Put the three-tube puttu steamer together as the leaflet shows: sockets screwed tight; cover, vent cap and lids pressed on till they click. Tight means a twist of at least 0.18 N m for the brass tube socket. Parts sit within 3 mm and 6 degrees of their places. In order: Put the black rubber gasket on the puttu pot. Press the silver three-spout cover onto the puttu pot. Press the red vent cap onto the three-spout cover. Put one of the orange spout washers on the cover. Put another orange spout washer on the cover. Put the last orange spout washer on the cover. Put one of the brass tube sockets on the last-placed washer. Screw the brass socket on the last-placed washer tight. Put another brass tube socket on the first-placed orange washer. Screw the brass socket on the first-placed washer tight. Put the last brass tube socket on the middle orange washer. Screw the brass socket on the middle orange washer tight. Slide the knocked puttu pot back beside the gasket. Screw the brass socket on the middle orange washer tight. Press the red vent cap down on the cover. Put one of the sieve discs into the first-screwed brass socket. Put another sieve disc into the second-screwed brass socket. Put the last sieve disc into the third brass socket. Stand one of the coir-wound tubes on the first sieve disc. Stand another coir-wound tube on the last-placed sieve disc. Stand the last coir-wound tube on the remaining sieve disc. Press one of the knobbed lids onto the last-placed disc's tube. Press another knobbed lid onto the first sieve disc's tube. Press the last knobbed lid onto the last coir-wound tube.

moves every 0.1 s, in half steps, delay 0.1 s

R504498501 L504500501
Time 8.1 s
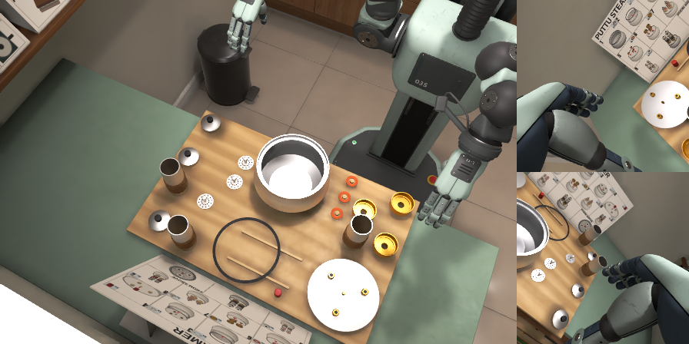C565 R494690426500600500449500414081t513490603i518589604m503589605r489590602e566653455 L577686325500600500551500586080t513510603i518411604m503411605r489410602e640662385

R504494501 L504494501
R502480502e498482498 L504482501e498484498
R502464502e497464497 L502466502e500466498
R504450501e498456500 L504450501e496458499
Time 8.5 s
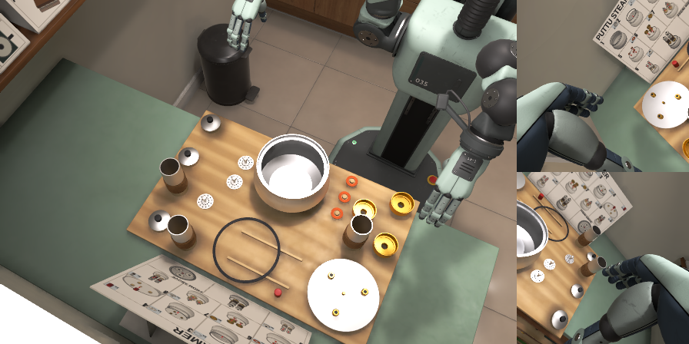C565 R493685426500600500449500414081t513490603i518589604m503589605r489590602e565649456 L577682325500600500551500586080t513510603i518411604m503411605r489410602e640658385

R504444501e495456505 L504444501e486462503
R502448502e497458503 L504448501e490460502
R502456502e498458498 L502458502e498460498
R504458499e500458498 L502460502e500460498
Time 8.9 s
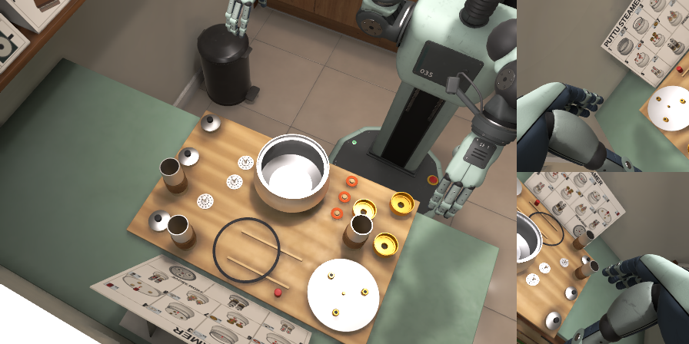C565 R493675426500600500449500414081t513490603i518589604m503589605r489590602e565639457 L577671325500600500551500586080t513510603i518411604m503411605r489410602e638649386

R504458499e499458496 L504462501e499460496
R504468501e502460489 L504470501e508458492
Re502476489 L504486501e508474492
hold
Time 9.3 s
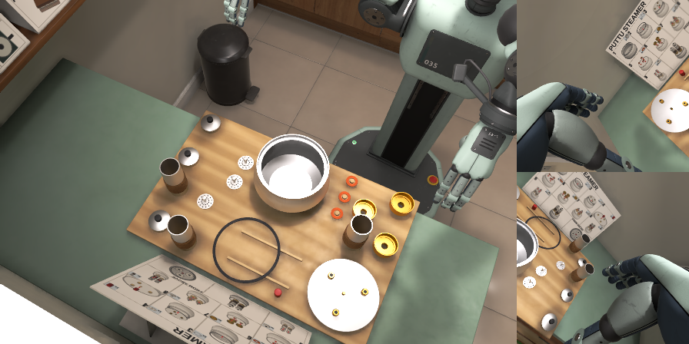C565 R494669426500600500449500414081t513490603i518589604m503589605r489590602e566631455 L577665325500600500551500586080t513510603i518411604m503411605r489410602e640641385

hold
hold
hold
hold
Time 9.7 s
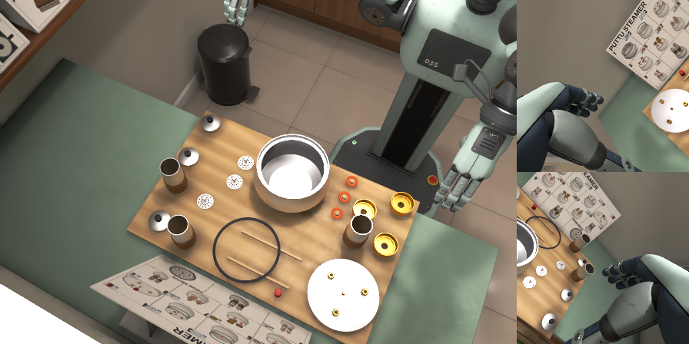C565 R493669426500600500449500414081t513490603i518589604m503589605r489590602e566632455 L577665325500600500551500586080t513510603i518411604m503411605r489410602e640641385

B501495501
B503486502
B506475504
B508465505
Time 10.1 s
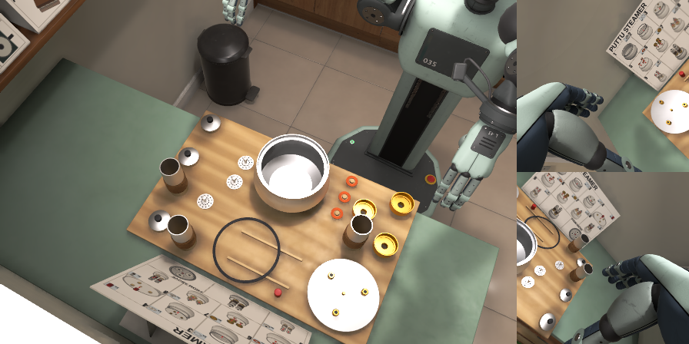C565 R490668426500600500449500414081t513490603i518589604m503589605r489590602e560632457 L575665326499600500551500586080t513510603i518411604m503411605r489410602e635641386

B510457506
B511451507
B513446508
B514443509
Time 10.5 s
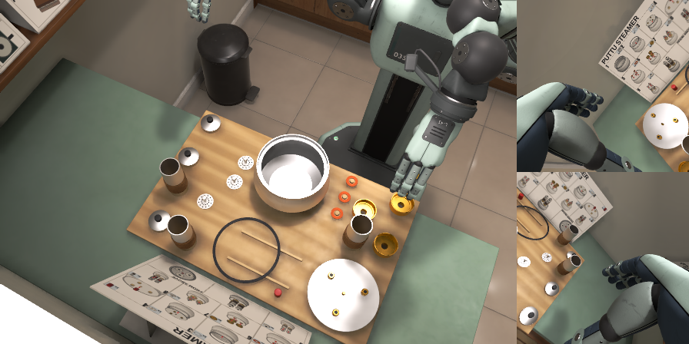C565 R469669430500600500451500413081t513490603i518589604m503589605r489590602e540632462 L555665331500600500549500587080t513510603i518411604m503411605r489410602e616641393

B514441509
B513442509
L502498502 B513444509
B512449508
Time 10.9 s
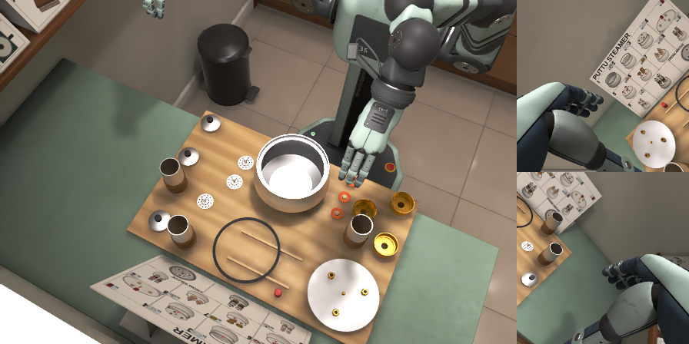C565 R445669433500600500454500411081t513490603i518589604m503589605r489590602e515632467 L534665337500600500546500589080t513510603i518411604m503411605r489410602e594641400

B510455507
B508462505
B507471504
B505481503
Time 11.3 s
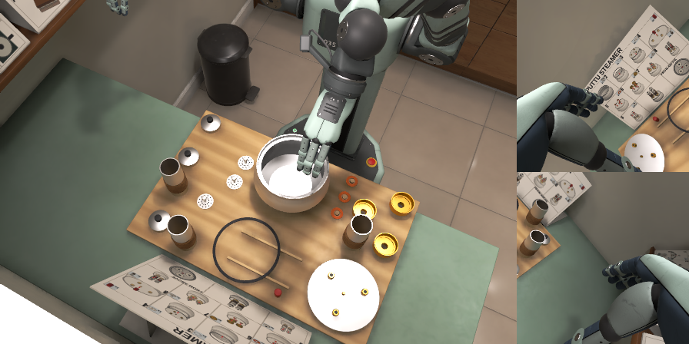C565 R429669436500600500455500411081t513490603i518589604m503589605r489590602e499632470 L520665341500600500545500589080t513510603i518411604m503411605r489410602e579641405

B502491502
hold
hold
hold
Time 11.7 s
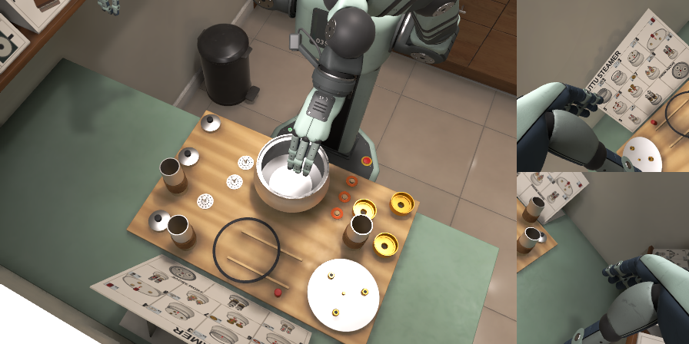C565 R428669435500600500455500411081t513490603i518589604m503589605r489590602e497632470 L519665341500600500544500590080t513510603i518411604m503411605r489410602e577641405

hold
hold
hold
hold
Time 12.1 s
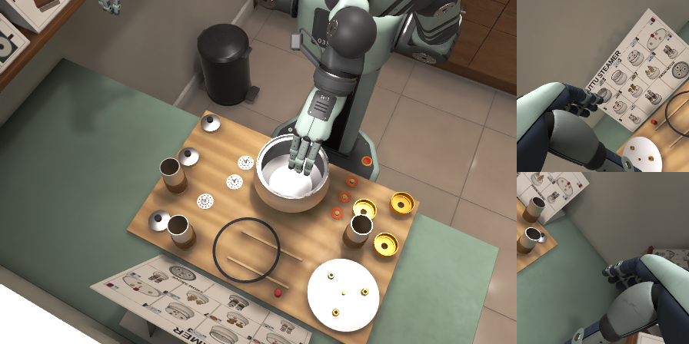C565 R427669436500600500455500411081t513490603i518589604m503589605r489590602e497632470 L518665341500600500545500590080t513510603i518411604m503411605r489410602e576641406

hold
hold
Rt500498500i500503499m500501500
Rt500492496i500510495m500506497r500503499 L500500502
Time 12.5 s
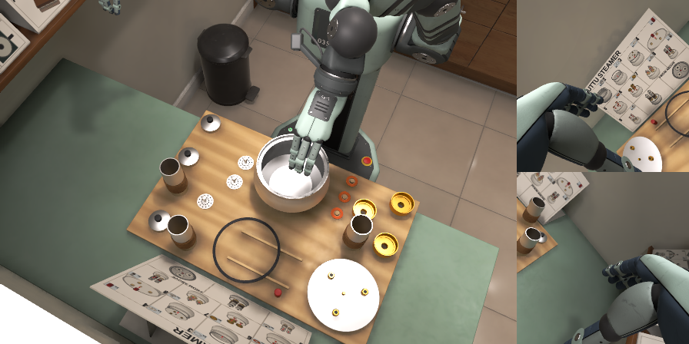C565 R427669435500600500455500411081t512489603i518590604m503590605r489590602e497632470 L519665341500600500545500590080t513510603i518411604m503411605r489410602e576641406

R500500502t499486492i500516490m500513492r500509495
Rt499484489i500516489m500515490r500516489
Rt500487489i500511491m500514489r500517488
Ri500509492m500510493
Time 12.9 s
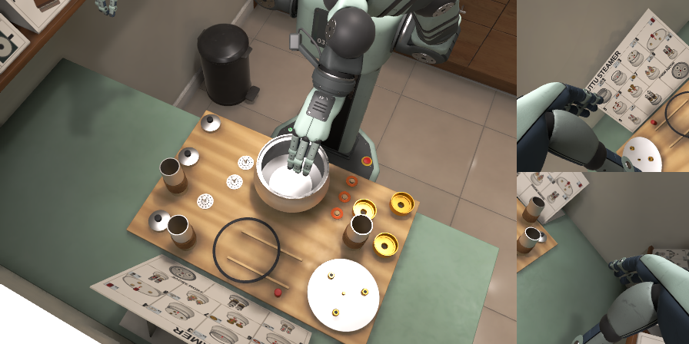C565 R427669436500600500455500411081t512472593i518605596m503605595r489605593e497632470 L518665341500600500545500590080t513510603i518411604m503411605r489410602e576641406

Ri500505494m500505496r500506495
Ri500503496m500502498
hold
Lm500503500
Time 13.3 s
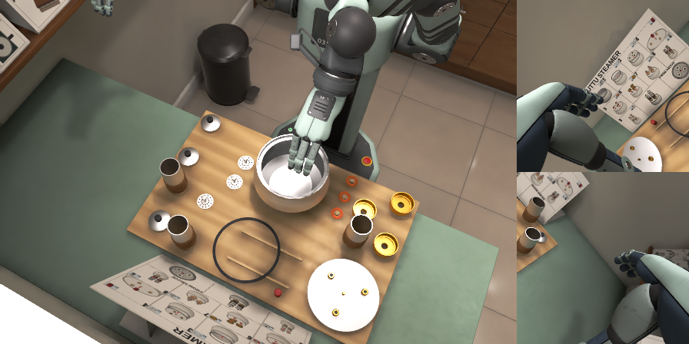C565 R427669436500600500455500411081t512469589i518610590m503610591r489611588e497632470 L518665341500600500545500590080t513510603i518411604m503411605r489410602e576641406

Li498500500m500520498r500513501
Li496500500m500543483r500537494
Li496500500m502546463r502552471
Li497500500m502529463r502540456
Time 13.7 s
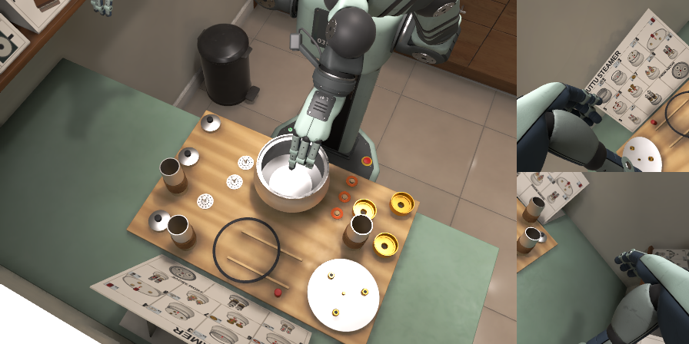C565 R427669436500600500455500411081t512469589i518610590m503610591r489611588e497632470 L518665341500600500545500590066t513510603i514411604m504453588r489448594e576641406

Lm502510478
hold
Lm500501496r500501494
R504498499t501501501i500499501m500499501r500499501 L504500501t500499500i500501500r500500496
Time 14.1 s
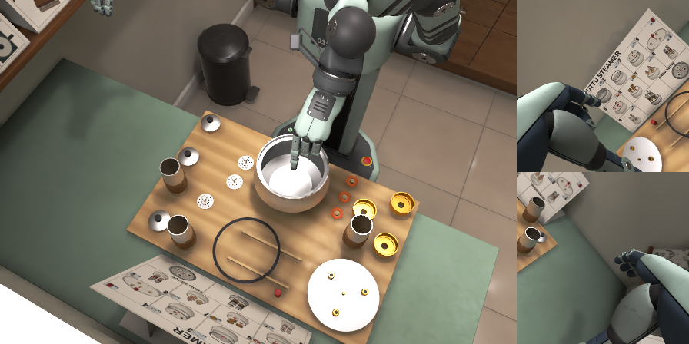C565 R427669436500600500455500411081t512469589i518610590m503610591r489611588e497632470 L518665341500600500545500590061t513511603i513411604m505463565r491467558e576641406

R515508482500496500500t501504505i500496504m500496504r500496504 L512518489500498500500t500496501i500504501
R527522457500488500500t500507507i500492506m500492506r500492506 L523544474500494500500t500493501i500507501m500500499
R541534434498482502500t500508507i500494504m500495504r500495504e523504472 L534566460500490500500t500491498i500509497
R546542420498480502500t500504503i500498501m500499500r500495503e526506468 L538576451500486500500t500490493i500510492
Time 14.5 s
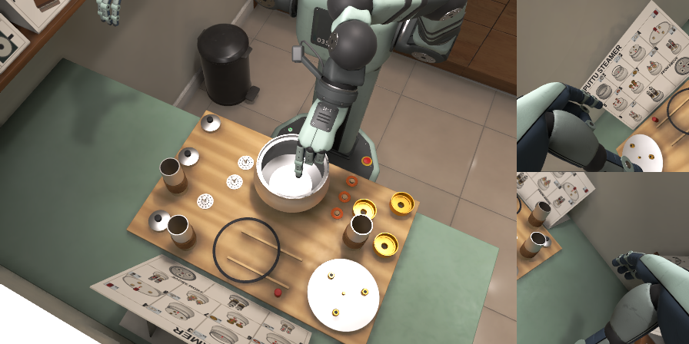C565 R431674427500600500462500407081t513475595i518603595m503604596r489605593e500632466 L522673336500600500541500591049t513503604i513420605m505463563r491466556e582642400

R548544420498480502500t500495496m500500501r500499500 L538582449500486500500t500489488i500509488
R546544422498478502500t500497498i500498502m500496503r500497503 L532582450500486502500t500490489i500509490
R547544424498478502500t500501501r500497502 L530582450498486502500t500490492i500509494
R546546422498478500500t500503502i500497503m500496503r500497502 L534580451498486500500t501490497i501510498
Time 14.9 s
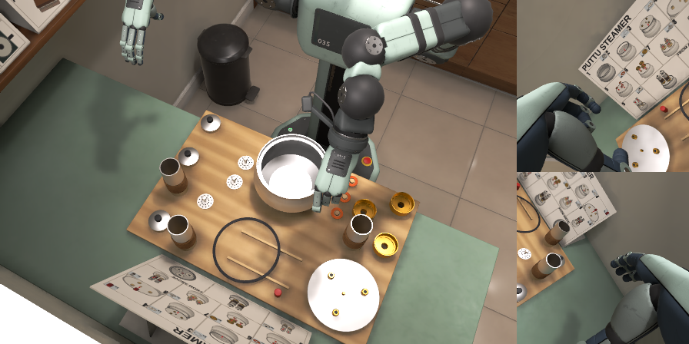C565 R441683410498600499478499403081t513474594i518602596m503601598r489602595e504635457 L529691325500600500531500595029t513490592i513432592m505463563r491466556e589646390

R548546422498478500500t500504502i500497502 L535578453500488500500t501491499i501510500
R548544422498478500500t500504502e505514468 L532578452500488500500t500496500i500505500
R549544424498478502500t500509504i500493503m500496501e504514471 L534580451500486500500i501504500
R549544424498478502500t500499499i500500501m500500499 L535580453500486500500
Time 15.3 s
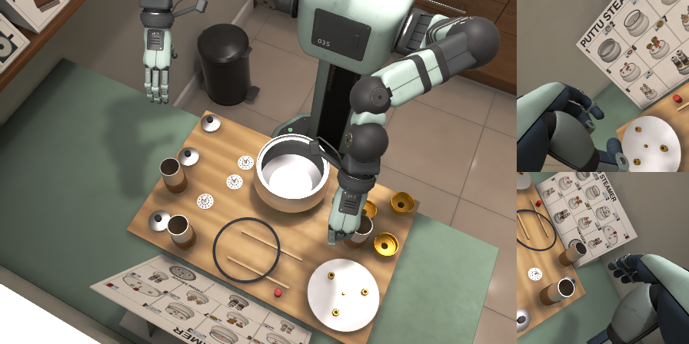C565 R451693392498600498494498400081t513480598i517598599m503599600r489600596e506638450 L536709314500600500521500598017t514482591i514441592m505463563r491466556e593653382

R548546422498478500500t500501501i500501500m500499500 L533582456500488500500t500499500i500502500
R548546420496480501500t500498500m500502500 L532586460498488500500t501496500
R548546420496480501500m500501500e490522465 L529588463498486500500t500499499i500502499
R548546422498478502500e481520469 L523592464500486500500t501496498i501505498m500500498r500500499
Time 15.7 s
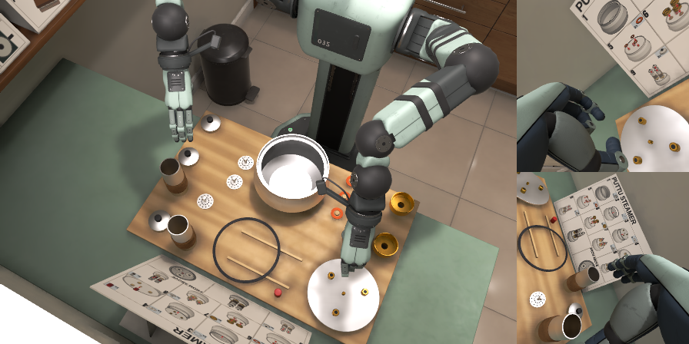C565 R462704374498600497510497401081t513480598i518599599m503599600r489600596e506642442 L542728304500600500512500599014t514480591i514443592m505463563r491466556e594662375

R545546425498478502500e470520474 L520594469500486500500t500499500i500500499m500500499r501500500
R545548425498478500500e465522473 L519596475498486500500t500498500i500501500
R547546424496478501500e462528469 L515596484498486500500t500500501i499498501m500500501
R546544422497478503500e466540458 L512598491500486500500
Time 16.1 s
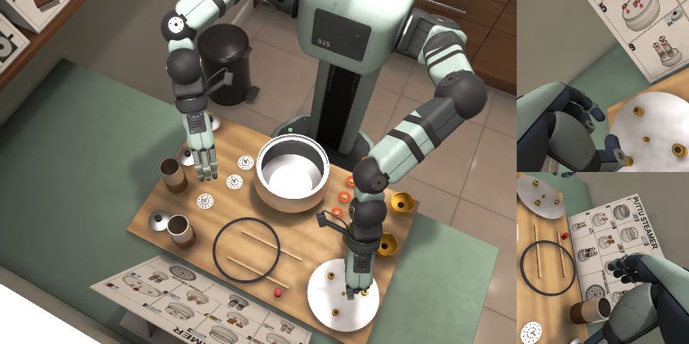C565 R471714357497600495526496404081t513480598i518599599m503600599r489600596e499647436 L546749298500600500501500600011t514478590i515445591m505463562r492466556e591673368

R546544422498478502500 L509586496500488500500r499500500
R548544422498480500500 L506566499498492500500i500499500
R548546422496480501500 L502536502498496500500
R547546424496478501500
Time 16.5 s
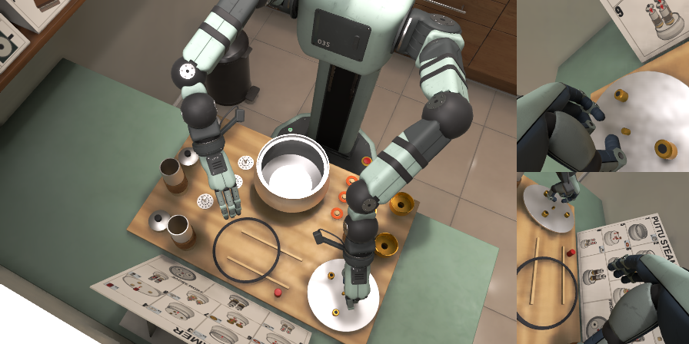C565 R482724339497600494541496409081t513480598i518599599m503600599r489600596e494659425 L547764297500600500495500600012t514478591i514443591m505463562r491466556e589682366

R540558432498476500500 L501498504
R531572444498476502500
R518588463497476503500
R507596484496478501500
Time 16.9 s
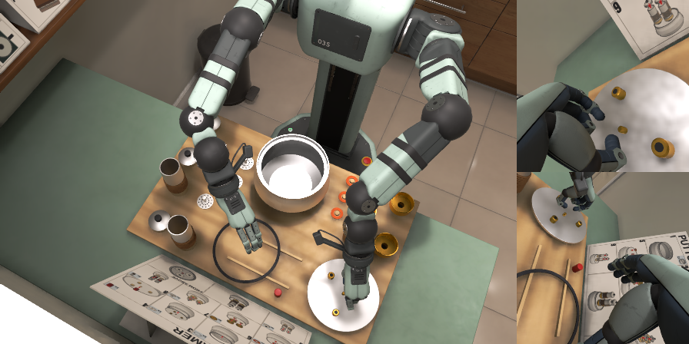C565 R489739326497600493557496418081t513480598i518599599m503600599r489600596e487681415 L547764297500600500495500600012t514478591i514443591m505463562r491466556e589682366

R502602500496478501500
R499602506496478501500 L501496504
R499588506498484500500
R501568504498490500500
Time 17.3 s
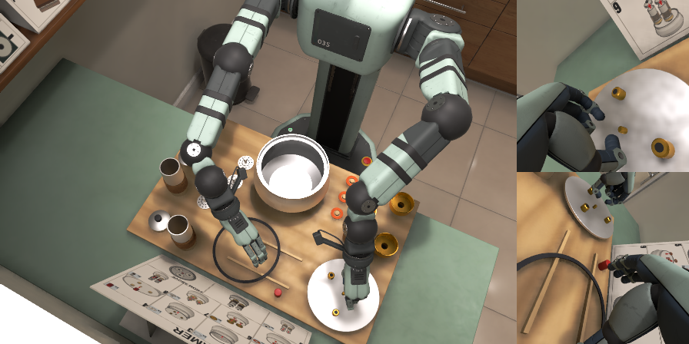C565 R489761325498600491569495427081t513480598i518599599m503600599r489600596e482703413 L547764297500600500495500600012t514478591i514443591m505463562r491466556e589682366

R501540504498494500500
hold
hold
hold
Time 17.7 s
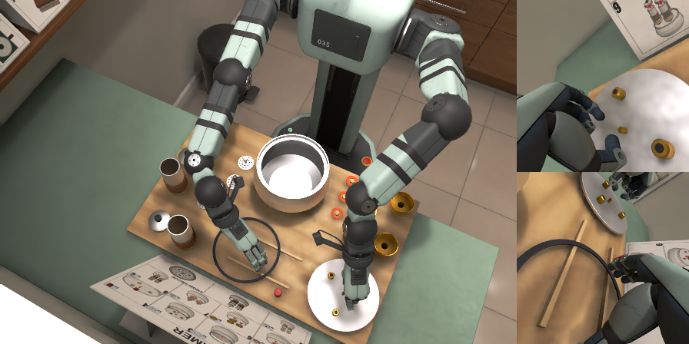C565 R488766325498599490570495429081t513480598i518599599m503600599r489600596e482710413 L548764297500600500495500600012t514478591i514443591m505463562r491466556e589682366

hold
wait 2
L499498504
L499496506
hold
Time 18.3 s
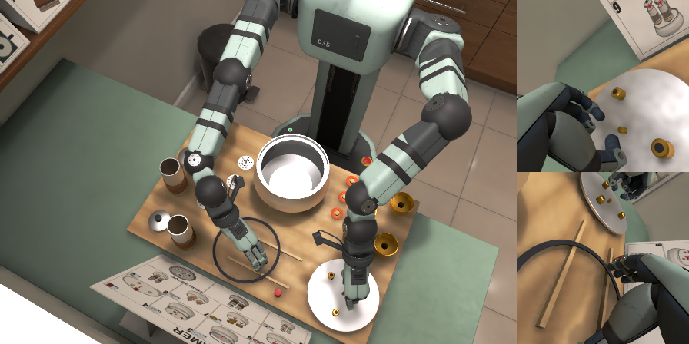C565 R488766325498599490570495429081t513480598i518599599m503600599r489600596e482710413 L547764297500600500495500600012t514478591i514443591m505463562r491466556e589682366

hold
hold
R504498509502510500500e505476497
R504498509502520498500e513440493
R504496509502528498500
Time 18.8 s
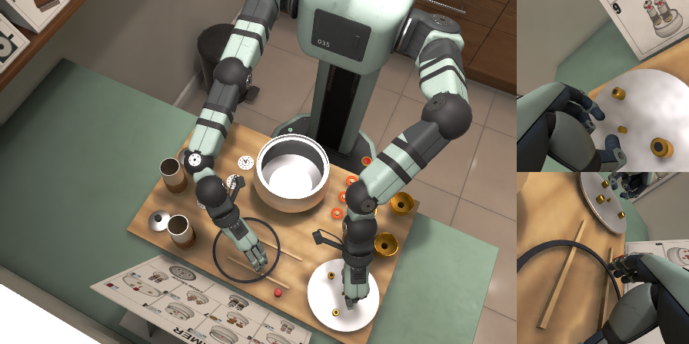C565 R488766325498600491567495426081t513480598i518599599m503600599r489600596e483703412 L547763297500600500495500600012t514478591i514443591m505463562r491466556e589682366

R502496510502534498500
R502498508501536496500
R501500506501536496500
R501502504503534495500
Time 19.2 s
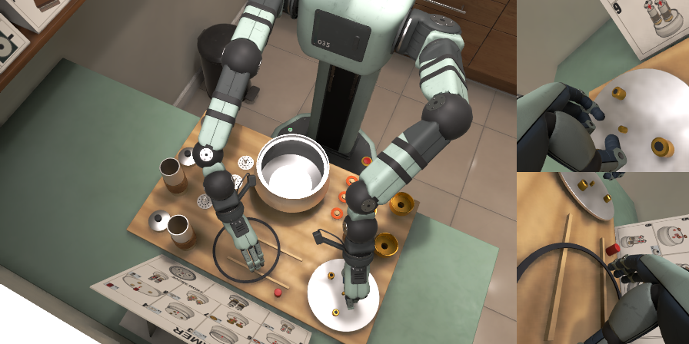C565 R489766326498600492546494412081t513480598i518599599m503600599r489600596e490690412 L548763297500600500495500600012t514478591i514443591m505463562r491466556e589682366

R499500504503534497500
R501500504502536498500
R501498504502536498500e515482501
R501498504501536496500
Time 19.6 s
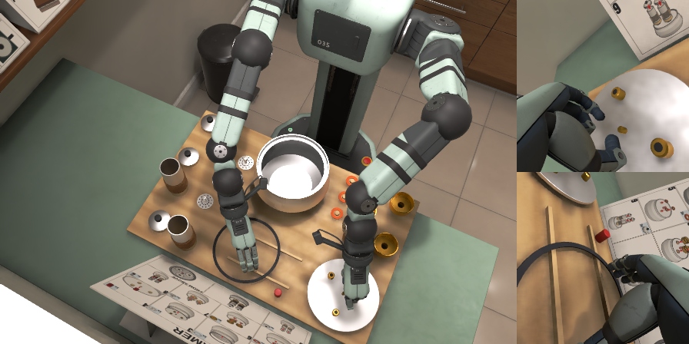C565 R489766326499600495522495402081t513480598i518599599m503600599r489600596e495684412 L547763297500600500495500600012t514478591i514443591m505463562r491466556e589682366

R498498502501536496500e504492501
R500500502501534496500
R500500502503534497500e502500500
R503500503503534497500
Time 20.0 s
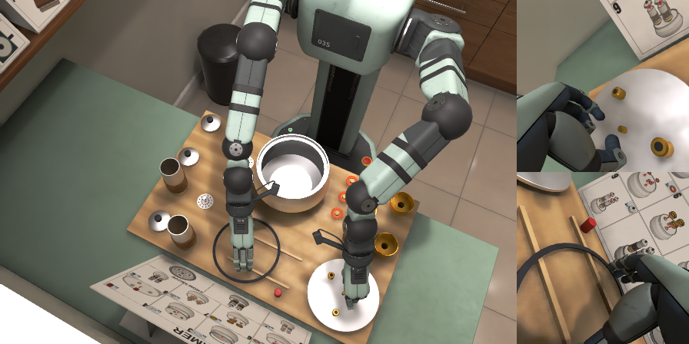C565 R489767326501600496495496400081t513480598i518599599m503600599r489600596e497681413 L547763297500600500495500600012t514478591i514443591m505463562r491466556e589682366

R501498504501536496500e502506498
R501498504501536496500
R500498502502534498500e502514498
R502500502502530498500
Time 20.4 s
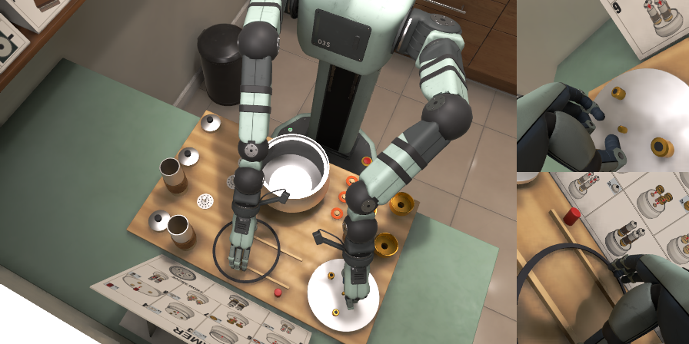C565 R490767326503600497469498405081t513480598i518599599m503600599r489600596e498682413 L547763297500600500495500600012t514478591i514443591m505463562r491466556e589682366

R499506504502524498500e498524492
R499518504500514500500
R497528505500504500500
R498520502
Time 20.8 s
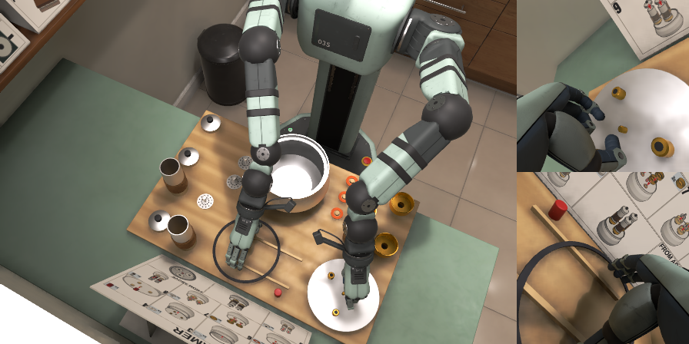C565 R490769326504600497455499411081t513480598i518599599m503600599r489600596e498686411 L547763297500600500495500600012t514478591i514443591m505463562r491466556e589682366

hold
hold
hold
hold
R499498504
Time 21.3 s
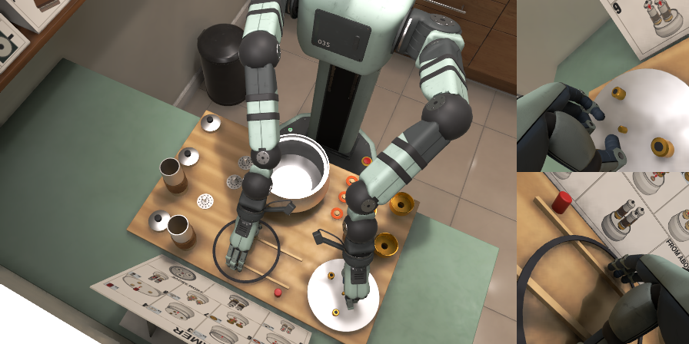C565 R490771325504600497456499410081t513480598i518599599m503600599r489600596e498686411 L547763297500600500495500600012t514478591i514443591m505463562r491466556e589682366

R499496506
hold
hold
R499498504
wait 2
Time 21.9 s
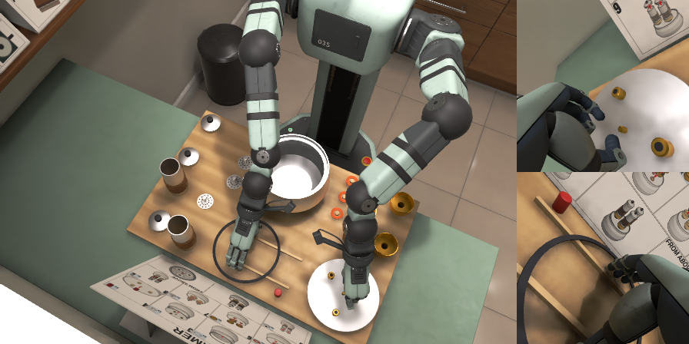C565 R490771326504600497456499410081t513480598i518599599m503600599r489600596e498686411 L547763297500600500495500600012t514478591i514443591m505463562r491466556e589682366

R498504500
R496508499
R498508500
R500504502
hold
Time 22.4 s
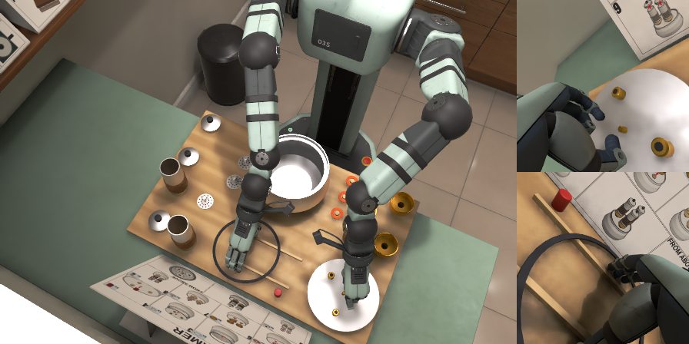C565 R489772325504600497456499410081t513480598i518599599m503600599r489600596e498688411 L547763297500600500495500600012t514478591i514443591m505463562r491466556e589682366

hold
R498502502
Rt500500499
hold
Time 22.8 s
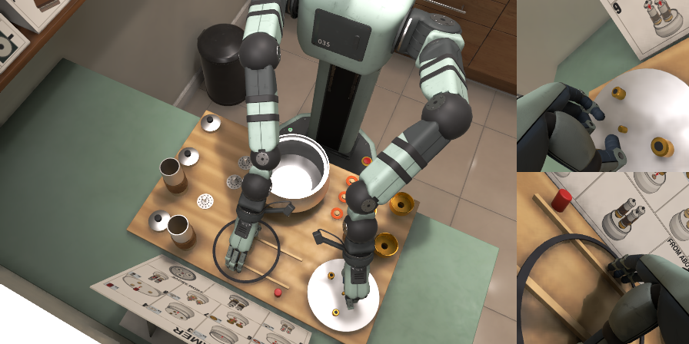C565 R489772325504600497456499410081t513479598i518599599m503600599r489600596e498688411 L547763297500600500495500600012t514478591i514443591m505463562r491466556e589682366

hold
Rt500496497i500504497m501504498r500504498
Rt500494496i500507494m501509494r500507495
R501500504m501509494
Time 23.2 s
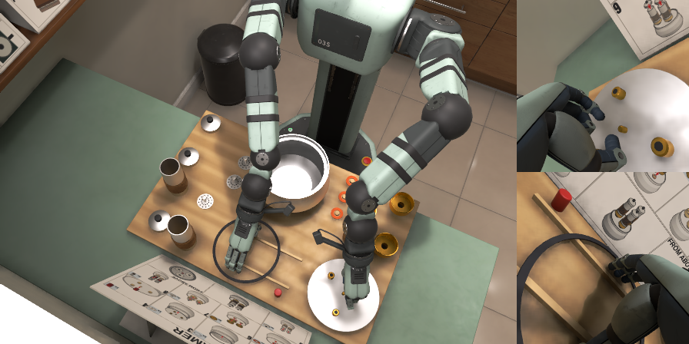C565 R489773325504600497456499410081t513476595i518602596m504604597r489604594e498688411 L547763297500600500495500600012t514478591i514443591m505463562r491466556e589682366

Rt500497497i500504497m500505496
Rm499500499
Rm499498501
R499500504
R499504504
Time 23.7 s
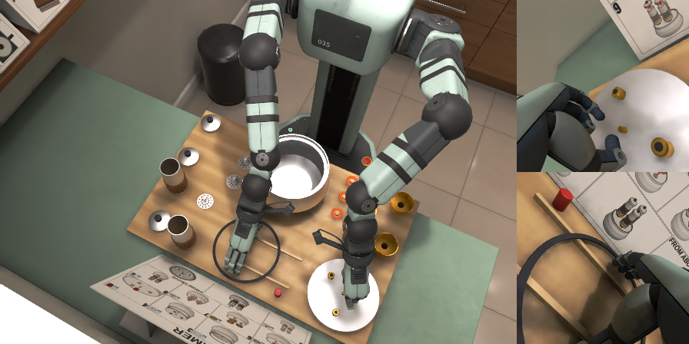C565 R489773325504600497456499410081t513473592i518606593m503607594r489607591e498688411 L547763297500600500495500600012t514478591i514443591m505463562r491466556e589682366

R499506504
hold
hold
hold
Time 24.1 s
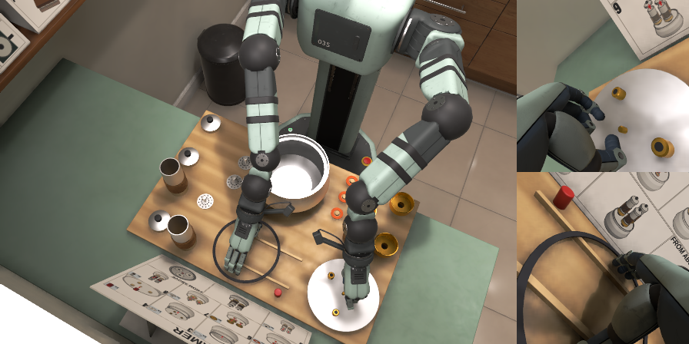C565 R489774325504600497456499410081t513473592i518606593m503607594r489607591e498688411 L547763297500600500495500600012t514478591i514443591m505463562r491466556e589682366

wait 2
Ri504507496m500511494r497503499
Ri505511491m501513492r497505498
Ri504511491m501508497r497505498
Ri502508493m500502501r499505497
Rm500499504r499505497
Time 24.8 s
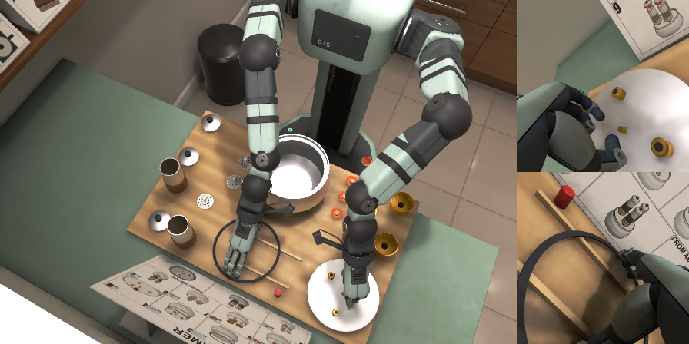C565 R489774325504600497456499410081t513473592i522618584m504618589r486612589e498688411 L547763297500600500495500600012t514478591i514443591m505463562r491466556e589682366

Rm499498504r499505497
Ri500500499m500501502r499504497
Ri500501498m500504498r500504496
Ri500502497m500506496r500504496
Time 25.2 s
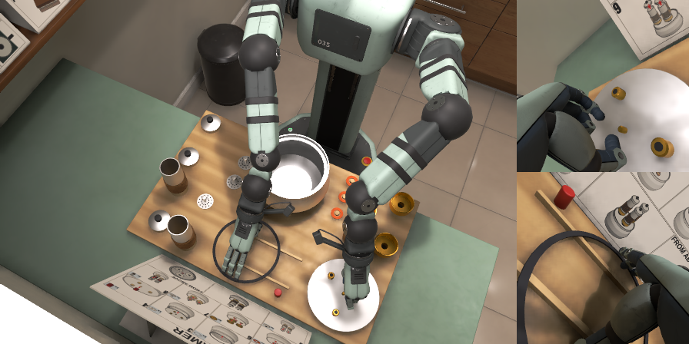C565 R489774325504600497456500410081t513473592i523620583m503618592r485618585e498689411 L547763297500600500495500600012t514478591i514443591m505463562r491466556e589682366

Rm500508494
Rm500509492
Rt500499500i500503496m500510490
Rm500511488
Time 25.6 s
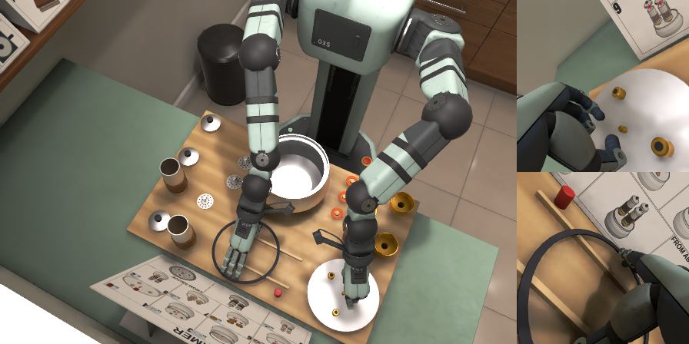C565 R489774325504600497456500410081t512474593i522620582m504621590r485622581e498688411 L547763297500600500495500600012t514478591i514443591m505463562r491466556e589682366

R498496502m500511488
R498494502
R498490502
R498484502
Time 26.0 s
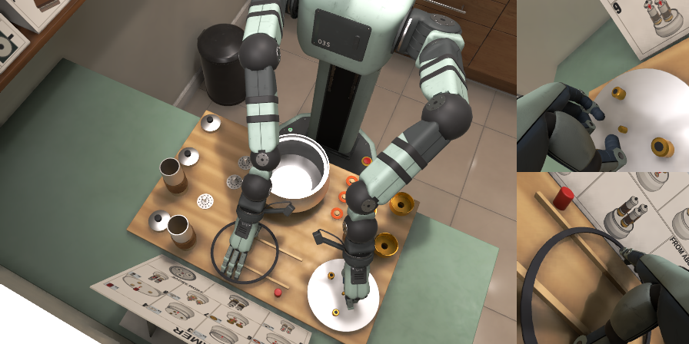C565 R489773325504600498456500410081t512478596i522621581m504625586r485622581e498688411 L547763297500600500495500600012t514478591i514443591m505463562r491466556e589682366

R498466502m500501501
R498448502500498500500m499499503
R501424504502492500500m499498504
R501406504502488502500m499502499
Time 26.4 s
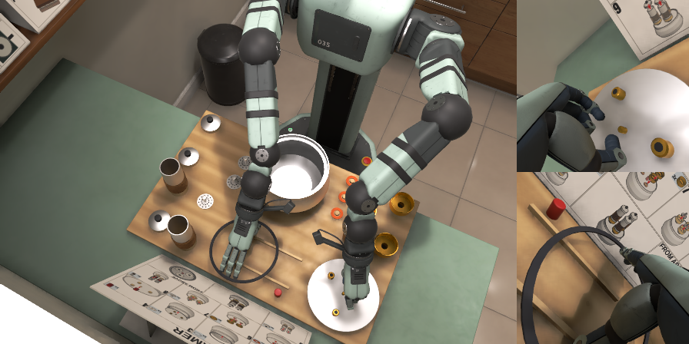C565 R489765325504600498457500410081t512476595i522621581m504624590r485622581e498681413 L547763297500600500495500600012t514478591i514443591m505463562r491466556e589682366

R501396504502488502500m499506494
R504400509504486501500m499509490
R515414530504484501500
R528432551504484501500
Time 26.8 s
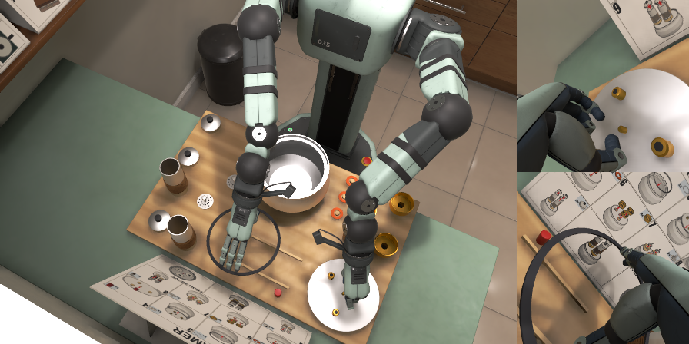C565 R490744326503600500466502406081t512477596i522622580m503625589r485622581e498667419 L547763297500600500495500600012t514478591i514443591m505463562r491466556e589682366

R541460573504486499500m501502497
R550486585502486500500m502503495
R553500591502486502500m503504494
R554502588504488501500m502506492
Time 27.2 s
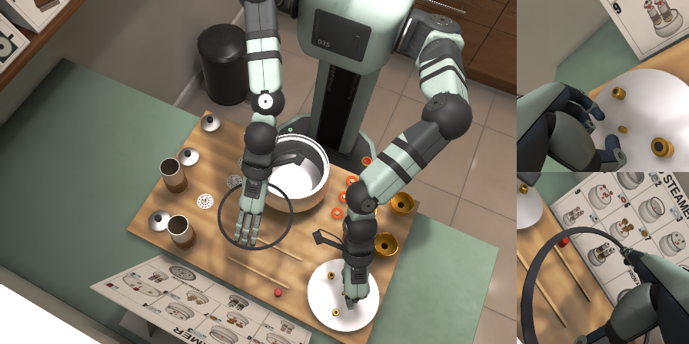C565 R499737342502600503477503403081t512477596i522622580m504624588r485622581e499653430 L547763297500600500495500600012t514478591i514443591m505463562r491466556e589682366

R554502588504488501500m500508490
R553500591504488501500m498509490
R553498593504488499500
R552500589504488499500
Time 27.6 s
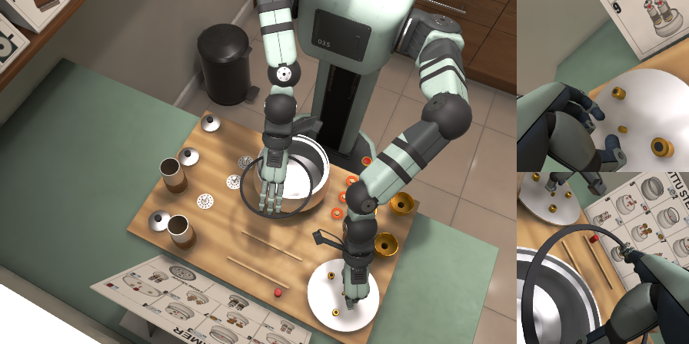C565 R511737361501600505486505401081t512479597i522622580m505626585r485622581e503643441 L547763297500600500495500600012t514478591i514443591m505463562r491466556e589682366

R542508569504490501500
R526514545502492502500e493496506
R513512524502494500500
hold
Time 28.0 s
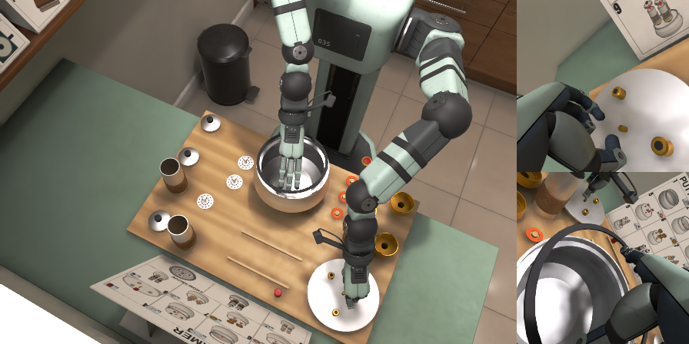C565 R519739373500600507493507400081t512480597i522622580m504627585r485622581e503641444 L548763297500600500495500600012t514478591i514443591m505463562r491466556e589682366

hold
hold
hold
R500502502502500498500 L500502502
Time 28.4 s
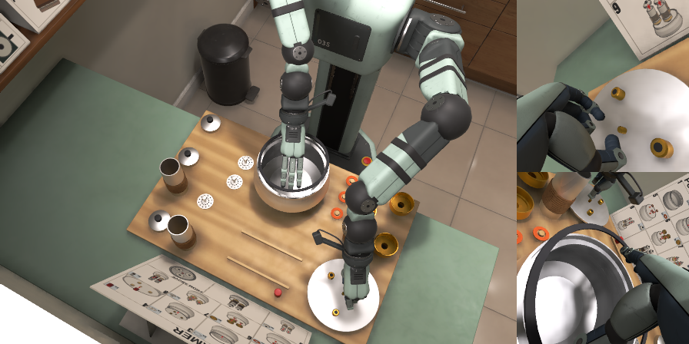C565 R519740374500600508494508401081t512480597i522622580m504627585r485622581e503641444 L547763297500600500495500600012t514478591i514443591m505463562r491466556e589682366

R500504500503500495500 L498508502
R498506500505500495500 L498512502
R498506500505500495500 L498510502
R500506502503500495500 L498510502
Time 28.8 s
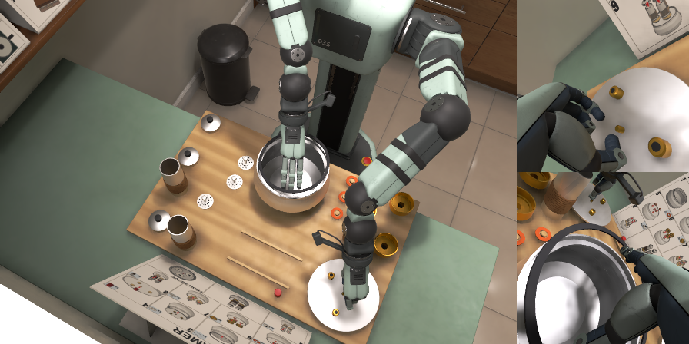C565 R519741373503599511494511401081t512480597i522622580m504627585r485622581e501642443 L547765297500600500495500600012t514478591i514443591m505463562r491466556e588683365

R500506502503500495500 L498510502
R500506502 L500510502
R498506502 L500510502
R499506504 L500510502
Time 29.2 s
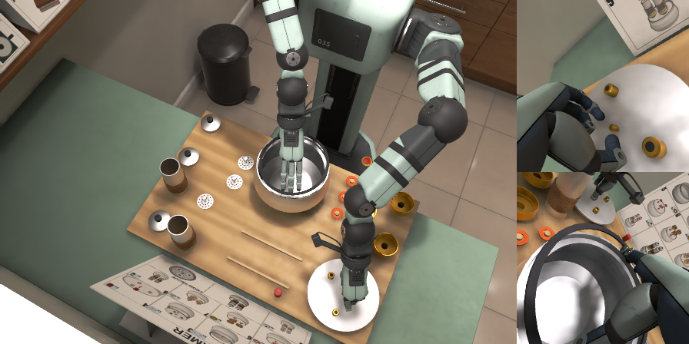C565 R519742373506599512494513401081t512480597i522622580m504627585r485622581e500643441 L547768297500600500495500600012t514478591i514443591m505463562r491466556e588685365

R499506504 L500510502
R498508502498500502500 L500508502
R497508503499500504500
R495508503499500506500
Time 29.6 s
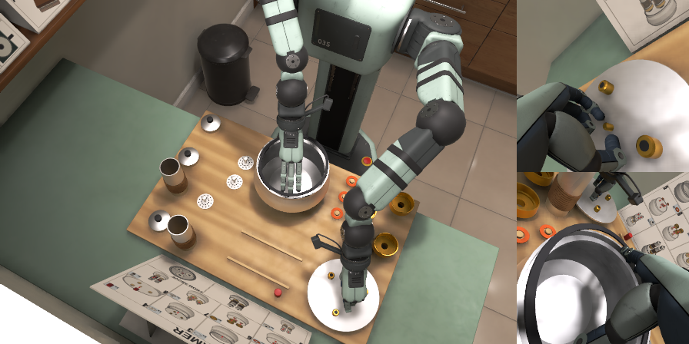C565 R519744373505599512494512401081t512480597i522622580m504627585r485622581e501644440 L547770297500600500495500600012t514478591i514443591m505463562r491466556e587686365

R497508503500500508500
R497508503500500510500
R498508502501500512500
R498508502501500512500e513508487
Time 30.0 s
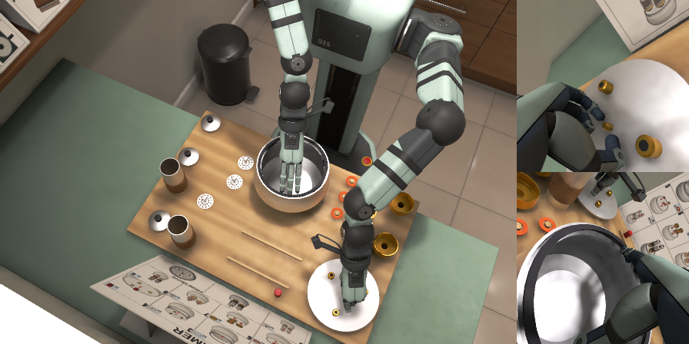C565 R518746373498599512494512401081t512480597i522622580m505627585r486622581e505644439 L547770297500600500495500600012t514478591i514443591m505463562r491466556e587686365

R498504502502502508500e499510488
R498502502e490508490
Ri500500499m498500502e490508492
Rm496498504
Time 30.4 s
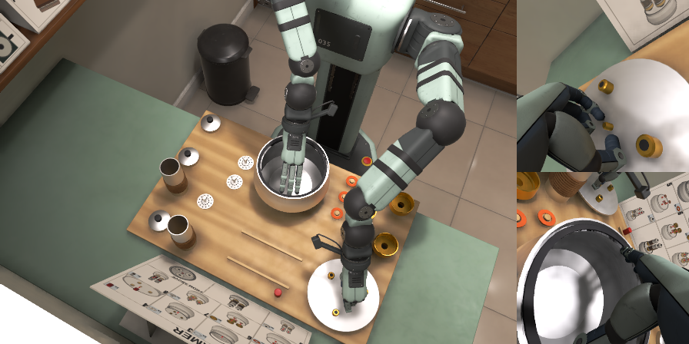C565 R518747374493599513492512401081t512480597i522622580m505627585r486622581e504645438 L547770297500600500495500600012t514478591i514443591m505463562r491466556e587686365

Rm495497505 L498500502
R498504502502500500500m495498503
Rm495499501r499501499
R498500502500500500500i501503496m496502495
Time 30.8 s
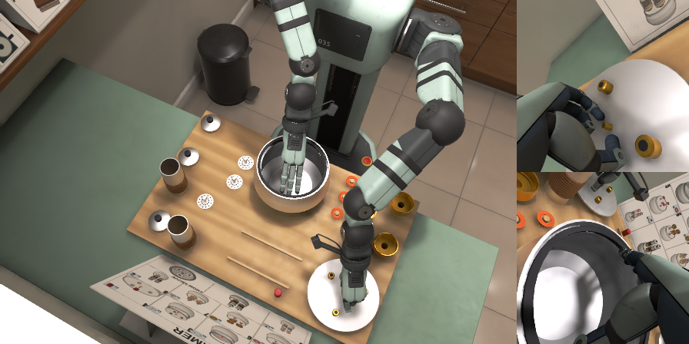C565 R518747373493599511493511401081t512478596i522620582m502626588r485621582e504645438 L547770297500600500495500600012t514478591i514443591m505463562r491466556e587686365

R497500503502500500500
Rm503502497r501501499
R497500505i500501498m506504495r501502498
Rm508505495r501503497
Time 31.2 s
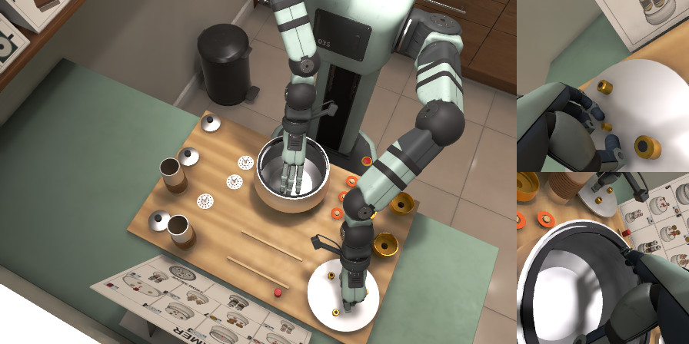C565 R518747373493599512493511401081t513478596i523622580m502625587r486621583e504645438 L547770297500600500495500600012t514478591i514443591m505463562r491466556e587686365

Rm508506493r499503496
R499500504502500500500i500502497m506505494r496503496
R499488504m502505495r493503495
R498474502
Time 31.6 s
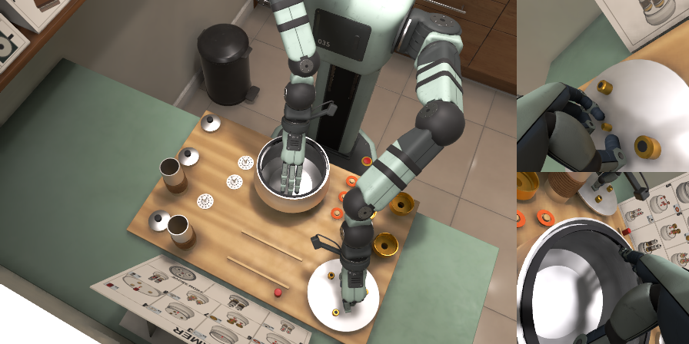C565 R518747373493599513493512401081t512479597i522620582m508627585r488622582e504645439 L547770297500600500495500600012t514478591i514443591m505463562r491466556e587686365

R497466503
R497466505m495498502r501504494
R499478504m492496504r502504494
R500490502m489494504r503504494
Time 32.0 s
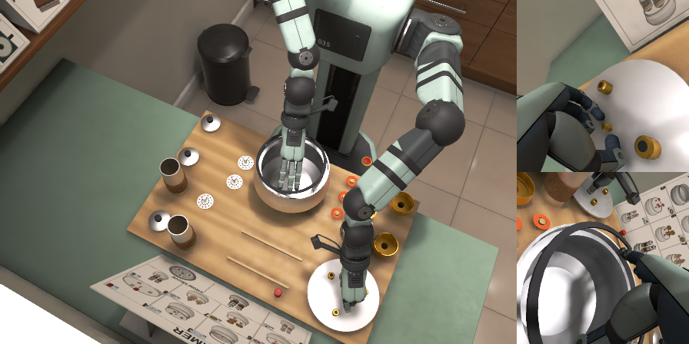C565 R518740374493599513493512401081t512478596i522621582m505628585r485621583e503642442 L547770297500600500495500600012t514478591i514443591m505463562r491466556e587686365

Rm497498501r502504494
Rm503501499
Rm505503498r498504495
hold
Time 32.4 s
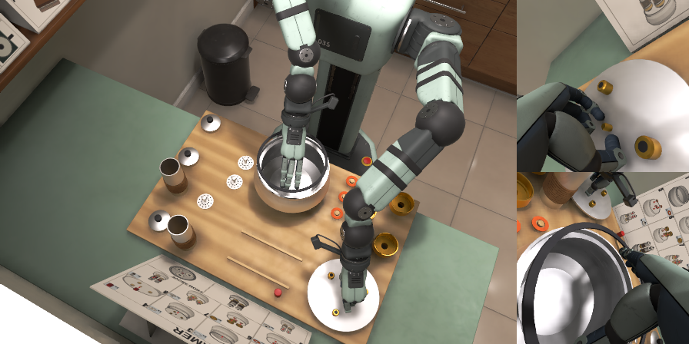C565 R518740373493599513493512401081t512477596i522621582m501625587r488621583e503642442 L547771297500600500495500600012t514478591i514443591m505463562r491466556e587686365

R501500504500500498500
R502504502501500496500
R504508499500500492500 L498498502
R504508499500500490500
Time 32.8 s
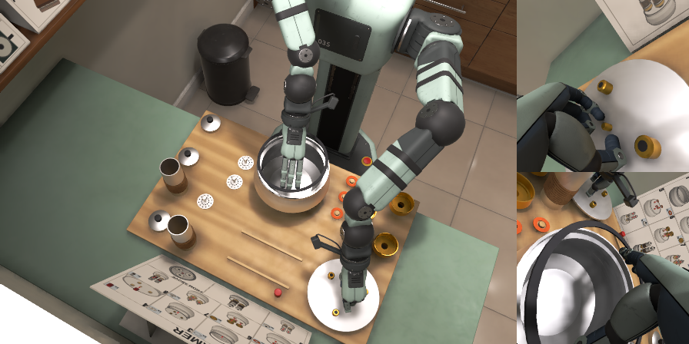C565 R518741373495599513493513401081t511477596i522621581m503626586r487621583e502643441 L547770297500600500495500600012t514478591i514443591m505463562r491466556e587686365

R504508501500500490500
R503508503 L499498504
R500510502
R498510502
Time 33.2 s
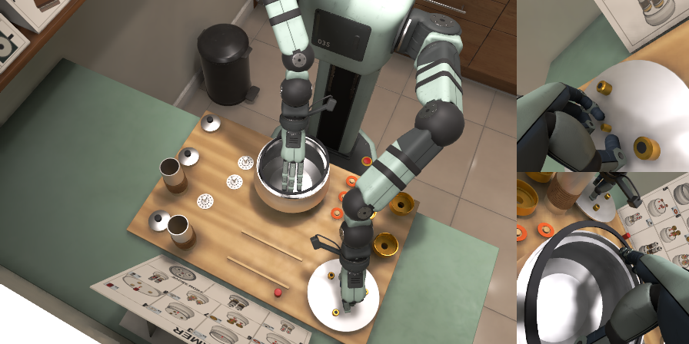C565 R519743373501599513494513401081t511477596i523621581m503626586r487621583e500644440 L547771297500600500495500600012t514478591i514443591m505463562r491466556e587686365

R498510502
R497510503500500502500
R497510503499500504500
R497508503500500508500
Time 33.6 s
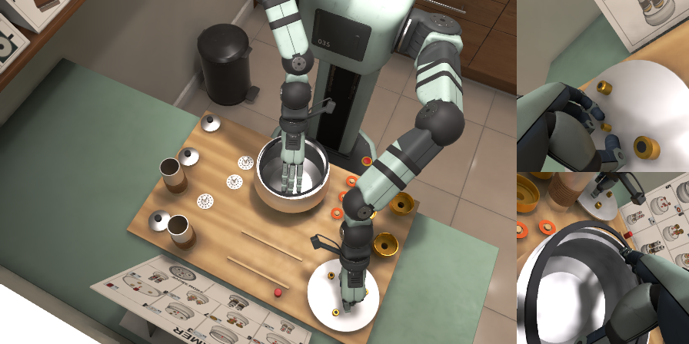C565 R519745373500599513493513401081t511477596i523621581m503626587r487621583e500645439 L547770297500600500495500600012t514478591i514443591m505463562r491466556e587686365

R499510504500500510500
R498508502501500512500m501501499r496504495
R498508502501500512500m501502499r495504495e515510486
R498508502502500508500m502502499r493503495e503512485
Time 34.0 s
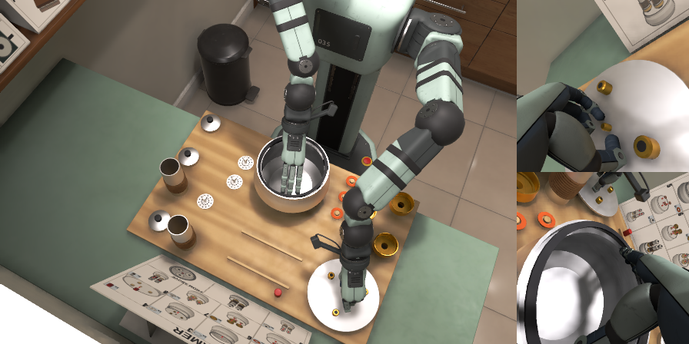C565 R518747373492599513493512401081t511478596i523621581m503627586r487621583e505646437 L547770297500600500495500600012t514478591i514443591m505463562r491466556e587686365

R498508502503500503500r493503495e491510488
R498500500500500500500m503501498r493503495e500502498
R497500503502500500500m505500498
hold
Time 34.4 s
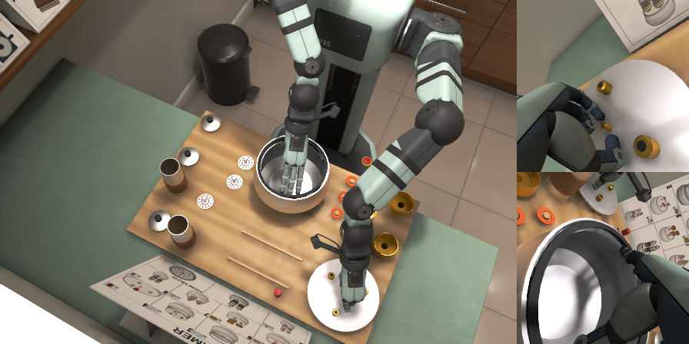C565 R518747373489599511493511401081t512478596i523621581m503627586r483621583e505646437 L547771297500600500495500600012t514478591i514443591m505463562r491466556e587687365

Rm500501500r504504494
Rr508505494
Rm498499502r510504494
Rm497499502r507504494
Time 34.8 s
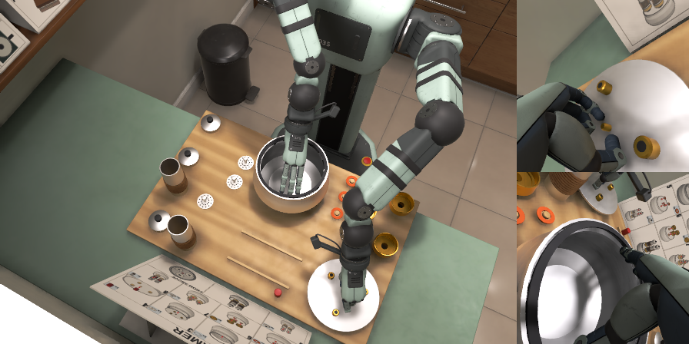C565 R518747373489599512492511401081t512478596i523621581m505627586r488621583e505646437 L547770297500600500495500600012t514478591i514443591m505463562r491466556e587686365

R498502500m496499501r501504494
R497494503504502499500m495499500r494503495
R497480503
R498470502i500501499m502501499r493500501
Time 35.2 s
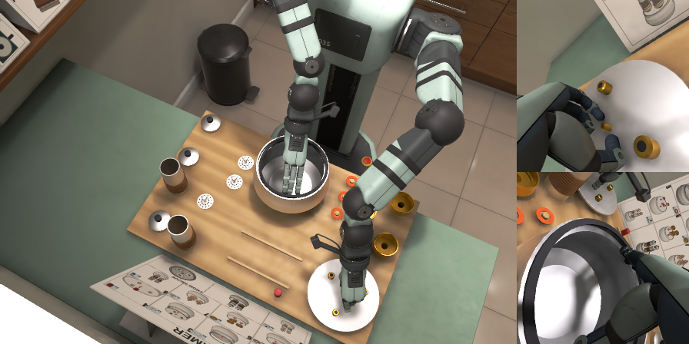C565 R518746373489599513492512401081t512477596i523622580m501626587r489621581e505645438 L547771297500600500495500600012t514478591i514443591m505463562r491466556e587687365

R501466504r493496505
R501474504r493495505
Rr495499501
R498496502m501501498r500503497
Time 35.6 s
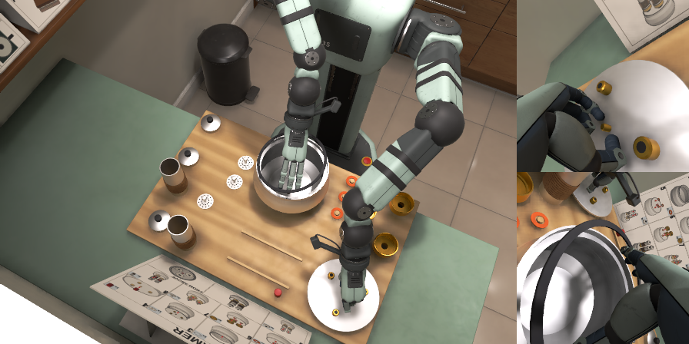C565 R518741373489598514492513401081t512474594i523622579m503627587r481617586e505643441 L547770297500600500495500600012t514478591i514443591m505463562r491466556e587686365

Rr505507492
hold
Re481508490
R501500504e453518480
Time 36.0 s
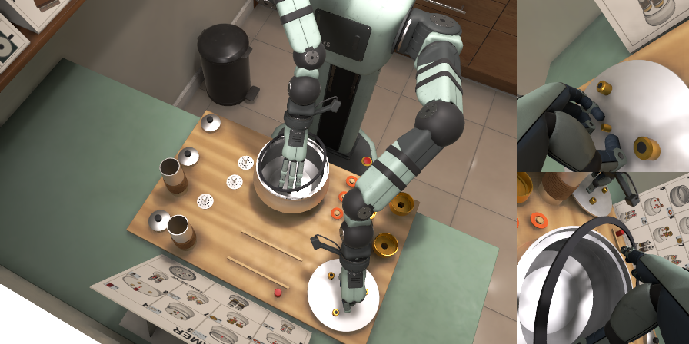C565 R518740373489598514492513401081t512475595i523622579m504627585r485619585e503643441 L547771297500600500495500600012t514478591i514443591m505463562r491466556e587686365

Re434530472
Re432536470
Re436542469
Re440548468
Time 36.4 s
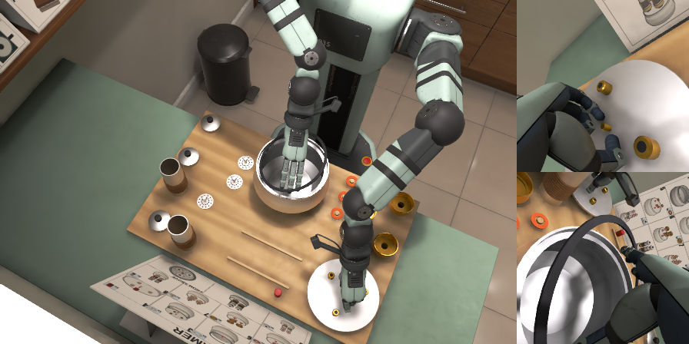C565 R518741373490598514492513401081t512476595i523622579m504628585r486619585e489650435 L547771297500600500495500600012t514478591i514443591m505463562r491466556e587686365

Re446552469
Re452556470
R500500502501500506500e479544472
R500504500505500521500e536512476 L500494502
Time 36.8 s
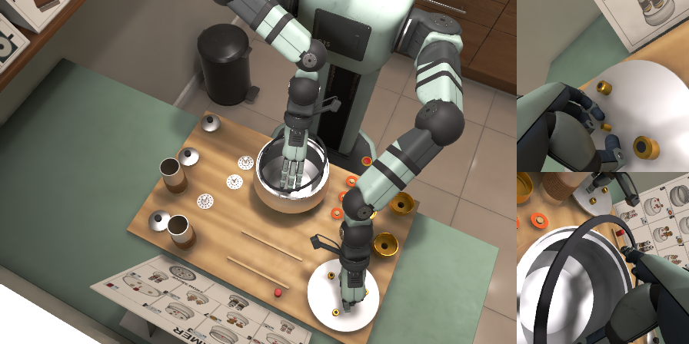C565 R518741373489598514491513401081t512476595i523622579m504628585r486619585e480660429 L547770297500600500495500600012t514478591i514443591m505463562r491466556e587686365

R504506499505500534500e586484481 L502492502
R506508501507500539500
R504508499507500539500
R500510498507500539500e585518475
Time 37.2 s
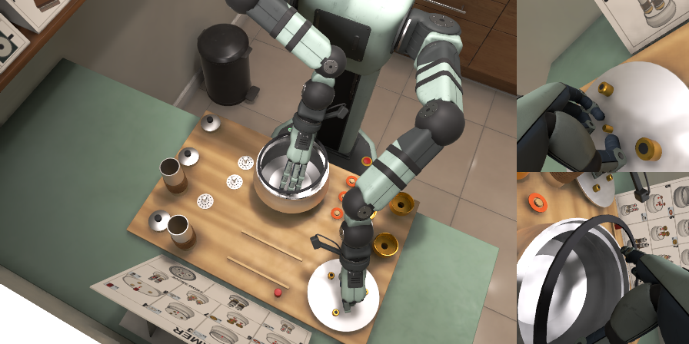C565 R518742372466592518488515402081t512476595i523622579m504628585r486619585e499658425 L547770297500600500495500600012t514478591i514443591m505463562r491466556e587686365

R498512500507500533500e564528474
R498512502504500518500e531526481
R498510502e506518489
R499510504e498514490
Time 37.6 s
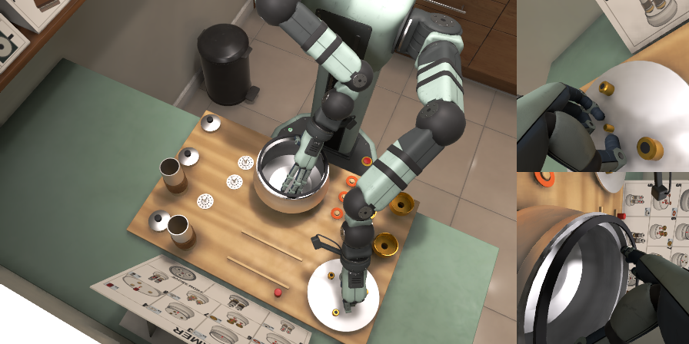C565 R517744372449583522485516403081t512476595i523622579m504628585r486620585e507663421 L547770296500600500495500600012t514478591i514443591m505463562r491466556e587686365

R501510504500500498500e496510493
R503510503499500494500e495504497
R505510503498500492500i502500499m499499501r499504495e494500501
R502512502500500490500i504501498r499504495e490498502
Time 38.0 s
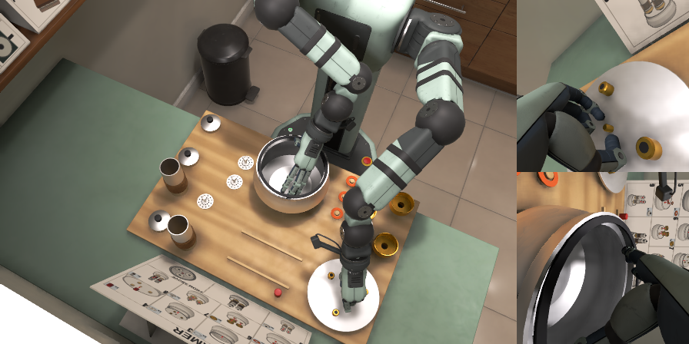C565 R518746372451585521485515402081t512476595i520623578m504628585r486620585e506663421 L547770297500600500495500600012t514478591i514443591m505463562r491466556e587686365

R502512502502498489500i507503495m499498503e486496503
R498498502501500504500i510503495m500497504e503504497
Ri511503495m502495507r500504495
Ri510502495m503496506
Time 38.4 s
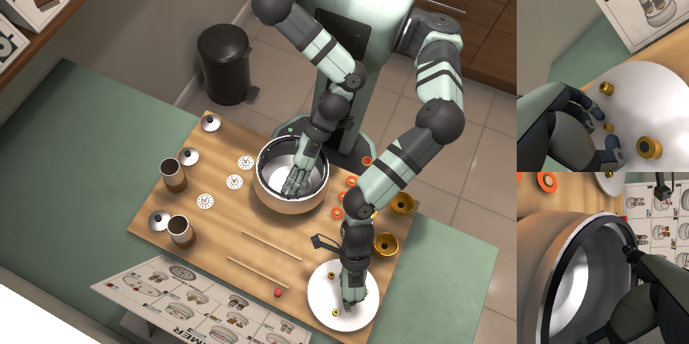C565 R517747372452586519485514402081t512476595i525624576m503626587r485620584e506663421 L547770297500600500495500600012t514478591i514443591m505463562r491466556e587686365

hold
Ri492497504m501504494r500504495
Ri489495508m500504494
Ri488493509
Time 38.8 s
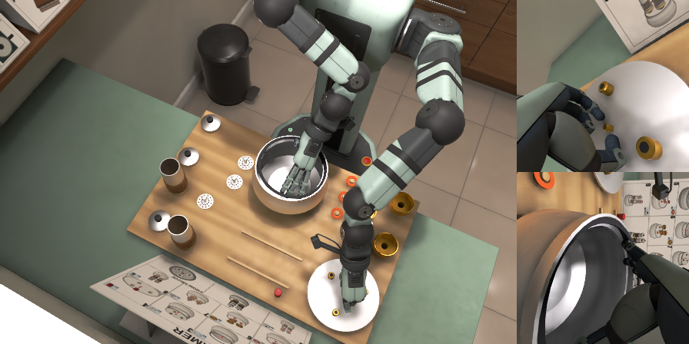C565 R518746372452586519485513402081t511476595i525625576m504627587r485620584e506663421 L547770297500600500495500600012t514478591i514443591m505463562r491466556e587686365

Rt502495496i496478518m500480513r503483513
R503496503t502498499i500475519m500463520r505470518
R501494504t501503503i501479516m500467517e507494505
R499496504t500508506i500487508e505494505
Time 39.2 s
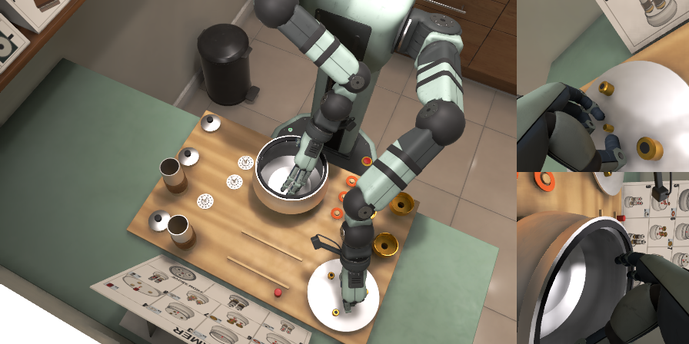C565 R518746372452585520485514402081t513474593i518602597m503604600r489599599e507662422 L547770296500600500495500600012t514478591i514443591m505463562r491466556e587686365

Ri500494504m500492503
R498496502t500505502i500494503
R498496500t500505503i500496502m500498501
R498496498t500507504
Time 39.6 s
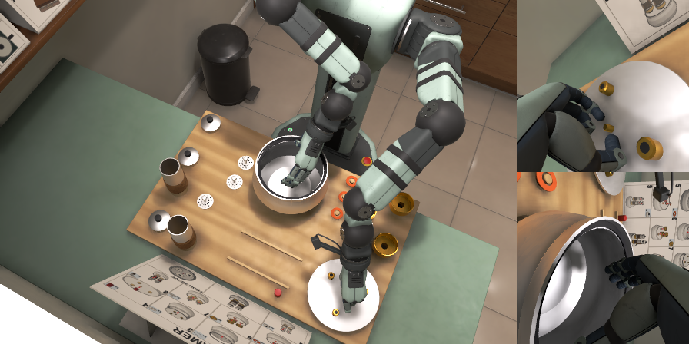C565 R518746372452585520485515402081t513482599i517592603m503591605r490591601e508662422 L547770297500600500495500600012t514478591i514443591m505463562r491466556e587686365

R495492497499500496500t500506502i500495502m500497500
R493478497494500483500t500516504i500487504m500493501e465480516
R492464502488500472500t500501501i500501500m500501500
R491456504486500466500
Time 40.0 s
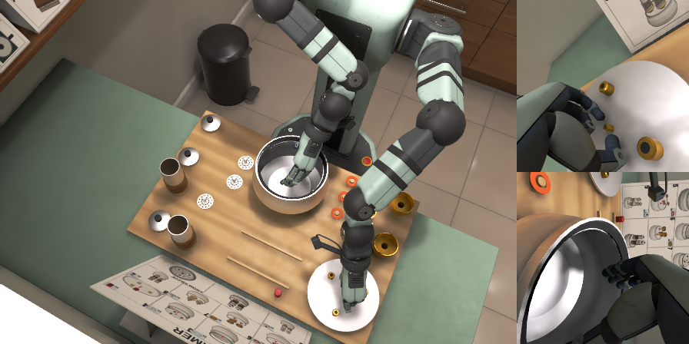C565 R518743370459589518486513402079t512494604i517583606m503587605r490591601e501658426 L547770296500600500495500600012t514478591i514443591m505463562r491466556e587686365

R493458506487500468500m500504499
R497474503491500479500
R500490502
hold
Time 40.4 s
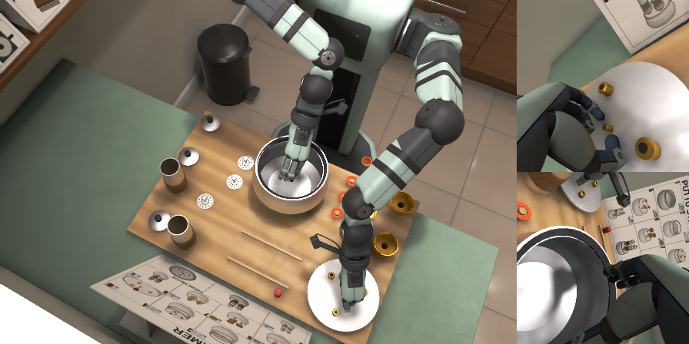C565 R517736371476597511488508401081t513488603i517590604m503591605r490591601e490655430 L547770297500600500495500600012t514478591i514443591m505463562r491466556e587686365

hold
L501502504t500498500i500502500
L501504506t500495500i500505501
L501504506
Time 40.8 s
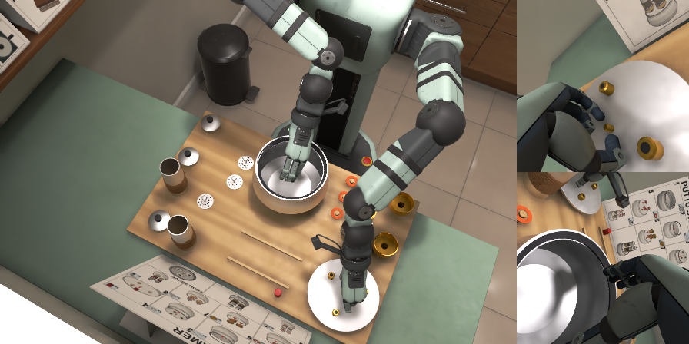C565 R517736370476596511488508401081t513488603i517590604m503591605r490591601e490655430 L547770297500600500495500600011t514477591i514444591m505463562r491466556e587686365

Li501505500
Li501506500
Lt501499500i501506500
Lt500498500i500505500
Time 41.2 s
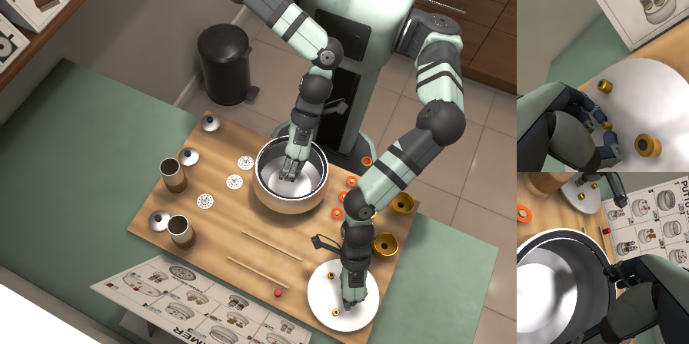C565 R517736370476596511488508401081t513488603i517590604m503591605r490591601e490655430 L547771297500600500495500600004t514473591i515450592m505463562r491466556e587686365

Lt500497500i500500499
Lt500496500i500499500
Lt500496500i500499500
Lt500496500
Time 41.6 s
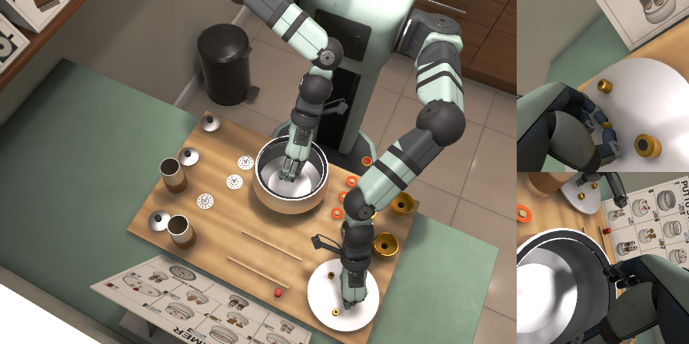C565 R517736370476596511488508401081t513488603i517590604m503591605r490591601e490655430 L547771297500600500495500600000t514469591i515451592m505463562r491466556e587686365

Lt500498500
Lt501497498i501504498m500500499r500500499
Lt501493495i501508495m500500497r500500498
Lt502490493i502511493r500500497
Li502510495m500500497
Lm500500497r500500498
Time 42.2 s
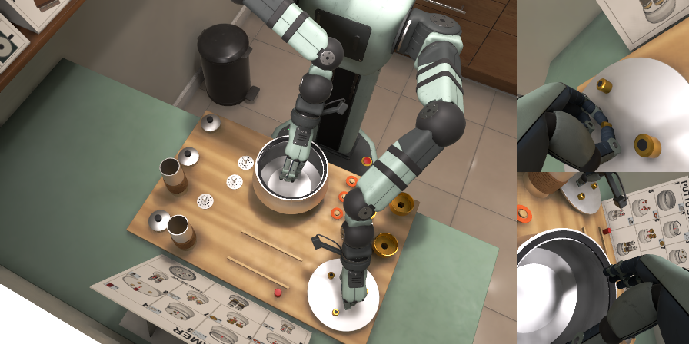C565 R517736370476596511488508401081t513488603i517590604m503591605r490591601e490655430 L547771297500600500495500600000t515468590i516452591m505463560r491466553e587686365

Lt501490495r500500498
Lm500500497r500500498
hold
Lt501492495i501508495m500500498r500499498
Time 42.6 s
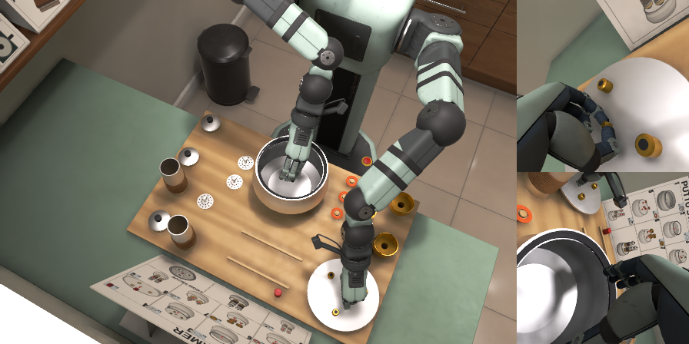C565 R517736370476596511488508401081t513488603i517590604m503591605r490591601e490655430 L547771297500600500495500600000t515468590i516452591m505463556r491466551e587686365

Lt500495497i500505497m500500498r500499498
Lt500496498i500504498m500500498r500499498
Lt501496498m500499498r500499498
hold
Lr500499499
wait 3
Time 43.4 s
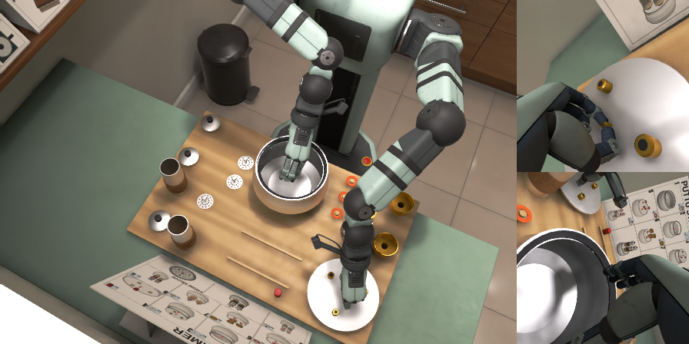C565 R517736370476596511488508401081t513488603i517590604m503591605r490591601e490655430 L547771297500600500495500600000t515468590i515452591m505462553r491464547e587686365

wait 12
R469492501499498496500t500504501i500496501m500497500r500497501 L500486502
R436486500498494492500t500507502i500492502m500493501r500494501 L500474502
R410480499495492489500t500510501i500490501m500490500r500491500 L498460502500508500500t501495498i501505498
R398476500495492489500t500510501i500490500m500489500r500490500 L497448505500518500500t501494497i501506497
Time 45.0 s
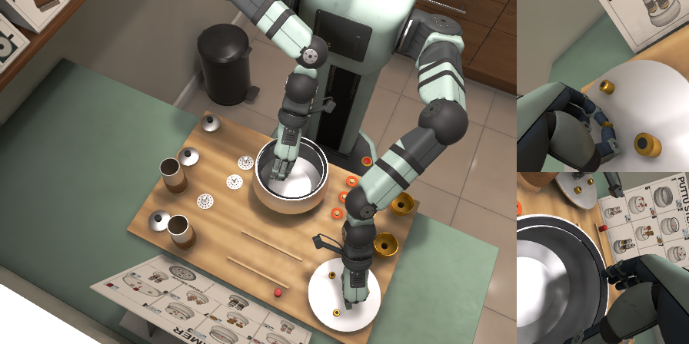C565 R506734369480598509492508401076t513495604i517582606m503584605r490585602e478655436 L547767297500600500497500600000t515468590i515452591m505462553r491464547e588684365

R395472499495492487500t500510500i500490500m500489500r500490500 L499434506500526500500t501493496i502507496
R399472498495490487500t500510500i500490500m500489500r500489500e410526557 L501424506498534500500t501492495i502508495
R399474498495490487500t500510500i500490500m500489500r500489500e420532555 L501422504500538500500t501490495i502509495
R399476498495492487500t500511500i500490500m500489500r500489500e434532552 L500422502500536500500t501489494i501510493
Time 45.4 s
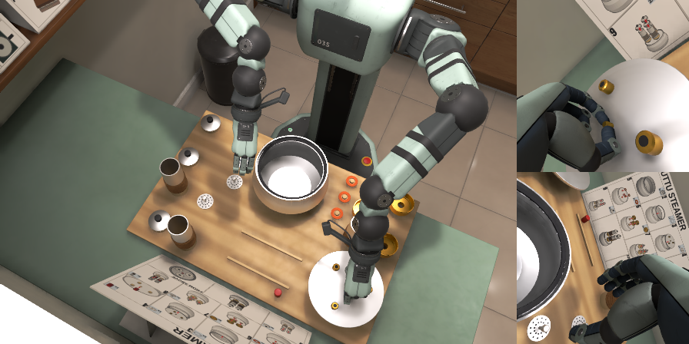C565 R484728368489599505500505400050t513507604i517569605m503570605r490571602e458659449 L547752297500600500520500598000t515468590i517453592m505462553r491464547e597674367

R399476496495492489500t500511500m500489500r500489500e448530544 L500422502500536500500
R401476495495492489500t500509500i500495500m500495500r500495500 L501422504500538500500i500511493
R417480496498492490500t500503500i500496500m500496500r500496500 L498426509500538502500
R440484497498494492500i500499500m500501500 L495434515500536502500
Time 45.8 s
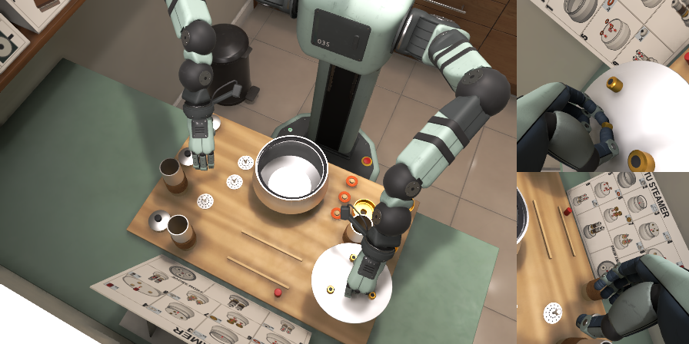C565 R463724367498600502506502400031t513518605i517562605m503561605r490562602e449664458 L547737298500600500547500589000t514468590i515453591m505462553r491464547e603667371

R469490499t500506499i500495499m500497500 L492448526500536500500
R490496502t500501500i500499500m500499500 L486464540500536500500
Rt500504500i500497500 L479480554500538500500
Rt500499500i500501500 L475490565500538500500
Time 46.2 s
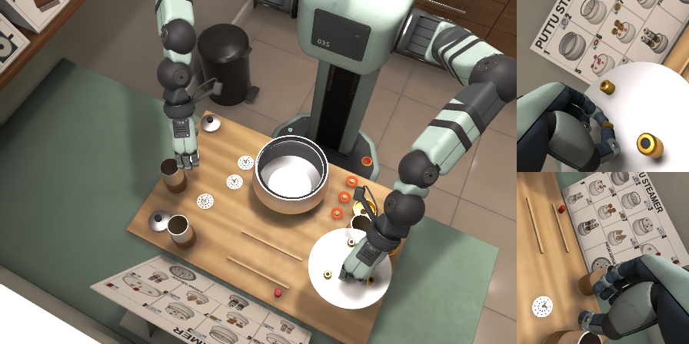C565 R459723366500600501507501400027t513520604i517559605m503559605r490561602e448665459 L543729305500600500569500572000t514468590i515453591m505462553r491464547e608663374

Rt500499500 L471494572500536500500
L469496574500536500500
L471500574502536500500e513502501
L473500574502538502500e510502500
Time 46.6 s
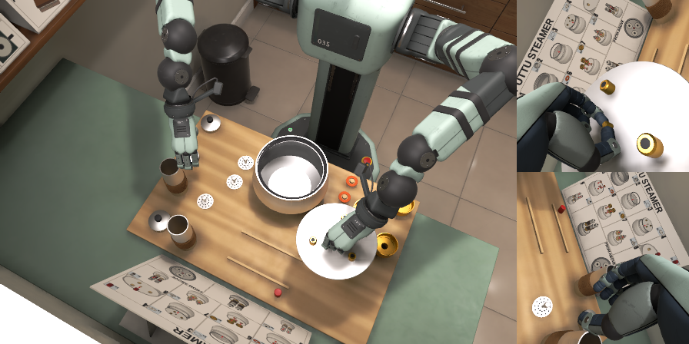C565 R459723366500600501507501400028t513519604i517560605m503559605r490560602e448665458 L537729320500600500586500551000t514468590i515453591m505462553r491464547e611661376

L475502573500538502500e507498503
L475500573500536500500e501496504
L474500575500536500500
L469498574500538500500
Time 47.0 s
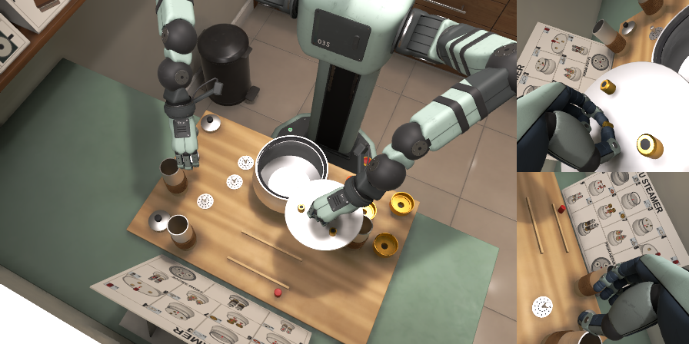C565 R459723366500600501507501400028t513519604i517560605m503559605r490560602e448665458 L531730336500600500597500525000t514468590i515453591m505462553r491464547e613660377

L471498572500538500500
L470500570500536500500
L471500572502536500500
L471500574502538500500
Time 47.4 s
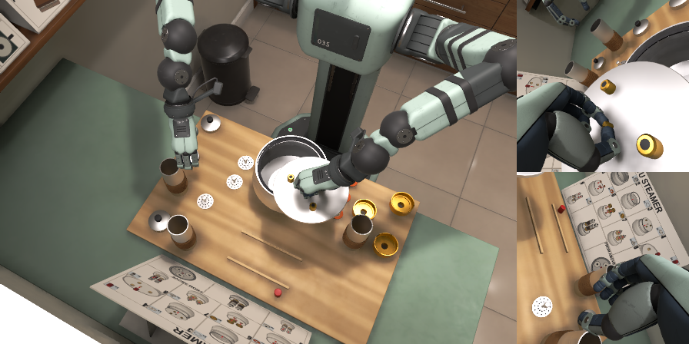C565 R459723366500600501507501400028t513519604i517560605m503559605r490560602e448665458 L524730351500600500600500498000t514468590i515453591m505462553r491464547e610658377

L472500576500538500500
L473504574500536502500
L477514562500536502500
L482524549500536500500
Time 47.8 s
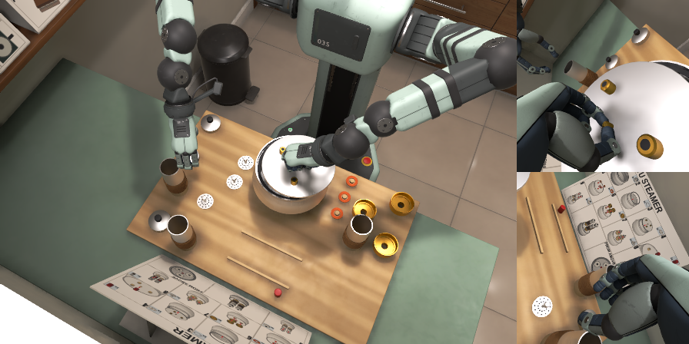C565 R459723366500600501507501400028t513519604i517560605m503559605r490560602e448665458 L518732366500600500596500470000t514468590i515453591m505462553r491464547e605658377

L490530529500528500500
L496530511500520500500
L502520502
L502504502
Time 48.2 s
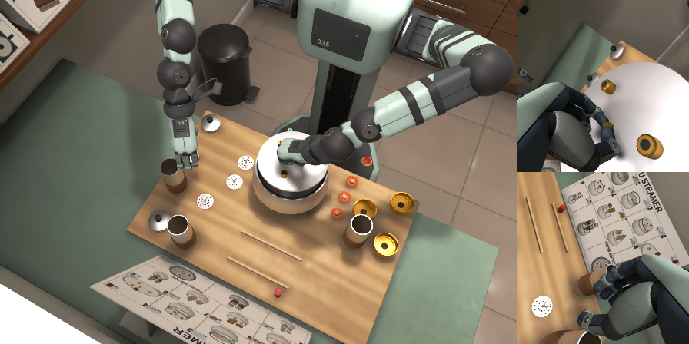C565 R459723366500600501507501400028t513519604i517560605m503559605r490560602e448665458 L517738369500600500590500456000t514468590i515453591m505462553r491464547e600660375

hold
hold
hold
hold
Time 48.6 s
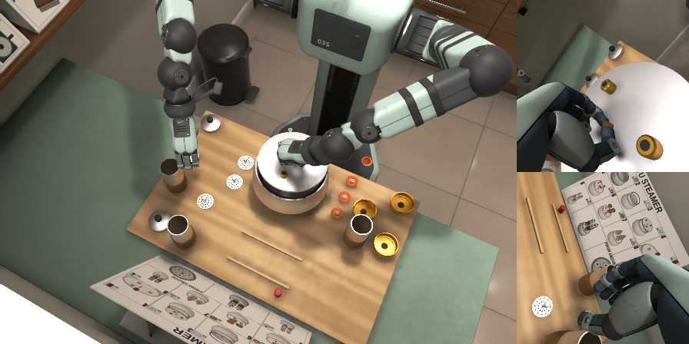C565 R459723366500600501507501400028t513519604i517560605m503559605r490560602e448665458 L517738369500600500590500456000t514468590i515453591m505462553r491464547e600660375

R504500499 L504498499
hold
hold
hold
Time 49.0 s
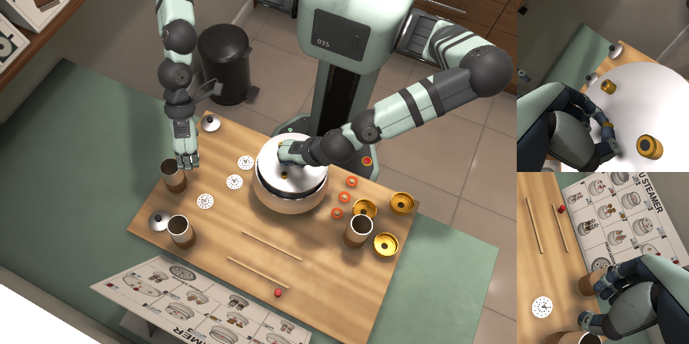C565 R459723366500600501507501400028t513519604i517560605m503559605r490560602e449665458 L517738369500600500590500456000t514468590i515453591m505462553r491464547e600660375

hold
L500502500506500501500
R502498502 L498508498512500499500
L497508497514500499500
L497504497510500500500
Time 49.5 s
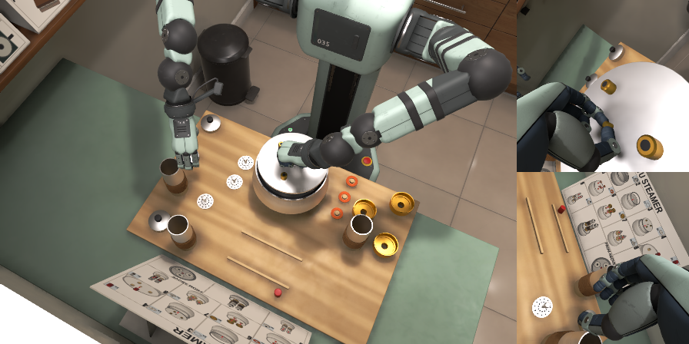C565 R459723366500600501507501400028t513519604i517560605m503559605r490560602e449665458 L516740369500600506590502456000t514468590i515453591m505462553r491464547e599663373

L500500500506500501500
hold
hold
hold
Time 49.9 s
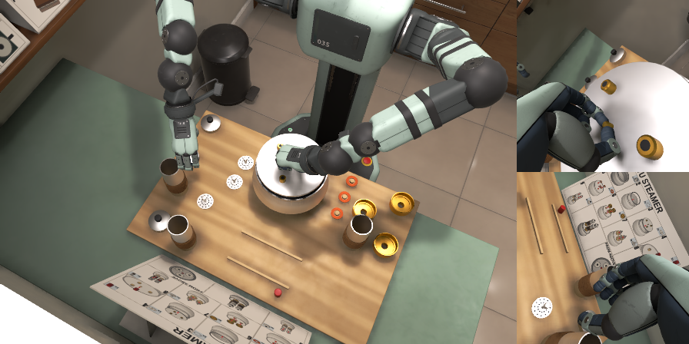C565 R460723366500600501507501400028t513519604i517560605m503559605r490560602e449665458 L516740368500599510590504456000t514468590i515453591m505462553r491464547e599664373

L502498502
L502502502
L503504503
L503506503
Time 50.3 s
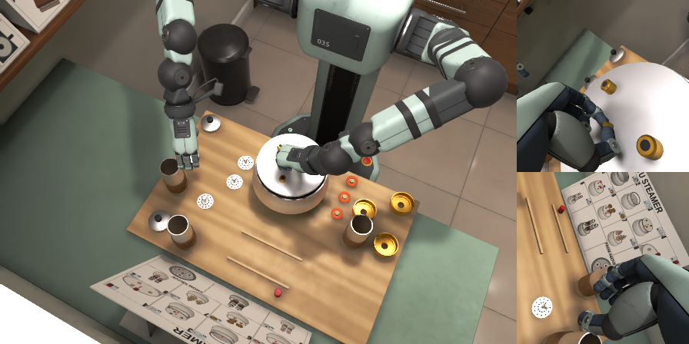C565 R459723366500600501507501400028t513519604i517560605m503559605r490560602e449665458 L516741368500599510590504456000t514468590i515453591m505462553r491464547e599665372

L503508503
L502508502
L502508502
L500506500
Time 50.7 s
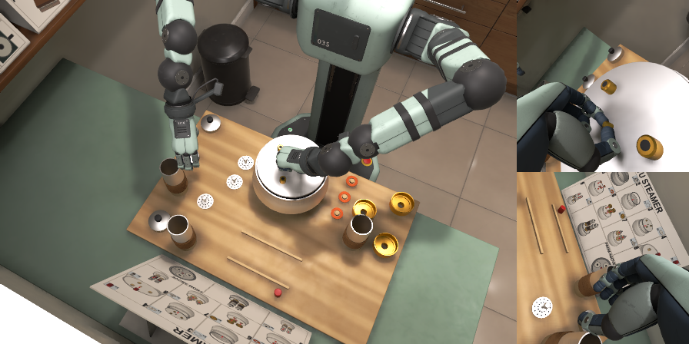C565 R459723366500600501507501400028t513519604i517560605m503559605r490560602e449665458 L516743368500599510590504456000t514468590i515453591m505462553r491464547e599666372

L500506502
L500504502
L503504503
L501500504500500500500
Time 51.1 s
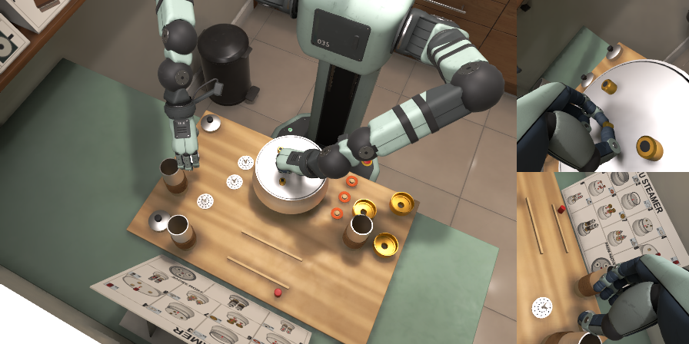C565 R460723366500600501507501400028t513519604i517560605m503559605r490560602e449665458 L516745368500599510590504456000t514468590i515453591m505462553r491464547e598666371

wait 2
L501500504
L501506504
hold
L501506504
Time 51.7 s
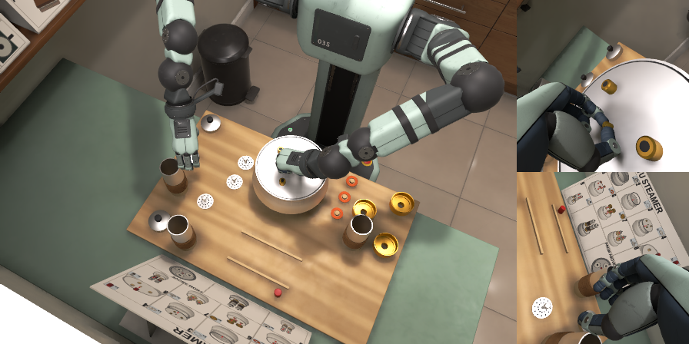C565 R460723366500600501507501400028t513519604i517560605m503559605r490560602e449665458 L516745368500599510590504456000t514468590i516453591m505462553r491464547e598666371

L501508504
hold
L501506504
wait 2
Lt501494498i501505498
L501502504t499500500i500501500
Lt500501500i500499500
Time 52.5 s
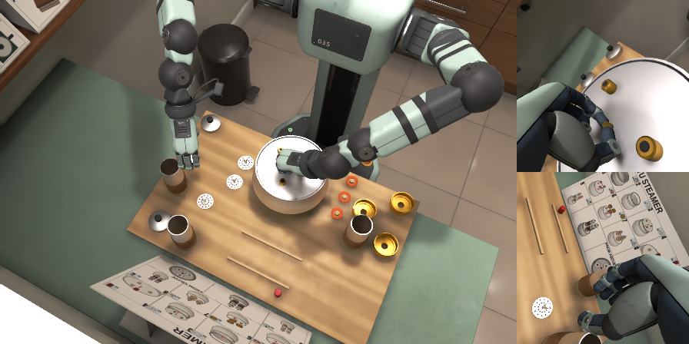C565 R460723366500600501507501400028t513519604i517560605m503559605r490560602e449665458 L516745368500599510590504456000t514469590i516453591m505462553r491464547e598667371

L501500504t500501500
L501488504t501501500i500499500
L500472502500498498500t501501500i500498500
L498462492494492499500t500505500i499495500
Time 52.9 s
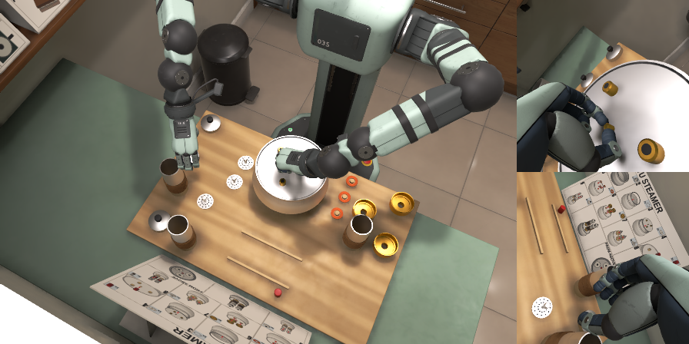C565 R460723366500600501507501400028t513519604i517560605m503559605r490560602e449665458 L516743369501599510590504457001t514471590i516452591m505462553r491464547e598665372

L497462476490484500500t500508500i499491500m500501504r500501504
L494476444486480503500t499510501i498489500m500502506r500502505
L491494414486480503500t499509500i499490500m500501506r500502506
L490510398486482501500m500500505r500501504
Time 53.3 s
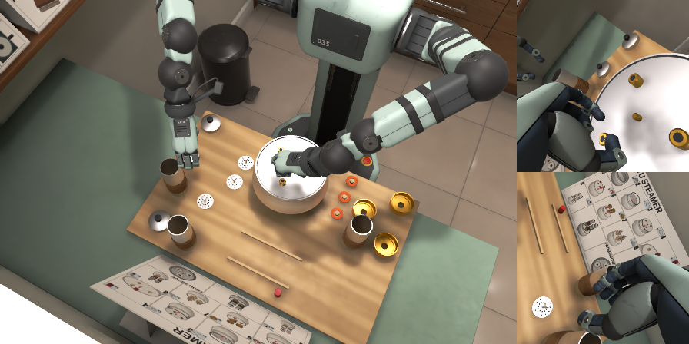C565 R460723366500600501507501400028t513519604i517560605m503559605r490560602e449665458 L514738357499600501595501469016t514481591i514440591m505464558r491466552e598663374

L489518396488484501500m500500504r500500503
L492522397488484501500
L494524397488484501500
L494524397488484503500
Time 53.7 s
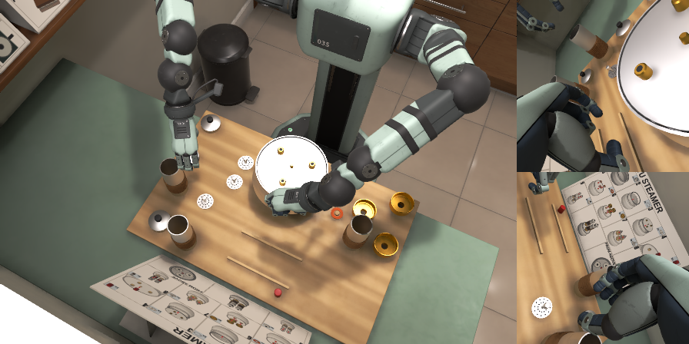C565 R459723366500600501507501400028t513519604i517560605m503559605r490560602e449665458 L512742334499600493598499480020t513484590i514437591m505464562r491466555e590670370

L492524399488484503500
L490524400488484503500
L486528401488484501500
L488536410486482501500
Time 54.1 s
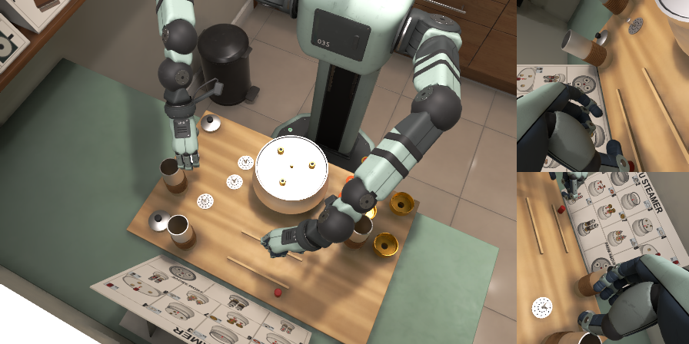C565 R460723366500600501507501400028t513519604i517560605m503559605r490560602e449665458 L509748311500599485600499492020t513484590i514437591m505464562r491466555e580683367

L491542420486480501500
L496544444486482501500
L498544474488486503500
L502528491490490502500
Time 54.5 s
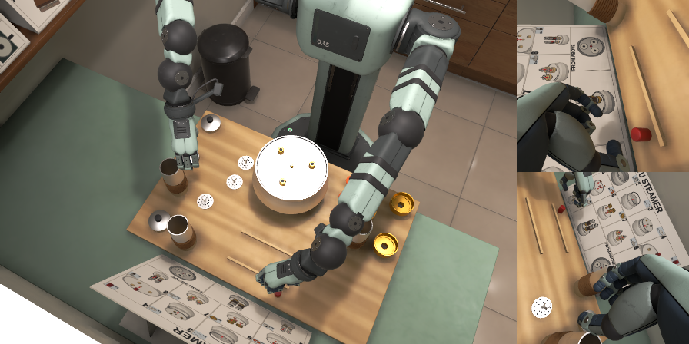C565 R459723366500600501507501400028t513519604i517560605m503559605r490560602e449665458 L507758298501597476600500504020t513484590i514437591m505464562r491466555e571698368

L504512501
hold
hold
hold
hold
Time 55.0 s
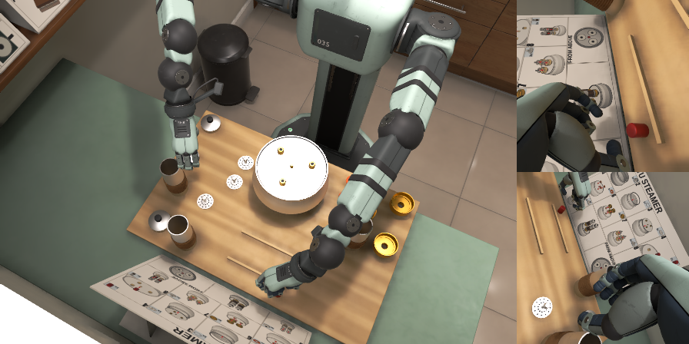C565 R459723366500600501507501400028t513519604i517560605m503559605r490560602e449665458 L507760297502597474600500506020t513484590i514437591m505464562r491466555e572699367

hold
L504496509
hold
L505498505
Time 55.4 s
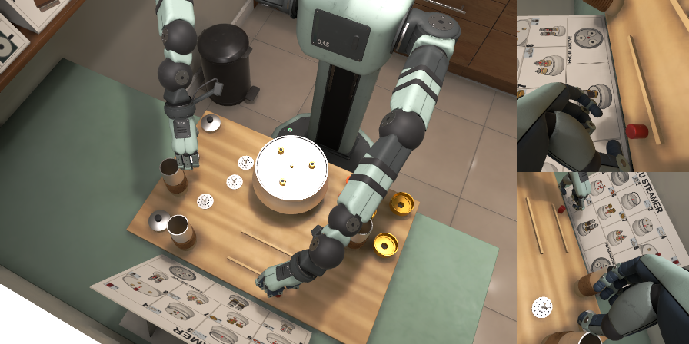C565 R459723366500600501507501400028t513519604i517560605m503559605r490560602e449665458 L507759298502597474600500506020t513484590i514437591m505464562r491466555e572697367

hold
hold
Li500500501
Lt501503505i500496506m500499506
Lt501510511i501487512m499494522
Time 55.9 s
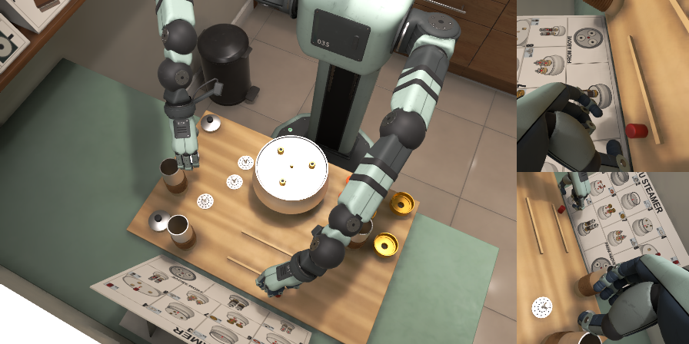C565 R459723366500600501507501400028t513519604i517560605m503559605r490560602e449665458 L508760298502597474600500506022t513484591i514436593m505464564r491466555e572698367

Lt501520513i502478512m499473538
Lt501522508i505480506m500453535
Lt500515502m501457519
Lt498507499i504497499m501472504
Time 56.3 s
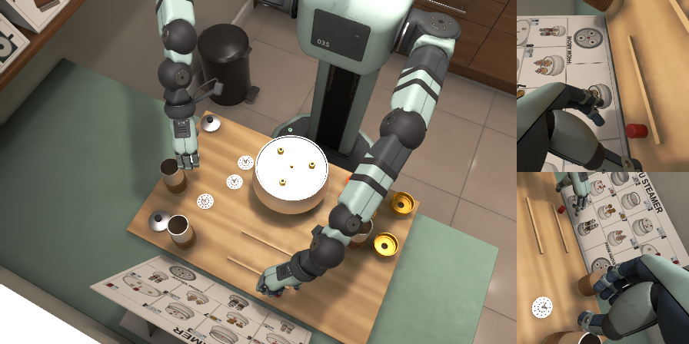C565 R459723366500600501507501400028t513519604i517560605m503559605r490560602e449665458 L508760298502597474600500506077t515507604i518412605m505423605r491466555e572698367

Lt498503499m500487500
Lm500494500
Lt500498501i501500500m500501500
L505510503t500491501i500502500m500506500
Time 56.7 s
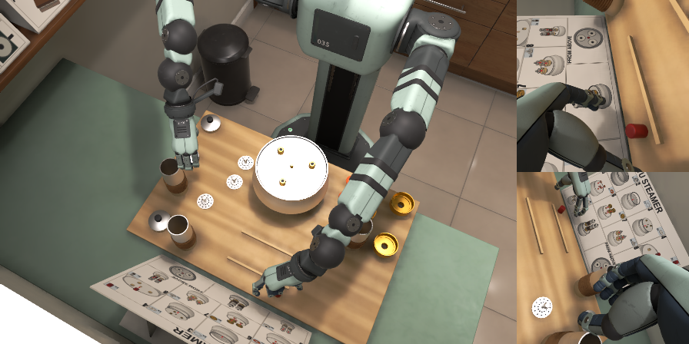C565 R459723366500600501507501400028t513519604i517560605m503559605r490560602e449665458 L508760298502597474600500506080t513510603i520415606m505411605r491466555e572698367

L505526503t500488501i500505500m500509500
L505538503t500487500i500508499m500511500
L503536503t500489500m500511500
L501526506t500490500i500503498m500511500
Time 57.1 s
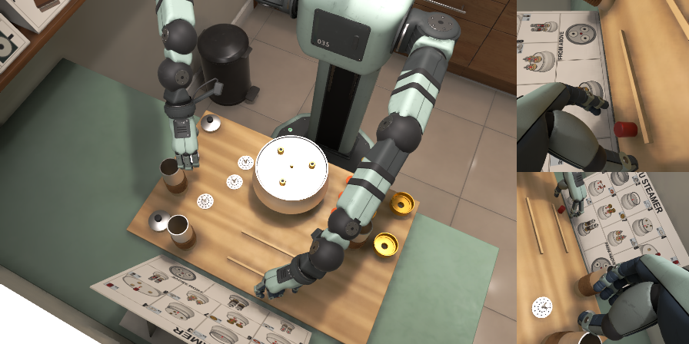C565 R459723366500600501507501400028t513519604i517560605m503559605r490560602e449665458 L508767297502597474600500506058t513495605i520425606m505424605r491466555e571703367

Li500504499m500511500
Lt500494500i500507500m500507500
Li500510500m500505500
Lt500497500i500505500m500504500
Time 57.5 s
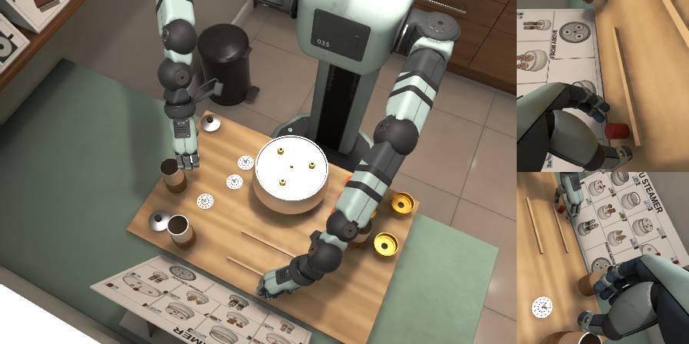C565 R459723366500600501507501400028t513519604i517560605m503559605r490560602e449665458 L507768298502597474600500506041t513487605i520431605m505434605r491466555e571705368

Lt500497500i500505500
L505498505t500499500i500501500
Lt500494499i500504500m500504499r500500499
Lt500499500i500502500m500502500r500500501
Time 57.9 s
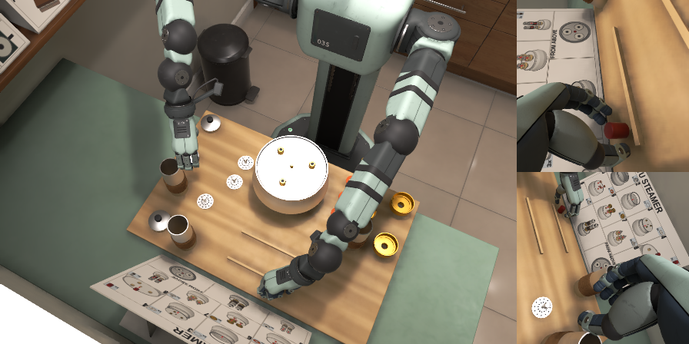C565 R459723366500600501507501400028t513519604i517560605m503559605r490560602e449665458 L508768297502597474600500506034t513484604i520435605m505438605r491466555e571704368

L505500503t500497500i500505500m500505500
Lt500497500i500505500m500504500
L503500505t500496500i500505500m500505500
Lt500496500i500505500m500505500
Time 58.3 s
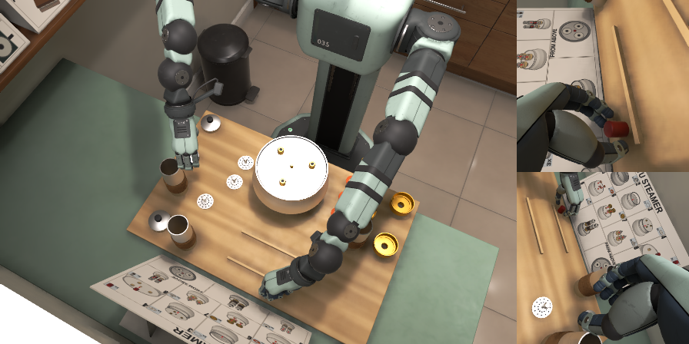C565 R459723366500600501507501400028t513519604i517560605m503559605r490560602e449665458 L508768297502597474600500506025t513480604i520441605m505443605r491466556e571705368

Lt500496500i500505500m500505500
Lt500496500i500505500m500505500
Lt500496500i500505500m500505500
Lt500496500i500505500m500505500
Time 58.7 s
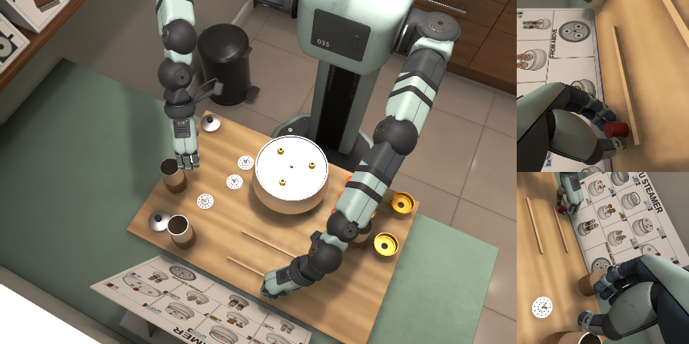C565 R459723366500600501507501400028t513519604i517560605m503559605r490560602e449665458 L508768297502597474600500506015t513476604i520447606m505449605r491466556e571705368

Lt500496500i500506500m500505500
Lt500498499i500502499m500501499
L505496505t500490497i499504498m500504498r500500498
L506480507t501482494i499507497m500507496
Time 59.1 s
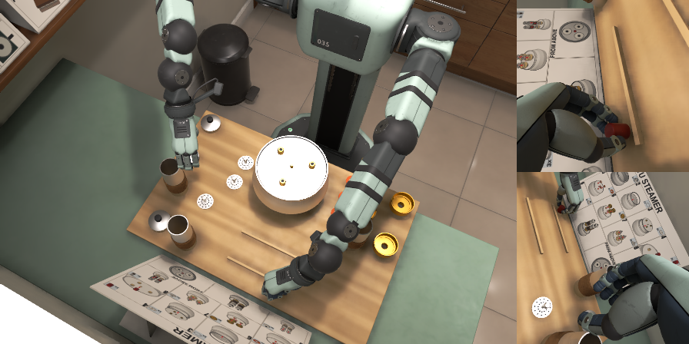C565 R459723366500600501507501400028t513519604i517560605m503559605r490560602e449665458 L508768297502597474600500506012t513475604i520450605m505451605r491466556e571705368

L504454507t502480493i498509497m500508496r500500497
L504430520t502480493i498510497m499509496
L509418539t502481493m499510495r500500498
L511416561r500500498
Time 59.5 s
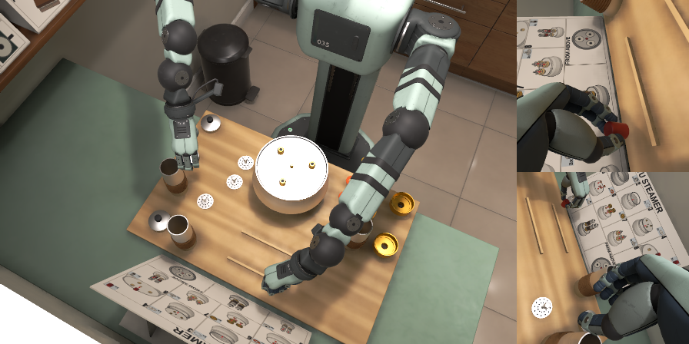C565 R459723366500600501507501400028t513519604i517560605m503559605r490560602e449665458 L508756301502597474600500506010t513473604i520450606m505452605r491466553e576689367

L513428577r500500498
L514444589502500500500
L515454595r500499498
L516460599
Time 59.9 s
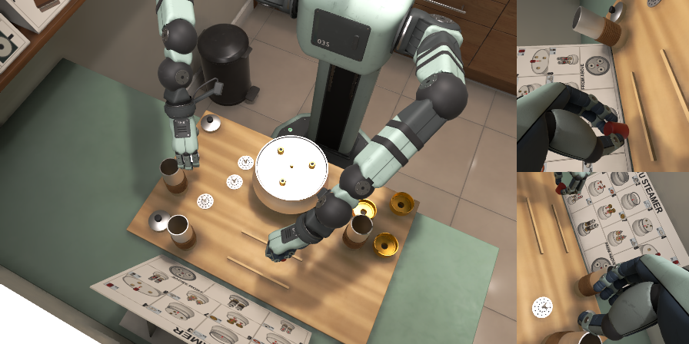C565 R460723366500600501507501400028t513519604i517560605m503559605r490560602e449665458 L511743319502597474600500507010t513473604i520450606m505452605r491466550e587668372

L514464599e539446526
L512466600i498511496r500499498
L512468600
L514470601
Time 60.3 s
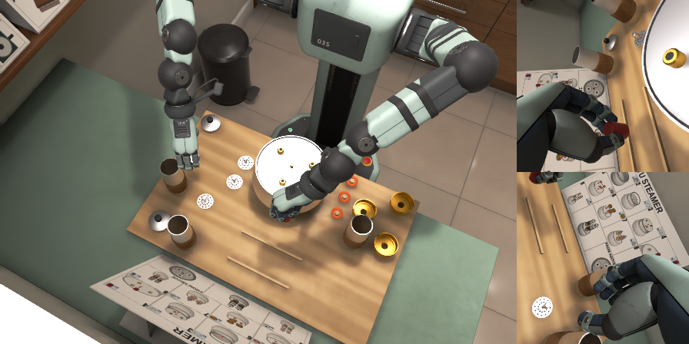C565 R460723366500600501507501400028t513519604i517560605m503559605r490560602e449665458 L513735340502597474600500507010t513473604i519450606m505452605r491464548e595656379

L517474603
L519480602
L517486603
L513502587
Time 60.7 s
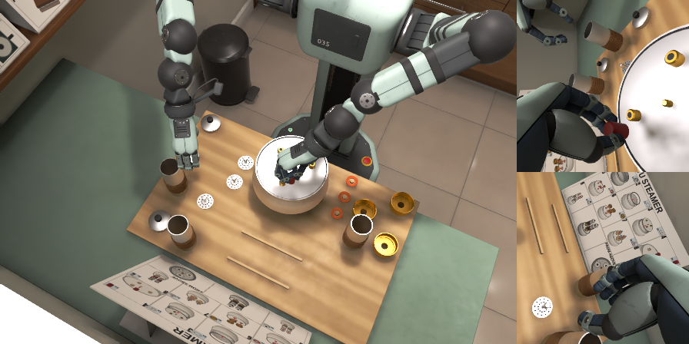C565 R460723366500600501507501400028t513519604i517560605m503559605r490560602e449665458 L516731362501597474600500507010t513473604i519450606m505452605r491464548e600647387

L509524557
L506528529e492510490
L502516510e495510489
L502504502
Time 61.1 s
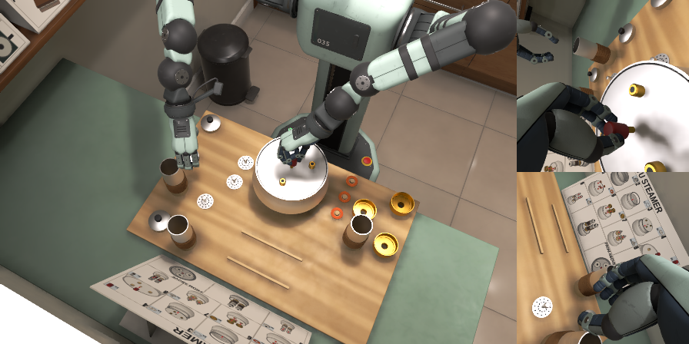C565 R459723366500600501507501400028t513519604i517560605m503559605r490560602e449665458 L517735370502597475600500507010t513473604i519450606m505452605r491464548e599647388

hold
hold
L502498502501500504500
L502502500505500511500
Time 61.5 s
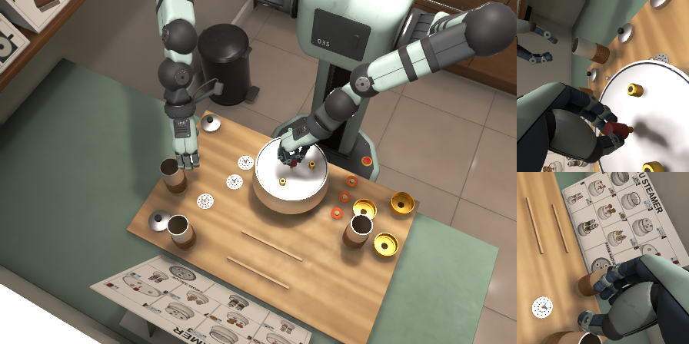C565 R459723366500600501507501400028t513519604i517560605m503559605r490560602e449665458 L517735370501597475600501507010t513473604i519450606m505452605r491464548e599647388

L504506499505500511500
L504508499
L500506502500500502500
L501506504
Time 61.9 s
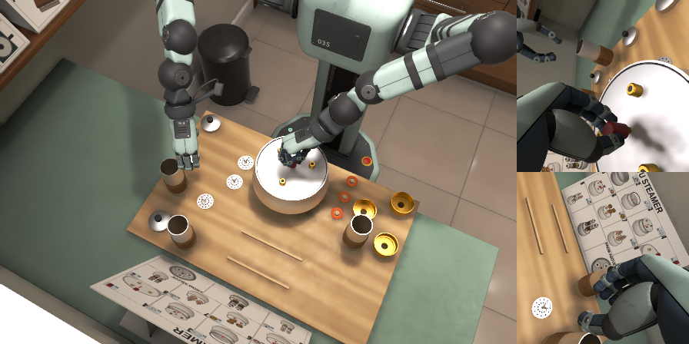C565 R460723366500600501507501400028t513519604i517560605m503559605r490560602e449665458 L517737369496597477600506507010t513473604i519450606m505452605r491464548e601650385

L501508504
L502508502
hold
hold
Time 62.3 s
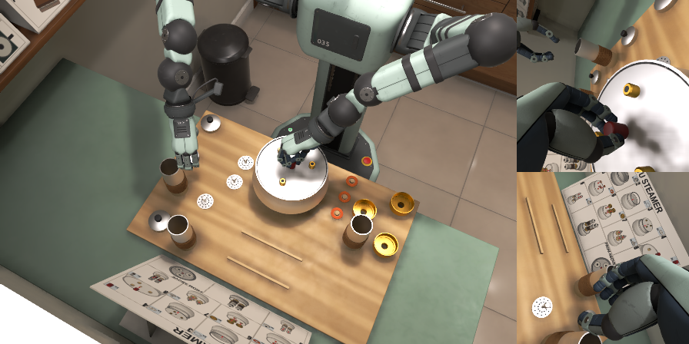C565 R459723366500600501507501400028t513519604i517560605m503559605r490560602e449665458 L517738369496597477600506507010t513473604i519450606m505452605r491464548e601650384

L503500503
hold
hold
L505504503
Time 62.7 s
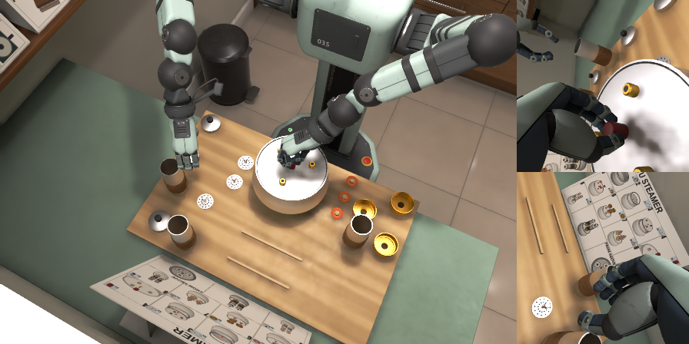C565 R459723366500600501507501400028t513519604i517560605m503559605r490560602e449665458 L517738370496597477600506507010t513473604i519450606m505452605r491464548e600650384

L505508503
L503510503
L503510503
L505510503m500509496r500499499
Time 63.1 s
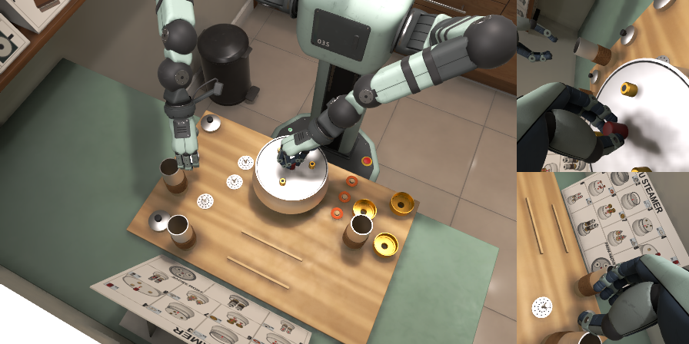C565 R460723366500600501507501400028t513519604i517560605m503559605r490560602e449665458 L517739370495597477600506507009t513473604i519450606m505452605r491464548e600651384

L505512503
hold
hold
L505504505t501487496i499508497m500507497
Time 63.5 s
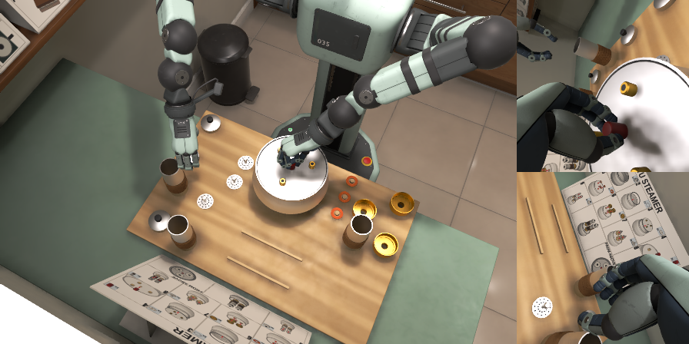C565 R460723366500600501507501400028t513519604i517560605m503559605r490560602e449665458 L517740369495597477600507507009t513473604i519450606m505451605r491463547e600651384

L505500505t500495499i500503499m500503499
L505500503t500501500i499500500m500500499
L505498505i499500500m500500499
L505486505t500501500i500499500m500500499
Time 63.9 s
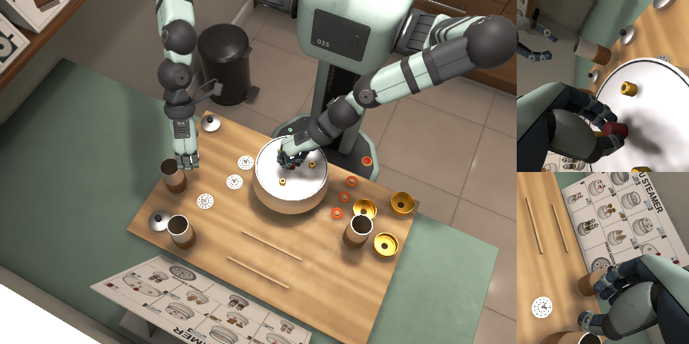C565 R459723366500600501507501400028t513519604i517560605m503559605r490560602e449665458 L517739369496597477600506507013t512474604i519448606m505449605r491463547e600651384

L505472505t500501500m500500499
L507462503502508500500t500503500i500498500m500499500
L515462501503518497500t500507500i500493499m500493500r500501502
L534472499505526497500t500509500i500491499m500489500r500501504
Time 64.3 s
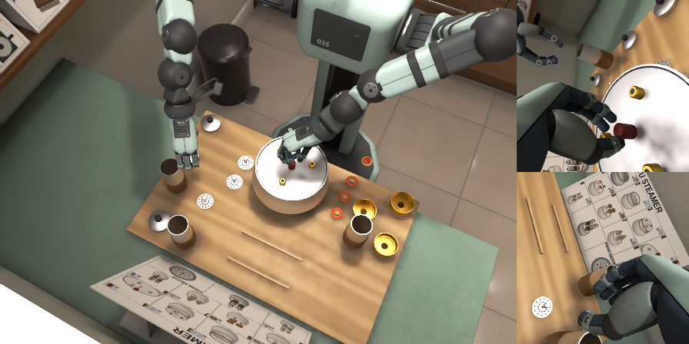C565 R459723366500600501507501400028t513519604i517560605m503559605r490560602e449665458 L518733370496598479600505501019t512477604i520445606m505446605r491464547e605649386

L555482500507532496500t500511500i500489499m500488500r500501504
L582498502507534494500i500492500m500491500r500501505
L599510505507534494500r500501504
L600518507507534494500r500501504
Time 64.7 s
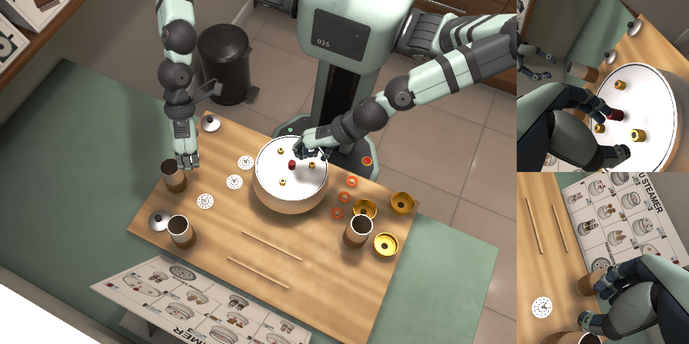C565 R459723366500600501507501400028t513519604i517560605m503559605r490560602e449665458 L534732370495599485597502477040t512487604i520434605m505434605r491465553e622652386

L592524506507534494500
L579536505509534494500
L566548504508536492500
L553558500508536492500
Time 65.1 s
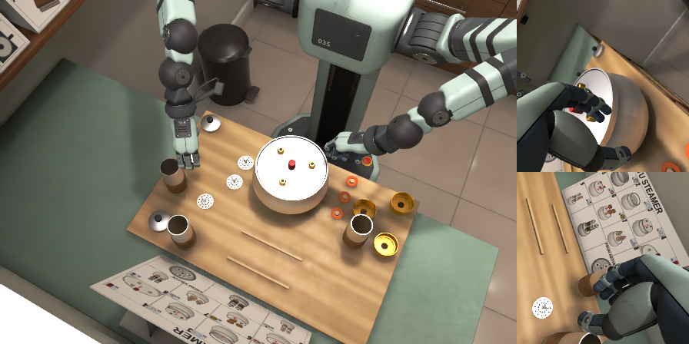C565 R460723366500600501507501400028t513519604i517560605m503559605r490560602e449665458 L552740371495600492588500452042t512488604i520434605m505433605r491466555e632658385

L541566501509536494500e481526467
L529576500507536494500e462528457
L520582500507534492500e446528452
L511574502505526495500
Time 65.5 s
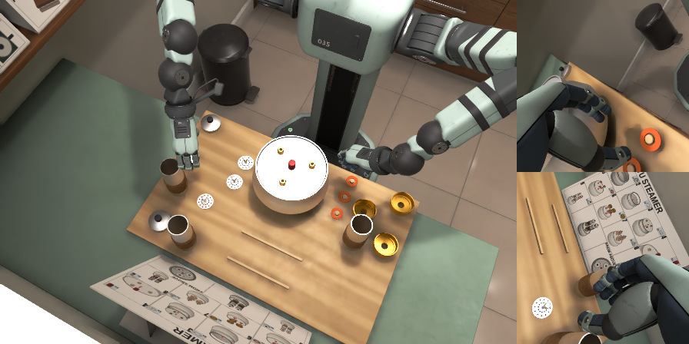C565 R460723366499600501507501400028t513519604i517560605m503559605r490560602e449665458 L559756371499600499572500431042t512488604i520434605m505433605r491466555e625664377

L503558503503518497500
L501532504
hold
hold
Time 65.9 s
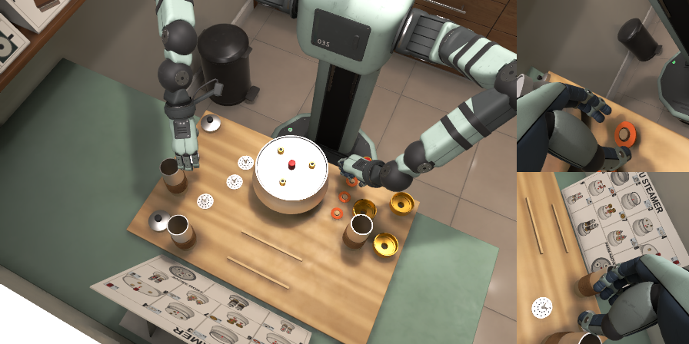C565 R460723366500600501507501400028t513519604i517560605m503559605r490560602e449665458 L559764371500600501566501425042t512488604i520434605m505433605r491466555e620667373

L502498502
hold
hold
L498500500
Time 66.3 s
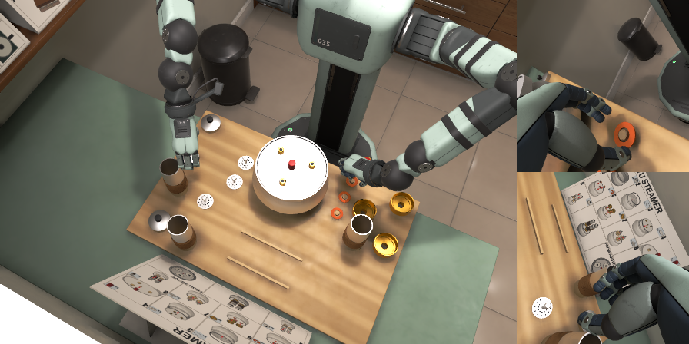C565 R460723366500600501507501400028t513519604i517560605m503559605r490560602e449665458 L559764371500600501566500425042t512488604i520434605m505433605r491466555e620667373

L498500498
hold
L500498500500502500500
hold
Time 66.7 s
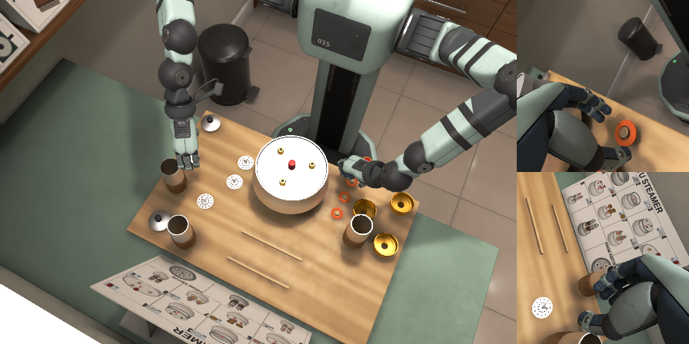C565 R460723366500600501507501400028t513519604i517560605m503559605r490560602e449665458 L559764371500600501566500425042t512488604i520434605m505433605r491466555e619667373

hold
Li500499500
Lt500504501i499494501m500506498
Lt500512501i497486501m499521486
Lt500518500i495484500m499528469
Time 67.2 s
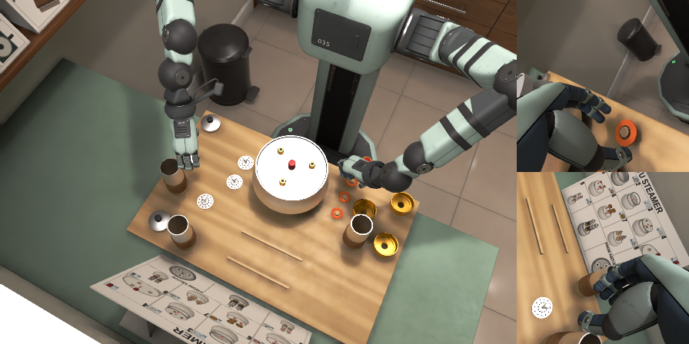C565 R460723366500600501507501400028t513519604i517560605m503559605r490560602e449665458 L559764371500600501566500425045t512493605i519427606m505442601r491466555e619667373

Lt501518498i495484497m500521464
Li496491498m501508476
Lm501502490
Lm500501495
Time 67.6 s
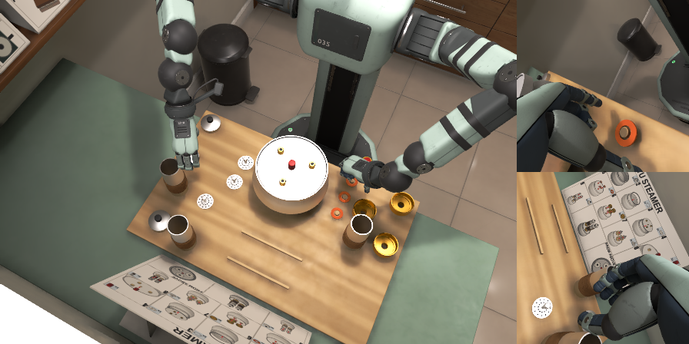C565 R460723366500600501507501400028t513519604i517560605m503559605r490560602e449665458 L559764371500600501566500425060t513510603i513411604m505463566r491466555e619667373

Lt500501500m500501496
Lm500500497
hold
L503502503t500493501i500501500
L503518505t500490499i500505501
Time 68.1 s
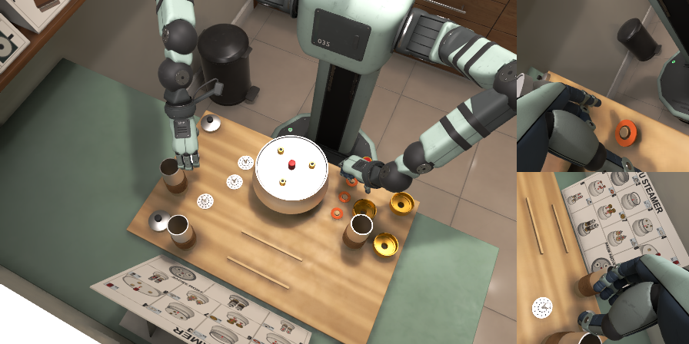C565 R460723366500600501507501400028t513519604i517560605m503559605r490560602e449665458 L559764371500600501566500425060t513511603i513412604m505463562r491466555e619667373

L502532508t500489495i500508500
L501538504t500489490i500509496
L500532502t500490488i500510491
L500518502t500495493i500509488
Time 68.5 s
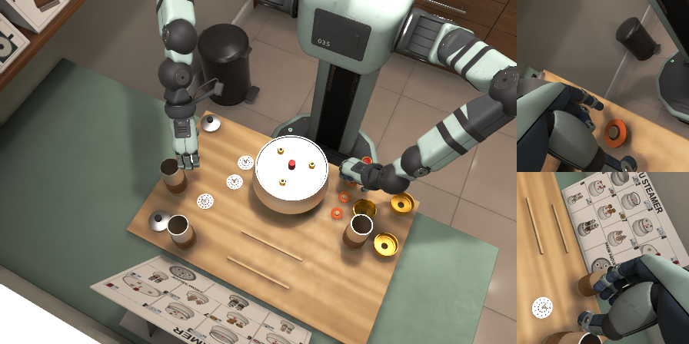C565 R460723366500600501507501400028t513519604i517560605m503559605r490560602e449665458 L559771372500600501566500425040t513495597i513423602m505463562r491466555e617671370

Lt500496496i500509491
Lt500496498i500503495
Lt500499500i500499500
Lt500496499i500503499m500500499r500500499
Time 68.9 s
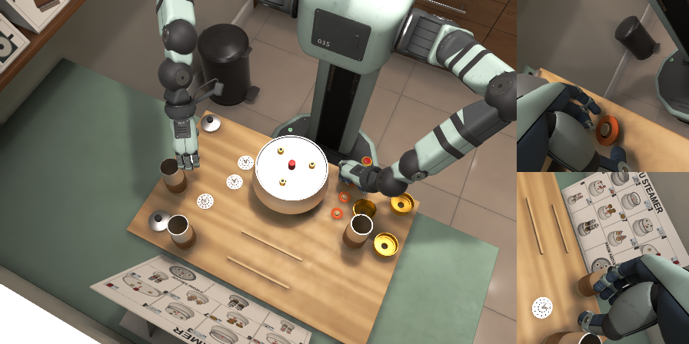C565 R460723366500600501507501400028t513519604i517560605m503559605r490560602e449665458 L559772372500600501566500425029t513489591i513432592m505463562r491466555e617672370

Lt500498499i500500499m501500500r500501500
Lt500495499i500503499m500500501
L502502500t500496500i500504500m500500501
hold
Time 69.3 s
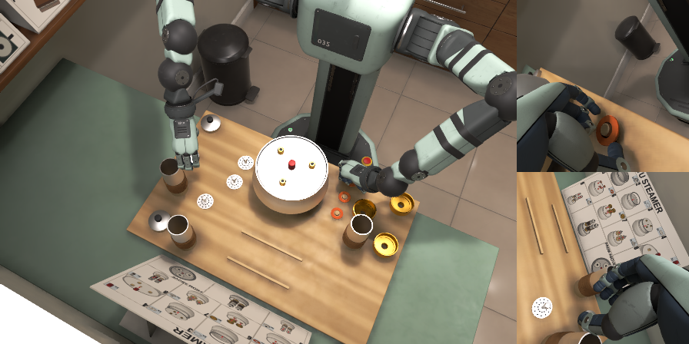C565 R460723366500600501507501400028t513519604i517560605m503559605r490560602e449665458 L559772371500600501566500425024t513485590i513434591m505463563r491467555e617672370

Li501505500
Lt501498500i501505500
Li501505500
Lt500498499i500505500
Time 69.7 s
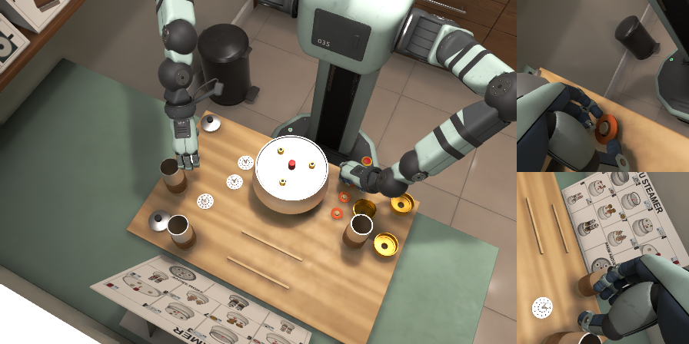C565 R460723366500600501507501400028t513519604i517560605m503559605r490560602e449665458 L559773371500600501566500425018t514483591i514440591m505463563r491467555e617672370

Lt500498500i500505501
Lt500497500i500505500
Lt500500499i500501499m500500499
Lt500498499i500503498m500500498r500499498
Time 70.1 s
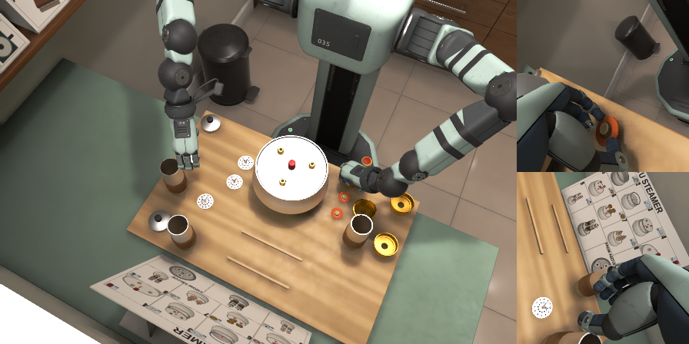C565 R460723366500600501507501400028t513519604i517560605m503559605r490560602e449665458 L559772371500600501566500425015t514481591i514444592m505463563r491467555e617672370

L500500502t500497499m500500497r500500497
L500498502t501496500i501504499m500500497
L500496502m500500497r500500498
L500488502500498500500t500497499m500500497r500500498
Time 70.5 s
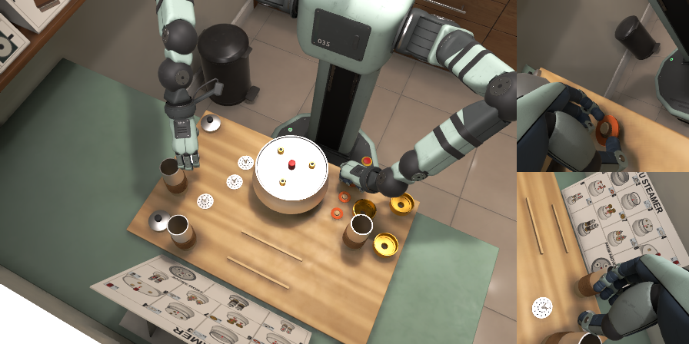C565 R460723366500600501507501400028t513519604i517560605m503559605r490560602e449665458 L559772371500600501566500425014t514481591i515443592m505463559r491466552e617672370

L501476504r500500498
L501454504498490500500m500500497r500500498
L498434502500476500500
L497420503500468500500
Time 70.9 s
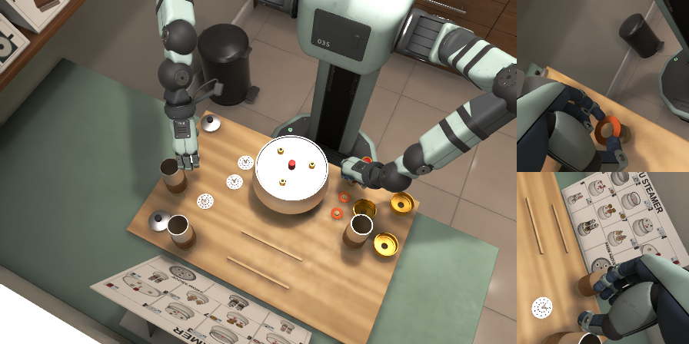C565 R460723366500600501507501400028t513519604i517560605m503559605r490560602e449665458 L559763371500600500572500431014t514480591i515443592m505463556r491466550e622667374

L497414505500464500500m500499498r500499499
L491416504500462500500e550478540
L483426506500462500500e538484533
L475436506500462500500e522484526
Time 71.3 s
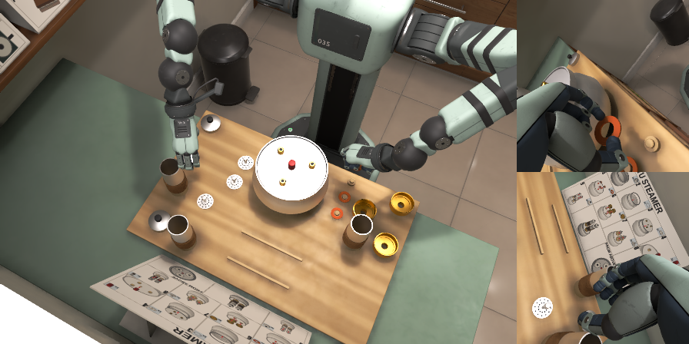C565 R460723366500600501507501400028t513519604i517560605m503559605r490560602e449665458 L557746372500600500589500454015t514480591i515443592m505462554r491465549e633662383

L467444507500462500500r500499499e509482521
L461454509500462500500
L453460508500462500500
L445472510500462500500
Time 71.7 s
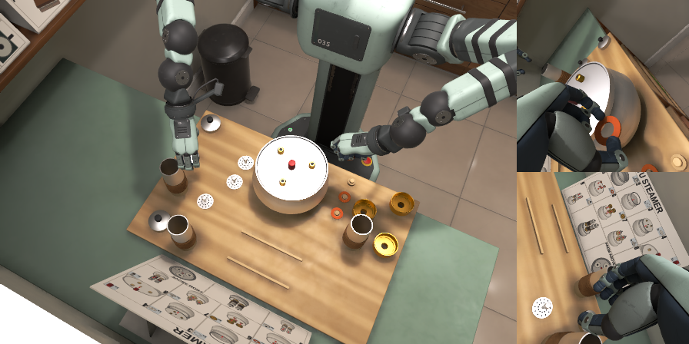C565 R460723366500600501507501400028t513519604i517560605m503559605r490560602e449665458 L548736373500600500598500480015t514480591i515443592m505462554r491464548e633657387

L439482511500462500500
L430494516500462500500
L418504518500466500500
L408512520500468502500
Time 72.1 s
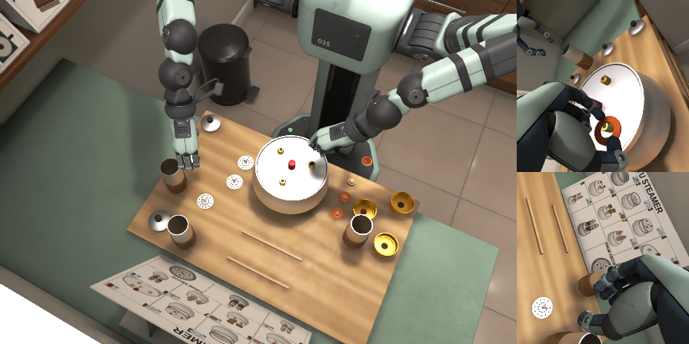C565 R460723366499600501507501400028t513519604i517560605m503559605r490560602e449665458 L533734376501600500600499508015t514480591i515443592m505462554r491464548e618650387

L398514519500466502500
L406516519500464502500
L426514516500464500500
L454514512498468500500
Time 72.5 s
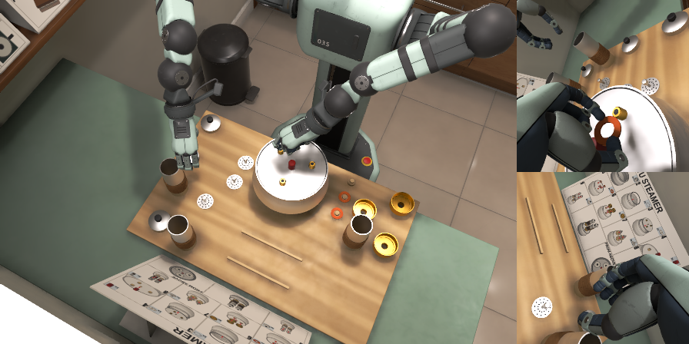C565 R459723366500600501507501400028t513519604i517560605m503559605r490560602e449665458 L513738379501600501594499533015t514480591i515443592m505462554r491464548e594647389

L481514506498476502500
L498510502500486502500
L504504499500494502500
hold
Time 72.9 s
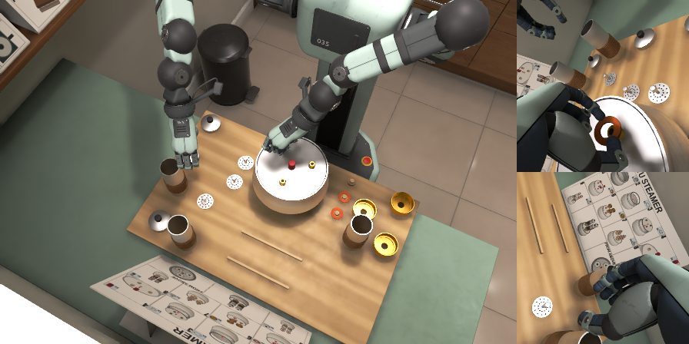C565 R459723366500600501507501400028t513519604i517560605m503559605r490560602e449665458 L510740380500600501590500544015t514480591i515443592m505462554r491464548e587647390

hold
hold
hold
hold
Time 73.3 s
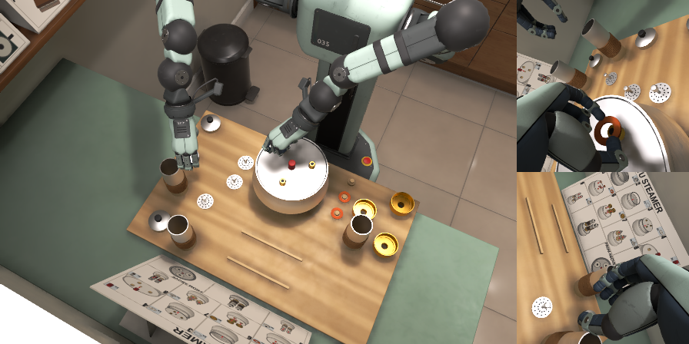C565 R459723366500600501507501400028t513519604i517560605m503559605r490560602e449665458 L510740380500600500590500544015t514480591i515443592m505462554r491464548e587647390

L505500503
hold
hold
L502498502502500500500
L504498499509500504500
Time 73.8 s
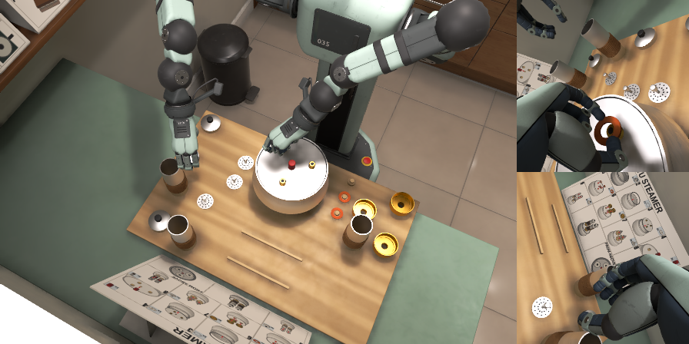C565 R459723366500600501507501400028t513519604i517560605m503559605r490560602e449665458 L510740380500600500590500544015t514480591i515443592m505462554r491464548e588647390

L504498499518500508500
L505500497527500512500e541534452
L505500497532500513500
L503500497529500512500
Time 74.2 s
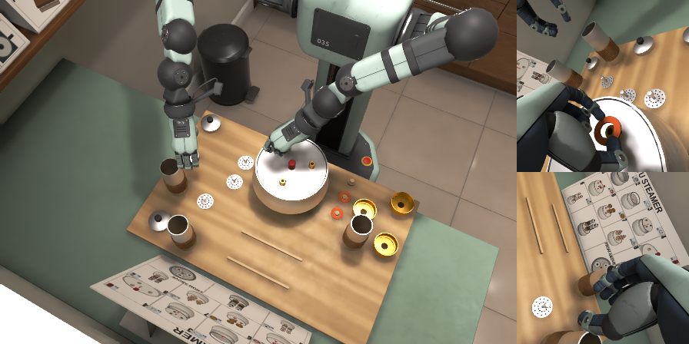C565 R459723366500600501507501400028t513519604i517560605m503559605r490560602e449665458 L510740380493598516590499544015t514480591i515443592m505462554r491464548e595653382

L502500500521500510500
L502500502511500506500
hold
hold
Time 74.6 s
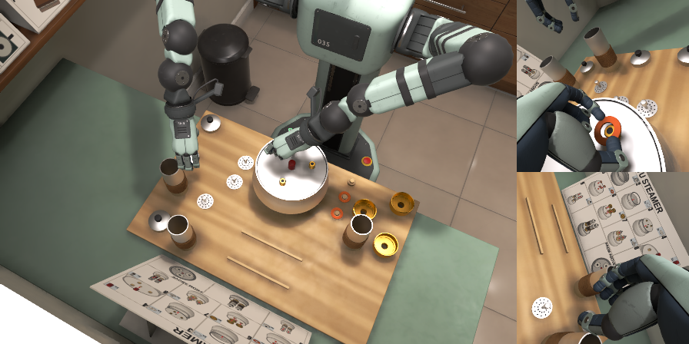C565 R460723366500600501507501400028t513519604i517560605m503559605r490560602e449665458 L510740380488595529590498544015t514480591i515443592m505462554r491464548e599656379

hold
L500500502498500498500
L501500504490498494500
L501500504483498489500
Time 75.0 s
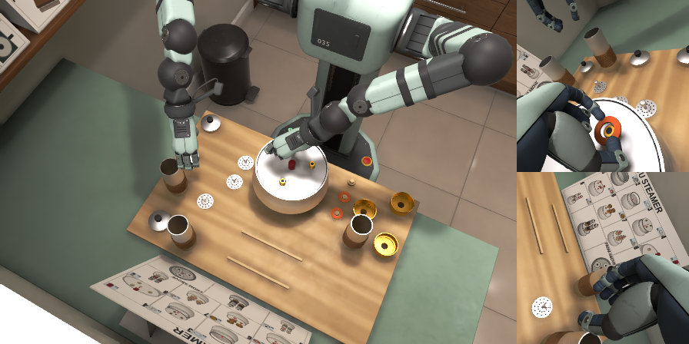C565 R460723366500600501507501400028t513519604i517560605m503559605r490560602e449665458 L510740380489595527590498544015t514480591i515443592m505462554r491464548e597655380

L501504504486500491500
L501510504
L502512502
L504510499498500500500
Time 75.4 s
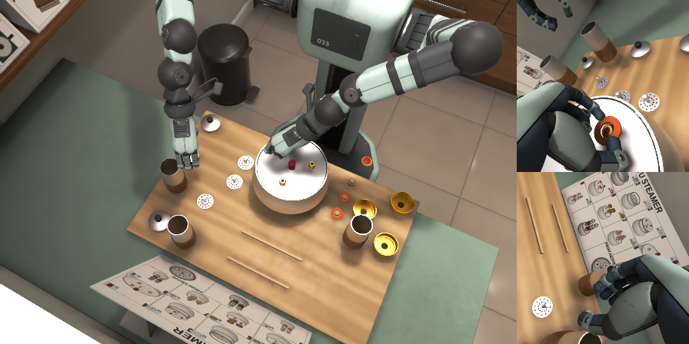C565 R459723366500600501507501400028t513519604i517560605m503559605r490560602e449665458 L510742381493598520589497545015t514480591i515443592m505462554r491464548e594653382

L504508501491500498500
L502498502500500500500
hold
hold
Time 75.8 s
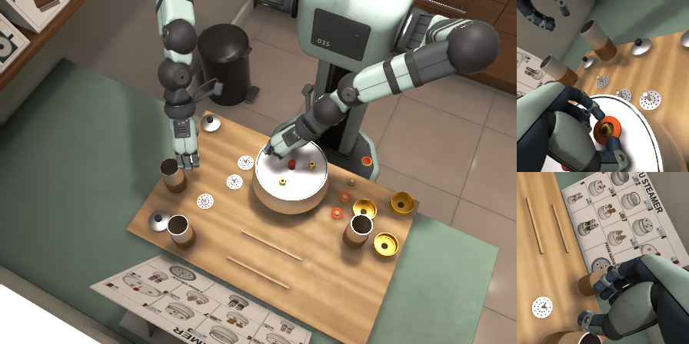C565 R459723366500600501507501400028t513519604i517560605m503559605r490560602e449665458 L510742381493598519589497545015t514480591i515443592m505462554r491464548e594653382

hold
hold
hold
L502494502494500499500
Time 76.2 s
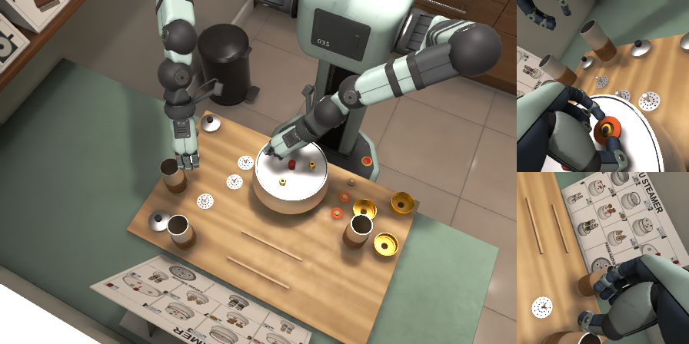C565 R459723366500600501507501400028t513519604i517560605m503559605r490560602e449665458 L510742380493598520589497545015t514480591i515443592m505462554r491464548e593653382

L502490502485500499500
L503488503484502500500
L503490503485502499500
L502494502
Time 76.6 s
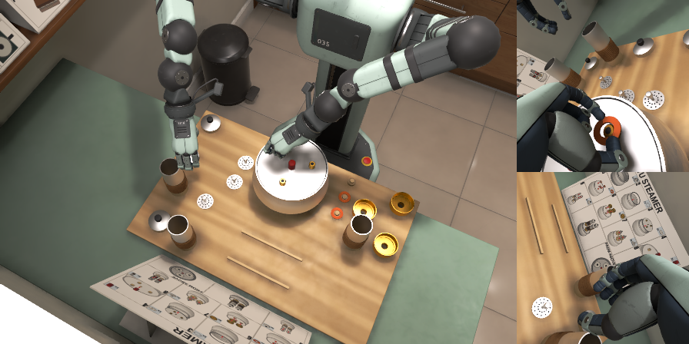C565 R459723366500600501507501400028t513519604i517560605m503559605r490560602e449665458 L510741380494599511590501544015t514480591i515443592m505462554r491464548e592650385

hold
hold
hold
L492498483495500497500
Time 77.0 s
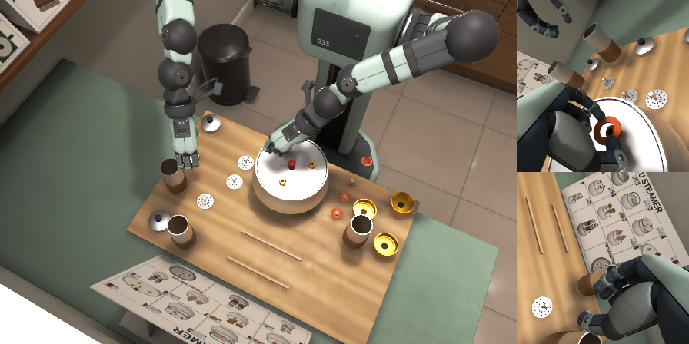C565 R459723366500600501507501400028t513519604i517560605m503559605r490560602e449665458 L510740380494599509590501544015t514480591i515443592m505462554r491464548e592650386

L482496467493500495500
L476496458490500494500
L479498460490500494500
L485506470493500495500
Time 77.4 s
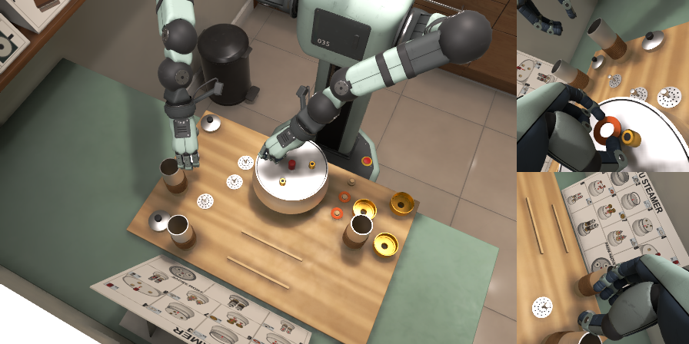C565 R459723366500600501507501400028t513519604i517560605m503559605r490560602e449665458 L506740373498600503590500544015t514480591i515443592m505462554r491464548e586650386

L492514481495500497500
L498516490
L502514498
L500510502
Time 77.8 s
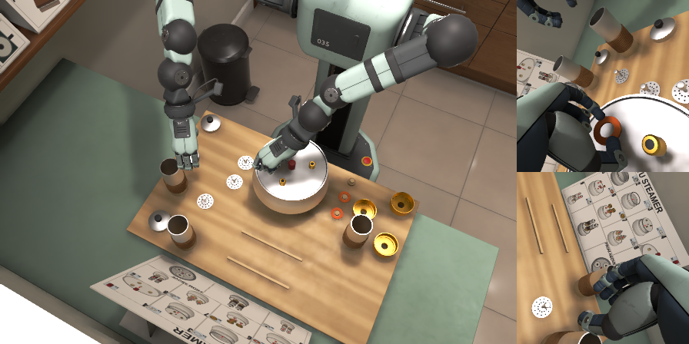C565 R459723366500600501507501400028t513519604i517560605m503559605r490560602e449665458 L504743369500600500590499544015t514480591i515443592m505462554r491464548e583652385

L501508504
L500506502
L502506502
L502504502
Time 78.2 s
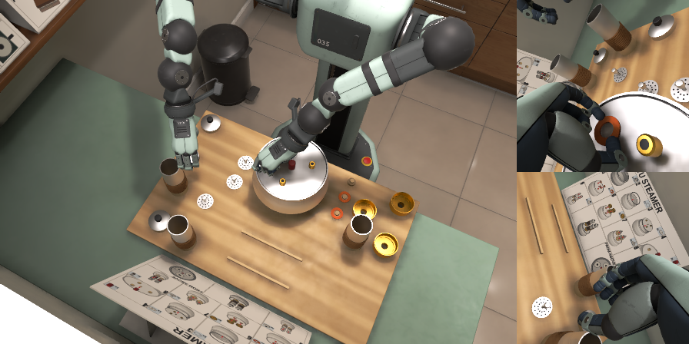C565 R459723366500600501507501400028t513519604i517560605m503559605r490560602e449665458 L504745369500600500590500544015t514480591i515443592m505462554r491464548e582653385

L502500502
L502486502
L503472503
L509470514
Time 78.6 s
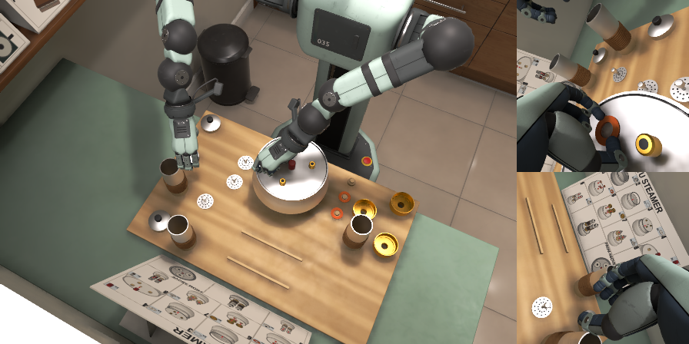C565 R459723366500600501507501400028t513519604i517560605m503559605r490560602e449665458 L504743369500600500590500544015t514480591i515443592m505462554r491464548e583652386

L518478525
L524490534
L525498538
L525502538
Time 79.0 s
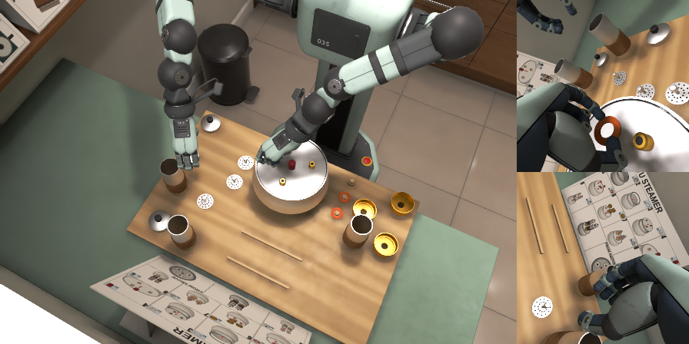C565 R459723366500600501507501400028t513519604i517560605m503559605r490560602e449665458 L507740374500600500590500544015t514480591i515443592m505462554r491464548e586648389

L522502534
L513500522
L506498509
hold
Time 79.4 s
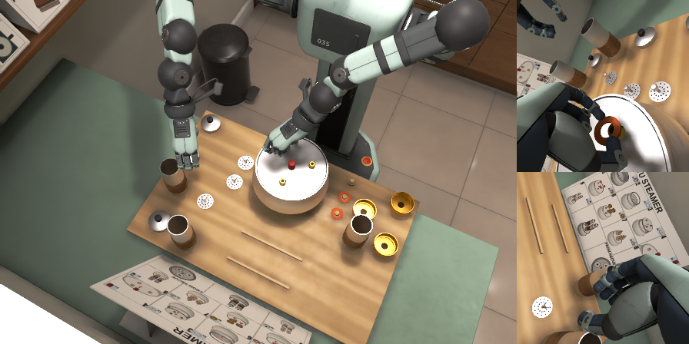C565 R459723366500600501507501400028t513519604i517560605m503559605r490560602e449665458 L510740380500600500590500544015t514480591i515443592m505462554r491464548e587647390

hold
hold
L502500502507500503500
L502500500513500505500
L504502499518500508500
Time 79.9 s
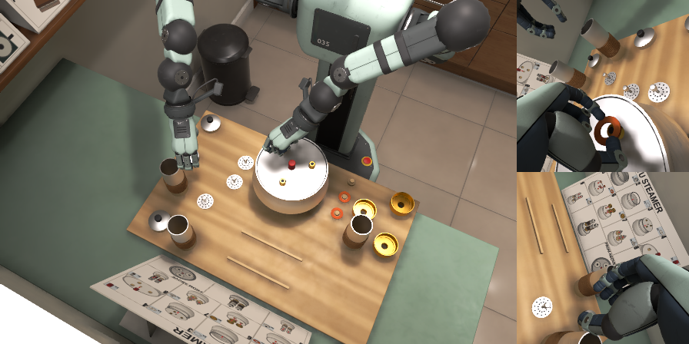C565 R459723366500600501507501400028t513519604i517560605m503559605r490560602e449665458 L510740380499600504590499544015t514480591i515443592m505462554r491464548e589648388

L504504499523500509500
L504502499520500508500
L502500500513500505500
L500504502507500503500
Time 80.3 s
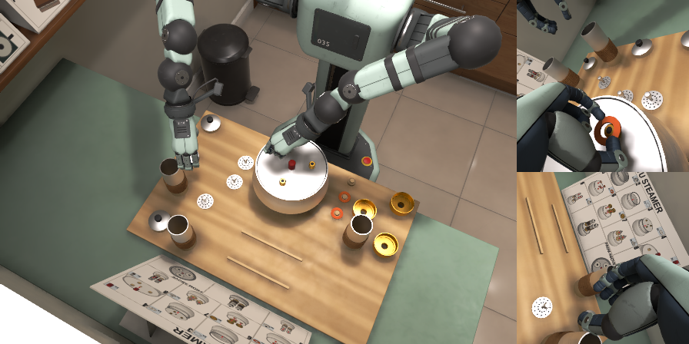C565 R460723366500600501507501400028t513519604i517560605m503559605r490560602e449665458 L510741380493598518590498544015t514480591i515443592m505462554r491464548e594652383

L500508502
L502510502
L502510502
L503508503491500498500
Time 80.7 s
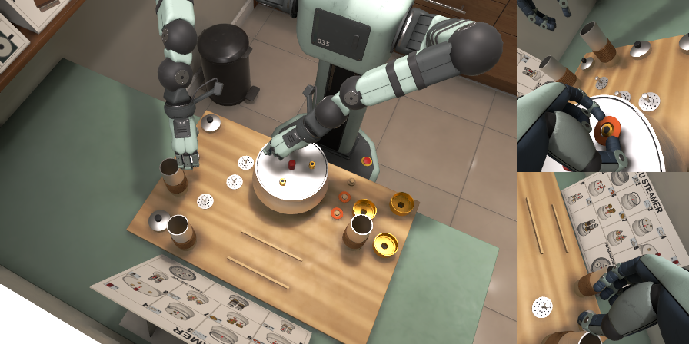C565 R459723366500600501507501400028t513519604i517560605m503559605r490560602e449665458 L510743380493598520590498544015t514480591i515443592m505462554r491464548e593653382

L503506503485500495500e478492511
L503504505480500492500
L503504505480500492500
L503502503
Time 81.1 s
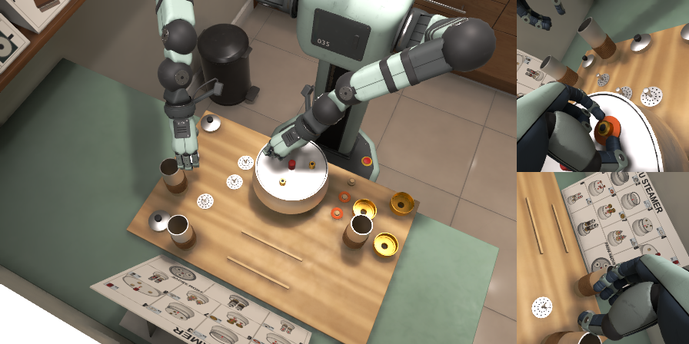C565 R459723366500600501507501400028t513519604i517560605m503559605r490560602e449665458 L510744380497600508590499544015t514480591i515442592m505462554r491464548e588650386

hold
L503500503500500500500
hold
Lt501498499i500504499
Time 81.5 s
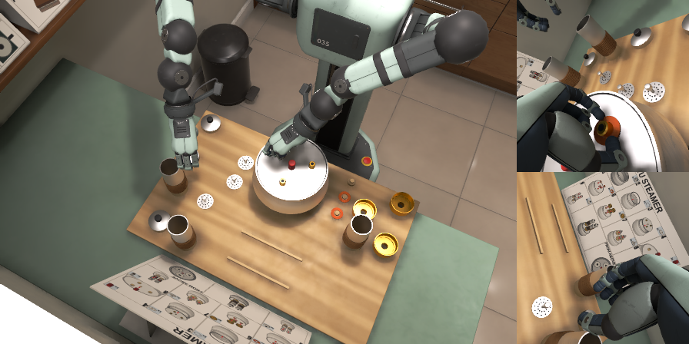C565 R459723366500600501507501400028t513519604i517560605m503559605r490560602e449665458 L510744380498600505590499544015t514480591i515442592m505462554r491464548e587650386

L502498502t500499500i500501500
Lt500501500i500499500
L504498501
L504496501t500502500i500499500
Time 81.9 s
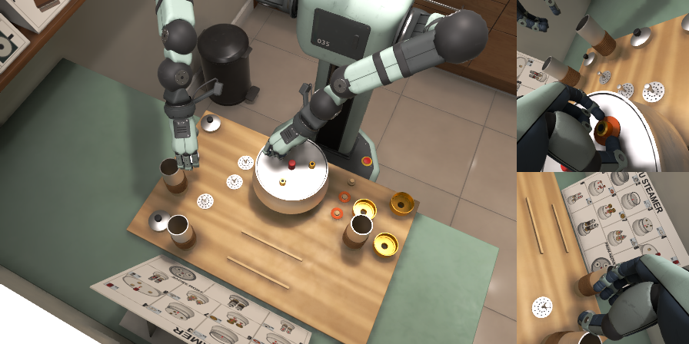C565 R459723366500600501507501400028t513519604i517560605m503559605r490560602e449665458 L510744380498600505590499544015t514480591i514442592m505462554r491464548e587650386

L502482502i500499500
L504468501t500503500i500497500
L517454494498498500500t499506500i499493499m500501502r500501502
L536450486t499506500i499493499m500501505r500501504
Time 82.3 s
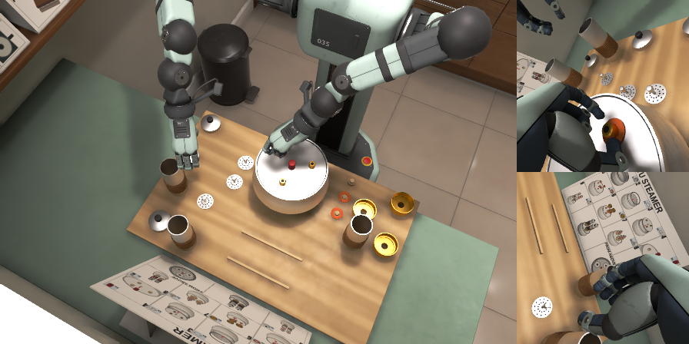C565 R459723366500600501507501400028t513519604i517560605m503559605r490560602e449665458 L511740380498600505590499544019t514483591i514439592m505462554r491464548e591647389

L565470471m500500505r500501505
L591496457498498498500m500500505r500501504e591512484
L604510452m500500504r500501503e597522483
L604512452498498498500e600524488
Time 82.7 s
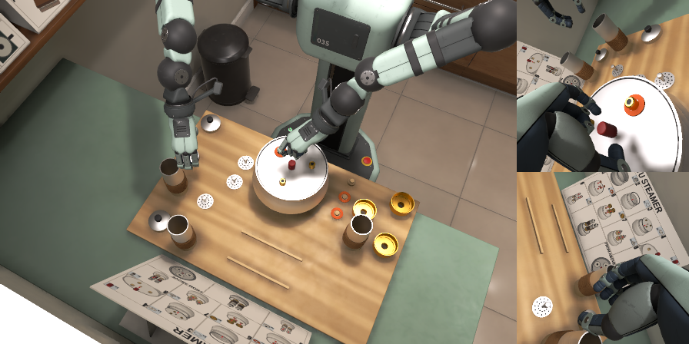C565 R459723366500600501507501400028t513519604i517560605m503559605r490560602e449666458 L526735373498600503589500545027t513488591i513433591m505463560r491466554e610648388

L602512453
L599518456498498498500m500500501r500500501
L584540463498498498500
L565566471498498498500
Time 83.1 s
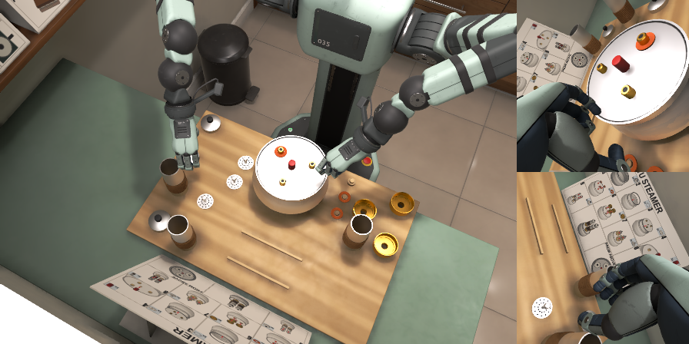C565 R460723366500600501507501400028t513519604i517560605m503559605r490560602e449665458 L547739363499600502589500546027t513488591i513433591m505463562r491467555e630656387

L537590484498498498500
L512602497498498498500
L501592504498498498500
L498568502
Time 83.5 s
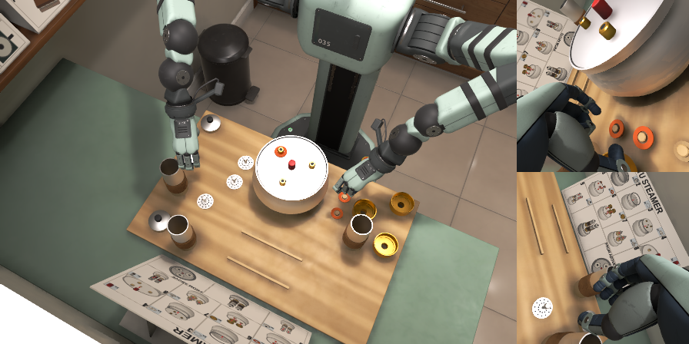C565 R460723366500600501507501400028t513519604i517560605m503559605r490560602e449665458 L554759360500600501588500547027t513488591i513433591m505463562r491466555e629666377

L500534502
hold
hold
L500498502
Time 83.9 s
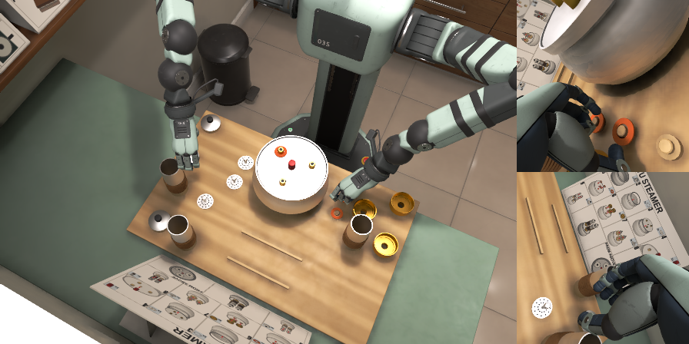C565 R460723366500600501507501400028t513519604i517560605m503559605r490560602e449665458 L554765360500600500588500548027t513488591i513433591m505463562r491466555e628669375

hold
hold
L498500502
L498500502
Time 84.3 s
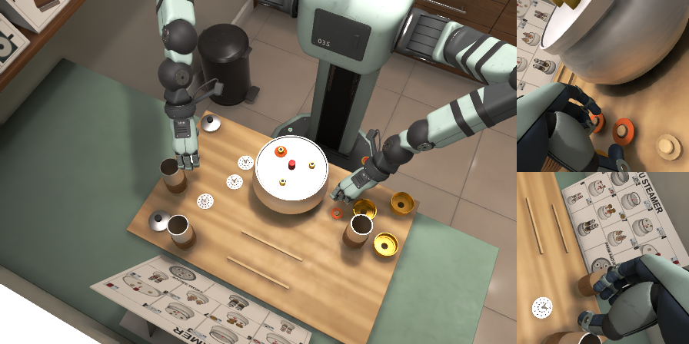C565 R460723366500600501507501400028t513519604i517560605m503559605r490560602e449665458 L553765360500600500588500548027t513488591i513433591m505463562r491466555e627669375

L498498500
hold
L500498502
hold
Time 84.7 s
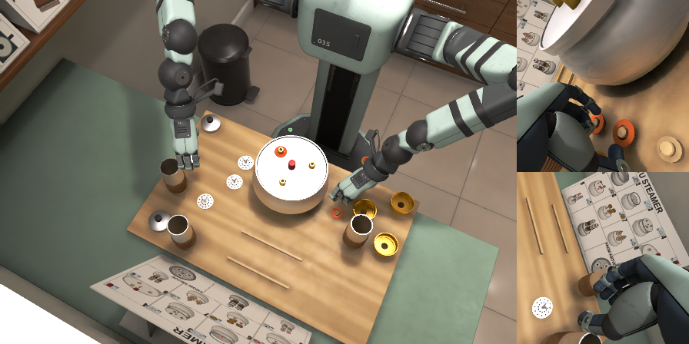C565 R460723366500600501507501400028t513519604i517560605m503559605r490560602e449665458 L553766359500600500588500548027t513488591i513433591m505463562r491466555e627669375

L501506504
L499520504
L499530504
L498530502
L500522502
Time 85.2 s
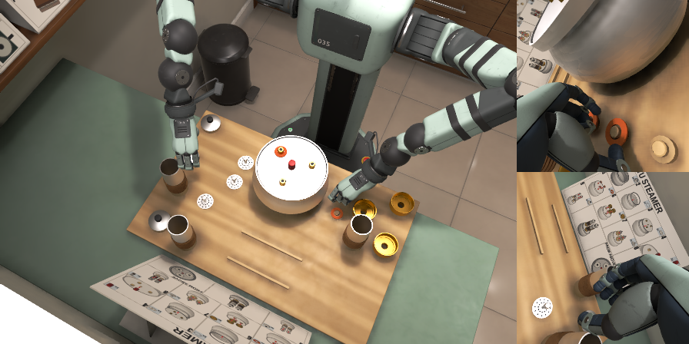C565 R460723366500600501507501400028t513519604i517560605m503559605r490560602e449665458 L553770360500600500588500548027t513488591i513433591m505463562r491466555e625672372

hold
hold
hold
hold
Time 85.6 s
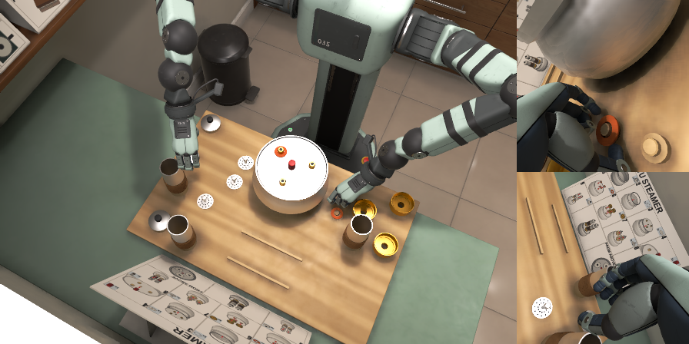C565 R460723366500600501507501400028t513519604i517560605m503559605r490560602e449665458 L553772360500600500588500548027t513488591i513433591m505463562r491466555e625673372

L500500500t501498500i500502500
L500502500t501495500i500505500
hold
Li500505500
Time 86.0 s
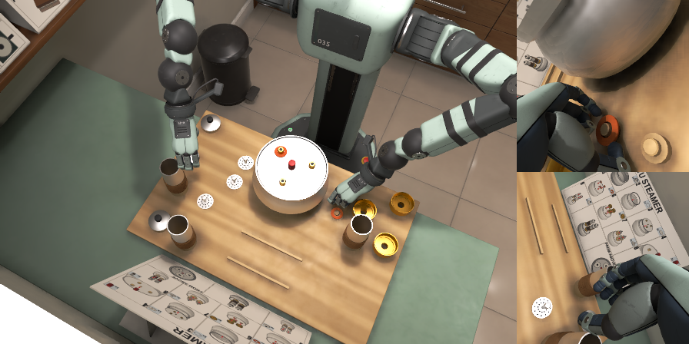C565 R460723366500600501507501400028t513519604i517560605m503559605r490560602e449665458 L553773360500600500588500548021t514484591i514437591m505463562r491466555e625673371

L501498504i501505500
Lt500499500i501505500
Lt500498500i501505500
Lt500496500i500505500
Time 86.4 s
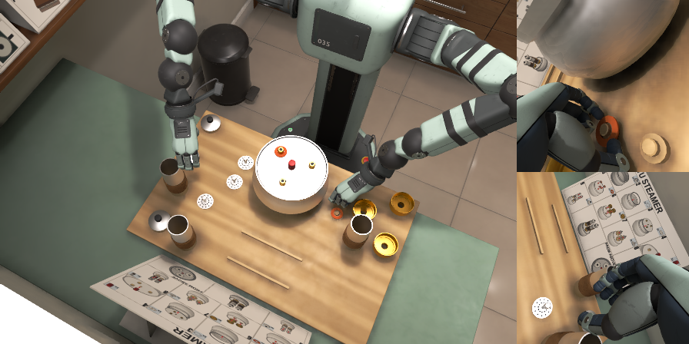C565 R460723366500600501507501400028t513519604i517560605m503559605r490560602e449665458 L553773360500600500588500548017t514483591i515443592m505463562r491466555e625673371

Lt500500499i500501499
Lt500497499i500502499m500500498r500500499
Li500503498m500500497r500500497
Lt501496499i501504499
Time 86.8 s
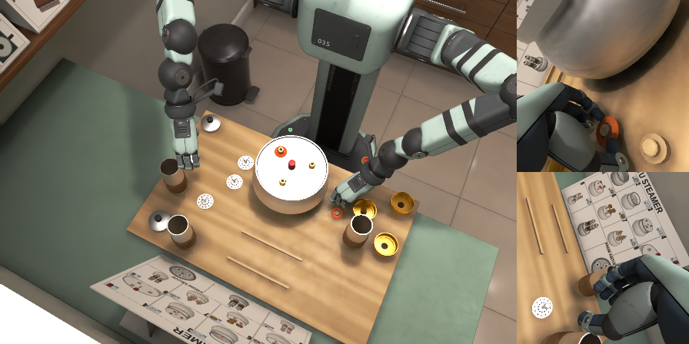C565 R460723366500600501507501400028t513519604i517560605m503559605r490560602e449665458 L553772360500600500588500548015t514481591i514443591m505463561r491466554e625673372

Lm500500497
L500496502t500497499r500500498
L500484502m500500497r500500498e505496505
L500470502500504500500r500500498
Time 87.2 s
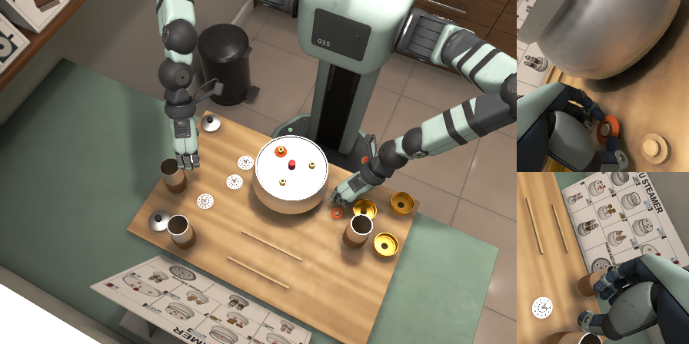C565 R460723366500600501507501400028t513519604i517560605m503559605r490560602e449665458 L553771360500600500588500548014t514480591i515443592m505463557r491466551e625673372

L500448502500514500500
L500430502500526500500m500500498r500499498
L501418504500534500500
L501414504500536500500
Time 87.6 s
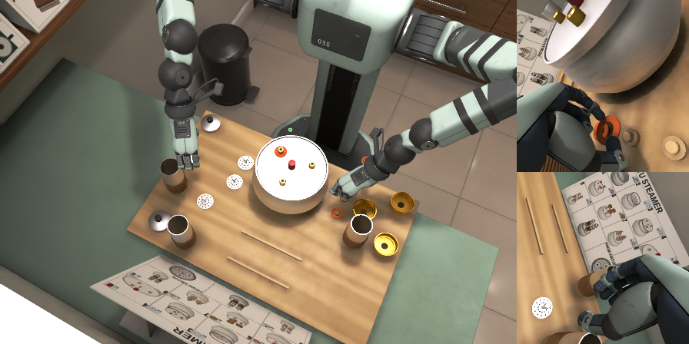C565 R460723366500600501507501400028t513519604i517560605m503559605r490560602e449665458 L553758360500600500595500532014t514480591i515443592m505463555r491466549e631666379

L501412504500538500500
L500410502500538500500r500499499
L500408500500538500500
L498406502500538500500
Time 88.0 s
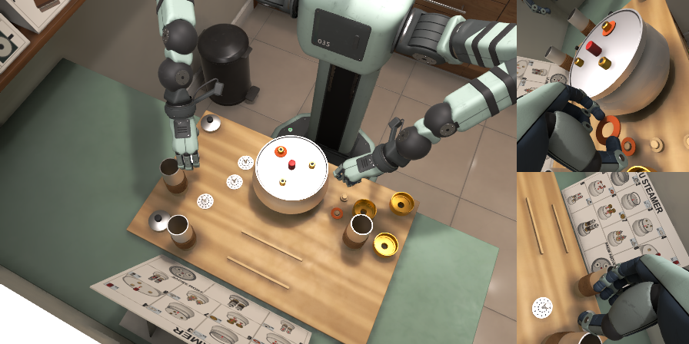C565 R460723366500600501507501400028t513519604i517560605m503559605r490560602e449665458 L553738360499600500600501505014t514480591i515443592m505463555r491465548e635659386

L497402503500536500500e496476519
L495400503500536500500e487476515
L491410506502538498500e475476510
L486424509502538498500
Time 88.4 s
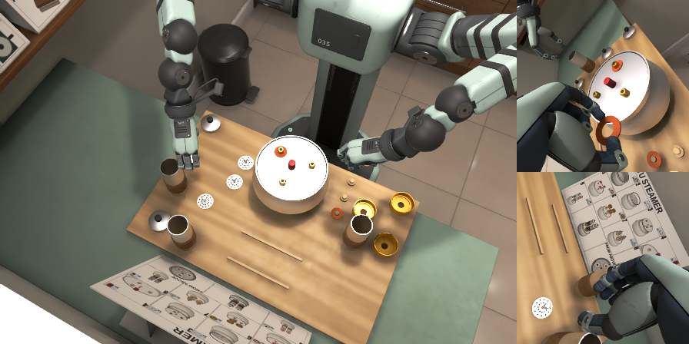C565 R460723366500600501507501400028t513519604i517560605m503559605r490560602e449665458 L551718360500600500597500477014t514480591i515443592m505463555r491465548e634654391

L480442511500538500500
L476456513500538500500
L471476517500538500500
L464492520500538500500
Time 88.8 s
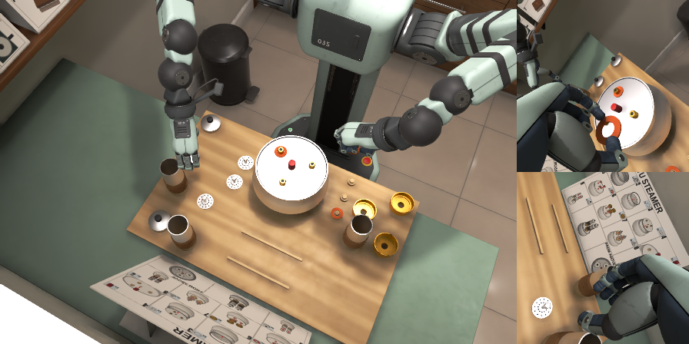C565 R460723366500600501507501400028t513519604i517560605m503559605r490560602e449665458 L546708363500600500587500450014t514480591i515443592m505463555r491465548e625650390

L460508521500538500500
L455522520500536500500
L455536520500536502500
L459548519500538502500
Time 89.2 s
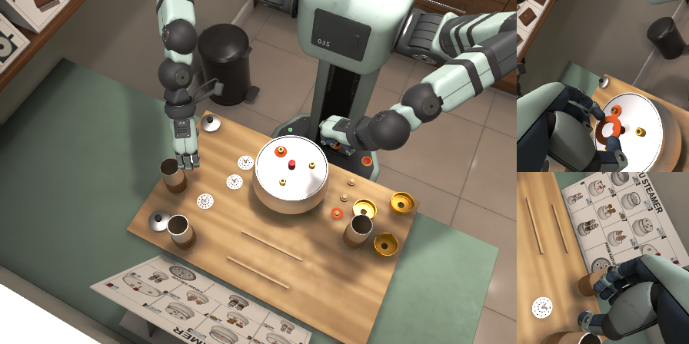C565 R460723366500600501507501400028t513519604i517560605m503559605r490560602e449665458 L536713367500600500570500428014t514480591i515443592m505463555r491465548e613651385

L467558518500538500500
L472566514500536500500
L482576510500536500500
L489584505500536500500
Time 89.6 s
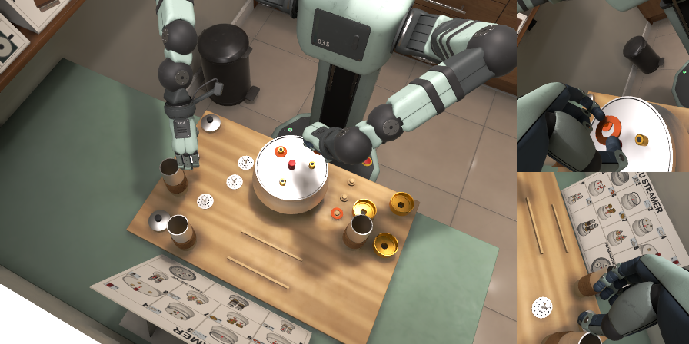C565 R459723366500600501507501400028t513519604i517560605m503559605r490560602e449665458 L530727369500600500547500412014t514480591i515443592m505463555r491465548e599655380

L492578502500528502500
L496562501500520502500
L500534502
L502510502498502500500
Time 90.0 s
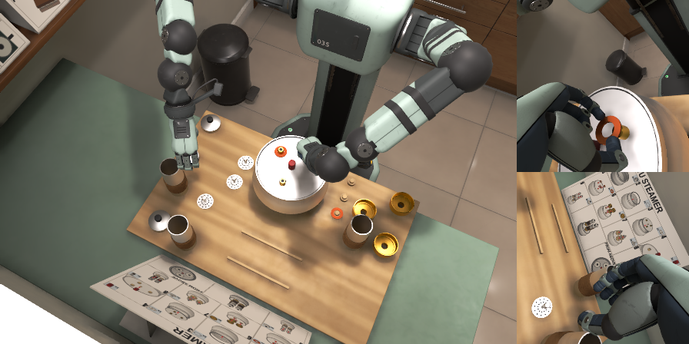C565 R459723366500600501507501400028t513519604i517560605m503559605r490560602e449665458 L528740369500600501533501405014t514480591i515443592m505463555r491465548e590660377

hold
hold
hold
hold
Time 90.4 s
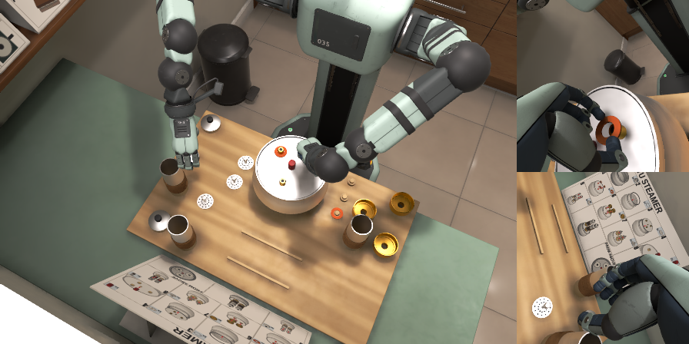C565 R460723366500600501507501400028t513519604i517560605m503559605r490560602e449665458 L528740369500600500533500405014t514480591i515443592m505463555r491465548e590659377

hold
L504498501
hold
hold
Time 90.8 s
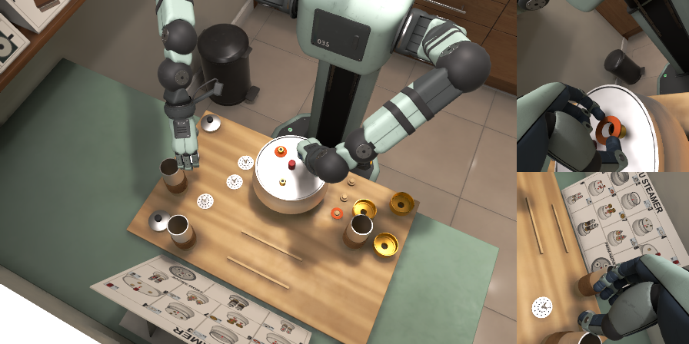C565 R460723366500600501507501400028t513519604i517560605m503559605r490560602e449665458 L529740369500600500533500405014t514480591i515443592m505463555r491465548e591659377

hold
L502500502502500498500
L500500502505500493500
L501500504508500488500
L501500504509500484500
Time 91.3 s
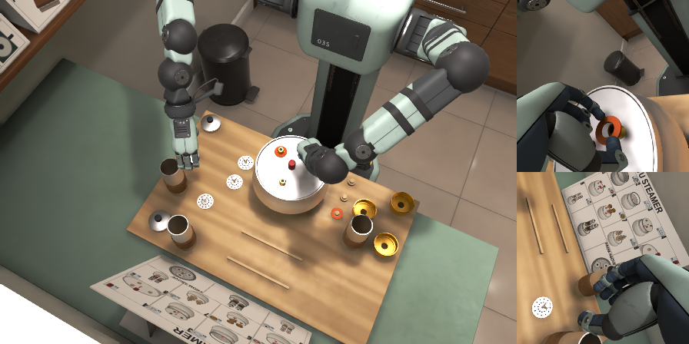C565 R460723366500600501507501400028t513519604i517560605m503559605r490560602e449665458 L529740369503600502533501405014t514480591i515443592m505463555r491465548e589661377

L500502502510500479500
L500502502510500481500
L500502502510500488500
L502504502505500493500
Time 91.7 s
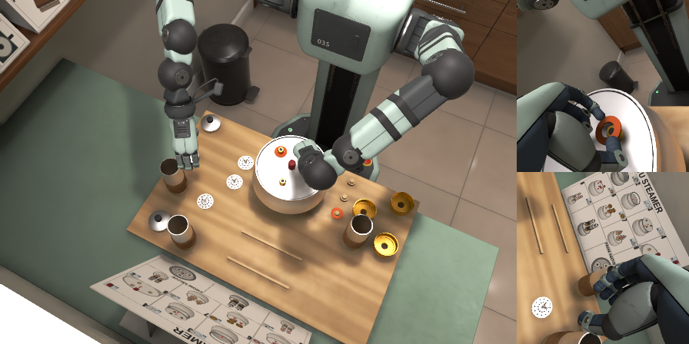C565 R459723366500600501507501400028t513519604i517560605m503559605r490560602e449665458 L529741370516598510533504406014t514480591i515443592m505463555r491465548e583664375

L503508503
L503510503
L502510502498500502500
L503498503500500500500
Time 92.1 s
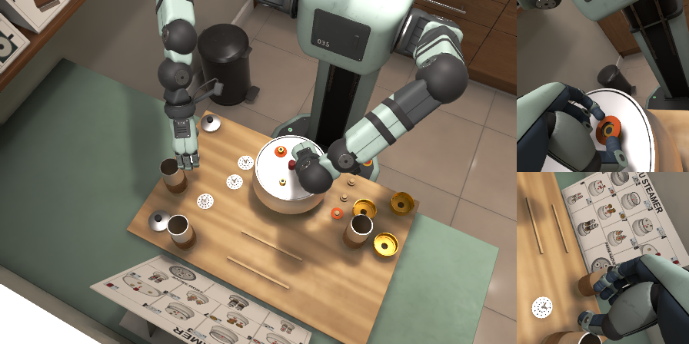C565 R460723366500600501507501400028t513519604i517560605m503559605r490560602e449665458 L529742370518598511533504406014t514480590i515443592m505463555r491465548e583665375

hold
hold
Li500506497
hold
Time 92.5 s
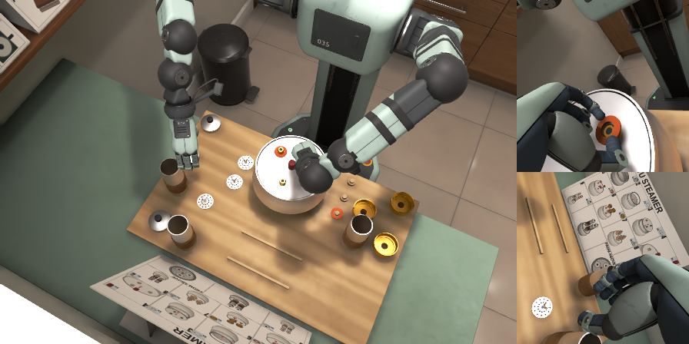C565 R459723366500600501507501400028t513519604i517560605m503559605r490560602e449665458 L529742370519598511533504406014t514480591i515443592m505463555r491465548e583665375

hold
L502496502496500509500
L504492501492500518500
L507490503490502521500
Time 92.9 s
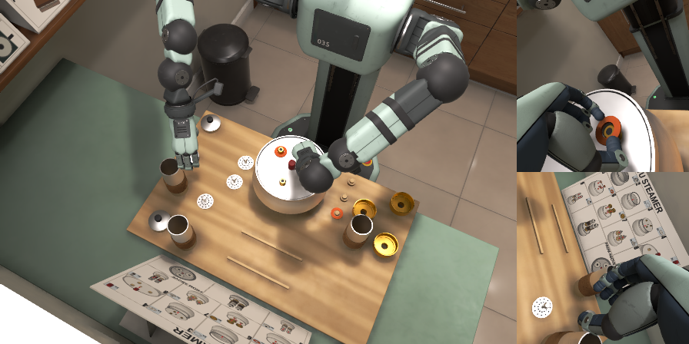C565 R459723366500600501507501400028t513519604i517560605m503559605r490560602e449665458 L529741370514599509533504406014t514480591i514443591m505463555r491465548e585663376

L507490503492502518500
L504494501496500511500
hold
hold
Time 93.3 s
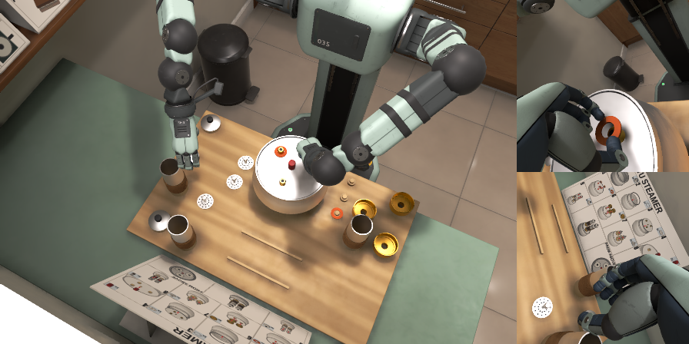C565 R460723366500600501507501400028t513519604i517560605m503559605r490560602e449665458 L529740370504600504532503405014t514480591i514443591m505463555r491465548e589661376

L500500502500500498500
L500500502502500491500
L500502502505500485500
L500504502506500482500
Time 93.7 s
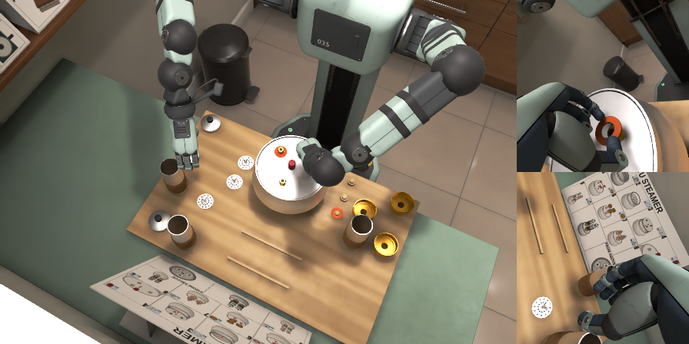C565 R460723366500600501507501400028t513519604i517560605m503559605r490560602e449665458 L529740370508599506532503405014t514480591i514443591m505463555r491465548e586662376

L500504500506500482500
L500504502
L502506502
L502510502500500500500
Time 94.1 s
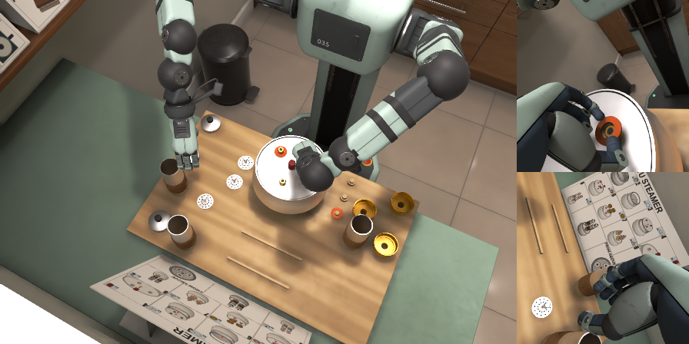C565 R459723366500600501507501400028t513519604i517560605m503559605r490560602e449665458 L529741370518598509532503405014t514480591i514443591m505463555r491465548e583664376

L502510502
L502506502495500507500
L503504503493500516500
L505502503490500521500
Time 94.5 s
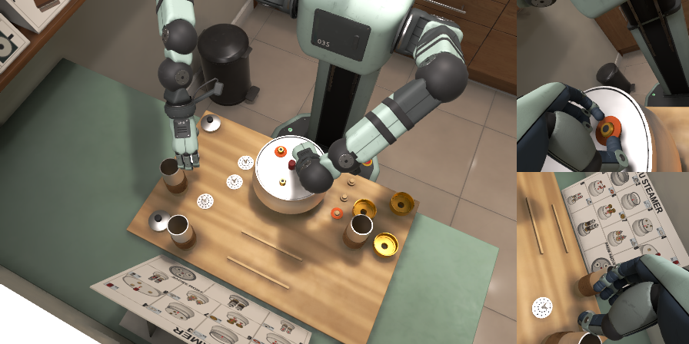C565 R459723366500600501507501400028t513519604i517560605m503559605r490560602e449665458 L529743370515599507532502405014t515480591i514443591m505463555r491465548e584663376

L505504503490500519500t498497498i501505498
hold
L503500503499500504500
hold
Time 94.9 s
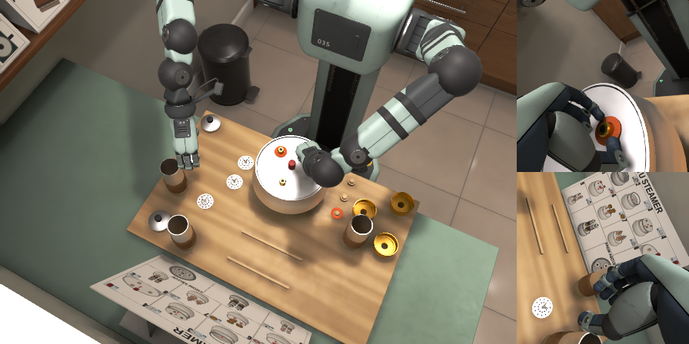C565 R460723366500600501507501400028t513519604i517560605m503559605r490560602e449665458 L529744370504600502532501405015t514480591i514443591m505463555r491465548e588661376

L502498502500500500500
hold
Rt500497501i501504502m500502501r500499500
Rt500488502i501512502m500509502r500489494
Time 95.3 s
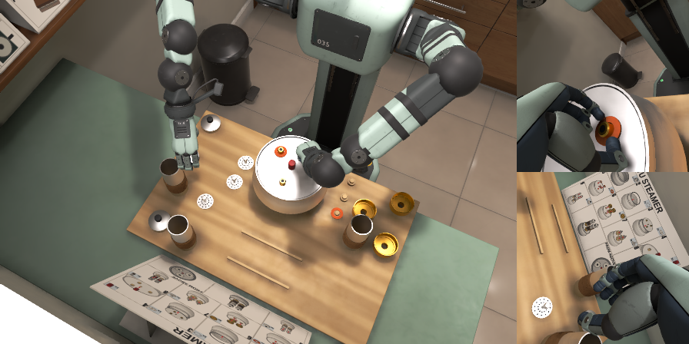C565 R459723366500600501507501400028t513519604i517560605m503559605r490560602e449665458 L529744370504600503532501405014t513480591i514443591m505463555r491465548e588661376

Rt500478501i502522501m501520502r501475479
Rt500475498i502522498m502525499r502475462
Rt500482497i501516497m502521498r501487465
Ri501508498r501497478
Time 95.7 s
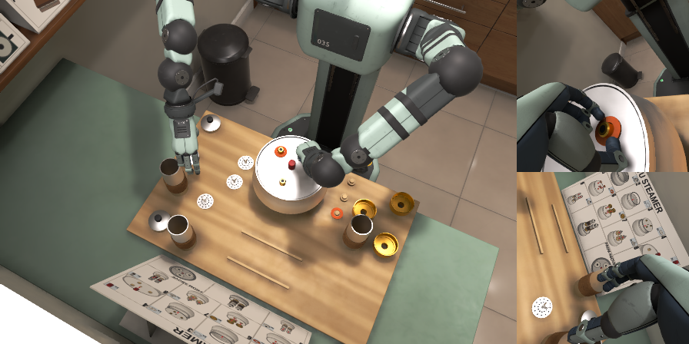C565 R459723366500600501507501400075t512496605i519583606m505582607r491533572e449665458 L529744370504600503532501405014t513480591i514443591m505463555r491465548e588661376

Rr500501490
hold
Rr500500497 Lt500498499i501504499
Lt500499500i500501500
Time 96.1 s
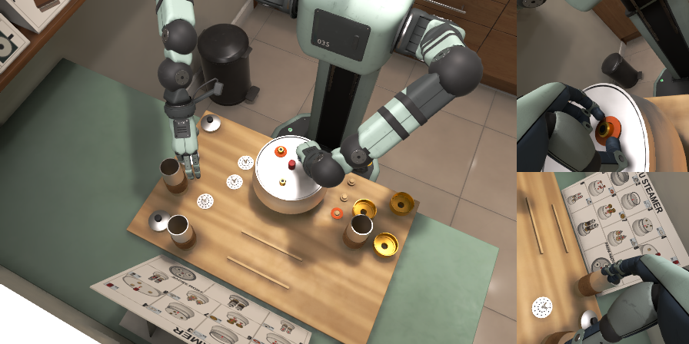C565 R459723366500600501507501400081t512490603i520589604m505590605r491534557e449665458 L529744370504600503532501405014t513480591i514443591m505463555r491465548e588661376

Lt500501500i500499500
hold
L502496502t500502500i500499500
L502482502t500503500i500496500m500500503r500501502
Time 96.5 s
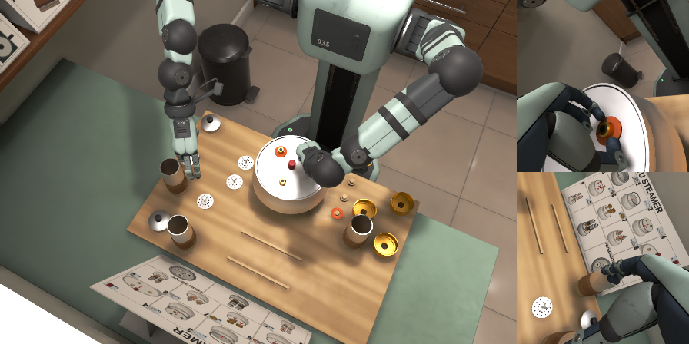C565 R459723366500600501507501400081t512489603i520589604m505590605r491533555e449665458 L529744370504600503532501405016t513481591i515442591m505463555r491465548e588661376

L502470502500498500500t500506500i499493500m500500505r500501504
L502470502500492500500t500506499i499492500m500500505r500501505
L505476497500484500500m500500504r500501505
L512484489498474500500m500500503
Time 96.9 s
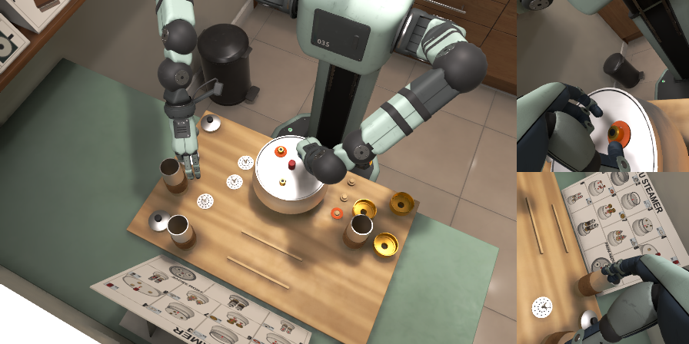C565 R459723366500600501507501400081t512489603i520589604m505590605r491533555e449665458 L529739370504600503536501407025t513487591i514435591m505463560r491466552e591659377

L520488481498466500500
L530488471498462500500r500500501
L537488463500462500500
L535490462500464500500
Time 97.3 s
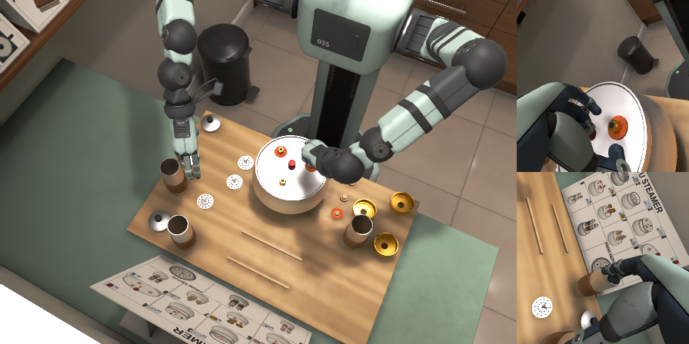C565 R459723366500600501507501400081t512489603i520589604m505590605r491533555e449665458 L534736364503600502558500419027t513488590i514434591m505463562r491466555e601658377

L529494465498464500500
L526494468498464500500
L526492470498464500500
L525494474498464500500e541508501
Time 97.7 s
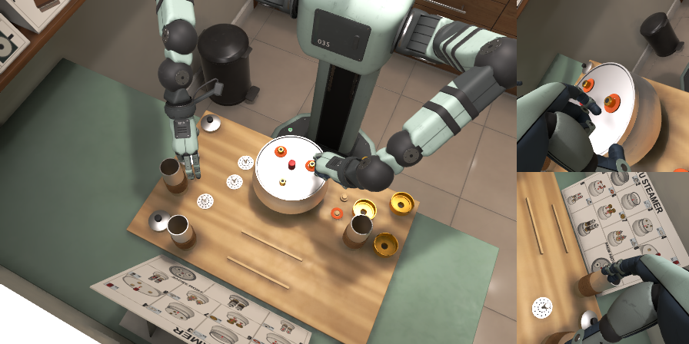C565 R460723366500600501507501400081t512489603i520589604m505590605r491533555e449665458 L540735357502600503578500437027t513488590i514434591m505463562r491466555e611658378

L523498474498464500500
L521502477500464500500
L518504480500464500500
L515512486498464500500
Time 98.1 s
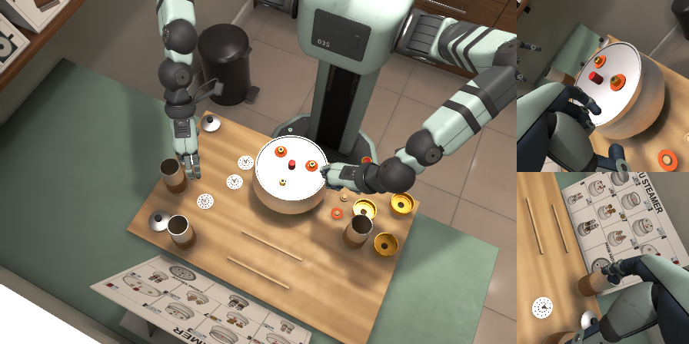C565 R460723366500600501507501400081t512489603i520589604m505590605r491533555e449666458 L545735351501600503592500461027t513488590i514434591m505463562r491466555e619659379

L512518491498462498500
L508522492498464498500
L507528494498464500500
L505534497498464500500
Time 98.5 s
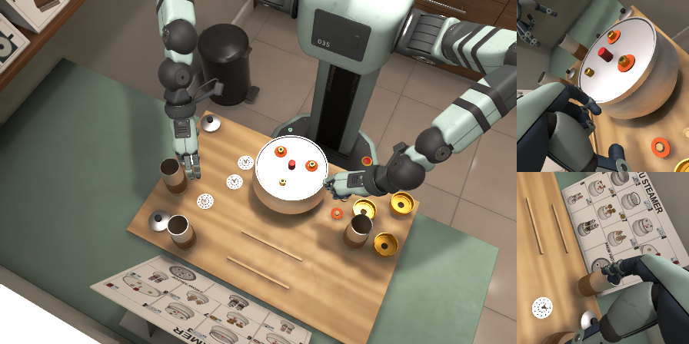C565 R460723366500600501507501400081t512489603i520589604m505590605r491533555e449666458 L547739348501600502599499487027t513488590i514434591m505463562r491466555e623660380

L504536499498464500500
L502538502498464500500
L501538504498462500500
L500538502498462500500
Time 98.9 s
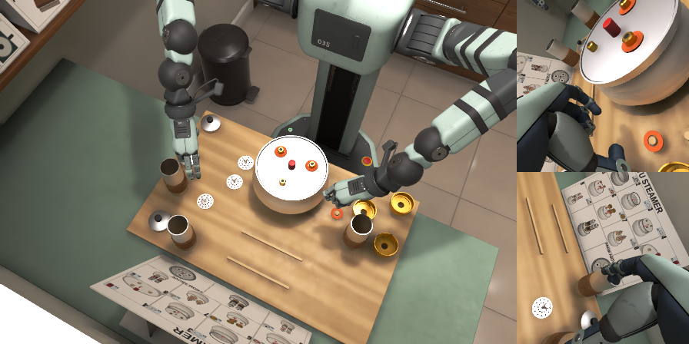C565 R460723366500600501507501400081t512489603i520589604m505590605r491533555e449666458 L547747348501600501599499515027t513488590i514434591m505463562r491466555e625662378

L502540502498464500500
L502540502498464500500
L500538502498464500500
L501538504498464500500
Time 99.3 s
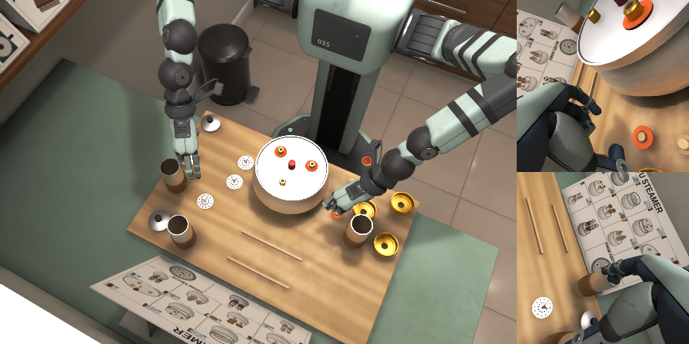C565 R460723366500600501507501400081t512489603i520589604m505590605r491533555e449666458 L548756348500600501591500541027t513488590i514434591m505463562r491466555e622664376

L501538504498466500500e475516481
L500536502500474500500
L500530502500482500500
L500518502
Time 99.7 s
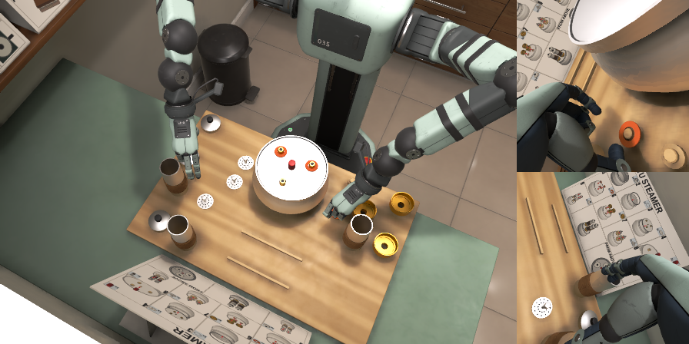C565 R460723366500600501507501400081t512489603i520589604m505590605r491533555e449665458 L547764348500600500580500560027t513488590i514434591m505463562r491466555e617667373

hold
hold
hold
hold
L500512502500498500500
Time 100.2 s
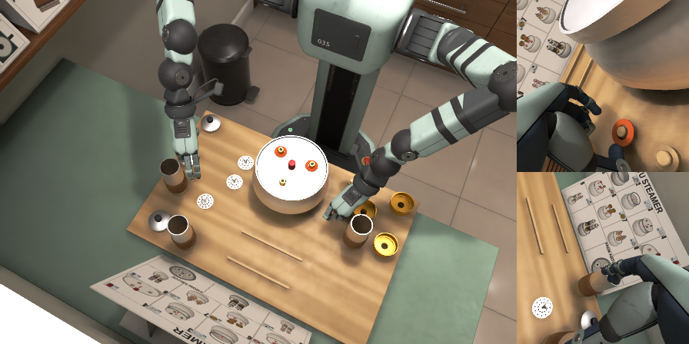C565 R460723366500600501507501400081t512489603i520589604m505590605r491533555e449665458 L547766348500600500578500562027t513488590i514434591m505463562r491466555e617668372

L501524504
L499528504
L498524502
L500516502
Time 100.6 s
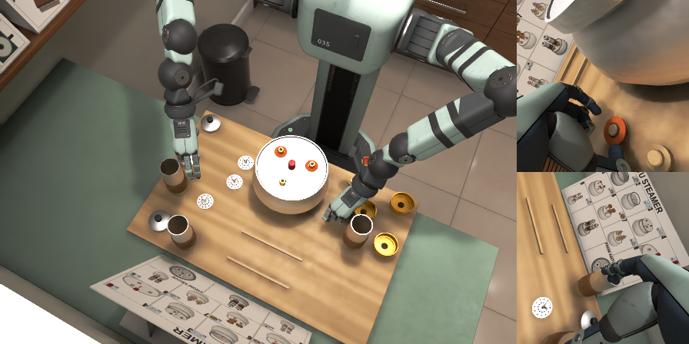C565 R460723366500600501507501400081t512489603i520589604m505590605r491533555e449665458 L547771348500600500578500563027t513488590i514434591m505463562r491466555e614671370

hold
hold
hold
L500500502t500497500i500503500
Lt500496500i500505500
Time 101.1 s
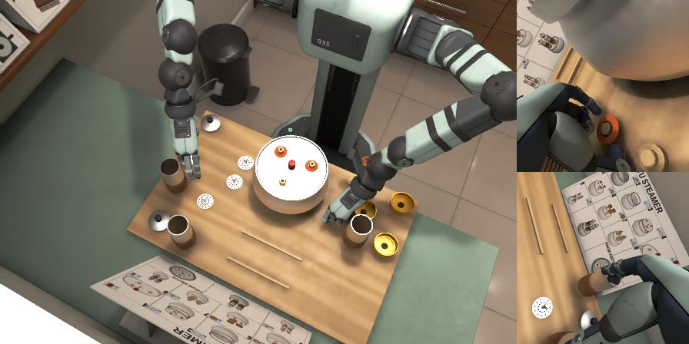C565 R460723366500600501507501400081t512489603i520589604m505590605r491533555e449665458 L547772348500600500578500563027t513488590i514434591m505463562r491466555e614672370

L500500502t500496500i500505500
Lt500497500i500505500
Lt500498500i500505500
Li501505500
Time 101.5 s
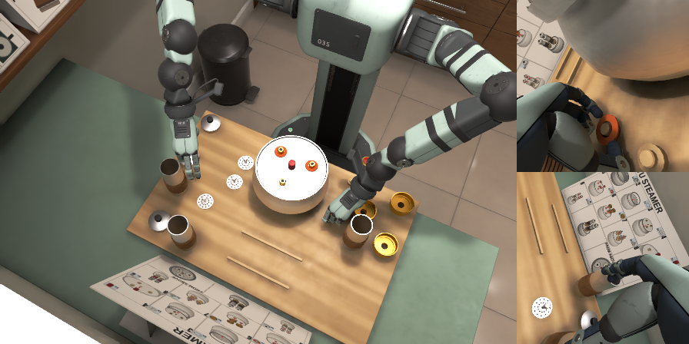C565 R460723366500600501507501400081t512489603i520589604m505590605r491533555e449665458 L547772348500600500578500563020t513484590i514440592m505463562r491466555e614672370

Lt501498500i501505500
Lt501496500i501505500
Lt501498500i500501500
Lt500498499i500502499
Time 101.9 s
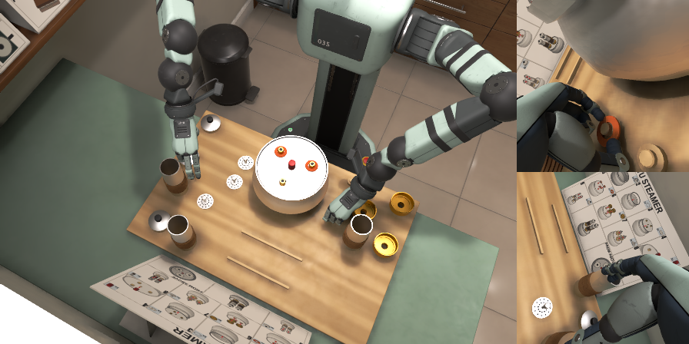C565 R460723366500600501507501400081t512489603i520589604m505590605r491533555e449665458 L547772348500600500578500563016t514482591i515444592m505463562r491466555e614672370

Lt500497499i501504498m500500497r500500497
hold
Lt500496499i501505498
L502496502m500500497r500500498
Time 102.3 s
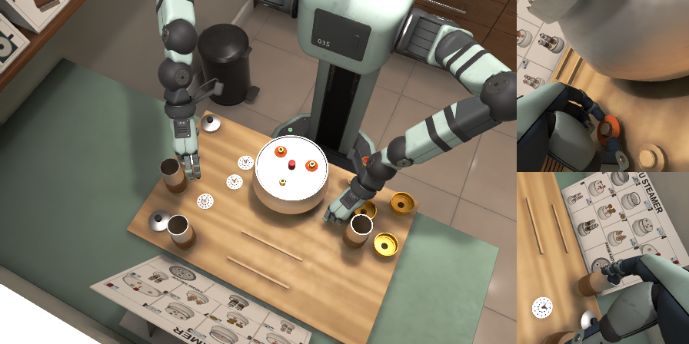C565 R460723366500600501507501400081t512489603i520589604m505590605r491533555e449665458 L547772348500600500578500563015t514481591i515444592m505463559r491466553e614672370

L500486502500502500500r500500498
L500474502500504500500
L498456502500514500500t499497498m500500497r500499498
L498440502500524500500
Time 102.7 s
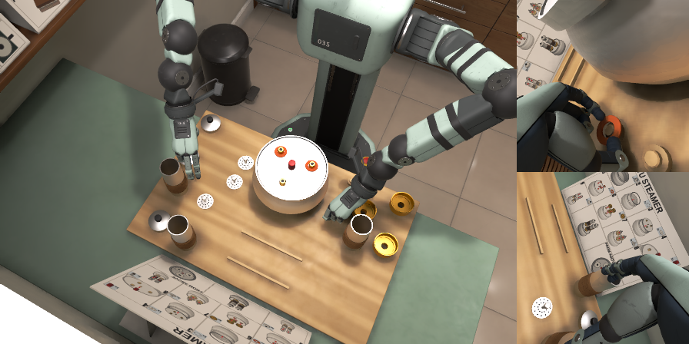C565 R460723366500600501507501400081t512489603i520589604m505590605r491533555e449665458 L547769348500600500579500561015t514481591i515444592m505463557r491466551e616668372

L500428502500532500500
L500420502500536500500r500499499
L500418502500536500500e533478528
L498422502500536500500e526482523
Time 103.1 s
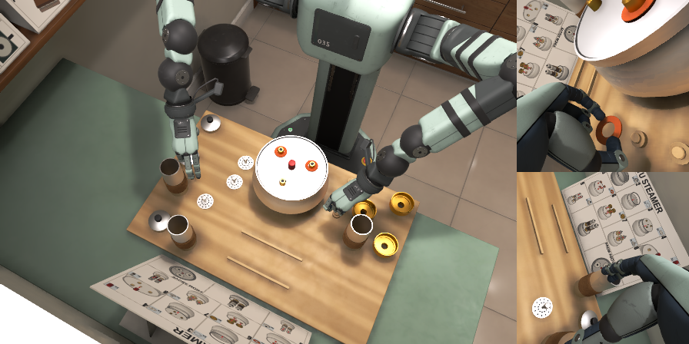C565 R460723366500600501507501400081t512489603i520589604m505590605r491533555e449665458 L547753348500600500592500540014t514480591i515443592m505463554r491465549e624662378

L489432505500538500500e505482515
L475444508500538500500
L457462511500536500500
L444476516500536500500
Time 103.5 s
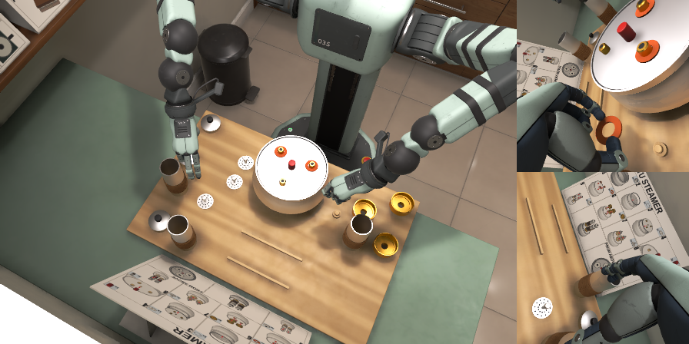C565 R460723366500600501507501400081t512489603i520589604m505590605r491533555e449665458 L543740349500600500599500513014t514480591i515443592m505463554r491465549e622658380

L433488521500536500500
L427496522500536500500
L426500525500536500500
L426500525500536502500
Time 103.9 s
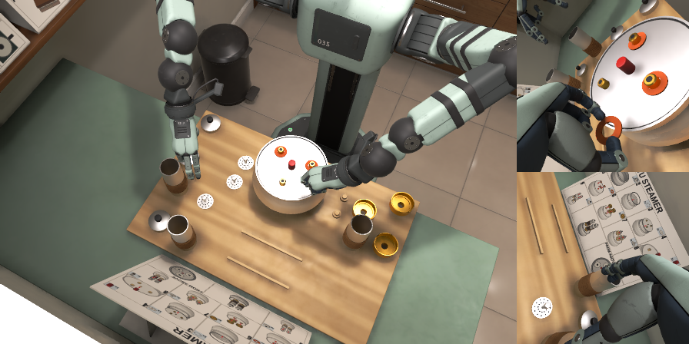C565 R460723366500600501507501400081t512489603i520589604m505590605r491533555e449665458 L528737353500600500599499486014t514480591i515443592m505463554r491465549e608659377

L422502526500536502500
L424504525500534500500
L449510518500526500500
L479516509500518502500
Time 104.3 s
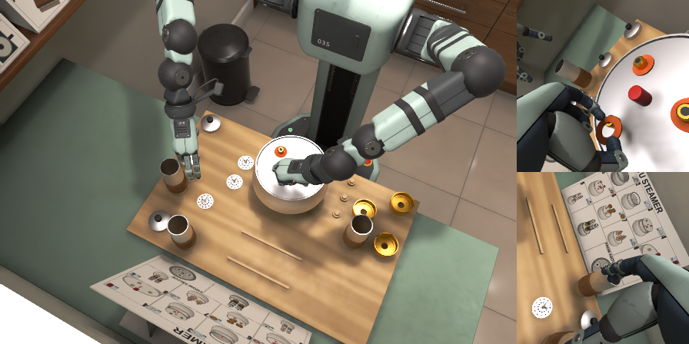C565 R459723366500600501507501400081t512489603i520589604m505590605r491533555e449665458 L512738358500600500592500461014t514480591i515443592m505463554r491465549e592662375

L497510505
hold
L504498501500500500500
hold
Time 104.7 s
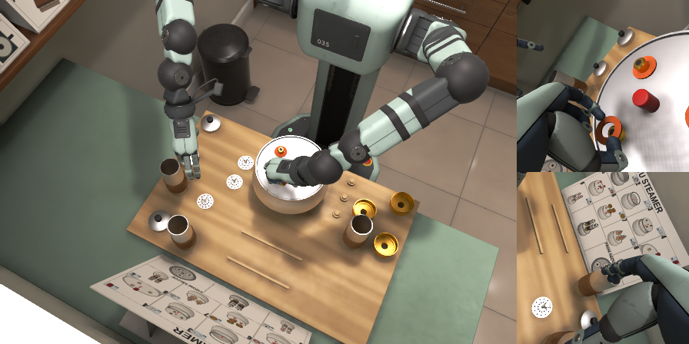C565 R460723366500600501507501400081t512489603i520589604m505590605r491533555e449665458 L510740358500600500590500456014t514480591i515443592m505463554r491465549e591663374

hold
L502500500506500499500
L502500500514500497500
L502500498519500494500
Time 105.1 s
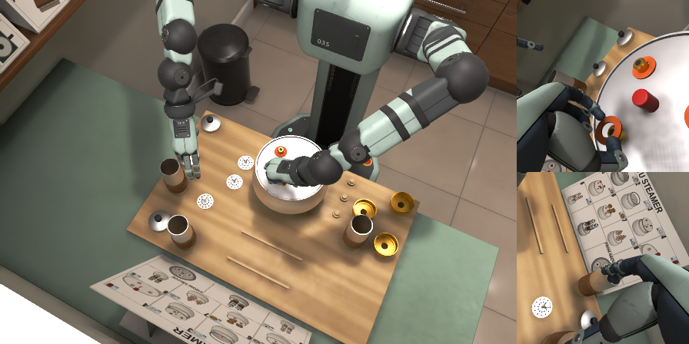C565 R459723366500600501507501400081t512489603i520589604m505590605r491533555e449665458 L510740358501600503590501456014t514480591i515443592m505463554r491465549e590665373

L502500498521500493500
L502500500519500494500
L502498500516500497500
hold
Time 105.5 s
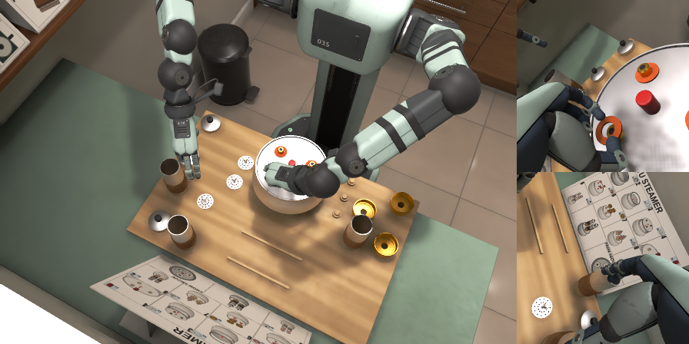C565 R459723366500600501507501400081t512489603i520589604m505590605r491533555e449665458 L510741358505598518590503456014t514480591i515443592m505463554r491465549e588670371

L502498502502500500500
hold
hold
L502500502
hold
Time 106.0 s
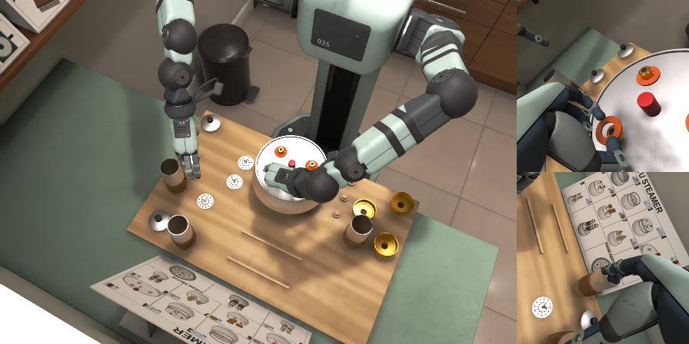C565 R459723366500600501507501400081t512489603i520589604m505590605r491533555e449665458 L510740358506598520590504456014t514480591i515443592m505463554r491465549e588670371

L503502503
L503506503
L502510502
L502510502
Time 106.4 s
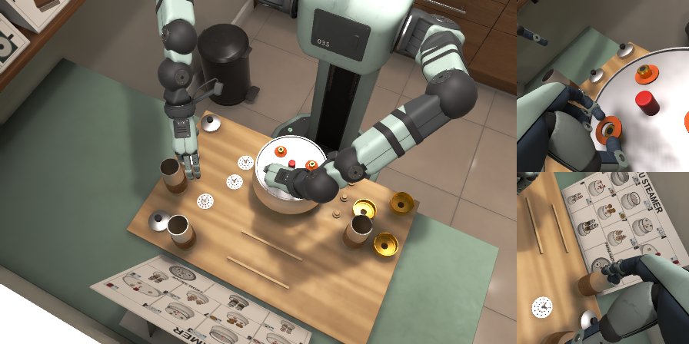C565 R459723366500600501507501400081t512489603i520589604m505590605r491533555e449665458 L510742358506598520590504456014t514480591i515443592m505463554r491465549e588671370

L503510503498500500500
L503508503492500502500
L503504503484500503500
L503502503479500507500
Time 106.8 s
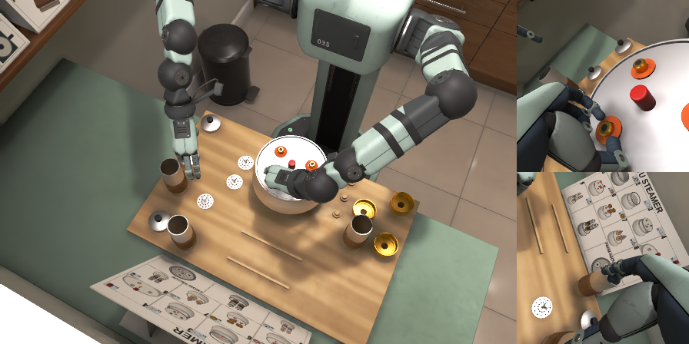C565 R459723366500600501507501400081t512489603i520589604m505590605r491533555e449665458 L510744358505599514590502456014t514480591i515443592m505463554r491465549e588669371

L505502505481500506500
L503500503489500505500
hold
hold
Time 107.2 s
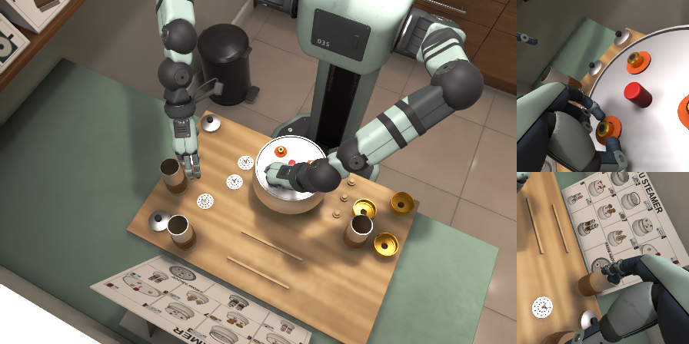C565 R460723366500600501507501400081t512489603i520589604m505590605r491533555e449665458 L510744358501600505590501456014t514480591i515443592m505463554r491465549e589666372

hold
L502498502t499499499i500503499
L502496502t499500500i500501500
Lt500501500i500499500
L502496502
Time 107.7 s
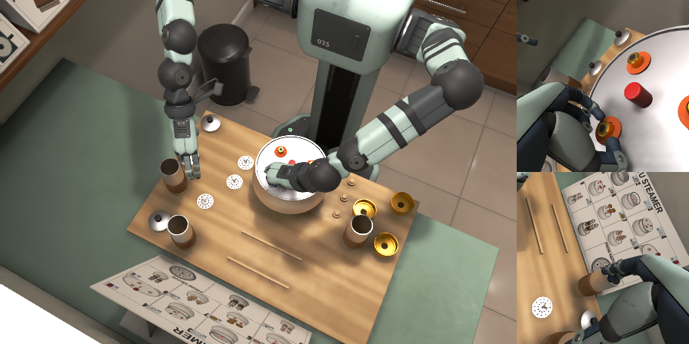C565 R459723366500600501507501400081t512489603i520589604m505590605r491533555e449665458 L511744358501600505590501456015t513481591i515443592m505463554r491465549e589666373

L502484502t500502500i500498500
L502472502500498500500t500504500i499495500m500500503r500501502
L510470498498492500500t500507500i499492500m500500505r500501504
L523476493498484500500t498506500i499492499m500500505r500501505
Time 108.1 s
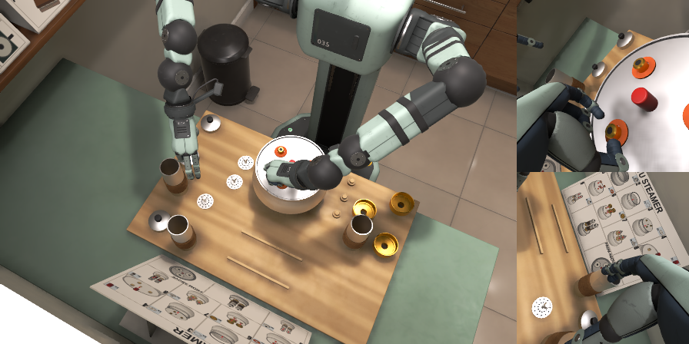C565 R459723366500600501507501400081t512489603i520589604m505590605r491533555e449665458 L511740358501600505591501458022t513485591i514438592m505463557r491465551e591664374

L552486476500476500500t499504499i499495499m500500505r500501504e551492499
L578494462500472498500e569494499
L589498458498468498500t501500500r500500502
L589498460498466500500
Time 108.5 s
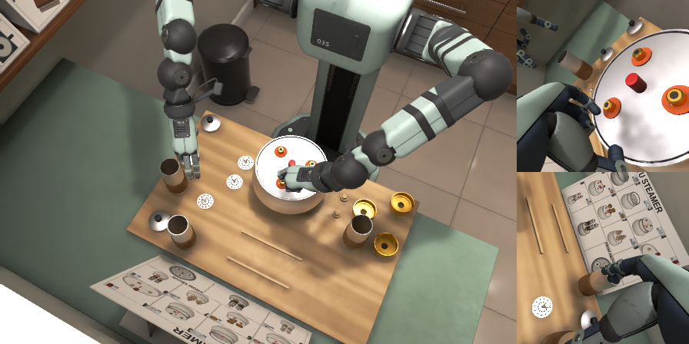C565 R460723366500600501507501400081t512489603i520589604m505590605r491533555e449665458 L525738351501600504597500477028t513488590i513433591m505463562r491466555e605661375

L587496460498464500500
L585496459498464498500
L585496459498464498500
L587498458498464498500
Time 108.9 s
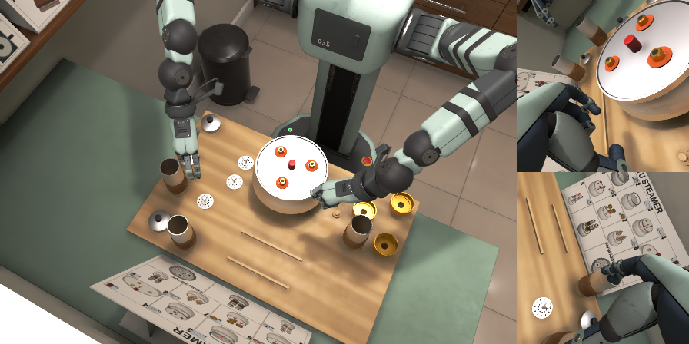C565 R460723366500600501507501400081t512489603i520589604m505590605r491533555e449665458 L544737342500600503600500504027t513488591i513433591m505463562r491466556e621660378

L587498458500464498500
L585498459500464500500
L581500459498464498500
L577502460498466498500e544516513
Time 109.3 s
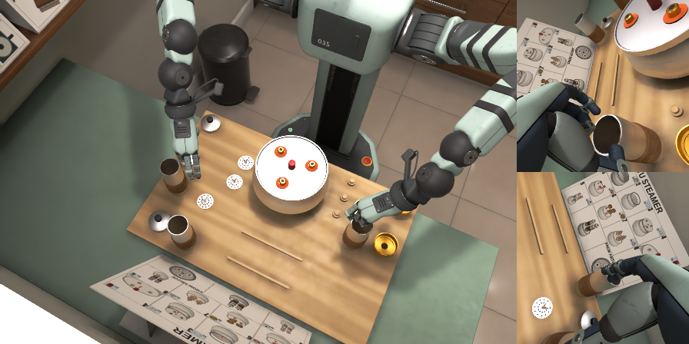C565 R460723366500600501507501400081t512489603i520589604m505590605r491533555e449665458 L562738332500600502595500531027t513488591i513433591m505463562r491466556e633661383

L568514464498466498500
L558532473498464498500
L538556485498464498500
L517570494498466498500
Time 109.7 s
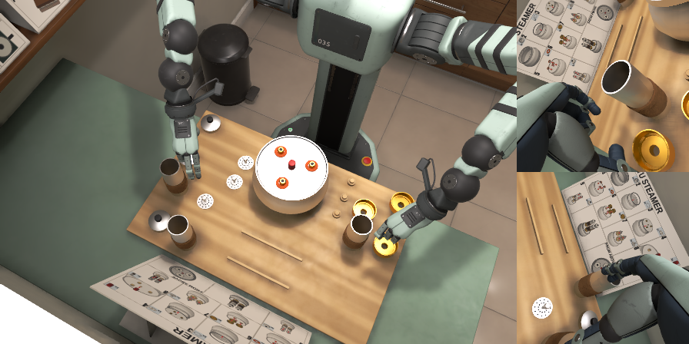C565 R460723366500600501507501400081t512489603i520589604m505590605r491533555e449665458 L574745326500600501584500555027t513488591i513433591m505463562r491466556e640666384

L506570499498474498500
L500556502498482500500
L501530504
L501508504
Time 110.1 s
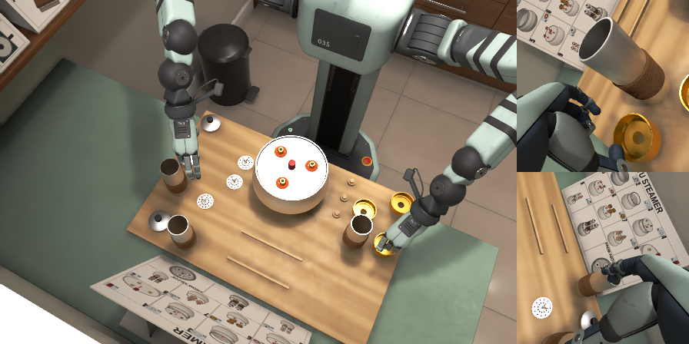C565 R460723366500600501507501400081t512489603i520589604m505590605r491533555e449665458 L575757326500600500575500566027t513488591i513433591m505463562r491466556e639670381

hold
hold
hold
hold
L498498502
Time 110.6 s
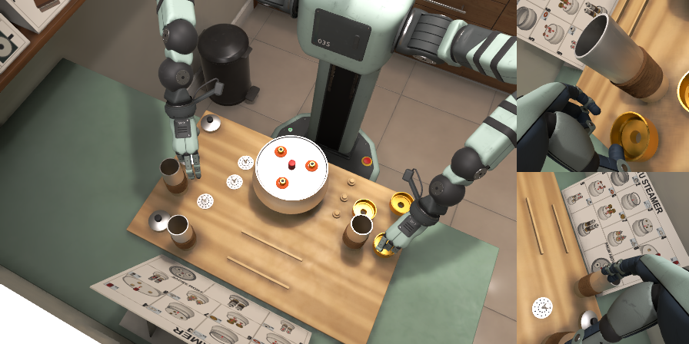C565 R460723366500600501507501400081t512489603i520589604m505590605r491533555e449665458 L575757326500600500575500566027t513488591i513433591m505463562r491466556e639670381

hold
L498498502
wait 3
Lt500501501i500499502m500500501
Lt501504506i501494508m499499510
Lt501511511i502486512m499488529
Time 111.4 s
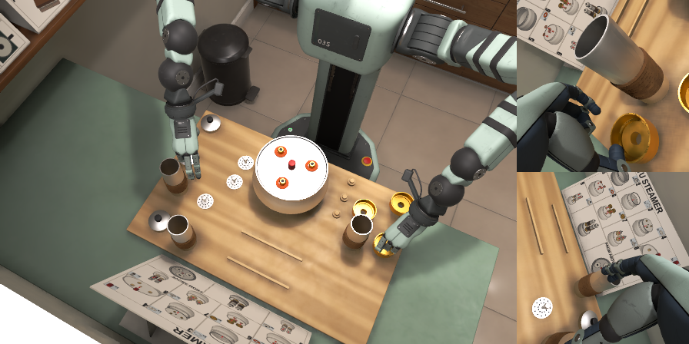C565 R460723366500600501507501400081t512489603i520589604m505590605r491533555e449665458 L574757326500600500575500566030t513490593i513430595m505464565r491466556e639670380

Lt500517511i505482510m499469539
Lt500517506i505489505m501452531
Lt500510502m501465515
Lt499504500i503497500m501477502
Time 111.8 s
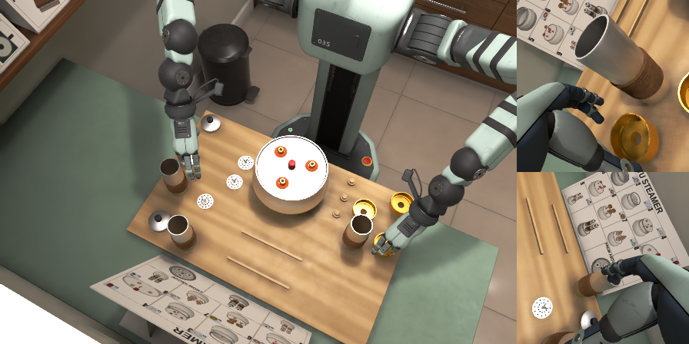C565 R460723366500600501507501400081t512489603i520589604m505590605r491533555e449665458 L574757326500600500575500566078t514509604i518414605m505421606r491466556e639670380

Lt499502500m500489499
Lm500493499
L501502504t500495501i500505501m500502500
L501518504t500495501i500507501
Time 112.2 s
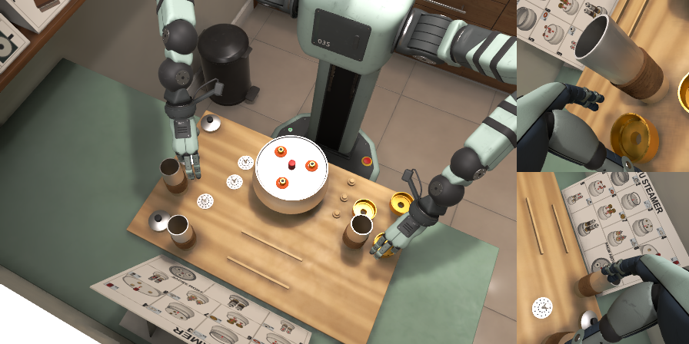C565 R460723366500600501507501400081t512489603i520589604m505590605r491533555e449665458 L574757326500600500575500566080t513509604i520412605m505412605r491466556e639670380

L501534504t500496501m500505500
L501540504t500497501m500500499
L501534504t500492501i500503501m500502500r500500498
L500518502t499500500i500501500m500501500r501500500
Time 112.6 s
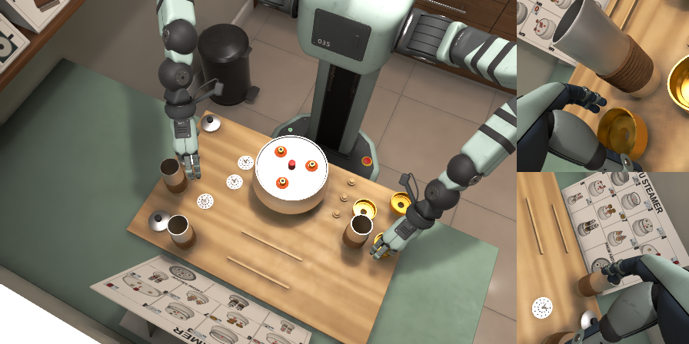C565 R460723366500600501507501400081t512489603i520589604m505590605r491533555e449665458 L575765326500600500575500566073t513503605i520418605m505416605r491466555e638674378

L500504502t500497500i500502500m500503500r500500499
Lt500503499i500498500m500501500r500500501
Li500498500
Lt500501499i500502500m500502500
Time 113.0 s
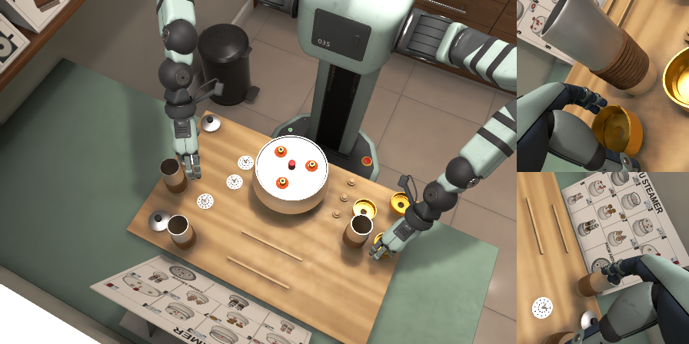C565 R460723366500600501507501400081t512489603i520589604m505590605r491533555e449665458 L575765326500600500575500566072t513503605i520417606m505418605r492466555e638674377

L500500502t500496500i500504500m500505500
Lt500495500i500504500
Lt500495500i500504500m500505500
Lt500495500i500504500m500505500
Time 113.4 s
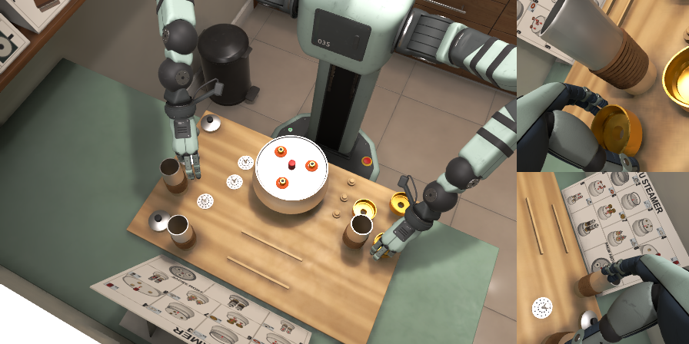C565 R460723366500600501507501400081t512489603i520589604m505590605r491533555e449665458 L575766326500600500575500566063t513498605i520423606m505423605r491466556e638674377

Lt500495500i500504500m500505500
Lt500495500i500504500m500505500
Lt500495500i500504500m500505500
Lt500501500i500504500m501500500
Lt500499500i500499500m500501500
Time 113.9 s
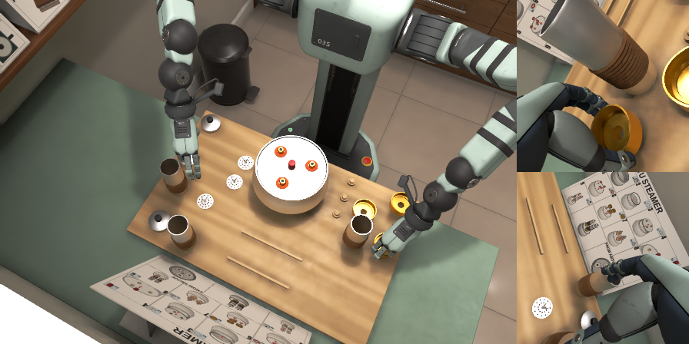C565 R460723366500600501507501400081t512489603i520589604m505590605r491533555e449665458 L575766326500600500575500566054t513494605i520427606m505428605r491466556e638674377

Lt500491500i500502500m500504500r500500499
Lt500483499i499506500m500508499r500500497
Lt501480498i499509500m500509499
Lm500510498
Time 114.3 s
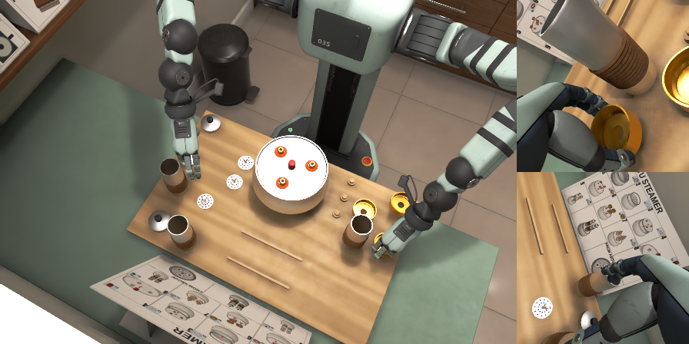C565 R460723366500600501507501400081t512489603i520589604m505590605r491533555e449665458 L575766326500600500575500566051t513492605i520428606m505428605r492466553e638674377

Lt501481497i499510499m500511498r500500498
Lr500500498
Lr500500498e505514497
Lr500500498e514524497
L500496502500498500500e516524498
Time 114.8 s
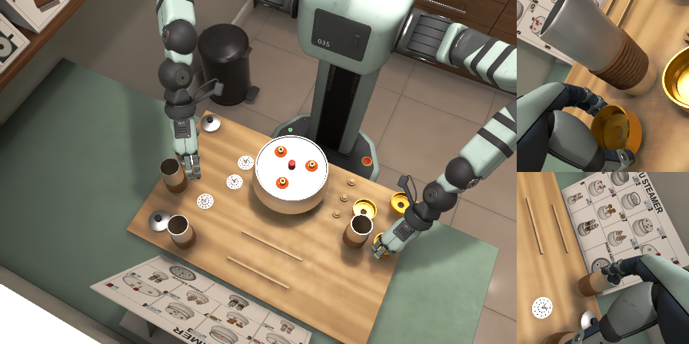C565 R460723366500600501507501400081t512489603i520589604m505590605r491533555e449665458 L575766326500600500575500566051t513492604i520429605m505428605r492466550e640677377

L500472502500494500500r500499498e509506504
L499440504500490500500
L499412506500482500500e507466523
L504396507500472498500r500499498e504460526
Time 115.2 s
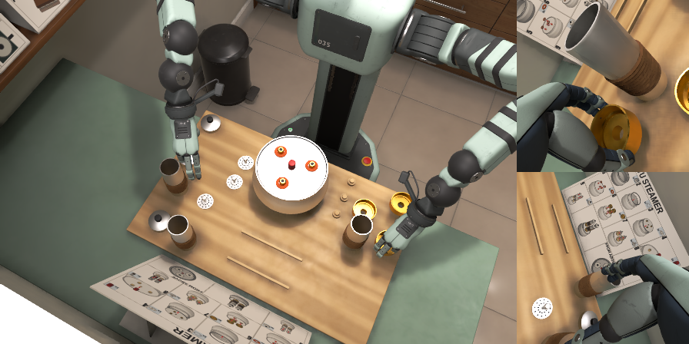C565 R460723366500600501507501400081t512489603i520589604m505590605r491533555e449665458 L575755326500600500570500572051t513492604i520429605m505429605r492465548e643674381

L505392505500468498500
L503394503500468500500
L491400506500468500500
L476410511500466500500
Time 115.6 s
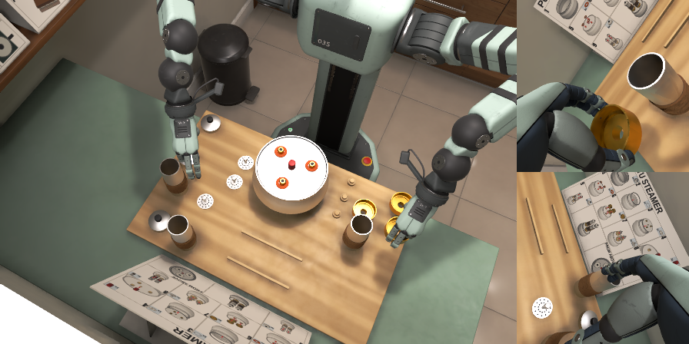C565 R460723366500600501507501400081t512489603i520589604m505590605r491533555e449665458 L575733327500600500551500586051t513492604i520429605m505429605r491464547e641663387

L448436526500464498500
L424466537500464498500
L412490546500466500500
L408502549500468500500
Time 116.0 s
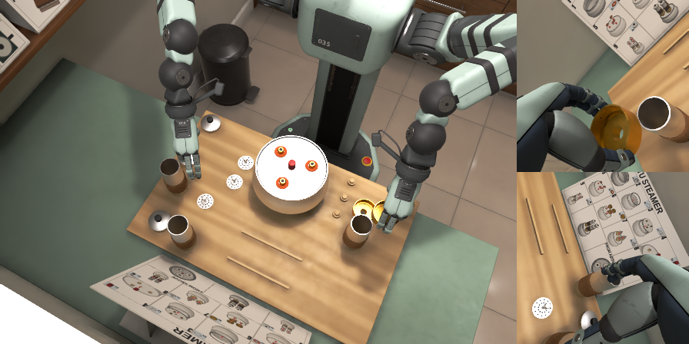C565 R460723366500600501507501400081t512489603i520589604m505590605r491533555e449665458 L560724333500600500527500596051t513492604i520429605m505428605r491464547e623651388

L409506551500470500500e379474498
L409504553500468502500e376484503
L409504553500468502500e371486518
L408504549500468500500e367494529
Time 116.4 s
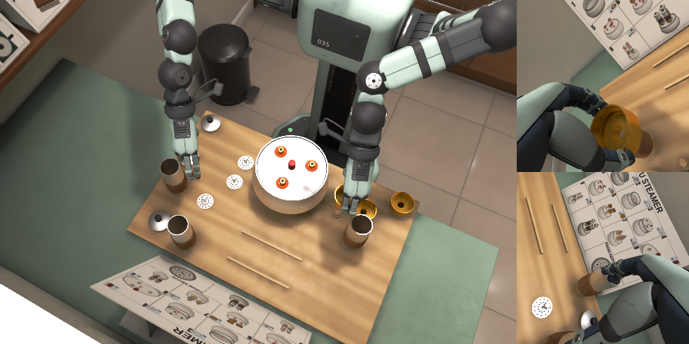C565 R460723366500600501507501400081t512489603i520589604m505590605r491533555e449665458 L540726344500600500504500600051t513492604i520429605m505429605r491464547e596645390

L406506549500468500500
L406506549500470500500
L408508549500470500500
L412510548500472502500
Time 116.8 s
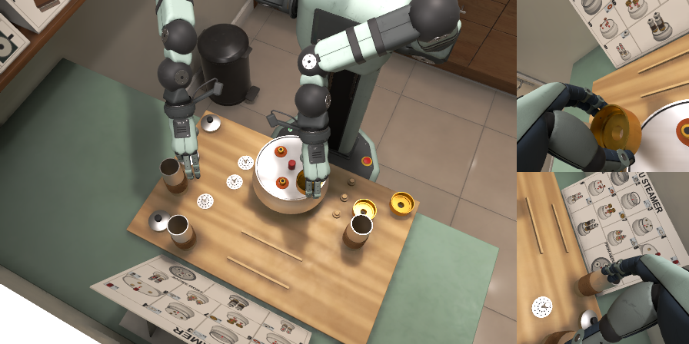C565 R459723366500600501507501400081t512489603i520589604m505590605r491533555e449665458 L520727354501600500480500598051t513492604i520429605m505428605r491464547e570649398

L438516536498478502500
L469522519498484500500e448536507
L493516506500490500500e474526493
hold
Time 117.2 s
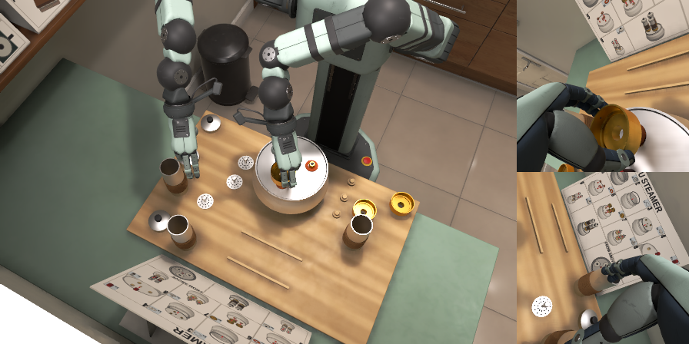C565 R459723366500600501507501400081t512489603i520589604m505590605r491533555e449665458 L510731359500600500468500595051t513492604i520429605m505428605r491464547e557655402

L504498499
hold
hold
L502502500
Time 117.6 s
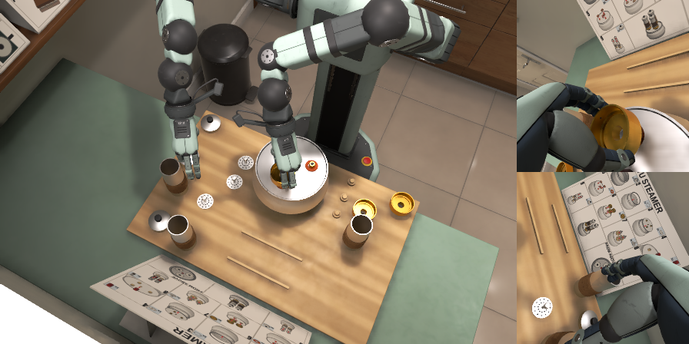C565 R459723366500600501507501400081t512489603i520589604m505590605r491533555e449665458 L510731359500600500468500595051t513492604i520429605m505428605r491464547e557655402

L502506498500500498500
L502510498e490516492
L502510500e494514489
L504510499
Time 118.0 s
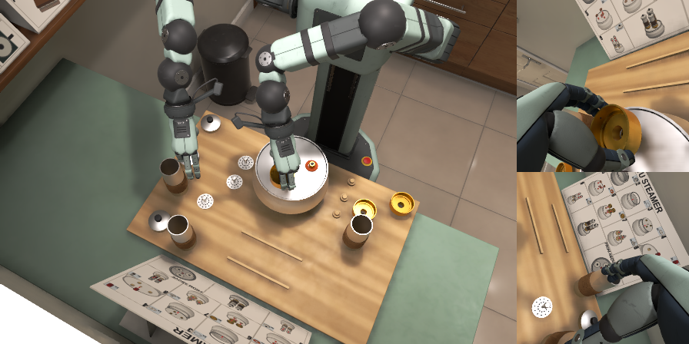C565 R459723366500600501507501400081t512489603i520589604m505590605r491533555e449665458 L510733359501600500468500595051t513492604i520429605m505429605r491464547e556657400

L504508501
L504508501
hold
hold
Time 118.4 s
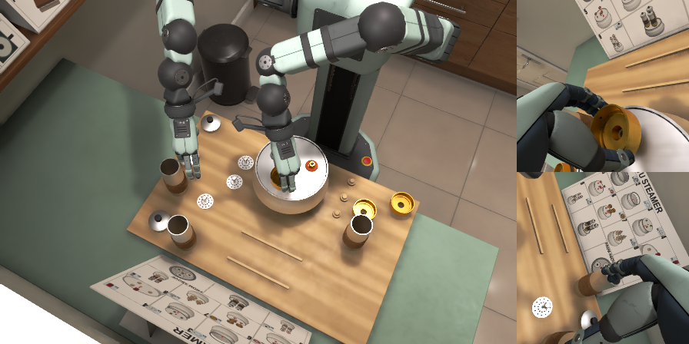C565 R460723366500600501507501400081t512489603i520589604m505590605r491533555e449665458 L510735358501600500467501595051t513492604i520429605m505428605r491464547e556658400

L502502500501542504500e541470491
L504502499502584508500
L507502503503602505500
L502502502503604503500i500508500
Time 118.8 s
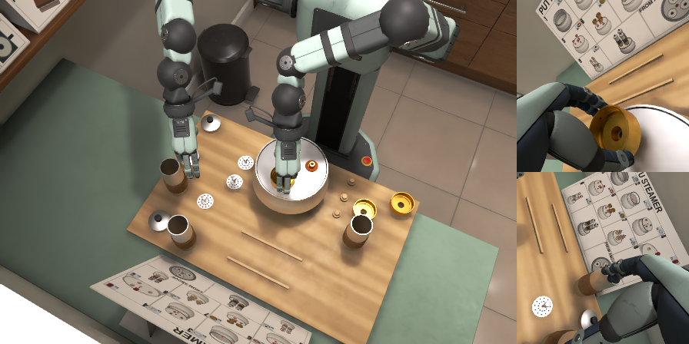C565 R460723366500600501507501400081t512489603i520589604m505590605r491533555e449665458 L510735358499600501516499599051t513493604i520429605m505429605r491464547e571650395

L500502502502602502500
L500500502500602500500
L500502502500602500500
L500502502500602502500
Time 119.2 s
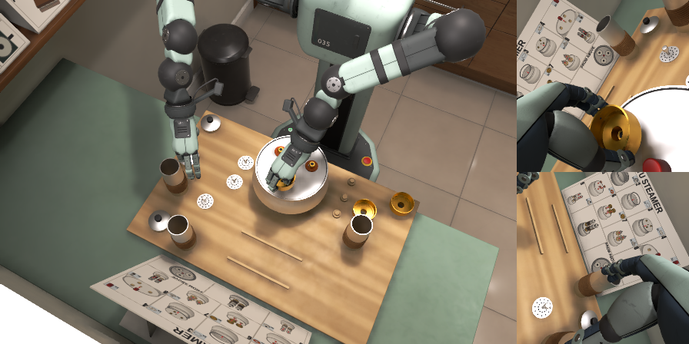C565 R460723366500600501507501400081t512489603i520589604m505590605r491533555e449665458 L510735358500600502579499561051t513493604i520430605m505429605r491464547e590651384

L500502502502602502500
L500502502502602500500
L500502502500602500500
L500502502500604500500
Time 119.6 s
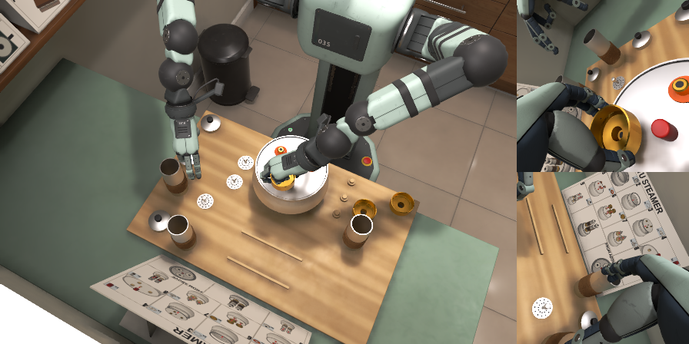C565 R460723366499600501507501400081t512489603i520589604m505590605r491533555e449665458 L511735358500600502600500490051t514493604i520430605m505429605r491464547e596658377

L500502502500604498500
L500502502500602498500
L500502502500602498500
L500502502502602498500t498479498
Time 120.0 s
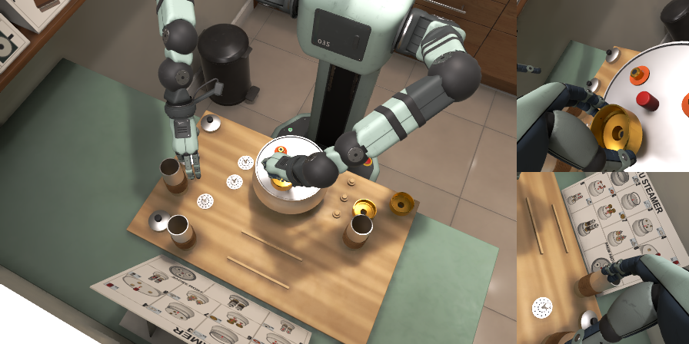C565 R460723366500600501507501400081t512489603i520589604m505590605r491533555e449665458 L511735358501600501565499424051t515493604i521430605m505429605r491464547e583665375

L501502504500602498500
L501502504500596498500
L501500504500560498500
L501500504500522498500
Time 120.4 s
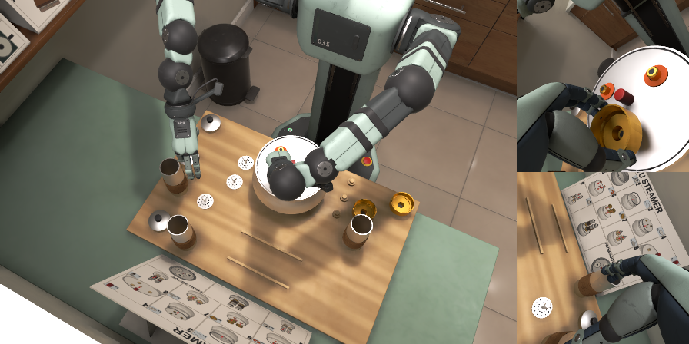C565 R459723366500600501507501400081t512489603i520589604m505590605r491533555e449665458 L511735358502600500508500400051t514493604i521430605m505429605r491464547e568675376

hold
hold
L501498504t499485499i499506500m500507499
L500494502t500495500i500502500m500502500
Lt501500500i500499500m500499500
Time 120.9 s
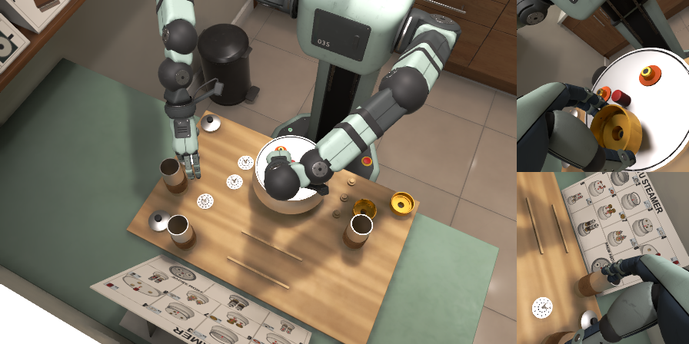C565 R460723366500600501507501400081t512489603i520589604m505590605r491533555e449665458 L511735358502600500506499400051t514493605i521429606m505429605r491464547e568675376

L501494504500492500500t500501500
L502494502500458502500i500499500
L504494501499420504500t499500500m500499500
L506494501499402504500t500502500i500497500m500497500
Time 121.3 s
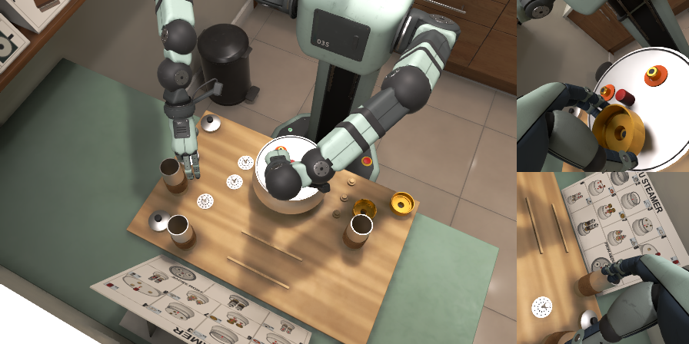C565 R459723366500600501507501400081t512489603i520589604m505590605r491533555e449665458 L510734358502600500527500404055t514496604i521428606m505428605r491464547e575670375

L507494503500398502500t500506500i499494500m500493500r500501502e587458495
L505496503500398500500t500507500i499493500m500493500r500502505
L502498502498398500500t499504500r500502505
L500498502498398500500r500501505
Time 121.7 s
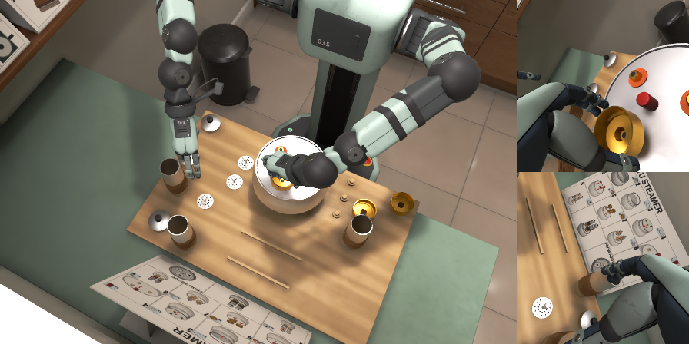C565 R460723366500600501507501400081t512489603i520589604m505590605r491533555e449665458 L511734358501600500586500448068t513502605i520421606m505421605r492466550e593661376

L500498500500400500500t499499500r500500504
L500498500500400502500e515476519
L500498502498398500500r500500502
L502498502498398500500
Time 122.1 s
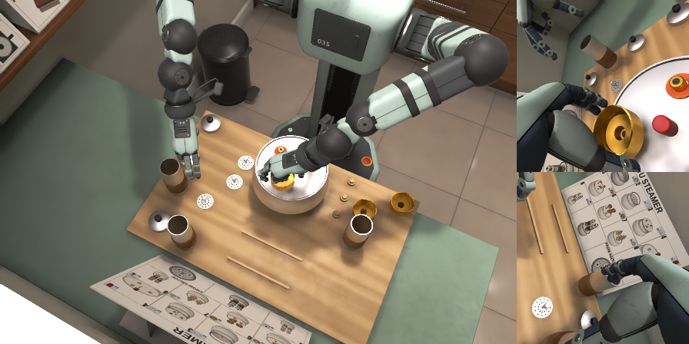C565 R460723366500600501507501400081t512489603i520589604m505590605r491533555e449665458 L511734358500600501598500521069t513502604i520420606m505420605r492466555e596654381

L500498502498398500500
L498498502500398500500
L498498502500398500500e404490548
L498500502500398500500
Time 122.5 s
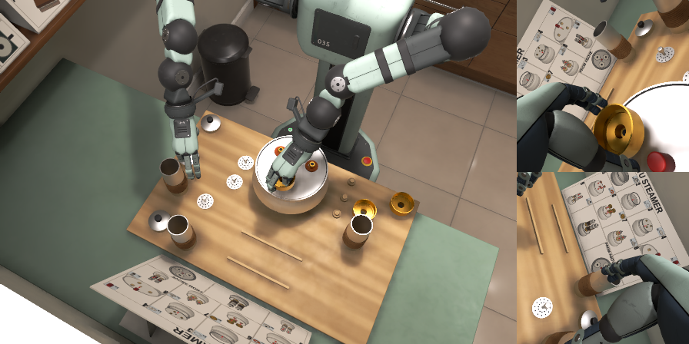C565 R459723366500600501507501400081t512489603i520589604m505590605r491533555e449665458 L511733358500600501557499582069t512501604i520420606m505420605r492466555e581648391

L500502500500398500500
L500504500500398500500
L500502502498406500500e403550532
L501502504500440500500
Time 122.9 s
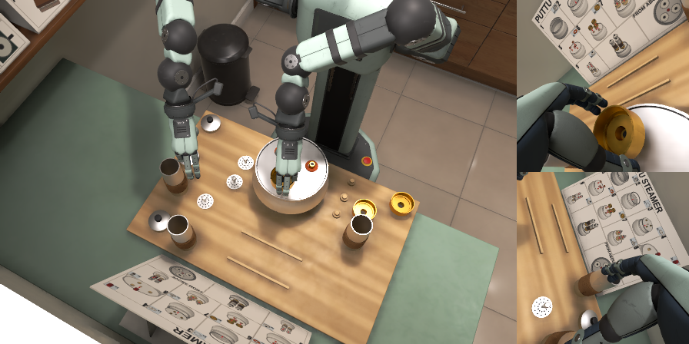C565 R459723366500600501507501400081t512489603i520589604m505590605r491533555e449665458 L510734358500600500485500599069t512501604i520420606m505420605r492466555e560654400

L503502505500478500500
hold
L506498501500500500500
hold
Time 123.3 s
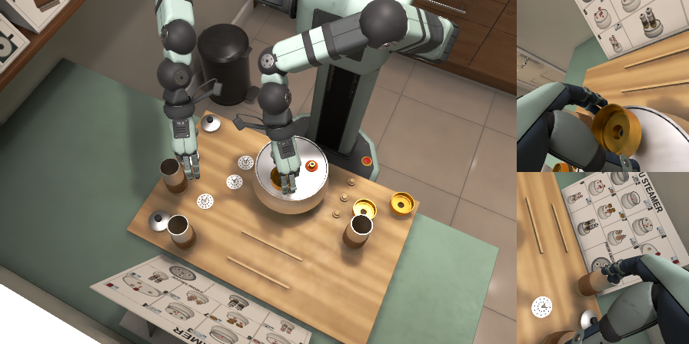C565 R460723366500600501507501400081t512489603i520589604m505590605r491533555e449665458 L510734359500600500468500595069t512501604i520420606m505420605r492466555e557656401

hold
hold
hold
L506500501
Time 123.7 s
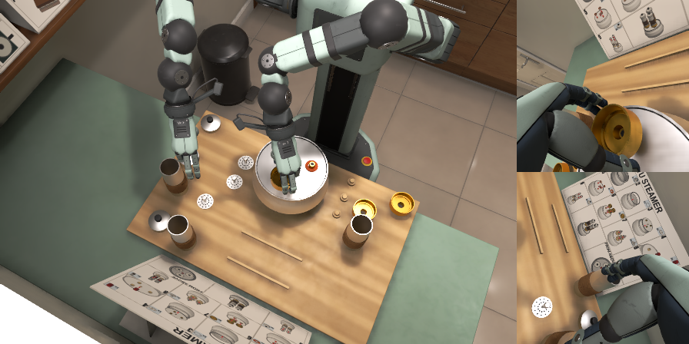C565 R459723366500600501507501400081t512489603i520589604m505590605r491533555e449665458 L510734359500600500468500595069t512501604i520420606m505420605r492466555e557656401

L508500500
hold
hold
hold
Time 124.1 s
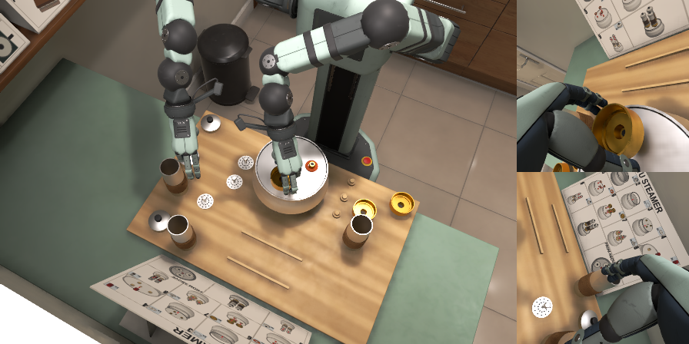C565 R459723366500600501507501400081t512489603i520589604m505590605r491533555e449665458 L511734358500600500468500595068t512501605i520420606m505420605r492466555e557656401

Lt500497500i500502500m500504500
L504500501t500495500i500504500m500505500
Lm500505500
L504500501t500495500i500504500m500505500
Lt500495500i500504500m500505500
L502500502500508500500t500495500i500504500m500505500
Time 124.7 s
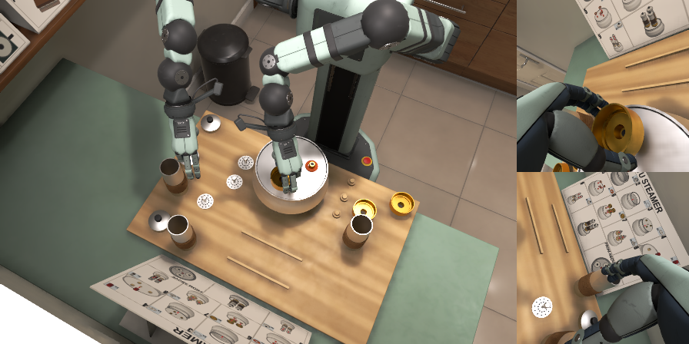C565 R459723366500600501507501400081t512489603i520589604m505590605r491533555e449665458 L511734358500600500468500595056t513495605i520426606m505427605r492466555e557656400

L504498501500542500500t500499500i500504500m501500500
L504496501500580500500t500501500i500504500m500499500e571460478
L504496501500598500500t500495500i500501500m500503500
L504498501500602502500t500489500i500503500m500506499r500500498
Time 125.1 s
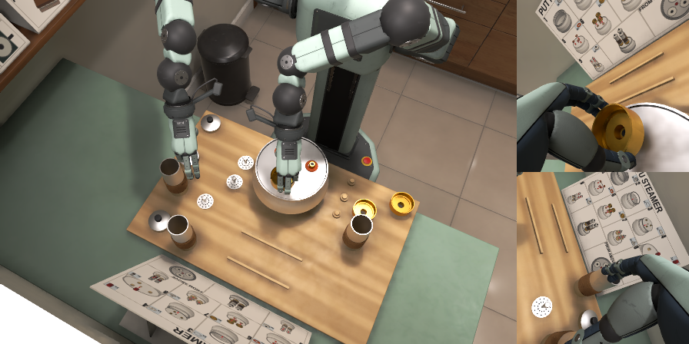C565 R459723366500600501507501400081t512489603i520589604m505590605r491533555e449665458 L511734358501600500516500599054t513495605i520428606m505427605r492466555e570650396

L502500502500602502500t501484499i499506500m500508499
L502500502500600500500t500486499i499508500r500500497
L500500502500600500500i499509500m500509499
L503500503500602500500r500500498
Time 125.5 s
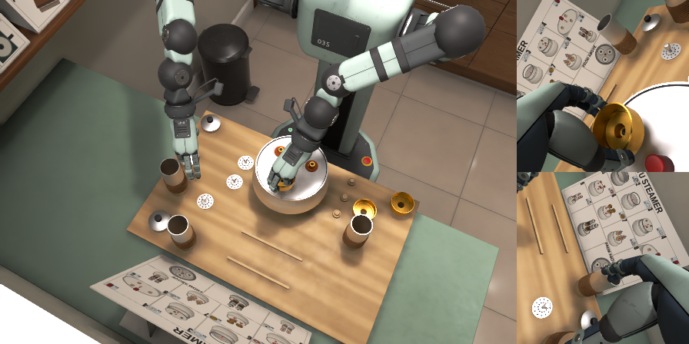C565 R459723366500600501507501400081t512489603i520589604m505590605r491533555e449665458 L511735358500600500579500561052t512492605i520428606m505428605r492466553e590650386

L503500503500604500500r500500498
L503500503502604500500r500500498
L503500503502602500500
L503500503500602500500t502487499r500500498
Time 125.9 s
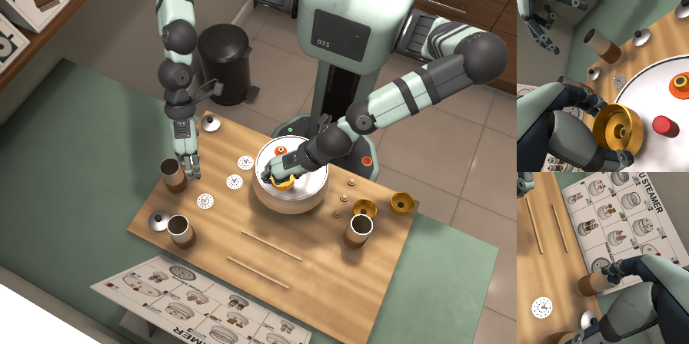C565 R459723366500600501507501400081t512489603i520589604m505590605r491533555e449665458 L511735358500600500599500490051t512492605i520428606m505428605r492466550e596657378

L505500503500602500500
L505500503500602500500
L505500503500602500500r500499498
L505502503500602500500
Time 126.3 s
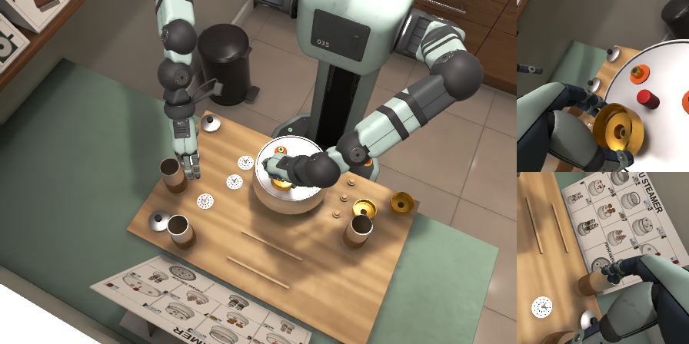C565 R459723366500600501507501400081t512489603i520589604m505590605r491533555e449665458 L511735358500600500565500424051t512492605i519428606m505428605r492466548e584665375

L505502505500602500500
L505502505500594498500
L505502503500558498500t503486499m500508499r500499500
L507500503500522498500
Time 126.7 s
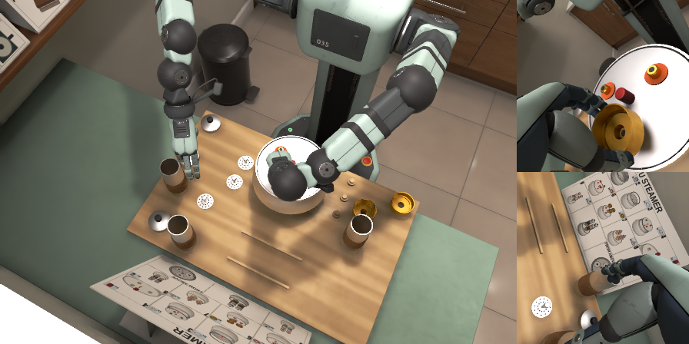C565 R459723366500600501507501400081t512489603i520589604m505590605r491533555e449665458 L510735358500600500508500400051t512493605i519428606m505429605r492465547e569674376

hold
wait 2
L505500503t501492500i500503500m500504500
L505498503t501500500i500500501m500501500
Lt500501500i500499500m500499500
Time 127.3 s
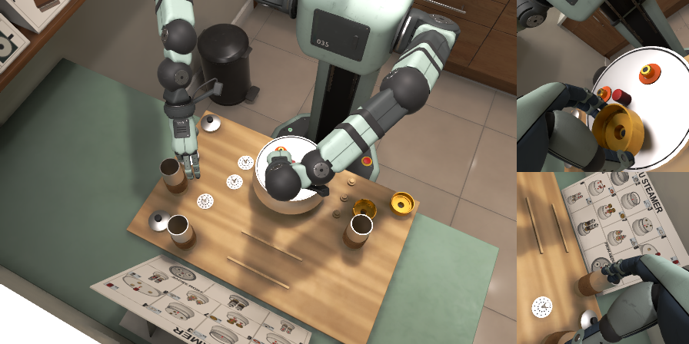C565 R459723366500600501507501400081t512489603i520589604m505590605r491533555e449665458 L511735358500600500505500400053t512494605i519428606m504429605r492464547e569675376

L505498503500490500500
L502498502500456500500t501500500i500499500m500499500
L502494502500418500500t501501500i500498500m500498500
L504494501500400500500t501505500i500495500m500495500
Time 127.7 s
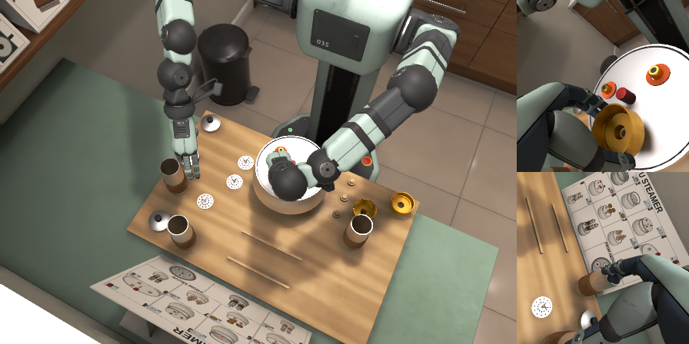C565 R459723366500600501507501400081t512489603i520589604m505590605r491533555e449665458 L511735358500600500536500407056t512496604i519426606m504427605r492464547e576670375

L505494503500398502500t501507500i500493500m501493500r500501504
L503496503500398502500t500505500r500502505e578464501
L502498502500398500500t500502500i500498499r500502505
L502498500500400500500r500500504
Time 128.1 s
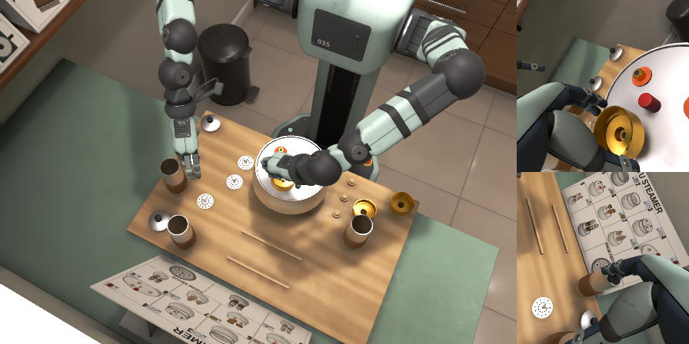C565 R460723366500600501507501400081t512489603i520589604m505590605r491533555e449665458 L511734358501600501590500457069t512502604i519420606m505421605r492466552e592661376

L500498500498400500500r500500503
L500498502498398500500e513472522
L500498502498398500500
L500498502500400500500r500500501
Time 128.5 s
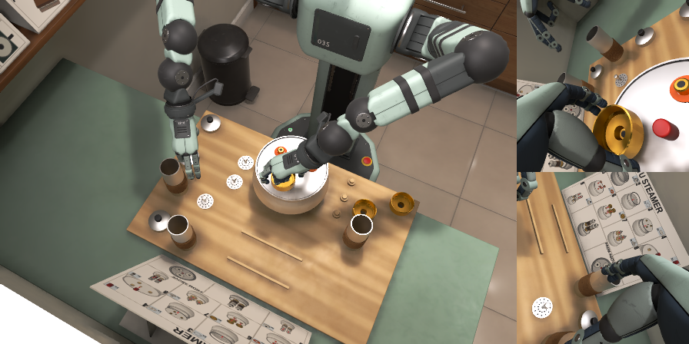C565 R460723366500600501507501400081t512489603i520589604m505590605r491533555e449665458 L511734358500600500595499531068t512501605i519420605m505420605r492466555e596654381

L500498502500400500500
L498498500498398500500
L498498500498398500500
L500500502500398500500
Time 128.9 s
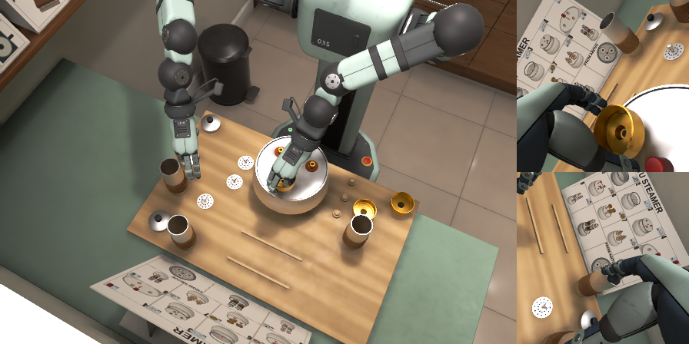C565 R459723366500600501507501400081t512489603i520589604m505590605r491533555e449665458 L511734358500600500549500587069t512501605i519420605m505420605r492466556e580648392

L500502502500398500500
L502504502500396500500
L502502502500404500500e406552527
L503500503500440500500
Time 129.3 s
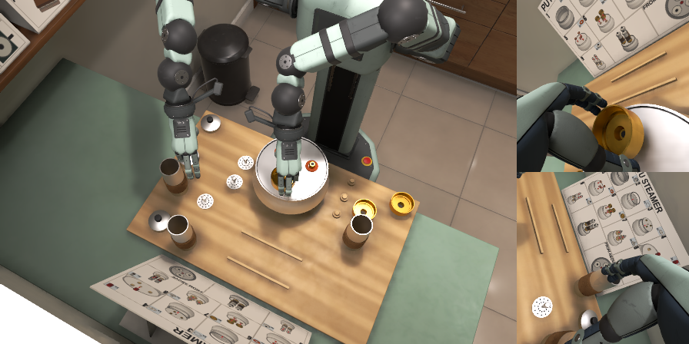C565 R459723366500600501507501400081t512489603i520589604m505590605r491533555e449665458 L511734358500600500477500597069t512501605i519420605m505420605r492466556e560654401

L503502503500478500500
hold
hold
hold
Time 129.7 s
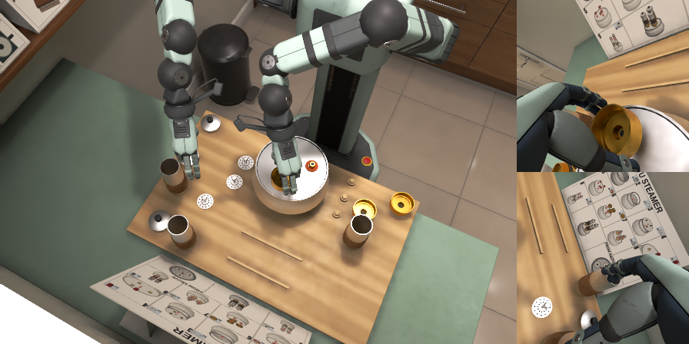C565 R460723366500600501507501400081t512489603i520589604m505590605r491533555e449665458 L511735358500600500468500595069t512501605i519420605m505420605r492466556e557656401

hold
hold
hold
hold
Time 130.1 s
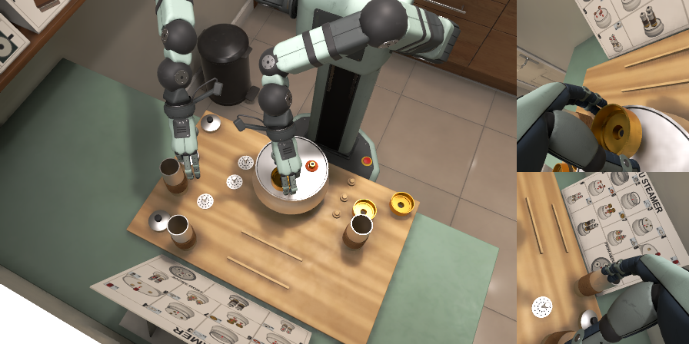C565 R459723366500600501507501400081t512489603i520589604m505590605r491533555e449666458 L510735358500600500468500595069t512501605i519420605m505420605r492466556e557656401

Lt500499500i500503500m500501500
L502500502t500495500i500506500m500505500
Li500506500
Lt500496500i501506500m500505500
Lt500496500i501506500m500505500
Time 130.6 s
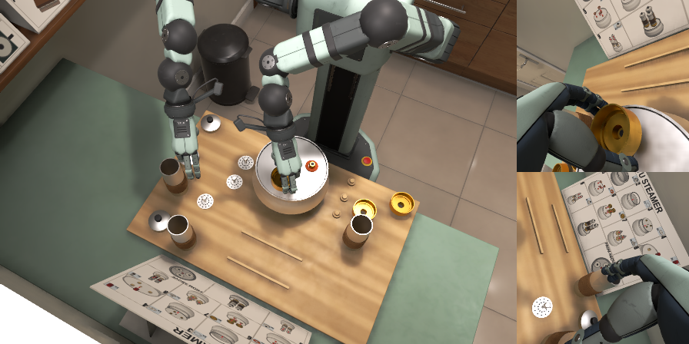C565 R459723366500600501507501400081t512489603i520589604m505590605r491533555e449665458 L510735358500600500468500595059t513497605i519426605m505425605r492466556e557656401

L504498501500506500500t500496500i500501500m500505500
L502498502500542500500t500496500m501500500
L503498503500580500500t500501500i500501500m500500499
L505496503500598502500t500495500i500504500m500503499r500500499
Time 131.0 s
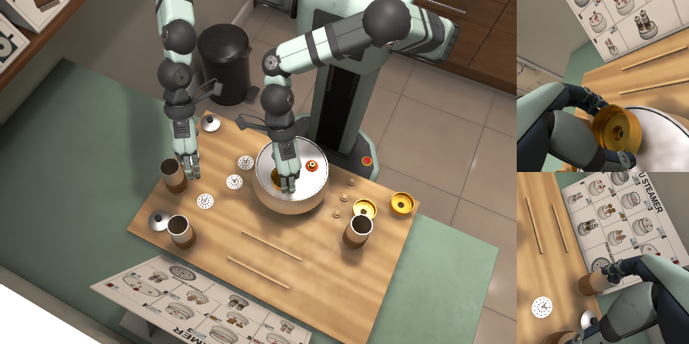C565 R459723366500600501507501400081t512489603i520589604m505590605r491533555e449665458 L510735358501600500488500599055t513494605i520427605m505426606r492466556e565652398

L504498501500602502500t500489500i500507500m500507499r500500498e600482445
L504500501500602502500t500485499i499509500m500508499r500500497
L502500502500602500500
L502500502500602500500t500485499m500508499r500500498
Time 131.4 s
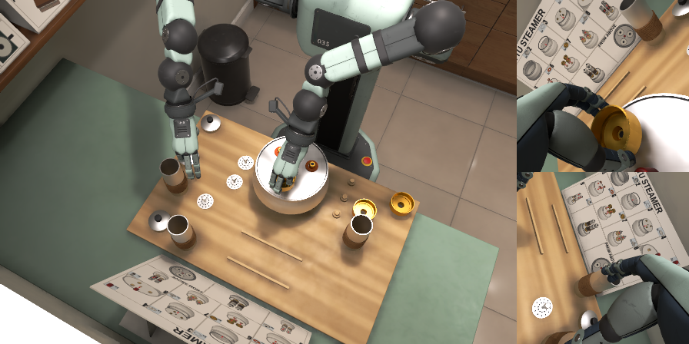C565 R460723366500600501507501400081t512489603i520589604m505590605r491533555e449665458 L511735358500600500559500580052t513493605i520429605m505428605r492466553e586650387

L502500500500602500500r500500498
L502500500500602500500r500500498
L502498500500602500500r500500498
L502500500500602500500
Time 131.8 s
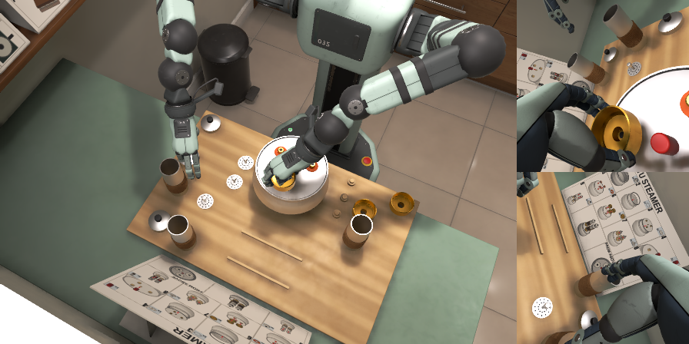C565 R460723366500600501507501400081t512489603i520589604m505590605r491533555e449665458 L511735358500600500598500518052t513494605i520430605m505428605r492466551e597656379

L500500498500602500500r500499498
L500500498502602500500
L500500498502602500500
L500500500500602500500t498485499r500499498
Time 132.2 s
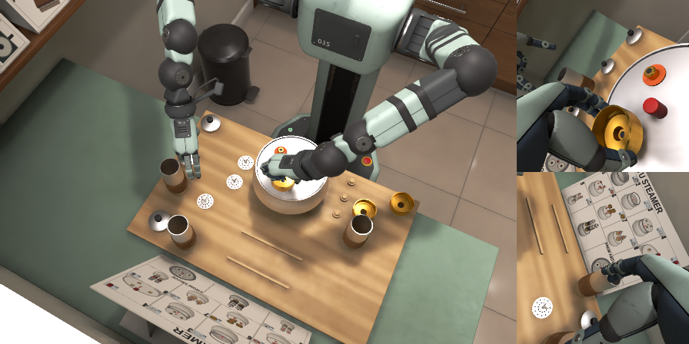C565 R460723366500600501507501400081t512489603i520589604m505590605r491533555e449665458 L511735358500600500584500446052t515494605i520429605m505429605r492465549e588664375

L500500500500602500500
L498500500500602500500
L498500502500594498500t497485498r500499499
L498500502500560498500
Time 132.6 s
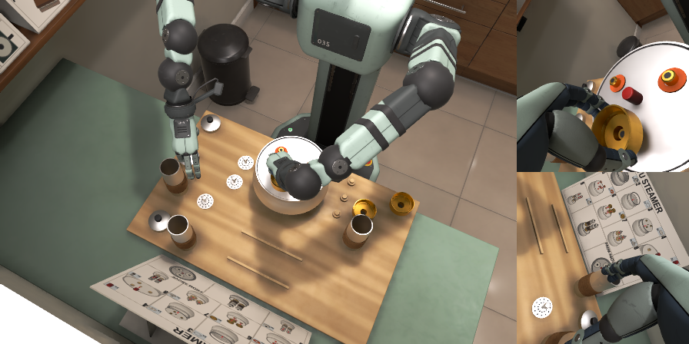C565 R460723366500600501507501400081t512489603i520589604m505590605r491533555e449665458 L511735358499600500524501403052t515494605i520429605m505429605r492464547e571674375

L501500504
hold
hold
Lt499488500i500505500m500505500
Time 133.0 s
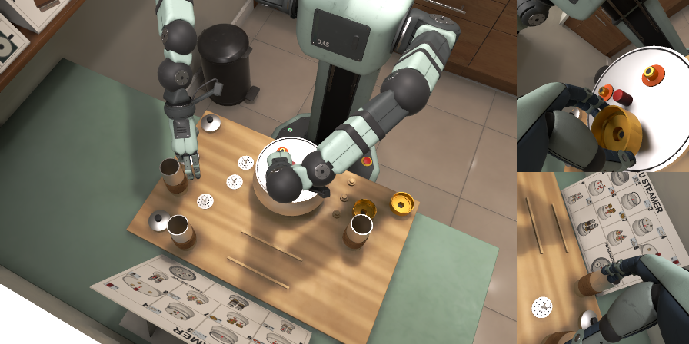C565 R460723366500600501507501400081t512489603i520589604m505590605r491533555e449665458 L511735357500600500507501400052t513494604i520430605m505429605r492464546e569675375

Lt500496500i500502500m500502500
Lt501500500i500499500m500499500
L501498504498494500500t501500500
L501496504498460500500t501500500i500498500m500499500
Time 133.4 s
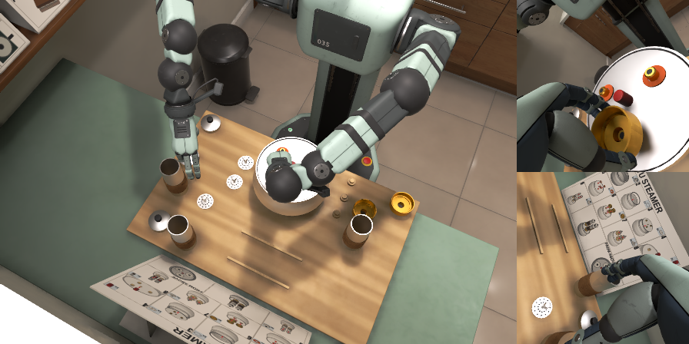C565 R459723366500600501507501400081t512489603i520589604m505590605r491533555e449665458 L510735358500600500509500400055t514496604i520429605m505428605r492464546e569675376

L503494503500420500500t499500500m500498500
L505492503500402500500t500502500i500497500m500496500
L507494503500398500500t500505500i500493500m500493500r500501503e585460494
L504496501500398502500t500506500i500493500r500502505
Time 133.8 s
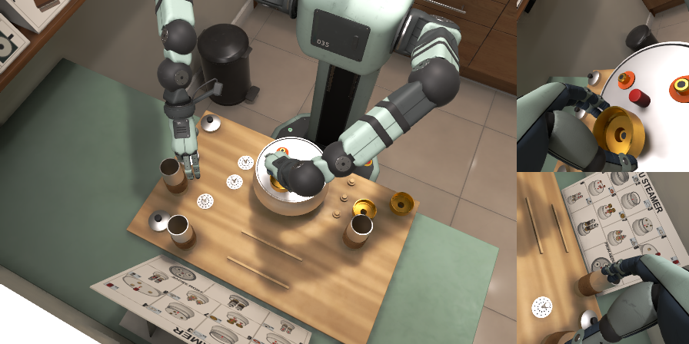C565 R460723366500600501507501400081t512489603i520589604m505590605r491533555e449665458 L510734358501600500568500427062t513499604i520425606m505424605r492464547e585665375

L504498499498400500500t500503500r500502506
L500498500498400500500r500501505
L500498500500398500500t500499500r500501504
L500498502500398502500
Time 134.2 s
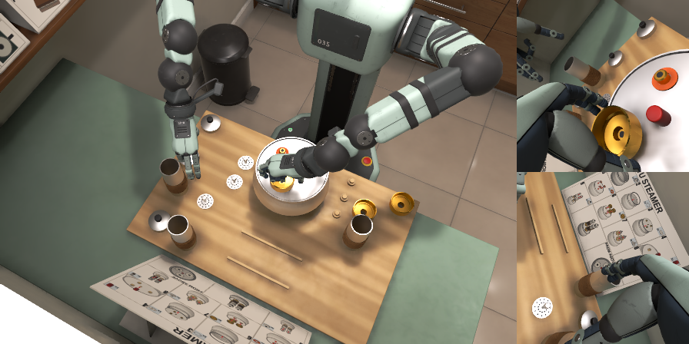C565 R460723366500600501507501400081t512489603i520589604m505590605r491533555e449665458 L511734358501600501600499493069t513502604i520420605m505420605r492466554e597658377

L502498502498398500500
L502498502498398500500
L500498502498400500500e439474538
L498498502500400500500
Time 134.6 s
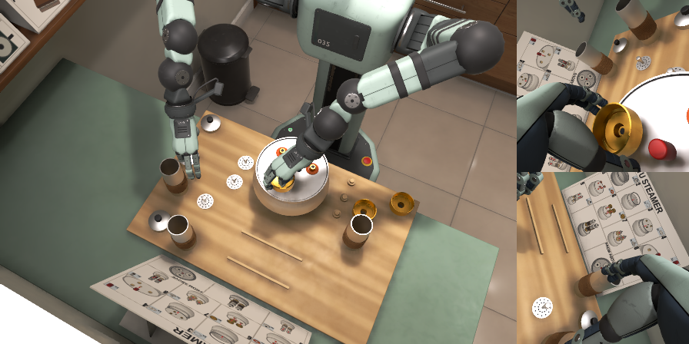C565 R460723366500600501507501400081t512489603i520589604m505590605r491533555e449665458 L511734358500600500578500563068t513502604i520420605m505420605r492467555e591651385

L498500500500398500500
L500500500500398500500
L500502502500398500500
L501504504500396500500
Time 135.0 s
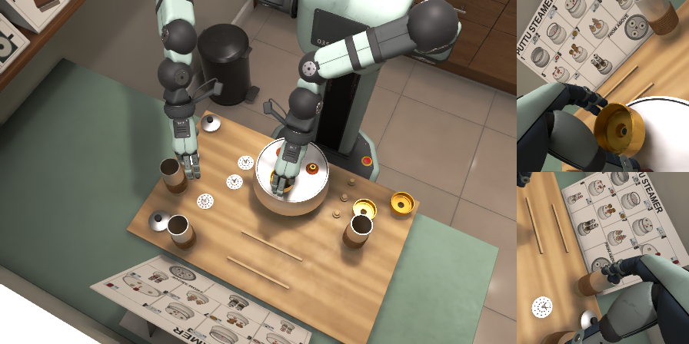C565 R459723366500600501507501400081t512489603i520589604m505590605r491533555e449665458 L511734358500600500514500599068t513502604i520420605m505420605r492467555e570650395

L501504504500404500500
L501502504498440500500
L503500503500478500500
hold
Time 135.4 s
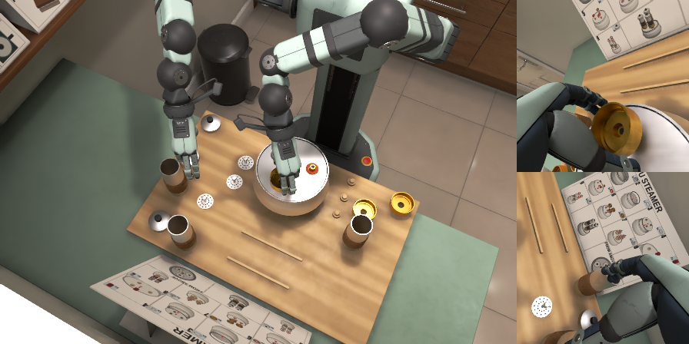C565 R459723366500600501507501400081t512489603i520589604m505590605r491533555e449665458 L510735358500600500468500595068t513502604i520420605m505420605r492467555e557656401

hold
hold
hold
L500502500t500495500i500503500m500504500
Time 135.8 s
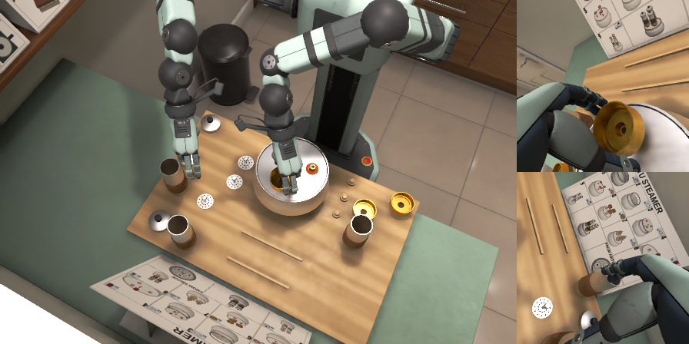C565 R459723366500600501507501400081t512489603i520589604m505590605r491533555e449665458 L511735358500600500468500595068t513502604i520420605m505420605r492467555e557656401

Lt500494500i500504500m500505500
Lt500494500i500504500m500505500
Lt500494500i500504500m500505500
Lt499494500i500505500m500505500
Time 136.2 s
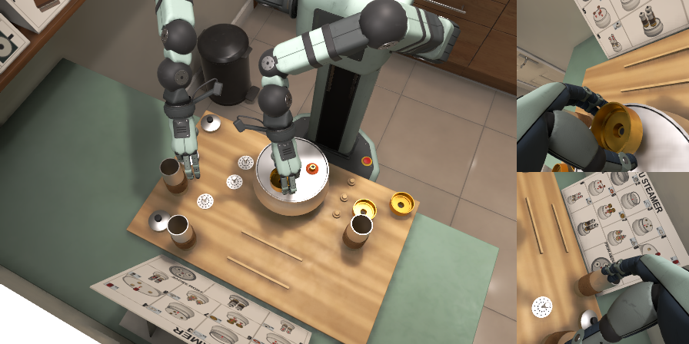C565 R459723366500600501507501400081t512489603i520589604m505590605r491533555e449665458 L510735358500600500468500595057t513495604i520425605m505425605r492467555e557656401

L503498503500506500500t499495500i499500500m500499500
L503498503500542500500t500498500i499500500m500501500
L505498503500580500500t500494500i499503500m500504500
L507498503500598502500t501489499i500508500m500508499r500500498e596470452
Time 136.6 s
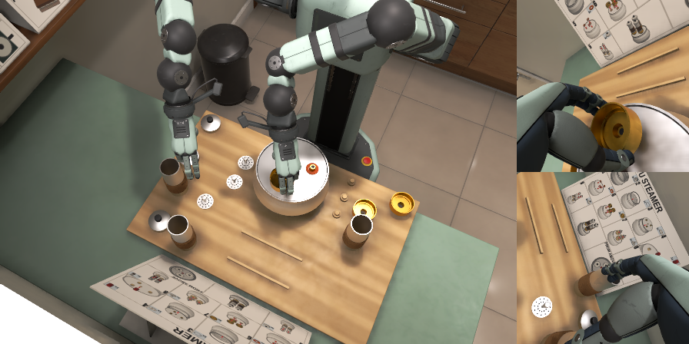C565 R459723366500600501507501400081t512489603i520589604m505590605r491533555e449665458 L510735358501600500497500600054t513492604i519424605m505425605r492467555e565652398

L505498503500602502500t501486499i500509500m500509499
L503498503500602500500t500487499i500509500r500500497
L503498503500602500500
L503500503500602502500r500500498
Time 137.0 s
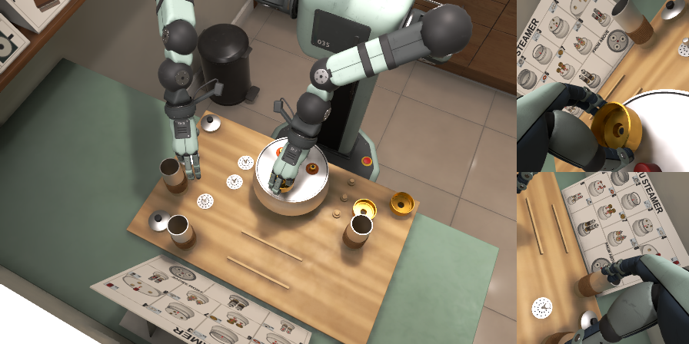C565 R459723366500600501507501400081t512489603i520589604m505590605r491533555e449666458 L511735358501600500566500575052t513490604i520425605m505426605r492467552e586650387

L503500503500602502500r500500498
L502500502500602500500
L502500502502604500500r500500498
L503500503502604500500
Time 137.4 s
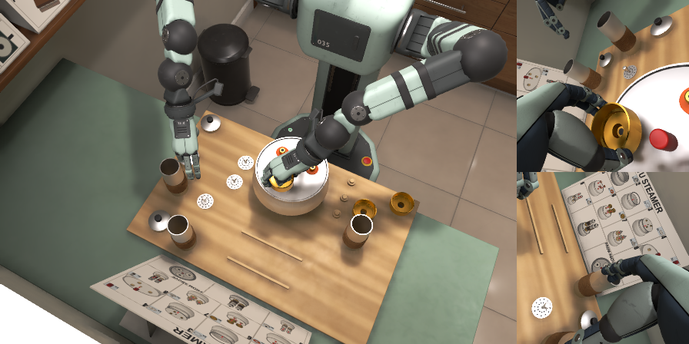C565 R460723366500600501507501400081t512489603i520589604m505590605r491533555e449666458 L511735358500600500600500509052t512490604i520425605m505426605r492467550e597657378

L503500503500602500500
L503500503500602500500r500499498
L503500503500602500500
L505500503500602500500
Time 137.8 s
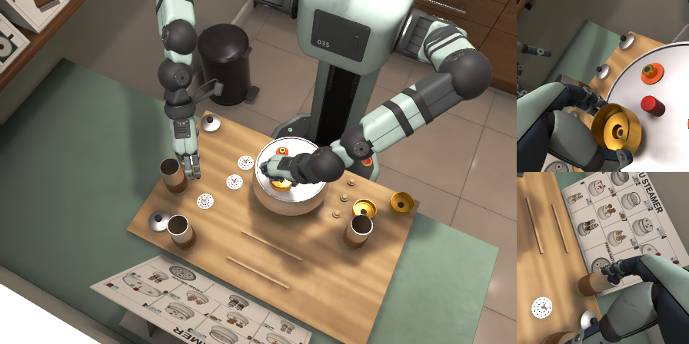C565 R459723366500600501507501400081t512489603i520589604m505590605r491533555e449665458 L510735357500600500578500438052t511491604i520426605m504426605r492466548e588664375

L505500503500602500500
L505500503500602500500t503487499r500499500
L505500505500594498500
L505498505502560498500
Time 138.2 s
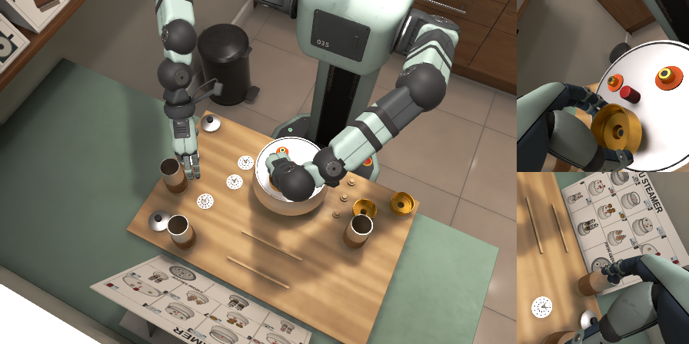C565 R459723366500600501507501400081t512489603i520589604m505590605r491533555e449665458 L510735357499600500516500401052t512492604i520427605m504427605r492465547e571673375

hold
L509498504500502500500
hold
hold
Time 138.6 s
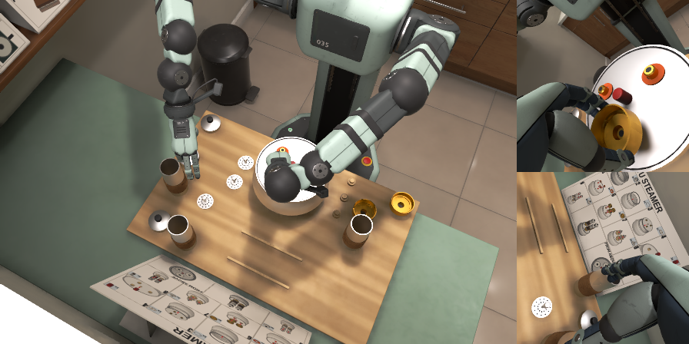C565 R459723366500600501507501400081t512489603i520589604m505590605r491533555e449665458 L510735357500600500505500400052t512492605i520428605m504428605r492465547e568675376

L505500503
Lt501489499i500504500m501504499r500499499
Lt500497500i500501500m500501500r500499500
L507496505t500501500i500499500m500499500r500501500
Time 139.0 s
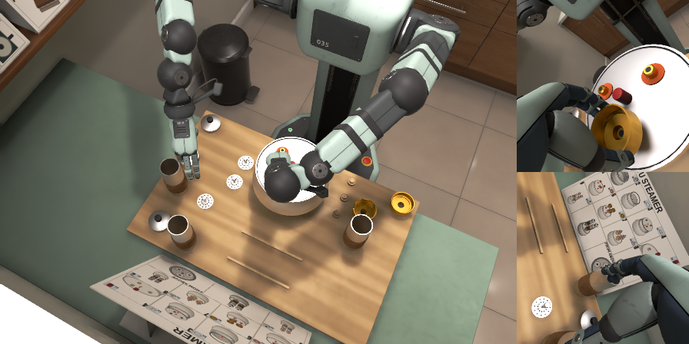C565 R459723366500600501507501400081t512489603i520589604m505590605r491533555e449665458 L510735357500600500505500400053t512493604i520427605m504428605r492464547e568675376

Lr500501501
L505498503500488500500t501500500i500498500m500499500
L502496502500452500500t501500500m500499500
L502494502500416500500t501502500i500496500m500496500
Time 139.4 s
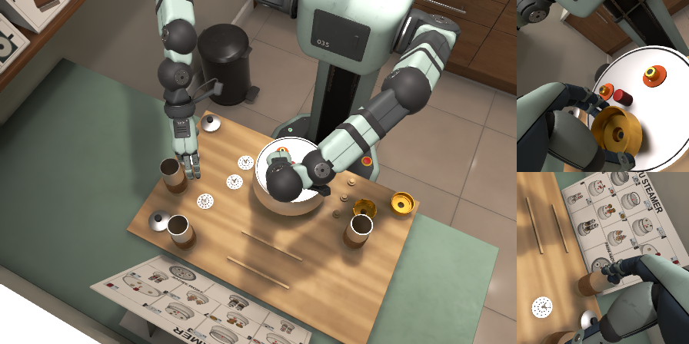C565 R459723366500600501507501400081t512489603i520589604m505590605r491533555e449665458 L510735358500600500520500402056t512495604i520426605m504426605r492465548e572673375

L506494501500400500500t501507500i500494500m500493500r500501502
L506494501500398500500t501508500m501495500r500501505e585462494
L502496502500398500500t500505500
L502500502498400500500t500501500r500500505
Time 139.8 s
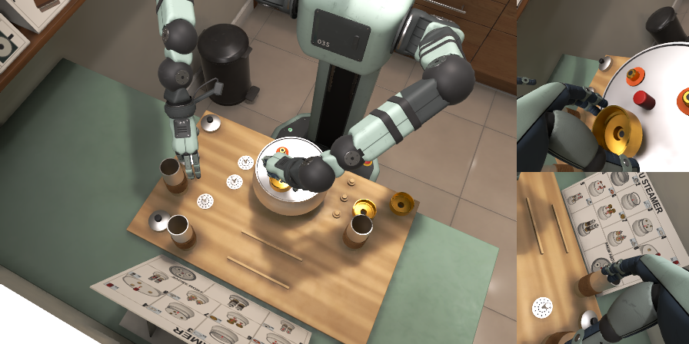C565 R460723366500600501507501400081t512489603i520589604m505590605r491533555e449665458 L511734358501600500582500442069t513502604i520420605m505420605r492466552e590663374

L500500502498400502500r500500503
L500498502498400502500t500499500r500500502
L500498502500398500500
L500498502500398500500
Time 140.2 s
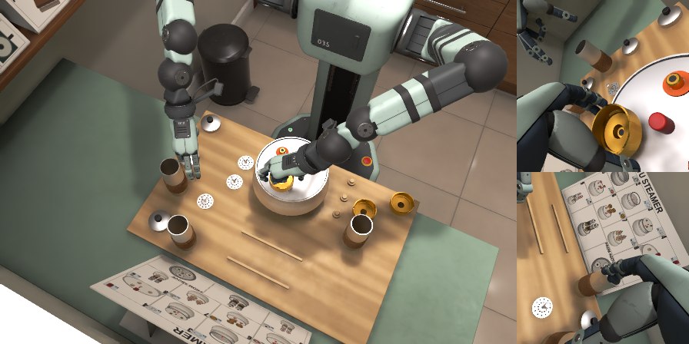C565 R460723366500600501507501400081t512489603i520589604m505590605r491533555e449665458 L511735358501600501599499514069t513501604i520420605m505420605r492466555e597657378

L498498502498398500500e460470531
L498498502498398500500
L500498500500398500500
L500498500500398500500
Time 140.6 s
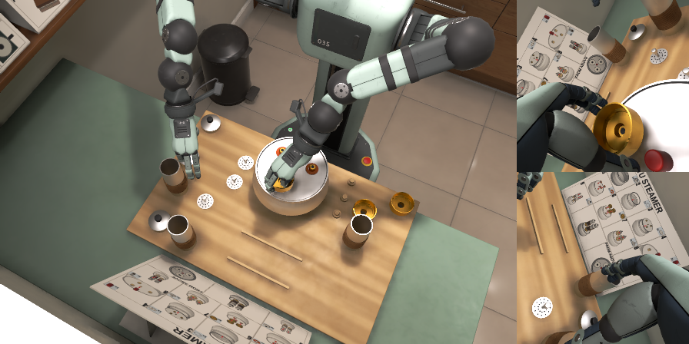C565 R460723366500600501507501400081t512489603i520589604m505590605r491533555e449665458 L511735358500600500563499578068t513501604i520420605m505420605r492466555e585650387

L500500502500398500500
L500502502500398500500
L500504502500398500500
L501504504500408500500
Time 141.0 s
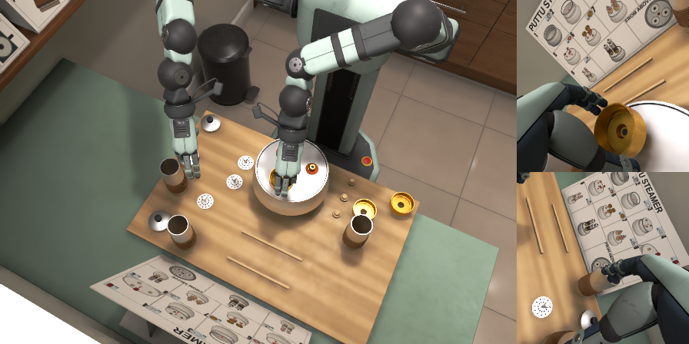C565 R459723366500600501507501400081t512489603i520589604m505590605r491533555e449665458 L510735358500600500492500600068t513501604i520420605m505420605r492466555e564653397

L501504504500444500500
L503500503500480500500
hold
L506498501
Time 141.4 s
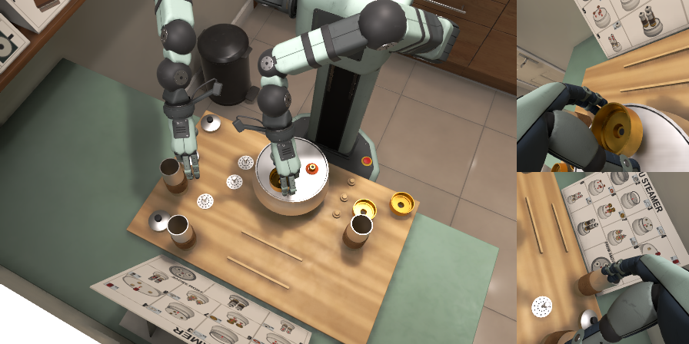C565 R459723366500600501507501400081t512489603i520589604m505590605r491533555e449665458 L510735358500600500467500595068t513501604i520420605m505420605r492466555e557657401

hold
Lt500499500
Lt500496500i500504500m500504500
L502502502t500495500i500505500m500505500
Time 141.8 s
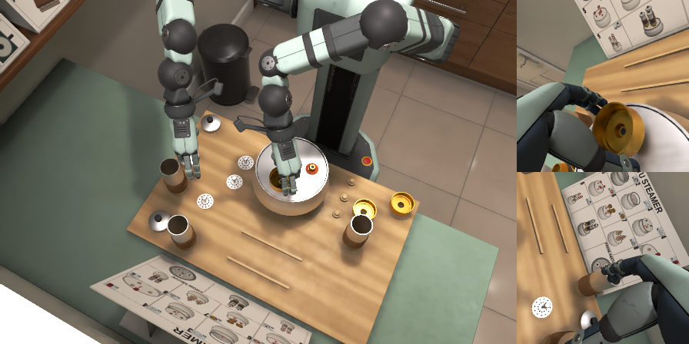C565 R459723366500600501507501400081t512489603i520589604m505590605r491533555e449665458 L510735358500600500468500595066t513500604i520421605m505421605r492466555e557657401

Lt500495500i500505500m500505500
Lt500495500i500505500m500505500
Lt500495500i500505500m500505500
Lt500495500i499500500m500505500
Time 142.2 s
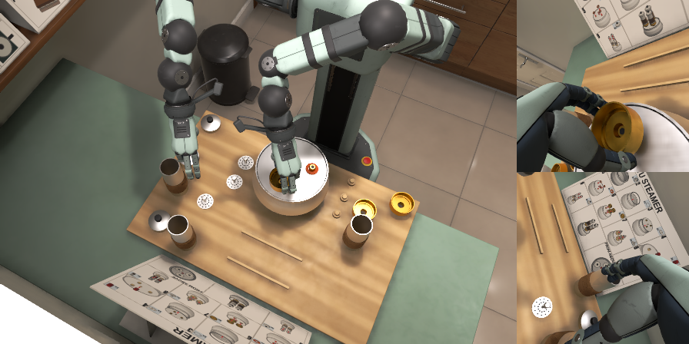C565 R459723366500600501507501400081t512489603i520589604m505590605r491533555e449665458 L510736358500600500468500595055t513494604i520427605m505427605r492466555e557657400

L502498502500526500500t499500500i499500500m500501500
L502498502500568500500t500494500i500503500m500502500
L504498501500594500500t501489500i500506500m500505499r500500498
L504498501500600502500t501485499i500508500m500508499
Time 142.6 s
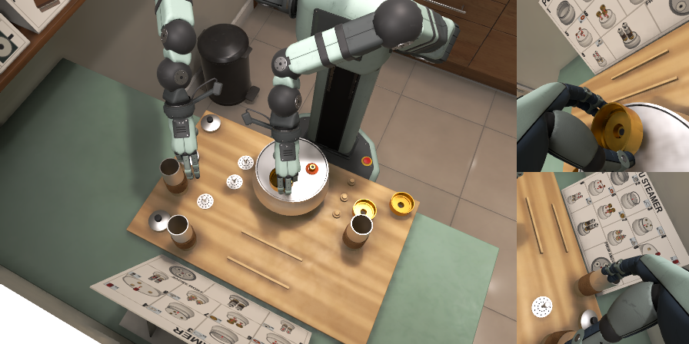C565 R459723366500600501507501400081t512489603i520589604m505590605r491533555e449665458 L510736358501600500509500600053t513492605i520427605m505427605r492466555e568651396

L502498502500602502500r500500498
L502498502500602502500t500486499i499509500m500509499r500500498
L503498503500602500500r500500498
L503498503500602500500r500500498
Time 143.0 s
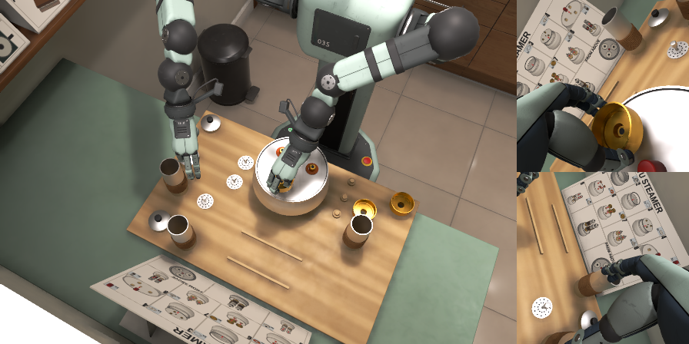C565 R459723366500600501507501400081t512489603i520589604m505590605r491533555e449665458 L511736358500600500575500567051t513492605i520427605m505428605r492466552e588651386

L503498503500602500500r500500498
L501498504500602500500
L501498504500602500500r500500498
L503498503500602500500
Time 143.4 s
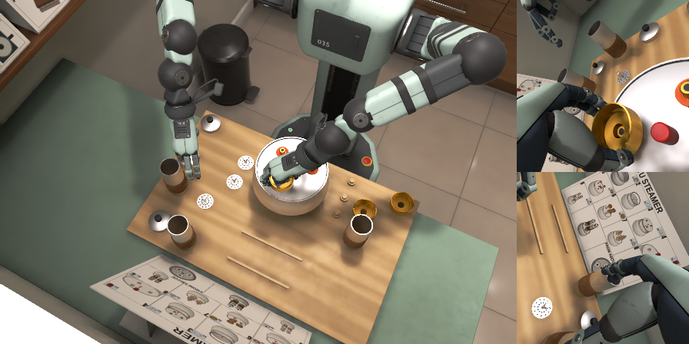C565 R460723366500600501507501400081t512489603i520589604m505590605r491533555e449665458 L510735357500600500600500498051t512492605i520427605m504428605r492466550e596657378

L503500503500602500500
L503500503500602500500t502486499r500499498
L505500503502602500500
L505500505502602500500
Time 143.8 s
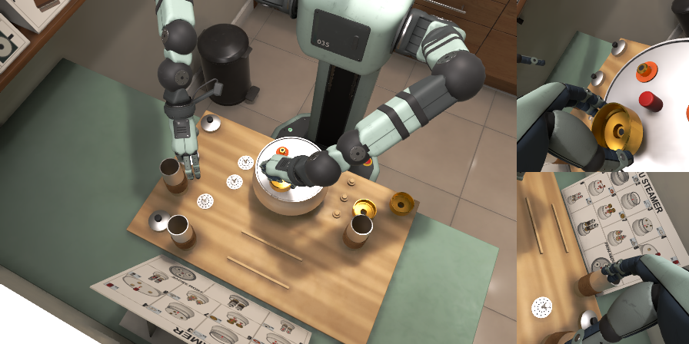C565 R459723366500600501507501400081t512489603i520589604m505590605r491533555e449665458 L510736357500600500571500429051t512492605i519427605m504428605r492465547e585665375

L505500505500602500500
L505500505500602500500r500499500
L507500505500576498500
L507500505500534498500
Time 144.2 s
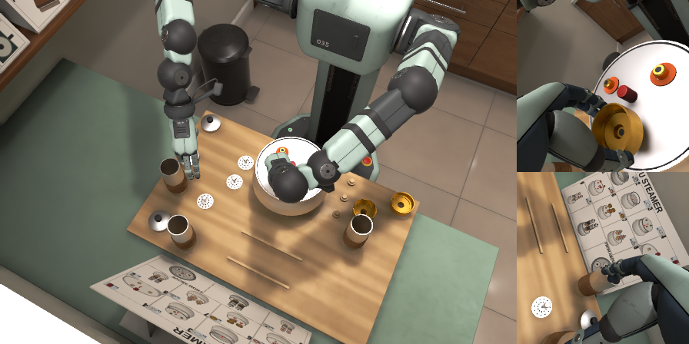C565 R459723366500600501507501400081t512489603i520589604m505590605r491533555e449665458 L510736357499600500509500400051t512493605i519428606m504429605r492464547e569675375

hold
hold
Lt503485499i499506500m501507499
L507498503t502493500i500503500m501503500
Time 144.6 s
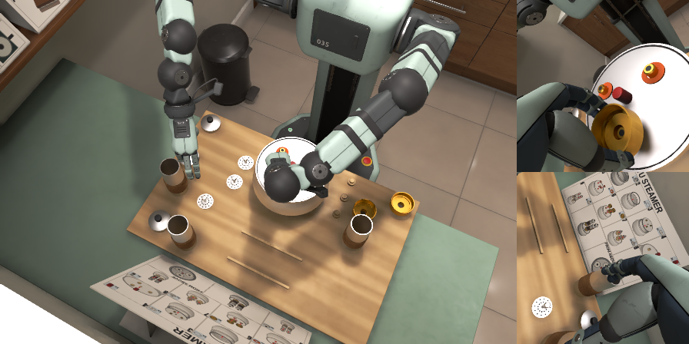C565 R459723366500600501507501400081t512489603i520589604m505590605r491533555e449665458 L510736357499600500506500400051t512493605i519429606m504429605r492464547e568676376

Lt501500500i500499500m500499500
Lt500501500
L507496503500492500500i500499500m500499500
L504496501500456500500t501500500i500499500m500499500
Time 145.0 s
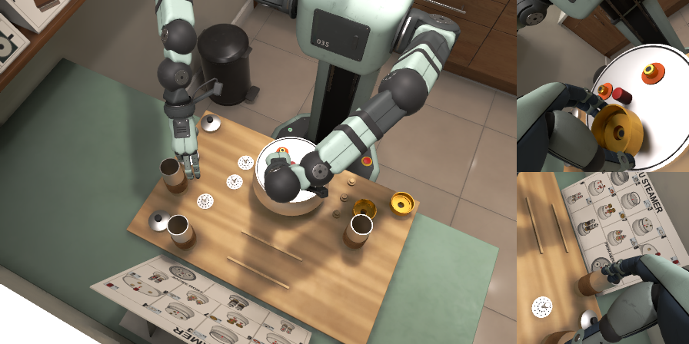C565 R459723366500600501507501400081t512489603i520589604m505590605r491533555e449665458 L510736357500600500508500400055t511495605i519427606m504428606r492464547e568675376

L502496502500418500500t501501500i500498500m500498500
L505494503500400500500t501505500i500495500m500494500r500500501
L505492503500398500500t501506500i500493500m500493500r500501504e585458496
L503494503500398502500i500495500m501495500r500501504e579468497
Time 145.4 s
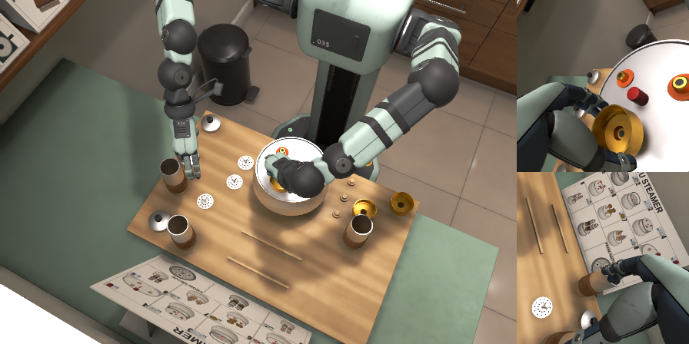C565 R460723366500600501507501400081t512489603i520589604m505590605r491533555e449665458 L510735358500600500568500427064t512499605i519422606m504422606r492464549e584665375

L502498502500400500500r500501505
L502498500500400500500r500501504
L502498500498398500500r500501504
L502498502498398500500
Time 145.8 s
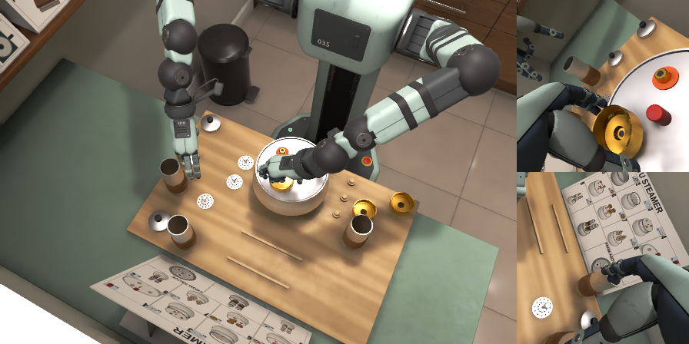C565 R460723366500600501507501400081t512489603i520589604m505590605r491533555e449665458 L511735358501600501600499493069t513502605i519420606m505420606r492466554e596658377

L500498502498398500500
L498498502498398500500
L498498502500400502500e439474538
L498498502500400502500
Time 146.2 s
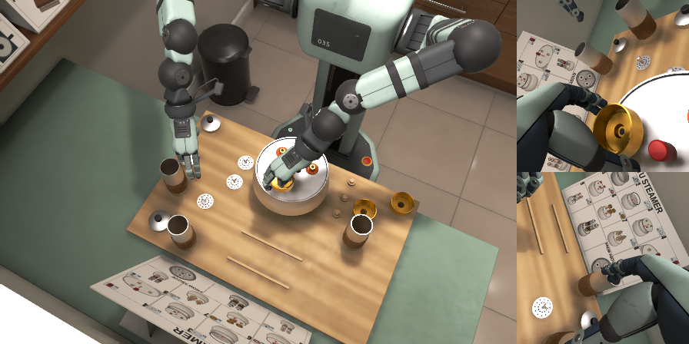C565 R460723366500600501507501400081t512489603i520589604m505590605r491533555e449665458 L511735358500600501578499563069t513502605i519420606m505420606r492466555e590651385

L500500502500398500500
L500500500498398498500
L500500502498398500500
L500502502500396500500
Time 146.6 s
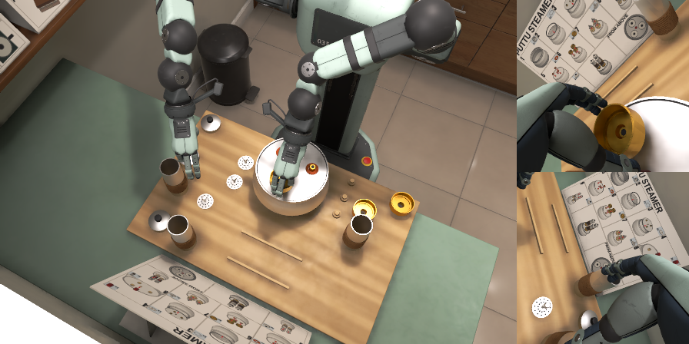C565 R459723366500600501507501400081t512489603i520589604m505590605r491533555e449665458 L510735358500600500514500599069t513502605i519420606m505420606r492466555e569650396

L502504502500404500500
L502504502500440500500
L502502502500478500500
hold
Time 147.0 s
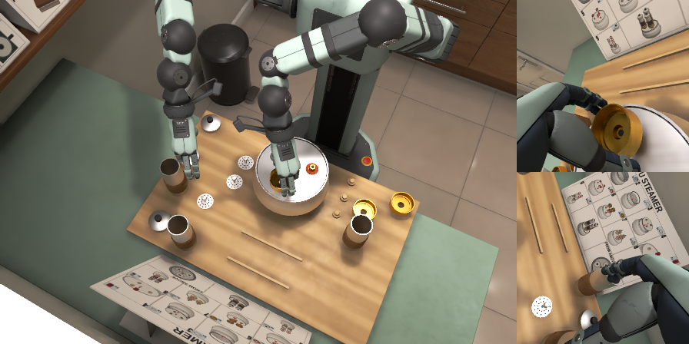C565 R459723366500600501507501400081t512489603i520589604m505590605r491533555e449665458 L510736358500600500468500595069t513502605i519420606m505420606r492466555e556656401

L505498503
hold
hold
L502500500t500497500i501502500m500503500
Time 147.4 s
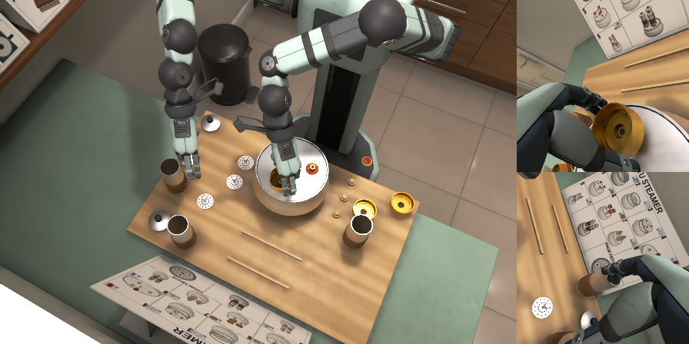C565 R459723366500600501507501400081t512489603i520589604m505590605r491533555e449665458 L510735358500600500468500595069t513502605i519420606m505420606r492466555e556656402

L504502499t500496500i501504500m500504500
Lt500496500m500504500
Lt500496500i500504500m500504500
Lt500496500i500504500m500505500
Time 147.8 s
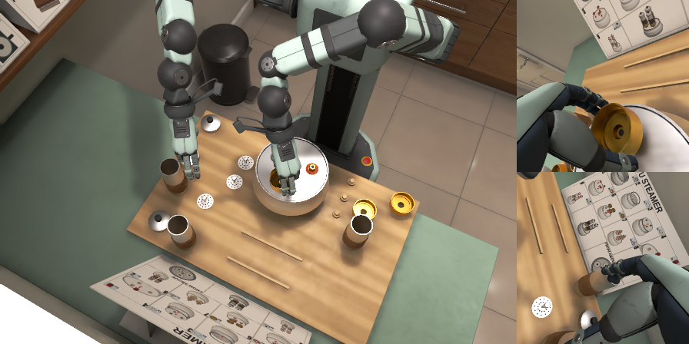C565 R459723366500600501507501400081t512489603i520589604m505590605r491533555e449665458 L510736358500600500468500595060t513497605i520424606m505425606r492466555e556657401

L502498502500508500500t500496500i500504500m500505500e506502489
L502498502500546500500t500496500i500504500m500505500
L504498501500588500500t500496500i500499500m500500499
L507498503500608502500i499500500m500502499
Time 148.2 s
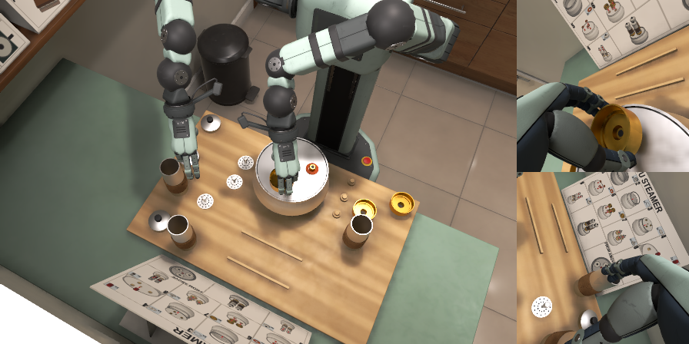C565 R459723366500600501507501400081t512489603i520589604m505590605r491533555e449665458 L510736358501600500501500600054t513494605i520427606m505428606r492466555e565652397

L507498503500612502500t500487499i499505500m500506499r500500498
L504498501500612500500t500479497i499512499m500512498
L502500500500612500500t500477496i499513499m500514497r500500497
L502500500502612500500t500476496i499515499m500516497
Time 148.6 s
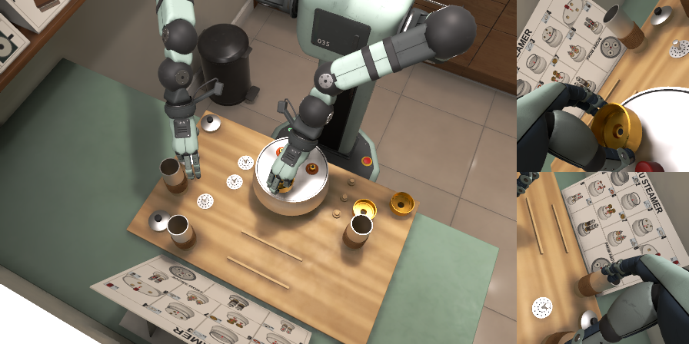C565 R459723366500600501507501400081t512489603i520589604m505590605r491533555e449665458 L510736358501600500574500567051t514492604i520428605m505428605r492466553e588651386

L502500502502614502500r500500498e566546445
L502500502500614502500r500500498
L502500500500606502500t501475496i499513499m500514498r500500498
L502500500498566500500
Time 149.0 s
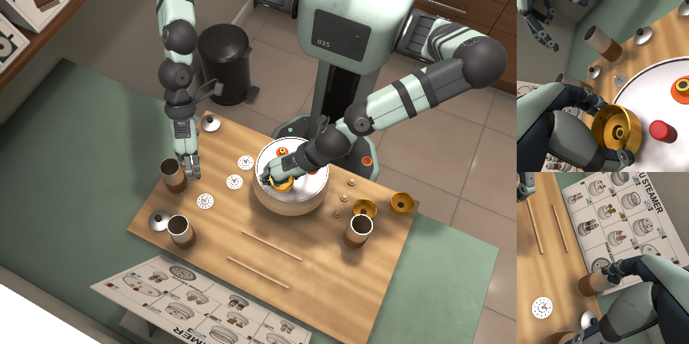C565 R460723366500600501507501400081t512489603i520589604m505590605r491533555e449665458 L510736357500600501600500492051t513492605i520429605m505429605r492466551e596659377

L502500502498524500500r500500498
hold
hold
Lt500475496r500499498
hold
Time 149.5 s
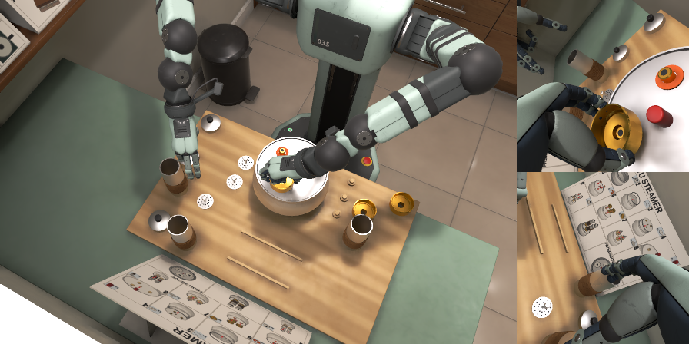C565 R459723366500600501507501400081t512489603i520589604m505590605r491533555e449665458 L510736357500600500598500481051t513492605i520429605m505429605r492465547e595660376

hold
hold
Lr500499499
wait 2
L502502502
L502506502
L502508502500512500500
L502506502502532500500
L502506502502546498500
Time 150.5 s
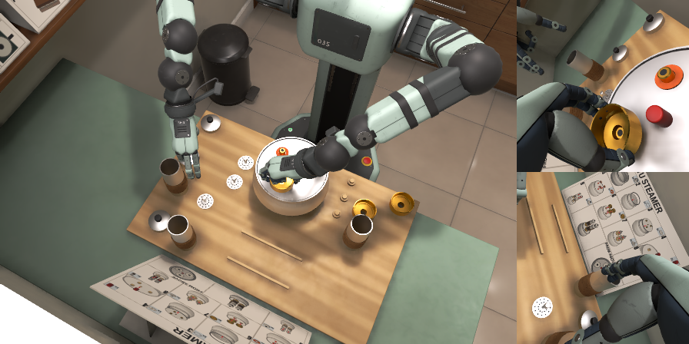C565 R460723366500600501507501400081t512489603i520589604m505590605r491533555e449665458 L510736358500600500597500475051t513492605i520429605m504429605r492464546e594661375

L502508502500550500500
L502508502500552500500
L502510502500552500500
L502510502500552500500
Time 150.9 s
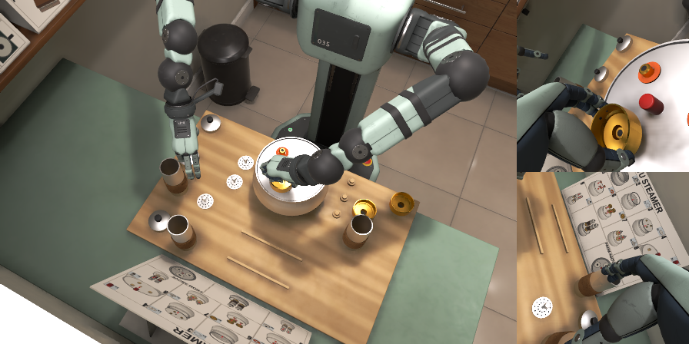C565 R460723366500600501507501400081t512489603i520589604m505590605r491533555e449665458 L510736357500600500582500442051t513492605i520429605m504429605r492464546e588664374

L502508502500552500500
L503508503502552498500t498474495i499512499m501513497
L503510503502552498500
L505510503500546500500t494474495m502512498
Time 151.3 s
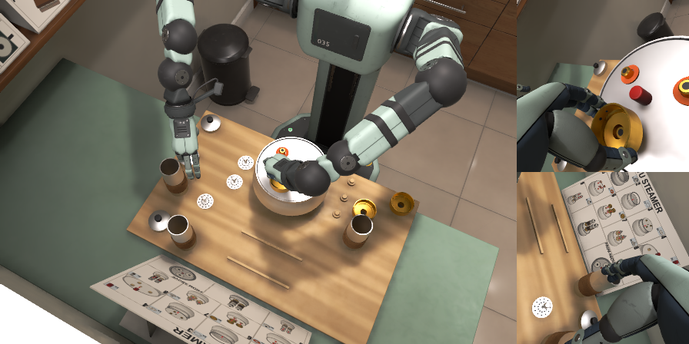C565 R459723366500600501507501400081t512489603i520589604m505590605r491533555e449665458 L510736357500600500556500417051t517493605i519429605m504430605r492464546e579669374

L504498501500484500500
Lt489474495
hold
hold
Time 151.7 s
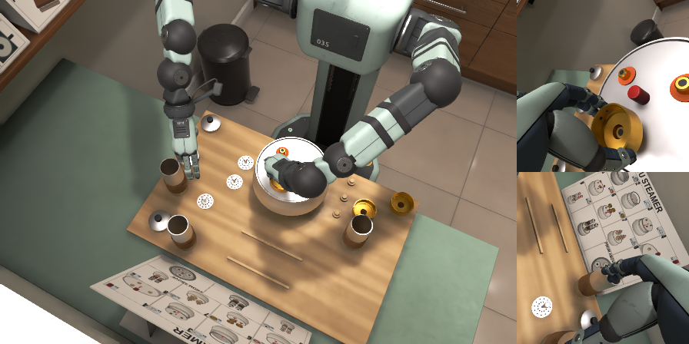C565 R460723366500600501507501400081t512489603i520589604m505590605r491533555e449665458 L510736357500600500558500419051t513492604i520429605m505429605r492464546e581668374

hold
L500496502t497486499i500507500m501508499
L500494502t500499500i500501500m500501500
L500494502t501500500i500499500m500499500
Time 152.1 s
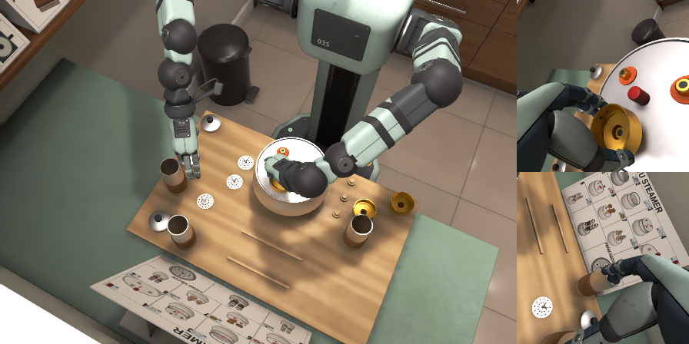C565 R459723366500600501507501400081t512489603i520589604m505590605r491533555e449665458 L510736357500600500558500419052t513493605i521428605m505428606r492464546e581667374

L502492502t500500499
L502480502t499500500i499499500m500499500
L504470501500498500500t499500500i499499500m500499500
L513464501500490500500t499504500i500495500m500495500
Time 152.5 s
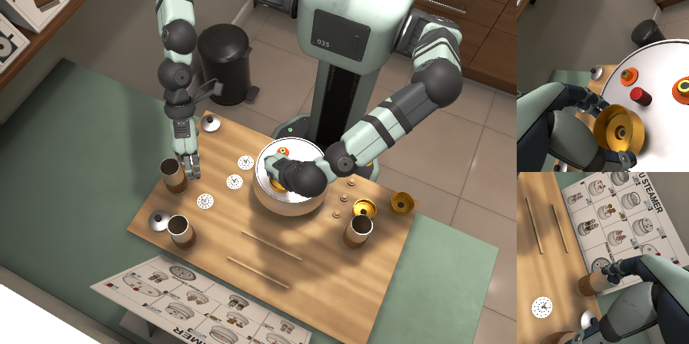C565 R459723366500600501507501400081t512489603i520589604m505590605r491533555e449665458 L510733357500600500558500418055t514495604i520427605m505427606r492464546e581666375

L527464500500484500500t499508500i500492500m500492500r500501504
L559480499500476500500t500510500i500490500m500490500r500502506
L591498496500474500500t500506500i500494500m500494500r500502507
L608510497500476500500i500499500m500498500
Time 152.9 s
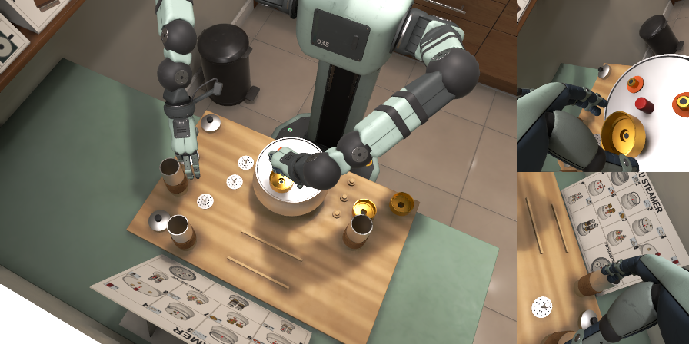C565 R459723366500600501507501400081t512489603i520589604m505590605r491533555e449665458 L518728357500600500569500427073t513503604i520417606m505418606r492466551e595659377

L610516496500480500500r500500503
L608522497500480500500
L607526495500480500500e585498514
L607528495500480500500r500500501
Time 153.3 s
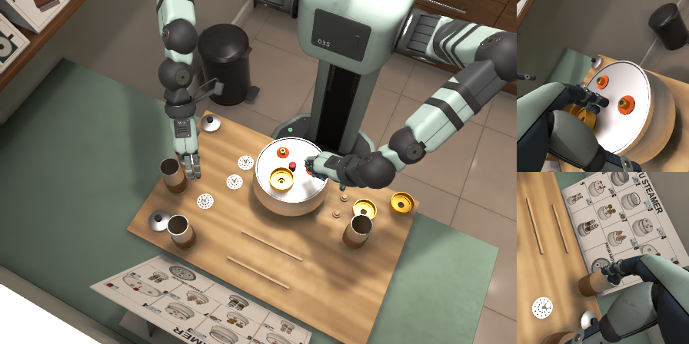C565 R460723366500600501507501400081t512489603i520589604m505590605r491533555e449665458 L542732355500600500579500439074t513504604i520417606m505417606r492466555e614656381

L608528497500478500500
L606526497500478498500
L602526498500480498500
L598534497500480500500
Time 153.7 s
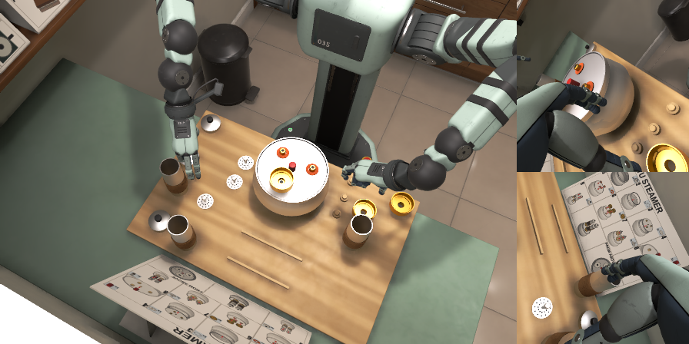C565 R460723366500600501507501400081t512489603i520589604m505590605r491533555e449666458 L565738354500600500588500453074t513504604i520417606m505417606r492466556e631656387

L596542497500478500500
L589554497500474498500
L577564497500472498500
L551564499500476498500e534536495
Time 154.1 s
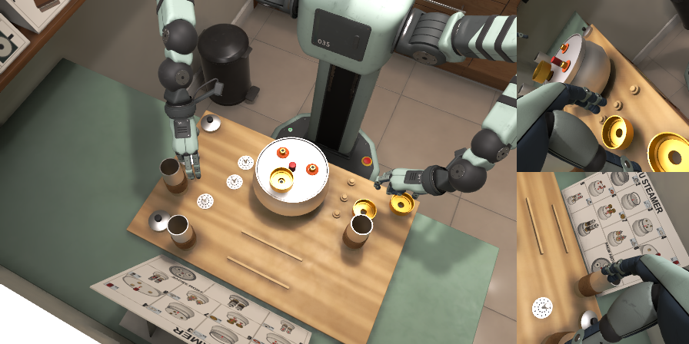C565 R460723366500600501507501400081t512489603i520589604m505590605r491533555e449666458 L584749353500600500595500469074t513504604i520417606m505417606r492466556e643661391

L523554501500482500500
L505532503
hold
L498498502500500498500
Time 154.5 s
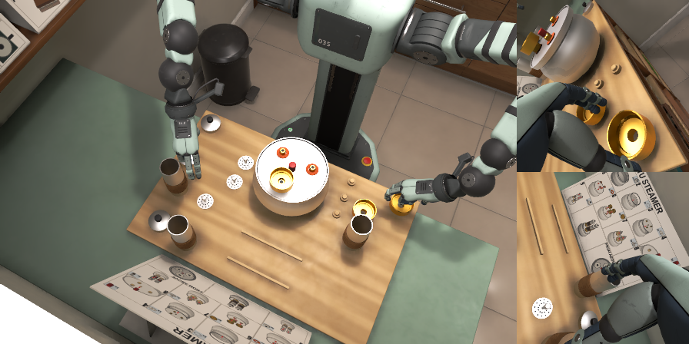C565 R460723366500600501507501400081t512489603i520589604m505590605r491533555e449665458 L589759353499600500598501480074t513504604i520417606m505417606r492466556e646665390

hold
L500500502
L499512504
L497524505
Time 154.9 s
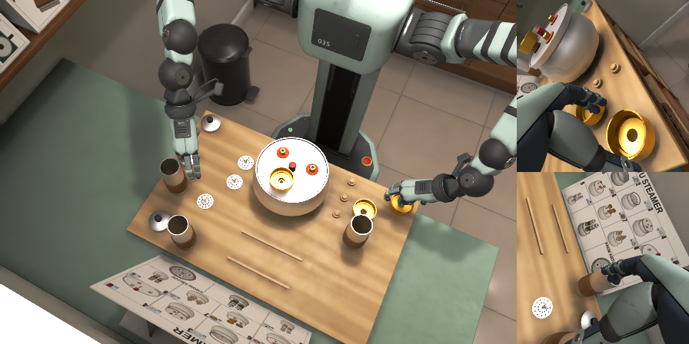C565 R460723366500600501507501400081t512489603i520589604m505590605r491533555e449665458 L589759353500600500598500480074t513504604i520417606m505417606r492466556e645666389

L497528505
L499524504500498500500
L501514504
hold
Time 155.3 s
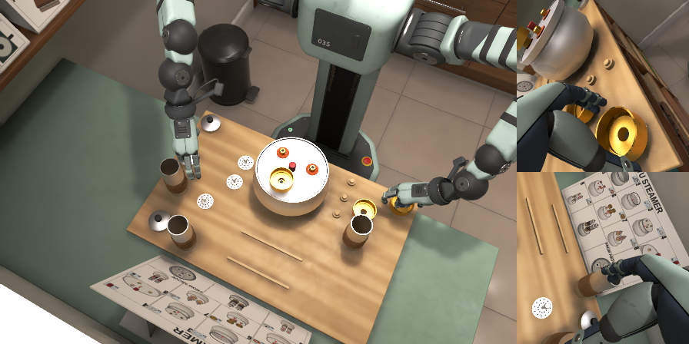C565 R460723366500600501507501400081t512489603i520589604m505590605r491533555e449665458 L589765354500600501598500480074t513504604i520417606m505417606r492466556e645668387

hold
hold
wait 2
L498496502
L497496503
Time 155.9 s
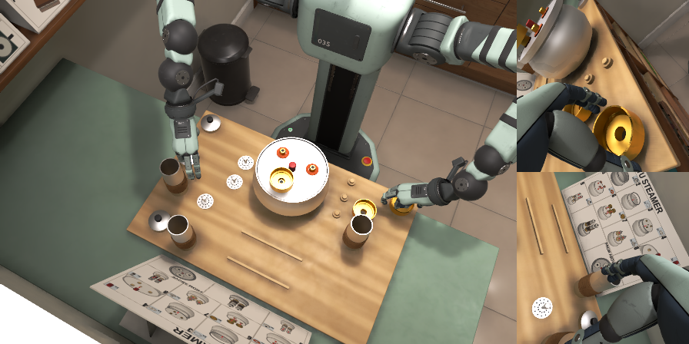C565 R460723366500600501507501400081t512489603i520589604m505590605r491533555e449665458 L589765353500600500598500481074t513504604i520417606m505417606r492466556e645668387

hold
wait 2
L500500502t500496500i500503499m500502499
L502502502t500494500i500504499m500504499
Li500504500m500504500
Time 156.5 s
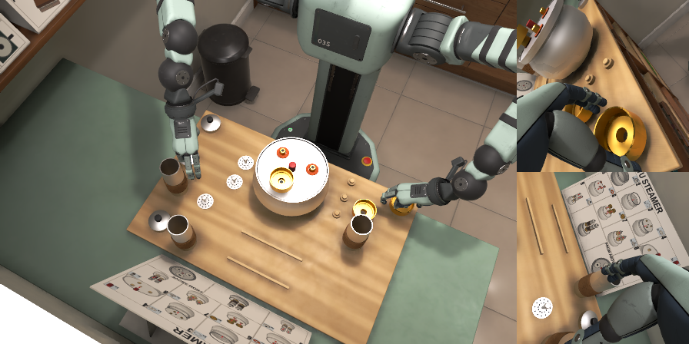C565 R460723366500600501507501400081t512489603i520589604m505590605r491533555e449665458 L588765353500600500598500480070t513502604i520420605m505418605r492466556e645668386

Lt500495500i500506500m500505500
Lt500494500i500507500m500505500
Lt500494500m500505500
Lt500495500i500506500m500505500
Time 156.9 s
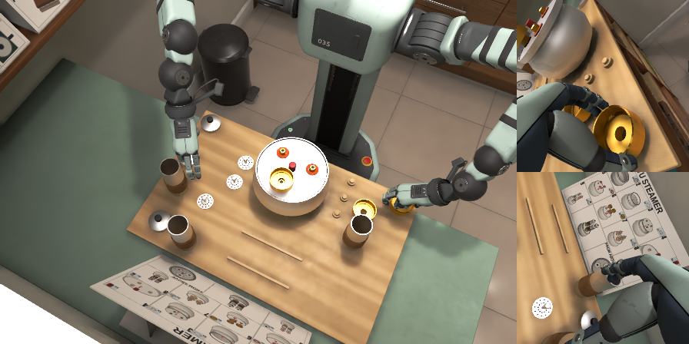C565 R460723366500600501507501400081t512489603i520589604m505590605r491533555e449665458 L589765353500600500598500481057t513495604i520427605m505424605r492466556e645668386

Lt500501500i500501500m500505500
Lt500501500m500505500
Lt500495500i500502500m500501500
Lt500486499i500506500m500503499r500500498
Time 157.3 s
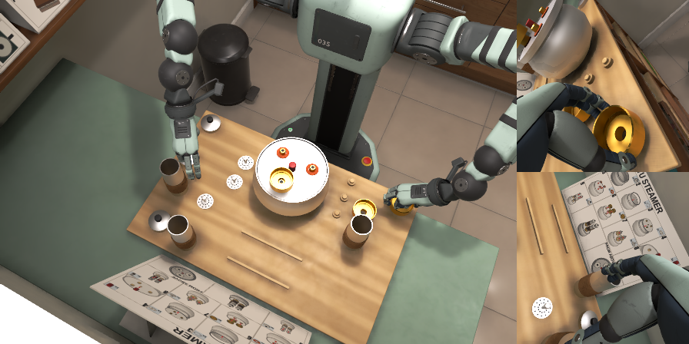C565 R460723366500600501507501400081t512489603i520589604m505590605r491533555e449665458 L589765353500600500598500480055t513496604i520428605m505429605r492466556e645668386

Lt501479498i499509500m500506499
Lt501479498i499510500m500508499r500500497
Lt501479498i499512500m500510499
L498494502i499512499r500500498
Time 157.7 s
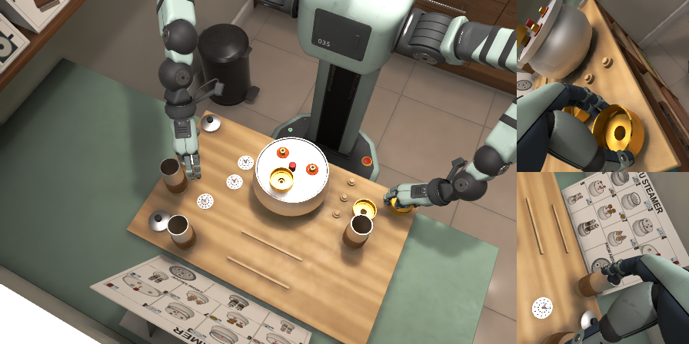C565 R460723366500600501507501400081t512489603i520589604m505590605r491533555e449665458 L589765353500600500598500481052t512493604i520428605m505428605r492466553e645668386

L498474502498494500500r500500498
L495452503498486500500r500500498
L478440511500476500500
L459438519500468500500t502479497r500500498
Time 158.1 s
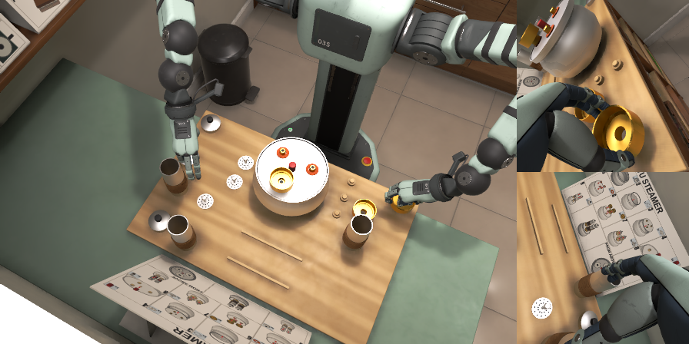C565 R460723366500600501507501400081t512489603i520589604m505590605r491533555e449665458 L587757354500600500600500490052t512493604i520429605m505429605r492466550e647664392

L440444524500462500500
L428452528500462500500
L423454529500462500500r500499498e477474505
L422454527500462500500e464468504
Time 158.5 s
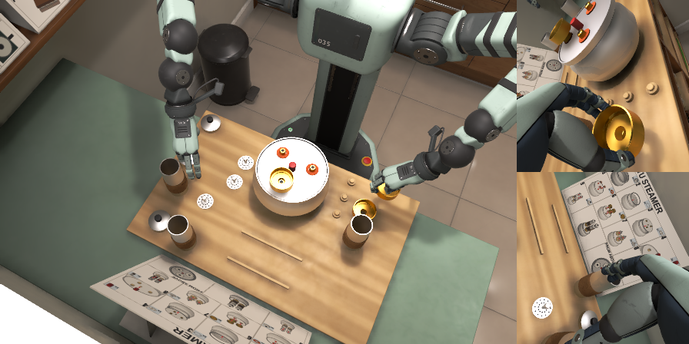C565 R460723366500600501507501400081t512489603i520589604m505590605r491533555e449665458 L572746359501600500598499518051t513493604i520429605m505428605r492466549e644658396

L424456527500464502500e448456503
L423456529500464502500e431448505
L421454530500462502500t502479498r500499499
L423456531500462500500
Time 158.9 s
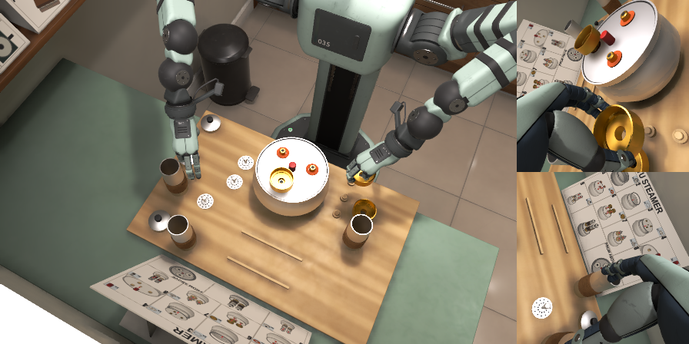C565 R460723366499600501507501400081t512489603i520589604m505590605r491533555e449665458 L555737365500600500590500545052t513493604i520429605m505428605r492465547e631647398

L423456531500462500500e416456519
L423454529500462502500e426474506
L424456527500462502500e426484500
L426458525500462502500e420488499
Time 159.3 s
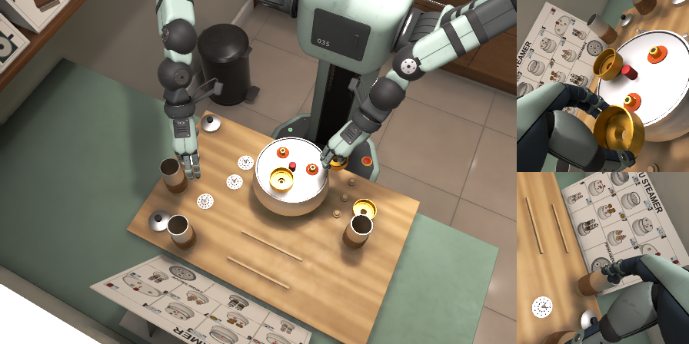C565 R459723366500600501507501400081t512489603i520589604m505590605r491533555e449665458 L539728370500600500574500568052t513493605i520429605m505429605r492464547e614640401

L424456527500462502500e416494500
L423454529500462500500e413496503
L424456529500462500500e406494521
L430462528500464500500
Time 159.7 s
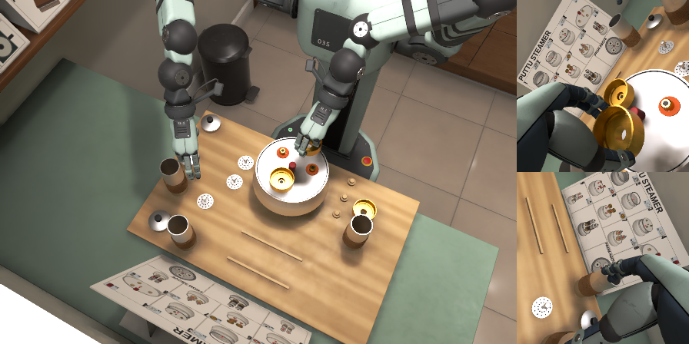C565 R459723366500600501507501400081t512489603i520589604m505590605r491533555e449665458 L522719376500600500552500586052t513493605i520429605m505429605r492464547e595638403

L442480523498464502500
L454502516498462502500
L474534510500462500500
L491558504500466500500
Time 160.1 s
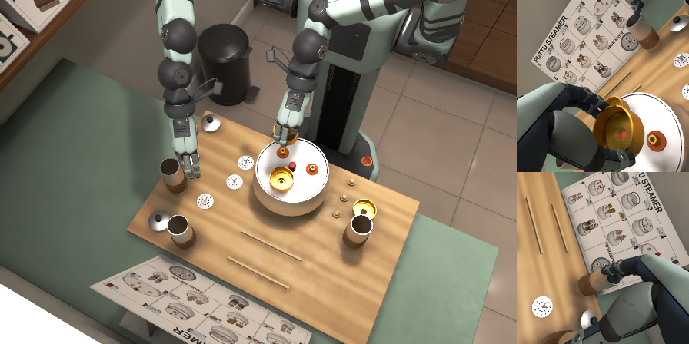C565 R459723366500600501507501400081t512489603i520589604m505590605r491533555e449665458 L511719380500600500526500597052t513493605i520429605m505429605r492464547e577639411

L498562500500474500500
L500552500500482500500
L502530502500490500500
hold
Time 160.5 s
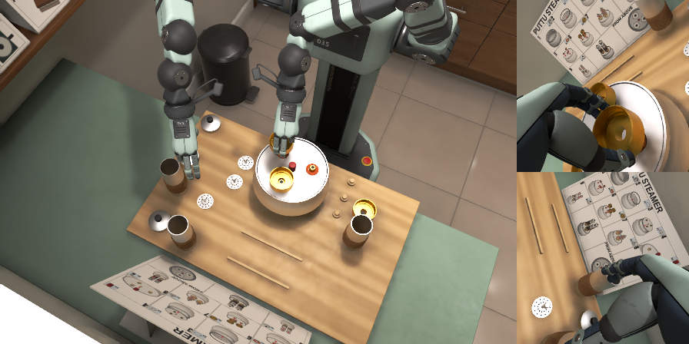C565 R459723366500600501507501400081t512489603i520589604m505590605r491533555e449665458 L510730380500600500512500599052t513493605i520429605m505429605r492464547e568643410

hold
hold
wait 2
L504500501
L506500501
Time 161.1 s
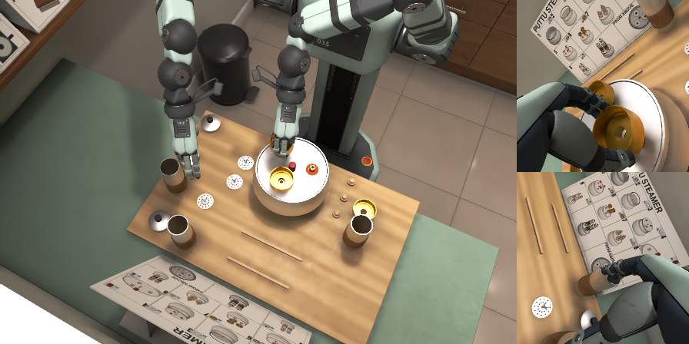C565 R459723366500600501507501400081t512489603i520589604m505590605r491533555e449665458 L510730380500600500511500599052t513493605i520429605m505429605r492464547e568643410

hold
hold
hold
L504500499
L505504497
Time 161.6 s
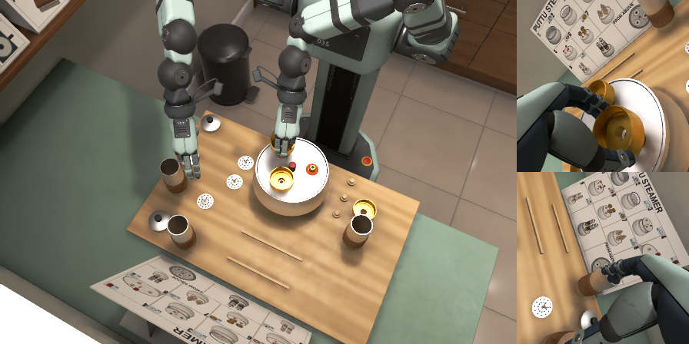C565 R459723366500600501507501400081t512489603i520589604m505590605r491533555e449665458 L511730379500600500511500599052t513493605i520429605m505429605r492464547e568643410

L506506499500500502500
L504508501
L502508502
L502508502
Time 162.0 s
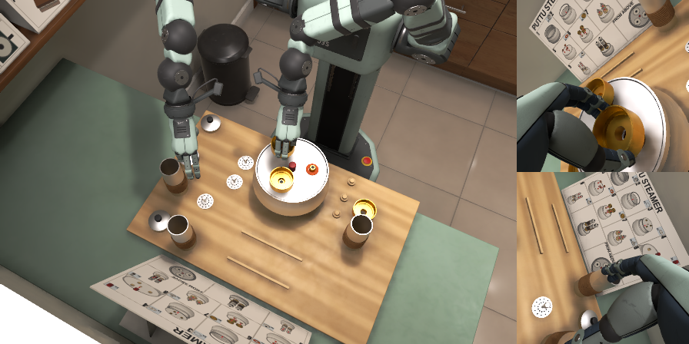C565 R459723366500600501507501400081t512489603i520589604m505590605r491533555e449665458 L511732379500600500511500599052t513493605i520429605m505429605r492464547e568644409

L502506502
hold
hold
hold
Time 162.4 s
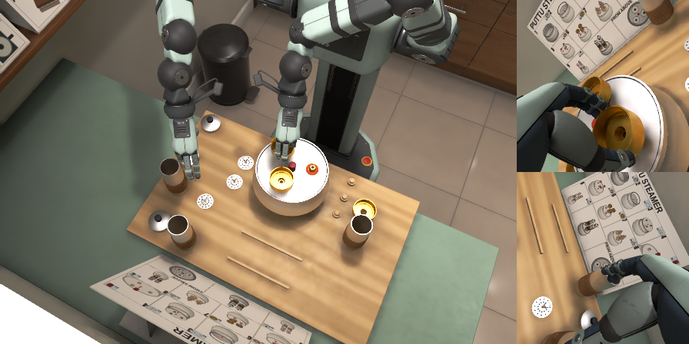C565 R459723366500600501507501400081t512489603i520589604m505590605r491533555e449665458 L511734379500600500511500599052t513493605i520429605m505429605r492464547e567644409

hold
hold
L501498504
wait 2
L501498504500544500500
L501498504500586500500
L502498502502604500500e594500424
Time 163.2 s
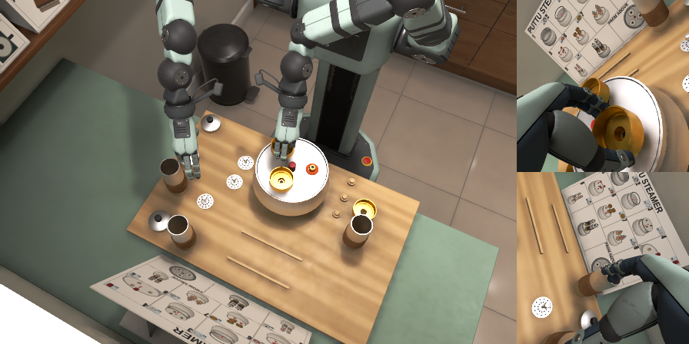C565 R459723366500600501507501400081t512489603i520589604m505590605r491533555e449665458 L511734379500600500532500595052t512493605i520429605m505428605r492464547e575643404

L502500502502606500500
L502500502500606502500
L502498502500606500500
L501498504500606500500t500479497
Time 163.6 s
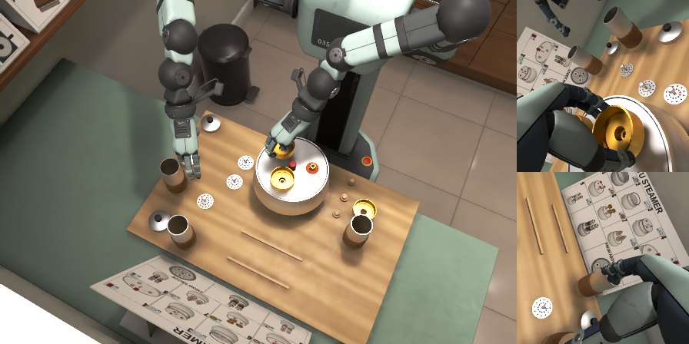C565 R460723366500600501507501400081t512489603i520589604m505590605r491533555e449665458 L511734379500600501589499545052t513493605i520429605m505429605r492464547e594648388

L501498504500606500500
L503498503500606500500
L501498504500606500500
L501498504500606500500
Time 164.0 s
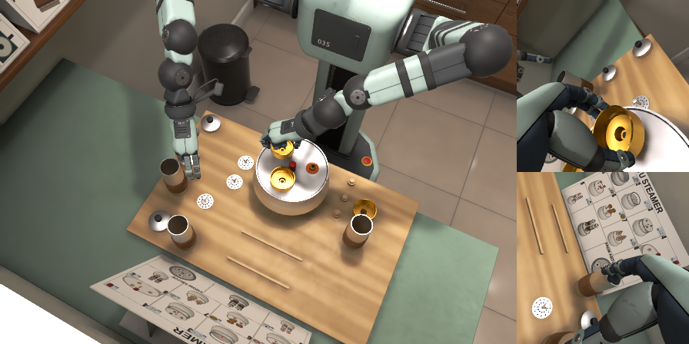C565 R460723366500600501507501400081t512489603i520589604m505590605r491533555e449665458 L511734379501600500595499469052t512493605i520429605m505429605r492464547e596655380

L502498502500606502500
L503500503500606500500
L503500503498606500500
L503500503500606500500
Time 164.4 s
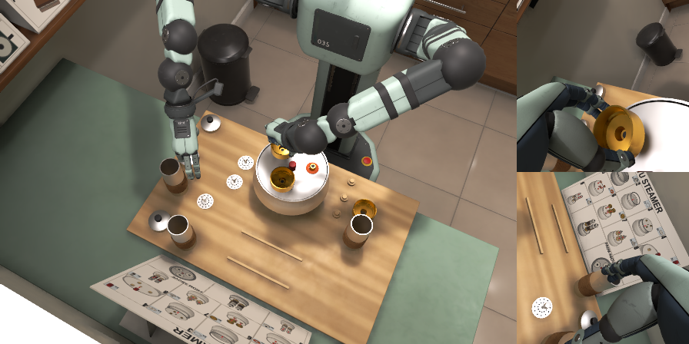C565 R460723366500600501507501400081t512489603i520589604m505590605r491533555e449665458 L511734379500600500545500411052t512493605i520429605m505429605r492464547e581660380

L503500503500606498500
L503500503498606498500
L503500503498606500500
L503500503500604500500
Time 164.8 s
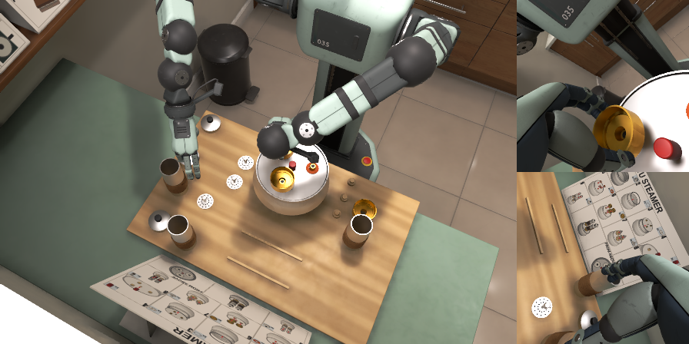C565 R459723366500600501507501400081t512489603i520589604m505590605r491533555e449665458 L511734379500600500468500405052t513493605i520429605m505429605r492464547e563664387

L503500503500598498500e432514554
L503500503498562498500
hold
hold
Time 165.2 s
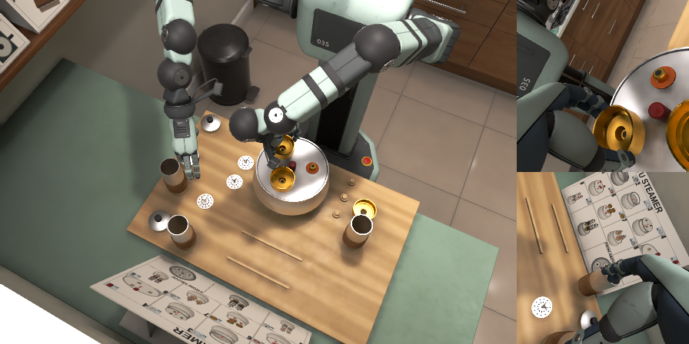C565 R459723366500600501507501400081t512489603i520589604m505590605r491533555e449665458 L511734379500600500422500437052t513493605i520429605m505429605r492464547e554665395

L505500503500500500500
hold
L503500503t500484499i500508500m500507499
L503498503t500494500i500503500m500502500
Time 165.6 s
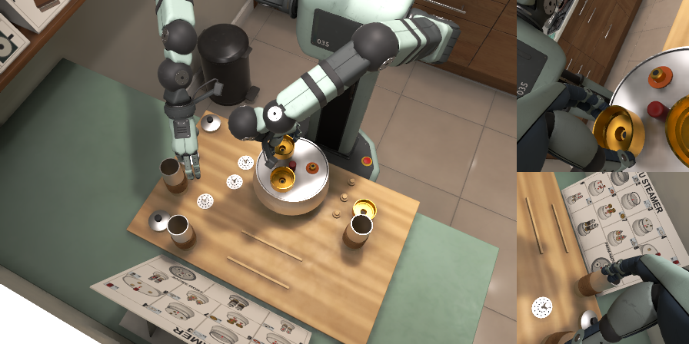C565 R459723366500600501507501400081t512489603i520589604m505590605r491533555e449665458 L511734379500600500422500438052t513494605i520429605m505429605r492464547e554665395

Lt500501500i500499500m500499500
hold
L502498502500492500500i500499500m500499500
L502496502500454500500t499500500i500499500m500499500
L502496500500414500500t500502500i500497500m500497500
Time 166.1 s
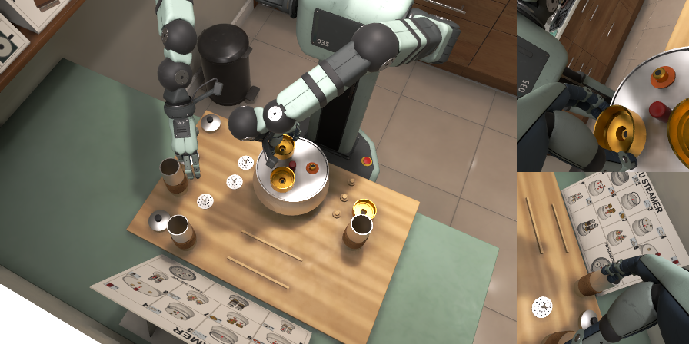C565 R459723366500600501507501400081t512489603i520589604m505590605r491533555e449665458 L511734380500600500431500427056t513496604i520427605m505427606r492464547e556665392

L503498497500394500500t500506500i500494500m500494500r500501503
L504498499500390502500t500507500i500493500m500494500r500501504
L504498501500390502500t500504500r500500505
L503498503500392500500i500498500r500501505
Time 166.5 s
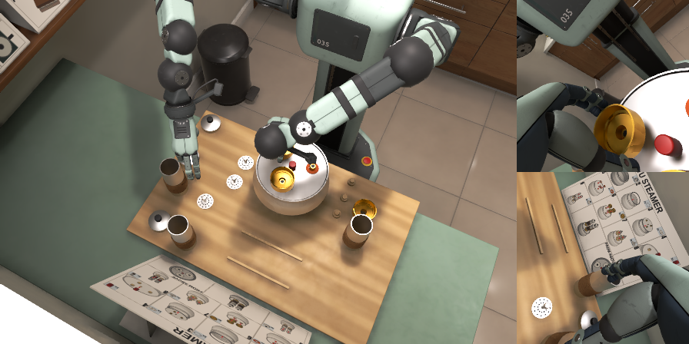C565 R460723366500600501507501400081t512489603i520589604m505590605r491533555e449665458 L511734379500600500505500400069t513502605i520420605m505421606r492465550e573662382

L503496503500392500500t500499500r500501504e595490469
L502496502500390500500r500501503
L504498499500390502500
L502498502498392502500r500500501
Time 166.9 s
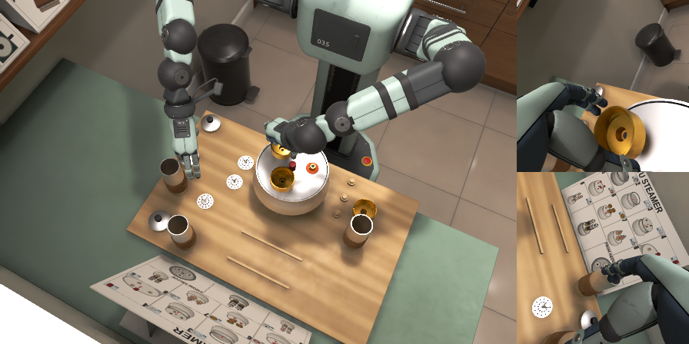C565 R459723366500600501507501400081t512489603i520589604m505590605r491533555e449665458 L511734379501600501576500435068t513501605i520420605m505421606r492466555e593659377

L502498502498392500500
L500498502500390500500
L498498502500390500500
L498500502498390500500
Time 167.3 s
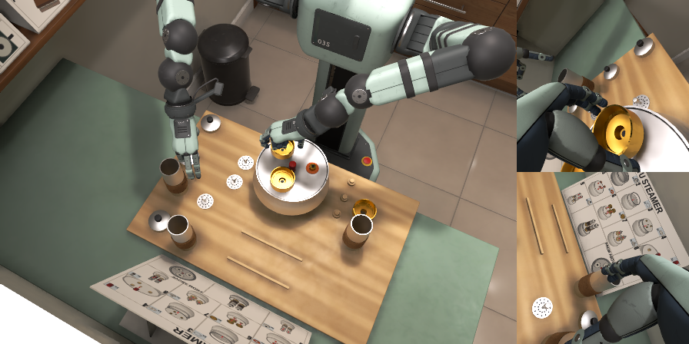C565 R460723366500600501507501400081t512489603i520589604m505590605r491533555e449665458 L512733380501600501599499511068t513501605i520420605m505421606r492466555e598652383

L498500502498390500500e433458558
L500498500498390502500
L500498500500390502500
L500500502500390500500
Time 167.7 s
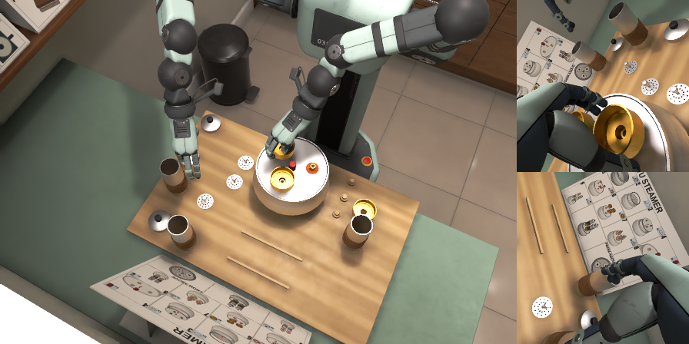C565 R459723366500600501507501400081t512489603i520589604m505590605r491533555e449665458 L511733379500600500561500579068t513501605i520420605m505421606r492466555e582644397

L500502502500388500500
L500504502500396500500
L501502504500434500500
hold
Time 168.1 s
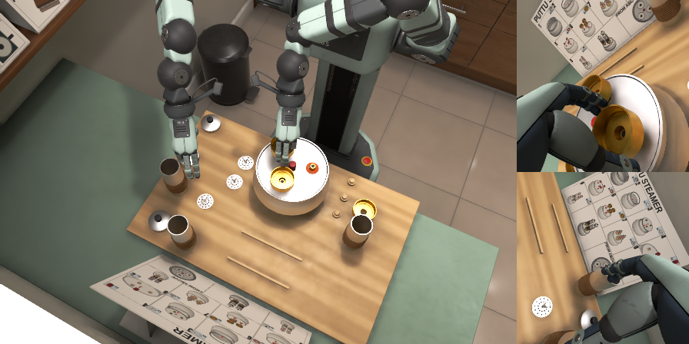C565 R459723366500600501507501400081t512489603i520589604m505590605r491533555e449665458 L511734380500600500497500600068t513501605i520420605m505421606r492466555e563646410

L506500501500496500500
hold
Lt500498500i500502500m500501500
L500500502t500495500i500505500m500504500
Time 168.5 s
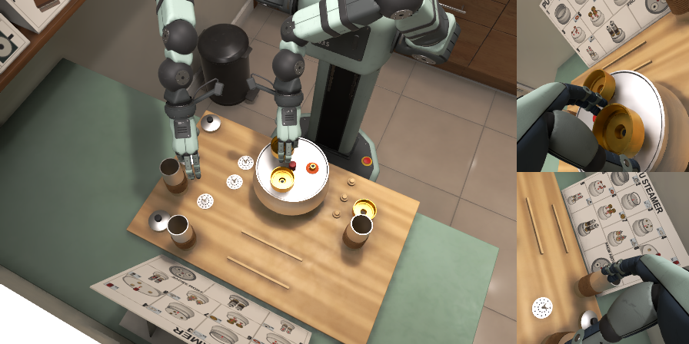C565 R460723366500600501507501400081t512489603i520589604m505590605r491533555e449665458 L511734380500600500495500600068t513501605i520420605m505421606r492466555e563647410

Li500505500m500505500
L502500500t500495500i500505500m500505500
Lt500495500i500505500m500505500
Li500505500m500505500
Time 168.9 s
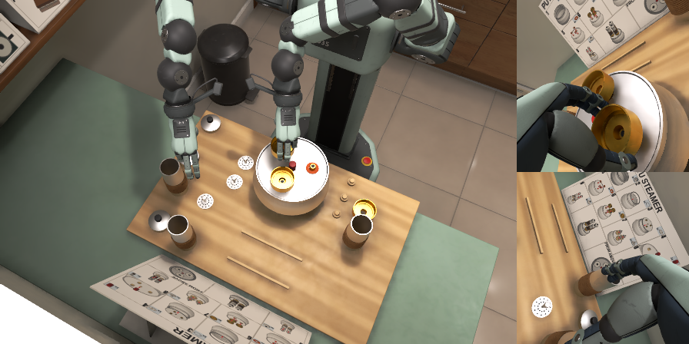C565 R459723366500600501507501400081t512489603i520589604m505590605r491533555e449665458 L511734379500600500495500600056t513495605i520426605m505426606r492466555e563647410

L502500502500508500500t500496500i500501500m500502500
L503498503500546500500t500497500i499502500
L503496503500586500500t500491500i499504500m500504499r500500499
L504496501500606502500t500487499i499507500m500508498r500500497e597488429
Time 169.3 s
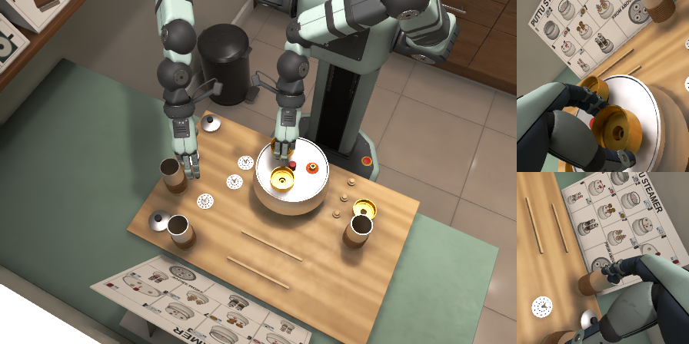C565 R459723366500600501507501400081t512489603i520589604m505590605r491533555e449665458 L511734380501600500527500596053t513493605i520427605m505427606r492466555e570644406

L504498501500610502500t500487499i500508500
L504498501500610502500t500486499i500509500m500509499
L504498501500610500500t499486499r500500498
L504500499500610500500r500500498
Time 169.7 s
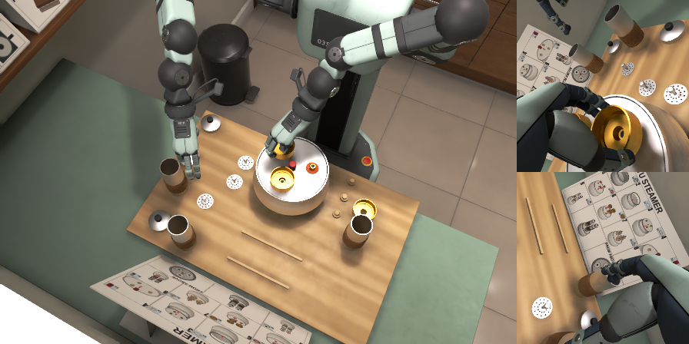C565 R459723366500600501507501400081t512489603i520589604m505590605r491533555e449666458 L511734380500600500589500546051t513492605i520429605m505428605r492466552e592647389

L504500499500610500500r500500498
L502500500500610500500e523550448
L502500500500610500500r500500498
L502500500502612500500
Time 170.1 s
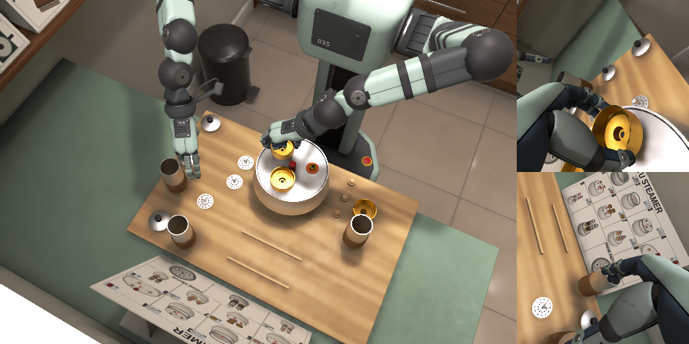C565 R460723366500600501507501400081t512489603i520589604m505590605r491533555e449665458 L511734380500600500595500468051t513493605i521429606m505428605r492466550e598657378

L500500500502612500500
L500500500500610500500r500499499
L500500500500610500500
L500500500500612498500
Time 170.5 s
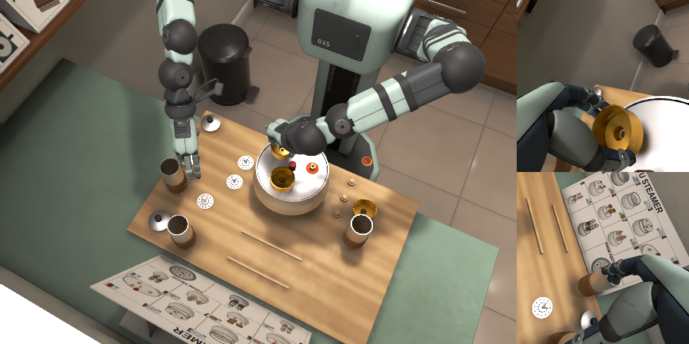C565 R460723366500600501507501400081t512489603i520589604m505590605r491533555e449665458 L511734379499600500541500409051t514493605i521429606m505429605r492465548e583661378

L500500500500612498500t498485498r500499499
L498500502500610498500
L498500502500610498500
L499500504500610498500
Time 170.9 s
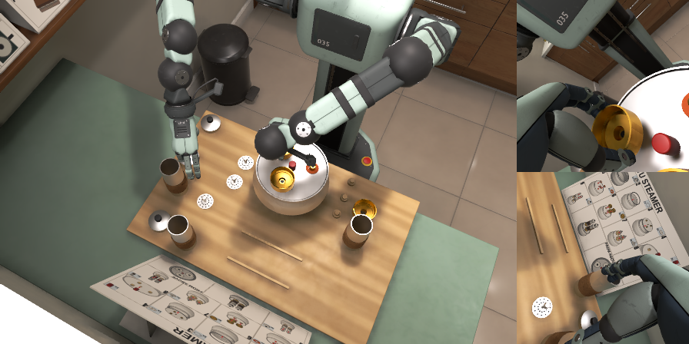C565 R460723366500600501507501400081t512489603i520589604m505590605r491533555e449665458 L511735379499600501461500408051t514493604i521429606m505428605r492464547e563664386

L501500504498604498500
L501500504498566498500
L501500504500526498500
hold
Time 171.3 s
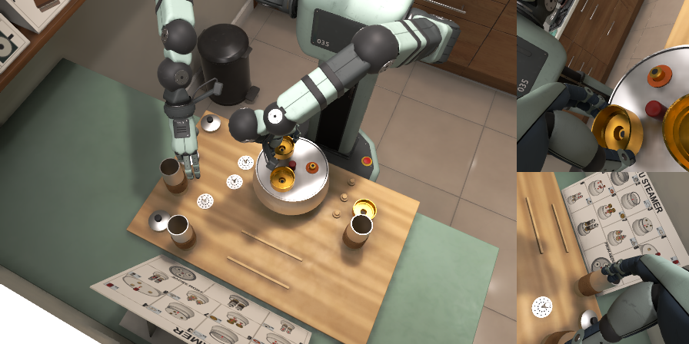C565 R459723366500600501507501400081t512489603i520589604m505590605r491533555e449665458 L511735379500600501422501437051t514493604i521429606m505429605r492464547e553666394

hold
L501498504t498489499i499505499m501506499r500499500
Lt500496500i500502500m500502500r500499500
Lt501500500i500499500m500499500r500501500
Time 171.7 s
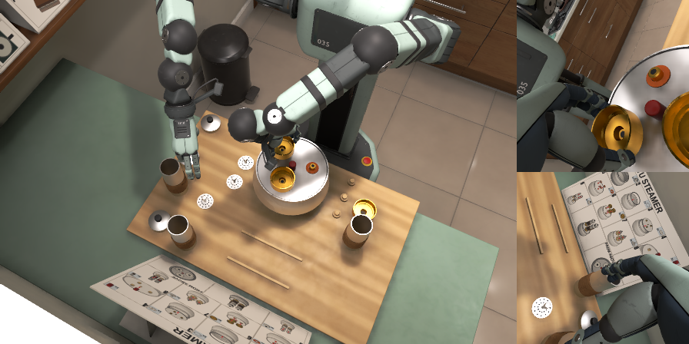C565 R459723366500600501507501400081t512489603i520589604m505590605r491533555e449665458 L511735379500600501422501438052t514493604i521429605m505428605r492464547e553666394

L501496504498492500500t500501500r500501500
L502496502498454500500i500499500m500499500
L504494501500412500500t499501500
L506494499500394500500t499503500i499498500m500497500
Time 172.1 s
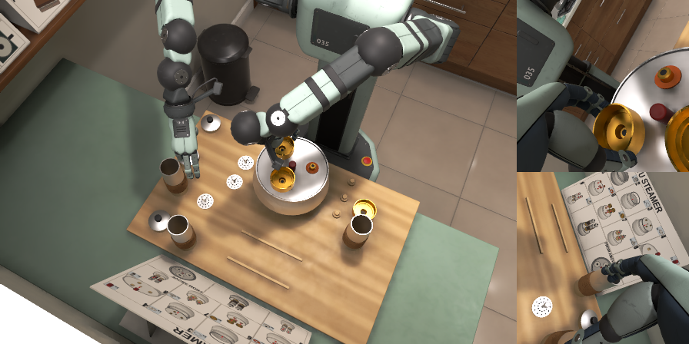C565 R459723366500600501507501400081t512489603i520589604m505590605r491533555e449665458 L510734379500600500446500416056t514495604i521426605m505426606r492465547e559665389

L506496499500390500500t500507500i499494500m500494500r500501502
L505498503500390500500t499507500r500501504
L505498503500392500500t499504500r500500505e598488460
L505496503500392500500r500501505
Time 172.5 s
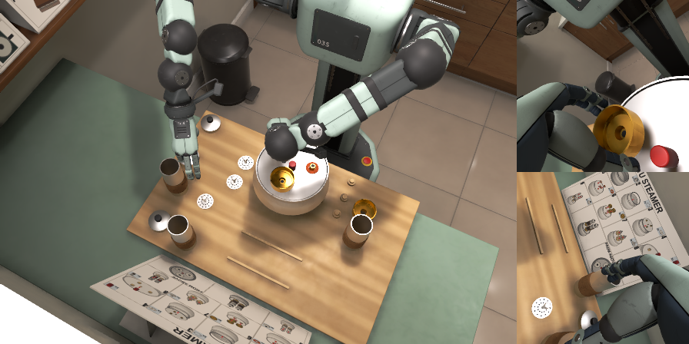C565 R459723366500600501507501400081t512489603i520589604m505590605r491533555e449665458 L511734379500600500525500403068t513502604i520421605m505421606r492466551e578661380

L504498501500390500500r500501504
L502498500500390502500
L500498500498392502500
L500498502498392500500r500500501
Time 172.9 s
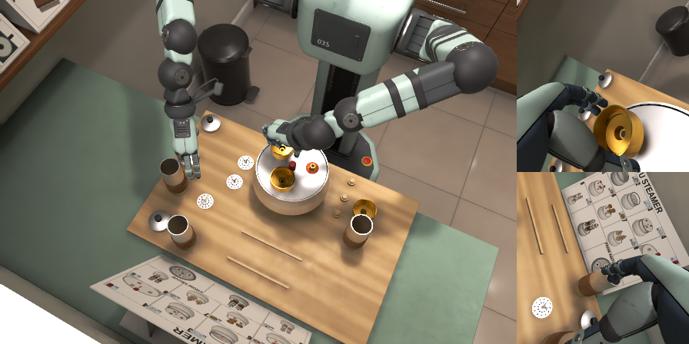C565 R460723366500600501507501400081t512489603i520589604m505590605r491533555e449665458 L511734379500600500587500451068t513502604i520421605m505421606r492467555e597658377

L500498502500390500500
L500498502500390500500e494468530
L498498502500390500500
L498498502498390500500
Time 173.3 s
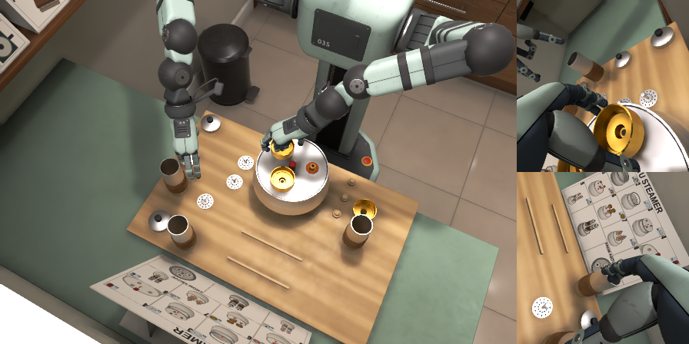C565 R460723366500600501507501400081t512489603i520589604m505590605r491533555e449666458 L512734379501600501595499530068t513502604i520420605m505421606r492467555e596651384

L500500502498390500500
L498500502498390500500
L498500502500390502500
L500502502500388500500e392512567
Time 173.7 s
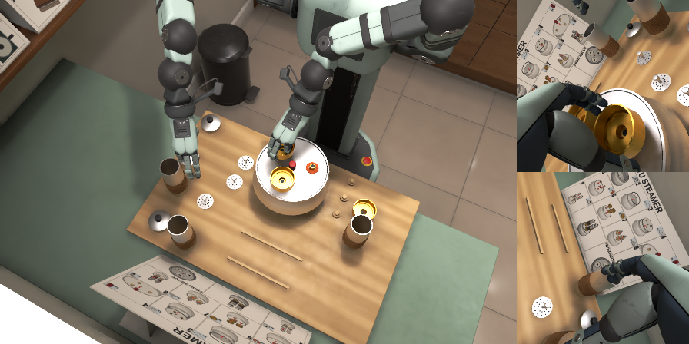C565 R459723366500600501507501400081t512489603i520589604m505590605r491533555e449666458 L511734380500600500544500590068t513502604i520420605m505420606r492467555e576644401

L502504502500396500500
L503504503498434500500
hold
L504500501500496500500
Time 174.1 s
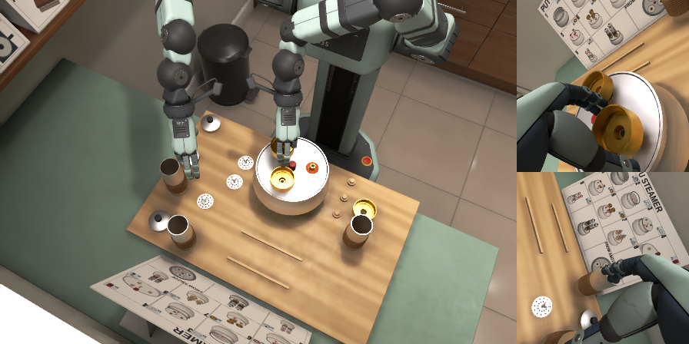C565 R459723366500600501507501400081t512489603i520589604m505590605r491533555e449666458 L511735380500600499495501600068t513502604i520420605m505420606r492467555e563647409

hold
hold
Lt500498500i499501500m500501500
Lt500495500i499505500m500504500
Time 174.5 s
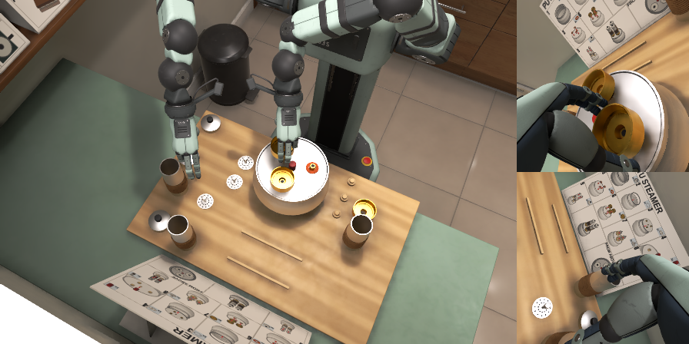C565 R459723366500600501507501400081t512489603i520589604m505590605r491533555e449666458 L511734380500600499495501600068t513501604i520421605m505421606r492467555e562647409

Lt500495500i500505500
Lt500495500i500505500m500505500
Lt500495500i500505500m500505500
L504500501500508500500t500495500i500505500m500505500
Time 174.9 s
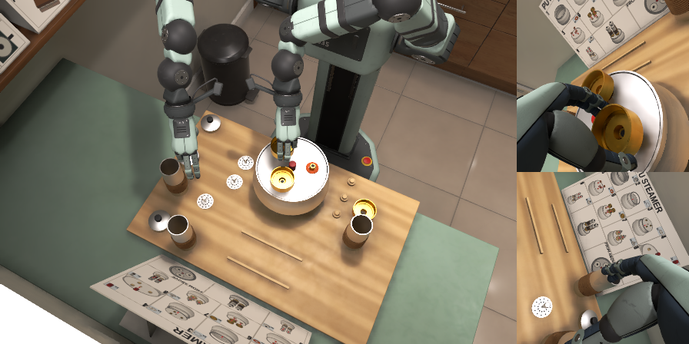C565 R459723366500600501507501400081t512489603i520589604m505590605r491533555e449666458 L511734380500600499495501600056t513495604i520427605m505426606r492467555e562647409

L504498499500546500500t500495500i500499500m500500499
L502498502502586500500t500498500i500501500m500501499
L504498501502606502500t500492500i500504500m500504499r500499499
L506498501500610502500t500487500i500508500m500508500r500500497
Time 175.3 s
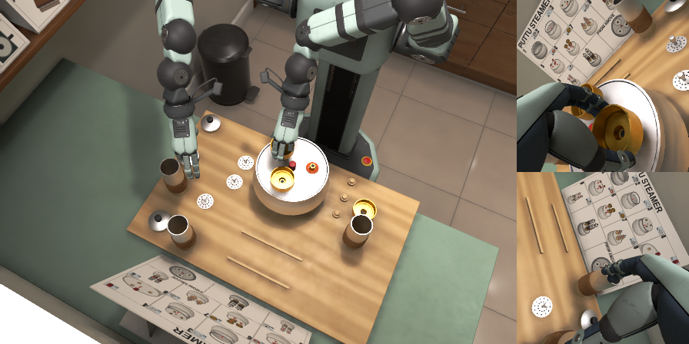C565 R459723366500600501507501400081t512489603i520589604m505590605r491533555e449666458 L511734380500600500546500589054t513493604i520427605m505426605r492466555e576644401

L504500501500610502500t500486499m500508499e605526409
L502500502500610500500t500486499i499509500m500509499r500500498
L502500502500610500500r500500498
L502500502500610500500r500500498
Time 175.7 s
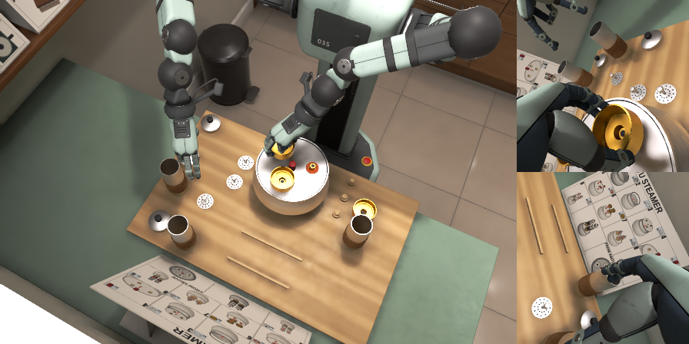C565 R460723366500600501507501400081t512489603i520589604m505590605r491533555e449665458 L511735379500600500596500527052t513492605i520428605m505427605r492466552e596651384

L502500502500610500500r500500498
L502500502500610500500
L502500502500612500500m501508499r500500498
L502500502500612500500
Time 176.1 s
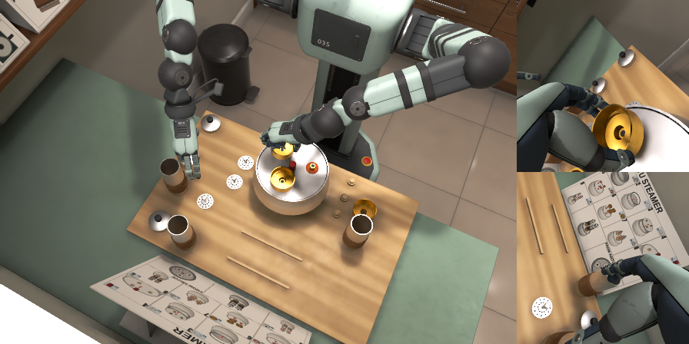C565 R460723366500600501507501400081t512489603i520589604m505590605r491533555e449665458 L511735379500600500586500449052t513492605i520428606m505428605r492466550e596658377

L502500502500610500500
L502500502500610500500r500499498
L502500502500610500500
L503500503500610500500
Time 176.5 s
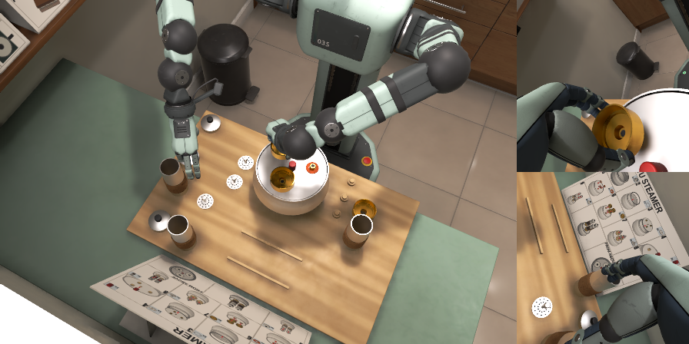C565 R459723366500600501507501400081t512489603i520589604m505590605r491533555e449665458 L511735379500600500521500402052t513492605i520428606m505428605r492466548e577662380

L505500503500610500500
L505500503500610500500r499499500
L503500503500608500500
L503500503500600498500
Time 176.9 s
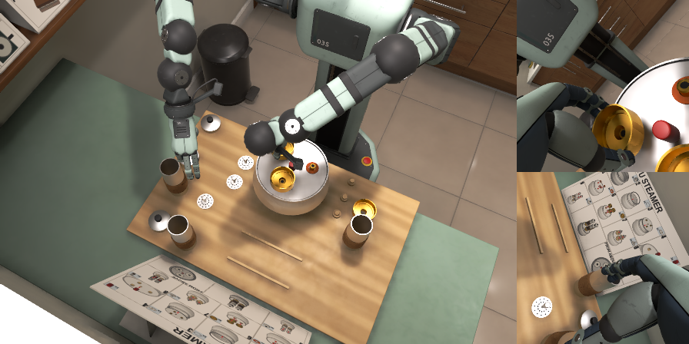C565 R459723366500600501507501400081t512489603i520589604m505590605r491533555e449665458 L511735379500600500443500418052t513493605i520428606m505428605r491465547e558665390

L504500501500564498500
L504500501500524500500
hold
hold
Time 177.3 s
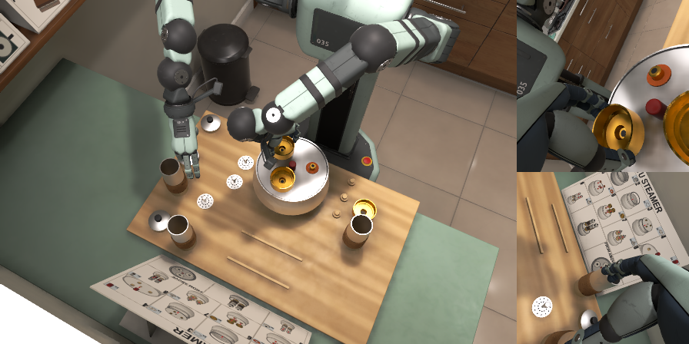C565 R459723366500600501507501400081t512489603i520589604m505590605r491533555e449665458 L511735379500600500422501438052t513493605i520428606m505428605r491464547e553666394

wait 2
Lt500493500i499504500m500503500
L502498502t500501500i500501500m500501500
Li500499500m500499500
L502498502500492500500
L502498502500454500500t500501500i500499500m500499500
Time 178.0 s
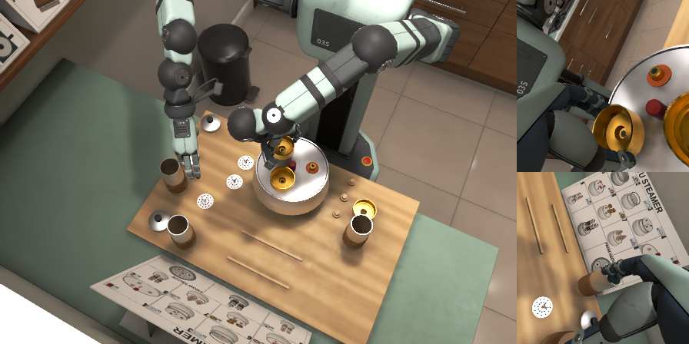C565 R459723366500600501507501400081t512489603i520589604m505590605r491533555e449665458 L511735379501600500422501437055t513495605i520427606m505427605r491464547e553666394

L504496501498414500500i500499500m500499500
L506494501500394500500t500505500i500495500m500495500
L506494501500390502500t500507500i499492500m500494500r500501504
L504496501500390502500t500505500i499495500
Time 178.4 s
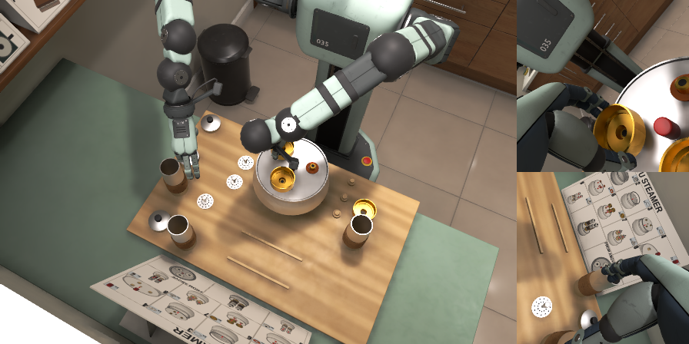C565 R459723366500600501507501400081t512489603i520589604m505590605r491533555e449665458 L511734379501600500474500403061t512498605i520423606m505424605r491464547e568663384

L504498501500392500500r500501505e596488460
L502498502500392500500r501501504
L502498502500392500500r501501504
L502498502500390500500
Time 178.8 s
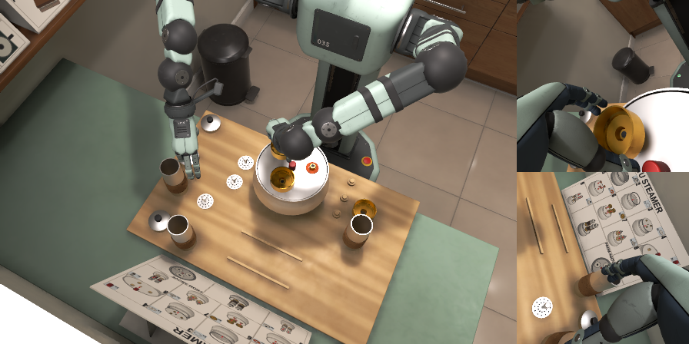C565 R459723366500600501507501400081t512489603i520589604m505590605r491533555e449665458 L511734379501600500553500415068t512501605i519420606m505420605r492466553e589660377

L502498502498390502500
L500498502498390502500e549484508
L500498502500392500500
L500498500500392500500
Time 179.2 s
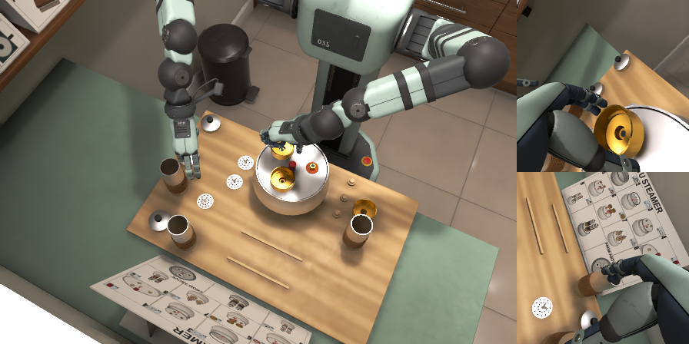C565 R460723366500600501507501400081t512489603i520589604m505590605r491533555e449665458 L511734379500600501598500480068t512501605i519420606m505420605r492467555e600655379

L498498500498390500500
L498498502498390500500
L499498504498390500500
L500500502500390500500
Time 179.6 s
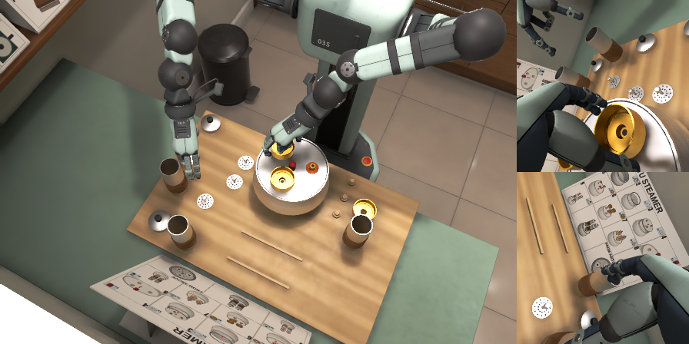C565 R460723366500600501507501400081t512489603i520589604m505590605r491533555e449665458 L511734379500600500582500557068t512501605i519420606m505420605r492467555e587645393

L500502500500390500500e391494573
L500504500498388500500
L500504502498396500500
L503502503500434502500
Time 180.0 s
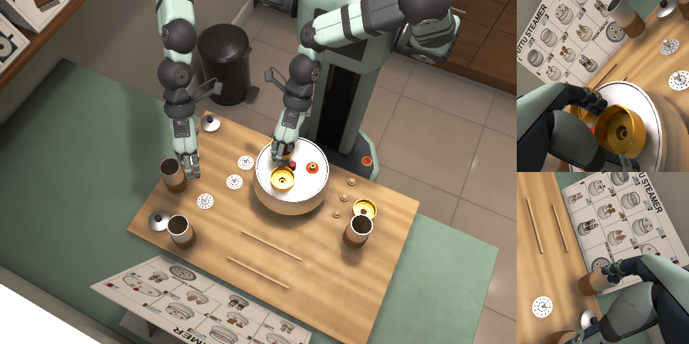C565 R459723366500600501507501400081t512489603i520589604m505590605r491533555e449665458 L511734379500600499515501599068t512501605i519420606m505420605r492467555e565646408

hold
L506500501500496500500
hold
hold
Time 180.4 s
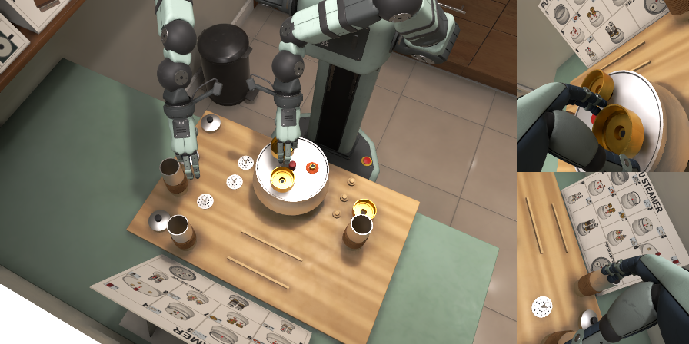C565 R460723366500600501507501400081t512489603i520589604m505590605r491533555e449665458 L511735379500600500495500600068t512501605i519420606m505420605r492467555e563647409

hold
hold
hold
L502500500
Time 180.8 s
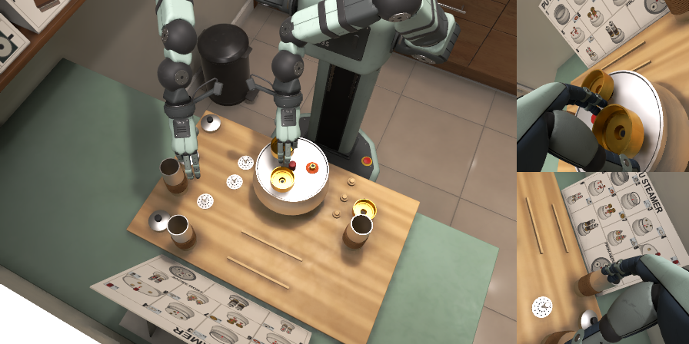C565 R459723366500600501507501400081t512489603i520589604m505590605r491533555e449665458 L511735380500600500495500600068t512501605i519420606m505420605r492467555e562647409

hold
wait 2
Lt500497500i500502500m500503500
L504500501t500496500i500504500m500505500
L504502501t500496500m500505500
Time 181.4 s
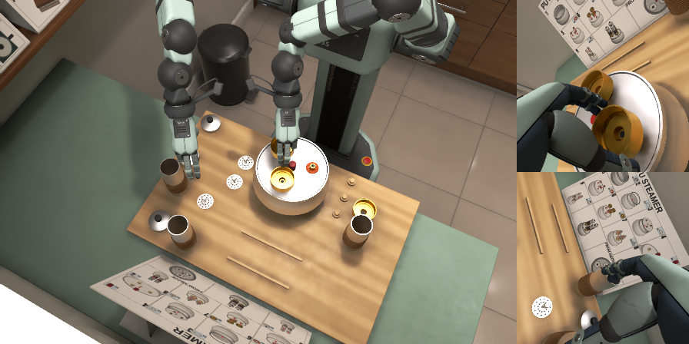C565 R459723366500600501507501400081t512489603i520589604m505590605r491533555e449665458 L511735379500600500495500600066t513500605i519421606m505422605r492467555e562647409

Lt500496500i501503500m500505500
Lt500496500i501503500m500505500
L502498502500508500500t500496500i500503500m500505500
L502496502500546500500t500497500i500504500m501500500
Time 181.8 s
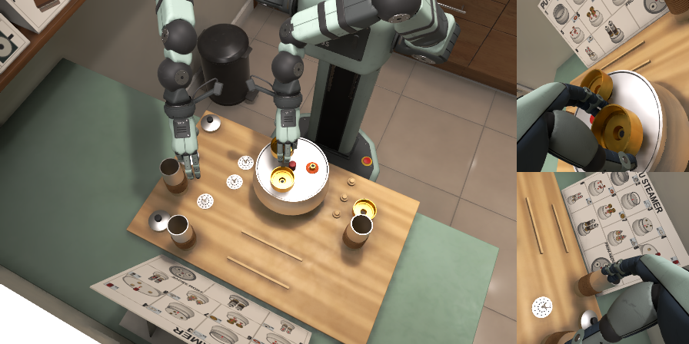C565 R459723366500600501507501400081t512489603i520589604m505590605r491533555e449665458 L511735379500600500496500600056t513495605i520425606m505427605r492467555e563647409

L502496502500586500500t500501500i500504500
L504498501500606500500i500504500
L506498501502608502500i500504500e604506415
L504500501502610502500t500494500i500501500m499503500
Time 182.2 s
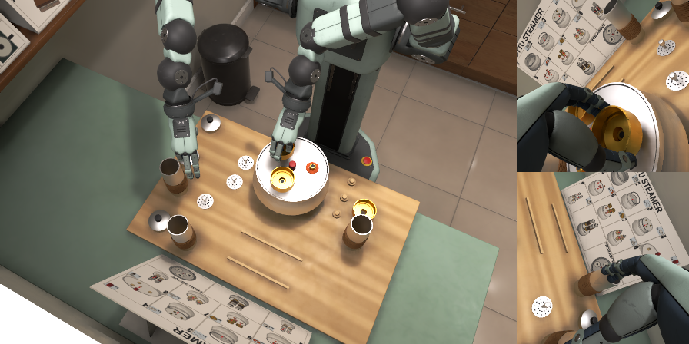C565 R460723366500600501507501400081t512489603i520589604m505590605r491533555e449665458 L511735380500600500555500583056t513496605i520429606m506427605r492467555e581645396

L504500501500610500500t500489500i499504500m499505500r500500498
L503500503500610500500t500484499i499507500m499507499
L503500503500610502500t500486499m500507499r500500497
L502500502500612502500t500486499i500509500m500508499
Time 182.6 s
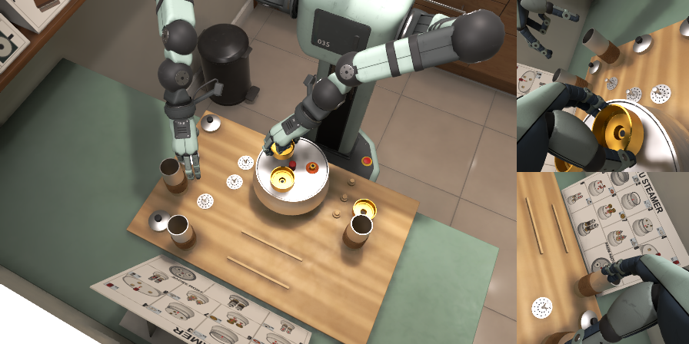C565 R460723366500600501507501400081t512489603i520589604m505590605r491533555e449665458 L511735379500600500598500518052t513493605i519429606m505428605r492467554e598653382

L502500502500612500500i500509499r500500498e492544463
L500500502500610500500r500500498
L500500502500610500500r500500498
L502500502500610500500
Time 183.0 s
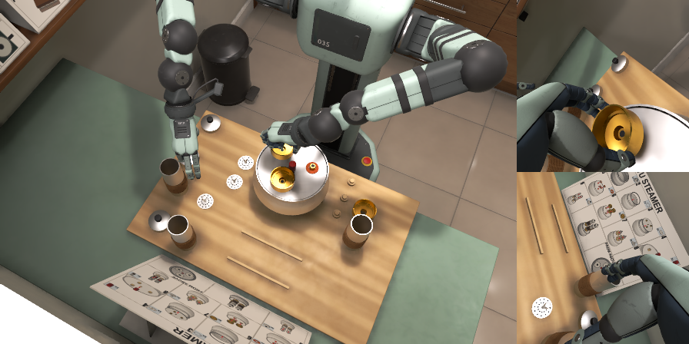C565 R460723366500600501507501400081t512489603i520589604m505590605r491533555e449665458 L511735379500600500580500440052t513494605i520429605m505429605r492467551e592660377

L502500502500610500500i499507500r500500498
L502500502500610500500
L502500502500610500500
L502500502500610500500t499486499m501507499r500499499
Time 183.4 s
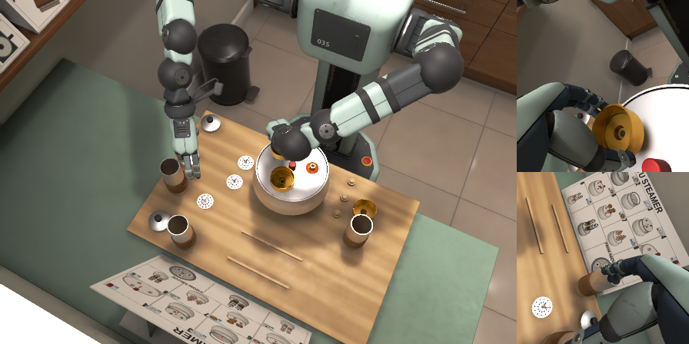C565 R459723366500600501507501400081t512489603i520589604m505590605r491533555e449665458 L511735379500600500511500401052t513493605i520429606m505429605r492467549e572663381

L502500502500610500500
L500500502498610500500
L500500502498602498500i499508500r499499499
L502500502500564498500
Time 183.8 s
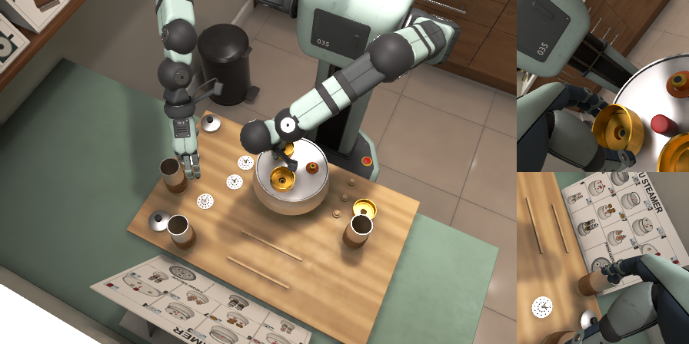C565 R459723366500600501507501400081t512489603i520589604m505590605r491533555e449665458 L511735379500600500435500424052t513493605i520428606m505428605r492466548e555666393

L502500502
L502500502
hold
Lt499490499i499507499m500506499r500499500
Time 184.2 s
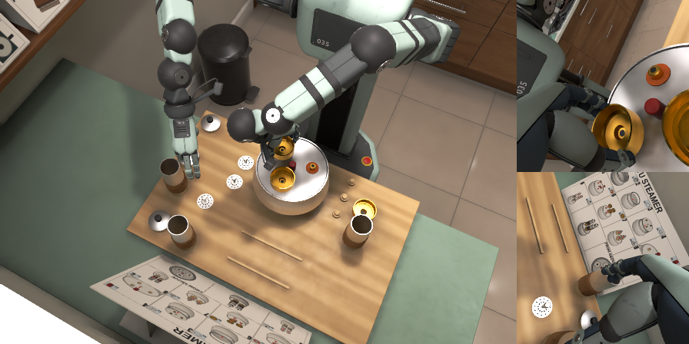C565 R460723366500600501507501400081t512489603i520589604m505590605r491533555e449665458 L511735379501600501422501438052t513493605i520429606m506428606r491465547e553667394

Lt500497500i500502500m500502500
L502498502t501500500i500499500m500499500r500501500
Lt500501500r500501500
L502498502498492502500i500499500m500499500
L502498502498456502500t500501500
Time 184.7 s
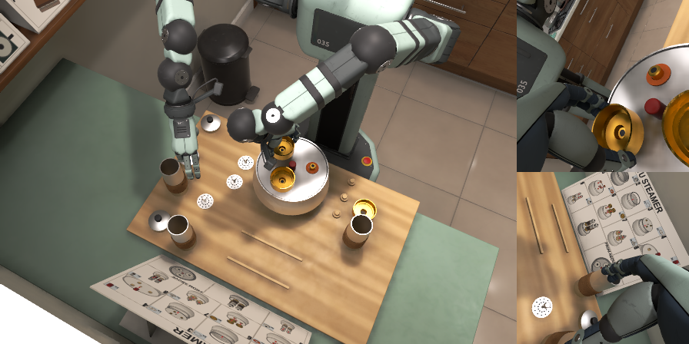C565 R459723366500600501507501400081t512489603i520589604m505590605r491533555e449665458 L510735379501600500422501437055t513495605i520427606m505426606r491465547e553666394

L502496502500414500500t500503500i500497500m500497500
L506496501502394500500t500506500i499493500m500493500r500500502
L506496501500390500500m500494500r500501505
L505496503500390500500i500497500
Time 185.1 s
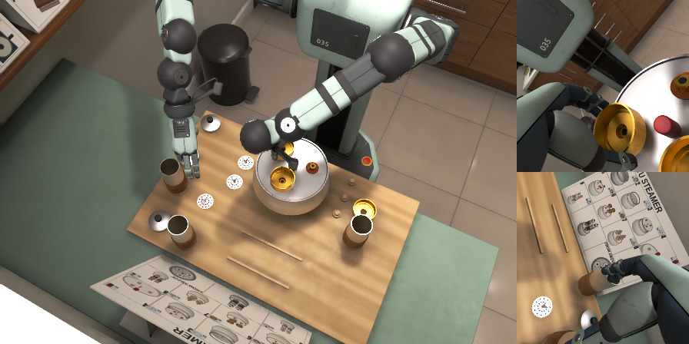C565 R459723366500600501507501400081t512489603i520589604m505590605r491533555e449665458 L510735379501600500474500403064t513499605i520421606m506422606r491465548e567663384

L505496505500390500500r500501505e599488458
L503498503500392502500
L504498501498392502500r500500503
L502498500500390500500
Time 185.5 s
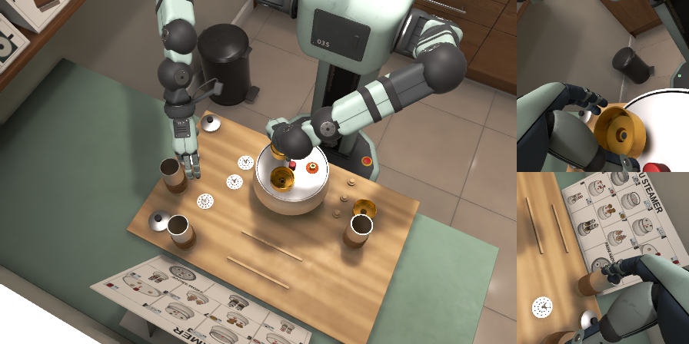C565 R459723366500600501507501400081t512489603i520589604m505590605r491533555e449665458 L511735380500600500553500415068t513501605i520420606m506420606r491466554e589660377

L502498500500390500500
L500498502500392500500e547484508
L500498502498392500500
L500498502498390500500
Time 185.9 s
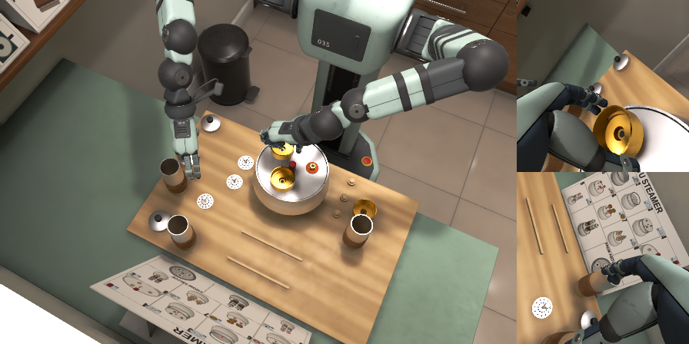C565 R460723366500600501507501400081t512489603i520589604m505590605r491533555e449666458 L511735380501600501598499480068t513501605i520420606m506420606r491466555e599656379

L500498502498390500500
L498498502498390502500
L498498502500390502500e409462569
L498500502500390500500
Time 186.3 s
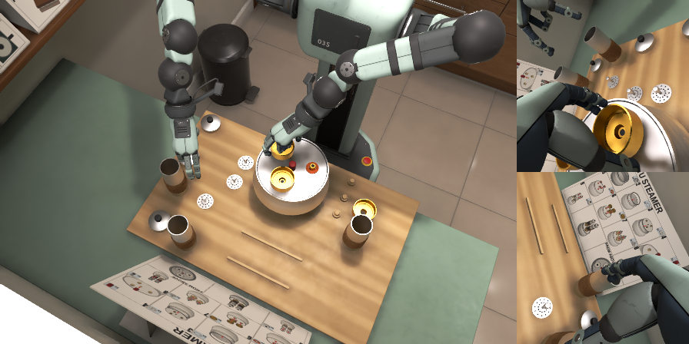C565 R460723366500600501507501400081t512489603i520589604m505590605r491533555e449666458 L511734380500600500582500557068t513501605i520420606m506420606r491466555e587646392

L500502500500390500500
L500502500498388500500
L500502502498396500500
L501502504500434500500
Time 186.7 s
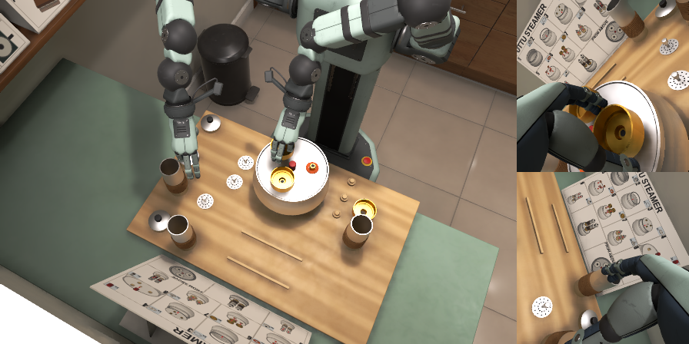C565 R459723366500600501507501400081t512489603i520589604m505590605r491533555e449666458 L511735380500600499515501599068t513501605i520420606m506420606r491466555e565647407

hold
L506500499500496500500
hold
Lt500498500m500501500
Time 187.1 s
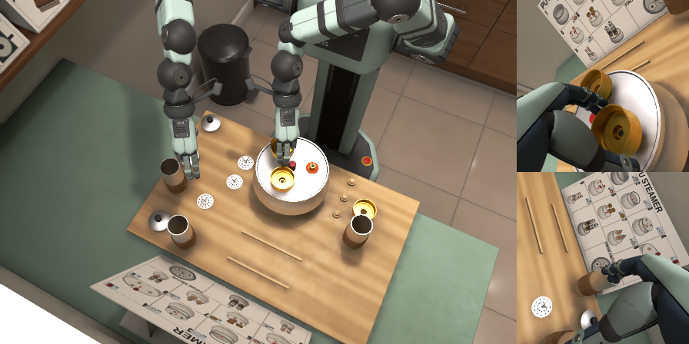C565 R460723366500600501507501400081t512489603i520589604m505590605r491533555e449665458 L511735380500600500495500600068t513501605i520420606m506420606r491466555e562648409

Lt500495500i500503500m500504500
L500502502
Lt500495500i500503500m500505500
L504500501t499495500i500503500m500505500
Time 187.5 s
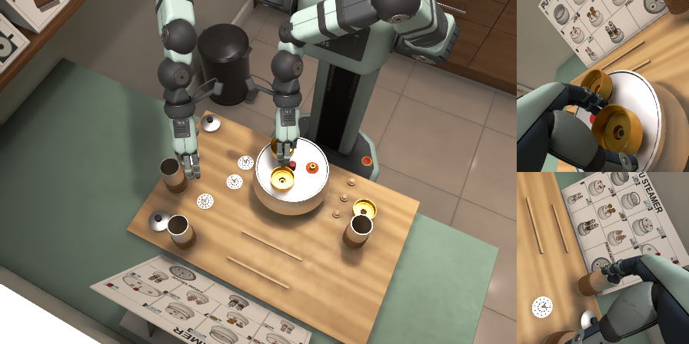C565 R459723366500600501507501400081t512489603i520589604m505590605r491533555e449666458 L511735380500600499495501600061t513497605i520422606m505423606r491466555e562648409

Lt499495500i500503500m500505500
L502498502500508500500t500496500i500503500m500500499
L502498502500546500500t500501500i500503500e538490469
L504498501502588500500i500503500
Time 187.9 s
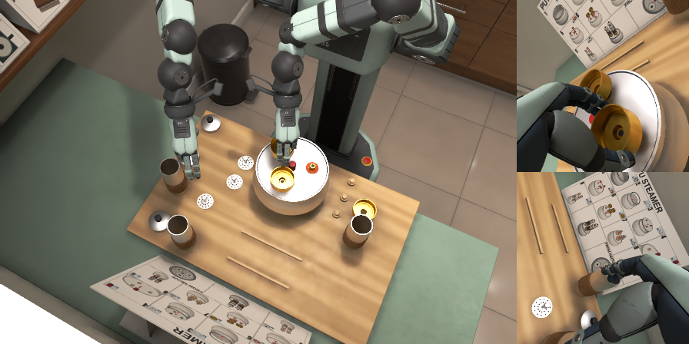C565 R459723366500600501507501400081t512489603i520589604m505590605r491533555e449666458 L510735380500600499502501600055t513493605i520426606m505425605r491466555e565647406

L508498500502608502500i500504500
L506498501500612502500i500499500
L502500502500612502500t500491500i499503500m500504500r501500499
L502500502500612500500t501481499i499508500m500509500r501500497
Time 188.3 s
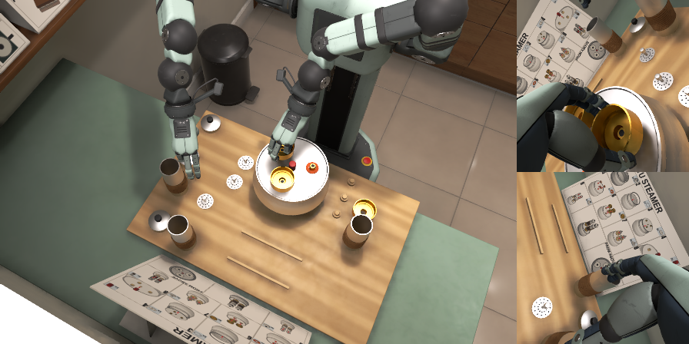C565 R460723366500600501507501400081t512489603i520589604m505590605r491533555e449666458 L511735380500600500572500569056t513494605i520426606m505425605r491466555e587647391

L502498502500612500500t501474496i499512499m500512499
L502498500500614500500e552556437
L500500500500614502500t501475495i499513499m500513498r500500498
L500500500500612502500r500500498
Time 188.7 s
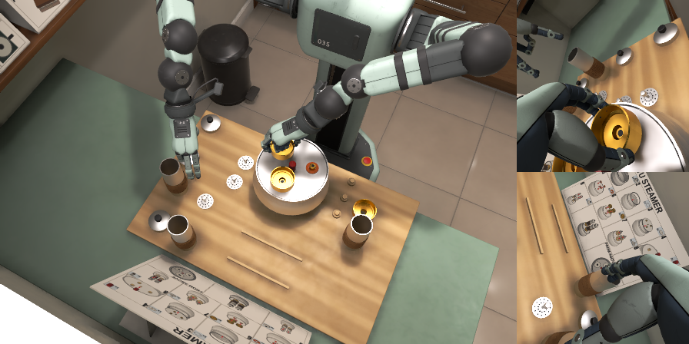C565 R460723366500600501507501400081t512489603i520589604m505590605r491533555e449665458 L511735380500600500600500494051t513491605i520428605m505427605r492466553e599657378

L500498500500612500500t500475495r500500498
L498498502500614498500r500500498
L498500502500614500500
L498500502500606500500i499512499m500512498r500500498
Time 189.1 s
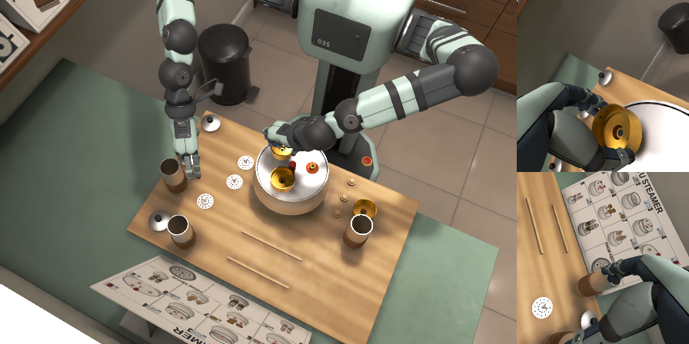C565 R460723366500600501507501400081t512489603i520589604m505590605r491533555e449665458 L511736379500600500562500422051t514492605i520428605m505428605r492466550e587661377

L499500504500568498500
hold
Lr499499499
hold
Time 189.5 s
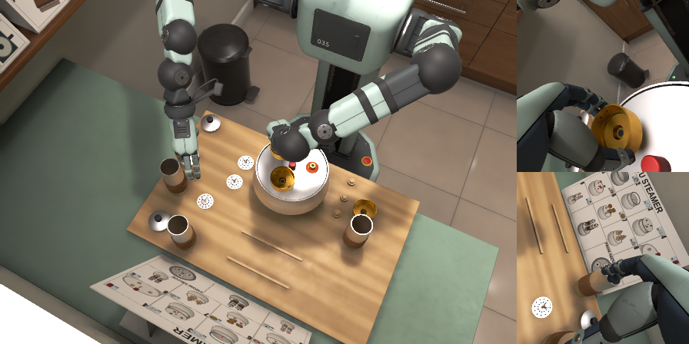C565 R459723366500600501507501400081t512489603i520589604m505590605r491533555e449665458 L511736379500600500527500404051t514492605i520429605m506428605r492466548e579662379

hold
L500504502
L500506502500504500500t499475495r500499499
L500506502500518500500
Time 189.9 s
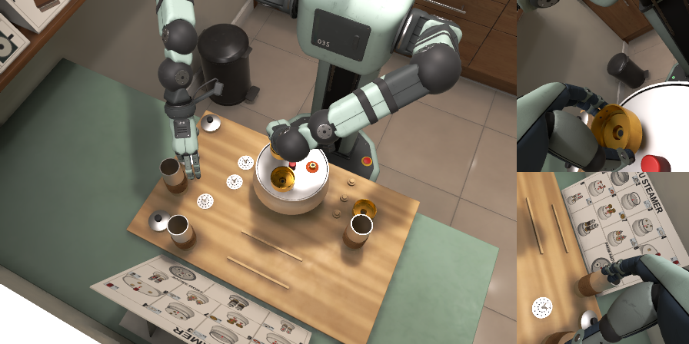C565 R460723366500600501507501400081t512489603i520589604m505590605r491533555e449665458 L511736379500600500526500404051t514492605i520429605m506428605r491465548e579662379

L500506502500534498500
L500506502500544498500
L500508502500546498500
L500508502500544498500
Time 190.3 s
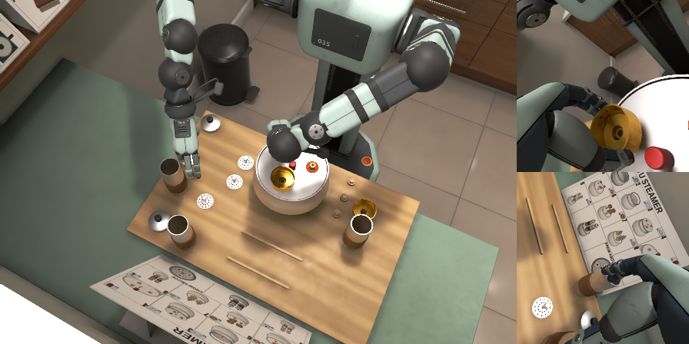C565 R460723366500600501507501400081t512489603i520589604m505590605r491533555e449665458 L511736379500600500501500400051t513492604i520429605m506428605r491464547e571663382

L500508502500544500500
L501508504500546500500
L501508504500546498500
L501508504500546498500
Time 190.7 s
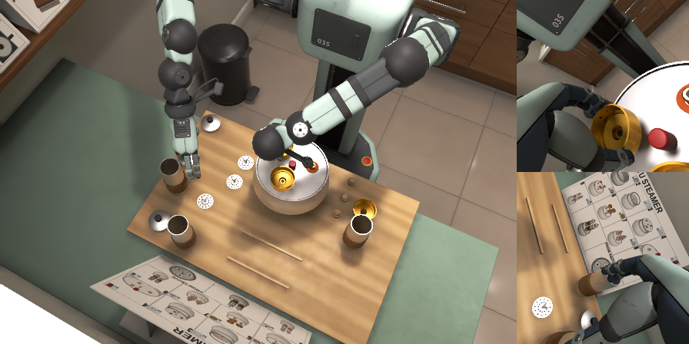C565 R460723366500600501507501400081t512489603i520589604m505590605r491533555e449665458 L511736379500600501469500405051t513492604i520429605m506428605r491464547e563665386

L501508504500544498500
L503508503500544500500
L503508503500546500500
L501508504498546498500
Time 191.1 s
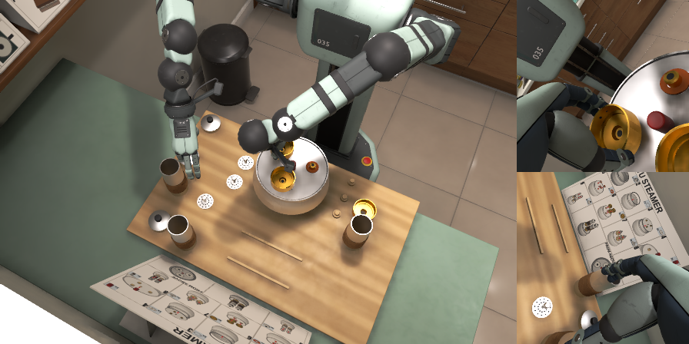C565 R459723366500600501507501400081t512489603i520589604m505590605r491533555e449665458 L511736379500600501440500420051t513492604i520429605m505428605r491464547e556666391

L501506504498542498500
L503506503500526500500
hold
hold
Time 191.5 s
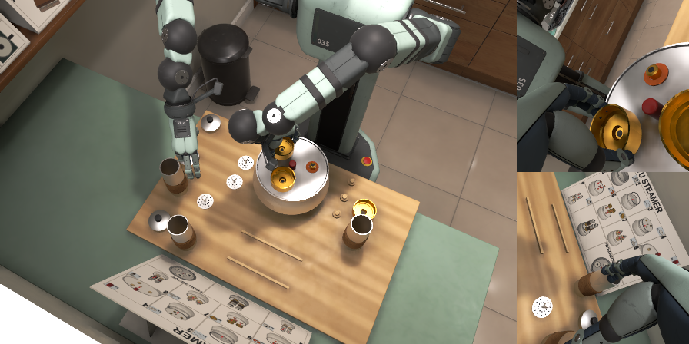C565 R459723366500600501507501400081t512489603i520589604m505590605r491533555e449665458 L511736379500600500422500437051t513492604i520429605m505428605r491464547e553666394

L503500503t500480498i499508500m500508499
L503496503t500493500i500503500m500503500
L503496503t500501500i500499500m500499500
L503496503500494500500
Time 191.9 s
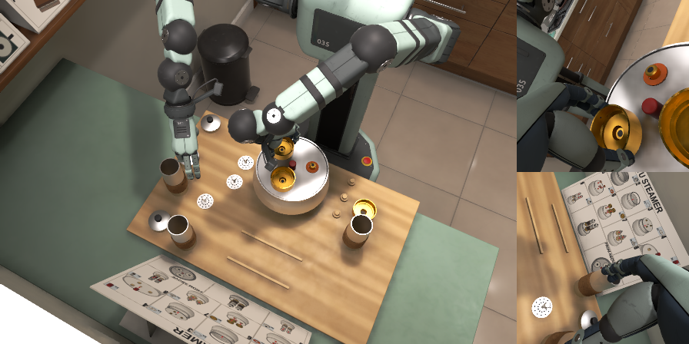C565 R459723366500600501507501400081t512489603i520589604m505590605r491533555e449665458 L511736379500600500422500437052t513493604i520428605m505428605r491464547e553666394

L503494503500458500500i500499500m500499500
L502494502500420500500t499500500
L504496499500400500500t500502500i500498500m500497500
L506498501500396500500t500507500i500494500m500494500r500501502
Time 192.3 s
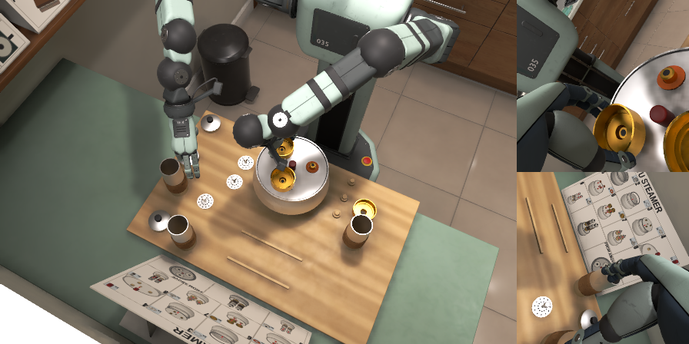C565 R459723366500600501507501400081t512489603i520589604m505590605r491533555e449665458 L510735379500600500453500412056t512495604i521427605m505426605r491464547e562665387

L507496503500398500500t500510500i499492500m500492500r500502505
L505496503500398500500t500506500i499495500m500495500r500502505
L503498503500398500500t500501500i500499500m500499500r500501505
L502500502500398500500i500501500r500500504e590494472
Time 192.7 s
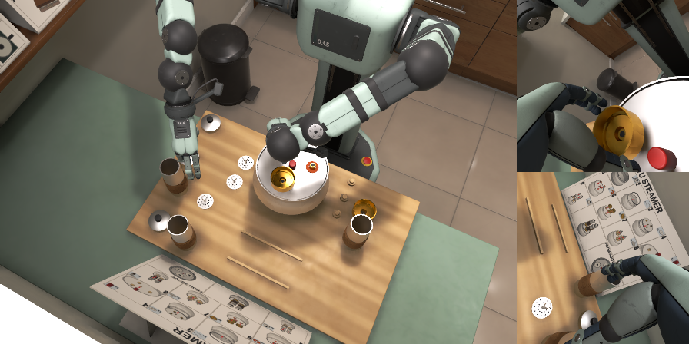C565 R459723366500600501507501400081t512489603i520589604m505590605r491533555e449665458 L511735379501600500527500404071t513503604i520419605m506419605r491466552e581661379

L502502500500398500500
L502502500498404502500t500499500
L502500502498440502500
L502500502500478502500
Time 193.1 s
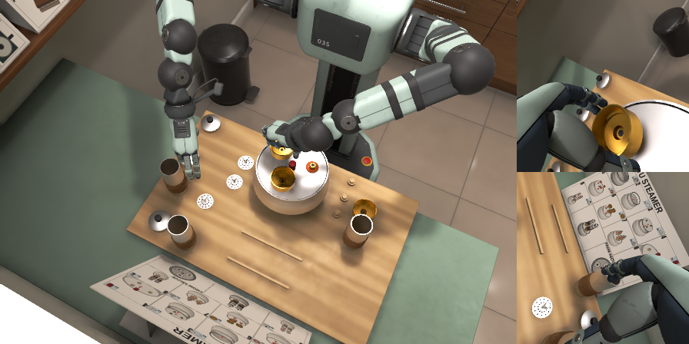C565 R460723366500600501507501400081t512489603i520589604m505590605r491533555e449665458 L511735380500600500583500445069t513501604i520420605m506420605r491466555e596659377

hold
hold
hold
L502498502
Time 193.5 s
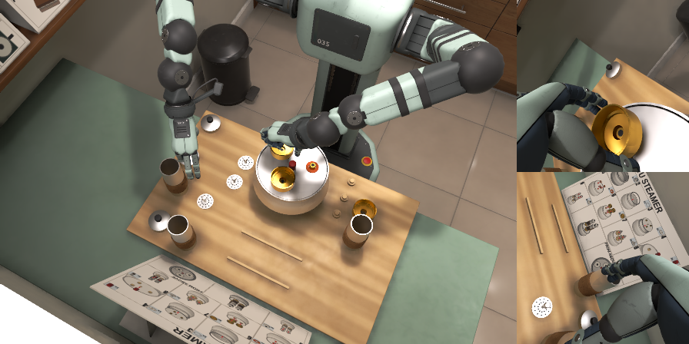C565 R459723366500600501507501400081t512489603i520589604m505590605r491533555e449665458 L511736379500600501586501448068t513501604i520420605m506420605r491466555e596659377

hold
hold
L502498502
hold
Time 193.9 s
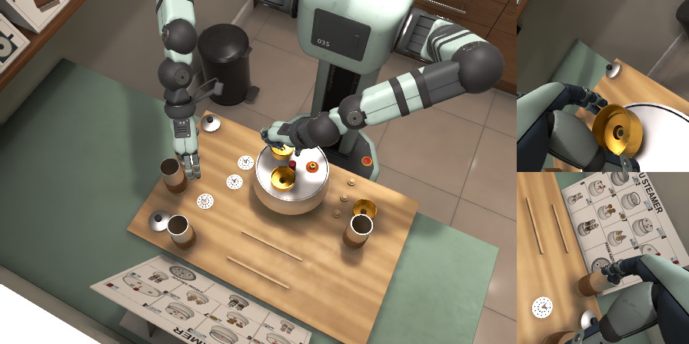C565 R459723366500600501507501400081t512489603i520589604m505590605r491533555e449665458 L511735379500600501585501448068t513501604i520420605m506420605r491466555e596659377

hold
Lt500498500i500501500m500502500
L502500502t500495500i500505500m500505500
Lt500495500m500505500
Lt500495500i500504500m500505500
L502500502t500495500i500504500m500505500
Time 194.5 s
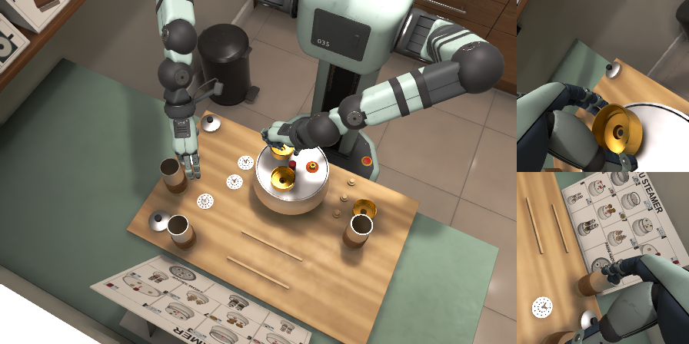C565 R459723366500600501507501400081t512489603i520589604m505590605r491533555e449665458 L511735379500600501585501448059t513496604i520425605m505425605r491466555e596659377

Lt500495500i500505500m500505500
L502500502500504500500t500495500m500499500
L502500502500522500500i500501500m500502500
L504504501500540500500t500486499i500506500m500507499r500500499
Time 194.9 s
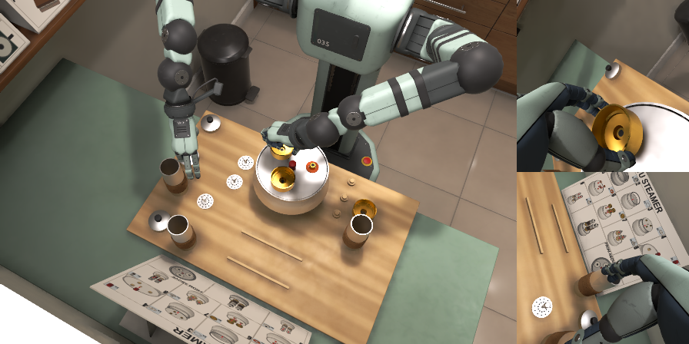C565 R459723366500600501507501400081t512489603i520589604m505590605r491533555e449665458 L511736379500600501582501443054t513493604i520427605m505426605r491466555e595659376

L502508502500550500500t501478497i499511499m500512498r500500497
L503510503500552498500t501476496i499513499m500513498
L503510503500552498500t500475496i499514499m500514498
L505508503500552500500r500500498
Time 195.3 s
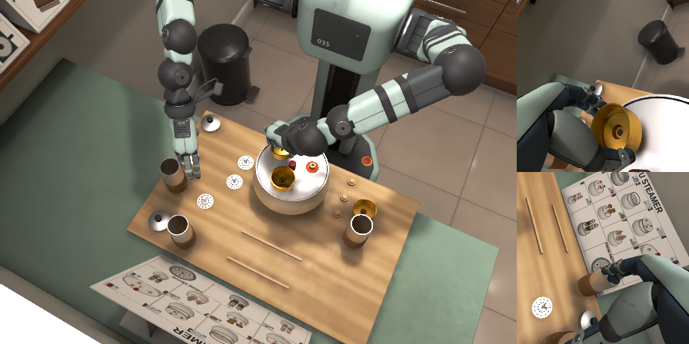C565 R459723366500600501507501400081t512489603i520589604m505590605r491533555e449665458 L511736379500600500556500417051t515492604i519428605m504428605r491466552e586661377

L505508503500554500500t498474495r500500498
L505510503500552500500t496474495r500500498
L504498501500484500500t494474495r500499498
Lt491474495i501514499m501511498r500499498
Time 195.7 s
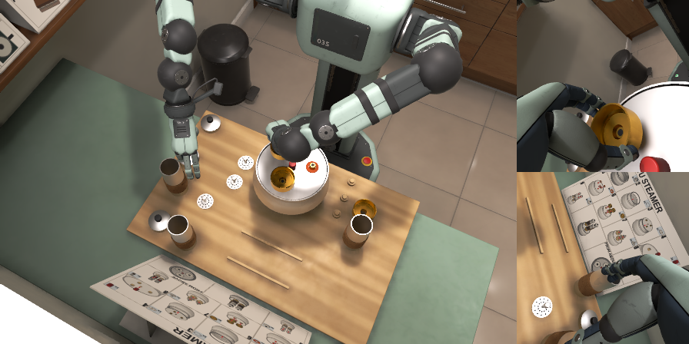C565 R459723366500600501507501400081t512489603i520589604m505590605r491533555e449665458 L511736379500600500539500408051t517492604i520428605m505429605r491466550e582661378

hold
Lt498475495m501514497r500499498
hold
L500500500
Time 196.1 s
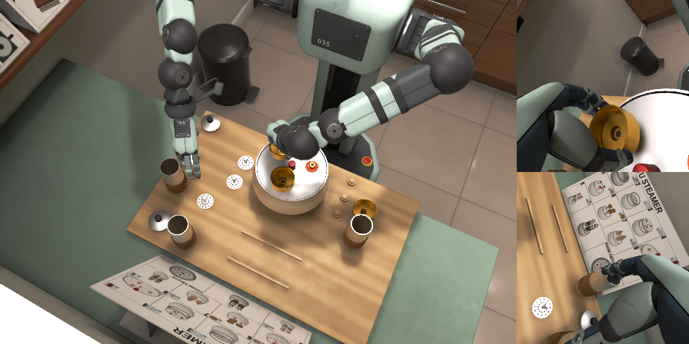C565 R459723366500600501507501400081t512489603i520589604m505590605r491533555e449665458 L511736379500600500546500411051t512491604i521428605m505427605r491464547e584661378

L500506500
L500510500500508502500
L500510500500526500500
L498510500500540500500
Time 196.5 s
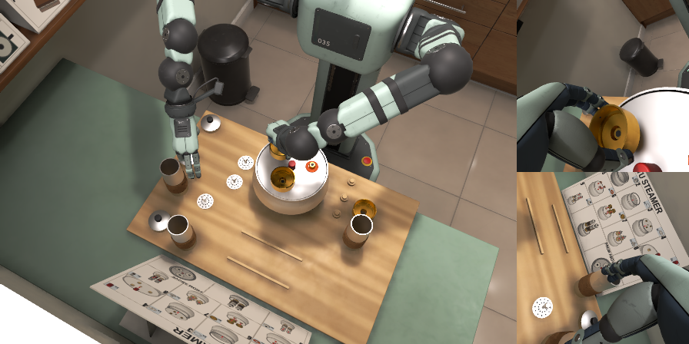C565 R460723366500600501507501400081t512489603i520589604m505590605r491533555e449665458 L511736379499600500539500408050t514491604i520429605m505428605r491464547e581662378

L496508501500546500500
L500500500500492500500
Lt490475495m501512498r500499500
L504500501
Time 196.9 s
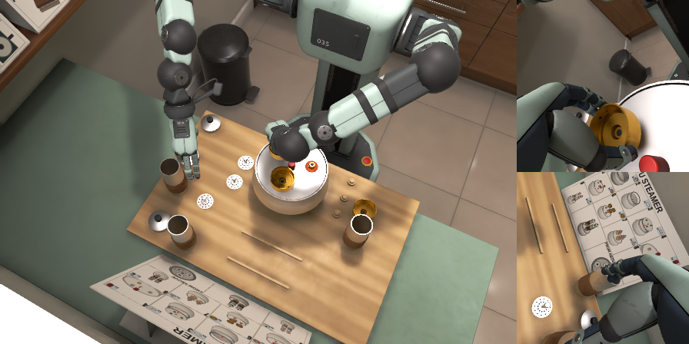C565 R459723366500600501507501400081t512489603i520589604m505590605r491533555e449665458 L510736379500600500535500406050t515491604i521429605m505428605r491464547e580662378

hold
hold
R501522487500512500500t500502500i500495501m500498500 L502494502t496482498i499510500m501510499
R504550472500524500500t500505501i500492501m500495500 L502490502t498494500i500503500m500504500
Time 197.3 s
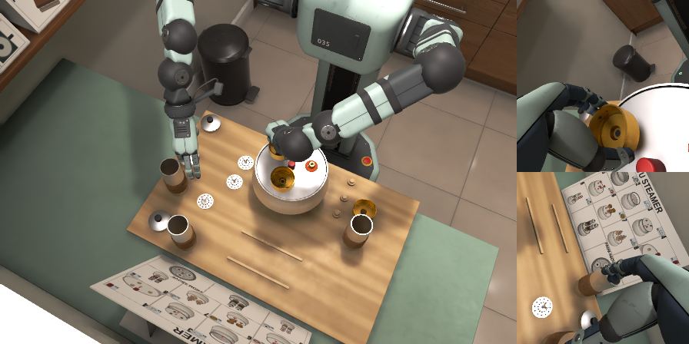C565 R459724365500600501504501400081t512490603i520588605m505589605r491533555e449666457 L511736379500600500536500407050t514491604i520429605m505427605r491463547e581661378

R507576468500530500500t500508501i500490501m500491500 L502490500t500500499i500499500m500499500
R508592472498534500500t500509501i500490500m500490500 L502488500t500500499
R507602484498534500500t500510500i500490500m500489500 L502478502i500499500m500499500
R507600492500530500500t500511500i500489500m500489500 L505468503t500501500
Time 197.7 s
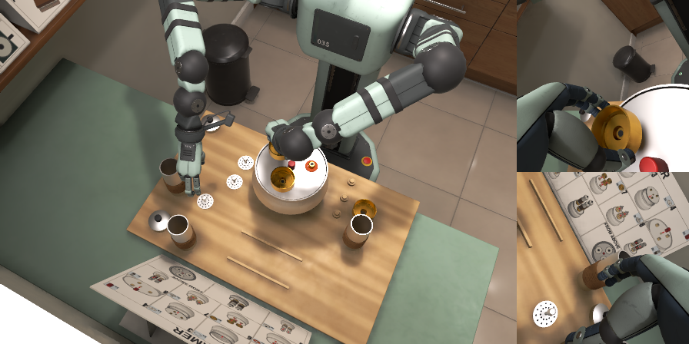C565 R460744359500600501480501402063t512501605i520575605m505578605r491533555e450672447 L510734379499600500535500406054t514492604i521426605m505425605r491463547e581660379

R503586497500522500500t500511500i500489500m500489500e502544463 L506466501500494500500t500503501i500498500m500498500
R502566502498514502500t500511500i500489500m500489500e498540474 L514470497500484500500t499508501i500494500m500494500r500501503
R503536503498508502500t500511500i500495500m500489500 L533480484500474500500t499510500i499491500m500491500r500502505
Rt500509500i500495500m500495500 L555488471500470500500t499509500i499492500m500491500r500502506
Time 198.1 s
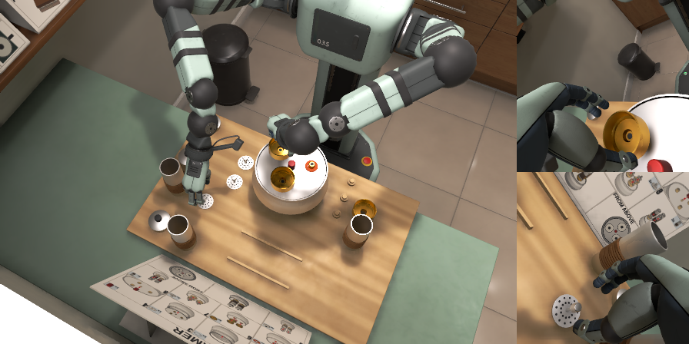C565 R460758358500600501468501405037t512514605i520562605m505564605r491533555e450679442 L513728377499600500545500411066t514499605i520421605m505420605r491465550e588657379

R502498502500500500500t500503500m500496500 L575500461500470500500t499505500i499496500m500495500r500501505
R502498502t500499500i500499500m500499500 L587510456500472500500m500499500
Rt501505499i499496499m500495499r500500499 L588518452500476500500i500501500m500502500
Rt500501500i500499500m500499500r500501500 L585522450500478500500r500500501
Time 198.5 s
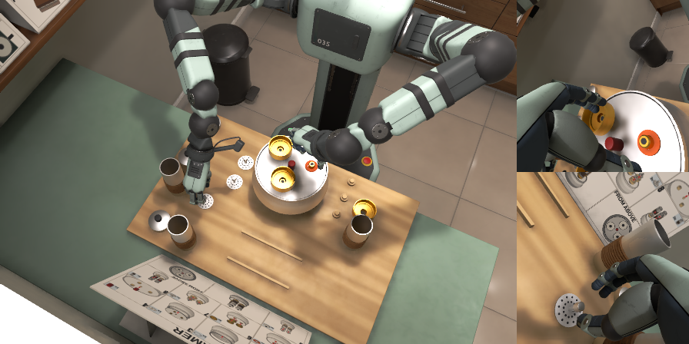C565 R461758358500600501468501405029t513518604i520559605m505560605r491533555e450679442 L531729368499600500562500422075t513504605i520417605m505416605r491466555e604655379

Rt500503500i500498500m500499500 L584524455502478498500e563512496
Rt500499500i500502500m500501500r500500501 L583526457500476498500
Rm500501500 L581530458500474500500
L579536458500472500500
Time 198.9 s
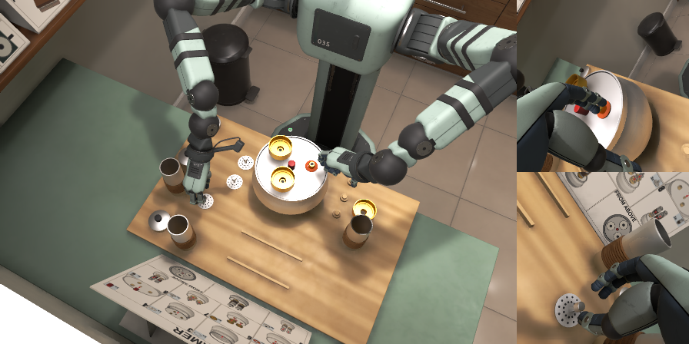C565 R461758358500600501468501405028t513519604i520559605m505559605r492534556e450679442 L548736358499600500575501434074t513504605i520418605m505417605r491466555e618658379

L573544461500470498500
L564552465500468498500
L550562475500466500500
L535566484500468500500
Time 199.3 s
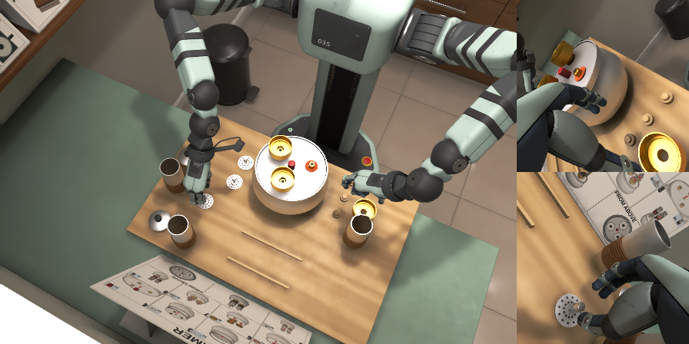C565 R461758358500600501468501405029t513519604i520560605m505560605r491534556e450679442 L562747350500600501589501454074t513504605i520418605m505417605r491466555e628663379

L519560492500474500500
L506548499498484500500
L500526502498492498500
hold
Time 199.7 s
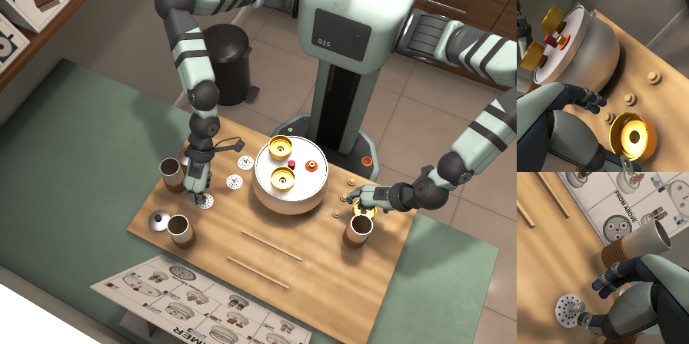C565 R461758358500600501468501405029t513519604i520560605m505560605r491534556e450679442 L565757349500600500594500467074t513504605i520418605m505417605r491466555e630668377

L499498504
hold
hold
hold
L498500502
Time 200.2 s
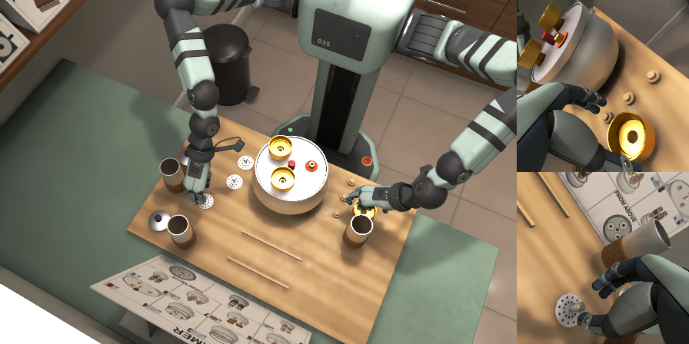C565 R461758358500600501468501405029t513519604i520560605m505560605r491534556e450679442 L565757349500600500594500467074t513504605i520418605m505417605r491466555e630668377

hold
L498498502
hold
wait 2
L498514502
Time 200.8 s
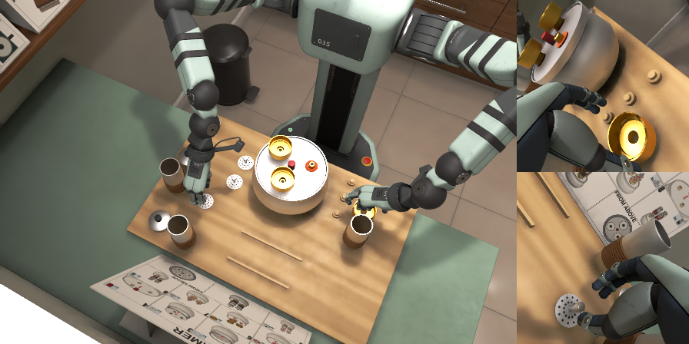C565 R461758358500600501468501405029t513519604i520560605m505560605r491534556e450679442 L564757349500600500594500467074t513504605i520418605m505417605r491466555e630668377

L498528500
L498532500
L500530500500498500500e497524486
L500518502
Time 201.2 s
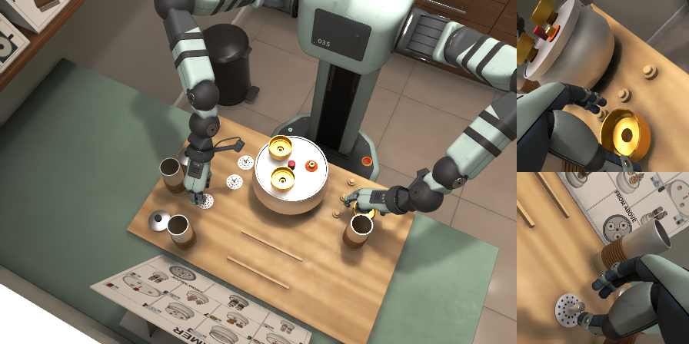C565 R461758358500600501468501405029t513519604i520560605m505560605r491534556e450679442 L564763349500600500594500467074t513504605i520418605m505417605r491466555e629671374

hold
hold
hold
L501500504t500498500i500502500m500501500
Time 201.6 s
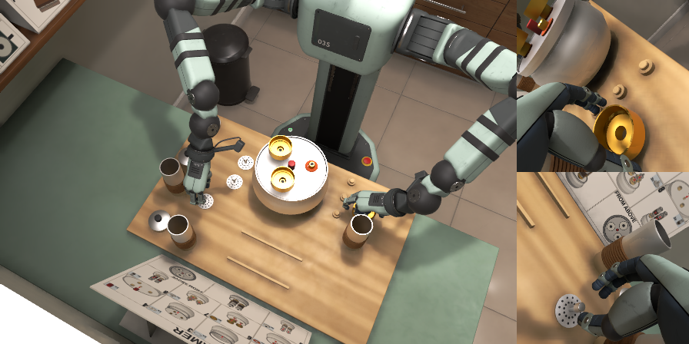C565 R461758358500600501468501405029t513519604i520560605m505560605r491534556e450679442 L564765349500600500595500468074t513504605i520418605m505417605r491466555e629672374

L501502504500500502500t500495500i500505500m500505500
L500502502
Lt500496500i500504500m501505500
Lt500496500i500505500m501505500
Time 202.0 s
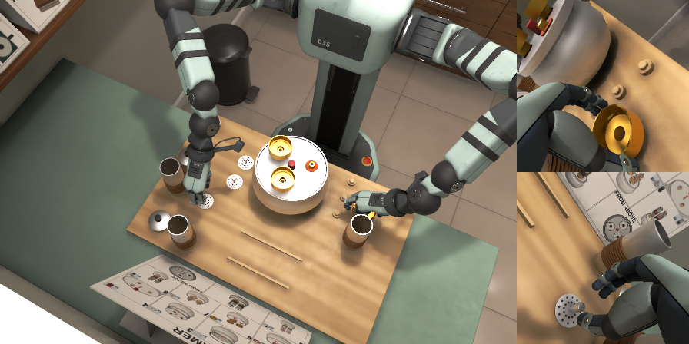C565 R461758358500600501468501405029t513519604i520560605m505560605r491534556e450679442 L564765349499600501595501468064t513499605i520423605m505422605r491466555e629673374

Lt500496500m500505500
Lt500496500i500505500m500505500
Lt500496500i500505500m500505500
Lt500496500i500505500m500505500
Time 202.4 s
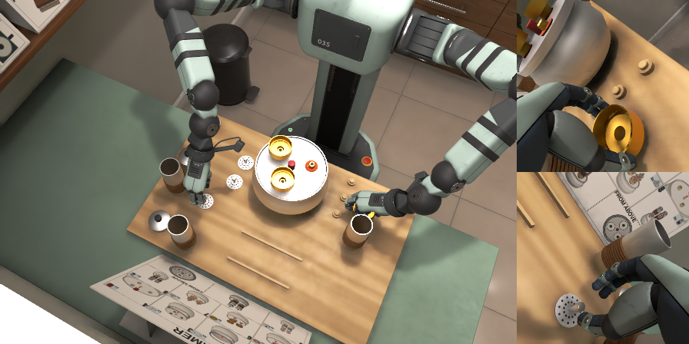C565 R461758358500600501468501405029t513519604i520560605m505560605r491534556e450679442 L564765349499600501595501467055t513496605i520428605m505428605r491466555e629673374

Lt500501500i500499500m500505500
Lt500494500i500502500m500502499
Lt500485500i500506500m500505499r500500498
Lt501478498i499510499m500508498
Lt501480498r500500498
L500494502t501480498i499510499m500510498r500500498
L500478502500494500500t501481498r500500498
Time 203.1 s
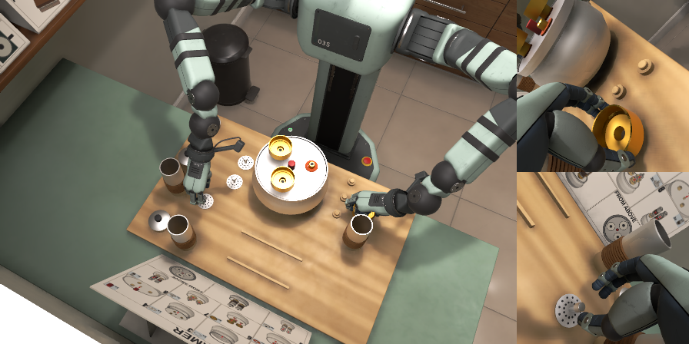C565 R461758358500600501468501405029t513519604i520560605m505560605r491534556e450679442 L564765349499600501595501468051t513493605i520429605m505429605r491466553e629672374

L501458504500486500500r500500498
L499446506500476500500r500500498
L497444507500466500500
L493446506500462500500r500499498
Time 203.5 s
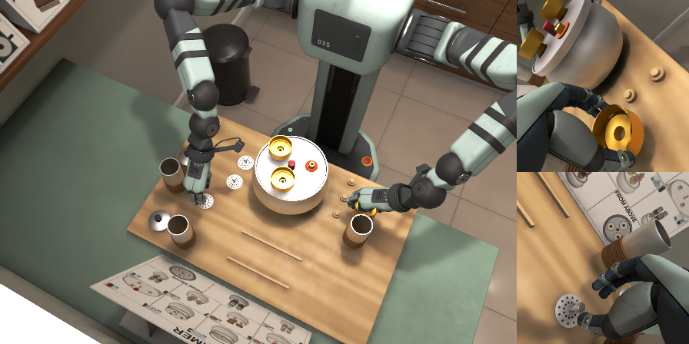C565 R461758358500600501468501405029t513519604i520560605m505560605r491534556e450679442 L564757349499600501598501480051t513493605i520429605m505429605r491466550e635668379

L489450506500464500500
L486454509500464500500
L486456511500462498500r500499498
L484456512500462498500
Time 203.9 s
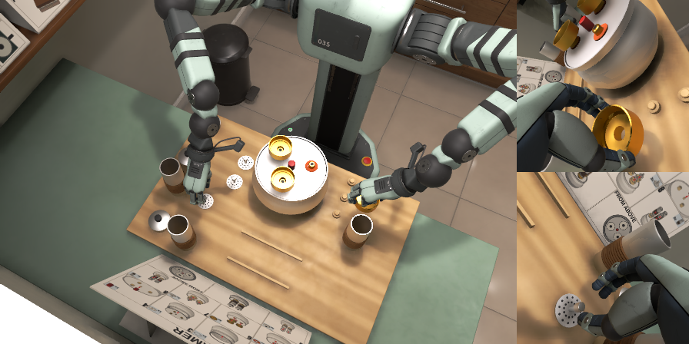C565 R461758358500600501468501405029t513519604i520560605m505560605r491534556e450680442 L561747350499600501600501508051t513493605i520429605m505429605r491465549e639664385

L481458515500464500500
L477462515498464500500
L475466516498464500500
L471468519500464500500
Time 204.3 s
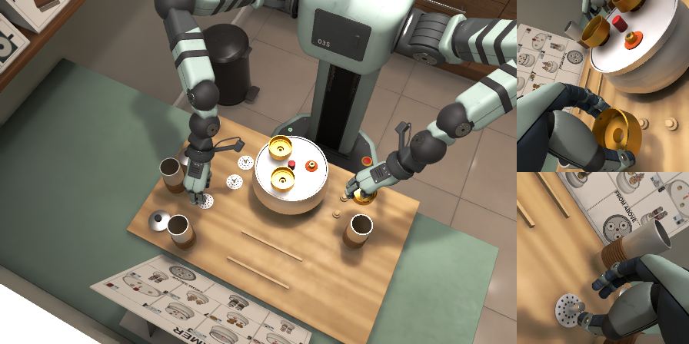C565 R461758358500600501468501405029t513519604i520560605m505560605r491534556e450680442 L557738353500600500594501535050t513493605i520431605m505429605r491464547e637658389

L468470521500462500500e463466508
L468472523500462500500e456462512
L467474526500464500500
L461474529500464500500
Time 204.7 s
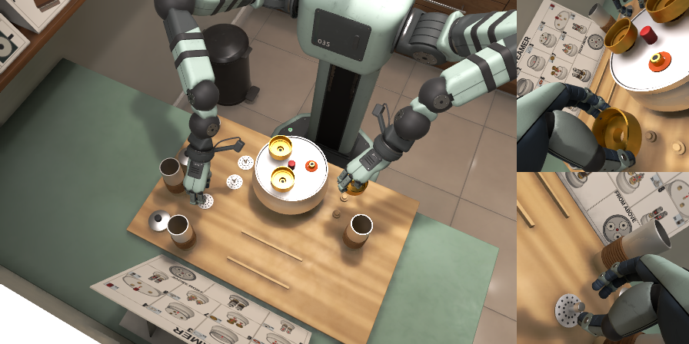C565 R461758358500600501468501405029t513519604i520560605m505560605r491534556e450679441 L551732357500600500580501560050t513493605i520431605m505429605r491464547e628649393

L454476531500462500500
L448478534500462500500
L448480534500462500500
L454486531500462500500
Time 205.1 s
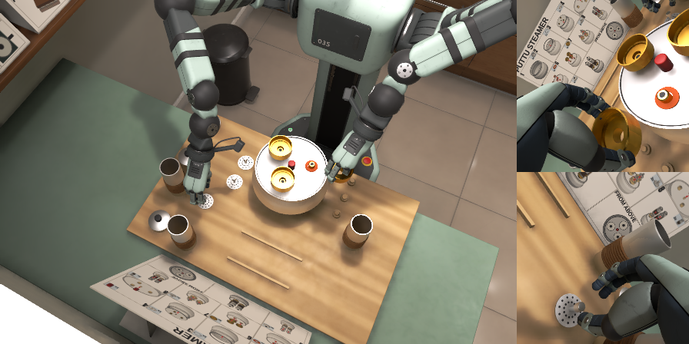C565 R461758358500600501468501405029t513519604i520560605m505560605r491534556e450679441 L540728363500600499561500579050t513493605i520431605m505429605r491464547e609639400

L460490525500462502500e420486520
L467496519500462502500e431500505
L475502516500462502500e432502509
L480508513500464500500e434502517
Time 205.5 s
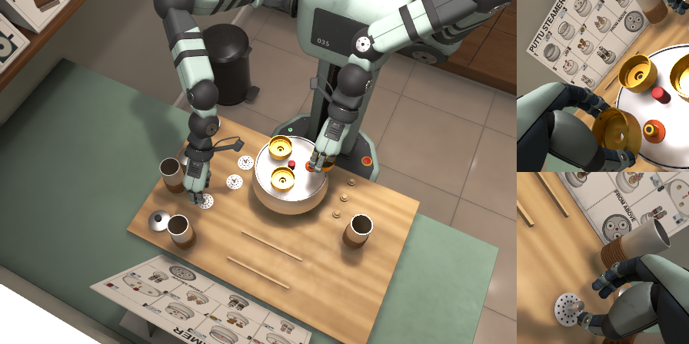C565 R460758359500600501468501405029t513519604i520560605m505560605r491534556e450679441 L532726368500600500536500593050t513493605i520431605m505429605r491464547e593637404

L486512511500466500500e438504516
L493518508500472500500e450508507
L501520504498480500500e463510498
L504514501e481508496
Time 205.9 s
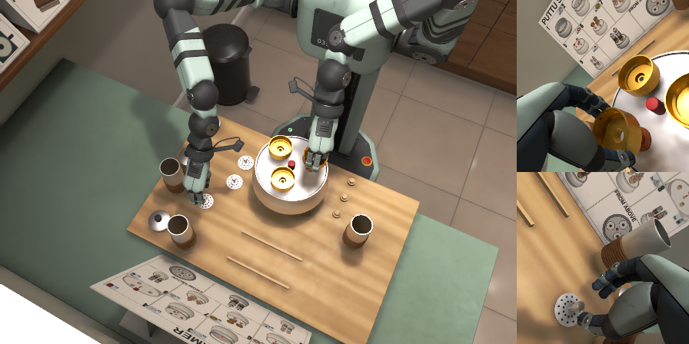C565 R460758359500600501468501405029t513519604i520560605m505560605r491534556e450679442 L529730369500600500514500599050t513493605i520431605m505429605r491464547e583638406

L504504499500498500500
hold
hold
hold
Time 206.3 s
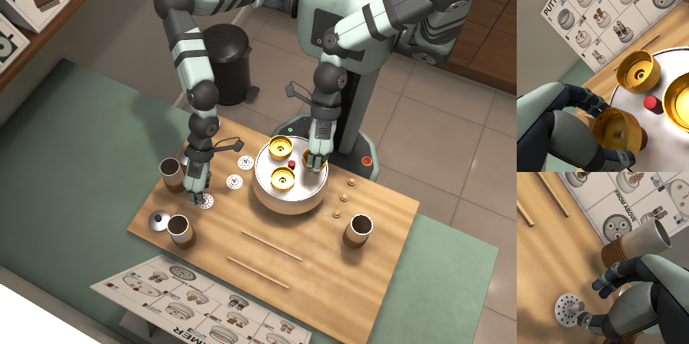C565 R460758358500600501468501405029t513519604i520560605m505560605r491534556e450679442 L529731369500600499512501599050t513493605i520431605m505429605r491464547e582639406

R502498502
hold
L504498501
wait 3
L500500500502500498500
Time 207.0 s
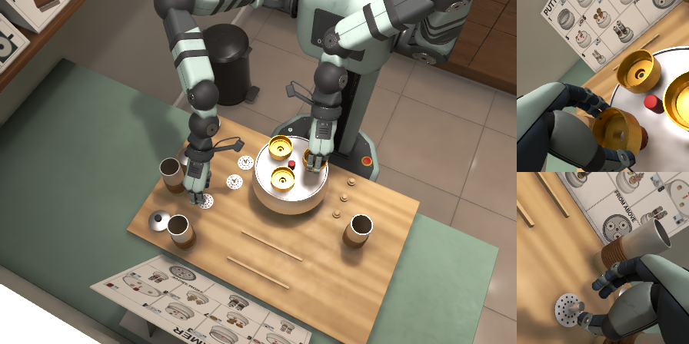C565 R461758358500600501468501405029t513519604i520560605m505560605r491534556e450679442 L529731369500600499512501599050t513493605i520431605m505429605r491464547e582639406

L496504499500500492500
L494506501500500490500
L497508503
L498508502
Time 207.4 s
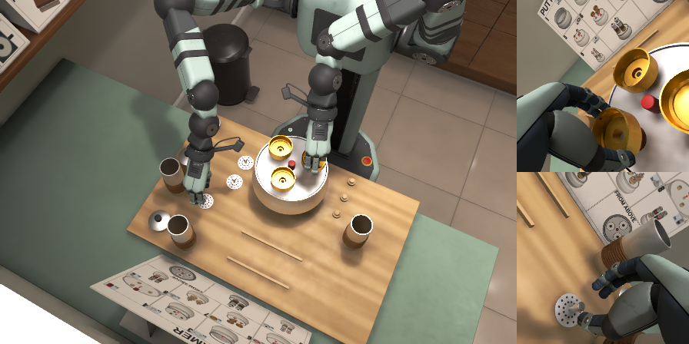C565 R460758358500600501468501405029t513519604i520560605m505560605r491534556e450679441 L528733369505600500512500599050t513493605i520431605m505429605r491464547e578640407

L502508502
L504506501
hold
hold
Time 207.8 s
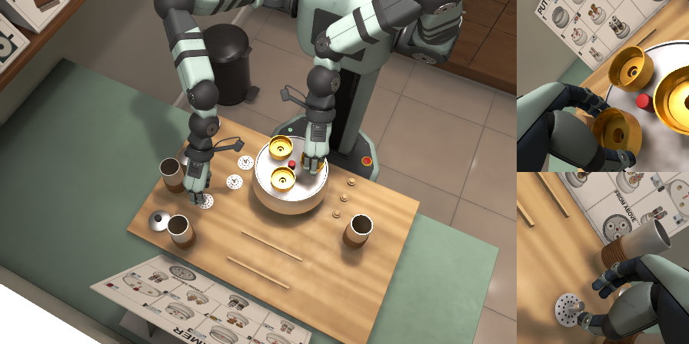C565 R461758359500600501468501405029t513519604i520560605m505560605r491534556e450679442 L528734369505600500512500599050t513493605i520431605m505430605r491464547e578640406

L503500503498542500500
L505502505497586503500
L507502505499604504500
L507500505500606502500
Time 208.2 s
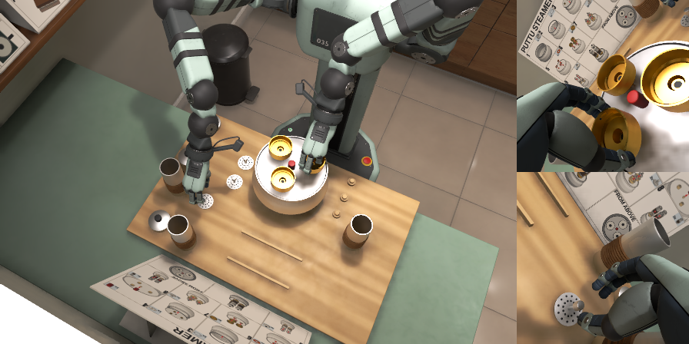C565 R461758359500600501468501405029t513519604i520560605m505560605r491534556e450679441 L528734370503600496558502581050t513493605i520431605m505429605r491464547e593640399

L507500505500606500500
L507502505500606500500
L507500503500606500500e576564438
L507500503500606500500t499481498i499507500m500510499
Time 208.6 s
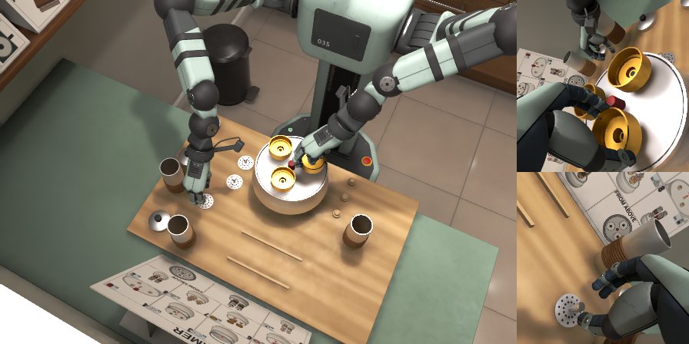C565 R461758358500600501468501405029t513519604i520560605m505560605r491534556e450679442 L529734370499600495599501517050t514493605i520431605m505429605r491464547e614651385

L506502501502606502500
L506502501502606500500
L506502499500608500500
L506502499500608500500
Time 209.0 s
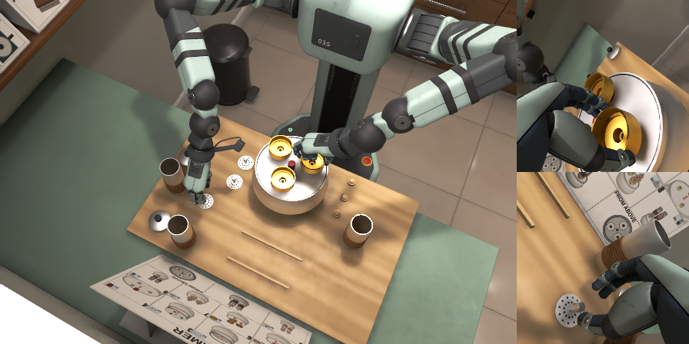C565 R461758358500600501468501405029t513519604i520560605m505560605r491534556e450679442 L530734370496600497582502442050t513493605i520431605m505429605r491464547e611657379

L506500499500606498500
L504500499500606498500
L503502497502606498500
L503502497500606498500
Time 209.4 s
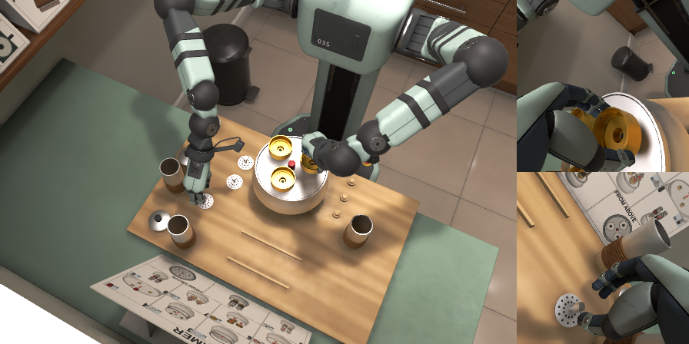C565 R461758358500600501468501405029t513519604i520560605m505560605r491534556e450679442 L530734369495600501517502401050t513492605i520430606m505429606r491464547e591657379

L503502497500606498500
L502500498500606498500
L502500498500606498500
L502500500498600498500
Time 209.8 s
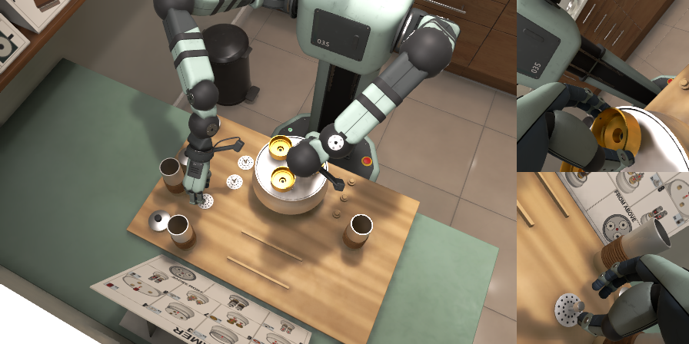C565 R460758358500600501468501405029t513519604i520560605m505560605r491534556e450679442 L530734368497600505442502418050t512492605i520431606m505429606r491464547e569658387

L502500502498564498500e442512535
hold
L504500501500504498500
L504500501
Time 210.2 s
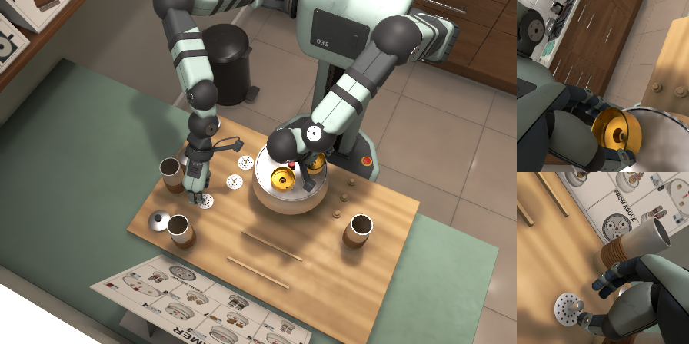C565 R460758358500600501468501405029t513519604i520560605m505560605r491534556e450679442 L530734368499600505422502438050t513493605i520431606m505429606r491464547e562659392

hold
Lt499486499i499506500m501508499
Lt500495500i500502500m500503500
L505500503t500501500i500499500m500499500
hold
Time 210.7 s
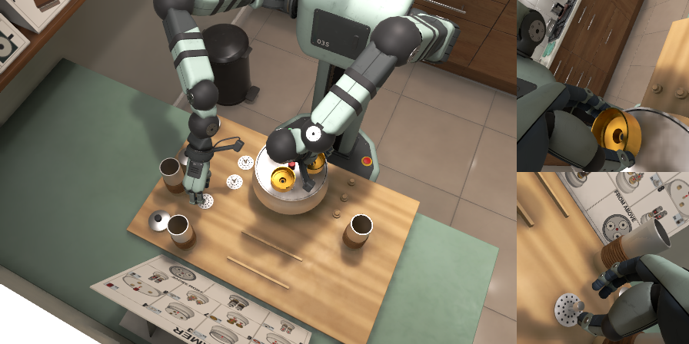C565 R460758358500600501468501405029t513519604i520560605m505560605r491534556e450679442 L530734368499600505422502438052t512494605i520431606m505429606r491464547e562659392

L502500502498492500500i500499500m500499500
L501498504495456497500t500499500i500498500m500499500
L501496504493416495500t500502500i500496500m500497500
L500496502493398497500t500506500i500491500m500493500r500501502
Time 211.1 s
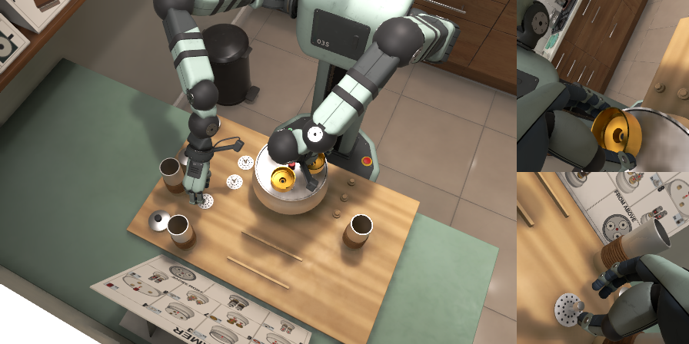C565 R460758359500600501468501405029t513519604i520560605m505560605r491534556e450679442 L529734369500600502437502422055t512496605i520428606m505427606r491464547e568658388

L500498502498394498500t500507500i500491500m500493500r500502505
L500498502500394500500t500504500i500495500r500502506
L501498504500394500500m500499500
L501496504500394500500r500500503
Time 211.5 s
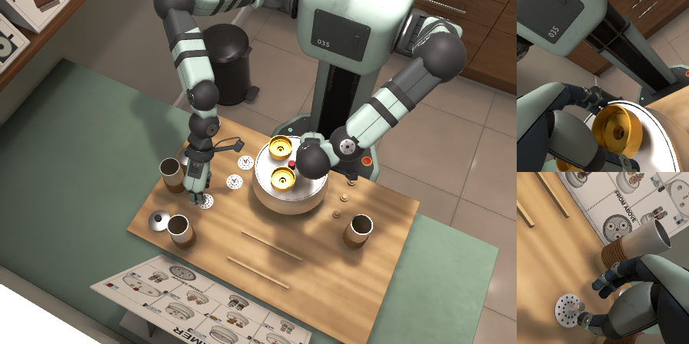C565 R461758358500600501468501405029t513519604i520560605m505560605r491534556e450679442 L529734369501600500511500401069t512502605i520419606m505420606r491466552e588657380

L503496503500394502500r500500502
L502498502498394502500
L500498502498394500500
L498498502500394500500
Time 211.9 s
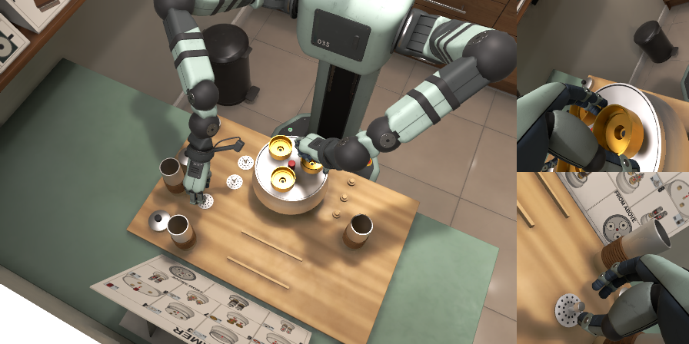C565 R461758358500600501468501405029t513519604i520560605m505560605r491534556e450679442 L530734369500600500579500439069t512502605i520420606m505420606r491466555e607654381

L498498502500394500500e544484521
L500500502500394500500
L500500502498394500500
L500498502498394500500
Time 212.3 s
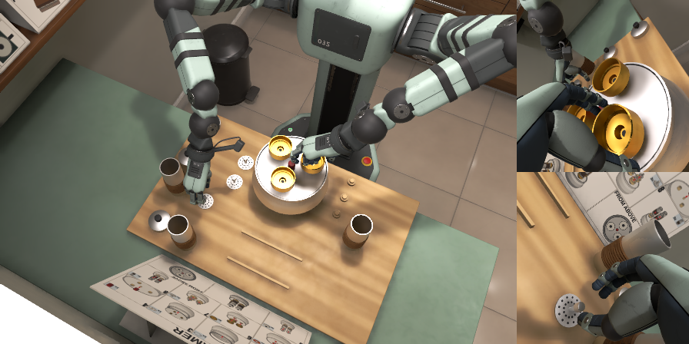C565 R461758358500600501468501405029t513519604i520560605m505560605r491534556e450679442 L530734369500600501599500513069t512502605i520420606m505420606r491466555e612648388

L498498502498394500500
L498498502500392500500
L498498502500392500500
L498500500498394500500
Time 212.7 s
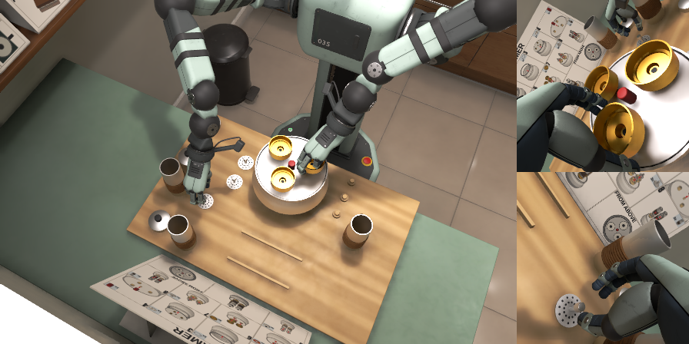C565 R461758358500600501468501405029t513519604i520560605m505560605r491534556e450679441 L530734369500600501560499580069t512502605i520420606m505420606r491466555e592638403

L500502500498394500500
L500502502498392502500e398522531
L500504502500398502500e418538491
L502504502500436502500
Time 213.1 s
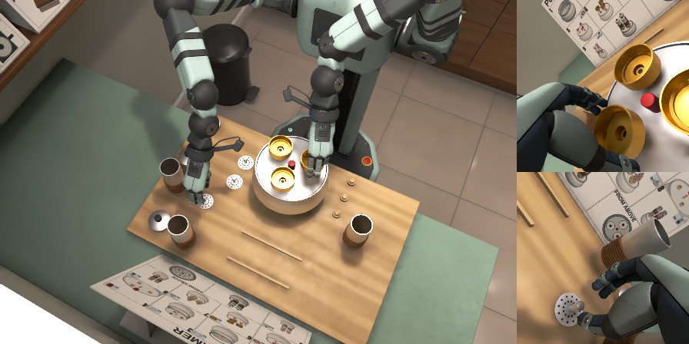C565 R460758359500600501468501405029t513519604i520560605m505560605r491534556e450679441 L529734369500600499486501599069t512502605i520420606m505420606r491466555e571642410

Le481514488
hold
L505498503500500500500
hold
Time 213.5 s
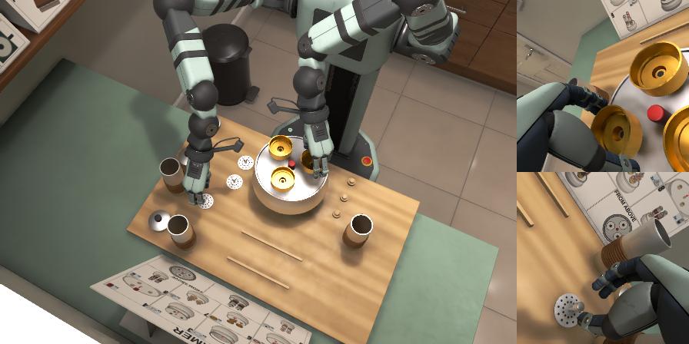C565 R461758358500600501468501405029t513519604i520560605m505560605r491534556e450679441 L529735369499600500468500595069t512502605i520420606m505420606r491466555e569643408

hold
hold
hold
hold
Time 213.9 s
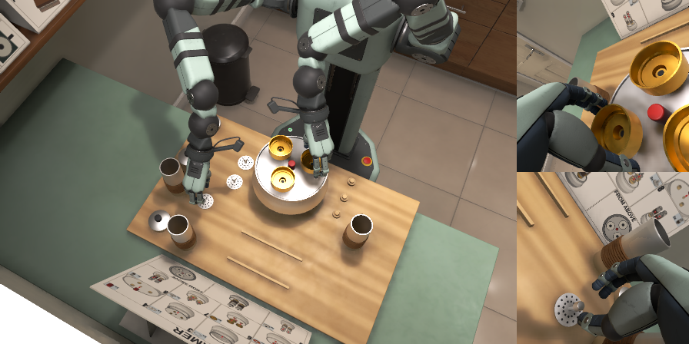C565 R460758358500600501468501405029t513519604i520560605m505560605r491534556e450679441 L529735369500600500468500595069t512502605i520420606m505420606r491466555e569643408

L504498501
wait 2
Lt500499500
L502502502t500496500i500503500m500504500
hold
Lt500496500i500503500m500504500
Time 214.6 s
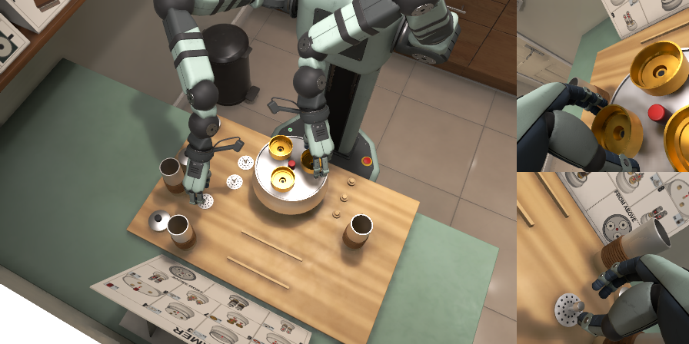C565 R460758358500600501468501405029t513519604i520560605m505560605r491534556e450679441 L529735369500600500468500595065t512499605i520421606m505422606r491466555e569643408

Lt500496500i500503500m500505500
L504498501500508500500t500496500i500503500
L504498499500544500500t500496500i500503500m500505500
L504498499500584500500t500496500i500503500m500505500
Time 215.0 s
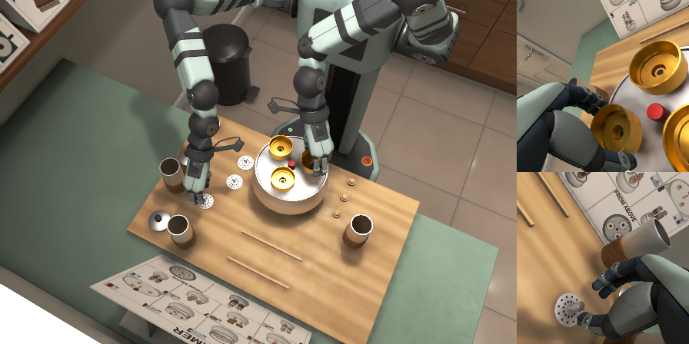C565 R460758358500600501468501405029t513519604i520560605m505560605r491534556e450679441 L529735369500600500474500597056t513495605i520425606m505427606r491466555e572642408

L506498501500602500500t500501500i500503500m500500499
L506498501500606502500i500503500
L506498501500606502500i500503500e621518426
L504500501500604500500t499497500i500499500m500502500
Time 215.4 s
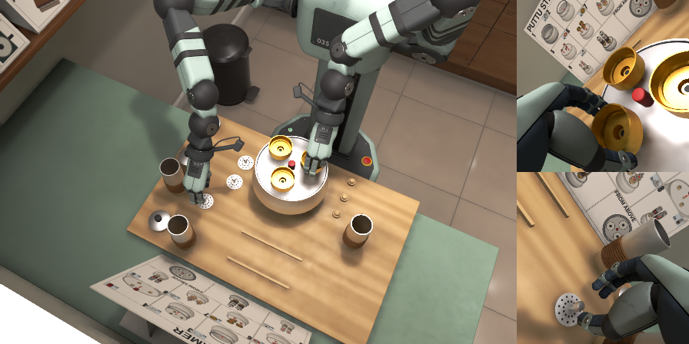C565 R461758359500600501468501405029t513519604i520560605m505560605r491534556e450679441 L529735369500600500546500589056t513496605i520428606m505427605r491466555e595641397

L502500502500604500500t500491500i500502500m500505500r500500499
L501498504500606500500t500486499i499506499m500507499r500500497
L501500504500608500500t500486499i499507500m500507499
L501500504500608500500t501487499i499509500m500509499
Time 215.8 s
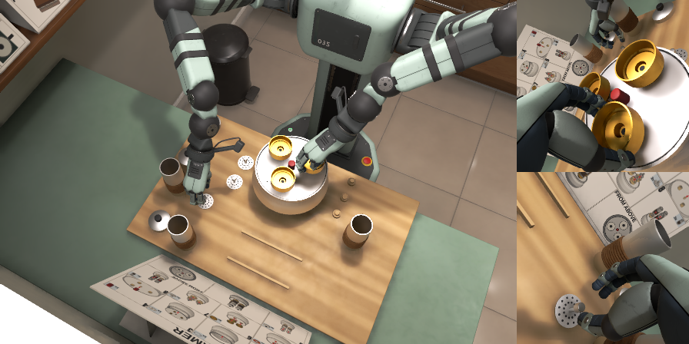C565 R461758358500600501468501405029t513519604i520560605m505560605r491534556e450679441 L530735369500600501595500531052t512492605i520427605m505428605r491466553e614651384

L501498504500608502500i500509500r500500498
L503500503500608500500m501510499r500500498e470532468
L503500503498608500500r500500498
L503500503500606500500r500499498
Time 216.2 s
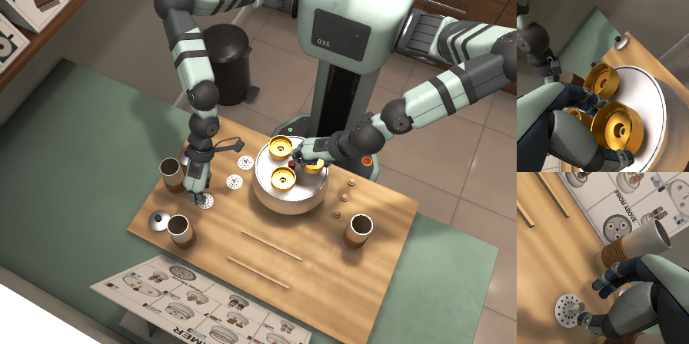C565 R460758358500600501468501405029t513519604i520560605m505560605r491534556e450679442 L529735369500600500589500454051t512492605i520427606m505428605r491466551e609657378

L503500503500606500500
L503500503500608498500r500499498
L505500503500608498500
L505500503500606498500
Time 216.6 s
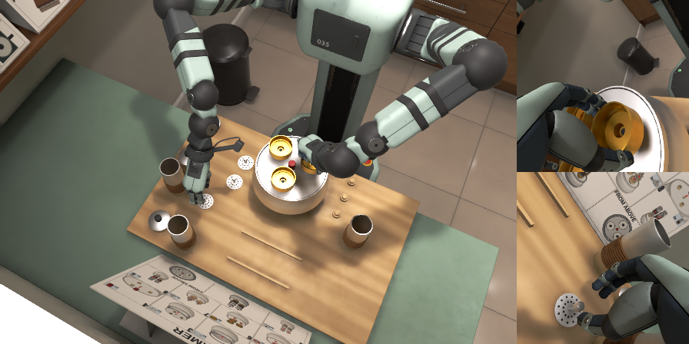C565 R460758358500600501468501405029t513519604i520560605m505560605r491534556e450679442 L529735369500600500529501404051t512492605i520427606m505428605r491465548e588658379

L504500501500606498500t503487499r500499499
L504500501500606500500
L504500501500606500500
L504498499498600500500
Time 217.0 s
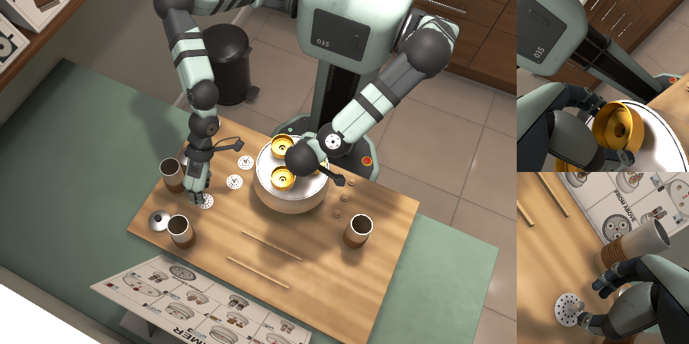C565 R460758359500600501468501405029t513519604i520560605m505560605r491534556e450679442 L529735369500600501452501412051t513492605i520427606m505429605r491464547e567658389

L502498500498566500500e444508541
L502498500500526500500
Lt498487499
hold
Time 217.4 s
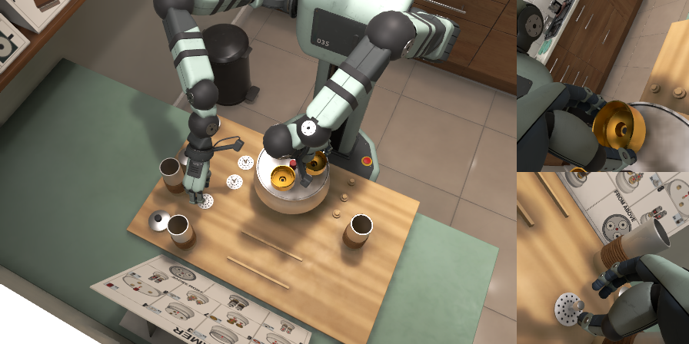C565 R461758358500600501468501405029t513519604i520560605m505560605r491534556e450679441 L529735369501600500421501438051t515492605i520427606m505429605r491464547e560658395

hold
Lt500491500i499506500m500506499
L502496502t500497500i500502500m500502500
Lt501500500i500499500m500499500
L502498502498492500500t500501500
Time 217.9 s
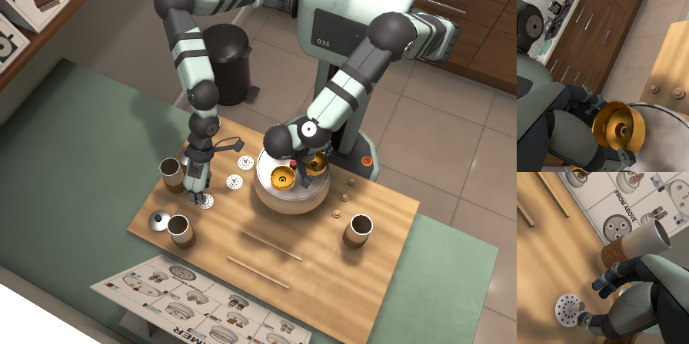C565 R461758358500600501468501405029t513519604i520560605m505560605r491534556e450679442 L529735369501600500422501438053t513493605i521427606m505428606r491464547e560658395

L500496502498454500500i500499500m500499500
L503494503500412500500t500501500i500499500
L506496501502390502500t500503500i500497500m500497500
L506498501500388500500t500507500i500493500m500493500r500501503
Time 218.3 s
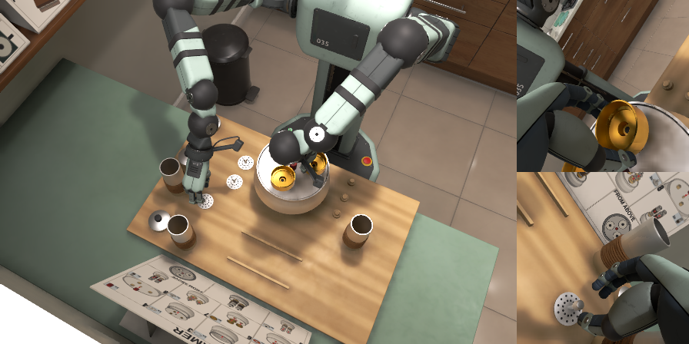C565 R460758359500600501468501405029t513519604i520560605m505560605r491534556e450679442 L529734369501600500455500411057t513495605i521425606m505427606r491464547e573658385

L505498503500388500500t500507500i499495500r500501504
L503496505500388500500t500504500i499498500r500501504
L503498503500388502500r500501504
L502500502500388502500t500499500r500501504
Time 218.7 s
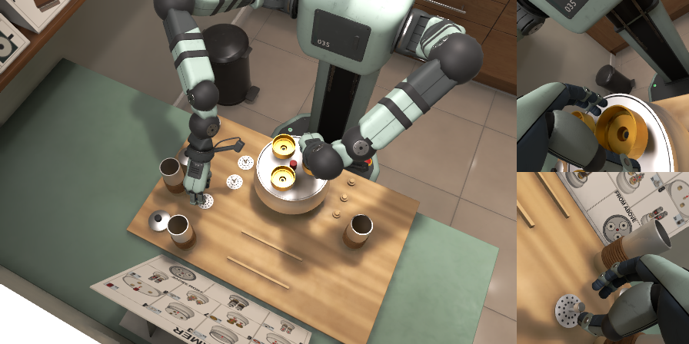C565 R461758358500600501468501405029t513519604i520560605m505560605r491534556e450679442 L529734369501600500537500407069t513502605i520420606m505421606r491465551e595656379

L502498500500388500500
L500498502500388500500r500500502
L500498502498388500500
L500498502498388500500e533476530
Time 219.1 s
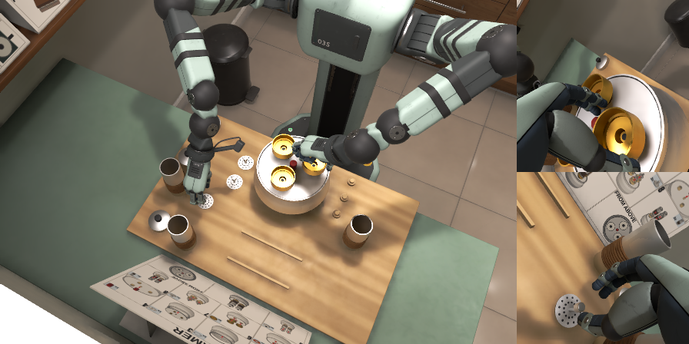C565 R461758358500600501468501405029t513519604i520560605m505560605r491534556e450679442 L530734369500600501594500465068t513501605i520420606m505420606r491466555e611651384

L500498502500388500500
L498498502500390500500
L498498502498388500500e437458547
L498500502498388500500e419476530
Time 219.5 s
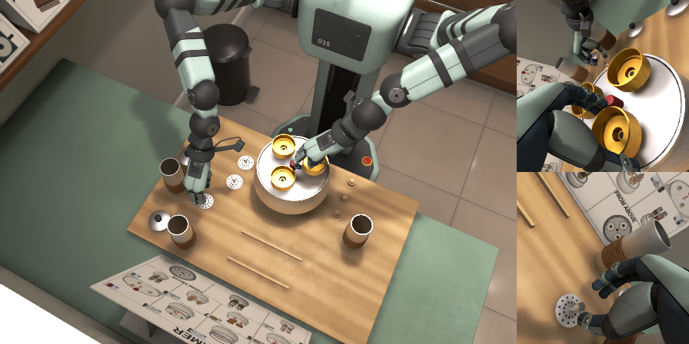C565 R461758358500600501468501405029t513519604i520560605m505560605r491534556e450679441 L530734369500600501589499545068t513501605i520420606m505420606r491466555e606643393

L498500502498388500500e396484531
L498502502500388500500
L498502502500386500500
L498502502498394500500
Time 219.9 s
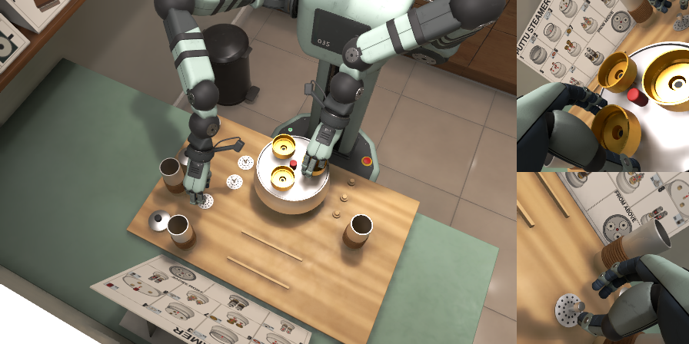C565 R461758358500600501468501405029t513519604i520560605m505560605r491534556e450679441 L530735369500600500527500596068t513501605i520420606m505420606r491466555e583640403

L499502504498432500500
hold
hold
hold
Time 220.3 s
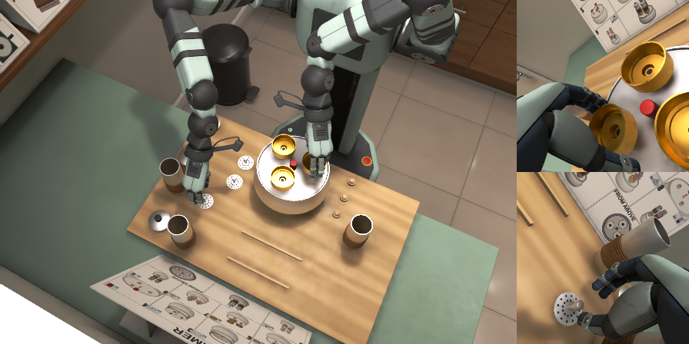C565 R460758359500600501468501405029t513519604i520560605m505560605r491534556e450679441 L529735369500600499486501599068t513501605i520420606m505420606r491466555e574642407

hold
hold
hold
L499500504
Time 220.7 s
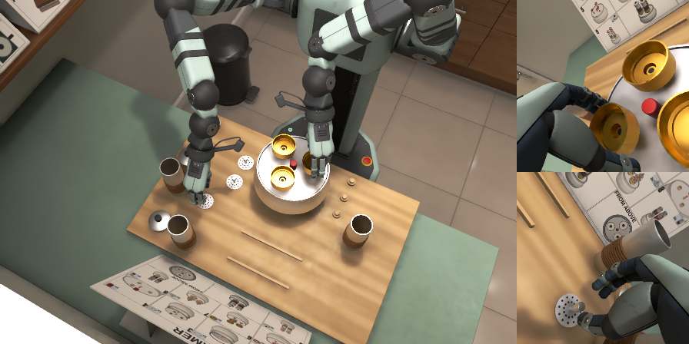C565 R461758359500600501468501405029t513519604i520560605m505560605r491534556e450679442 L529735370500600499487501599068t513501605i520420606m505420606r491466555e574642407

hold
L502498502
hold
hold
L502500502t500498500i500502500m500502500
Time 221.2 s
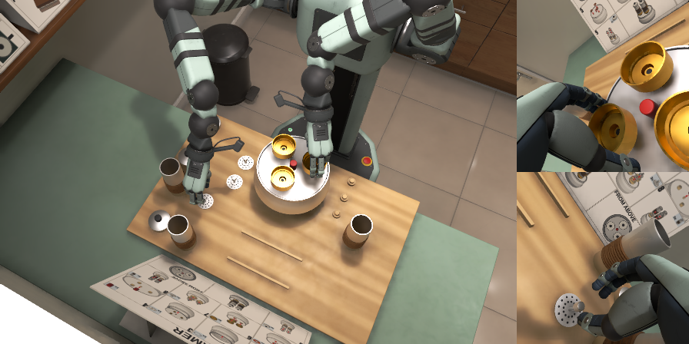C565 R460758358500600501468501405029t513519604i520560605m505560605r491534556e450679442 L529735370500600499487501599068t513501605i520420606m505420606r491466555e574642407

L502502502t500496500i500504500m500504500
Li500504500
Lt499496500i500504500m500499500
Lt499497500i500499500
L503498503500506500500t500497500
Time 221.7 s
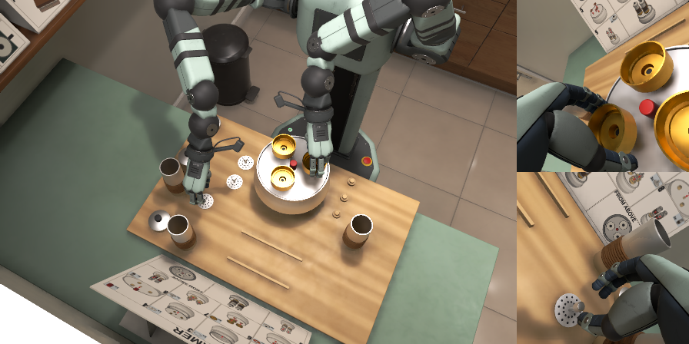C565 R460758358500600501468501405029t513519604i520560605m505560605r491534556e450679442 L529735370500600499487501599061t513496605i520423605m505421606r491466555e573642407

L503498503500546500500t500497500
L502498502502588502500t500497500e588492452
L506498499502606502500t500497500
L508500498500606502500t500497500m500499500
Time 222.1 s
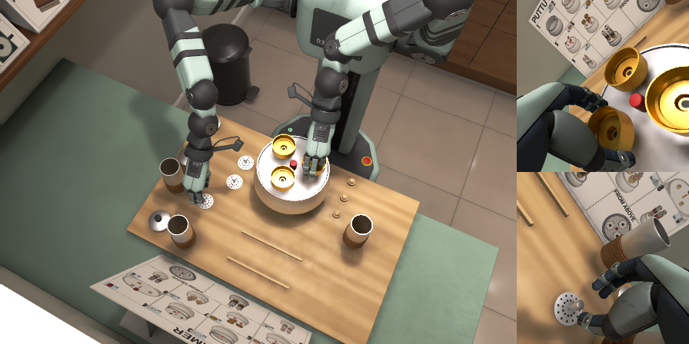C565 R460758359500600501468501405029t513519604i520560605m505560605r491534556e450679441 L529735370500600501539499592059t513493605i520422605m505420606r491466555e589641399

L504500499498604500500t500497500
L502498502498604500500t500497500
L502498500500606500500t499498500i500501500m500502500
L502500500500610500500t499493499i500504500m500505499r500500498e564562445
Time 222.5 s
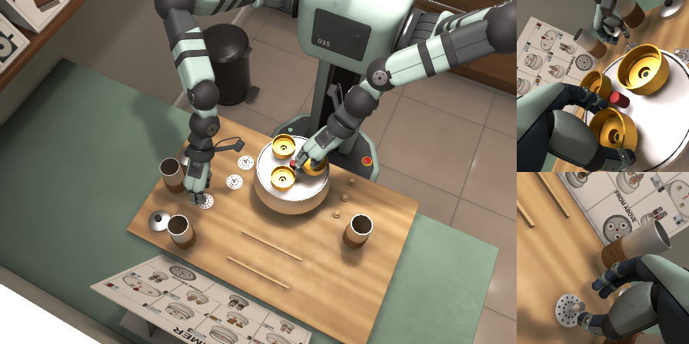C565 R461758359500600501468501405029t513519604i520560605m505560605r491534556e450679441 L529735370500600500592500539059t514493605i520422605m505419606r491466555e612650386

L500500498500612500500t499487499i500506501m500507500
L497498497500614500500t499485499i500506501m500506500r500500498
L496498499500614500500t499484498i500506500m500505500r500500498
L494500501502614500500t498484498i500505499m500504499r500500498
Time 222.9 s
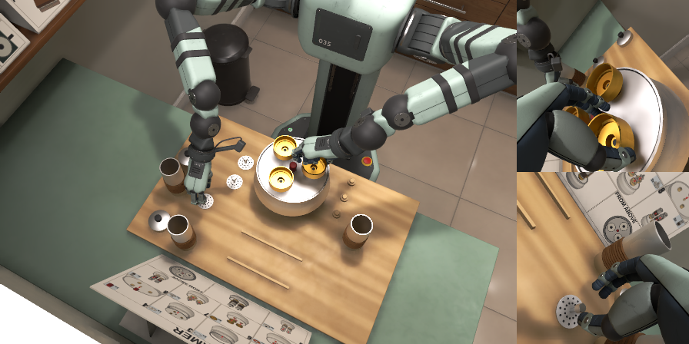C565 R461758358500600501468501405029t513519604i520560605m505560605r491534556e450679441 L530735369500600500591500458048t516489605i520429606m505427605r491466553e612657378

L495502503502614500500t498485498i500504499m500504499r500500498
L493500504500614500500t497485497i500505499m500506499r500500498
L495500505500614498500t497488498i500507500m500505500r500500498
L497500505500614498500t497491498i499507499m500505499r500499498
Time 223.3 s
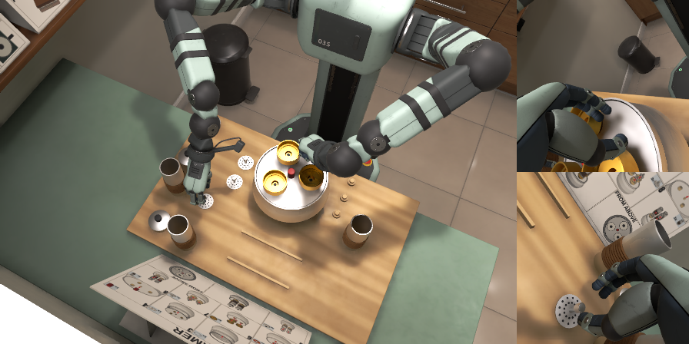C565 R461758358500600501468501405029t513519604i520560605m505560605r491534556e450679441 L529735369499600500530500405024t516472602i520436605m505435604r491466550e592658378

L497500505500614498500t498494499i499506499m500505500r500499498
L498500502500614498500t498496499i500505499m500505499r500499498
L500500502499614496500t499497500i500504500m500504500r500499498
L503498503500612498500t499497500i500503500m500504500
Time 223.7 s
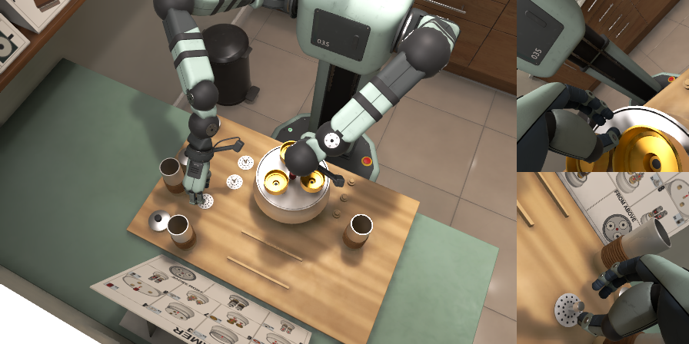C565 R460758358500600501468501405029t513519604i520560605m505560605r491534556e450679442 L529736369500600500449500414011t514466601i519443604m505440603r491464548e568658388

L503496505500580498500t499511504i501497501m500497502r500500501e434506552
L505498503500534498500t499509504i501499501m500500502r500502508
Lt499504503i501502501m500503501
L506500499t500497500
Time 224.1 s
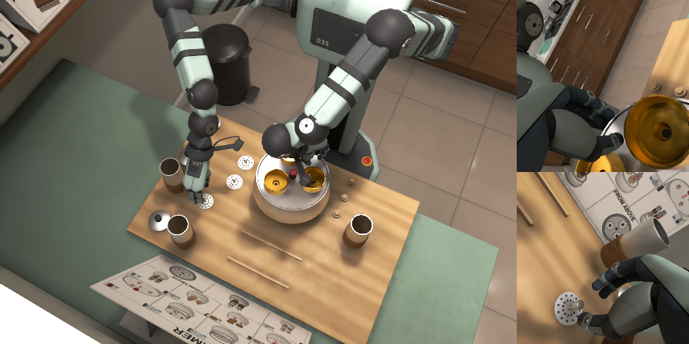C565 R460758359500600501468501405029t513519604i520560605m505560605r491534556e450679442 L529736369501600500422501438018t513473605i520443605m505441605r491466553e559658395

Lt500495500i500505500m500505500
L501498504t500506500i499500500m500501500
Lt500511500i500496500m500497500
L502496502t500514500i500491500m500493500
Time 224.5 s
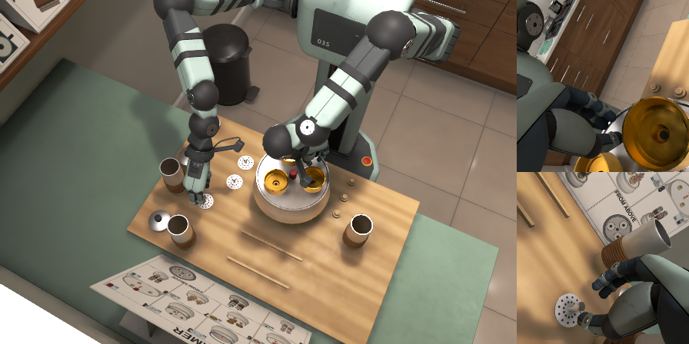C565 R460758359500600501468501405029t513519604i520560605m505560605r491534556e450679442 L529735370501600500422501437018t513475605i520445605m505444605r491466555e559658395

Lt500513500i500490500m500490500
L504498501500490502500t500512500i500489500m500489500
L504498501498450502500t500511500i500489500m500489500
L504496501498410500500t500511500i500489500m500489500
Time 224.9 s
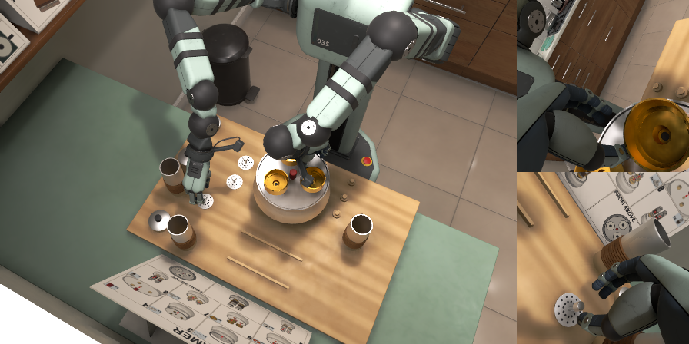C565 R460758359500600501468501405029t513519604i520560605m505560605r491534556e450679442 L528735370500600500433500426046t512490605i520431606m505431605r491466555e563658392

L504496501500390500500t500512500i500489500m500489500
L506496499500386500500t504512500
L508498498502386500500t506512499
L506500499500386502500t507511499
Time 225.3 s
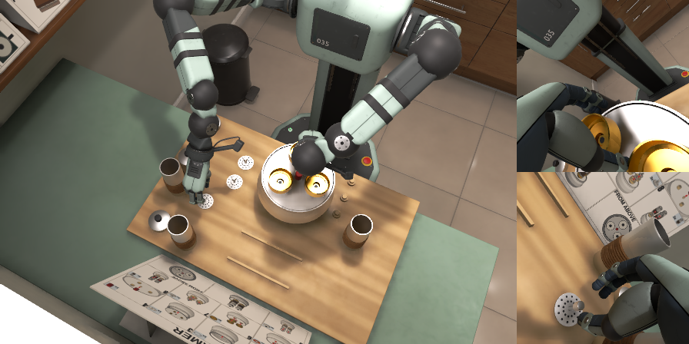C565 R461758359500600501468501405029t513519604i520560605m505560605r491534556e450679441 L529734370501600500507500400066t508498605i520421606m506419605r491466555e584657381

L503500497500386502500t508509499
L502498498500386500500t505507499
L502500498500384500500t500500499m499507501
L501500496498384500500t498496501m497509501
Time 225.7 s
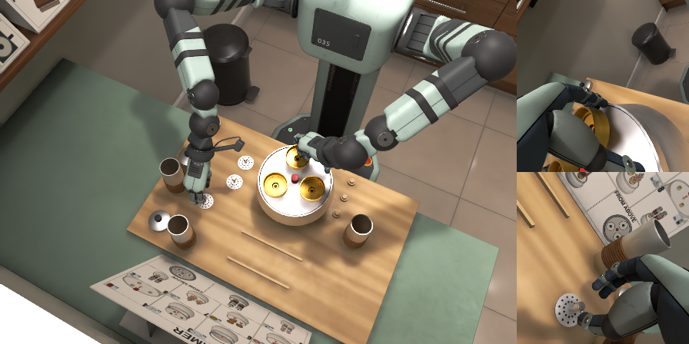C565 R461758359500600501468501405029t513519604i520560605m505560605r491534556e450679441 L529734370500600501579500438076t516506604i520420606m508415605r491466555e605654380

L501502496498384500500t497495501m497509501e559484524
L502506491500384498500m496511500
L505512487500382498500t499498500m494512500
L509516484499382496500i498506501m494514500
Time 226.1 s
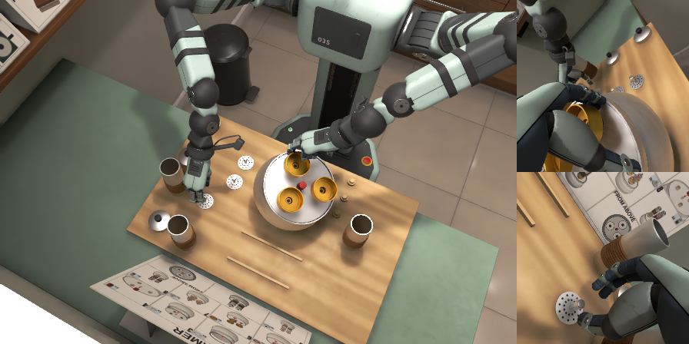C565 R460758359500600501468501405029t513519604i520560605m505560605r491534556e450680441 L527732372497600501599503515076t513502605i521413604m510413605r491466555e613649387

L515522486500382492500i498510502m493516500e430464534
L516526490504382489500i498512502m494512501e406484513
L521536491506382489500i498514502m496507501e376494513
L521536493506380489500i498515502m496505501e355492538
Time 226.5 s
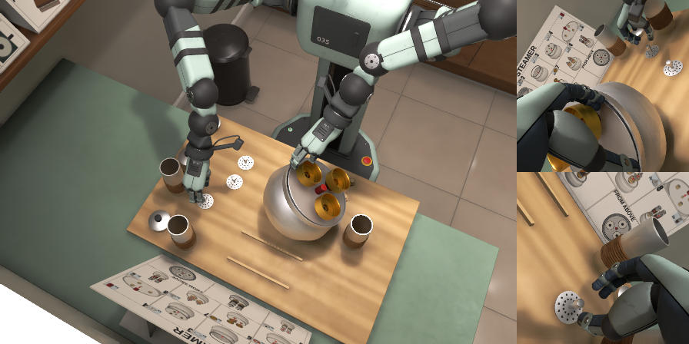C565 R460758359500600501468501405029t513519604i520560605m505560605r491534556e450680441 L527731371495600499556504583072t513501605i521417604m509416605r491466555e598643393

L517528494506380490500m497505500
L513520501505392495500i499505501m496503500
L510508506503434497500i500499501
L507508503502476498500i500495500m499500500
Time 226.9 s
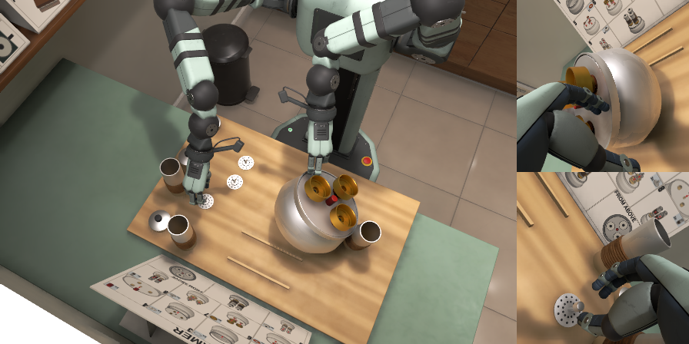C565 R460758358500600501468501405029t513519604i520560605m505560605r491534556e451680441 L529735370499600499489501599065t513501605i519426606m505421605r491466555e576644401

Li501495500
Lm500499500
hold
Li500499499
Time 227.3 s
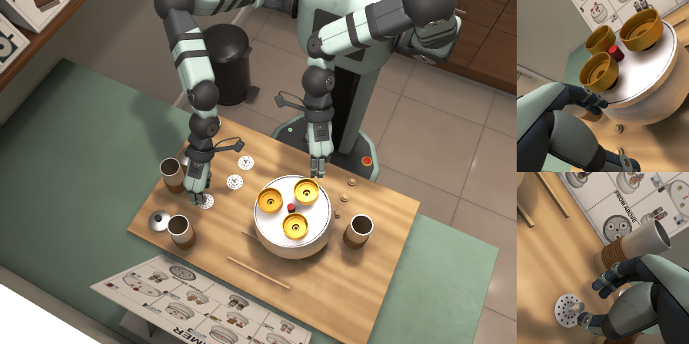C565 R461758358500600501468501405029t513519604i520560605m505560605r491534556e450679441 L529735370500600499487501599068t513501605i520421606m505420605r491466555e575644402

hold
hold
hold
hold
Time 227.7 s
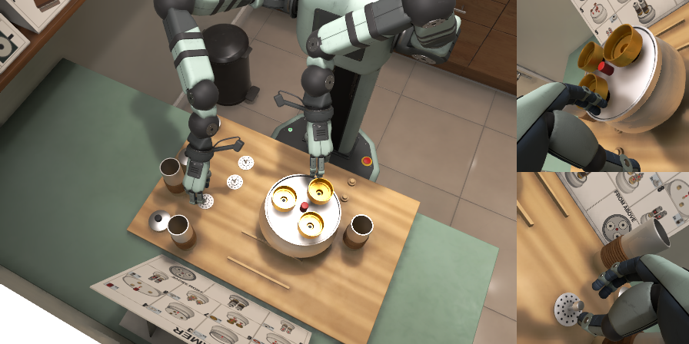C565 R460758358500600501468501405029t513519604i520560605m505560605r491534556e450679442 L529735370500600499487501599068t513501605i520421605m505420605r491466555e574644402

hold
hold
hold
hold
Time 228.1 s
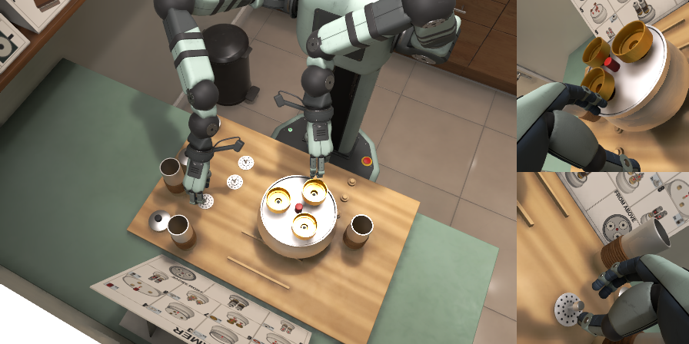C565 R460758358500600501468501405029t513519604i520560605m505560605r491534556e450679442 L529735370500600499487501599069t513501605i520420605m505420605r491466555e574644402

L502500502t500498500i500504500m500502500
L502502502t500495500i500507500m500505500
Li500507500m500505500
Lt500496500i500507500m500505500
Lt500496500i500506500m500505500
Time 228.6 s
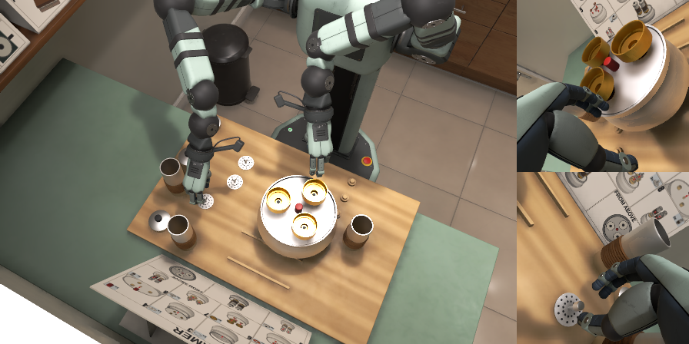C565 R460758358500600501468501405029t513519604i520560605m505560605r491534556e450679442 L529735370500600499487501599057t513497605i520428605m505425605r491466555e574644402

L504498501500508500500t500496500i500506500m500505500
L504498499502546500500t500496500i500505500m500505500
L502498500502586500500t500496500i500505500m500505500
L506498501500606502500t500496500i500504500m500505500e615506438
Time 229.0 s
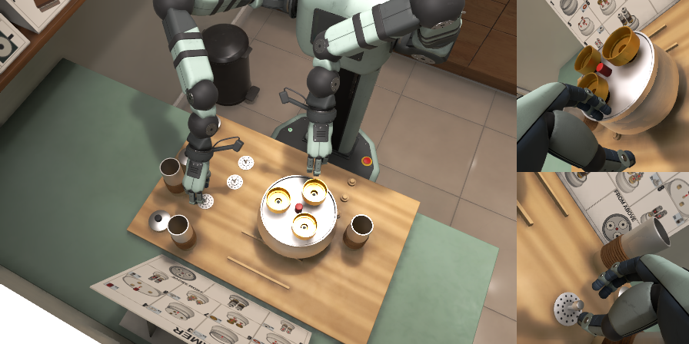C565 R460758359500600501468501405029t513519604i520560605m505560605r491534556e450679442 L528735370501600500520500598046t513492605i520435605m505431605r491466555e583643398

L506498501500608502500t500496500i500504500m500505500
L504500501500604502500t500495500i500504500m500505500
L502500500500604500500t500495500i500504500m500505500
L500500502500606500500t500495500i500504500m500505500
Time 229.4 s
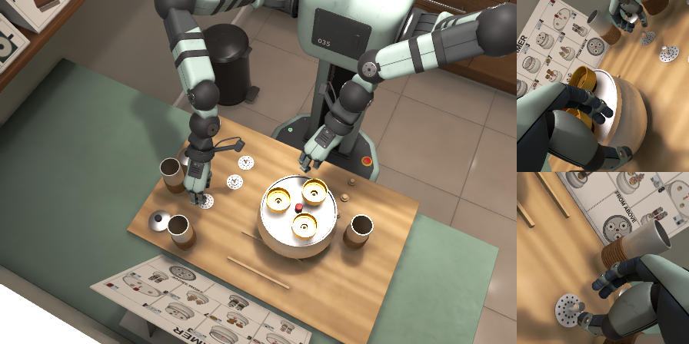C565 R461758358500600501468501405029t513519604i520560605m505560605r491534556e450679441 L529735370500600501583500556035t513487605i520440605m505438605r491466555e609650384

L500498502500610500500t500495500i500504500m500504500e564564455
L500498502500612502500t500495500i500504500m500504500
L500500500500612502500t500495500i500504500m500504500
L500500500498614500500t500495500i500504500m500504500
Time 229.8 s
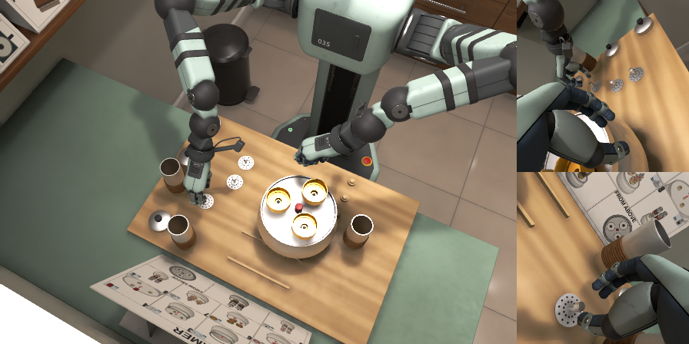C565 R461758358500600501468501405029t513519604i520560605m505560605r491534556e450679442 L529735369500600501597500478024t513481605i520445605m505443605r491466555e617661377

L498500502498614500500t500495500i500504500m500504500
L499500504500612500500t500495500i500504500m500504500
L501500504500612500500t500495500i500504500m500504500
L501500504500612500500t500495500i500504500m500505500
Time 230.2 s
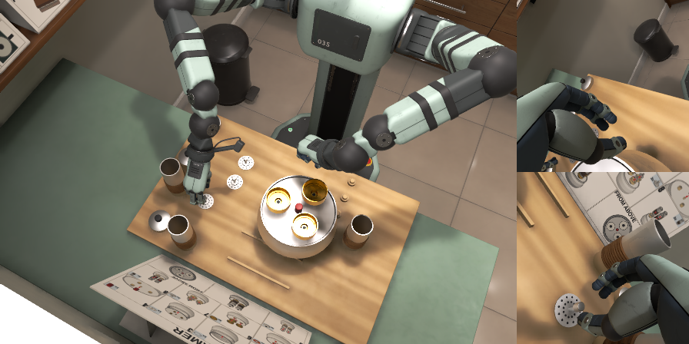C565 R461758358500600501468501405029t513519604i520560605m505560605r491534556e450679442 L529736369500600500548500412014t513475605i520450605m505448605r491466555e599660376

L501500504500612500500t499495500i500504500m500505500
L501500504500612498500t499495500i500504500m500505500
L501500504500612498500t500495500i500504500m500505500
L503500503500612500500t500494500i500505500m500505500
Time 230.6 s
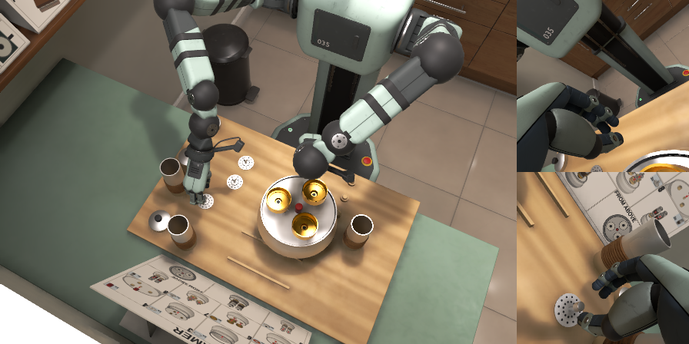C565 R461758358500600501468501405029t513519604i520560605m505560605r491534556e450679442 L528736369500600500467500405003t512470605i520455605m505454605r491466555e573658385

L503500503500610500500t500494500m500504500e403504569
L504498501500578500500t500497499i500501499m500501499
L504498501500534500500t501493498i499504499m500504499r500500499
Lt501488495i498506498m500506497r500500497
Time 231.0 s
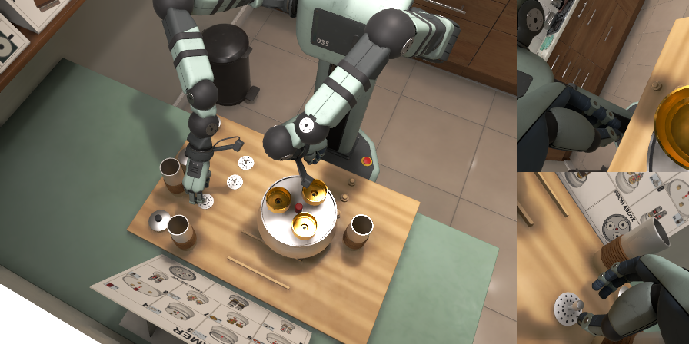C565 R460758359500600501468501405029t513519604i520560605m505560605r491534556e450679442 L528736370501600500422500438000t513465604i520457605m505457605r491466555e559657396

L504500501500500500500t502485494i498508497m500507497
Lm499506497
Lt501494497i500501499m500500499
L502498502t500514502i502483503m501482503r500500501
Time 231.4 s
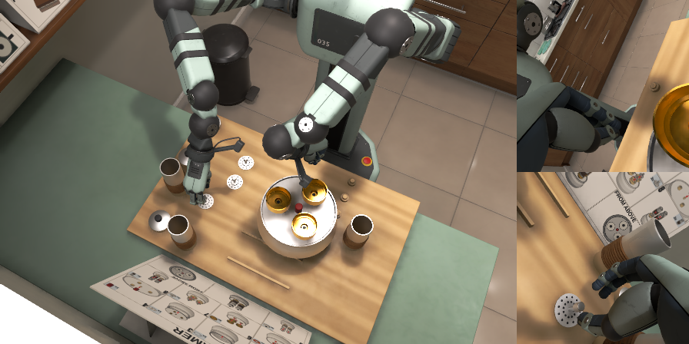C565 R461758358500600501468501405029t513519604i520560605m505560605r491534556e450679442 L529736369501600500422501438000t513463604i520458605m505458605r491466552e559657396

Lt500534502i501470502m501467502r500500503
L504498501500498500500t500537501i500467500m500467500
L504498501500470500500t500526499i499479498m499479498e527512463
L502496502500428502500i499488498m499490498
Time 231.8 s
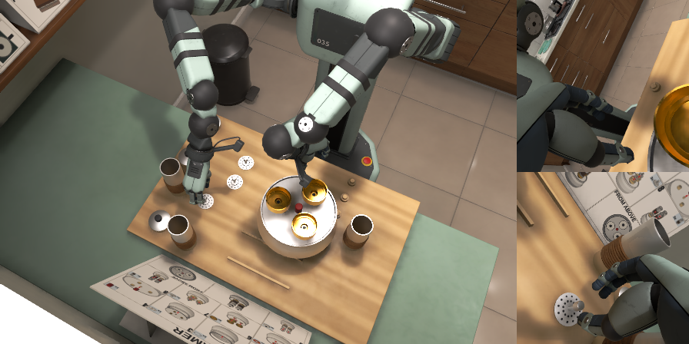C565 R460758359500600501468501405029t513519604i520560605m505560605r491534556e450679442 L528735370501600500427501431060t513497605i521425607m506424606r491466555e561658394

L504496499500404502500i499495499
L506494501500398500500
L505496503500396500500
L503496503500396500500
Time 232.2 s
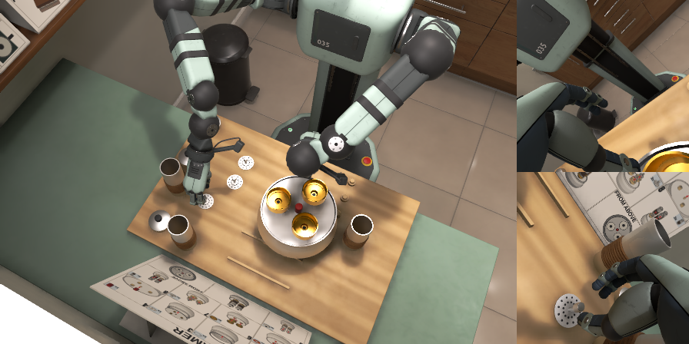C565 R461758358500600501468501405029t513519604i520560605m505560605r491534556e450679442 L529735369500600500493500400068t513501605i520420606m505420605r491466555e580658382

L503498503500398500500
L502498502500398500500
L502498502500398500500
L502498502500398502500
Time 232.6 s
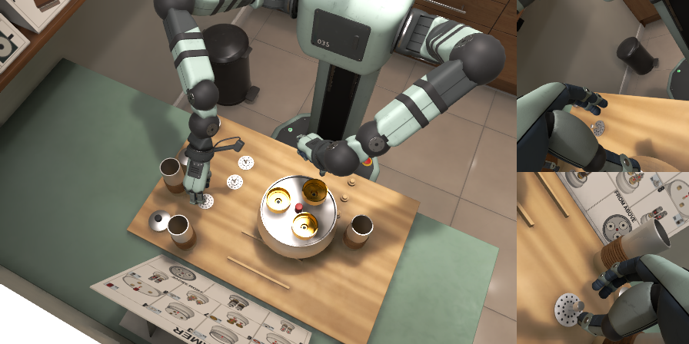C565 R461758358500600501468501405029t513519604i520560605m505560605r491534556e450679442 L529735369501600501564500423068t513501605i520420606m505420605r491466555e600656379

L500498502498398502500
L500498502498396500500e560492513
L499498504500396500500
L500498502500398500500
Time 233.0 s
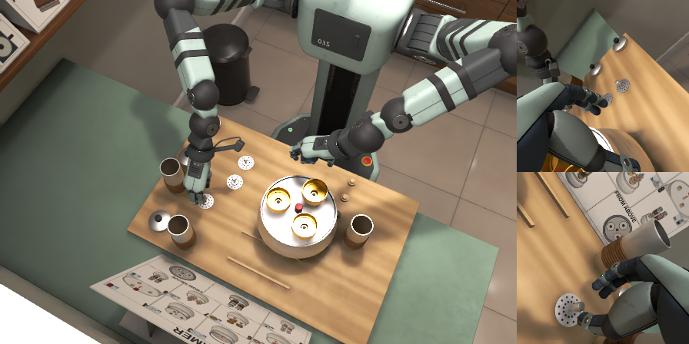C565 R461758358500600501468501405029t513519604i520560605m505560605r491534556e450679442 L529735370500600501599500490068t513501605i520420606m505420605r491466555e614653383

L498498502500398500500
L498498502498396500500
L498498502498396500500e418454553
L498498502500398500500
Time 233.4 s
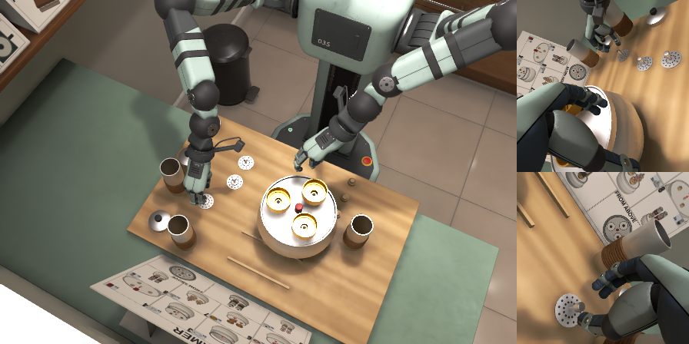C565 R461758358500600501468501405029t513519604i520560605m505560605r491534556e450679441 L529735370500600500579500562068t513501605i520420606m505420605r491466555e604643393

L498500502500398500500
L498502500498396500500
L498504502498394500500
L500502502500396502500
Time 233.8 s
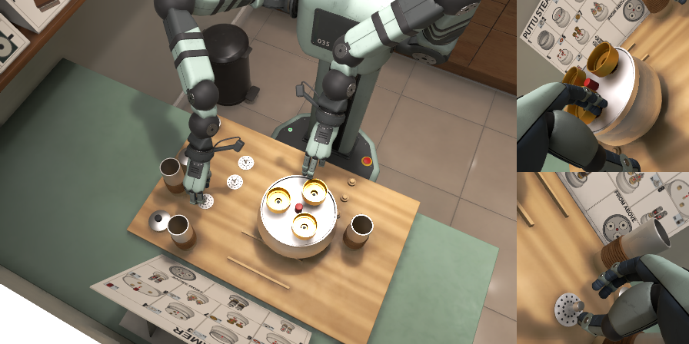C565 R460758359500600501468501405029t513519604i520560605m505560605r491534556e450679441 L529735370500600500514500599068t513501605i520420606m506420605r491466555e579639407

L502502502500426502500
L502502502500468500500
hold
hold
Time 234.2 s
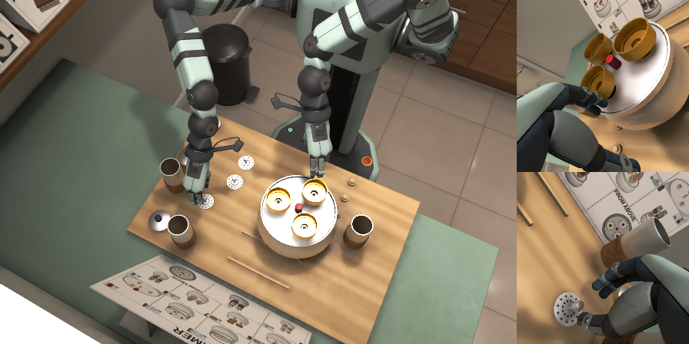C565 R460758358500600501468501405029t513519604i520560605m505560605r491534556e450679441 L529736370500600500481500598068t513501605i520420606m505420605r491466555e571642411

hold
hold
Lt500498500i500501500m500503500
L504500499t500496500i500504500m500505500
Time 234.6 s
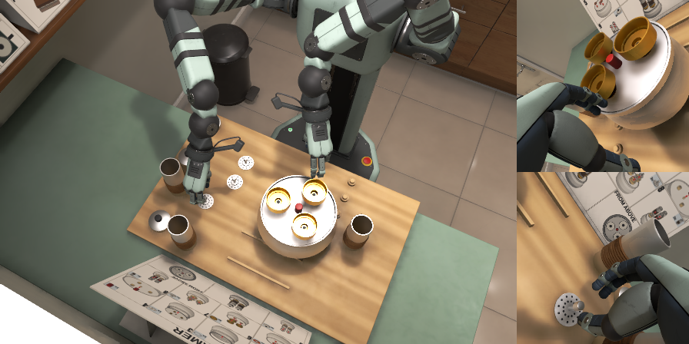C565 R460758359500600501468501405029t513519604i520560605m505560605r491534556e450679442 L528736370500600500481500598068t513501605i520421606m505421605r491466555e571642411

Lt500496500m500505500
Lt500496500i500504500m500505500
Lt500496500i500504500m500505500
L502500502500508502500t500496500i500504500m500505500
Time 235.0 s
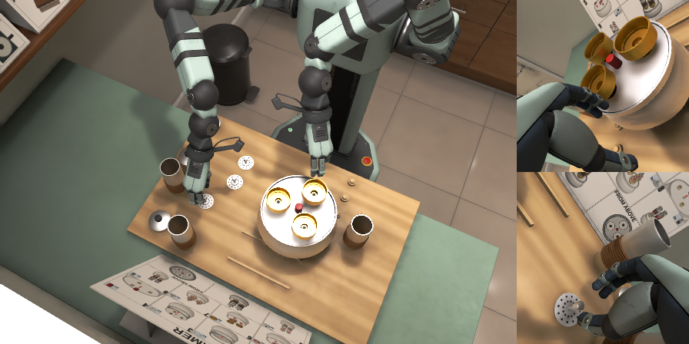C565 R460758358500600501468501405029t513519604i520560605m505560605r491534556e450679442 L529736370500600500481500598057t513496605i520426606m505427605r491466555e571641411

L502498502500546500500t500496500i500504500m500505500
L504498501500588500500t500496500i500504500m500505500
L506498501500606502500t500496500i500504500m500505500e605492440
L506500501500606502500t500496500i500504500m500505500
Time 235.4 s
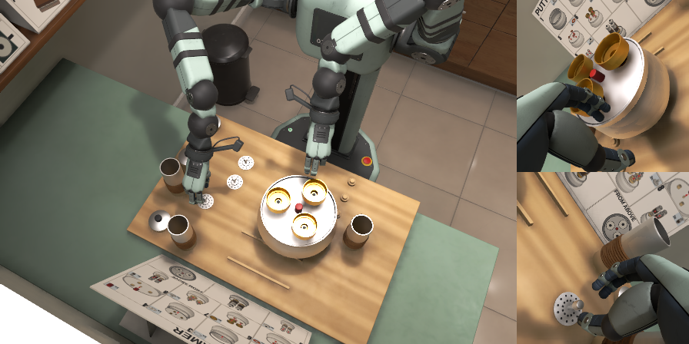C565 R460758359500600501468501405029t513519604i520560605m505560605r491534556e450679441 L529736370500600500534500594047t513491605i520431606m505434605r491466555e585639404

L504500501500604500500t500496500i500504500m500505500
L502500502500604500500t500496500i500505500m500505500
L500500500500606500500t500496500i500505500m500505500
L500500500500610500500t500496500i500506500m500505500
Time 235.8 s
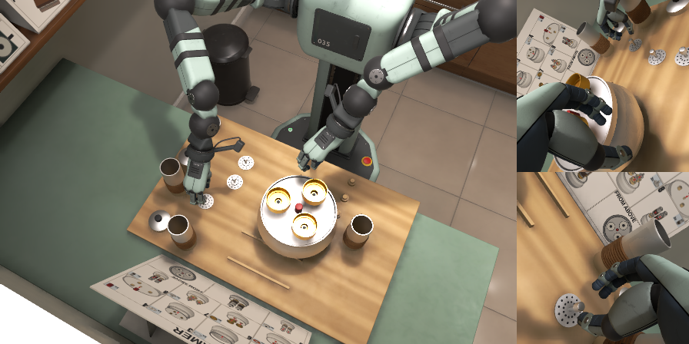C565 R461758358500600501468501405029t513519604i520560605m505560605r491534556e450679441 L529736370500600501590499544036t513487605i520436606m505440605r491466555e608646389

L502500502500612502500t500496500i500506500m500505500
L502500502500614502500t500495500i500506500m500505500e505546456
L500500502498614500500t499495500i500506500m500505500
L498500502498612500500t499495500i500506500m500505500
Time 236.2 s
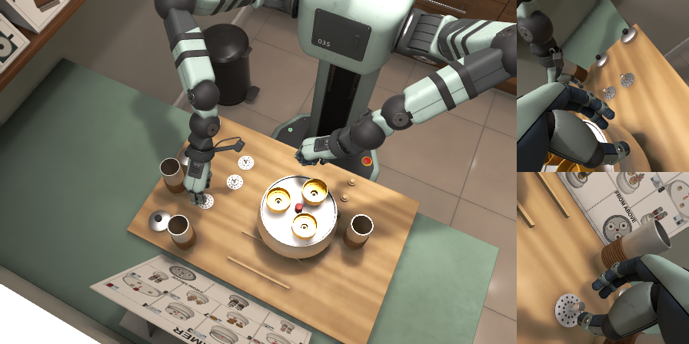C565 R461758358500600501468501405029t513519604i520560605m505560605r491534556e450679442 L529736369500600500593500463024t513482605i520444606m505446605r491466555e611655380

L498500502500580500500t500495500i500506500m500505500
L500500502500534500500t500494500i500506500m500505500
L503498503t500494500i500507500m500505500
L505498505500500500500t500494500i500507500m500505500
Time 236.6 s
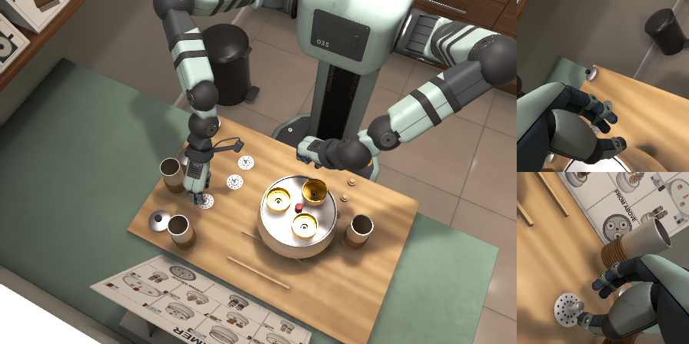C565 R460758358500600501468501405029t513519604i520560605m505560605r491534556e450679442 L529736369500600500574500432011t513475605i520451606m505452605r491466555e604656378

L503498503t500494500i500507500m500505500
Lt500494500i500505499m500505500
L500504500t500494500
L500508502500502500500t500494500
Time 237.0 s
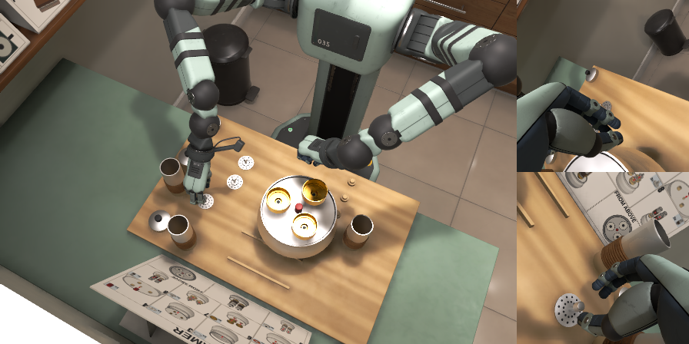C565 R461758358500600501468501405029t513519604i520560605m505560605r491534556e450679442 L529736369500600500574500432000t513468605i520458605m505458605r491466555e604657378

L500508502500518500500t500496499i500502500m500502499
L502506502500538500500t501489496i498505498m500505497r500500499
L500506502500550500500t501485493i498508497m499507496r500500497
L500508502500552500500t503476489i496511495m498511494
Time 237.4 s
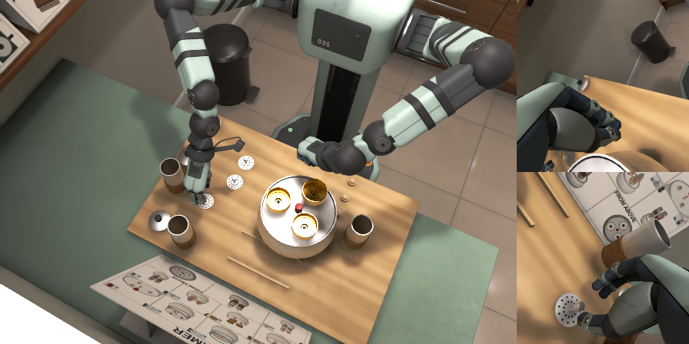C565 R461758358500600501468501405029t513519604i520560605m505560605r491534556e450679442 L529738369500600500556500417000t513464604i520459605m505459605r491466554e598658377

L500508502500552500500t503478489r500500498
L500508502500550500500r500500498
L502508502500550500500t503479490m498508495r500500498
L503508503500552500500r500500498
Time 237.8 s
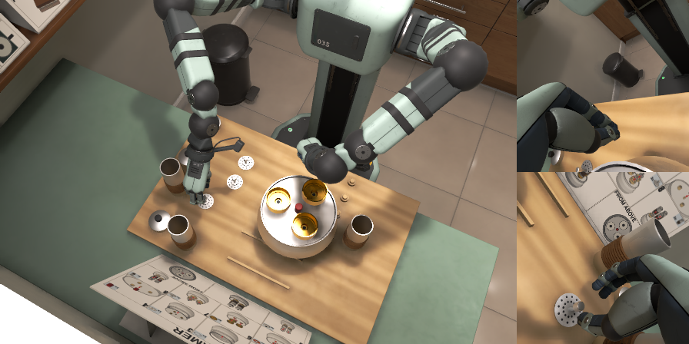C565 R461758358500600501468501405029t513519604i520560605m505560605r491534556e450679442 L529740369500600501520501402000t512464604i515458605m506461604r491466551e586659378

L503508503500552500500r500499498
L500508502500550500500t503479490r500499498
L500508502500550500500r500499498
L502508502498550500500
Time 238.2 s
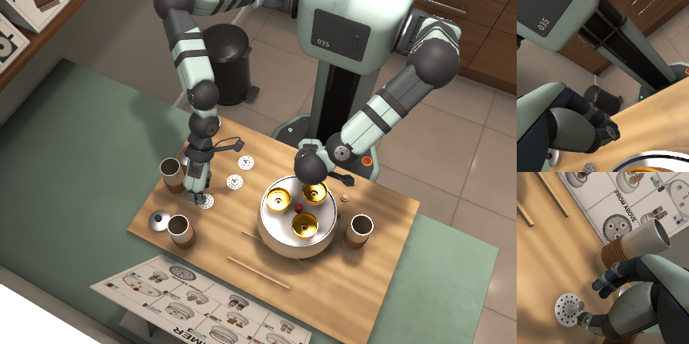C565 R461758358500600501468501405029t513519604i520560605m505560605r491534556e450679442 L529742369500600501482501402000t512464604i515458605m506461604r491465549e575661381

L502508502498550500500r500499499
L502508502500550500500r500499499
L503508503500552500500
L500508502500552500500
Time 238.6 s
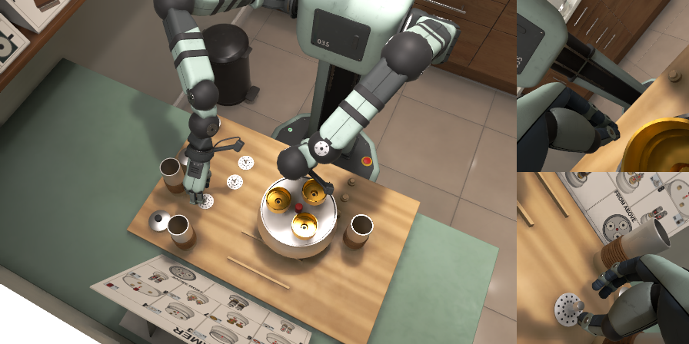C565 R461758358500600501468501405029t513519604i520560605m505560605r491534556e450679442 L529744369500600500447501415000t512464604i515458605m506461604r491464547e564662387

L500506502500550500500
L502508502498548500500
L504504501498532500500
hold
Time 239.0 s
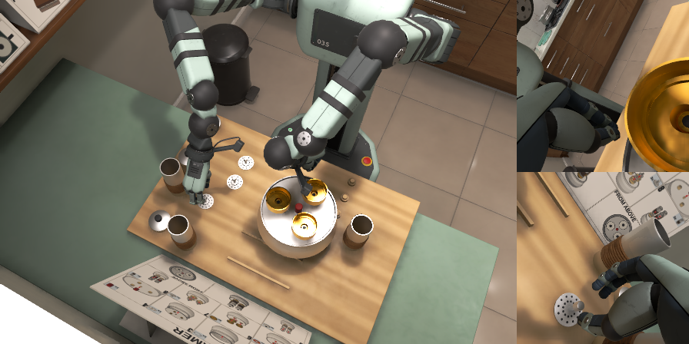C565 R460758359500600501468501405029t513519604i520560605m505560605r491534556e450679442 L528746369500600500422500437000t512464604i515458605m506461604r491464547e555662395

hold
hold
L502498502500500500500
L501492504t502485493i503506497m499503497r500500501
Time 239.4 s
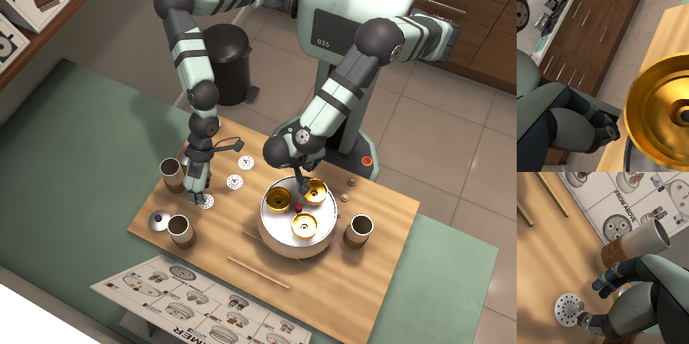C565 R461758358500600501468501405029t513519604i520560605m505560605r491534556e450679442 L528746369500600500422500438000t512464604i515458605m506461604r491464547e555662395

L502484502t501506500i504493501m500485502r500501504
Lt500530502i503470502m502467503
L504494501500492500500t500534502i502468501m501467502r501502506
L504498501500458500500t500530500i501476500m499478500r501501505
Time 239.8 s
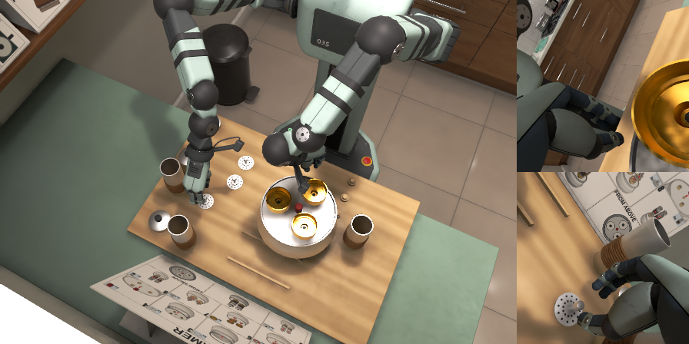C565 R460758359500600501468501405029t513519604i520560605m505560605r491534556e450679442 L528744369501600500423500436039t513486606i519434608m507433607r491465552e557662395

L504496499500420500500i500486498m498487498r500501504
L503496497500398502500t501511498
L505496495500394502500t504513498i500496499
L505496495500394500500t505516498
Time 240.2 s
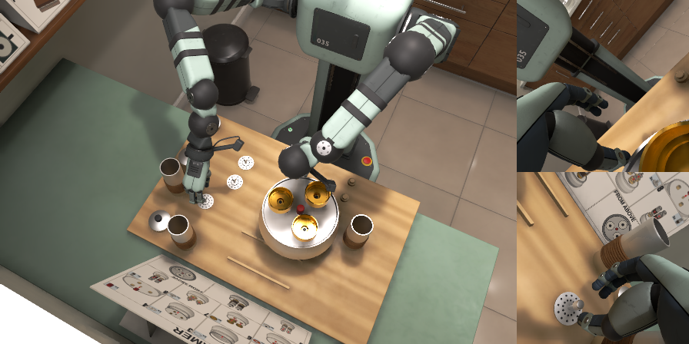C565 R461758359500600501468501405029t513519604i520560605m505560605r491534556e450679441 L529743370500600500479500402057t510490605i520421606m505421605r491466556e573661382

L501494496500394500500t504518498m500499500
L502494498498394500500t502518497
L502494498498394500500t499516497
L502492500500396502500t497512497
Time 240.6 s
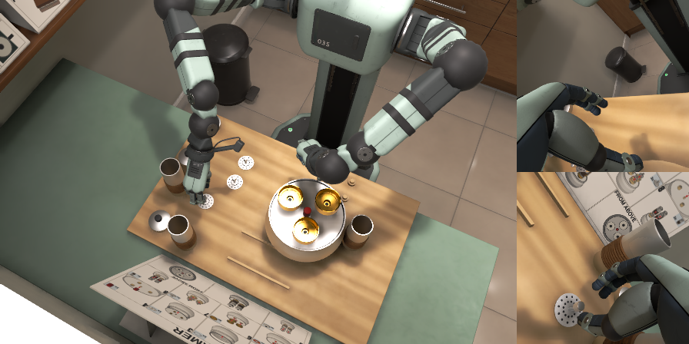C565 R461758358500600501468501405029t513519604i520560605m505560605r491534556e450679442 L529742369501600500553499415073t516506603i520420606m505420605r491466556e594658378

L502494502500404502500t497502500
L502496502500440500500t498493502
L503498503500478500500t498491502
L500498502
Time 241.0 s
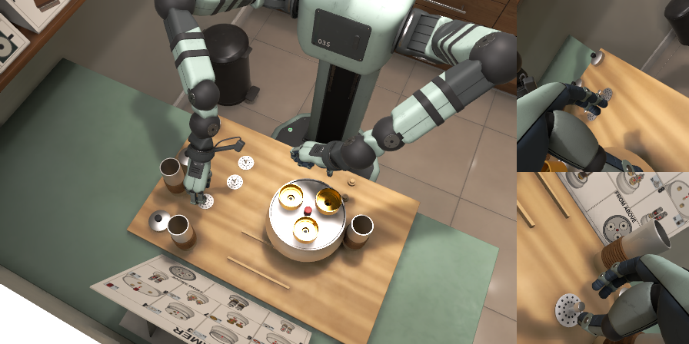C565 R461758359500600501468501405029t513519604i520560605m505560605r491534556e450679442 L529741369500600501586500448072t513505604i520420606m505420605r491466556e604656379

hold
hold
Lt500499500
hold
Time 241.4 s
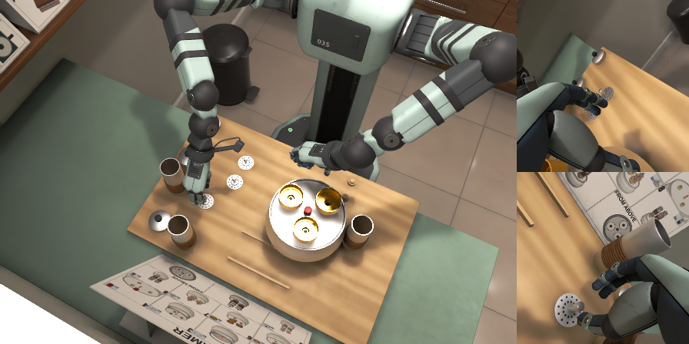C565 R461758358500600501468501405029t513519604i520560605m505560605r491534556e450679442 L529741369500600501586500448069t512502604i520420606m505420605r491466556e605656379

L503500503
L502500502
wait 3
Lt500496500i500502500m500503500
Lt500494500i500504500m500505500
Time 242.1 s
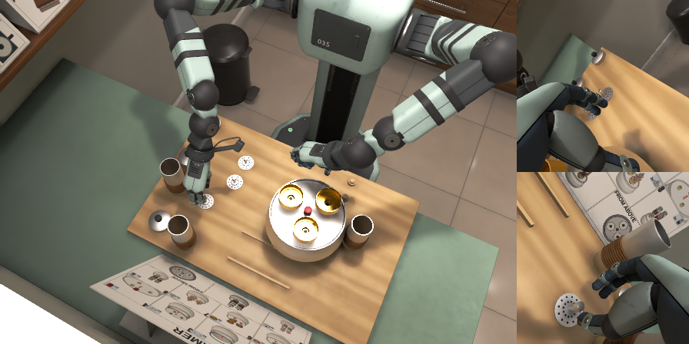C565 R461758358500600501468501405029t513519604i520560605m505560605r491534556e450679442 L529741369500600501586500448067t513500604i520421606m505421605r491466556e605656379

L500500502t500494500m500505500
Lt500494500i500504500m500505500
Lt500494500i500504500m500505500
Lt500495500i500504500m500505500
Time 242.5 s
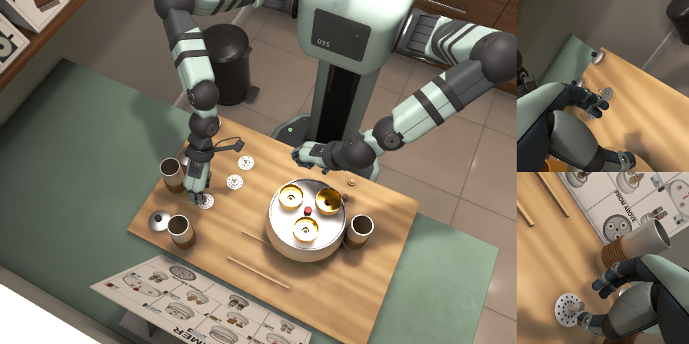C565 R461758358500600501468501405029t513519604i520560605m505560605r491534556e450679442 L529742369500600501586500448053t513493604i520426606m505427605r491466556e605656379

L503498503498510500500t500495500i500504500m500505500
L503496503498528500500t500495500i500504500m500505500
L500496502500542500500i500504500m500505500
L500496502500548500500t500496500i500504500m500505500
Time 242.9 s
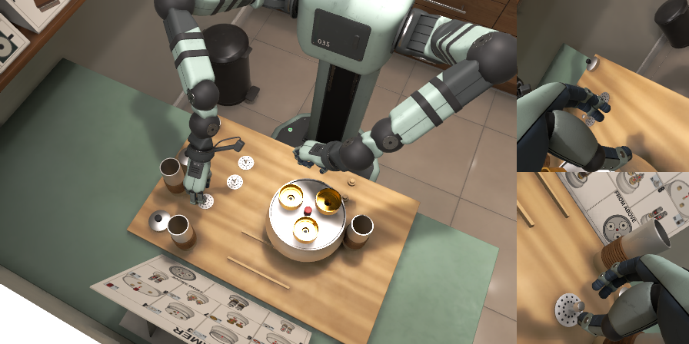C565 R461758358500600501468501405029t513519604i520560605m505560605r491534556e450679442 L529741369500600500575500434042t513487604i520431606m505433605r491466556e601656379

L500496502500548500500t500497500i500505500m500505500
L500494502500546500500t500496500i500505500m500505500
L500494502500546500500i500505500m500505500
L502494502500546500500t500496500i500506500m500505500
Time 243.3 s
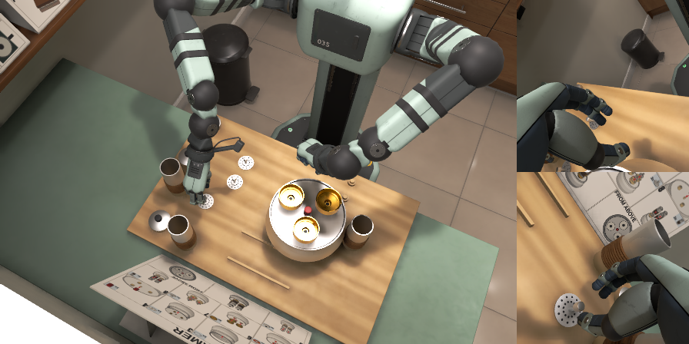C565 R461758358500600501468501405029t513519604i520560605m505560605r491534556e450679442 L529740369500600500547500412032t513483604i520437606m505440605r491466556e593657378

L502494502500546500500t500496500i500506500m500505500
L500496502500546500500t500496500i500506500m500505500
L500496502500546500500t500496500i500506500m500505500
L501494504500546500500t500496500i500506500m500505500
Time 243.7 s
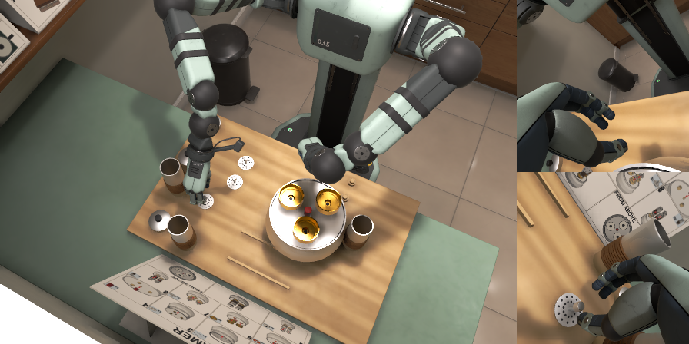C565 R461758358500600501468501405029t513519604i520560605m505560605r491534556e450679442 L529739369500600500514500401021t513479604i520444606m505446605r491466556e584658379

L503494503500546500500t500496500i500506500m500505500
L502496502500546500500t500496500i500506500m500505500
L500496502500546500500t500496500i500507500m500505500
L500494502500546500500t500495500i500507500m500505500
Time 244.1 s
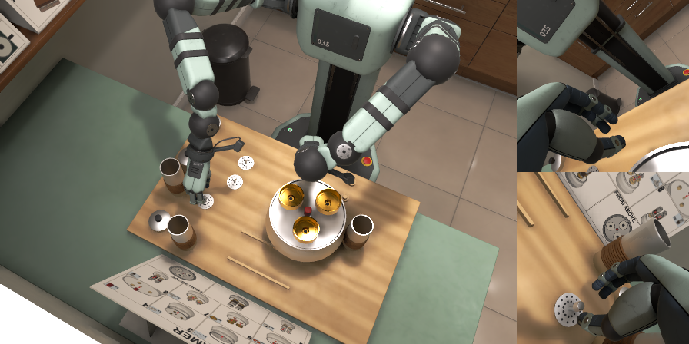C565 R461758358500600501468501405029t513519604i520560605m505560605r491534556e450679442 L529738369500600500480500402010t513474604i520452606m505452606r491466556e575659382

L502494502500546500500t500495500i500507499m500506500
L502494502500546500500t500495500
L502496502498546500500t500495500
L502502502498546500500t500495500
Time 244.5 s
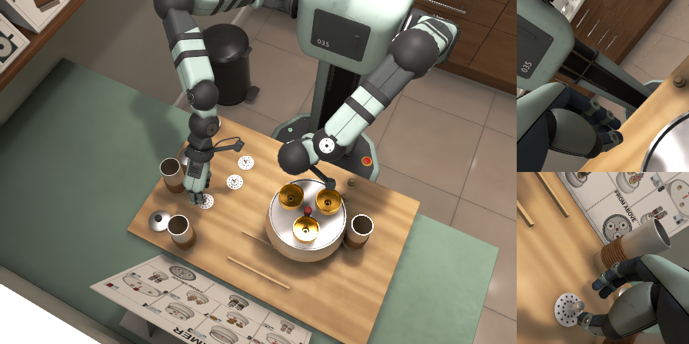C565 R461758358500600501468501405029t513519604i520560605m505560605r491534556e450679442 L529738369500600500448500415000t513468605i520458605m505458606r491466556e567660387

L502504502500546500500t500495500
L503502503500548500500t500497499i499502500m500502499
L503502503500536500500t501489496i498505498m500506497r500500498
L502500502500516500500t502481492i497510496m499509495
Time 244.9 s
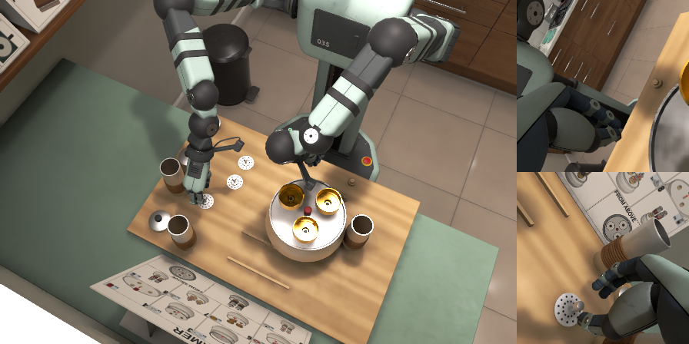C565 R460758358500600501468501405029t513519604i520560605m505560605r491534556e450679442 L529738370500600500423500436000t513465604i520458605m505459605r491466555e559660394

L502500502500504500500t503477489i497512495m499511494r500500497
L504500499i497511495
Lt503481490r500500498
L504498501t503484492i498509496m500506496r500500498
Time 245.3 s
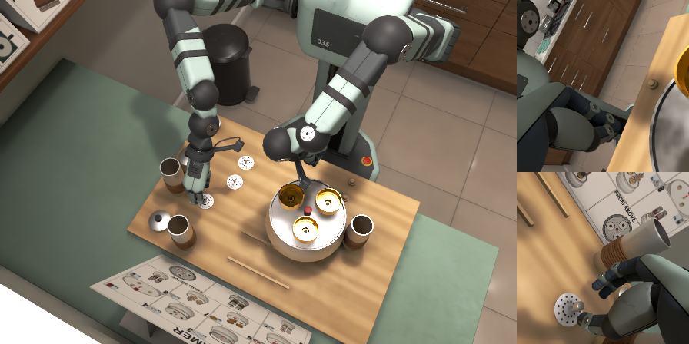C565 R461758358500600501468501405029t513519604i520560605m505560605r491534556e450679442 L529738369500600500422500437000t512461603i519461604m504462604r491466552e559660394

L503492503t502495497i500497501m501498499r500500499
L502484502t500519502i502478503m501476503r500500502
L502486502t498537502i501466501m502463502r500500504
L504494501500496500500t499537502i502468499m500468502
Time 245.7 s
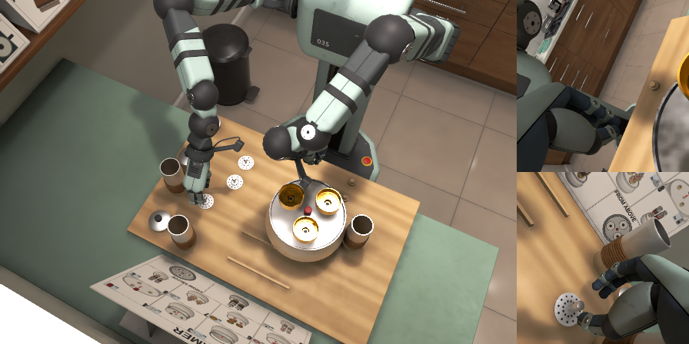C565 R460758359500600501468501405029t513519604i520560605m505560605r491534556e450679442 L529736369500600500422500437022t513476605i522441608m506441607r491466553e560659394

L504498501500462500500t499525500i498480498m499479499
L502496502500422500500t500511499i498491498
L504496499500402500500
L506496501500398500500
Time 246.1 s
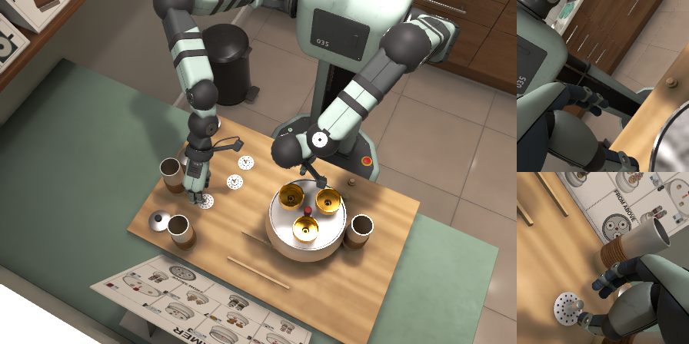C565 R460758358500600501468501405029t513519604i520560605m505560605r491534556e450679442 L529736369501600500460500409067t513500605i520421605m505421606r491466555e571659385

L505496503500396500500
L503496503500396502500
L501500504498398502500
L500502502498398500500e588488491
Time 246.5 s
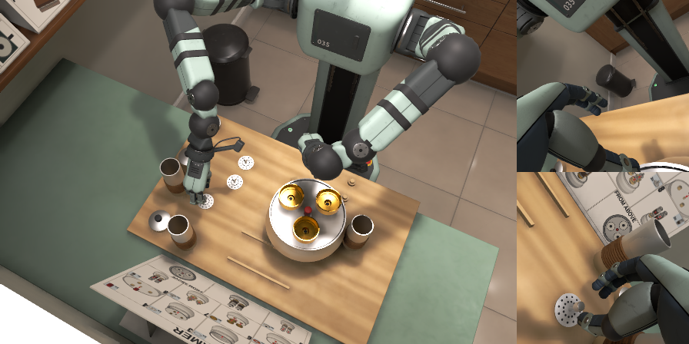C565 R461758358500600501468501405029t513519604i520560605m505560605r491534556e450679442 L529736369500600500535500406068t513501605i520420605m505420606r491466555e590656380

L500502502500398500500
L502502502500402500500
L503500503500436502500
L501498504500476502500
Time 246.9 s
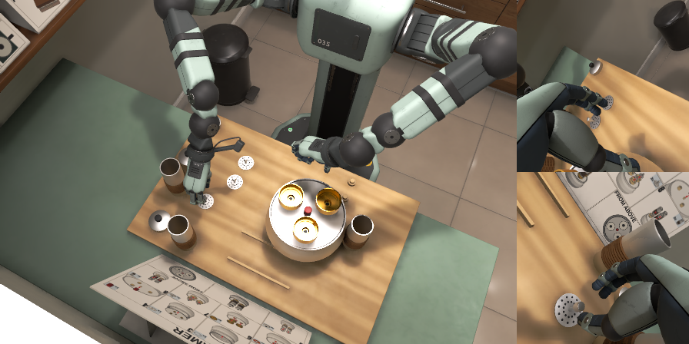C565 R461758358500600501468501405029t513519604i520560605m505560605r491534556e450679442 L529736370500600500585500447068t513501605i520420605m505420606r491466555e606653381

hold
hold
hold
hold
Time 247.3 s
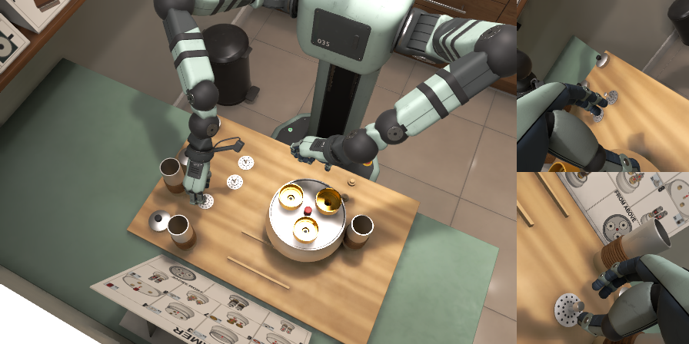C565 R461758358500600501468501405029t513519604i520560605m505560605r491534556e450679441 L529736370500600501586500448068t513501605i520420605m505420606r491466555e606653381

Lt500498500i500504500m500502500
L502500502t500496500i500505500m500504500
Li500505500m500504500
Lt500497500i500505500m500505500
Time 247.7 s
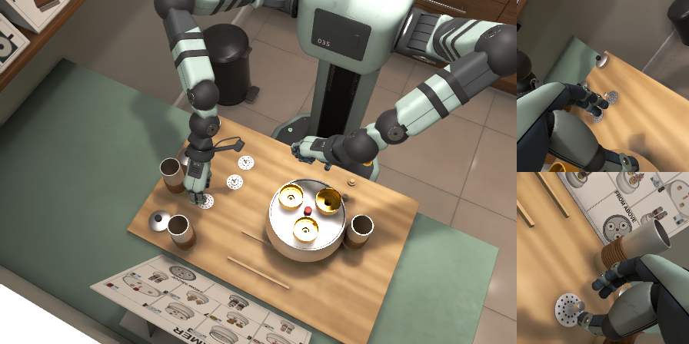C565 R461758358500600501468501405029t513519604i520560605m505560605r491534556e450679442 L529736370500600500586500448061t513498605i520425605m505424606r491466555e606653381

L500500502t500497500i500505500m500505500
Lt500497500i500505500m500505500
L500498502500508500500t500497500i500505500m500505500
L500496502500526500500t500497500i500505500m500505500
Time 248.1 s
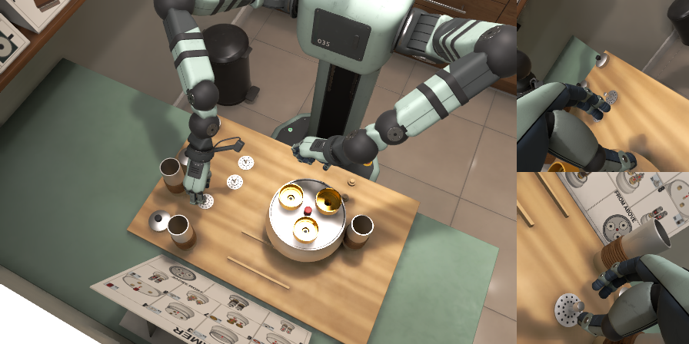C565 R461758358500600501468501405029t513519604i520560605m505560605r491534556e450679442 L529736370500600501584500446051t513495605i520431605m505430606r491466555e605654381

L500496502498542500500t500497500i500505500m500505500
L500496500498548500500t500497500i500505500m500506500
L500496500500546500500t500496500i500505500m500506500
L500496502500546500500t500496500i500505500m500506500
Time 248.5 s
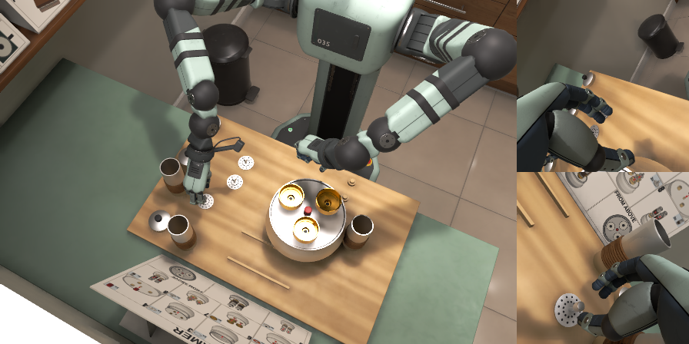C565 R461758358500600501468501405029t513519604i520560605m505560605r491534556e450679441 L529736369500600500563500422041t513491605i520437605m505437606r491466555e599655380

L503498503500546500500t500496500i500505500m500506500
L503500503500546500500t500495500i500505500m500506500
L502500502500546500500t500495500i500505500m500506500
L500500502500546500500t500495500i500505500m500506500
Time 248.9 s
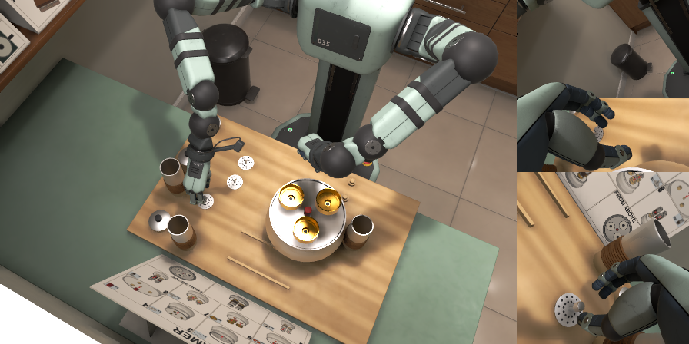C565 R461758358500600501468501405029t513519604i520560605m505560605r491534556e450679442 L529736369500600500532500405029t513486605i520443605m505444606r491466555e590656379

L500500502500546500500t500494500i500505500m500506500
L500500502500546498500t500494500i500505500m500506500
L502500502500548500500t500494500i500505500m500506500
L502498502500548500500t500494500i500505500m500506500
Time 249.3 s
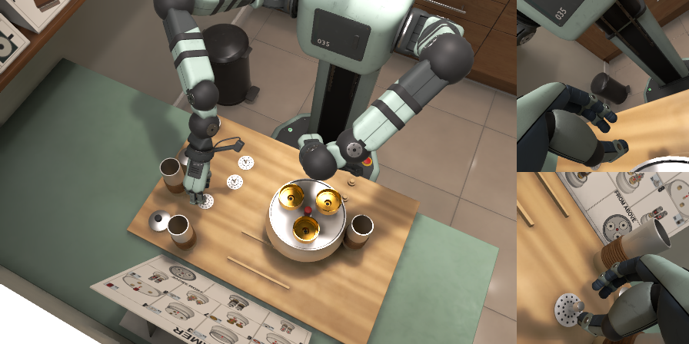C565 R461758358500600501468501405029t513519604i520560605m505560605r491534556e450679442 L529736369500600500497500400016t513479605i520449605m505451606r491466555e581658381

L502500502500546500500t500494500i500505500m500506500
L501500504500546500500t500494500i500506500m500505499
L502500502498546500500t500494500i499506500
L502500502498546500500t500494500
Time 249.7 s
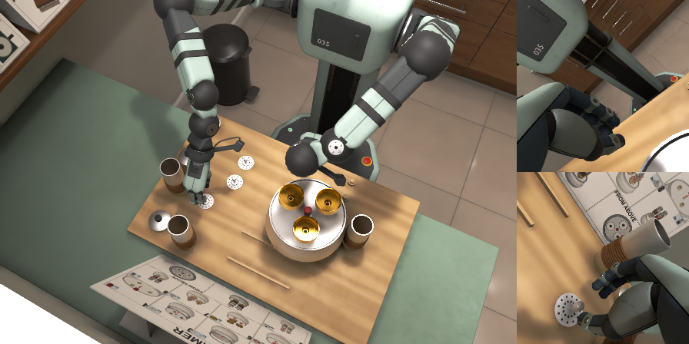C565 R461758358500600501468501405029t513519604i520560605m505560605r491534556e450679442 L529736369500600500463500407003t513472605i520456606m505458605r491466555e572659385

L502504502500546500500t499493500
L502506502500546500500t499493499
L502508502500546500500t500496498i500502499m500502499
L502508502500546500500t501491496i499505498m500504498r500500499
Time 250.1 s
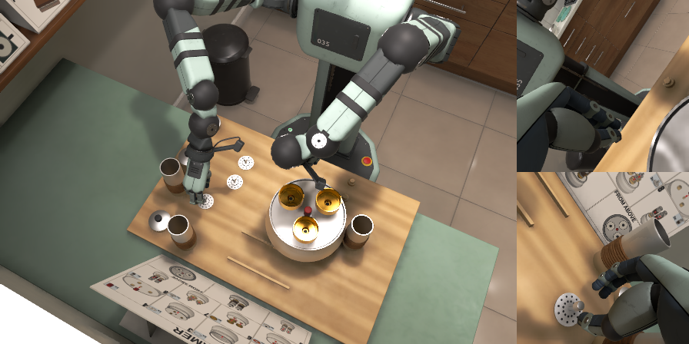C565 R460758358500600501468501405029t513519604i520560605m505560605r491534556e450679442 L529737369500600500434500425000t512466605i520458606m505458605r491466555e563660390

L503504503500538500500t502482492i498509496m499509495r500500497
Lt503477489i497511495m499511494
Lr500500498
L504500499500500500500r500500498
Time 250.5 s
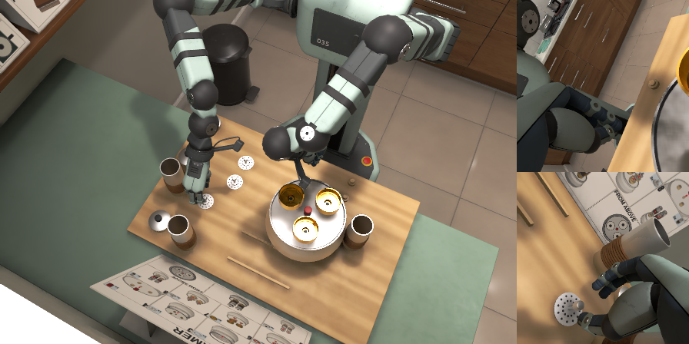C565 R460758359500600501468501405029t513519604i520560605m505560605r491534556e450679442 L528738370500600500422500437000t513457601i521462604m504464602r491466552e559660394

Lt502487493i495507497m500505497r500500498
Lt502490495m500502499r500500498
L503498503t502491495i497507497m500501499
L503490503t502504502i502494502m501487505r500500501
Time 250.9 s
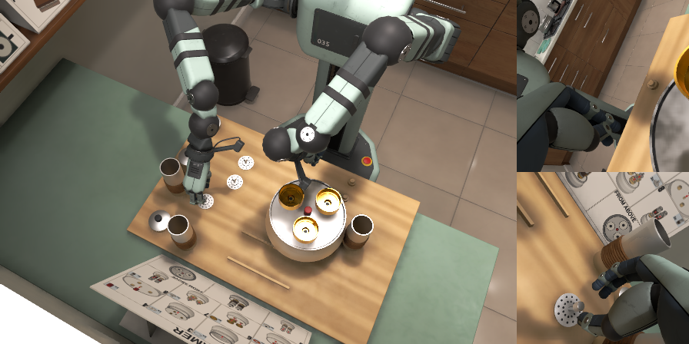C565 R460758358500600501468501405029t513519604i520560605m505560605r491534556e450679442 L528738370500600500422500438000t512456600i519460605m504468600r491466550e559660394

L502484502t501529506i504475503m501471508r500500504
L502488502t500541505i500464501m501456506r500500505
L502496502500490500500i499467498m501461505
L504498501500454500500t499525499i498481497m500479499
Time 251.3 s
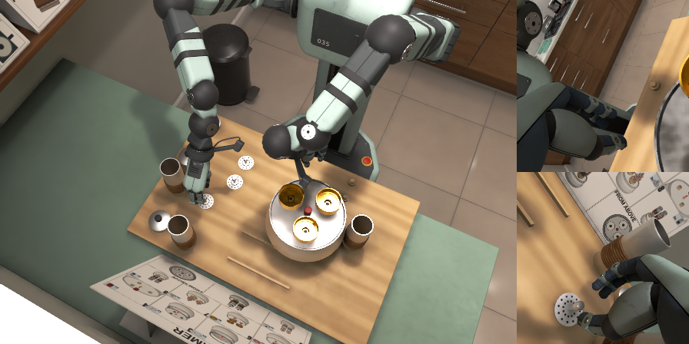C565 R460758359500600501468501405029t513519604i520560605m505560605r491534556e450679442 L528736370500600500424500435047t513489606i521429608m505429607r491466555e560659393

L504496501498416500500i499488497m500491499
L506496501500400500500i500496499
L506496501500398502500
L504496501500398502500
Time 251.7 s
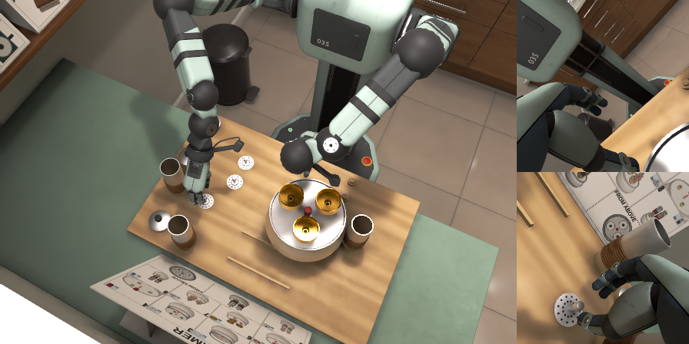C565 R461758358500600501468501405029t513519604i520560605m505560605r491534556e450679442 L529736369500600500481500402068t512500605i520420606m505420606r491466555e576658383

L502496502500396500500
L501498504500396500500
L500500502500398500500e589488495
L502500502500398500500
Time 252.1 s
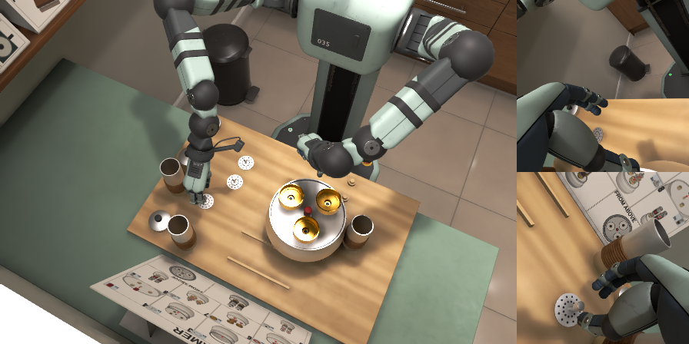C565 R461758358500600501468501405029t513519604i520560605m505560605r491534556e450679442 L529735370501600500555500417068t512501605i520420606m505420606r491466555e596655380

L504500499500408500500
L502500502498446502500
L500500502498482502500
hold
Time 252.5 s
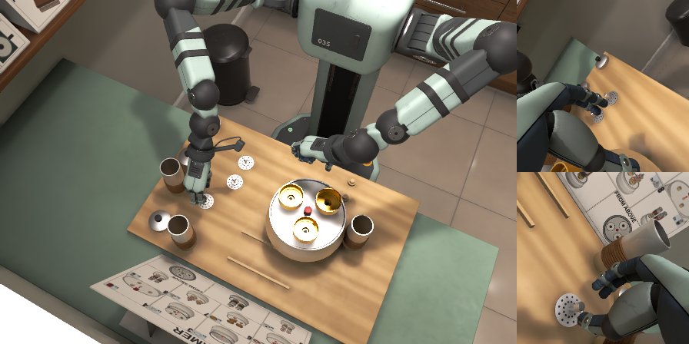C565 R461758358500600501468501405029t513519604i520560605m505560605r491534556e450679442 L529736370500600500585500448068t512501605i520420606m505420606r491466555e605653382

hold
hold
Lt500501500i500499500
L502498502500500500500t500498500i500502500m500503500
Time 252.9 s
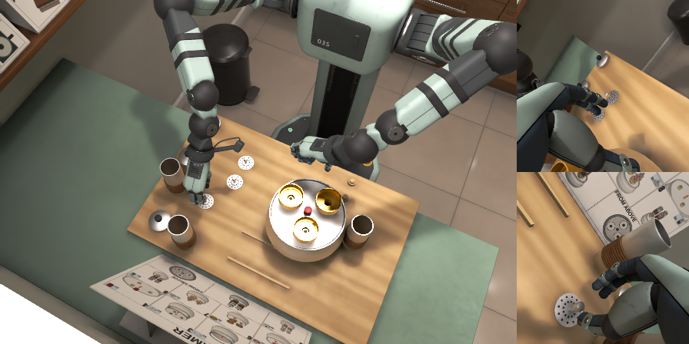C565 R461758358500600501468501405029t513519604i520560605m505560605r491534556e450679442 L529736369500600500585500448068t512501605i520420606m505420606r491466555e605653382

L500500502t500496500i500503500m500504500
Lm500504500
Lt500497500i500503500m500504500
Lt500497500i500503500m500505500
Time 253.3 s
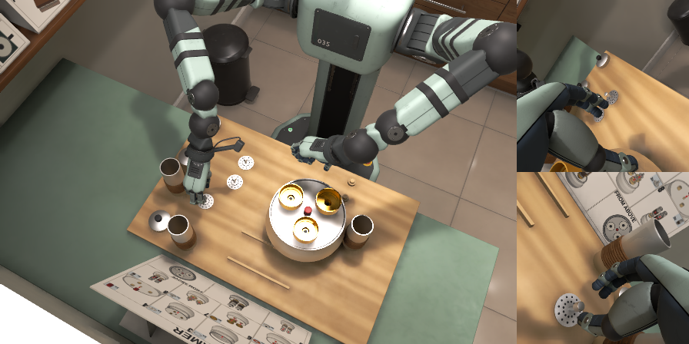C565 R461758358500600501468501405029t513519604i520560605m505560605r491534556e450679442 L529736369500600500585500448060t513497605i520423606m505425606r491466555e605653382

Lt500497500i500503500m500505500
L503498503500514500500t500497500i500503500m500505500
L503498503500534500500t500497500i500503500m500505500
L502498502500548500500t500497500i500503500m500505500
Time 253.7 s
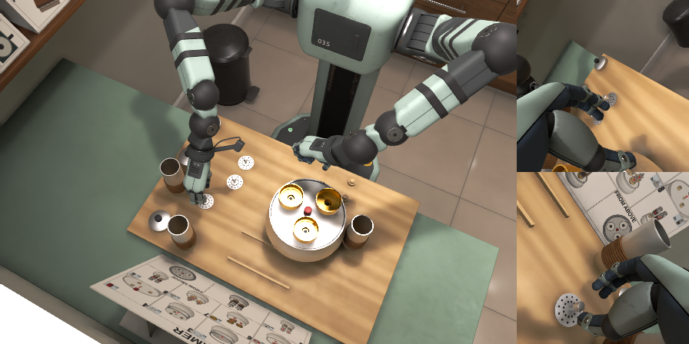C565 R461758358500600501468501405029t513519604i520560605m505560605r491534556e450679442 L529736369500600500579500438052t513494605i520427606m505431606r491466555e603653381

L500500502500550500500t500497500i500503500m500506500
L500500502500550500500t500497500i500504500m500506500
L500500502500552500500t500497500i500504500m500506500
L501498504500552500500t500496500i500504500m500506500
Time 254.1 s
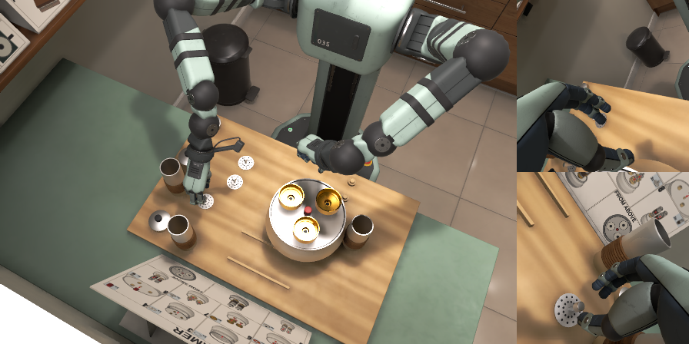C565 R461758358500600501468501405029t513519604i520560605m505560605r491534556e450679442 L529736369500600500550500413043t513491605i520431606m505438606r491466555e595655380

L503500503500550500500t500496500i500505500m500506500
L502500502500550500500t500496500i500506500m500506500
L502500502498552500500t500495500i500506500m500506500
L500500502498552500500t500495500i500506500m500506500
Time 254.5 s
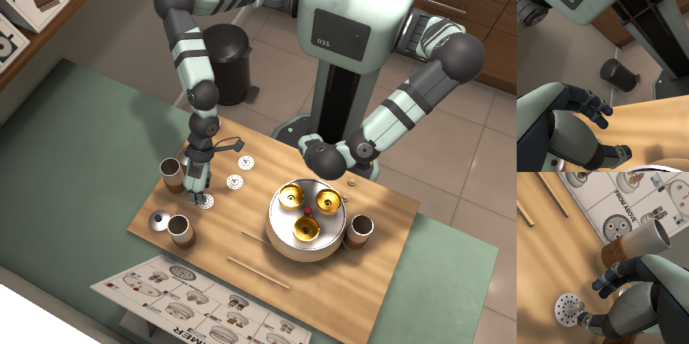C565 R461758358500600501468501405029t513519604i520560605m505560605r491534556e450679442 L529736369500600500514500401031t513486605i520438606m505446606r491466555e585657380

L500500502500550500500t500495500i500507500m500506500
L502498502500550500500t500494500i500507500m500506500
L502498502500550500500t500494500i500507500m500506500
L502500502500550498500t500494499i500507499m500506499
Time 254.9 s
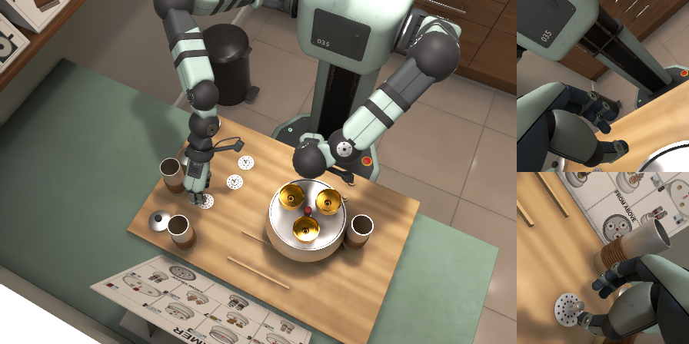C565 R461758358500600501468501405029t513519604i520560605m505560605r491534556e450679442 L529736369499600500476500403017t513479605i520446606m505453606r491466555e575658383

L500500502500552498500t500494499i500507499m500505499
L500500502500552500500t500495500i500506500
L503500503500550500500t500496500i500505500
L505500503500550500500t500496500i500505500m500501500
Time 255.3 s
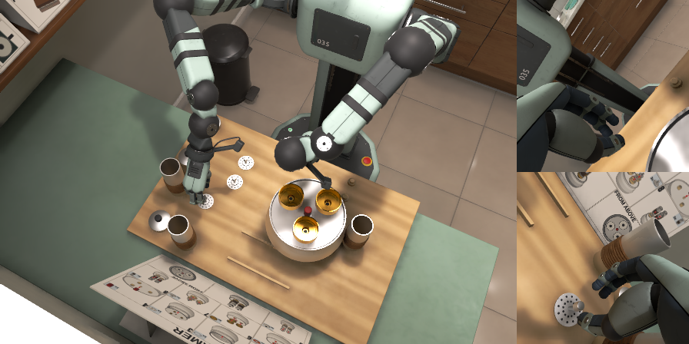C565 R460758358500600501468501405029t513519604i520560605m505560605r491534556e450679442 L529736369500600500441500419005t513473604i520454606m505458605r491466555e566659388

L502500502500550500500t500495500i499505500
L502500502498538500500t500495500
Lt500495500
L504500501500504500500t500495500
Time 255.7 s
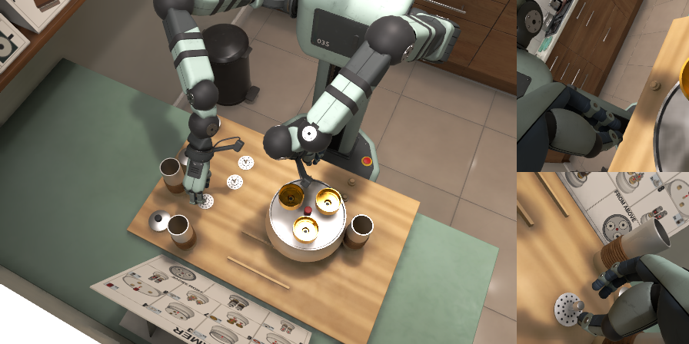C565 R460758359500600501468501405029t513519604i520560605m505560605r491534556e450679442 L529736370500600500422500438000t513468605i520458606m505458605r491466555e559659394

hold
Lt500494498i499503499m500503499
L502498502t500499499i500499500m500498500
L501496504t499515501i502483502m501483502
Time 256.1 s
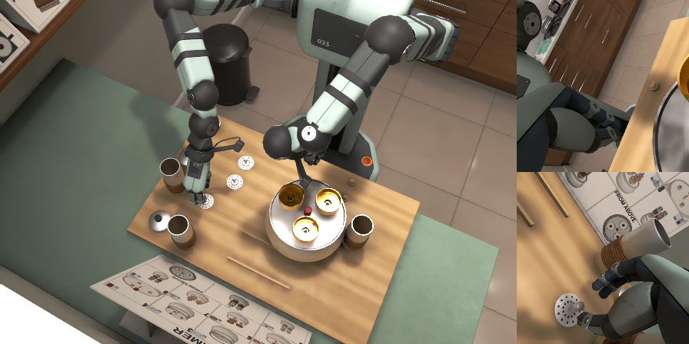C565 R461758358500600501468501405029t513519604i520560605m505560605r491534556e450679442 L529736369500600500422500438000t513466604i519458605m505458605r491466555e559660394

L502496502t500530501i504467502m501468501
Lt500533500i501467500m500468500
L504498501500472500500m499479498
L505496503500432502500i498488496m499489498
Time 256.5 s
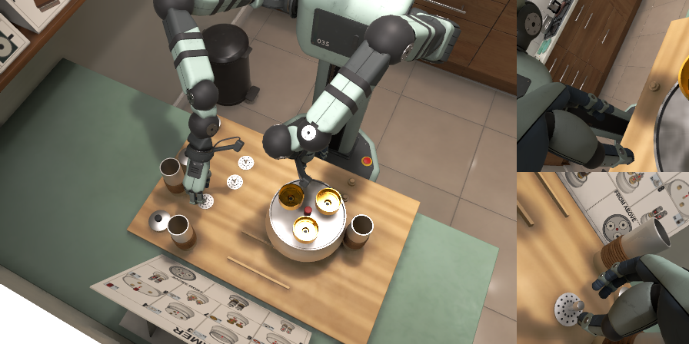C565 R460758359500600501468501405029t513519604i520560605m505560605r491534556e450679442 L528736370501600500427500432059t513498605i521427607m506424606r491466555e561659392

L506496501500406502500i499493498
L506496499500398500500m500498500
L504496499500396500500
L500496502500396500500
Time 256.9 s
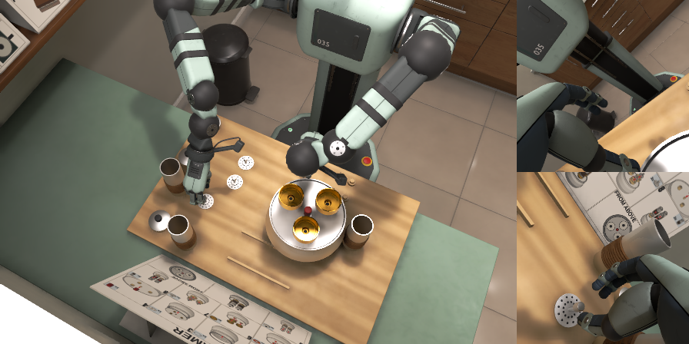C565 R461758358500600501468501405029t513519604i520560605m505560605r491534556e450679442 L529735369500600500491500400069t512502605i520420605m505420605r491466555e579658382

L501498504500398500500
L501500504500398502500e589486493
L503502503500398502500
L502502502500398500500
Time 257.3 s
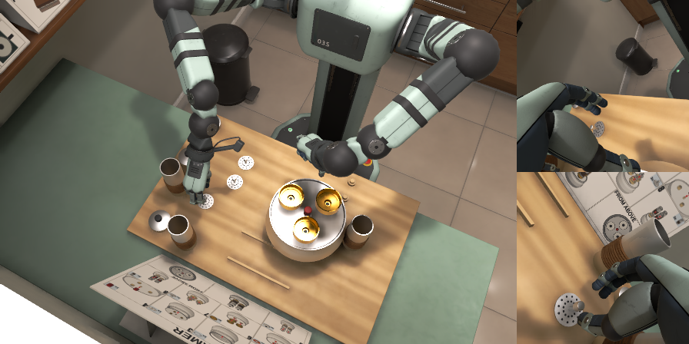C565 R461758358500600501468501405029t513519604i520560605m505560605r491534556e450679442 L529736370500600500563500422069t512502605i520420605m505420605r491466555e598654381

L502500502498424500500
L500498502498466500500
hold
hold
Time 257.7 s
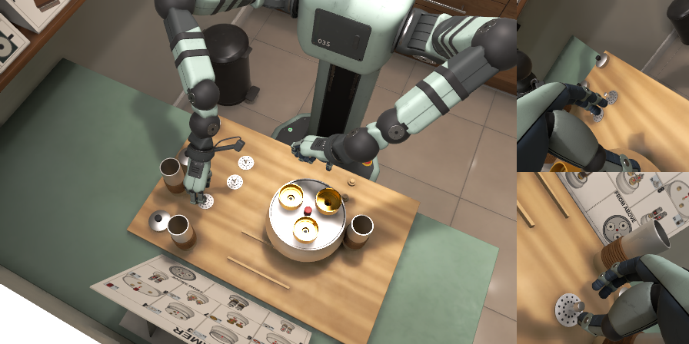C565 R461758358500600501468501405029t513519604i520560605m505560605r491534556e450679442 L529736370500600500586500448069t512502605i520420605m505420605r491466555e604652383

hold
hold
Lt500499500i500502500m500502500
Lt500496500i500505500m500505500
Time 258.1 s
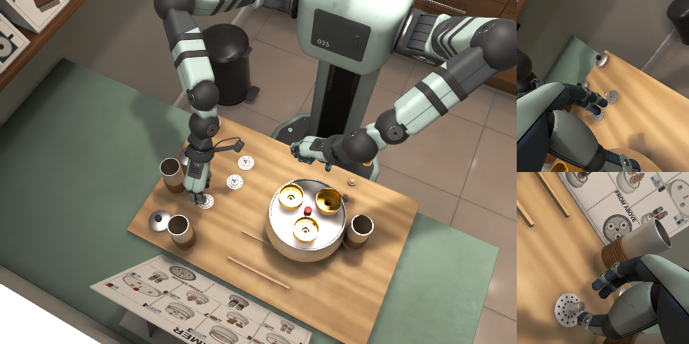C565 R461758358500600501468501405029t513519604i520560605m505560605r491534556e450679442 L529736369500600500585500448069t513502605i520420605m505420605r491466555e604652383

L500500502
Lt500496500i500505500m500505500
Lt500496500i500505500m500505500
L502500502i500505500m500505500
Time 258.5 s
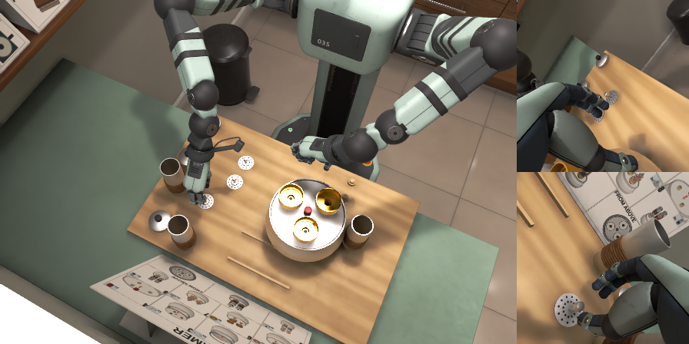C565 R461758358500600501468501405029t513519604i520560605m505560605r491534556e450679442 L529736369500600500585500448057t513497605i520427605m505427605r491466555e604652383

L502500502500504500500t500496500i500505500m500505500
L502498502500522500500i500505500m500505500
L500498502500542500500t500496500i500505500m500505500
L500498502500550500500t500496500i500505500m500505500
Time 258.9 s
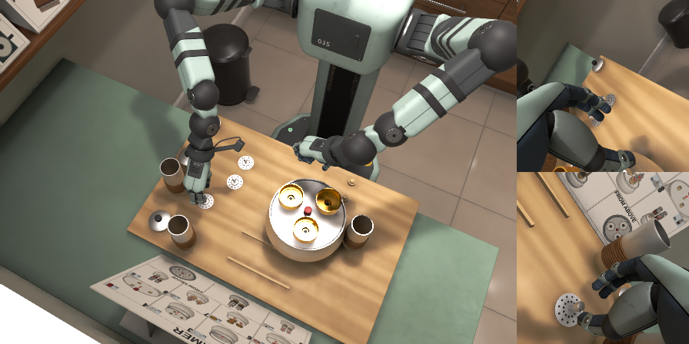C565 R461758358500600501468501405029t513519604i520560605m505560605r491534556e450679442 L529736369500600500576500435047t513493605i520433605m505433605r491466555e601653382

L500500502500552500500t500496500i500505500m500505500
L500500502500552500500t500496500i500505500m500505500
L503500503500552500500t500496500i500505500m500505500
L503498503500550500500t500496500i500505500m500505500
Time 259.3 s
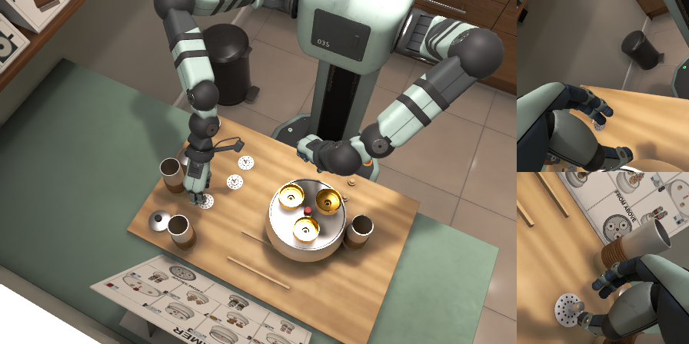C565 R461758358500600501468501405029t513519604i520560605m505560605r491534556e450679442 L529736369500600500546500411036t513488605i520439605m505439605r491466555e592655380

L502498502500550500500t500495500i500505500m500505500
L500500502500552500500t500495500i500505500m500505500
L500500502500552500500t500495500i500505500m500505500
L500500502500550500500t500494500i500505500m500505500
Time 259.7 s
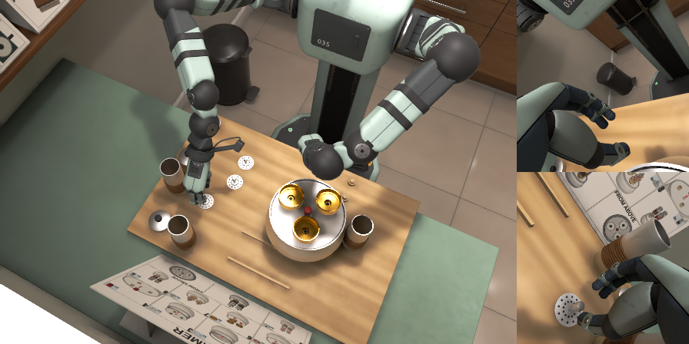C565 R461758358500600501468501405029t513519604i520560605m505560605r491534556e450679442 L529736369500600500509500400025t513483605i520445605m505445605r491466555e583657381

L502500502500550500500t500494500i500505500m500506500
L502500502500550500500t500494500i500506500m500506500
L502500502500550500500t500494500i500506500m500506500
L502500502500552500500t500494500i500506500m500506500
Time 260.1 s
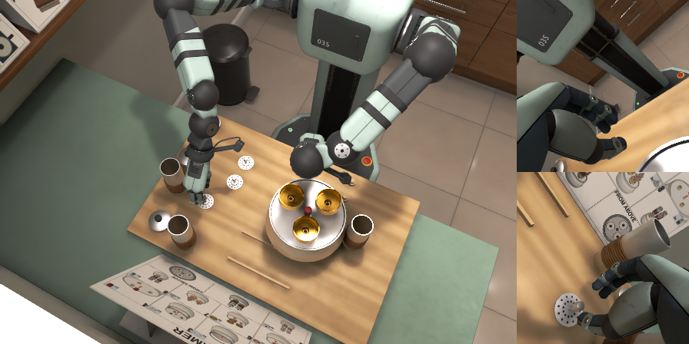C565 R461758358500600501468501405029t513519604i520560605m505560605r491534556e450679442 L529736369500600500471500404011t513476605i520452606m505452606r491466555e574659383

L503500503500552500500t500494500i500506500m500506500
L501500504500550500500t500494500
L500502502498550500500t500494499
L502504502498550500500t500494499
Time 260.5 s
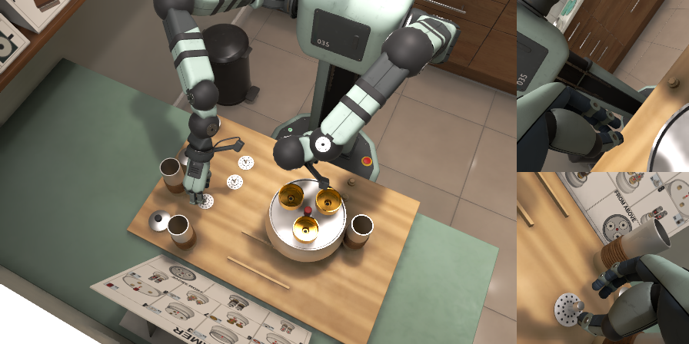C565 R460758358500600501468501405029t513519604i520560605m505560605r491534556e450679442 L529737369500600500437500422000t513469605i520457606m505458606r491466555e565660389

L502506502500546500500t500497499i499502499m500501499
L502504502500528500500t500493498i499504499m500504498r500500499
Lt501486494i498508497m499507496r500500498
Lt503478490i497511495m499511494r500500497
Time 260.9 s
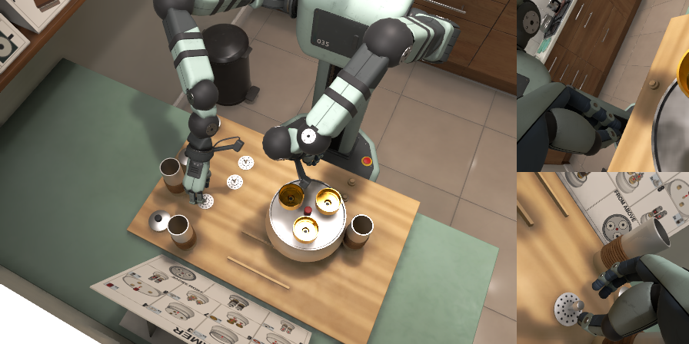C565 R460758359500600501468501405029t513519604i520560605m505560605r491534556e450679442 L528737369500600500422500438000t513465604i520459605m505459605r491466554e559661393

Lt503479490m499510494
L504498501t502482491i496508496m500508495r500500498
L505492503t500500499i498496501m501495500r501500500
L505488503t499526504i501477503m501473504r500500502
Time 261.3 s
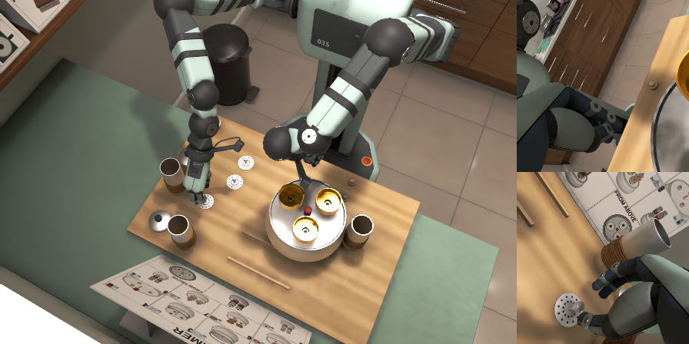C565 R460758358500600501468501405029t513519604i520560605m505560605r491534556e450679442 L529737369500600500422500437000t513458601i520459605m504462603r492466552e559660393

Lt500540504i500460501m501460503r500500504
L504496501500490500500t500538503i500467500m501465502
L502496502500454500500t500524499i498480498m501480499
L502496502500416500500
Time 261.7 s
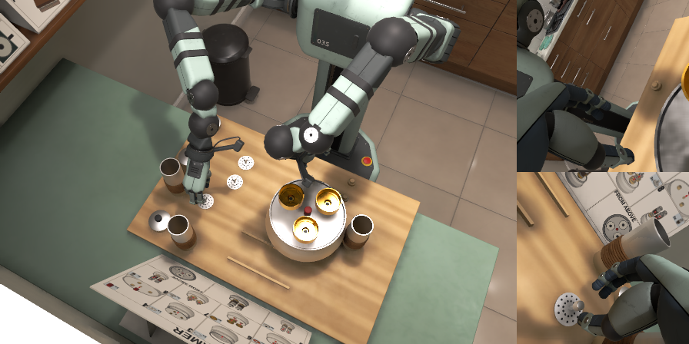C565 R460758359500600501468501405029t513519604i520560605m505560605r491534556e450679442 L528736370500600500432500427061t513497605i521422606m505423606r492466556e563660390

L504496499500400500500
L506496501500398500500
L505496503500398502500
L503496503500398502500
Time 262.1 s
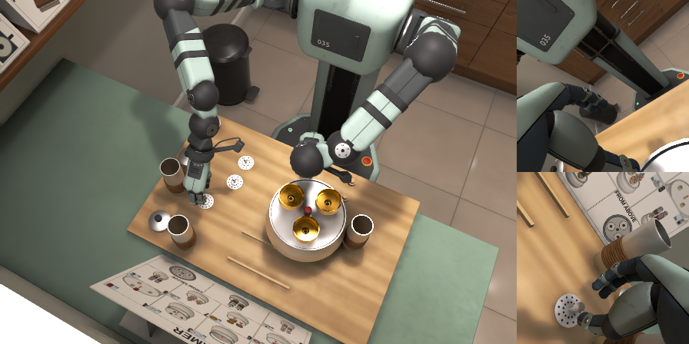C565 R461758358500600501468501405029t513519604i520560605m505560605r491534556e450679442 L529735369500600500501500400068t513501604i520420606m506421606r492466556e581657381

L500500502500396500500
L502502502500396500500e584482498
L502502502500398500500
L502502502498408500500
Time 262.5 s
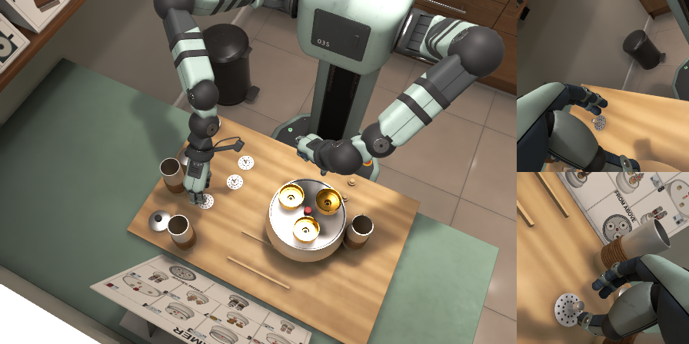C565 R461758358500600501468501405029t513519604i520560605m505560605r491534556e450679442 L529736369501600500570500429068t513502604i520420606m506420606r492466556e599653382

L500500502498444502500
hold
L500500500500498500500
hold
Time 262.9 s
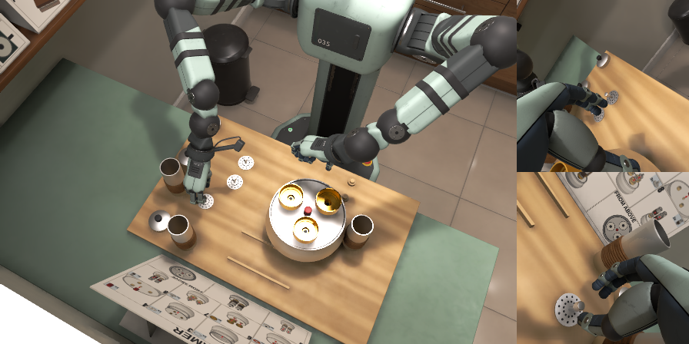C565 R461758358500600501468501405029t513519604i520560605m505560605r491534556e450679441 L529736369500600500586500449068t513502604i520420606m506420606r492466556e604651383

Lt500497500i500501500m500502500
Lt500494500i500504500m500505500
L501500504t500494500
Lt500494500i500503500m500505500
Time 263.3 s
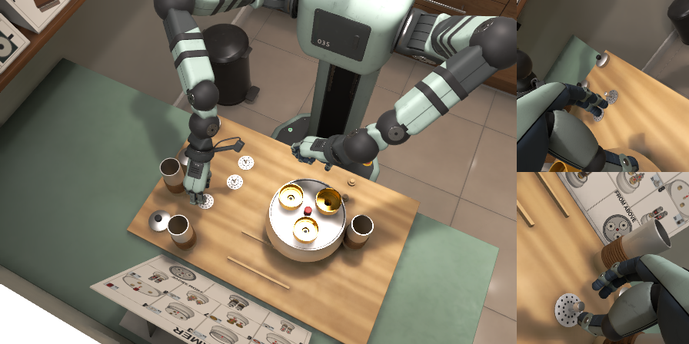C565 R461758358500600501468501405029t513519604i520560605m505560605r491534556e450679442 L529736369500600500586500448060t513497604i520423606m506424606r492466556e603651383

Lt500494500i500503500m500505500
Lt500495500i500503500m500505500
L502498502500506500500t500495500i500504500m500505500
L502498502500524500500t500495500i500504500m500505500
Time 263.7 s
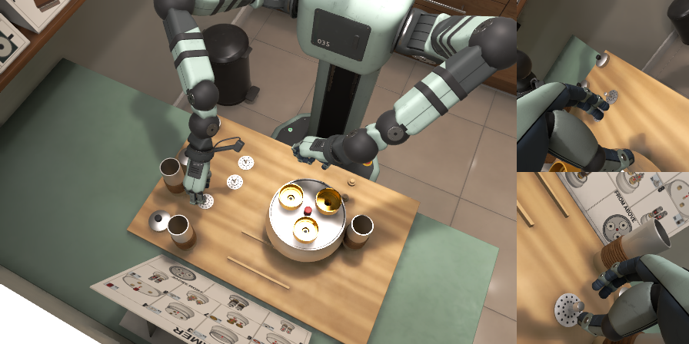C565 R461758358500600501468501405029t513519604i520560605m505560605r491534556e450679442 L529736369500600500585500447049t513491604i520427606m506430606r492466556e603651383

L500498502500542500500t500495500i500504500m500505500
L500500502500550500500i500504500m500505500
L500500502500552500500t500496500i500504500m500506500
L500498502500550500500i500504500m500506500
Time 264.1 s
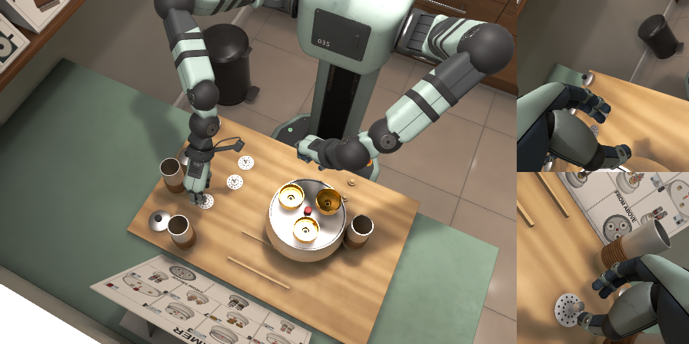C565 R461758358500600501468501405029t513519604i520560605m505560605r491534556e450679441 L529736369500600500562500421039t513486604i520432606m506437606r492466556e596654381

L500498502500550500500t500496500i500505500m500506500
L502500502500552500500i500505500m500506500
L502500502500552500500t500496500i500506500m500506500
L500500502500550500500t500496500i500506500m500506500
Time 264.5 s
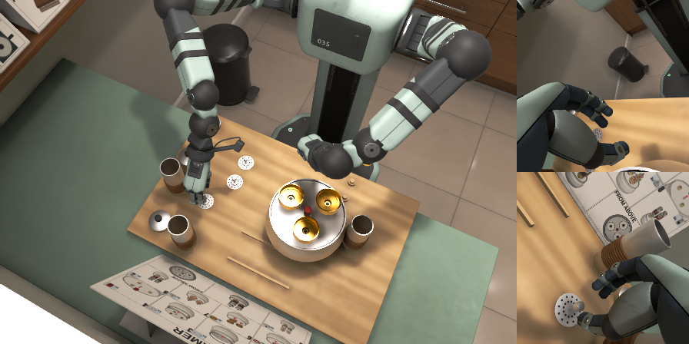C565 R461758358500600501468501405029t513519604i520560605m505560605r491534556e450679442 L529736369500600500528500404028t513482604i520438606m506444606r492466556e587656380

L500500502500550500500t500496500i500506500m500506500
L502500502500550500500t500496500i500506500m500506500
L502500502500550500500t500496500i500506499m500506499
L503500503500552500500t500496500i500506499m500506499
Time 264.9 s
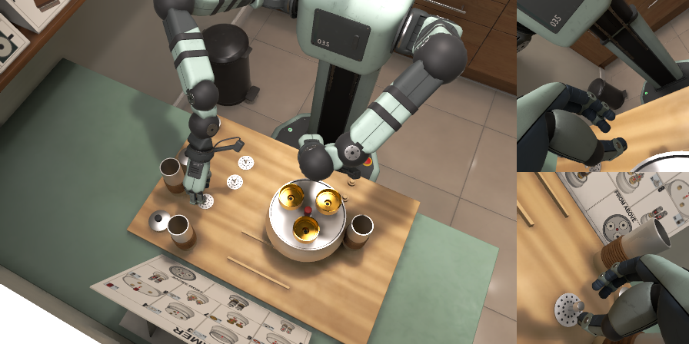C565 R461758358500600501468501405029t513519604i520560605m505560605r491534556e450679442 L529736369500600500490500400016t513477604i520446606m506452606r492466556e578659382

L503500503500552500500t500496500i500506500m500506500
L502498502498550500500t500496500m500505500
L500498502498550500500t500495500i500504500
L502500502500550500500t499495500i500506500
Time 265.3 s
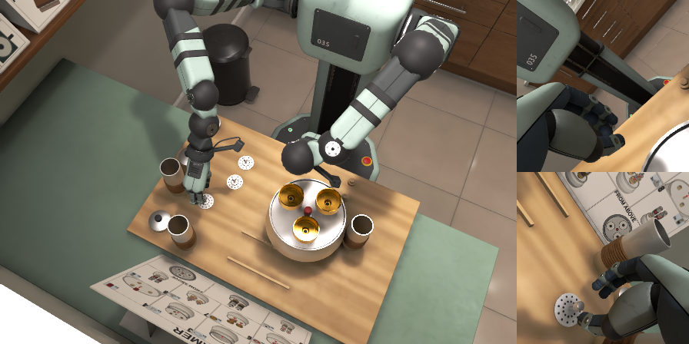C565 R461758358500600501468501405029t513519604i520560605m505560605r491534556e450679442 L529736369500600500454500411005t513472605i520452605m506458605r492466556e569660386

L502502502500552500500t499495500
L502504502500552500500t500495500i500505500
L502504502500546500500t500495500
L503502503500526500500t500496500
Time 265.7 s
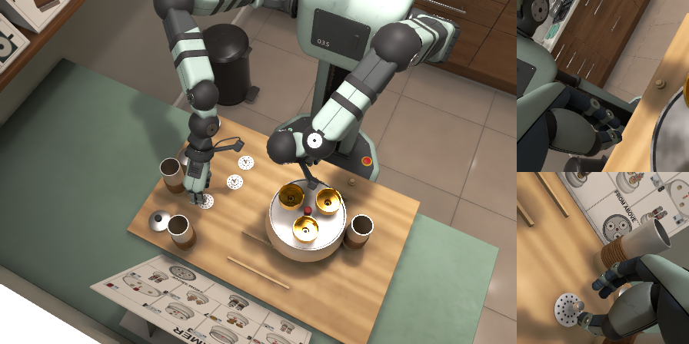C565 R460758358500600501468501405029t513519604i520560605m505560605r491534556e450679442 L529737369500600500424500435000t513467605i520457606m506458605r492466556e560661392

Lt501493497i499505498m499503498r500500499
L504500501t501487495i498507497m499506497r500500498
L504500499500500500500t503478489i497511495m499511494r500500497
Lt503477489i497511495
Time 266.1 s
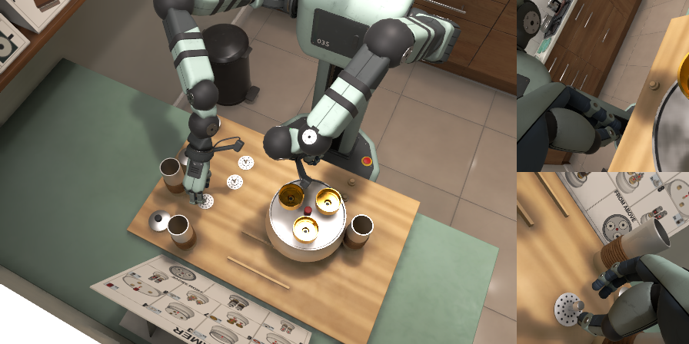C565 R461758358500600501468501405029t513519604i520560605m505560605r491534556e450679442 L529737369500600500422500437000t513463604i520460605m505460604r492466554e559661393

Lr500500498
Lt502485492i495507496r500500498
L503494503t500503501i498496501m501493502r500500499
L504490501t500530506i501476504m500472506r500500502
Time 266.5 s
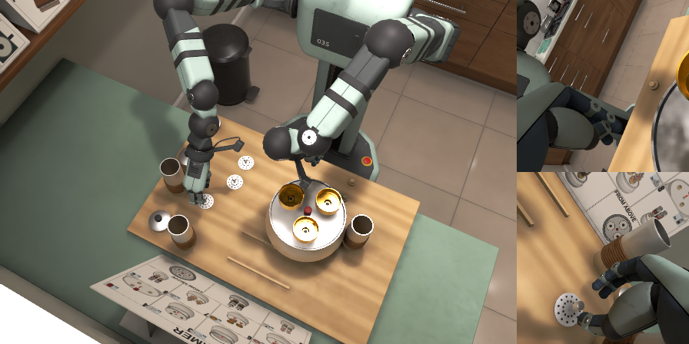C565 R460758358500600501468501405029t513519604i520560605m505560605r491534556e450679442 L529737370500600500422500437000t512453600i519460604m504466600r492466551e559661393

L504492501t500543506i502463502m501456505r500500504
L502496502500490500500i502467501m501459506
L502498502500454500500t499531500i499479498m501476501
L504496501500416500500i499490498m501490499
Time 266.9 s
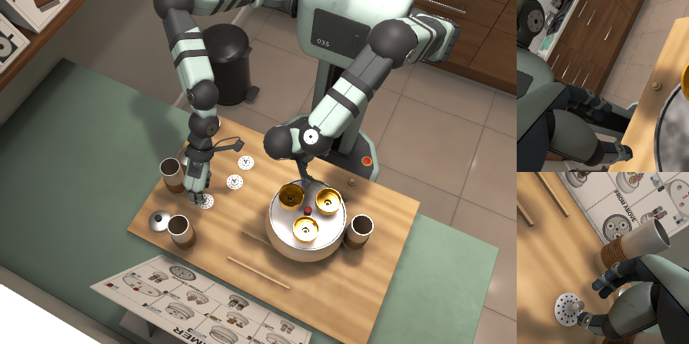C565 R460758359500600501468501405029t513519604i520560605m505560605r491534556e450679442 L528736370500600500432500427056t512494606i521425606m505425606r492466555e563660390

L506494501500400500500i499495499
L506496501500398502500
L505496503498398502500m500499500
L503498503500398500500
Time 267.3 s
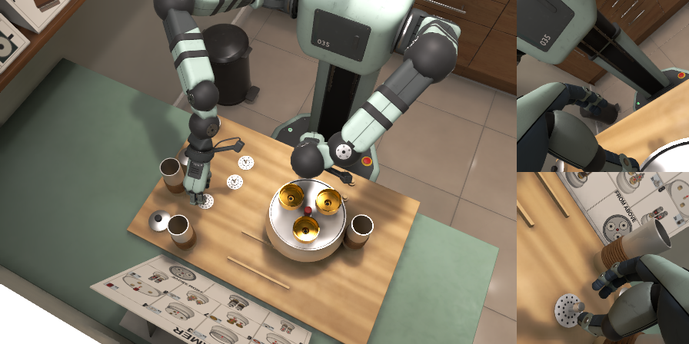C565 R461758358500600501468501405029t513519604i520560605m505560605r491534556e450679442 L529735369500600500501500400068t512501605i520421605m506420605r492466555e581657382

L501500504500398500500
L500502502500398500500
L502502502500398500500e579480507
L502502502500406502500
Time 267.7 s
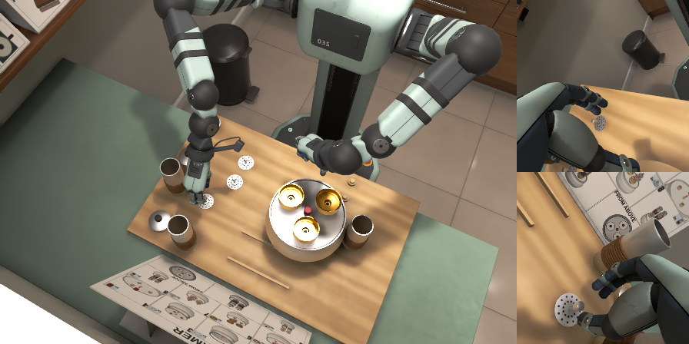C565 R461758358500600501468501405029t513519604i520560605m505560605r491534556e450679442 L529736370501600500570500429068t512501605i520421605m506420605r492466555e598652382

L502500502498444502500
L500498500498482500500
hold
hold
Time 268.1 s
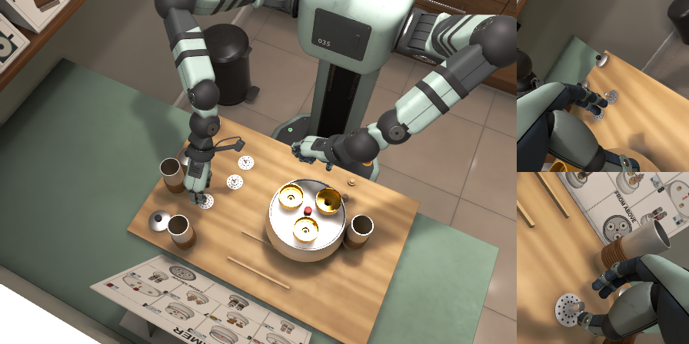C565 R461758358500600501468501405029t513519604i520560605m505560605r491534556e450679441 L529736369500600500586500448068t512501605i520421605m506420605r492466555e603651384

hold
L503498503
Lt500496500i500504500m500504500
L502500502t500495500i500505500m500505500
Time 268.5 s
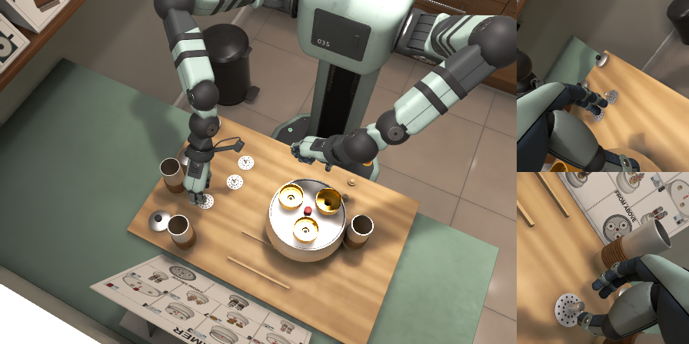C565 R461758358500600501468501405029t513519604i520560605m505560605r491534556e450679442 L529736369500600500585500448066t513500605i520421605m506421605r492466555e603651384

Lt500495500i500505500m500505500
L500500502t500495500i500505500m500505500
Lt500495500i500505500m500505500
Lt500496500i500505500m500505500
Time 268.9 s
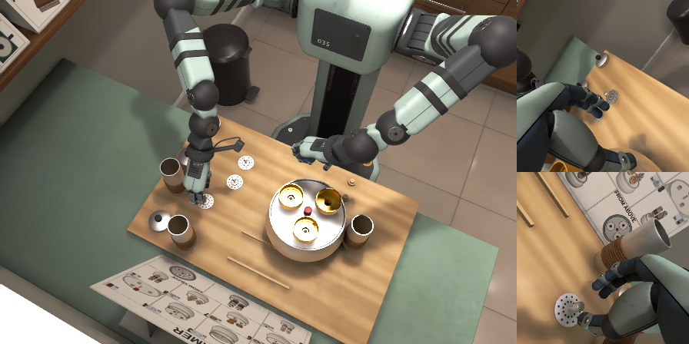C565 R461758358500600501468501405029t513519604i520560605m505560605r491534556e450679442 L529736369500600500585500448053t513494605i520428605m506428605r492466555e603651384

L500498502500512500500t500496500i500505500m500505500
L500498502500534500500t500496500i500505500m500505500
L502498502500548500500t500496500i500505500m500505500
L500500502500552500500t500496500i500505500m500505500
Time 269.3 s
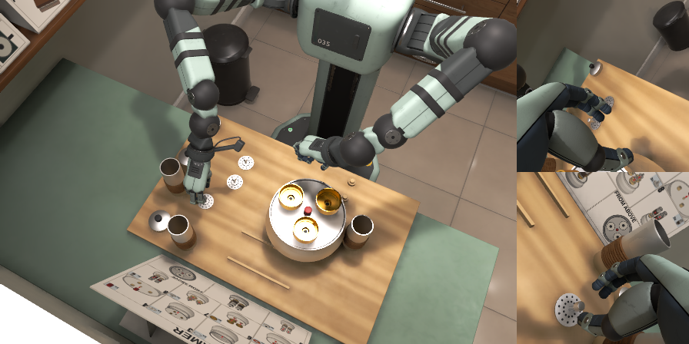C565 R461758358500600501468501405029t513519604i520560605m505560605r491534556e450679442 L529736369500600500573500431042t513489605i520434605m505434605r492466555e599652382

L500500502500552500500t500496500i500505500m500505500
L500500502500550500500t500496500i500505500m500505500
L502500502500550500500t500496500i500505500m500505500
L503500503500550500500t500496500i500505500m500506500
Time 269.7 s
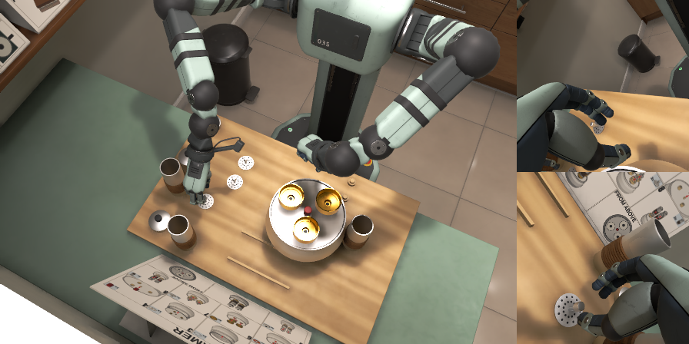C565 R461758358500600501468501405029t513519604i520560605m505560605r491534556e450679442 L529736369500600500542500409032t513485605i520441605m505440605r492466555e591655381

L502498502500552500500t500496500i500505500m500506500
L500500502500552500500t500495500i500505500m500506500
L500500502500550500500t500495500i500505500m500506500
L502500502500550500500t500495500i500505500m500506500
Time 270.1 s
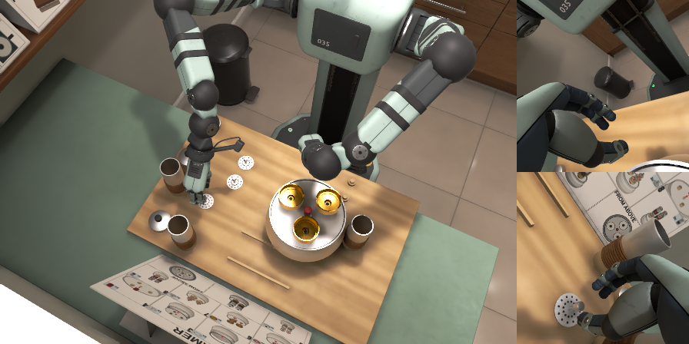C565 R461758358500600501468501405029t513519604i520560605m505560605r491534556e450679442 L529736369500600500504500400020t513480605i520447605m505447606r492466555e581658381

L502500502500550500500t500495500i500505500m500506500
L503500503500552500500t500495500i500505500m500506500
L503500503500552500500t500495500i500506500m500506500
L500498502500550500500t500495500i500506500m500505500
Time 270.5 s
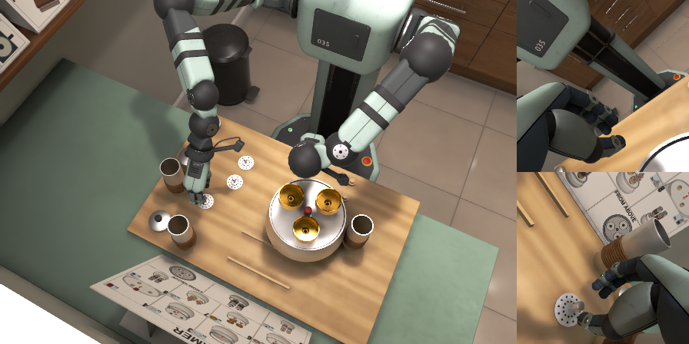C565 R461758358500600501468501405029t513519604i520560605m505560605r491534556e450679442 L529736369500600500466500406007t513474605i520453606m505455606r492466555e572659384

L500500502500550500500t500495500i500506500
L502502502498550500500t500494500
L503506503498550500500t500494500
L503506503500552500500t500494500
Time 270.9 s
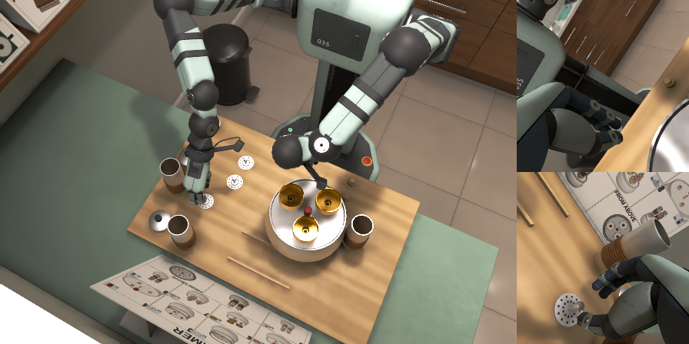C565 R461758358500600501468501405029t513519604i520560605m505560605r491534556e450679442 L529737369499600500434500425000t513468605i520458605m505458606r492466555e563660389

L502504502500538498500t500496498i499502499m500502498
L502502500500516500500t500491496i498504498m499505497r500500499
Lt501485494i498507497m499508496r500500497
L506500501500500500500t503477489i497511495m499511494
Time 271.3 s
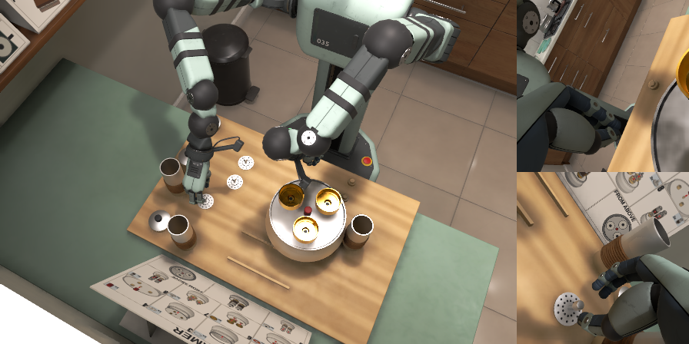C565 R460758359500600501468501405029t513519604i520560605m505560605r491534556e450679442 L528738369500600500422500437000t513464604i520459605m505459605r492466554e559661392

Lm499510494r500500498
L503498503498472500500t502486494i497506498m500504497
L501496504498426500500t499513503i499486503m501481504r500500501
L504496501500396500500t499539504i500466503m501462504r500500503
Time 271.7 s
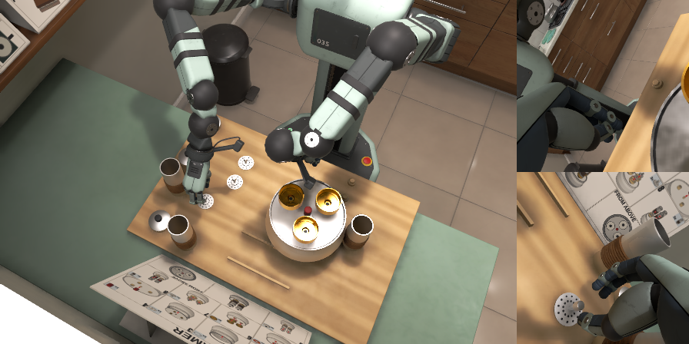C565 R460758359500600501468501405029t513519604i520560605m505560605r491534556e450679442 L528737370500600499440499420000t514458602i521457606m505460603r492466552e564660388

L508496498502388502500t499545503i500463501m501459503
L506494499500388502500t500535500i501469498m500473499
L502494502500390500500t500517498i499483497m500487498
L499494506500390500500i499490497
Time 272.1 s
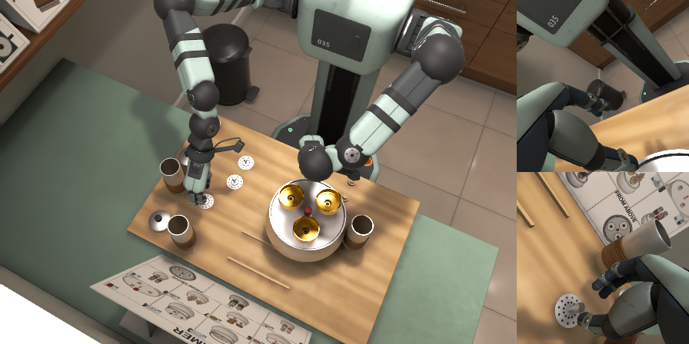C565 R461758358500600501468501405029t513519604i520560605m505560605r491534556e450679442 L529737369500600500519500402067t513502605i521423608m506420606r492466555e584657381

L499494504500390500500i499494498e589474503
L500492502500390500500i500495498
L502492500498390500500i500496498
L500492502498388500500i500496498
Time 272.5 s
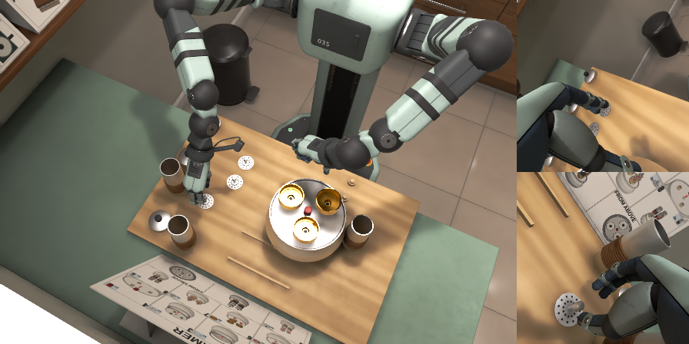C565 R461758358500600501468501405029t513519604i520560605m505560605r491534556e450679442 L529736369501600500585499447072t513504604i520421607m506418605r492466555e601650384

L500494502498388502500i500496498
L498494502498388502500i500496498
L498494500500390500500i500496498
L498486498500412500500
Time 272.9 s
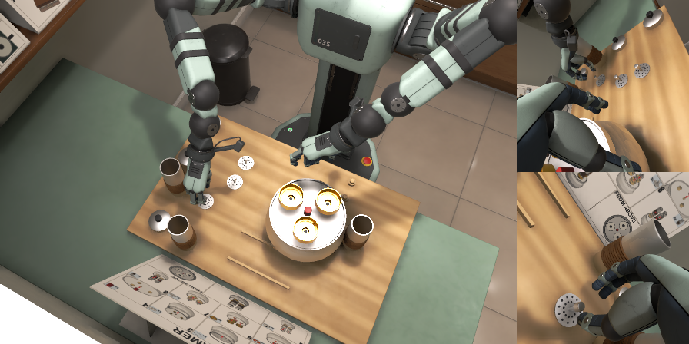C565 R461758358500600501468501405029t513519604i520560605m505560605r491534556e450679441 L529735370501600500596499527072t513504604i519421607m506418605r492466555e605642395

L497476497498446500500i501496498
L495470489498466500500i501496498
L491472479500470502500
L483478469500468502500
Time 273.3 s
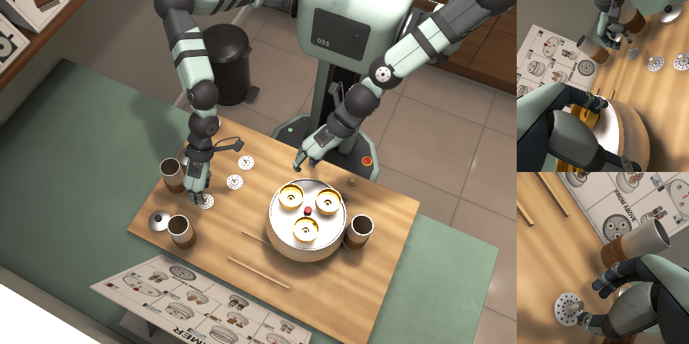C565 R461758358500600501468501405029t513519604i520560605m505560605r491534556e450679441 L528729367500600500582500557072t513504604i520420607m506418605r492466555e600637403

L476490458500466500500
L471498453500466498500i500497498
L469500454500466500500i500497498
L471498453500466500500i500497498
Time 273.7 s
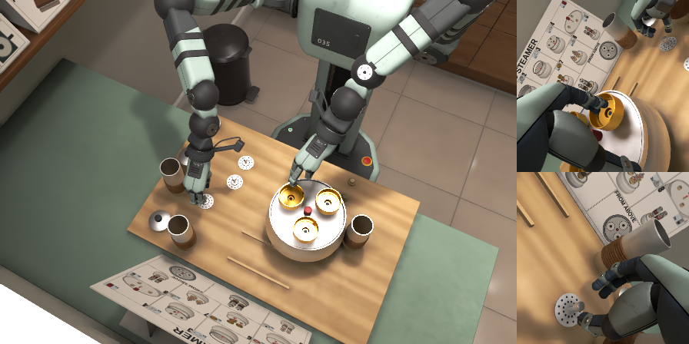C565 R460758358500600501468501405029t513519604i520560605m505560605r491534556e450679441 L521728357500600500565500576072t513504604i520420607m506418605r492466555e589638403

L476498454500466500500i500496498
L479498460498470500500i500496498
L482500467498476500500
L489500480500486500500
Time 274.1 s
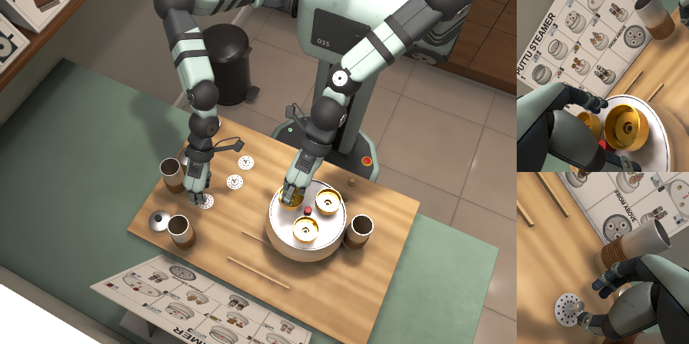C565 R461758358500600501468501405029t513519604i520560605m505560605r491534556e450679441 L516728348500600500547500589072t513504604i519420607m506418605r492466555e579642402

L496500493500494500500
L502498500
hold
hold
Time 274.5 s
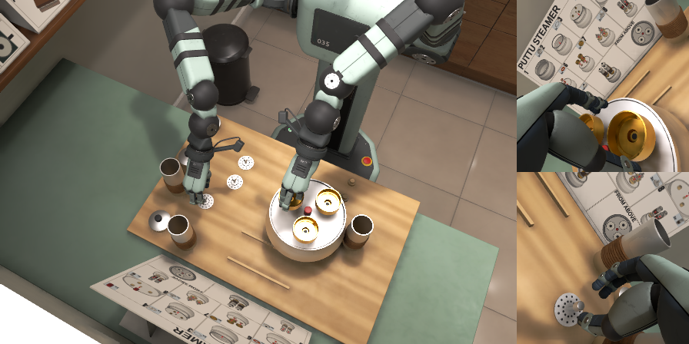C565 R461758358500600501468501405029t513519604i520560605m505560605r491534556e450679442 L515728347500600500544500590072t513504604i519420607m506418605r492466555e578642402

hold
hold
L502500500
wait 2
L502500502
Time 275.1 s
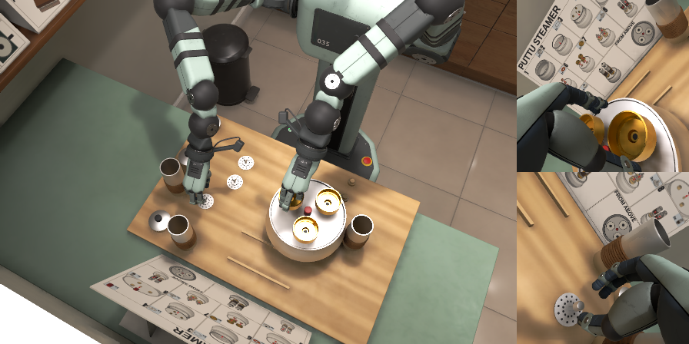C565 R460758358500600501468501405029t513519604i520560605m505560605r491534556e450679442 L515728346500600500544500590072t513504604i519420607m506418605r492466555e578642402

L502514502
L502528502
L502534502
L500530502
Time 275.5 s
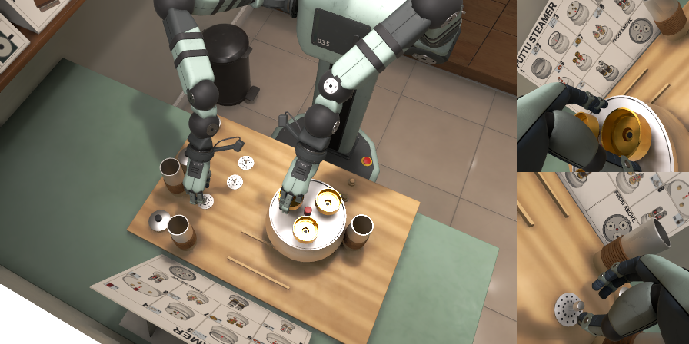C565 R460758358500600501468501405029t513519604i520560605m505560605r491534556e450679442 L515733346500600500544500590072t513504604i519420607m506418605r492466555e576644400

hold
L503504503
hold
hold
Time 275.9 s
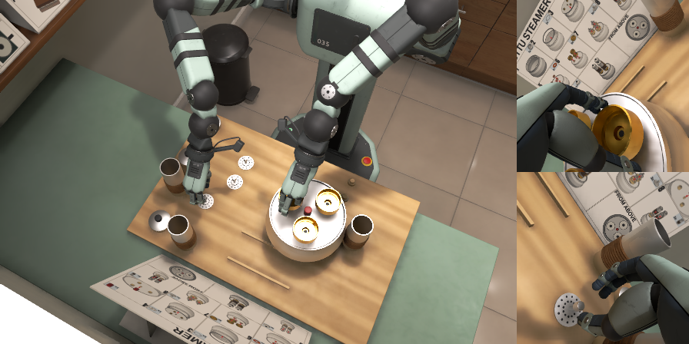C565 R461758358500600501468501405029t513519604i520560605m505560605r491534556e450679442 L515736347500600500544500590072t513504604i519420607m506418605r492466555e575645399

L502500500498500502500t500497500i501494498m500502500
Lt500494500i501497498m500505500
L504500501i500498498
Lt500495500i500498499m500505500
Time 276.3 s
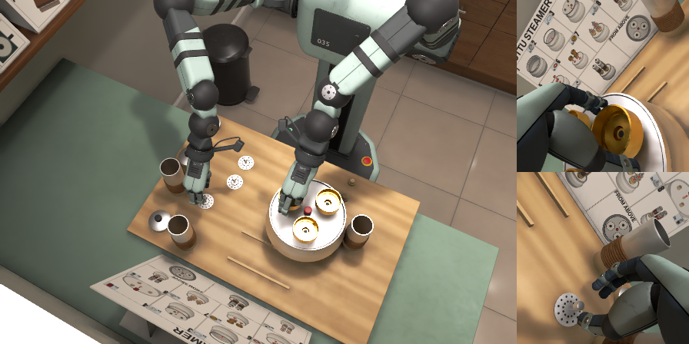C565 R460758358500600501468501405029t513519604i520560605m505560605r491534556e450679442 L515736346499600500544500590065t513499604i520420607m506422605r492466555e575645399

Lt500495500i500497498m500505500
Lt500494500i500497498m500505500
Lt500495500i500493498m500505500
Lt500499500i501492498m500505500
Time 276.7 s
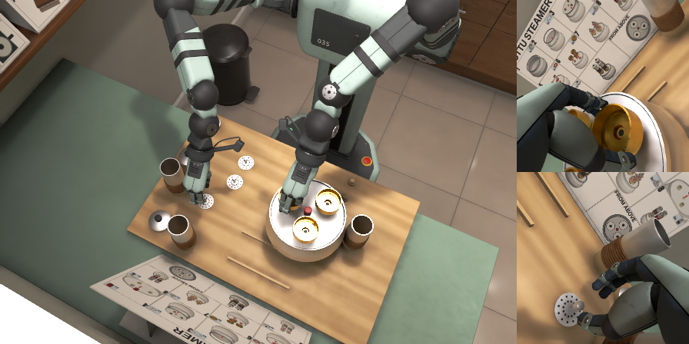C565 R461758358500600501468501405029t513519604i520560605m505560605r491534556e450679442 L515736347499600500544501590058t513494604i519420607m506427605r492466555e575645399

Lt500496500i501495499m500502500
Lt500486499i500502500m500506499r500500498
Lt501476497i499509502m500510498
Lt501474496i499510502m499512498r500500497
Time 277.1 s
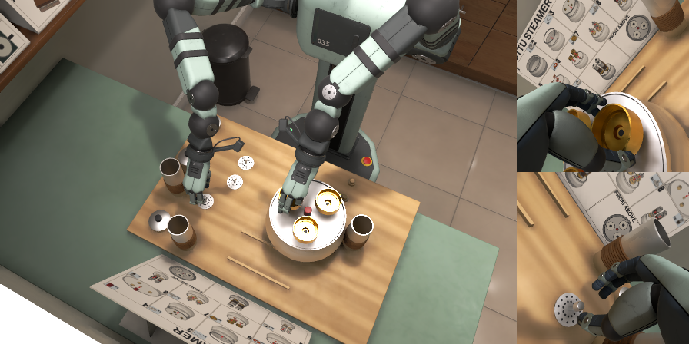C565 R461758359500600501468501405029t513519604i520560605m505560605r491534556e450679442 L516736347499600500544500590056t513492604i520420607m506427605r492466554e575645399

Lt501475496i500509501m499515497
Li500506500r500500498
L500498500i500504500m500517497r500500498
L497498515500504500500r500500498
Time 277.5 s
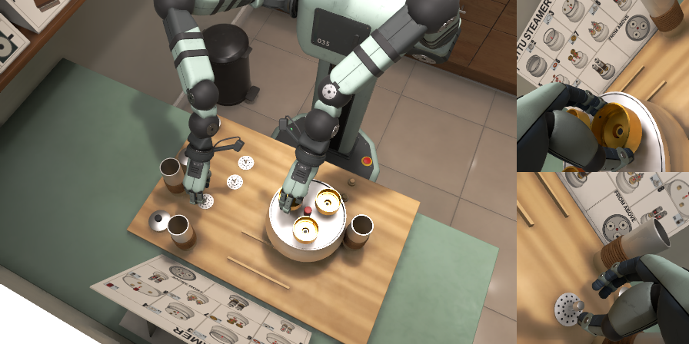C565 R461758358500600501468501405029t513519604i520560605m505560605r491534556e450679441 L515736347500600500544500590052t513491605i519425607m505427605r492466551e575645399

L492498530500508500500i500502500r500500498
L489500541500512500500
L488500548500512500500i499505500m501519496r500499498
L488500550502512500500
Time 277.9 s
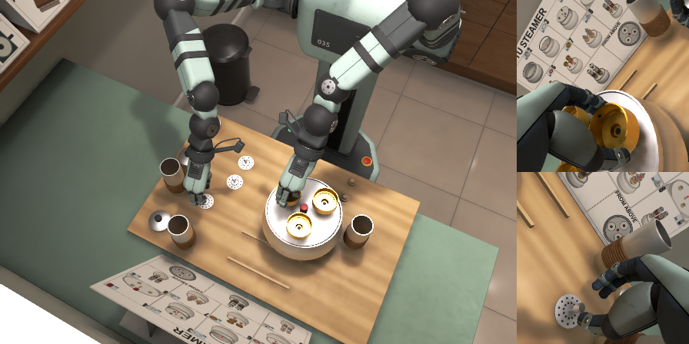C565 R461758358500600501468501405029t513519604i520560605m505560605r491534556e450679441 L514736352499600499550501586051t510488604i520424607m505424605r492466549e575643402

L489500552502512500500
L492502549502510500500t505480496r500499499
L494502548504510499500
L496502548503510497500
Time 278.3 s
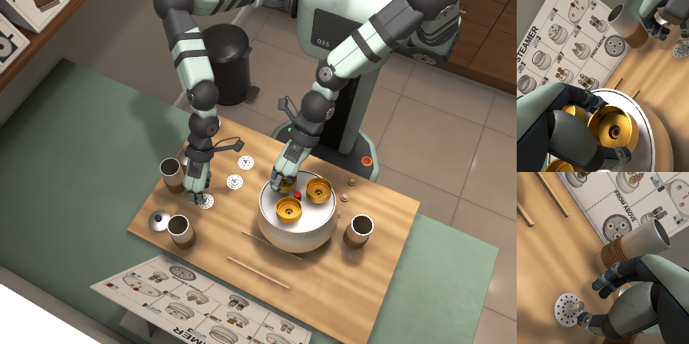C565 R460758359500600501468501405029t513519604i520560605m505560605r491534556e450679442 L511735362499600499557502582045t514484604i519427607m506427604r492464548e575641405

L498504546502512500500t501479495i500505500m499517498r500499499
L499500543502512500500t500487496i500507498m499511499
L501498541502510500500t500491497i500508498
L503498540500510500500m500509498
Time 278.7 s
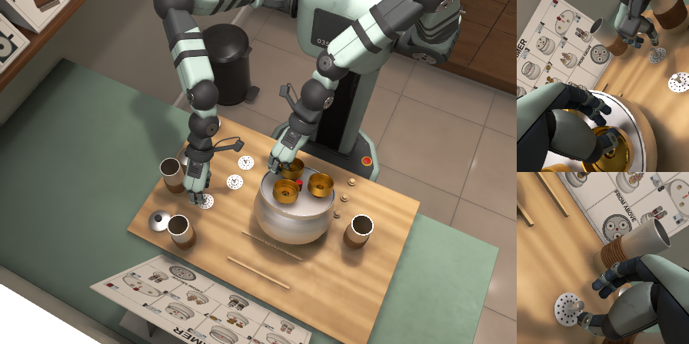C565 R460758358500600501468501405029t513519604i520560605m505560605r491534556e450679442 L510736371500600500564500577010t514463599i519435606m505444603r492463547e576640408

L503498540500510500500t500495500i500505499m500509499
L503498540500510500500t500494499i500506499m500508499
L502500500500500500500t500493499i500507499m500507499
Lt501493498i500507499m500507499
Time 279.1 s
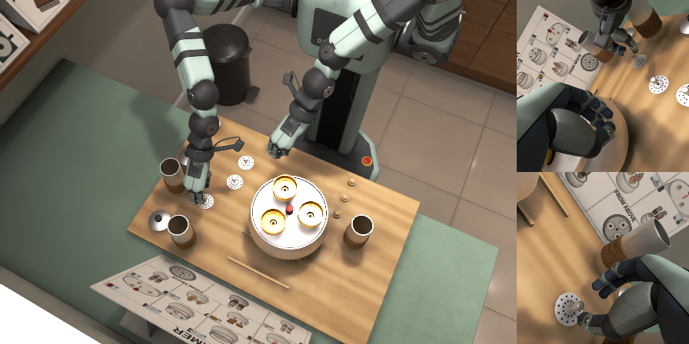C565 R461758359500600501468501405029t513519604i520560605m505560605r491534556e450679441 L510736376500600499567501574000t515457598i519442604m505454602r492463547e577639410

Lt500493498i500505499m500506499
L504498499t500493498i500505499m500506498
Lt500494498i500504499m500506498
Lt497516506i501496501m500495503r500502504
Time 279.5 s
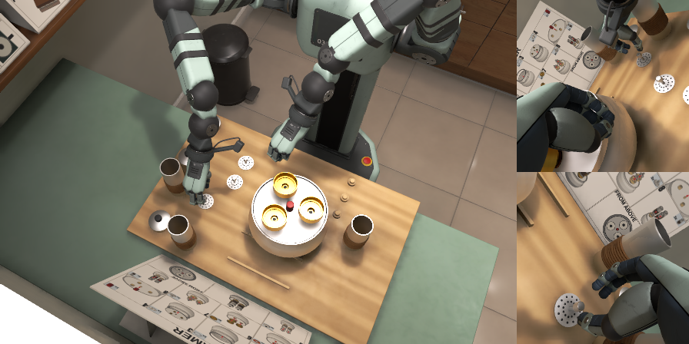C565 R461758358500600501468501405029t513519604i520560605m505560605r491534556e450679441 L510736375500600500567500575000t516453598i519446604m505458602r492463547e577639410

Lt497512506i501499501m500498503r500503509
Lt497509505i501501501m500500503
hold
L502496502t499505501i500505500m500494500
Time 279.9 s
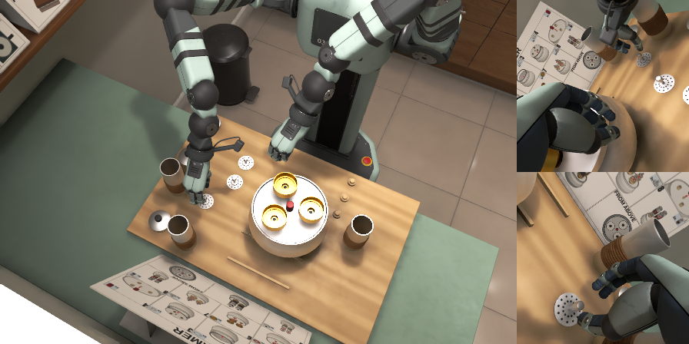C565 R460758358500600501468501405029t513519604i520560605m505560605r491534556e450679441 L510736375500600500567500575000t513464604i520446605m505457606r492467555e577639410

L503472495500506502500t499511500i500501500m500489500
L503444485501514504500t499514500i500496500m500487500
L506446452503520505500t500514500i500491500m500488500
L508466416506526507500t500513500i500489500m500489500
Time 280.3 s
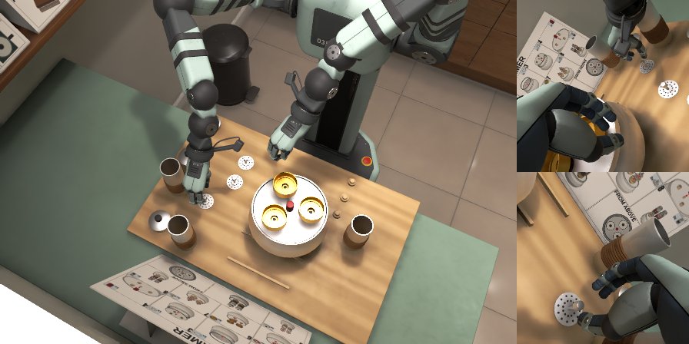C565 R460758359500600501468501405029t513519604i520560605m505560605r491534556e450679441 L510727370498600501573501568020t513477604i520444605m505444605r492466555e584638407

L509490393506528507500t500512500i500489500m500489500
L507502386504528507500t500512500i500489500m500489500
L506504388504526507500t500512500i500489500m500489500
L507500392504526507500t500512500i500489500m500489500
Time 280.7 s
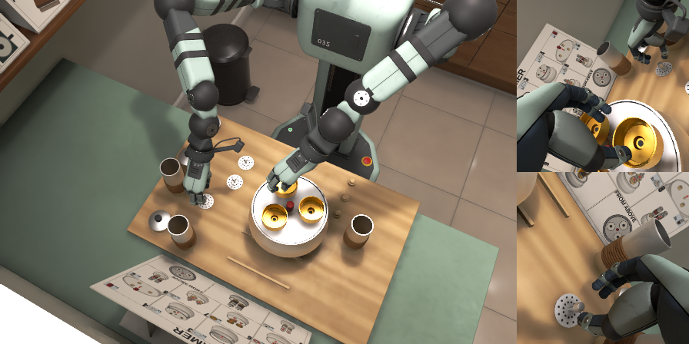C565 R461758358500600501468501405029t513519604i520560605m505560605r491534556e450679441 L511727346493600506585503552049t513491604i520429605m505430605r492466556e591646390

L509498393502528508500t500511500i500489500m500489500
L509500392502528508500t500509500i500492500m500491500
L506510398504526507500i500495500
L504520407504526507500
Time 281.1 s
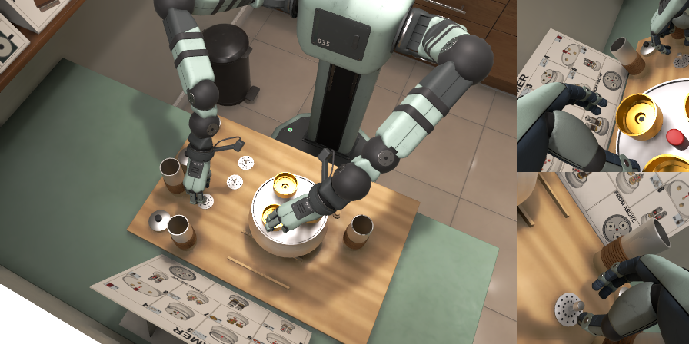C565 R461758358500600501468501405029t513519604i520560605m505560605r491534556e450679442 L513727323490599510594506534073t512503604i520418605m506418605r492466556e590662375

L505544429504526507500
L505576460504528507500
L505598485504528509500
L505606497502526510500
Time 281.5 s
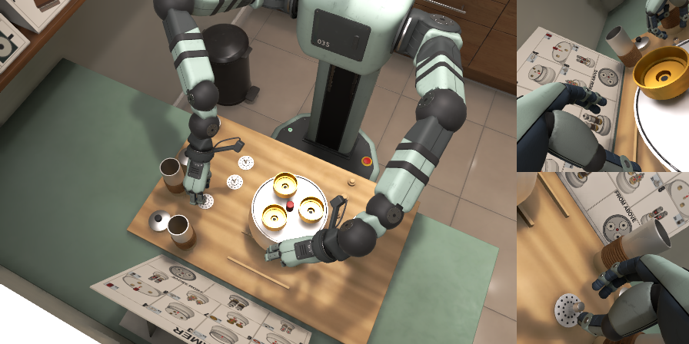C565 R461758358500600501468501405029t513519604i520560605m505560605r491534556e450679442 L513742313487598516599510513074t512504604i520417605m506418605r492466556e585686365

L506596501502522508500
L503580503501516504500
L499552506500510502500
L500522508
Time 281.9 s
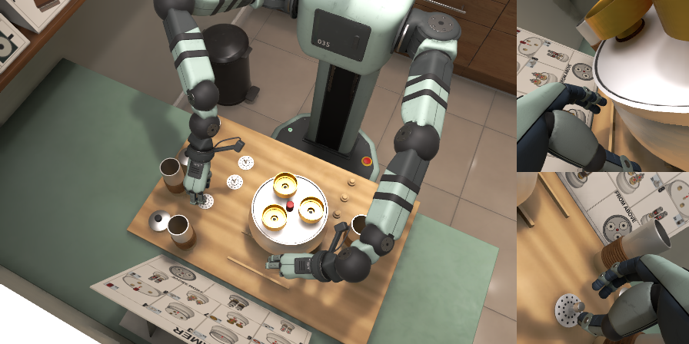C565 R461758358500600501468501405029t513519604i520560605m505560605r491534556e450679442 L514760312486597519599514501074t512504604i520417605m506418605r492466556e579708364

hold
hold
hold
hold
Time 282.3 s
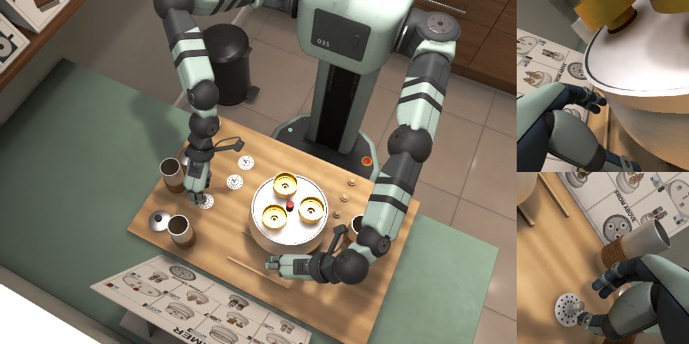C565 R461758358500600501468501405029t513519604i520560605m505560605r491534556e450679442 L513761312486597519599514501074t512504604i520417605m506418605r492466556e579709365

L500496516
L500494527
L502494528
L503496524
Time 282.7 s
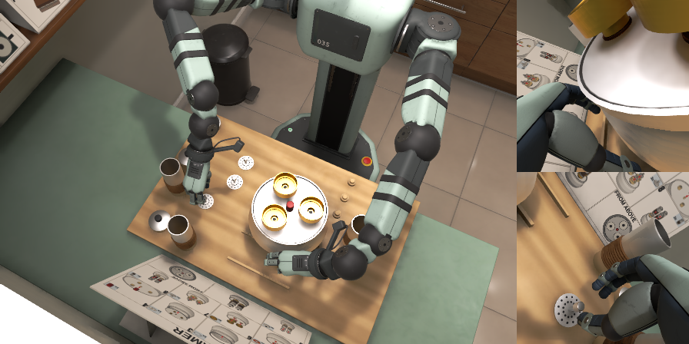C565 R461758358500600501468501405029t513519604i520560605m505560605r491534556e450679442 L513760315486597519599514501074t512504604i520417605m506418605r492466556e583702363

L505498521500498500500
L508498525502496500500
L511498530502494500500
L514496536500494500500t502500500
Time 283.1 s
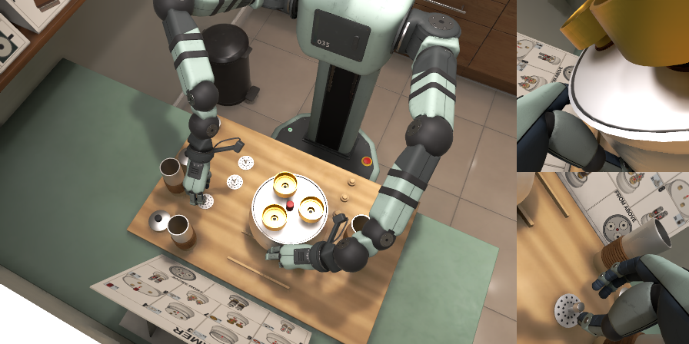C565 R461759358500600501468501405029t513519604i520560605m505560605r491534556e450679442 L514760319486597519599514504075t510505604i518416605m506418605r492466556e586693363

L515494542500492500500i502503501
L514496546500492500500t504499501
L514496546500490500500t505499501i503503501
L514496546500490500500t506498501
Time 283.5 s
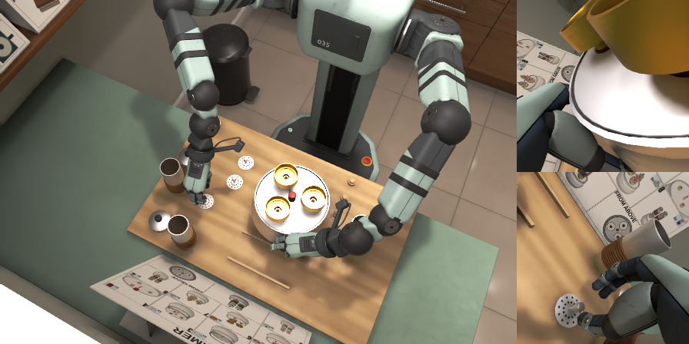C565 R461758358500600501468501405029t513519604i520560605m505560605r491534556e450679442 L517760326484597517598514512076t510505604i519416605m506418605r492466556e591682365

L514496546500490500500i503504501
L515496548500490500500t503496501i501503501m500502500
L513498548500490500500t502492502i501504501m500504500r500500498
L509498549500492500500t502489502i500506501m500505500
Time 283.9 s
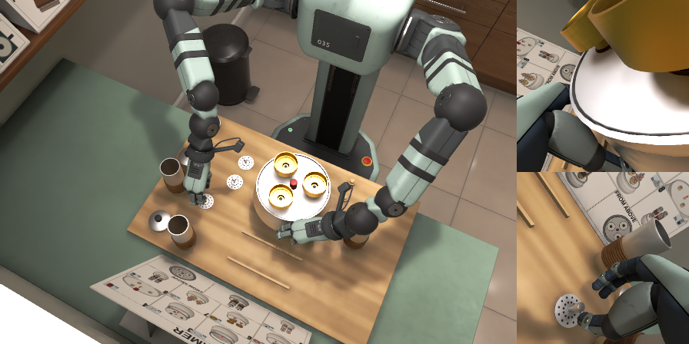C565 R461758358500600501468501405029t513519604i520560605m505560605r491534556e450679442 L521760334482597516597514520074t510504605i519416605m505419605r492466555e594674368

L508498547502492500500i501506501r500500497
L508498545502492500500t504493501i501506501m500501500
L505498540500494500500t504497501i502505501m500499500r500500498
L502496536500494500500t504499500i502504501m500498500r500500498
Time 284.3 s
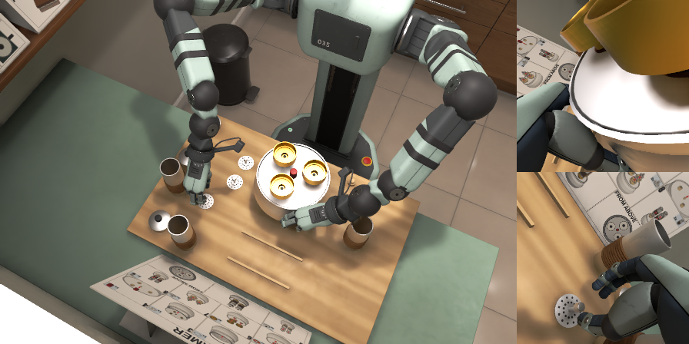C565 R461758358500600501468501405029t513519604i520560605m505560605r491534556e450679442 L522760342482597514595514527069t508501605i518415605m505422605r492466552e596669370

L501496533t504500500m500497500
L500498529502498500500t504501500i502503501r500499499
L500498518500498500500m500498500r500499500
Lt504501501i502502501r500500501
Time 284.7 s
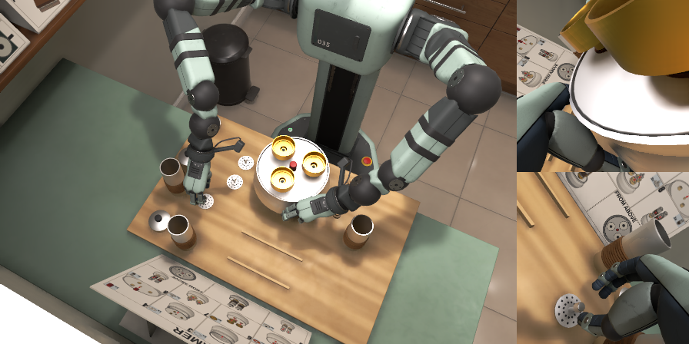C565 R461758358500600501468501405029t513519604i520560605m505560605r491534556e450679442 L523760346481597514594514530073t508503604i518415605m506419605r492466551e597666371

Lr500500502
Lt504499501i502503501r500500502
L497496507t504493501i502506501m500503500r500500501
L499484496t504484502i501510502m500507500r500500499
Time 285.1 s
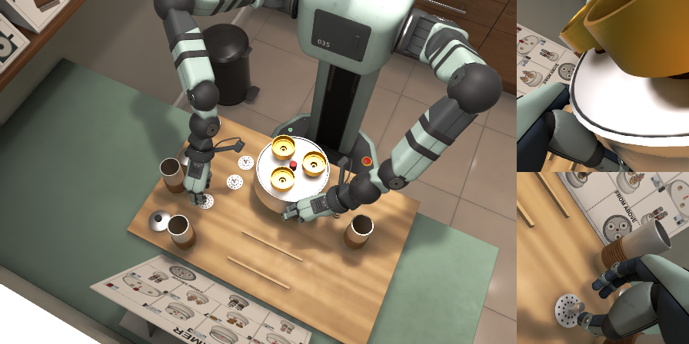C565 R461758358500600501468501405029t513519604i520560605m505560605r491534556e450679442 L523760345481597514594514530073t508503605i518415605m506419605r492466553e597666371

L503466485t504475501i501514502m500511500r500500498
L504434489500498500500r500500498
L502410498500492498500t503488499i500506500m500504500r500500498
L500402502498480492500t501520498i501491498m500490500r500500505
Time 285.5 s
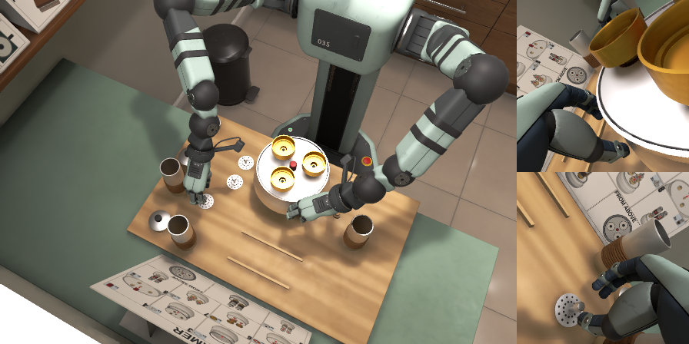C565 R461758358500600501468501405029t513519604i520560605m505560605r491534556e450679442 L524748343481597513594514532038t512480606i519429607m505430605r492466550e600659376

L500502502500500500500i501490498r500500505
L500544502
Lt500507499
hold
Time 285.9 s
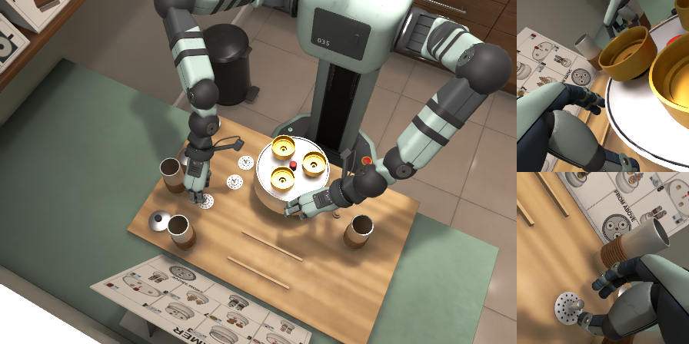C565 R460758358500600501468501405029t513519604i520560605m505560605r491534556e450679441 L523748343481597514594513532070t512502605i520419605m506419605r492466555e600660376

hold
L504468507498498498500
L503440505497492497500
L501428506499480494500
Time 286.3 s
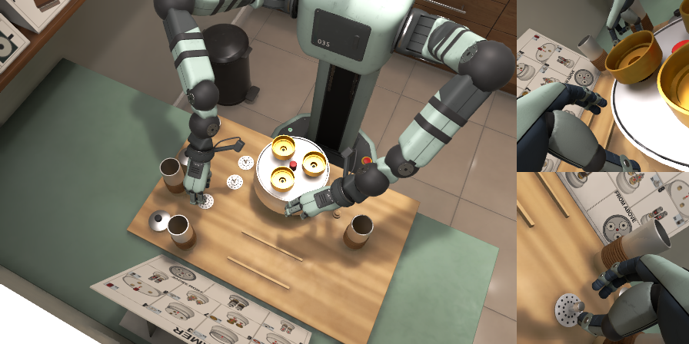C565 R461758358500600501468501405029t513519604i520560605m505560605r491534556e450679442 L524742343482598512593513535071t512502605i520419605m506419605r492466555e601656379

L500428510498470490500
L501436522495468487500
L504448536495466487500
L512468553497466486500
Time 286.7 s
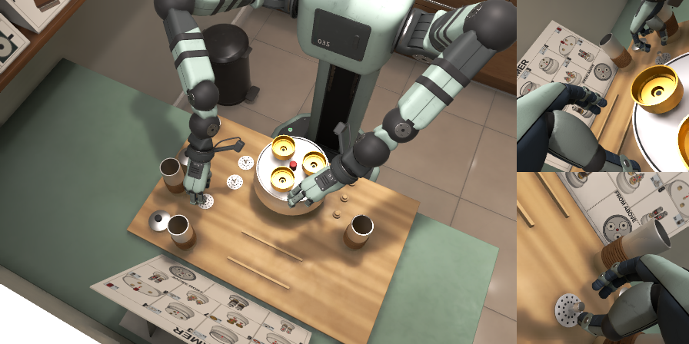C565 R461758358500600501468501405029t513519604i520560605m505560605r491534556e450679442 L524729347488599506583507555071t512502605i520419605m506419605r492466555e599643393

L517486568497466486500
L521498575495466487500
L521504575495468489500
L516506564496472491500
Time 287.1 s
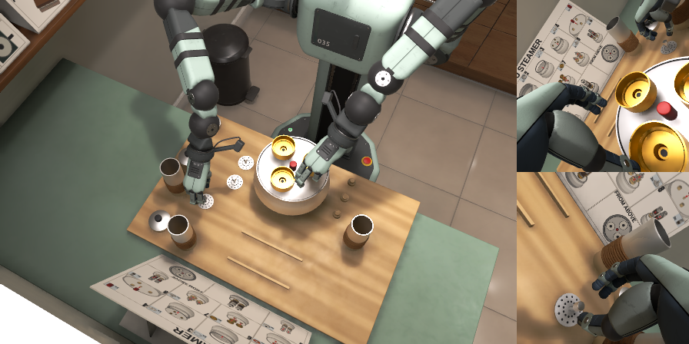C565 R461758358500600501468501405029t513519604i520560605m505560605r491534556e450679441 L528728362496600501567502574071t512502605i520419605m506419605r492466555e594635410

L513506548498472492500e476490538
L508506527501444494500e469502509
L504504507500414498500e449516485
L498502500500398500500e430526472
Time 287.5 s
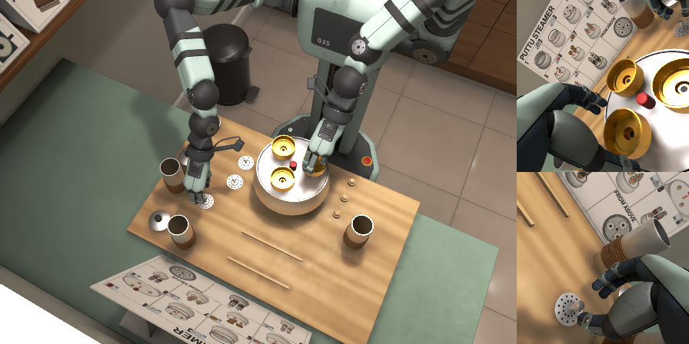C565 R461758358500600501468501405029t513519604i520560605m505560605r491534556e450679441 L530729369500600500532500595071t512502605i520419605m506419605r492466555e586635414

L498502502500402500500e423530476
L501508504500436500500e444526478
L502514502e472518477
L506512501500496500500e490510484
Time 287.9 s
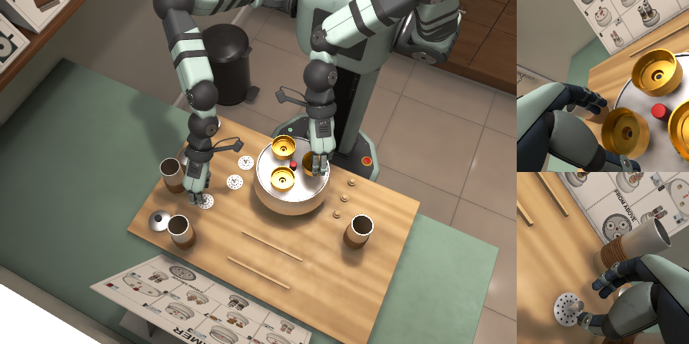C565 R460758359500600501468501405029t513519604i520560605m505560605r491534556e450679441 L529731369500600500485500599071t512502605i520419605m506419605r492466555e576639410

L506504501
hold
hold
hold
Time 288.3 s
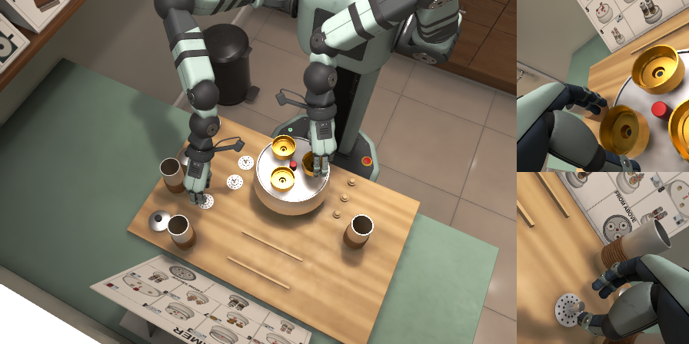C565 R461758358500600501468501405029t513519604i520560605m505560605r491534556e450679441 L530731369500600500485500599071t512502605i520419605m506419605r492466555e575640409

hold
L502512498t500497500i500504500m500503500
L499524496t500495500i500506500m500505500
L500520498
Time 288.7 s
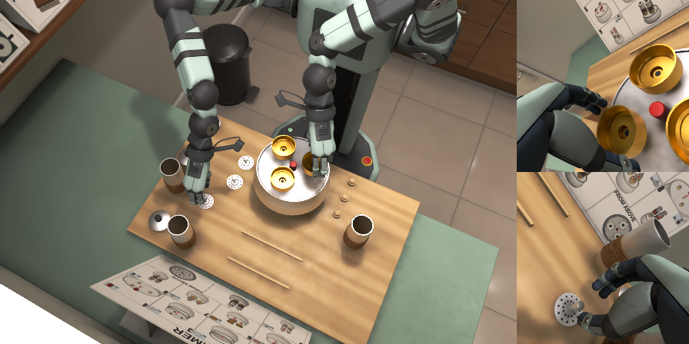C565 R461758359500600501468501405029t513519604i520560605m505560605r491534556e450679441 L530734368500600500485500599065t513500605i520422605m505421605r492466555e574641408

Lt500496500i500506500m500505500
Lt500496500i500506500m500505500
Lt500496500i500506500m500505500
Lt500496500i500500501m500500499
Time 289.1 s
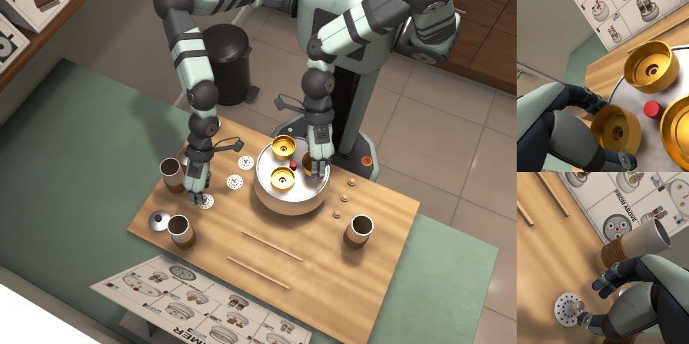C565 R460758358500600501468501405029t513519604i520560605m505560605r491534556e450679441 L529735368500600500485500599056t513495605i520427605m506426606r492466555e573641408

L503498503500508500500t500496500i500499500m500499500
L503498503500546500500t500497500i500503500m500502500
L504500501500586502500t500491500i499508500m500507500r500500498
L506500501500606502500t500485499i499511500m500511499
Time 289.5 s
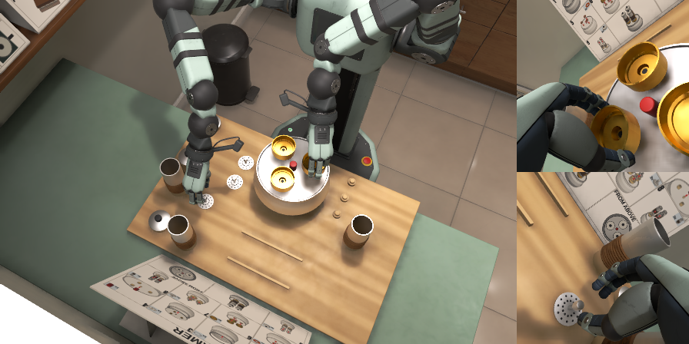C565 R460758359500600501468501405029t513519604i520560605m505560605r491534556e450679441 L529735368500600500518500598053t513493605i520428605m505427605r492466555e582639404

L506500501500608502500t500483498i499510499m500510498r500500498
L506500501500606500500t500482498i499511499m500510498r500500498
L504500501500606500500r500500498e614554424
L504500501500608500500r500500498
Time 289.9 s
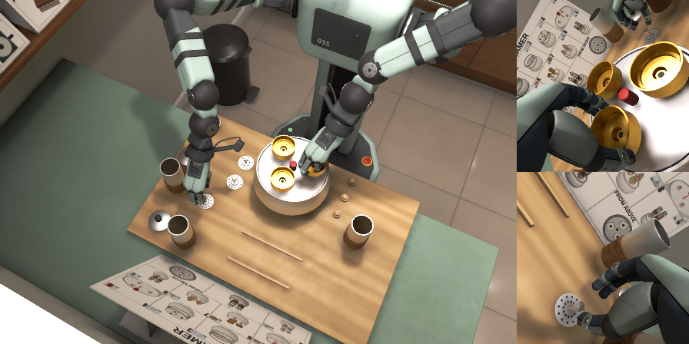C565 R461758358500600501468501405029t513519604i520560605m505560605r491534556e450679441 L530735368500600500583500556050t514492605i520430605m505428605r492466552e607645390

L504500499500612500500r500500498
L502500500500614500500
L500500500500612502500t498481498r500500498
L500500500500612502500
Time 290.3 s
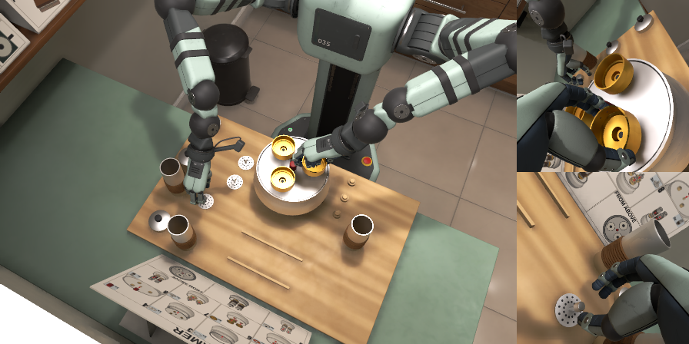C565 R461758358500600501468501405029t513519604i520560605m505560605r491534556e450679441 L530735368500600500598500478050t514493605i520430605m505429605r492466550e614655381

L500500498500614500500i499509499r500499498
L498500498500614500500
L496500499500612500500
L496498501500612498500i499509499r500499499
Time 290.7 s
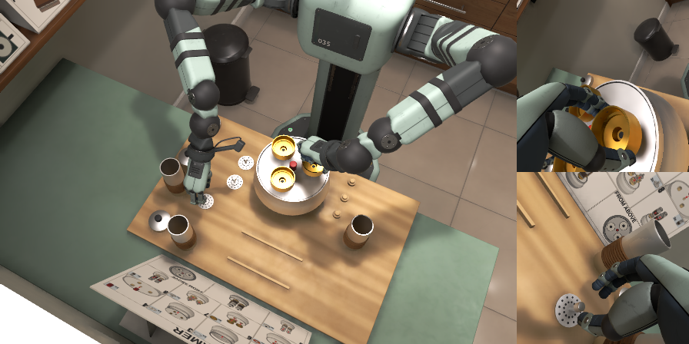C565 R461758358500600501468501405029t513519604i520560605m505560605r491534556e450679441 L530735368499600500549500413051t514493605i520430605m506429605r492465548e597657378

L496500501500614498500
L495500503500614500500
L495500503500612500500
L497500505500612498500
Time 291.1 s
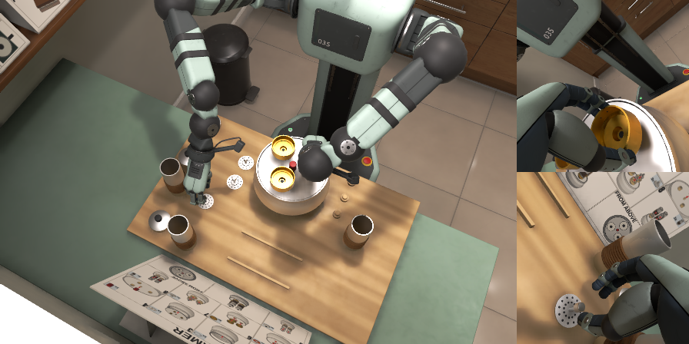C565 R461758358500600501468501405029t513519604i520560605m505560605r491534556e450679441 L530735367499600500469500405051t514493605i521430605m506429605r492464547e574658384

L497500505500610498500t496481497
L495500505500578498500
L497498507500534498500
L499500504
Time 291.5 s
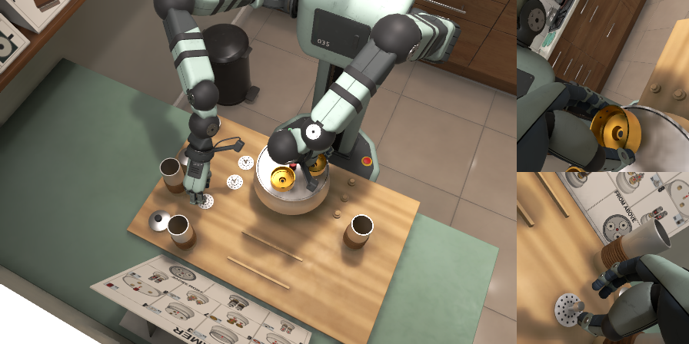C565 R461758359500600501468501405029t513519604i520560605m505560605r491534556e450679442 L530735368500600500424500435050t513491605i521429605m506427605r492464547e561658394

hold
hold
hold
Lt500491500i499506500m500506500
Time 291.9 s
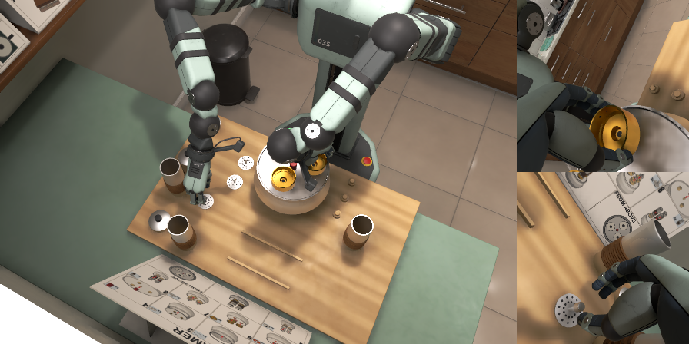C565 R461758358500600501468501405029t513519604i520560605m505560605r491534556e450679442 L530735368500600501424500435050t512491604i521429605m506427605r492464547e561658394

L497498503t500499500i500501500m500501500
L497498503t500501500i500499500m500499500
L497496503
L498486502t499501500i499500500
L500476502498492498500t500502500i499500500m499500500
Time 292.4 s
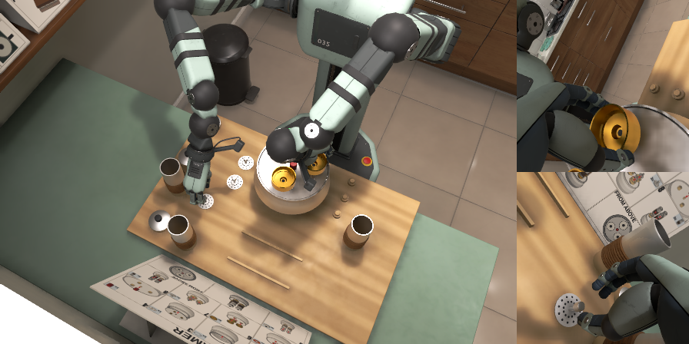C565 R461758358500600501468501405029t513519604i520560605m505560605r491534556e450679442 L529735368500600501424500435055t512492605i521426605m506424605r492464547e561658394

L500482502498454498500t500505500i499497500m500497500
L500492502500412500500t500509500i499494500m500492500r500501503
L506498501500390500500t500509500i500494500m500493500r500502505
L508498500500388500500m500497500r500502506
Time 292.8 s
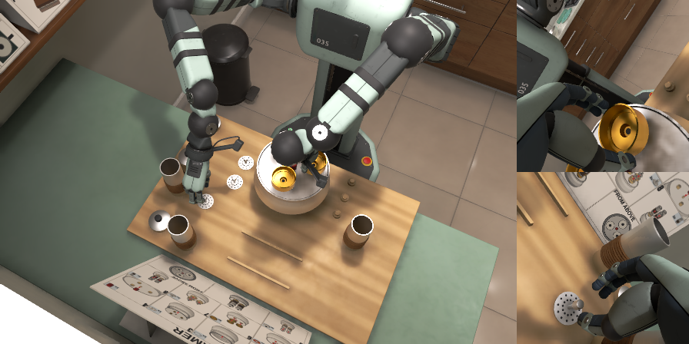C565 R460758359500600501468501405029t513519604i520560605m505560605r491534556e450679442 L529732368500600500458500409066t512499605i520421605m506419605r492465549e574657384

L505498503500390500500m500501500
L503496503500390500500r500500503
L501496504500388500500
L500498502500388500500
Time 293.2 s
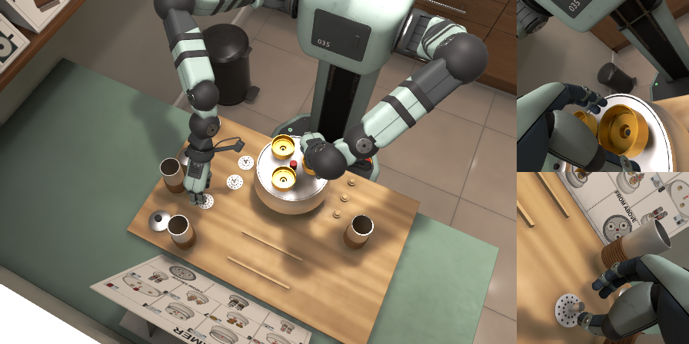C565 R461758358500600501468501405029t513519604i520560605m505560605r491534556e450679442 L530732368501600500539500408072t512503605i520419605m506418605r492466554e597656379

L502500502500390502500r500500501
L502500502498390502500
L500498502498388500500
L498496502500388500500
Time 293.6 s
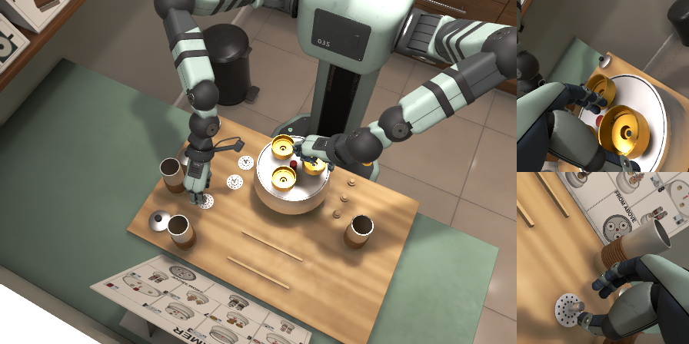C565 R461758358500600501468501405029t513519604i520560605m505560605r491534556e450679442 L530732368500600500594500467071t512503605i520419605m506419605r492466555e613652383

L498498502500388500500
L498498502500388500500
L498498500498390500500e433454548
L498500500498388500500e415472531
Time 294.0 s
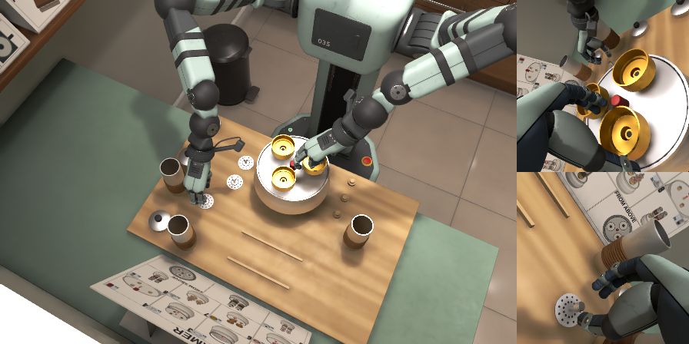C565 R461758358500600501468501405029t513519604i520560605m505560605r491534556e450679441 L530732368500600501588499547071t512503605i520419605m506419605r492466556e608643393

L498498502500388500500e396482529
L498498500500388500500
L500500502500388500500
L501500504498394500500
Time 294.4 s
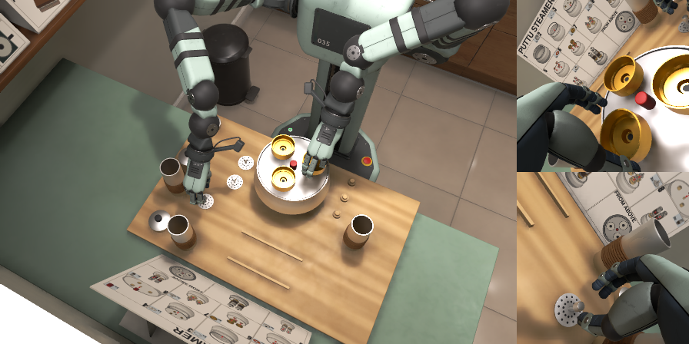C565 R461758358500600501468501405029t513519604i520560605m505560605r491534556e450679441 L530732368500600500525500597071t512503605i520419605m506419605r492466556e584640402

L501500504498432500500
hold
hold
hold
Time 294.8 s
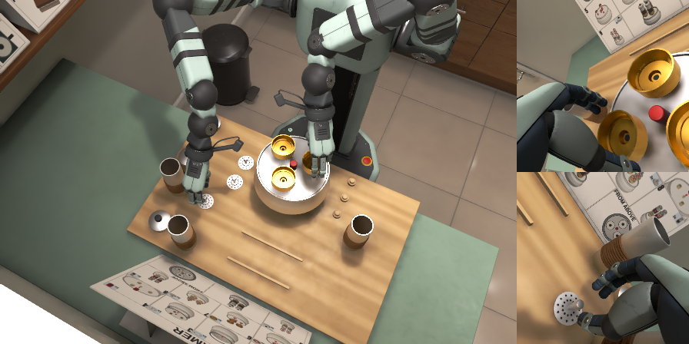C565 R460758359500600501468501405029t513519604i520560605m505560605r491534556e450679441 L529732368500600500485500599071t512503605i520419605m506419605r492466556e576641406

L505510505t501499500i500503500m500502500
L504520507500500500500t501496500i500506500m500505500
L503516505t500496500
Lt500496500i500506500m500505500
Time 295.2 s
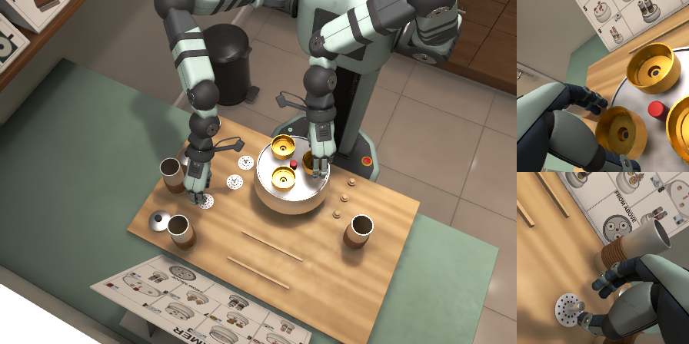C565 R461758359500600501468501405029t513519604i520560605m505560605r491534556e450679441 L530735369500600500485500599065t513501605i520423605m506422605r492466556e574642405

Lt500496500i500506500m500505500
Lt500496500i500506500m500505500
Lt500496500i500501500m500505500
L502500502500508500500t500496500m500505500
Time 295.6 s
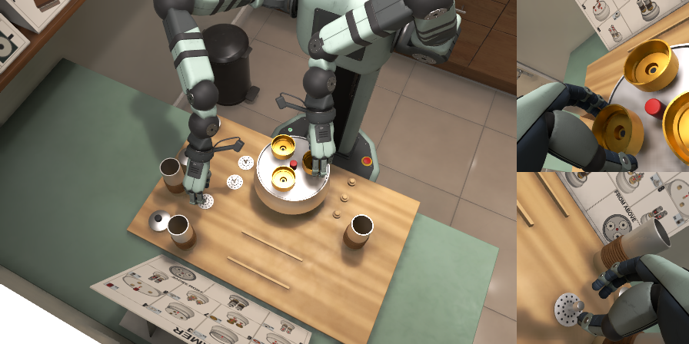C565 R461758358500600501468501405029t513519604i520560605m505560605r491534556e450679441 L530735369500600500485500599055t513496605i521428605m506428605r492466556e574642405

L502500502500546500500t500499500i499501500m500501500e543496474
L502498502502586500500t500493500i499506500m500503499r500500499
L503500503502606502500t500485500i499509500m500507499r500500497
L505500503500608502500t501481498i499511499m500510498
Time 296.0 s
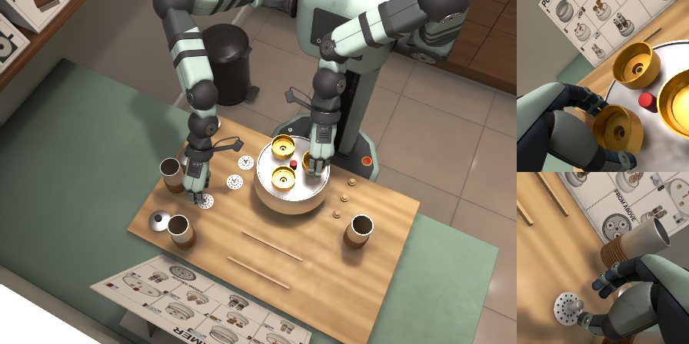C565 R460758359500600501468501405029t513519604i520560605m505560605r491534556e450679441 L530735369501600501528499596053t513494605i520429605m505428605r492466555e590641398

L505500503500604500500
L502500502500602500500t500482498i499512499m500511498r500500498
L502500502500606500500r500500498
L502500502500610500500r500500498
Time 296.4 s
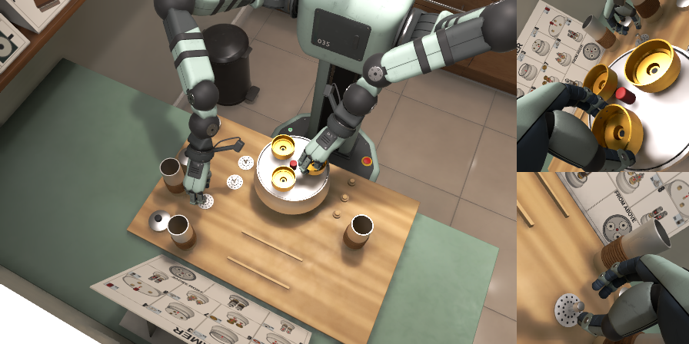C565 R461758358500600501468501405029t513519604i520560605m505560605r491534556e450679442 L530735369500600501587499549051t513493605i520429605m505429605r492466552e613650385

L502500502500612500500r500500498e529552457
L502500502500612500500
L502500502500612500500r500499498
L502500502500614500500
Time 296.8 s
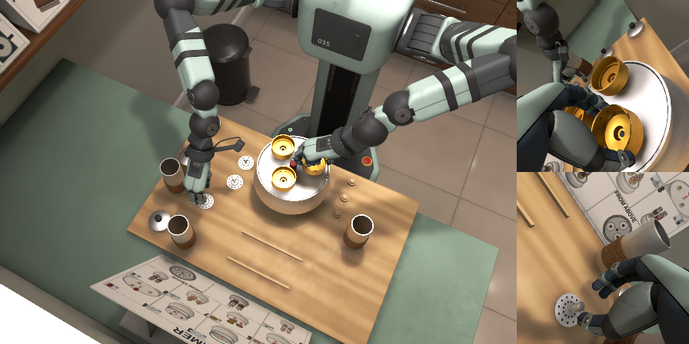C565 R461758358500600501468501405029t513519604i520560605m505560605r491534556e450679441 L530735369500600500595500470051t513493605i520429605m505429605r492466550e614658378

L502500502500614500500
L502500502500612498500r500499498
L502500502500612498500
L502500502500612498500
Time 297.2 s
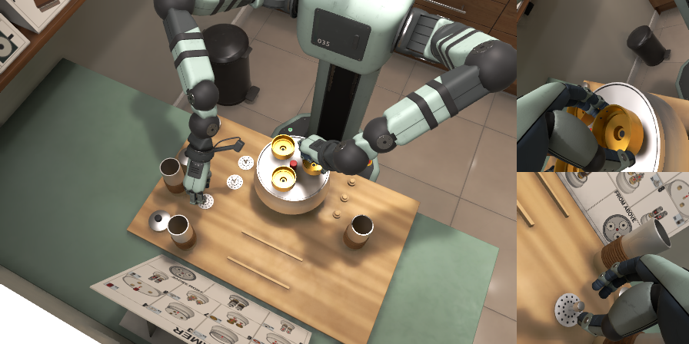C565 R461758358500600501468501405029t513519604i520560605m505560605r491534556e450679441 L530735369500600500542500409051t513493605i520429605m505429605r492464548e593658378

L500500502500612498500
L500500502500612498500
L500502502500612500500
L500502502500610500500
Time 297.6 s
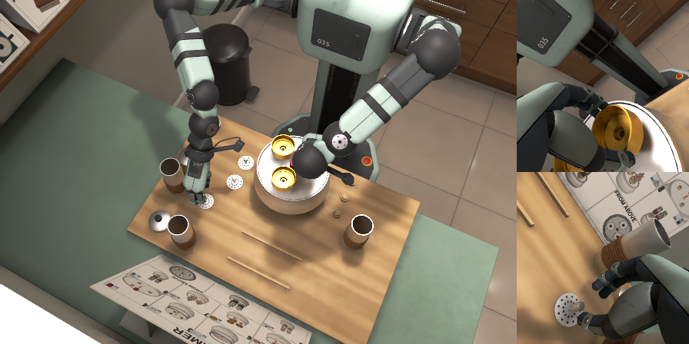C565 R461758358500600501468501405029t513519604i520560605m505560605r491534556e450679441 L530735369500600500460500408051t513493605i520430605m505429605r492464547e569657388

L501500504500578500500e433508550
L501500504500534500500
Lt498481498m500509498
hold
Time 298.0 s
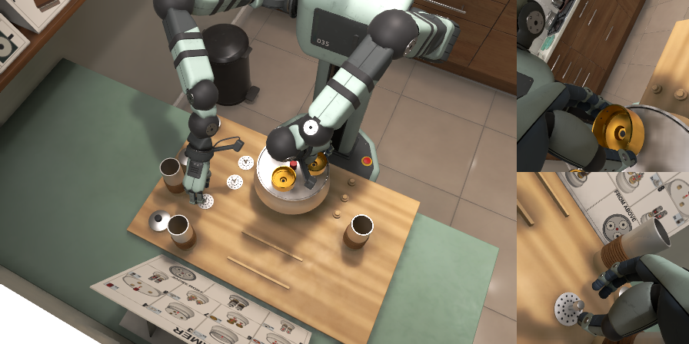C565 R460758358500600501468501405029t513519604i520560605m505560605r491534556e450679441 L530735369500600501424501436051t514494605i520430605m505430605r492464547e561657395

L500500502498498500500t498483499i499509500m500508499
Lt500492500i500504500m500504500
L500498502t501500500i500500499m500501500
Lt501501500i500499500m500500499
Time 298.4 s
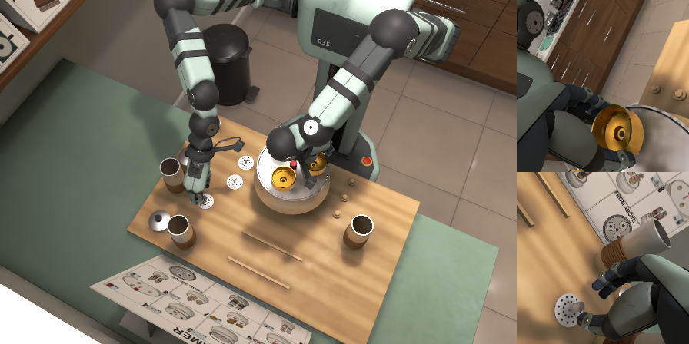C565 R461758358500600501468501405029t513519604i520560605m505560605r491534556e450679442 L530735369500600500424500435053t513494605i521429605m505429605r492464547e561657395

Lm500499500
L502490502t500501500i499500500e504506489
L502478502t500502500i499499500m500499500e511502485
L504478501500466500500t500505500i499494500m500495500r500501501
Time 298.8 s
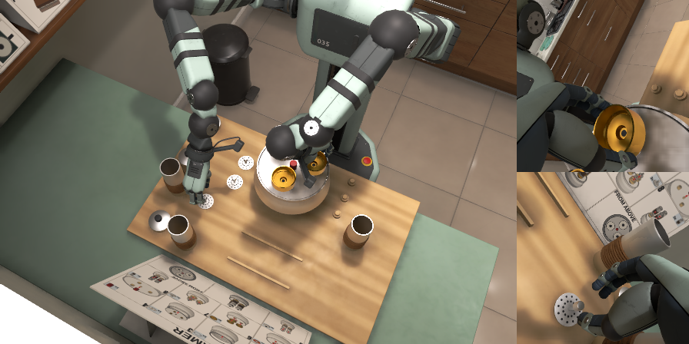C565 R460758358500600501468501405029t513519604i520560605m505560605r491534556e450679442 L530733369500600500424500435056t514496605i520427605m505427605r492464547e562657394

L502488502500422500500t500508500i500490500m500491500r500501504
L504498499500396500500t499505500i500493500m500493500r500501504
L506500499500390500500r500501505
L506498501500388502500r500501505
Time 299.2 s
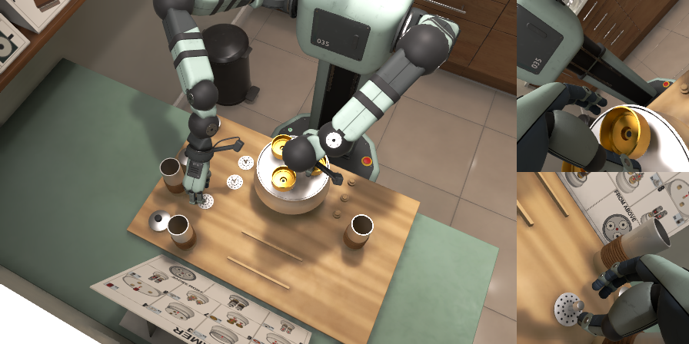C565 R461758358500600501468501405029t513519604i520560605m505560605r491534556e450679442 L530732368501600500482500402071t513502605i520418605m505419605r492466551e578657383

L505498505500388502500
L503498505500390500500
L503496503500390500500r500500501e599494494
L502498502500388500500
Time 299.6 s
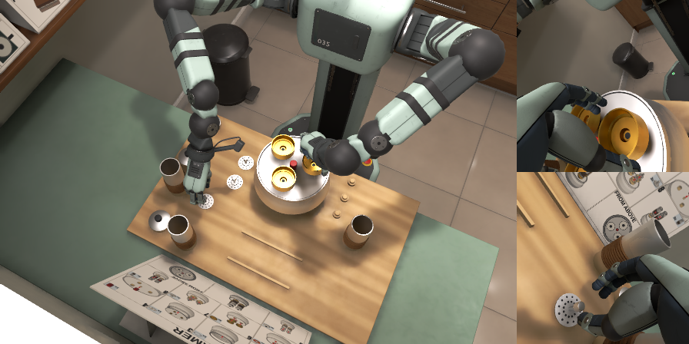C565 R461758358500600501468501405029t513519604i520560605m505560605r491534556e450679442 L530732369501600500561500421071t513502605i520418605m506419605r492466555e601654380

L502498500500388500500e585494512
L500498502498390500500
L498498502498390500500
L498498502498388500500
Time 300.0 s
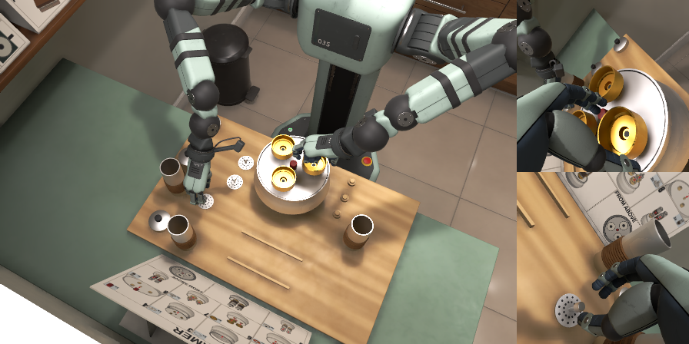C565 R461758358500600501468501405029t513519604i520560605m505560605r491534556e450679442 L531732369501600501600499491071t513502605i520418605m505419605r492466555e615651385

L498498502500388500500e478462538
L498498502500388502500
L498500500498388500500e423470529
L498500500498388500500e402484522
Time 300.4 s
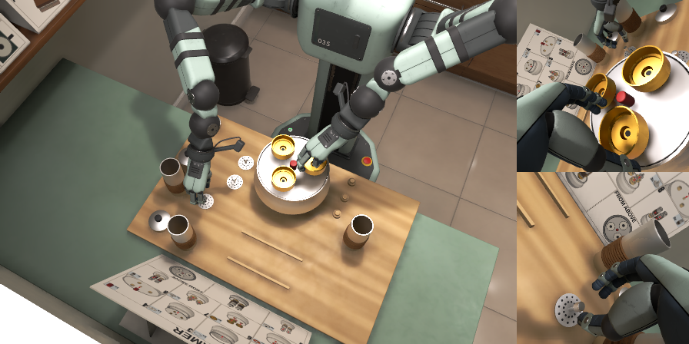C565 R461758358500600501468501405029t513519604i520560605m505560605r491534556e450679441 L531732369501600501574499568071t513502605i520418605m505419605r492466555e605643393

L498498502500388500500
L498498502500388500500e372488553
L498498502498388500500
L501500504498420500500
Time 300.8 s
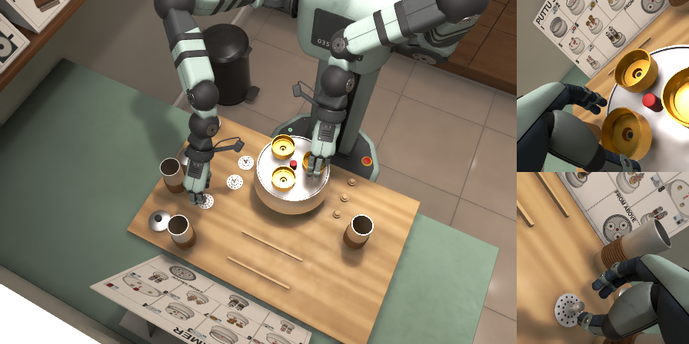C565 R460758359500600501468501405029t513519604i520560605m505560605r491534556e450679441 L530732369500600500500500600071t513502605i520418605m505419605r492466555e581641403

L501500504500464500500
hold
hold
L504500501
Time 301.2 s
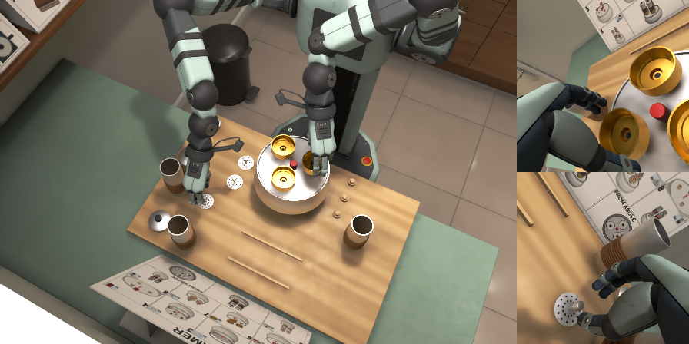C565 R461758358500600501468501405029t513519604i520560605m505560605r491534556e450679441 L530732369500600500484500599071t513502605i520418605m506419605r492466555e576641405

hold
hold
L500500502
hold
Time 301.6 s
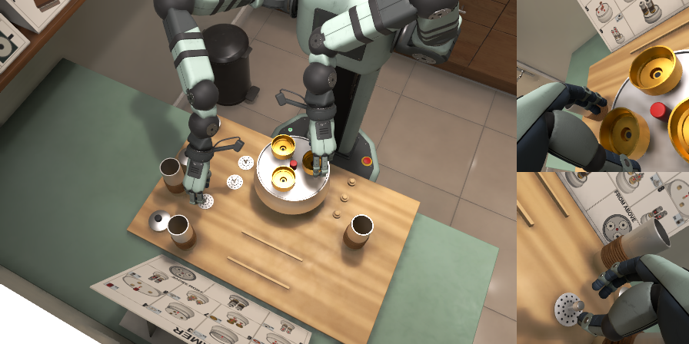C565 R460758358500600501468501405029t513519604i520560605m505560605r491534556e450679441 L530732369500600500485500599071t513502605i520418605m505419605r492466555e576641405

L502500502
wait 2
L502512502t500498500i500503500m500502500
L500524502t500496500i500505500m500505500
L500520502t500496500i500505500m500505500
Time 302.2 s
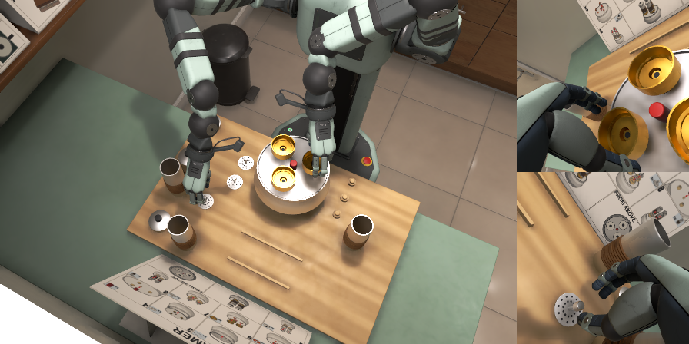C565 R461758359500600501468501405029t513519604i520560605m505560605r491534556e450679441 L530734369500600500485500599069t513501605i520420605m505420605r492466555e575643404

Lt500496500i500505500m500505500
Lt500496500i500505500m500505500
Lt500496500i500505500m500505500
Lt500496500i500505500m500502500
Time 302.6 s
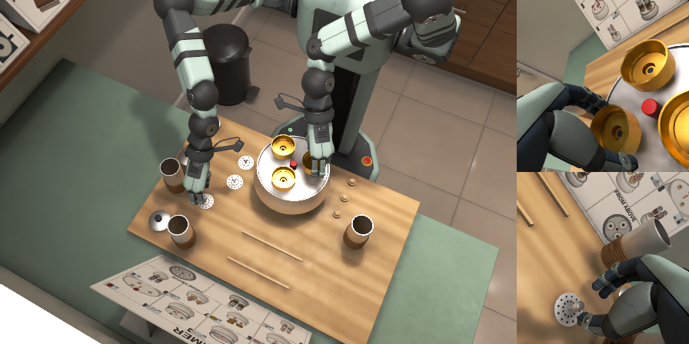C565 R460758358500600501468501405029t513519604i520560605m505560605r491534556e450679441 L529736369500600500485500599057t513496605i520426605m505426605r492466555e574643404

L504500501500508500500t500496500i500501500m500499500
L505500503500546500500t500496500m500499500
L505498503500588500500t500493500i499505500m500505500
L506498501500606502500t500484499i499510500m500511499r500500498
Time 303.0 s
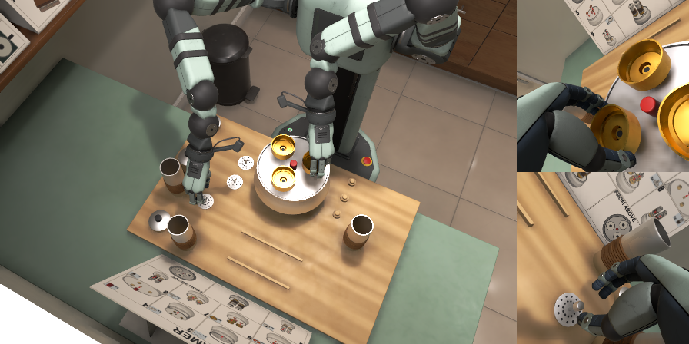C565 R460758359500600501468501405029t513519604i520560605m505560605r491534556e450679442 L529736369500600500508500600054t513493605i520427605m505425605r492466555e583641400

L506500501500608502500t501477497i499515499m500514498e625524427
L504500501500604500500r500500497
L504498501500602500500t500476496i499514498m500514497
L502500502500606500500r500500498
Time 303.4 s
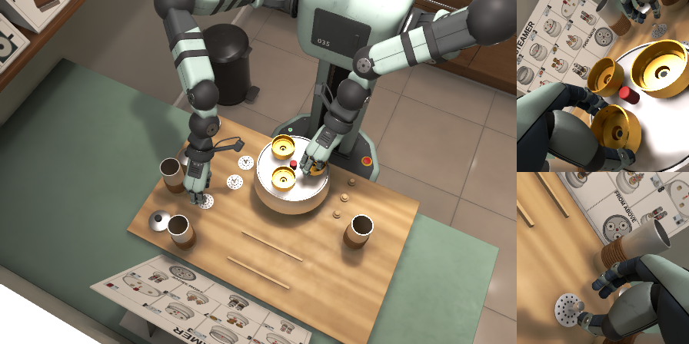C565 R461758358500600501468501405029t513519604i520560605m505560605r491534556e450679441 L530736369500600500576500565051t514492605i520429605m506428605r492466553e609648387

L502500500500610500500r500500498
L502498500500612500500i499513499r500500498e530552459
L502498500500612500500
L502500500502612500500r500500498
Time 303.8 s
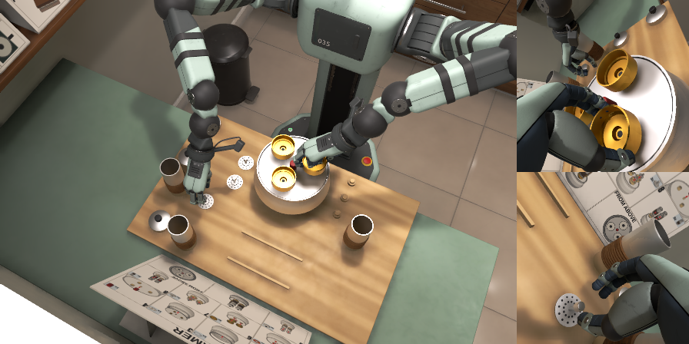C565 R461758358500600501468501405029t513519604i520560605m505560605r491534556e450679441 L530736369501600500599499490051t513492605i521430605m506428605r492466550e616658378

L500500500502612500500
L500498502502580500500
L500498502500536500500t500475496m499512498r500499499
hold
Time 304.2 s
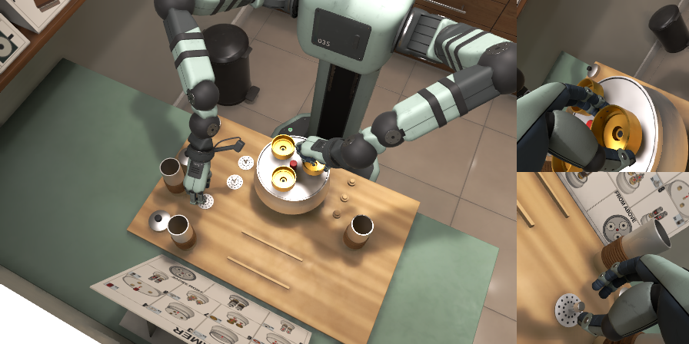C565 R461758358500600501468501405029t513519604i520560605m505560605r491534556e450679441 L530736369500600500572500431051t514493605i521430605m506429605r492466549e607659376

hold
hold
Lr500499499
hold
L498498500
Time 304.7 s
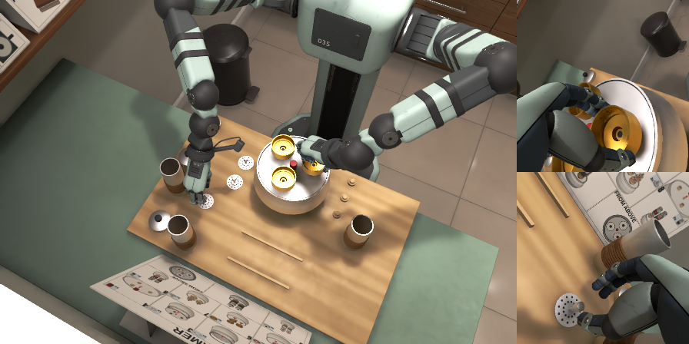C565 R461758358500600501468501405029t513519604i520560605m505560605r491534556e450679441 L530736369500600500571500430051t513493605i521430605m505429605r492464547e607659376

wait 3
L498504500
L498508500500506500500
L500510502500524500500
L500510502500542500500
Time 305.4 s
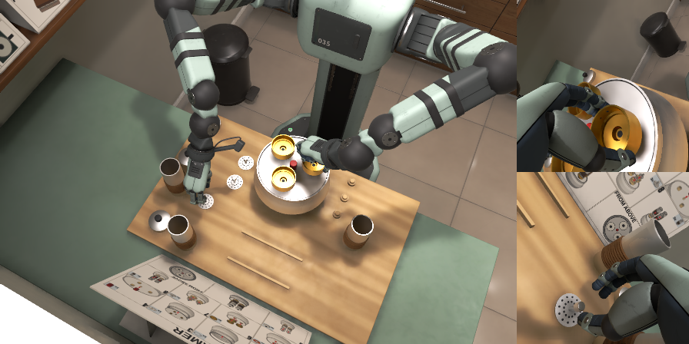C565 R461758359500600501468501405029t513519604i520560605m505560605r491534556e450679441 L530736369500600500569500427051t514493605i521430605m505429605r492464547e605659376

L500510500502550498500
L498508500502550498500
L498508502500550500500
L500510502500550500500
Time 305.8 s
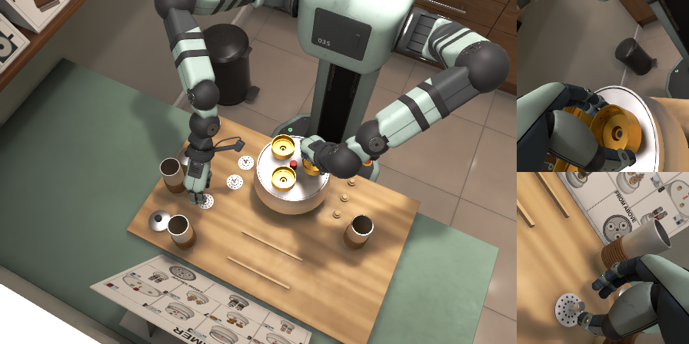C565 R461758358500600501468501405029t513519604i520560605m505560605r491534556e450679441 L530736369500600500539500408051t514493605i521430605m505429605r492464547e594658377

L500510502500552500500t498475496i498512499m500511498r500499500
L498508502500552498500
L498508502500550498500
L498508502500550500500
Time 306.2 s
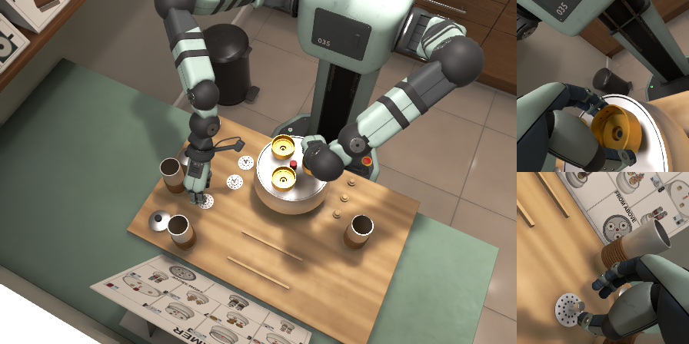C565 R461758358500600501468501405029t513519604i520560605m505560605r491534556e450679441 L530736369500600500503500400051t514493605i520430605m505429605r492464547e582658380

L499508504500552500500
L499510504500552500500
L499508504502552498500t496475496
L501508504502548498500
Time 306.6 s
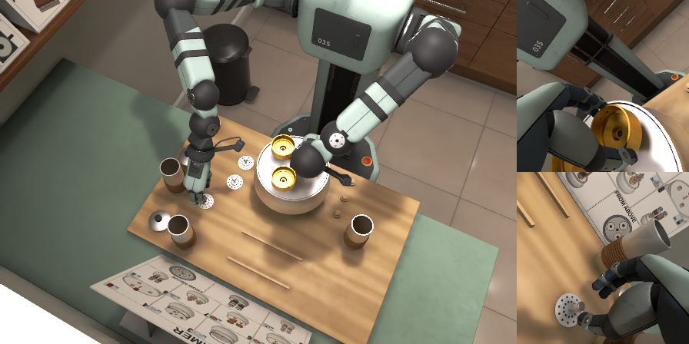C565 R461758358500600501468501405029t513519604i520560605m505560605r491534556e450679441 L530736369500600500467499406051t517493605i520430605m504429605r492463547e572657386

L502500502500496500500t492475496m502510499
Lt489475496i500513499
hold
hold
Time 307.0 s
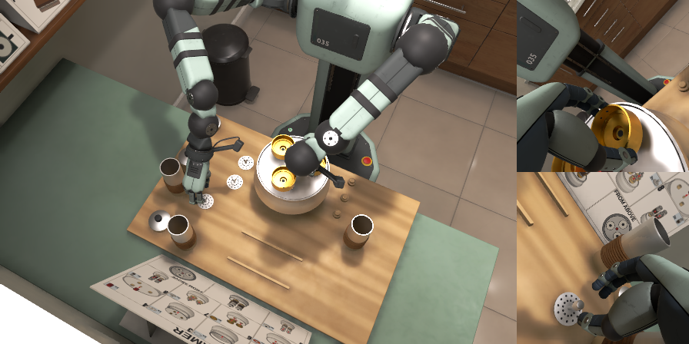C565 R461758358500600501468501405029t513519604i520560605m505560605r491534556e450679441 L530736368500600500465500406051t514493605i520430605m506429605r492463547e573657385

hold
L499498504t496479497i499511499m501510498
L501496504t497491500i499505500m500504500
L501496504t499500500i500499500m499500500
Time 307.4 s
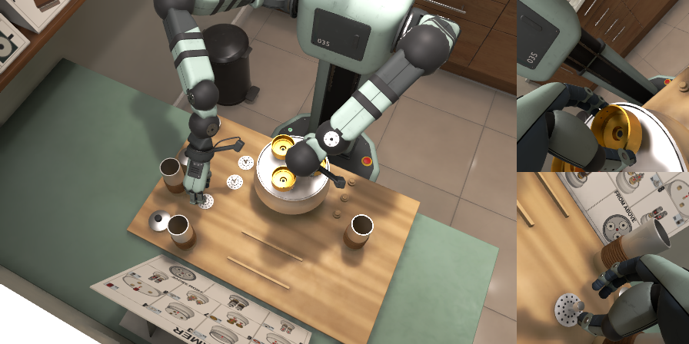C565 R461758358500600501468501405029t513519604i520560605m505560605r491534556e450679442 L530736368500600500465500406051t514493605i520430605m506429605r492463547e573657385

L501492504t500501500m500499500
L499476504i500499500m500499500
L493462508t499500500i500499500m500499500
L474470522500496500500t499501500i500498500m500497500
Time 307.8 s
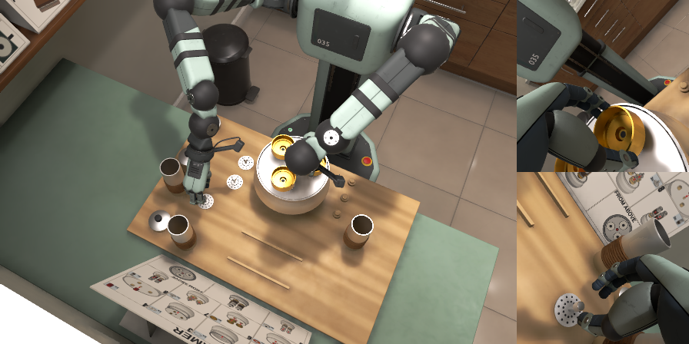C565 R460758358500600501468501405029t513519604i520560605m505560605r491534556e450679442 L530732369500600500464500407055t515495605i520428605m505427606r492463547e574656386

L451486536500490500500t499505500i500494500m500494500r500502503
L437496541500488500500t499507500i500491500m500492500r500501504
L437500541500488500500r500501504
L449506536500490500500r500501505
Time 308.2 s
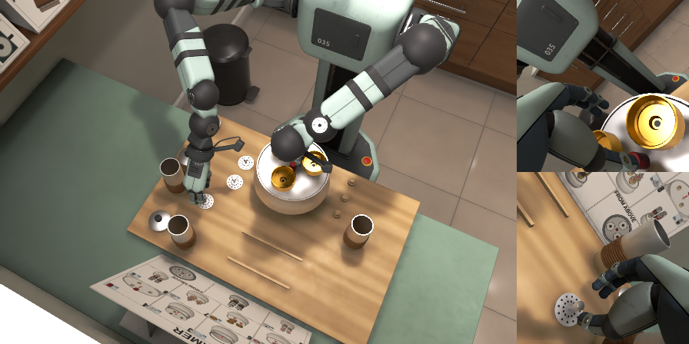C565 R460758358500600501468501405029t513519604i520560605m505560605r491534556e450679442 L519730376500600500470500404068t513501605i521421606m505420606r492465550e570659386

L461512527500494500500i499499500
L481524515500496500500r500501503
L495530503
L504520499r500500501
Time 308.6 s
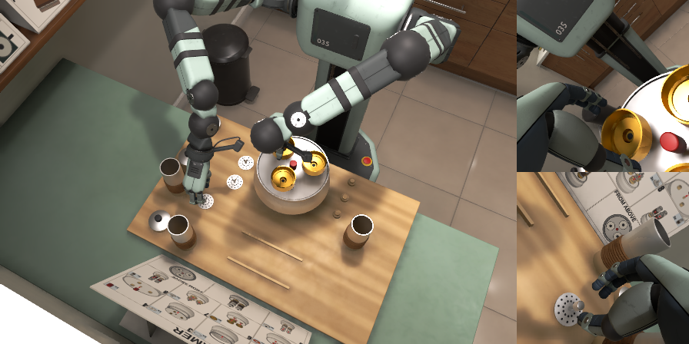C565 R460758359500600501468501405029t513519604i520560605m505560605r491534556e450679442 L511733380501600500475500403071t513503605i520418606m505419606r492466555e565662385

hold
hold
hold
L502500502
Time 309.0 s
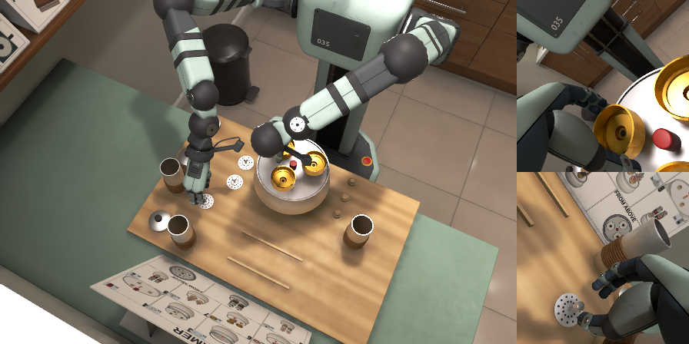C565 R461758358500600501468501405029t513519604i520560605m505560605r491534556e450679442 L511735380501600500475500403071t513503605i520418606m505419606r492466555e565663385

L502500502
L504500501
L506500501
hold
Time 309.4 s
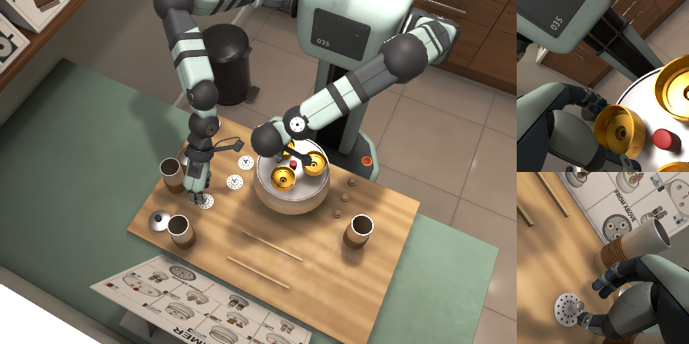C565 R460758358500600501468501405029t513519604i520560605m505560605r491534556e450679442 L511735380501600500475500403071t513503605i520418606m505419606r492466555e565663385

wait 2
Lt500498500i500503500m500503500
L502500500t500496500i500504500m500504500
Li500504500m500504500
Lt499497500i500504500m500505500
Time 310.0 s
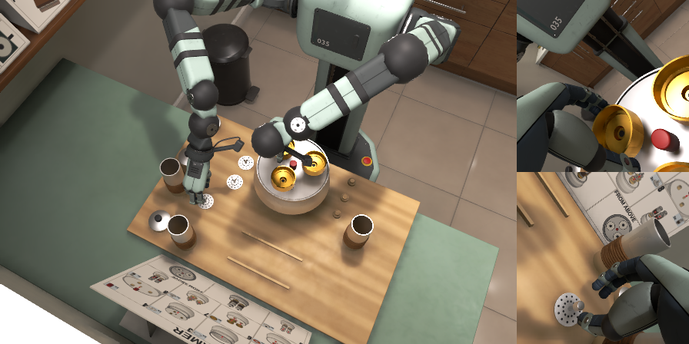C565 R460758358500600501468501405029t513519604i520560605m505560605r491534556e450679442 L511735380501600500475500403064t513499605i520422606m505422606r492466555e565663385

Lt499497500i500504500m500505500
Lt500497500i500504500m500505500
Lt500497500i500504500m500505500
Lt500497500i500504500m500505500
L504500501500512500500t500497500i500504500m500500499
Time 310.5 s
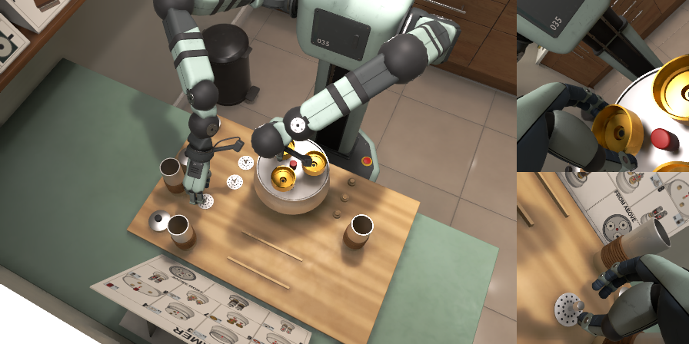C565 R460758358500600501468501405029t513519604i520560605m505560605r491534556e450679442 L511736380501600500475500403056t513496605i520427605m505428606r492466555e565663385

L504502499500532500500t500501500i500499500m500501500
L502504500500546500500t500492500i500503500m500505499r500500499
L500508502500552500500t500482498i500508499m500511498r500500497
L502510502500552500500t501476497i499513499m500514497
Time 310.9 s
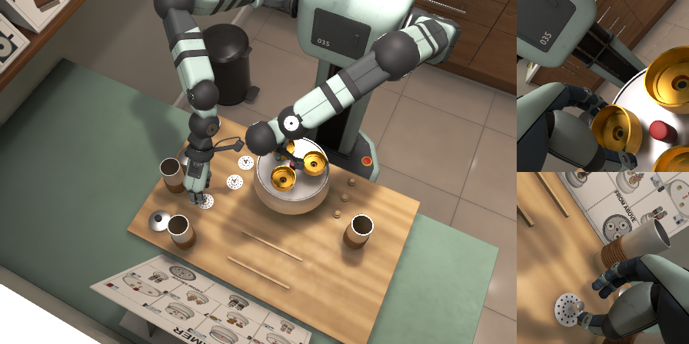C565 R460758358500600501468501405029t513519604i520560605m505560605r491534556e450679441 L511736380500600500452500412053t513494605i520428605m505428605r492466555e559664390

L504508501500552500500t500478497
L506508499500540500500t496476496i500515499m501514498r500500498
L507508496500520500500t491476496m502512498r500500498
Lt489476496r500500498
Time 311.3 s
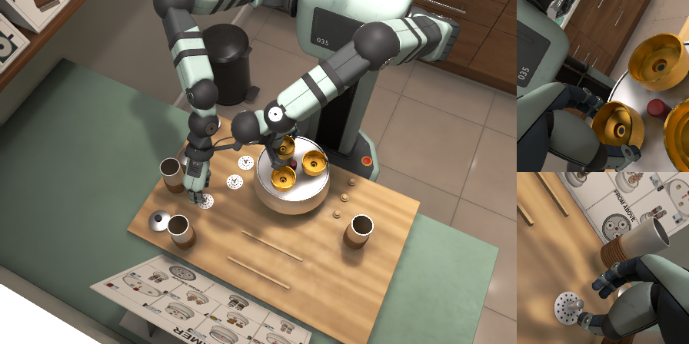C565 R460758359500600501468501405029t513519604i520560605m505560605r491534556e450679441 L511737380500600499427500431050t521493605i518429605m503432604r492466552e554665394

Lt488476496r500500498
hold
L503502497t495488499i501507500m501506499
L506494499t501500500i500500501m500501500r500500501
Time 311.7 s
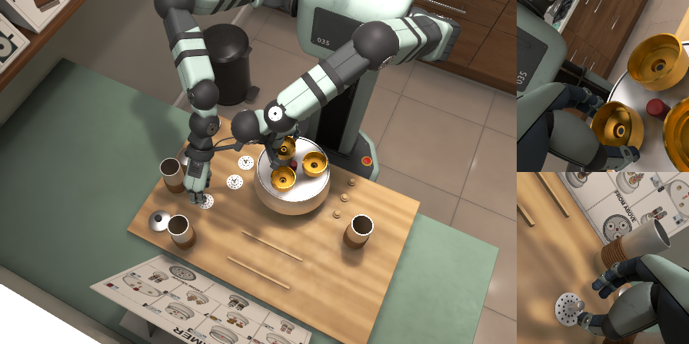C565 R461758359500600501468501405029t513519604i520560605m505560605r491534556e450679441 L511737380501600500427500431050t519493605i519429605m503431604r492466549e554665394

L506490499i500499500m500499500
Lt500501500
L506484501t500501500i500500499
L506466501t500502500m501500500
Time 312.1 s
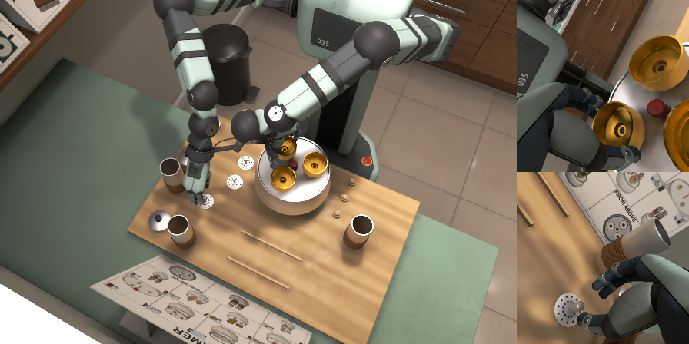C565 R460758358500600501468501405029t513519604i520560605m505560605r491534556e450679441 L512736380501600500426500432054t520494605i519426605m502428605r492466550e554664395

L514462497500494500500t500505500i500496500m500496500
L525478494500482500500t496507500i501493500m501492500r500500503
L536492494500474500500t495505500i501495500m502493500r500500504
L542496495500470502500t495503500i501498500
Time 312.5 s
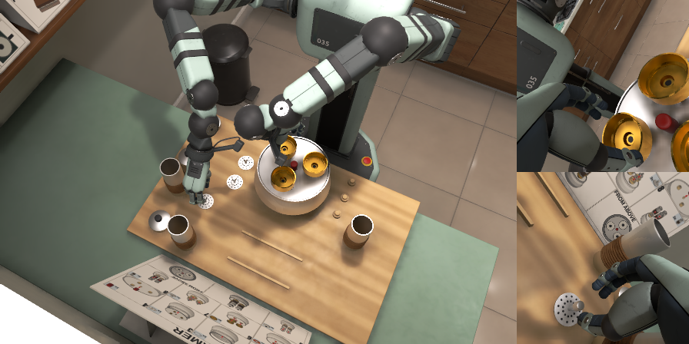C565 R460758358500600501468501405029t513519604i520560605m505560605r491534556e450679441 L515730379501600500432500426065t518500605i519421605m503423605r492466552e560659393

L540500495500470500500t496501499r500500502
L534506497500476500500t498500500
L522514499500484500500r500500501
L510526500t499500500
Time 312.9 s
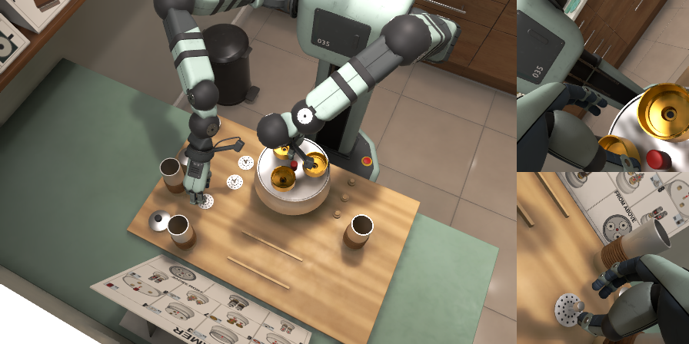C565 R461758358500600501468501405029t513519604i520560605m505560605r491534556e450679442 L522731378500600500448500415068t513501604i520420605m505421605r492466555e567656390

L504526499
hold
L502502502
hold
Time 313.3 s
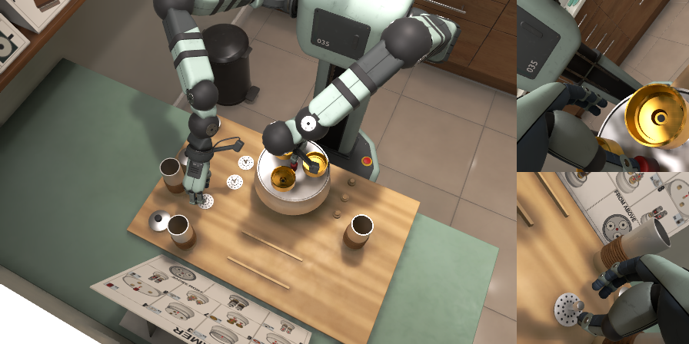C565 R460758358500600501468501405029t513519604i520560605m505560605r491534556e450679442 L523735377501600500449500414068t513501604i520420605m505421605r492466555e566657390

hold
hold
L502500502
L502510502
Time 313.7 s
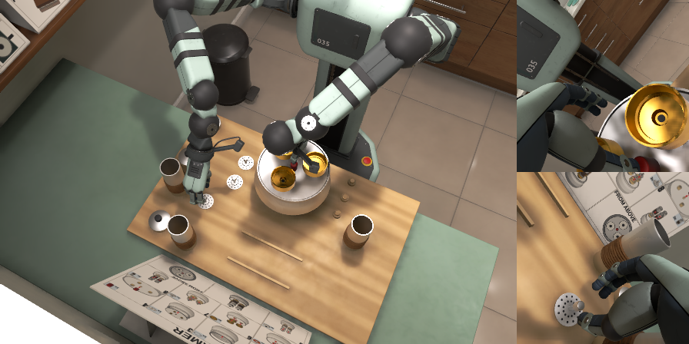C565 R460758358500600501468501405029t513519604i520560605m505560605r491534556e450679442 L523735377500600500449500414068t513501604i520420605m505421605r492466555e566657390

L504520501
L504520501
L502520502
L502516500
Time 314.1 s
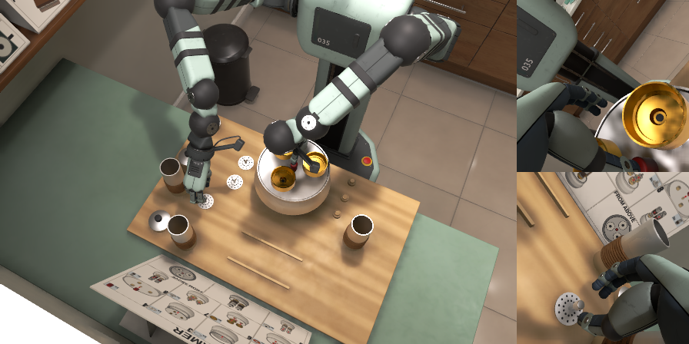C565 R461758359500600501468500405029t513519604i520560605m505560605r491534556e450679441 L523736378499600498449498414070t513503604i520420605m505421605r492466555e565657391

Lt500497501
hold
Lt499497501
hold
hold
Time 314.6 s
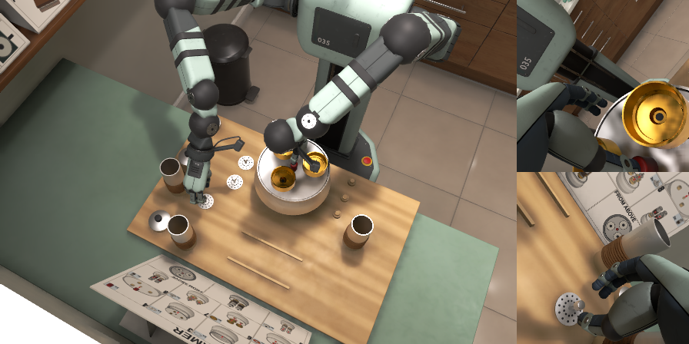C565 R461758359500600501468501405029t513519604i520560605m505560605r491534556e450679441 L523736378499600497449497414069t513502605i520420605m505421605r492466555e565657391

hold
R502514500 L502492498
R502528500 L502472498
R502532500 L504472499t500499500
R505524503 Lt500501499
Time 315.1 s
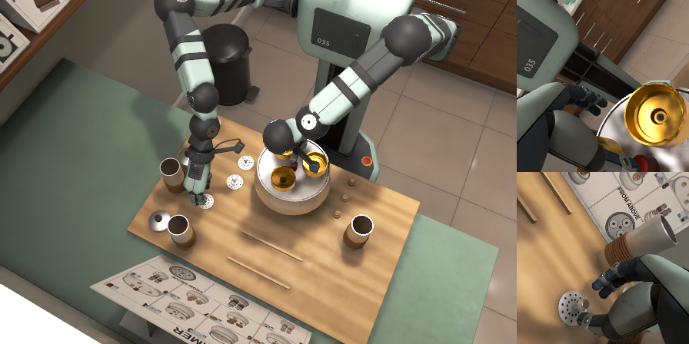C565 R460762358500600501468501405029t513519604i520560605m505560605r491534556e450682440 L522733377500600499449499414067t512500605i520420605m505421605r492466555e567656390

R505512505
hold
L502498502
hold
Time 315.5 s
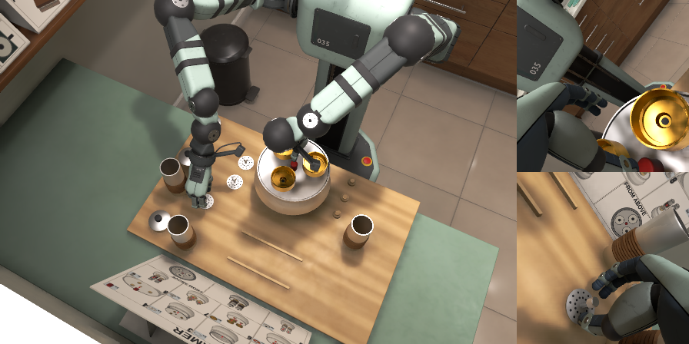C565 R461765359500600501468501405029t513519604i520560605m505560605r491534556e450683440 L523732378500600500449500414068t512501604i520420605m505421605r492466555e567656390

Rt500501500i500499500m500499500 L502498500
R502500502t500504500i500496500m500495500 L502484502
L501472506500498500500
Rt500504500i500496500m500495500 L503472503500490500500
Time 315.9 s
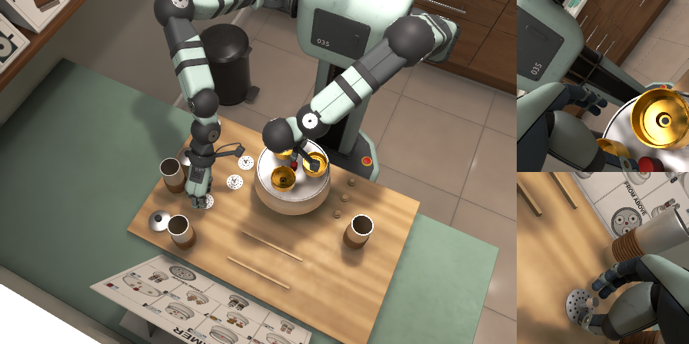C565 R461765358500600501468501405024t513521604i520558605m505557605r491534556e450683440 L523730377500600500449500414068t512501604i520420605m505421605r492466555e568655390

Rt500504500i500496500m500495500 L504480501500482500500
R502500502i500496500m500495500 L507488494500472500500
Rt500503500i500496500m500495500 L510494492500464500500
Rt500503500i500496500m500495500 L513500487500460500500
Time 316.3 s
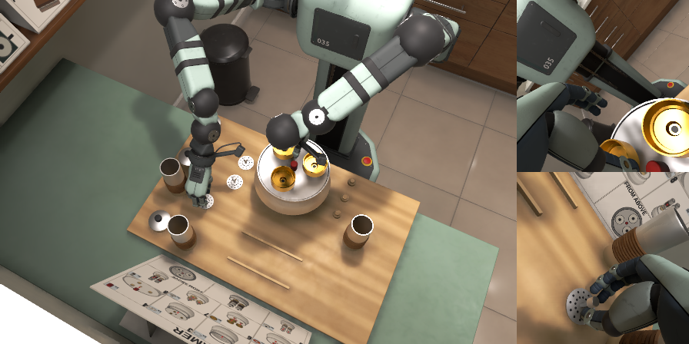C565 R461765359500600501468501405014t513525604i520553605m505551605r491534556e450683440 L523726377501600500464500407068t512501604i520420605m505421605r492466555e574655387

Rt500504500i500496500m500495500 L517500482500462502500
Rt500504500i500496500m500495500 L520502479500462502500
Rt500502500i500496500m500499500 L521502475500462500500
R502496502t499499500i500495500 L524502470500462500500
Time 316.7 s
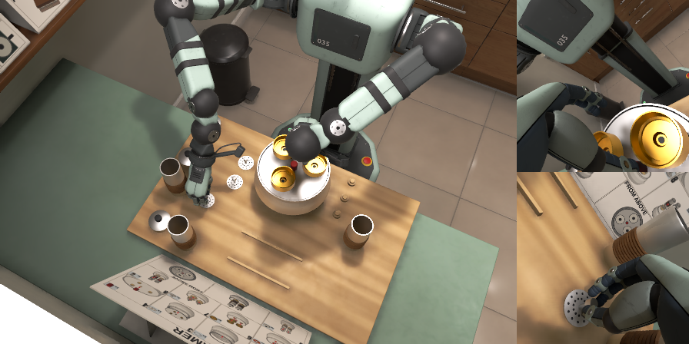C565 R461765359500600501468501405007t513528605i520548605m505547606r491534556e450683440 L526727373500600500493500400068t512501604i520420605m505421605r492466555e583655383

R502492502i500495500 L527500465500462500500
R502470502500498500500t500502499i500498500m500498499 L532500460500460500500
R504444501500494500500t501508498i500499499m500496498r500500499 L536502457500460500500
R513420501498490500500t501510497r500500497 L539502453498462500500
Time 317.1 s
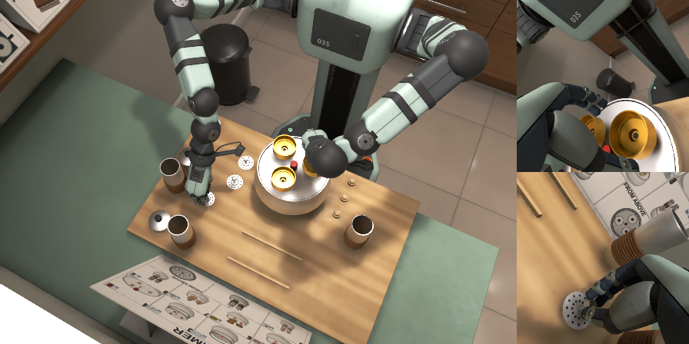C565 R461761358500600501469501405007t512527604i520545606m505546605r491534556e450679442 L532727364500600501522501402068t512501604i520420605m505421605r492466555e593656379

R523408501500486500500t501510497i499498498m499496498 L538502449498462500500
R537408500500484500500i499496498m499495498e514460509 L541504444500462500500
R553414500500484500500r500500498e519462504 L542508441500462500500
R568424501500486500500t501508498r500500498e526462498 L542508441500462500500
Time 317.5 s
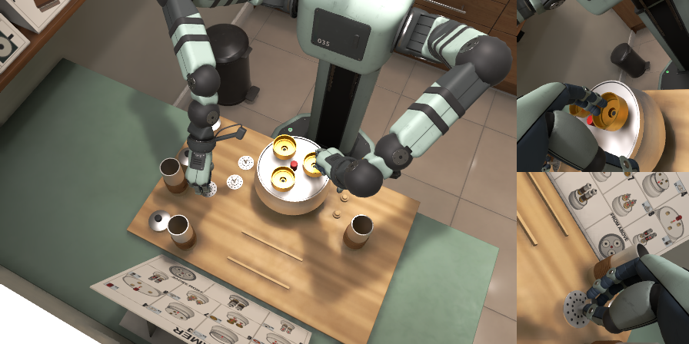C565 R467743358500600500479500402004t513529604i520545605m505546605r492534553e453670445 L540728352500600500548500413068t512501604i520420605m505421605r492466555e602658377

R578432501500486500500r500500498e533464491 L540506448500462500500
R586442501500486500500e536468486 L535506453498462500500
R591450502500486500500r500500498e541470481 L530506459498462500500
R593456502500488500500e544472476 L527506463500460500500
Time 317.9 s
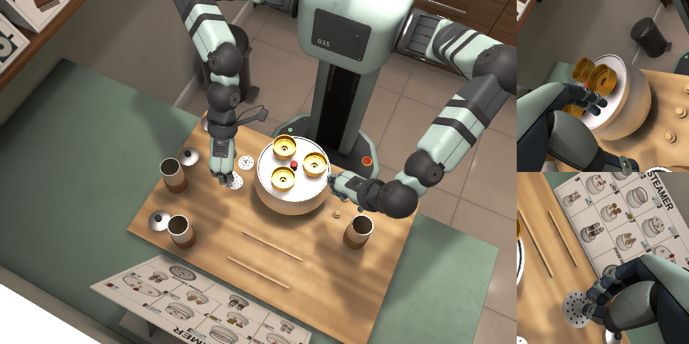C565 R484729358500600500490500401004t513529604i520545605m505546605r492534551e460662443 L548730341500600500571500430068t512501604i520420605m505421605r492466555e610661375

R595462502502490500500e546476476 L524506468500460500500
R595472502500488500500t500508498r500501498 L523504472500462500500
R589484503500484500500 L520504477500462500500
R566506504500484500500 L515504482498462500500
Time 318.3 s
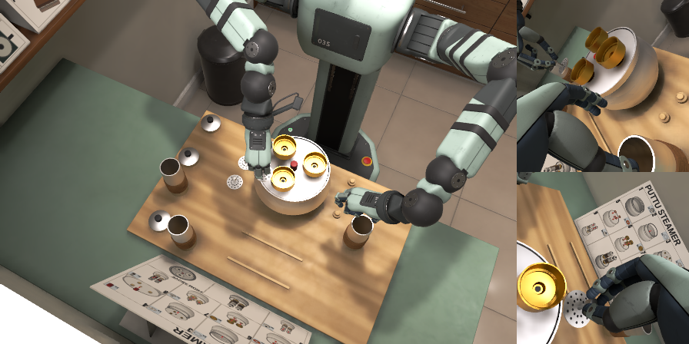C565 R504722358499600500499500400004t513529604i520545605m505546605r492534549e470657439 L554732334500600501589501454068t512501604i520420605m505421605r492466555e617662376

R536524504500488498500 L511502485498462500500e529508502
R513522503500492498500r500501499 L508502490500462498500e529508502
L505502493500462498500e524504505
L502508498500470500500
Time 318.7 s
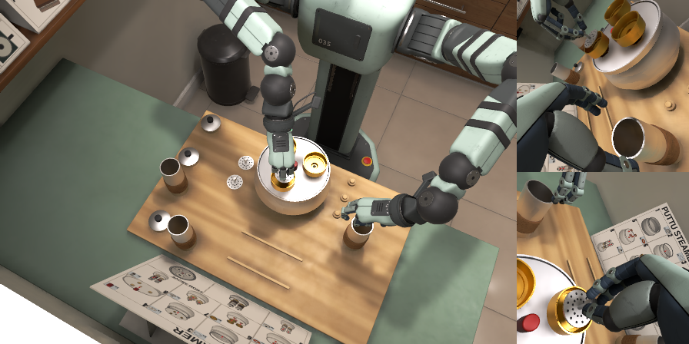C565 R511726358500600501507501400004t513529604i520545605m505546605r491535547e471659436 L556733330500600500598500481068t512501604i520420605m505421605r492466555e623663377

L500512502500480500500
L501510504
hold
hold
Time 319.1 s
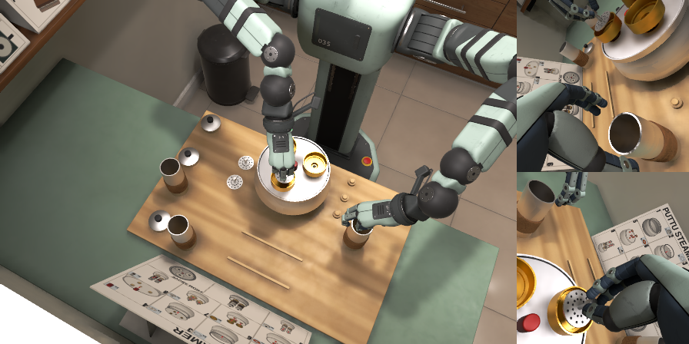C565 R512725358500600501507501400004t513529604i520545605m505546605r491536547e471659436 L557735330500600501600500493068t512501604i520420605m505421605r492466555e625663377

hold
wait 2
R499498504 L497496505
R497498505
hold
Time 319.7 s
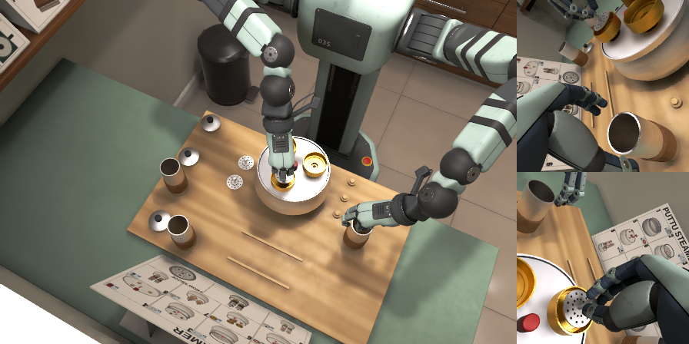C565 R511725358500600501507501400004t513529604i520545605m505546605r491536547e470659437 L556735330500600501600500493068t512501604i520420605m505421605r492466555e625663377

hold
hold
R500504502495500503500
R500512502489500506500
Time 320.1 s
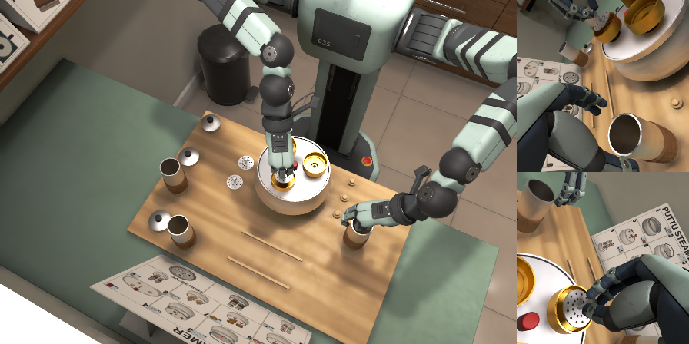C565 R511725358500600500507500400004t513529604i520545605m505546605r491536547e470659437 L556735330500600501600500493068t512501604i520420605m505421605r492466555e625663377

R499518504491500504500
R499520506
R499516504
R500510502t499508497
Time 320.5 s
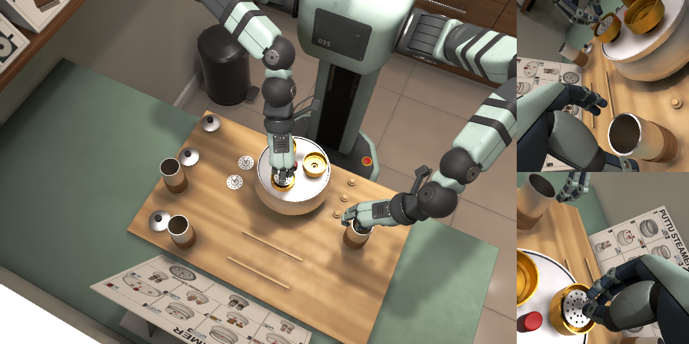C565 R511730358497600495507495400004t513529604i520545605m505546605r491536547e470660436 L556735330500600501600500493068t512501604i520420605m505421605r492466555e625663377

R500506502
L499498504
R499500504
hold
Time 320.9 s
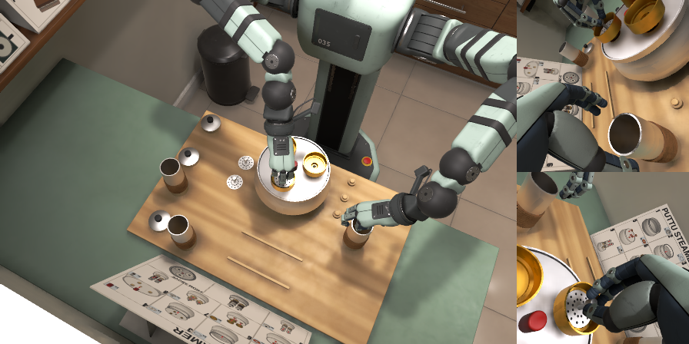C565 R511731358497600495507495400004t513529604i520545605m505546605r491536547e470660435 L556735330500600501600500493068t512501604i520420605m505421605r492466555e625663377

hold
hold
Rt500504499i499498500m500497499
R501496504t500500501i500499500m500499500
Rt500499500i500501500m500501500
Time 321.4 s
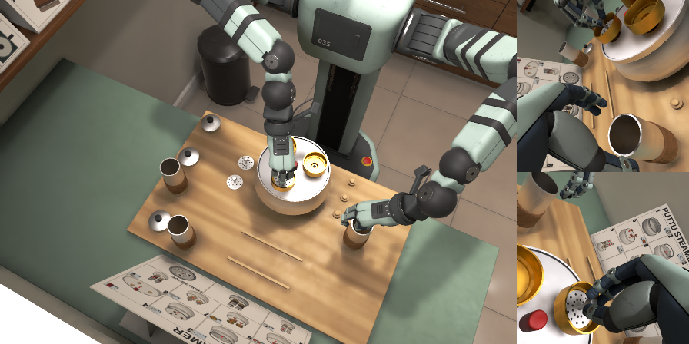C565 R511731358497600495507496400005t513528605i520545605m505546606r491536547e470660436 L556735330500600501600500493068t512501604i520420605m505421605r492466555e625663377

hold
Rt500500499i500502499m500501499
Rt500499500i500502500m500502500
Rt500495500i500506500m500506500
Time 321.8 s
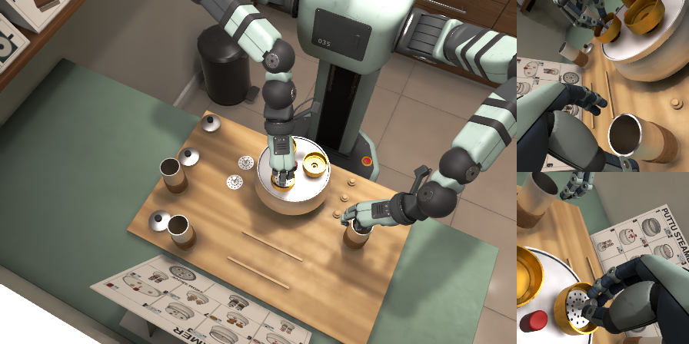C565 R511731358497600495507495400008t513527604i520547605m505548605r491536547e470660436 L556735330500600501600500493068t512501604i520420605m505421605r492466555e625663377

Rt500492500i500510501m500511500r500499504
Rt500494500m500508500r500498505
Rt500497500r500498506
R498496502t500501500r500499505
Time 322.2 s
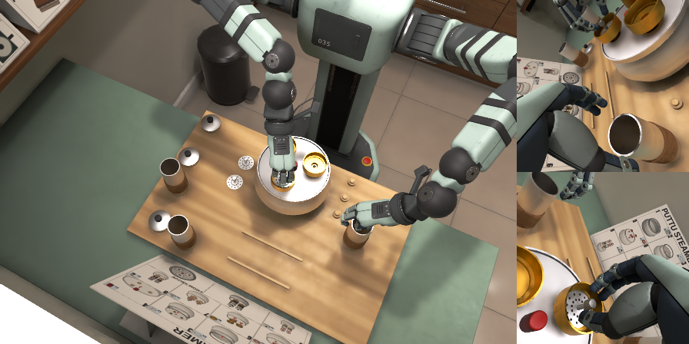C565 R511731358497600495507495400024t513521604i520557606m505557605r492534552e470660436 L556735330500600501600500493068t512501604i520420605m505421605r492466555e625663377

R498482502t500498500i500503500m500502500
R497468505
R486468520500502500500
R470480539502506500500t500499500
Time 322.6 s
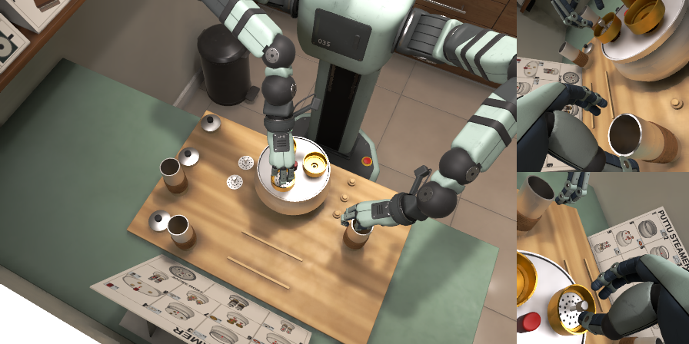C565 R510726359497600495506496400028t513519604i520559606m505559605r492533555e469658438 L556735330500600501600500493068t512501604i520420605m505421605r492466555e625663377

R450498560502506498500e450504544
R435516576502506498500e434514555
R432530581503506497500e434520562
R435540578504506499500e441526558
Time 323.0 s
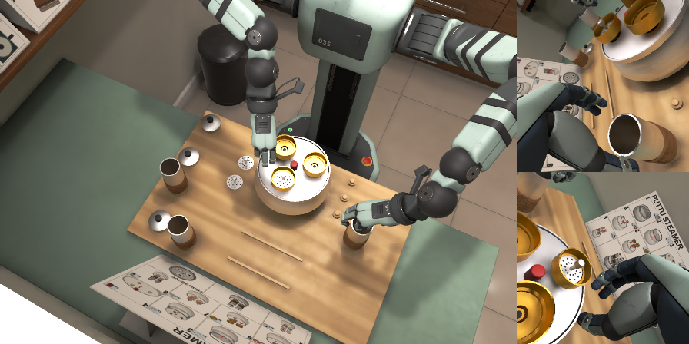C565 R498728374499600497501497400028t513519604i520560606m505559605r492533555e457659450 L556735330500600501600500493068t512501604i520420605m505421605r492466555e625663377

R446558569504506499500
R455578557504508499500
R468594540504508499500
R481600525502508500500
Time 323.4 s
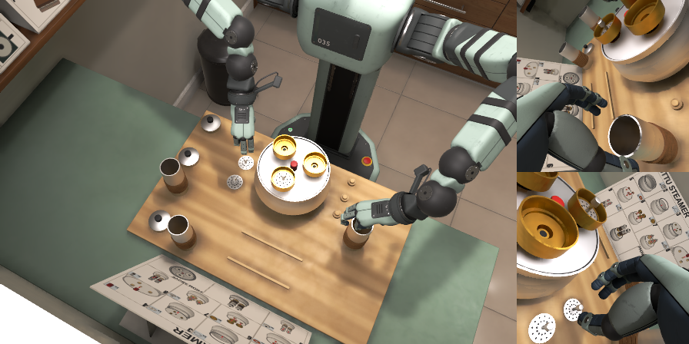C565 R488744386499600500496499400028t513519604i520560606m505559605r492534555e447668457 L556734330500600500600500493068t512501604i520420605m505421605r492466555e625663377

R491588514502506500500
R498566509
R501534504
Re495516495
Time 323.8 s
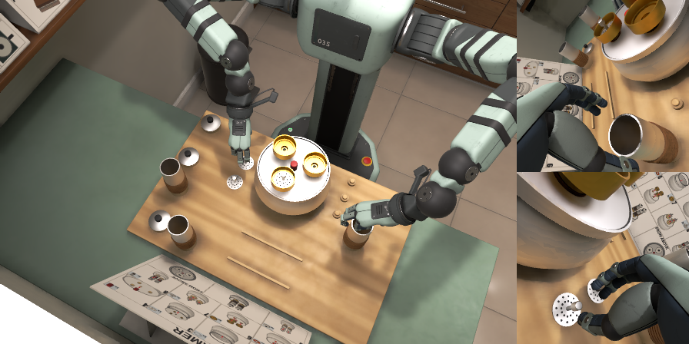C565 R487759387500600501494501400028t513519604i520560606m505559605r492533555e445675453 L556735330500600501600500493068t512501604i520420605m505421605r492466555e625663377

R500500502
hold
R500500502
R500512502
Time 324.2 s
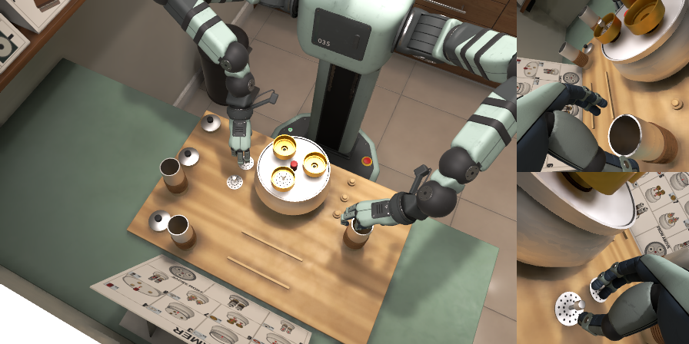C565 R487759387499600500494500400028t513519604i520560606m505559605r492533555e445676453 L556735330500600500600500493068t512501604i520420605m505421605r492466555e625663377

R502524502
R500530502
R500526502
R500516502
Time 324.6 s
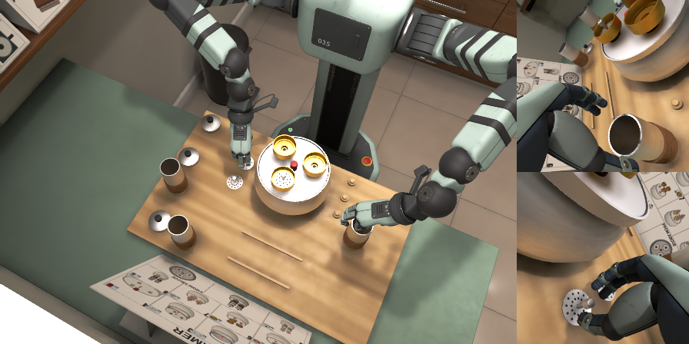C565 R487765387499600501494501400028t513519604i520560606m505559605r492533555e444680451 L556735330500600501600500493068t512501604i520420605m505421605r492466555e625663377

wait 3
L500498502
hold
R500498500
hold
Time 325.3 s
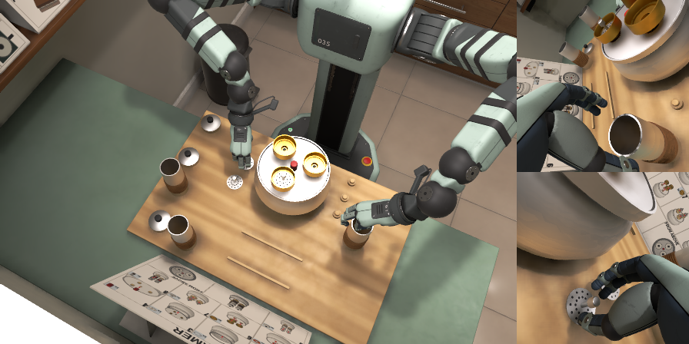C565 R487766387499600501494500400028t513519604i520560606m505559605r492533555e444680450 L556735330500600501600500493068t512501604i520420605m505421605r492466555e625663377

hold
hold
Rt500503500i500496500m500496500
R500500502t500505500i500494500m500495500
Ri500494500m500495500
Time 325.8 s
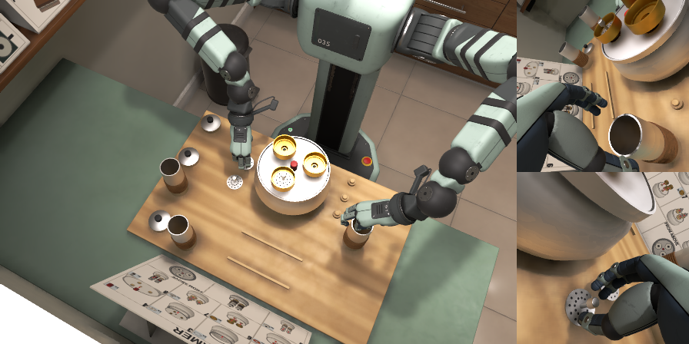C565 R487766387499600500494500400023t513521604i520557606m505556606r492533555e445680450 L556735330500600500600500493068t512501604i520420605m505421605r492466555e625663377

Rt500504500i499494500m500495500
Rt500503500i499494500m500495500
Rt500503500i500494500m500494500
Rt500504500i500494500m500494500
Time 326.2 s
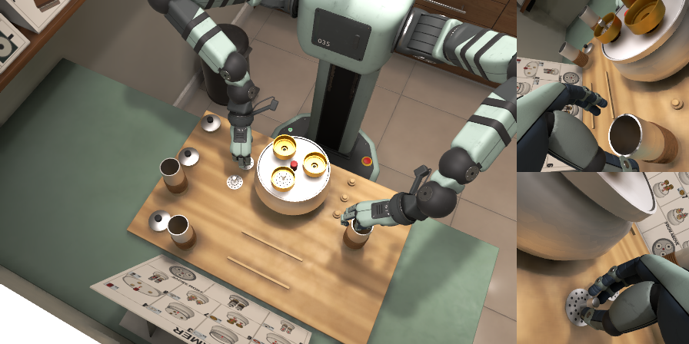C565 R487766387499600500494500400012t513525604i520549606m505550606r492533555e445680450 L556735330500600500600500493068t512501604i520420605m505421605r492466555e625663377

Rt500504500i500494500m500494500
Rt500504500i500494499m500494499
Rt500502499i500497499m500498499
R501498504t500508497i499497498m500497497r500500499
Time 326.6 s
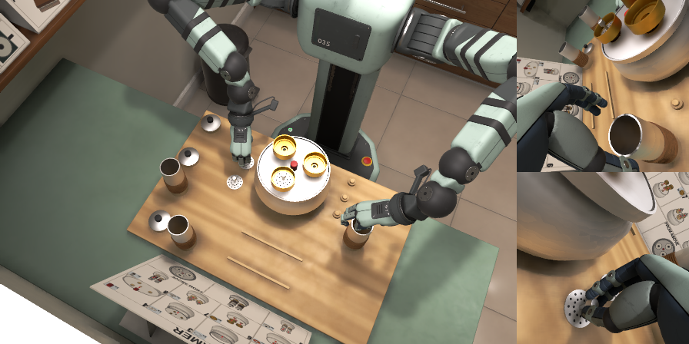C565 R487766387499600500494500400005t513527605i520544606m505546606r492533555e445680450 L556735330500600500600500493068t512501604i520420605m505421605r492466555e625663377

R501492504t501513496i498496498m500496497r500500497
R500472502t501513496i498495498m500495497
R500448502m500494497
R503424503i499493497r500500498
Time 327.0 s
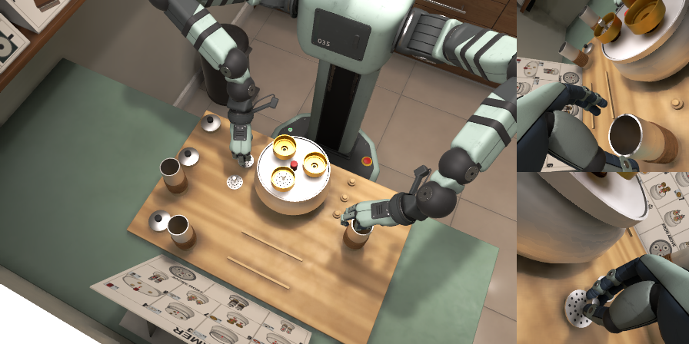C565 R487760387499600500494500400004t513529604i520545606m505546605r492534552e445676452 L556735330500600501600500493068t512501604i520420605m505421605r492466555e625663377

R505408505r500500498
R507402505r500500498e513452530
R511404502
R518406498i498495498r500501498
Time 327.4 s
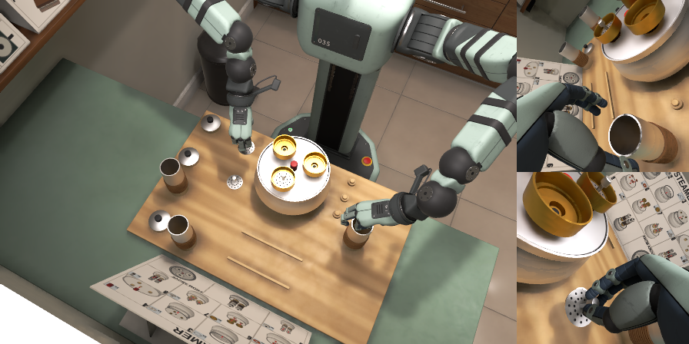C565 R489740387500600500493500400003t513529604i521544605m506546605r492534550e448666459 L556734330500600500600500493068t512501604i520420605m505421605r492466555e625663377

R529410494
R547424490
R566442483r500501498
R581468478
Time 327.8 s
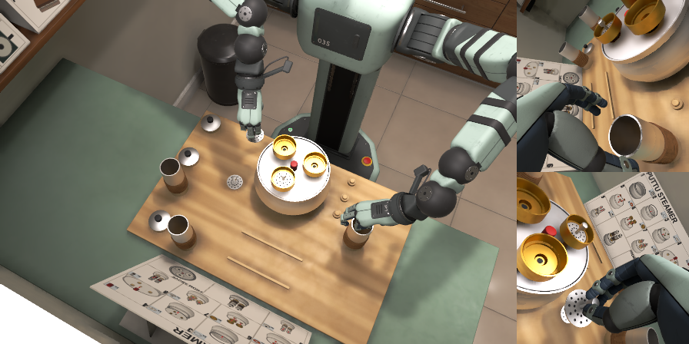C565 R498724385499600500494500400004t513529604i520544605m506546605r492535548e457655458 L556735330500600500600500493068t512501604i520420605m505421605r492466555e625663377

R585490475
R567508481500500498500e546494447
R541518491
R516514498
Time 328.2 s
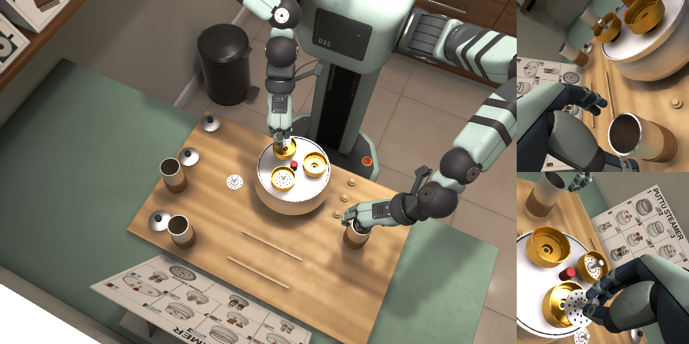C565 R513725380500600501493501400004t513529604i520544605m506546605r492535547e467652448 L556735330500600501600500493068t512501604i520420605m505421605r492466555e625663377

hold
R499500504
hold
R500500502
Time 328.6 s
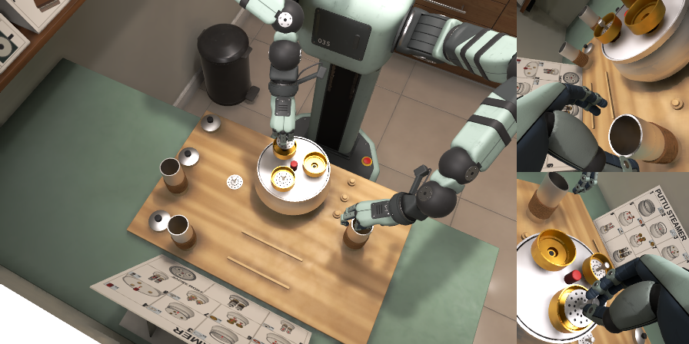C565 R513725380500600500493500400004t513529604i520544605m506546605r492535547e468652447 L556735330500600500600500493068t512501604i520420605m505421605r492466555e625663377

R498508500498500498500
R498516498497500497500
R498520500
R498520502
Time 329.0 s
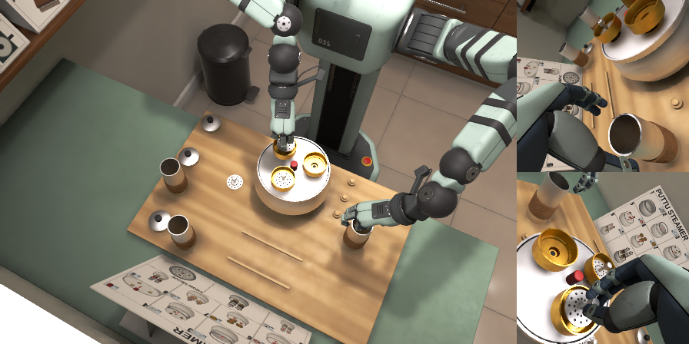C565 R513729380502600499493499400004t513529604i520544605m506546605r492535547e467653446 L556735330500600501600500493068t512501604i520420605m505421605r492466555e625663377

R498516502
R498510502
R498506502
R498504502
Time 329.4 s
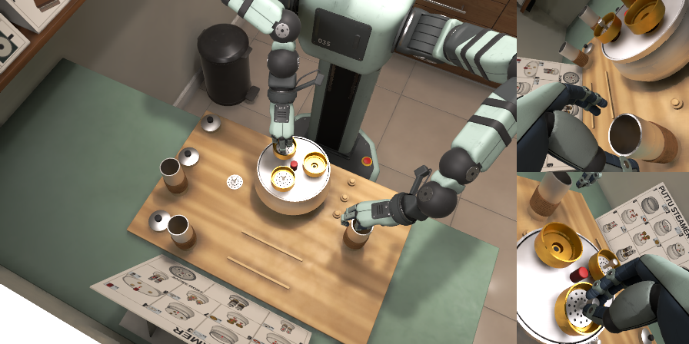C565 R513731379502600499493499400004t513529604i520544605m506546605r492535547e467655444 L556735330500600501600500493068t512501604i520420605m505421605r492466555e625663377

Rt502512496r500501500
hold
R501500504
hold
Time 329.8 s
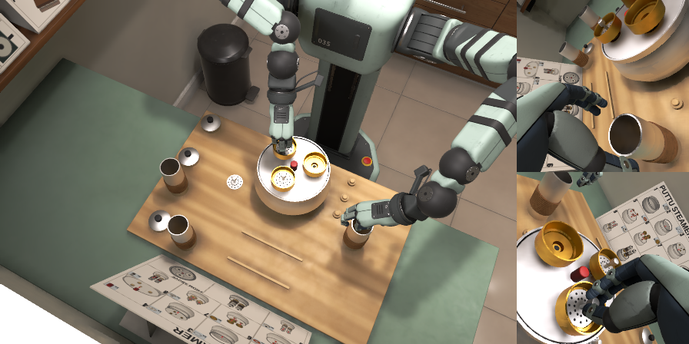C565 R513732379502600499493499400004t514529604i520544605m506546605r492536547e467655444 L556735330500600501600500493068t512501604i520420605m505421605r492466555e625663377

Rt501509497i499496499m499495498
R498498502t500503499i500499499m500498499
R498496502t500499500i500500499m500501500
Ri500501500
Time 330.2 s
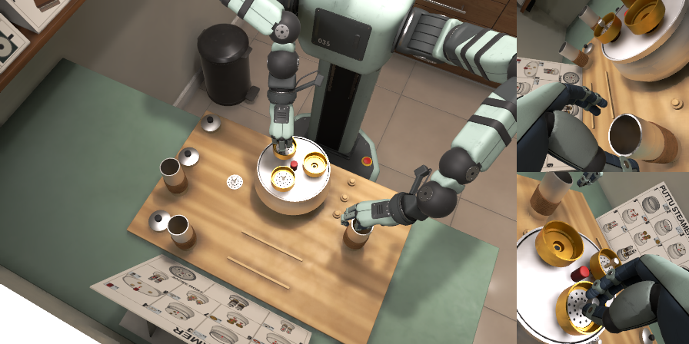C565 R513732379502600499494500400005t514528604i521545605m506547605r492536547e467655444 L556735330500600501600500493068t512501604i520420605m505421605r492466555e625663377

Rt500499500m500501500
Rt500499500i500501500m500501500
Rt500497500i500503500m500503500
Rt500493500i499509500m500509500r500499502
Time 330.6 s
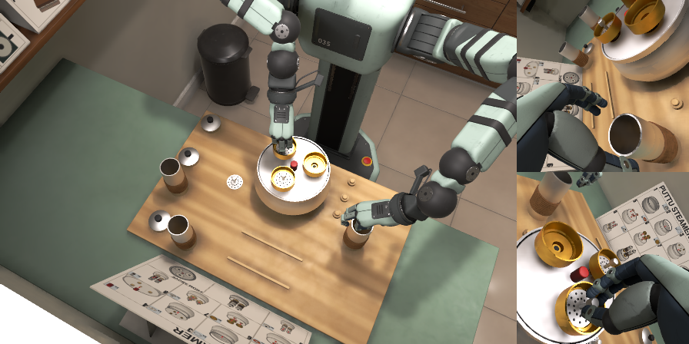C565 R513731379502600499493499400009t513526604i521547605m506549605r492536547e467655444 L556735330500600501600500493068t512501604i520420605m505421605r492466555e625663377

Rt500493500i499511500m500509500r500499504
Rt499495500r500499504
Rt499499500i500504500r500499505
Rr500499504
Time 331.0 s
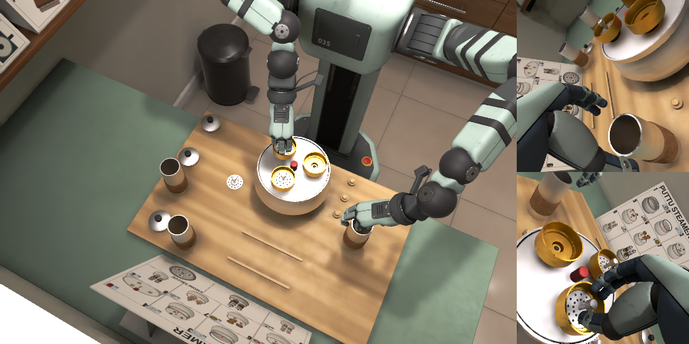C565 R513731379502600499493499400025t513520604i520557605m506557605r492535552e467655444 L556735330500600501600500493068t512501604i520420605m505421605r492466555e625663377

Rr500499504
R499500504
hold
R499500504
hold
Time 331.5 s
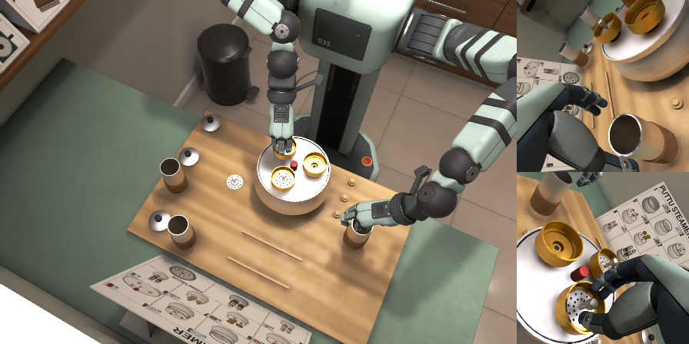C565 R512732380502600499493499400025t513521604i520558605m506558605r492534555e467655444 L556735330500600501600500493068t512501604i520420605m505421605r492466555e625663377

hold
R499482504t500498500i500502500m500502500
R497468503
R484472502t500499500
R465486498
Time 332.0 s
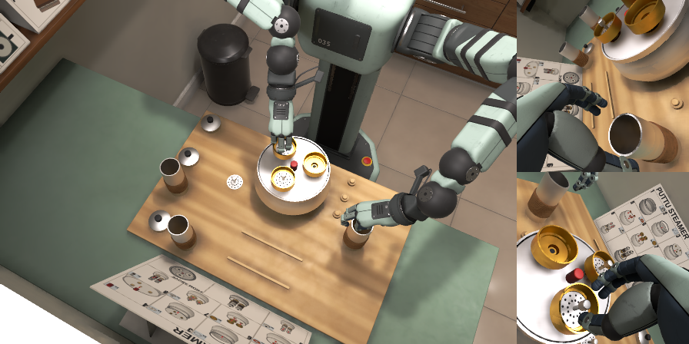C565 R511727380502600499493499400028t512519604i520559605m506559605r492534555e466653447 L556735330500600501600500493068t512501604i520420605m505421605r492466555e625663377

R438508489
R418530483
R414544480500500502500e448550507
R416548482
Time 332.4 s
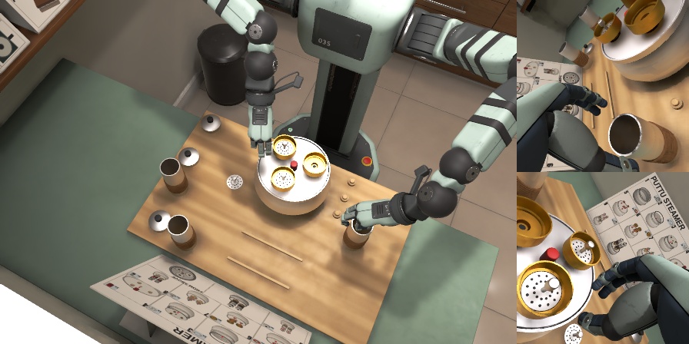C565 R496732376501600500494500400028t512519604i520560605m506559605r492534555e456660450 L556735330500600501600500493068t512501604i520420605m505421605r492466555e625663377

R425556486
R436566490
R451578492500500502500
R469582497
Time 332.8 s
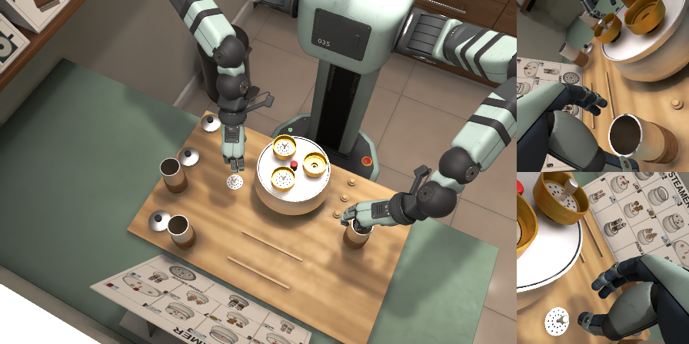C565 R482747373500600500494500400028t512519604i520560605m506559605r492534555e449670451 L556734330500600500600500493068t512501604i520420605m505421605r492466555e625663377

R484572500
R495556503
R501532504
hold
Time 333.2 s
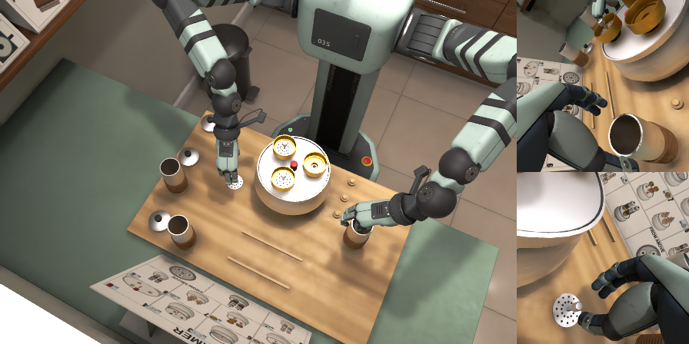C565 R480759373500600500494500400028t512519604i520560605m506559605r492534555e447677448 L556735330500600501600500493068t512501604i520420605m505421605r492466555e625663377

hold
hold
R498498502
hold
R498506502
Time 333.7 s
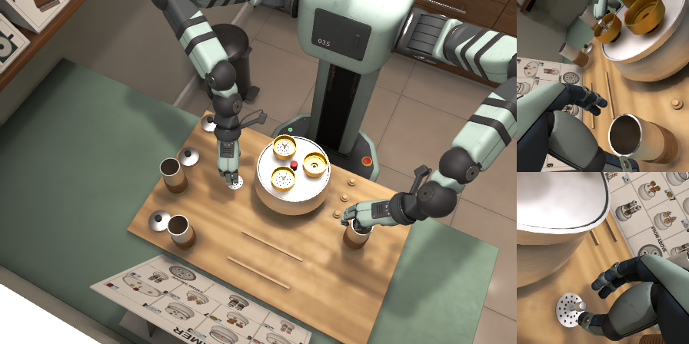C565 R480759373500600500494500400028t512519604i520560605m506559605r492534555e447677448 L556735330500600501600500493068t512501604i520420605m505421605r492466555e625663377

R498520502
R498528502500502500500e496524491
R500528502
R501520504
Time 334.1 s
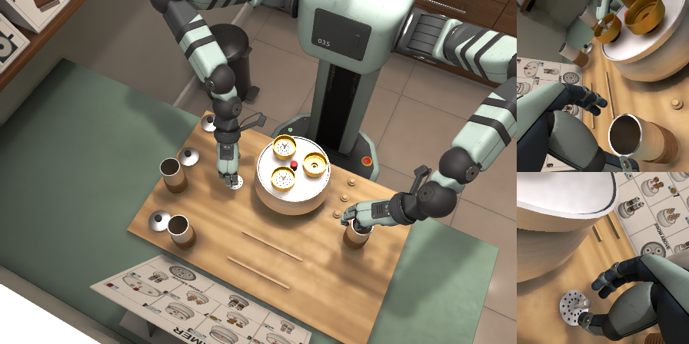C565 R479764373500600500493500400028t512519604i520560605m506559605r492534555e446681447 L556735330500600501600500493068t512501604i520420605m505421605r492466555e625663377

hold
R501502504
hold
hold
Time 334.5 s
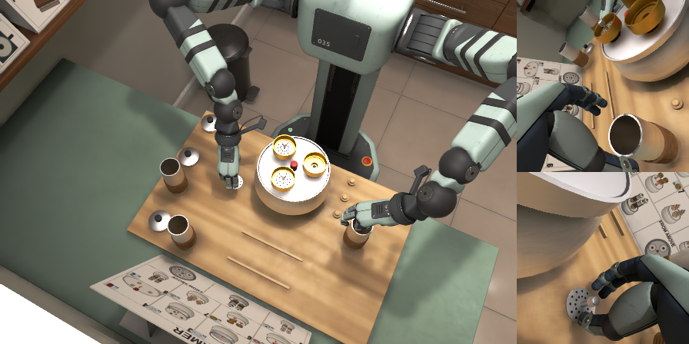C565 R479766373500600500493500400028t512519604i520560605m506559605r492534555e446681446 L556735330500600500600500493068t512501604i520420605m505421605r492466555e625663377

Rt500503500i500497500m500496500
R500500502t500505500i500495500m500495500
Ri500495500m500495500
Rt500504500i500495500m500495500
Rt500503500i500495500m500495500
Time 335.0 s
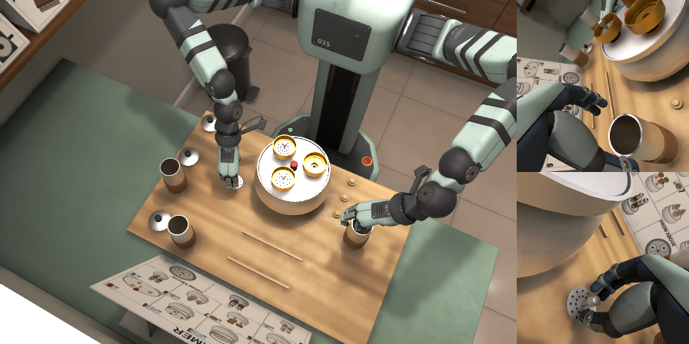C565 R479766373500600500493500400019t513524604i520555605m506554605r492534555e446681446 L556735330500600501600500493068t512501604i520420605m505421605r492466555e625663377

Rt500503500i500495500m500495500
Rt500504500i500495500m500494500
Rt500504500i500495500m500494500
Rt500504500i500494500m500494500
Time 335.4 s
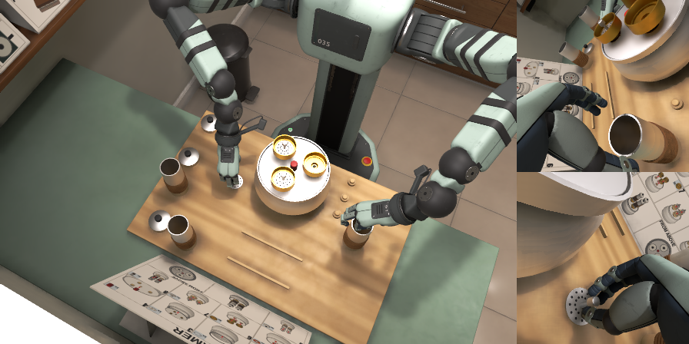C565 R479766373500600500493500400009t513527604i520549606m506548606r492534555e446681446 L556735330500600501600500493068t512501604i520420605m505421605r492466555e625663377

Rt500499500i500494500m500499500
R500498502t500503499i499498499m499498498
R500492502t501509497i499497498m499496497r500500499
R501468504t501512497i499498498m499495498r500500497
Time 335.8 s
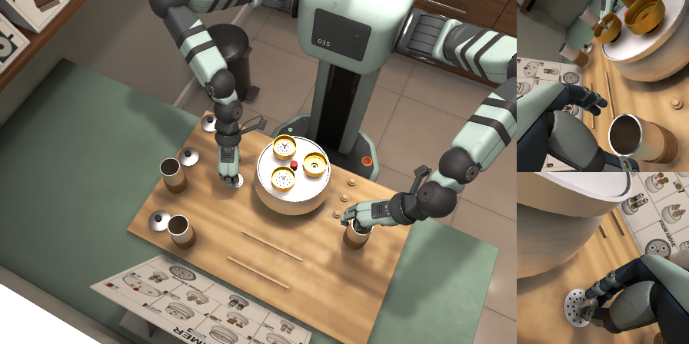C565 R479766373500600500493500400006t512527605i520545606m505545605r492534555e446681446 L556735330500600500600500493068t512501604i520420605m505421605r492466555e625663377

R501438504t501510497i499497498m500496499
R501412504i499495498
R505398503m500496498r500500498
R515394503r500500498e515450521
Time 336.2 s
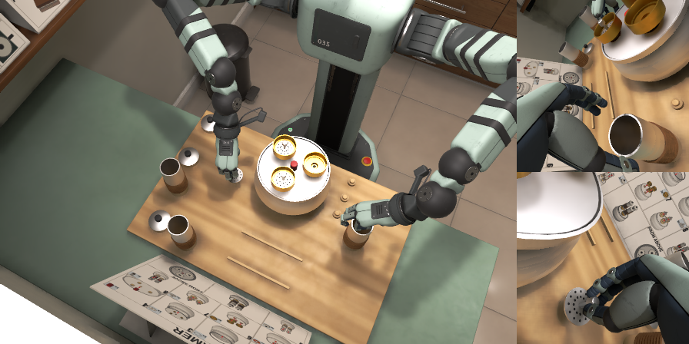C565 R479752373500600500493500400004t513530604i521547605m505545606r492534553e448671451 L556735330500600501600500493068t512501604i520420605m505421605r492466555e625663377

R529396502
R549406497i498495498r500500498
R568418493
R589438493
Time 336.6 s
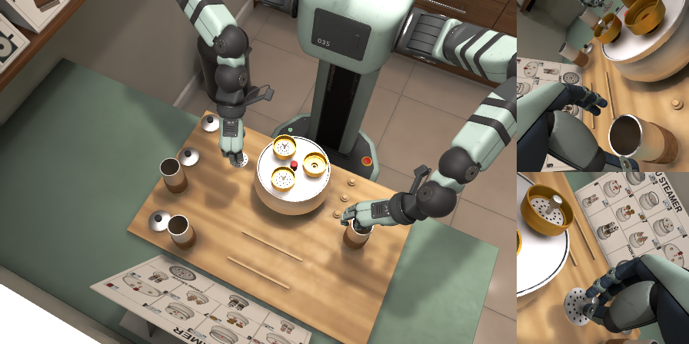C565 R487731372500600500493500400004t513529604i520546605m505545605r492534550e456660452 L556735330500600500600500493068t512501604i520420605m505421605r492466555e625663377

R601458492r500501498
R607478493e569474450
R609492492e572484447
R609500492e577488448
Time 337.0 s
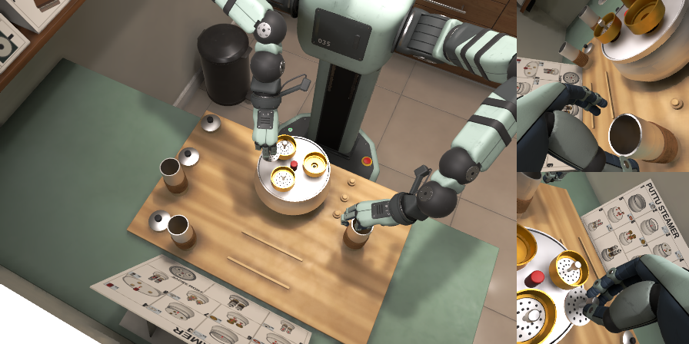C565 R509723370500600500493500400004t513529604i520547605m505545605r492535548e471653442 L556735330500600500600500493068t512501604i520420605m505421605r492466555e625663377

R601504494i499494498r500501499
R577512497
R551518499
R523512501
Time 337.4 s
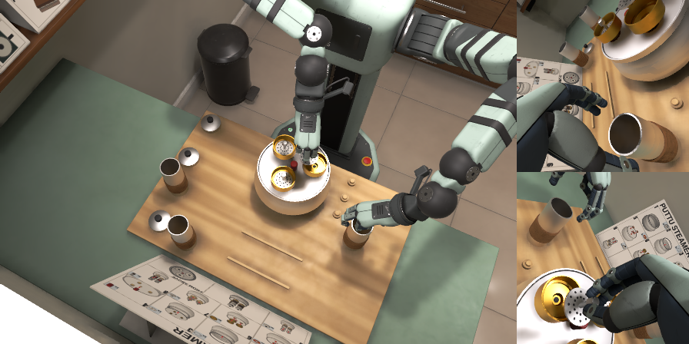C565 R529725369500600501493500400004t513529604i521546605m505545605r492536547e484652435 L556735330500600501600500493068t512501604i520420605m505421605r492466555e625663377

R505504503
hold
hold
R500506500497498503500
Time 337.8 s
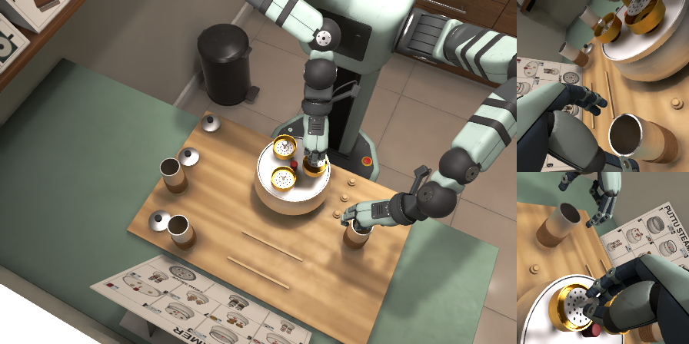C565 R530726368500600500493500400004t513529604i521546605m505545605r492536547e485652434 L556735330500600500600500493068t512501604i520420605m505421605r492466555e625663377

R500516498493498508500
R500522500
R498520500
R498516500
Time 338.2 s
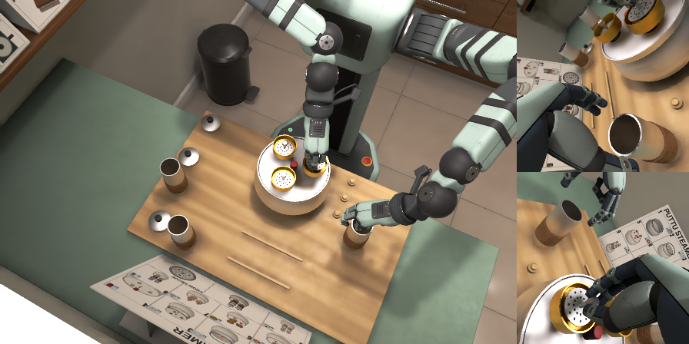C565 R530730368496600498494497400004t513529604i521546605m505545605r492536547e486653432 L556735330500600501600500493068t512501604i520420605m505421605r492466555e625663377

R498510502
R501506504
R501502504
hold
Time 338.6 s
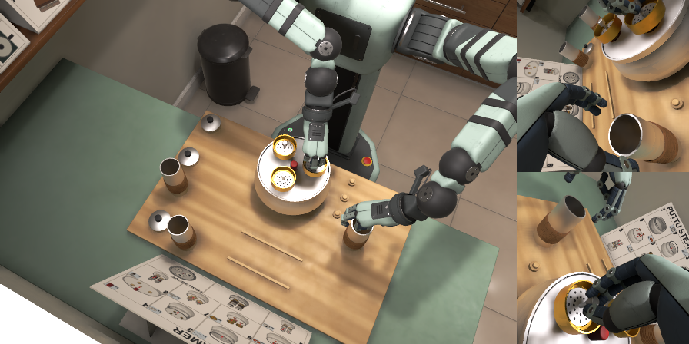C565 R530732367497600498494497400004t513529604i521546605m505545605r492536547e487654431 L556735330500600501600500493068t512501604i520420605m505421605r492466555e625663377

hold
Rt500504499i499497499m500498499
Rt500501500i500500501m500499500
R498496502t500499500i500501500m500501500
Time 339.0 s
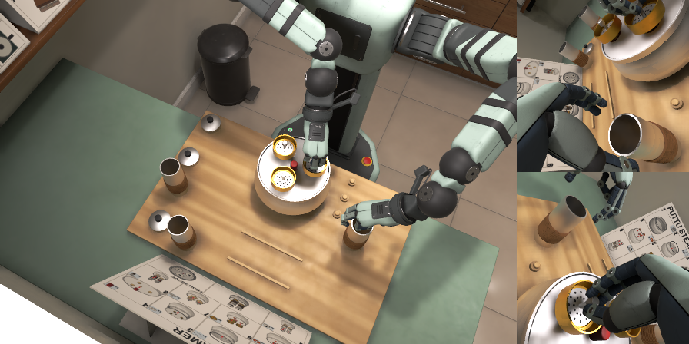C565 R530732367497600498494497400004t513529604i521546606m505545605r492536547e487654431 L556735330500600501600500493068t512501604i520420605m505421605r492466555e625663377

hold
Rt500499500i500501499m500501500
Rt500499500i500502500m500502500
Rt500495500i500506500m500506500
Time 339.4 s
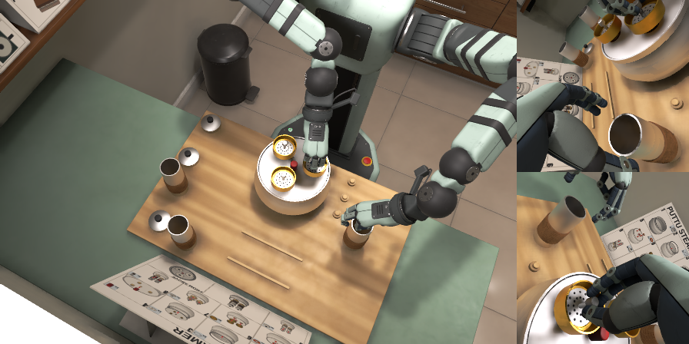C565 R530732367497600498494497400008t513527604i521548605m505546606r492536547e487654432 L556735330500600501600500493068t512501604i520420605m505421605r492466555e625663377

Rt500492500i500510500m500512500r500499504
Ri499508500m500510500r500498505
Rt500497500m500506500r500498506
Rt500501500i499500500m500501500r500499505
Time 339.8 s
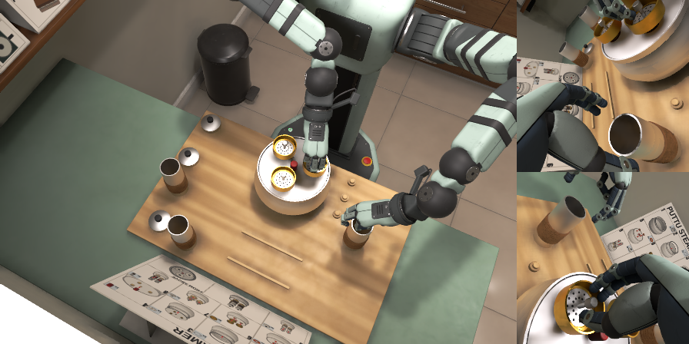C565 R530732367497600498494497400025t513520604i520557606m505557605r492534551e487654432 L556735330500600501600500493068t512501604i520420605m505421605r492466555e625663377

R501484504t500499500i500502500m500502500
R497468503
R480466494
R460472484
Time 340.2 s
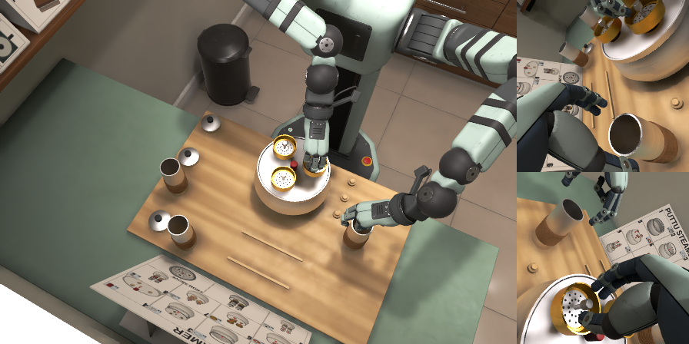C565 R530728367497600497494497400027t513520604i520559606m505559605r492533555e486652434 L556735330500600501600500493068t512501604i520420605m505421605r492466555e625663377

R433484476
R415496468502502498500e446522506
R403504462e443530502
R400506457
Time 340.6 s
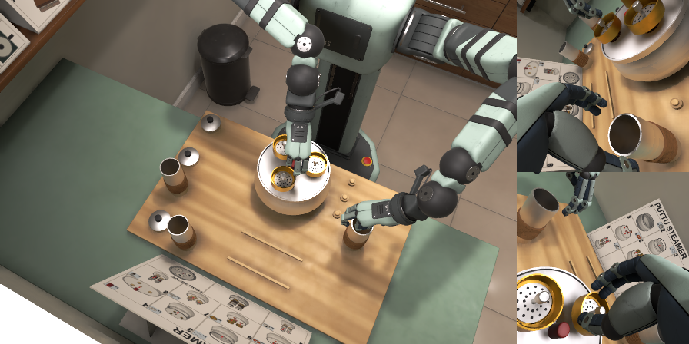C565 R515725361498600498493498400028t513519604i520559606m505560605r492534555e475656436 L556735330500600500600500493068t512501604i520420605m505421605r492466555e625663377

R400506457
R403508458
R403508460500500500500
R403506462500500498500
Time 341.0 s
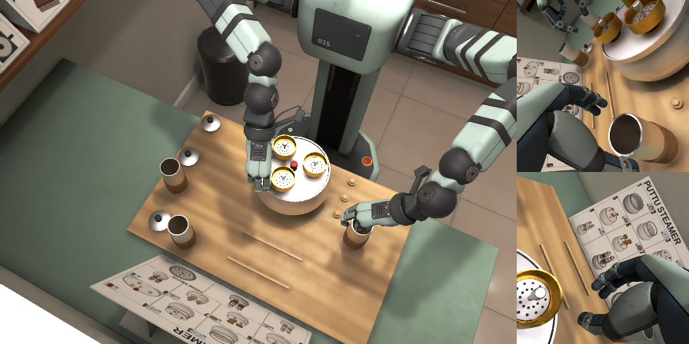C565 R494727351498600499493499400028t513519604i520559606m505560605r492534555e468661436 L556735330500600500600500493068t512501604i520420605m505421605r492466555e625663377

R403504460500500498500
R405506458
R405508458500500500500
R407508459
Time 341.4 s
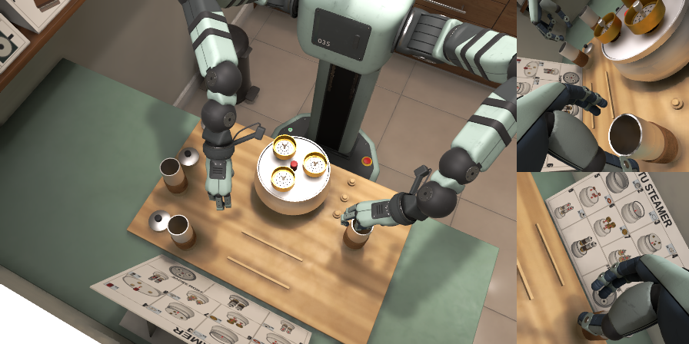C565 R473729341499600499493499400028t513519604i520559606m505560605r492534555e465667433 L556735330500600500600500493068t512501604i520420605m505421605r492466555e625663377

R407510461500500500500
R410512463500500498500
R430518472
R457522483
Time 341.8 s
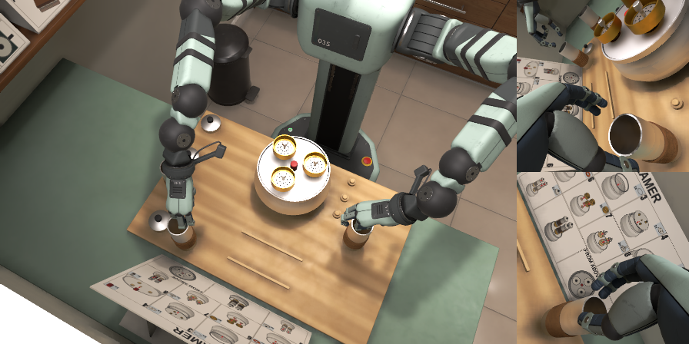C565 R454732332500600500493500400028t513519604i520559606m505560605r492534555e468677425 L556735330500600500600500493068t512501604i520420605m505421605r492466555e625663377

R480514494500500500500
hold
hold
hold
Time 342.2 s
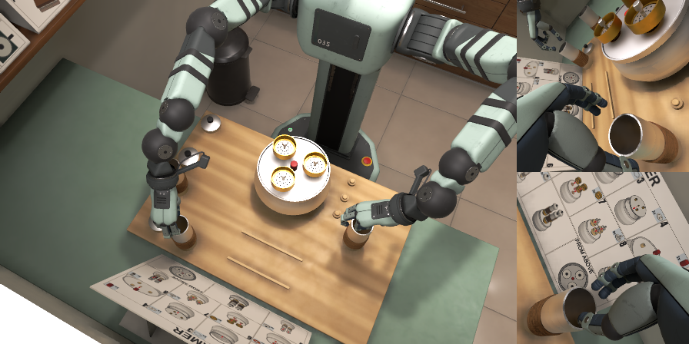C565 R450734330500600501493501400028t513519604i520559606m505560605r492534555e470680423 L556735330500600501600500493068t512501604i520420605m505421605r492466555e625663377

hold
hold
Rt500497500i500503500m500503500
R501502504t500493500i500507500m500507500
Rt500490500i500509500m500509500
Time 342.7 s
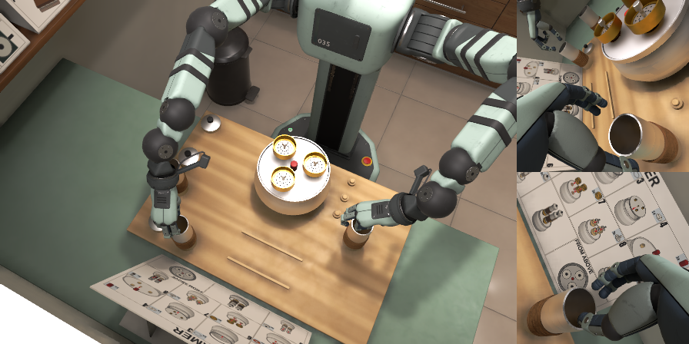C565 R450734330500600500493500400033t512517604i520562606m505563606r492534555e470680423 L556735330500600501600500493068t512501604i520420605m505421605r492466555e625663377

Rt500489500i500511500m500511500
Rt500489500i500511500m500511500
R501502506t500489500i500511500m500511500
R502516508
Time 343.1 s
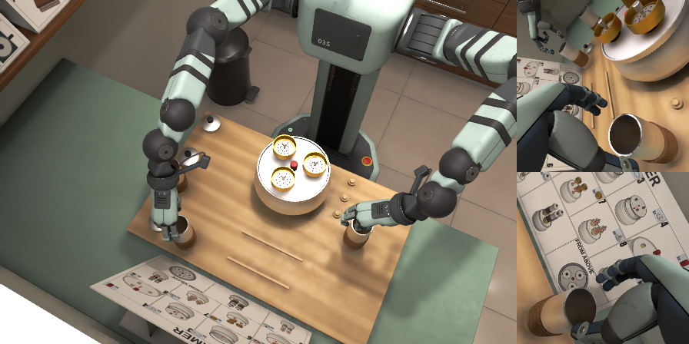C565 R450735330500600500493500400060t512503605i520576606m505576606r492534555e469680423 L556735330500600501600500493068t512501604i520420605m505421605r492466555e625663377

R502532508
R501538506
R499534504
R501520504
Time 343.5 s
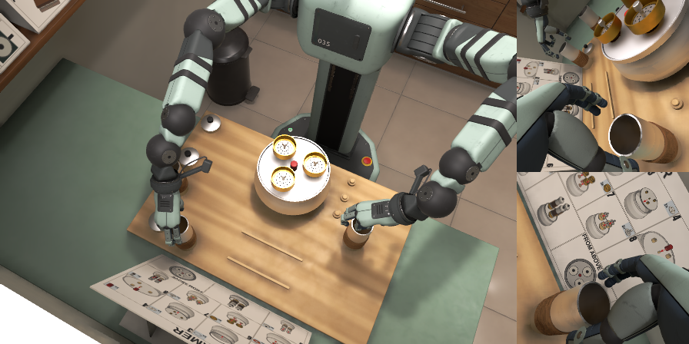C565 R450742330500600500493500400068t512499604i520580606m505580606r492534555e467683423 L556735330500600501600500493068t512501604i520420605m505421605r492466555e625663377

hold
R501500506
hold
Rt500502500m500499500
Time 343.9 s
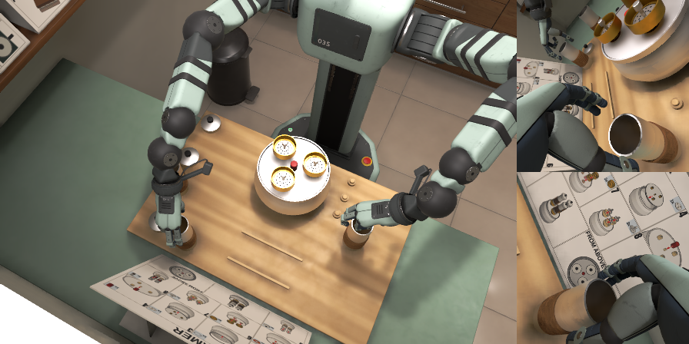C565 R450743331500600500493500400068t512499604i520580606m505580606r492534555e467683423 L556735330500600500600500493068t512501604i520420605m505421605r492466555e625663377

Rt500505500i500497500m500496500
R501502504t500505500
Rt500505500i500497500m500495500
Rt500505500i500497500m500495500
Rt500505500i500497500m500495500
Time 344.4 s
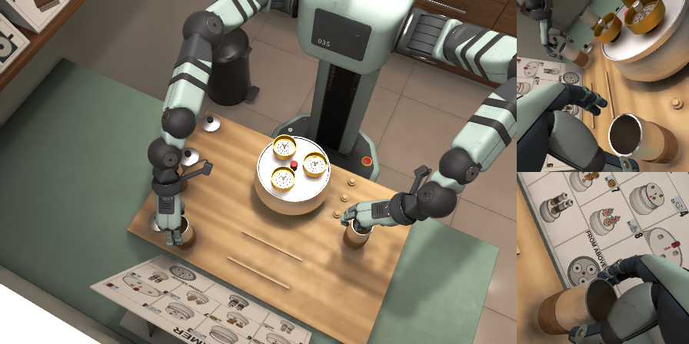C565 R450744331500600500493500400059t513504604i520576606m505575606r492534555e467684423 L556735330500600501600500493068t512501604i520420605m505421605r492466555e625663377

Rt500505500i500497500m500495500
Rt500504500i500497500m500495500
Rt500504500i500497500m500495500
Rt500499500i500497500m500500499
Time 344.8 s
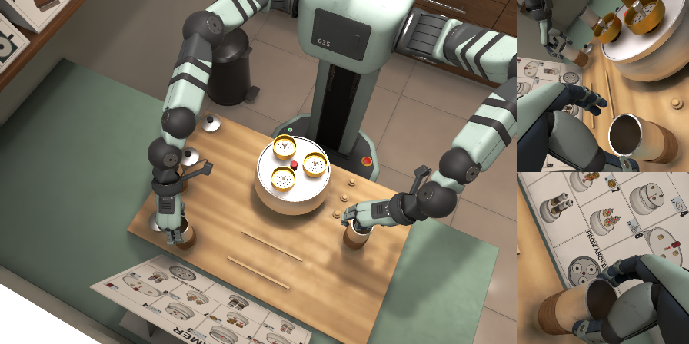C565 R450744330500600500493500400049t513509605i520571606m505570605r492534555e467684423 L556735330500600501600500493068t512501604i520420605m505421605r492466555e625663377

Ri500497500
R499496504i500496500
R501492506i500496500
R512472510i500496500
R526450517t500504500i500499499m500499500
R549436526t501513499i499495499m500494500r500500499e495456524
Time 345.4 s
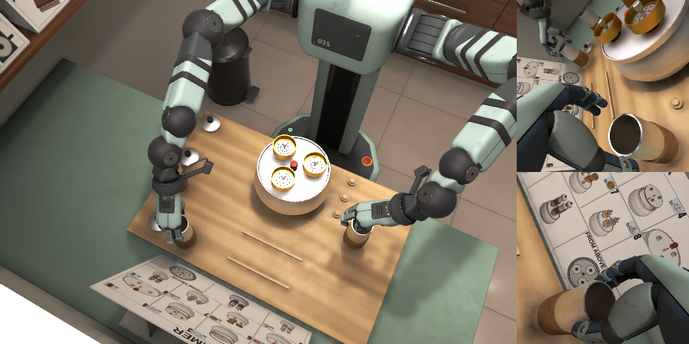C565 R452740331500600500493500400048t513508604i520567606m505570605r492534555e467679425 L556735330500600501600500493068t512501604i520420605m505421605r492466555e625663377

R567432534t501522497i499491499m500489499r500500497
R576432537t502523495i499488499m500488498
R576432537500500500500t499496501i501500501m500501501r500500502
R578436538t499492502i501501500m500501501r500500503
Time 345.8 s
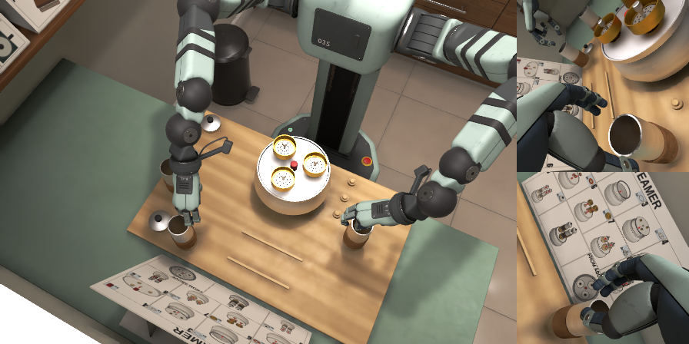C565 R466726338500600500493500400016t514530601i519557604m505559604r492534553e466667433 L556735330500600500600500493068t512501604i520420605m505421605r492466555e625663377

R580438540t499494503i501498501m500499502
R578438540t500502501m500496500
R577436540t500504500i500496500m500495500
R576436538t500505500i500494500m500494500
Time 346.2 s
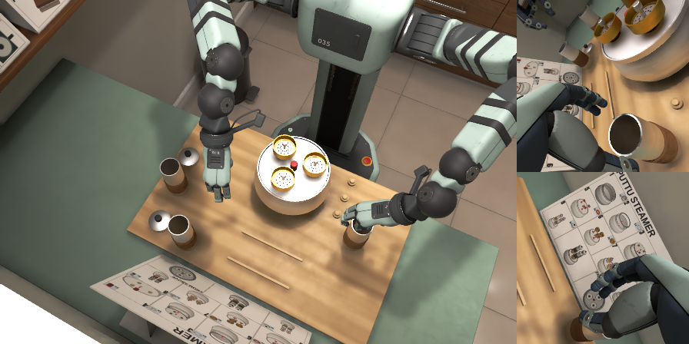C565 R483712345500600500493500400022t513523605i520556606m505559605r492534556e470657439 L556735330500600501600500493068t512501604i520420605m505421605r492466555e625663377

R580436536t500505500i500494500
R584438537t500504500i500494500m500495500
R582446539t500505500i500494500m500494500
R576474537t500505500i500494500m500494500
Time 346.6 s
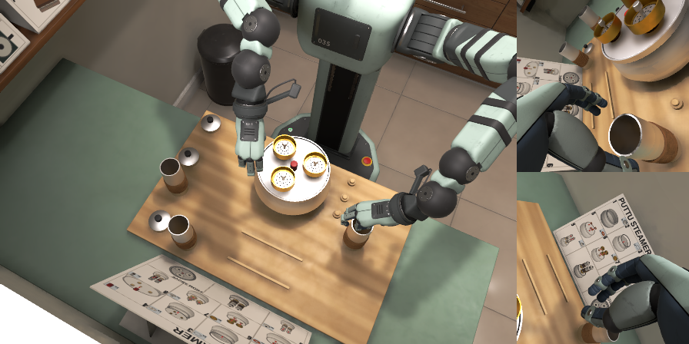C565 R500699353500600500493500400011t513528605i520549606m505553605r492534556e479648443 L556735330500600501600500493068t512501604i520420605m505421605r492466555e625663377

R562504531t500505500i500494500m500494500e516496497
R535528521t500505500i500495500m500494500
R508538510t500505500m500494500
R498526502t500507498i498495498m500496498r500500499
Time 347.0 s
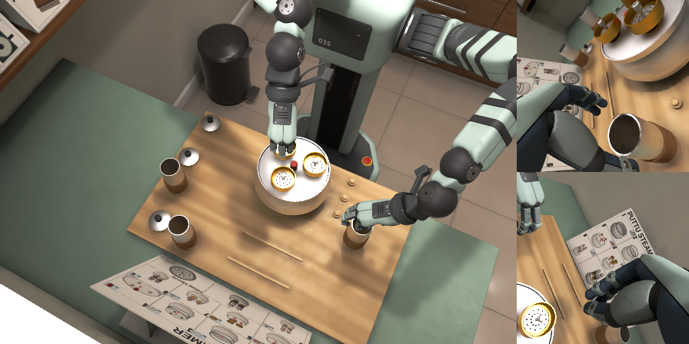C565 R511701358500600500493500400000t513534605i521543606m505545606r492534556e479648442 L556735330500600501600500493068t512501604i520420605m505421605r492466555e625663377

Rt501514494i498493497m499493496r500500498
Rt502516493i498493497m499493496r500500497
Rt503523490i497491496m499490495
R499498504t504522490i497492496r500500498
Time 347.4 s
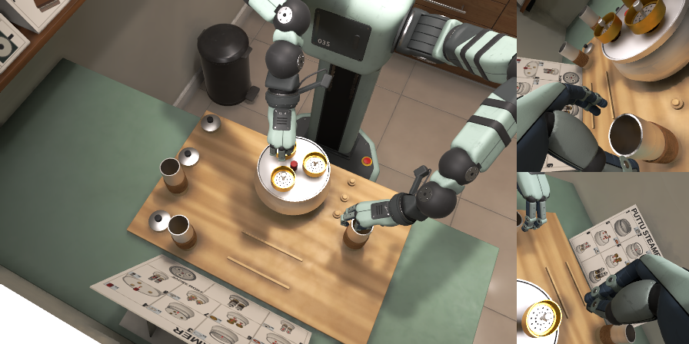C565 R511703358500600500493500400000t512537604i519539604m505542604r492534553e479649442 L556735330500600501600500493068t512501604i520420605m505421605r492466555e625663377

Rt504521490r500500498
R495500503t503515493i499494497m499494496r500500498
Rt503517492i498491496m499492496r500500498
Rt503519490i498489495m499491495r500500498
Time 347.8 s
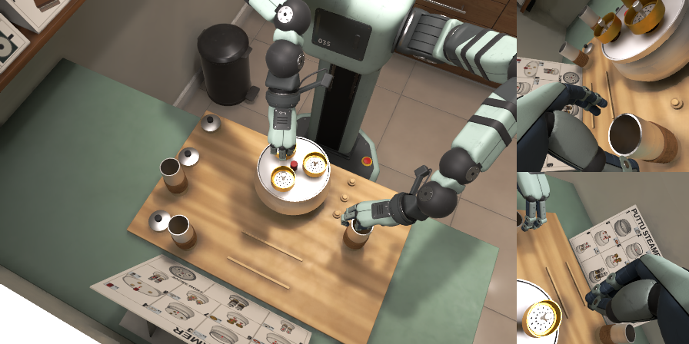C565 R511703358500600500493500400000t512539603i519542605m505542604r492534551e479649442 L556735330500600501600500493068t512501604i520420605m505421605r492466555e625663377

Rr500500498
Rr500501498
Rt501510496i497496498m500495497
Rr500501499
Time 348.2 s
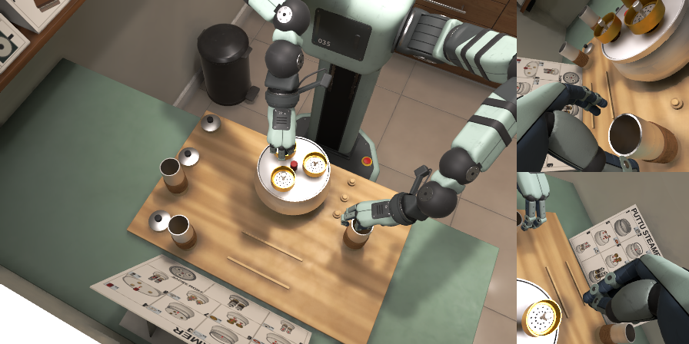C565 R511703358500600500493500400000t513541603i521538604m505542605r492534548e479649442 L556735330500600501600500493068t512501604i520420605m505421605r492466555e625663377

Rr500501500
R490502500t502516492i497493497m499492495
R465512489t501499499i500504501m500505500r500500503
R437526475t499473503i502524503m500525502r500499505
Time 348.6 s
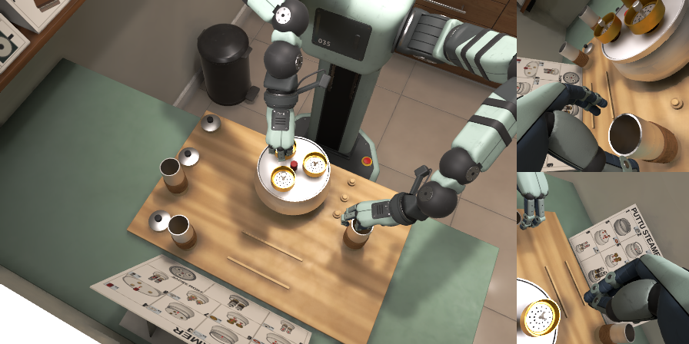C565 R508704357500600500493500400000t514541603i521541605m506543605r492535549e477650442 L556735330500600500600500493068t512501604i520420605m505421605r492466555e625663377

R417536465t499462502i501534501m499534501
R407540461t499463501i500529500m499529500r500499505
R405540462t500478499i498520498m499516499
R406540463i498509498
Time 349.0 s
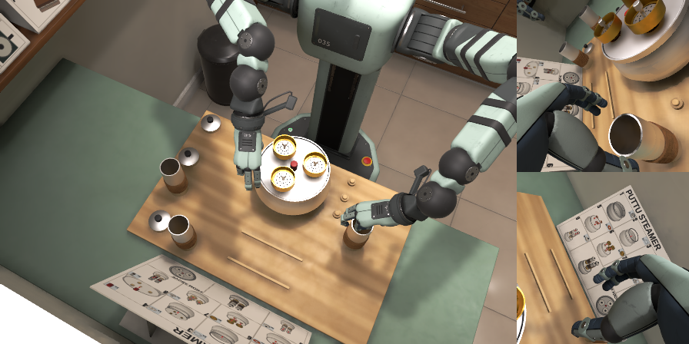C565 R489713348500600500493500400061t512503605i522575606m505577606r492534555e471656438 L556735330500600501600500493068t512501604i520420605m505421605r492466555e625663377

R406542463
R406542465
R406542465
R408544465
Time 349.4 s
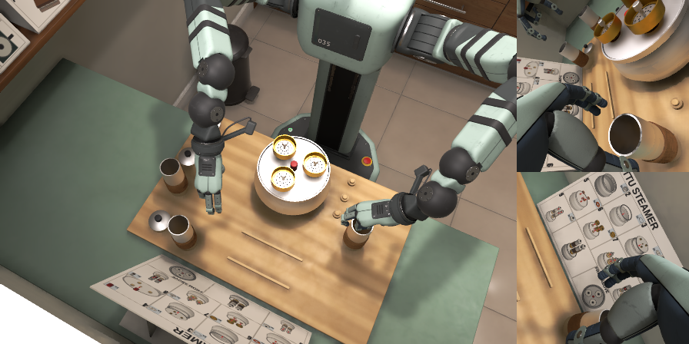C565 R469722339500600500493500400068t513499605i520579605m505579606r492534556e467665433 L556735330500600500600500493068t512501604i520420605m505421605r492466555e625663377

R410546465
R419546469
R438544477
R462536486
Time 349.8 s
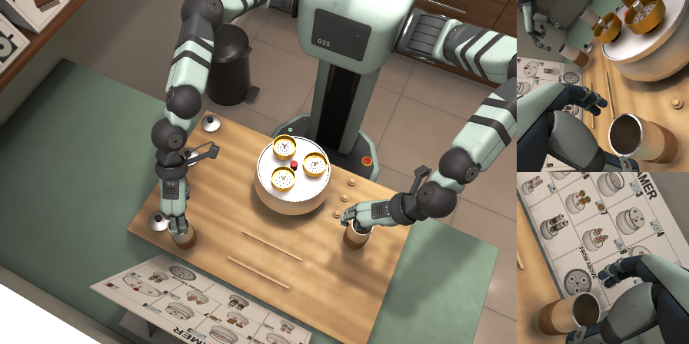C565 R452732332500600501493501400068t513499605i520579605m505579606r492534556e468677425 L556735330500600501600500493068t512501604i520420605m505421605r492466555e625663377

R483520496
hold
hold
hold
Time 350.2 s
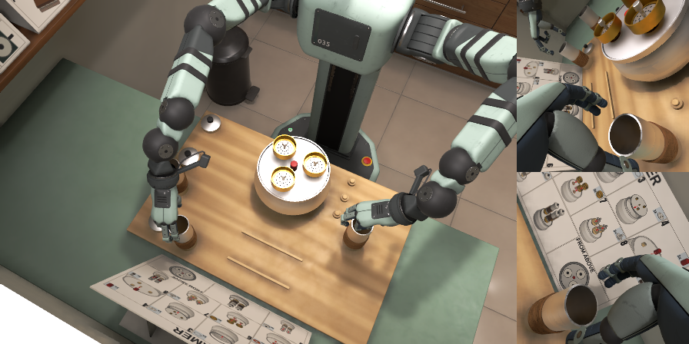C565 R450735331500600500493500400068t513499605i520579605m505579606r492534556e468680424 L556735330500600500600500493068t512501604i520420605m505421605r492466555e625663377

hold
hold
hold
R503498505
hold
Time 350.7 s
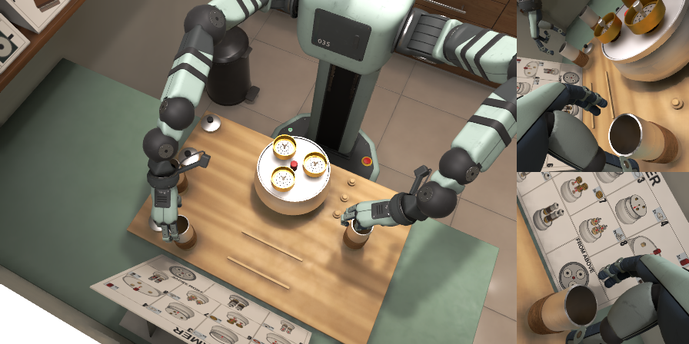C565 R450735331500600500493500400068t513499605i520579605m505579606r492534556e468680424 L556735330500600501600500493068t512501604i520420605m505421605r492466555e625663377

hold
hold
R501518504
R500536502
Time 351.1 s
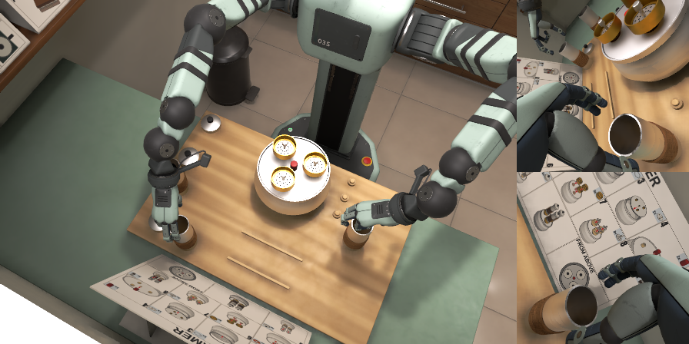C565 R450736331500600500493500400068t513499605i520579605m505579606r492534556e468680424 L556735330500600500600500493068t512501604i520420605m505421605r492466555e625663377

R500542502
R500536502
R503520503
hold
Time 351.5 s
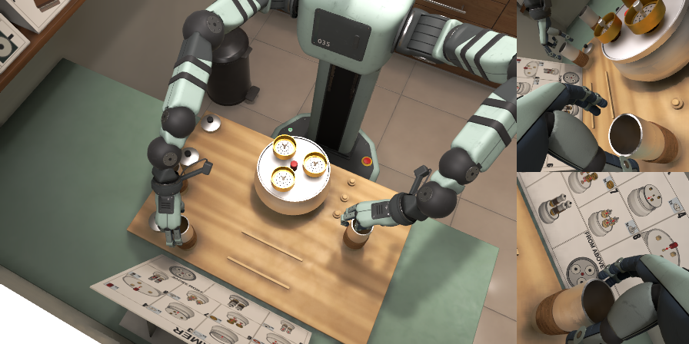C565 R450744330500600500493500400068t513499605i520579605m505579606r492534556e467684423 L556735330500600501600500493068t512501604i520420605m505421605r492466555e625663377

hold
hold
R499500504t500501500i500496501m500499500
Rt500504500i500493501m500496500
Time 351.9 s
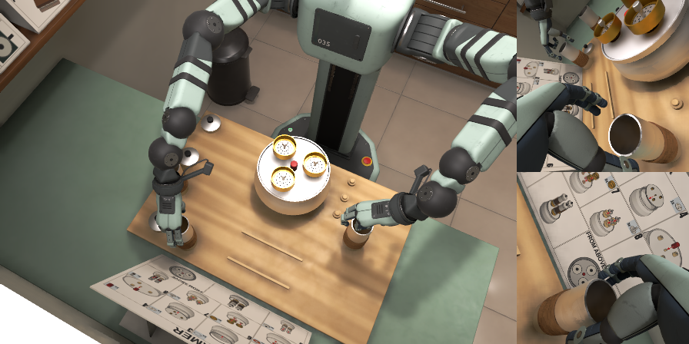C565 R450743330500600500493500400067t513499605i520578605m505579606r492534556e467684423 L556735330500600500600500493068t512501604i520420605m505421605r492466555e625663377

Rt500504500
Rt500504500m500496500
Rt500504500i500497500m500495500
Rt500504500m500495500
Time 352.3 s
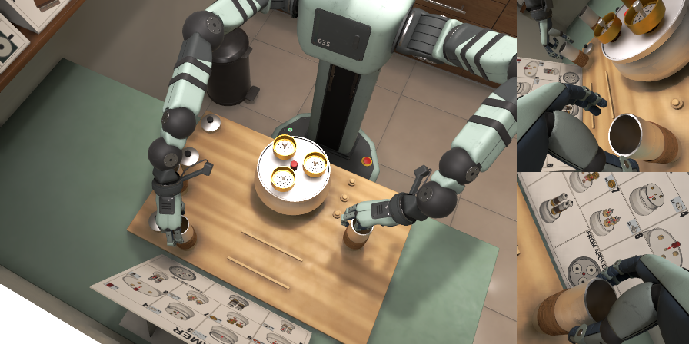C565 R450744330500600500493500400057t513504605i520572606m505574606r492534556e467684423 L556735330500600501600500493068t512501604i520420605m505421605r492466555e625663377

Rt500504500i500497500m500495500
Rt500504500i500497500m500495500
Rt500504500i500497500m500495500
Rt500504500i500496500m500494500
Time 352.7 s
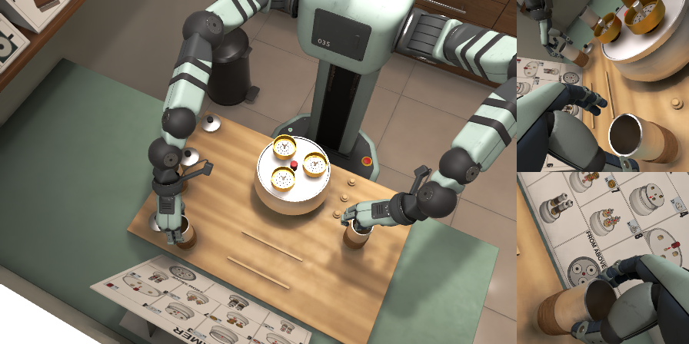C565 R450744330500600500493500400048t513508605i520568606m505568606r492534556e467684423 L556735330500600501600500493068t512501604i520420605m505421605r492466555e625663377

Rt500499500i500495500m500500499
Ri500498500
Rt500513499i499495499m500493498r500500499
Rt502528495i498489498m500486497r500500497
Rt503536490i498483496m500482495
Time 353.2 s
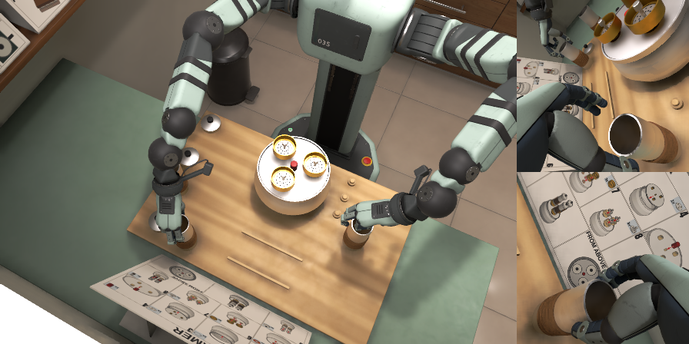C565 R450744330500600500493500400045t513509605i520566606m505566605r492534554e467684423 L556735330500600501600500493068t512501604i520420605m505421605r492466555e625663377

hold
Rt503535490i498482496m499481495r500500498
R501496506r500500498
R501492506t502532492i498483496m499482495r500500498
R499484504t501525495i499487498m500486497r500500498
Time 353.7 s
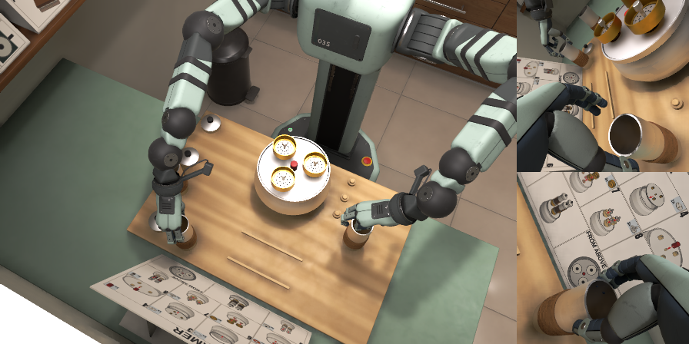C565 R450743331500600500493500400043t513510605i520565605m504566605r492534551e467683424 L556735330500600501600500493068t512501604i520420605m505421605r492466555e625663377

R499476504r500500498
R501468504m501486496r500500498
R501464506t501527494i499486497m500485495r500501498
R501476506t501531493i498485497m500483495
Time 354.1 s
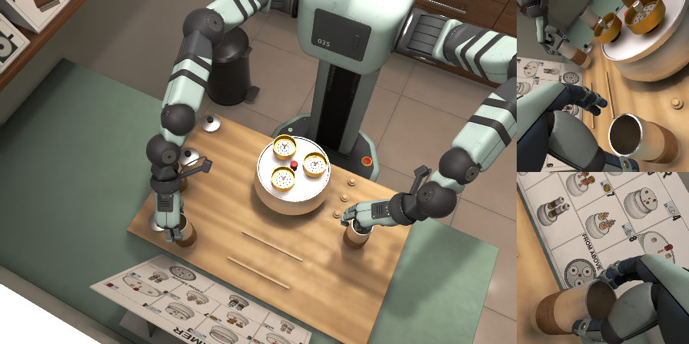C565 R450738330500600500493500400044t513510605i520565606m505566605r492534549e468681424 L556735330500600501600500493068t512501604i520420605m505421605r492466555e625663377

Rt502534490i498483496m500482494
R501498504t502536490i498483496m500481494r500501499
hold
R501494504r500501499
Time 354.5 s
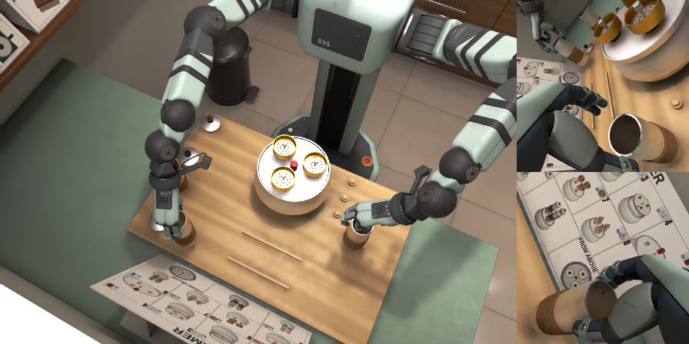C565 R450737330500600500493500400043t513510605i521565605m506566605r492535547e468680424 L556735330500600501600500493068t512501604i520420605m505421605r492466555e625663377

R503470505
R510442508e516486497
R533426517
R556426529
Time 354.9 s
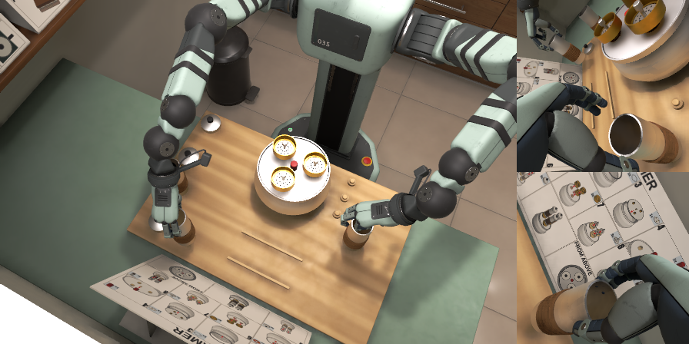C565 R452729331500600500493500400043t512510605i521565605m506566605r492536547e470675425 L556735330500600501600500493068t512501604i520420605m505421605r492466555e625663377

R570428538
R577436542
R579448542
R580456538
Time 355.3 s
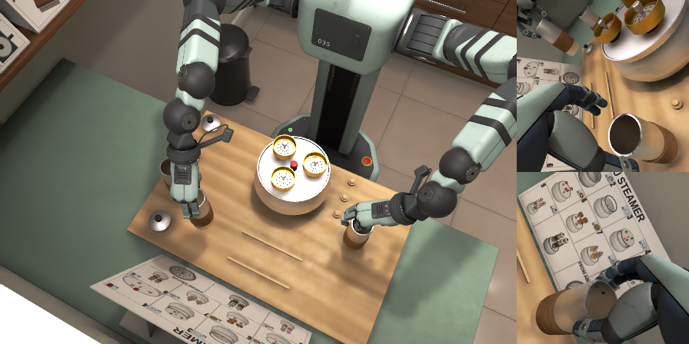C565 R467715338500600500493500400043t512510605i521565605m506566605r492536547e470662434 L556735330500600501600500493068t512501604i520420605m505421605r492466555e625663377

R582458537
R583458541
R585460543
R588460544e521474514
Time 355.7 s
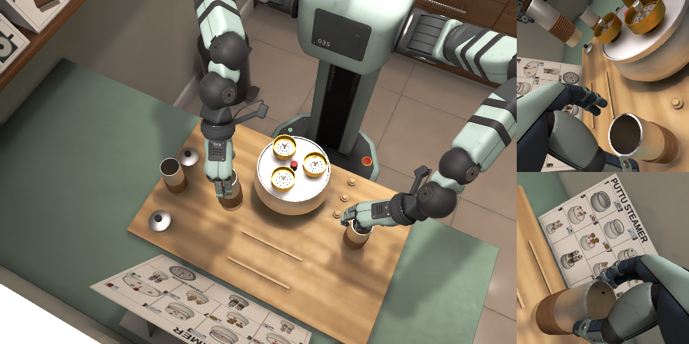C565 R485706346500600500493500400043t512510605i521565605m506566605r492536547e473654439 L556735330500600501600500493068t512501604i520420605m505421605r492466555e625663377

R590460544
R588464544t504536490
R583478541
R569496536
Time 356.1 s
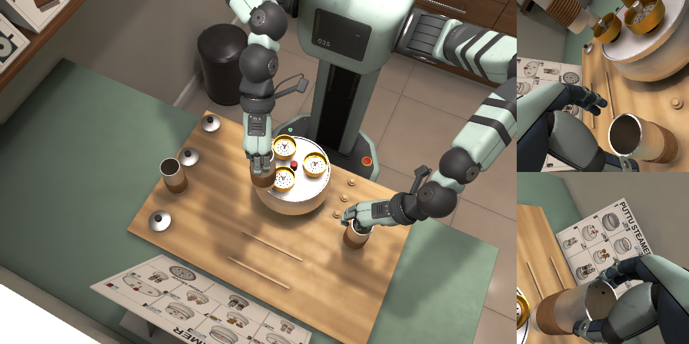C565 R504699355500600500493500400043t513510605i521565605m506566605r492536547e479648443 L556735330500600501600500493068t512501604i520420605m505421605r492466555e625663377

R540518524
R513530512
R497522505
R497508503
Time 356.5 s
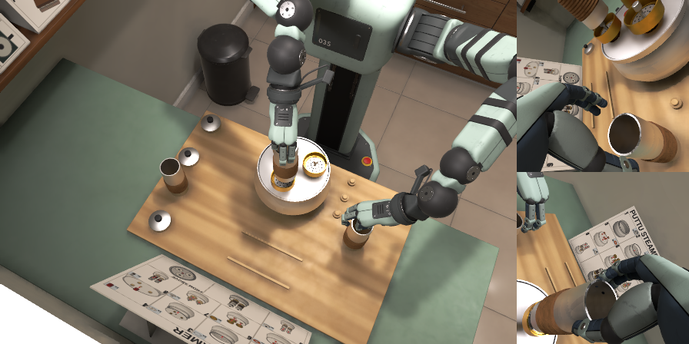C565 R511703358500600500493500400043t513510605i521565605m506566605r492536547e479648442 L556735330500600501600500493068t512501604i520420605m505421605r492466555e625663377

R499500504
hold
hold
R498498502 L499504504
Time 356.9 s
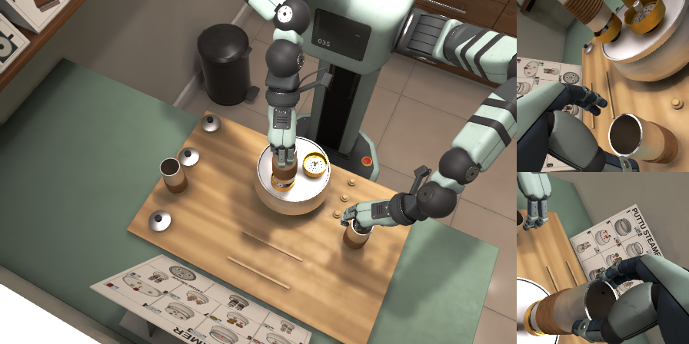C565 R511703359500600500493500400043t513510605i521565605m506566605r492536547e479648442 L556735330500600500600500493068t512501604i520420605m505421605r492466555e625663377

R498500500500500502500 L499508504
R500502500 L499510504
R500500502500500502500 L501510504498498500500
R500500502500500502500 L501510504
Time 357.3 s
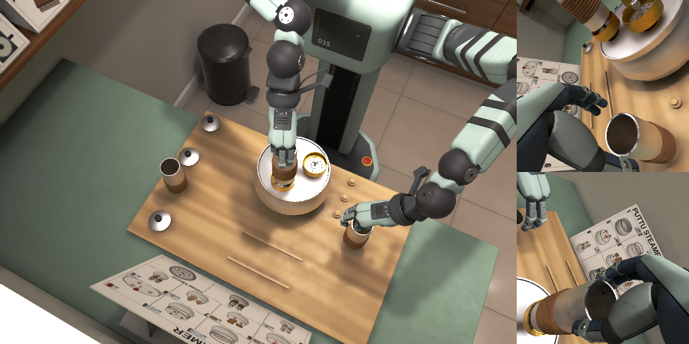C565 R511704358499600501493500400043t513510605i521565605m506566605r492536547e480648442 L556737330500600501600500493068t512501604i520420605m505421605r492466555e625664377

R500500502501500504500 L499508504
R498502502 L499510504
R498502502 L499510504
R498502502 L499510504
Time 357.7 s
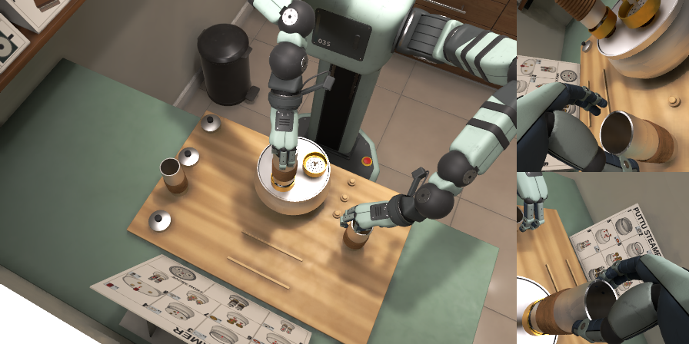C565 R511704358497600501493501400043t513510605i521565605m506566605r492536547e481648441 L556739330500600500600500494068t512501604i520420605m505421605r492466555e625665376

R499502504 L499510504
R501502504 L499510504
L499510504
R499500504 L501510504
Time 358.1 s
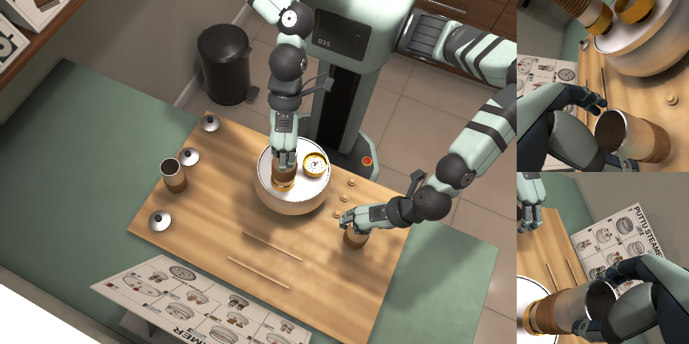C565 R512705358497600501493501400043t513510605i521565605m506566605r492536547e481649441 L556742330500600500600500494068t512501604i520420605m505421605r492466555e625666376

R499502504 L501508504
R499506504
R500508502
R498508502 L498498502
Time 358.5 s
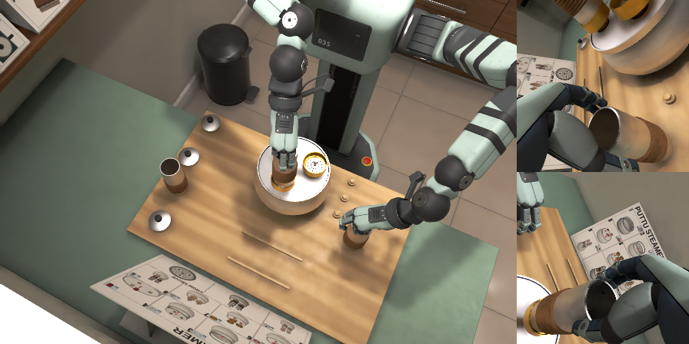C565 R512707358497600501493501400043t513510605i521565605m506566605r492536547e480649440 L556743331500600500600500494068t512501604i520420605m505421605r492466555e625666375

R501508504
R499508504
R499506504
hold
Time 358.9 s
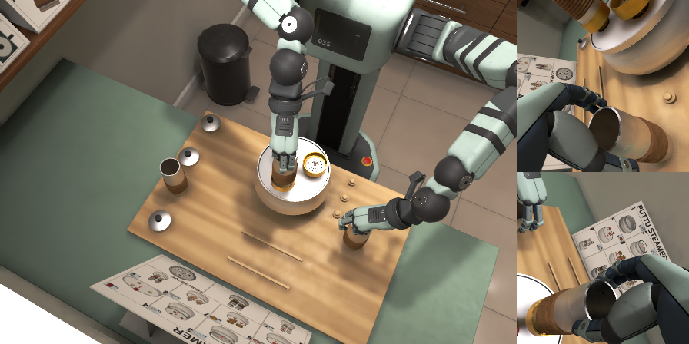C565 R512709358497600501493501400043t513510605i521565605m506566605r492536547e480650440 L556743330500600500600500494068t512501604i520420605m505421605r492466555e625666375

R499500504
hold
hold
Rt501524495i499489498m499487496 L499500504t500495500i500504500m500503500
R500496502t500506500i500497500m500497500 Lt500493500i500506500m500505500
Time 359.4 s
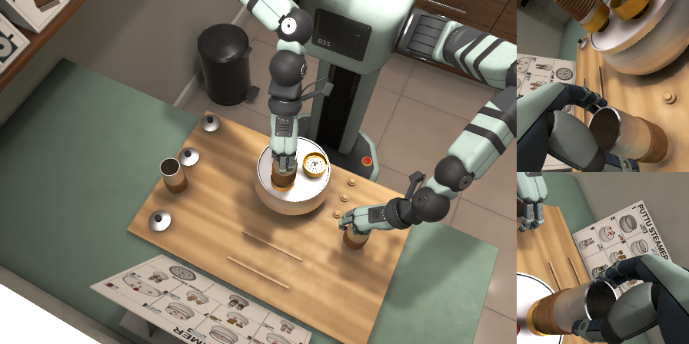C565 R512709358497600501493501400043t513509605i521565605m505566605r492536547e480650440 L556743330500600500600500494066t512500604i520421605m505421605r492466555e625666375

Rt500499500i500501500m500501500 Lt500493500i500506500m500505500
R499494504 Lt500493500i500506500m500505500
R499484504i500501500m500501500 Lt500494500i500506500m500505500
R497472503t500500499i500501500m500501500 Lt500494500i500506500m500505500
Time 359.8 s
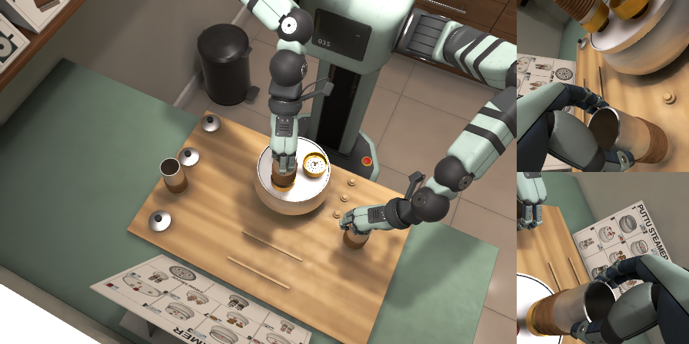C565 R512708358497600501493501400048t513507605i521566605m505568606r492536547e480649440 L556744331500600500600500494050t512492604i520429605m505428605r492466555e625666375

R482462504t500497500i500504500m500503500 Lt500495500i500506500m500505500
R461464507t500494500i499507500m500507500r500499503 L498498502t500500501i500500501m501500500
R429490514t500493500i499509500m500509500r500498505e455510518 Lt501491500i500504500m500503500r500500499
R404518519500500498500t500494500i499509500m500510500r500498506 Lt502481498i499508499m500507499r500500497
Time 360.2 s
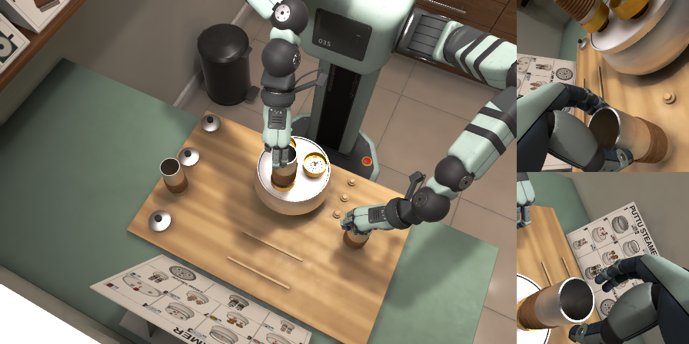C565 R504702358497600501493501400059t513502605i520573606m505574606r492535549e476649444 L556744331500600500600500494048t512491605i520431606m505429605r492466555e625666375

R396536519m500505500r500499505 Lt502476495i499512498m500511498
R400542518r500500504
R406544519 Lt502476495i499513498m500512497r500500498
R408546520500500498500t500501500i500501500 Lr500500498
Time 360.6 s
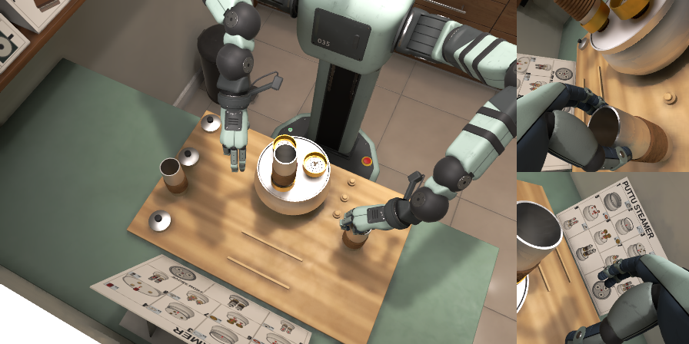C565 R482711362498600501493501400069t513498604i520579606m505579606r492534555e462655450 L556744330500600500600500494045t513488604i520432605m505431605r492466552e625666375

R406544519 Lr500500498
R406544519 L499490504
R405544517e454544523 L498464502500502500500m500511498r500500498
R405546517 L500436502
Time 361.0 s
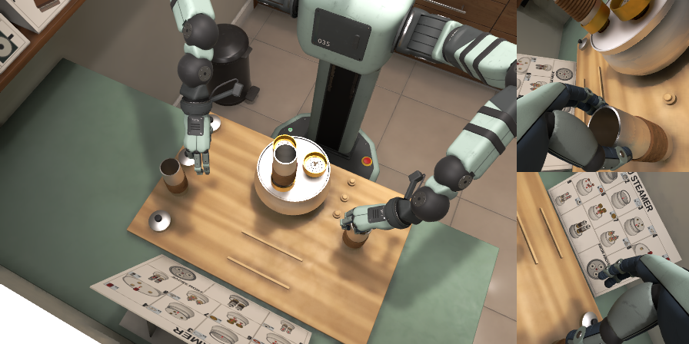C565 R462721365499600501493501400068t513499604i520580606m505579606r492534555e451663457 L556741331500600500600500493045t513489605i520432605m505431605r492466550e625665376

R406548519498500498500 L501410504500504500500
R414548519 L500398508500504500500r500499498
R436546516 L488396521500504500500
R459542511 L476406538500506500500
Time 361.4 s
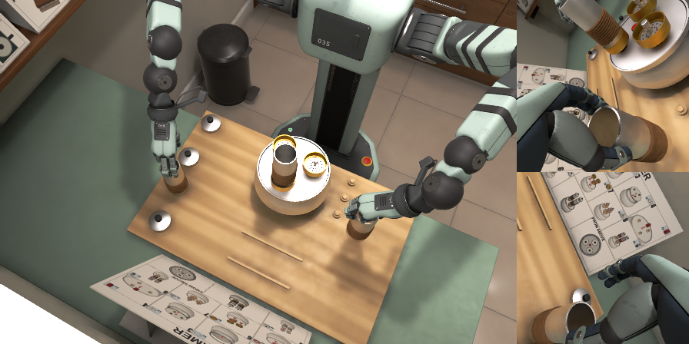C565 R444731368500600500494500400068t513499604i520580606m505579606r492534555e444670461 L555721332500600500600500490045t513489605i520432605m505431605r492465548e625658382

R481526506 L462422558500506500500
L452436572500506500500r500499499
L450446581500506500500
L451448583500504500500e491482516
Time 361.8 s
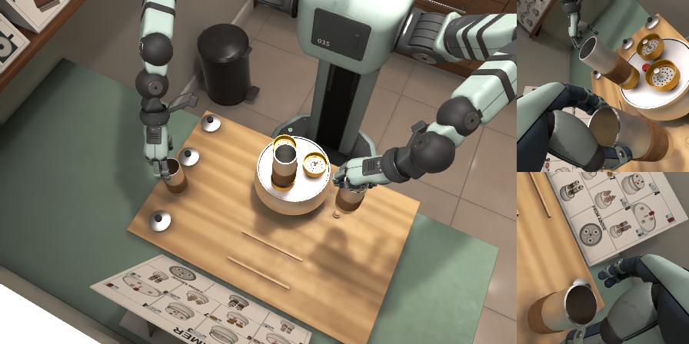C565 R441735369500600500494500400068t513499604i520580606m505579606r492534555e443672462 L545707346500600500599500486045t513489605i520432605m505431605r492464547e624651388

L449450585500504500500
L449456583502506500500
L451472576502506500500
L457492567500506502500
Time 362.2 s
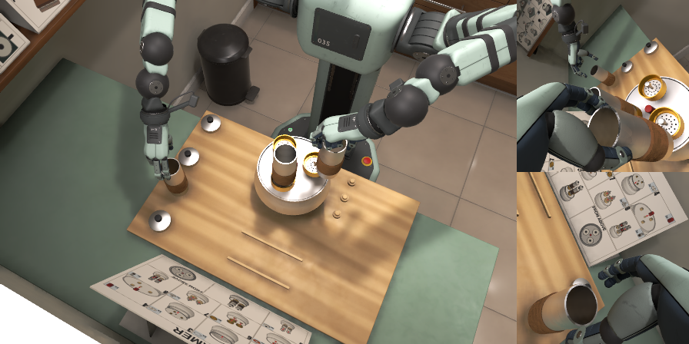C565 R441735369500600500493500400068t513499604i520580606m505579606r492534555e443672461 L534698363501600500598499482045t513489605i520432605m505431605r492464546e621647392

L474516541
L492534512
L504526499
hold
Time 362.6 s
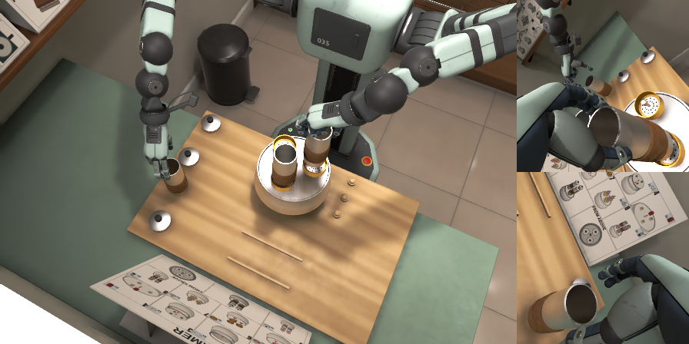C565 R441735369500600500493500400068t513499604i520580606m505579606r492534555e443672461 L530703368500600500598500481045t513489605i520432605m505431605r492464546e620647391

L502498502
L501498504
hold
hold
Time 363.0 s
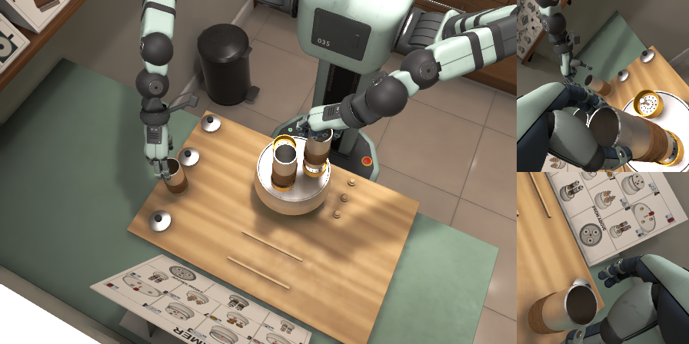C565 R441735369500600500493500400068t513499604i520580606m505579606r492534555e443672461 L530703368499600500598501481045t513489605i520432605m505431605r492464546e620647391

R502498500 L504498499
R504498499 L506500499
hold
hold
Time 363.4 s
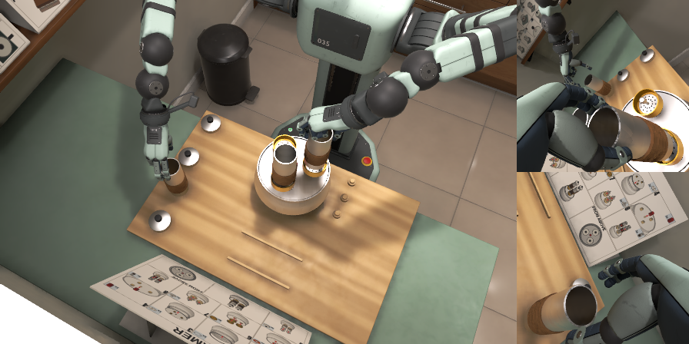C565 R441735368500600500493500400068t513499604i520580606m505579606r492534555e443672461 L531703368499600500598501481045t513489605i520432605m505431605r492464546e620647390

hold
hold
R502502502
R502508502 L502500502
R502510502
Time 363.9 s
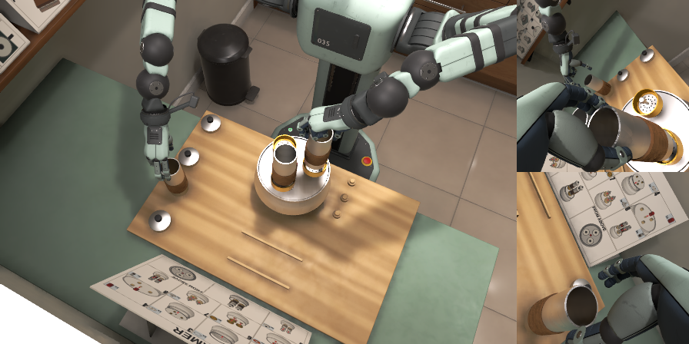C565 R442736368500600500493500400068t513499604i520580606m505579606r492534555e443672461 L531703368499600500598501481045t513489605i520432605m505431605r492464546e620647390

R502510502 L502502502
R502510502 L501502504498500498500
R502510502
R502510502 L503500503
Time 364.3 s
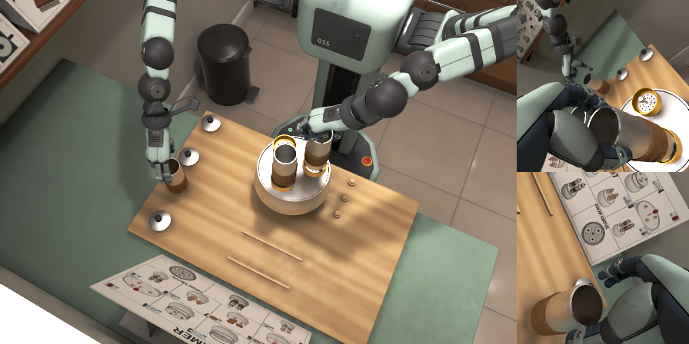C565 R442738368500600500493500400068t513499604i520580606m505579606r492534555e443673461 L531704368500600499598500481045t513489605i520432605m505431605r492464546e620647391

R502510502 L502500502
R502510502 L502500502
R502510502 L502502502
R500510502 L502502502
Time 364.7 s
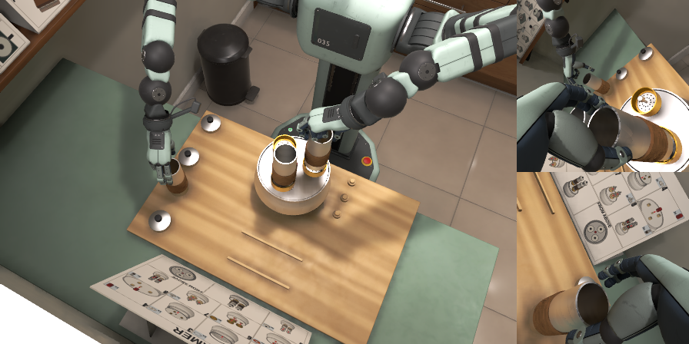C565 R442741368500600500493500400068t513499604i520580606m505579606r492534555e442675460 L531705368500600499598500481045t513489605i520432605m505431605r492464546e620647391

R500508502 L502502502
R500508502 L500502502
R503508503 L500502502
R503506503 L502504502
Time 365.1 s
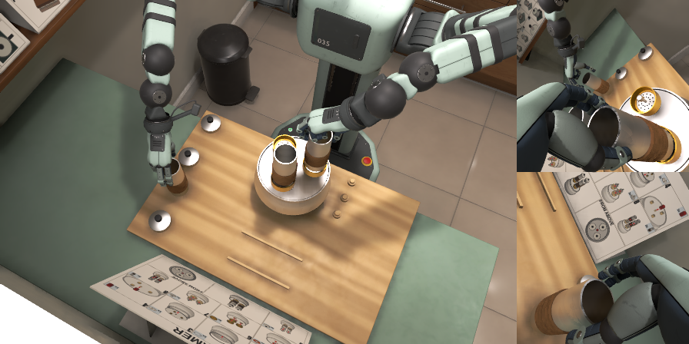C565 R442743368500600500493500400068t513499604i520580606m505579606r492534555e442675460 L530705368500600499598500481045t513489605i520432605m505431605r492464546e620647390

L503508503
L503510503
L502510502
L502510502
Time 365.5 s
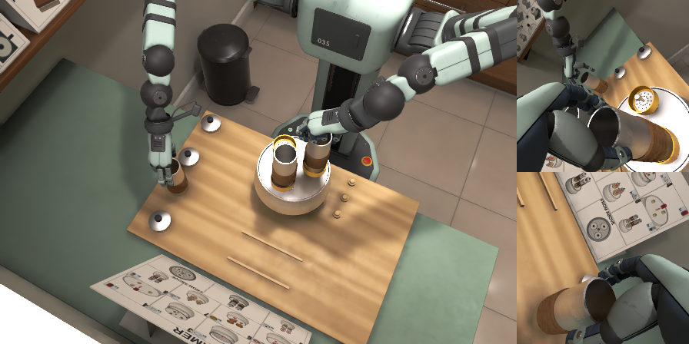C565 R442743368500600500493500400068t513499604i520580606m505579606r492534555e442676460 L531708368500600499598500481045t513489605i520432605m505431605r492464546e620648390

L500508502
hold
hold
L502498502
hold
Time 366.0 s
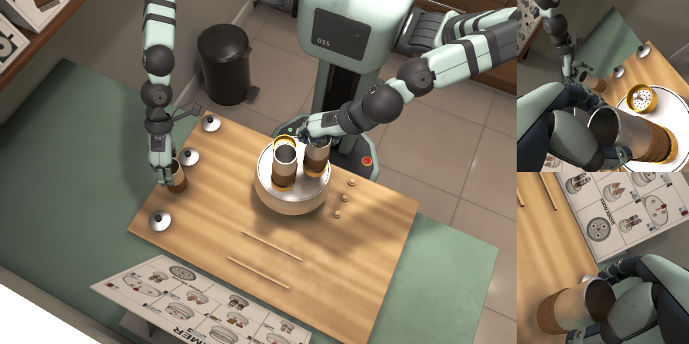C565 R442743368500600500493500400068t513499604i520580606m505579606r492534555e442676460 L530709368500600499598500481045t513489605i520432605m505431605r492464546e619648389

Rt500502500i500499500m500499500 L502500502t501482497i499510499m500508499
Rt500505500i500496500m500496500 Lt500494500i500503500m500503500
R500500502 L502498502t500501500i500499500m500499500
Rt499505500i500496500m500496500
Rt499505500i500496500m500495500 L502496502i500499500m500499500
Rt500505500i500496500m500495500 L503484503t500501500i500499500m500499500
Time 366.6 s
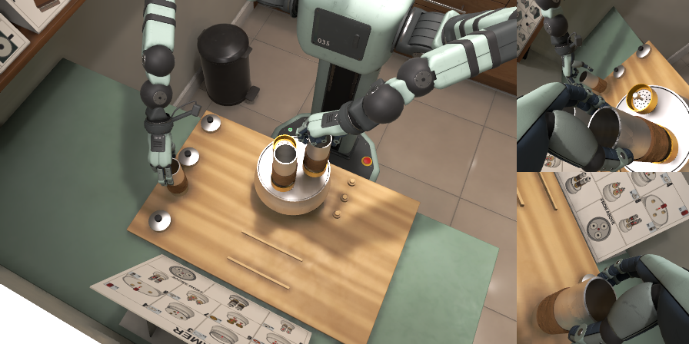C565 R441744368500600500493500400058t513505605i520575606m505575606r492534555e442676460 L530709368500600499598500481048t512491605i521430605m505429605r492464546e620648389

R502498502t500504500i500496500m500495500 L505468503t500502500i500497500m500497500
Rt500504500i500496500m500495500 L514454497t500508500i500494500m500494500r500501503
Rt500504500i500496500m500495500 L526450488t500508500i499492500m500492500r500501504
Rt500499500i500496500m500499500 L550462468i499495500m500495500r500500505
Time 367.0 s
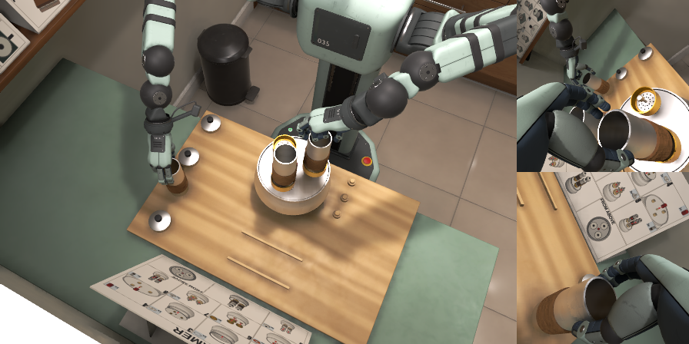C565 R441744368500600500493500400048t513509605i520570606m505569606r492534555e442676460 L532702367500600499598500481057t512495605i521426605m505425605r492465548e622647392

Rt500501500i500500499m500499499 L574482453t500502500m500499500r500501505
Rt500510499i500497499m500495498r500500499 L584502446r500501504
Rt501520498i499493500m500491498r500500497 L584518446r500501503
Rt502525495i499490499m500488497 L579538452502500500500
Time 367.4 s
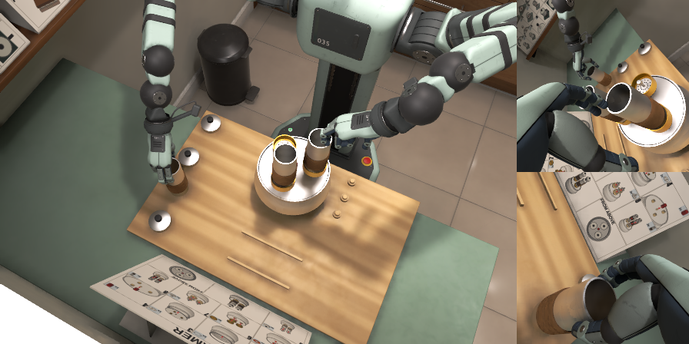C565 R441744368500600500493500400046t513510604i520569605m505568605r492534555e442676460 L547699357500600499598500481064t512499605i520422605m505422605r492466554e630649394

Ri499490499 L569556458r500500501
R502496502i499488498m500486497r500500498 L551578470r500500501e521532477
R502490502r500500498 L535588480
R504466501500496500500i499488499r500500498 L518578490
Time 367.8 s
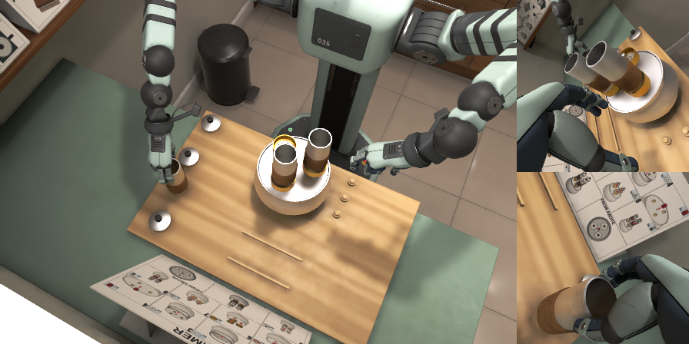C565 R442743368500600500493500400044t513511604i520568605m505568605r492534552e442676460 L560713349500600500598500481064t512499605i520422605m505422605r492466555e636655390

R509442502500492498500 L508556498
R524420507500486500500t501524495r500500498 L503530503
R539414512500482500500e514468507
R558418514500482500500
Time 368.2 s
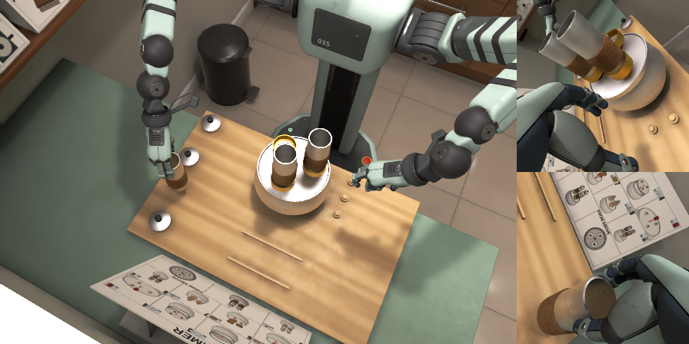C565 R445731369500600500501500400044t513511604i520568605m506568605r492534549e444669462 L562724348500600500598500481064t512499605i520422605m505422605r492466555e636657388

R570430513500482500500r500501498
R583440512500484500500
R589446513500486500500
R592452517500486500500
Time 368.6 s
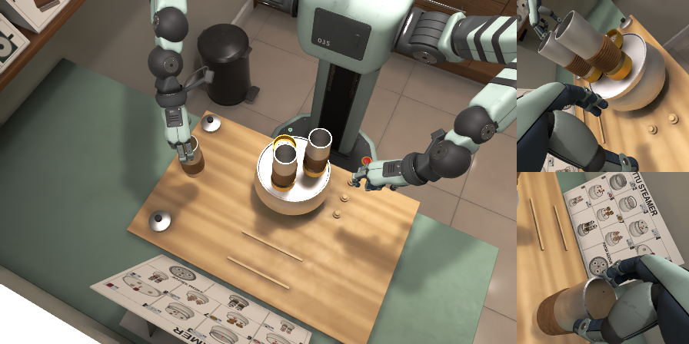C565 R461717371500600500513500401044t513511604i520568605m506568605r492535547e448662464 L562724348500600500598500481064t512499605i520422605m505422605r492466555e636657388

R595456520500486500500r500501499
R595460520502484500500
R596460518502484500500
R594458516500488498500e526478488
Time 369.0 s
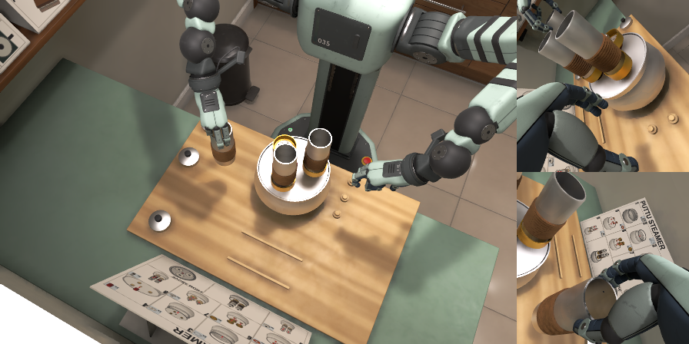C565 R481708375500600501524501403044t513511604i520568605m506568605r492536546e454655463 L562724348500600500598500481064t512499605i520422605m505422605r492466555e636657388

R594456516500488498500e528478488
R594460518500488500500e533476484
R594466516500486500500
R583482514500482500500
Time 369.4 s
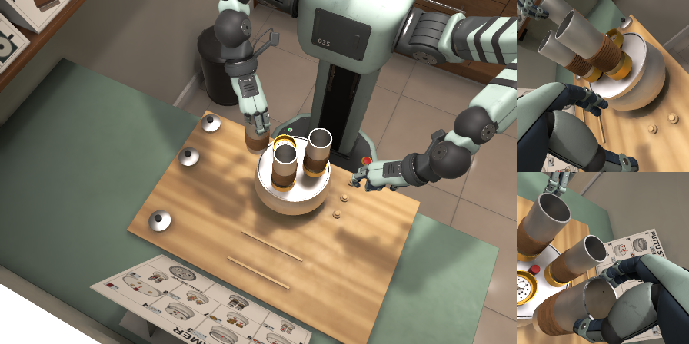C565 R501699378500600500533500406044t513511604i520568605m506568605r492536546e461650461 L562724348500600500598500481064t512499605i520422605m505422605r492466555e636658388

R565496514500480500500
R533518511500486498500
R508532507500494498500
R497526505
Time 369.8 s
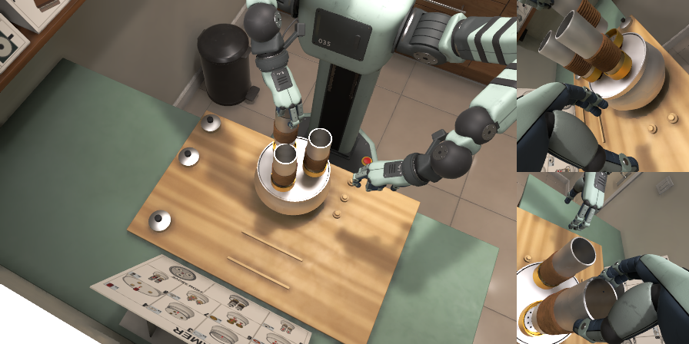C565 R513700380500600500544500410044t513511604i520568605m506568605r492536546e462650459 L562724347500600500598500481064t512499605i520422605m505422605r492466555e636658388

hold
hold
L503498503
hold
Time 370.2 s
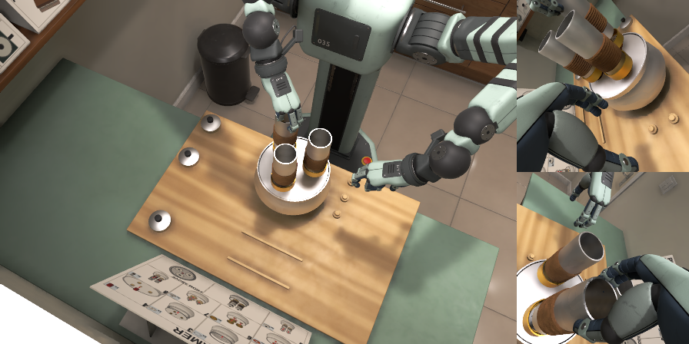C565 R512703380500600500544500410044t513511604i520568605m506568605r492536546e461651458 L562724348500600500598500481064t512499605i520422605m505422605r492466555e636658388

hold
R497498503
L497498503
R497498503
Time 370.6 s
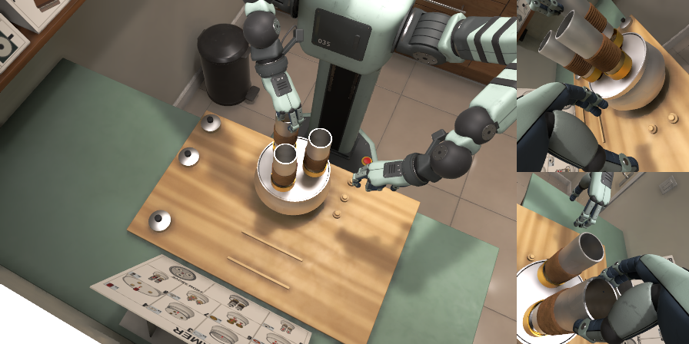C565 R512703380500600500544500410044t513511604i520568605m506568605r492536546e461651458 L562724347500600500598500481064t512499605i520422605m505422605r492466555e636658388

hold
hold
R501498504
R501500504
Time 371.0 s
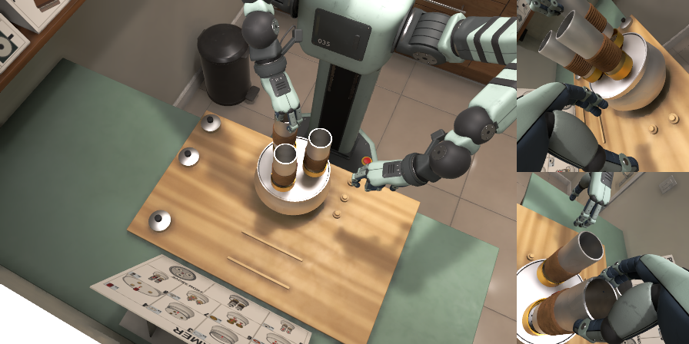C565 R512703380500600500544500410044t513511604i520568605m506568605r492536546e461651458 L562724347500600500598500481064t512499605i520422605m505422605r492466555e636658388

R501506504
R501508504500500498500
R500508502
R500508502
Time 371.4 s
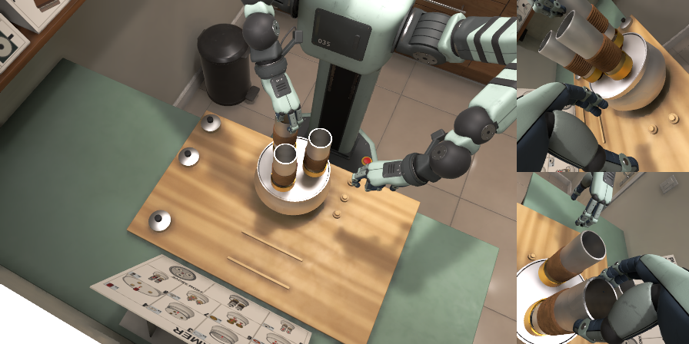C565 R512704380501600500544500410044t513511604i520568605m506568605r492536546e460652458 L562724347500600500598500481064t512499605i520422605m505422605r492466555e636658388

R501510504
R501512504
R498510502
R498510502
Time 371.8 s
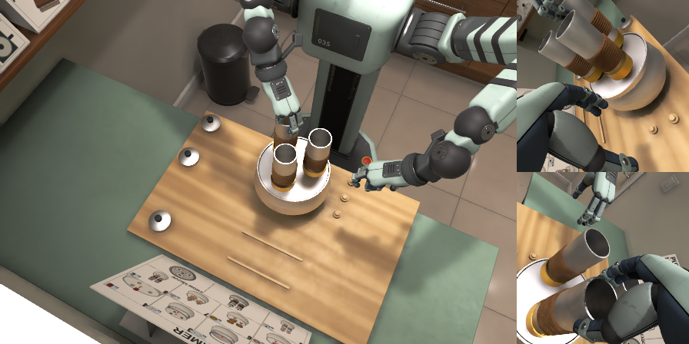C565 R513707380501600501544500410044t513511604i520568605m506568605r492536546e460653457 L562724347500600500598500481064t512499605i520422605m505422605r492466555e636658388

R498510502498500500500
R498508502
hold
hold
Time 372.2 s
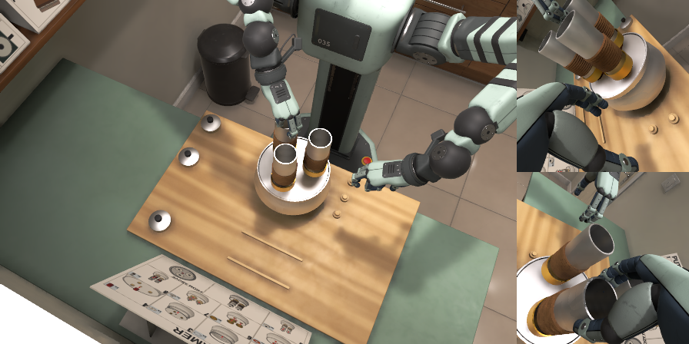C565 R512709380501600500544499410044t513511604i520568605m506568605r492536546e459653457 L562724347500600500598500481064t512499605i520422605m505422605r492466555e636658388

R501498504t501521496i499491499m500489498
Rt500509499i499496499m500495499
Rt500499500i500501500m499500500
R500496502m500501500
R500484502i500501500
R498468502t501500500i500501500m501501500
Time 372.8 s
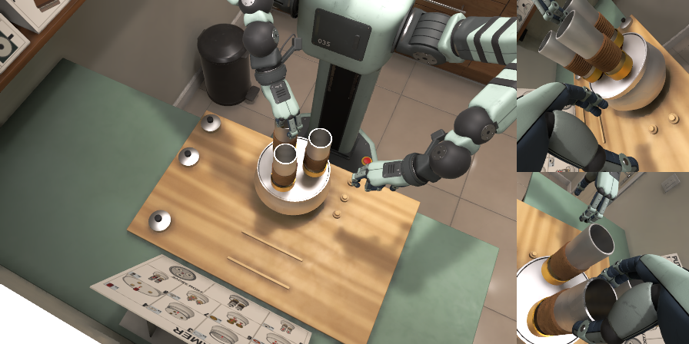C565 R512709380501600500544500410048t513509604i520569605m505569605r492536546e460653457 L562724347500600500598500481064t512499605i520422605m505422605r492466555e636658388

R493452504t500498500i500502500m500502500 L501498504
R480448504t500494500i500505500m500506500r500499502
R447472512t500492500i500508500m500508500r500499504
R416504519t500494500r500498506e460524531
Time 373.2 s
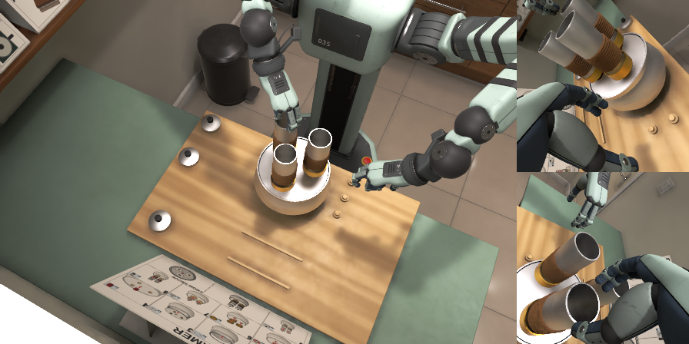C565 R509699380501600500544499410056t513505605i520573605m506573606r492535547e459651462 L562723348500600500598500481064t512499605i520422605m505422605r492466555e636658388

R404526521i500503500r500498505e450536534
R404540521r500499505e454538533
R410548520r500500503e458540532
R414552519e461542529
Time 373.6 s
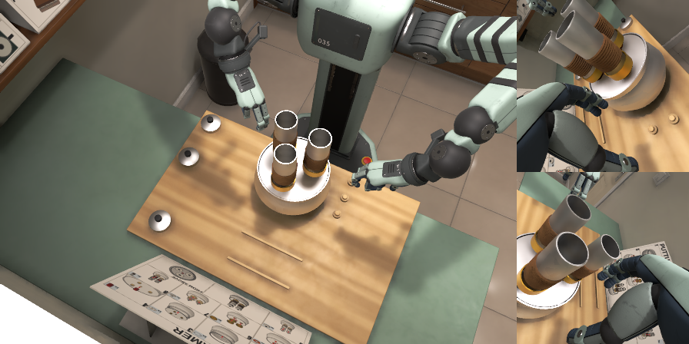C565 R489706384501600500544499410065t513501604i520578605m506578605r492533554e449659470 L561723348500600500598500481064t512499605i520422605m505422605r492466555e636657388

R414552519500500502500e467542526
R412552518
R414552517
R418556518
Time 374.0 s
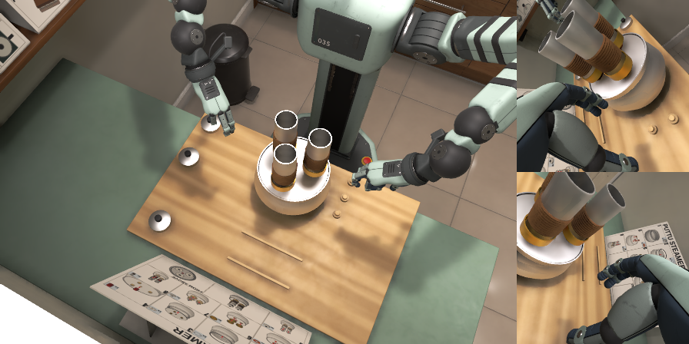C565 R470717387500600500544500410065t513500604i520578605m506578605r492534555e442668476 L562723348500600500598500481064t512499605i520422605m505422605r492466555e636658388

R424564517
R432572515
R442580515
R450588513
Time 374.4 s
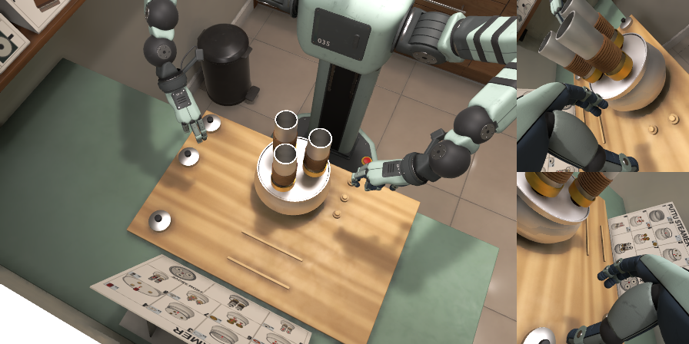C565 R454732390501600500544500410065t513500604i520578605m506578605r492534555e438676480 L561723348500600500598500481064t512499605i520422605m505422605r492466555e636658388

R463594510
R475594508
R487580505
R496560501e493528487
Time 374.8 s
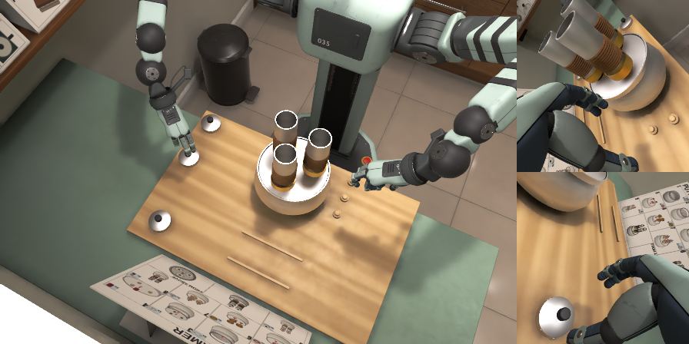C565 R447752392500600500544500410065t513500604i520578605m506578605r492534555e435684479 L561723348500600500598500481064t512499605i520422605m505422605r492466555e636658388

R502532500
hold
hold
hold
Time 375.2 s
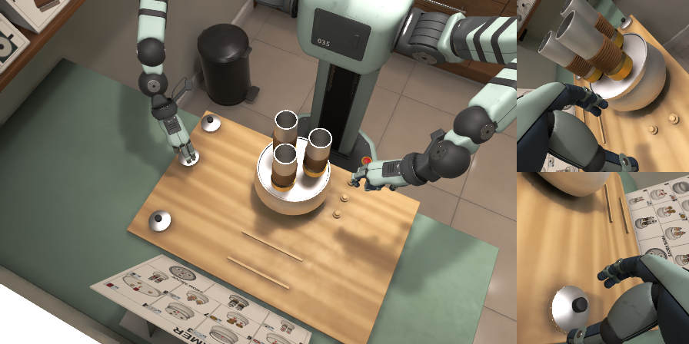C565 R446758392500600500544500410065t513500604i520578605m506578605r492534555e435686478 L561723348500600500598500481064t512499605i520422605m505422605r492466555e636658388

hold
hold
R502498502
R504498501
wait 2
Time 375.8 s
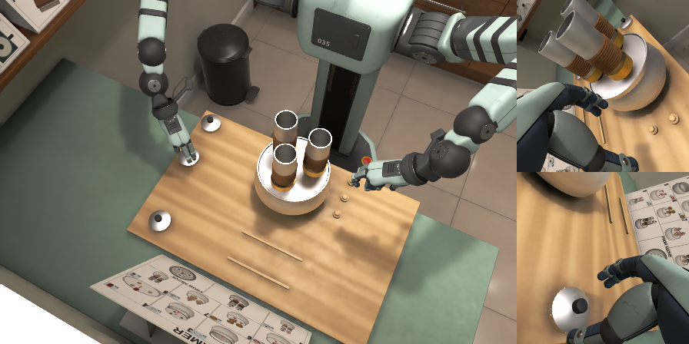C565 R447758391500600500544500410065t513500604i520578605m506578605r492534555e435686478 L561723348500600500598500481064t512499605i520422605m505422605r492466555e636658388

hold
R500512502t500504500i500497500m500497500
R502526502500500502500t500507500i500493500m500493500
R502532502t500510500i500490500m500490500
R502528502t500511500i500489500m500489500
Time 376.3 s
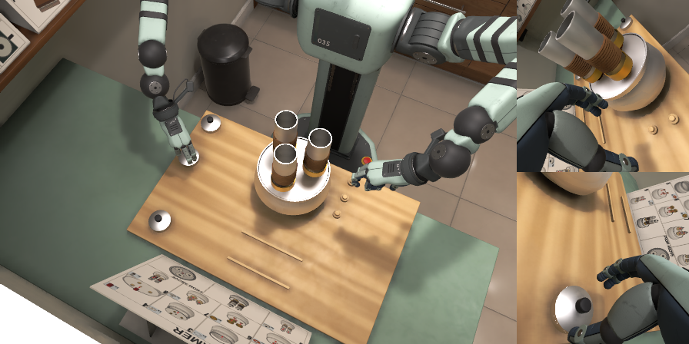C565 R447762391499600500544500410055t513505604i520573605m506573606r492534555e435687477 L561723348500600500598500481064t512499605i520422605m505422605r492466555e636658388

Rt500502500i500499500m500499500
R501504504t500510499i499496500m499496499r500500499
Rt500501500i500497500m500497500r500500501
Rt500503500i500495500m500495500
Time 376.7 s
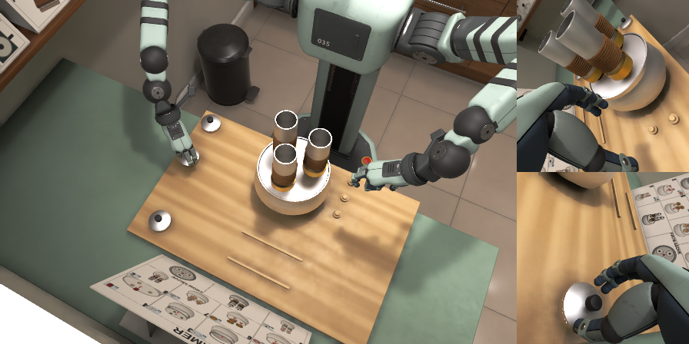C565 R447765392499600500544500410039t513514604i520566605m505566605r492534555e435688477 L561723348500600500598500481064t512499605i520422605m505422605r492466555e636658388

Rt500504500m500497500r500501500
Rt500499500i500499500m500499500r500501500
R502500500t500502500i500496500m500497500r499500500
Rt500504500i500495500m500495500r500499500
Rt500504500i500494500m500495500
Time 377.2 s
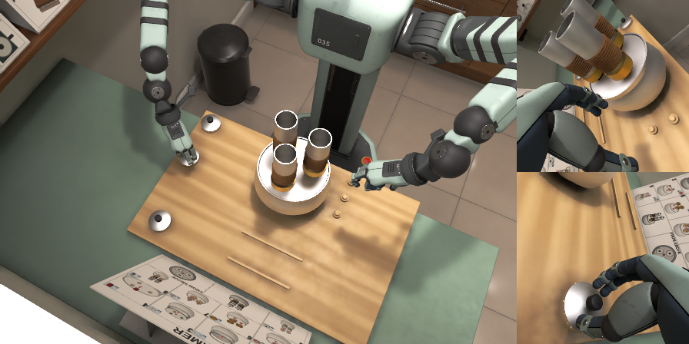C565 R447765391499600500544500410032t513516604i520561605m505561605r491534555e435688476 L561723348500600500598500481064t512499605i520422605m505422605r492466555e636658388

Rt500504500i500494500m500495500
Rt500504500i500494500m500495500
Rt500504500i500494500m500495500
Rt500504500i500494500m500495500
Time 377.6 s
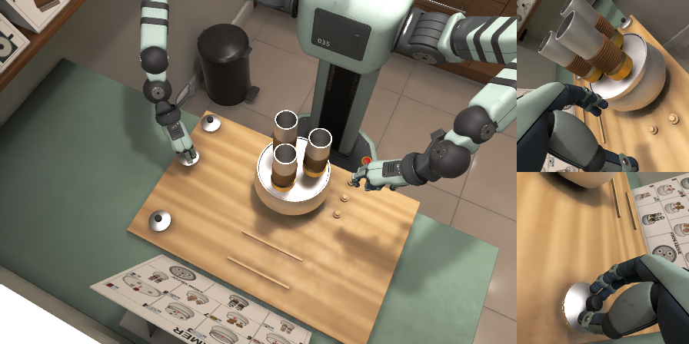C565 R447765391499600500544500410020t513521604i520553606m505555605r492533555e435688476 L561723348500600500598500481064t512499605i520422605m505422605r492466555e636658388

Rt500504500i500494500m500495500
Rt500504500i500494500m500495500
Rt499500500i500493500
Rt500506498i499497498m500497498
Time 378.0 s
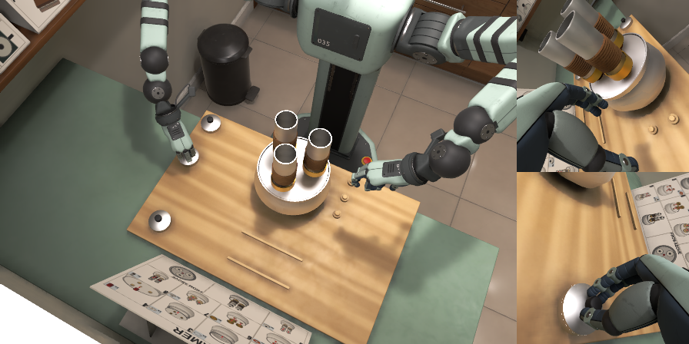C565 R447765391499600500544500410012t513524605i521547606m505550606r492533555e435688476 L561723348500600500598500481064t512499605i520422605m505422605r492466555e636658388

R501498504t501513496i498495497m500495497r500500498
R501494504t502520493i498494496m499493496
R502472500t502518494r500500497
R502446498i498492497m499492496
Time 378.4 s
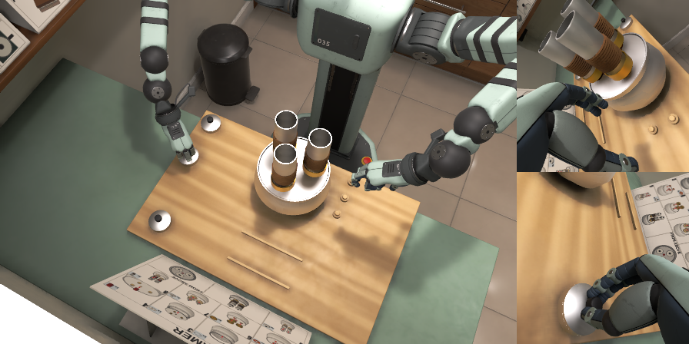C565 R447764392500600500544500410010t513526604i520546605m505550605r492533553e435687477 L561723348500600500598500481064t512499605i520422605m505422605r492466555e636658388

R502418500r500500498
R502398502m500491496r500500498
R505390503e510464508
R505390503t501516495r500500498
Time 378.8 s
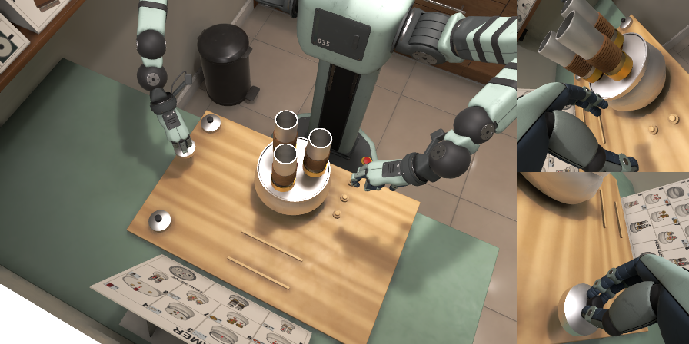C565 R447746391499600500544500410009t513526604i520546605m504550605r492533551e437680480 L561723348500600500598500481064t512499605i520422605m505422605r492466555e636657388

R508392500
R516392498
R527396494r500501498
R541400489
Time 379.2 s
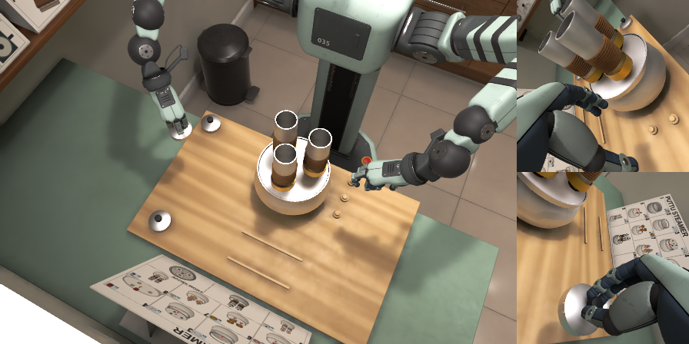C565 R449723391500600500544500410009t513527604i520546605m504550605r492533549e440671480 L561723348500600500598500481064t512499605i520422605m505422605r492466555e636657388

R554410484
R567420481
R581436478r500501499
R591448476e527470463
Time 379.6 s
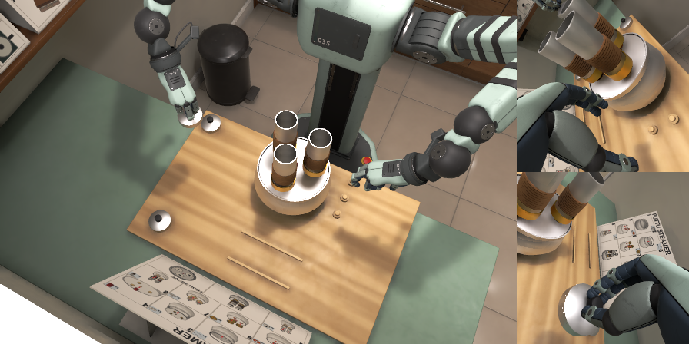C565 R462705387499600500544500410009t513527604i520546605m504550605r492534548e447661475 L561723348500600500598500481064t512499605i520422605m505422605r492466555e636657388

R597462474
R599472474
R601476474
R601476476
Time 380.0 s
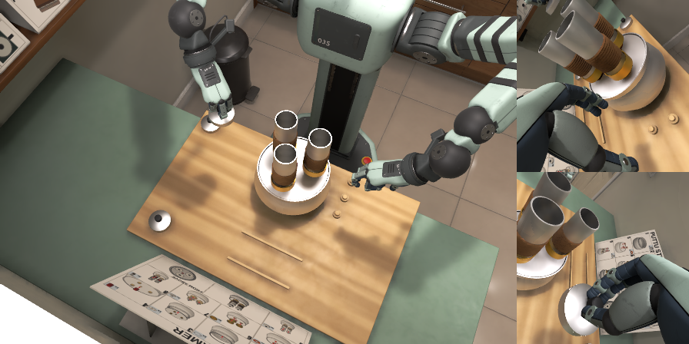C565 R482697381499600501544501410009t513527604i520546605m504550605r492535547e454654467 L561723348500600500598500481064t512499605i520422605m505422605r492466555e636657388

R602478478
R602478478
R601480476
R601482476e556484449
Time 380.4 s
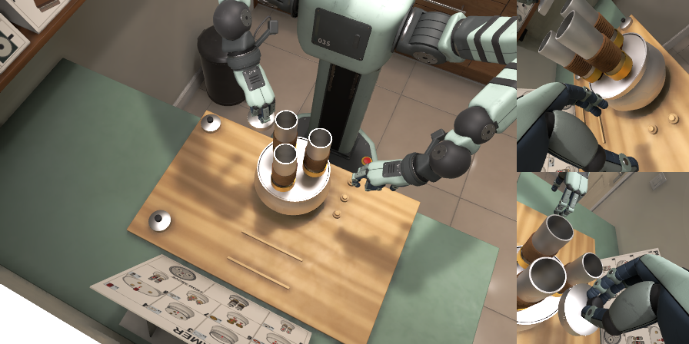C565 R504692375499600500544501410009t513527604i520546605m504550605r492535547e465648458 L562723348500600500598500481064t512499605i520422605m505422605r492466555e636657388

R601488476
R599498476
R578516481
R549532489t500516495r500501500
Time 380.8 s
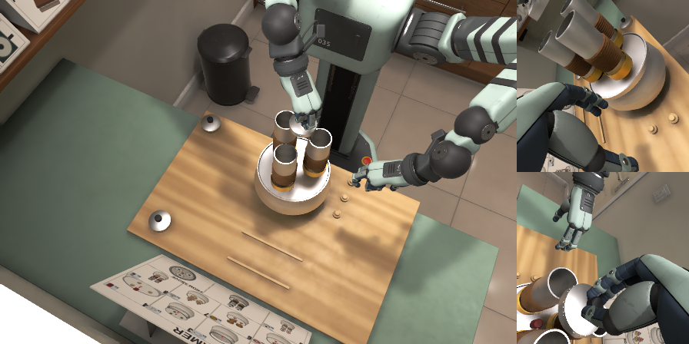C565 R526691369499600501544501410009t513527604i520546605m504550605r492535547e477646448 L562723347500600500598500481064t512499605i520422605m505422605r492466555e636658388

R520528496
hold
hold
hold
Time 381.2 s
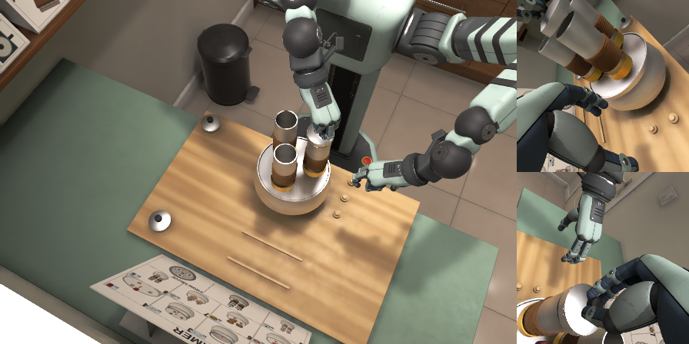C565 R530696368499600500544501410009t513527604i520546605m504550605r492536547e478647446 L561723347500600500598500481064t512499605i520422605m505422605r492466555e636658388

hold
hold
hold
R495500505
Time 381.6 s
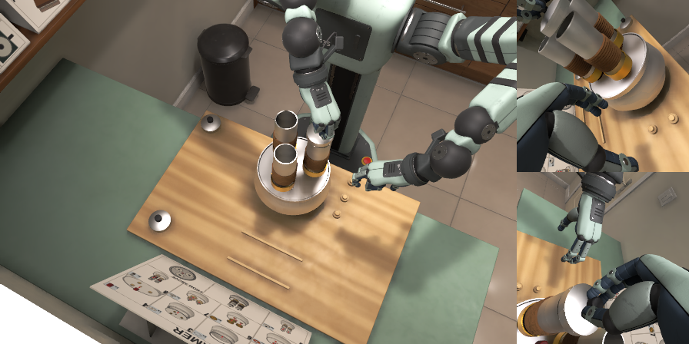C565 R531696368499600500544501410009t513527604i520546605m504550605r492536547e478647446 L562723348500600500598500481064t512499605i520422605m505422605r492466555e636658388

hold
hold
hold
hold
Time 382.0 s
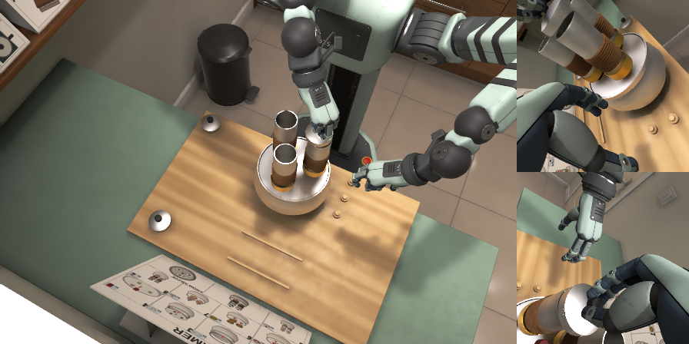C565 R530696368499600500544500410009t513527604i520546605m504550605r492536547e477647446 L562723348500600500598500481064t512499605i520422605m505422605r492466555e636658388

R502502502
R504506501498500502500
R505508503497500503500
R505508503
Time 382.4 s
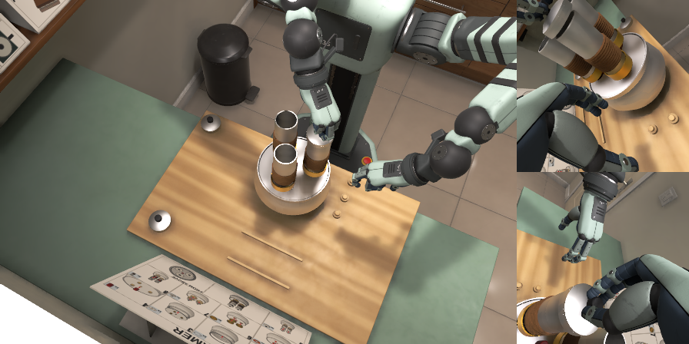C565 R531697368498600499544500410009t513527604i520546605m504550605r492536547e478647445 L562724347500600500598500481064t512499605i520422605m505422605r492466555e636658388

R501508504
R499508504
R498508502
R500508502
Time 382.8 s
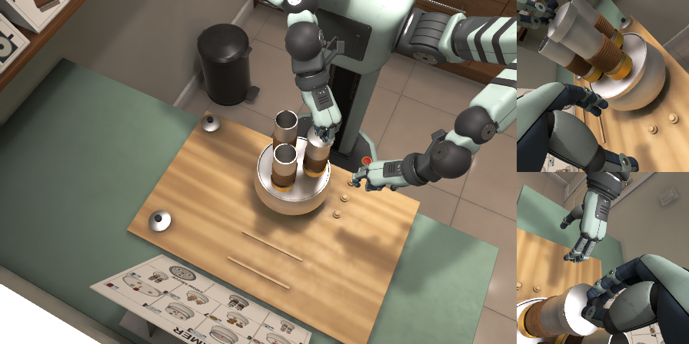C565 R531699368498600499544500410009t513527604i520546605m504550605r492536547e478647445 L562723348500600500598500481064t512499605i520422605m505422605r492466555e636658388

R501506504
hold
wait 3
R498500502
R498506502
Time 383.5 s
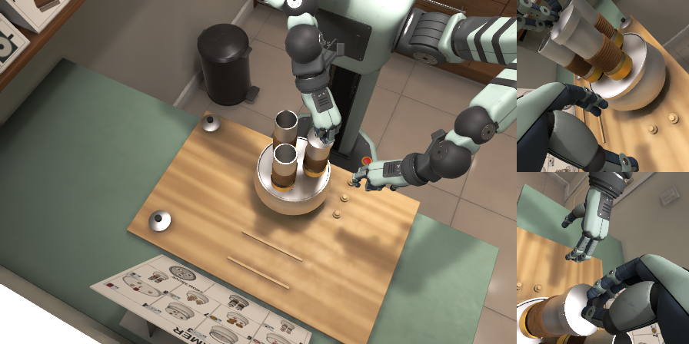C565 R531700368498600499544500410009t513527604i520546605m504550605r492536547e477648444 L562723348500600500598500481064t512499605i520422605m505422605r492466555e636658388

R499512504
R499514504
hold
hold
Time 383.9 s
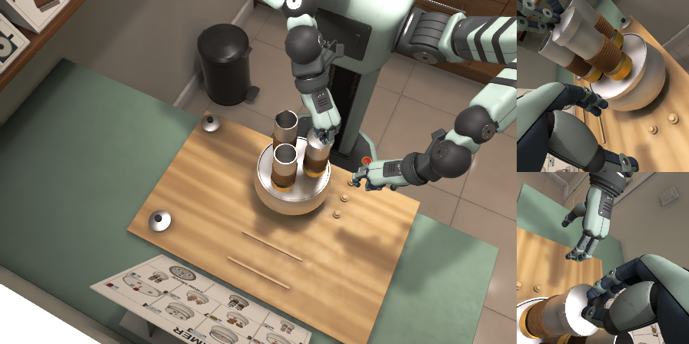C565 R531701368498600498544499410009t512526604i520545605m504550605r492536547e477648444 L562723348500600500598500481064t512499605i520422605m505422605r492466555e636658388

Rt500515495i499494498
R499508504t500508498i499497499m500496498
R499504504t500501500i500501500m500500501
Rt500499500m500501500
Ri500501500
Rt500499500i500501500m500501500
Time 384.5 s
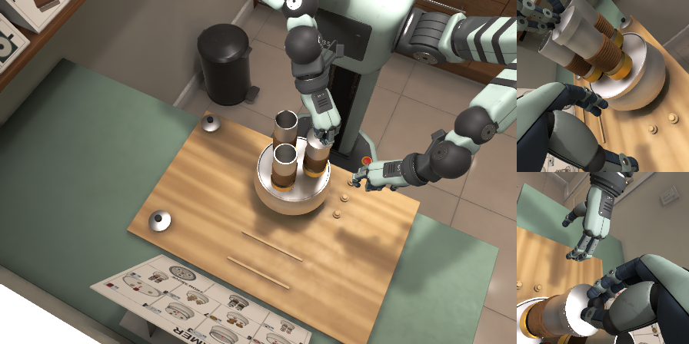C565 R531702368498600499544500410012t512524605i520547605m504551605r492536547e477648444 L562724347500600500598500481064t512499605i520422605m505422605r492466555e636658388

R499498504i500502500m500501500
R499486504t500495500i500507500m500506500r500500501
R497472503t500492500i500514500m500510500r500499504
R488454501500502500500t500491500i500514500m501510500r500499504
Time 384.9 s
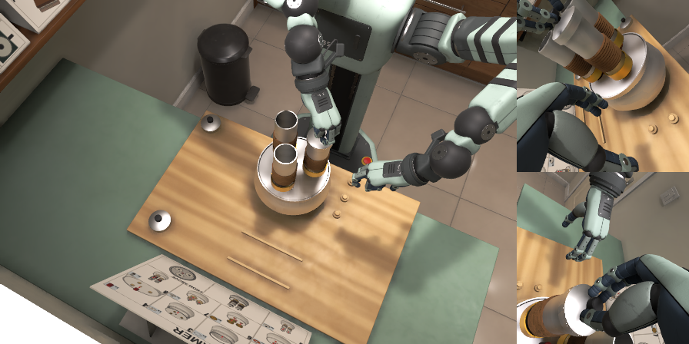C565 R531699368498600499544500410023t512520605i520554605m504557605r492536548e478647445 L562724347500600500598500481064t512499605i520422605m505422605r492466555e636658388

R471448498500504500500t500495500i500509500m501506500r500499504
R441468493500506500500t500499500r500499504
R411496485500508500500r500499504
R400520481500506498500r500499503
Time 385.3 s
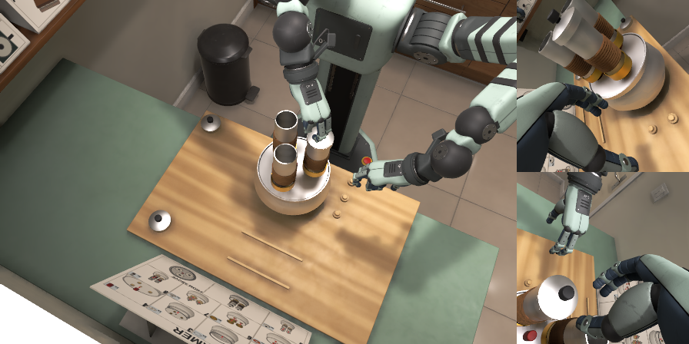C565 R520692365498600499540500408034t512516605i520562605m505563605r492534553e475646448 L562723348500600500598500481064t512499605i520422605m505422605r492466555e636658388

R403534480500506498500
R408540481500506500500r500500501
R411540485500504500500e460532495
R412542483500504500500e461534492
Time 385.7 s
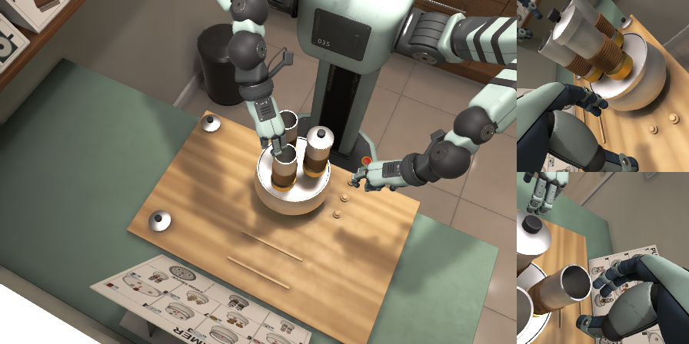C565 R499701361499600499537500407034t512516605i520563605m505563605r492534555e466652449 L562723347500600500598500481064t512499605i520422605m505422605r492466555e636658388

R410544481500506500500e469532490
R408542481500506500500e474532492
R406540482500506500500
R406540482500506500500
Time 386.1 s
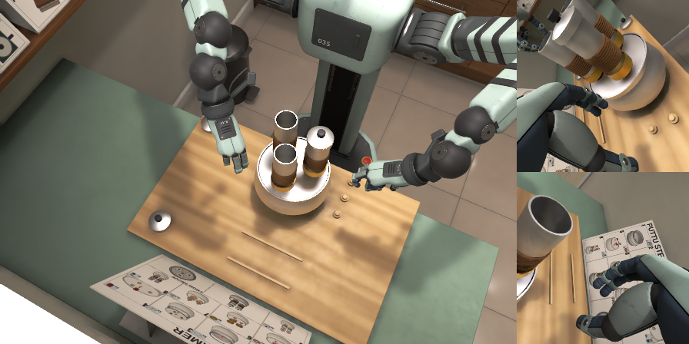C565 R480710356499600500533500406034t512516605i520563605m505563605r492534555e459659448 L562724348500600500598500481064t512499605i520422605m505422605r492466555e636658388

R406542482
R408544481498504500500
R409546479498506500500
R409546479500506500500
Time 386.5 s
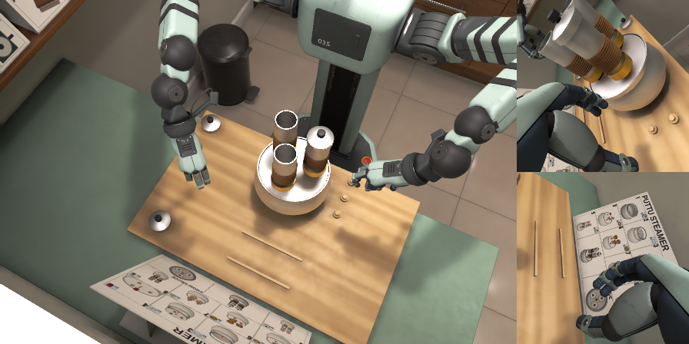C565 R459720351499600500529500404034t512516605i520563605m505563605r492534555e456666444 L562723348500600500598500481064t512499605i520422605m505422605r492466555e636658388

R411548479500506500500
R418554481500506500500
R425562484500506500500
R434572490500506500500
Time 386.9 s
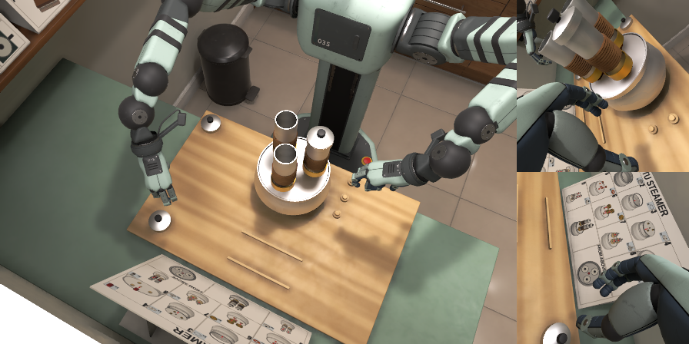C565 R441732346500600500525500403034t512516605i520563605m505563605r492534555e456676437 L562723348500600500598500481064t512499605i520422605m505422605r492466555e636658388

R445582494498506500500
R458588497498506500500
R471590498500506500500
R485578499500506500500
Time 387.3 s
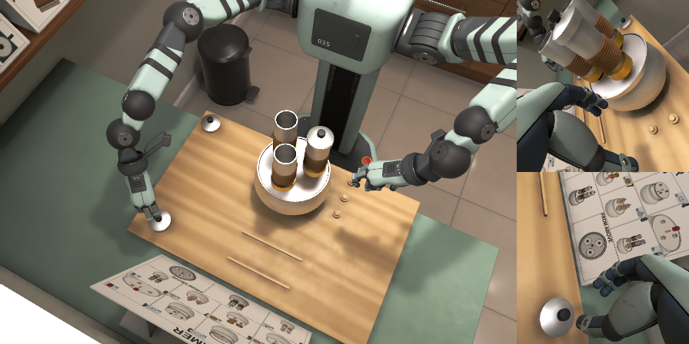C565 R432750345500600501521500402034t512516605i520563605m505563605r492534555e455689432 L561723348500600500598500481064t512499605i520422605m505422605r492466555e636658388

R496560501
R501530504
R501508504
hold
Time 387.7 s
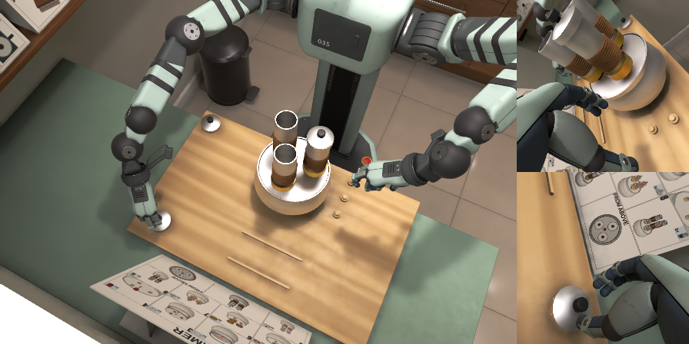C565 R431759344500600500520500402034t512516605i520563605m505563605r492534555e454694431 L562723348500600500598500481064t512499605i520422605m505422605r492466555e636658388

hold
hold
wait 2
R503498505
hold
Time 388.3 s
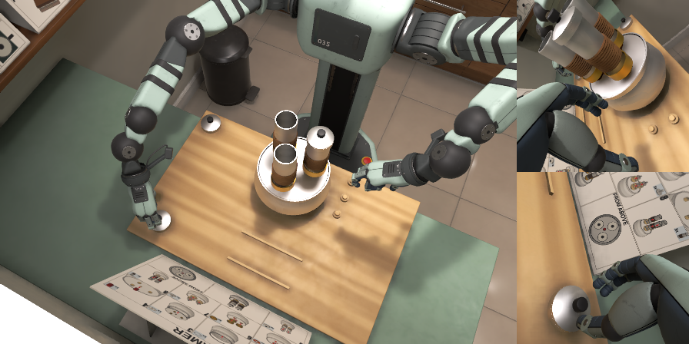C565 R431759344500600500520500402034t512516605i520563605m505563605r492534555e454694431 L562723348500600500598500481064t512499605i520422605m505422605r492466555e636658388

hold
hold
R502512502
R502526502
R503530503
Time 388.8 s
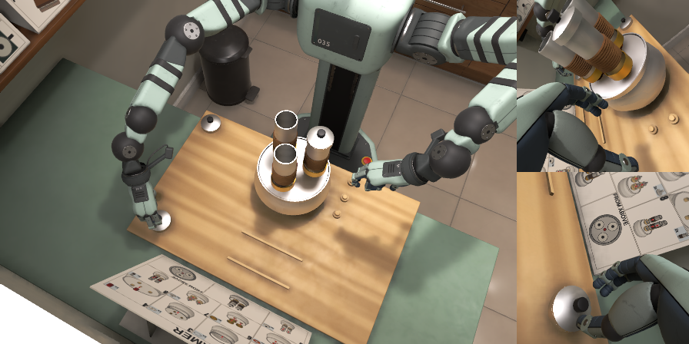C565 R431761344500600500520500402034t512516605i520563605m505563605r492534555e455696431 L562723348500600500598500481064t512499605i520422605m505422605r492466555e636658388

R501524504
R501512504
R503504503
hold
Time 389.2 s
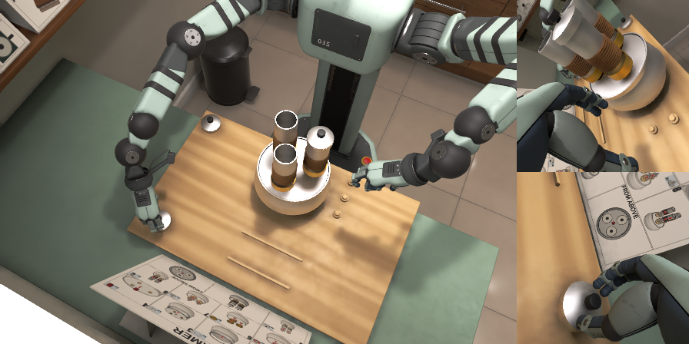C565 R431765344500600500520500402034t512516605i520563605m505563605r492534555e455698430 L561723348500600500598500481064t512499605i520422605m505422605r492466555e636658388

hold
Rt500502500i500499500m500498500
R501500504500502500500t500506500i500496500m500495500
Rm500495500
Rt500505500i500496500m500495500
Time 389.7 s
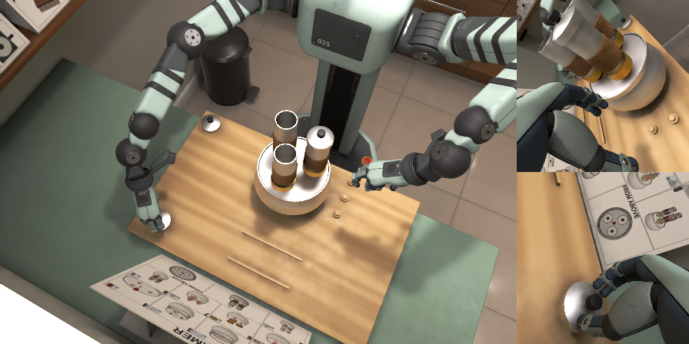C565 R431765344500600500519500402028t512519605i520560605m505560605r492534555e455698430 L562723348500600500598500481064t512499605i520422605m505422605r492466555e636658388

Rt500505500i500496500m500495500
Rt500504500i500496500m500495500
Rt500504500i500496500m500495500
Rt500505500i500496500m500495500
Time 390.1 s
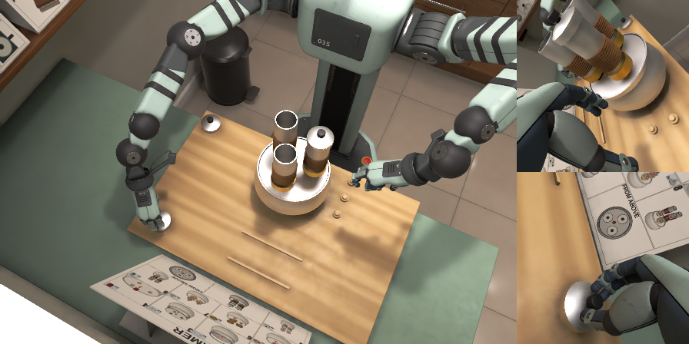C565 R431765344500600500519500402017t512525605i520555605m505554605r492534555e455698430 L562723348500600500598500481064t512499605i520422605m505422605r492466555e636658388

Rt500505500i500495500m500495500
Rt500500499i500495500m500500499
Rt500500499i500495500m500500499
Rt501507498i500499499m500496498
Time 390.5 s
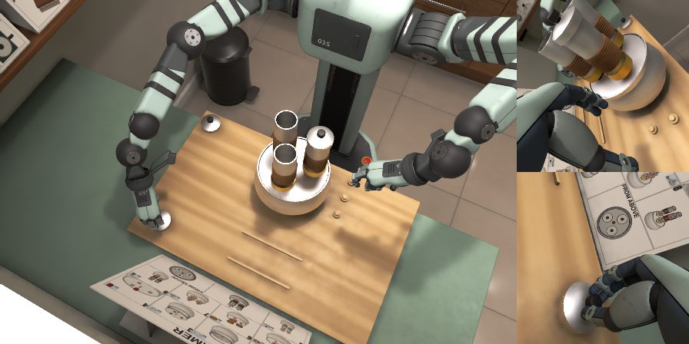C565 R431765344500600500519500402013t512526605i520551606m505552606r492534555e455698430 L562723348500600500598500481064t512499605i520422605m505422605r492466555e636658388

R501498504t501515497i499497499m500493498r500500498
R501492504t502517495i499497498m500492497
R501468504i499495498r500500497
R503442505t501513496i499494498
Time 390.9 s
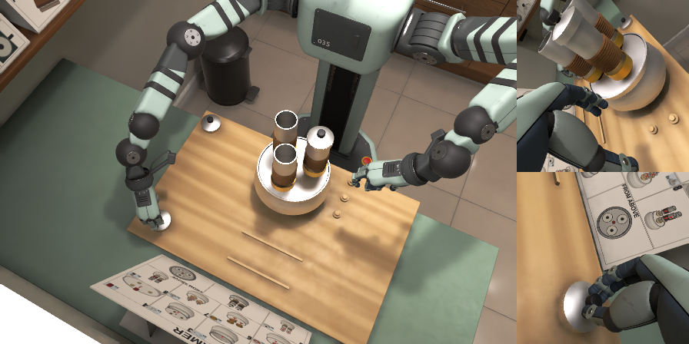C565 R431764344500600500519500402011t513528605i520551605m506552606r492534554e454696431 L561723348500600500598500481064t512499605i520422605m505422605r492466555e636658388

R512416508r500500498
R523402509r500500498e499446515
R535400511
R547404510r500500498
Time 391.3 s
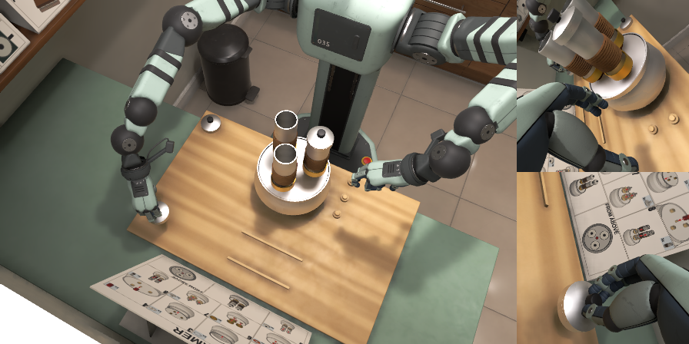C565 R434746345500600500519500402011t513528605i520551605m506551605r492534551e454684435 L562723348500600500598500481064t512499605i520422605m505422605r492466555e636657388

R558410512t500514496m499491497r500500498
R567414514r500500498
R572424519t501516494i499493497m499491496r500501498
R578432520t501517493i499492497m500490495
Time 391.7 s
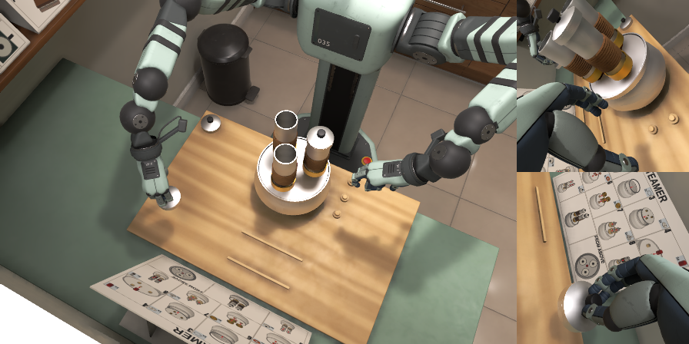C565 R447727347500600500519500402010t513528605i520551605m505551606r492534549e455671441 L562723348500600500598500481064t512499605i520422605m505422605r492466555e636657388

R580438517t501518493
R582442517r500501499
R584446516
R583444514
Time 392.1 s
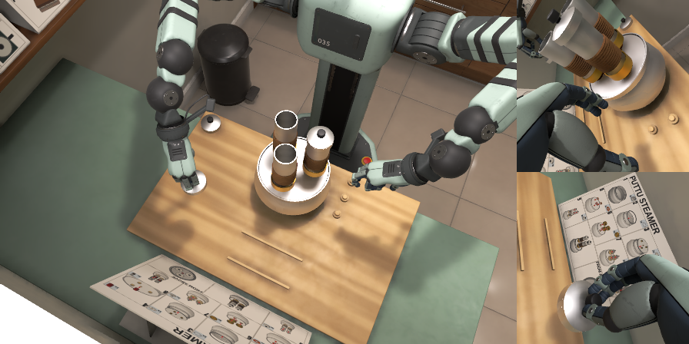C565 R464715351500600500519500402010t513528605i521550605m506551606r492536547e459662445 L562723348500600500598500481064t512499605i520422605m505422605r492466555e636657388

R581444515e527472500
R582444517
R582444517t502512496i498495498m499493497
R583442514
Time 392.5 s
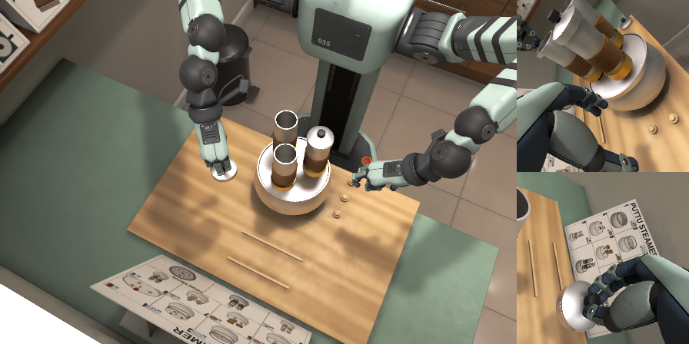C565 R482703354500600500519500402010t512529604i521551605m506550605r492536547e465654446 L562723348500600500598500481064t512499605i520422605m505422605r492466555e636657388

R584444516i498494498
R584448518
R586462520
R586482518
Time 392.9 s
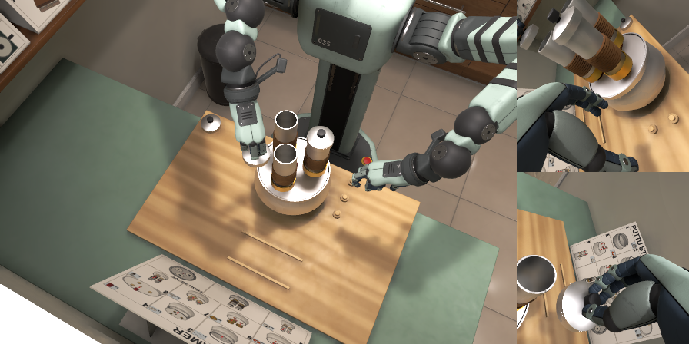C565 R500692357500600500519500402010t513528605i520552605m505550605r492536547e475648446 L562723348500600500598500481064t512499605i520422605m505422605r492466555e636657388

R560512513
R531536510
R507530505t501513496m500492497
Rt501512496m500493497
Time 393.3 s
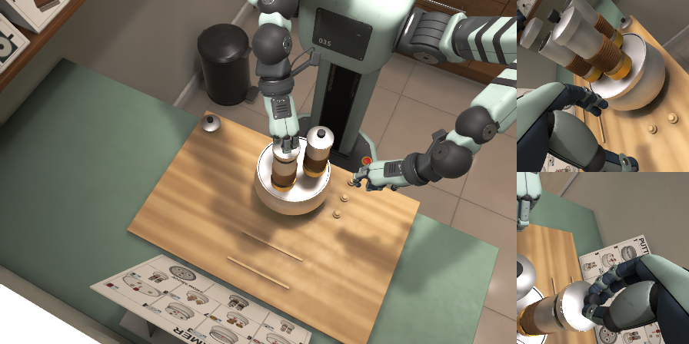C565 R512695359500600501519501402010t513528605i520552605m505550605r492536547e476648445 L562724348500600500598500481064t512499605i520422605m505422605r492466555e636657388

R499500504
hold
R501498504
R497500503
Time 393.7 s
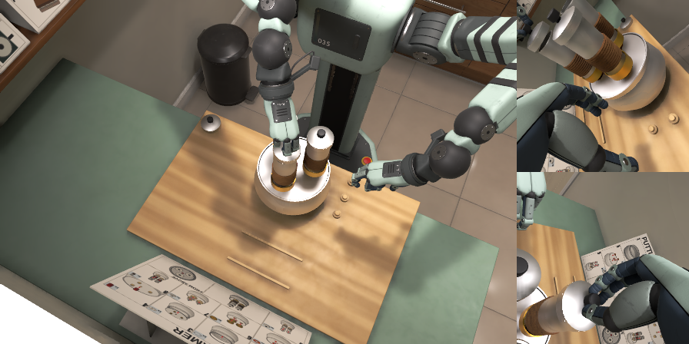C565 R512696359500600500519500402010t513528605i520552605m505550605r492536547e476648445 L562723348500600500598500481064t512499605i520422605m505422605r492466555e636657388

R495506503
R495508503
R497508503
R499508504e492512492
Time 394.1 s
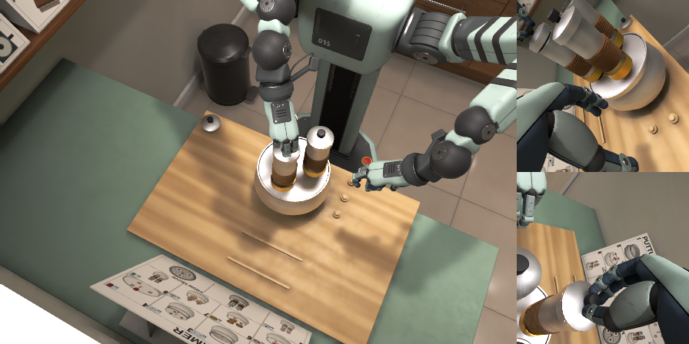C565 R511697358500600500519500402010t513528605i520552605m505550605r492536547e475648445 L562724347500600500598500481064t512499605i520422605m505422605r492466555e636657388

R501510504e492512492
R499510504
R498506502
R499504504
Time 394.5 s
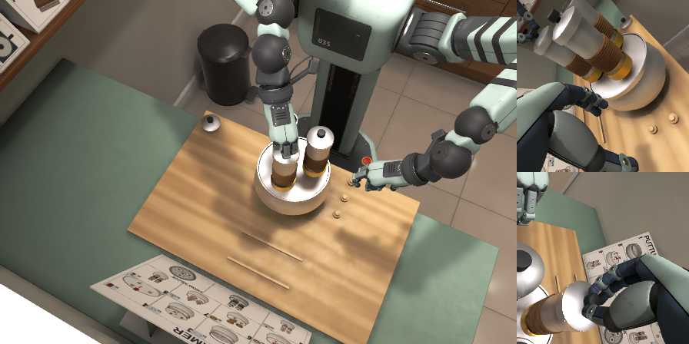C565 R511699359500600500519500402010t513528605i520552605m505550605r492536547e474650444 L562723347500600500598500481064t512499605i520422605m505422605r492466555e636657388

hold
hold
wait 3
R497498505
hold
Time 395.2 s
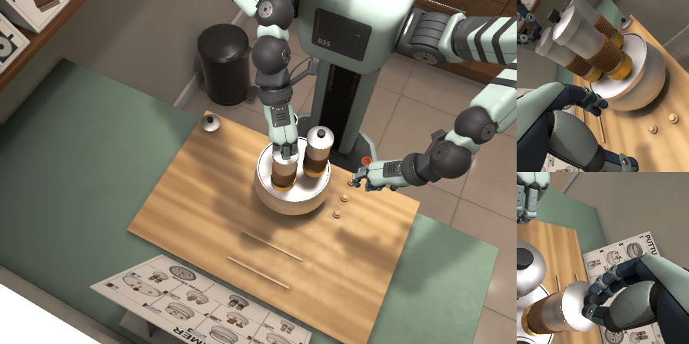C565 R511700359500600500519500402010t513528605i520552605m505550605r492536547e474650444 L562723348500600500598500481064t512499605i520422605m505422605r492466555e636657388

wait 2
R498502502
R498508502
R499512504
R499514504t500513496m500492496
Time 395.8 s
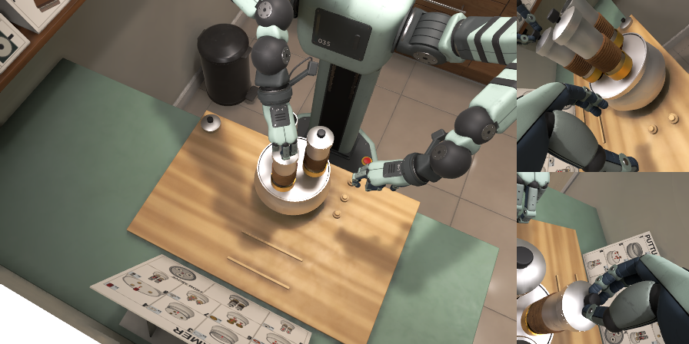C565 R511700359500600500519500402010t513528605i520551605m505550605r492536547e473650444 L562723348500600500598500481064t512499605i520422605m505422605r492466555e636657388

Rt501515495i498492498
Rt501516494m499491496
Rt501517494i498491497
hold
Rm500490496
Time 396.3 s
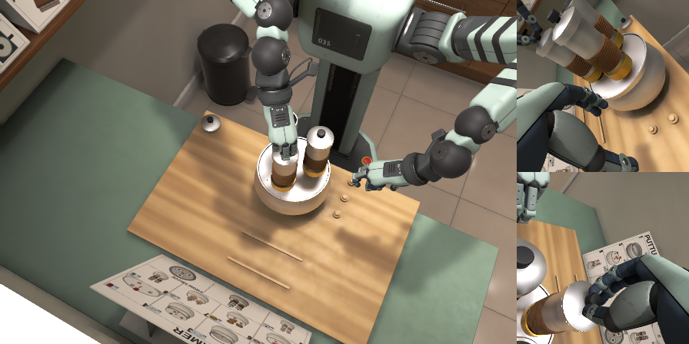C565 R511701359500600500519500402009t512529604i520551605m505550605r492536547e473650444 L562723348500600500598500481064t512499605i520422605m505422605r492466555e636658388

R497510505t501508498i499496499m500495498
R497504505t501500500i500500501m501500500
R497502505t500499500i500501500m500501500
hold
R499502504t500499500i500501500m500501500
Ri500501500m500501500
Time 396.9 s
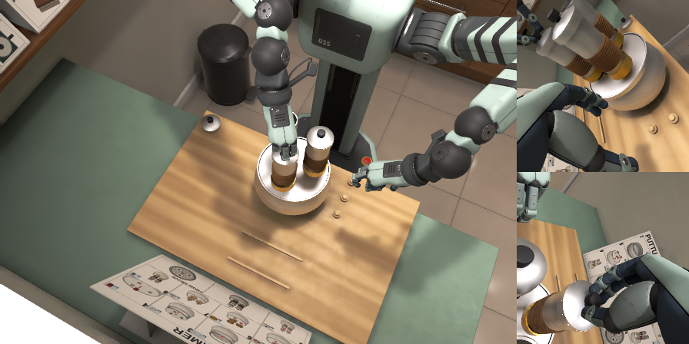C565 R511701359500600500519500402013t513527605i520553605m505551605r492536547e473650444 L562724347500600500598500481064t512499605i520422605m505422605r492466555e636658388

R499492504t500495500i500505500m500505500
R500476502t500491499i500509499m500510500r500499504
R499462504500494500500t500491500i500510500m500511500r500498505
R495456507500486500500i500505500m500506500r500498506
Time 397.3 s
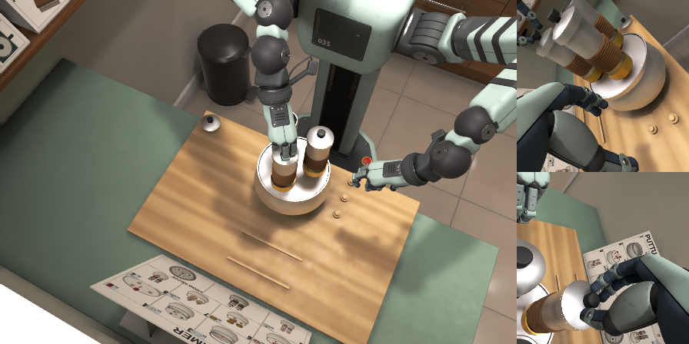C565 R511698359500600501519501402026t513521604i520560605m505559605r492535549e475649444 L562723348500600500598500481064t512499605i520422605m505422605r492466555e636657388

R485466518500476500500r500499505
R471486535500468498500
R456514553498464498500
R445540565498466500500
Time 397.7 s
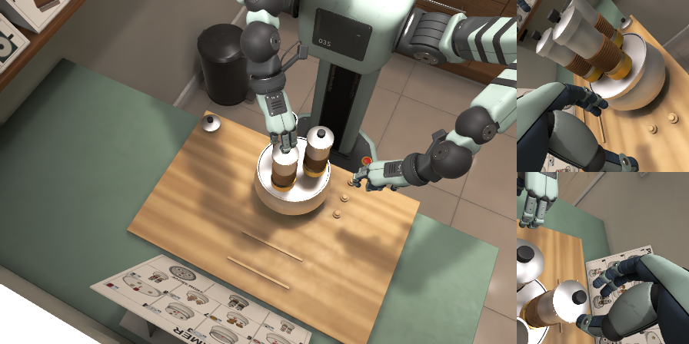C565 R507693363500600500538500407034t512516605i520563605m505563605r492534555e467650451 L562724347500600500598500481064t512499605i520422605m505422605r492466555e636657388

R442558572500468500500
R447564573502470500500
R450568570502472500500e433550550
R450570570500472500500e439554548
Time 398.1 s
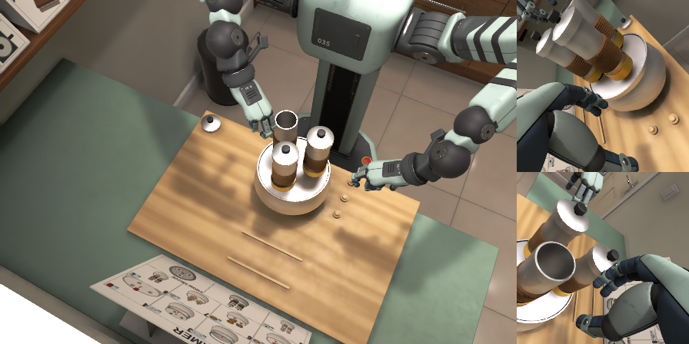C565 R495705378500600500559500419034t512516605i520563605m505563605r492534555e451659463 L561723348500600500598500481064t512499605i520422605m505422605r492466555e636657388

R448570571500470500500
R446570571500468500500
R448570569500468500500
R447568567500468500500
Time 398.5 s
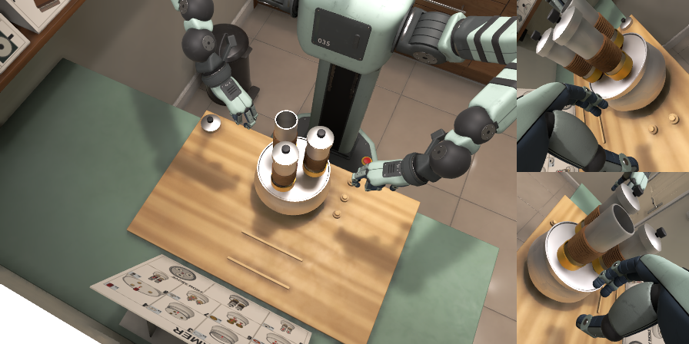C565 R483721393500600500575499434034t512516605i520563605m505563605r492534555e441670475 L561723348500600500598500481064t512499605i520422605m505422605r492466555e636657388

R449568567500470500500
R447568567500474502500
R447568565500476502500
R449570565502476500500
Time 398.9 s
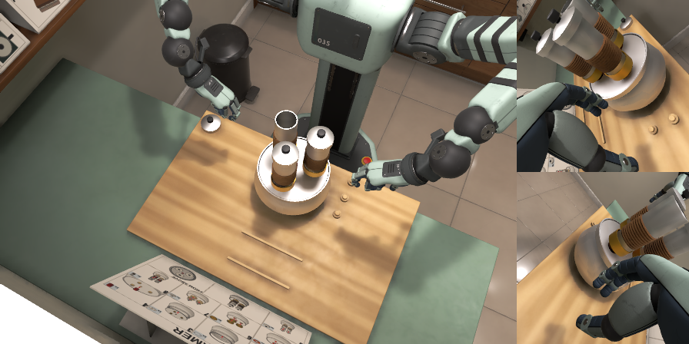C565 R472736407500600499587500451034t512516605i520563605m505563605r492534555e437678484 L561723348500600500598500481064t512499605i520422605m505422605r492466555e636657388

R452572560500472500500
R456576551500468502500e492524500
R467572536500468502500
R485556518500476502500
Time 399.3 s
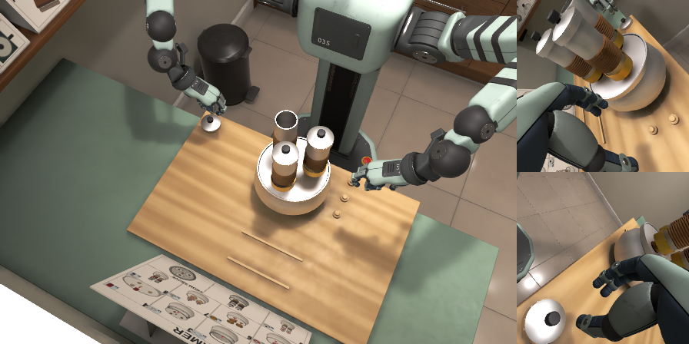C565 R462752418500600500596499471034t512516605i520563605m505563605r492534555e435683486 L561723348500600500598500481064t512499605i520422605m505422605r492466555e636657388

R497534505500484502500
R502514502
hold
hold
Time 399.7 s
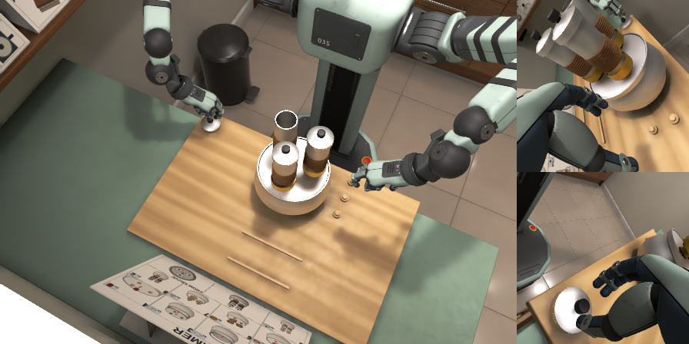C565 R460759419500600500598500481034t512516605i520563605m505563605r492534555e435683483 L561723348500600500598500481064t512499605i520422605m505422605r492466555e636657388

hold
hold
hold
R502498498
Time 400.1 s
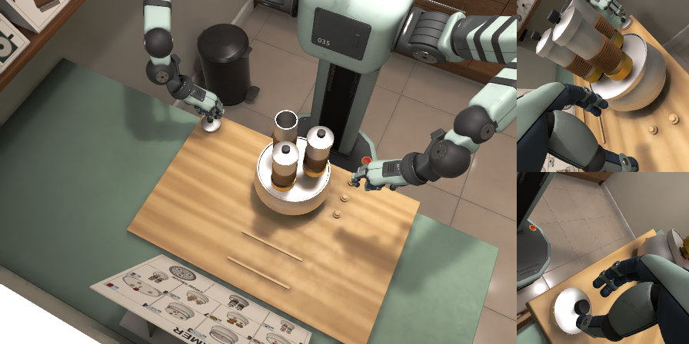C565 R461759419500600500598500481034t512516605i520563605m505563605r492534555e435683483 L561723348500600500598500481064t512499605i520422605m505422605r492466555e636657388

hold
hold
hold
R502512502
R504526499
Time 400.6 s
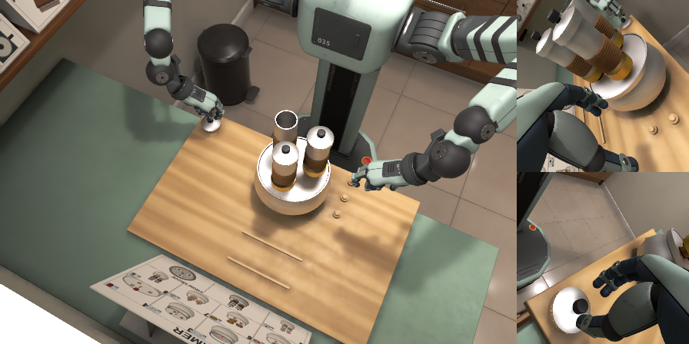C565 R461759419500600500598500481034t512516605i520563605m505563605r492534555e435684482 L561723348500600500598500481064t512499605i520422605m505422605r492466555e636657388

R504530499
R502524500
R502514502
hold
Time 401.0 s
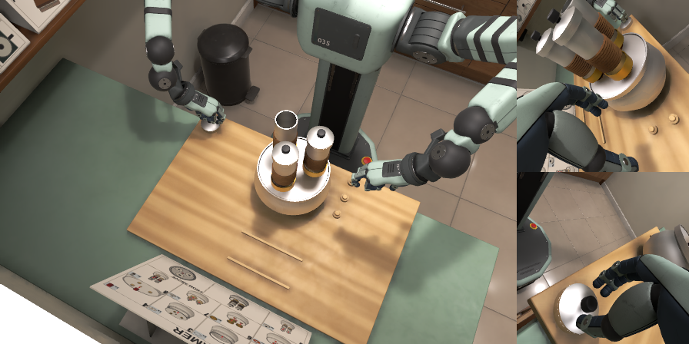C565 R461765419500600500598500481034t512516605i520563605m505563605r492534555e435685480 L561723348500600500598500481064t512499605i520422605m505422605r492466555e636657388

hold
hold
R498500502t500503500i500498500m501499500
R498502502t500506500i500495500m501496500
Rt500506500
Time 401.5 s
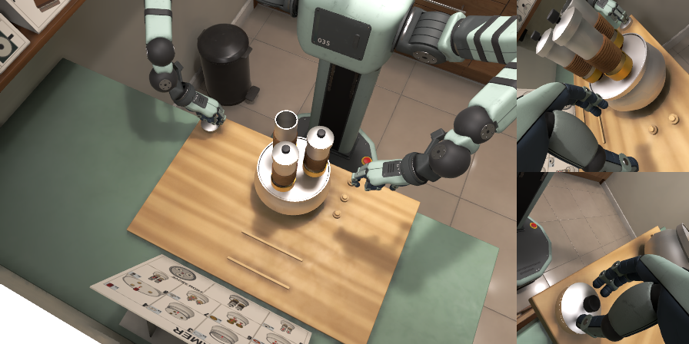C565 R461765419500600500598500481032t513518605i520562605m505562605r492534555e435685480 L561723348500600500598500481064t512499605i520422605m505422605r492466555e636657388

R500500502t500506500i500495500m500496500
Rt500505500i500495500m500496500
Rt500504500i500495500m500496500
Rt500505500i500495500m500496500
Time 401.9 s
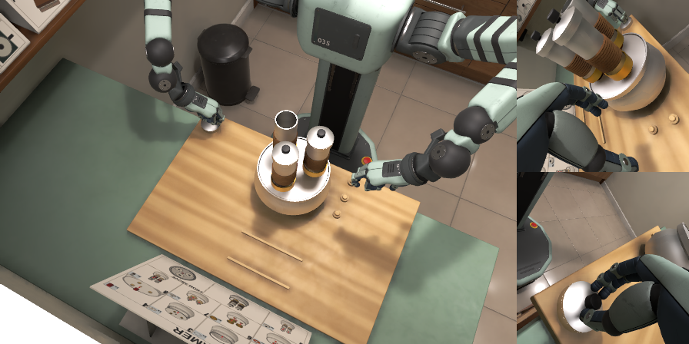C565 R461765419500600500598500481019t513525605i520556605m506557605r492534555e435685480 L561723348500600500598500481064t512499605i520422605m505422605r492466555e636657388

Rt500505500i500495500m500496500
Rt500505500i500495500m500496500
Rt500500499i500500499m500495500
Rt500506498i499497499m500499499
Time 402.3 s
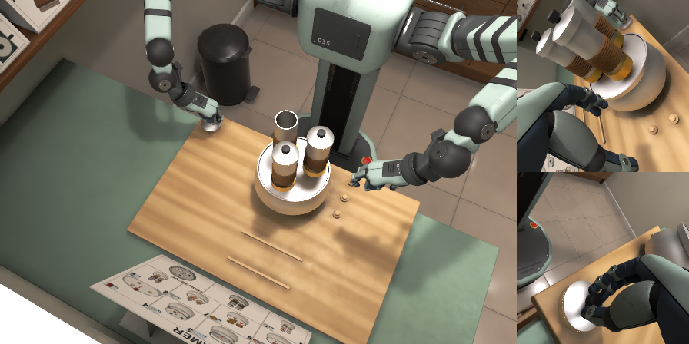C565 R461765419500600500598500481013t513527605i521552606m506552605r492534555e435685480 L561723348500600500598500481064t512499605i520422605m505422605r492466555e636657388

Rt501513496i498494498m499497498r500500499
Rt501515495i499493498m499496498r500500497
R500492502
R500470502500502500500t502513496i499493498m500495498
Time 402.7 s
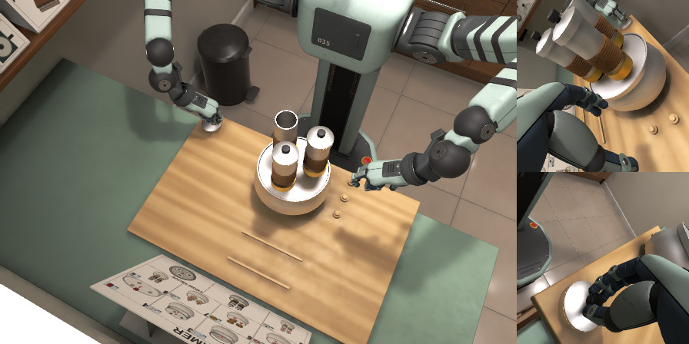C565 R461765419500600500598500481010t512529604i521552605m505553605r492534553e435685480 L561723348500600500598500481064t512499605i520422605m505422605r492466555e636657388

R502442502m500494498r500500498
R506418501500504500500i498492498m500494497r500500498
R512404497500506500500r500500498
R516402490500506500500t502513495r500500498e508476510
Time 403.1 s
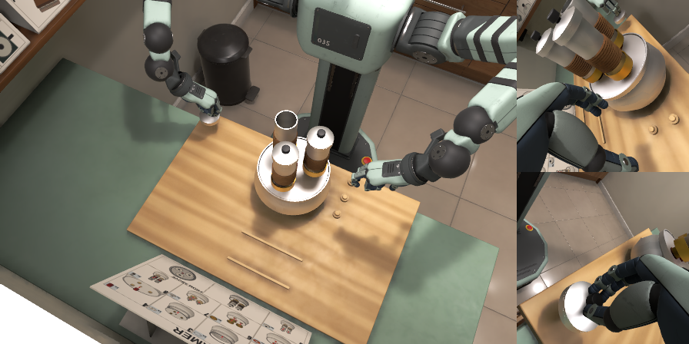C565 R462749418500600500597500477010t512529604i520551606m505552605r492534550e436680485 L561723348500600500598500481064t512499605i520422605m505422605r492466555e636657388

R523404485500506500500t502514495r500500498e510474500
R532404479500508500500i498492497m500494498r500501498
R540404475500508500500
R548412467500506500500t503515495
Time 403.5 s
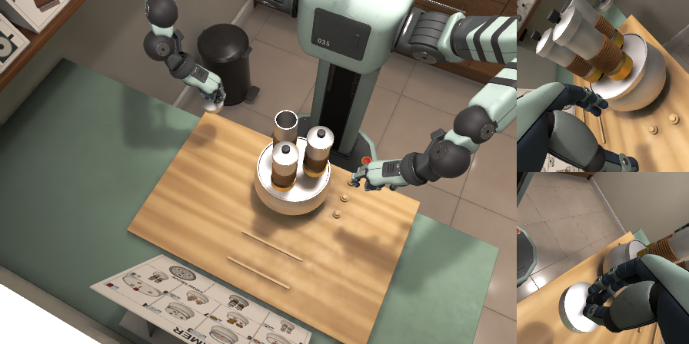C565 R468728414500600500596500472010t512529604i520551606m505553605r492534548e439673485 L561723348500600500598500481064t512499605i520422605m505422605r492466555e636658388

R554420457500506500500i499491497m500493497r500501499
R559426454500506498500
R563432453500506498500
R564436455500506500500t502516494r499501499
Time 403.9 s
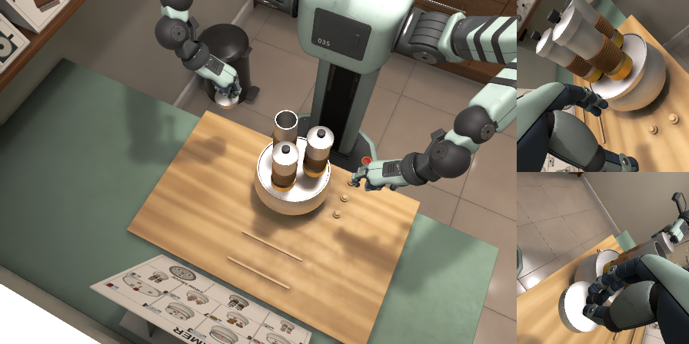C565 R480712404500600500595500468010t513529604i521551606m505552605r492535547e444665477 L561723348500600500598500481064t512499605i520422605m505422605r492466555e636658388

R564440455500506500500
R565440453500506500500i498491497
R567440450500506498500
R569440450498506498500e540474442
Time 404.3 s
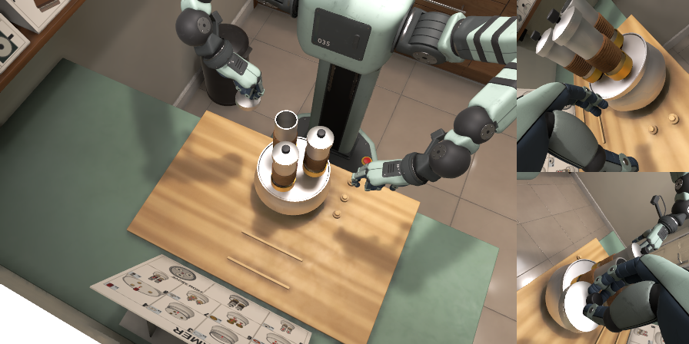C565 R494699393500600500593500464010t512529604i521551606m505552605r491536546e451657466 L562723348500600500598500481064t512499605i520422605m505422605r492466555e636658388

R571444450498506500500e544476441
R575458449498508500500
R571478451500510500500
R546512469500508500500
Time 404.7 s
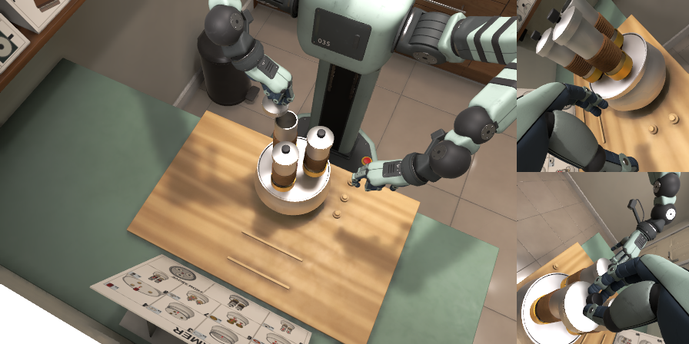C565 R510691382500600500591501458010t512529604i521551606m505553605r491536546e462653454 L562723348500600500598500481064t512499605i520422605m505422605r492466555e636657388

R520534487498506498500
R502528500498504498500
hold
hold
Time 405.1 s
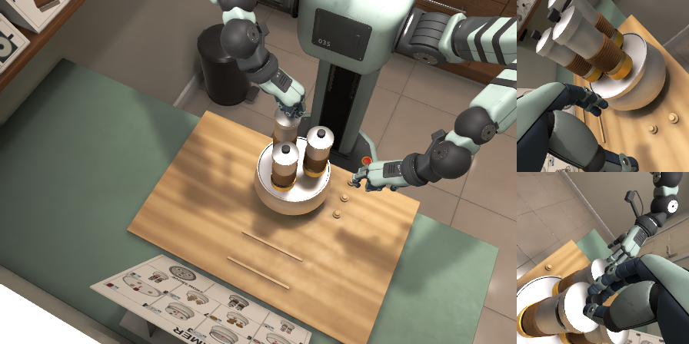C565 R512696380500600500590500455009t513530604i521550605m505553605r491536546e461655452 L561723348500600500598500481064t512499605i520422605m505422605r492466555e636657388

Rm500491496
hold
R500500502
R498502502
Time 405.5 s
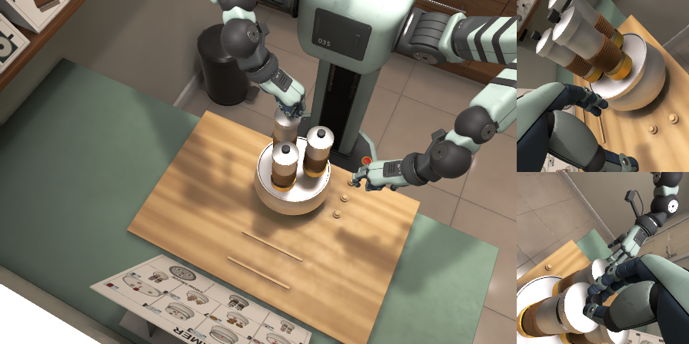C565 R512696380500600500590500456009t513530604i521550605m506553605r491536546e461655452 L562723348500600500598500481064t512499605i520422605m505422605r492466555e636657388

R497502505
hold
hold
hold
R499500504502500498500
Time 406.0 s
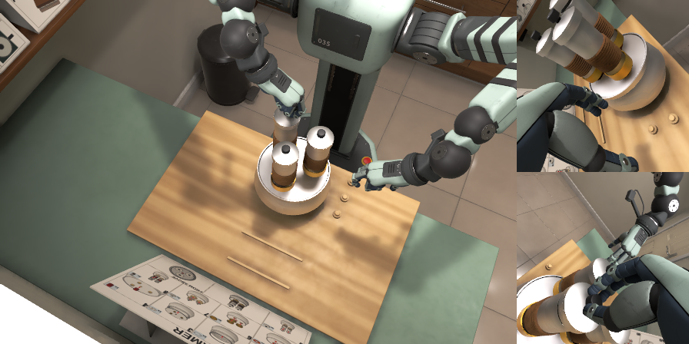C565 R512696380500600500590500456009t513530604i521550605m506553605r491536546e460655452 L562723348500600500598500481064t512499605i520422605m505422605r492466555e636657388

R497502505503500493500
R495506505502500491500
R495508505
R499508504
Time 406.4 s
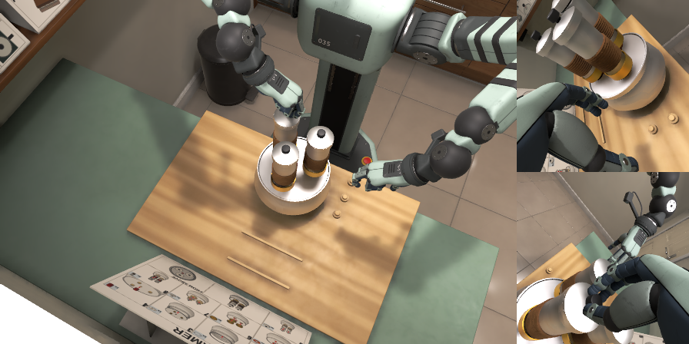C565 R512697380504600501590497456009t513530604i521550605m506553605r491536546e458657452 L562723348500600500598500481064t512499605i520422605m505422605r492466555e636657388

R501508504
R501508504
R501510504
hold
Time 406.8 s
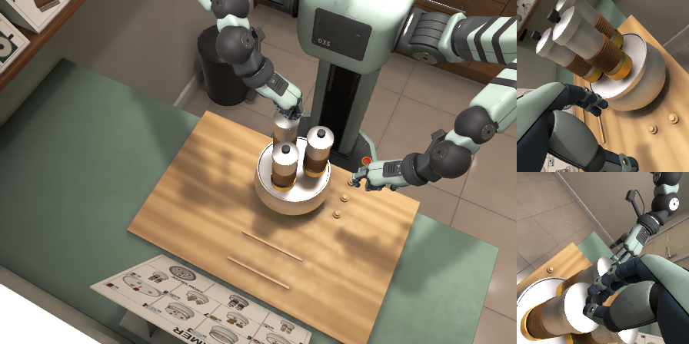C565 R512700380504600501590497456009t513530604i521550605m506553605r491536546e457658452 L562723348500600500598500481064t512499605i520422605m505422605r492466555e636657388

R498502502
hold
hold
hold
hold
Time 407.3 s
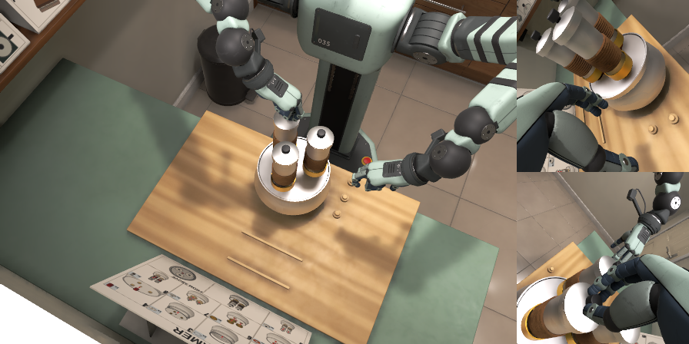C565 R512700380504600501590497456009t513530604i521550605m506553605r491536546e457658452 L562723348500600500598500481064t512499605i520422605m505422605r492466555e636657388

hold
R499498504
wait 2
R501498504
hold
R501502504
R499508504
R499512504
R499514504
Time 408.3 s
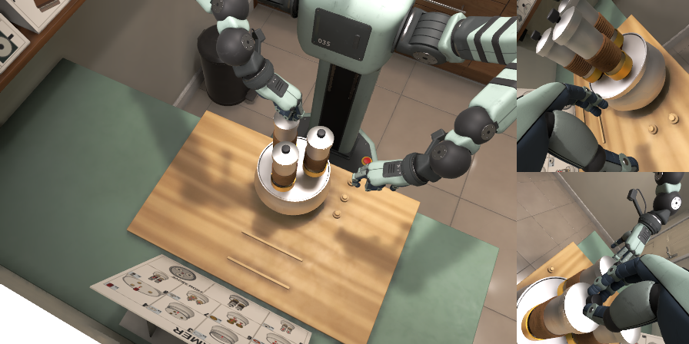C565 R512700380504600501590497456009t513530604i521550605m506553605r491536546e457658452 L562723348500600500598500481064t512499605i520422605m505422605r492466555e636657388

hold
R498512502
hold
hold
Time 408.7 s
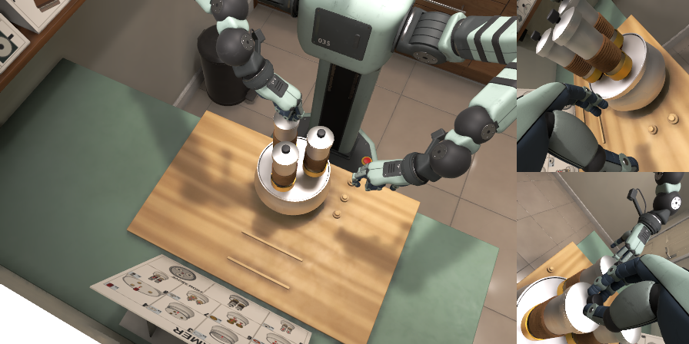C565 R512701380504600500590496456009t513530604i521550605m506553604r491536546e457659452 L562723348500600500598500481064t512499605i520422605m505422605r492466555e636657388

hold
R499508504t501508498i499496499m500495499
R499504504t500499500i500499500m500499500
Ri500501500m500501500
R499504504
Rt500500499i500501500m500501500
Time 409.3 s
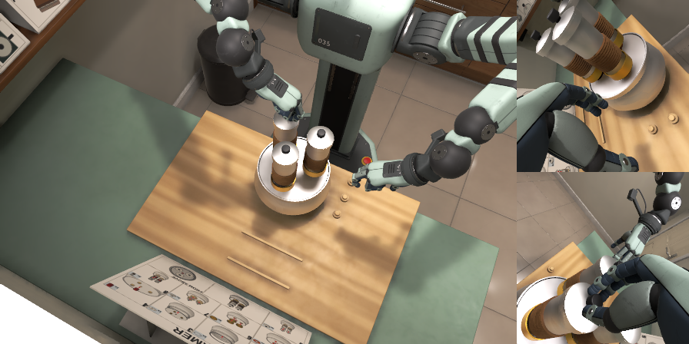C565 R512701380504600501590497456012t512528604i521551605m506554605r491536546e457658452 L562724347500600500598500481064t512499605i520422605m505422605r492466555e636658388

R499498504t500499500i500501500m500501500
R499486504t500495500i500506500m500505500
R497470505t500490501i499511500m500510500r500499504
R486460509500504500500t500488500i499512500m500511500r500499505
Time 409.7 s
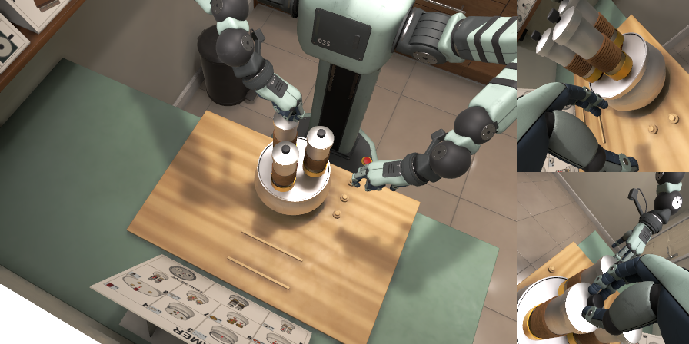C565 R511699381504600501589497456019t512525604i521554605m506558605r491536546e458657453 L562723348500600500598500481064t512499605i520422605m505422605r492466555e636657388

R467462518500506502500t500490500i499509500m500508500r500500505
R436488524498508502500m500503500r501499504
R412518530498508502500r501499504
R401538534500508502500m500498500
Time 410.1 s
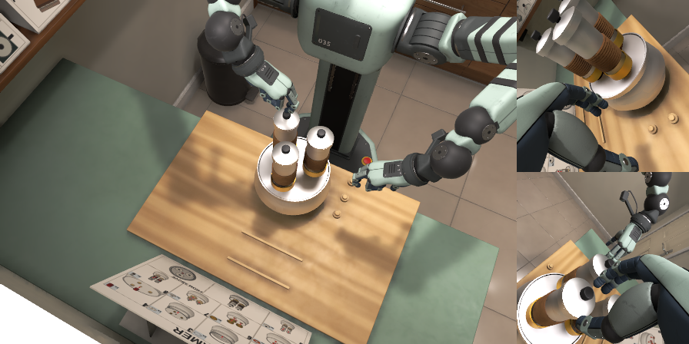C565 R502695384503600500587498451040t512514604i520565605m506567605r491535553e454657461 L562723348500600500598500481064t512499605i520422605m505422605r492466555e636658388

R403544536500508502500r500499502e460528544
R409548534500508502500e464532541
R417554531499508504500e469532538
R432566525499510504500
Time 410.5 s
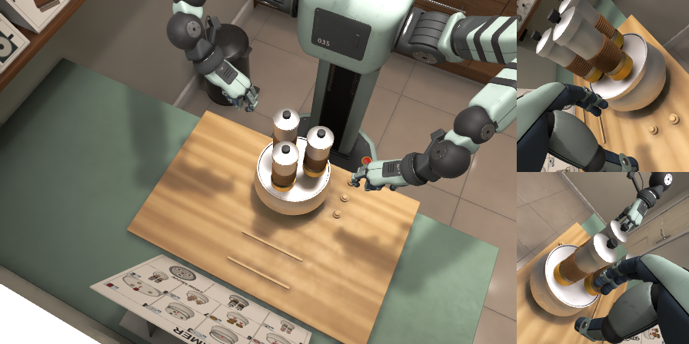C565 R481705391502600500584498446040t512513604i520565605m506565605r492534555e446663470 L561724348500600500598500481064t512499605i520422605m505422605r492466555e636658388

R453578519500508502500
R476576511500506502500
R493562506500506502500
R502534502
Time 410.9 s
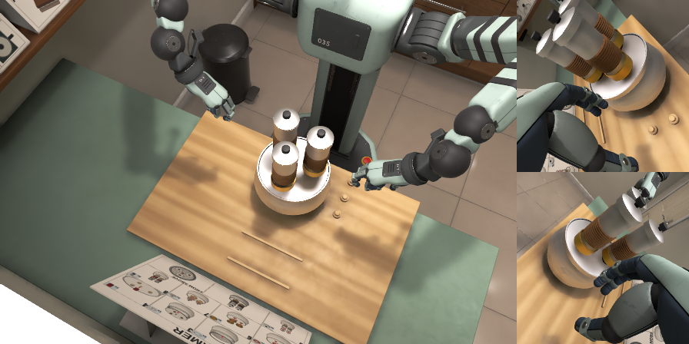C565 R472720394500600500581500442040t512513604i520565605m506565605r492534555e441670474 L561723348500600500598500481064t512499605i520422605m505422605r492466555e636658388

R502512502
hold
hold
hold
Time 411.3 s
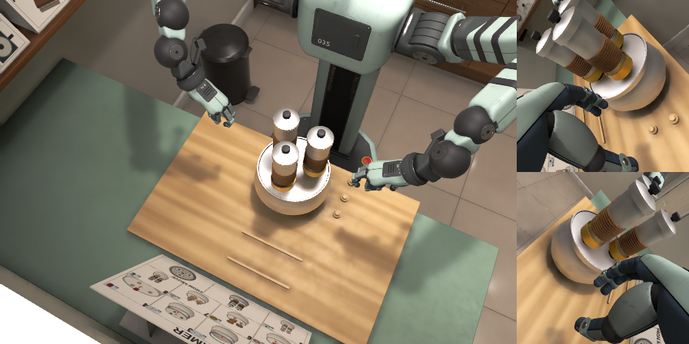C565 R472723394500600500580500441040t512513604i520565605m506565605r492534555e441671474 L562723348500600500598500481064t512499605i520422605m505422605r492466555e636658388

hold
R502498502
hold
hold
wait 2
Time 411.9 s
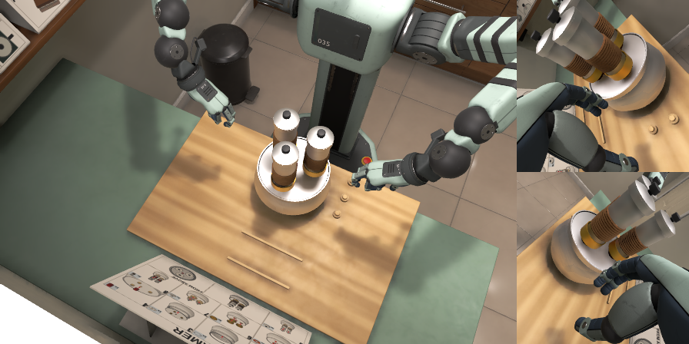C565 R473723394500600500580500441040t512513604i520565605m506565605r492534555e441671474 L562723348500600500598500481064t512499605i520422605m505422605r492466555e636658388

hold
hold
hold
hold
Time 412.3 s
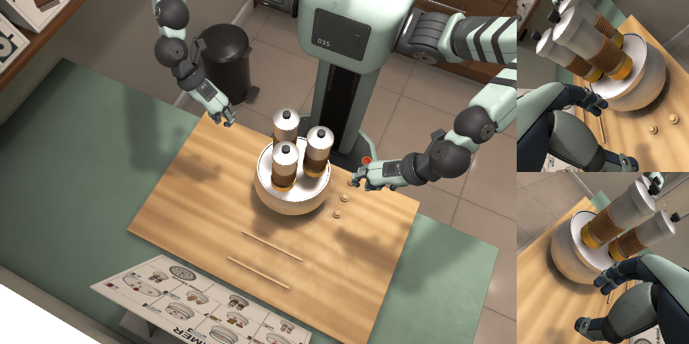C565 R473723394500600500580500441040t512513604i520565605m506565605r492534555e441671474 L561723348500600500598500481064t512499605i520422605m505422605r492466555e636658388

hold
hold
hold
hold
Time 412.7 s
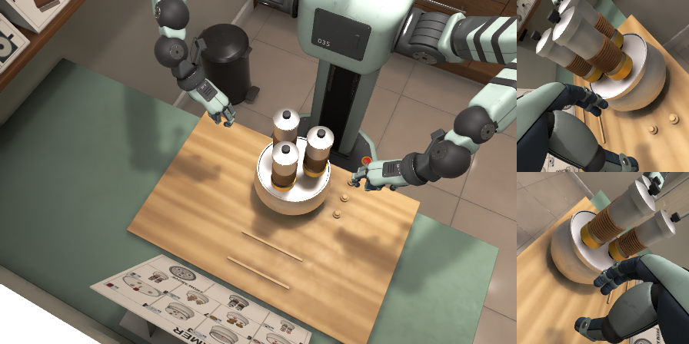C565 R473723394500600500580500441040t512513604i520565605m506565605r492534555e441671474 L561723348500600500598500481064t512499605i520422605m505422605r492466555e636658388

done
